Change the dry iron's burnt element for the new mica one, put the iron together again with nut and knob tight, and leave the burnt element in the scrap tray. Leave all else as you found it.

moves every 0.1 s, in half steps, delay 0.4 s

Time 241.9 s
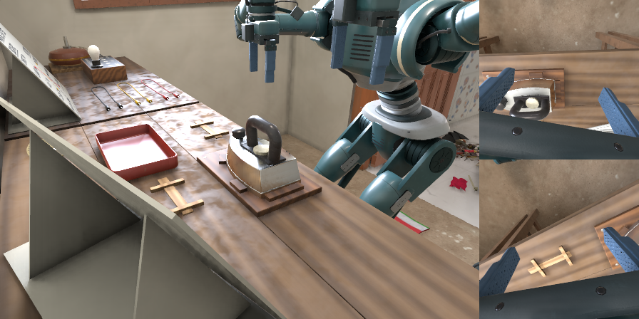C528 R510552460502600503527502404110e505528527 L547535394501600499526499403110e620491378

hold
R500494500 L500494500
R500480500e500482500 L500480500e500482500
R500464500e500464500 L500464500e500464500
R500454500e500454500 L500454500e500454500
R500452500e502454499 L500452500e501454502
R500454500e502456499 L500454500e501456502
R500464500e500462500 L500464500e500462500
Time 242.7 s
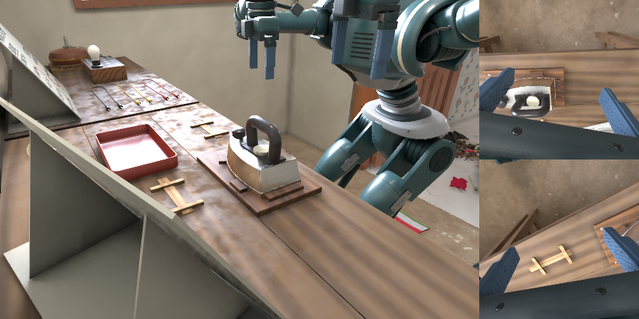C528 R510549460502600503527502404110e505526527 L547532394501600499526499403110e620490378

R500480500e500474503 L500480500e500474497
hold
hold
hold
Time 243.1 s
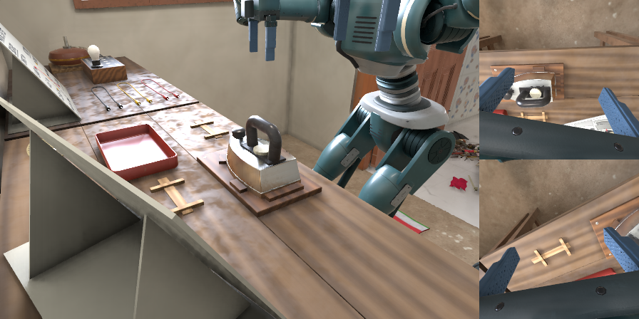C528 R510540460502600503527502404110e505516527 L547523394501600499526499403110e620480379

hold
hold
B503500505
B511498516
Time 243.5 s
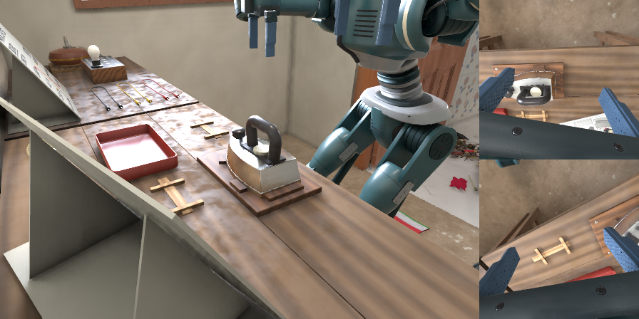C528 R510537460502600503527502404110e505513527 L547521394501600499526499403110e620476378

B521497532
B531496547
B538496558
B543495565
B545495568
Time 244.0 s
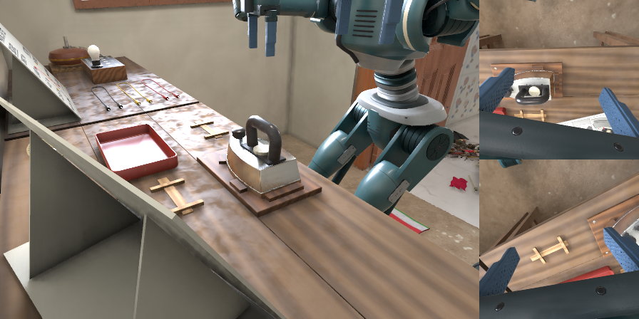C528 R510537459501600503528502404110e503513525 L548520393501600499527499404110e620476378

B544496567
B541496562
B535496553
B526497541
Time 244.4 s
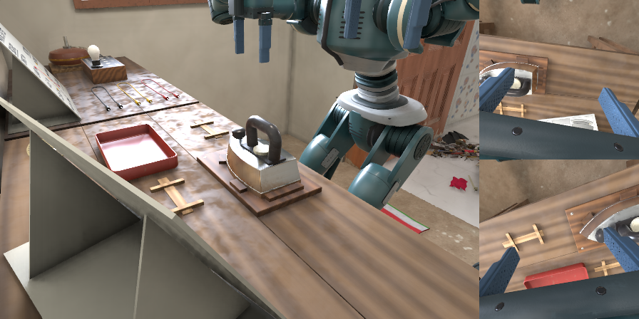C528 R504537442501600503542502409110e485513505 L551520383501600499541499409110e625476380

B516498526
B507499511
hold
hold
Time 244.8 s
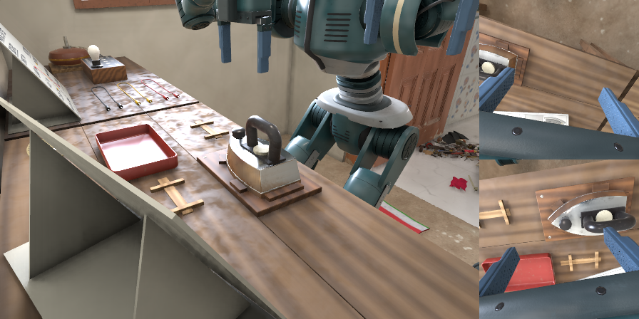C528 R499537417501600503561502420110e469513478 L557521370501600500560499420110e630476382

hold
hold
hold
B504500500
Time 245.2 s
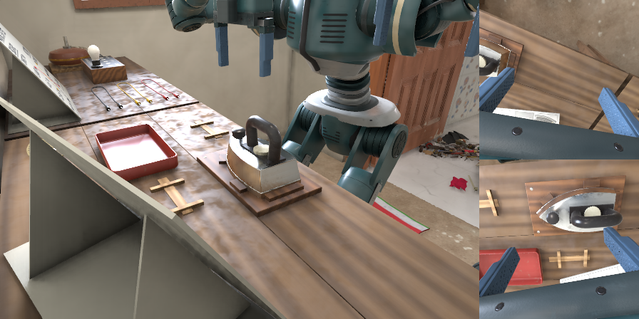C528 R499537411500600503564502424110e466513471 L559520367501600500564499423110e632476383

B517500500
B533500500
B544500500
B546500499
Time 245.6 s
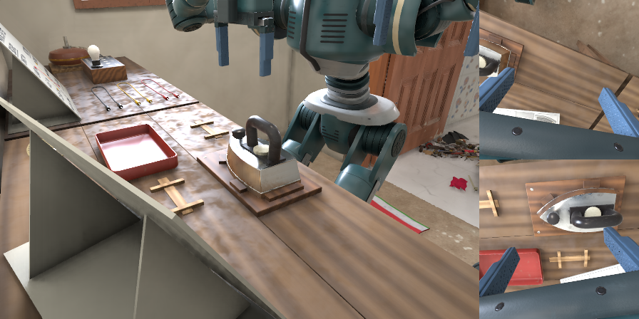C528 R499537412500600503564502423110e466513471 L560520367501600500563499423110e632476383

B539500499
B524500500
hold
hold
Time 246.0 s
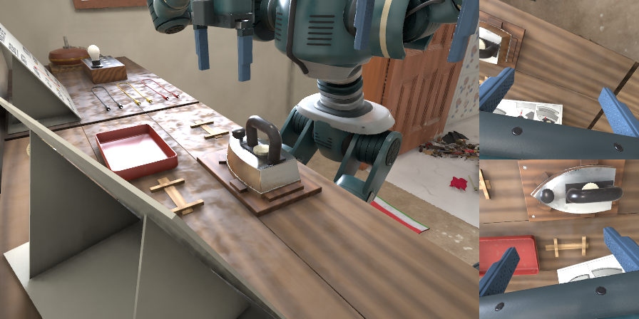C528 R487537402500600503564502423110e456513463 L548521357501600500563499423110e623476375

hold
hold
hold
hold
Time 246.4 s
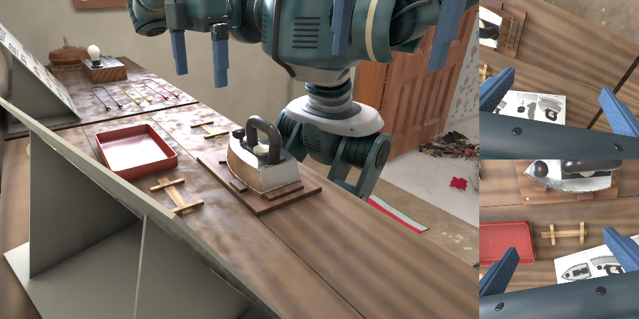C528 R480537396501600503564502423110e447513456 L541521351502600500563499423110e613476367

hold
hold
R502502503500504500460 L499504498500506500460
R505504506500508500460e495492507 L499506498500512500460
R505506506500510500460 L499510498500516500460
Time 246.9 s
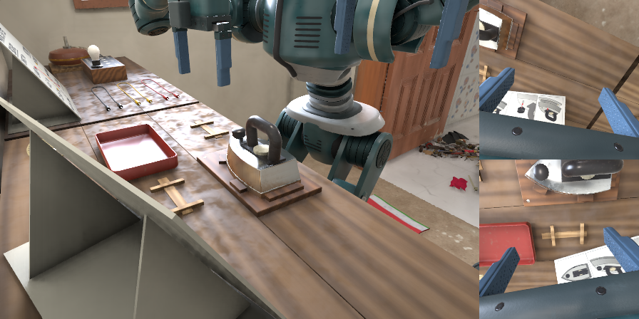C528 R481537397500600503564502423110e448513456 L542520352501600500563499423110e614476368

R505506506500512500460e493490508 L500512497500518500460
R508508507500514500460 L500514497500520500462
R507508509500514500461e493490508 L499516498500522500500
R507508509500514500500 L498514497500522500500
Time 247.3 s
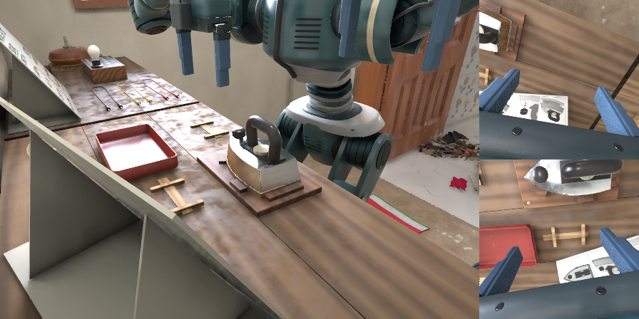C528 R481538397500600503562502422101e447512457 L541521352501600500560499420097e614477367

R507508509500516500500e493488508 L496514495500524500500
R510510510500516500500 L496516495500526500500
R507510509500516500500e493488508 L498518497500526500500
R507510509502518499500e493480511 L498518497500526500500
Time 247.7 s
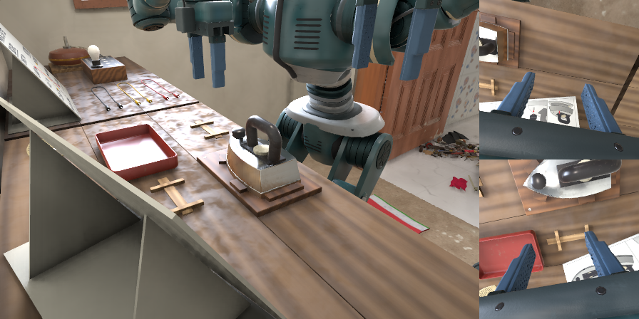C528 R483540399500600503553502415060e446511458 L541525351501600500545499411057e614480366

R509508511500518500500e494474512 L496516498500528500500
R510510510500518500500e494474512 L497516500500528500500
R512510511499520498500e494472512 L496516498500528500500
R513510513499520498500e496474514 L496518498500530500500
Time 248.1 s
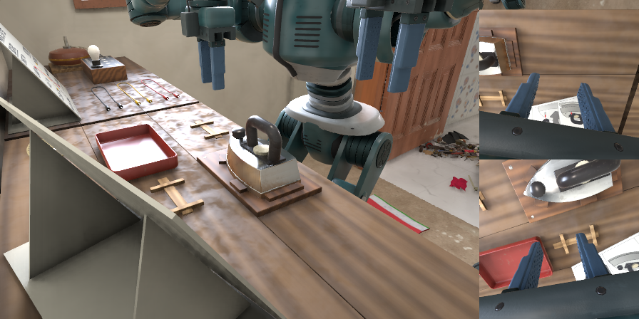C528 R485541401501600503543502410044e445509460 L540528350501600500529499404050e613481364

R512512516500520500500 L498520497500530500500
R511512514500520500500 L496518495500530500500
R510512513500520500500 L496518495500532500500
R510512513500520500500 L496520498500532500500
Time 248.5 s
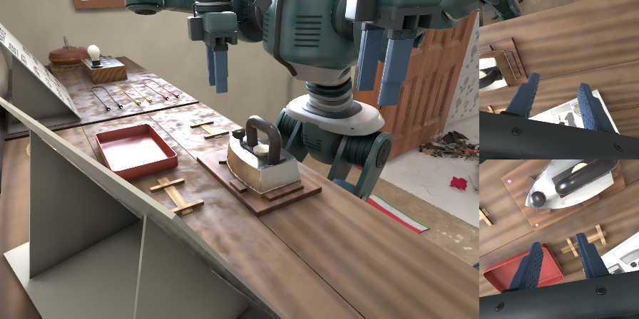C528 R487544404502600502528502404044e443503462 L539532350501600499505499400050e613483363

R510512513500520500500 L496520498498530501500
R512512511502520499500 L498520497498530501500
R512510511502520499500 L498518497500530500500
R512510511500518500500 L498518497500530500500
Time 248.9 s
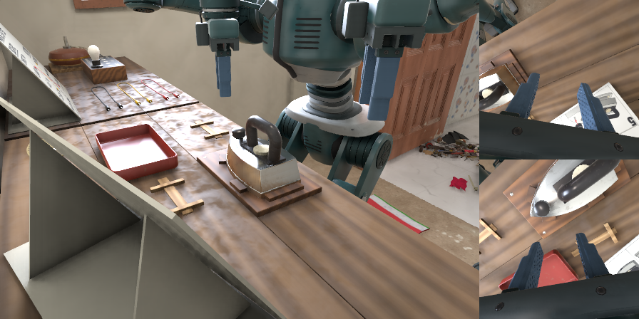C528 R490547407502600502512502401044e443502464 L538536349501600499481499402050e612485362

R510512513500518500500 L499518496500530500500
R510514513500520500500 L499520496500530500500
R509516511500520500500 L498520494500528500500
R509516511500518500500 L498518497500526500500
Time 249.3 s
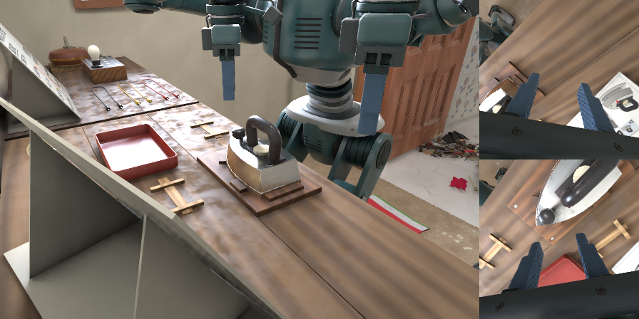C528 R492549409502600502499502400044e442502464 L538540348500600499461499408050e612487361

R507516509500516500500 L496516498500526500500
R507518509500516500500 L498514497500526500500
R505520506500516500500 L498514494500524500500
R502522503500514500500e498502501 L498514497500522500500
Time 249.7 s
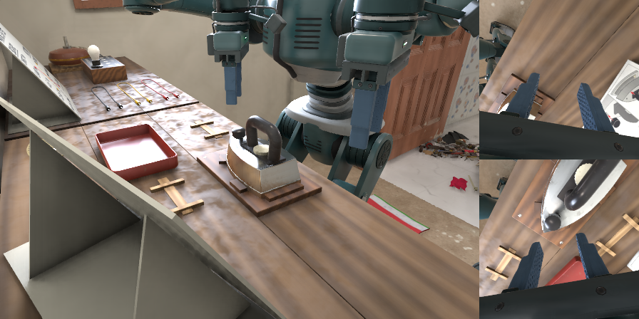C528 R494552412502600502484502401044e442503465 L537544347500600499441499419050e612489359

R503522500500514500500 L498514497500520500500
R503522500500512500500 L498512497500520500500
R503526500500510500500 L499512498500518500500
R502524499500510500500 L497510500500516500500
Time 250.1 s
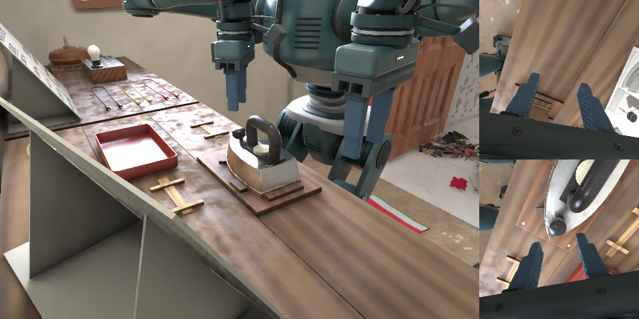C528 R496556414503600501470502405044e441505465 L536548347500600499425499434050e611490359

R502520499500510500500 L498510501500514500500
R502510499 L500506500500508500500
L500502500
R500500500
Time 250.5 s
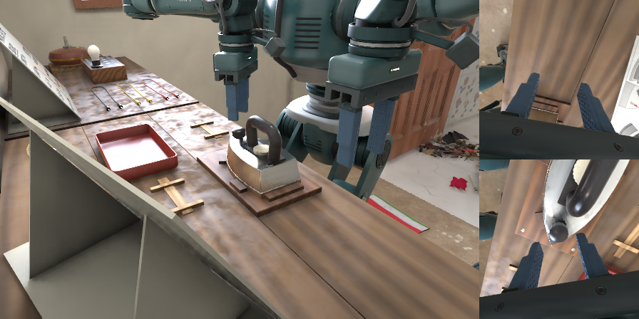C528 R496562414503600501462502408044e441506465 L536551346500600499416499445050e610491358

hold
R498502501500500500496
R498506501
R498512501500502500500
R497518502500504500500
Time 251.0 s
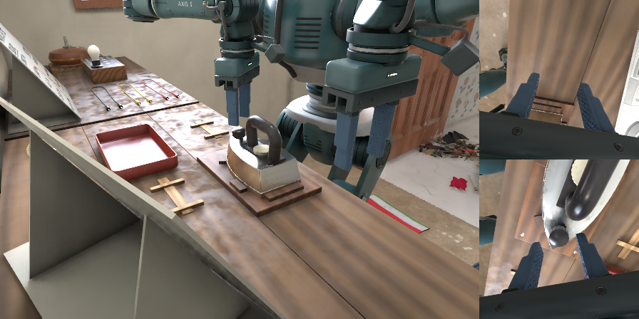C528 R497564414503600501459502409044e441507464 L536552346500600499414499450050e610491358

R497522502
R498522501500502500500
R498520501500502500500
R500520500500502500500
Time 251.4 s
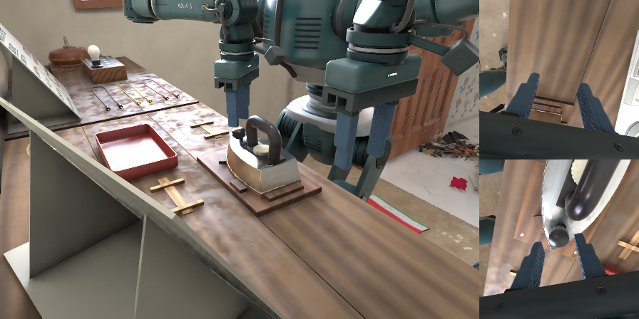C528 R496565414503600501458502409040e441508464 L536552346500600499414499449050e610491358

R500518500
R500510500
hold
hold
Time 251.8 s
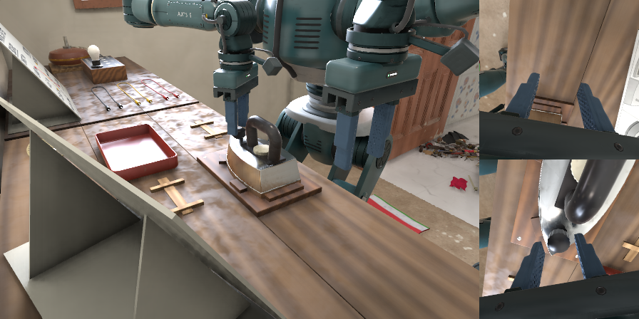C528 R496570414503600501456502410040e441511465 L536552346500600499414499449050e610491358

R500500500500500500460
hold
hold
hold
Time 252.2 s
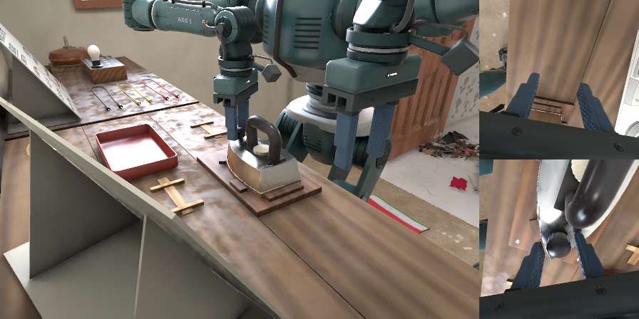C528 R496572414503600501456502410040e441512465 L536552346500600499414499449050e610491358

hold
hold
hold
hold
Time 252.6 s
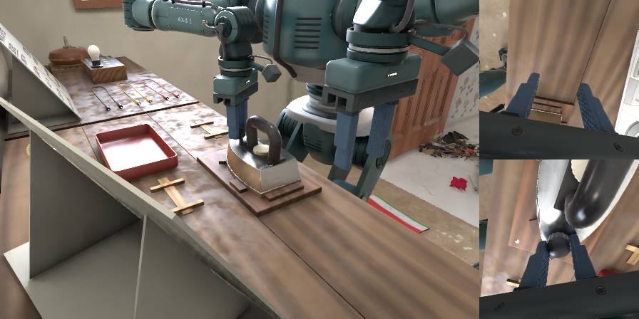C528 R496572414503600501456502410027e441512465 L536552346500600499414499449050e610491358

R502500499500498500500
R502500499500492500500
R502500499500488500500
R500500500500488500500
R500500500500492500500
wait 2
R499500498500482500500
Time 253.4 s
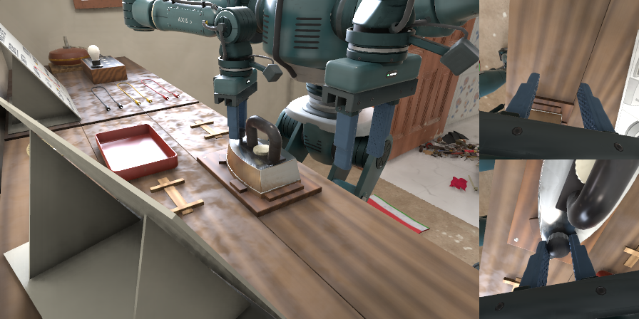C528 R496572414503600501461502408027e441512465 L536552346500600499414499449050e610491358

R499500498500466500500
R499500498500462500500
R499500498500462500500
R499500498500462500500
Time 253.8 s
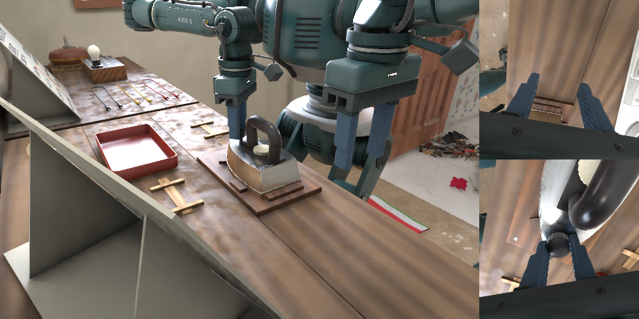C528 R496572414502600501464502407027e441512465 L536552346500600499414499449050e610491358

R499500498500462500500e500496500
R499500498500462500500
R499500498500462500500
R499500498500464500500
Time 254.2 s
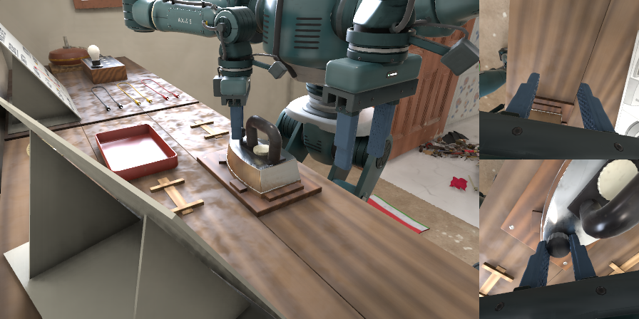C528 R495572414502600502493502400027e440513465 L536552346500600499414499449050e610491358

R499500498500464500500
R499500498500462500500
R499500498500462500500
R499500498500462500500
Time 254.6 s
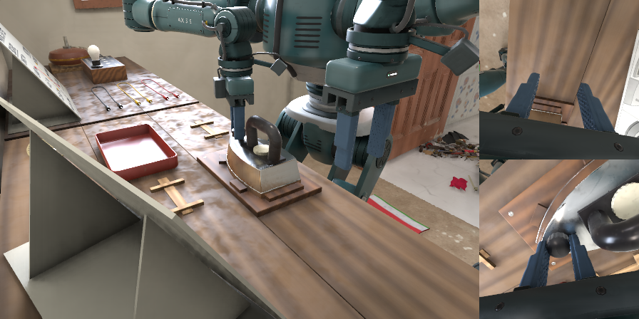C528 R495572414501600502521502402027e441512465 L536552346500600499414499449050e610491358

R499502498500464500500
R499502498500464500500
R499500498500462500500e502494499
R499502498500462500500
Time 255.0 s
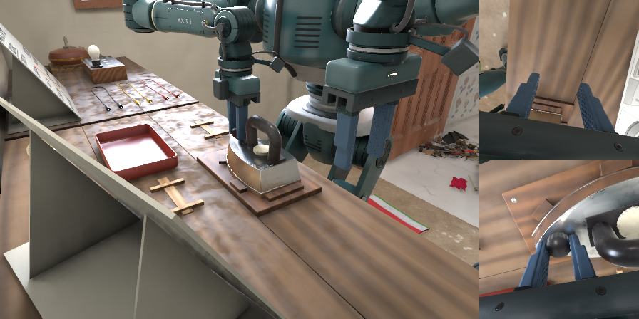C528 R495572414501600503545502411027e441513465 L536552346500600499414499449050e610491358

R499502498500464500500
R499500498500464500500
R498500497500462500500
R498502497500462500500
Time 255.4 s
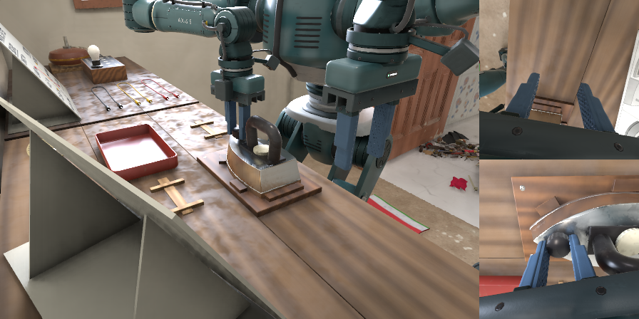C528 R495572413500600503571502430027e441513464 L536552346500600499414499449050e610491358

R498502497500464500500
R498502497500464500500
R498502497500462500500
R498502497500462500500
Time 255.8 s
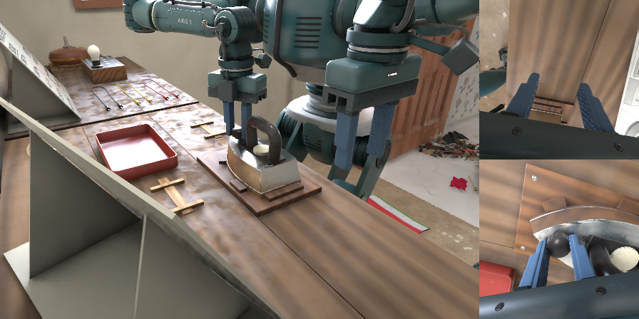C528 R495572413499600503586502450027e441513464 L536552346500600499414499449050e610491358

R498502497500464500500
R498502497500464500500
R499502498500464500500
R500502497500462500500e502494499
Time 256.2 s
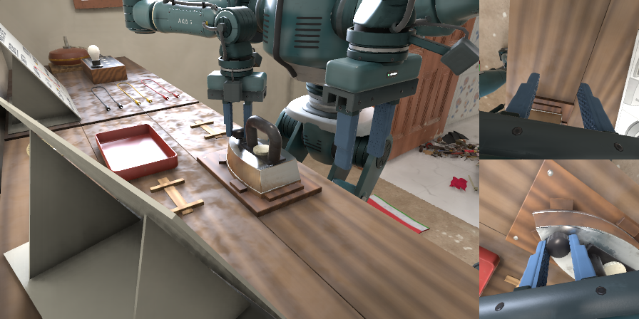C528 R496572413499600502598502480027e441513464 L536552346500600499414499449050e610491358

R500502497500462500500
R500502497500464500500
R499500498500464500500
R500502497500462500500
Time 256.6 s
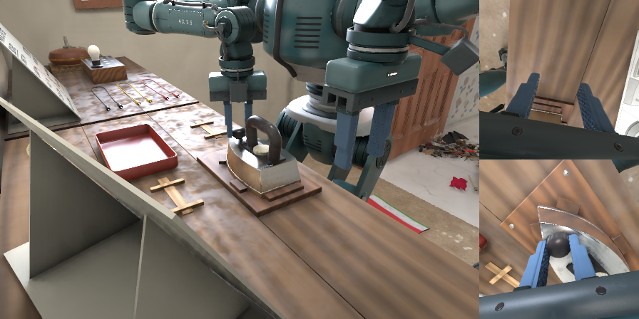C528 R496572413498600502600502505027e441514464 L536552346500600499414499449050e610491358

R500502497500462500500
R500502497500464500500
R500502497500464500500
R502502499500462500500
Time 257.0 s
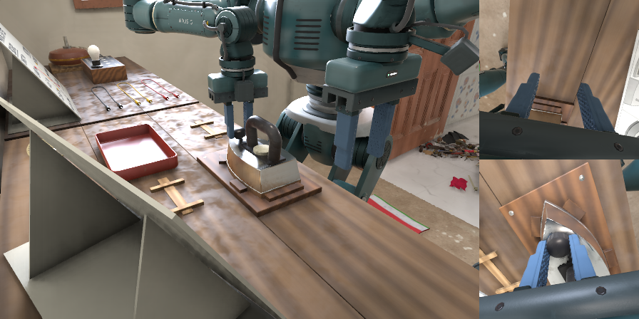C528 R496572413497600501594502533027e441513464 L536552346500600499414499449050e610492358

R502502499500462500500
R500502497500464500500
R500502497500464500500e502494499
R500502497500462500500
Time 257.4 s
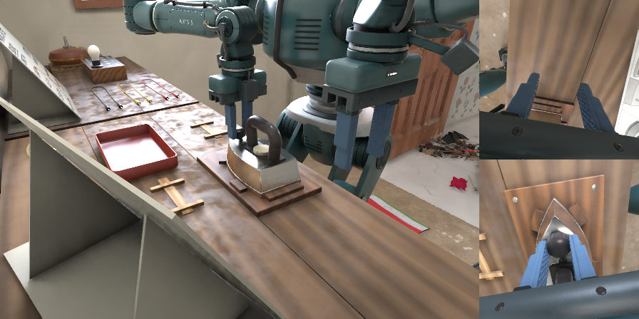C528 R496572413497600500579502561027e441514464 L536552346500600499414499449050e610492358

R502502499500462500500
R502502499500462500500
R502502499500462500500
R502502499500464500500
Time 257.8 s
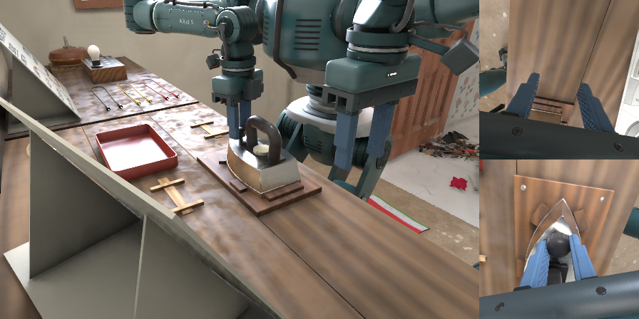C528 R496572413497600500561502579027e441514464 L536552346500600499414499449050e610492358

R502502499500464500500
R502504499500462500500
R502504499500462500500
R502504499500462500500
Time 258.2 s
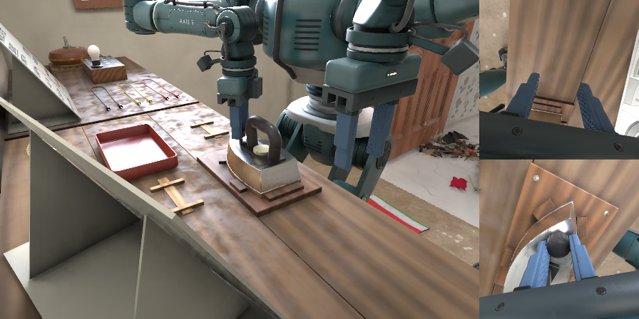C528 R497572413497600499533502595027e441514464 L536552346500600499414499449050e610492358

R502504499500462500500e502496499
R502504499500462500500 Le502498499
R502502499500464500500
R502502499500464500500
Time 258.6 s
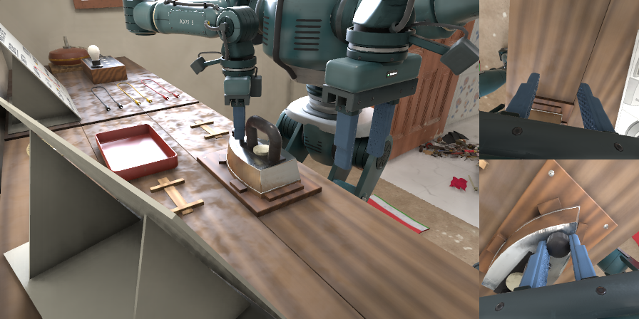C528 R497572413498600498508502600027e441514464 L536552346500600499414499449050e610492358

R502502499500462500500
R500502497500462500500
R500502497500462500500
R502502499500462500500
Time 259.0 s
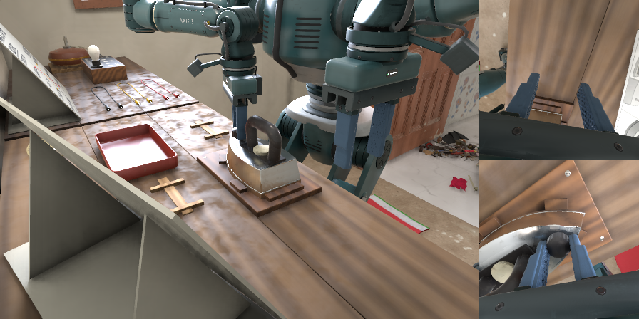C528 R497572413498600497480503598027e441513464 L536552346500600499414499449050e610491358

R500502500501464502500
R500502500501464502500
R500502500500462500500
R500502500500462500500
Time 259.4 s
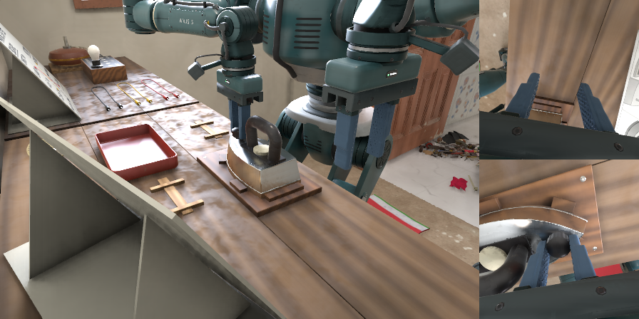C528 R497572414499600497449503586027e441514464 L536552346500600499414499449050e610492358

R500502500500462500500
R500500500500462500500
R500500500500462500500
R500500500500462500500
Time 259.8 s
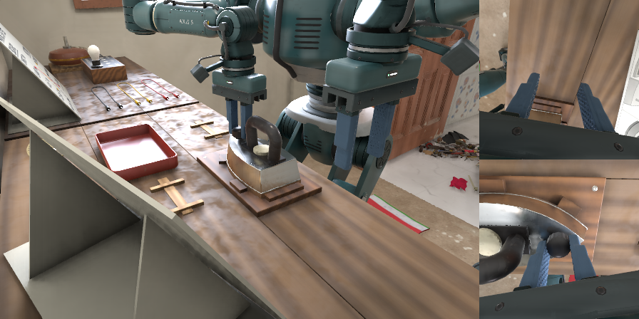C528 R497572414500600497427502568027e441514464 L536552346500600499414499449050e610492358

R499500498500464500500
R500500500500464500500
R500500500500462500500e502494499
R499500498500462500500
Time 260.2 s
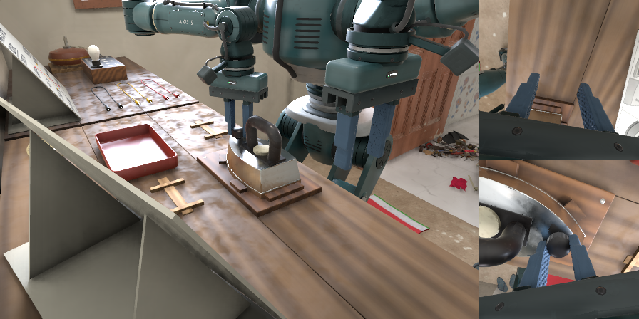C528 R497572414501600497410502544027e440515465 L536552346500600499414499449050e610492358

R499502498500464500500
R499502498500464500500
R499502498500462500500
R499502498500462500500
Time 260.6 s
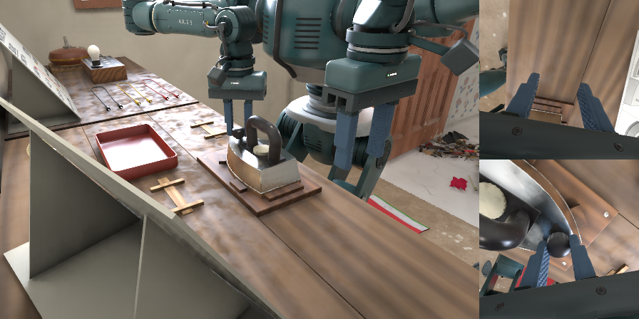C528 R496572414502600497402502521027e440514465 L536552346500600499414499449050e610492358

R499502498500462500500
R499502498500464500500
R499500498500464500500
R499500498500462500500
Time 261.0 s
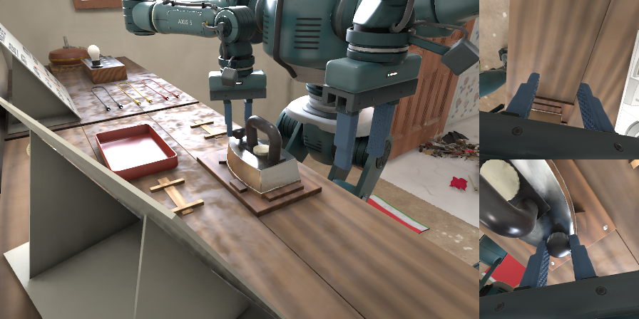C528 R496572414503600498401503488027e440515465 L536552346500600499414499449050e610492358

R500500497500464500500
R500500497500478500500e502492499
Le502500499
hold
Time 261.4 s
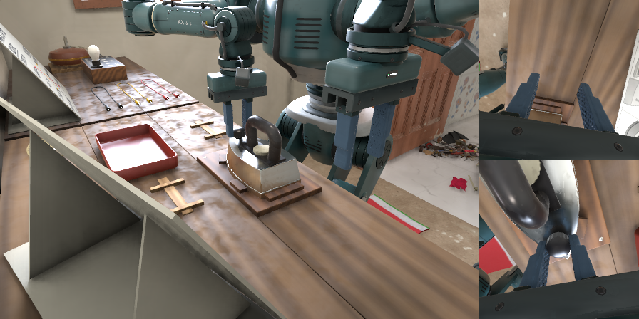C528 R496572414503600499407503464027e440515465 L536552346500600499414499449050e610492358

hold
R502500499500502500514
R502500499500502500511
hold
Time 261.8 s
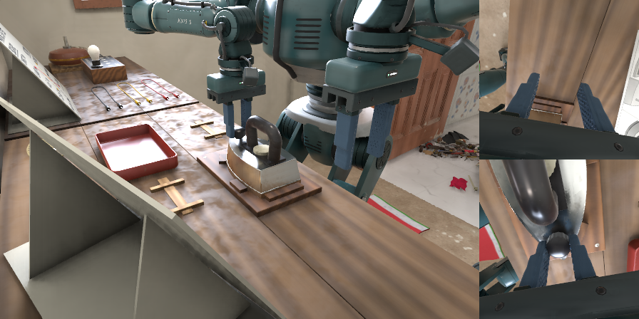C528 R496572414503600499414503449027e440514465 L536551346500600499414499449050e610492358

hold
R498500501
hold
hold
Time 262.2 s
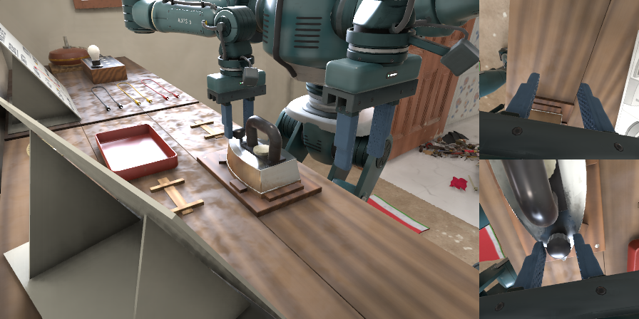C528 R496572414504600499414503449038e440513465 L536552346500600499414499449050e610492358

hold
R502502499500516500500
R503502498500536500500
R503502498500564500500
R502502499500590500500
R500502500500602500500
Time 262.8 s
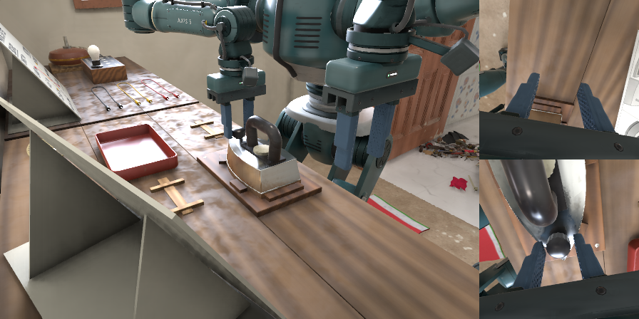C528 R496572414503600499413503451038e440513465 L536552346500600499414499449050e610492358

R499500498501606502500
R499498498501604502500
R500498500500604500500
R500500500500606500500
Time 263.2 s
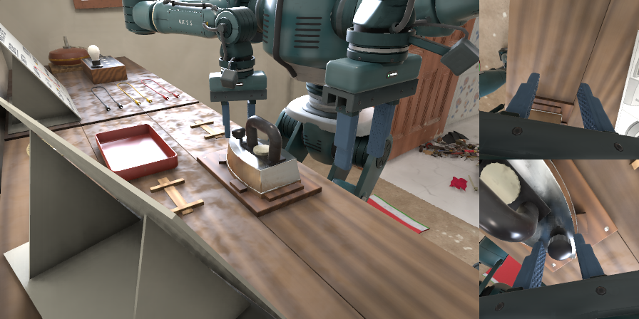C528 R497573413503600498400503503038e441514464 L536552346500600499414499449050e610492358

R498502501500606500500e500496500
R500500500500604500500
R500500500500604500500
R500500500500604500500
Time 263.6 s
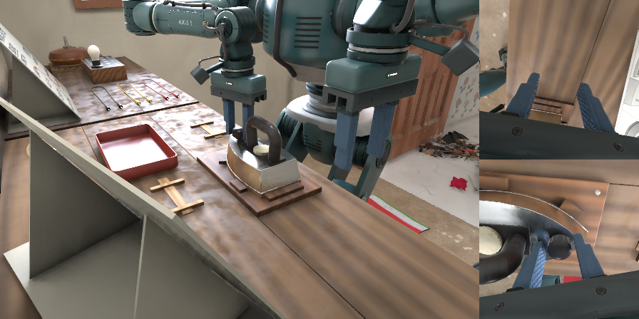C528 R496572413500600497433502574038e441514464 L536552346500600499414499449050e610492358

R500500500500604500500e500494500
R501500502500606500500
R501500502500606500500
R500502500500604500500
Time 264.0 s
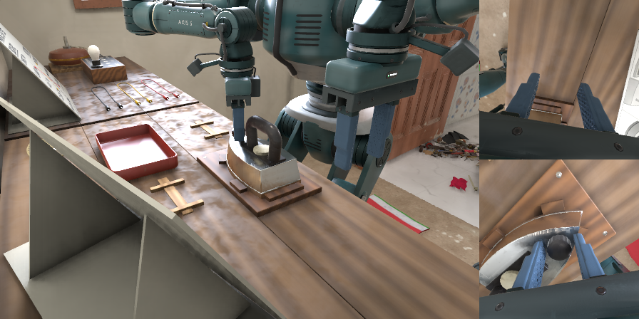C528 R496572413498600498506502600038e441514464 L536552346500600499414499449050e610491357

R498502501500604500500e500496500
R498500501500604500500 Le501510502
R500500500500606500500e500496500
R500500500502604499500
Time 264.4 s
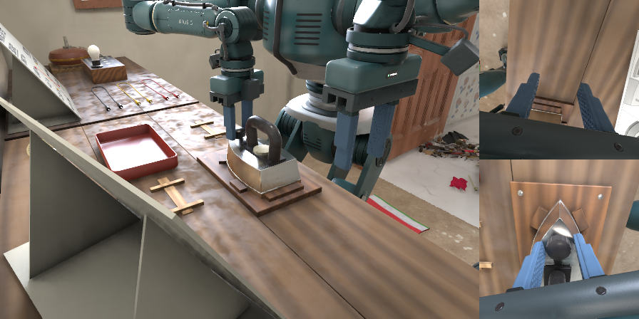C528 R496572413497600500576502565038e441514464 L536552346500600499414499449050e610490357

R500498500500604500500
R500502500500604500500
R500500497500606500500e500494500
R502500499500606500500
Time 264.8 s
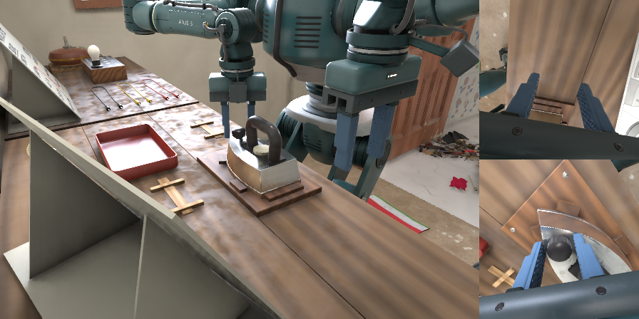C528 R496573414498600502600502491038e441514464 L536552346500600499414500449050e610492358

R500500500500604500500
R500500500500604500500
R500500500500604500500e498496501
R500500500500604500500
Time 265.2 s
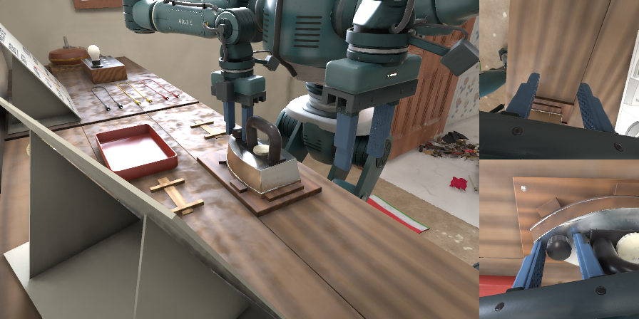C528 R496573414500600503563502423038e441513464 L536552346500600499414499449050e610491358

R500500500500598500500
R500500500500562500500
hold
hold
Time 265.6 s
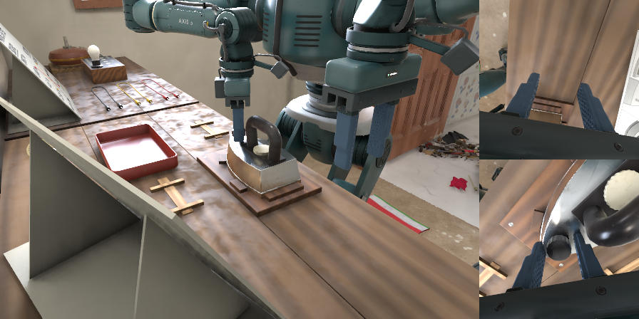C528 R496573414502600502499503400038e441513464 L536552346500600499414499449050e610491358

hold
R500500500500500500462
hold
hold
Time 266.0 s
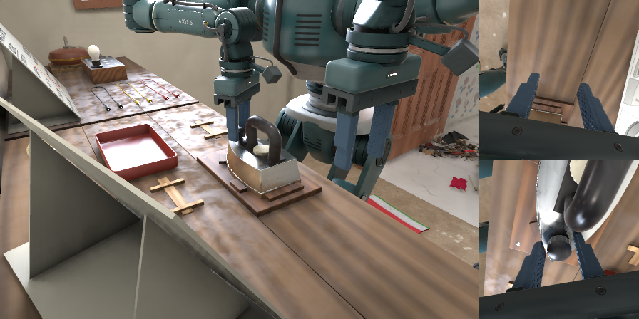C528 R496573414503600501454503411038e441513464 L536552346500600499414499449050e610491357

hold
hold
hold
hold
hold
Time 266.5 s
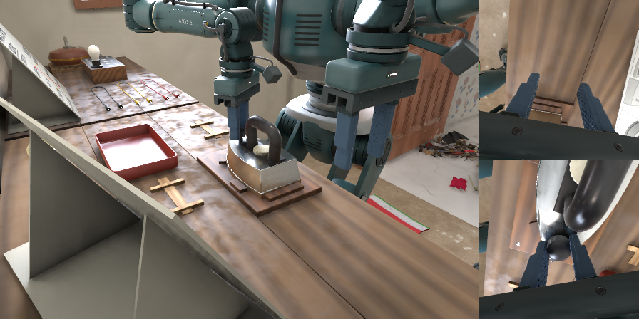C528 R496573414503600501454502411027e441513464 L536552346500600499414499449050e610491357

R500498500500484500500
R499496498500466500500
R500494500500446500500
R500496500500430500500
R500496500500422500500
R498496501500422500500
R498496501500422500500e498494501
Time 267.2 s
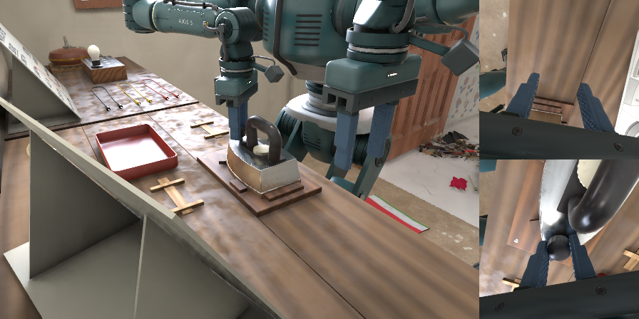C528 R496573414503600502465503406027e441513464 L536552346500600499414499449050e610491357

R498496501500422500500 Le503502500
R498496501500422500500
R500496500500422500500e498496501
R500496500500422500500
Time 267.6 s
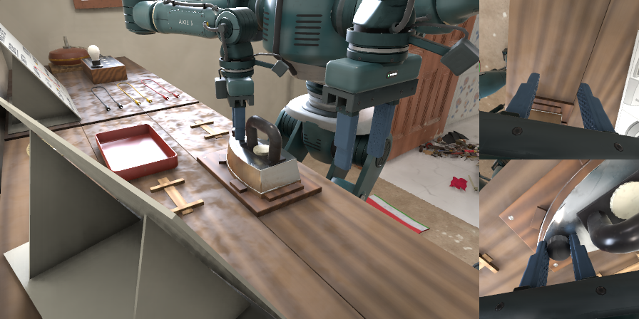C528 R496573414502600503520502402027e441514464 L536552346500600499414499449050e610491357

R500496500500420500500
R500496500500420500500
R500496500500422500500
R500496500500422500500
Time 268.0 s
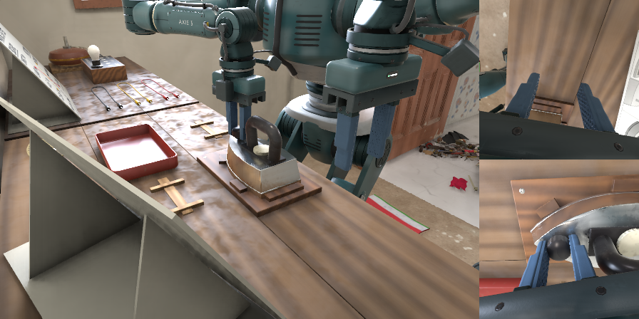C528 R496573414500600503572502430027e441514464 L536552346500600499414499449050e610490357

R500494500500422500500
R500494500500422500500
R500496500500420500500e500492500
R500496500500420500500
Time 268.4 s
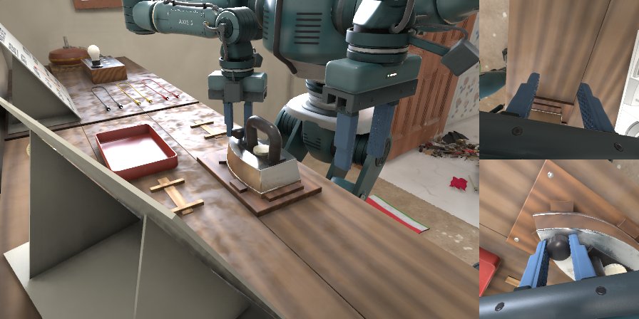C528 R496573414498600503599502483027e441514464 L536552346500600499414499449050e610490357

R500496500500422500500
R502496499500422500500
R502498499500422500500
R502498499500422500500
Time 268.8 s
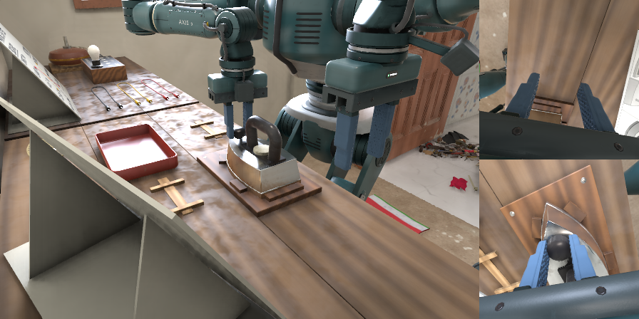C528 R496573413497600501591502542027e441514464 L536552346500600499414499449050e610490357

R502498499500422500500
R502498499500422500500
R502496499500420500500
R502496499500420500500
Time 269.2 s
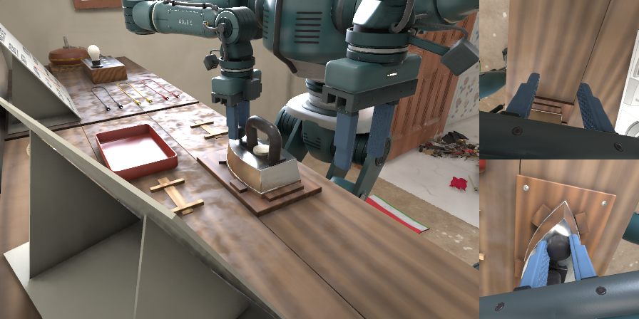C528 R496572413497600499552503586027e441514464 L536552346500600499414499449050e610490357

R500498500500422500500
R502498499500422500500
R502498499500422500500e503492498
R502498499500422500500 Le501508502
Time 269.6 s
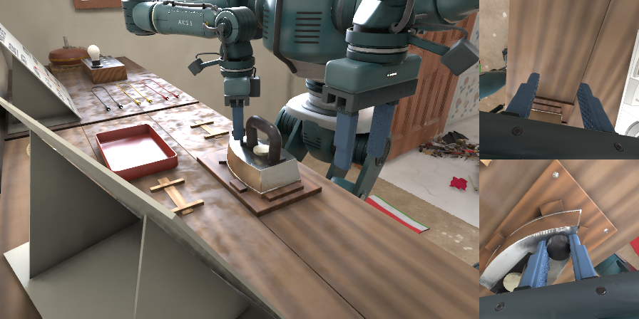C528 R496572413498600497494502600027e441514464 L536552346500600499414499449050e610490357

R502498499500420500500e502496496
R502498499500422500500
R503498500500422500500
R503496500500422500500
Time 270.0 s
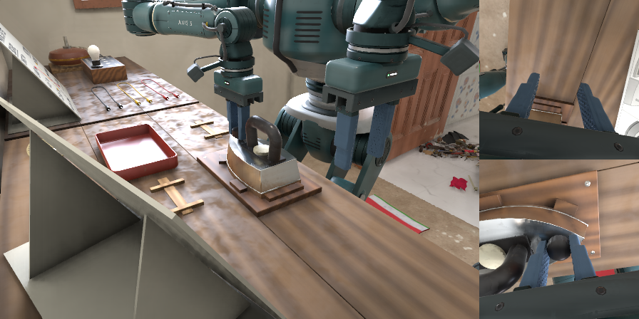C528 R496572413500600497439502579027e441514464 L536552346500600499414500449050e610489357

R503496500500422500500
R502496499500420500500
R502496499500420500500
R502496499500422500500
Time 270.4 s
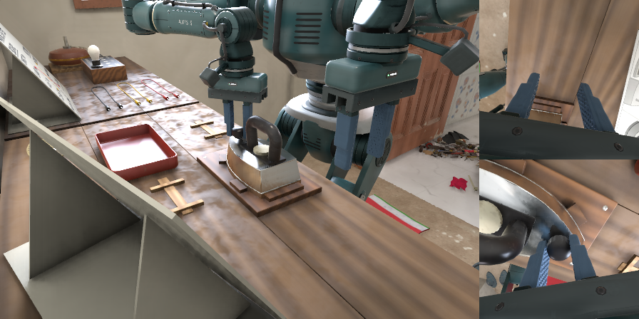C528 R496572413502600497405502531027e441514464 L536552346500600499414499449050e610491357

R502496499500428500500
R502496499500454500500
Re500490500
hold
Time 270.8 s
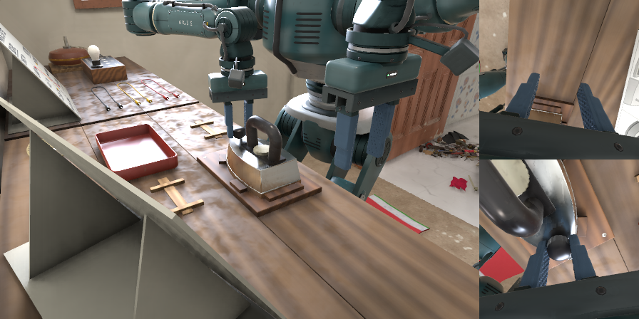C528 R496572414503600499404502472027e441515464 L536552346500600499414499449050e610491357

hold
R502496499500500500514
R502496499500500500511
R500498500
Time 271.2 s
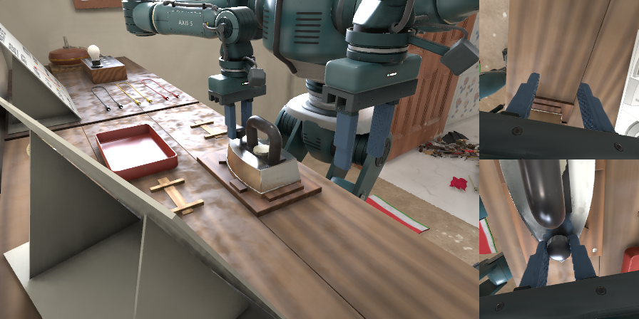C528 R496572414503600500420502440027e441514464 L536552346500600499414499449050e610490357

R498502501500502500500
hold
hold
hold
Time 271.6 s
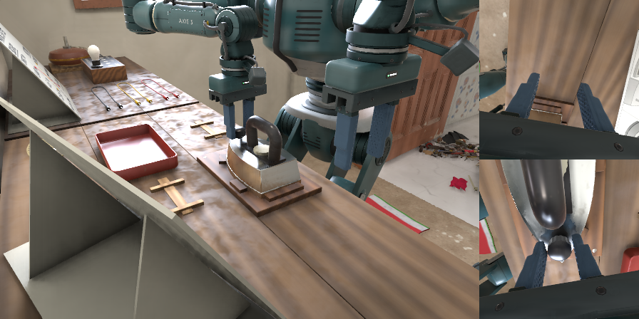C528 R497572413503600500420502440038e441513464 L536552346500600499414499449050e610490357

R500500500500516500500
R500502500500536500500
R498502501500566500500
R498502501500592500500
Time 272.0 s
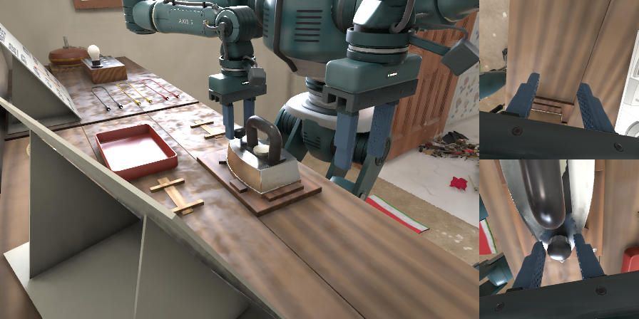C528 R497572413503600500420502441038e441514464 L536552346500600499414499449050e610490357

R500500500500604500500
R502500499500606500500e502498499
R500500500500606500500 Le503502500
R501500502500606500500e500500500
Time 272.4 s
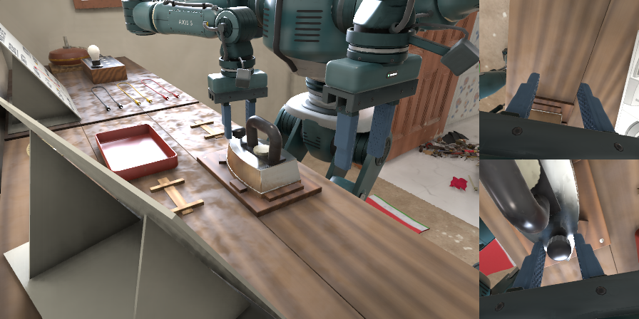C528 R496572413503600498403502474038e441514464 L536552346500600499414499449050e610490357

R500500500500608500500
R500498500500608500500
R498500501500606500500
R499498498500606500500e500498500
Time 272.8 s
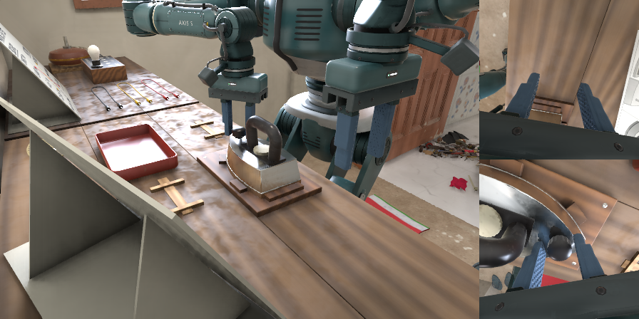C528 R496573413501600497414502552038e441515464 L536552346500600499414499449050e610490357

R500500500500606500500
R501500502500606500500
R501500502502608499500
R500500500502606499500e502502499
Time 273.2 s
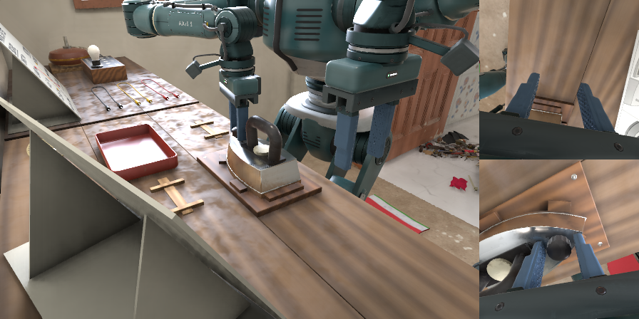C528 R496572413498600497479503598038e441516464 L536552346500600499414499449050e610490357

R502502499500608500500 Le501508502
R500502497500608500500e500502497
R499500498500606500500 Le501504502
R497498500500606500500e500500500
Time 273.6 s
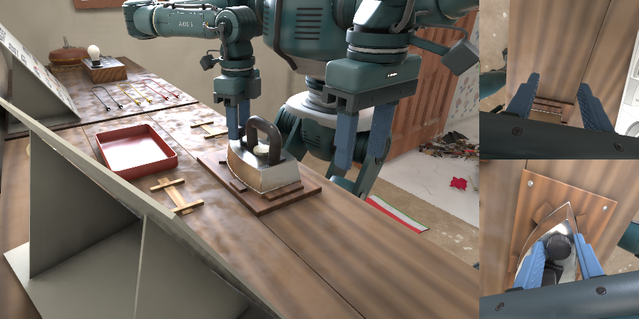C528 R496572413497600500557502582038e441517464 L536552346500600499414499449050e610489357

R500500503500606500500 Le502492499
R500502503502606499500e501512502
R500500500500606500500
R500504500500608500500
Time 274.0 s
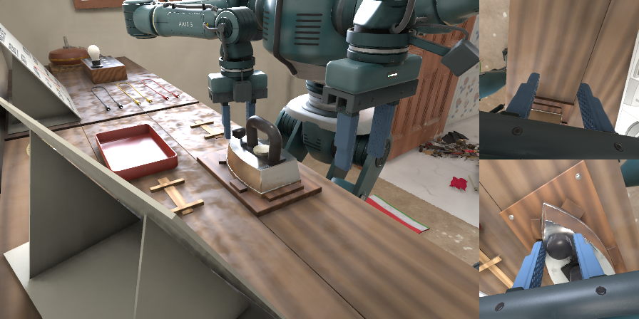C528 R496572413497600501599502516038e441516464 L536551346500600499414499449050e610491357

R500500500500608500500
R500500500500606500500e500502500
R500500500500606500500
R502500499500608500500
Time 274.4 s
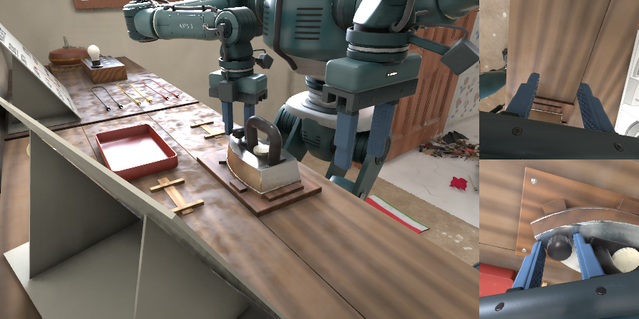C528 R496573414500600503579502439038e441518464 L536552346500600499414499449050e610489357

R502500499500608500500
R500500500500600500500
R500500500500560500500
R500500500500522500500
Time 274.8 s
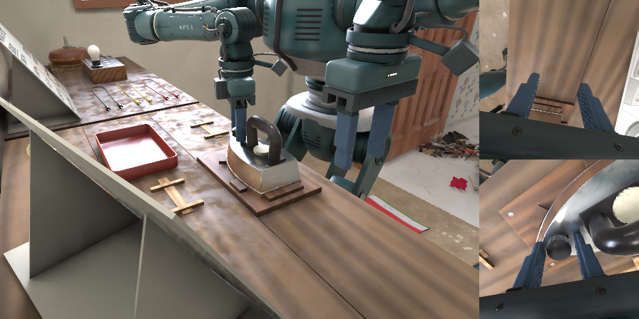C528 R496573414502600503510502401038e441519465 L536552346500600499414499449050e610490357

Re499492498
hold
hold
hold
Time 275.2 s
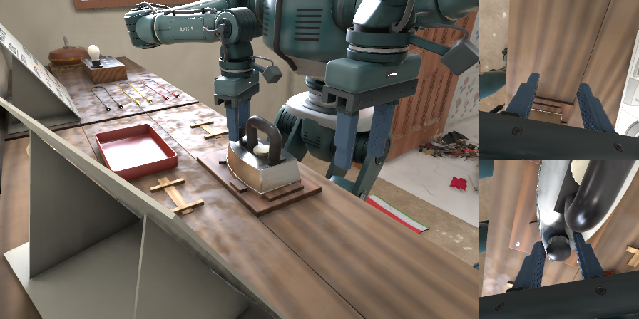C528 R496573414503600501454503411038e441522464 L536552346500600499414499449050e610490357

hold
R500500500500500500462
hold
hold
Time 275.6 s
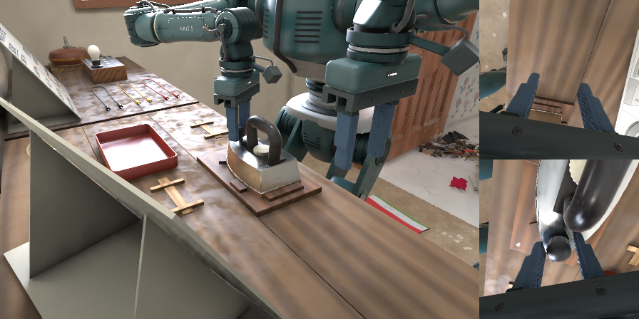C528 R496573414503600501453502412038e441521464 L536552346500600499414499449050e610490357

hold
hold
hold
R499496498500484500500
R499494498500466500500
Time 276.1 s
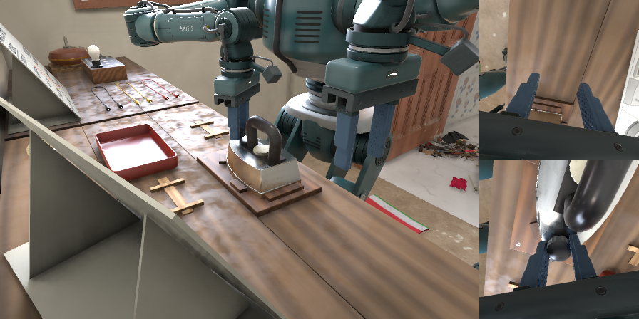C528 R496573414503600501454503411027e441521464 L536552346500600499414499449050e610490357

R499492498498446501500
R500492500498430501500
R499492498500422500500
R499492498500422500500
R500492500498422501500
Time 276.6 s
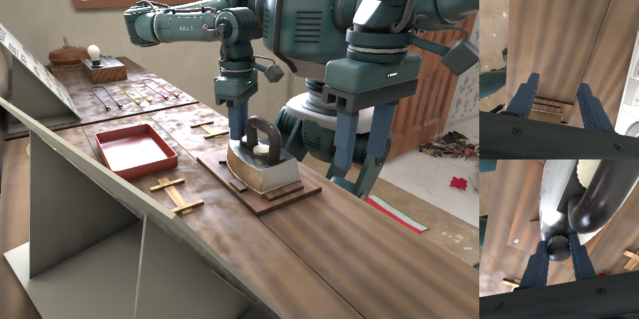C528 R496573414503600502465503406027e441521464 L536552346500600499414499449050e610490357

R498494501499422498500e497486502
R500494500499420498500
R499494498500422500500
R499494498500422500500
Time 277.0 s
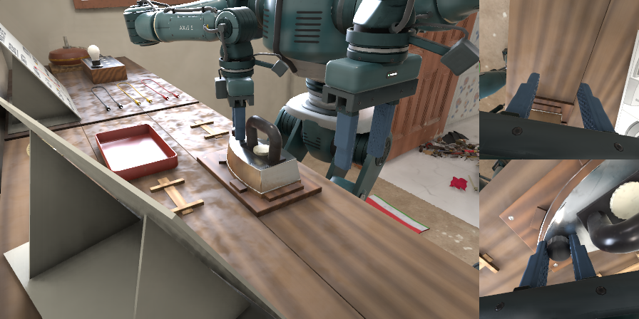C528 R496573414502600503513503401027e441520464 L536552346500600499414499449050e610490357

R499494498500422500500
R500494500500422500500
R500494500499422498500
R502494499499420498500e498488501
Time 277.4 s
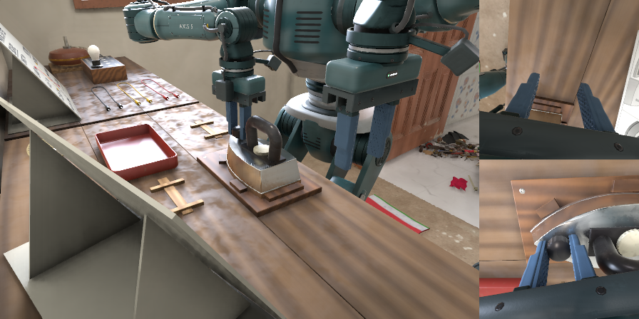C528 R496572414500600504567502426027e441519464 L536552346500600499414499449050e610491357

R502494499500422500500
R502494499500422500500
R500496500499422498500
R500496500499422498500
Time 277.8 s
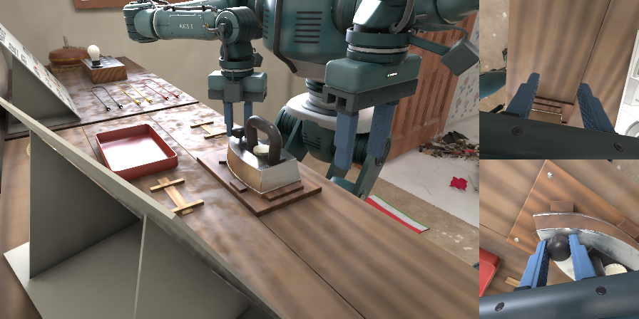C528 R496572414498600503597502476027e441518464 L536552346500600499414499449050e610491357

R500496500499420498500
R500494500500420500500
R502494499500422500500
R502494499500422500500e500490500
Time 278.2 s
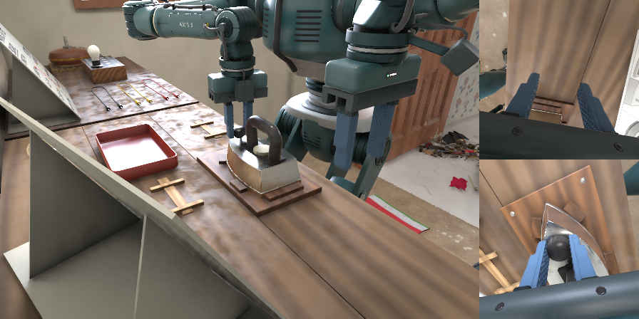C528 R496572413497600502591502542027e441517464 L536552346500600499414499449050e610490357

R501494502499422498500 Le503500500
R501496502499422498500e498492501
R503496500500420500500
R502494499500420500500
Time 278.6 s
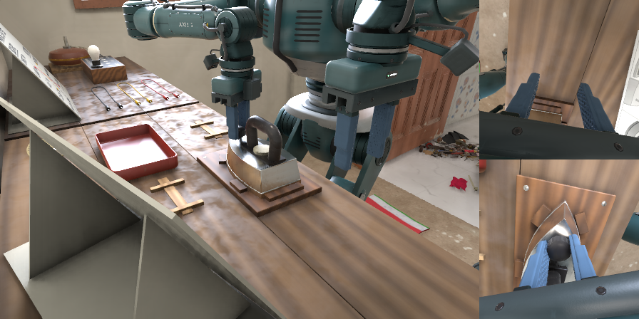C528 R496572413497600500551502586027e441517464 L536552346500600499414499449050e610490357

R500494500500422500500
R500494500500422500500
R500494500500422500500
R498494501500422500500
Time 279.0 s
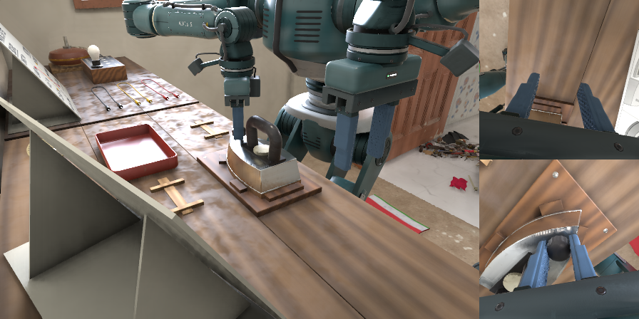C528 R496572413498600498494502600027e441516464 L536552346500600499414499449050e610490357

R498494501500422500500
R500494500500420500500e500488500
R500494500500422500500 Le503500500
R499496498500422500500
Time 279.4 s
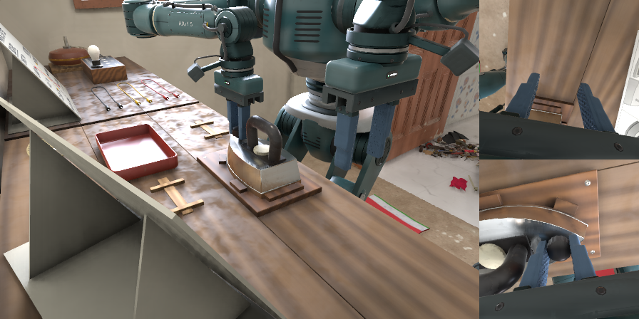C528 R496572413500600497445502583027e441516464 L536552346500600499414499449050e610490357

R500496497499422498500
R502494499498422501500e500488500
R500496500498420501500 Le501500502
R500496500500420500500e498494501
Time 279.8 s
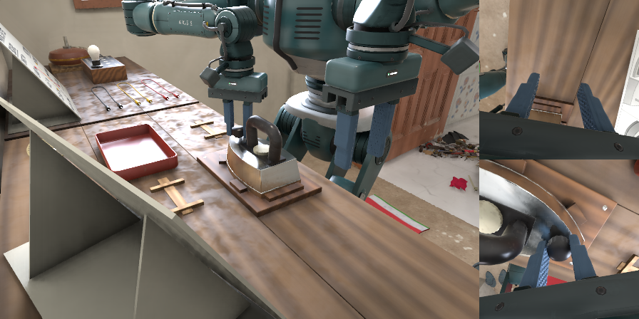C528 R496572413501600498405502531027e441515464 L536552346500600499414499449050e610489357

R500496500500428500500
R501496502500456500500
R501496502499484498500
hold
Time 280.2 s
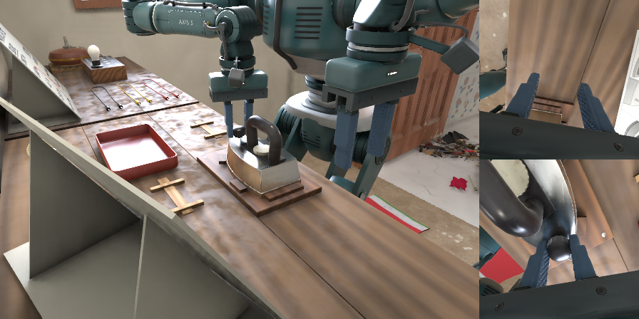C528 R496572413502600499404502472027e441515464 L536552346500600499414499449050e610489357

R500496500500500500500
hold
hold
R500494500
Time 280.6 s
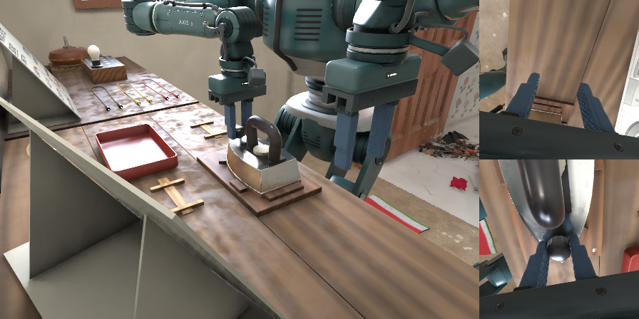C528 R496572414503600499420502441027e441514464 L536552346500600499414500449050e610489357

R500492500
R500490500
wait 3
R498496501
R498500501
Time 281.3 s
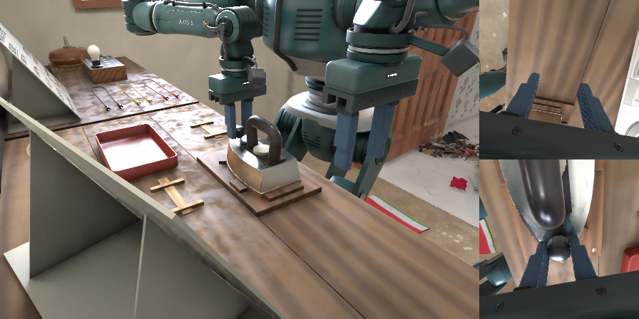C528 R496572413503600500420502440027e441514464 L536552346500600499414499449050e610489357

hold
R500498500
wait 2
R500498500500500500515
R500498500500500500511
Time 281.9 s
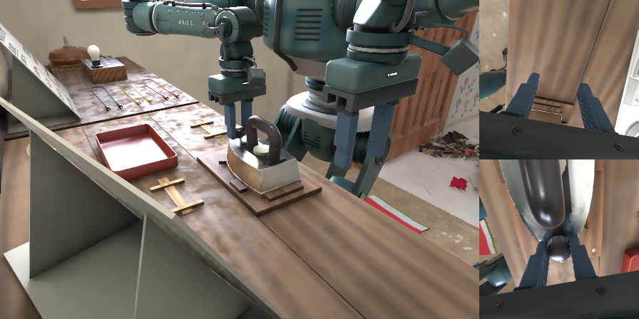C528 R496572414503600499420502440027e441514464 L536552346500600499414499449050e610489357

hold
hold
hold
hold
R500500500500516500500
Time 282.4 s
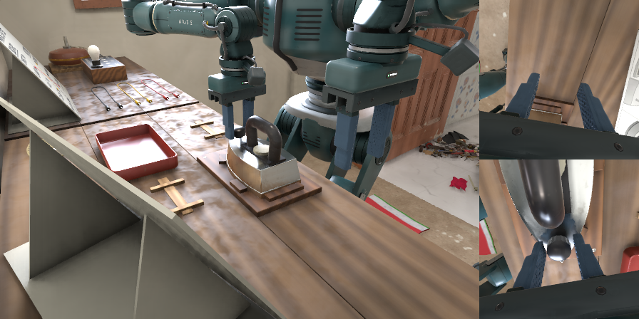C528 R496572413503600499420502440038e441514464 L536552346500600499414499449050e610489357

R500500500500536500500
R500500500500566500500
R500500500500592500500e500498500
R500500500500604500500 Le503508500
R500498500500606500500
R500498500500606500500e500500500
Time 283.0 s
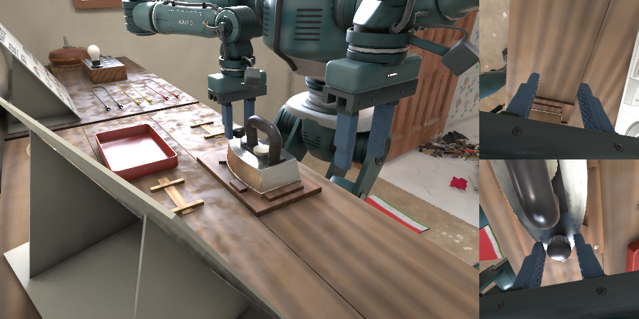C528 R496572413503600499413502452038e441514464 L536552346500600499414499449050e610489357

R500498500500608500500
R498500501500606500500
R498500501500606500500
R500500500500608500500e500498500
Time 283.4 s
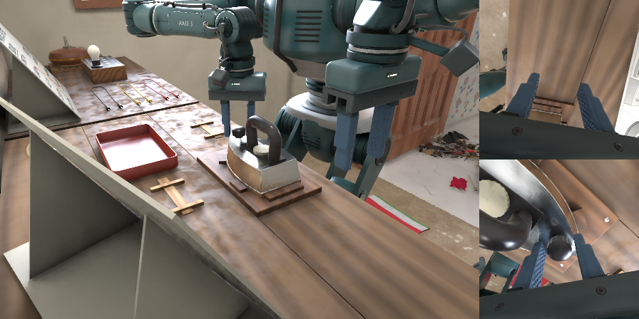C528 R496572413502600497403502524038e441515464 L536552346500600499414499449050e610490357

R502502499500606500500
R502502499500608500500
R500500500500608500500
R501500502500606500500e500502500
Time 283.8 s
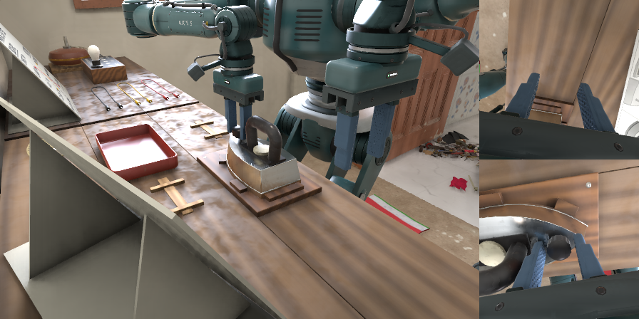C528 R496572413499600497451502587038e441516464 L536552346500600499414499449050e610490357

R503500500500606500500
R502500499500608500500
R500500500502606499500
R498500501500606500500e498500501
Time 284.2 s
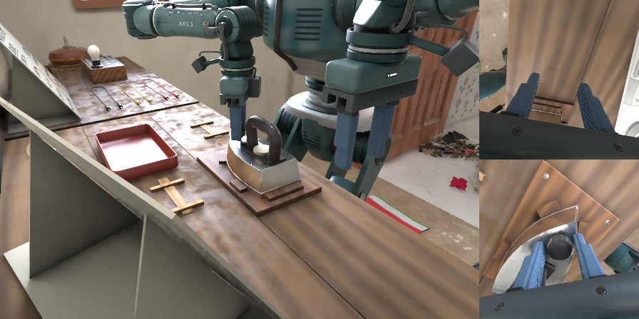C528 R496572413497600498530502595038e441517464 L536552346500600499414499449050e610489357

R498498501500608500500
R500498500500608500500
R500500500500606500500
R499502498500606500500
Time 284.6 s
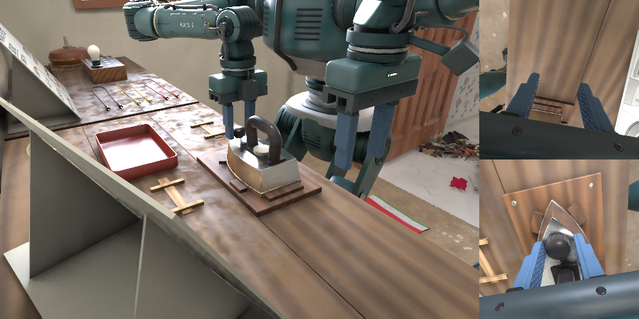C528 R496572413497600501585502553038e441518464 L536552346500600499414499449050e610489357

R499502498500608500500e498502501
R500502500500608500500
R501500502500606500500
R501500502500606500500
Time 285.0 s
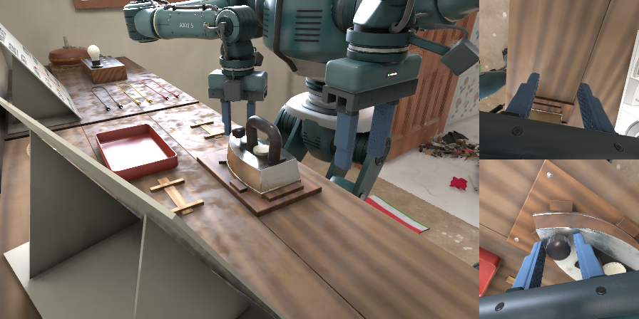C528 R496572413498600503597502475038e441519464 L536552346500600499414499449050e610490357

R500500500500606500500
R500500500500608500500
R500498500498600501500e500500500
R500498500498562501500
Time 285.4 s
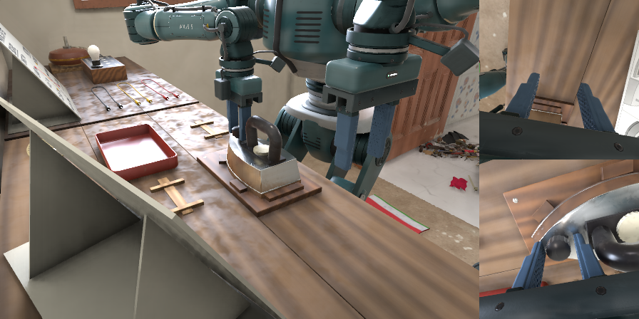C528 R496572414501600503548502412038e441520464 L536552346500600499414499449050e610490357

R500500500500520500500
hold
R500500500
R500500500500500500462
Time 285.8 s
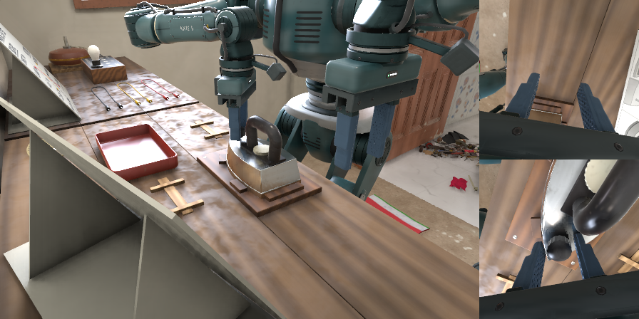C528 R496572414503600501462502408038e441521464 L536552346500600499414499449050e610490357

hold
hold
hold
hold
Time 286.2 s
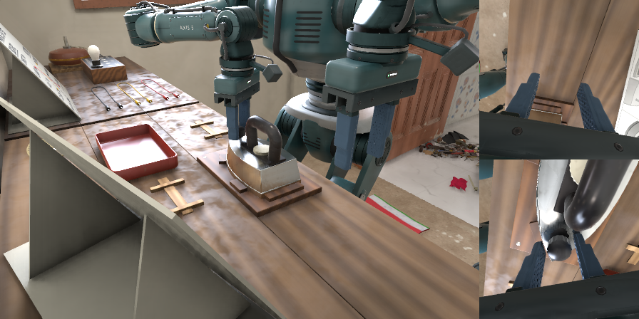C528 R496572414503600501454502411038e441521464 L536552346500600499414499449050e610490357

hold
R500496500500484500500
R500494500500466500500
R500494500500446500500
R501494502500430500500
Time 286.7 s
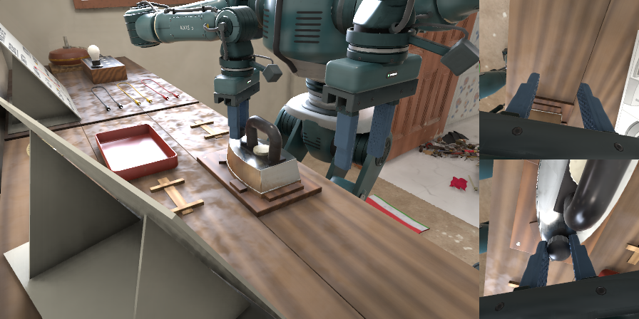C528 R496572414503600501454502411027e441521464 L536552346500600499414499449050e610490357

R501494502500422500500
R501494502500422500500
R500494500500422500500
R500494500500422500500e500486500
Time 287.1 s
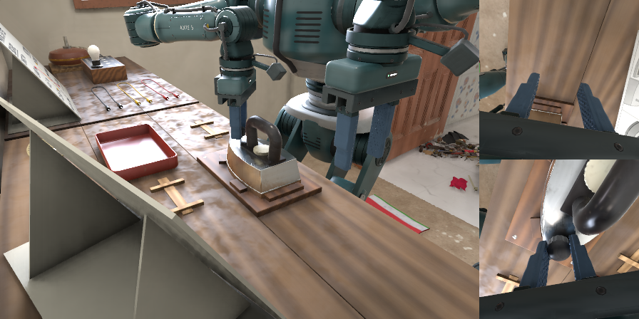C528 R496572414503600502476502403027e441521464 L536552346500600499414499449050e610490357

R500494500500420500500
R500494500500420500500
R500496500500422500500
R500494497500422500500
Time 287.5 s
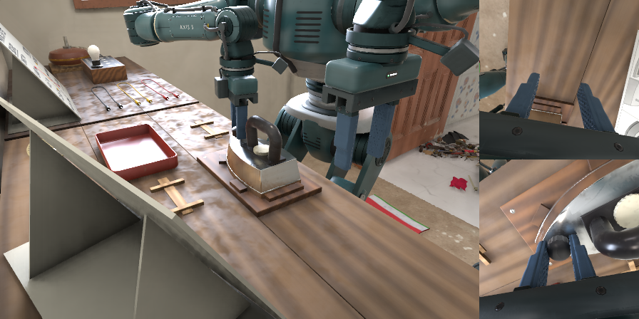C528 R496572414501600503527502404027e441520464 L536552346500600499414499449050e610490357

R500496497500422500500
R500496497500422500500
R500496497500422500500
R500496497500422500500
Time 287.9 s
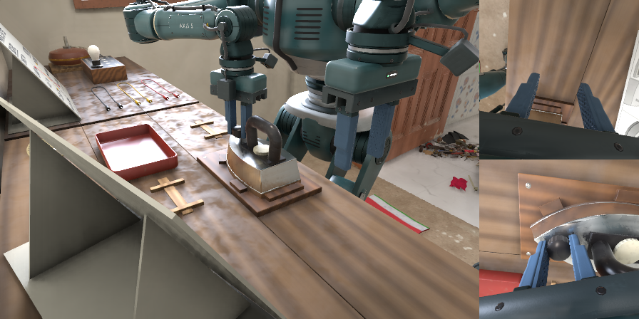C528 R496572414499600503582502442027e441519464 L536552346500600499414500449050e610489357

R500494497500422500500
R500494497500422500500
R500494497500422500500
R500494497500420500500e499488498
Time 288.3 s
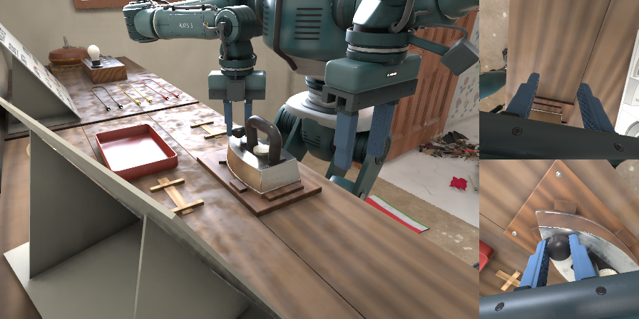C528 R496572414498600503600502491027e441518464 L536552346500600499414499449050e610489357

R502494499500420500500
R502494499500422500500
R502494499500422500500
R502496499499422498500
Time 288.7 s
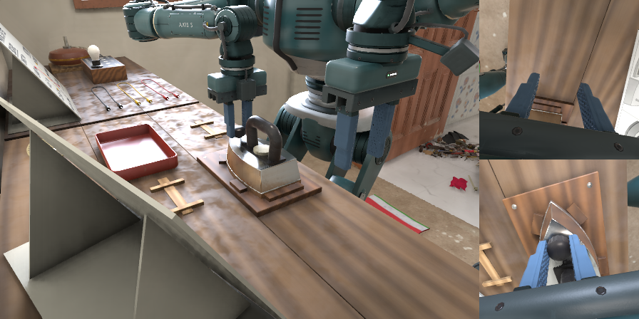C528 R496572413497600501584502555027e441518464 L536552346500600499414499449050e610489357

R502496499499422498500e498490501
R500494497499422498500
R500494497500422500500
R502494499499422498500
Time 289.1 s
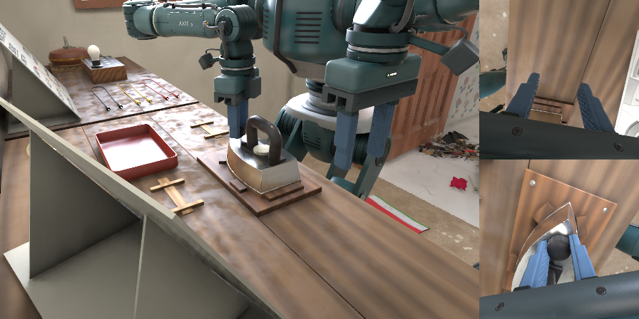C528 R496572413497600500538502592027e441517464 L536552346500600499414499449050e610491357

R502496499499420498500
R502496499499422498500
R502496499500422500500
R500496497500420500500e500490500
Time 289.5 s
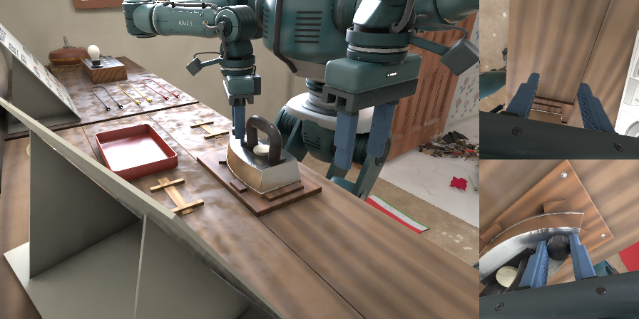C528 R496572413498600498480501598027e441516464 L536552346500600499414499449050e610490357

R502496499499420498500 Le502498499
R500496500499422498500
R500496500499422498500
R500496500500422500500
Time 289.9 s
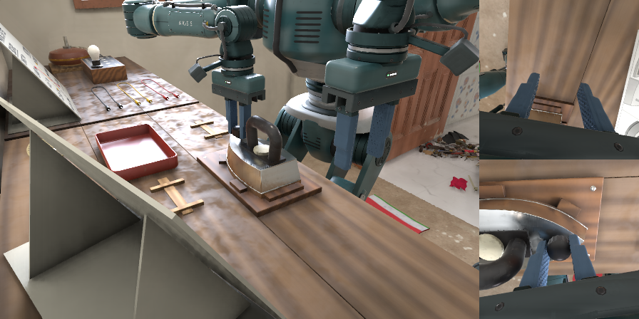C528 R496572413500600497428502569027e441516464 L536552346500600499414499449050e610490357

R500496500500422500500
R500496500500422500500e498490501
R500496500500422500500
R500496500500426500500
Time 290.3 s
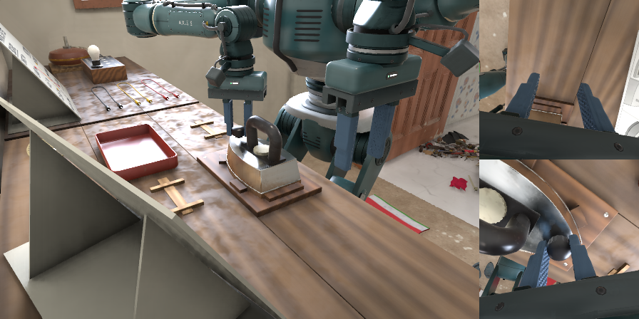C528 R496572413502600498401502516027e441515464 L536552346500600499414499449050e610490357

R500496500500454500500
hold
hold
hold
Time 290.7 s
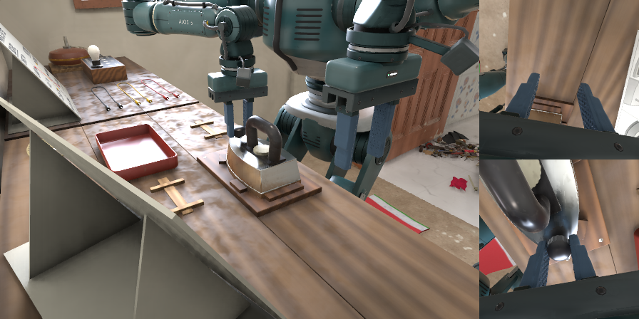C528 R496572413503600499409502458027e441514464 L536552346500600499414499449050e610490357

R500496500500500500515
R500496500500500500511
hold
hold
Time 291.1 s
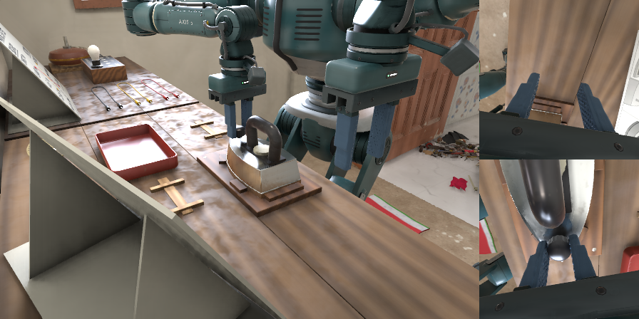C528 R496572414503600500420502440027e441515464 L536552346500600499414499449050e610490357

hold
hold
hold
R500502500500516500500
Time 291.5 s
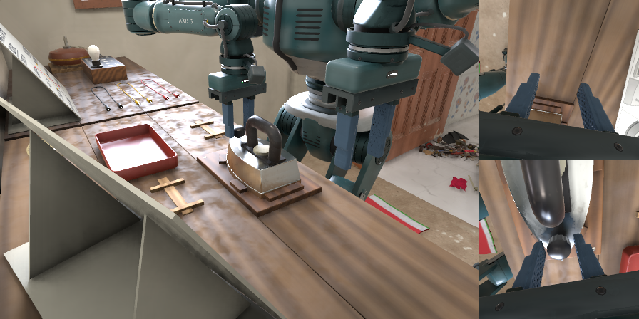C528 R496571413503600500420502440038e441514464 L536552346500600499414499449050e610490357

R500502500500536500500
R500502500500566500500
R500500500500592500500
R500500500500604500500e500498500
R500500500500606500500
R500500500500606500500
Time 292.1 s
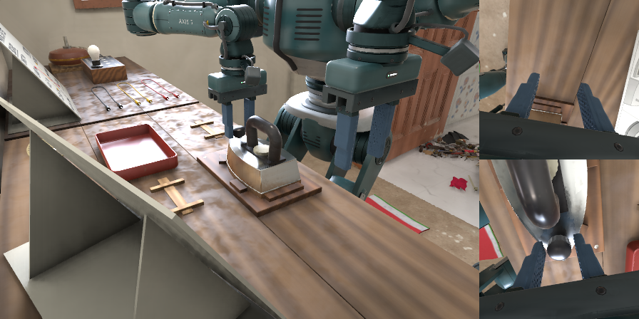C528 R496572413503600499413502451038e441515464 L536552346500600499414499449050e610490357

R500500500500606500500
R500500500500606500500e500498500
R500500500500608500500
R501500502500608500500
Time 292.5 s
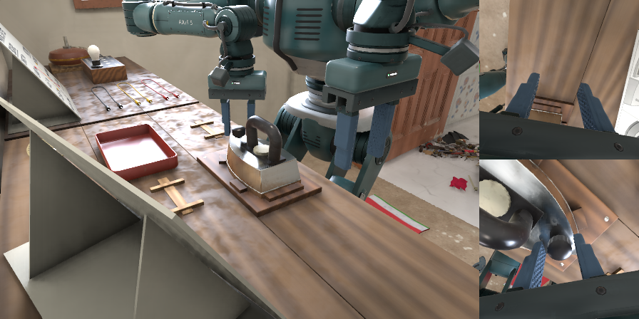C528 R496572413502600498403502524038e441515464 L536552346500600499414499449050e610490357

R501500502500606500500
R500500500501606502500
R500500500500606500500e500500500
R500500500500606500500
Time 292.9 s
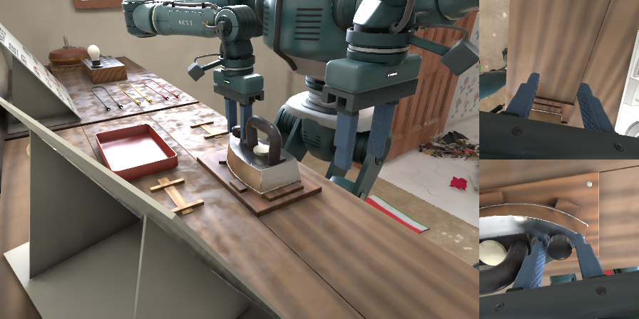C528 R496572413500600497442502581038e441516464 L536552346500600499414499449050e610490357

R498500501500608500500
R500500500500608500500
R500500500500606500500e500500500
R500500500500606500500
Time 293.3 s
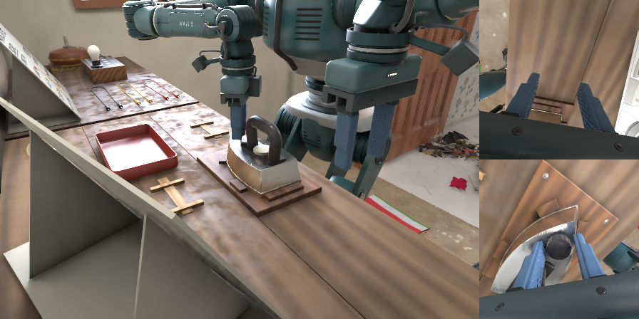C528 R496572413497600498519502598038e441517464 L536552346500600499414499449050e610490357

R500500500500606500500
R500500500500608500500
R500500500500606500500e500504500
R500500500500606500500
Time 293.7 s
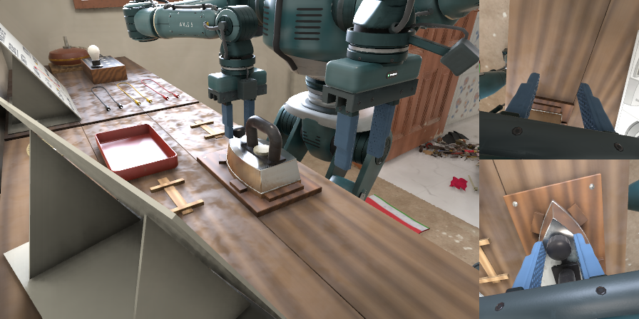C528 R496572413497600501590502544038e441518464 L536552346500600499414499449050e610490357

R500500500500606500500
R500500500499608498500
R499500498499608498500e498502501
R500500500500606500500
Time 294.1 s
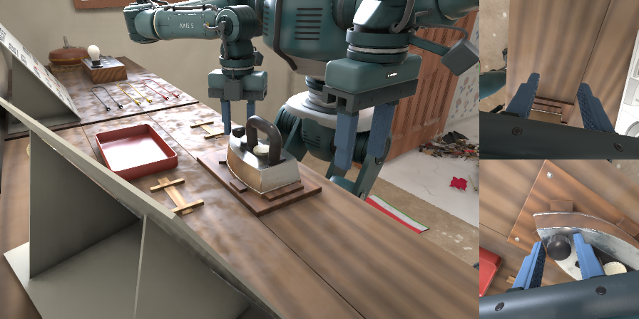C528 R496572414498600503594503465038e441519464 L536552346500600499414499449050e610490357

R500498500500606500500
R502498499500606500500
R500502500500600500500
R500502500500562500500
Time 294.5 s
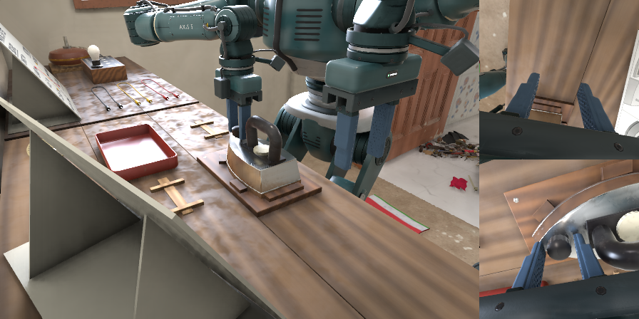C528 R496572414501600503549502413038e441520465 L536552346500600499414499449050e610490357

R498500501500522500500
hold
hold
R502500499500498500462
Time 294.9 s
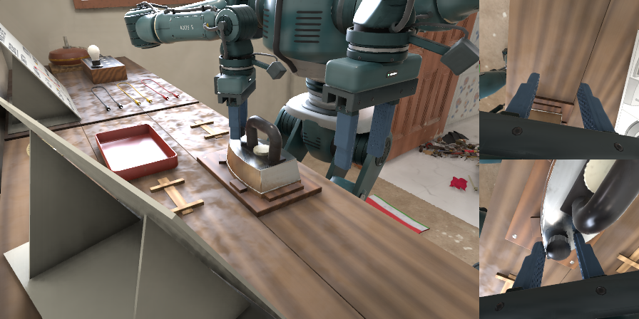C528 R496572414503600501462502407038e441522464 L536552346500600499414499449050e610491357

hold
R500500500
hold
hold
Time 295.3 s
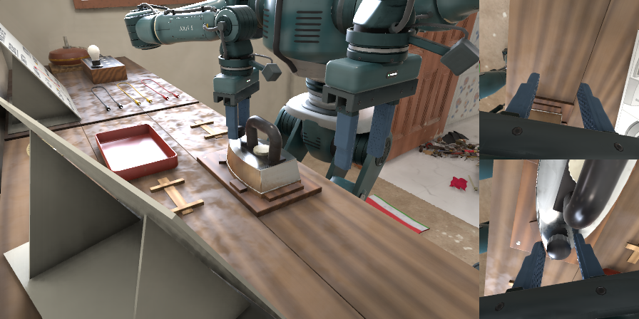C528 R496572414503600501453502412038e441522465 L536552346500600499414499449050e610491357

hold
R500496500500484500500
R500494500500466500500
R500494500500442500500
R500494500500422500500e498484501
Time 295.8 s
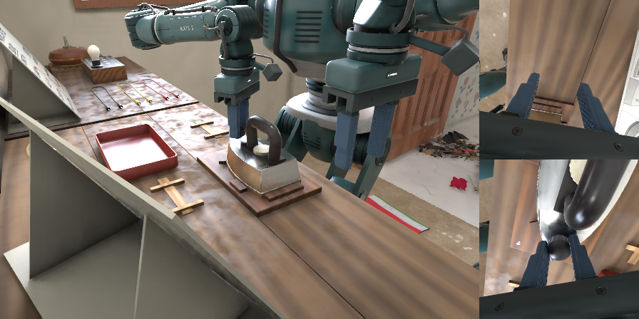C528 R496572414503600501454502411027e441522464 L536552346500600499414499449050e610491357

R500494500500414500500
R500494500500412500500
R500494500500412500500
R500494500500412500500
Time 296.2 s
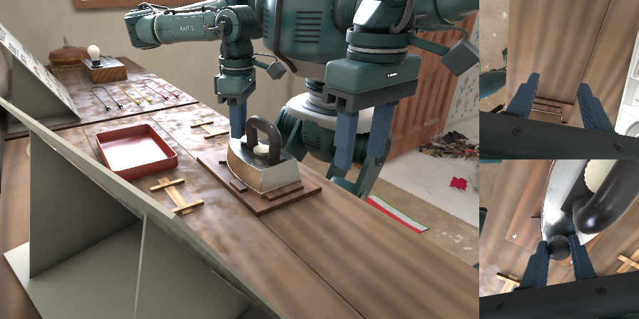C528 R496572414503600502478502402027e441522464 L536552346500600499414499449050e610491357

R500494500500414500500
R500494500500414500500
R500494500500412500500
R500494500500412500500
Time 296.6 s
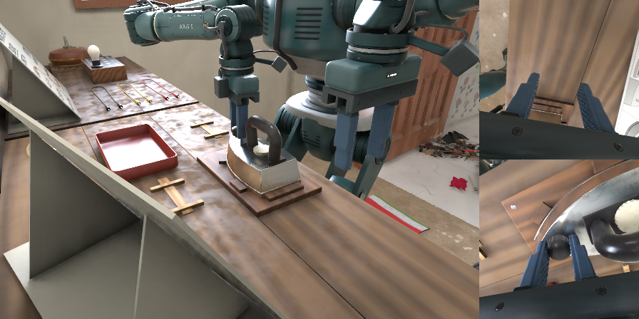C528 R496572414501600503535502406027e441520464 L536552346500600499414500449050e610489357

R500494500500412500500
R502494499500412500500
R502494499500412500500
R500496500500412500500e497488500
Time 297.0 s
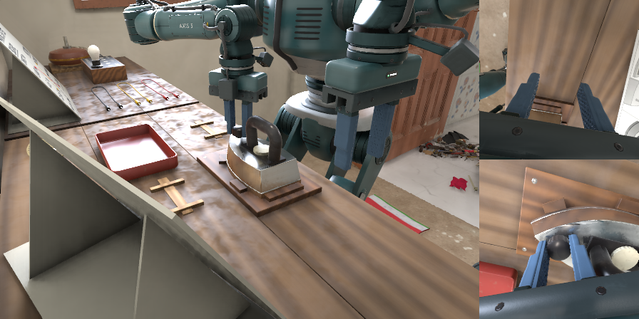C528 R496572414499600503585502448027e441519464 L536552346500600499414499449050e610489357

R501502502500412500500 Le501506502
R501500502500412500500
R500500500500412500500
R502502499500412500500
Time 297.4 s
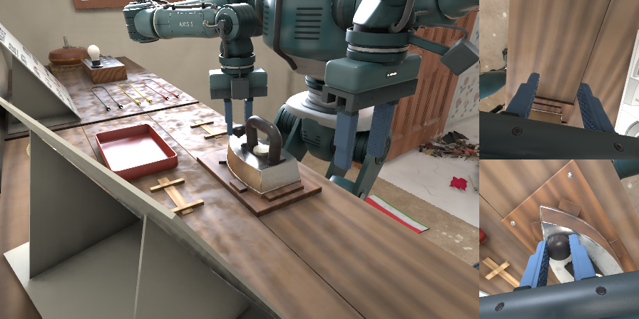C528 R496571413497600502598502520027e441518464 L536552346500600499414499449050e610489357

R502502499500412500500
R500500500500412500500
R500500500500412500500
R500500500500412500500
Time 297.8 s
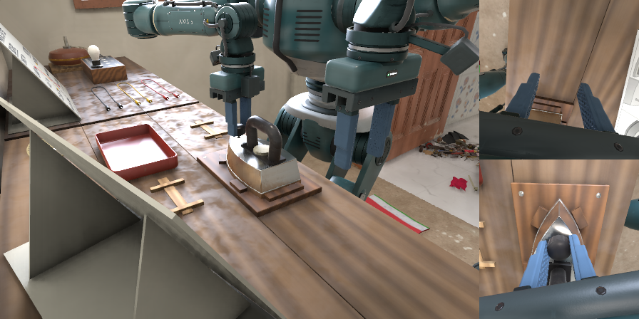C528 R496571413497600500564502577027e441516464 L536552346500600499414499449050e610490357

R500500500500414500500
R500500500500414500500
R500500500500412500500
R500500500500412500500e500492500
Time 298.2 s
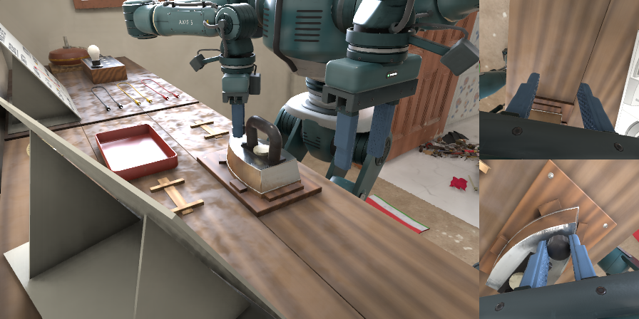C528 R496571413497600498502502600027e441516464 L536552346500600499414499449050e610490357

R500500500500412500500
R500500500500412500500
R500500500500412500500
R500500500500412500500
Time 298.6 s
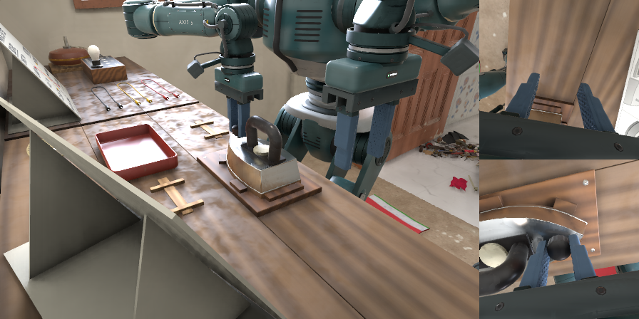C528 R496571413499600497447502585027e441516464 L536552346500600499414499449050e610490357

R500500500500414500500
R500500500500412500500
R500500500500412500500
R500500500500418500500
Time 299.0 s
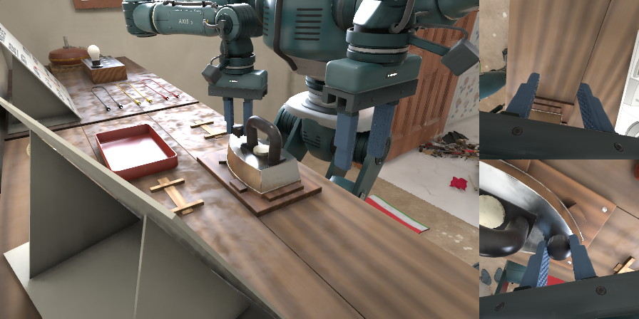C528 R496571413501600497406502533027e441515464 L536552346500600499414499449050e610490357

R500500500500450500500
hold
R500500500500498500500
hold
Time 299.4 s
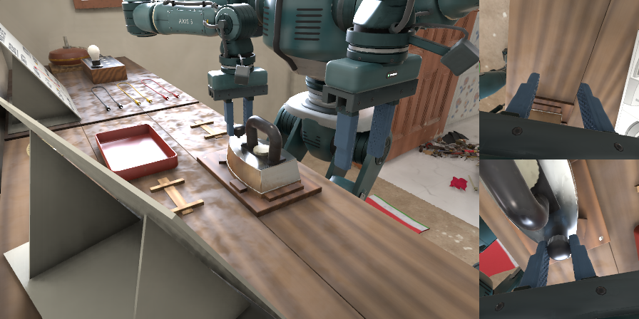C528 R496571414503600499408502460027e441515464 L536552346500600499414499449050e610490357

R500498500
R500494500
R498490501
R498484501
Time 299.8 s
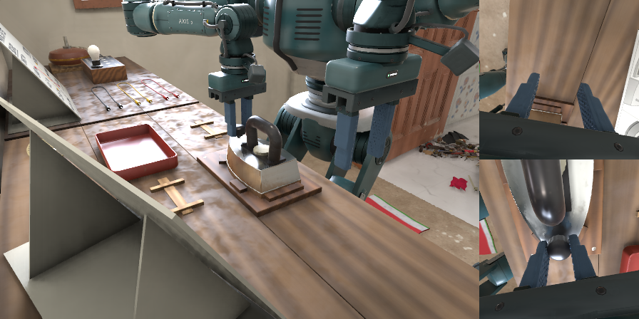C528 R496571414503600499420502440027e441515464 L536552346500600499414499449050e610490357

R500482500
R500482500
R500484500e502484499
R500486500 Le501506502
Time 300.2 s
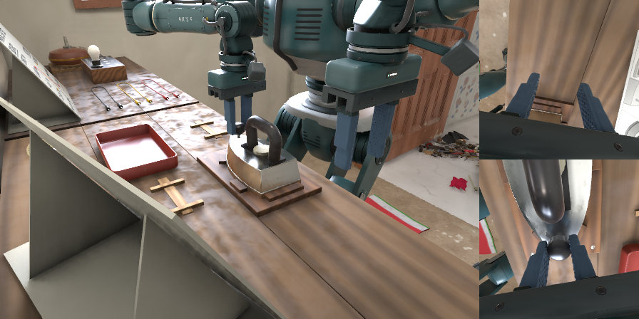C528 R496570414503600499420502441027e441515464 L536552346500600499414499449050e610490357

R500490500e500492500
hold
hold
hold
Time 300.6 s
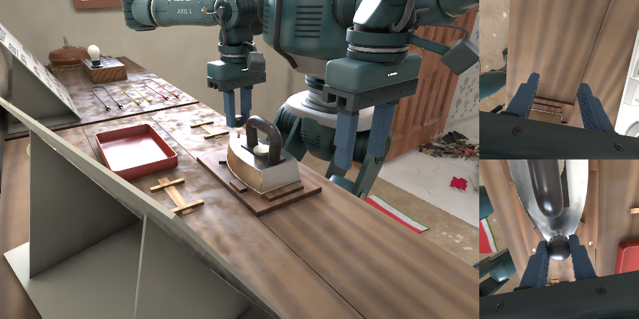C528 R496565414503600499420502441027e441512464 L536551346500600499414499449050e610488357

hold
R487502510
R474502518500502500500
R462504523500504500500
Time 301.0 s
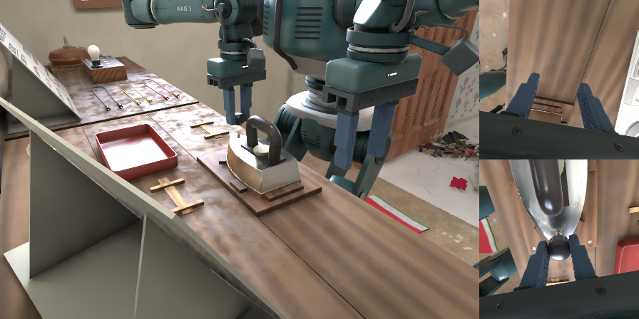C528 R496565414503600499420502441027e441511464 L536552346500600499414499449050e610490357

R457504526502504499500
R454502532502504499500
R452500533500506500500
R446500532501506502500
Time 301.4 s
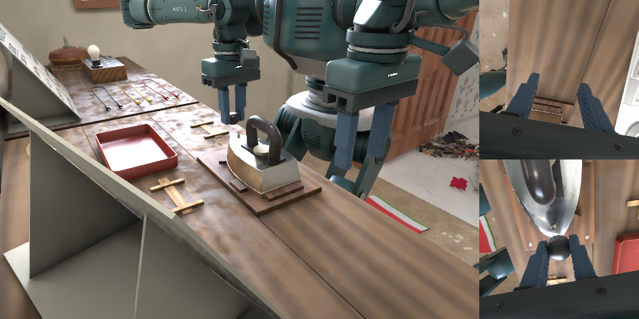C528 R492565416503600499419502441027e439511467 L536552346500600499414499449050e610490357

R445504531501506502500
R448516531
R457528529500504500500e484490548
R471542521500506500500e494434528
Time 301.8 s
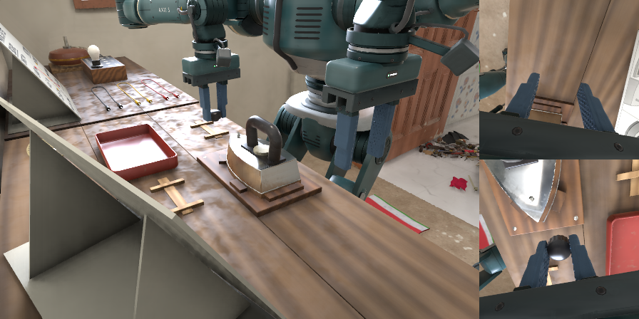C528 R482565423503600499417502445027e432512478 L536552346500600499414499449050e610490357

R483536511e502422509
R492516503
hold
hold
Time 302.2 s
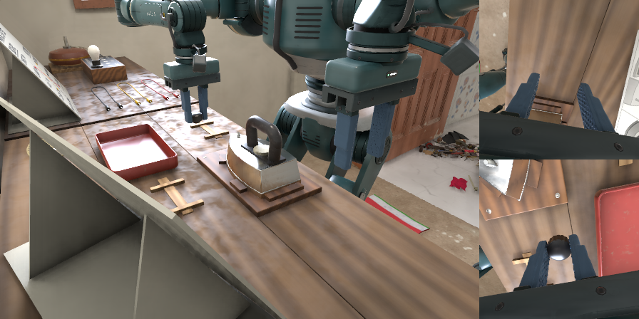C528 R471570429503600499415502448027e428512490 L536552346500600499414499449050e610489357

hold
R500504500
R498508501
R498510501
R498512501
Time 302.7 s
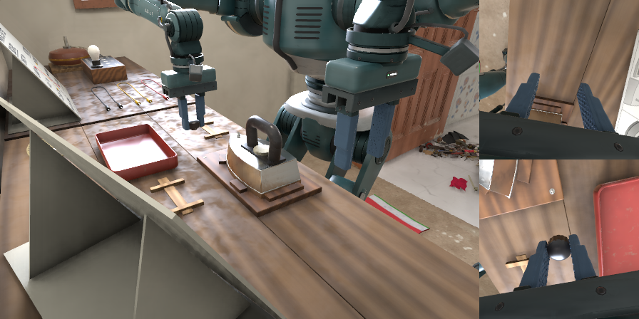C528 R470574430503600499414502449027e428502491 L536552346500600499414499449050e610490357

R500510500
R500508500
hold
hold
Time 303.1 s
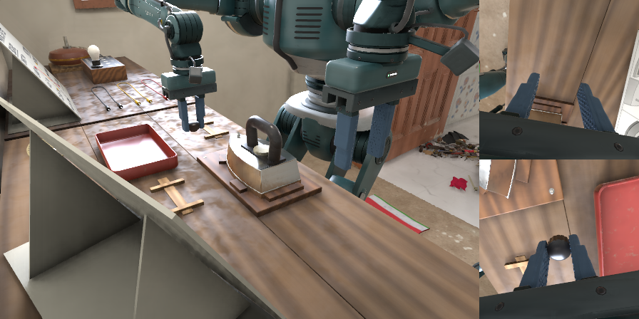C528 R470575430503600499414502449027e428503491 L536552346500600499414499449050e610490357

hold
R498506501500506500500
R498516501500512500500
R498524501500516500500
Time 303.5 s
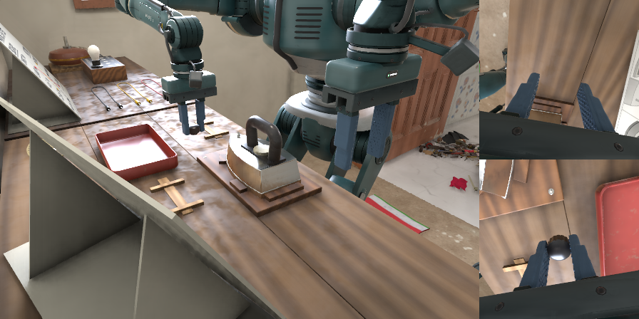C528 R470577430503600499414502449027e428504491 L536552346500600499414499449050e610490357

R500526500498516501500
R501526502500518500500
R500524503500518500500
R500522503500516500500
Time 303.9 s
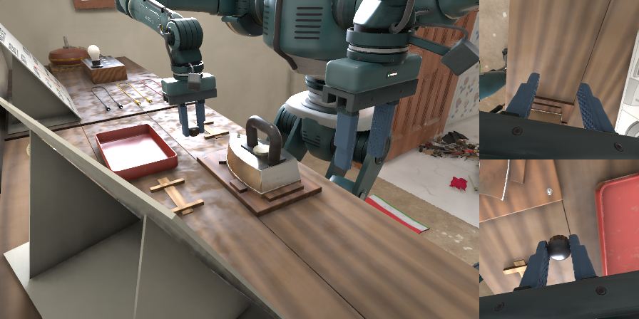C528 R470579431503600499412502453027e428505491 L536552346500600499414499449050e610490357

R500518503500512500500
R500510500500508500500
hold
R500500500
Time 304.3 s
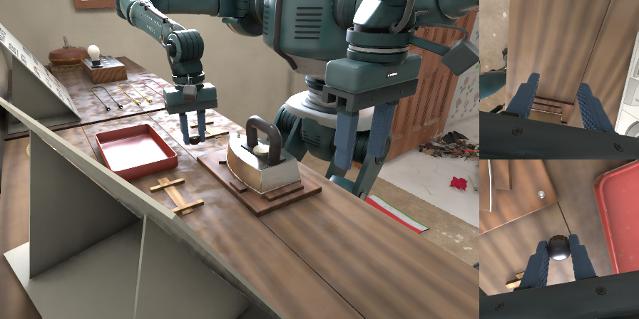C528 R470584431503600499406502465027e428508490 L536552346500600499414499449050e610490357

hold
hold
R500502500
R500504500
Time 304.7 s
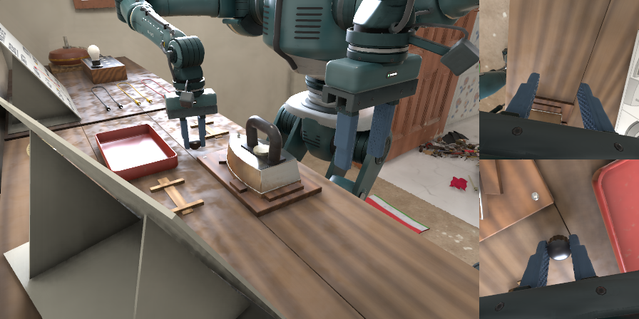C528 R470587431503600499404502471027e428510490 L536552346500600499414499449050e610490357

R500506500
R500506500
R500506500
R501506502
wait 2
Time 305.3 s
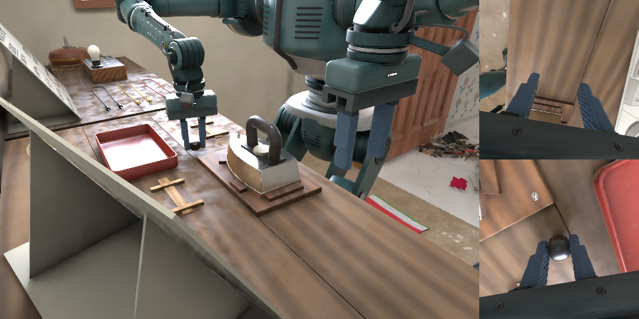C528 R470588431503600499404502471027e428510490 L536552346500600499414499449050e610490357

hold
R500500500500500500519
hold
hold
hold
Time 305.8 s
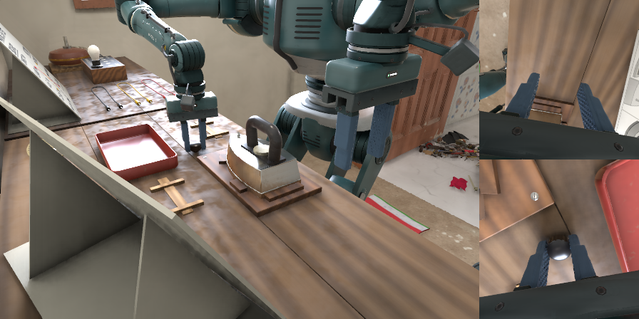C528 R470589431503600499404502471027e428511490 L536552346500600499414499449050e610490357

hold
hold
hold
hold
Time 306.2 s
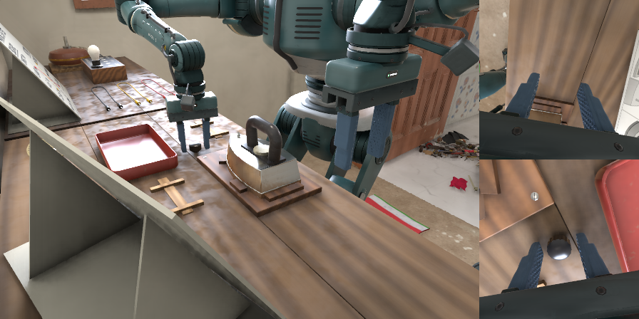C528 R470589431503600498404502471044e428511490 L536552346500600499414499449050e610490357

R500480500500508500500e500482500 L495498507
R502460499500518500500 L493496513e494492499
R501446502500524500500 L491496517
R501440504500528500500 L491496520
R501432502500530500500e501458507 L486492521
R503436500500530500500 L486496524e487486500
R502446496500526500500e504468502 L484498525
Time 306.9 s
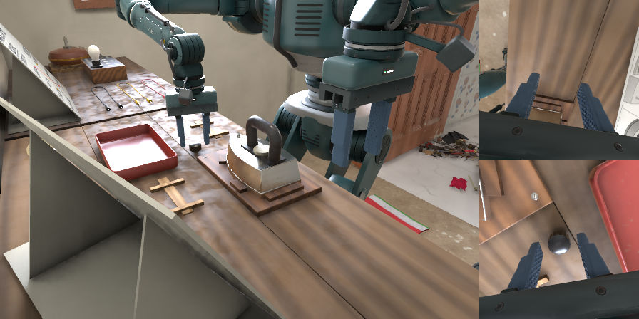C528 R470584431502600498403502477046e428508490 L535551348500600499414499449050e609488356

R500458497502526499500 L483494526
R499474498500554500500 L481492528
R500496500500586500500 L481496528
R499502498500600500500e503490498 L480494529
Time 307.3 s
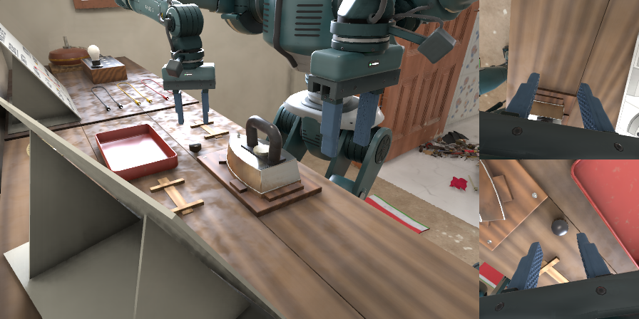C528 R470570431502600497400502499046e428501492 L532550352500600499414499449050e607485356

R500502500502604499500 L482494532
R498500501500604500500 L482494532
R499502498500602500500e503490500 L482494529
R500502500500602500500 L482496532
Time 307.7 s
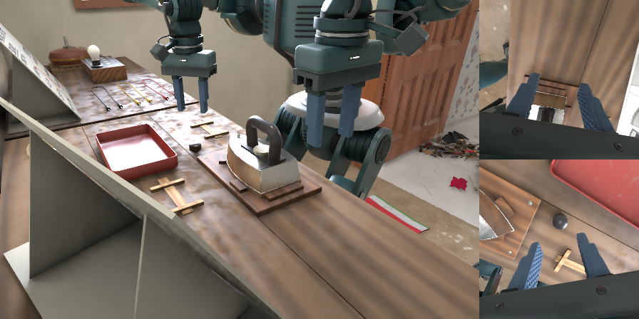C528 R470564431501600497405502531046e428497493 L529549358500600499414499449050e602481356

R500500500500604500500 L483496534
R500500500500604500500e502488499 L482496535
R500502500502604499500 L480498536
R500500500500602500500 L482500535
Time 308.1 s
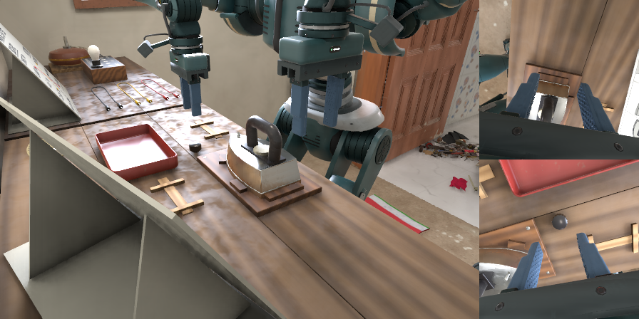C528 R470565431499600497463502593046e429495493 L524548365500600499414499449050e597477357

R500500500500602500500e504488499 L482504532
R500500500500604500500 L482504532
R500500500500604500500 L480506533
R498500501500604500500e504486499 L479506532
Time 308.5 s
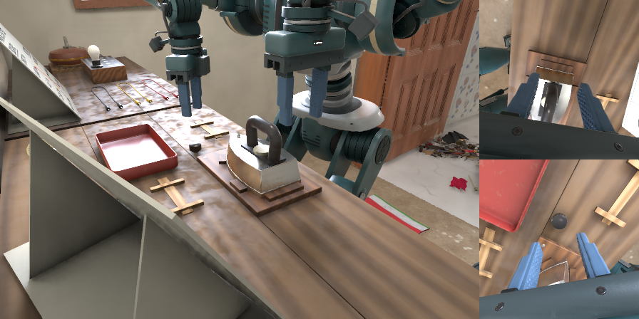C528 R470565431497600499540502592046e429493492 L520547373500600499414499449050e590472358

R498500501500602500500 L481504531
R500500500500602500500 L482502529e472504497
R502500499500604500500e506484498 L483504526e474514490
R502498499500604500500 L483504526
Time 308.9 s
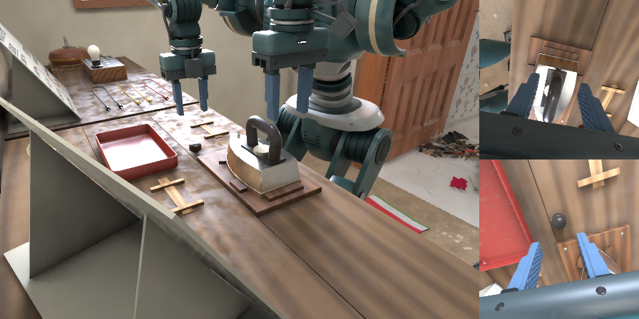C528 R470565431497600501589502545046e430491492 L516548379500600499414499449050e583468359

R500498500500602500500 L482502529
R500500500499604498500e506484498 L482502529e470498504
R500500500499604498500 L484502525e473506498
R500500500500602500500 L486506521e476510496
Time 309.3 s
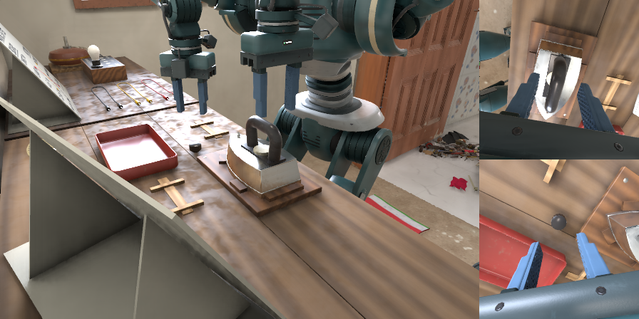C528 R469565431499600503595502469046e431488492 L512549386500600499414499449050e576468359

R500500500500602500500 L488508517
R500500500500604500500 L492510509
R500500500500596500500e509480495 L495512504
R500500500500560500500 L498510501e495508494
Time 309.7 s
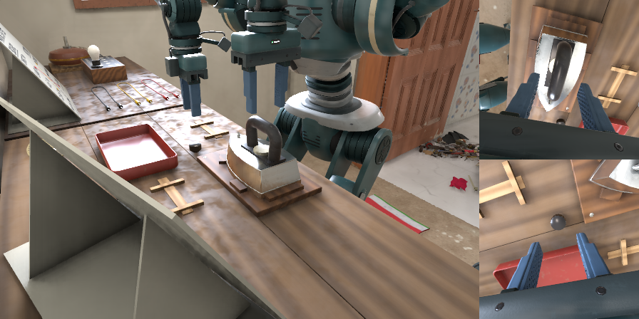C528 R469565431501600502545502411046e432484492 L508549392500600499414499449050e569468359

hold
hold
hold
L502506499500500500490
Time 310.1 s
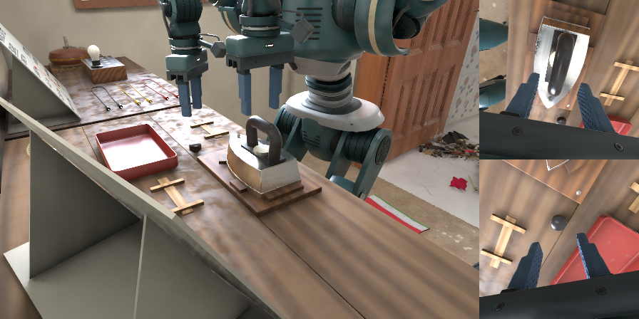C528 R470565431503600501461502408046e434481491 L506552395500600499414499449050e565468359

L502514499
L501520502
L502522503
L501524502
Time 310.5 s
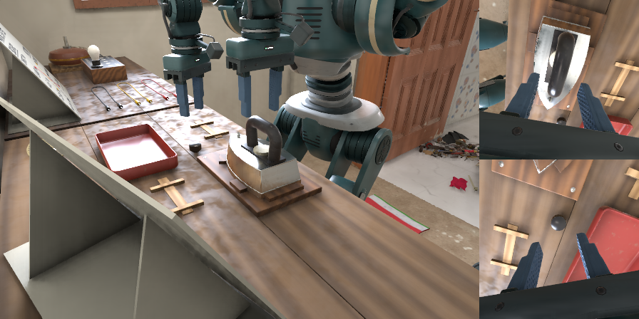C528 R470565431503600500453502412046e434480491 L506552395500600499414499449050e565469359

L501524502
L501524502
L498522501
L497518500
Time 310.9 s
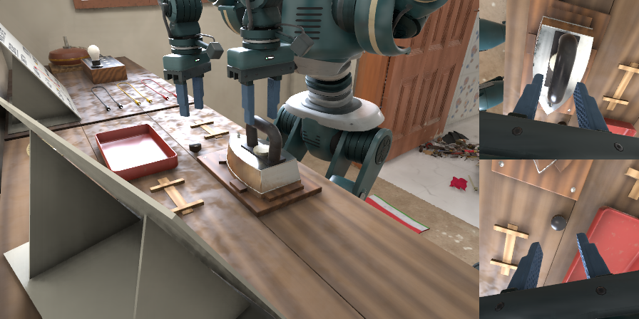C528 R470565431503600500454502411046e434480491 L506557396500600499414499449040e564471358

L497516500
L500510500
hold
hold
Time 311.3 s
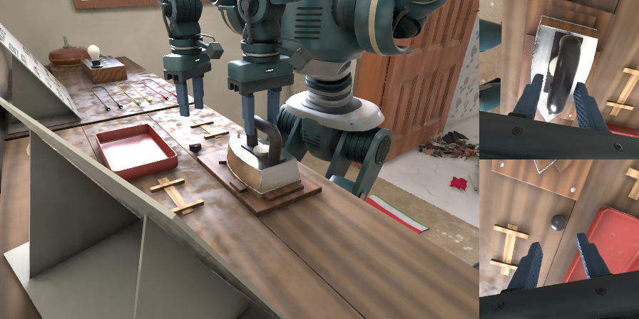C528 R470565431503600500454502411046e434480491 L506562396500600499414500449040e561472358

L500500500498500501460
hold
L500500500500500500500
hold
hold
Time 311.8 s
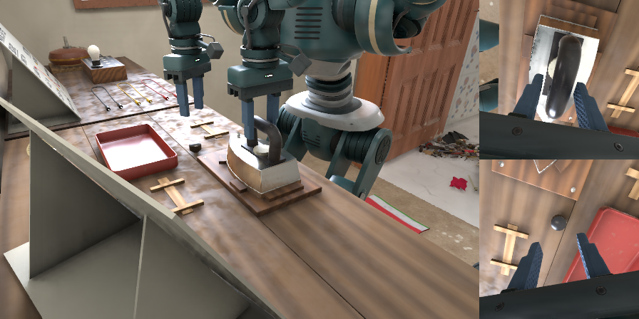C528 R470565431503600500454502411046e434480491 L506564396500600499414500449040e560473358

hold
hold
hold
L500496500
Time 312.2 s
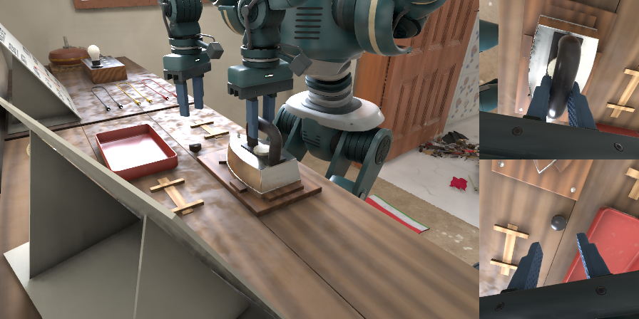C528 R470565431503600500454502411046e434480491 L506564396500600499414499449022e560473358

L502492499
L499490498
L499488498
L500488500
L502486499
L502486499
L500488500
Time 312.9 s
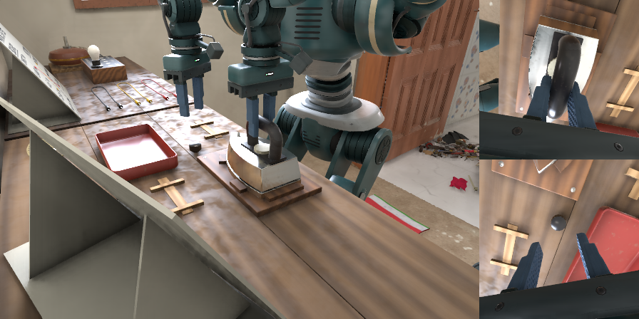C528 R470565431503600501454502411046e434480491 L506563396500600499414499449022e561472358

L500490500
L501490502
hold
hold
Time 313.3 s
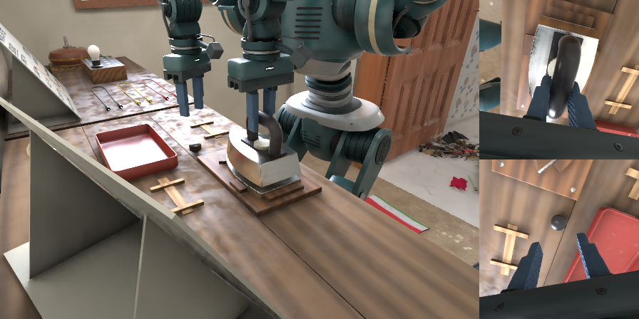C528 R470565431503600500454502411046e434480491 L506560396499600499414499449022e562472358

L500498500
hold
L500496500
L500488500
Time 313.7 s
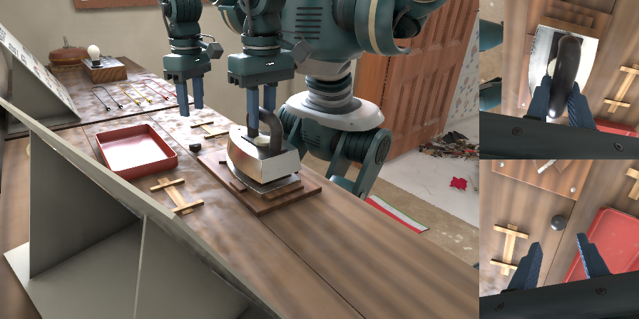C528 R470565431503600501454502411046e434480491 L506559396500600499414499449022e563471358

L500478497
L499470498
L499466498
L500462500
L501458502
L505458496
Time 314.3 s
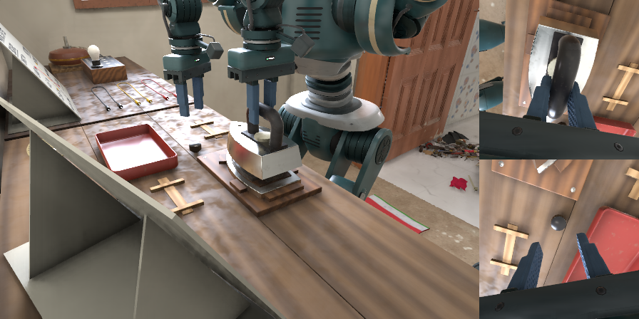C528 R470565431503600501454502411046e434480491 L506556395500600499414499449022e564470358

L508462488
L514474476e534510491
L520484467
L526494459
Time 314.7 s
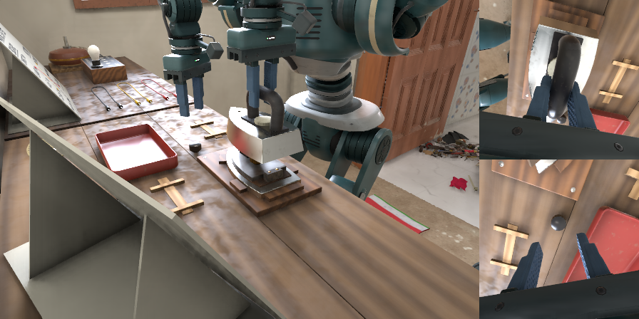C528 R470565431503600500454502411046e434480491 L507547395500600499414499449022e567467360

L529496456
L528498455
L527498453
L527500453
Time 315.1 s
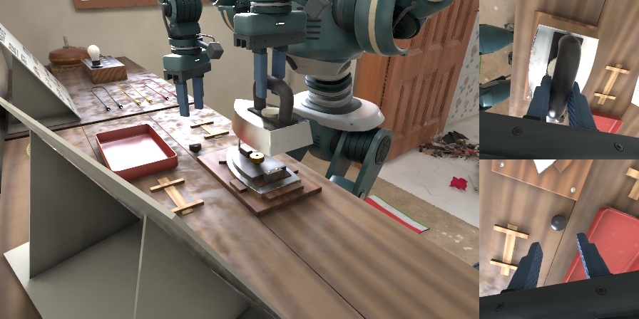C528 R470565431503600501454502411046e434480491 L510542389499600499414499449022e575469358

L530500454
L530498454
L532498454
L533498451
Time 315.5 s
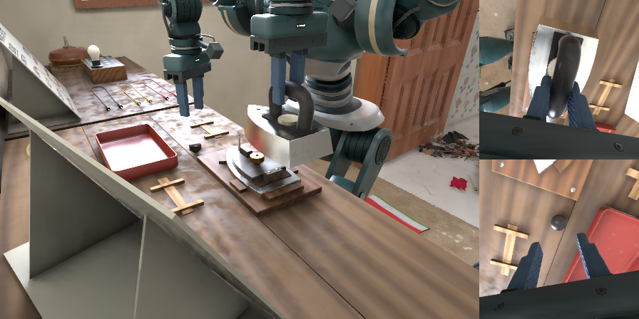C528 R470565431503600500454502411046e434480491 L516542380499600499414499449022e586473356

L531496450
L530496454
L529498456e536536500
L528498458
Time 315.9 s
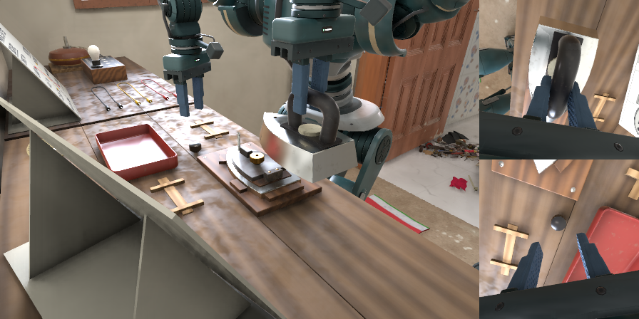C528 R470565431503600500454502411046e434480491 L523543369499600499414499449022e596479355

L525498457
L525498457
L525502457
L523516461
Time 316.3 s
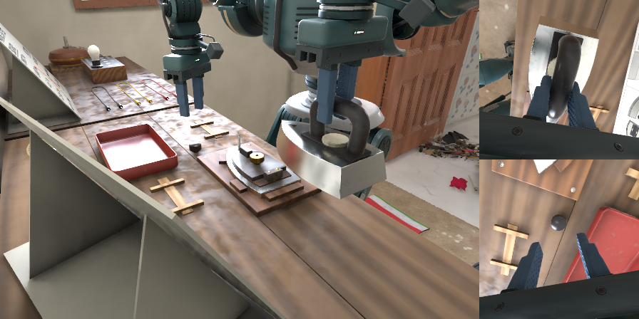C528 R470565431503600500454502411046e434480491 L530543358500600499414499449022e605487355

L518528471
L514534479
L509536485
L508536488
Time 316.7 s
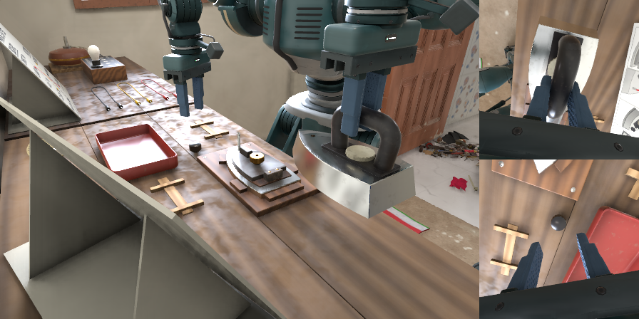C528 R470565431503600500454502411046e434480491 L535543350500600499414499449022e610492356

L510536487
L508532488
L505530491
L504524492
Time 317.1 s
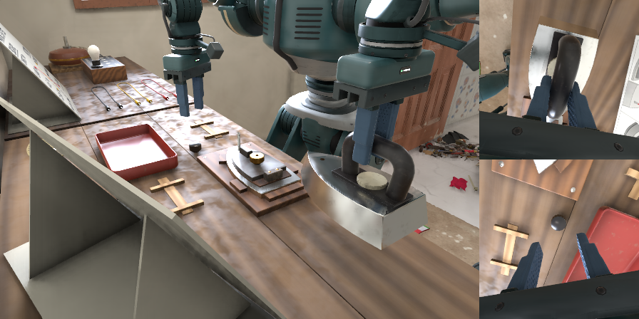C528 R470565431503600500454502411046e434480491 L538552344500600499414499449022e613497356

L507520492
L503510495
L502502499
hold
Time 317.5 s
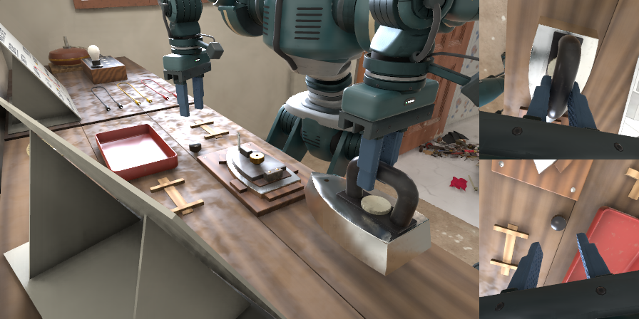C528 R470565431503600500454502411046e434480491 L540559342500600499414499449022e614500356

hold
R508500494500500500496
R516500485
R519498479
R523498477
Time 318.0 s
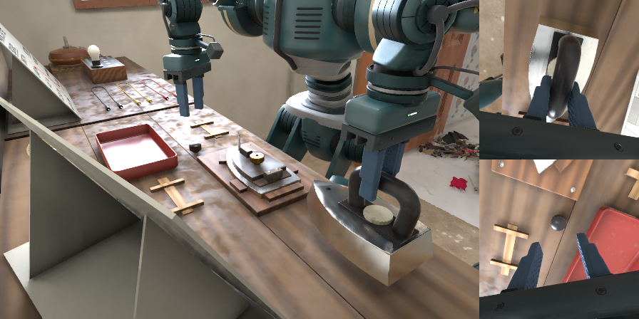C528 R470565431503600501454502411046e434480491 L541561341500600499414499449022e615501356

R527500476
R527500473
R530496471
R532496472
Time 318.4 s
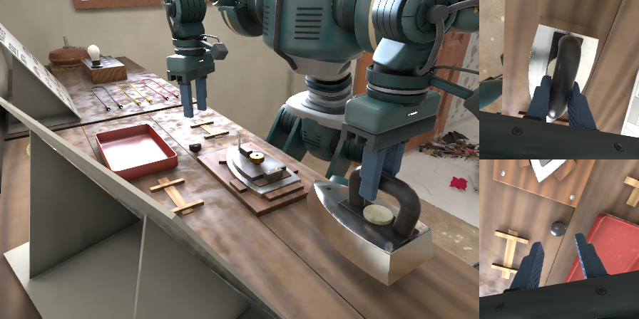C528 R472565429503600501454502411042e436480487 L541561341500600499414499449022e615501356

R530498474
R529498472
R532500470
R535500470e526498462
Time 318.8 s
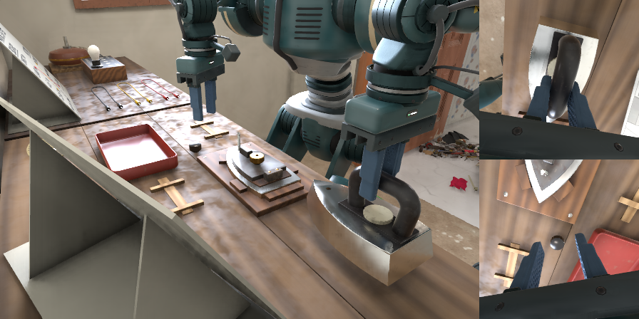C528 R479564422503600501454502411042e439480479 L541561341500600499414499449022e615501356

R536498469
R536498469
R538498467
R537498466
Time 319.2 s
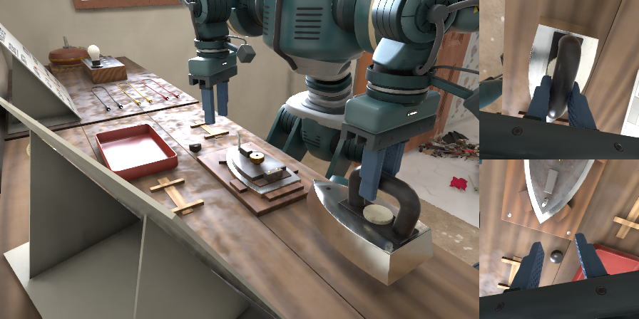C528 R486564416503600501454502411042e443481472 L541561341500600499414499449022e615501356

R538498467
R536500469
R534504473
R533508474e532504472
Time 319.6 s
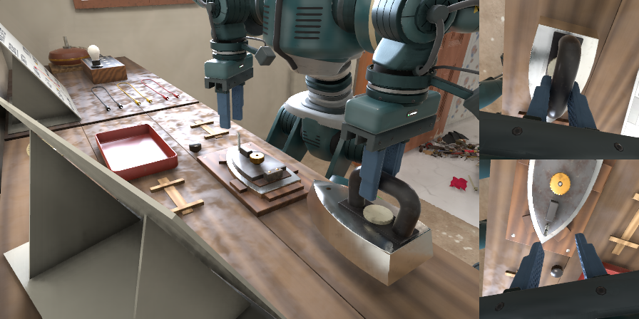C528 R493564410503600501454502411042e449481463 L541561341500600499414499449022e615501356

R524518479
R512530486
R504540492
R500542497
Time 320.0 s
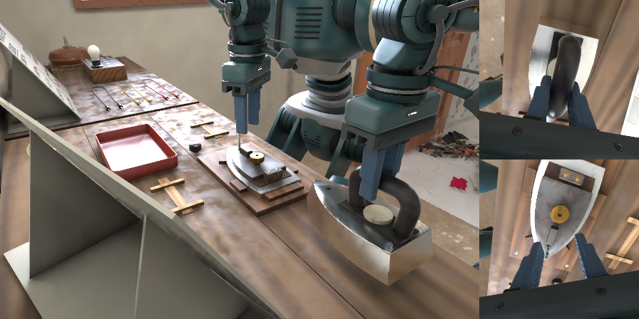C528 R502564402503600501454502411042e456483456 L541561341500600499414499449022e615501356

R496536498
R497532500
R500526500
R501522502
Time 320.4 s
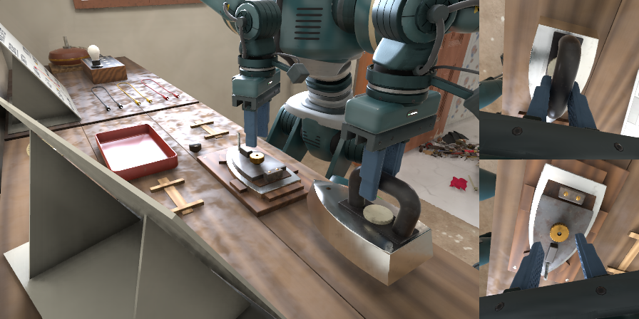C528 R505570399503600501454502411042e460486451 L541561341500600499414499449022e615501356

R501512502
R500504500
hold
hold
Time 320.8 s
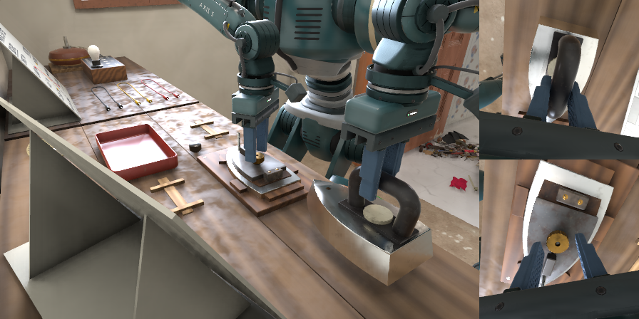C528 R505577398503600501454502411042e460491450 L541561341500600499414499449022e615501356

R501500502500500500460
R501502502500500500460
R501502502500498500463
R500500500
R500500500500500500500
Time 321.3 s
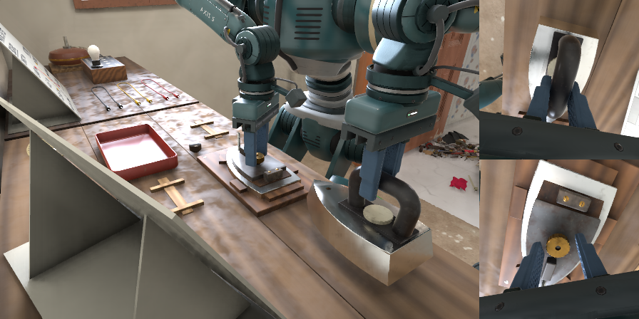C528 R505579398503600501454502411042e460492449 L541561341500600499414499449022e615501356

hold
hold
hold
hold
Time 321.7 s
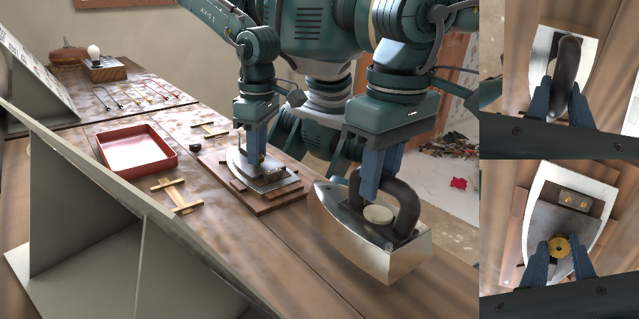C528 R505579399503600501454502411027e460492449 L541561341500600499414499449022e615501356

R500500500500494500500
R501500502500488500500
R501500502500480500500
R501500502500474500500
R501500502500468500500e502500499
R501500502500464500500
R501500502500464500500
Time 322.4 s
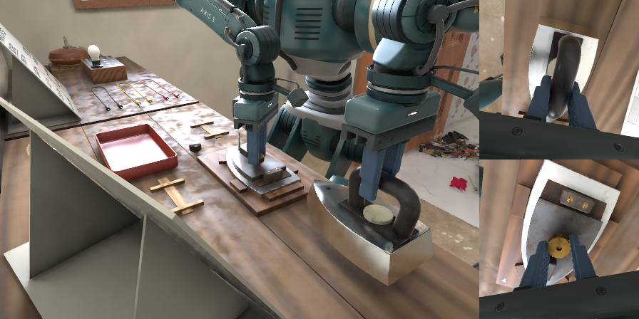C528 R505579399503600501459502409027e460492449 L541561341500600499414499449022e615501356

R502502499500464500500
R502500499500464500500
R502500499500464500500
R502500499500468500500
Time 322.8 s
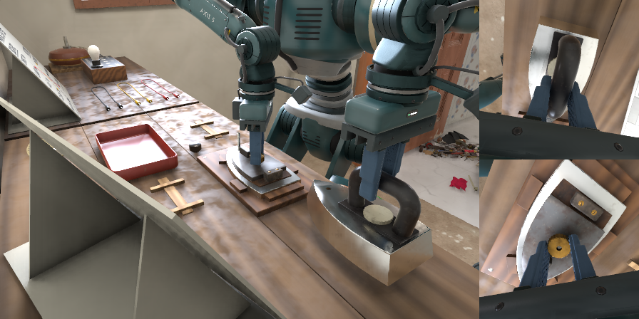C528 R505579399502600501483502401027e459492449 L541561341500600499414499449022e615501356

R502500499500476500500
R502500499500486500500
hold
hold
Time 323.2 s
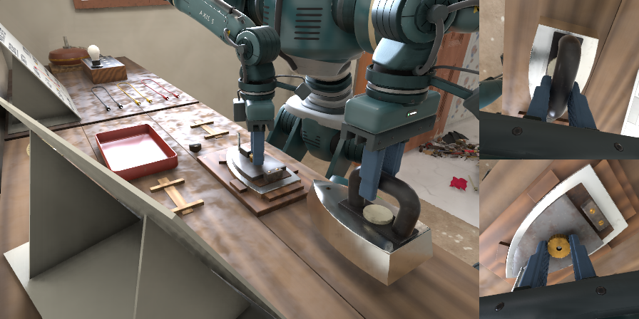C528 R505579399502600502510502400027e458494450 L541561341500600499414499449022e615501356

R502500499500486500500
R502498499500468500500e500500500
R502498499500452500500
R502498499500440500500
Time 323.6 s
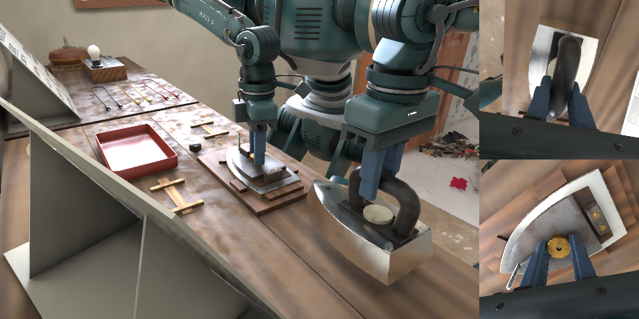C528 R505579399502600502519502402027e458495450 L541561341500600499414499449022e615501356

R503498500500434500500
R503498500500434500500e497504500
R503498500500434500500 Le500502500
R503498500500434500500
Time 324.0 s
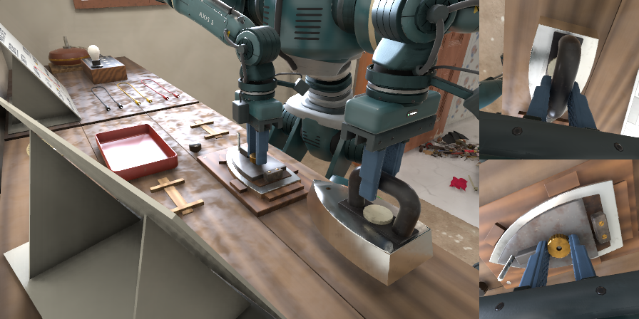C528 R505579399501600503545502411027e458496450 L541561341500600499414499449022e615501356

R503498500500434500500
R503498500500434500500e499502498
R503498500500436500500 Le499500498
R503498500500434500500
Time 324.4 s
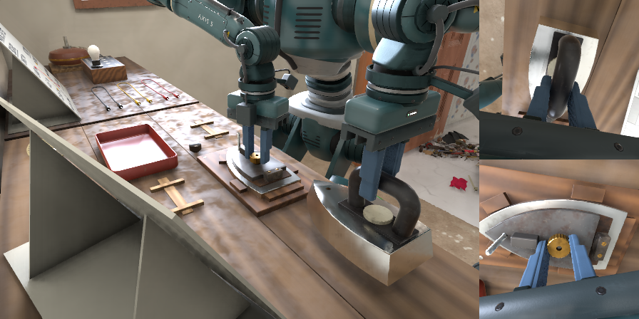C528 R505579399499600503583502444027e457497450 L541562341500600499414499449022e615501356

R503498500500434500500
R503498500500434500500
R503498500500434500500
R503498500500434500500e500502500
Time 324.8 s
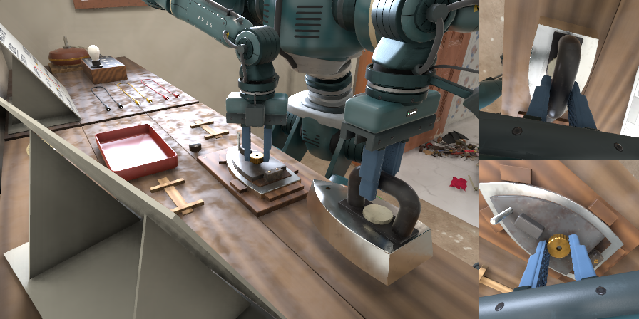C528 R505579398498600502599502483027e456499450 L541561341500600499414499449022e615501356

R503498500500434500500
R503498500500434500500
R501498502500434500500
R500498500500436500500
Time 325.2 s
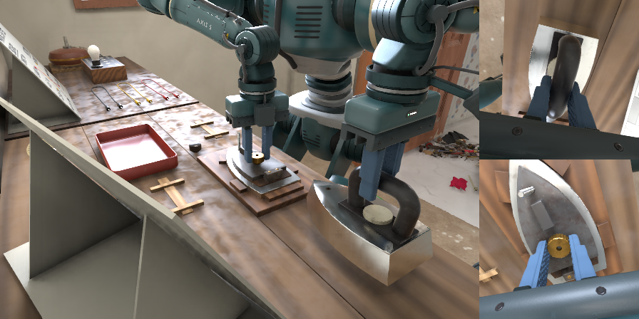C528 R505579398498600501594502533027e455502450 L541561341500600499414499449022e615501356

R500500500500436500500e502500499
R501500502500434500500
R501500502500434500500
R501500502500434500500
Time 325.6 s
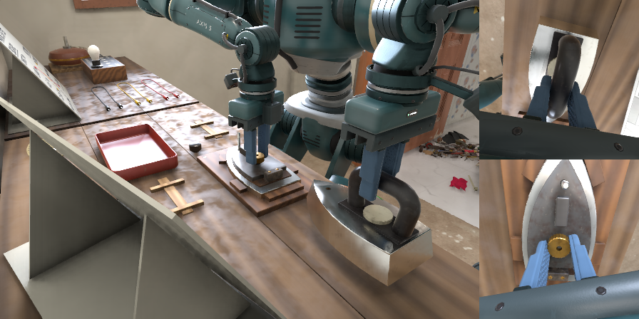C528 R505579398497600500562502578027e455503450 L541561341500600499414499449022e615502356

R501500502500434500500
R501500502500434500500e502502499
R501500502500434500500
R503500500500434500500
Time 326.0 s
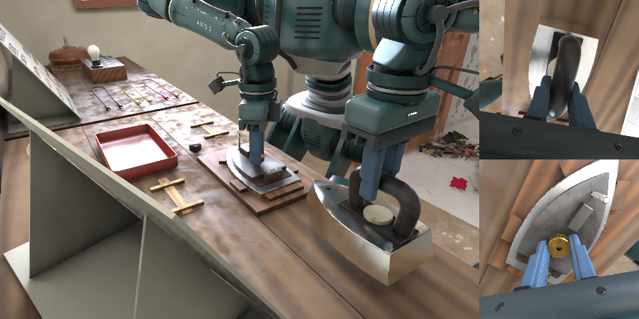C528 R505579398498600498517502599027e454504451 L541561341500600499414499449022e615502356

R503500500500436500500
R503500500500436500500e502500499
R503500500500434500500 L500498500
R503500500500434500500
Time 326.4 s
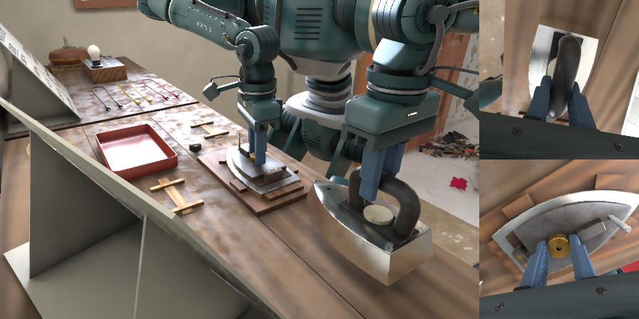C528 R505579398499600498467502594027e454505451 L541561341500600499414499449022e615502356

R503500500500434500500
R503500500500434500500
R501500502500434500500e500500500
R501500502500434500500
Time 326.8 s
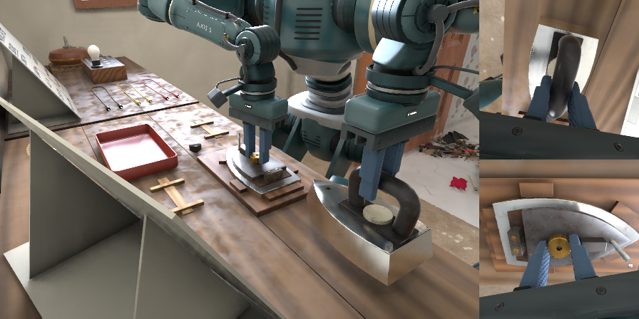C528 R505579398500600497426502567027e454505451 L541561341500600499414499449022e615502356

R501502502500434500500
R503502500500436500500
R501502502500436500500e502500499
R501502502500434500500 Le500494500
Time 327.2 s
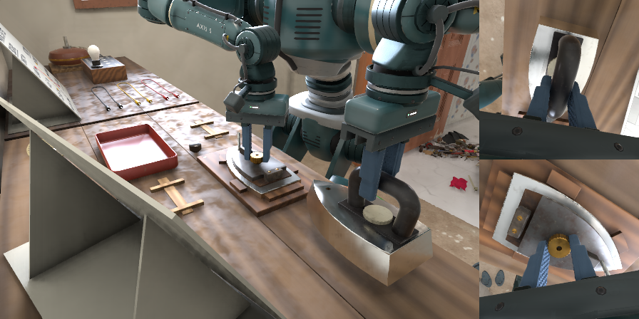C528 R505579398501600497404502529027e454506451 L541561341500600499414499449022e615502356

R500502500500434500500
R500500500500438500500
R500500500500462500500
hold
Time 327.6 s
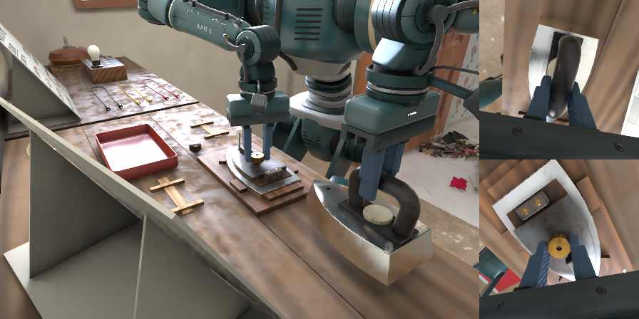C528 R505579399502600498403502474027e454507451 L541561341500600499414499449022e615502356

hold
R500500500500500500515
R500500500500500500511
hold
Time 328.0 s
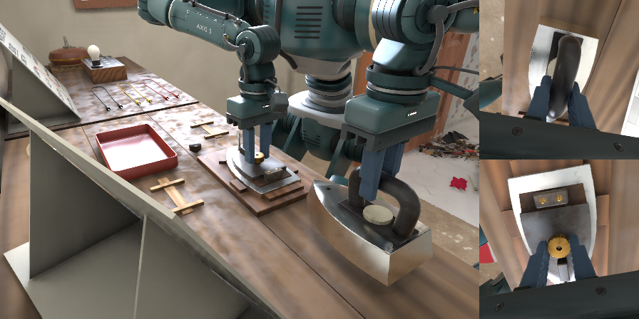C528 R505579399503600499419502442027e454507451 L541561341500600499414499449022e615501356

hold
hold
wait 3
R500494500500506500500
R500488500500514500500
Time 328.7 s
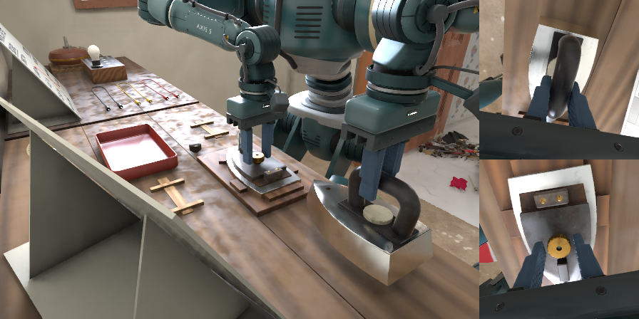C528 R505579399503600499419502442038e454507451 L541561341500600499414499449022e615501356

R500486500500524500500
R501486502500536500500
R501492502500564500500
R498498501500590500500e502490499
R498500501500600500500
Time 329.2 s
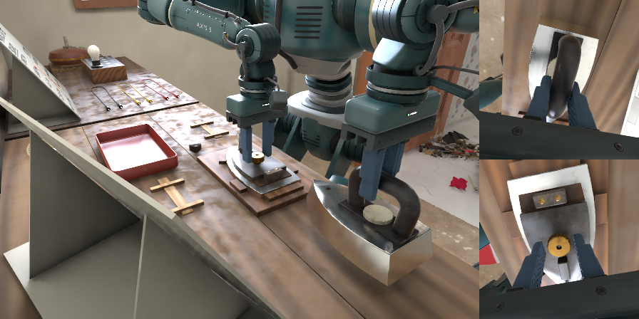C528 R505578399503600499416502446038e454507451 L541561341500600499414499449022e615501356

R500500500500602500500
R503500500500602500500e504492499
R502498499500602500500
R501498502500602500500
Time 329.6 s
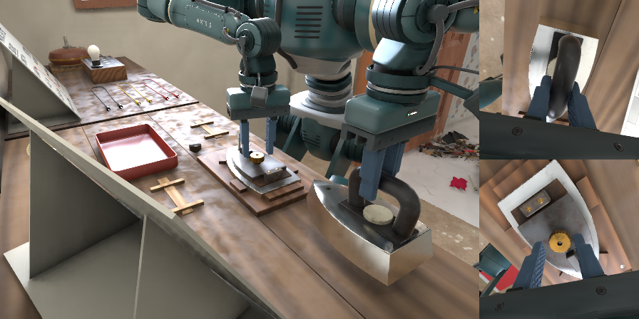C528 R506576399502600498401502490038e454505451 L541561341500600499414499449022e615501356

R498498501500602500500e502488499
R498500501500604500500
R500500500500604500500
R501502502500602500500e504492499
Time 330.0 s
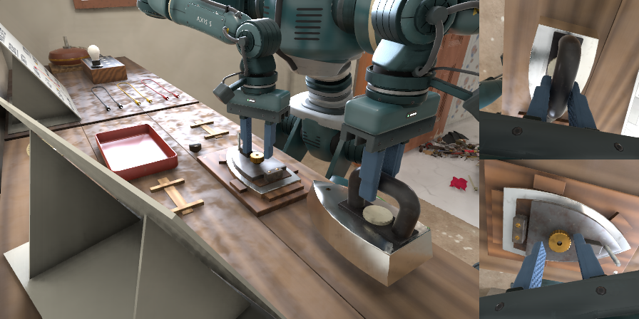C528 R506576398500600497416502555038e454504451 L541562341500600499414499449022e615502356

R502500499500602500500
R502500499500602500500e504488499
R499498498500604500500
R498500501502604499500e503486500
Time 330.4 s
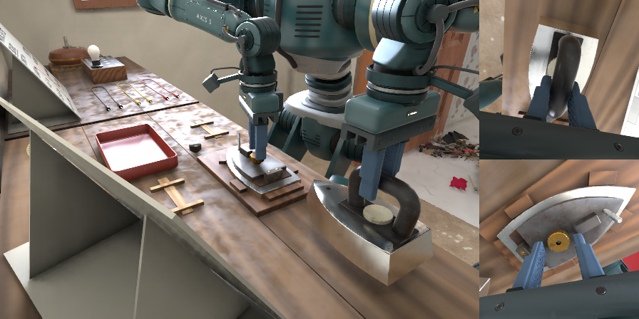C528 R505576398498600498489502599038e454502451 L541561341500600499414499449022e615501356

R500500500500602500500
R500498500500602500500
R500500500500602500500e504486499
R500500500500604500500
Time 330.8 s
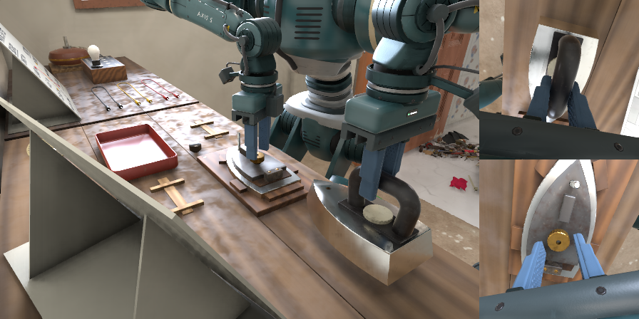C528 R505576398497600500562502578038e455499451 L541561341500600499414499449022e615502356

R500500500500604500500
R501500502500602500500e506482501
R500500503500602500500
R500500500500602500500e510480500
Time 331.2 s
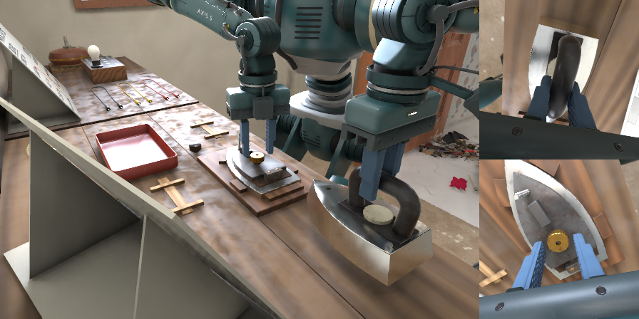C528 R505576398498600502599502512038e456497450 L541561341500600499414499449022e615501356

R500500500500604500500
R499498498500604500500
R500500500500602500500e510478500
R498500501498604501500
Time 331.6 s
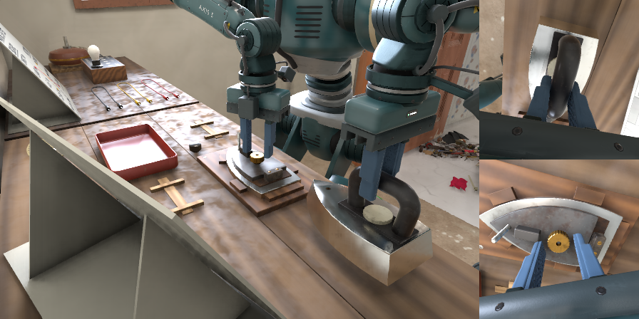C528 R505576399500600503579502439038e458493450 L541561341500600499414499449022e615501356

R498502501498598501500
R500506500500570500500
R501510502500540500500e510494497
R501514502500522500500
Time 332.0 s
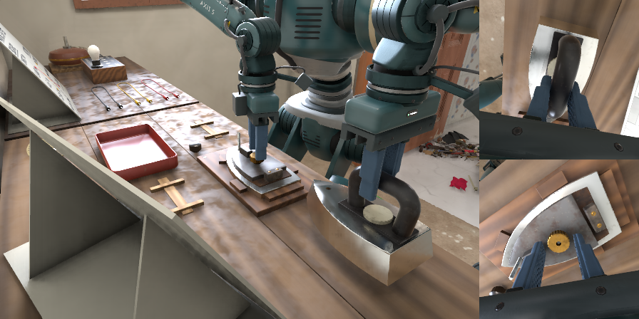C528 R505576399502600503512502401038e460489450 L541561341500600499414499449022e615501356

R501514502500512500500
hold
R500502500
hold
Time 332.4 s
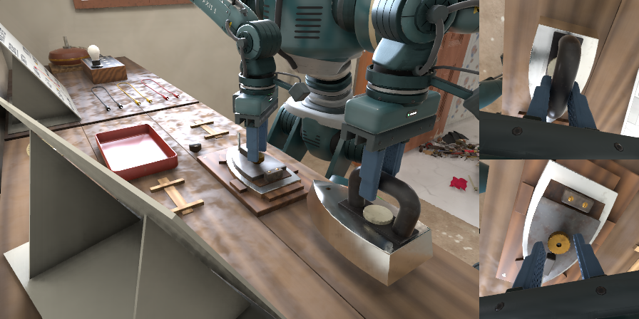C528 R505577399502600501459502409038e463486449 L541561341500600499414499449022e615502356

hold
R500500500500500500462
hold
hold
hold
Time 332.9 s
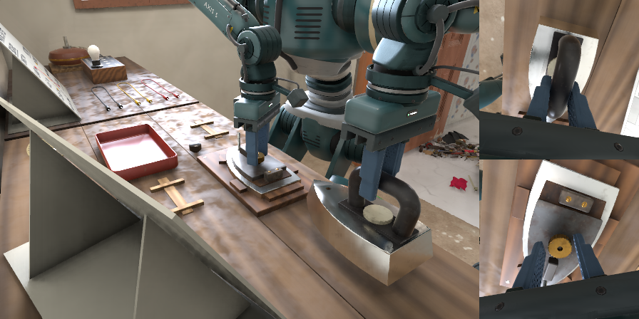C528 R505579399502600501454502411038e463487449 L541561341500600499414499449022e615502356

hold
hold
hold
hold
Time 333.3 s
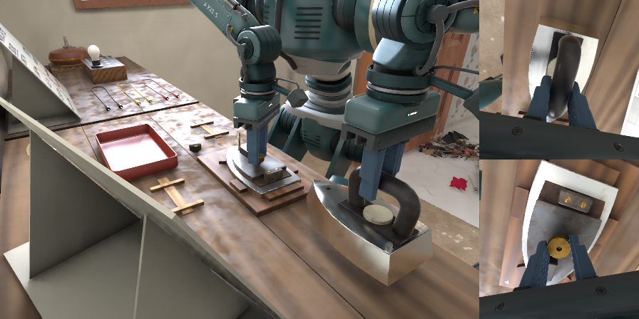C528 R505579399502600501454502411027e463487449 L541561341500600499414499449022e615502356

R500498500500484500500
R500494500500466500500
R500494500500446500500
R500494500500430500500e490510503
R500494500500424500500
R500494500500422500500
R502494499500422500500e491512502
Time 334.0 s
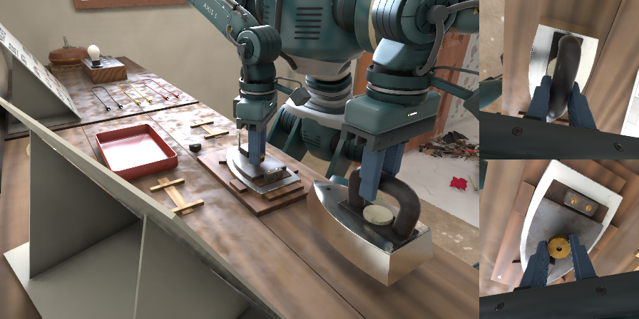C528 R505579399502600501470502405027e462488449 L541561341500600499414499449022e615502356

R500494497500422500500
R502494499500422500500
R502494499500422500500e496510501
R502494499500422500500
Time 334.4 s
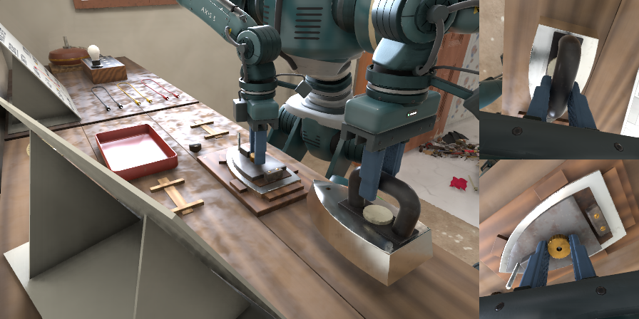C528 R505579399501600502528502404027e460491449 L541561341500600499414499449022e615502356

R503494498500422500500
R502494496500422500500e497508500
R502496496500420500500
R502494496500422500500
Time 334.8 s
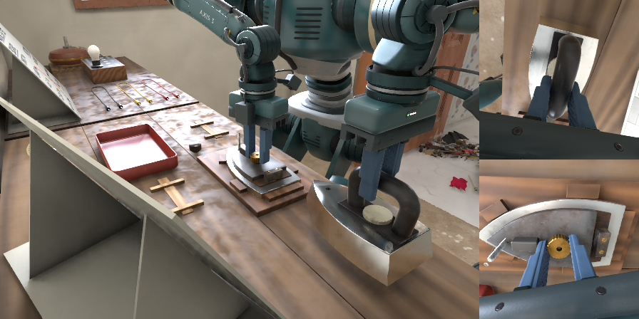C528 R505579399500600502572502430027e458494450 L541561341500600499414499449022e615502356

R502494496500422500500e497506500
R502494496500422500500
R503496498499422498500
R502496496499422498500
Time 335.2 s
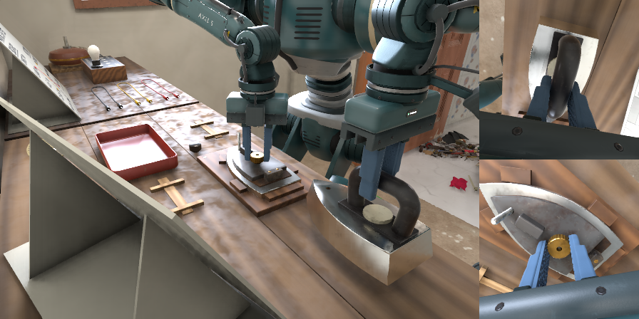C528 R505579399498600503600502491027e457497450 L541561341500600499414499449022e615502356

R502496496499422498500e498504501
R503496498499422498500
R503496498499422498500
R502496499499422498500
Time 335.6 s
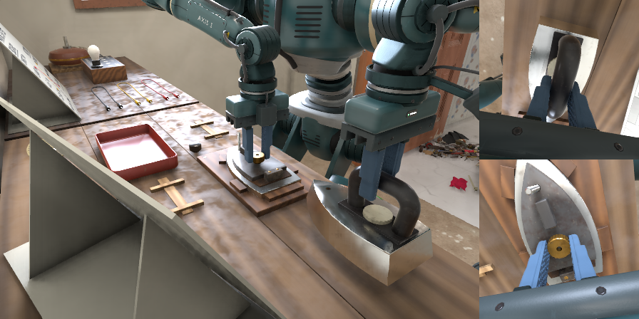C528 R505579398497600502588502548027e456499450 L541561341500600499414499449022e615501356

R502496499499420498500e498502501
R502496499499422498500
R502496499500422500500
R502494499500420500500
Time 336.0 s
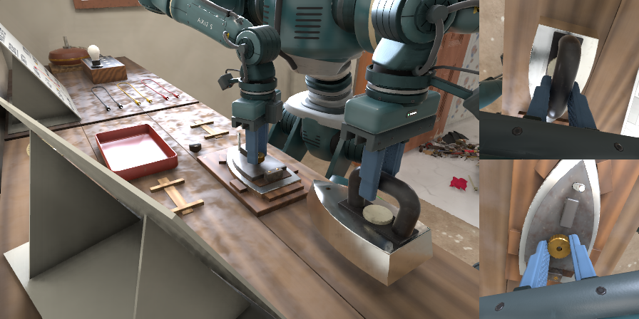C528 R505579398497600500546502589027e455501450 L541561341500600499414499449022e615502356

R502494499500422500500e498502501
R502494499500422500500
R502494499500422500500
R502494499500422500500e500500500
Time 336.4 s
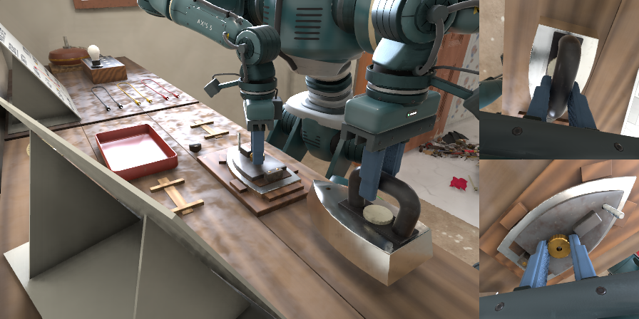C528 R505579398498600498488502599027e455503450 L541561341500600499414499449022e615502356

R503496500500422500500
R503494500500422500500
R501494502500422500500
R501494502500422500500e500498500
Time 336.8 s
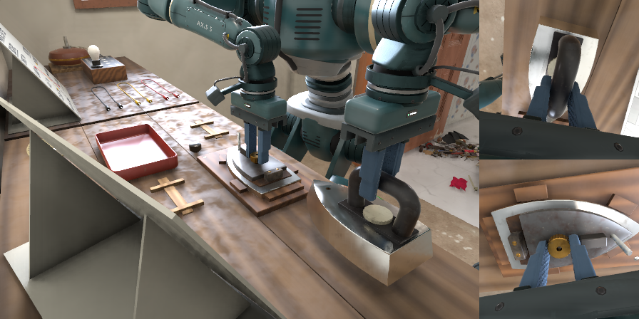C528 R505579398499600497434502575027e454504450 L541561341500600499414499449022e615502356

R501496502500420500500
R501496502500420500500
R501496502500422500500
R501496502500422500500e502498499
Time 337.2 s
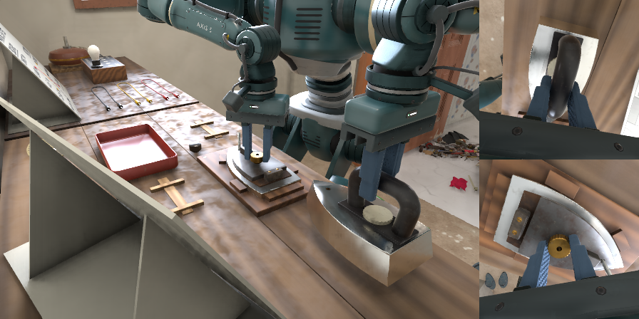C528 R505579398501600497403502525027e454506451 L541561341500600499414499449022e615502356

R501496502500428500500
R501496502500456500500
R501496502500484500500
hold
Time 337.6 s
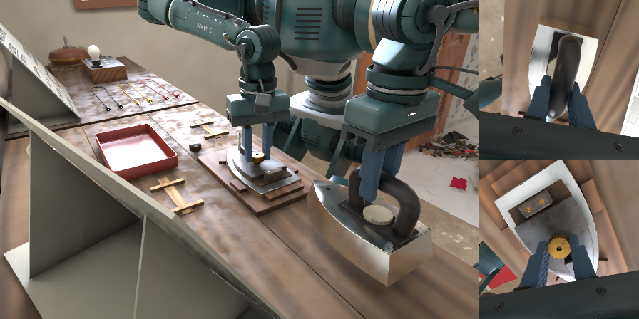C528 R506579398502600498404502473027e454507451 L541561341500600499414499449022e615502356

hold
R501496502500500500514
R501496502500500500511
hold
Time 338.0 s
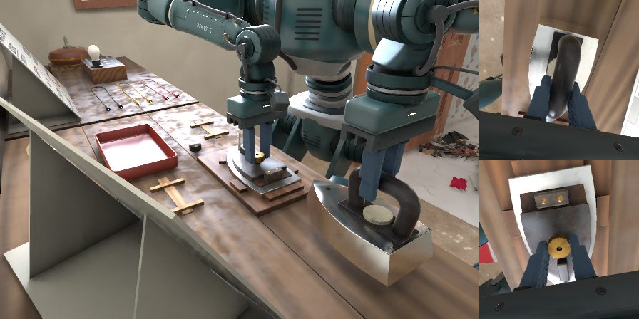C528 R506579399503600499419502442027e454507451 L541561341500600499414499449022e615502356

hold
hold
hold
R500494500501506502500
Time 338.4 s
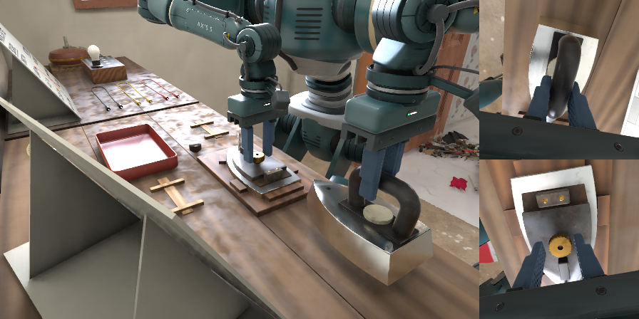C528 R506578399503600499419502442038e454506451 L541561341500600499414499449022e615502356

R502490499500514500500
R502488499500524500500
R500490500500536500500
R500494500500564500500e502490499
R498498501500590500500
R498502501500600500500e502492499
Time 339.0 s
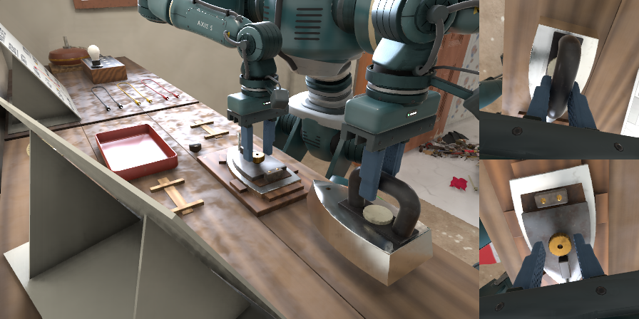C528 R506578399503600499417502444038e454506451 L541561341500600499414499449022e615502356

R500502500500602500500
R500498500500602500500e504490499
R501500502500602500500
R500498500500602500500
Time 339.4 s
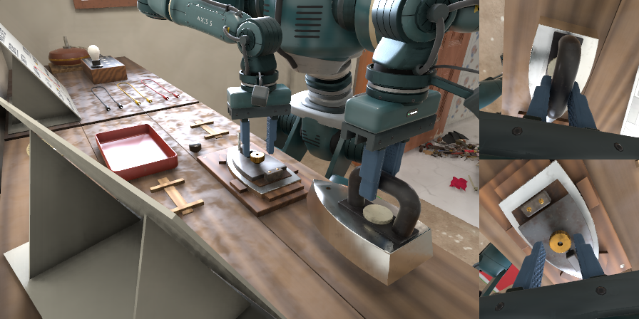C528 R506576398502600498402502480038e454504451 L541561341500600499414499449022e615501356

R500498500500604500500e502488499
R500500500500604500500
R500500500500602500500e504488499
R498502501500602500500
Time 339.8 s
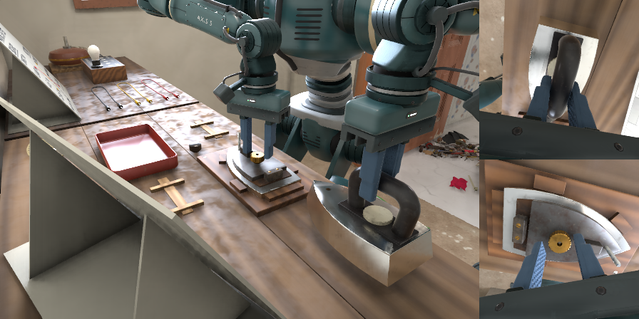C528 R506576398500600497416502554038e455503451 L541562341500600499414499449022e615502356

R498500501500604500500
R500500500500602500500e504486499
R500500500500602500500
R500500500500602500500
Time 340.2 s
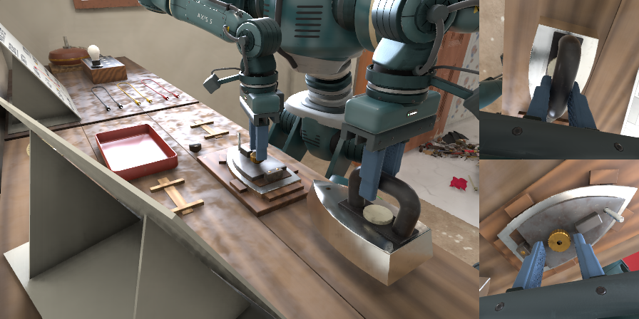C528 R506576398498600498489502599038e455501450 L541562341500600499414499449022e615501356

R500500500500602500500e504486499
R500500500500604500500
R498500501500604500500e506482501
R498500501500602500500
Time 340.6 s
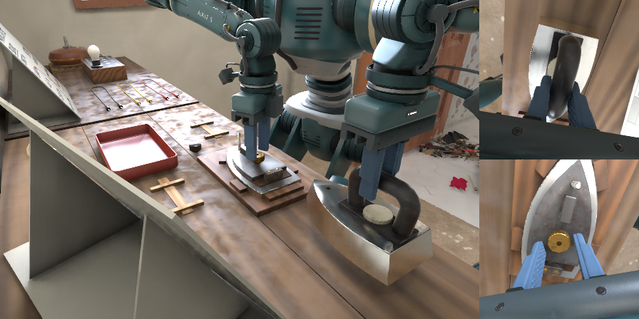C528 R505576398497600499554502584038e456498450 L541561341500600499414499449022e615502356

R500500500500602500500e507482499
R502498499499602498500
R500498500500604500500e510480500
R500500500500604500500
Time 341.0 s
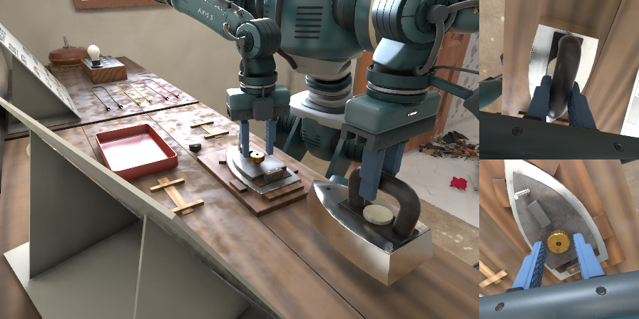C528 R505576398498600502599502512038e457495450 L541561341500600499414499449022e615502356

R501500502500602500500e512480498
R501500502500602500500
R500500500500602500500e516478498
R500500500500604500500
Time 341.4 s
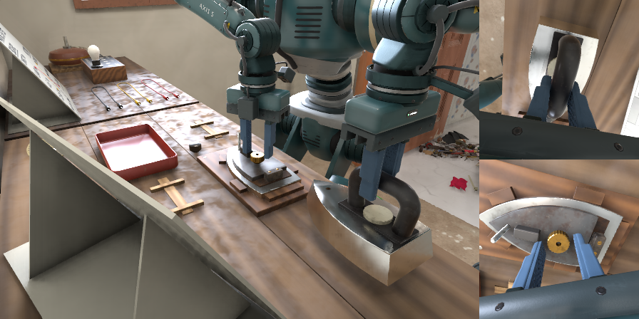C528 R505576398500600503584502446038e459491450 L541561341500600499414499449022e615502356

R500500500500598500500
R500506500500570500500e513484497
R500510500500542500500
R498512501498522501500
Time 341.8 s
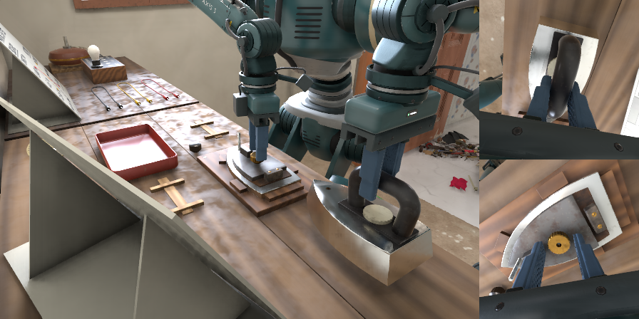C528 R505576399502600502512502401038e462487449 L541561341500600499414499449022e615502356

R498512504500510500500
R500508503500504500500
hold
hold
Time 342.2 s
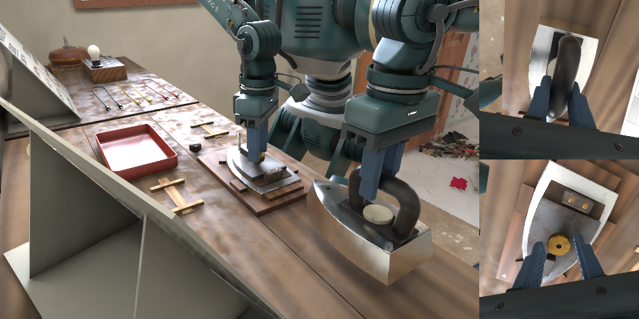C528 R505577399503600501459502409038e465484449 L541561341500600499414499449022e615501356

hold
R500498500500500500462
hold
hold
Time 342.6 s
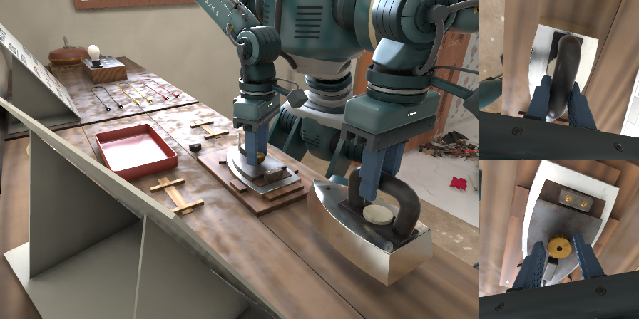C528 R505579399502600501454502411038e465484448 L541561341500600499414499449022e615501356

hold
hold
hold
hold
hold
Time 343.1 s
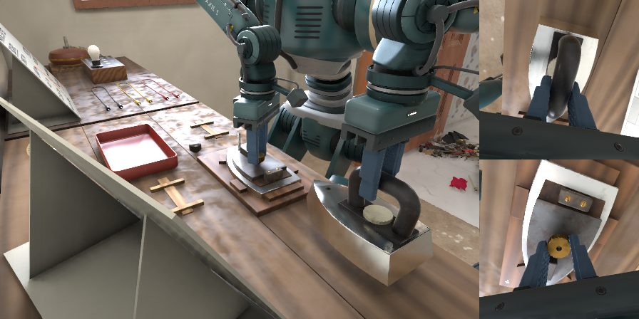C528 R505579399502600501454502411027e465484448 L541561341500600499414499449022e615501356

R500500503
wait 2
R501496502500484500500
R501494502500466500500
R501494502500446500500
R503494500500430500500
R503494500500422500500e488512504
R504494502502422499500
R504494502502420499500
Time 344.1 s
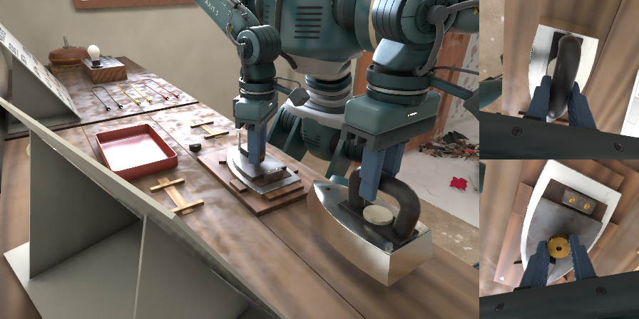C528 R505579399502600501465502406027e464485449 L541561341500600499414499449022e615501356

R504494502499420498500e490512503
R504494502500422497500
R502494503502422499500
R503494500500420500500e491512502
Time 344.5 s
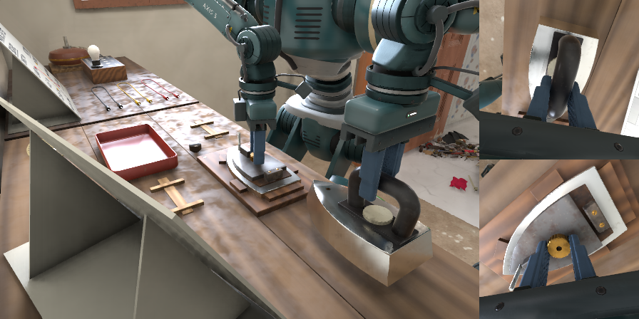C528 R505579399501600502520502402027e462489449 L541561341500600499414499449022e615502356

R503494500500422500500
R503494500500422500500
R503494500500420500500e494508502
R501492502500420500500
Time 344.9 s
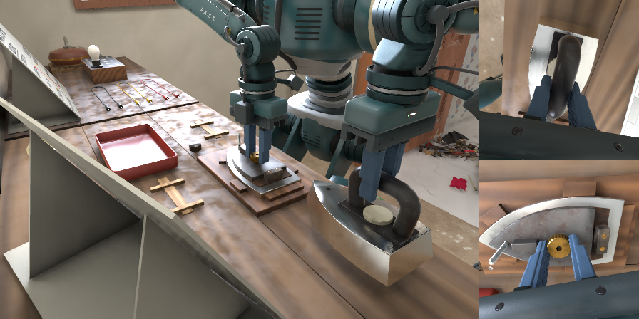C528 R505579399500600503566502425027e459492450 L541561341500600499414499449022e615502356

R501492502500420500500
R501492502500422500500e496508501
R501492502500422500500
R501492502500420500500
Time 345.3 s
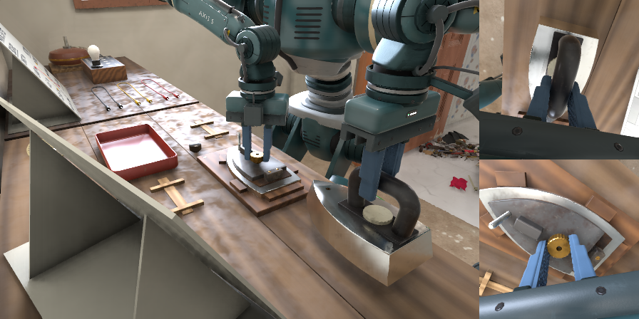C528 R505579399498600502598502483027e458495450 L541561341500600499414499449022e615502356

R501492502500420500500e498506501
R501494502500422500500
R501494502500422500500
R501494502500422500500e499504498
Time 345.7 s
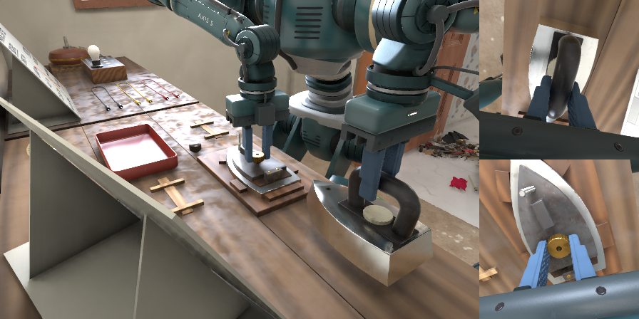C528 R505579398497600501591502541027e456498450 L541561341500600499414499449022e615501356

R501494502500422500500
R501494502500422500500
R501494502500422500500
R501494502500422500500e500500500
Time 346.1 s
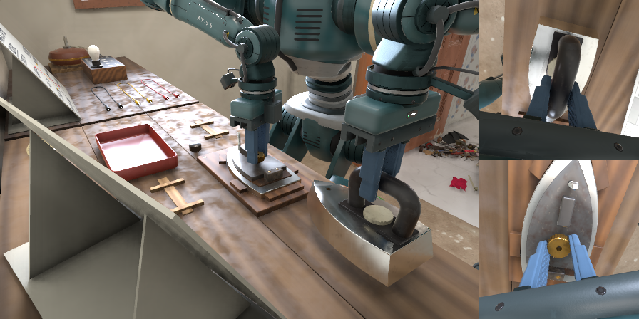C528 R505579398497600499552502585027e455500450 L541561341500600499414499449022e615502356

R501494502500422500500
R501494502500422500500
R500494500500420500500
R500494500500422500500e500502500
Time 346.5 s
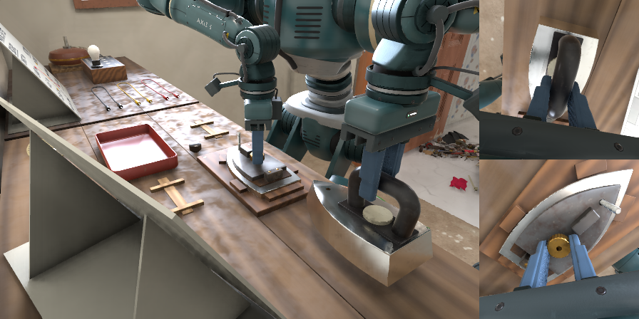C528 R505579398498600498495502600027e455502450 L541561341500600499414499449022e615501356

R500494500500422500500
R500494500500422500500
R500494500500422500500e500500500
R500494500500422500500
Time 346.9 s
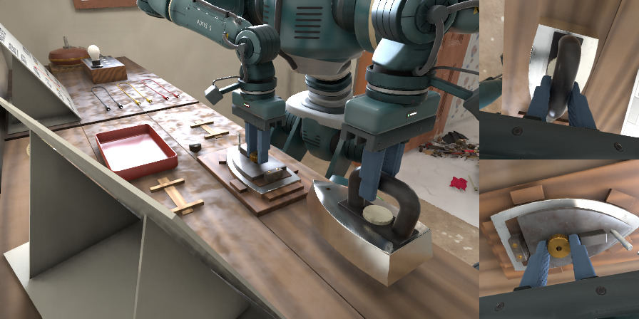C528 R505579398499600497446502584027e454504451 L541561341500600499414499449022e615501356

R500494500500422500500
R500494500500422500500
R500494500500422500500e500498500
R500496500500422500500
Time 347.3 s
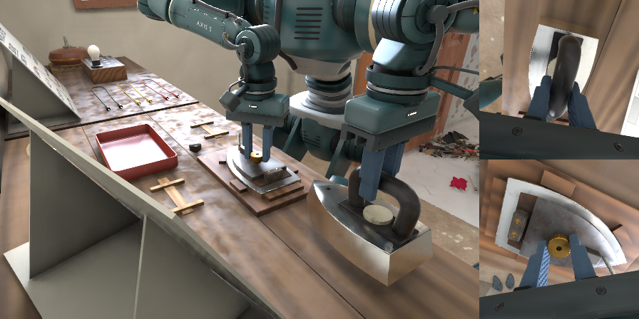C528 R506579399501600498405502532027e454504451 L541561341500600499414499449022e615502356

R502496499500426500500
R502496499500454500500
hold
hold
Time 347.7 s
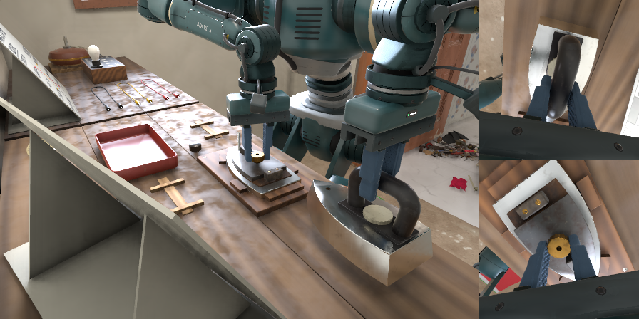C528 R505579399502600499404502474027e454506451 L541561341500600499414499449022e615502356

R502496499500500500515
R502496499500500500511
hold
hold
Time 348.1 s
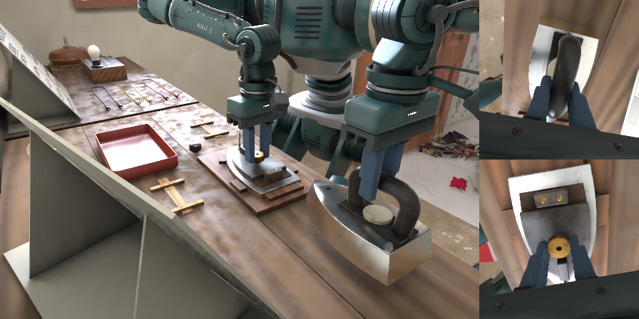C528 R505579399503600500419502442027e454506451 L541561341500600499414499449022e615501356

hold
R500500503
hold
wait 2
R500496500500506500500
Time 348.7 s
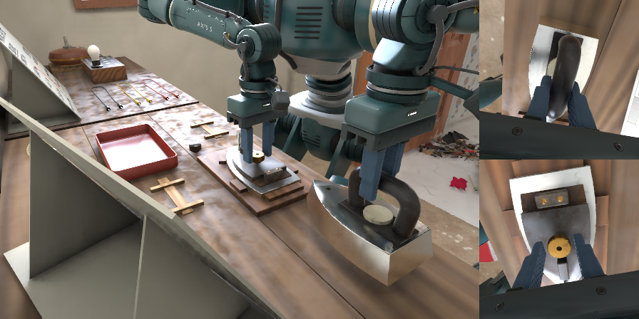C528 R506578398503600500419502442038e454506450 L541561341500600499414499449022e615501356

R502490499500514500500
R502488499500524500500
R500490500500536500500e501486502
R498494501498564501500 Le500498500
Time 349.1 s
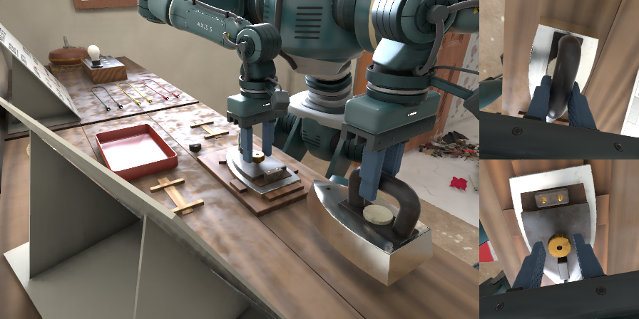C528 R505578399503600500419502442038e454506451 L541561341500600499414499449022e615501356

R501498502500590500500
R501498502500600500500
R500502500500602500500
R500500500500602500500e503492500
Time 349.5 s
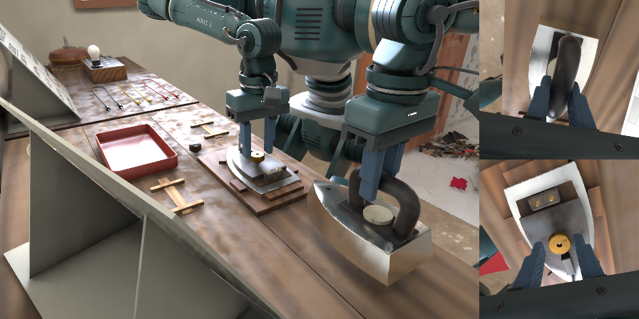C528 R506576398502600499407502464038e454504451 L541562341500600499414499449022e615502356

R498500501500602500500
R500498503500604500500
R500498500500604500500e502488499
R500500500500602500500
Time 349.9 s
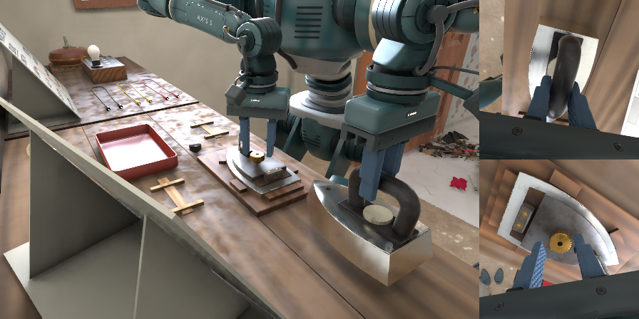C528 R506576398501600498404502528038e454503451 L541561341500600499414499449022e615501356

R500502500500602500500
R501502502500602500500e504488499
R500500500500604500500
R500498500500602500500e506486501
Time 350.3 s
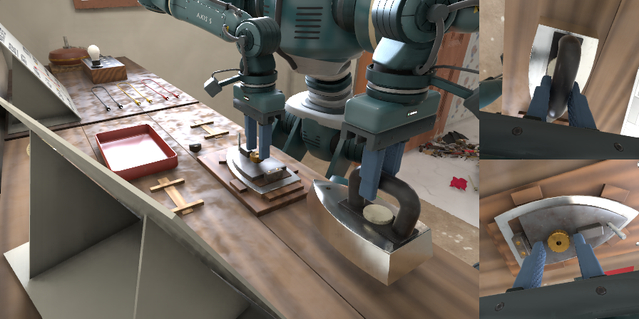C528 R506576398499600498461502592038e455501451 L541561341500600499414499449022e615501356

R500498500500602500500
R501500502500602500500e507484499
R500500500500602500500
R500500500500602500500
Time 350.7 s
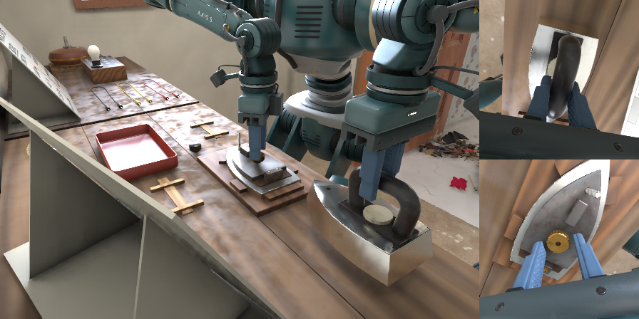C528 R506576398498600499528502596038e455498450 L541561341500600499414499449022e615501356

R500500500500604500500e507482499
R500500500500604500500
R500500500500602500500e509480498
R500500500500602500500
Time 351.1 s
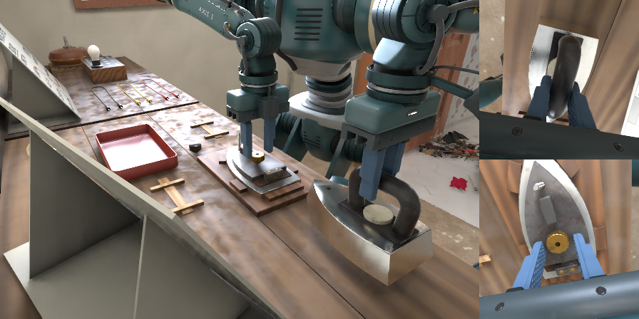C528 R505576398497600501592502540038e457495450 L541561341500600499414499449022e615502356

R500500500499604498500e510480500
R500500500499602498500
R498498501500602500500e514478499
R498498501500602500500
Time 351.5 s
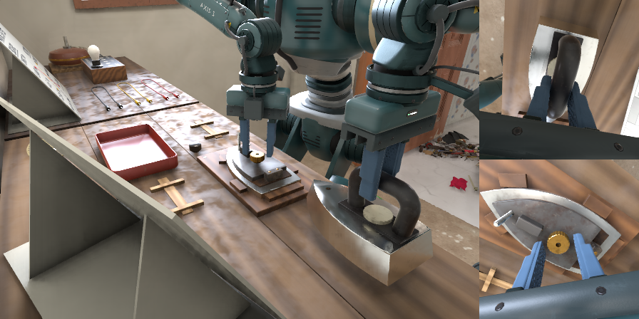C528 R505576399498600503593502464038e459492450 L541561341500600499414499449022e615502356

R500498500500602500500e517476499
R500500500500602500500
R500502500500598500500
R500504500499572498500e516484498
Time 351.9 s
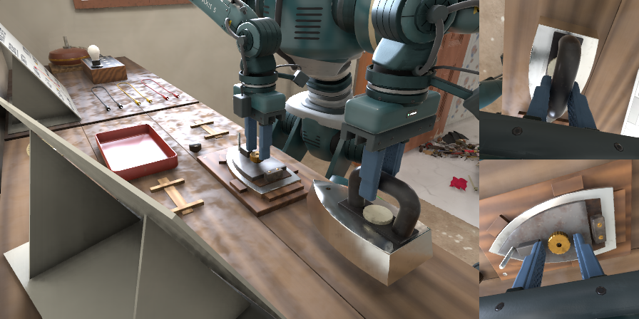C528 R505576399501600502540502409038e461487450 L541561341500600499414499449022e615502356

R498508501500542500500
R500512503500522500500
R498512501500510500500
R498506501500504500500
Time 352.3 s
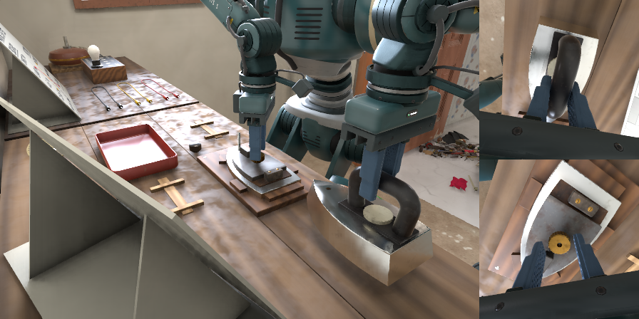C528 R505576399502600501469502405038e465483449 L541561341500600499414499449022e615502356

R500502500
hold
hold
R500500500500500500462
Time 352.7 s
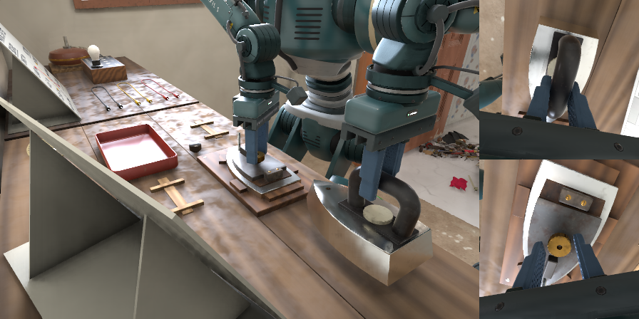C528 R505578399503600501455502411038e467482449 L541561341500600499414499449022e615502356

hold
hold
hold
hold
hold
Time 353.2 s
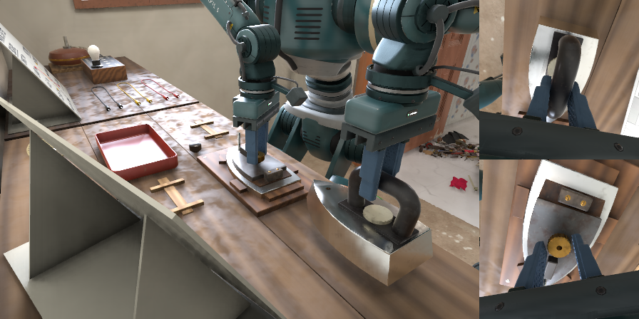C528 R505579399503600501454502411030e467482449 L541561341500600499414499449022e615502356

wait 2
R500498500500484500500
R501496502500466500500
R501496502500446500500
R503496500500430500500e488512502
R503496500500424500500
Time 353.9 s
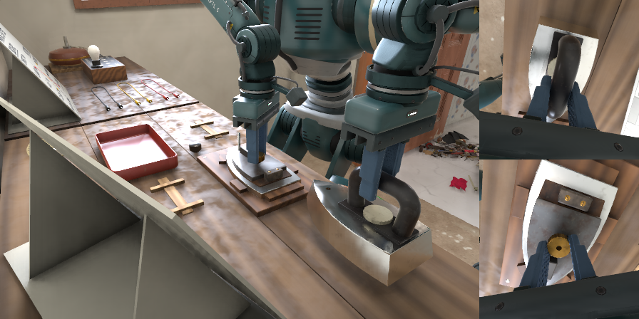C528 R505579399503600501455502411026e467482449 L541561341500600499414499449022e615502356

R503494500500422500500
R503494500500420500500
R503494500500420500500e488512502
R503494500502422499500
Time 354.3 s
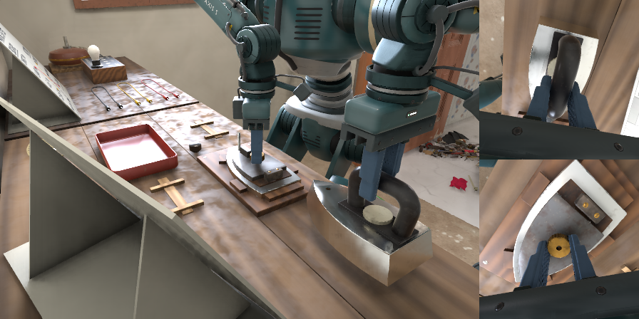C528 R505579399502600502491502400026e464484449 L541561341500600499414499449022e615502356

R503494500502422499500
R503494500500422500500e492512503
R503494500500422500500
R504494502500422500500
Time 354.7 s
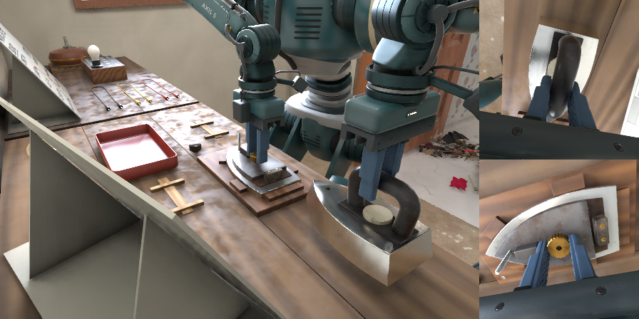C528 R505579399500600503555502416026e461488449 L541561341500600499414499449022e615502356

R504494502500422500500e493508501
R504494502500422500500
R504494502502422499500
R503494500502420499500e494510502
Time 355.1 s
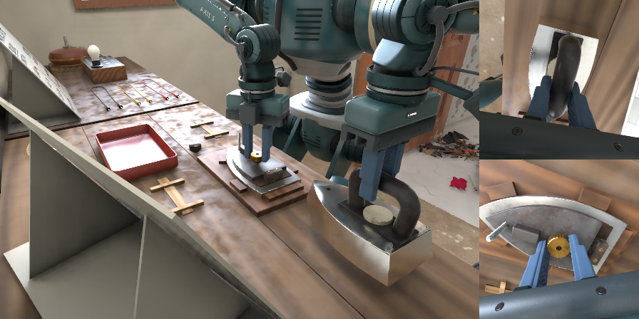C528 R505579398499600503592502461026e459492450 L541561341500600499414499449022e615502356

R503494500500420500500
R503496500500422500500
R502496499499422498500
R503496500500422500500e497506502
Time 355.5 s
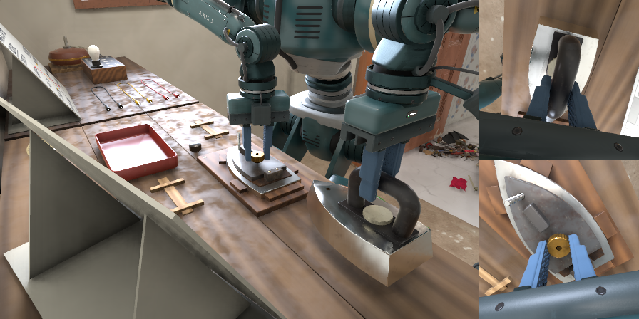C528 R505579398498600502599502512026e458495450 L541561341500600499414499449022e615501356

R503496500500422500500
R503494500500422500500
R503494500500422500500e497504500
R502494499502422499500
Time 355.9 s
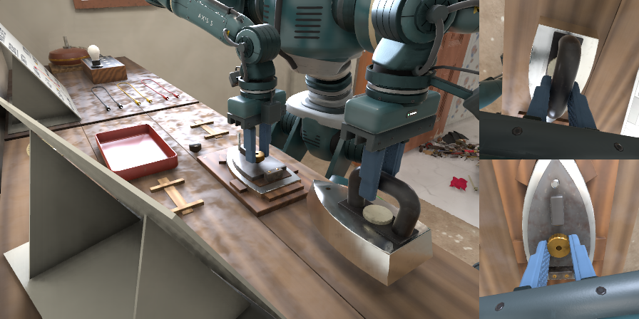C528 R505578398497600500570502572026e456498450 L541561341500600499414499449022e615501356

R502494499502422499500
R502496499499422498500e498504501
R500496500499422498500
R500494500500422500500
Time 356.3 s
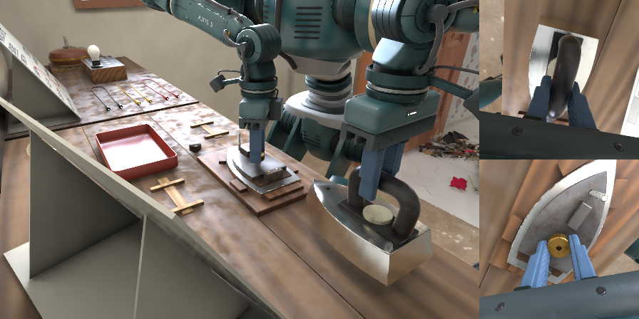C528 R505578398497600499518502598026e456500450 L541561341500600499414499449022e615501356

R500494500500422500500
R500494500499420498500e498502501
R500496500500422500500
R500496500500422500500
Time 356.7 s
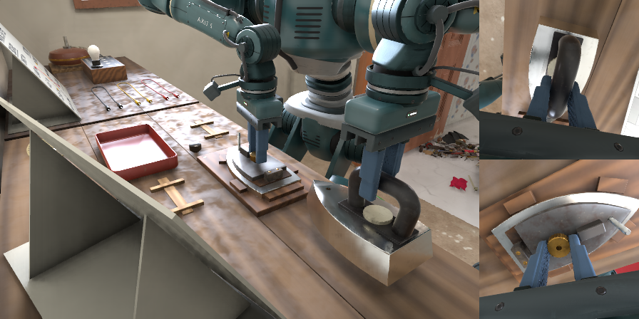C528 R506578398499600498466502594026e455501450 L541561341500600499414499449022e615502356

R499496498499422498500
R499496498500422500500e498500501
R499496498500422500500
R502496499500422500500
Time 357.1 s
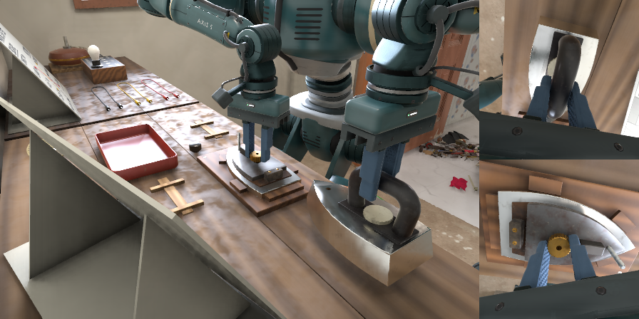C528 R506578399500600498419501559026e455503450 L541561341500600499414499449022e615502356

R502496499499422498500
R502496499499422498500e498498501
R502496499500426500500
R502496499498454501500
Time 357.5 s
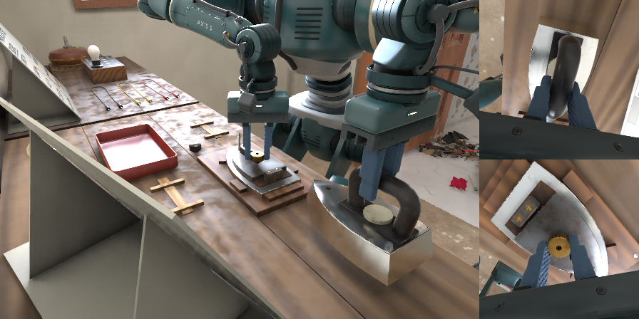C528 R505578399502600499400502496026e455504450 L541561341500600499414499449022e615502356

R502496499497484500500
hold
hold
R502496499500500500515
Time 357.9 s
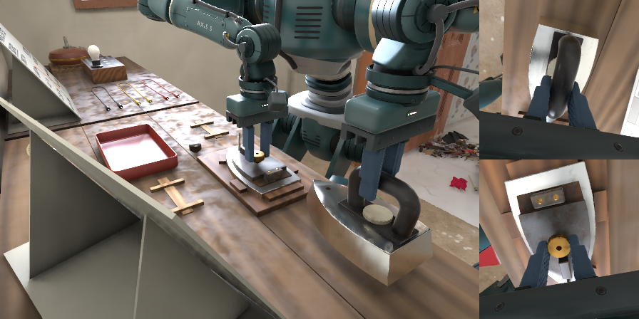C528 R505578399502600500417502444026e454505450 L541561341500600499414499449022e615501356

R502496499500500500512
hold
hold
hold
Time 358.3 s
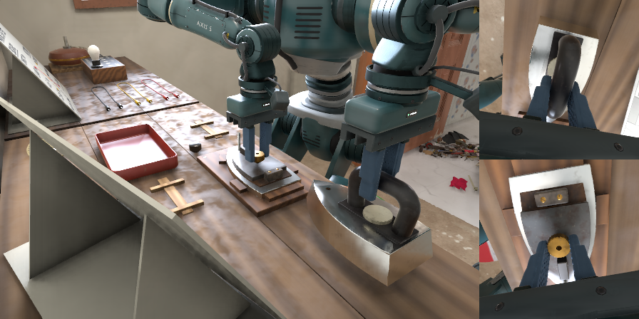C528 R505578399503600500419502441026e454505451 L541561341500600499414499449022e615501356

hold
R498496501500506500500
R498494501500514500500
R500490500500524500500
R501490502500538500500
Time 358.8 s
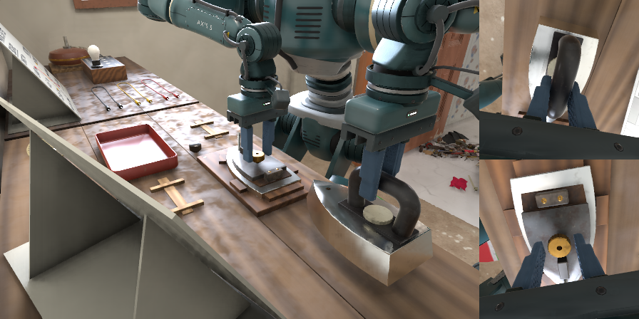C528 R506578399503600500419502441038e454505451 L541561341500600499414499449022e615501356

R501494502500564500500e501490502
R501498502500588500500 Le500498500
R500498500500600500500
R499500498500602500500
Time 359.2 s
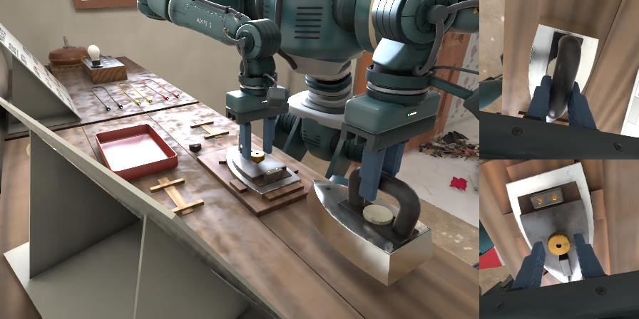C528 R505576399502600499411502454038e454504451 L541561341500600499414499449022e615501356

R500504500500604500500
R501500502500604500500e503490500
R501500502500602500500
R500498500500602500500
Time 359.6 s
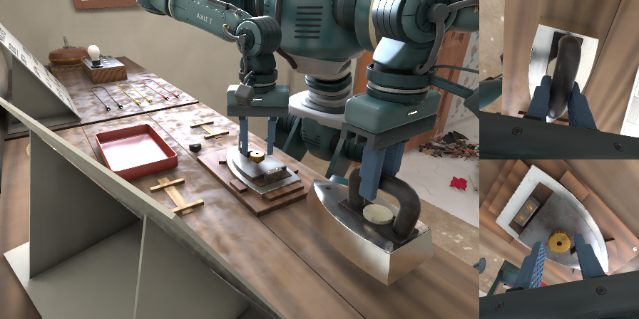C528 R506575399502600498400502509038e454502451 L541561341499600499414499449022e615501356

R500498500500604500500e504486499
R498500501500602500500
R500500500500602500500
R500500500500602500500e506484498
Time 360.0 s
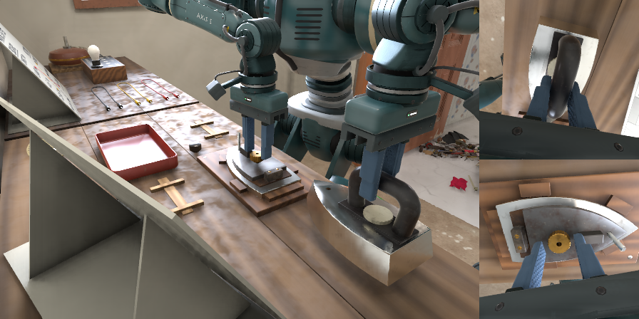C528 R506576398499600497443502582038e455501451 L541561341500600499414499449022e615502356

R500500500500602500500
R500500500500602500500
R500500500500604500500e507484499
R500500500500604500500
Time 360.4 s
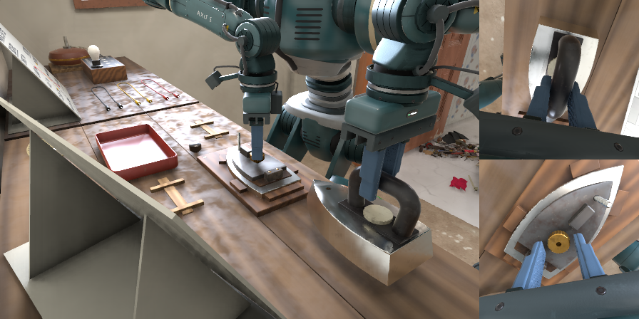C528 R505576398498600498508502600038e455499451 L541561341500600499414499449022e615502356

R501500502500602500500
R501500502500602500500e509480498
R501498502500604500500
R500498500500602500500e510480500
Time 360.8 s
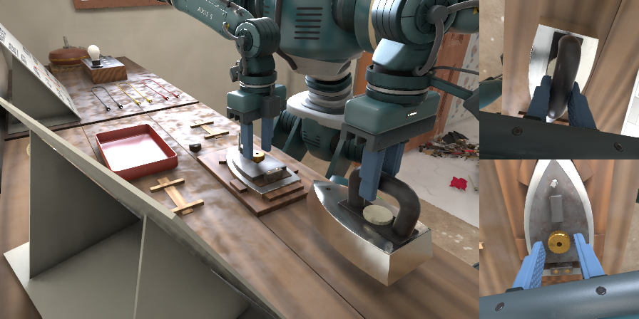C528 R505576398497600500582502557038e457495450 L541561341500600499414499449022e615502356

R500500500499602498500
R500500500500604500500e513478500
R500500500500604500500
R500500497500602500500e516478498
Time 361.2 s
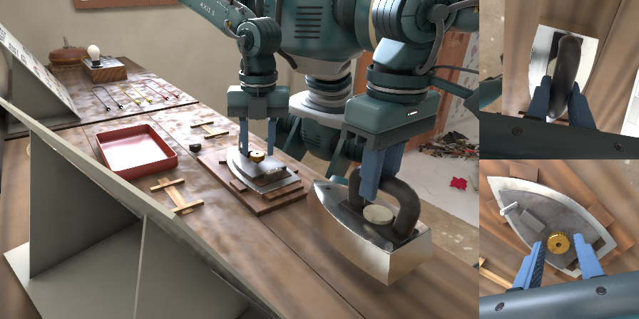C528 R505576399498600502600502492038e459491450 L541561341500600499414499449022e615501356

R500500500500602500500
R500500500500602500500e520474499
R501500502500602500500
R500498500500598500500
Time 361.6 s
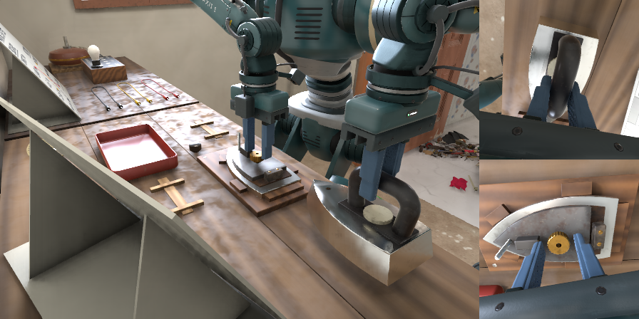C528 R505576399500600503557502418038e462487450 L541561341500600499414499449022e615502356

R500504500499570498500
R497510500500540500500
R498512501500522500500
R500510503500512500500e508496497
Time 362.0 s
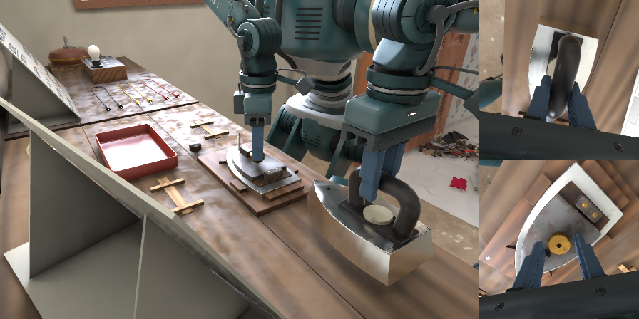C528 R505576399502600502492502400038e466482449 L541561341500600499414499449022e615502356

R500506503
R500502500
hold
hold
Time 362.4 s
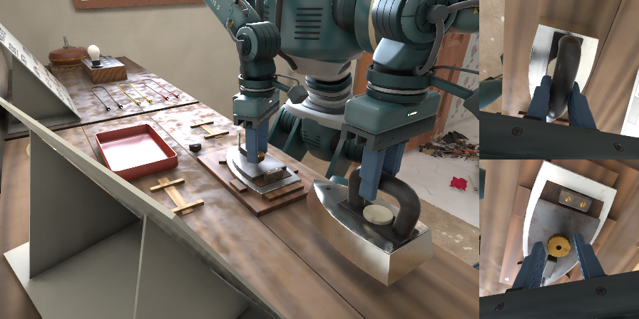C528 R505578399503600501455502411038e468481449 L541561341500600499414499449022e615502356

R500500500500500500462
hold
hold
hold
hold
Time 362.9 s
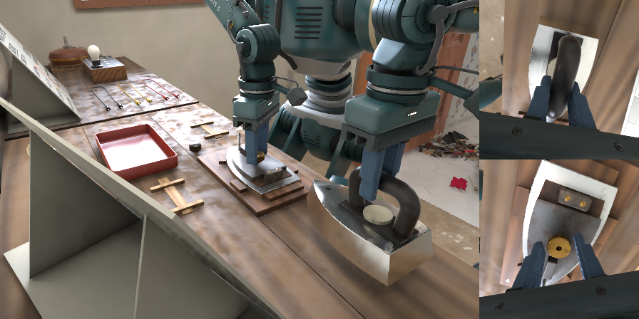C528 R505579399503600501454502411038e469480448 L541561341500600499414499449022e615501356

hold
R502496499500484500500
R502494499500466500500
R502494499500446500500
R503494500500430500500e471528505
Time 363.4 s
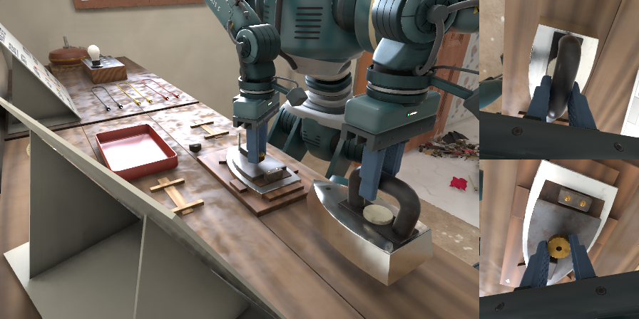C528 R505579399503600501454502411026e469480448 L541561341500600499414499449022e615501356

R503494500499424498500
R500492500499422498500
R503492500500422500500
R503492500500422500500
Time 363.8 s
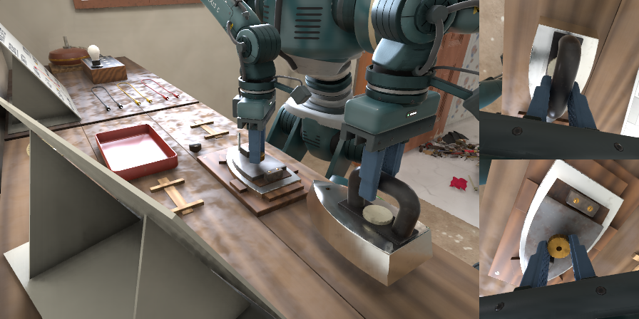C528 R505579399502600502477502403026e467482448 L541561341500600499414499449022e615501356

R503492500499422498500e490512503
R503492500499422498500
R503492500500422500500
R503492500502420499500e491510502
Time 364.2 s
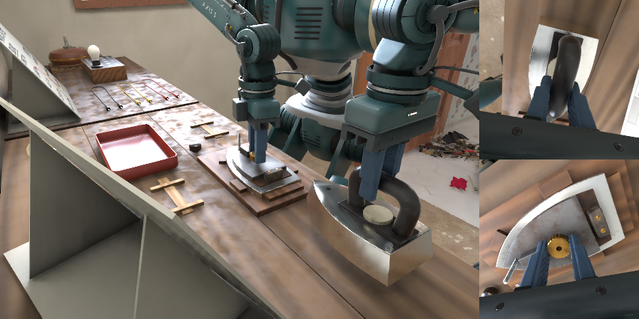C528 R505578399501600503535502406026e462488449 L541561341500600499414499449022e615502356

R502492499502422499500
R503492500500422500500
R501492502499422498500
R501492502499422498500e492506503
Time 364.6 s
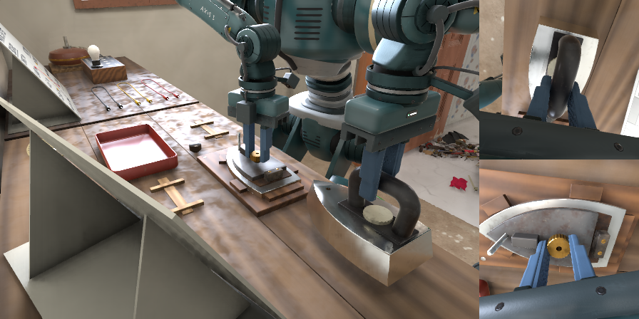C528 R505578399499600503581502442026e459492450 L541561341500600499414499449022e615502356

R501498502500422500500
R501502502501422502500
R501502502500422500500
R501500502500420500500e497508502
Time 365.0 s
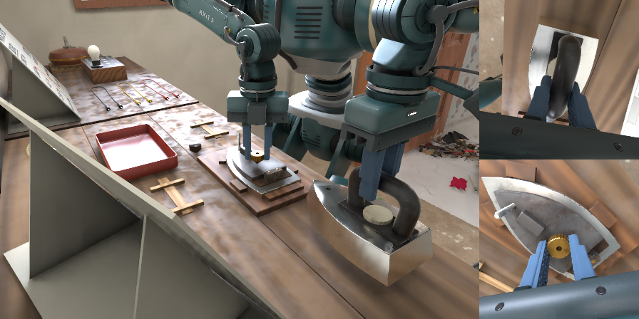C528 R505578398498600502599502490026e457495450 L541561341500600499414499449022e615501356

R501500502500422500500
R500500500500422500500
R500500500500422500500e497508500
R500502500500422500500
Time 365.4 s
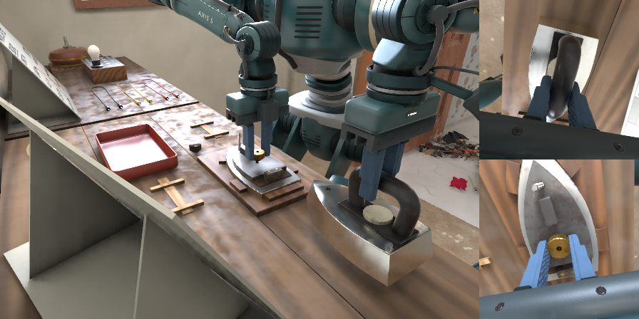C528 R505577398497600501588502548026e456497450 L541561341500600499414499449022e615501356

R500502500500422500500
R500500500500422500500e498506501
R500498500500422500500
R500498500500422500500
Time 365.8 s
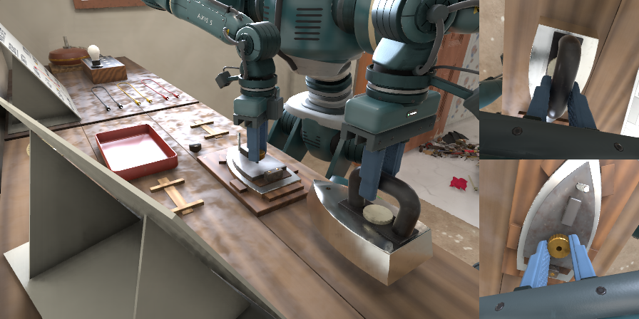C528 R505578398497600499545502589026e456499450 L541561341500600499414499449022e615502356

R500498500500422500500e497506500
R500500500500422500500
R500500500500422500500
R500500500500422500500e498504501
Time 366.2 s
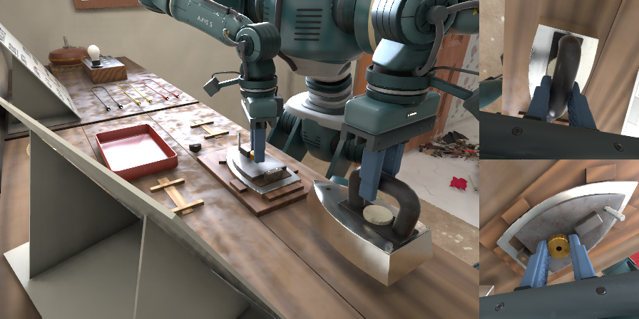C528 R506578398498600498480502598026e455501450 L541561341500600499414499449022e615502356

R500498500500422500500
R501498502500422500500
R501500502500422500500e498502501
R500500500500422500500
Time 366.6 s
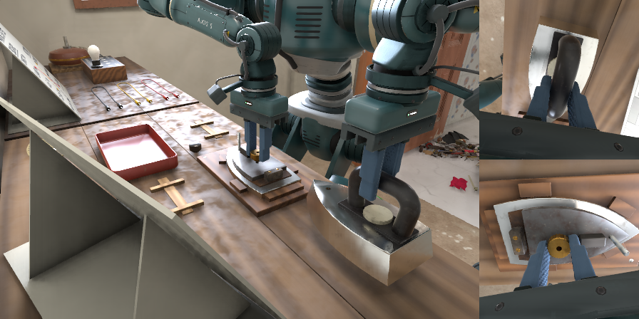C528 R506578398500600497434502575026e455503450 L541561341500600499414499449022e615501356

R500500500500422500500
R500500500499422498500
R500500500499422498500e498502501
R502500499500428500500
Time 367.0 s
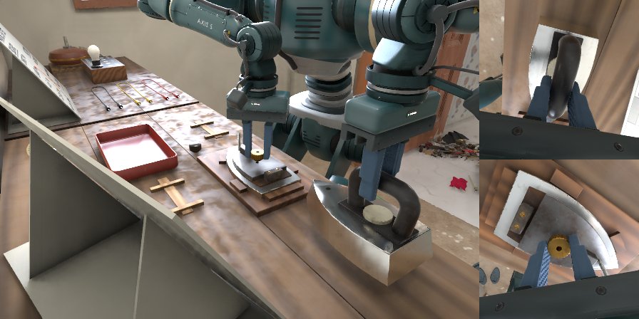C528 R506578399501600498402501518026e455504450 L541561341500600499414499449022e615502356

R503498500501456502500
R503498500500484500500
hold
hold
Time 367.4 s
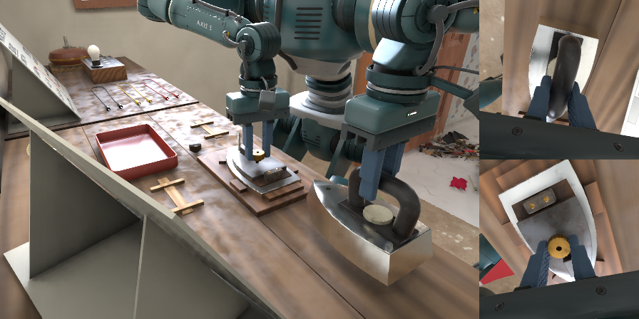C528 R506578399503600498406502466026e454505451 L541561341500600499414499449022e615502356

R501496502
R501490502
R503486500
R503486500
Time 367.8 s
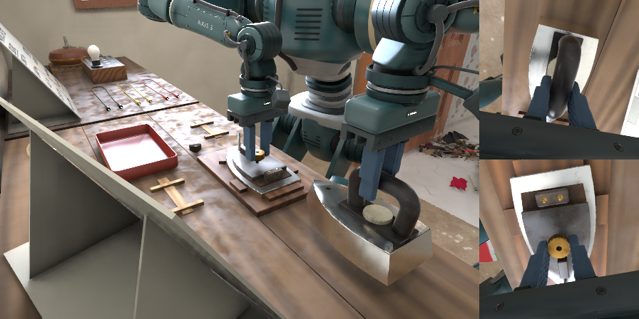C528 R506578399502600499419501441026e454505451 L541561341500600499414499449022e615502356

R502488499
R499490498
R498494501
hold
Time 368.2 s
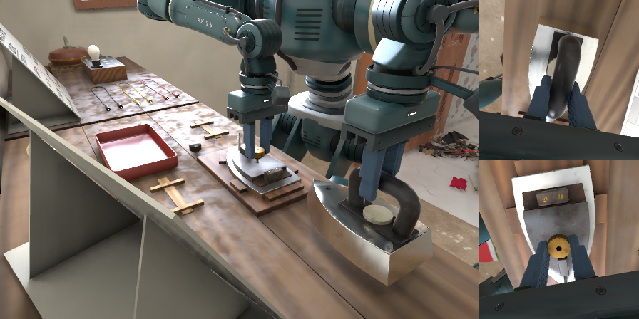C528 R506576399502600499419501442026e454505451 L541561341500600499414499449022e615502356

R500498500
hold
hold
hold
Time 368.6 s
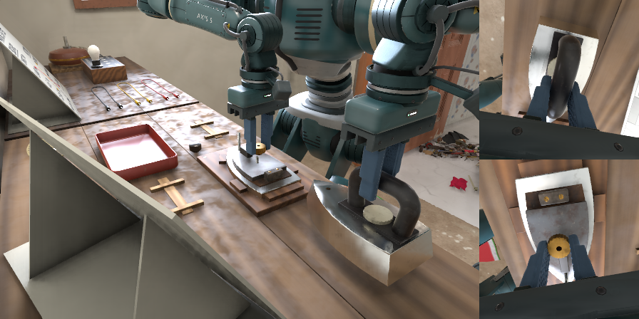C528 R506574399503600499419502442026e454504451 L541561341500600499414499449022e615502356

R499486498500504500500
R499472498500506500500
R498462501500508500500
R497462510500510500500
R489470522500512500500e484474518
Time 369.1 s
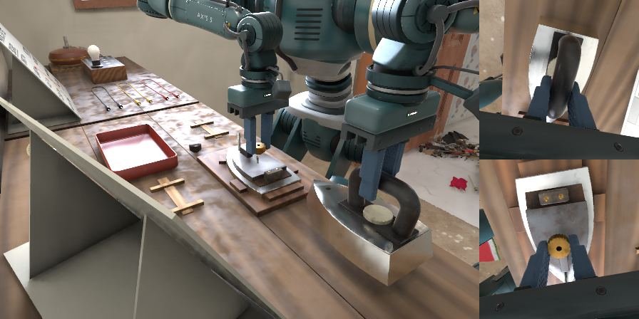C528 R506574399503600499419502442026e454504451 L541561341500600499414499449022e615502356

R482482535500512500500
R478492546500514500500
R476498550502514499500
R477500554502514499500
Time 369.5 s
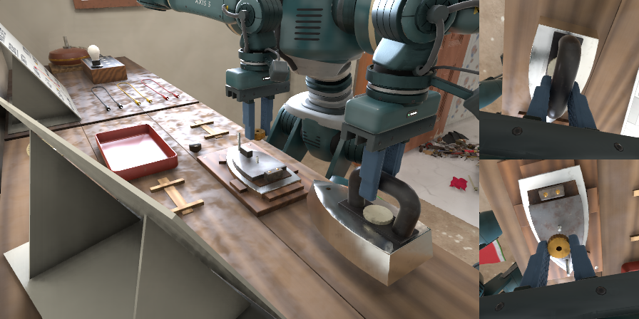C528 R505566400502600499415501448026e453500452 L541561341500600499414499449022e615502356

R478500556501514502500
R476500557501514502500e471488541
R478502559500516500500
R474500561500516500500
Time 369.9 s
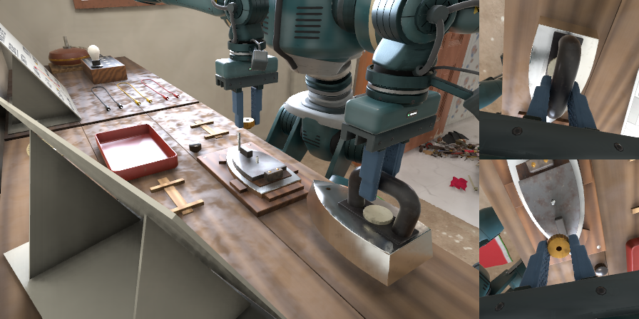C528 R500564410503600499410502457026e446497459 L541561341500600499414499449022e615501356

R472498561502516499500
R473498560502516499500
R475500555501514502500e478492553
R477512551501514502500
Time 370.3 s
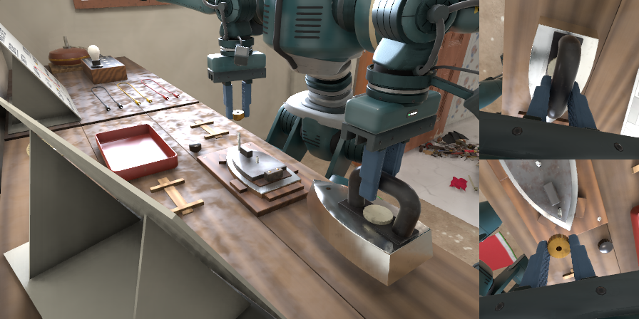C528 R495564423502600498405501468026e439495469 L541561341500600499414499449022e615501356

R480526546502516499500
R488540530502512499500
R494550512500508500500
R497552502500508500500e498524491
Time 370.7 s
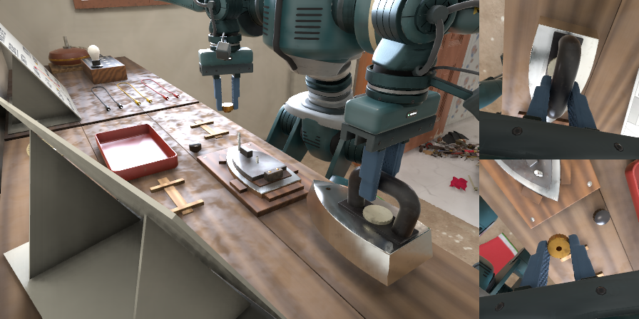C528 R490564434502600498403502478026e433494481 L541561341500600499414499449022e615502356

R498550501500508500500
R499546498498506501500
R499540498498504501500
R499532498500504500500
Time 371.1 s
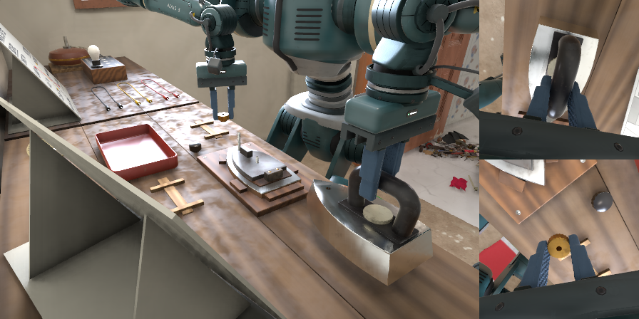C528 R487574441502600498401502488026e430499486 L541561341500600499414499449022e615502356

R499528498500504500500
R500516500
hold
hold
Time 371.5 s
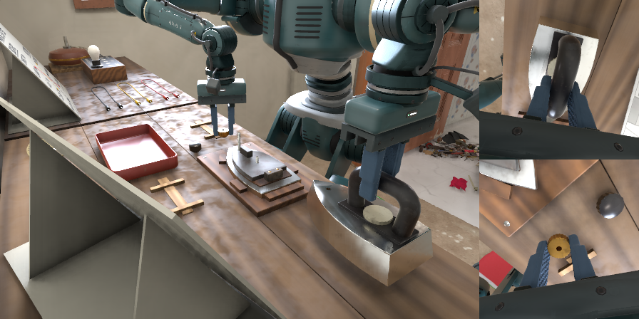C528 R487583440502600498400502492026e430504484 L541561341500600499414499449022e615501356

R500502500
R500504500
R501506502
R501506502
R501506502
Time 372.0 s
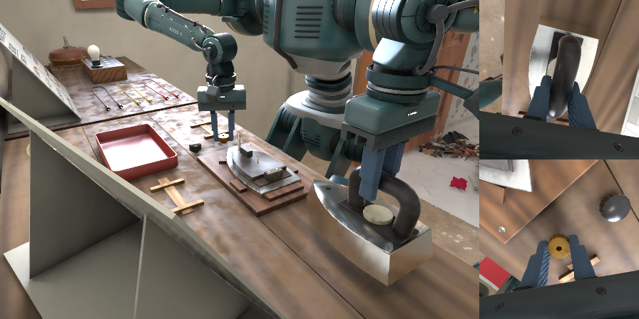C528 R487587440502600498400502493026e430507484 L541561341500600499414499449022e615501356

R501506502
hold
hold
R500502500500502500515
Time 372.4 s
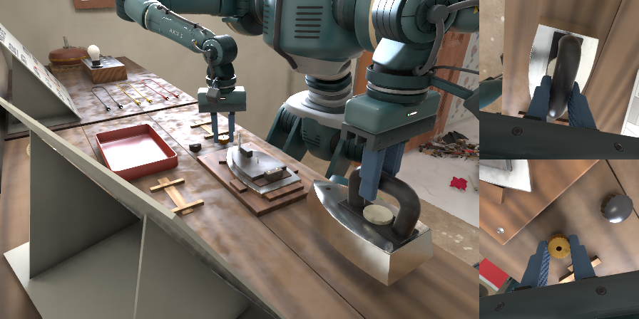C528 R487588440502600498400502493026e430508484 L541561341500600499414499449022e615501356

R500502500500502500514
R500502500500500500500
hold
hold
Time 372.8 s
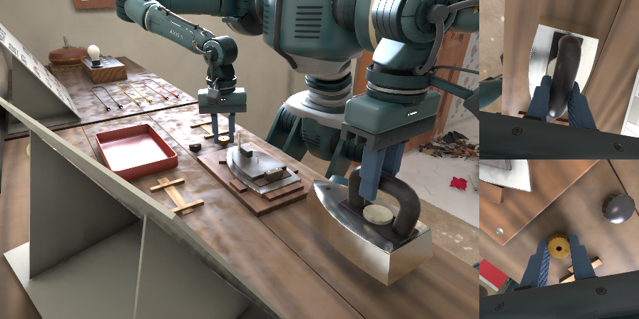C528 R487588440502600498400502493026e430508483 L541561341500600499414499449022e615501356

hold
R500490500500506500492
R500480500500512500500
R501474502500514500500
R501472502500516500500
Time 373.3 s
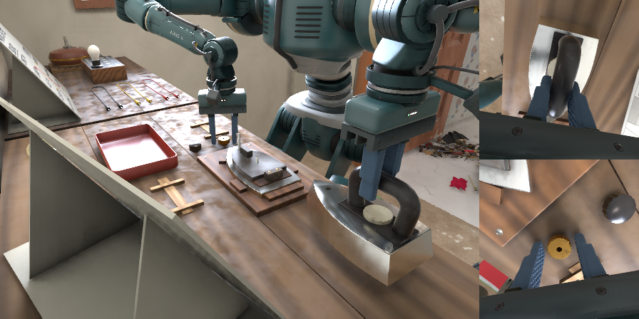C528 R487589440502600498400502494040e430508483 L541561341500600499414499449022e615501356

R500470500500518500500
R500470497500520500500
R502470499500522500500
R500470500500526500500
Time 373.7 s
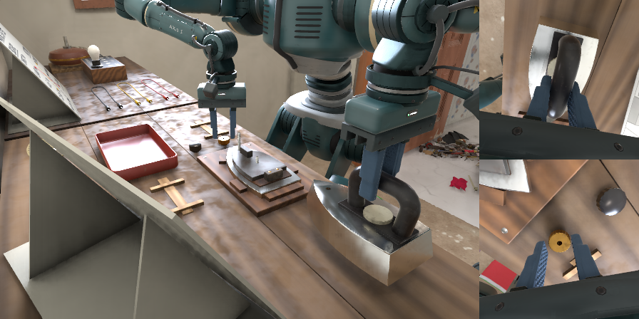C528 R487584440502600498400502503032e430507484 L541561341500600499414499449022e615501356

R497472500500528500500
R497474500500528500500e501480504
R500476500500530500500
R500478500500532500500
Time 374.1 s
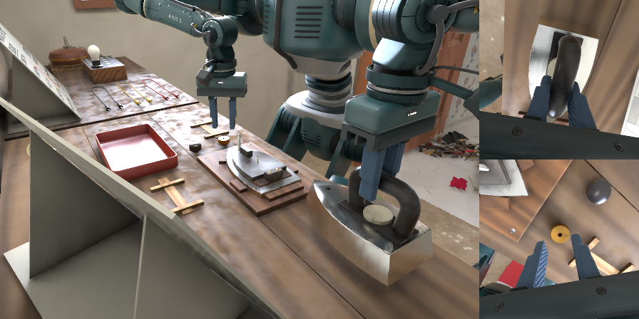C528 R487578440501600497402502519032e430503485 L541561341500600499414499449022e615501356

R500478500500532500500
R502478499500532500500
R503480495500534500500
R504484489500536500500
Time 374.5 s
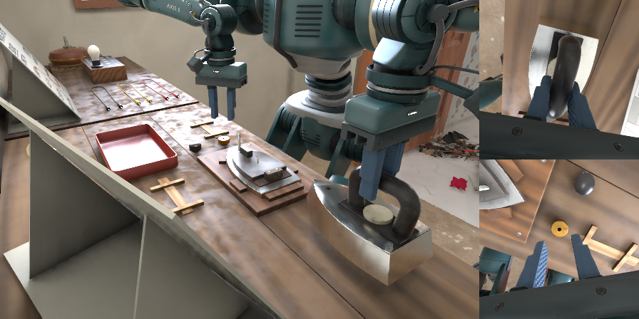C528 R487572440501600497409502541032e430499486 L541561341500600499414499449022e615501356

R506488482500536500500e510486484
R510494477502536499500
R511498476502536499500
R510500474500536500500
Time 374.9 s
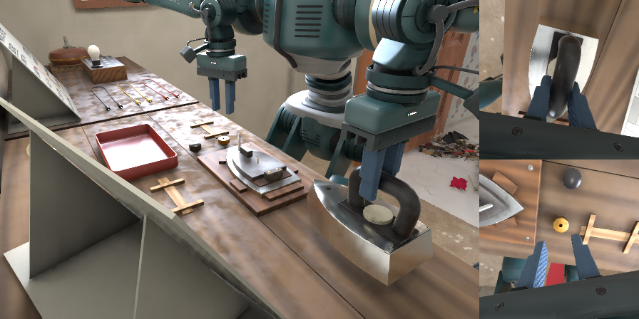C528 R487567439500600497422502563032e430497486 L541561341500600499414499449022e615501356

R510502474498536501500
R512500473500538500500
R513500474500538500500
R511500476500538500500e514492476
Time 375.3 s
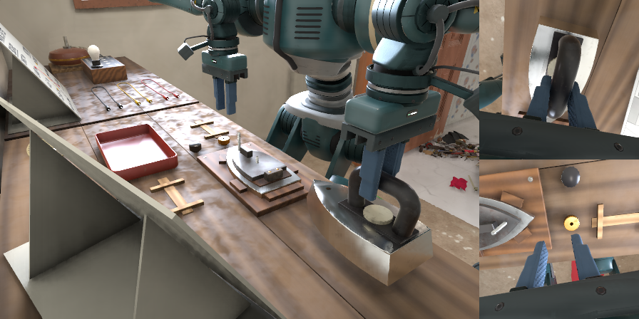C528 R489566435500600498440502580032e432495482 L541561341500600499414499449022e615502356

R511500476500538500500
R513500474500538500500
R514500473498538501500
R513500472497538500500
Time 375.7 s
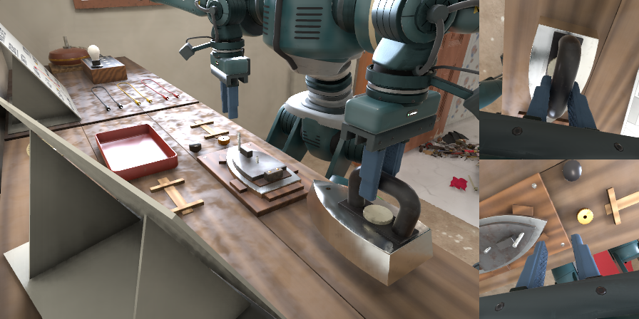C528 R492566428498600498468501595032e435495476 L541561341500600499414499449022e615501356

R512500473499538498500
R510500474500536500500
R512500473500536500500e518492478
R513500472500536500500
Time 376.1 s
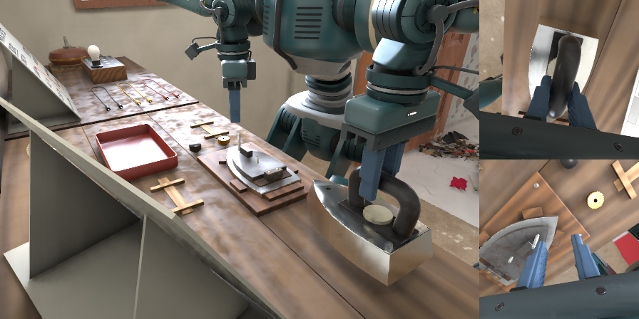C528 R494566423498600499494501600032e439494471 L541561341500600499414499449022e615501356

R512500473500536500500
R511502476500536500500
R510500477500534500500
R507500477500532500500
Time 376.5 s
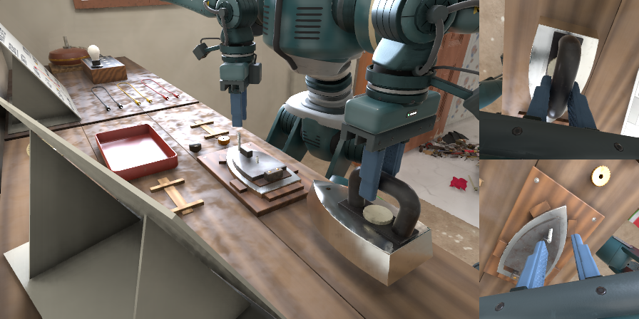C528 R497566416498600499526502597032e442494466 L541561341500600499414499449022e615502356

R507500479500532500500
R506504482498532501500
R506510485497530500500
R506516488499530498500e510502490
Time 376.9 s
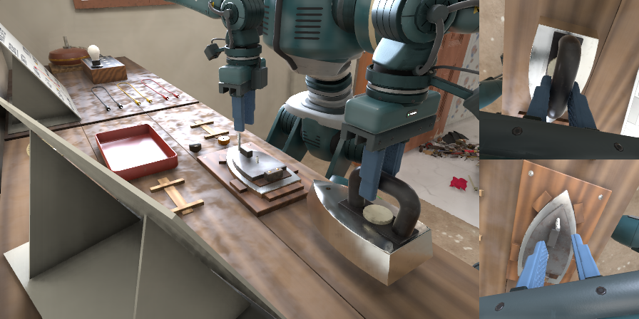C528 R499567411497600500548501588032e446493461 L541561341500600499414499449022e615502356

R504522492500528500500
R502526499500526500500
R501528502500524500500
R500528500500522500500
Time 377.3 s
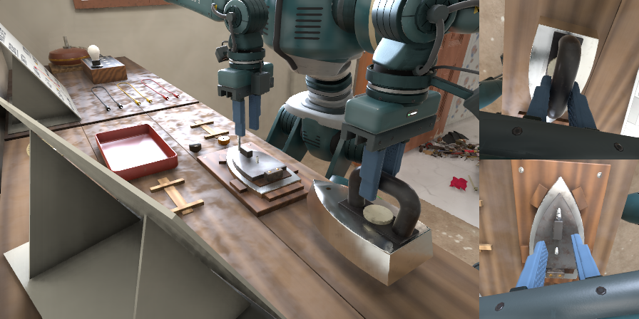C528 R501568407497600500570502572032e448494458 L541561341500600499414499449022e615502356

R499528498500516500500
R500526500500508500500
R500526500
R500522500
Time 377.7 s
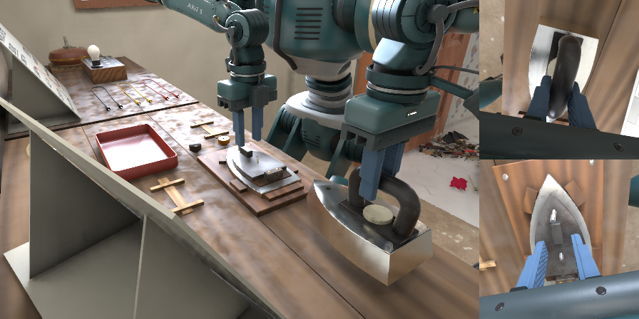C528 R501574406497600501583502556032e449496457 L541561341500600499414499449022e615502356

R500512500
hold
hold
R498500501500500500468
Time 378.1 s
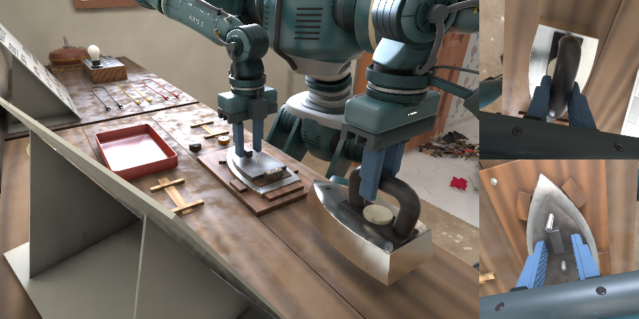C528 R501580406497600501586502551032e450499455 L541561341500600499414499449022e615502356

R497500502500502500500
hold
hold
hold
hold
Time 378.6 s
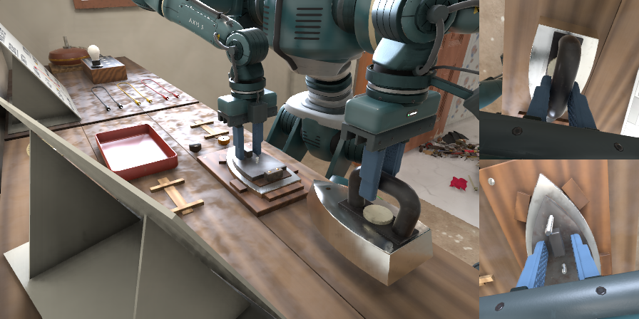C528 R501581406497600501586502551027e450500455 L541561341500600499414499449022e615502356

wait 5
R499496498
R499492498
R498488501
R501484502
R500484500
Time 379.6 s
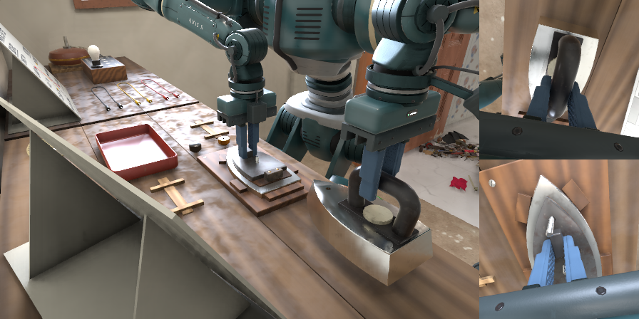C528 R500581406497600501586502551013e449500456 L541561341500600499414499449022e615502356

R500486500
R500482500
R500482500e500486503
R500486500
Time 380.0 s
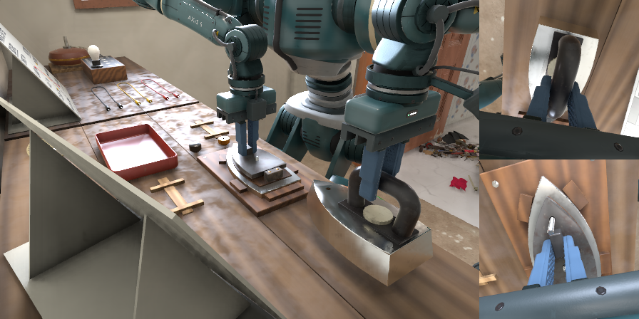C528 R500579406497600502586502551013e449499456 L541561341500600499414499449022e615502356

R503490500
hold
hold
R500496500
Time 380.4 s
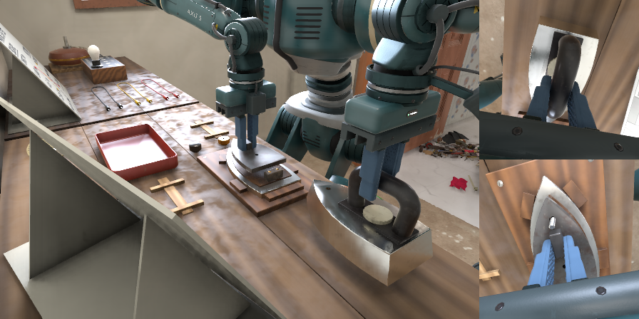C528 R500576406497600501586502551013e449497456 L541561341500600499414499449022e615501356

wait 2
R500492500497500500500
R500488500
R500486500
R501486502
R501482502
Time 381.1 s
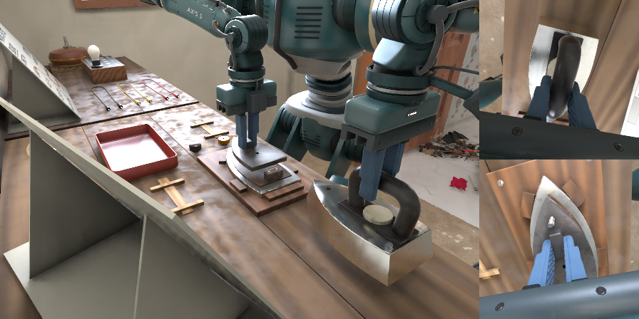C528 R500575406497600501586502551013e449497456 L541561341500600499414499449022e615501356

R500480500
R500480500
R501482502
R501482502
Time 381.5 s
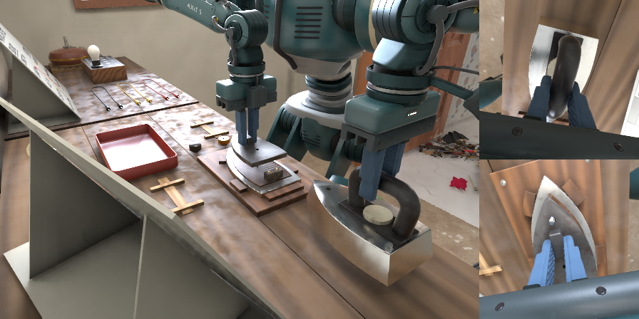C528 R500573406497600501586502551013e449495457 L541561341500600499414499449022e615501356

R500482500
R500482500
R500482500
R497484500
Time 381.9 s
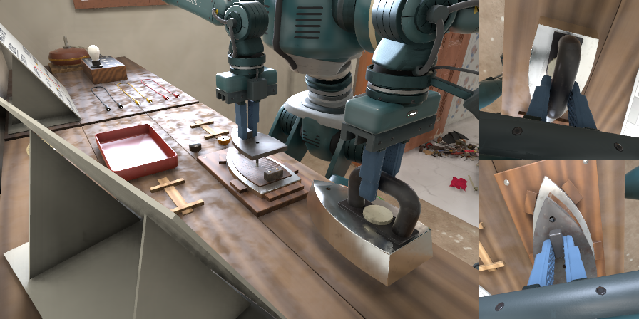C528 R500570406497600501586502551013e449494458 L541561341500600499414499449022e615501356

R499486498
hold
hold
hold
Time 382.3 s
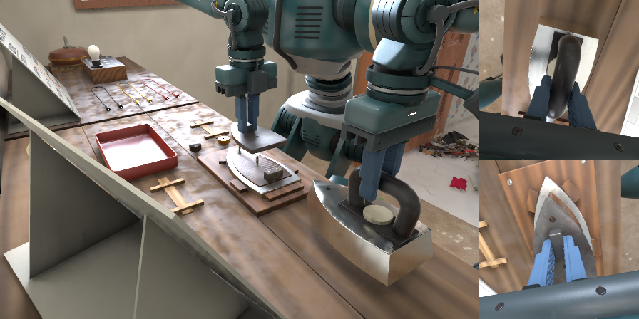C528 R500566406497600501586502551013e449492458 L541561341500600499414499449022e615501356

R490496497
R479494493e495496507
R473492488
R471492482
R467492480
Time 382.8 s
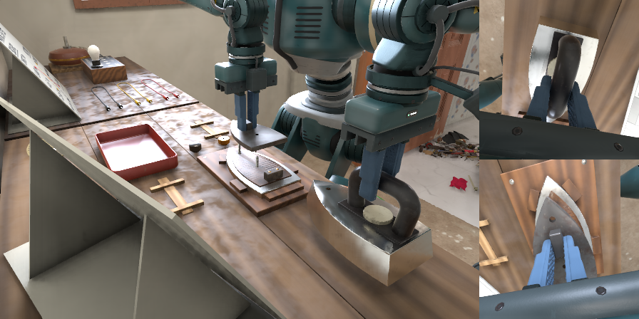C528 R500565406497600501586502551013e449492458 L541561341500600499414499449022e615501356

R464492480
R462494481
R459498481
R457500478e497504502
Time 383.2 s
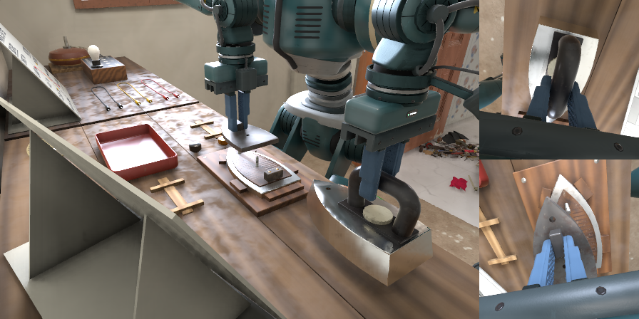C528 R495565404497600501586502551013e447492460 L541561341500600499414499449022e615501356

R455502475
R456502476
R457500478
R456502476
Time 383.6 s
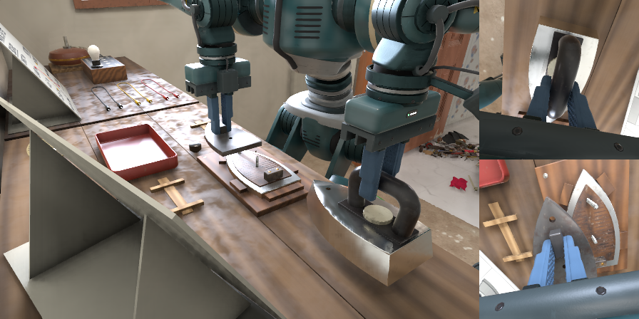C528 R488564400497600501586502551013e446494461 L541561341500600499414499449022e615501356

R456504476
R457506478e503508495
R461510480
R468520482
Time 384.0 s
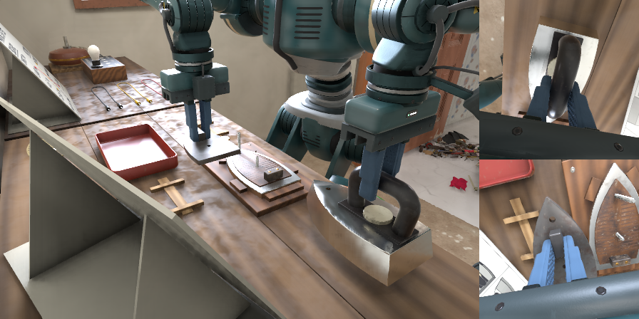C528 R477565394497600501586502551013e445496461 L541561341500600499414499449022e615501356

R476534489
R484538492
R493538495
R499534498
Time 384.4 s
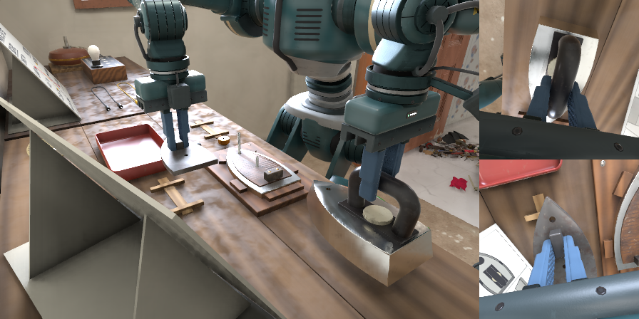C528 R468567389497600501586502551013e446499460 L541562341500600499414499449022e615502356

R501530502e502512496
R501526502 Le500492500
R500520500
R499510498
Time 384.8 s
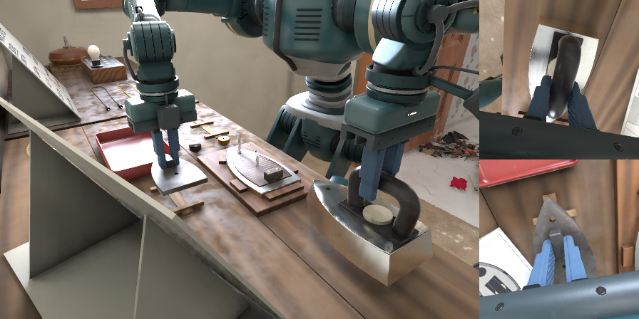C528 R463575387497600501586502551013e446505458 L541561341500600499414499449022e615502356

hold
R502496499
hold
hold
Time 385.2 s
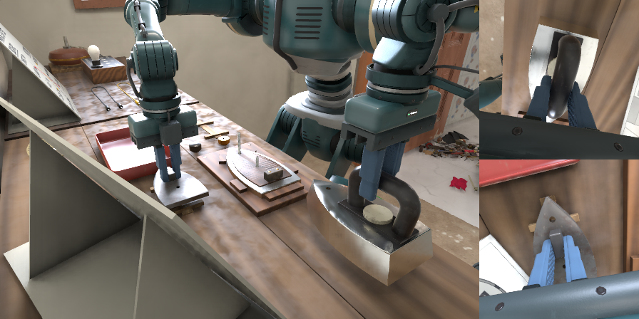C528 R463583387497600501586502551013e446507458 L541561341499600499414499449022e615501356

R500498500
R500500500
R503502500
R503504500
R503504500
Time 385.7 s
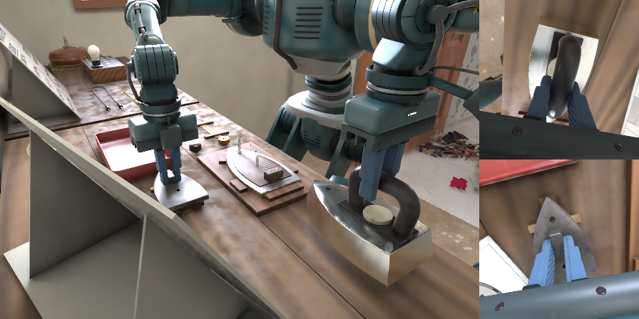C528 R463584387497600501586502551013e447508457 L541561341500600499414499449022e615501356

R500502500
hold
hold
R500502500500500500518
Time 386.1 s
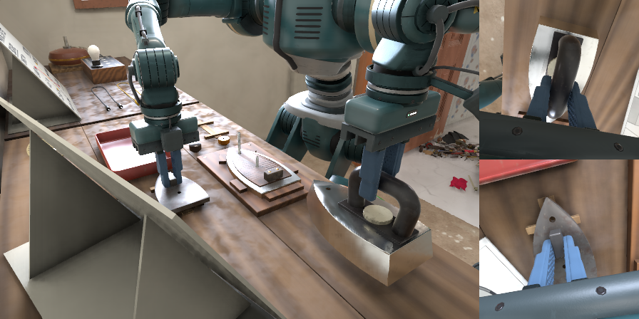C528 R463585387497600501586502551013e447508457 L541561341500600499414499449022e615501356

hold
hold
hold
hold
hold
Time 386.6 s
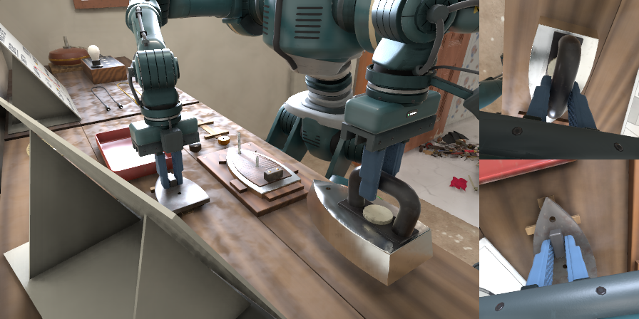C528 R463586387497600501586502551016e447509457 L541561341500600499414499449022e615501356

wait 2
R498490501500504500500
R500480503500508500500
R501472502500510500500
R500468500500512500500
R500466497500514500500
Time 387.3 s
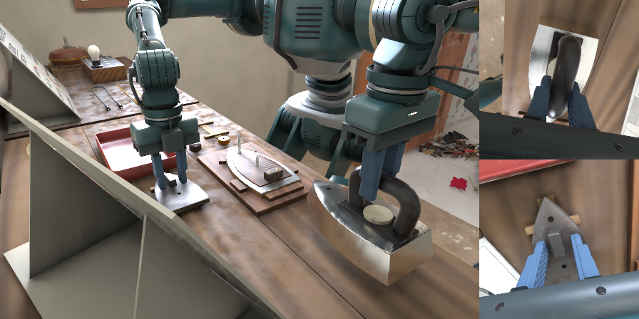C528 R463586387497600501586502551031e447509457 L541561341500600499414499449022e615501356

R502466499500516500500
R508468501500518500500
R517470502500522500500
R524474501500528500500
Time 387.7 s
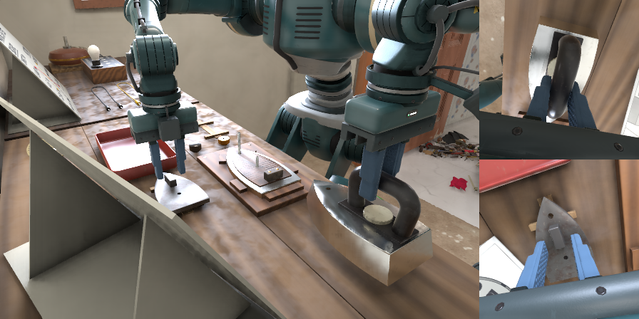C528 R463579387497600501590502543031e446506458 L541561341500600499414499449022e615501356

R531482501500530500500
R540492502500532500500
R545498502500532500500e514486489
R547500501500534500500
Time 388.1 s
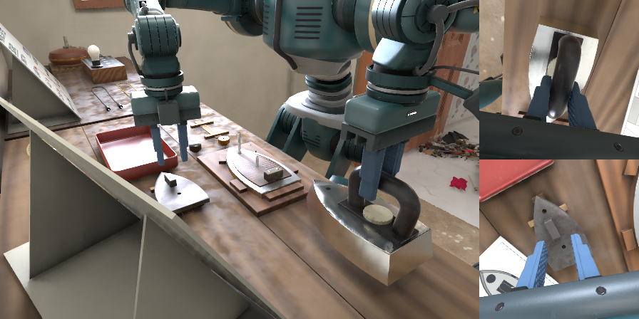C528 R466572387497600501596502528031e446502458 L541561341500600499414499449022e615501356

R547500498500534500500
R550498499500534497500
R550496499500536497500
R547496498500536500500
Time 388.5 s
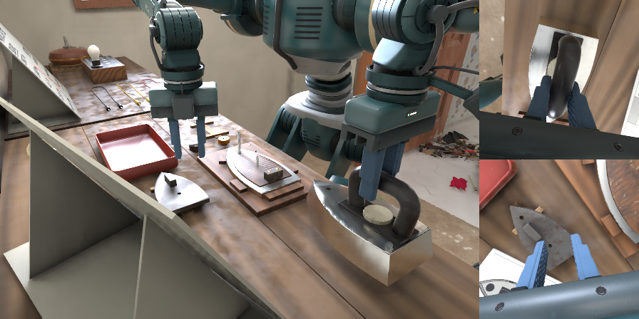C528 R473571387498600502600502507031e449499456 L541561341500600499414499449022e615501356

R547498498500534500500e525486483
R548500500500536500500
R548500500500536500500
R546500500500534500500
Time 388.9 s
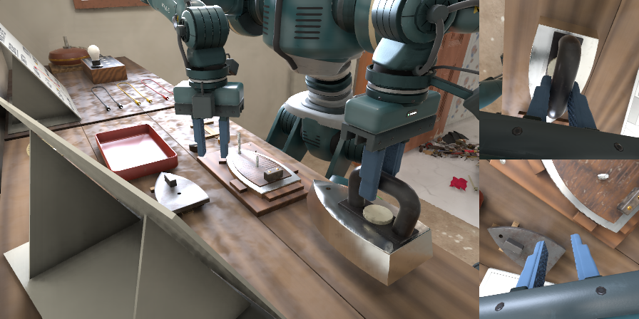C528 R484570387499600503598502480031e453498453 L541561341500600499414499449022e615501356

R544498501500534500500
R545498502500534500500
R544498501499534498500
R544500501499532498500
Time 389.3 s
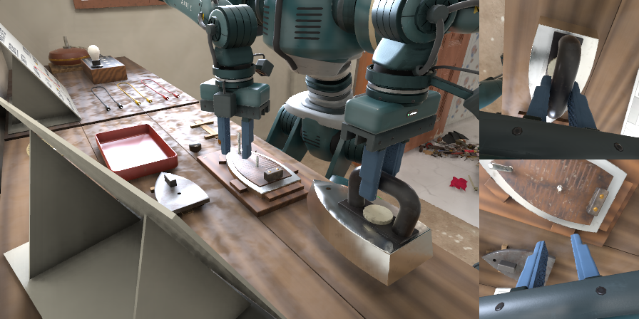C528 R496570387499600503588502452031e458495449 L541561341500600499414499449022e615501356

R540504502500530500500e527490486
R531514501500528500500
R523522500500526500500
R511530501500520500500
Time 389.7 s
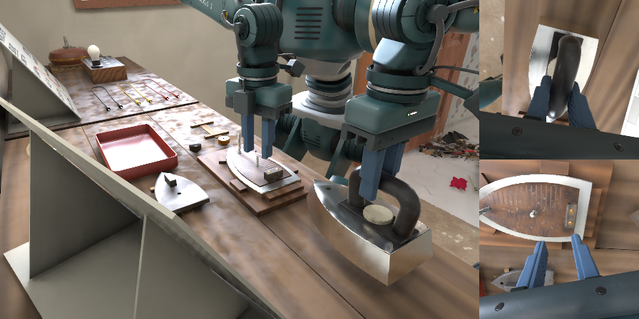C528 R506570387500600503572502431031e463494446 L541561341500600499414499449022e615501356

R503536500500514500500
R498534501500508500500
R498530501500504500500
R500526500e496528498
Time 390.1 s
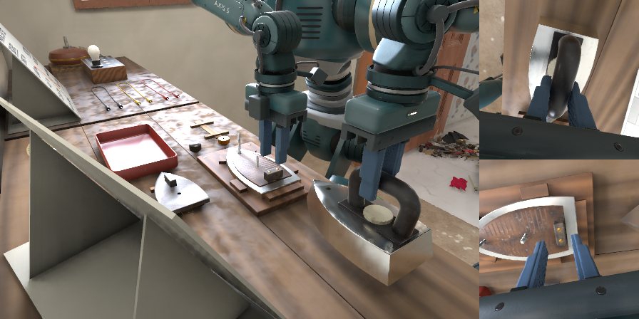C528 R512573387501600503558502418031e468494444 L541561341500600499414499449022e615501356

R502522499
R500512500
hold
hold
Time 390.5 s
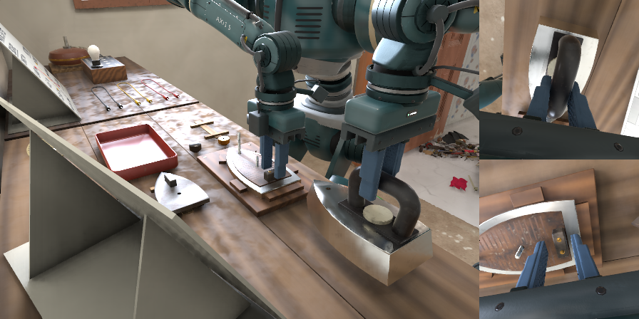C528 R512580387501600503551502414031e469498442 L541561341500600499414499449022e615501356

hold
R502498499500502500468
R500498497
hold
hold
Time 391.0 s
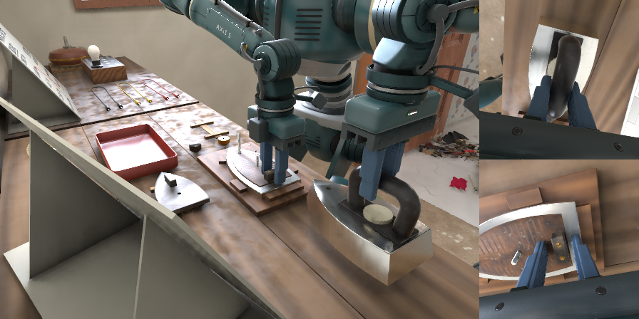C528 R512583387501600503552502414031e468501442 L541561341500600499414499449022e615502356

hold
hold
hold
hold
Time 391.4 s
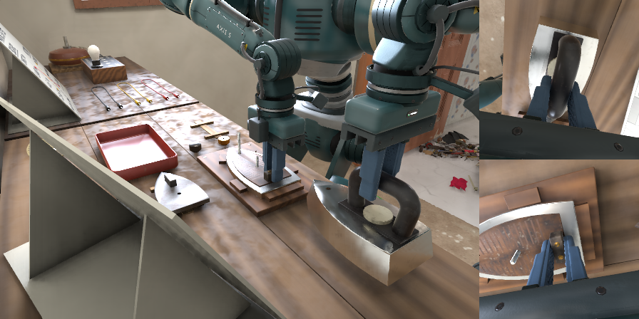C528 R512583387501600503551502414015e468501442 L541561341500600499414499449022e615502356

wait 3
R502498499
R502494499
R499492498
R497492500
R498490501
R501490502
R503490500
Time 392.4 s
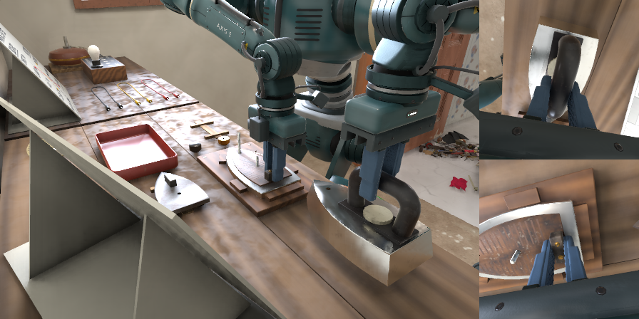C528 R512582387501600503551502414014e469501442 L541561341500600499414499449022e615502356

R501488502
R500488500
R500488500
R499488498
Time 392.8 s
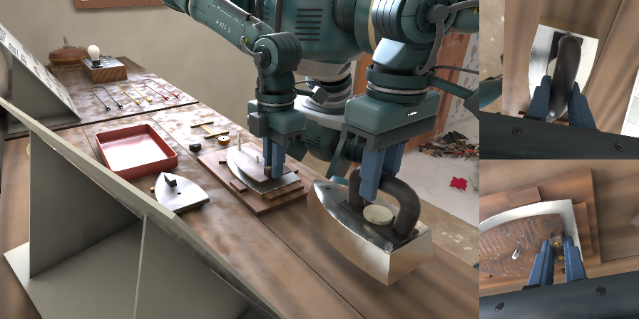C528 R512580387501600503551502414014e468500442 L541561341500600499414499449022e615502356

R499490498
R499490498
R500490497
R502492499
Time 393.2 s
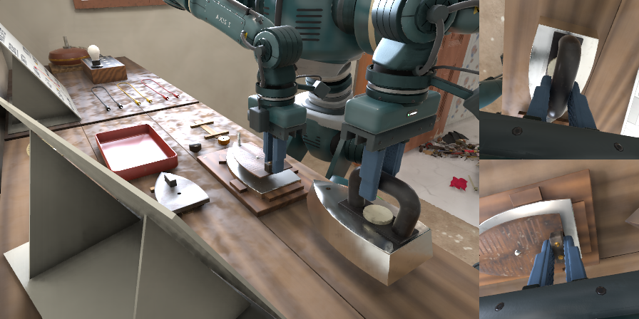C528 R512578387501600503551502414014e468499443 L541561341500600499414499449022e615502356

R502494499
hold
hold
hold
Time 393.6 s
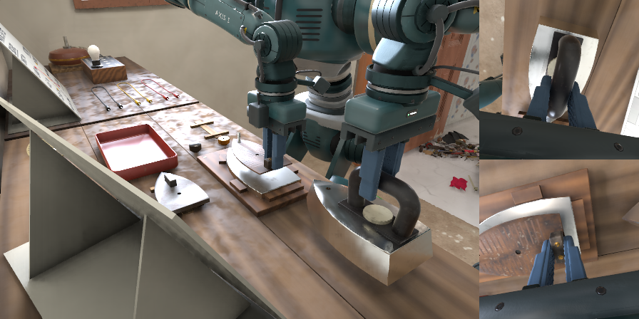C528 R512576386501600503551502414014e468498443 L541561341500600499414499449022e615502356

R503494500
R503490500
R503486500
R501484502
R501482502
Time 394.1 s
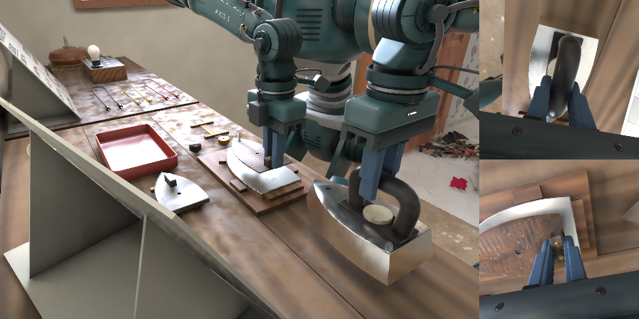C528 R512575386501600503551502414014e468498443 L541561341500600499414499449022e615502356

R500482500
R501482502
R501482502
R501484502
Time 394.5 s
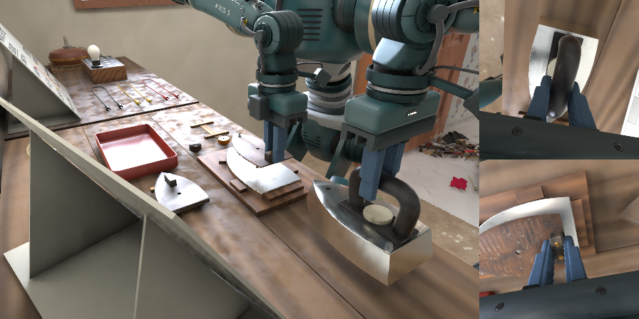C528 R512572387501600503551502414014e468496443 L541561341500600499414499449022e615502356

R499486498
R499486498
R498488501
hold
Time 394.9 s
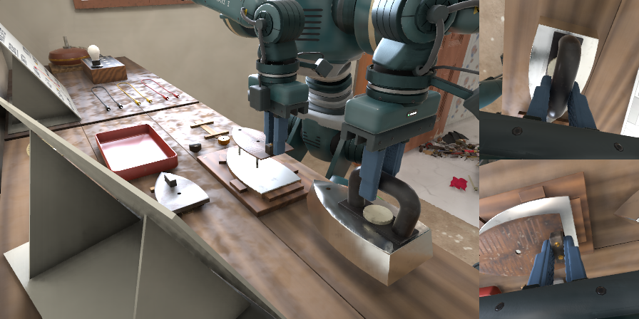C528 R513568387501600503551502414014e468494444 L541561341500600499414499449022e615502356

R500498500
hold
hold
R487500506
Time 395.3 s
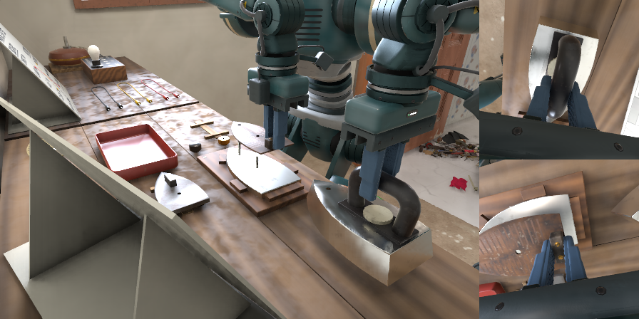C528 R512566387501600503551502414014e467493444 L541561341500600499414499449022e615502356

R473498511
R464496513
R463496511
R457496514
R452496517
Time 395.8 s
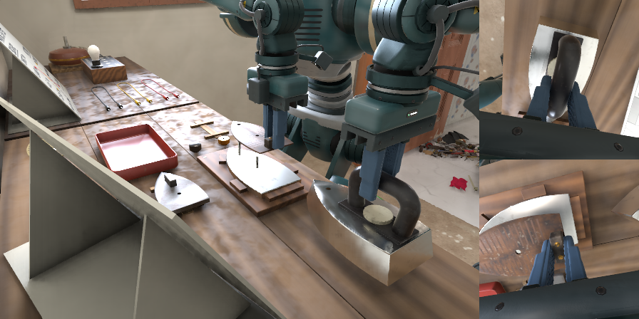C528 R511566387501600503551502414014e467493445 L541561341500600499414499449022e615502356

R448496518e466490527
R446498519
R444498519
R443498522
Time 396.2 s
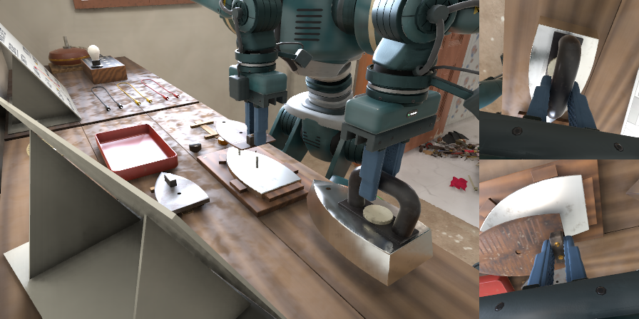C528 R504565389501600503551502414014e460492449 L541561341500600499414499449022e615502356

R442496523
R439498523
R439502526e469496538
R439504526
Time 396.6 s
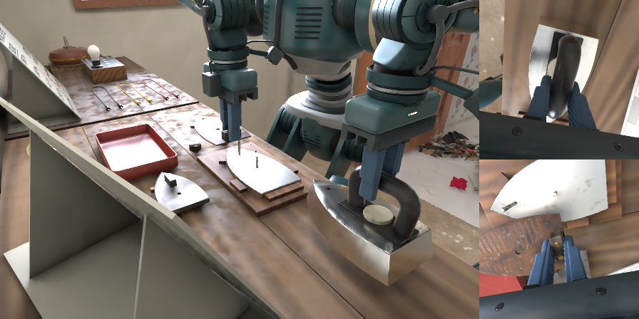C528 R491564394501600503551502414014e452491456 L541561341500600499414499449022e615501356

R439506526
R438510528
R438508528
R440504527
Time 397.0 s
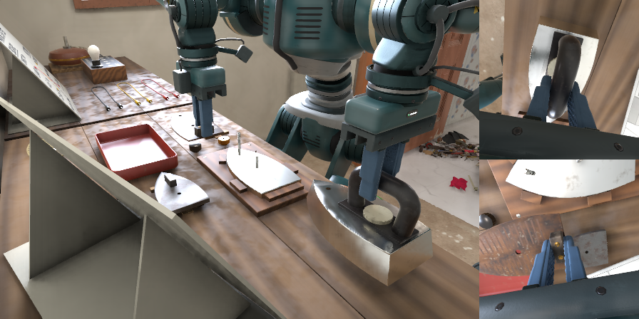C528 R478564399501600503551502414014e444491464 L541561341500600499414499449022e615501356

R441504526e480500539
R440504524
R442506523
R443512525
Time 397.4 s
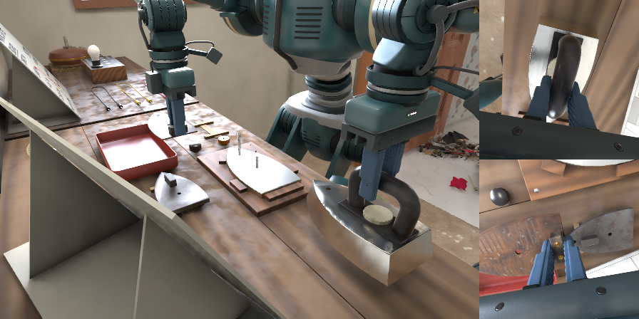C528 R464566405501600503551502414014e438492473 L541561341500600499414499449022e615501356

R451520521
R460528517
R475536510e493514508
R489544506
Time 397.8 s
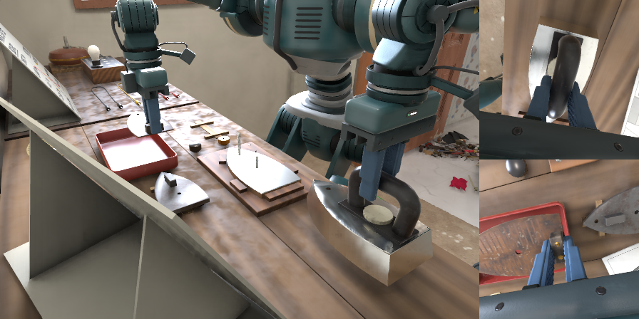C528 R451567410501600503551502414014e433493481 L541561341500600499414499449022e615501356

R498546504
R500542503
R498536501
R500530500
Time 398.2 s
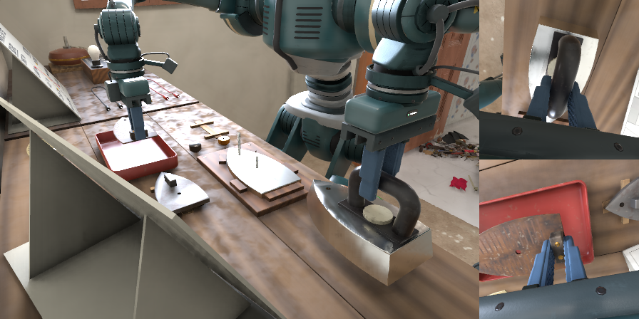C528 R442573414501600503551502414014e431497485 L541561341500600499414499449022e615501356

R499518498
hold
hold
hold
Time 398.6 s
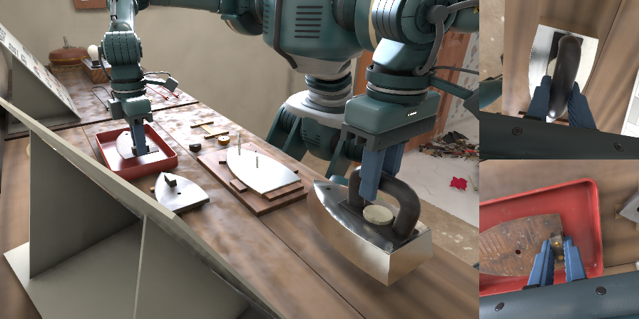C528 R442583415501600503551502414014e430502484 L541561341500600499414499449022e615501356

R500502500
R500504500
R502506499
R502508499
R500508500
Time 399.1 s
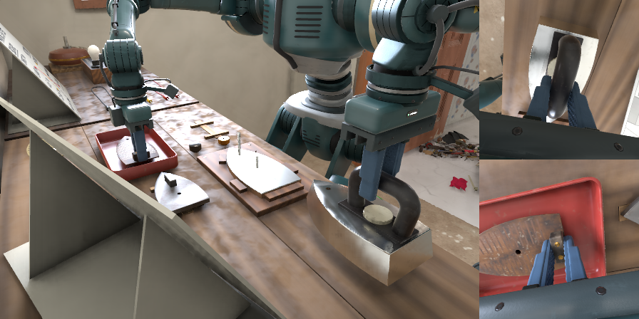C528 R442585414501600503551502414014e430503484 L541561341500600499414499449022e615501356

R500506500
R502506499
hold
R500502500
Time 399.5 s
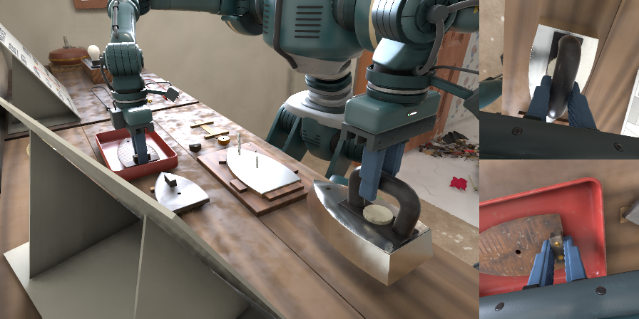C528 R442587414501600503551502414014e430504483 L541561341500600499414499449022e615501356

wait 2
R500502500500500500516
hold
R500500500
Re502492499
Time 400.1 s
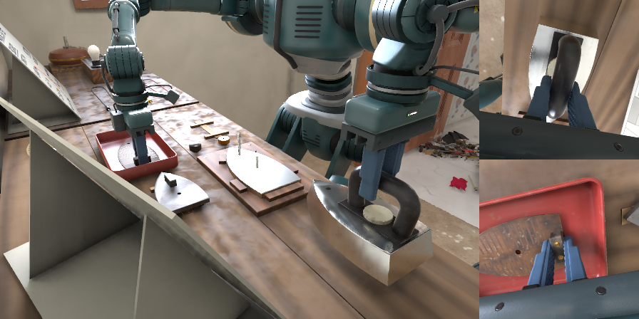C528 R442588414501600503551502414014e431505483 L541561341500600499414499449022e615501356

hold
hold
hold
hold
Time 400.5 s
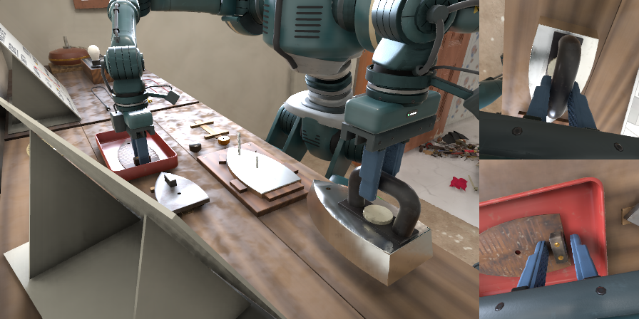C528 R442588414501600503551502414030e431505483 L541561341500600499414499449022e615501356

R500486500500498500504
R498472501
R498464501
R499462498500498500500
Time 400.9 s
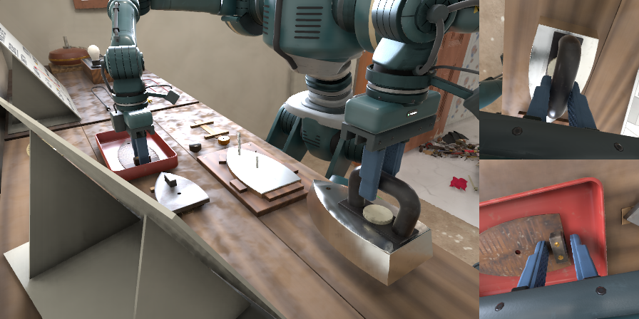C528 R442588414501600503551502414030e431504483 L541561341500600499414499449022e615501356

R498458497500496500500
R496456501
R482458506500496500500
R468468508500494500500
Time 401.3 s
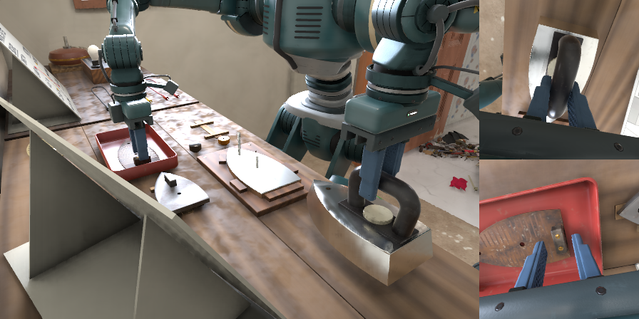C528 R442582414501600503552502414034e431502484 L541561341500600499414499449022e615501356

R453480512500494500500e496490518
R446490515500494500500
R441498516500494500500
R441504516500494500500
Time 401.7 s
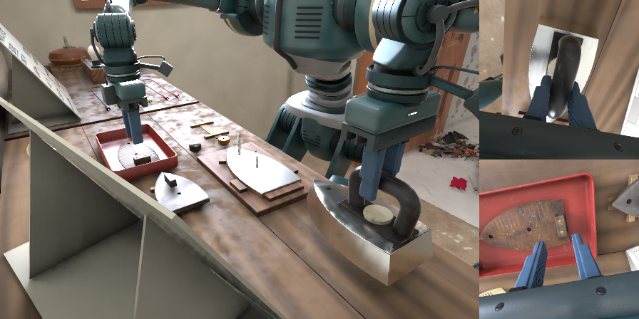C528 R439573414501600503555502416034e430498486 L541561341500600499414499449022e615501356

R441506516500494500500
R438504516500494500500
R439502513500494500500
R439504513500494500500
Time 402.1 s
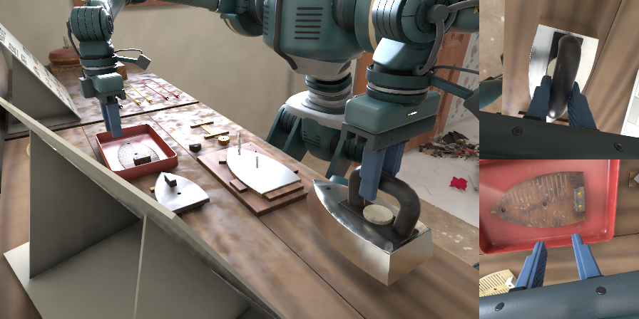C528 R427571417501600503558502419034e429497490 L541561341500600499414499449022e615501356

R440502514500494500500e498504501
R443500515498492501500
R443500512500492503500
R443502512501494502500
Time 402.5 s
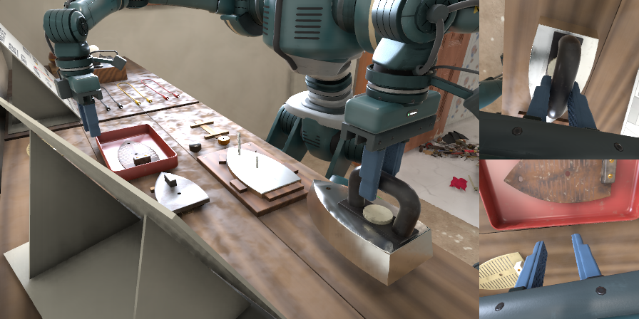C528 R415572420501600503562502421034e428500492 L541561341500600499414499449022e615501356

R446502512500494500500
R447504514500494500500
R449510513500494500500
R455518510
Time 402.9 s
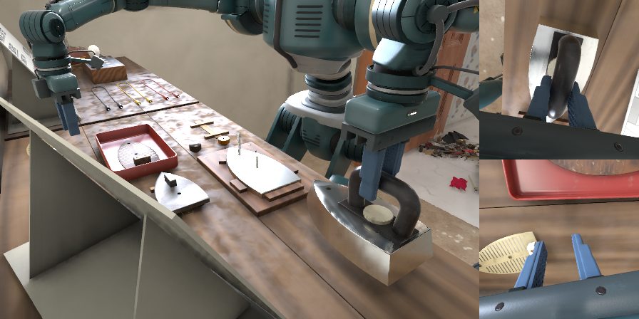C528 R400572423500600503566502425034e428502492 L541561341500600499414499449022e615501356

R469530509500496503500
R485536504500496503500
R494538502
R497538500
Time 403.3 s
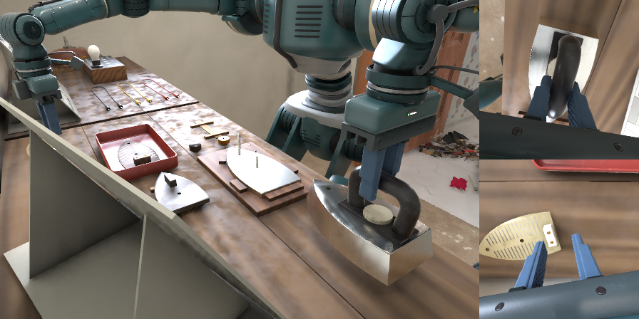C528 R390573426501600503569501428034e428506489 L541561341500600499414499449022e615501356

R500534500500498500500
R503528500
R503516500
R500506500
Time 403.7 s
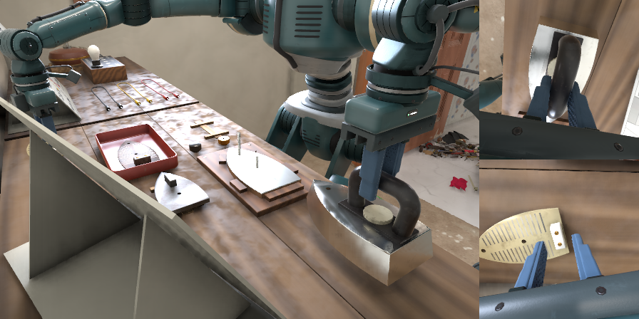C528 R386582427500600503571502429034e429511487 L541561341500600499414499449022e615501356

hold
hold
R502502499
R501504502
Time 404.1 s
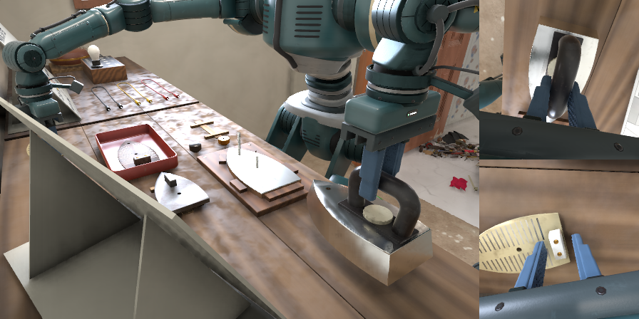C528 R386587427500600503572502430034e429514486 L541561341500600499414499449022e615501356

R498506501
R497506502
R498506501
R498504501
R500502500
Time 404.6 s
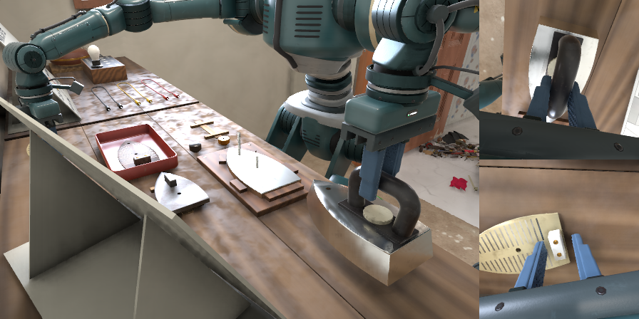C528 R386587427500600503572502430034e429514486 L541561341500600499414499449022e615501356

hold
hold
hold
R500500500500498500466
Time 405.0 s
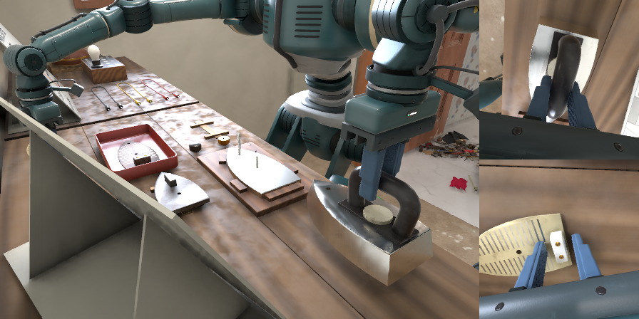C528 R386589427500600503571502430034e429515486 L541561341500600499414499449022e615501356

hold
R500500500500500500500
hold
hold
hold
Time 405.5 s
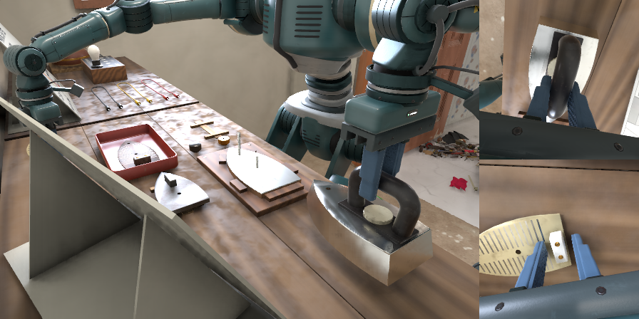C528 R386589427500600503572502431033e429515486 L541561341500600499414499449022e615501356

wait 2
R500492503
R500484503e498484504
R498478501 Le500506500
R499478498
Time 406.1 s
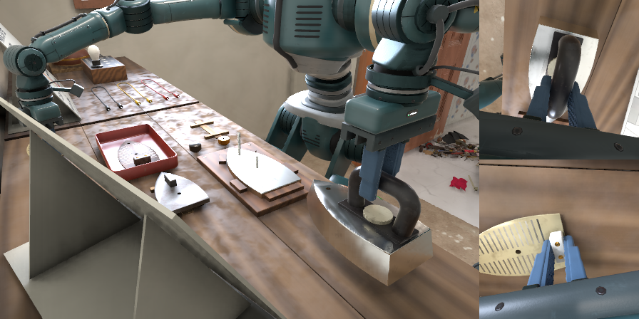C528 R386589427500600503572502431014e429515486 L541561341500600499414499449022e615501356

R497478500
R497474500
R500480500
R500484500
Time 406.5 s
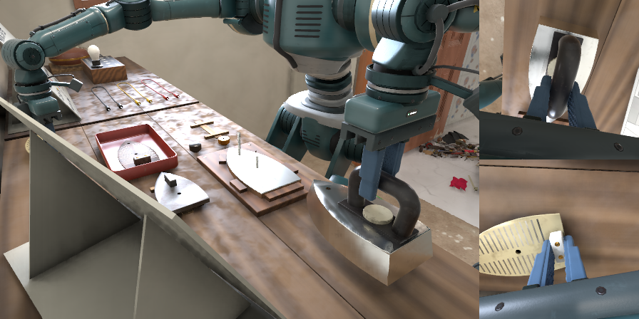C528 R386586428500600503572502431014e429513487 L541562341500600499414499449022e615501356

hold
R500496500
Re500492497
hold
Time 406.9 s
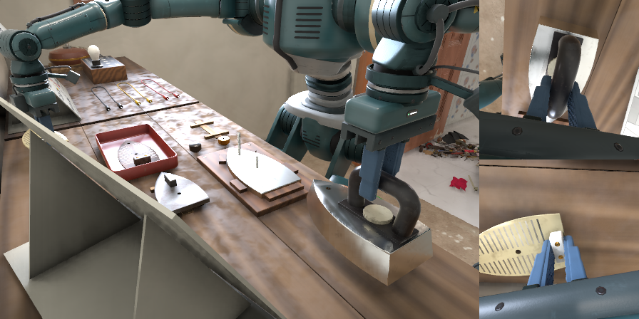C528 R385581427500600503572502431014e429511487 L541561341500600499414499449022e615501356

hold
hold
hold
R512492498
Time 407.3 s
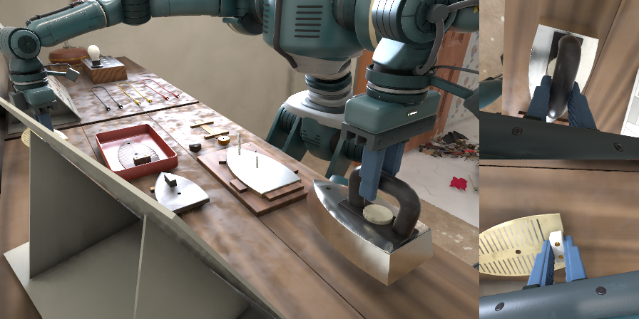C528 R385580427500600503572502431014e429510487 L541561341500600499414499449022e615501356

R523484494500502500500
R528480493
R529482492500502500500
R533480490
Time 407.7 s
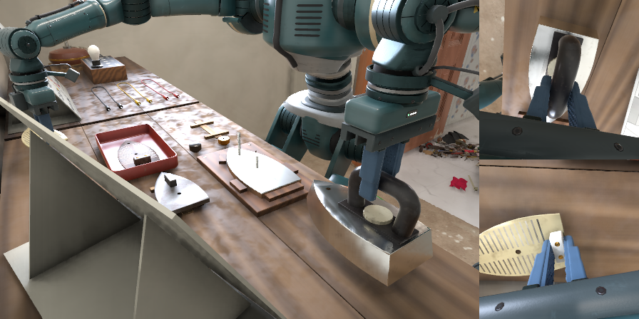C528 R385580427500600503572502431014e429510487 L541561341500600499414499449022e615500356

R537480489500502500500
R538480487
R540478486502502499500
R544474485502504499500
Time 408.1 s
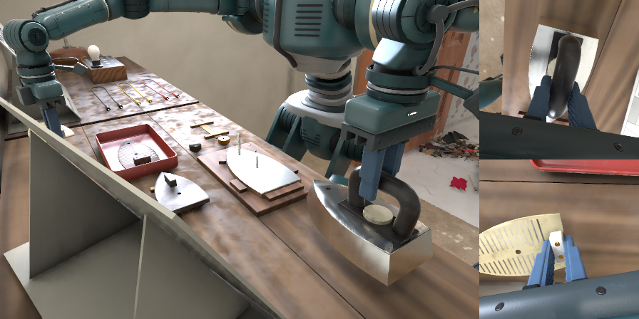C528 R391576426500600503571502430014e428507490 L541561341500600499414499449022e615500356

R546472484e501476502
R546474484500502500500 Le500500500
R549480484499502498500e503482498
R556486484499504498500
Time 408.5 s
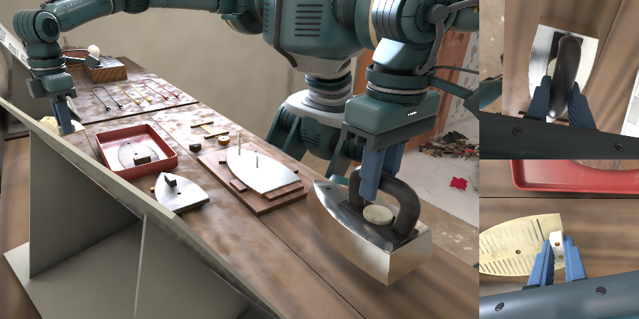C528 R399572423500600503570502429014e428503491 L541561341500600499414499449022e615500356

R562486484500504500500
R563492483
R561494480500502500500
R559496478500504500500
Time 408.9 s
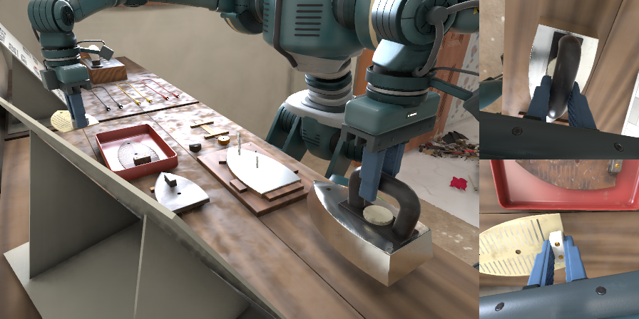C528 R411566419500600503568502427014e428499491 L541561341500600499414499449022e615500356

R559496478500504500500e509488480
R559498478499504498500
R561498477499504498500
R562500479500504500500
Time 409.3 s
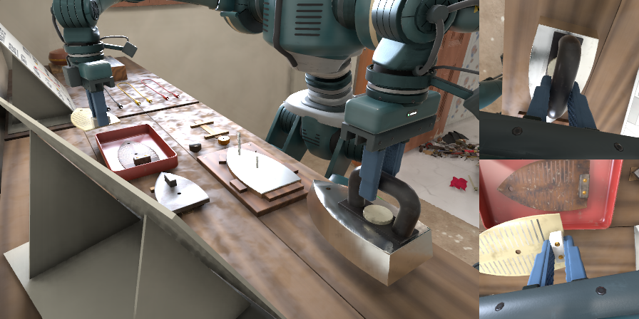C528 R425564415500600503566502425014e429497489 L541561341500600499414499449022e615500356

R565500476500504500500
R567498478500504500500e517488466
R568500479502504499500
R568500479500504500500
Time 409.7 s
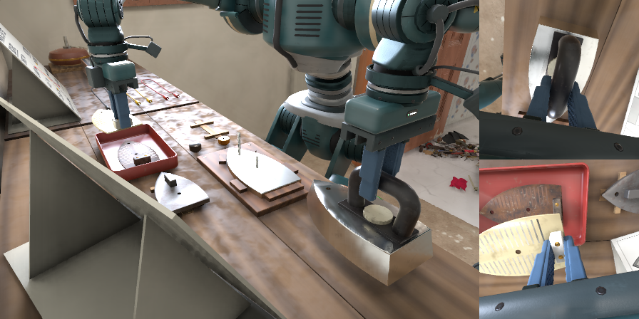C528 R436564410500600502564501423014e431495485 L541561341500600499414499449022e615501356

R569500478
R568498479500504500500
R565498482
R560498483499504498500e524490469
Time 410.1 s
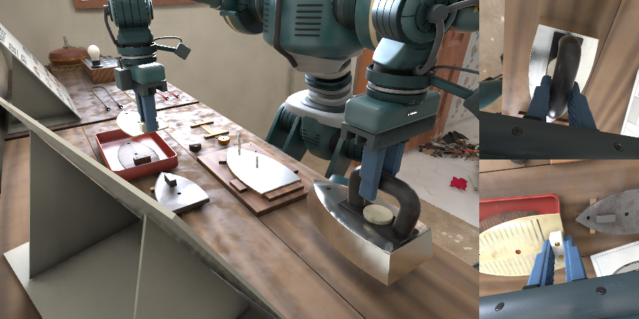C528 R451564406500600503562502421014e435493477 L541561341500600499414499449022e615500356

R558498482499504498500
R559498481500504500500
R561500480
R561500480500504500500
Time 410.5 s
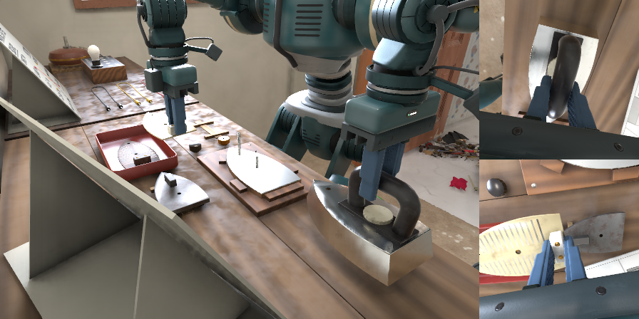C528 R468564401501600503559502419014e439493469 L541561341500600499414499449022e615500356

R558500482
R555498482500502500500
R555498479500504500500
R555498482e536496469
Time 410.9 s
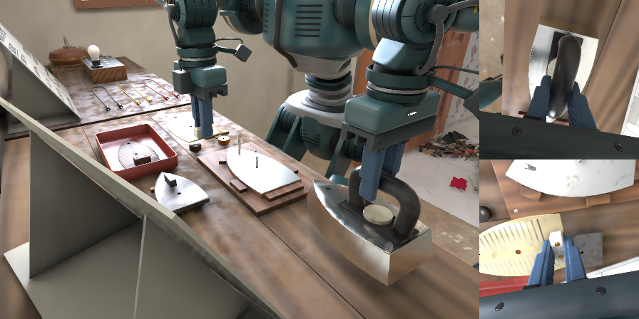C528 R481564396501600503557502418014e445492462 L541561341500600499414499449022e615501356

R552500485500502500500
R550500486499502498500
R550498489499504498500
R548498490
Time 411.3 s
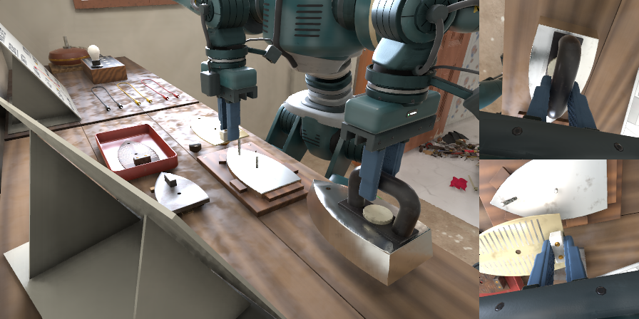C528 R493564392501600503554502416014e452492454 L541561341500600499414499449022e615501356

R543498489500502500500
R537504489500502500500
R531510488
R519520492
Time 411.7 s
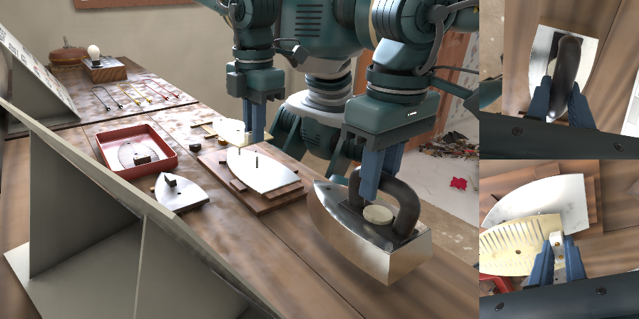C528 R503564389501600503553502415014e460492449 L541561341500600499414499449022e615501356

R507524499e509506493
R501516502
hold
hold
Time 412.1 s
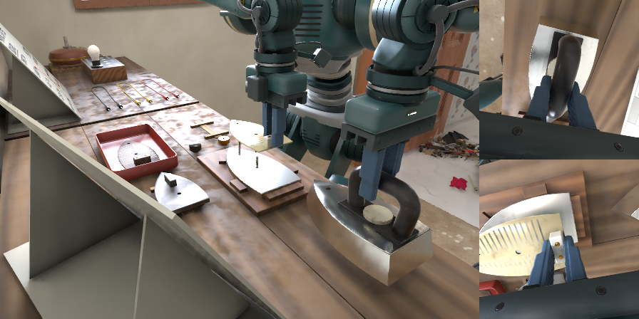C528 R512565387501600503552502414014e466494445 L541561341500600499414499449022e615501356

hold
R497502502
R494504502
R496502501500502500500
hold
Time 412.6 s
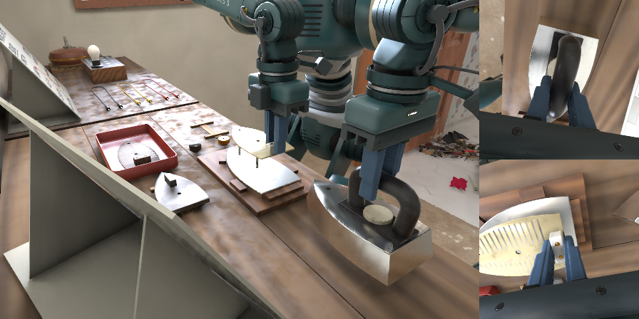C528 R513568387501600502552501414014e467495444 L541561341500600499414499449022e615501356

hold
R500500500
hold
R502502499
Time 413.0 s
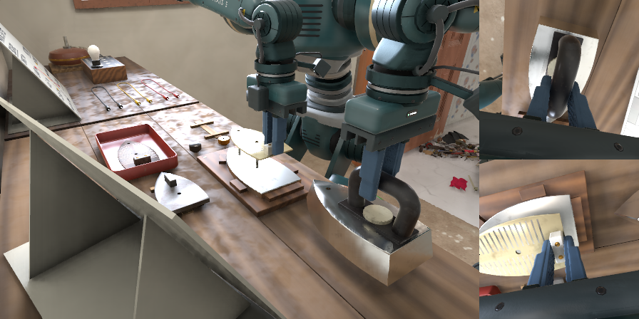C528 R512569387501600502551501414014e466495444 L541561341500600499414499449022e615501356

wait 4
R500502500
R500504500
R498504501
R500504503
R501504502
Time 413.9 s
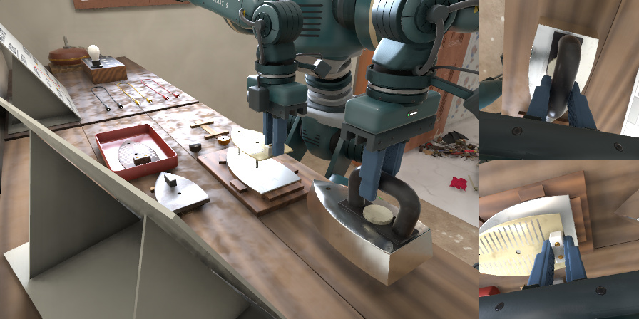C528 R512569387501600502551501414014e467495444 L541561341500600499414499449022e615501356

R500504500
R500504500
hold
R500502500
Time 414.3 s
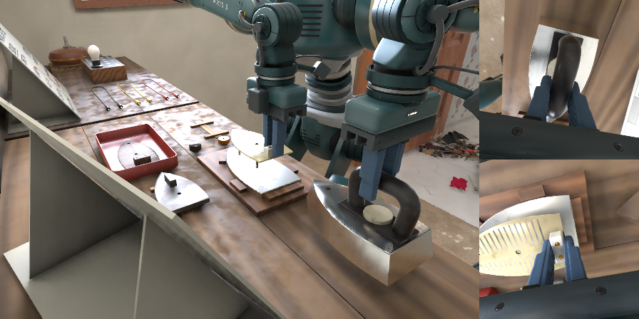C528 R512570387501600502551501414014e466496444 L541561341500600499414499449022e615501356

hold
hold
hold
R500500500
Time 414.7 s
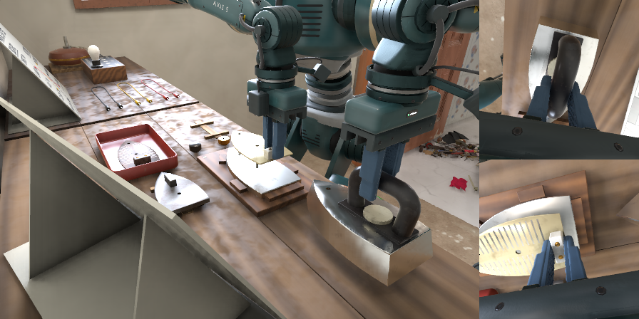C528 R512571387501600503551501414014e466496444 L541561341500600499414499449022e615501356

R500502500
R501506502
R501508502
R500508500
R500506500
R501508502
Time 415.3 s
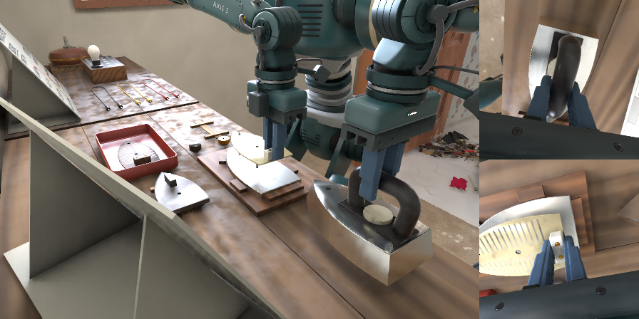C528 R512571387501600502551501414014e467496444 L541561341500600499414499449022e615501356

R501508502
R501508502
R500506500
R500506500
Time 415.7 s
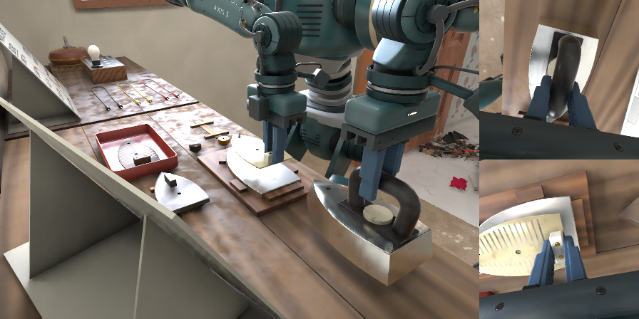C528 R512573387501600502551501414014e467497443 L541561341500600499414499449022e615501356

R501506502
hold
hold
hold
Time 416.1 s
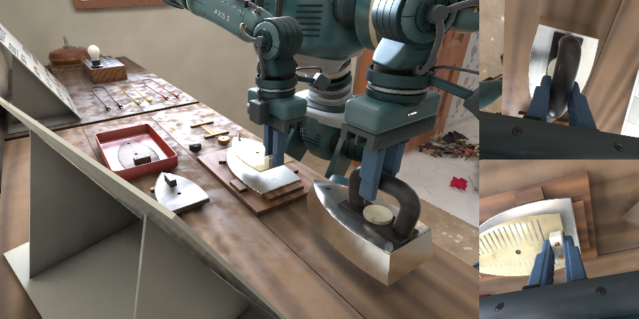C528 R512575387501600503551502414014e467498443 L541561341500600499414499449022e615501356

R500502500
R500504500
R500504500
R500504500
R499506498
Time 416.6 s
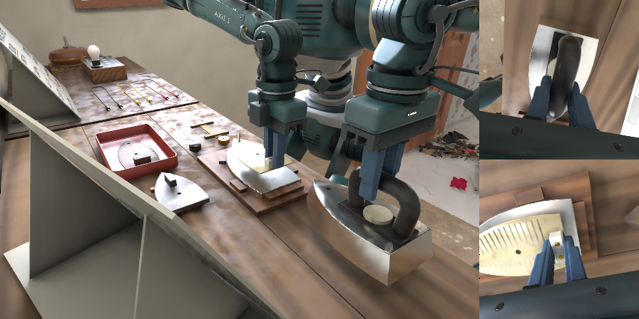C528 R512576387501600503552502414014e467499443 L541561341500600499414499449022e615501356

R499508498
R500508500
R500508500
R499506498
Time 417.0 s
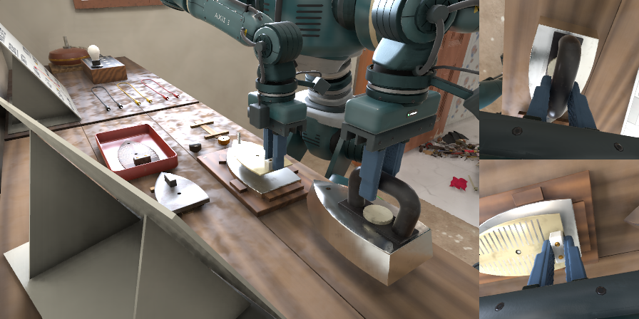C528 R512577387501600503551502414014e467499443 L541561341500600499414499449022e615501356

R499506498
R499508498
R500510500
R498508501
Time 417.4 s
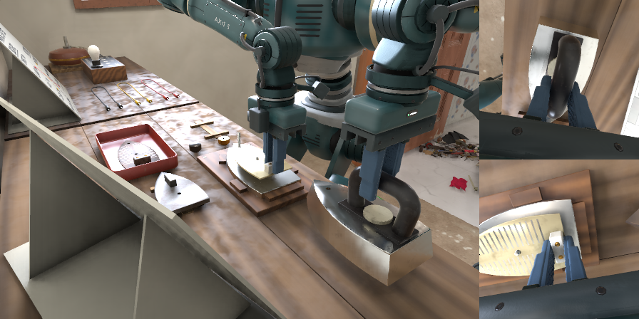C528 R512579387501600502551501414014e467501443 L541561341500600499414499449022e615501356

R500508503
R500508503
R501506502
R500504500
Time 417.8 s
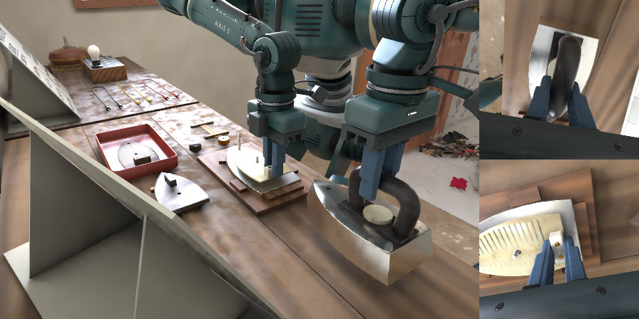C528 R512580386501600503551502414014e467502442 L541561341500600499414499449022e615501356

R500504500
hold
hold
hold
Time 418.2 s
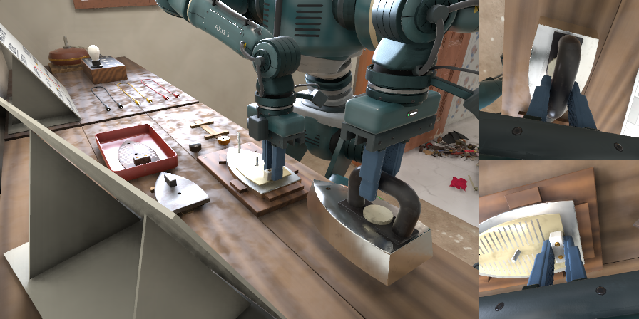C528 R512582387501600503551501414014e467503442 L541561341500600499414499449022e615501356

R502500499500500500518
hold
R500500500
hold
hold
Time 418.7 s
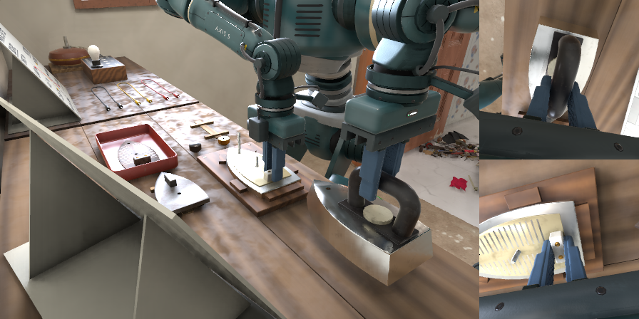C528 R512583387501600503551502414014e467503442 L541561341500600499414499449022e615501356

hold
hold
hold
R500490500500498500500
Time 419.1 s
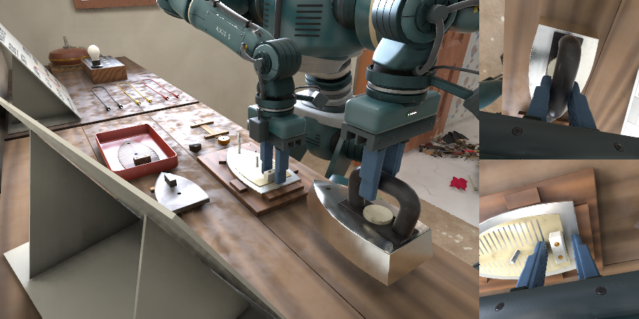C528 R512583387501600503551502414032e467503442 L541561341500600499414499449022e615501356

R500480503500496500500
R500474503500494500500e498480504
R498472501500494500500
R497470500500494500500
R494468499500492500500
R490468500500486500500
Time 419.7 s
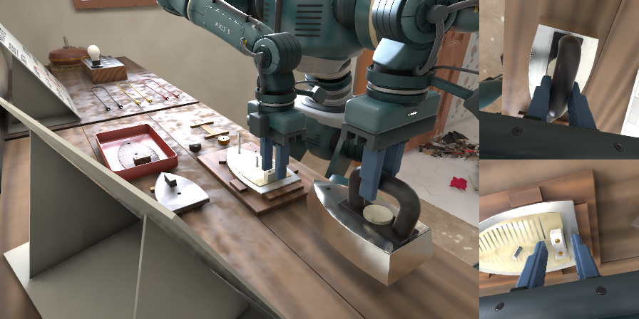C528 R512580387501600503553502415032e467502442 L541561341500600499414499449022e615501356

R482472499500480500500
R472480500500474500500
R464490503500470500500
R460498501500468500500
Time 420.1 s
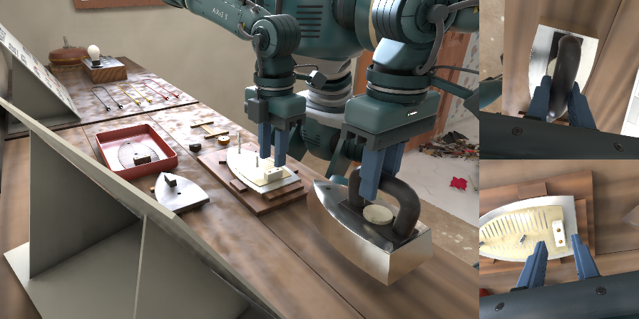C528 R511573387501600503558502419032e466498443 L541561341500600499414499449022e615501356

R458502498500468500500e482502512
R455502498500468500500 Le500496500
R455500498500468500500
R455502498500466500500
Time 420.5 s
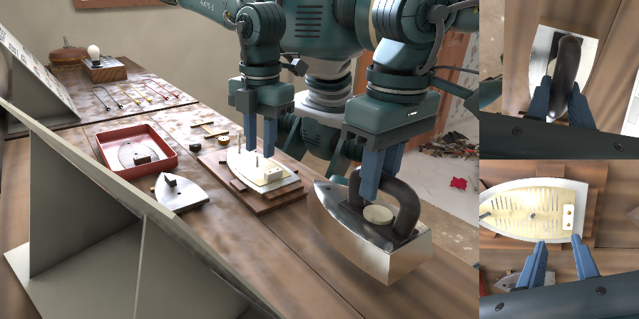C528 R506569387500600503571502430032e462497446 L541561341500600499414499449022e615501356

R456504499500464500500
R454502500501464502500
R451502503501466502500
R451502503500466500500
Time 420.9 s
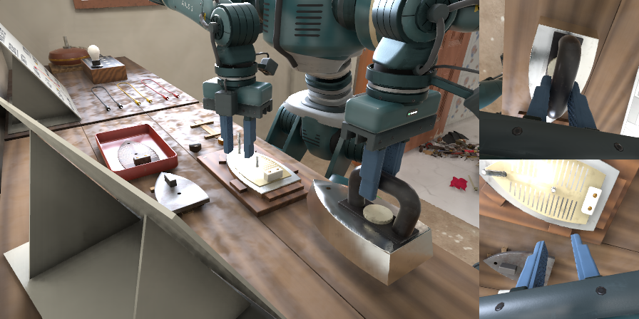C528 R495570386500600503588501453032e458497449 L541561341500600499414499449022e615500356

R450500501500466500500
R453502502500466500500
R456504502500466500500
R456502499500466500500
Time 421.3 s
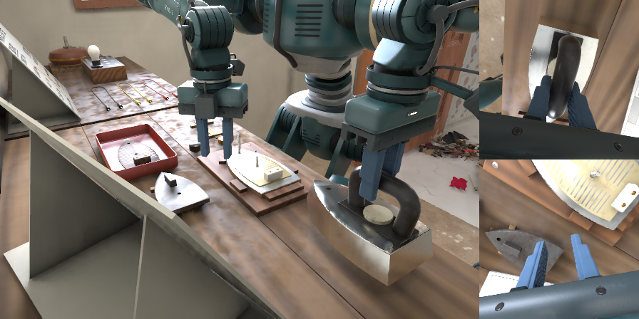C528 R486570386499600503597502475032e453499452 L541561341500600499414499449022e615500356

R456500496498466501500e492500509
R462504497498468501500 Le500498500
R466508499500470500500
R470516501500472500500
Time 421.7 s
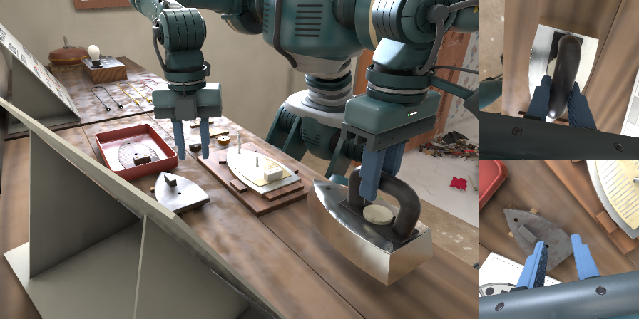C528 R474571387498600502600501504032e449502456 L541561341500600499414499449022e615500356

R476524501500472500500
R486528501500476500500
R494532502500482500500
R498530501500484500500
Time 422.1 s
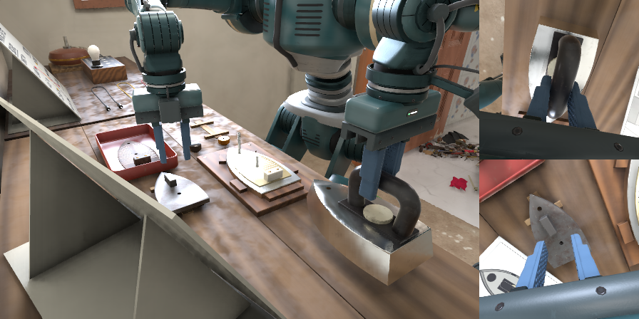C528 R466572386498600502596502528032e447502457 L541561341500600499414499449022e615500356

R498528501500486500500
R500524500498488501500
R503522500498490501500
R503512500500494500500
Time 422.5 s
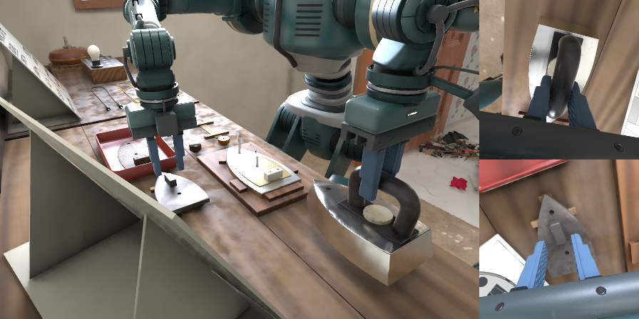C528 R463579386498600501590501544032e446506458 L541561341500600499414499449022e615500356

hold
hold
R500502500
R500504500
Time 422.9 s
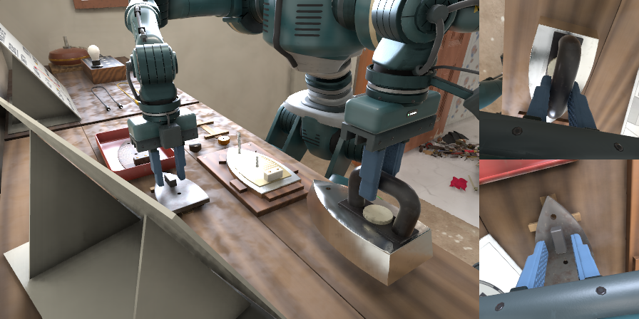C528 R463584386497600501586502551032e446510458 L541561341500600499414499449022e615500356

R500506500
R501504502
R501504502
hold
R498502501
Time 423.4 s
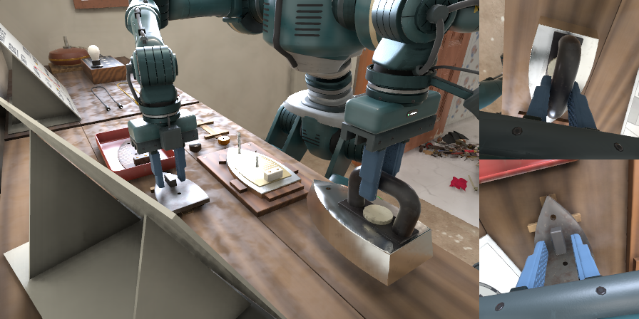C528 R463584386498600501586502552032e446510457 L541561341500600499414499449022e615500356

hold
R500500500
hold
hold
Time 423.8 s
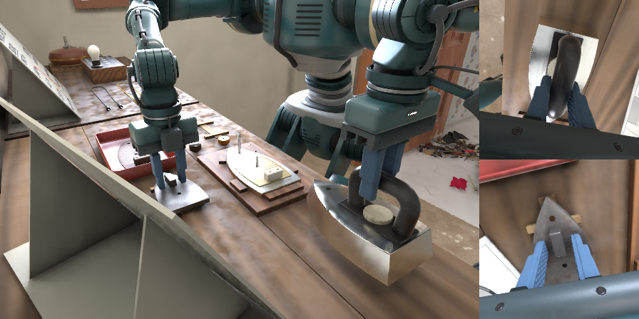C528 R463585386498600501586502552032e446511457 L541561341500600499414499449022e615500356

hold
R500500500500500500468
hold
hold
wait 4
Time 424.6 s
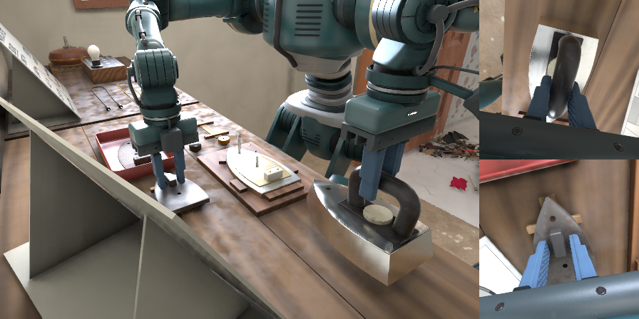C528 R463585386498600501586502552023e447511457 L541561341500600499414499449022e615500356

hold
R500490500
R500478500
R500468500
R500468500
R500462500
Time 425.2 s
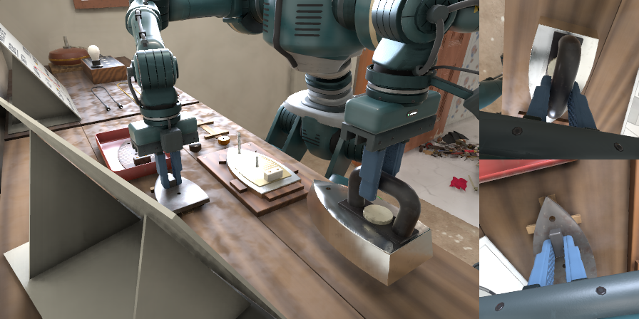C528 R463585386498600501586502552013e447511457 L541561341500600499414499449022e615500356

R501458502
R501458502e498474504
R500460500
R507462502
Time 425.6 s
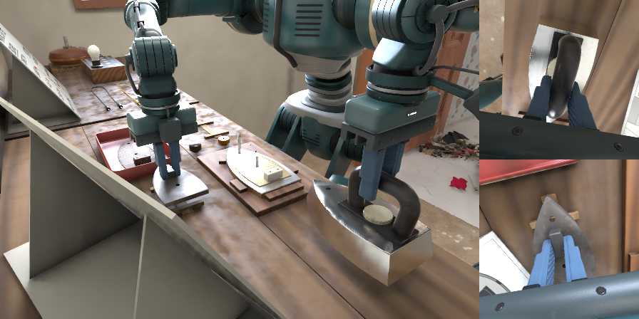C528 R463580386497600501586502552013e446509458 L541561341500600499414499449022e615500356

R515464506
R524470514
R532478518
R537486521
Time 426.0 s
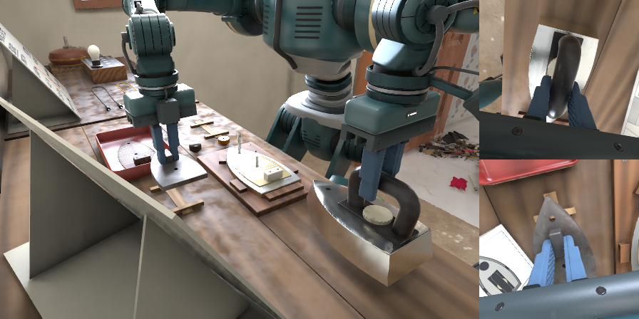C528 R463573387497600501586502552013e446504459 L541561341500600499414499449022e615501356

R539490523e497484505
R540490522
R539490520
R539490520
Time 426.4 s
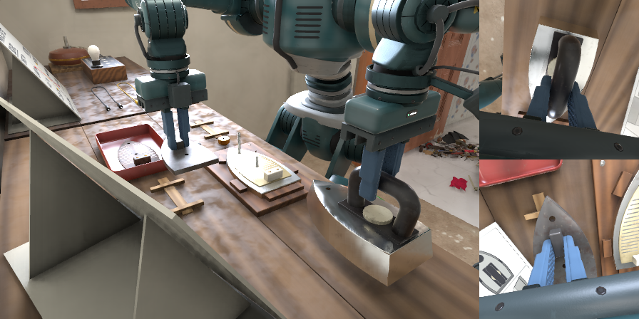C528 R469566390497600501586502552013e445500460 L541561341500600499414499449022e615501356

R539488523
R539488523
R537490521e503486500
R539492520
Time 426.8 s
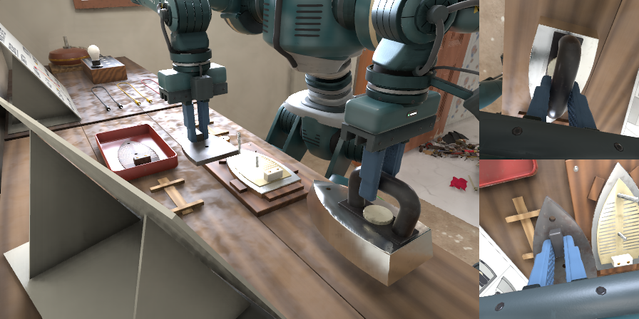C528 R478565394497600501586502552013e445498461 L541561341500600499414499449022e615500356

R539494520
R538496519
R535496518
R534496517
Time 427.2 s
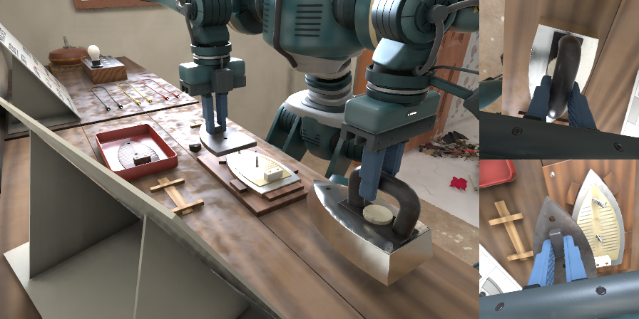C528 R486563399497600501586502552013e445496461 L541561341500600499414499449022e615500356

R532498515
R527500514e508492494
R521502514
R515508509
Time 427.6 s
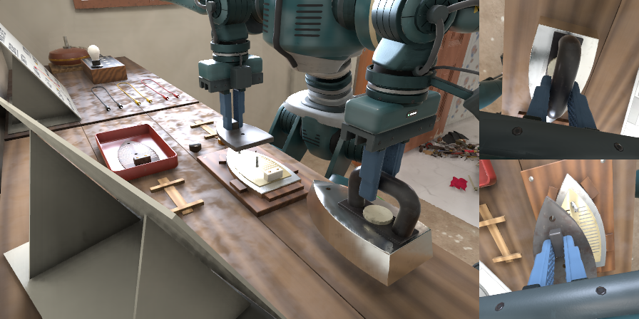C528 R494563403497600501586502552013e446495460 L541561341500600499414499449022e615500356

R508514504
R503510500
hold
hold
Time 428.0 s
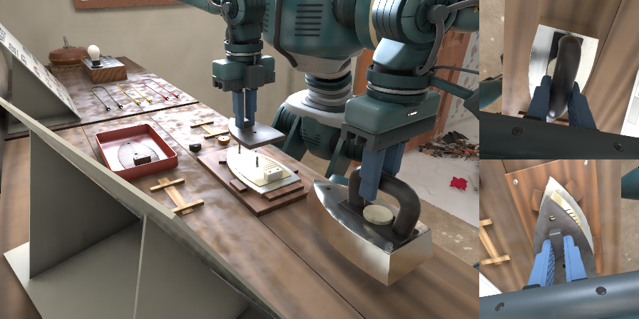C528 R499564406497600501586502552013e448493459 L541561341500600499414499449022e615500356

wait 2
R500498497
R500500497
hold
R500500500
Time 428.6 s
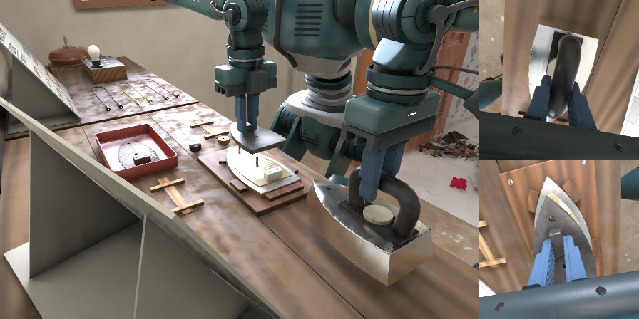C528 R500566406497600501586502552013e448495458 L541561341500600499414499449022e615500356

hold
hold
hold
hold
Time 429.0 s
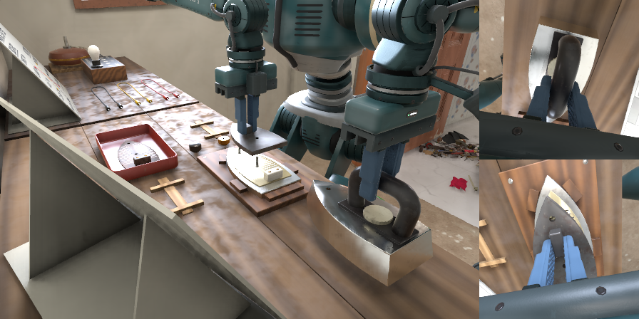C528 R500567406497600501586502552013e448495458 L541561341500600499414499449022e615500356

R503498500
hold
R500500500
R498500501
R498500501
R501500502
hold
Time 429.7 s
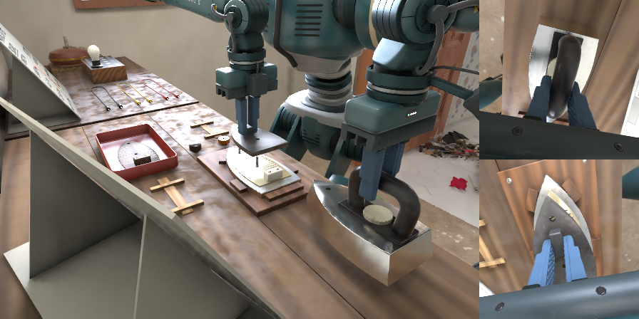C528 R501568406497600501586502552013e448496457 L541561341500600499414499449022e615500356

R501498502
R500500500
R500500500
R500500500
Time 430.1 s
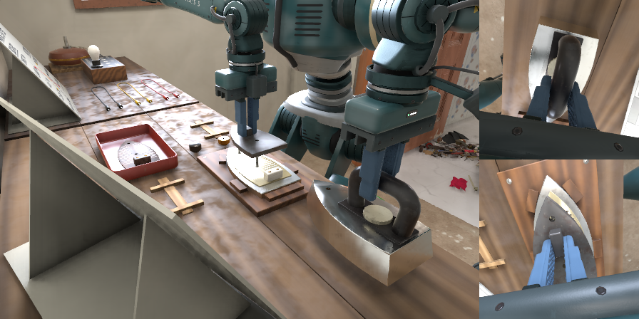C528 R500568406497600501586502552013e448496457 L541561341500600499414499449022e615500356

R501500502
R501500502
hold
hold
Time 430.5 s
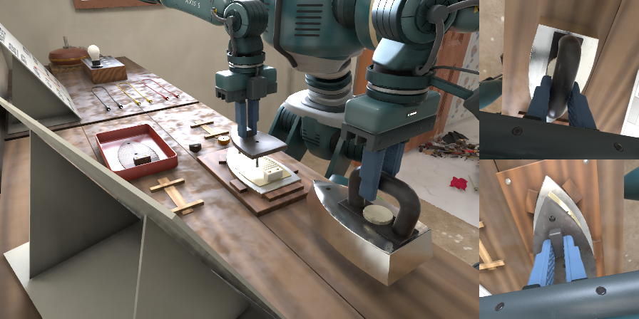C528 R500569406497600501586502552013e448496457 L541561341500600499414499449022e615500356

hold
R499498498
R499502498
R500504500
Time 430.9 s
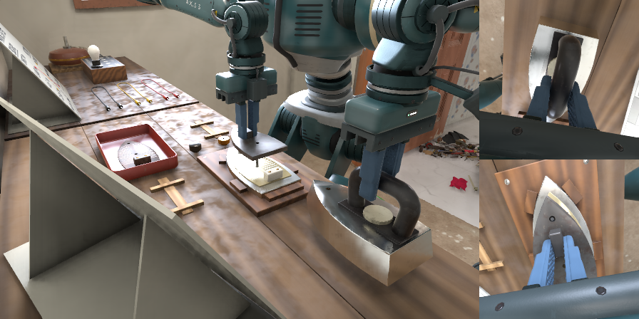C528 R500570406497600501586502552013e448497457 L541561341500600499414499449022e615500356

R500504500
R502504499
R502506499
R500506500
R500504500
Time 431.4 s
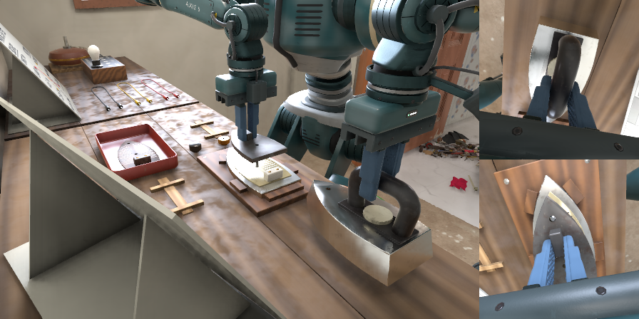C528 R500571406497600501586502552013e448497457 L541561341500600499414499449022e615500356

R500504500
R500504500
R500502500
R500502500
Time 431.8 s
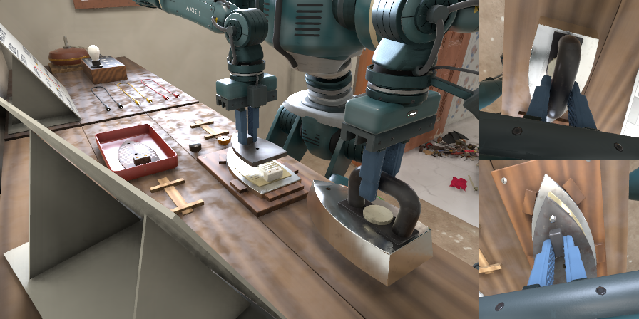C528 R500573406497600501586502552013e448498457 L541561341500600499414499449022e615500356

hold
hold
hold
R500494500497498500500
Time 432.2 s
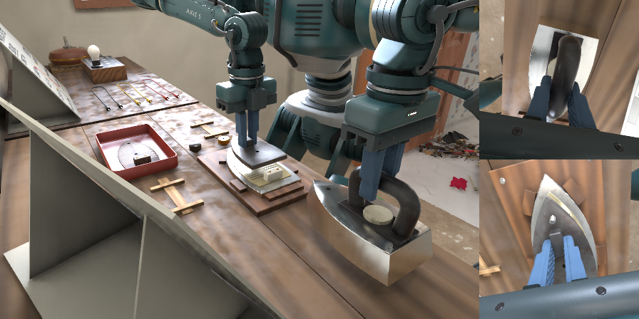C528 R500574406497600501586502552013e448499457 L541561341500600499414499449022e615500356

hold
hold
R500498500500500500500
hold
R500500500
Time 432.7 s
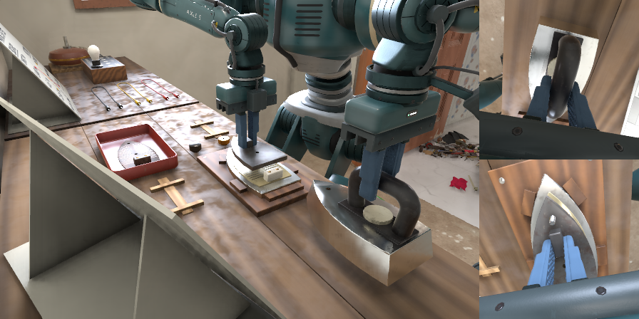C528 R500575406497600501585502552013e448500457 L541561341500600499414499449022e615500356

hold
R500500500
hold
R500500500
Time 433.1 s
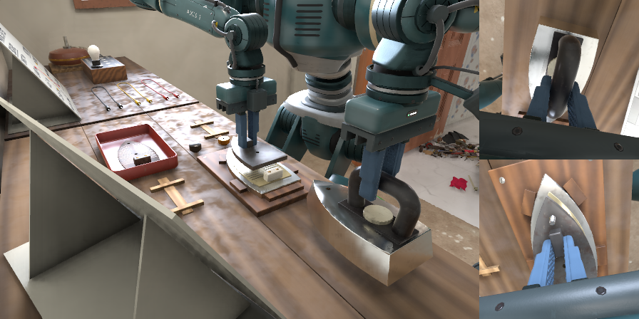C528 R500575406497600501585502552013e448500457 L541561341500600499414499449022e615500356

R500500500
R500502500
R500502500
R501500502
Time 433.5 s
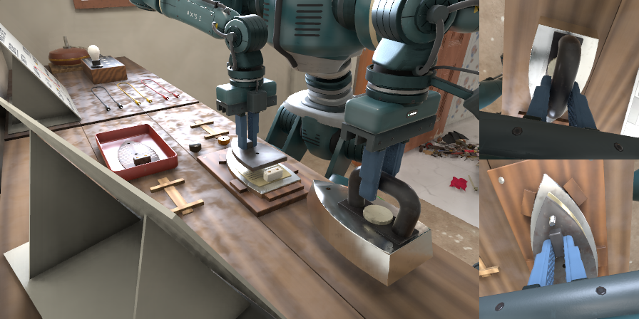C528 R500575406497600501585502552013e448500456 L541561341500600499414499449022e615500356

hold
hold
hold
R498498501
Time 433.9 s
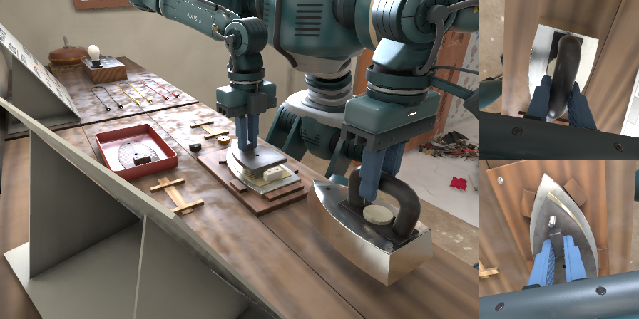C528 R500576406497600501585502552013e448501456 L541561341500600499414499449022e615500356

R498500501
R498502501
R499504498
R499504498
R499504498e503498498
R502504499
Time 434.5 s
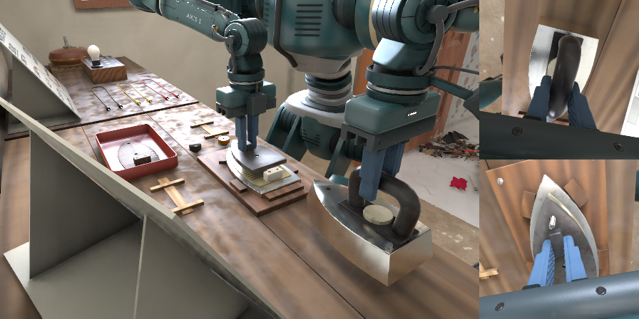C528 R500577406497600501585502552013e448501456 L541561341500600499414499449022e615500356

R502504499
R501504502
R501502502
R501502502
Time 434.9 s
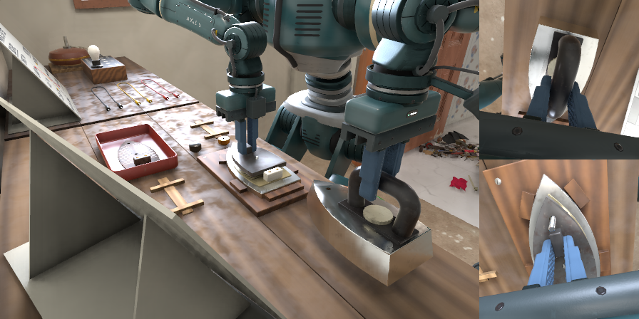C528 R500578406498600501585502552013e448501456 L541561341500600499414499449022e615500356

hold
R503498500
hold
hold
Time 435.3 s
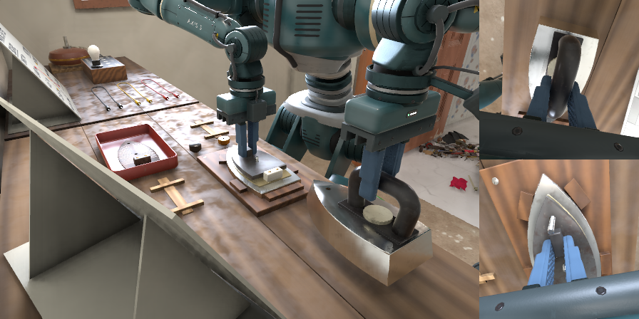C528 R500580406497600501585502552013e448502456 L541561341500600499414499449022e615500356

hold
R500500500500500500518
hold
hold
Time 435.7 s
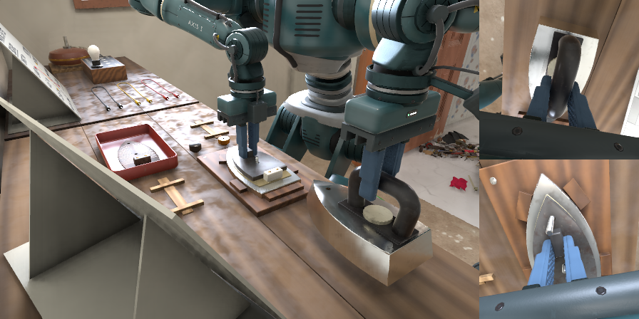C528 R501581406497600501585502552013e449502456 L541561341500600499414499449022e615500356

hold
hold
hold
hold
hold
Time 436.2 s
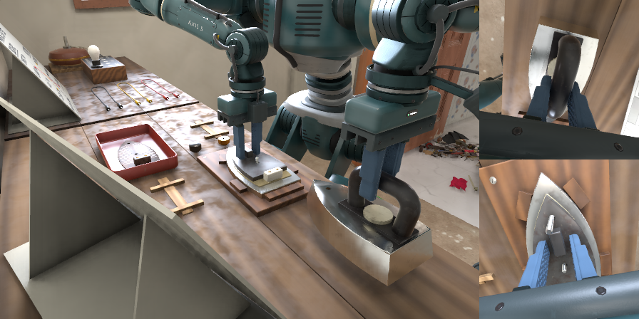C528 R501581406497600501585502552032e449502456 L541561341500600499414499449022e615500356

R500490503500498500510
R500482503
R501476502500496500500
R500474500500492500500
R500472500500488500500
R502472499500482500500
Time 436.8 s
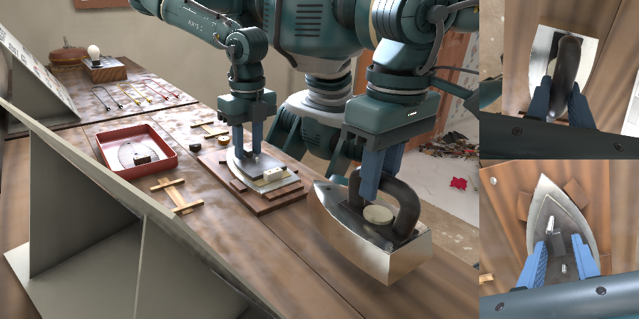C528 R501580406497600501585502553037e449502456 L541561341500600499414499449022e615500356

R502474499500478500500
R500478500500476500500
R500482500500474500500e500486503
R500482503500472500500
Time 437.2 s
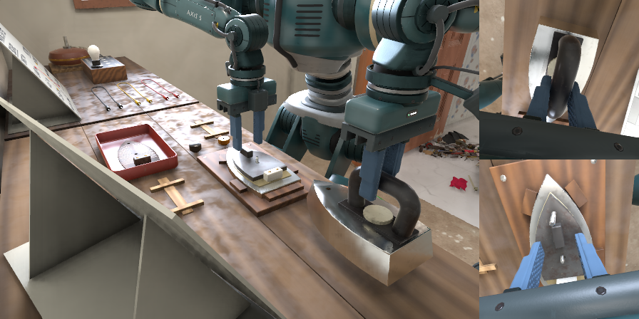C528 R501574406497600501582502558041e448499457 L541561341500600499414499449022e615500356

R498484504500470500500
R496488508500470500500
R495490509500470500500
R493492511500468500500
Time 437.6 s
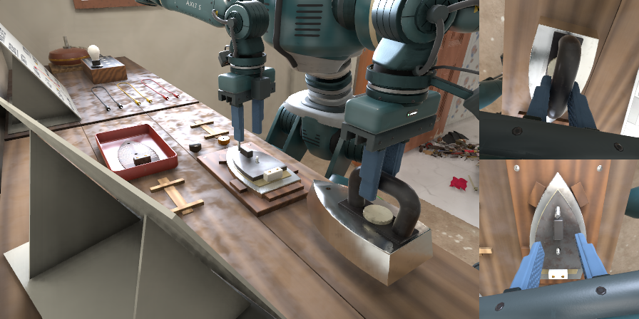C528 R501570406497600500572502570041e448497457 L541561341500600499414499449022e615500356

R494496515500466500500
R492500519500466500500
R492500519500466500500
R492500519500466500500
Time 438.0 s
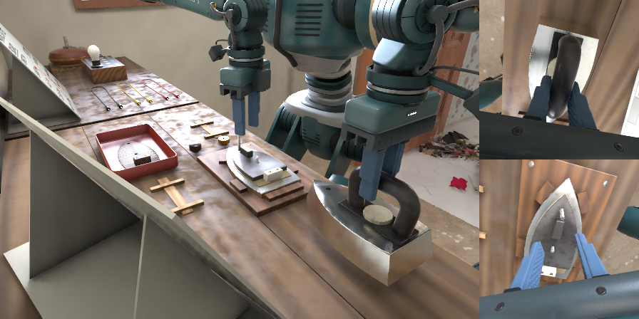C528 R500566407497600499552502586041e447496459 L541561341500600499414499449022e615500356

R492502519501466502500e490496513
R492502522501464502500
R492502522500464500500
R492502522500464500500
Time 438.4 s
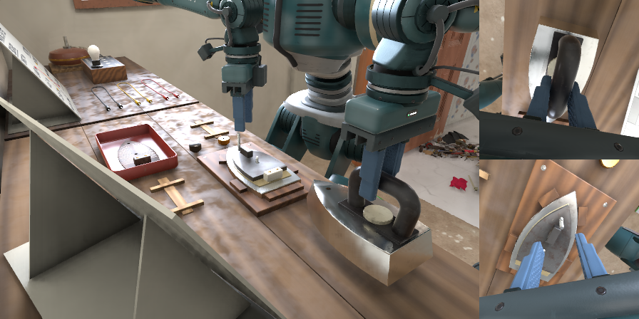C528 R499566411498600499531502595041e444497462 L541561341500600499414499449022e615500356

R490502523500462500500
R487500523500462500500
R487500523500462500500
R490502523502462499500
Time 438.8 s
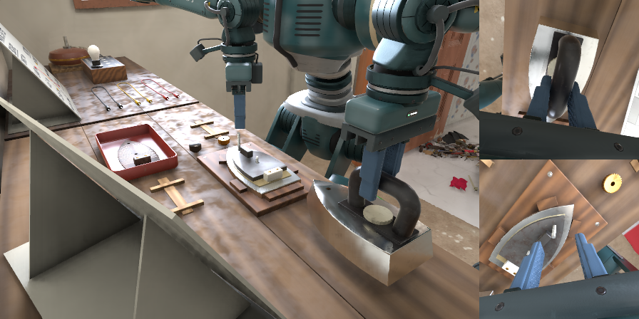C528 R497566416498600498500502600041e442497465 L541561341500600499414499449022e615500356

R492502522502462499500e491496517
R491502520500462500500
R491500520500464500500
R492500522500462500500
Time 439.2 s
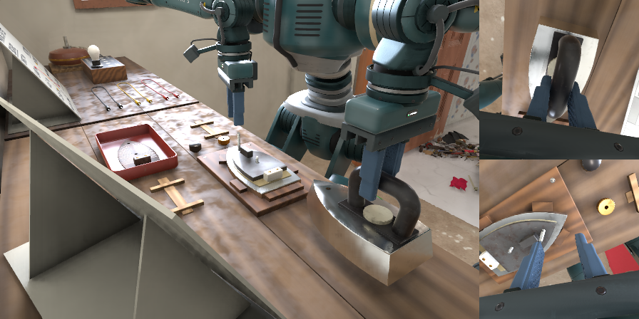C528 R494566421498600497471502596041e438498469 L541561341500600499414499449022e615500356

R490500523500462500500
R489500522500462500500
R491500520500464500500
R491500520500464500500
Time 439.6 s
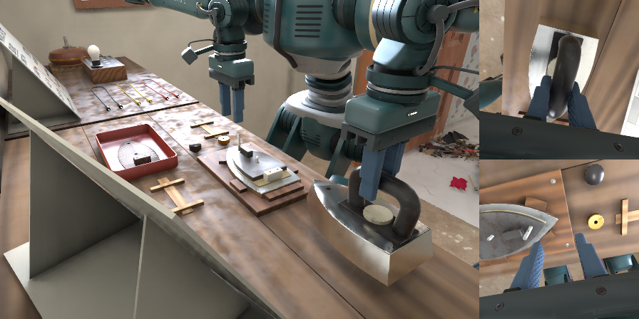C528 R492567425500600497445502584041e436498473 L541561341500600499414499449022e615501356

R491502520500464500500
R491502520500464500500
R493502521501464502500e492496516
R492502519500464500500
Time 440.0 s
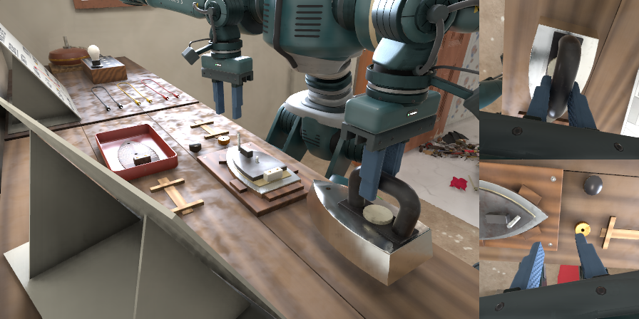C528 R490567430500600497423502564041e433498478 L541561341500600499414499449022e615501356

R492502519500466500500
R493504521500468500500
R494506518500468500500
R496510514500468500500
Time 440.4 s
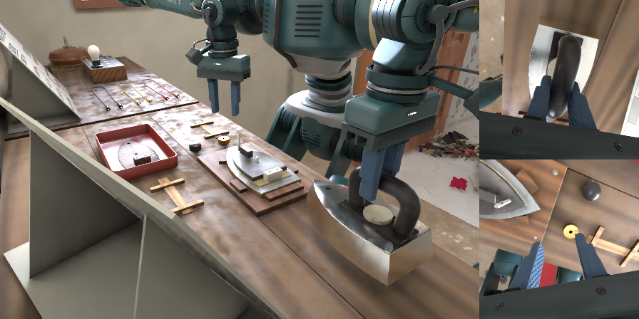C528 R489567434501600497410502543041e432499482 L541561341500600499414499449022e615501356

R496516511500468500500
R497522510500470500500
R498526504500472500500
R501528502500472500500e501508494
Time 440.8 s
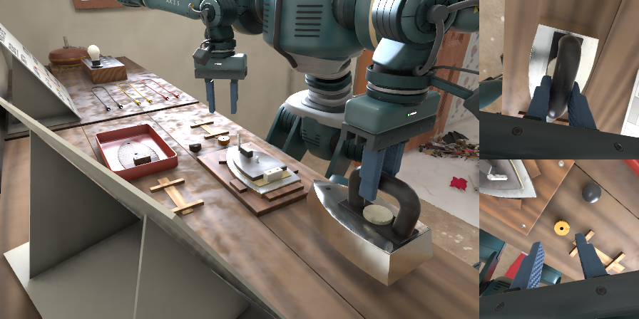C528 R487568439502600498401502516041e430500486 L541561341500600499414499449022e615501356

R502530499500472500500
R500532500500474500500
R500532500500478500500
R499530498500484500500
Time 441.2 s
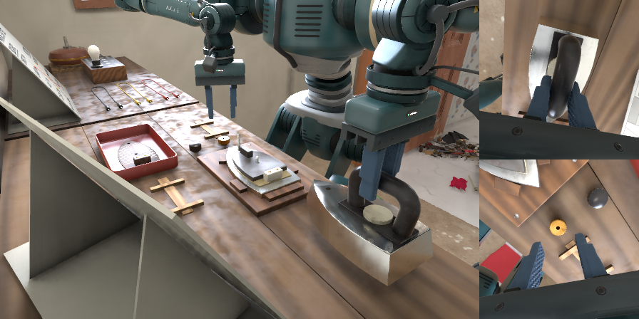C528 R486573441502600498400502492041e429503487 L541561341500600499414499449022e615501356

R502528499500488500500
R502526499500492500500
R499524498498494501500
R500522500
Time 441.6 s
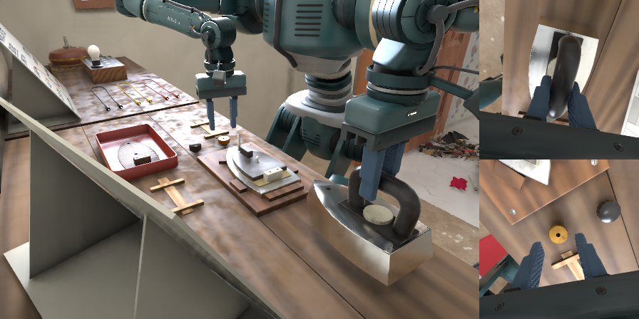C528 R486580440503600499404502473041e429506486 L541561341500600499414499449022e615500356

R500514500500498500500
R500504500
hold
hold
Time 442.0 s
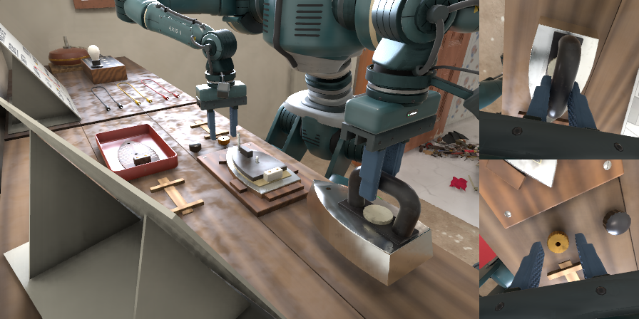C528 R486586440502600499406502466041e430509485 L541561341500600499414499449022e615500356

R501500502
hold
R501502502
R500504500
R498504501
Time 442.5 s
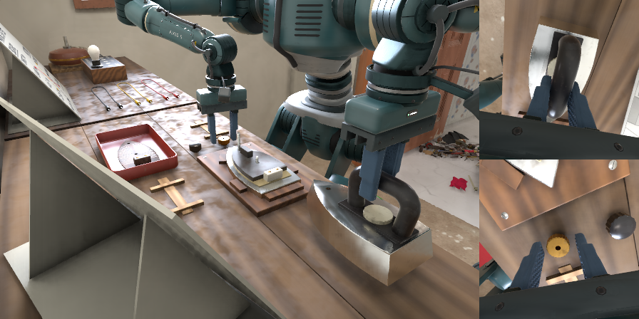C528 R486587440502600499406502465041e430510484 L541561341500600499414499449022e615500356

hold
hold
hold
R500500500500500500460
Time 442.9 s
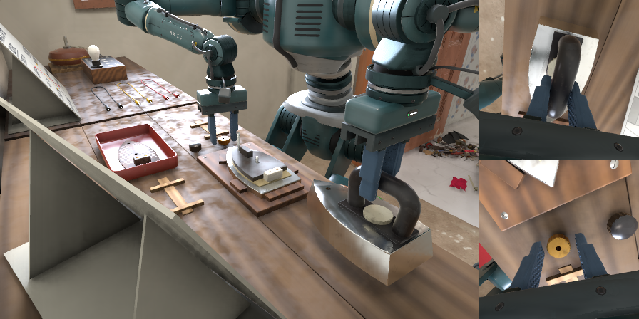C528 R486588440502600499406502465041e430510484 L541561341500600499414499449022e615500356

R501500502500500500460
R501500502500500500460
hold
hold
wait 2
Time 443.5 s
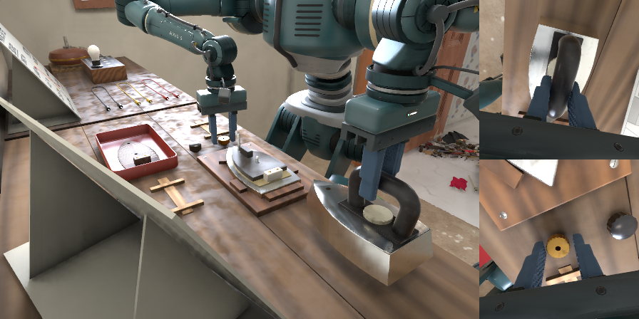C528 R486588440502600499406502465032e430511484 L541561341500600499414499449022e615500356

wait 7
R500490500
R500476500500498500500
R500468500
R500464500500498500500
R500462500500498500500
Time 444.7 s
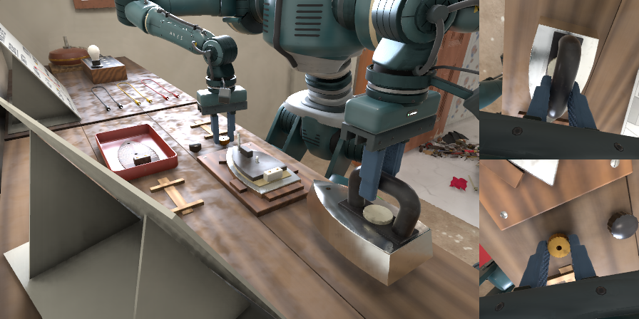C528 R487588441502600499406502465027e430511484 L541561341500600499414499449022e615500356

R500458500500496500500
R500454500
R500452500500498500500
R501454494500496500500
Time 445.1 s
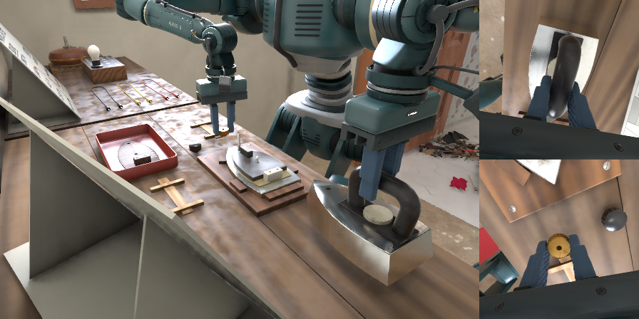C528 R487581440502600499407502464027e430507485 L541561341500600499414499449022e615500356

R504456486500494500500
R510468471500494500500e511476476
R517482461500494500500
R521490453500494500500
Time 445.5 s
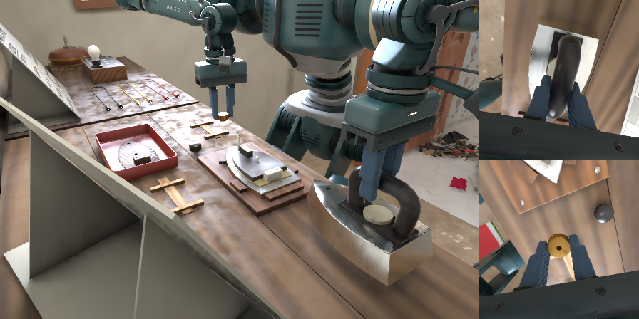C528 R487572440502600499408502462027e429501487 L541561341500600499414499449022e615500356

R522494447500494500500
R522498444500494500500
R523500446499492498500
R525500447497492500500
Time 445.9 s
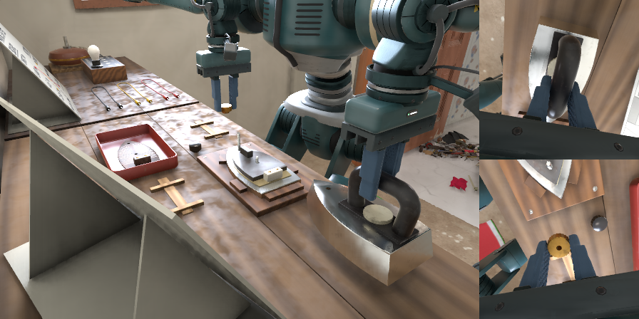C528 R489565433502600499410502457027e432497482 L541561341500600499414499449022e615500356

R524500450498494501500
R524500450500494500500e530498458
R523500451500494500500
R520498451498494501500
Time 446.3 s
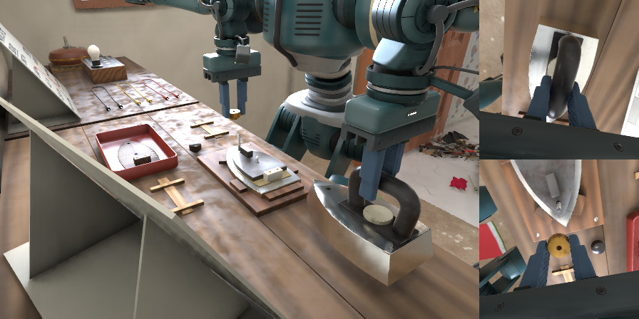C528 R494564421503600499412502452027e437498471 L541561341500600499414499449022e615500356

R521498453499494498500
R521500455499494498500
R519504459498494501500
R515514468498494501500
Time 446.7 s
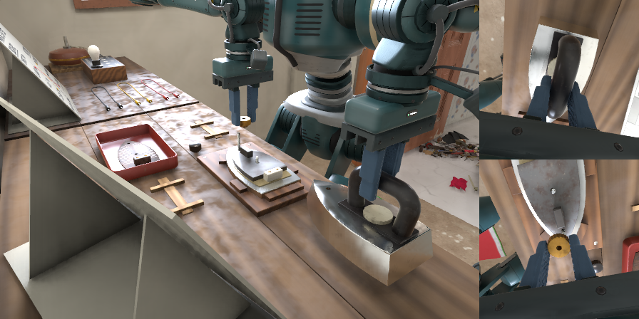C528 R499564412502600500414502449027e444498461 L541561341500600499414499449022e615500356

R511524476500496500500
R504528486499496498500
R502530496
R500530503e502508499
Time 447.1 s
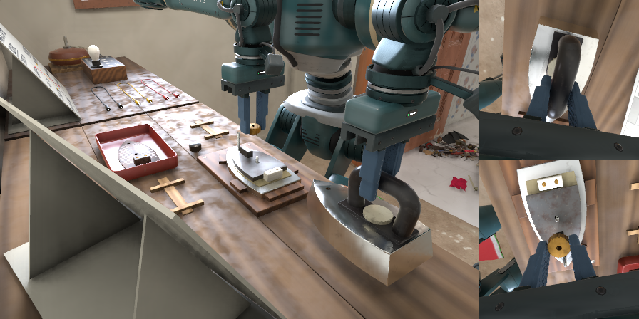C528 R504565401502600499417502444027e451500454 L541561341500600499414499449022e615500356

R500526503500498500500
R501514502
R501504502500500500500
hold
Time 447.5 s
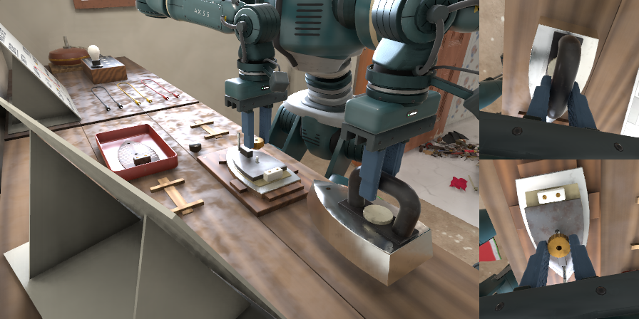C528 R505571398503600499418502442027e453504452 L541561341500600499414499449022e615500356

hold
R500500500
R500502500
R500504500
R500504500
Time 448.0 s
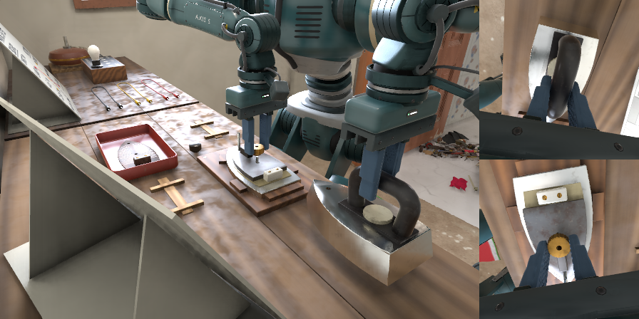C528 R505574399503600499419502442027e453505451 L541561341500600499414499449022e615501356

R500504500
hold
R500502500
R501504502
R500506503
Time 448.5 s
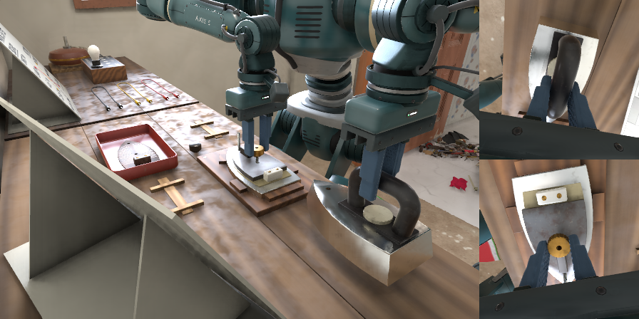C528 R505575399503600499419502442027e453505451 L541561341500600499414499449022e615501356

R498504501
R497504500
hold
R498504501
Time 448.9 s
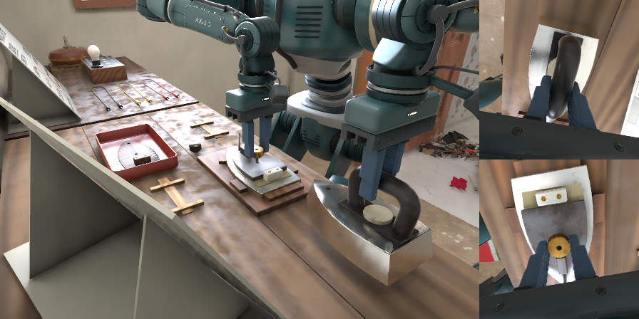C528 R505576399503600499419502442027e453505451 L541561341500600499414499449022e615501356

hold
hold
hold
R500502500
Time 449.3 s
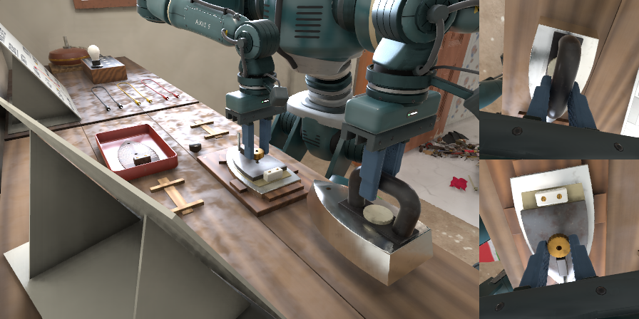C528 R505577399503600499419502442027e453506451 L541561341500600499414499449022e615501356

hold
R500504500
R500506500
hold
R499502498
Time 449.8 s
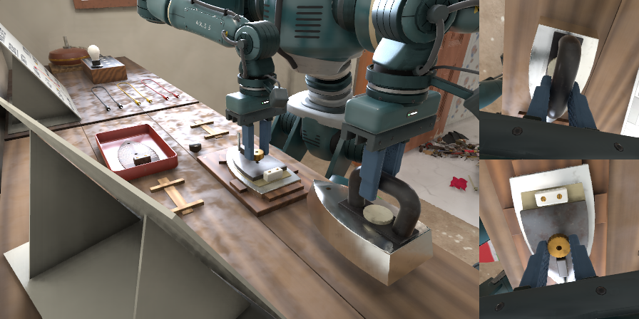C528 R505577399503600499419502442027e453506451 L541561341500600499414499449022e615501356

R499504498
hold
hold
R499506498500516500500
R499508498500534500500
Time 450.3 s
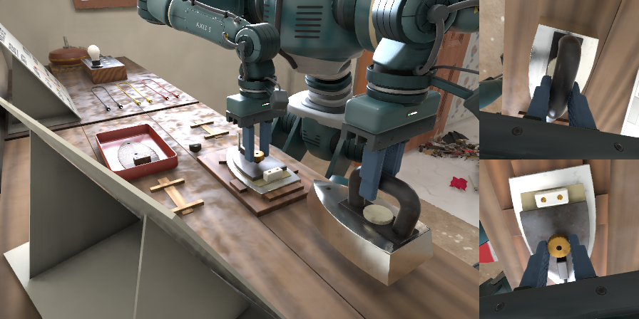C528 R505578399503600499419502442027e454507451 L541561341500600499414499449022e615501356

R499508498500550500500
R499508498500562500500
R499508498500566500500e503498498
R499508498500568500500
R500508497500570500500
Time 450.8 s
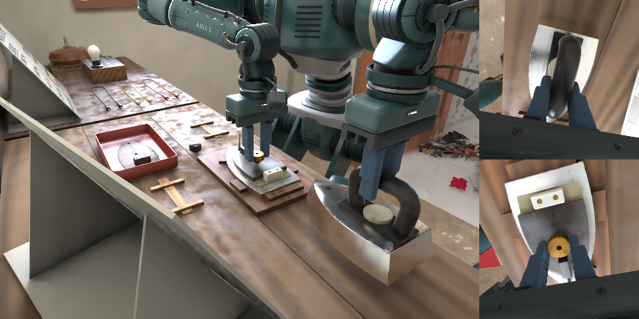C528 R505578399503600499412502452027e454507451 L541561341500600499414499449022e615501356

R500508497500570500500
R499508498500568500500
R499508498500568500500e502496499
R499508498500570500500
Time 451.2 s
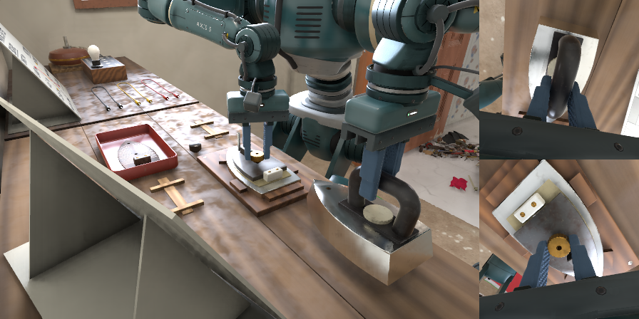C528 R505578399502600498400502498027e454506451 L541561341500600499414499449022e615501356

R499508498500570500500
R499508498500568500500
R500506500500568500500
R500506500500570500500e502496499
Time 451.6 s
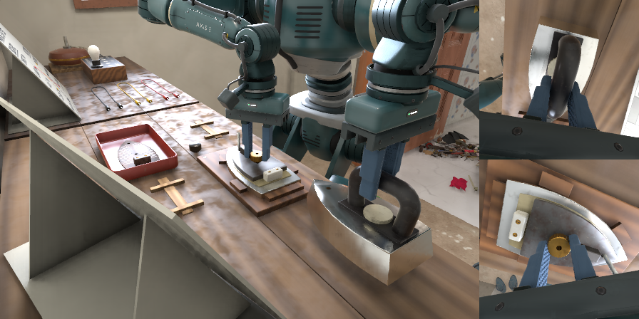C528 R505578398501600497412502548027e454506451 L541561341500600499414499449022e615501356

R500506500500570500500
R500506500500568500500
R500504500500568500500
R499506498500568500500e502496499
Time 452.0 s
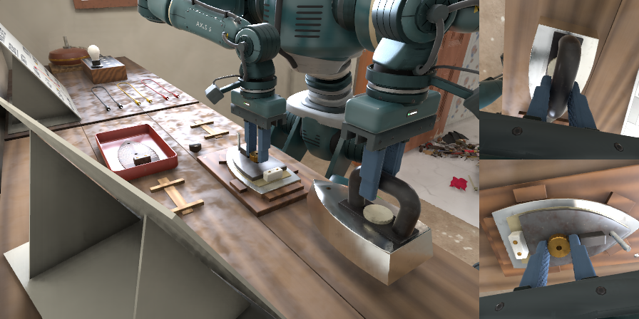C528 R505578398499600497447502585027e454506451 L541561341500600499414499449022e615501356

R499506498500570500500
R500506500500570500500
R500506500500568500500
R500506500500568500500e502496499
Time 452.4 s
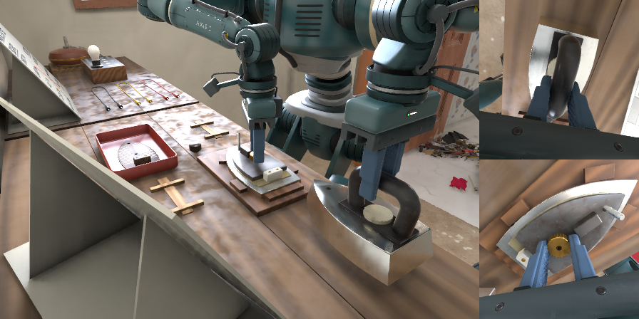C528 R505578398498600498490502599027e454505451 L541561341500600499414499449022e615500356

R500508500500568500500
R500508500500570500500
R500506500500570500500e502496499
R500506500500568500500 Le500506500
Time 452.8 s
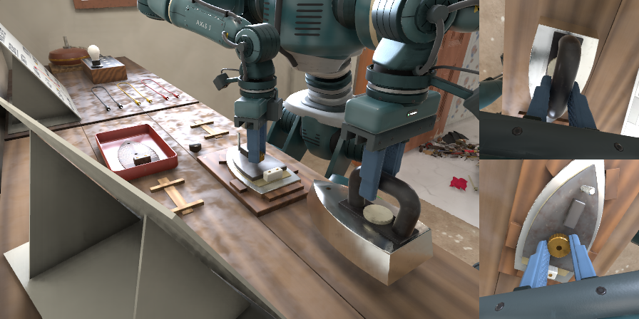C528 R505578398497600499546502589027e454504451 L541561341500600499414499449022e615500356

R500506500500568500500
R500506500500570500500e502496499
R500506500500570500500 Le500498500
R500506500500568500500
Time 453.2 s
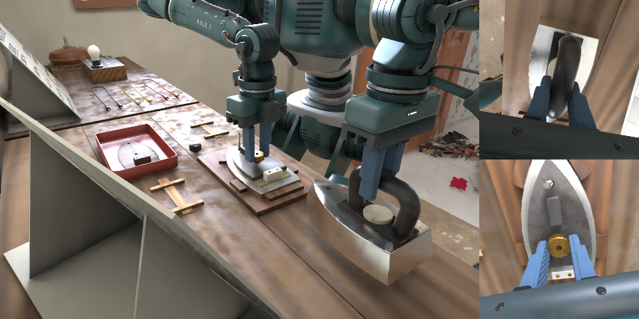C528 R505578398497600501584502554027e454503450 L541561341500600499414499449022e615499356

R500506500500568500500e503494500
R500506500500568500500
R500506500500568500500
R500506500500570500500
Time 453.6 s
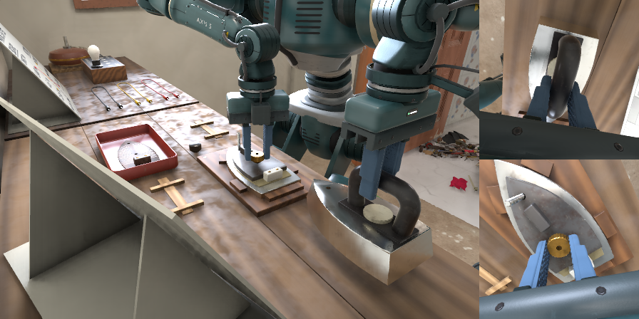C528 R505578398498600502600502506027e455502450 L541561341500600499414499449022e615500356

R500506500500570500500e503494498
R498506501500568500500
R498506501500568500500
R498506501500570500500
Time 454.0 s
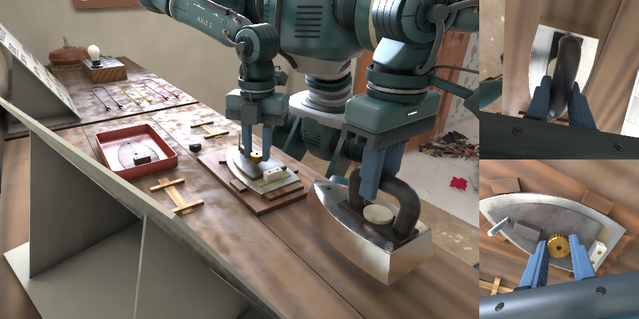C528 R505578398499600503593502462027e455501450 L541561341500600499414499449022e615501356

R500506500500570500500e504492499
R500504500500568500500
R500504500500568500500
R500504500500568500500
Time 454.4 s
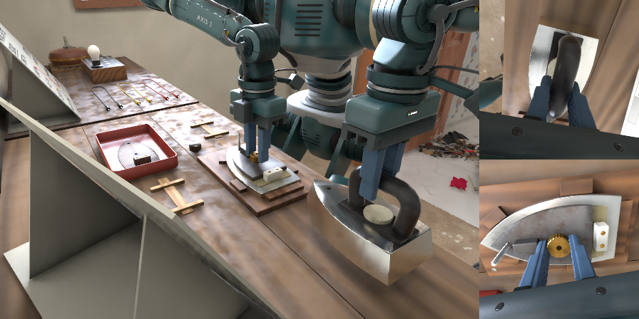C528 R505578399501600503557502418027e455500450 L541561341500600499414499449022e615501356

R500504500500568500500e503490498
R500504500500570500500
R500504500500564500500
R500504500500540500500
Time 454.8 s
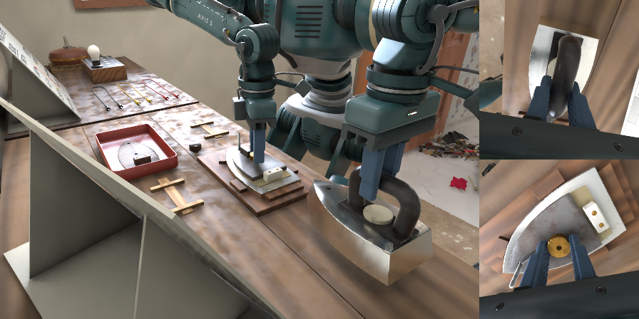C528 R505578399502600502509502400027e456498450 L541561341500600499414499449022e615501356

hold
hold
hold
R500504500500500500515
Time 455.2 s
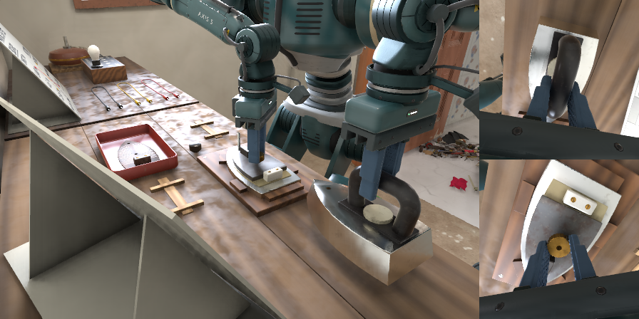C528 R505578399503600501464502407027e457496450 L541561341500600499414499449022e615500356

R500504500500500500511
hold
hold
hold
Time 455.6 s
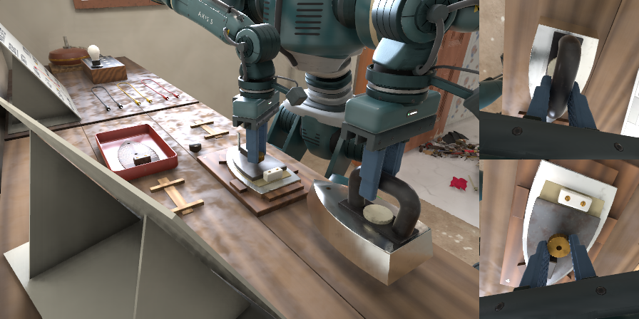C528 R505578399503600501454502411027e457496450 L541561341500600499414499449022e615500356

hold
R500494500500494500500
R500488500500486500500
R500486500500476500500
R500488500500464500500
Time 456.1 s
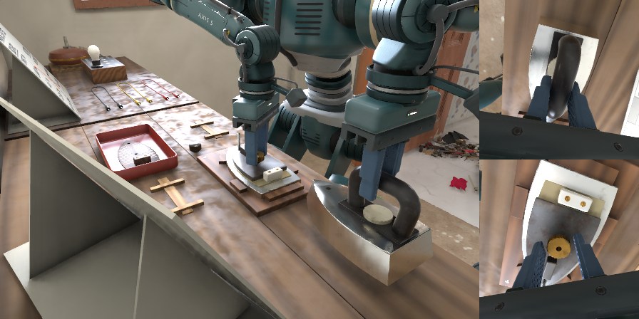C528 R505579399503600501454502411038e457497450 L541561341500600499414499449022e615500356

R500494500500436500500e500500503
R500500500500410500500
R500500500500400500500
R500500500500398500500e496510501
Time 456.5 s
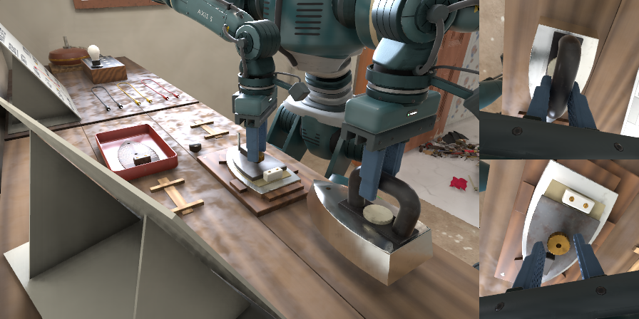C528 R505577399503600501463502407038e456496450 L541561341500600499414499449022e615500356

R501502502500398500500
R500500500500398500500
R498500501500398500500e496508501
R498500501500396500500
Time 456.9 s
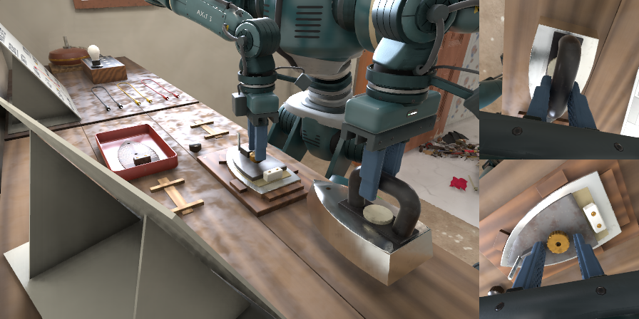C528 R505576398502600502523502403038e456498450 L541561341500600499414499449022e615501356

R500500500500396500500
R500500500500398500500e498508501
R500500500500398500500
R502500499500396500500
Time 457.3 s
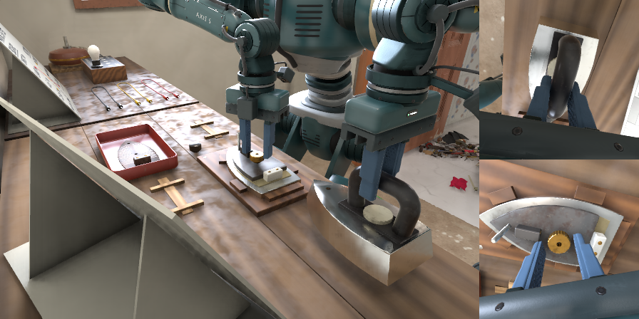C528 R505576399500600503584502447038e455500451 L541561341500600499414499449022e615501356

R502500499500396500500e499504498
R500500500500398500500 Le500492500
R501502502500398500500
R500502500500398500500
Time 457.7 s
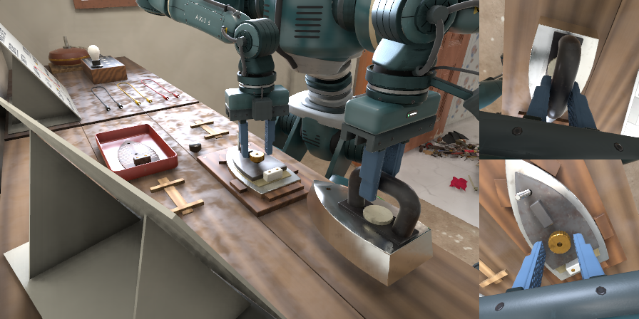C528 R505576398498600502595502531038e454502451 L541561341500600499414499449022e615501356

R500496500498396501500e500498500
R498500501500396500500
R498500501500396500500
R500500500500398500500e498502501
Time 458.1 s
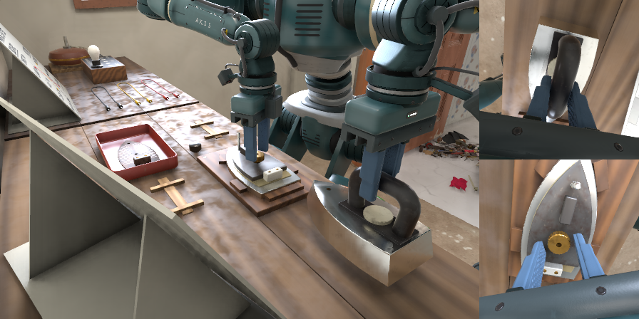C528 R505576398498600500545501589038e454504451 L541561341500600499414499449022e615500356

R500500500500398500500
R500500500500396500500
R498500501500396500500e498502501
R498500501500398500500
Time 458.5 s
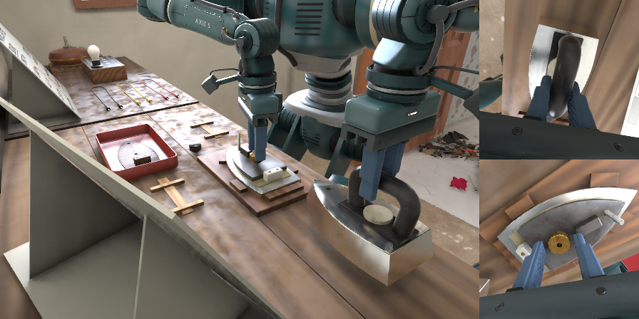C528 R505576398499600498469502595038e454505451 L541561341500600499414499449022e615500356

R498500501500398500500
R500500500500398500500e498502501
R500500500499398498500 Le500506500
R502502499500402500500
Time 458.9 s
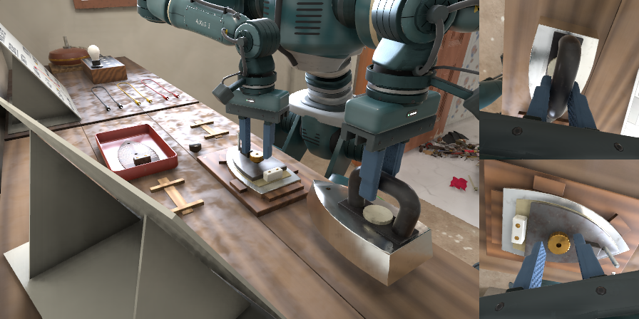C528 R505576398501600498411502545038e454506451 L541561341500600499414499449022e615500356

R500504500500430500500
R500506500500458500500
R500510500500478500500
R500510500500488500500
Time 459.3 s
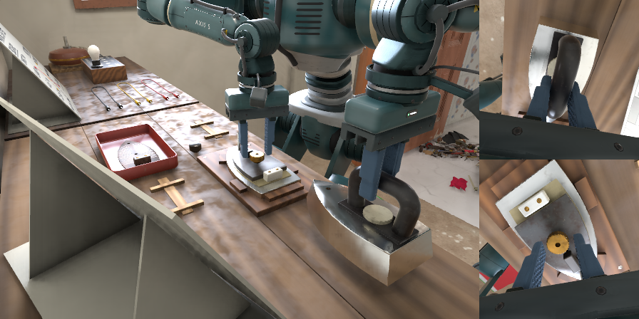C528 R505576399502600499405502470038e453507451 L541562341500600499414499449022e615500356

R500506500
R500502500
hold
hold
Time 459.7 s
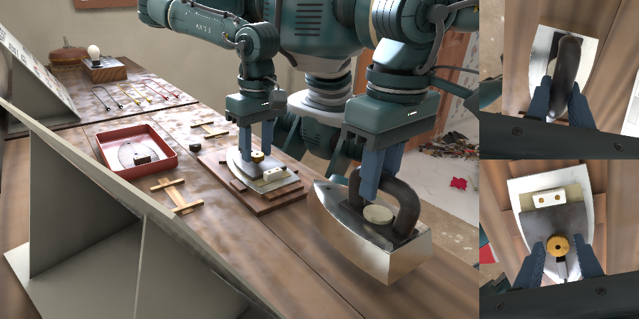C528 R505578399503600499417502444038e453509451 L541561341500600499414499449022e615500356

R501500502500500500462
R503500500
hold
hold
hold
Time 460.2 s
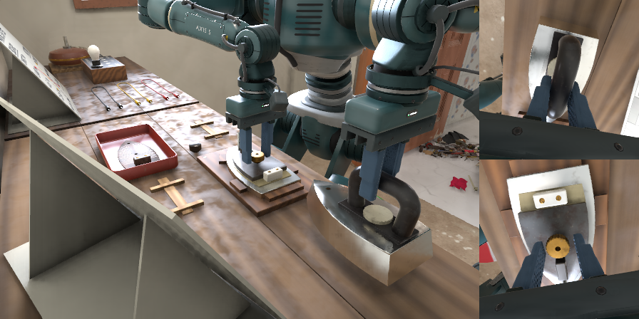C528 R505579398503600499419502442038e453509451 L541561341500600499414499449022e615500356

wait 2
R497502500500516500500
R497502500500534500500
R497502500500554500500
R497502500500570500500
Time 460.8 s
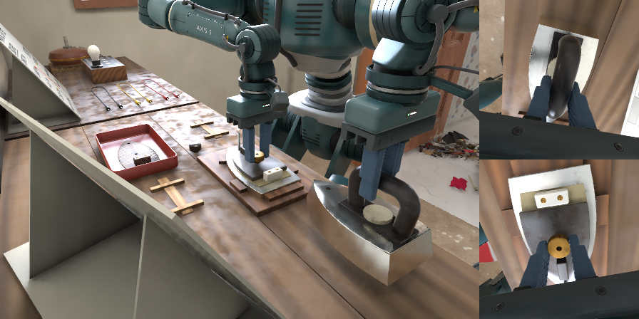C528 R505579399503600500419502442027e453509451 L541561341500600499414499449022e615500356

R497502500500578500500
R497502500500580500500
R497502500500580500500
R499502498500580500500
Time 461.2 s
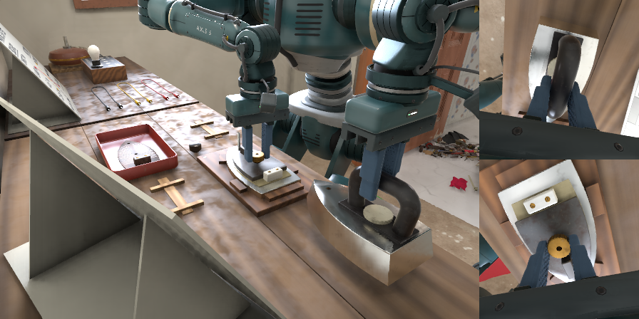C528 R505579399503600499405502469027e453510451 L541561341500600499414499449022e615500356

R499502498500580500500
R500502500500580500500
R497502500500578500500
R497502500500578500500
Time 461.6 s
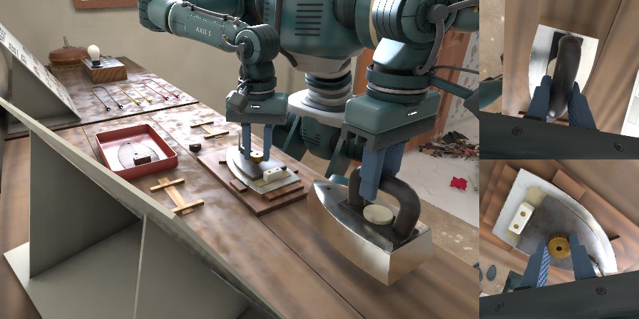C528 R505579398501600498404502528027e453511451 L541561341500600499414499449022e615500356

R497502500500580500500
R497502500500580500500
R497502500500578500500
R497502500500578500500
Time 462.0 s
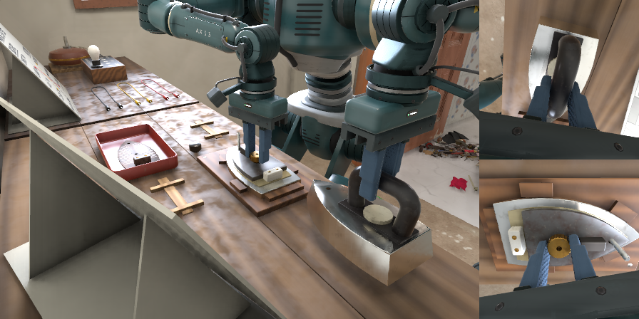C528 R505579398500600497431502572027e453512451 L541561341500600499414499449022e615500356

R497502500501580502500
R497502500501578502500
R498502501500578500500
R498502501500580500500
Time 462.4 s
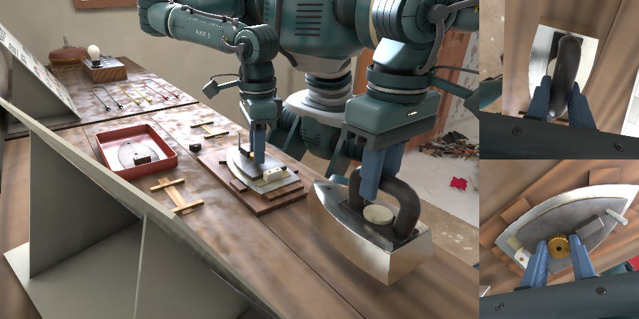C528 R505579398499600498491502600027e453513452 L541561341500600499414499449022e615500356

R498502501500580500500
R498500501500578500500
R498500501500578500500
R498500501500578500500
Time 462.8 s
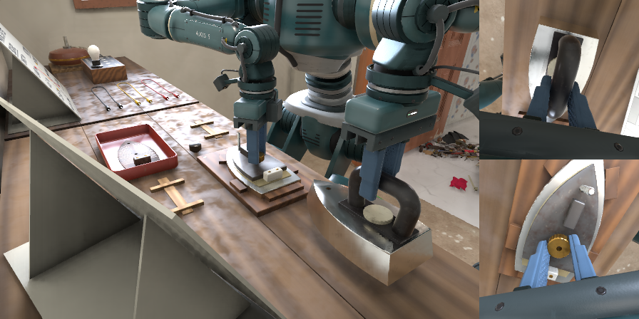C528 R505579398498600499548502587027e453515452 L541561341500600499414499449022e615500356

R498500501500578500500
R498500501500578500500
R500500500500578500500
R500502500500578500500
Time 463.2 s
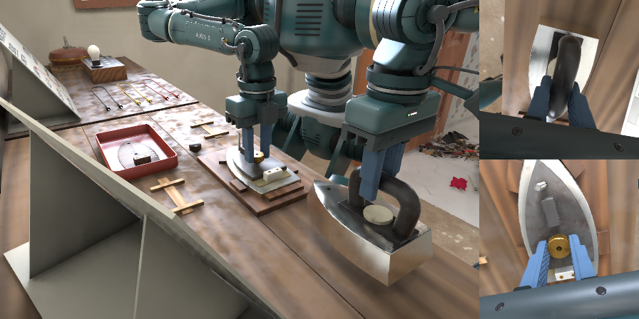C528 R505579398498600501589502545027e452516452 L541561341500600499414499449022e615500356

R500502500500578500500
R500500500500580500500
R500502500500578500500
R500502500500578500500
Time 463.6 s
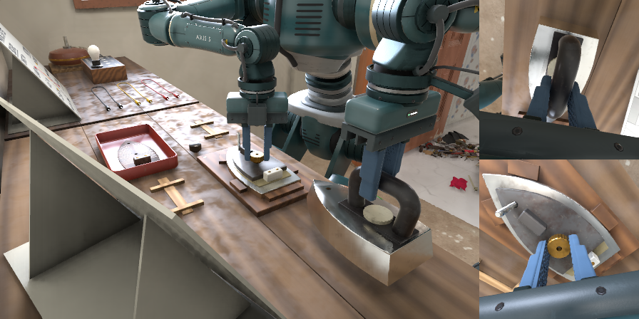C528 R505579398498600502599502487027e452518452 L541561341500600499414499449022e615500356

R498502501500578500500
R498502501500578500500
R498502501500578500500
R498502501500578500500
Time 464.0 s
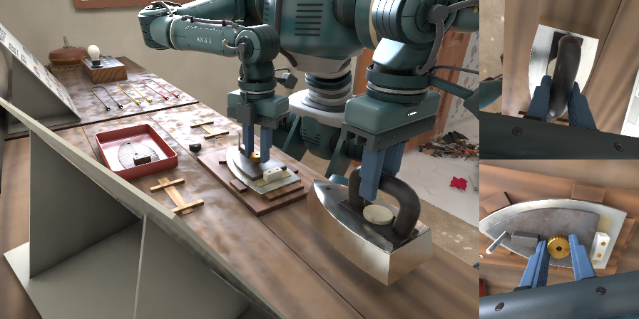C528 R505579399500600503575502434027e453520453 L541561341500600499414499449022e615500356

R498502501500580500500
R498502501500578500500
R498502501500578500500
R498502501500574500500
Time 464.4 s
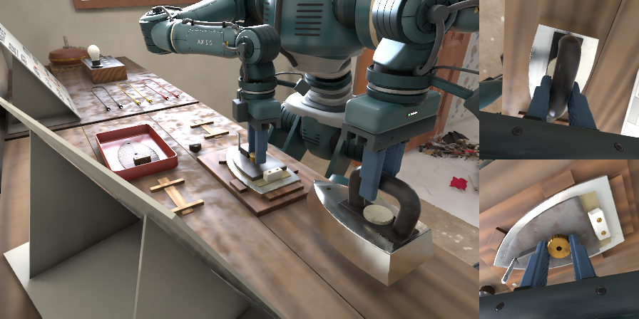C528 R505579399501600502525502403027e453523453 L541561341500600499414499449022e615500356

R498502501500546500500
hold
hold
R498502501500500500514
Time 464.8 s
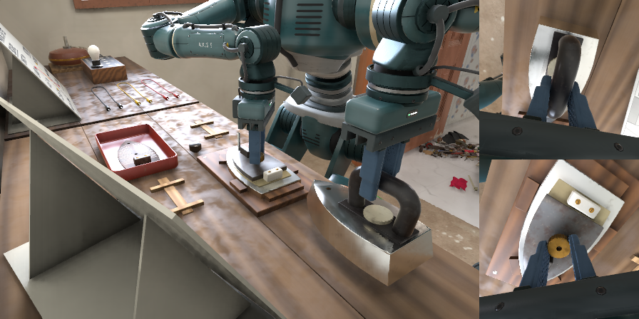C528 R505579399502600501466502406027e454526453 L541561341500600499414499449022e615500356

R498502501500500500511
hold
hold
hold
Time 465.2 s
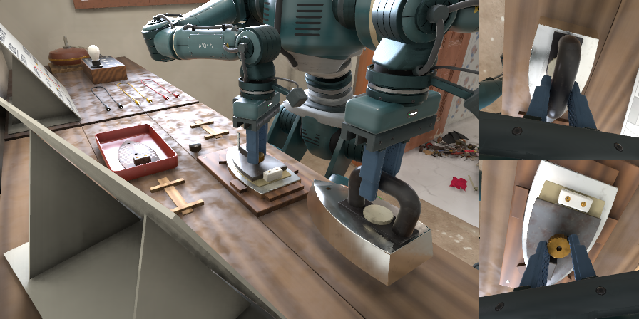C528 R505579399502600501454502411027e454527453 L541561341500600499414499449022e615500356

R500498500
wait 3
R500494500500494500500
R500490500500486500500
R502488499500476500500
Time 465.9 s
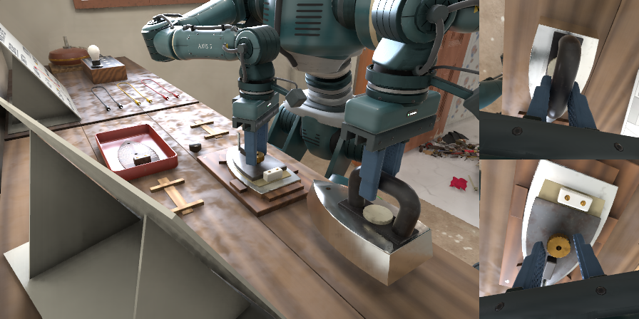C528 R505579399502600501454502411038e454527453 L541561341500600499414499449022e615500356

R502488499500464500500
R502492499500436500500
R500496500500410500500
R500500500500400500500
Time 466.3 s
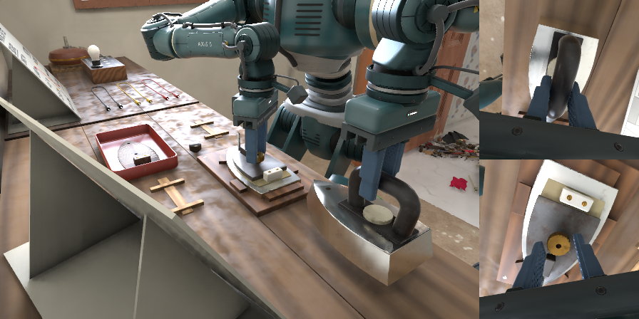C528 R505578399502600501460502408038e454527453 L541561341500600499414499449022e615500356

R500500500500398500500e496484498
R500500500500398500500
R500500500500398500500
R500498500500396500500
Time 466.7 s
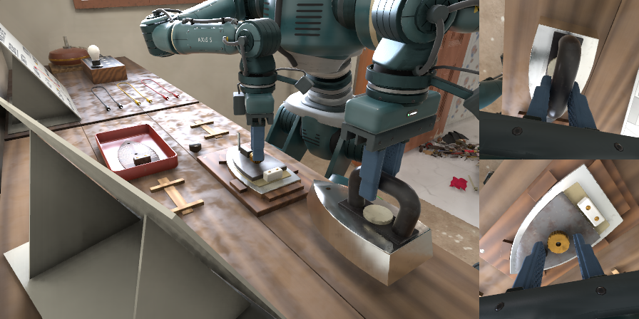C528 R505576399501600502513502401038e454525453 L541561341500600499414499449022e615500356

R500498500502396499500e499484498
R500498500502398499500
R498500501500398500500
R500500503500398500500
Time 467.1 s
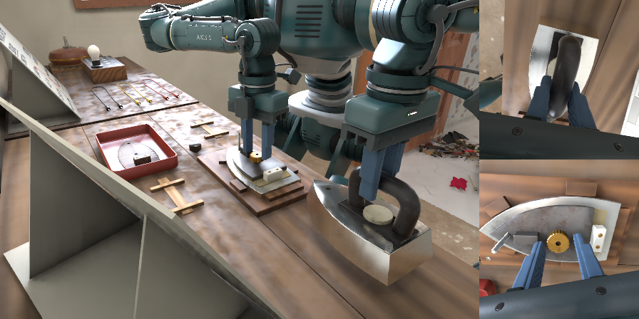C528 R505576398500600502573502431038e453522453 L541561341500600499414499449022e615501356

R500500503500398500500
R501500502500396500500e500488500
R500500500500396500500
R500502500500398500500
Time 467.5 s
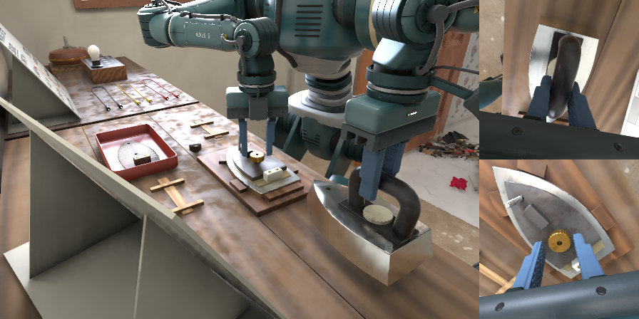C528 R505576398498600502599502513038e453519452 L541561341500600499414499449022e615501356

R500502500500398500500
R500500500500396500500
R501500502500398500500
R500500500499398498500e499488498
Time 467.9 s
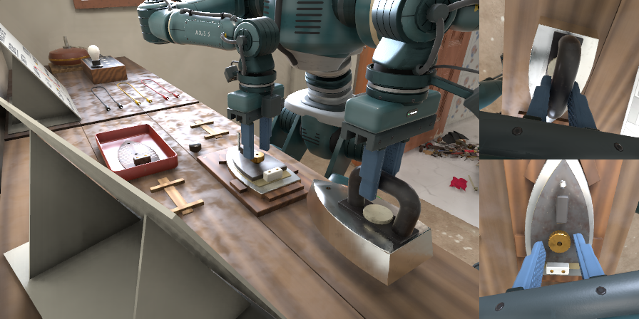C528 R505576398497600500561501579038e453517452 L541561341500600499414499449022e615500356

R500500500499398498500
R500500500500396500500
R499498498498396501500
R499500498498398501500
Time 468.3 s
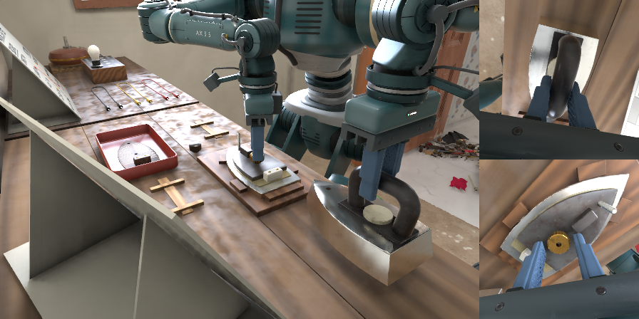C528 R505576398498600498488501599038e453517452 L541561341500600499414499449022e615500356

R500500500500398500500
R500500500500398500500e502490499
R500500500500398500500 Le500498500
R500500500500396500500
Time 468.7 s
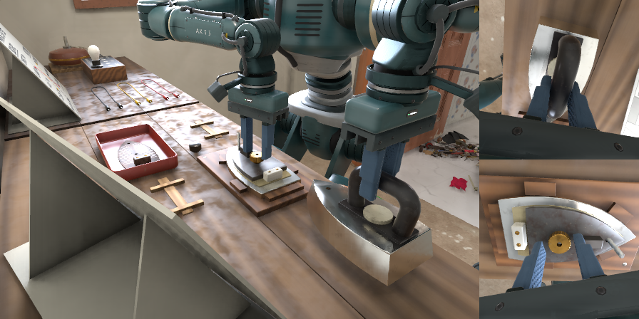C528 R505576398500600497421502562038e453515452 L541561341500600499414499449022e615501356

R501500502500402500500
R503502500500430500500
R502508499500458500500e502496499
R500512500500478500500
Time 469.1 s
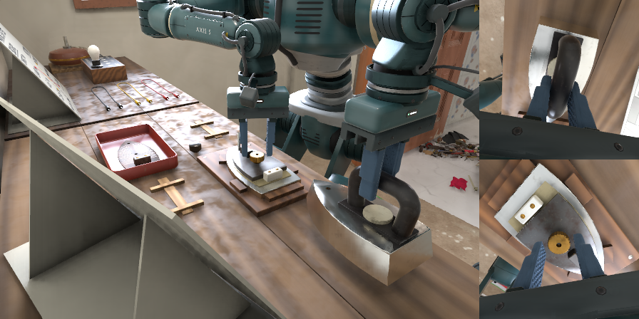C528 R505576398502600498401502488038e453514452 L541562341500600499414499449022e615500356

R498512501500490500500
R500508500500496500500
R500502500
hold
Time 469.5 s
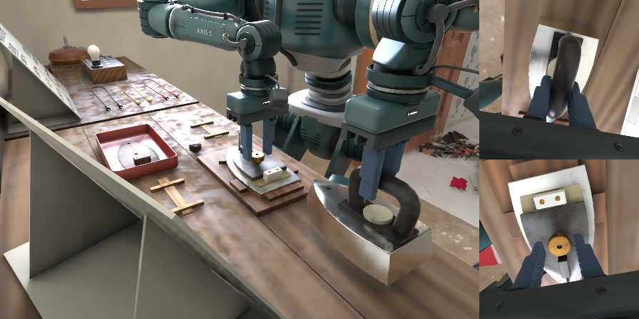C528 R505577398502600499417501445038e453514451 L541561341500600499414499449022e615500356

hold
R500500500500500500462
hold
hold
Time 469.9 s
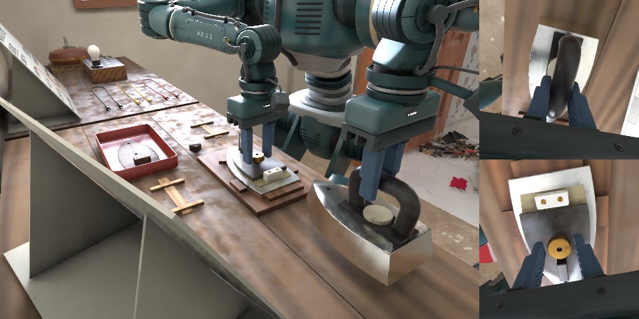C528 R505579398502600499419502442038e453514451 L541561341500600499414499449022e615500356

hold
hold
hold
R500500500500516500500
R497502500500534500500
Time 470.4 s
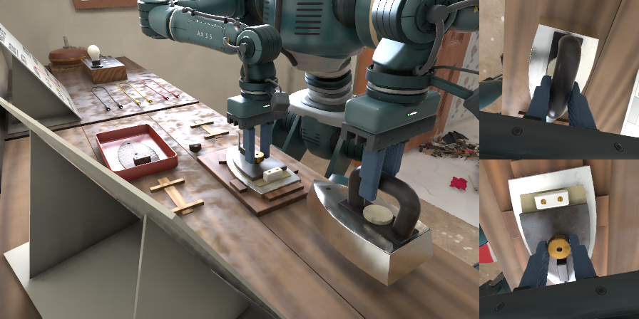C528 R505579398502600499418502442027e453515451 L541561341500600499414499449022e615500356

R497502500500554500500
R497500500500570500500
R498500501500576500500
R498500501500578500500e498500501
R498502501500580500500
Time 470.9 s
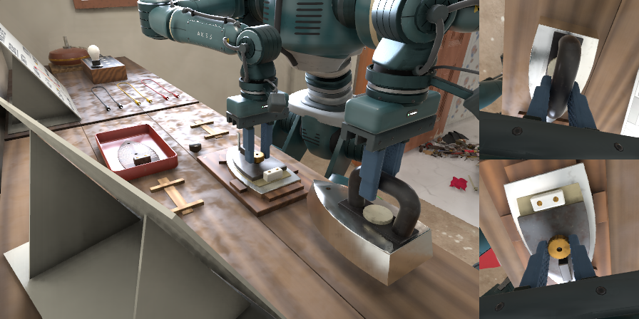C528 R505579398502600499412502452026e453515451 L541561341500600499414499449022e615500356

R498502501500578500500
R500502500500578500500
R500500500500578500500
R500500500500578500500e500500500
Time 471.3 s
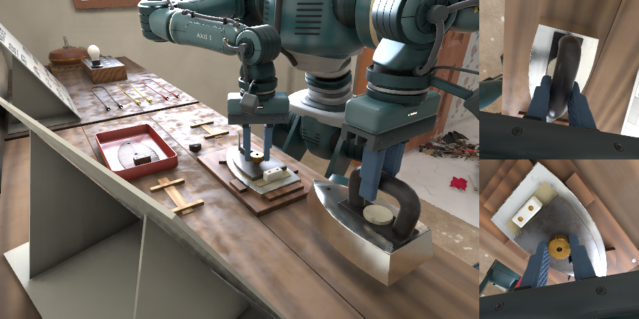C528 R505579398501600498400502506026e453516452 L541561341500600499414499449022e615500356

R502500499500578500500
R502500499500578500500
R502500499500578500500
R502500499500578500500
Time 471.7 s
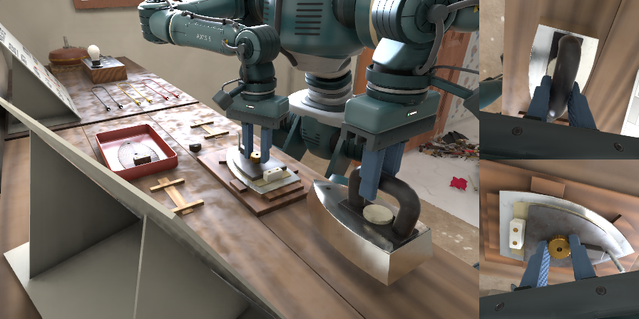C528 R505579398500600498421502561026e453517452 L541561341500600499414499449022e615500356

R502500499500578500500
R502500499500578500500e500502500
R502500499500578500500
R502502499500578500500
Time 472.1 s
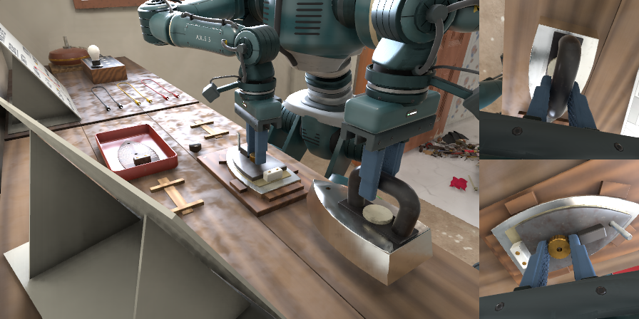C528 R505579398499600498462501593026e453518452 L541561341500600499414499449022e615500356

R502502499500578500500
R502502499500578500500
R502502499500580500500e500504500
R500502497500578500500
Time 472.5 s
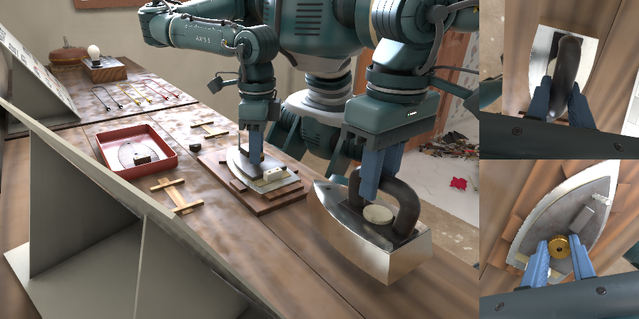C528 R505579398497600499528501596026e453519452 L541561341500600499414499449022e615500356

R500502497498578501500
R500502497498578501500
R500502497500578500500
R500502497500578500500
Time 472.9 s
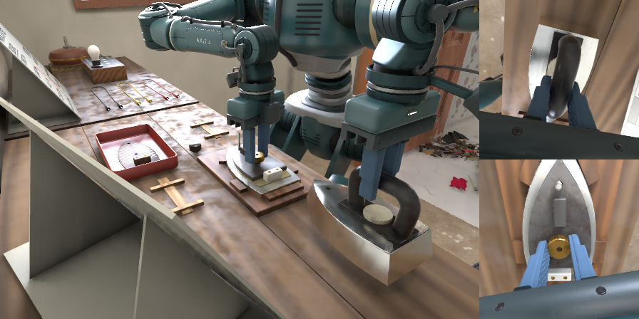C528 R505579399497600501577501563026e453521453 L541561341500600499414499449022e615501356

R498502497498580501500
R498502497498578501500e500504503
R498502497498578501500
R496502498498578501500
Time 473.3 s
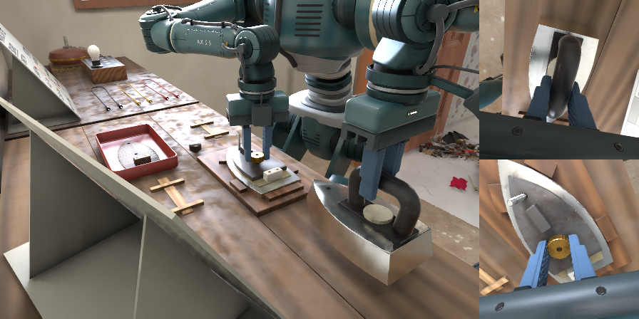C528 R505579399498600503600502510026e453523453 L541561341500600499414499449022e615501356

R496502498498578501500
R496502498498578501500
R497502500498580501500e501508502
R497500500498580501500
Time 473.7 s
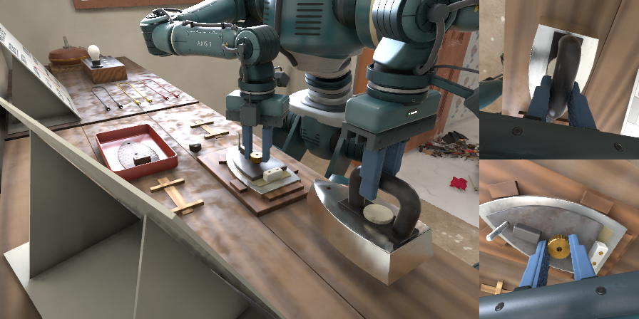C528 R505579399500600503588502452026e453525453 L541561341500600499414499449022e615500356

R497500500500578500500
R497500500500578500500
R497500500498578501500
R497500500501578502500e503508500
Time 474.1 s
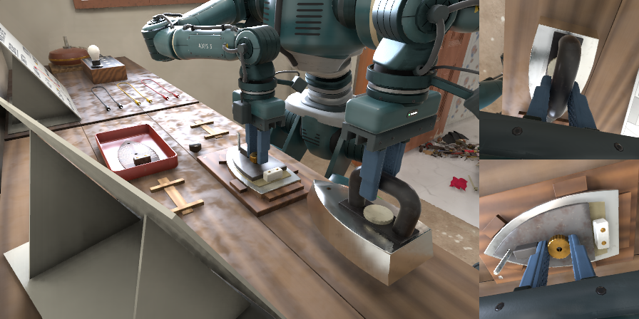C528 R505579399501600503552502415026e454527453 L541561341500600499414499449022e615500356

R497500500501574502500
R497500500501546502500
hold
R496500501498502501500
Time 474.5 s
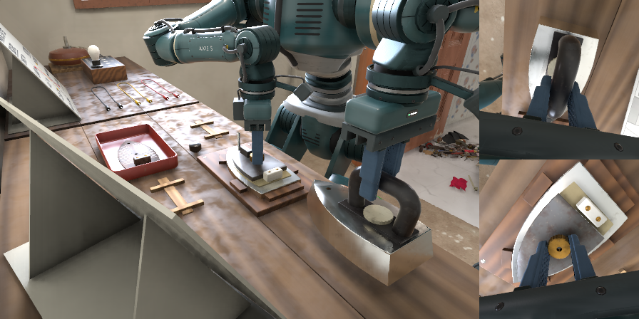C528 R505579399503600501487502401026e455531454 L541561341500600499414499449022e615500356

hold
hold
R497500500501500502514
R497500500501500502512
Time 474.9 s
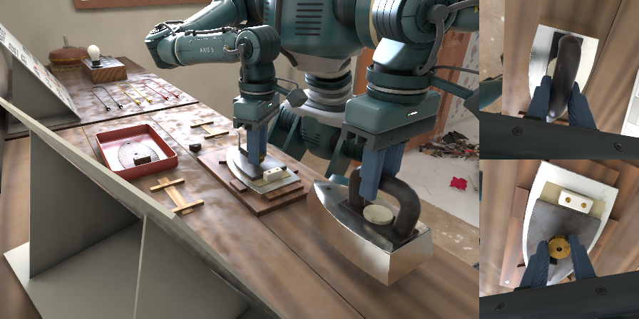C528 R505579399503600501454502411026e455532454 L541561341500600499414499449022e615500356

hold
hold
hold
hold
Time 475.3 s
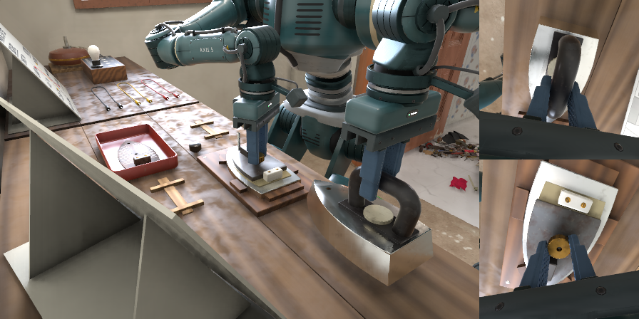C528 R505579399503600501453502412030e455532454 L541561341500600499414499449022e615500356

R501494502500492500500
R501488502500486500500
R500486500499476498500
R500486500499464498500
R500492500500436500500
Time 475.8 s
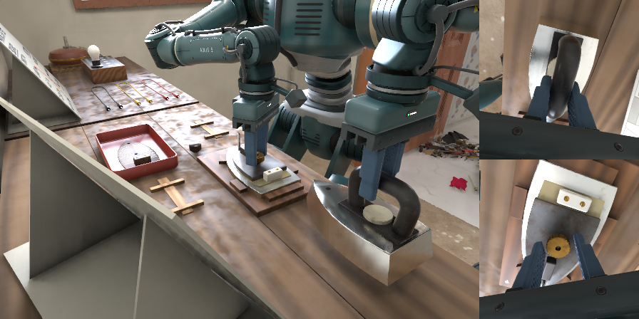C528 R505579399503600501453502412038e455532454 L541561341500600499414499449022e615500356

R500498500500410500500
R500500500500400500500e495480497
R500500500500398500500
R500500500500396500500
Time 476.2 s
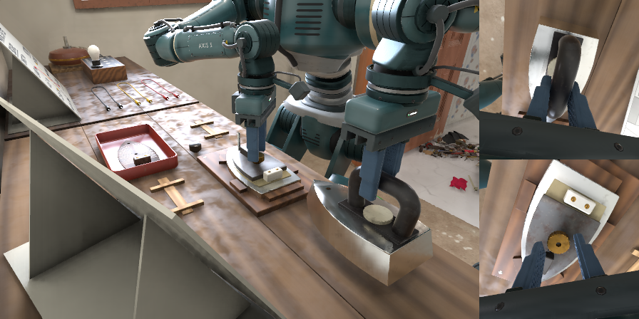C528 R505576399503600501471502404038e455530454 L541561341500600499414499449022e615500356

R500500500500396500500
R500500500500398500500
R502500499500398500500e499482498
R502500499500398500500
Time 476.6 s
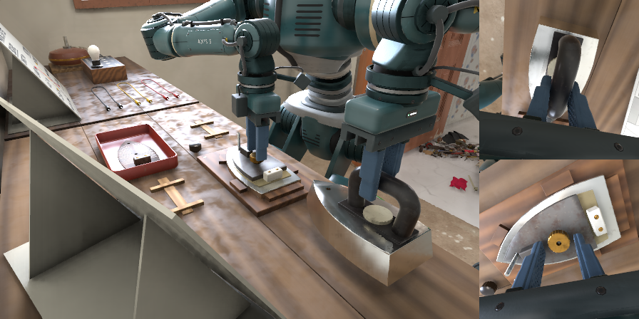C528 R505576399501600503532502405038e454526453 L541561341500600499414499449022e615501356

R500500500500398500500
R500500500500396500500
R500498500500396500500
R501500502500398500500
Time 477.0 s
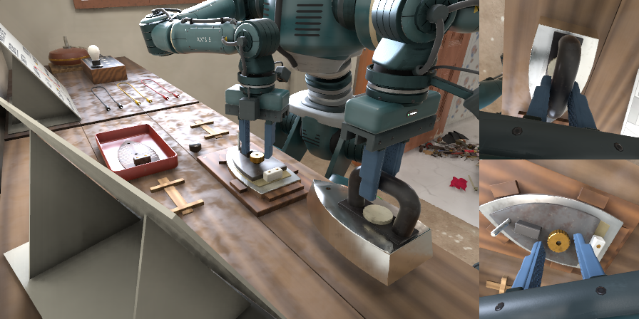C528 R505576398499600503590502455038e453523453 L541561341500600499414499449022e615500356

R501500502500398500500e499486498
R501500502500398500500
R500500500500398500500
R498500501500396500500
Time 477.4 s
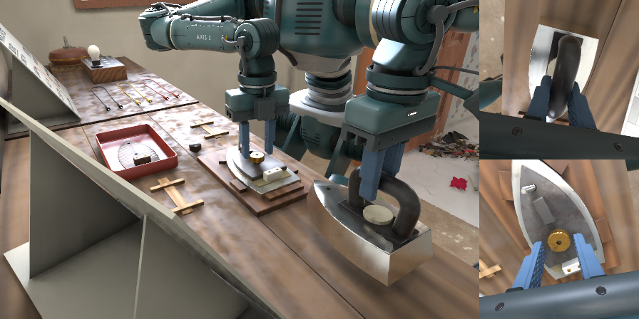C528 R505576398498600501591502541038e453521452 L541561341500600499414499449022e615500356

R500500503500396500500
R501500502500398500500
R500500500500398500500e499488498
R499500498500398500500
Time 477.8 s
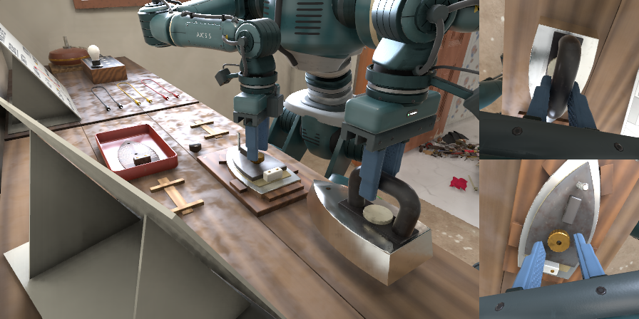C528 R505576398497600500545502589038e453519452 L541561341500600499414499449022e615500356

R500500500500396500500
R500500500500398500500
R498500501500398500500
R497500500500398500500e498490501
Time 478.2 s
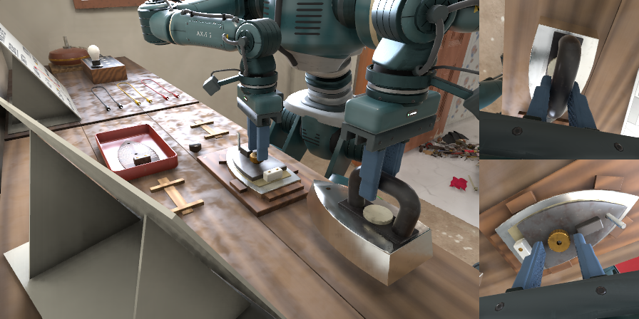C528 R505576398499600498460501592038e453517452 L541561341500600499414499449022e615500356

R497500500499398498500
R500500500499398498500
R501502502500402500500
R501504502500428500500
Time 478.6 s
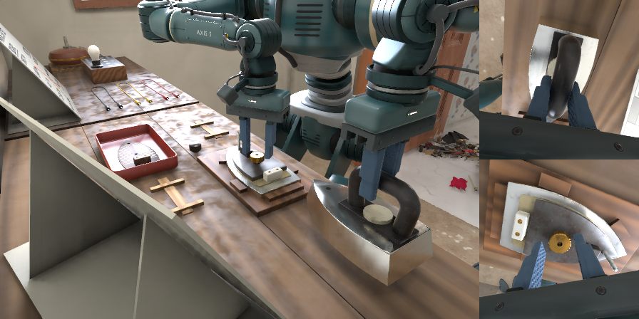C528 R505576398501600498407501536038e453516452 L541561341500600499414499449022e615501356

R501510502500458500500
R500512503500478500500
R498512501500488500500
R498508501
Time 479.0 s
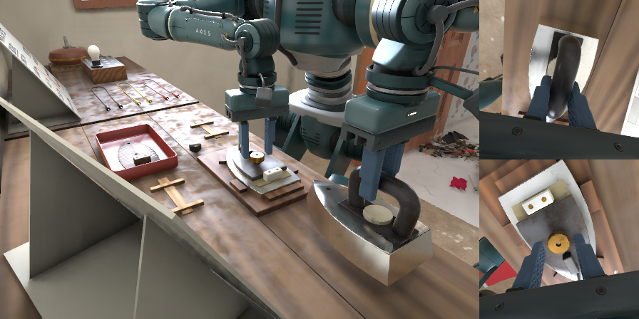C528 R505576398503600499408502462038e453515452 L541561341500600499414499449022e615500356

hold
hold
R500500500500500500462
R502500499
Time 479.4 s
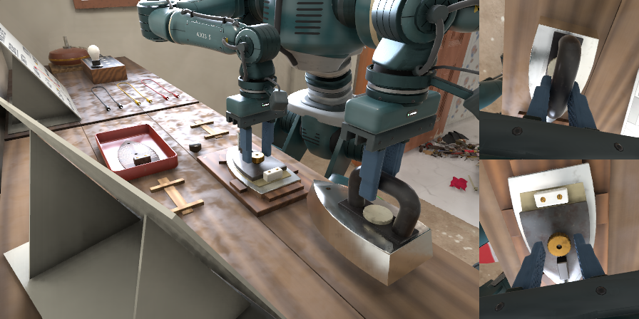C528 R505579399503600499418502442038e453516452 L541561341500600499414499449022e615500356

hold
hold
hold
hold
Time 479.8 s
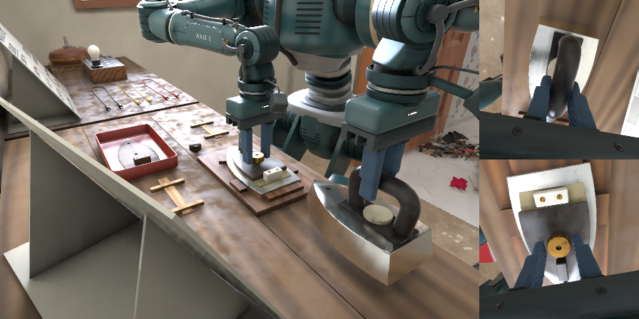C528 R505579399503600499419502442030e453516452 L541561341500600499414499449022e615500356

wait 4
R500500500500516500500
R500500500500534500500e500496500
R500502500500554500500 Le500504500
R500502500500570500500
R500502500500576500500
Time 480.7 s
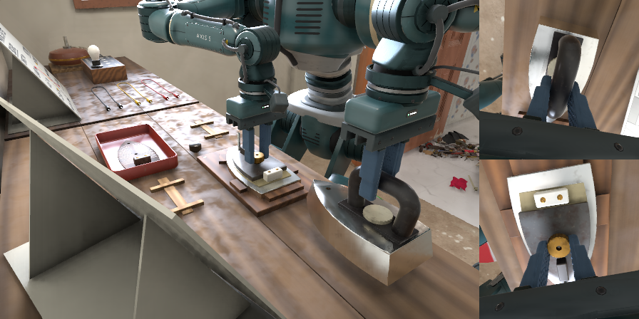C528 R505579399503600499418502443026e453516452 L541561341500600499414499449022e615500356

R500502500500578500500e500500500
R499502498500580500500
R499502498500580500500
R499502498500578500500
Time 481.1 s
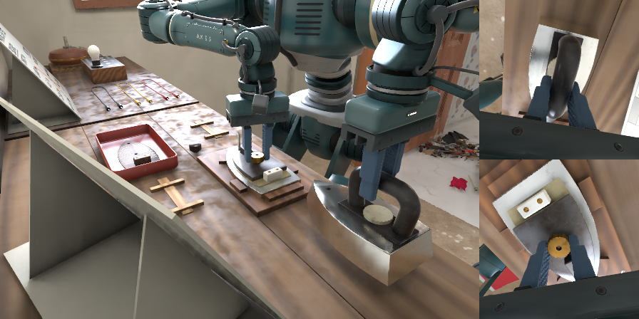C528 R505579399502600498401502484026e453517452 L541561341500600499414499449022e615500356

R499502498500578500500
R497502500500580500500
R497502500500580500500
R496502498500578500500e500502500
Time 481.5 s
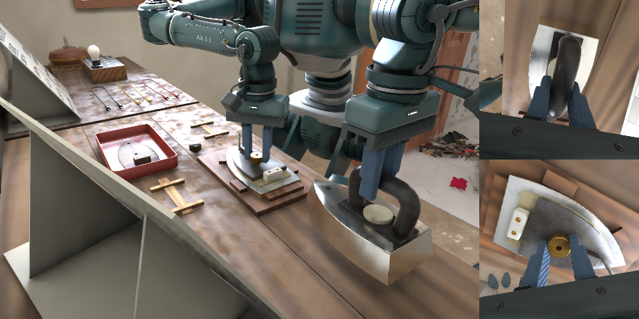C528 R505579399501600497409502542026e453518452 L541561341500600499414499449022e615500356

R496502498500578500500
R496500498500578500500
R496500498500578500500
R497500500500580500500
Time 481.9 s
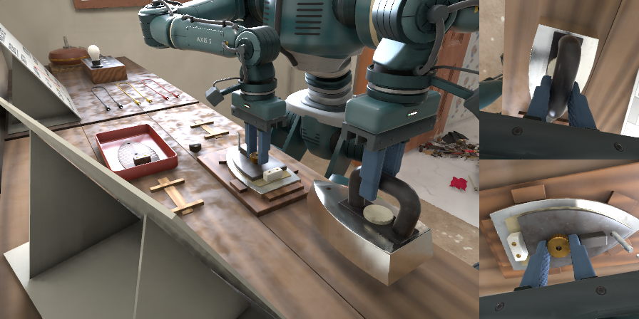C528 R505579398499600497449502586026e453520452 L541561341500600499414499449022e615500356

R497500500500580500500
R497500500500578500500e500502500
R497500500500578500500
R497500500500578500500
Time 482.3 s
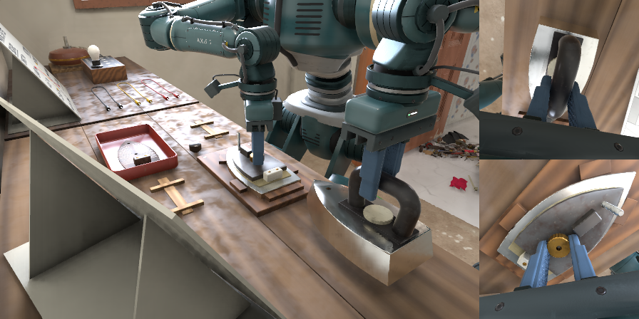C528 R505579398498600498506502600026e453521453 L541561341500600499414499449022e615500356

R498498501500578500500
R498498501500578500500
R498498501500580500500
R498498501500580500500e500506500
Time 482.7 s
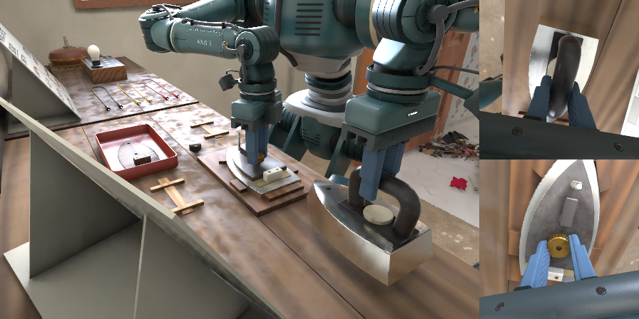C528 R505579398497600499555502584026e453522453 L541561341500600499414499449022e615501356

R498498501500578500500
R498500501500578500500
R498500501500578500500
R498500501500578500500
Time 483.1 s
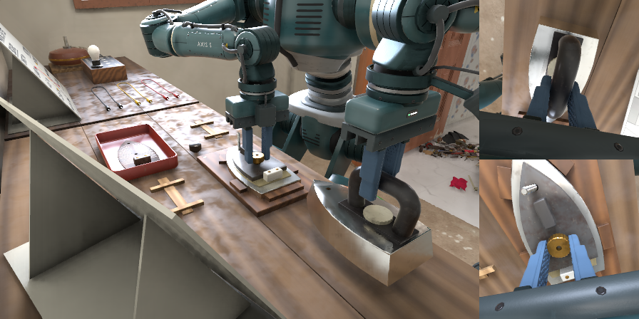C528 R505579398498600501595502531026e453525453 L541561341500600499414499449022e615501356

R498500501500578500500
R498500501500578500500e501506502
R498500501500578500500
R498500501500578500500
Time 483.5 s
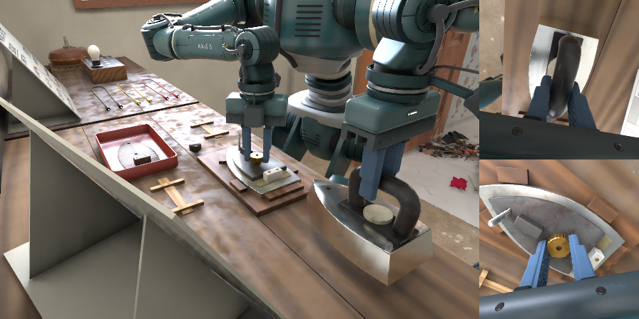C528 R505579398499600502596502472026e454527453 L541561341500600499414499449022e615501356

R498500501500578500500
R500498500500578500500
R500498500500578500500
R500498500500578500500e504510502
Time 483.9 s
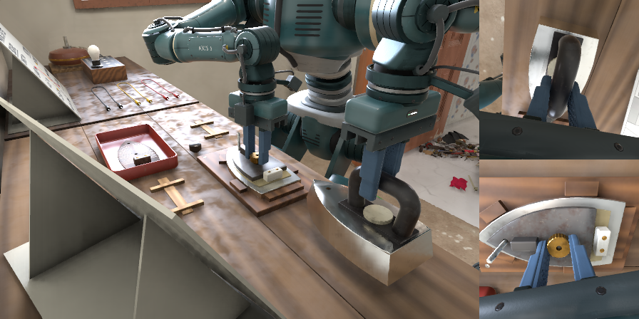C528 R505579398500600503564502423026e454529454 L541561341500600499414499449022e615501356

R500498500500578500500
R500498500500578500500
R502498499500572500500
R502498499500546500500
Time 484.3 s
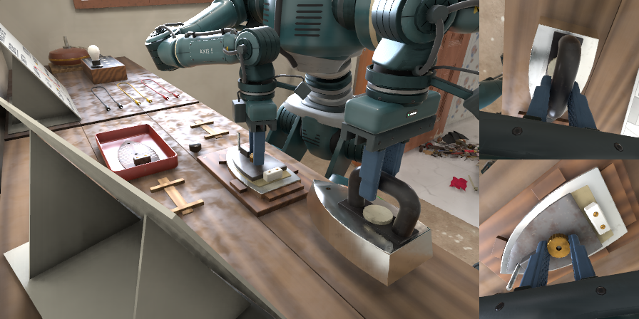C528 R505579399501600502517502401026e455533454 L541561341500600499414499449022e615501356

hold
hold
hold
R502498499500500500515
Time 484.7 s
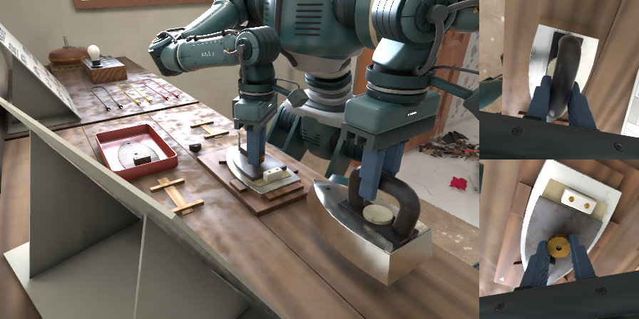C528 R505579399502600501460502408026e457536454 L541561341500600499414499449022e615501356

R502498499500500500512
R500498500500498500500
hold
hold
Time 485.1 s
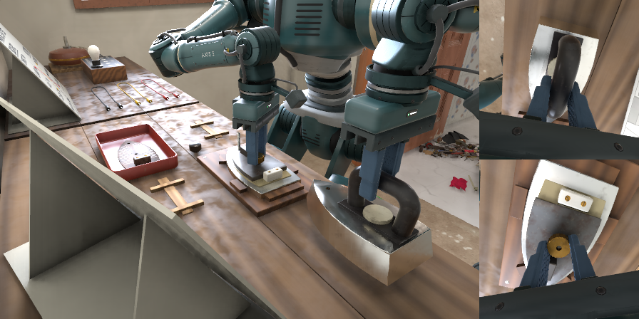C528 R505579399502600501453502412026e457537455 L541561341500600499414499449022e615501356

hold
R501494502500494500500
R501488502500486500500
R501484502500476500500
R500486500500464500500e493480495
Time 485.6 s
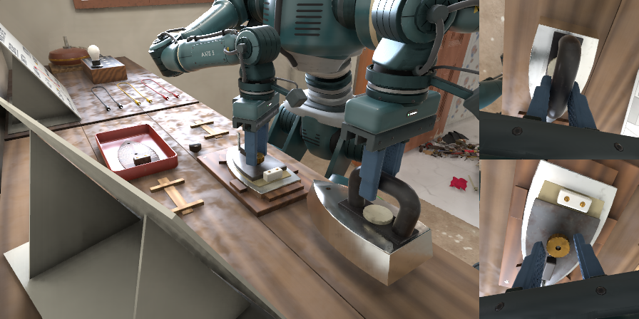C528 R505579399502600501454502411038e457536454 L541561341500600499414499449022e615501356

R499492498500438500500
R499498498500412500500
R500500500500402500500
R498500501500400500500
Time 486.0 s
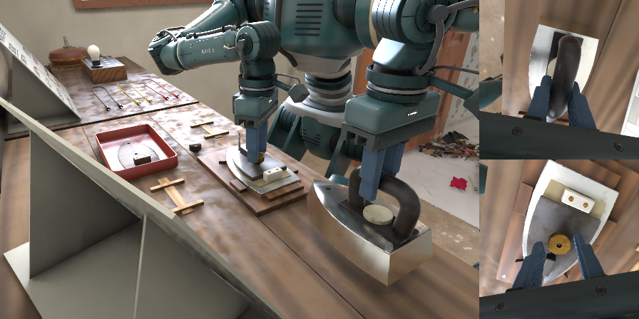C528 R505577399502600501463502407038e456535454 L541561341500600499414499449022e615501356

R500500500500398500500e493478501
R501500502500398500500
R500500500500400500500
R500502500502400499500
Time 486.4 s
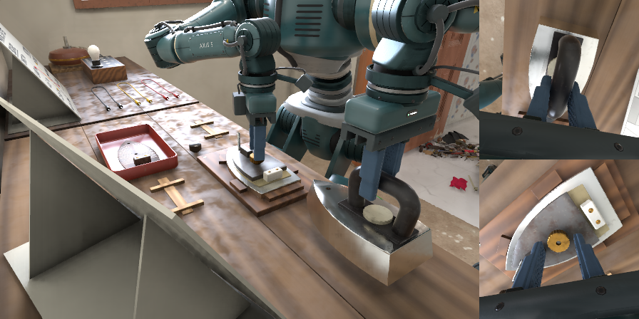C528 R505576399502600502513502401038e455531453 L541561341500600499414499449022e615501356

R500500500500398500500
R500500500500398500500
R500500500500400500500
R500498500500398500500e498482497
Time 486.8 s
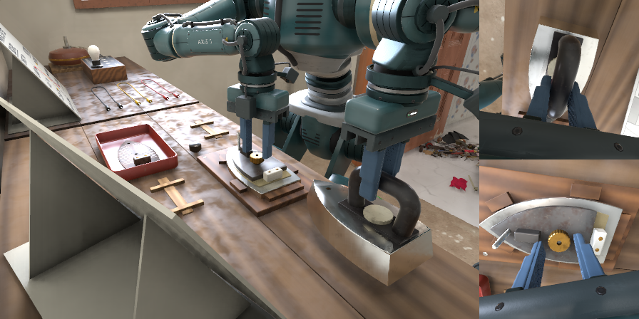C528 R505576399499600502584502445038e454527453 L541561341500600499414499449022e615500356

R501498502500398500500
R501500502500400500500
R503502500500398500500
R502500499500398500500
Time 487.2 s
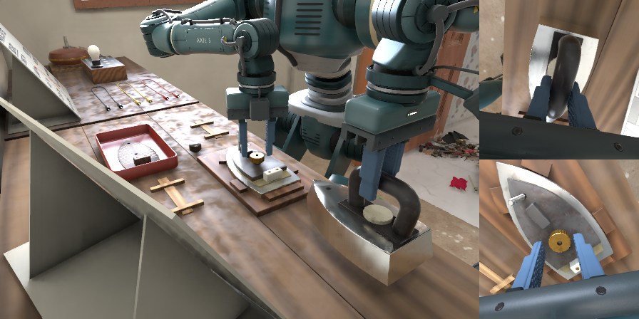C528 R505576398498600502600502509038e453525453 L541561341500600499414499449022e615500356

R500500500500398500500
R498500501500400500500e497484500
R500502503500400500500
R500500500500400500500
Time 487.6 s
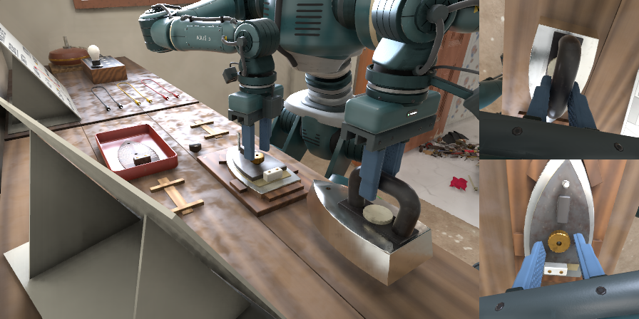C528 R505576398497600500565502576038e453522453 L541561341500600499414499449022e615501356

R500500500500400500500
R498500501500400500500
R498498501500398500500
R500498500499398498500e497488500
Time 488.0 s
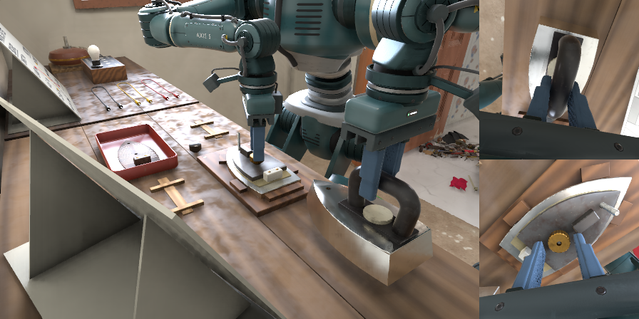C528 R505576398498600498484501599038e453519452 L541561341500600499414499449022e615501356

R500500500499398498500
R500500500500398500500
R500498500500400500500
R500500500500404500500
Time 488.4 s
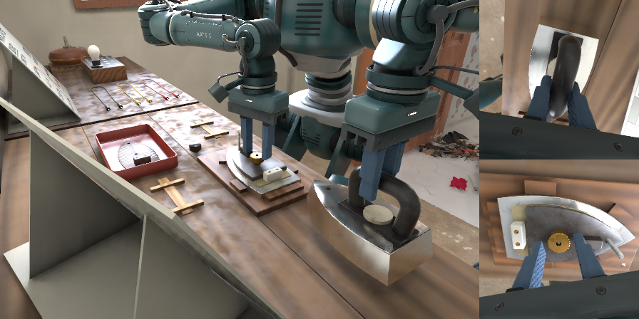C528 R505576398500600498420501560038e453518452 L541561341500600499414499449022e615501356

R498506501500430500500
R498512501500460500500e500496500
R500514500500478500500
R500512500500488500500
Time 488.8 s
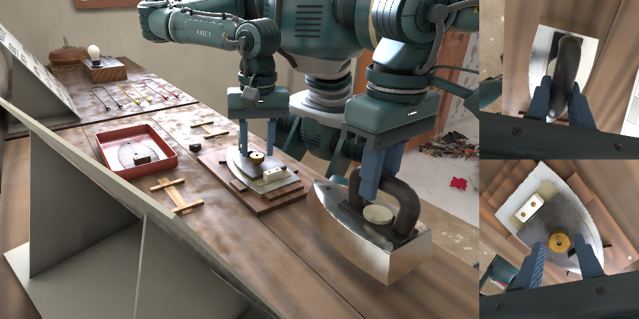C528 R505576399502600498401502487038e453517452 L541561341500600499414499449022e615501356

R500508500
hold
hold
R501500502500500500462
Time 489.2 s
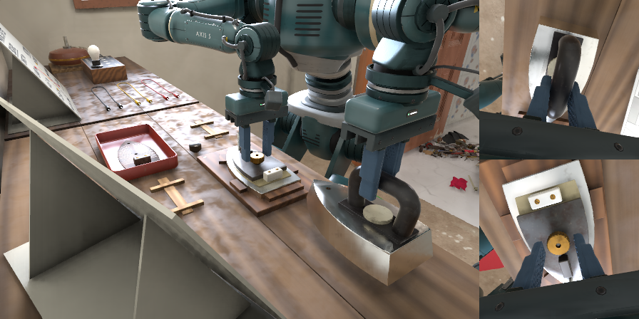C528 R505578399502600499413502451038e453516452 L541561341500600499414499449022e615501356

hold
hold
R502500499
hold
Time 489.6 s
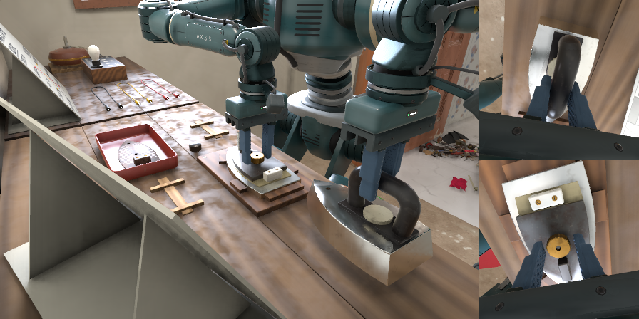C528 R505579399502600500414502450038e453517452 L541561341500600499414499449022e615501356

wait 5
R500500500499516498500
R499502498500532500500
R499500498500538500500
R499500498498538501500
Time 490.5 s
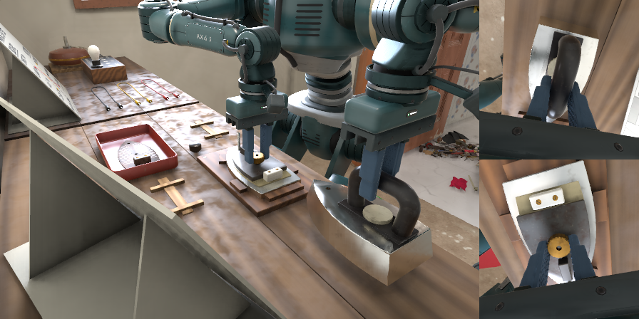C528 R505579399502600500414502449026e453517452 L541561341500600499414499449022e615501356

R499500498498538501500
R499500498498538501500
R499500498498538501500
R499500498498538501500
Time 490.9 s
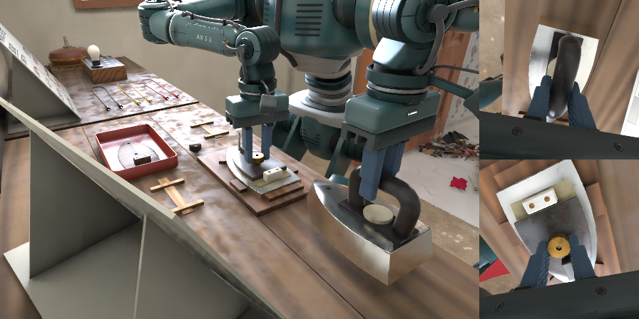C528 R505579399502600499406502467026e453517452 L541561341500600499414499449022e615501356

R499500498498538501500
R499500498498538501500
R499500498498538501500
R499500498500538500500
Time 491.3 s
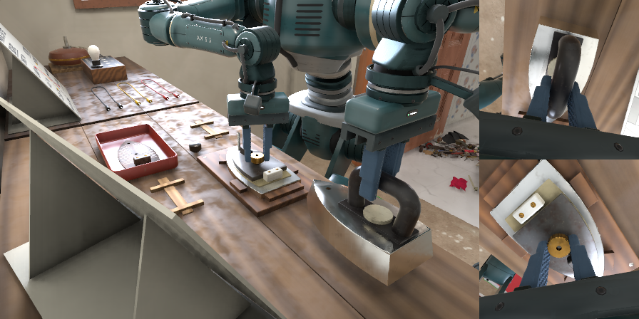C528 R505579399502600499400502491026e453518452 L541561341500600499414499449022e615501356

R499500498500538500500
R499500498498538501500e502496499
R498500497498538501500
R498500497500538500500
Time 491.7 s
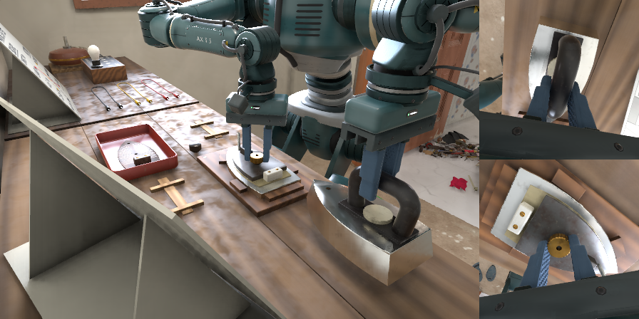C528 R505579399501600498403502524026e453519452 L541561341500600499414499449022e615501356

R498500497500538500500
R499500498500536500500
R499500498498522501500
hold
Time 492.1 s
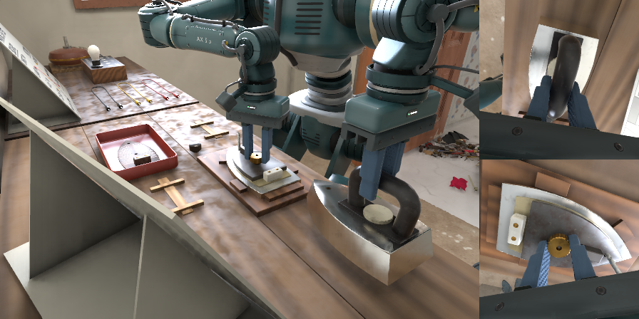C528 R505579398501600497414502551026e453519452 L541561341500600499414499449022e615500356

hold
R499500498500516500500
R499500498500532500500
R499500498500538500500
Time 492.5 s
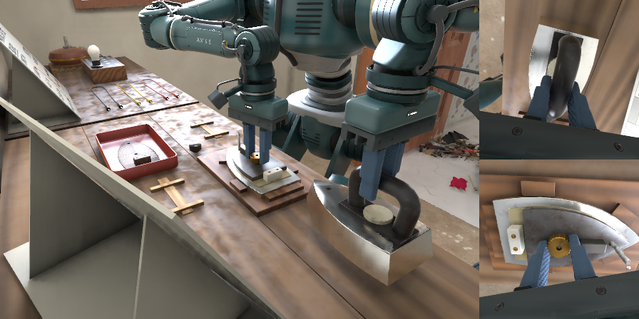C528 R505579398500600497428502570026e453520452 L541561341500600499414499449022e615500356

R499500498500540500500
R499500498500540500500
R497500500500536500500e499496498
R497500500500522500500
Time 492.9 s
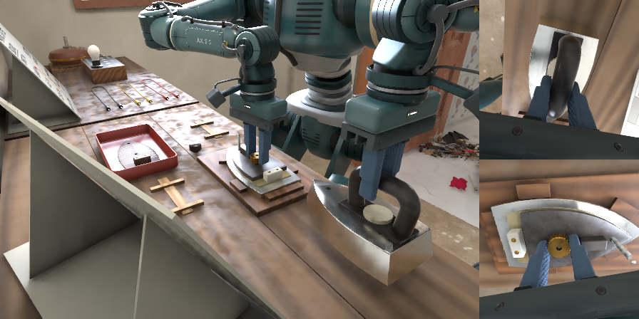C528 R505579398500600497437502578026e453521453 L541561341500600499414499449022e615500356

hold
hold
hold
R497500500501516502500
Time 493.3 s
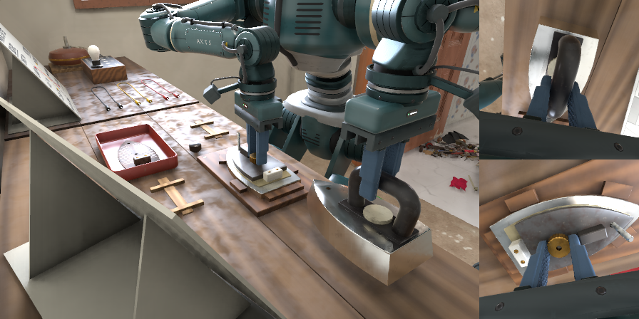C528 R505579398499600497462502592026e453521453 L541561341500600499414499449022e615501356

R499500498501532502500
R499500498501538502500
R499500498500538500500
R499500498500538500500
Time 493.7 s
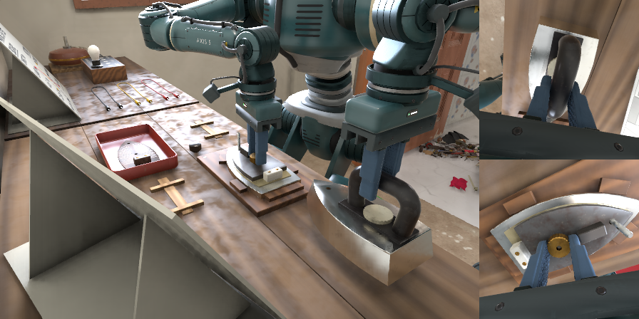C528 R505579398499600497465502594026e453521453 L541561341500600499414499449022e615501356

R497500500501536502500
R497500500500524500500
hold
hold
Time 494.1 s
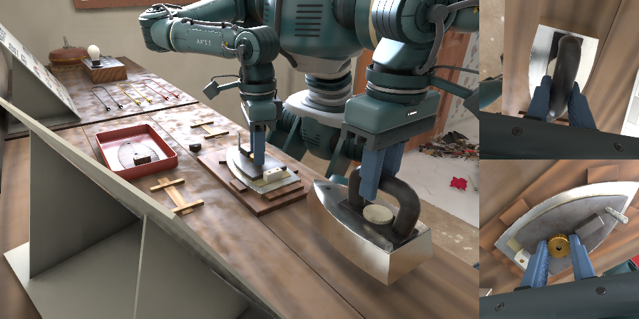C528 R505579398499600498491502600026e453522453 L541561341500600499414499449022e615501356

R497500500501516502500
R497500500501532502500
R497500500500538500500
R497500500500538500500
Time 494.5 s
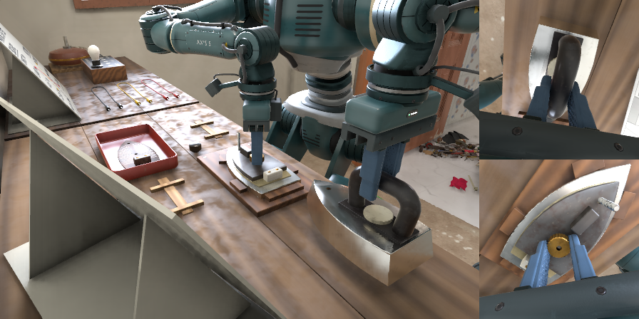C528 R505579398498600498508502600026e453523453 L541561341500600499414499449022e615501356

R497500500500538500500
R497500500500538500500
R497500500500524500500
hold
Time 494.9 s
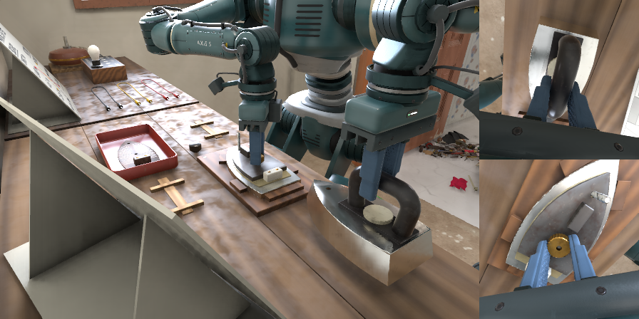C528 R505579398498600499526502596026e453523453 L541561341500600499414499449022e615501356

hold
R497500500500518500500
R497500500500534500500
R497500500500538500500
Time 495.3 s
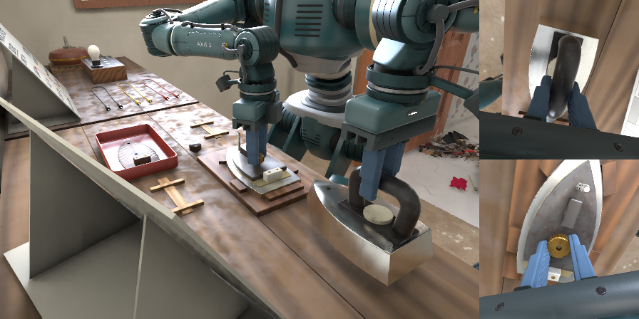C528 R505579398498600499549502587026e453525453 L541561341500600499414499449022e615501356

R497500500500538500500e500498500
R497500500500540500500
R497500500500538500500
R497500500500524500500
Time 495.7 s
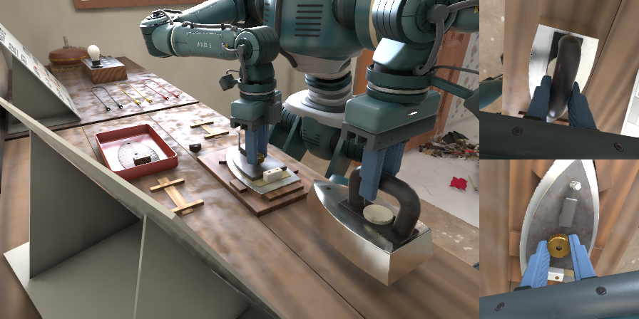C528 R505579398497600499559502581026e453525453 L541561341500600499414499449022e615501356

hold
hold
R497500500500500500516
hold
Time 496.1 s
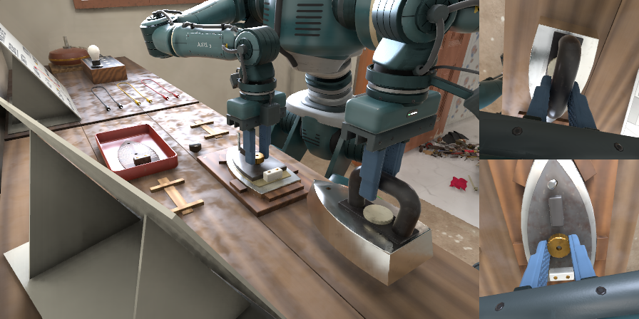C528 R505579398497600500577502564026e453525453 L541561341500600499414499449022e615501356

hold
R501498502502500499500
hold
R500500500
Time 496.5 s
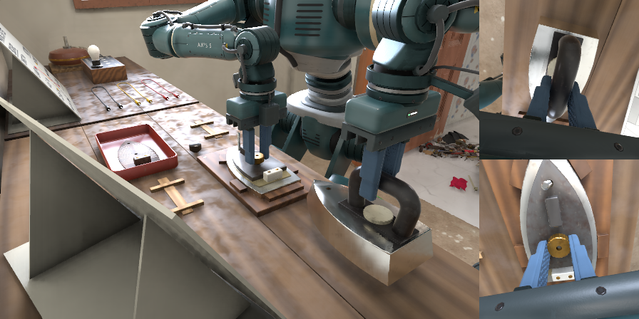C528 R505579398497600500581502558026e453526453 L541561341500600499414499449022e615501356

hold
hold
R503492500500498500500
R503482500500496500500
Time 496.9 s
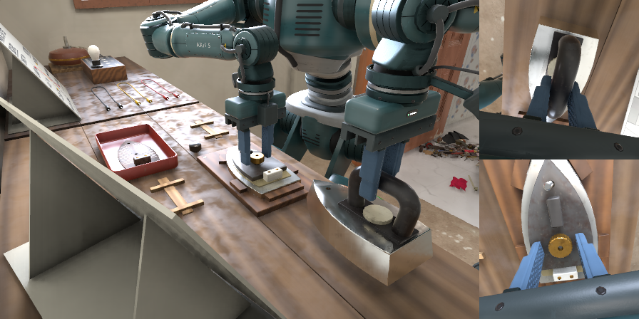C528 R505579398498600501581501558042e453526453 L541561341500600499414499449022e615501356

R503476500500492500500
R502476503500488500500
R502474503500482500500
R501474502500480500500
R501476502500476500500
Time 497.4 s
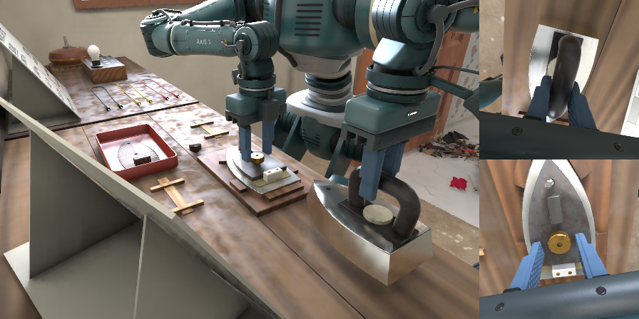C528 R505577398498600501580501560042e453525453 L541561341500600499414499449022e615501356

R498476501500474500500
R497478502500474500500
R494482505500474500500
R489488509500472500500
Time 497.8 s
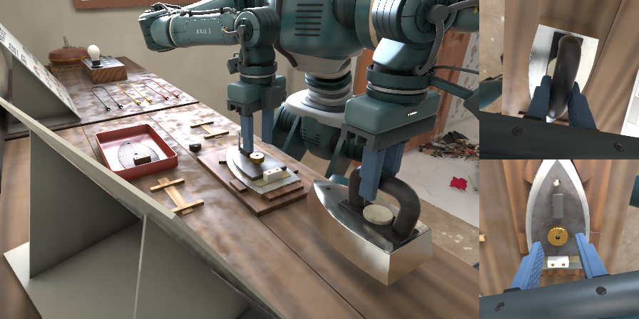C528 R505571398498600500571501570042e453522453 L541561341500600499414499449022e615501356

R486492511500470500500
R484496515500470500500
R481498518500470500500
R479500519500468500500
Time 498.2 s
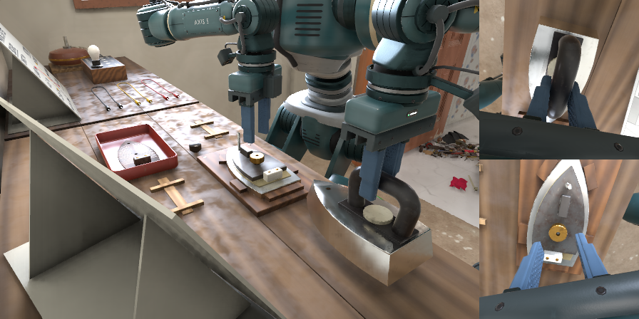C528 R504567399498600500555501583042e452519453 L541561341500600499414499449022e615501356

R479502519500466500500
R479502519500466500500
R479502519500466500500e481492521
R478500520500466500500
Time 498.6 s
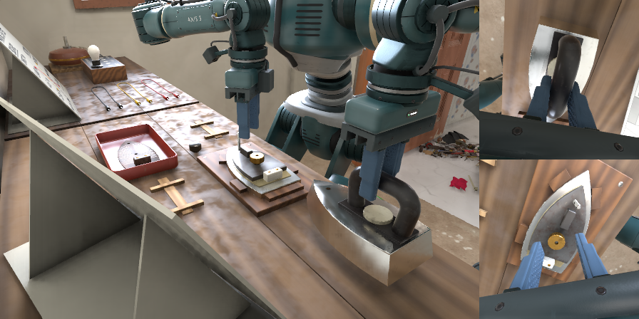C528 R501566403498600499534502594042e449518456 L541561341500600499414499449022e615501356

R478500520500466500500
R476500521500464500500
R477500523501464502500
R476500521501464502500
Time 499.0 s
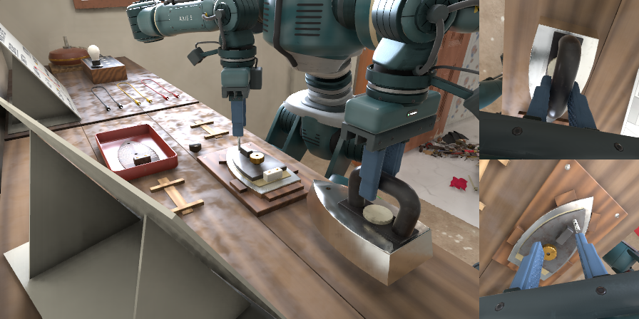C528 R497566406498600498511502599042e444518460 L541561341500600499414499449022e615501356

R476502521500462500500
R476502521500462500500
R476500521500464500500
R476498521500464500500
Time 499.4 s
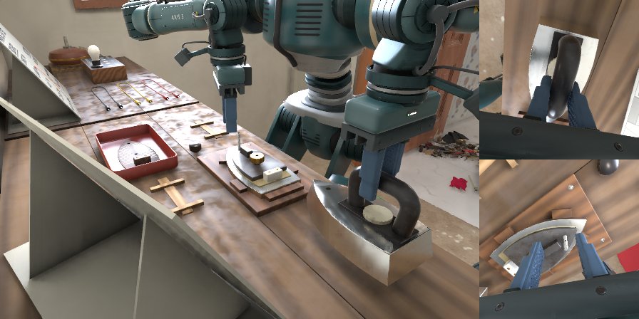C528 R491566412498600498481501598042e440517466 L541561341500600499414499449022e615501356

R476498521500462500500
R476500521500464500500
R476500521500464500500
R477502523500464500500
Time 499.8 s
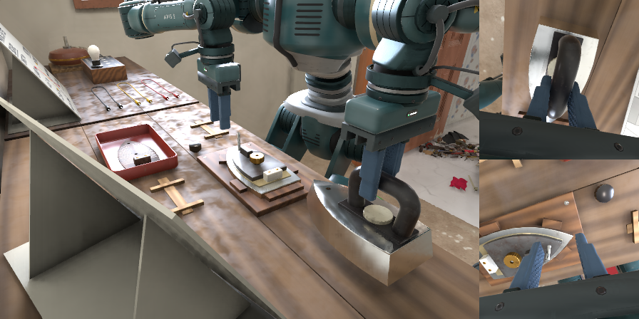C528 R486567416499600498454502589042e436517471 L541561341500600499414499449022e615501356

R477502523500464500500
R478504520500464500500
R478504520500464500500
R478504520500464500500
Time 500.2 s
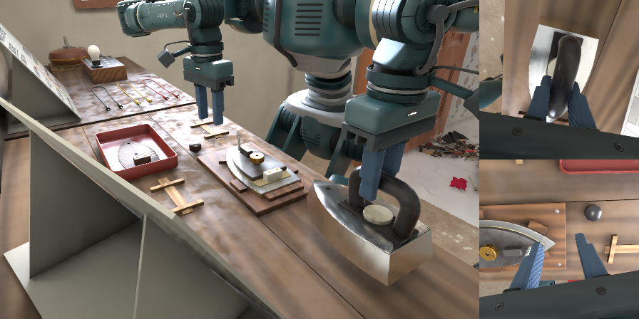C528 R481566421500600497431502572042e433517478 L541561341500600499414499449022e615501356

R478502520500466500500
R479500519501466502500
R482500516501466502500
R484504515500468500500e493494521
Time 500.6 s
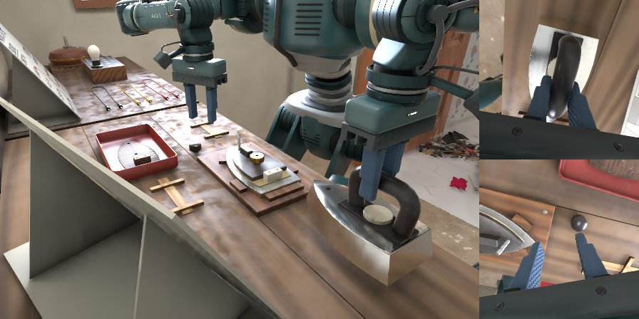C528 R476567425501600497415502553042e430517485 L541561341500600499414499449022e615501356

R486510511500470500500 Le500498500
R491516507500470500500
R494524505500470500500
R495532504500472500500
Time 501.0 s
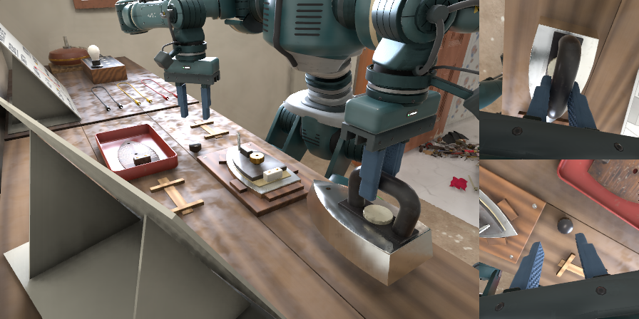C528 R471568430501600498403502526042e428517490 L541561341500600499414499449022e615501356

R498532501500472500500
R501532502500474500500
R501532502500476500500
R500530500500482500500
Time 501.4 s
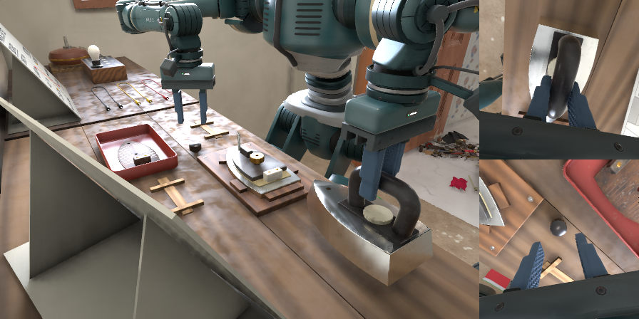C528 R469572431502600498400502503042e427517493 L541561341500600499414499449022e615500356

R500530500500486500500
R501528502500490500500
R502526503500494500500
R500524500
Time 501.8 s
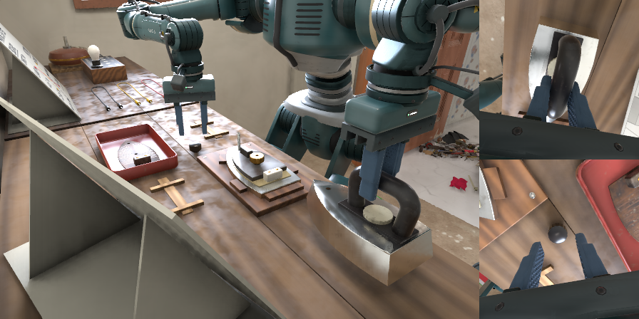C528 R469579432502600499401502484042e428520494 L541561341500600499414499449022e615500356

R500520497499498498500
hold
hold
R500500503
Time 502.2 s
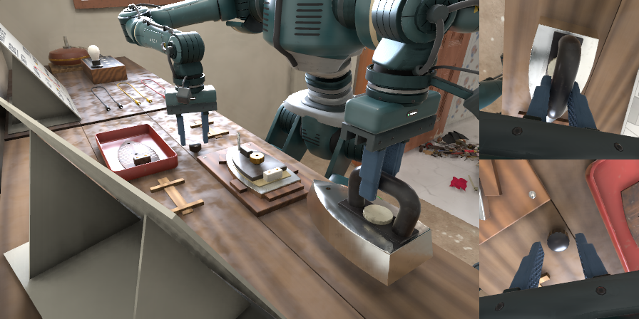C528 R469585432502600499403502478042e428523494 L541561341500600499414499449022e615500356

hold
L498496501
R500500500 L498486504
L498476507
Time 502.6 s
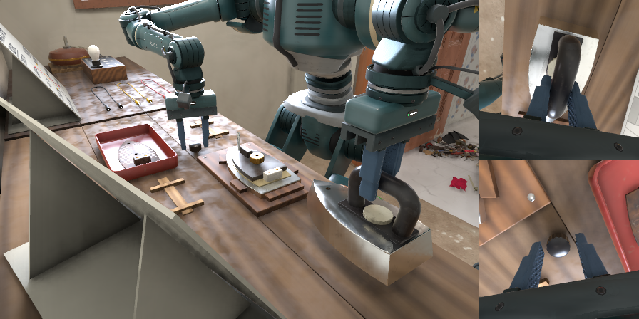C528 R469587431503600498403502477042e429525494 L541561341500600499414499449022e615500356

L495470509
L493468511
L493466511
L492464512
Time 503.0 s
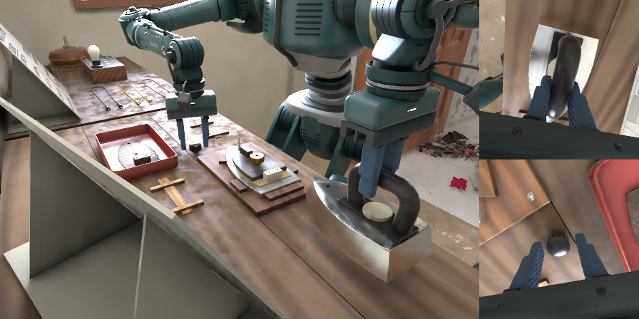C528 R469587432503600498403502477042e428525494 L541560341500600499414499449022e615500356

L490462513
L492460516
L489460522
L486464527
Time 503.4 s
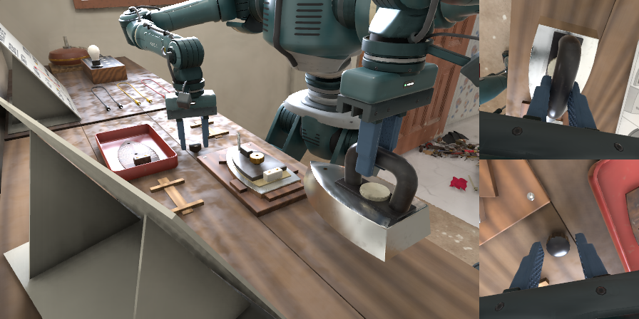C528 R469587432503600498403502477042e428525494 L539553344500600499414499449022e614498356

L480474533
L476486537
L471494541
L470498542
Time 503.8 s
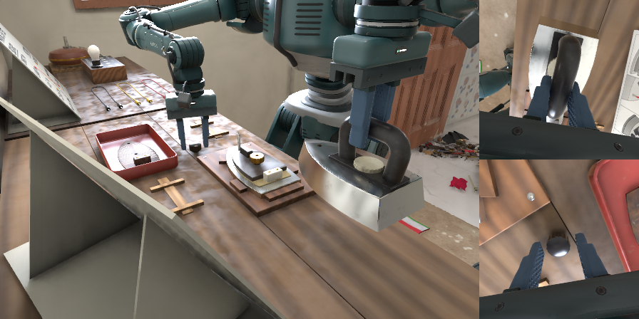C528 R469587432503600498403502477042e428525494 L537545348500600499414499449022e612494356

L471498544
L472498545e468480495
L472498548
L470498546
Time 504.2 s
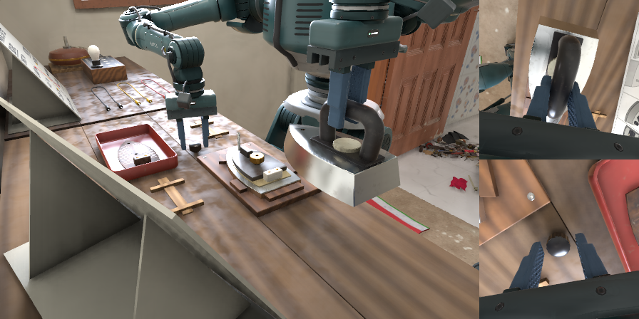C528 R469587432503600498403502477042e428525494 L531542356500600499414499449022e607489355

R500500500 L473496547
L473496547
L473498547
L472500548
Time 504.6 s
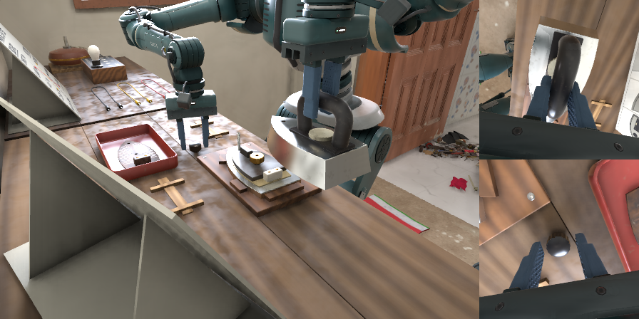C528 R469587432503600498403502477042e428525494 L526542365500600499414499449022e600483354

L472500548
L473498547
L474496544e455484505
L474496541
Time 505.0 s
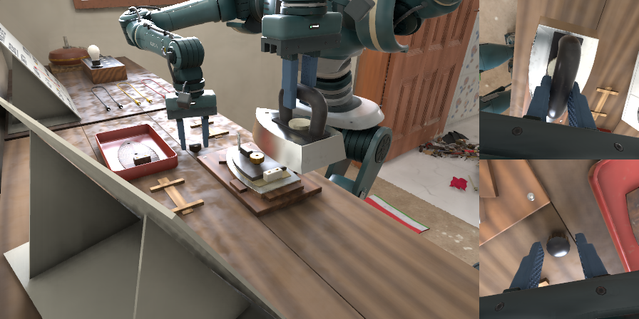C528 R469587431503600498403502477042e428525494 L519542377500600499414499449022e591476355

L473498540
L474500538
L478508533
L483520526
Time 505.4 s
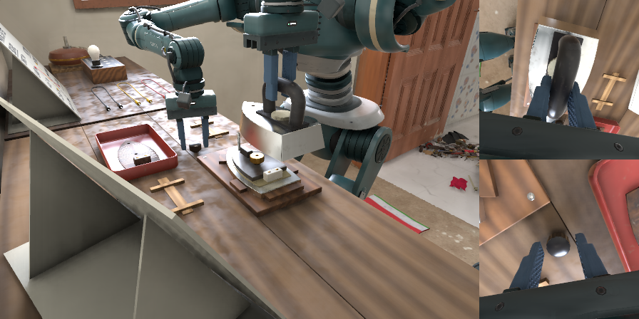C528 R469587432503600498403502477042e428525494 L513542387500600499414499449022e580471356

L488530517
L495536507
L498534501
L501532502
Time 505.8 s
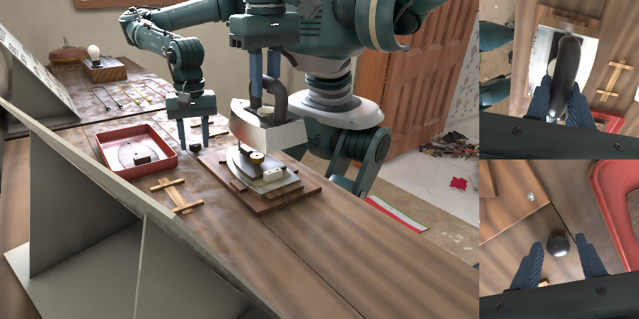C528 R469587432503600498403502477042e428525494 L507544395500600499414499449022e570467358

L503528500
L502524499
L500514500
hold
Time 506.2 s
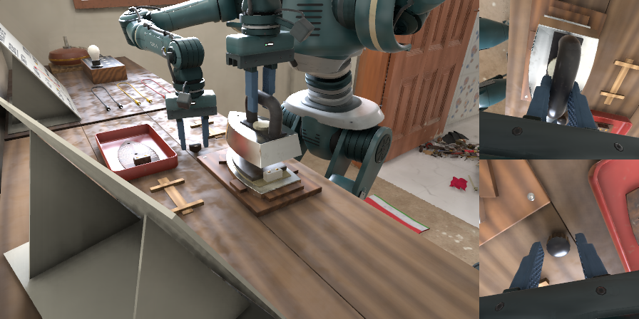C528 R469587431503600498403502477042e428525494 L506552396500600499414499449022e565469358

hold
L500498500
L500502500
L500504500
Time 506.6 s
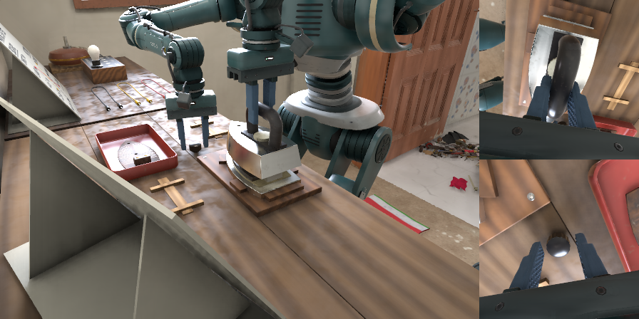C528 R469587431503600498403502477042e428525494 L506557396500600499414499449022e563470358

L502504499
L502502499
L501502502
L501502502
L500502500
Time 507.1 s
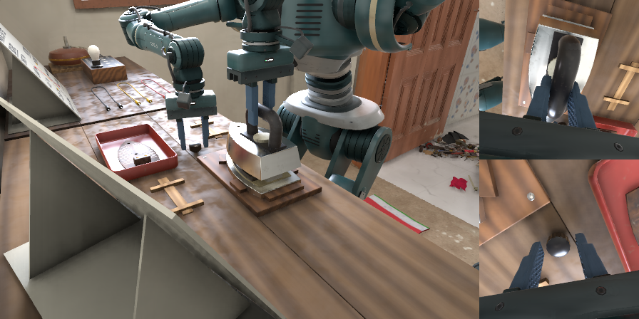C528 R469587432503600498403502477042e428525494 L506557396500600499414499449022e562471358

hold
L500500500
hold
hold
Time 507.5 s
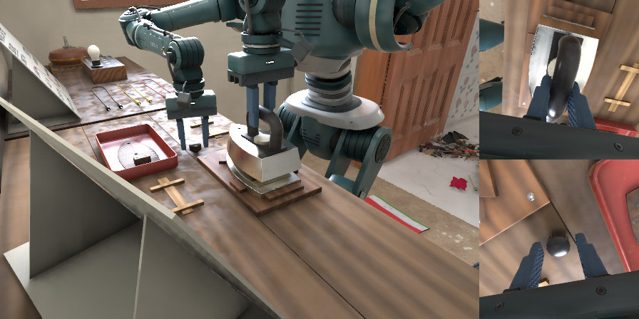C528 R469587432503600498403502477042e428525494 L506558396500600499414499449022e562471357

hold
L500498497
L500500497
L500502500
L498500501
L497500500
hold
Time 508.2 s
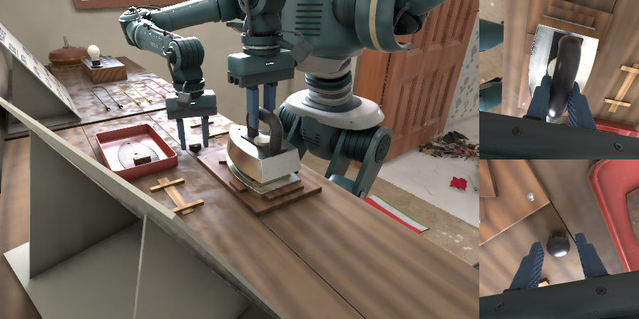C528 R469587432503600498403502477042e428525494 L506559396500600499414499449022e562471357

hold
hold
hold
hold
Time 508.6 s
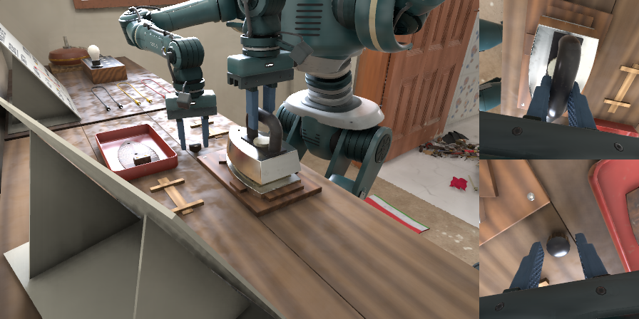C528 R469587432503600498403502477042e428525494 L506559396500600499414499449022e561471357

L501500502
L501502502
L500502500
L499502498
hold
L500500500
L501502502
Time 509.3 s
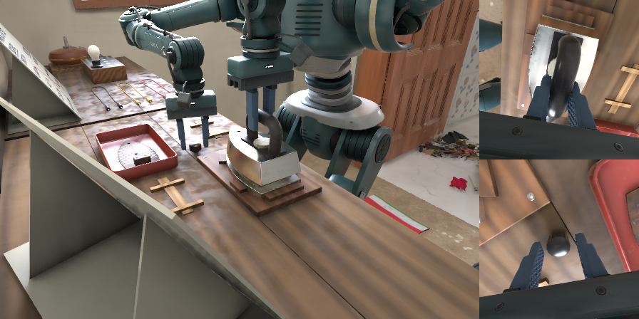C528 R469587432503600498403502477042e428525494 L506560396500600499414499449022e561471357

L501502502
L500504500
L498504501
hold
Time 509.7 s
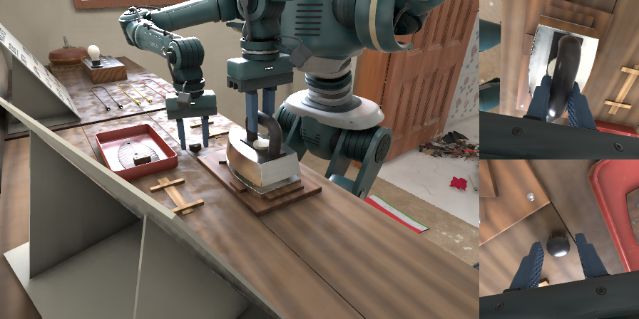C528 R469587432503600498403502477042e428525494 L506560396500600499414499449022e561472357

hold
hold
hold
L502500499
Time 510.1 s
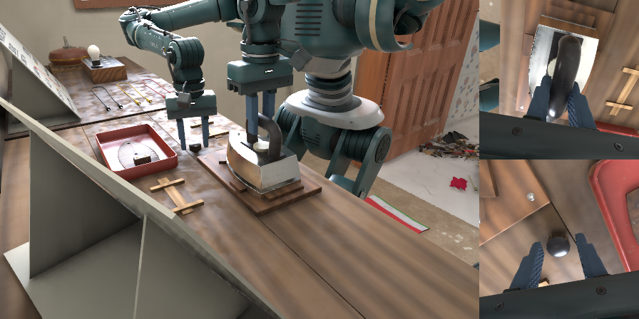C528 R469587431503600498403502477042e428525494 L506562396500600499414499449022e560472357

L500502497
hold
L500502500
L501502502
L501502502
L500502500
L500502500
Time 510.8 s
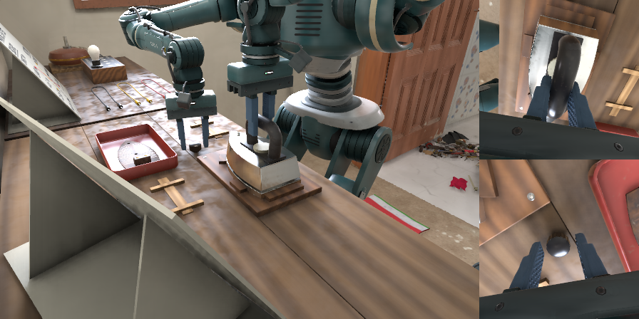C528 R469587431503600498403502477042e428525494 L506562395500600499414499449022e560472357

L498502501
L498502501
hold
hold
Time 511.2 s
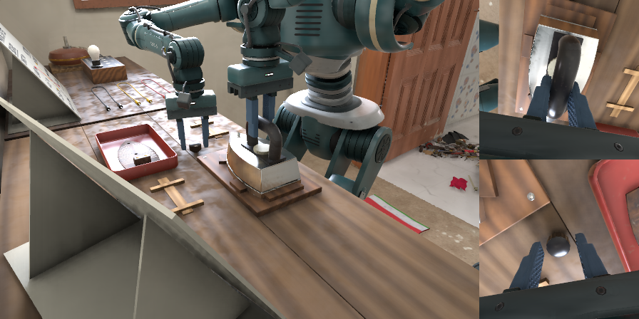C528 R469587432503600498403502477042e428525494 L506563396500600499414499449022e560473357

L499502498500500500528
hold
L500502500
hold
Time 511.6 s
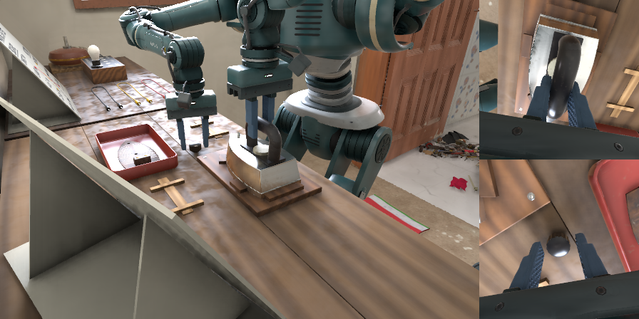C528 R469587432503600498403502477042e428525494 L506564396500600499414499449022e559473357

hold
hold
hold
hold
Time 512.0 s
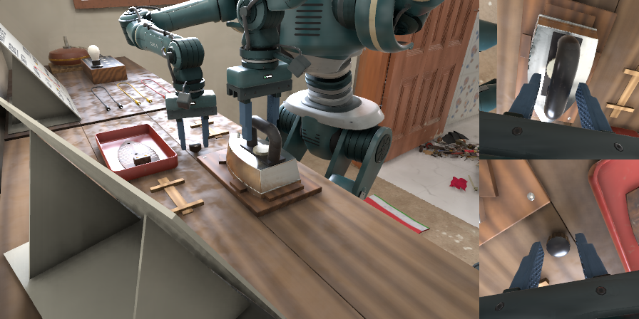C528 R469587432503600498403502477042e428525494 L506564396500600499414499449049e559473357

L501484502e510500497
L503466500
L503454500
L503450498
L512452483
L521460465
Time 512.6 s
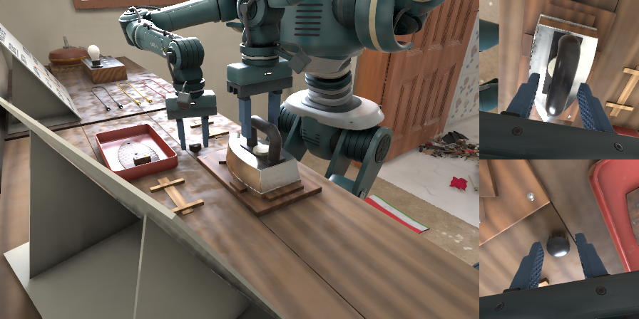C528 R469587432503600498403502477042e428525494 L506563396500600499414499449050e560473357

L531478450
L536494439
L540498435
L539498433e573536488
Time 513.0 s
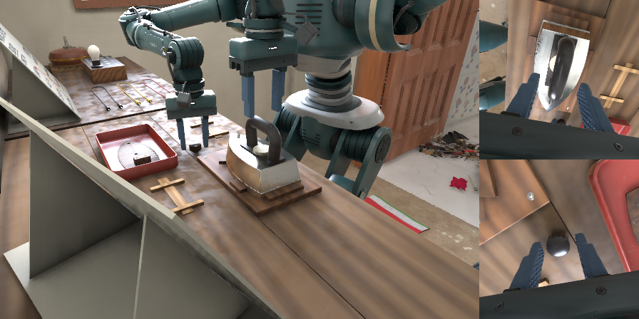C528 R469587432503600498403502477042e428525494 L507552394499600498414499449050e567470357

L539498433
L538500432
L538502432
L541502429
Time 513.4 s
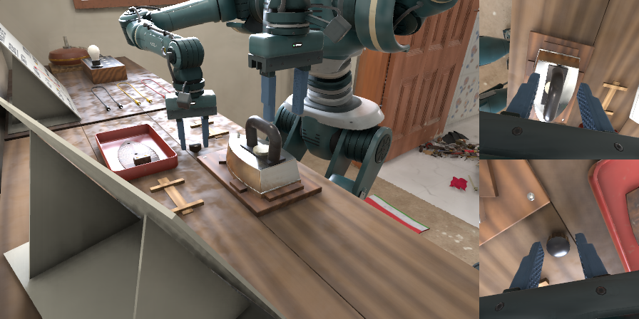C528 R469587432503600498403502477042e428525494 L516549380499600499414499449050e582474355

L542500431
L540500435
L535498441
L533496445
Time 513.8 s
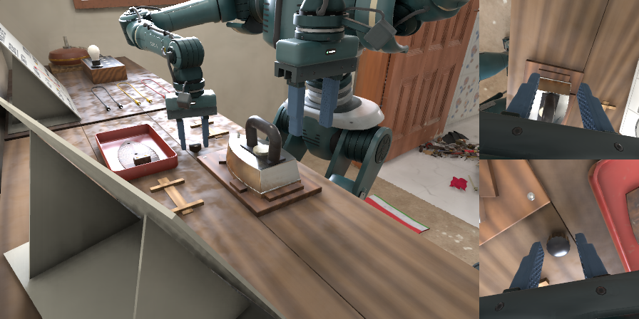C528 R469587432503600498403502477042e428525494 L525549365499600499414499449050e597482354

L531498450
L527500453
L522500457
L518498465
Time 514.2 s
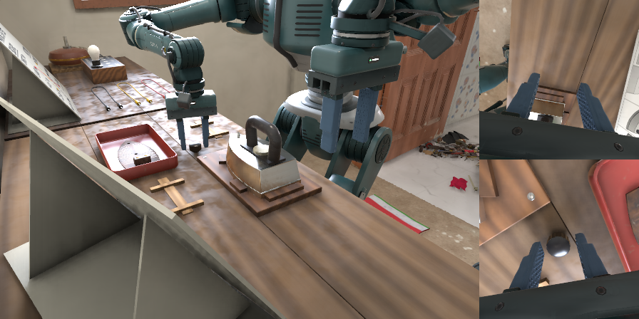C528 R469587432503600498403502477042e428525494 L532549352499600499414499449050e608490355

L511498481
hold
hold
hold
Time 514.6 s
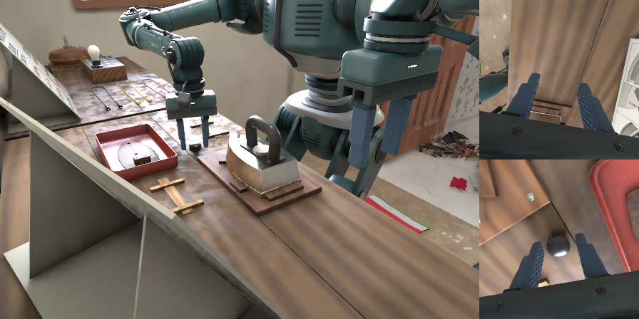C528 R469587432503600498403502477042e428525494 L539549341499600499414499449050e613495356

R500502500
R500504500
R500506500
hold
R500502500
hold
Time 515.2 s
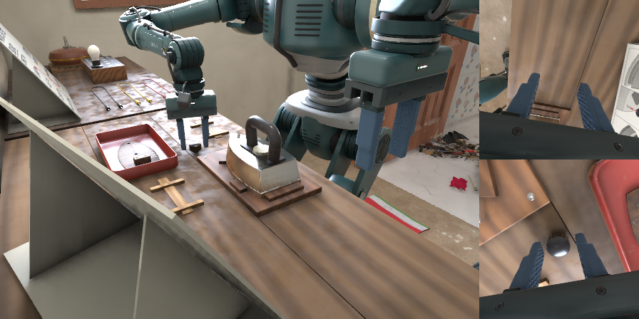C528 R469587432503600498403502477042e428525494 L540548340500600499414499449050e614496357

hold
hold
R500500500500500500460
R500500500500500500460
R500500500500500500463
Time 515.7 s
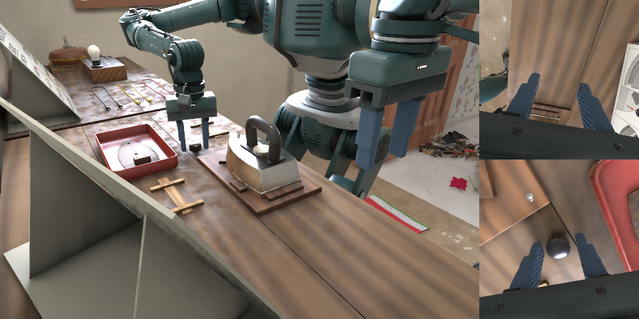C528 R469588432503600498403502477042e429525494 L540548340500600499414499449050e614496357

hold
hold
hold
hold
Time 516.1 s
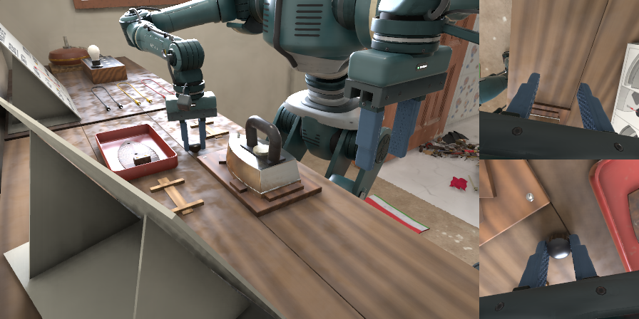C528 R469588432503600498403502477027e429525494 L540548340500600499414499449050e614496357

hold
R500488500
R501476502500498500500
R501468502501496502500
R501464502
R500460500500496500500
R497456500500496500500
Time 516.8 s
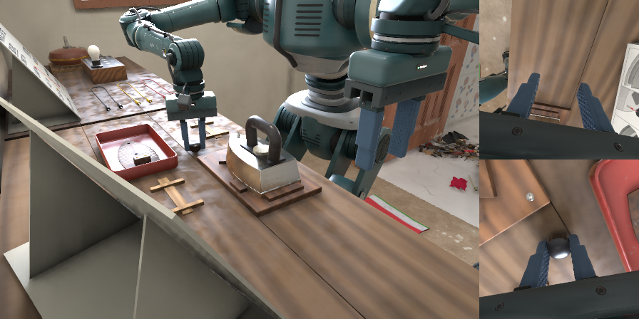C528 R469587431503600498403502477026e428525494 L540548340500600499414499449050e614496357

R499450498500496500500
R503448498500494500500
R513450490500492500500
R524458481500490500500
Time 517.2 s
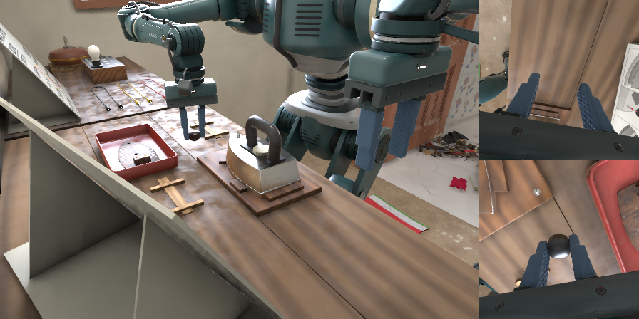C528 R470580432502600499403502474026e428521494 L540548340500600499414499449050e614496357

R534474473500486500500
R542490472500484500500
R546498471500484500500
R548500470500484500500
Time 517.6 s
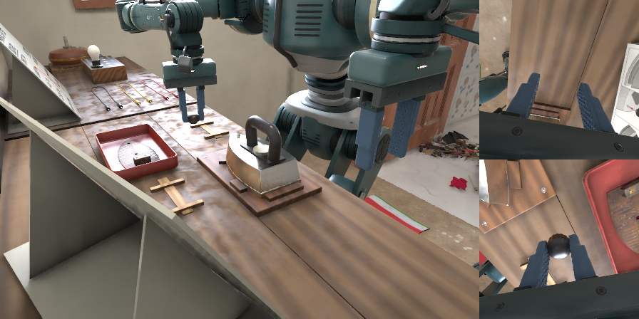C528 R471569431502600498405502470026e428516492 L540548340500600499414499449050e614496357

R546500471499486498500
R544500472499486498500
R542502472500486500500e524494456
R539502472500486500500
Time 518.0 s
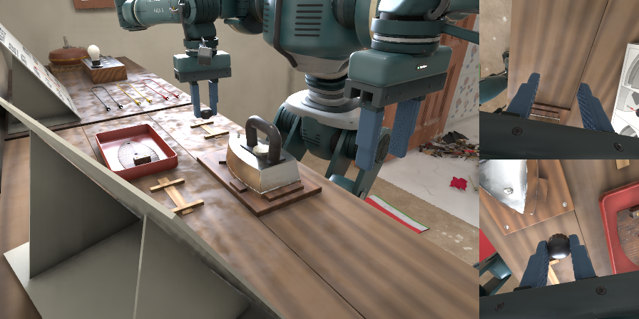C528 R478565426502600499408502461026e431514482 L540548340500600499414499449050e614496357

R534502475500488500500
R528504480500490500500
R522510485500492500500
R514514492
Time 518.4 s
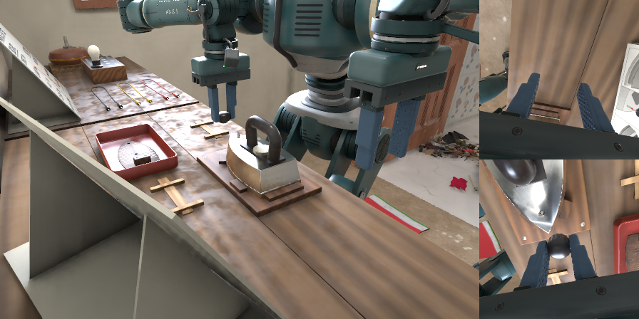C528 R489565419502600499414502449026e436514471 L540548340500600499414499449050e614496357

R508510497499498498500
hold
hold
hold
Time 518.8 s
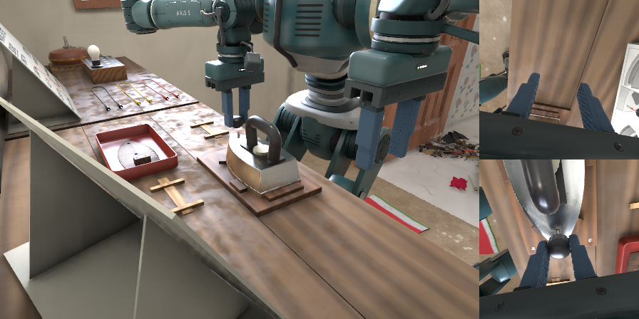C528 R496566414502600500418502443026e441514465 L540548340500600499414499449050e614496357

R498502501
R497504500
R497504500
R499504498
hold
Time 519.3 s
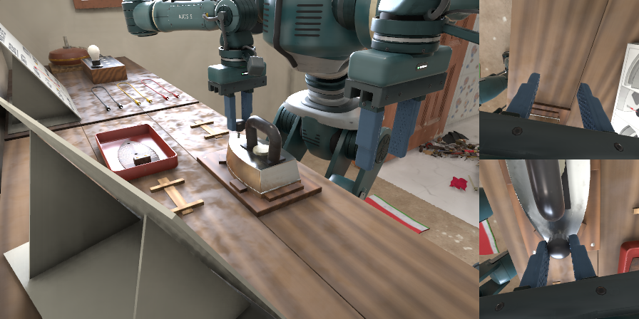C528 R496568414503600499419502442026e441515464 L540548340500600499414499449050e614496357

R500500500
hold
hold
hold
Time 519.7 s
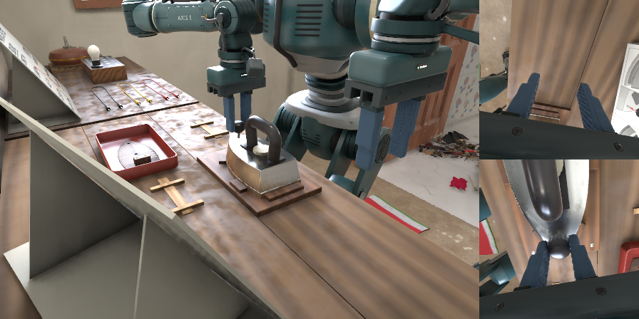C528 R496568414503600499419502442026e441515465 L540548340500600499414499449050e614496357

R500502500
hold
R500502500
R500502500
R498504501
R498504501
R498506501
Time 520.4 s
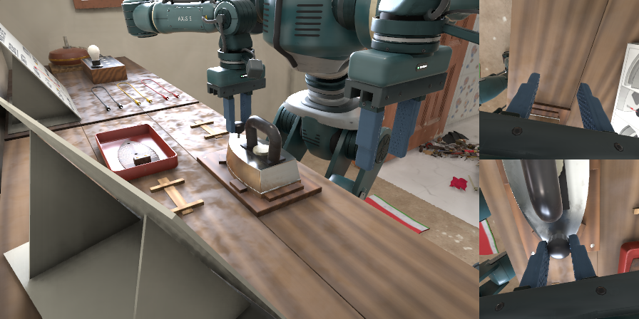C528 R496569414503600499419502442026e441516465 L540548340500600499414499449050e614496357

R498508501
R498510501
hold
R500504500
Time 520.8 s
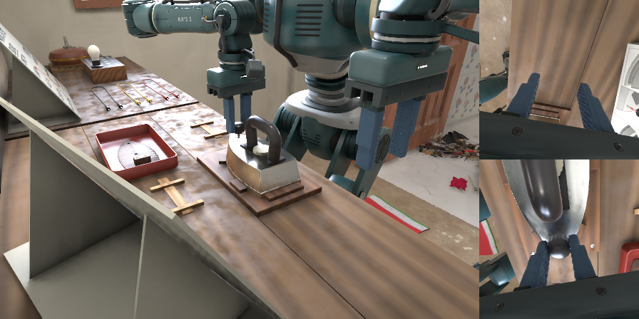C528 R496569414503600499419502442026e441516465 L540548340500600499414499449050e614496357

R500504500
R500504500
R499502498
R499502498
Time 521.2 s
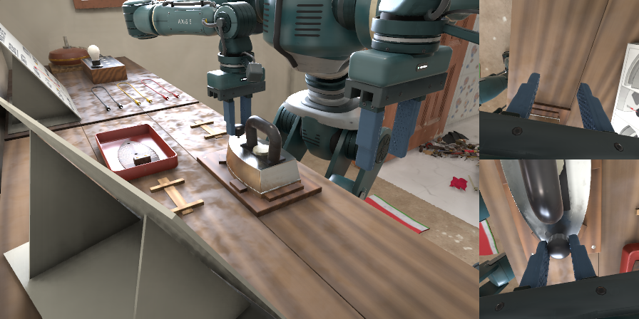C528 R496570414503600499419502442026e441516465 L540548340500600499414499449050e614496357

R499502498
hold
R498504501
hold
hold
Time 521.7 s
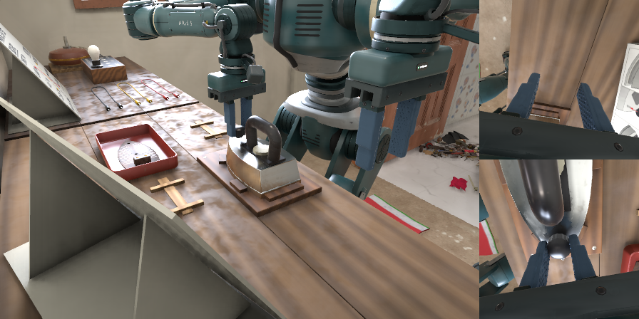C528 R496571414503600499419502442026e441517465 L540548340500600499414499449050e614496357

R499504498501516502500
R500504497501534502500
R500504497500554500500
R500504497500570500500
R499504498500578500500
R499504498500580500500
R499504498500580500500
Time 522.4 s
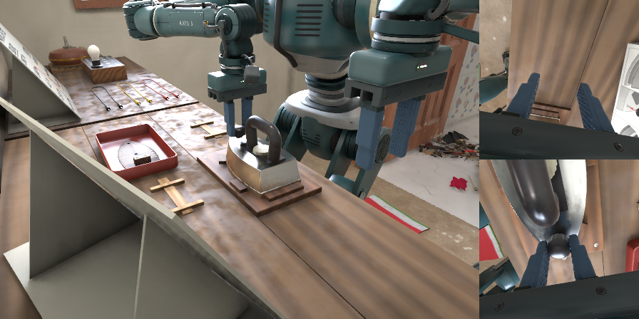C528 R496571414503600499412502452026e441517464 L540548340500600499414499449050e614496357

R499504498498580501500
R499504498500580500500e500502500
R499504498500580500500
R499504498500580500500
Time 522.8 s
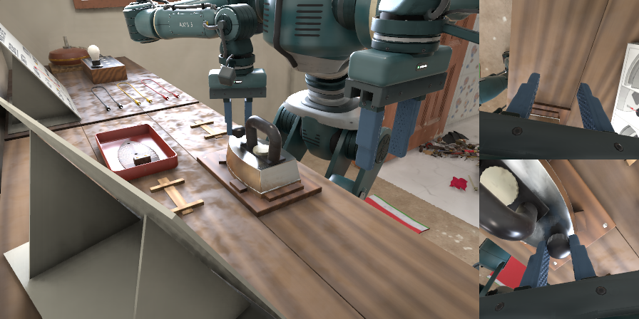C528 R496571414502600498400502498026e441519465 L540548340500600499414499449050e614496357

R499504498500580500500
R497504500500580500500
R497504500500580500500
R497504500501580502500
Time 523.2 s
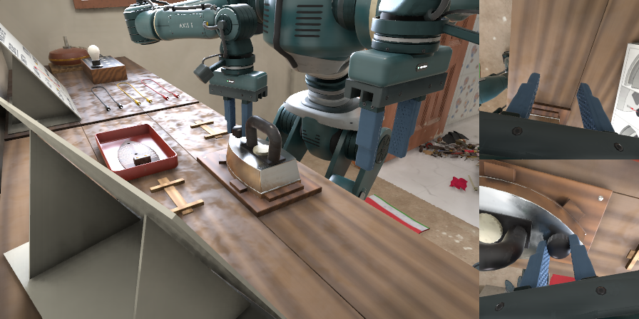C528 R496571413500600497421502561026e441520465 L540548340500600499414499449050e614496357

R497504500500580500500
R496504501500580500500
R496502501501580502500
R497502502501580502500
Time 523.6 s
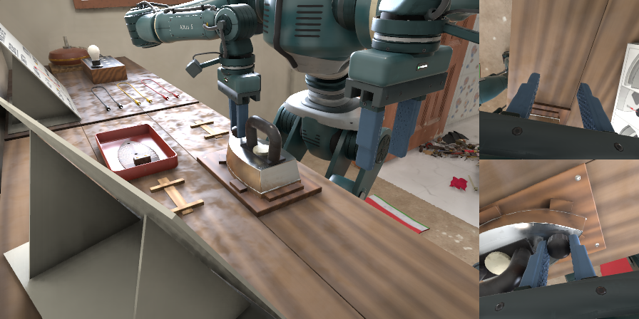C528 R496571413499600497461502592026e441522465 L540548340500600499414499449050e614496357

R497502502500580500500
R497502502500580500500
R496502501500580500500
R496502501500580500500
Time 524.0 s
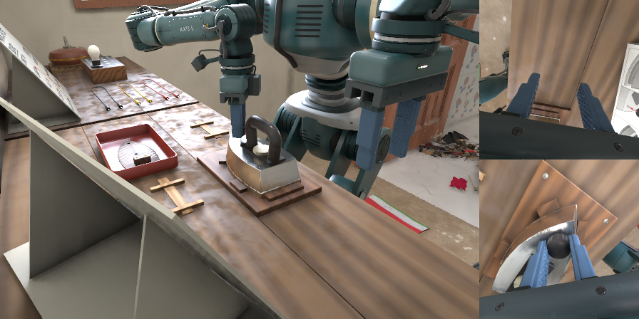C528 R496571413498600498520502598026e442524465 L540548340500600499414499449050e614496357

R496502501500580500500e501506502
R496502501500580500500
R496502501500580500500e498492501
R497502502500580500500e496482501 Le500506497
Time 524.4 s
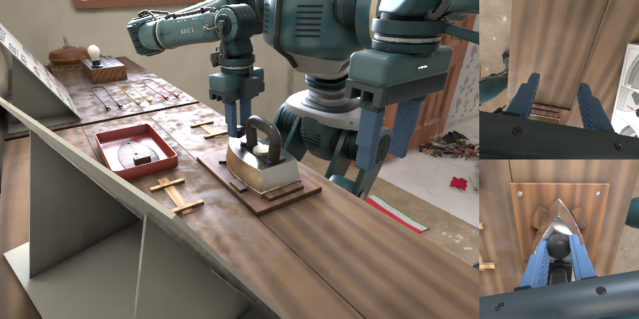C528 R496571413497600500577502564026e442526465 L540548340500600499414499449050e614496357

R497504502500580500500
R497504502502580499500
R497502502502580499500
R498502501500580500500
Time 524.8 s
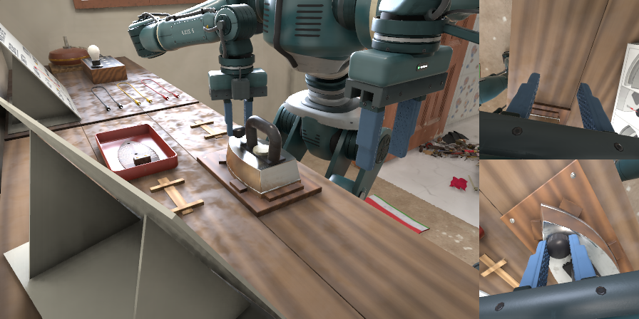C528 R496571413498600501600502510026e442527465 L540548340500600499414499449050e614495357

R498502501500580500500e500502500
R498502501500580500500e494480499
R498502501500580500500
R498502501500578500500
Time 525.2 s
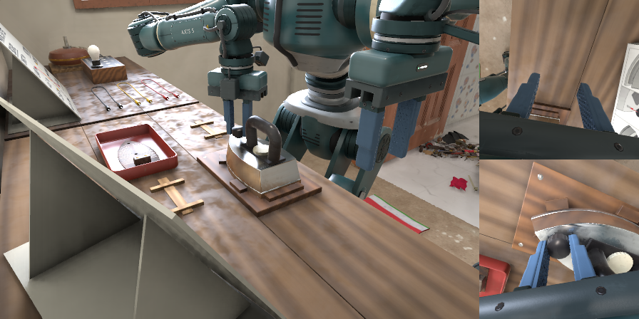C528 R496571413499600502591502459026e443527465 L540549340500600499414499449050e614496356

R498502501500578500500e501508502
R498502501500580500500
R498502501500578500500
R498502501500578500500
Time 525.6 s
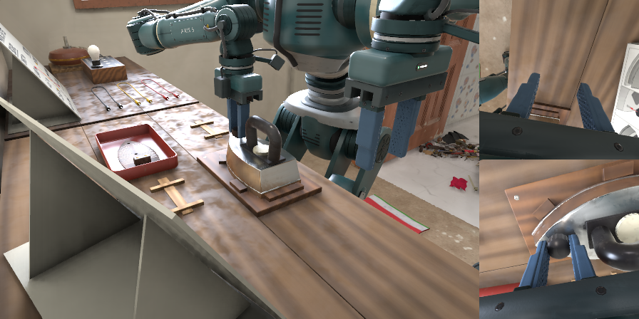C528 R496571414501600502552502414026e442526465 L540548340500600499414499449050e614496356

R498502501500574500500
R498502501500546500500
R498502501500516500500
hold
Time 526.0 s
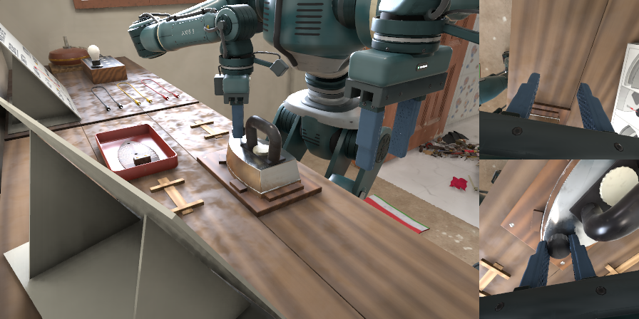C528 R496571414502600502488502401026e443528465 L540548340500600499414499449050e614496356

hold
R498502501500500500514
R498502501500500500511
hold
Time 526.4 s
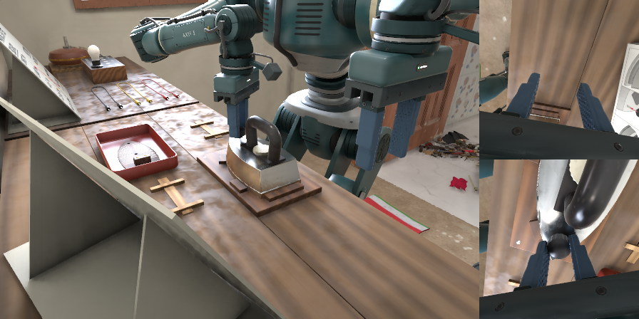C528 R496571414503600501454502411026e444530465 L540548340500600499414499449050e614496356

hold
hold
hold
R500502500500484500500
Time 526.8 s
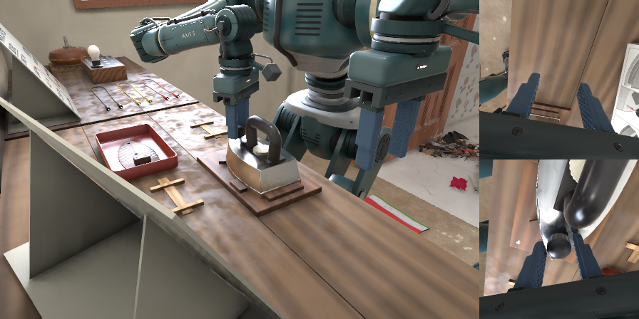C528 R496572414503600501454502411037e443530465 L540548340500600499414499449050e614496356

R500502500500464500500e496488501
R499500498500434500500
R499500498500408500500
R500500500500398500500
R500500500500394500500
R500500500500392500500
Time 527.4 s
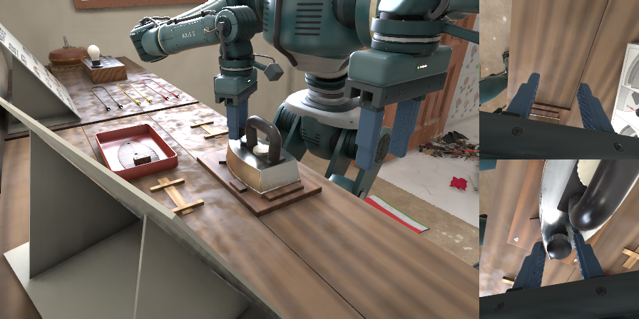C528 R496572414503600501462502408037e443529465 L540548340500600499414499449050e614496356

R499498498500394500500
R502500499502394499500
R503502500502394499500e498482497
R502500499500394500500
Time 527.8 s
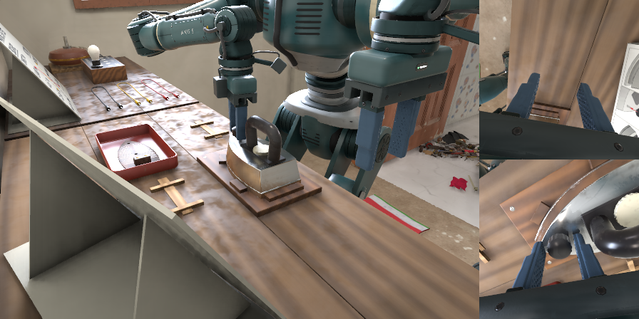C528 R496572414501600502529502404037e442526465 L540548340500600499414499449050e614496356

R500498500500394500500
R500500500500394500500
R500500500500394500500
R500500500500392500500
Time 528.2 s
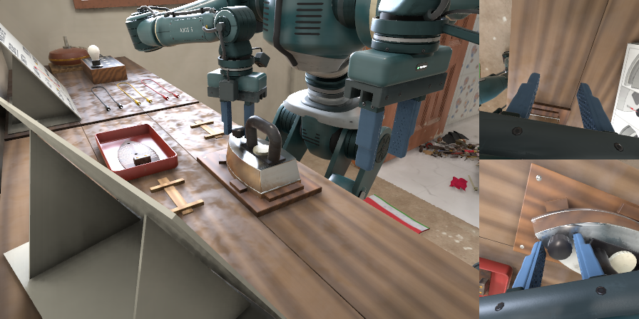C528 R496572413499600503593502464037e442523465 L540549340500600499414499449050e614496356

R500500500500392500500
R500500500500394500500
R500500500500394500500e497486500
R500500500500394500500
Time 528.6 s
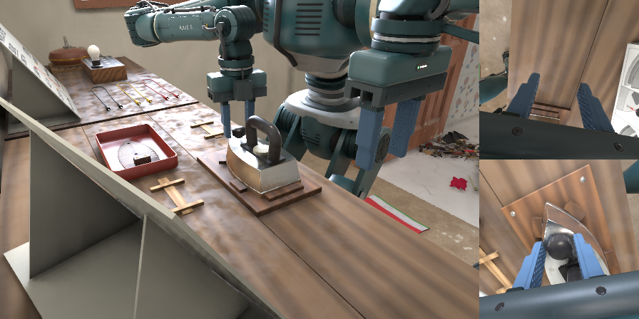C528 R496572413497600501590502543037e441521465 L540548340500600499414499449050e614496356

R500500500500394500500
R500498500500394500500
R498500501500394500500
R498500501500394500500
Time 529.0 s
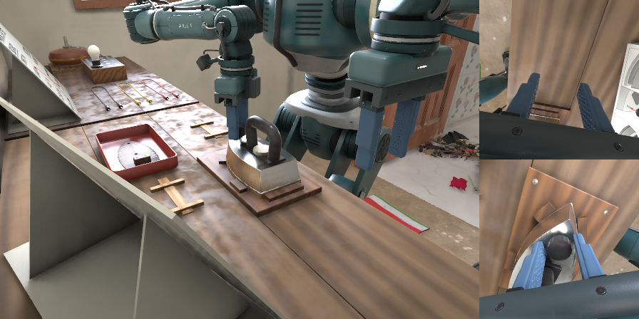C528 R496572413497600499540502592037e441518465 L540548340500600499414499449050e614497356

R498500501500394500500e498488501
R500500500500394500500
R500500500500394500500
R499500498500392500500
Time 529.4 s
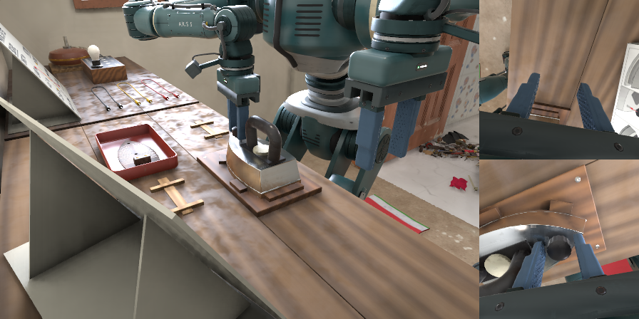C528 R496572413499600497452502588037e441517465 L540548340500600499414499449050e614497356

R499500498500392500500
R500500500500394500500
R500500500500402500500
R500500500500438500500
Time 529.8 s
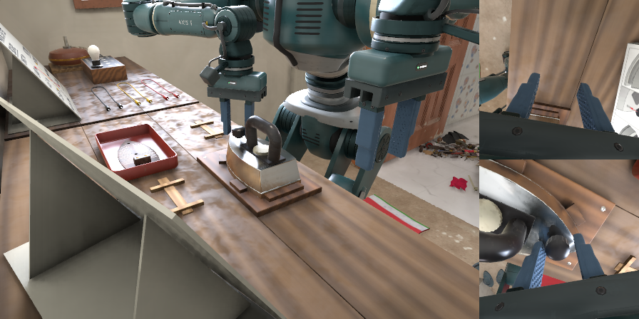C528 R496572414501600498404502526037e441515465 L540548340500600499414499449050e614496356

hold
hold
hold
R500500500500500500462
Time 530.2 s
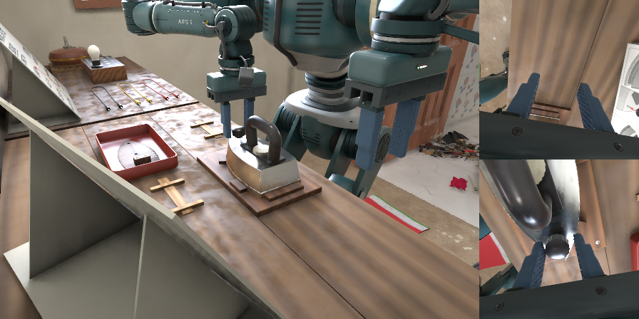C528 R496572414502600499413502450037e441514464 L540548340500600499414499449050e614496356

hold
hold
hold
hold
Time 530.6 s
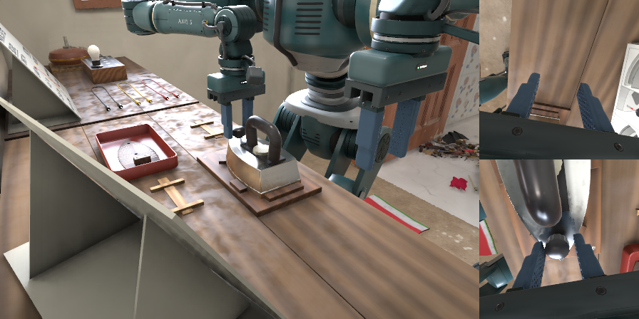C528 R496572414502600499418502442037e441514465 L540548340500600499414499449050e614496356

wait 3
R497500500500516500500
R497500500500534500500e498496501
R497500500500556500500
R496502498500572500500
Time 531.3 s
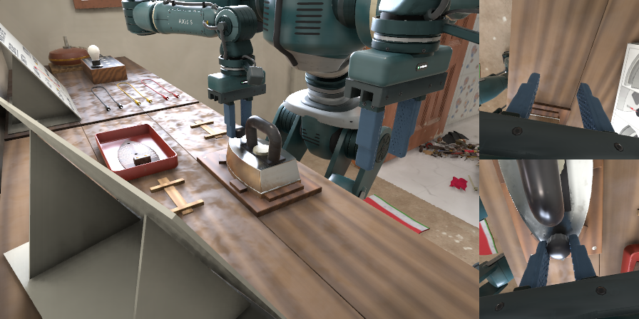C528 R496572414503600500419502442027e441514464 L540548340500600499414499449050e614496356

R496502498500578500500
R496502498500580500500
R496502498500580500500
R496502498500580500500
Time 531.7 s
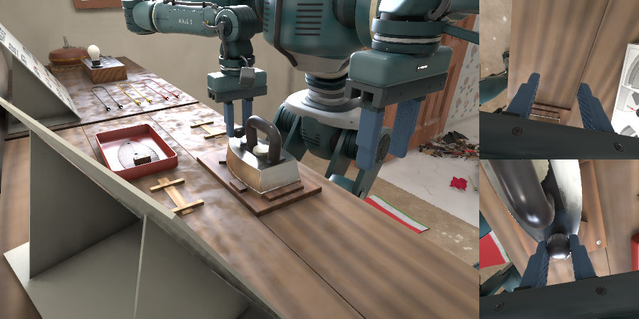C528 R496572414503600499407502463027e441514464 L540549340500600499414499449050e614497356

R496500498500582500500e498500501
R496500498500580500500
R495500497500580500500
R493500498500580500500
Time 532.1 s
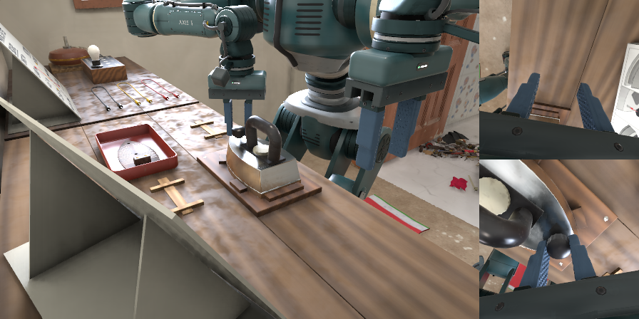C528 R496572414501600498402502520027e441515464 L540548340499600499414499449050e614496356

R493500498498582501500
R493500498498582501500
R493500501500580500500
R493500501500580500500
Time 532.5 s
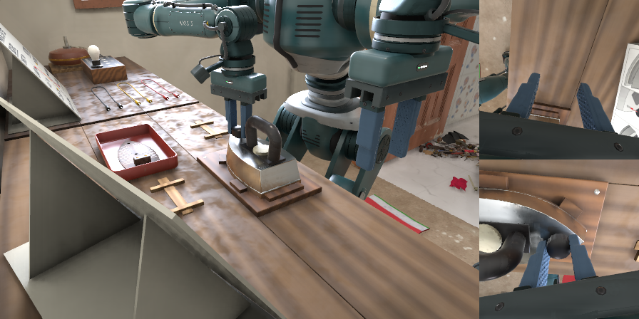C528 R496572414500600498430502572027e441516464 L540548340500600499414499449050e614497356

R493502501501580502500e500500503
R494502502501580502500
R494500502501582502500
R494500502501582502500
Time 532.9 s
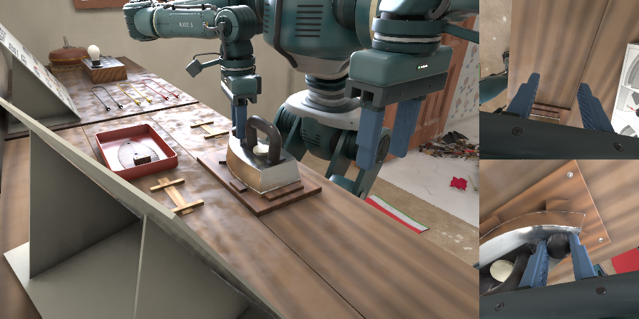C528 R496572413499600498483502599027e441518465 L540548340499600499414499449050e614497356

R494502502501580502500
R496502501501580502500
R496502501501580502500e500502500
R496502501501580502500
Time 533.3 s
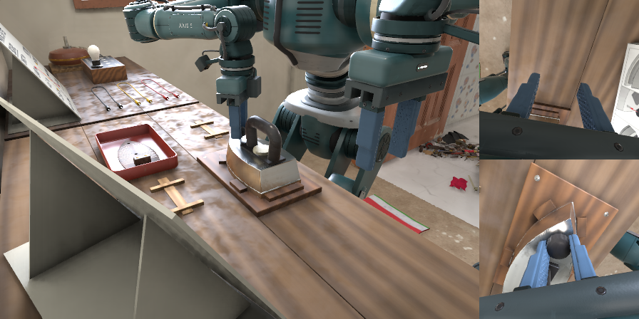C528 R496572413498600499541502591027e441519465 L540549340500600499414499449050e614496356

R496502501501580502500
R497502502501580502500
R497502502501580502500
R497502502503580500500
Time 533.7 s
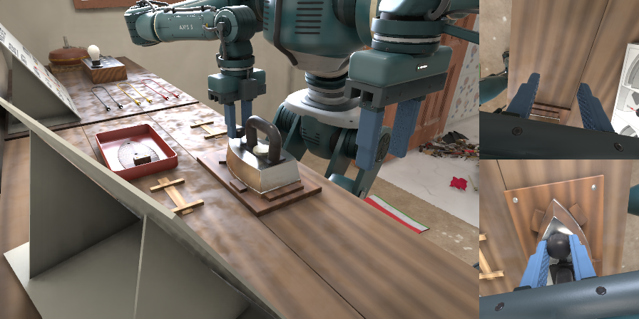C528 R496572413498600500585502552027e441520465 L540549340500600499414499449050e614496356

R497502502502580499500
R497500502500580500500e500504500
R497502502501580502500
R498502501500580500500
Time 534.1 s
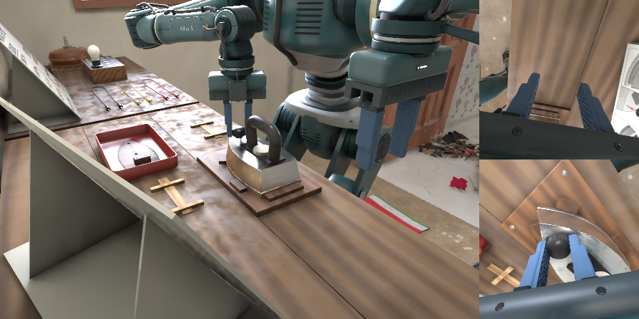C528 R496572413498600501600502502027e441522465 L540548340500600499414499449050e614496356

R500500503500580500500
R500500503500580500500
R500500500500578500500
R500500500502578499500
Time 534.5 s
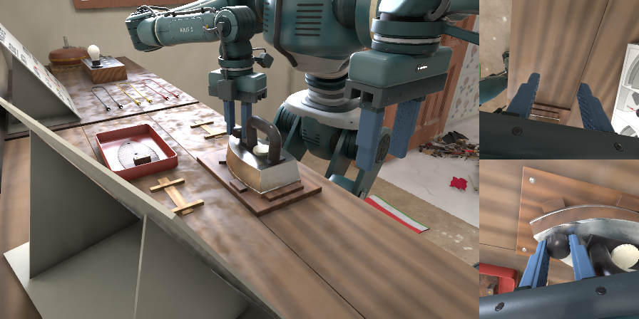C528 R496572413500600502584501446027e442524465 L540549340500600499414499449050e614497356

R500500500500578500500e503506500
R500500500500578500500
R500500500500578500500
R500500500500574500500
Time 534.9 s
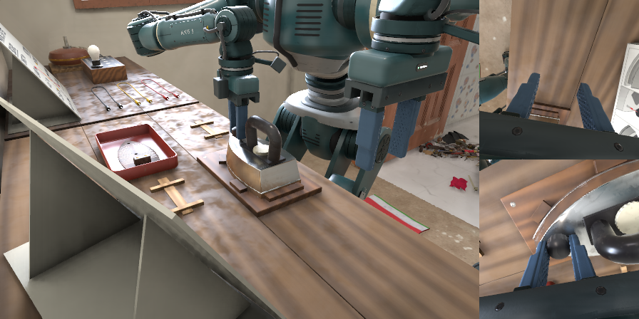C528 R496572414501600502531502405027e442527465 L540548340500600499414499449050e614497356

R499500498500546500500
hold
R499500498500502500500
hold
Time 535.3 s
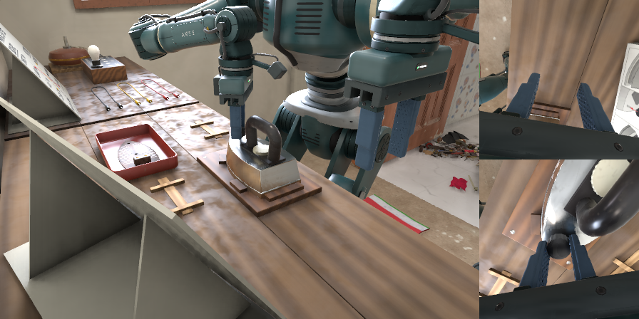C528 R496572414502600501473502404027e443529466 L540548340500600499414499449050e614496356

R499500498500500500514
R499500498500500500511
hold
hold
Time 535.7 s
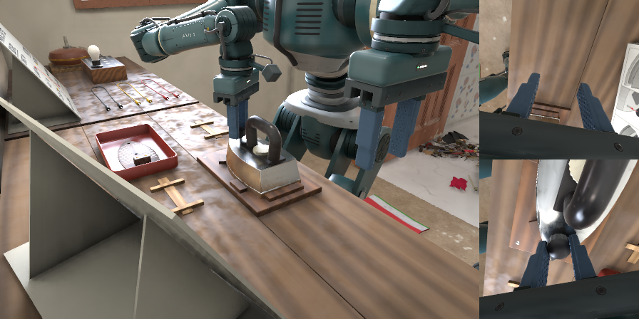C528 R496572414503600501453502411027e443530466 L540548340500600499414499449050e614496356

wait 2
R500500500500484500500
R500500500500464500500
R501500502500434500500
R501500502500406500500e493480498
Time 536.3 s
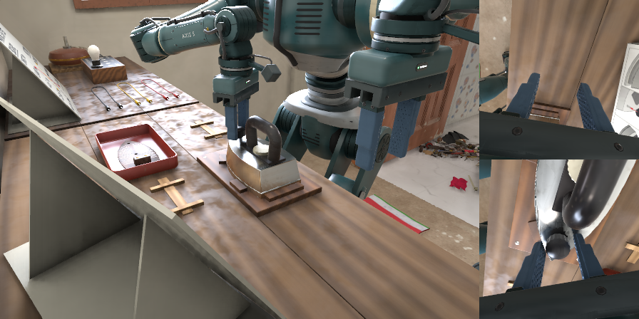C528 R496572414503600500453502412038e443530466 L540548340500600499414499449050e614496356

R500500500500396500500
R500498500500394500500
R500498500500394500500
R500500500500394500500
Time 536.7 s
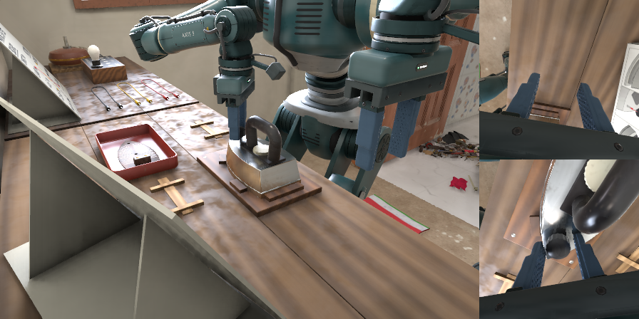C528 R496572414502600501472502404038e443529466 L540548340500600499414499449050e614496356

R500502500500394500500
R500500500500394500500e497482500
R500500500500394500500
R500500500500394500500
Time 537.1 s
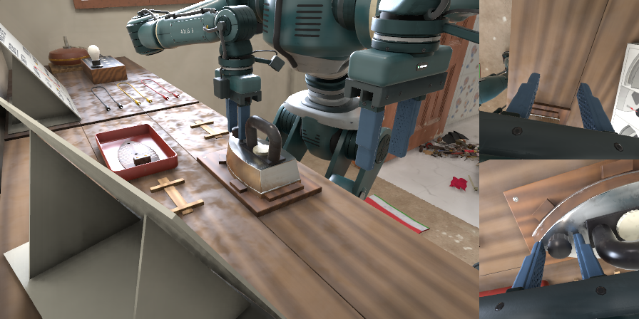C528 R496572414501600502548502412038e442525465 L540548340500600499414499449050e614497356

R501502502501392502500
R500500500501392502500
R500498500500394500500
R500498500500394500500
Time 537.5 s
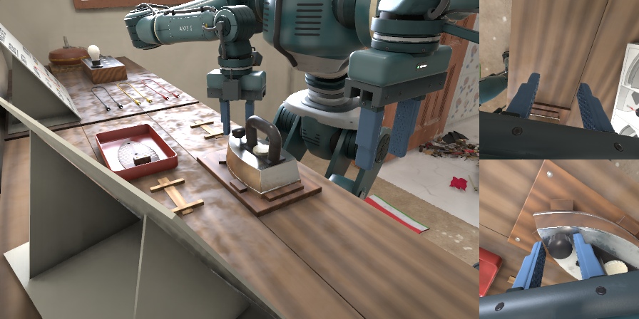C528 R495572413499600502596502474038e441522465 L540548340500600499414499449050e614496356

R500500500500394500500e499484498
R502500499500394500500
R500500500500394500500
R500500500500392500500
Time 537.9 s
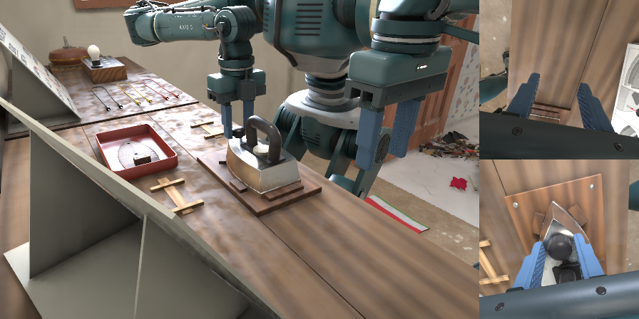C528 R496572413497600501580502561038e441520465 L540548340500600499414499449050e614497356

R499500498500392500500
R499500498500394500500
R500500500500394500500
R500500500500394500500
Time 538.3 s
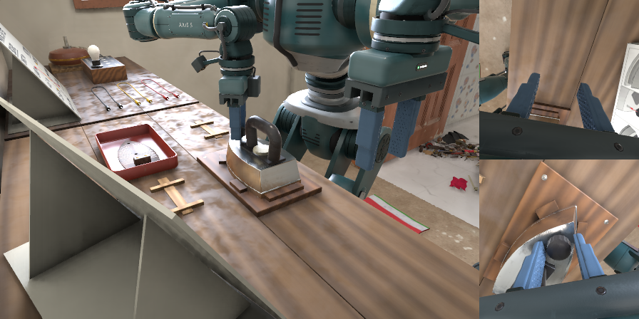C528 R496572413498600498511502599038e441518465 L540548340500600499414499449050e614496356

R500502500500394500500
R500502500500394500500e500488500
R500500500500394500500 Le500500500
R499500498500394500500
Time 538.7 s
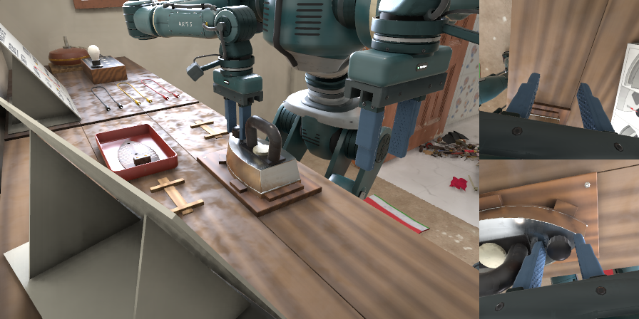C528 R496572413499600497436502577038e441516465 L540548340500600499414499449050e614496356

R500500500500394500500
R499498498500400500500
R500500500500438500500
R500500500500478500500
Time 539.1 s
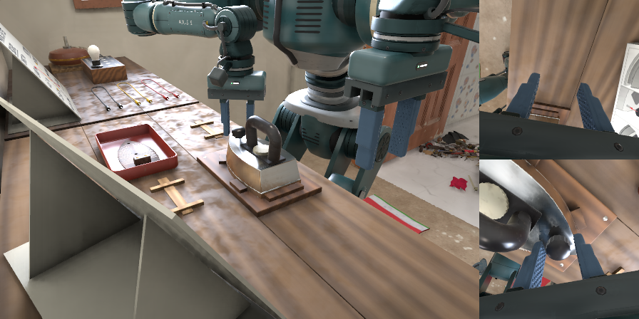C528 R496572413501600498401502516038e441515464 L540548340500600499414499449050e614496356

hold
hold
R500500500500502500462
hold
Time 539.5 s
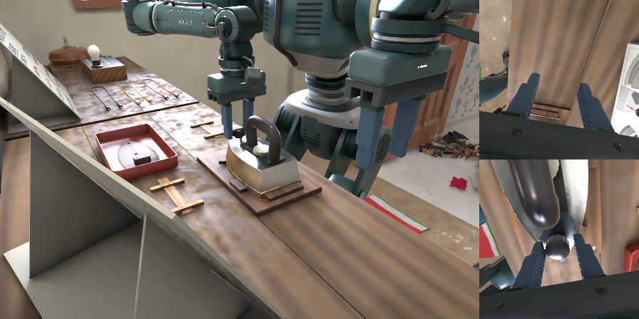C528 R496572413502600499418502443038e441514464 L540548340500600499414499449050e614496356

hold
hold
hold
hold
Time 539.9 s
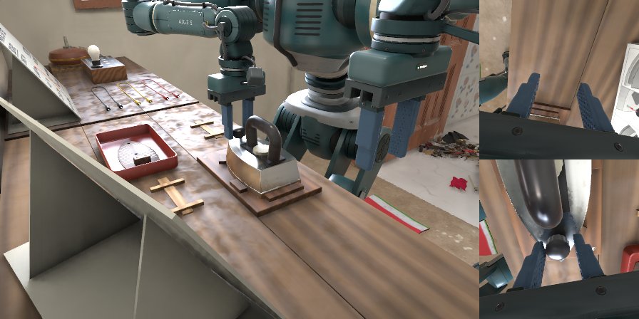C528 R496572413502600499419502442032e441514464 L540548340500600499414499449050e614496356

R497502500500516500500e498494501
R497502500500534500500
R497502500500554500500
R499502498500570500500
R499502498500578500500
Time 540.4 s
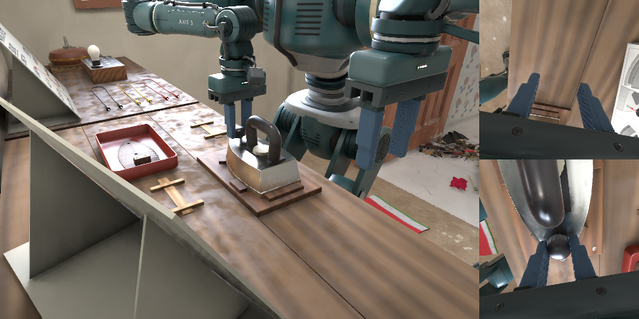C528 R496572414503600500419502442027e441514464 L540548340500600499414499449050e614496356

R499502498500580500500
R497502500500580500500
R497502500500580500500
R497502500500580500500e498500501
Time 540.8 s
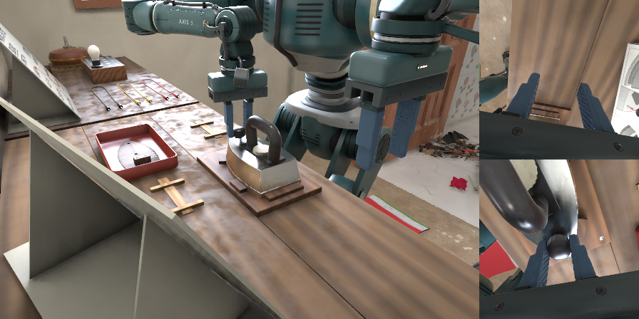C528 R496572414502600499403502476027e441514464 L540548340500600499414499449050e614497356

R497502500500580500500
R496502498500580500500
R496502498500580500500
R494502499500582500500
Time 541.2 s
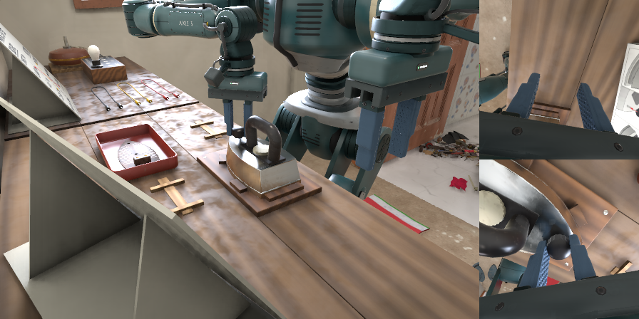C528 R496572413501600498406502534027e441516464 L540548340500600499414499449050e614497356

R496502501500582500500
R497502500500580500500
R497502500500578500500
R497502500500580500500
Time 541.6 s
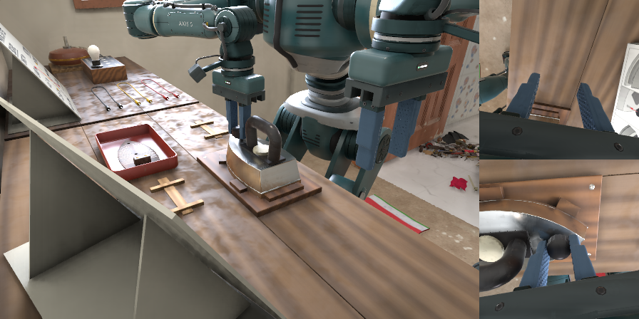C528 R496572413500600497442502581027e441516464 L540548340500600499414499449050e614497356

R496502498500580500500
R496502498500580500500e500500500
R497502500500580500500
R497502500500580500500
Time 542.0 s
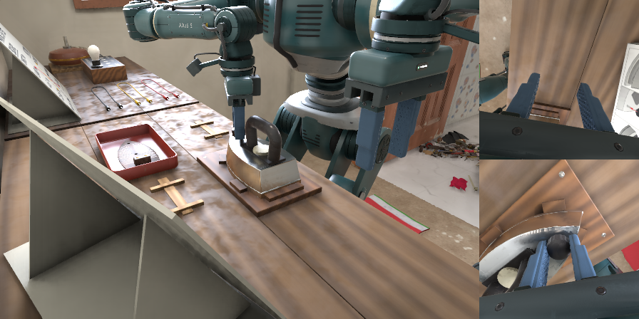C528 R496572413498600498498502600027e441518465 L540548340500600499414499449050e614497356

R497502500500580500500
R497502500500580500500
R497500500500580500500
R497500500500580500500
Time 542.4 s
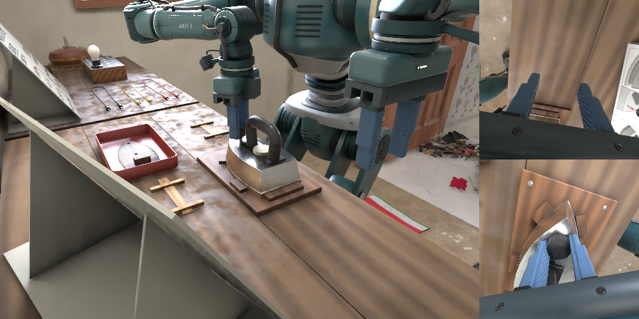C528 R496572413498600499554502584027e441519465 L540548340500600499414499449050e614497356

R497500500500580500500
R497500500500580500500
R497502500500580500500
R497502500500580500500
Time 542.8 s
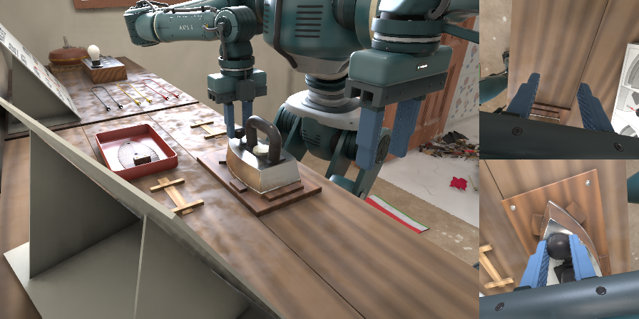C528 R496572413498600501589502545027e441521465 L540548340500600499414499449050e614497356

R497502500500580500500e501504502
R500502500500580500500
R500502500500580500500
R500500500500578500500
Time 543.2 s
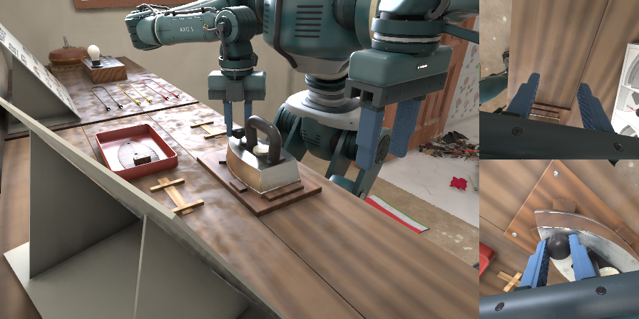C528 R496572413498600502599502487027e441523465 L540548340500600499414499449050e614497356

R500500500500580500500
R500500500500580500500
R500500500500578500500
R500502500500578500500e501508502
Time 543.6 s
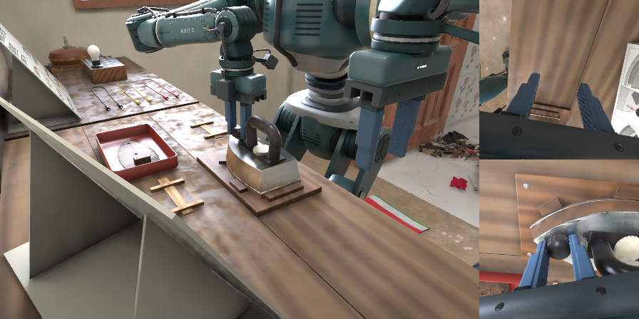C528 R496572414500600503570502428027e442525465 L540548340500600499414499449050e614497356

R500502500500578500500
R500502500500578500500
R500500500500574500500
R500500500500546500500
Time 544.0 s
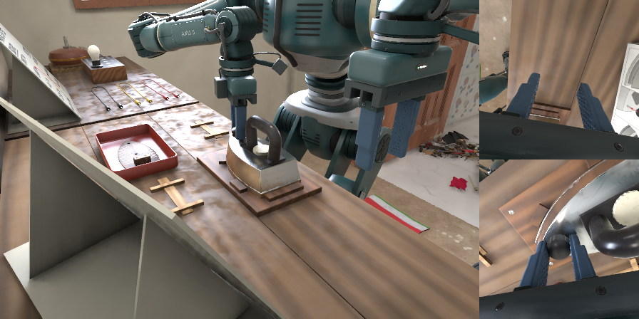C528 R496572414501600502524502403027e443528465 L540548340500600499414499449050e614497356

hold
hold
hold
R500500500500500500515
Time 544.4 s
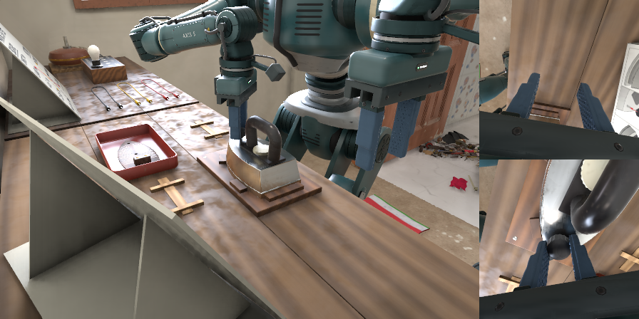C528 R496572414502600501460502408027e444530465 L540548340500600499414499449050e614497356

R500500500500500500511
hold
hold
hold
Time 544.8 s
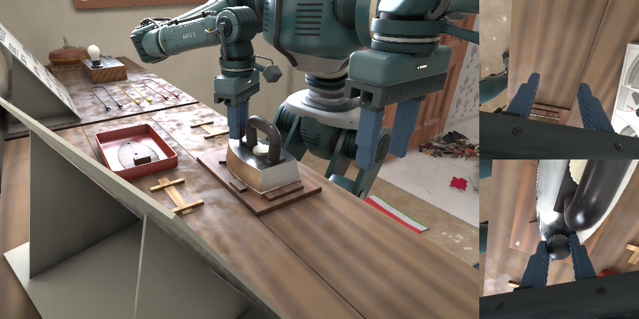C528 R496572414502600501454502411027e444531465 L540548340500600499414499449050e614497356

hold
R500500500500484500500
R498500501500464500500
R498500501500434500500
R500500500500408500500e493480501
R499500498500396500500
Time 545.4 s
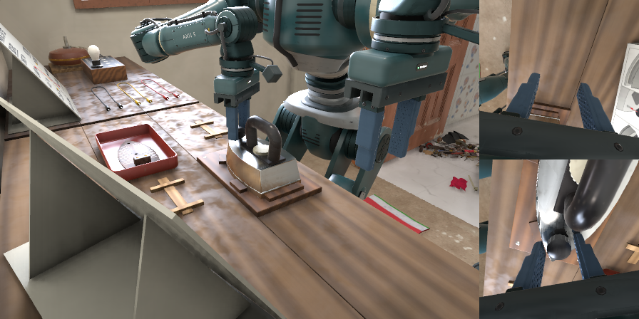C528 R496572414502600501454502411038e444531465 L540548340500600499414499449050e614497356

R499498498500394500500
R500500500502394499500
R500500500502394499500
R500500500500394500500
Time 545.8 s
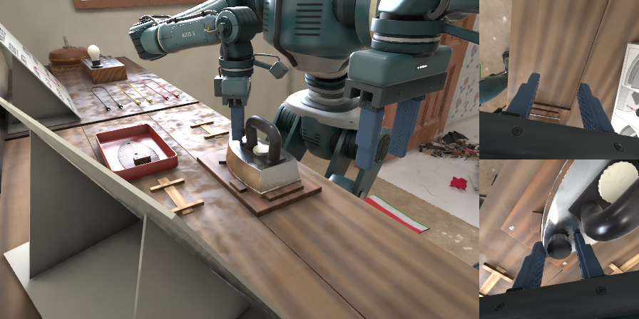C528 R496572414502600502489502401038e443528465 L540548340500600499414499449050e614497356

R500500500500394500500
R500500500500394500500e496482498
R502500499500392500500
R502500499500392500500
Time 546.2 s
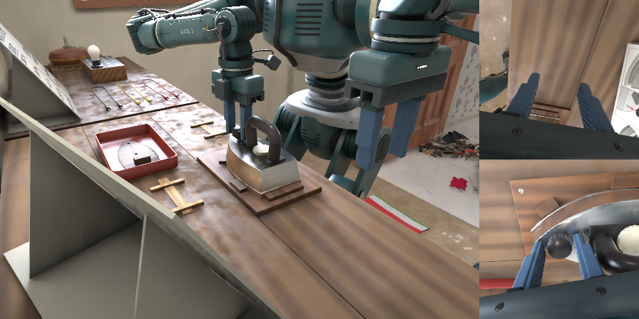C528 R496572414500600503572502430038e442525465 L540548340500600499414499449050e614497356

R500500500500394500500
R500500500500394500500
R500500500500394500500
R500500500500394500500e499484498
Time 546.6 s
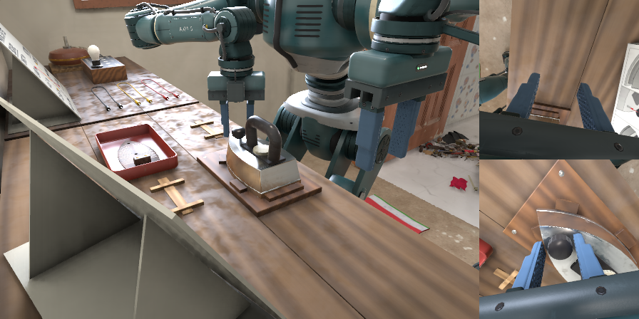C528 R495572413498600502600502494038e441522465 L540549340500600499414499449050e614497356

R498500501500394500500
R498500501500394500500
R500500500500392500500
R500500500500394500500
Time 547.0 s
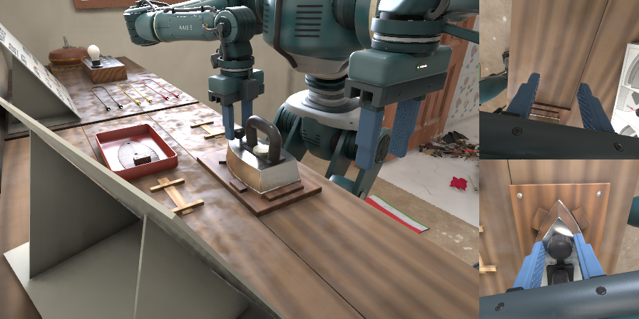C528 R496572413497600500566502575038e441520465 L540548340500600499414499449050e614497356

R500500500500394500500
R500500500500394500500e500486500
R500500500500392500500
R500500500500392500500
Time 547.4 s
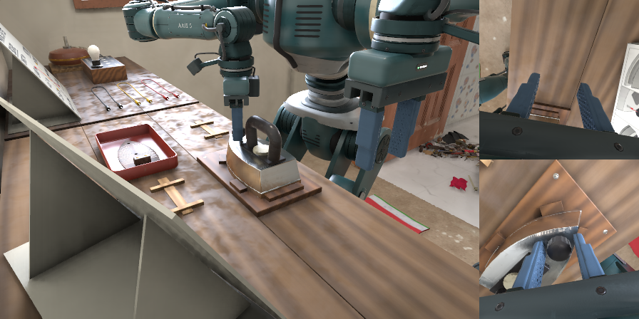C528 R496572413498600498491502600038e441518465 L540548340500600499414499449050e614497356

R501502502500394500500
R500500500500394500500
R500500500500394500500
R500500500500394500500
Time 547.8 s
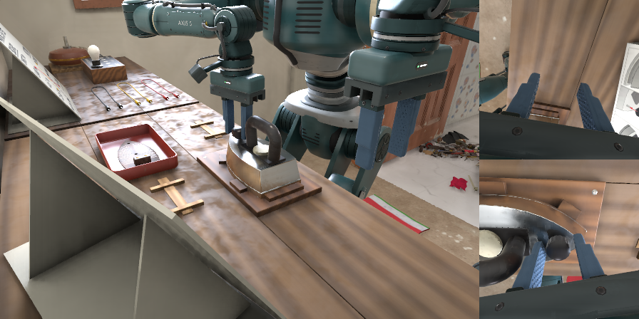C528 R496572413500600497422502562038e441515465 L540548340500600499414499449050e614495356

R500500500500402500500
R500500500500438500500
hold
hold
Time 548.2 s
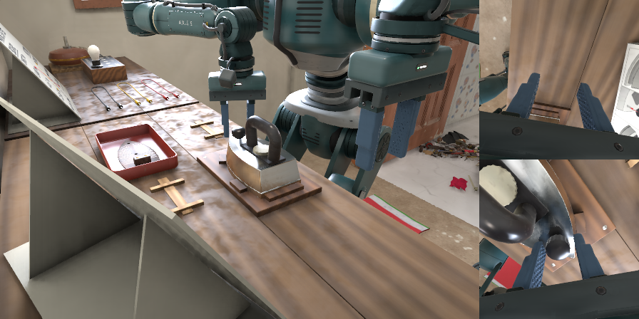C528 R496572414502600498401502486038e441514464 L540548340500600499414499449050e614496356

hold
R500500500500500500462
hold
hold
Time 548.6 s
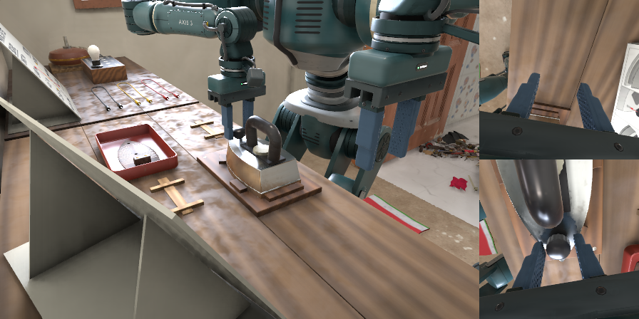C528 R496572414502600500419502442038e441514464 L540548340500600499414499449050e614496356

hold
hold
hold
hold
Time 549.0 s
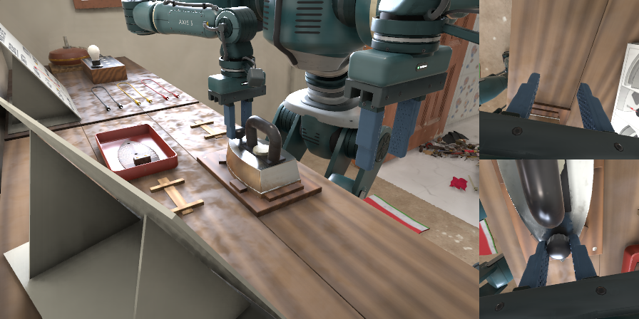C528 R496572414503600500419502442028e441514464 L540548340500600499414499449050e614496356

hold
R499500498500516500500
R499500498500534500500
R499500498500554500500
R499500498500570500500
R499500498500578500500
R499500498500580500500
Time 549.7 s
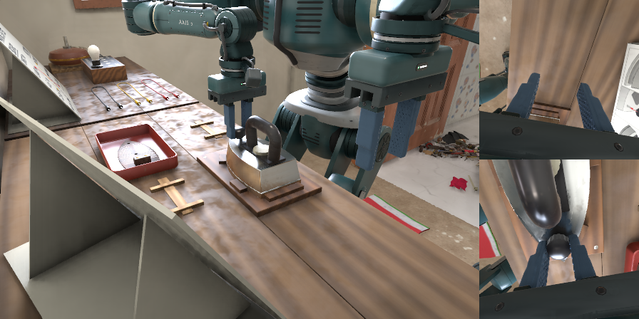C528 R496572414503600499414502449027e441514464 L540548340500600499414499449050e614496356

R497500500500580500500
R497500500500580500500
R497500500500580500500
R497500500500580500500e498500501
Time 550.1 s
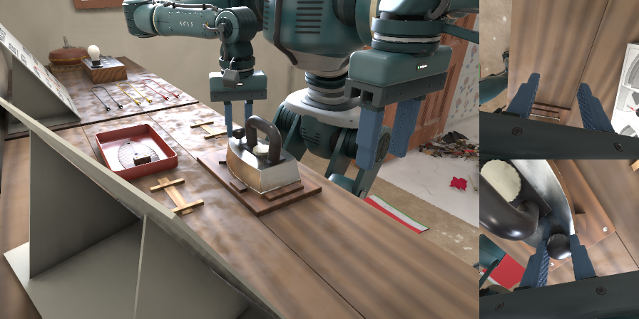C528 R496572414502600498400502498027e441516464 L540548340500600499414499449050e614496356

R497500500500580500500
R497500500500580500500
R497500500500580500500
R497500500500580500500
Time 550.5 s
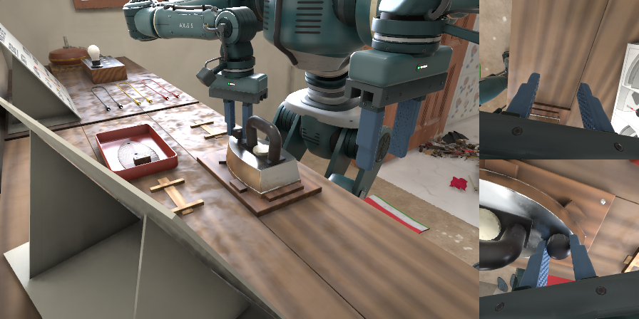C528 R496572414501600498412502548027e441517465 L540548340500600499414499449050e614496356

R497500500500580500500
R494500499500580500500
R496500501500580500500
R496500501501580502500
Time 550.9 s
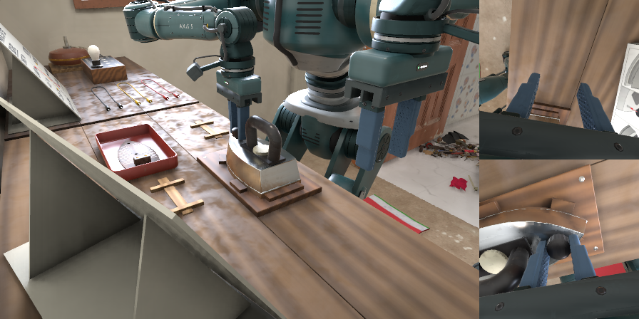C528 R496572413499600498462502592027e441518465 L540548340500600499414499449050e614496356

R496500501501580502500
R496500501501580502500
R496500501501580502500
R497500502501580502500e501502502
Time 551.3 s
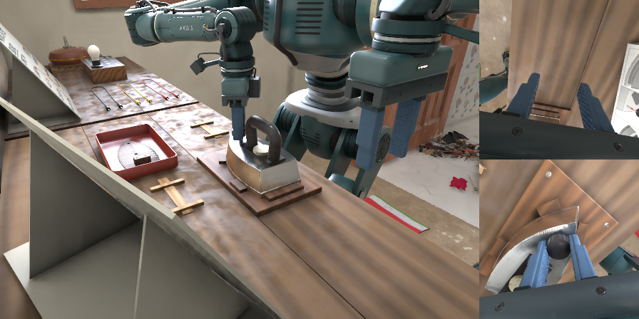C528 R496572413498600498513502599027e441520465 L540548340500600499414499449050e614496356

R497500502501578502500
R497500502501580502500
R497500502501580502500
R498500504501580502500
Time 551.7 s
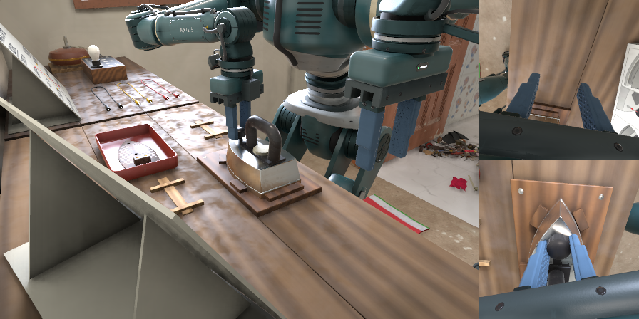C528 R496573413498600500567502574027e442523465 L540548340500600499414499449050e614496356

R498500504500578500500
R498498504502580499500
R498498504502580499500e502506499
R500498503502580499500
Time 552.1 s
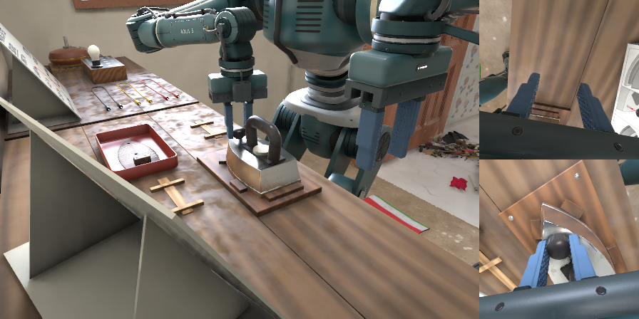C528 R496573413498600501599502517027e442524466 L540549340500600499414499449050e614495356

R500498503502578499500
R500498503502578499500e501506502
R500500503502580499500e497486500
R500500503500578500500
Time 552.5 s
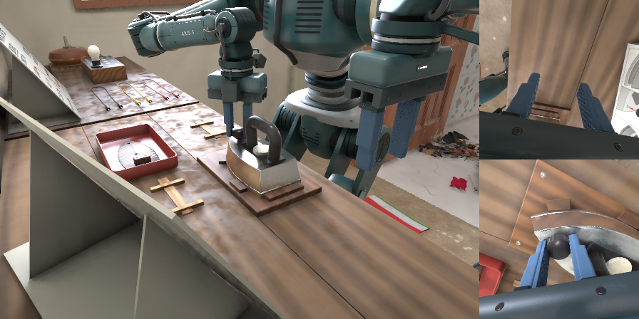C528 R496573413499600502591502458027e442527466 L540549340500600499414499449050e614496356

R500500503500578500500
R501500502500580500500e503510500
R501500502500580500500
R501500502500578500500 L500500500
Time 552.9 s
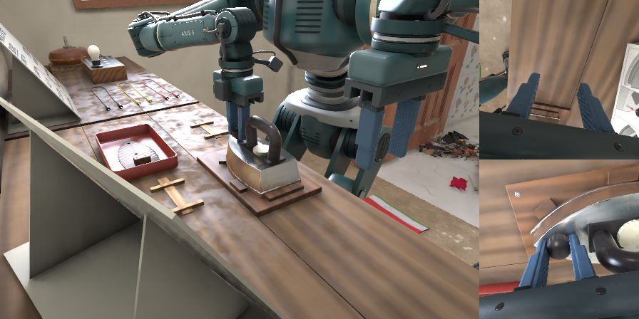C528 R496573413501600502558502419027e443527466 L540548340500600499414499449050e614496356

R501500502500578500500
R500498500500572500500
R500498500500544500500
R500498500500516500500
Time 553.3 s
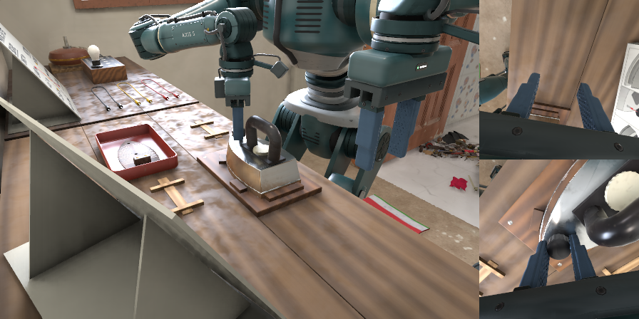C528 R496573414502600501494502400027e443528466 L540548340500600499414499449050e614495356

hold
hold
hold
hold
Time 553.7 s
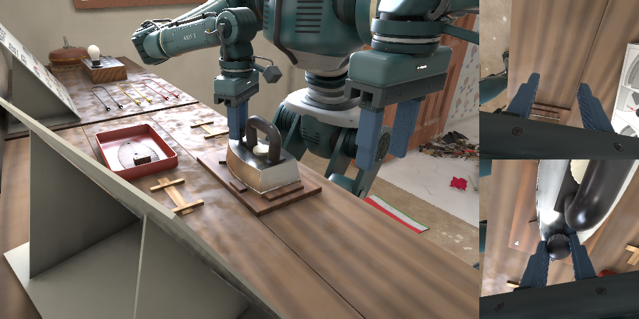C528 R496573414502600501454502411027e444532466 L540549340500600499414499449050e614495356

hold
hold
hold
R499498498500500500515
R499498498500500500511
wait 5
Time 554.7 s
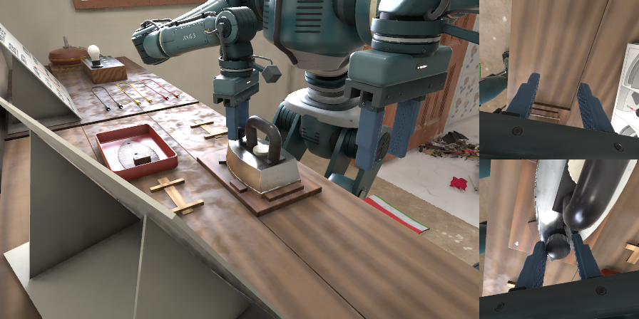C528 R496572414502600500454501411038e444532466 L540548340500600499414499449050e614495356

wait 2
R501502502
hold
R500500500
hold
R500500500500498500500
R500500500500484500500e496490498
R500500500500466500500
R500500500500434500500
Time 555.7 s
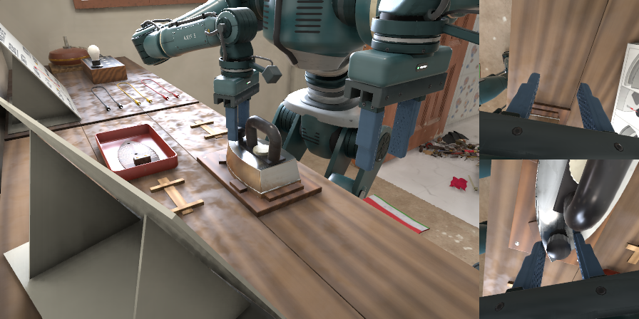C528 R496573414502600501454502411038e444532466 L540549340500600499414499449050e614495356

R500500500500406500500
R500500500500396500500
R500500500502394499500
R500500500502392499500
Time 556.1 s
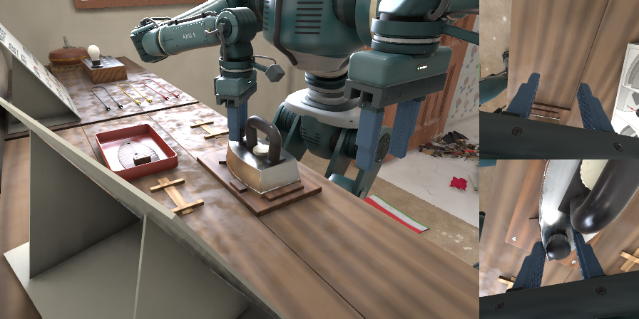C528 R496573414502600501466502406038e444530466 L540549340500600499414499449050e614496356

R500500500500392500500e494478499
R500500500500392500500
R500500500500392500500
R502500499500392500500
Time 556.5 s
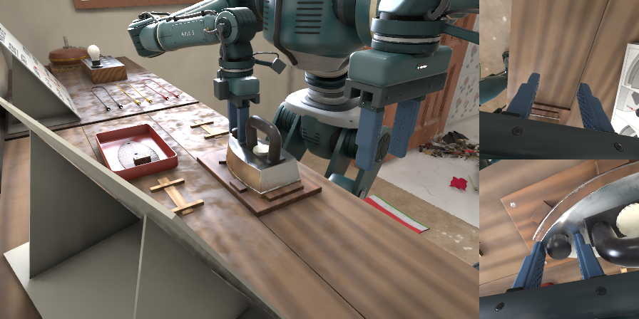C528 R496573414501600503548502413038e443527466 L540548340500600499414499449050e614496356

R502500499500392500500
R500500500500392500500
R500500500500392500500
R500498500500394500500e497482500
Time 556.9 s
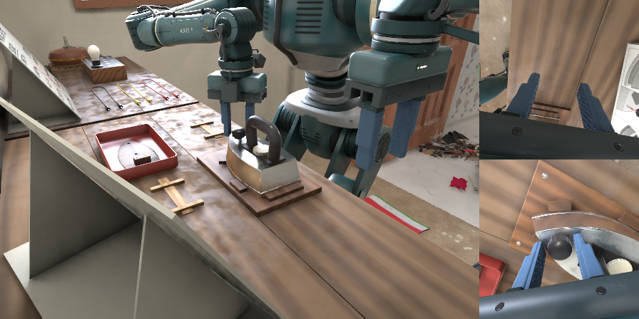C528 R496573413499600503597502476038e442523465 L540549340500600499414499449050e614496356

R500498500500394500500
R498500501500392500500
R498502501500392500500
R500500500500392500500
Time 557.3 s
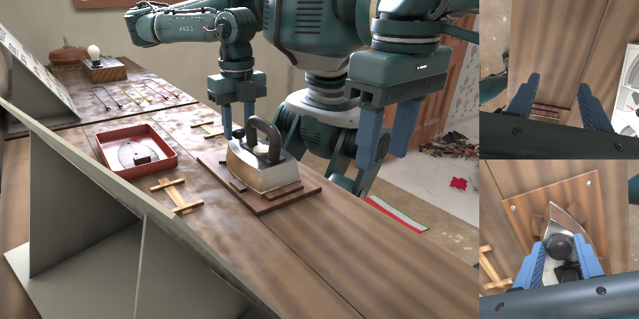C528 R496573413497600501584502555038e441521465 L540548340500600499414499449050e614496356

R500500500500392500500
R500500500500392500500
R500500500500400500500
R501500502500438500500
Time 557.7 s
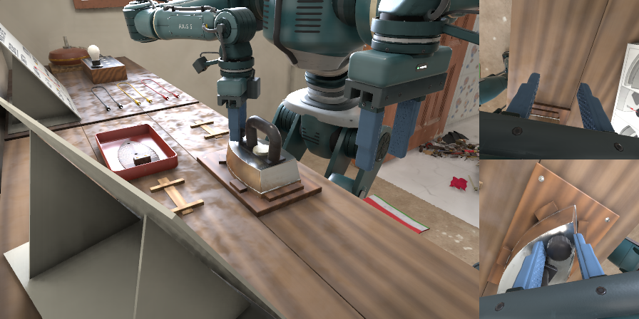C528 R496573413498600499517502598038e441518465 L540549340500600499414499449050e614495356

R500500500500478500500
hold
hold
R500500500500500500462
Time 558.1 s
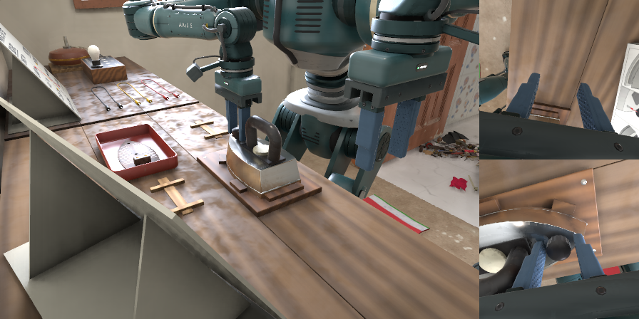C528 R496573413499600498445502584038e441517465 L540549340500600499414499449050e614495356

hold
hold
hold
hold
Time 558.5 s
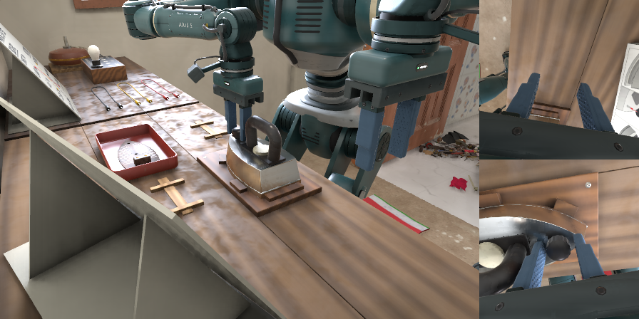C528 R496573413499600498442502581037e441516465 L540548340500600499414499449050e614495356

hold
R498500501500516500500e498494501
R498500501500532500500
R498500501500538500500
R498500501500540500500
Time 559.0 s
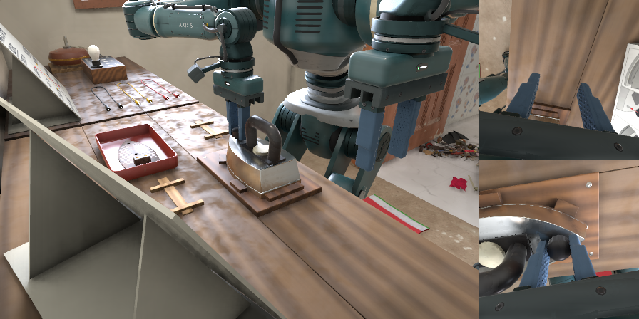C528 R496573413499600498442502581027e441516465 L540549340500600499414499449050e614495356

R498500501500540500500
R497500500500538500500
R498500501500538500500
R498500501500538500500
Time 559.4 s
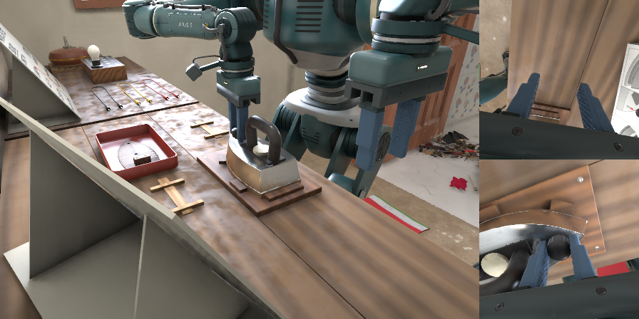C528 R496573413499600498462502592027e441516465 L540549340500600499414499449050e614495356

R498500501500538500500
R498500501500540500500
R497500500500540500500
R499500498500538500500
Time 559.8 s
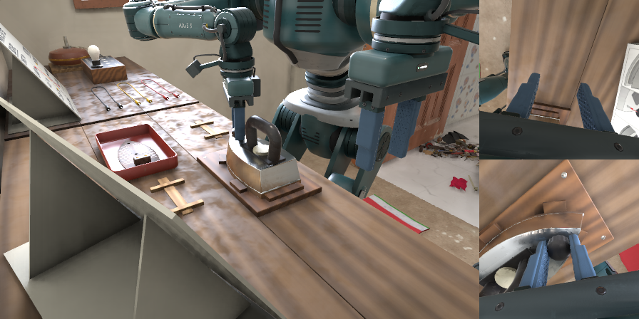C528 R496573413498600498486502599027e441517465 L540549340500600499414499449050e614495356

R499500498500538500500
R499500498500538500500e499496498
R499500498498538501500
R499500498500538500500
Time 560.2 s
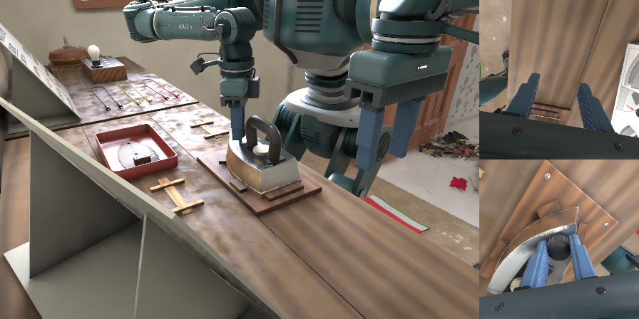C528 R496573413498600499516502599027e441518465 L540549340500600499414499449050e614495356

R499500498500538500500
R499498498500536500500
R499498498500522500500
R499498498500508500500
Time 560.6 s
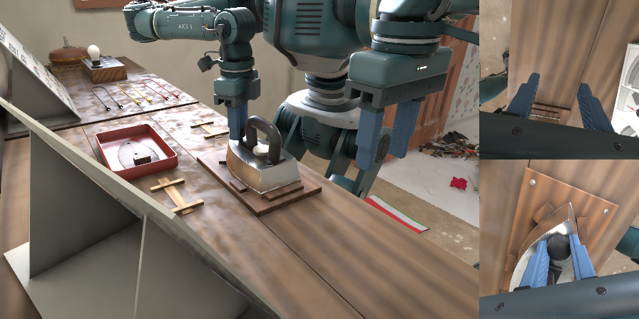C528 R496573413498600499546501589027e441518465 L540549340500600499414499449050e614496356

hold
hold
R499498498500516500500
R499498498500532500500
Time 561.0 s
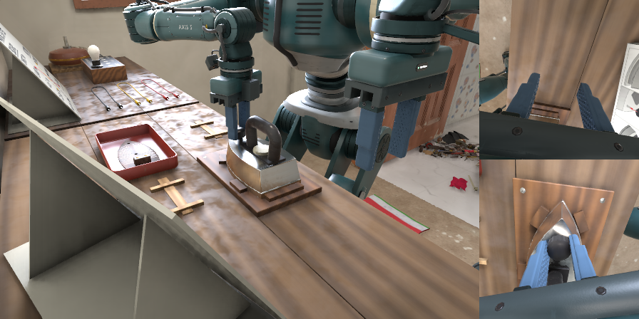C528 R496573413498600500563502578027e441519465 L540548340500600499414499449050e614496356

R499498498500538500500
R498498497500538500500
R498498497500538500500
R498498497500536500500
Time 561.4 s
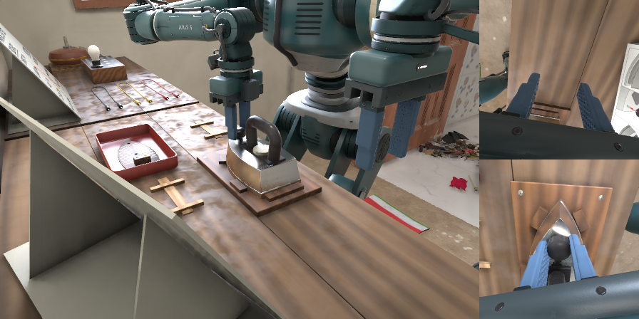C528 R496573413498600500570502571027e441519465 L540548340500600499414499449050e614496356

R498498497500522500500
R498498497500508500500
hold
hold
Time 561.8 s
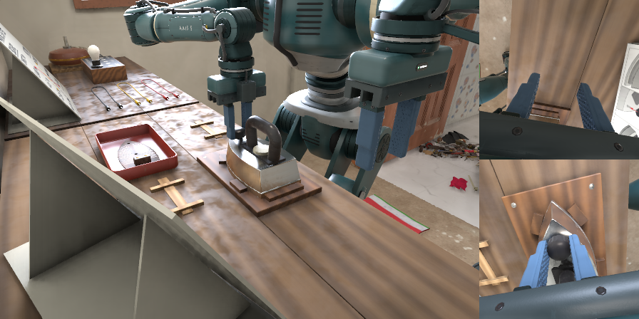C528 R496573413498600501585501552027e441520465 L540548340500600499414499449050e614496356

R498498497500516500500
R498498497500534500500
R498498497500538500500
R498500497500538500500
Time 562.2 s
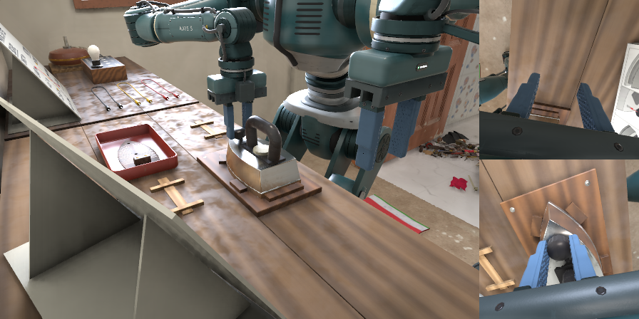C528 R496573413498600501590502543027e441521465 L540548340500600499414499449050e614496356

R498500497500540500500
R498500497500538500500
R498500497500524500500
hold
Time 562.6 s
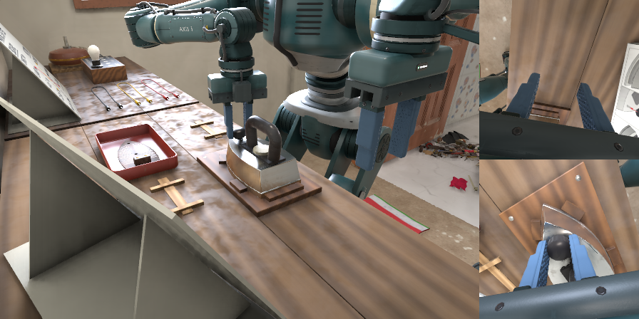C528 R496573413498600501597502522027e441521465 L540548340500600499414499449050e614496356

hold
R498500497500516500500
R499500498500532500500
R498500497500540500500
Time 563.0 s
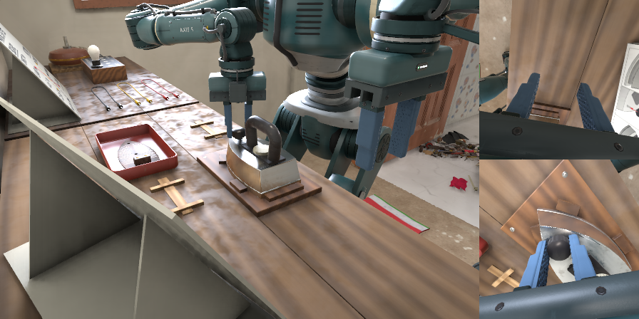C528 R496573413498600502600502501027e441522465 L540548340500600499414499449050e614496356

R498500497500540500500e500498500
R498500497500540500500
R498500497500538500500
R498500497500524500500
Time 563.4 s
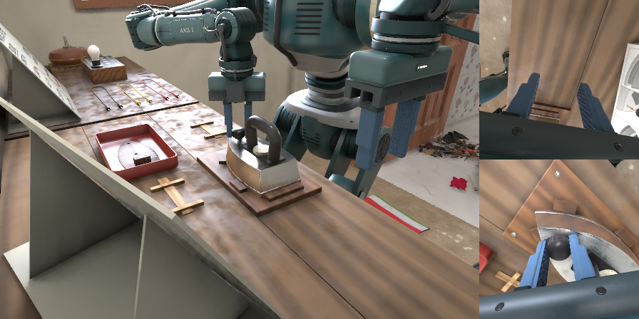C528 R496573414498600502599502486027e442523465 L540548340500600499414499449050e614496356

hold
hold
R498500497500502500514
R498500497500502500513
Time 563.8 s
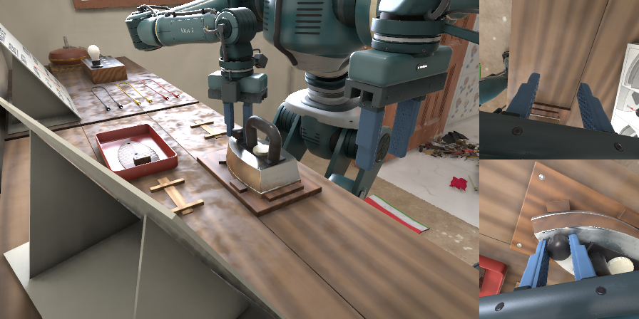C528 R496573414499600503593502462027e442523465 L540548340500600499414499449050e614496356

hold
hold
hold
hold
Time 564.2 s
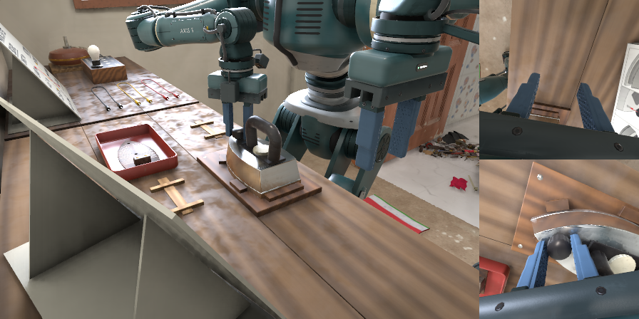C528 R496573413499600503591502459030e442523465 L540548340500600499414499449050e614496356

R500484500
R500466500
R500454500
R498448501
R498442501
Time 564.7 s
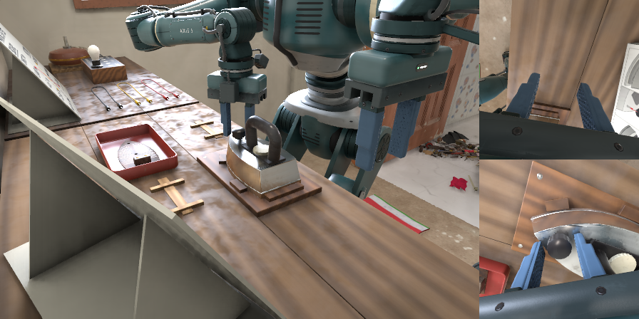C528 R495572413499600503591502458040e442523465 L540549340500600499414499449050e614496356

R498438504
R495440517500504500500
R492450532500508500500
R485470552500514500500
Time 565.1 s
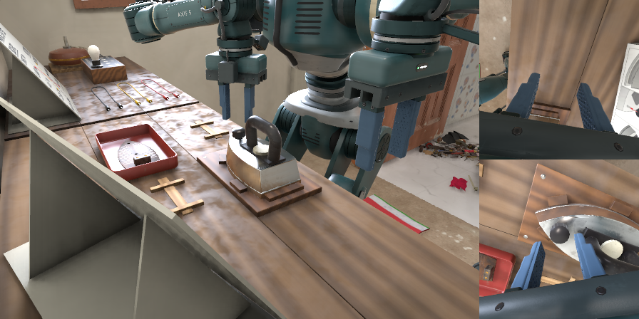C528 R495562413499600503591502458040e441519464 L540549340500600499414499449050e614496356

R481488566500520500500
R477496571502522499500
R478496569502520499500
R476496570501520502500
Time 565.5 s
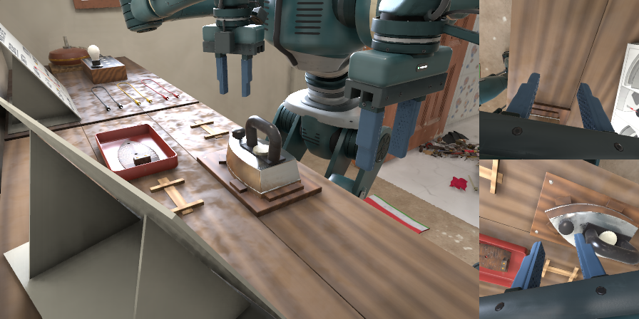C528 R494550418499600502589502454040e440513466 L540549340500600499414499449050e614496356

R475494568501522502500
R479494567502520499500
R481494566502520499500
R480494565500520500500e480416587
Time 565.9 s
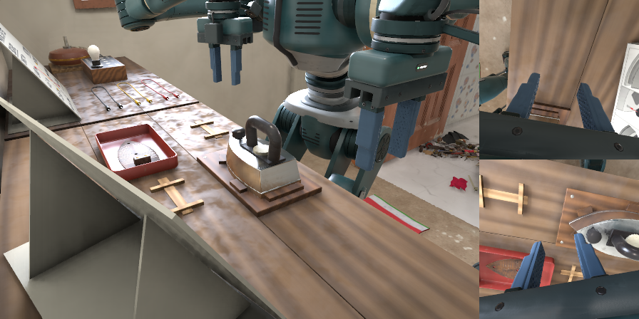C528 R490549432500600502582501442040e433513477 L540548340500600499414499449050e614496356

R479494560500518500500 Le500498500
R481492556502516499500
R486492550502514499500
R487490538501512502500
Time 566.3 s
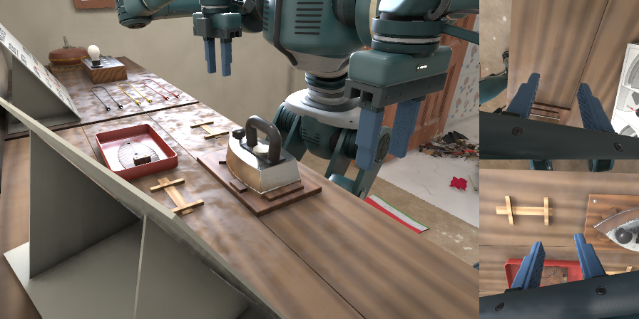C528 R484547449501600503570501429040e428513491 L540549340500600499414499449050e614496356

R491496525503508500500
R496498508
hold
R500500500
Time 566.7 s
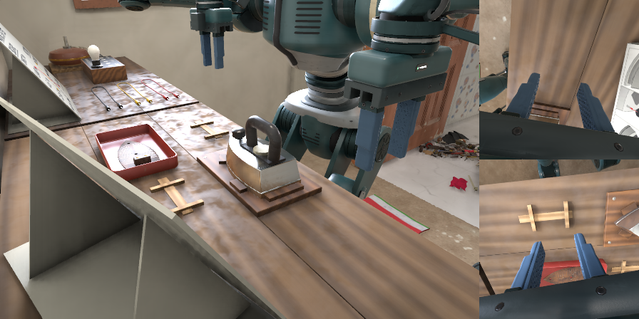C528 R480545460501600502561501421040e425503509 L540548340500600499414499449050e614496356

hold
hold
hold
hold
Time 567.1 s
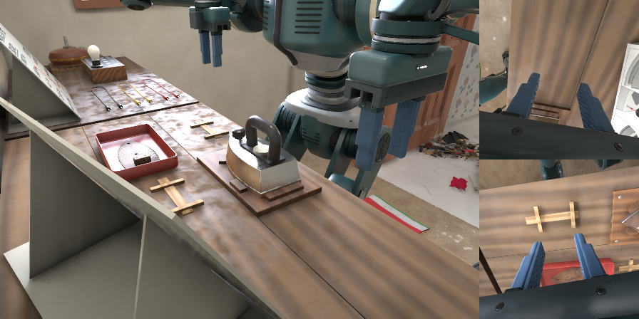C528 R480545463501600503559502419040e425503512 L540549340500600499414499449050e614496356

hold
hold
hold
hold
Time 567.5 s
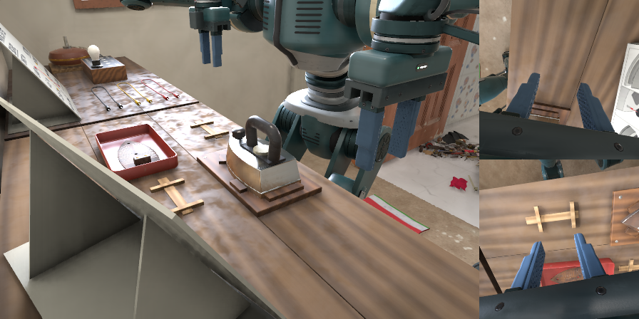C528 R480545463501600503559502419040e425503512 L540549340500600499414499449050e614496356

hold
hold
hold
hold
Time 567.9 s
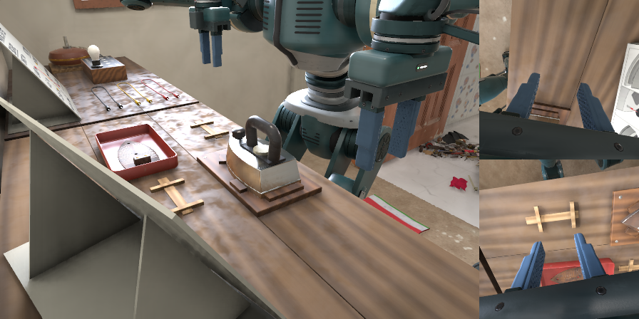C528 R480545463501600503559502419040e425503512 L540549340500600499414499449050e614496356

done
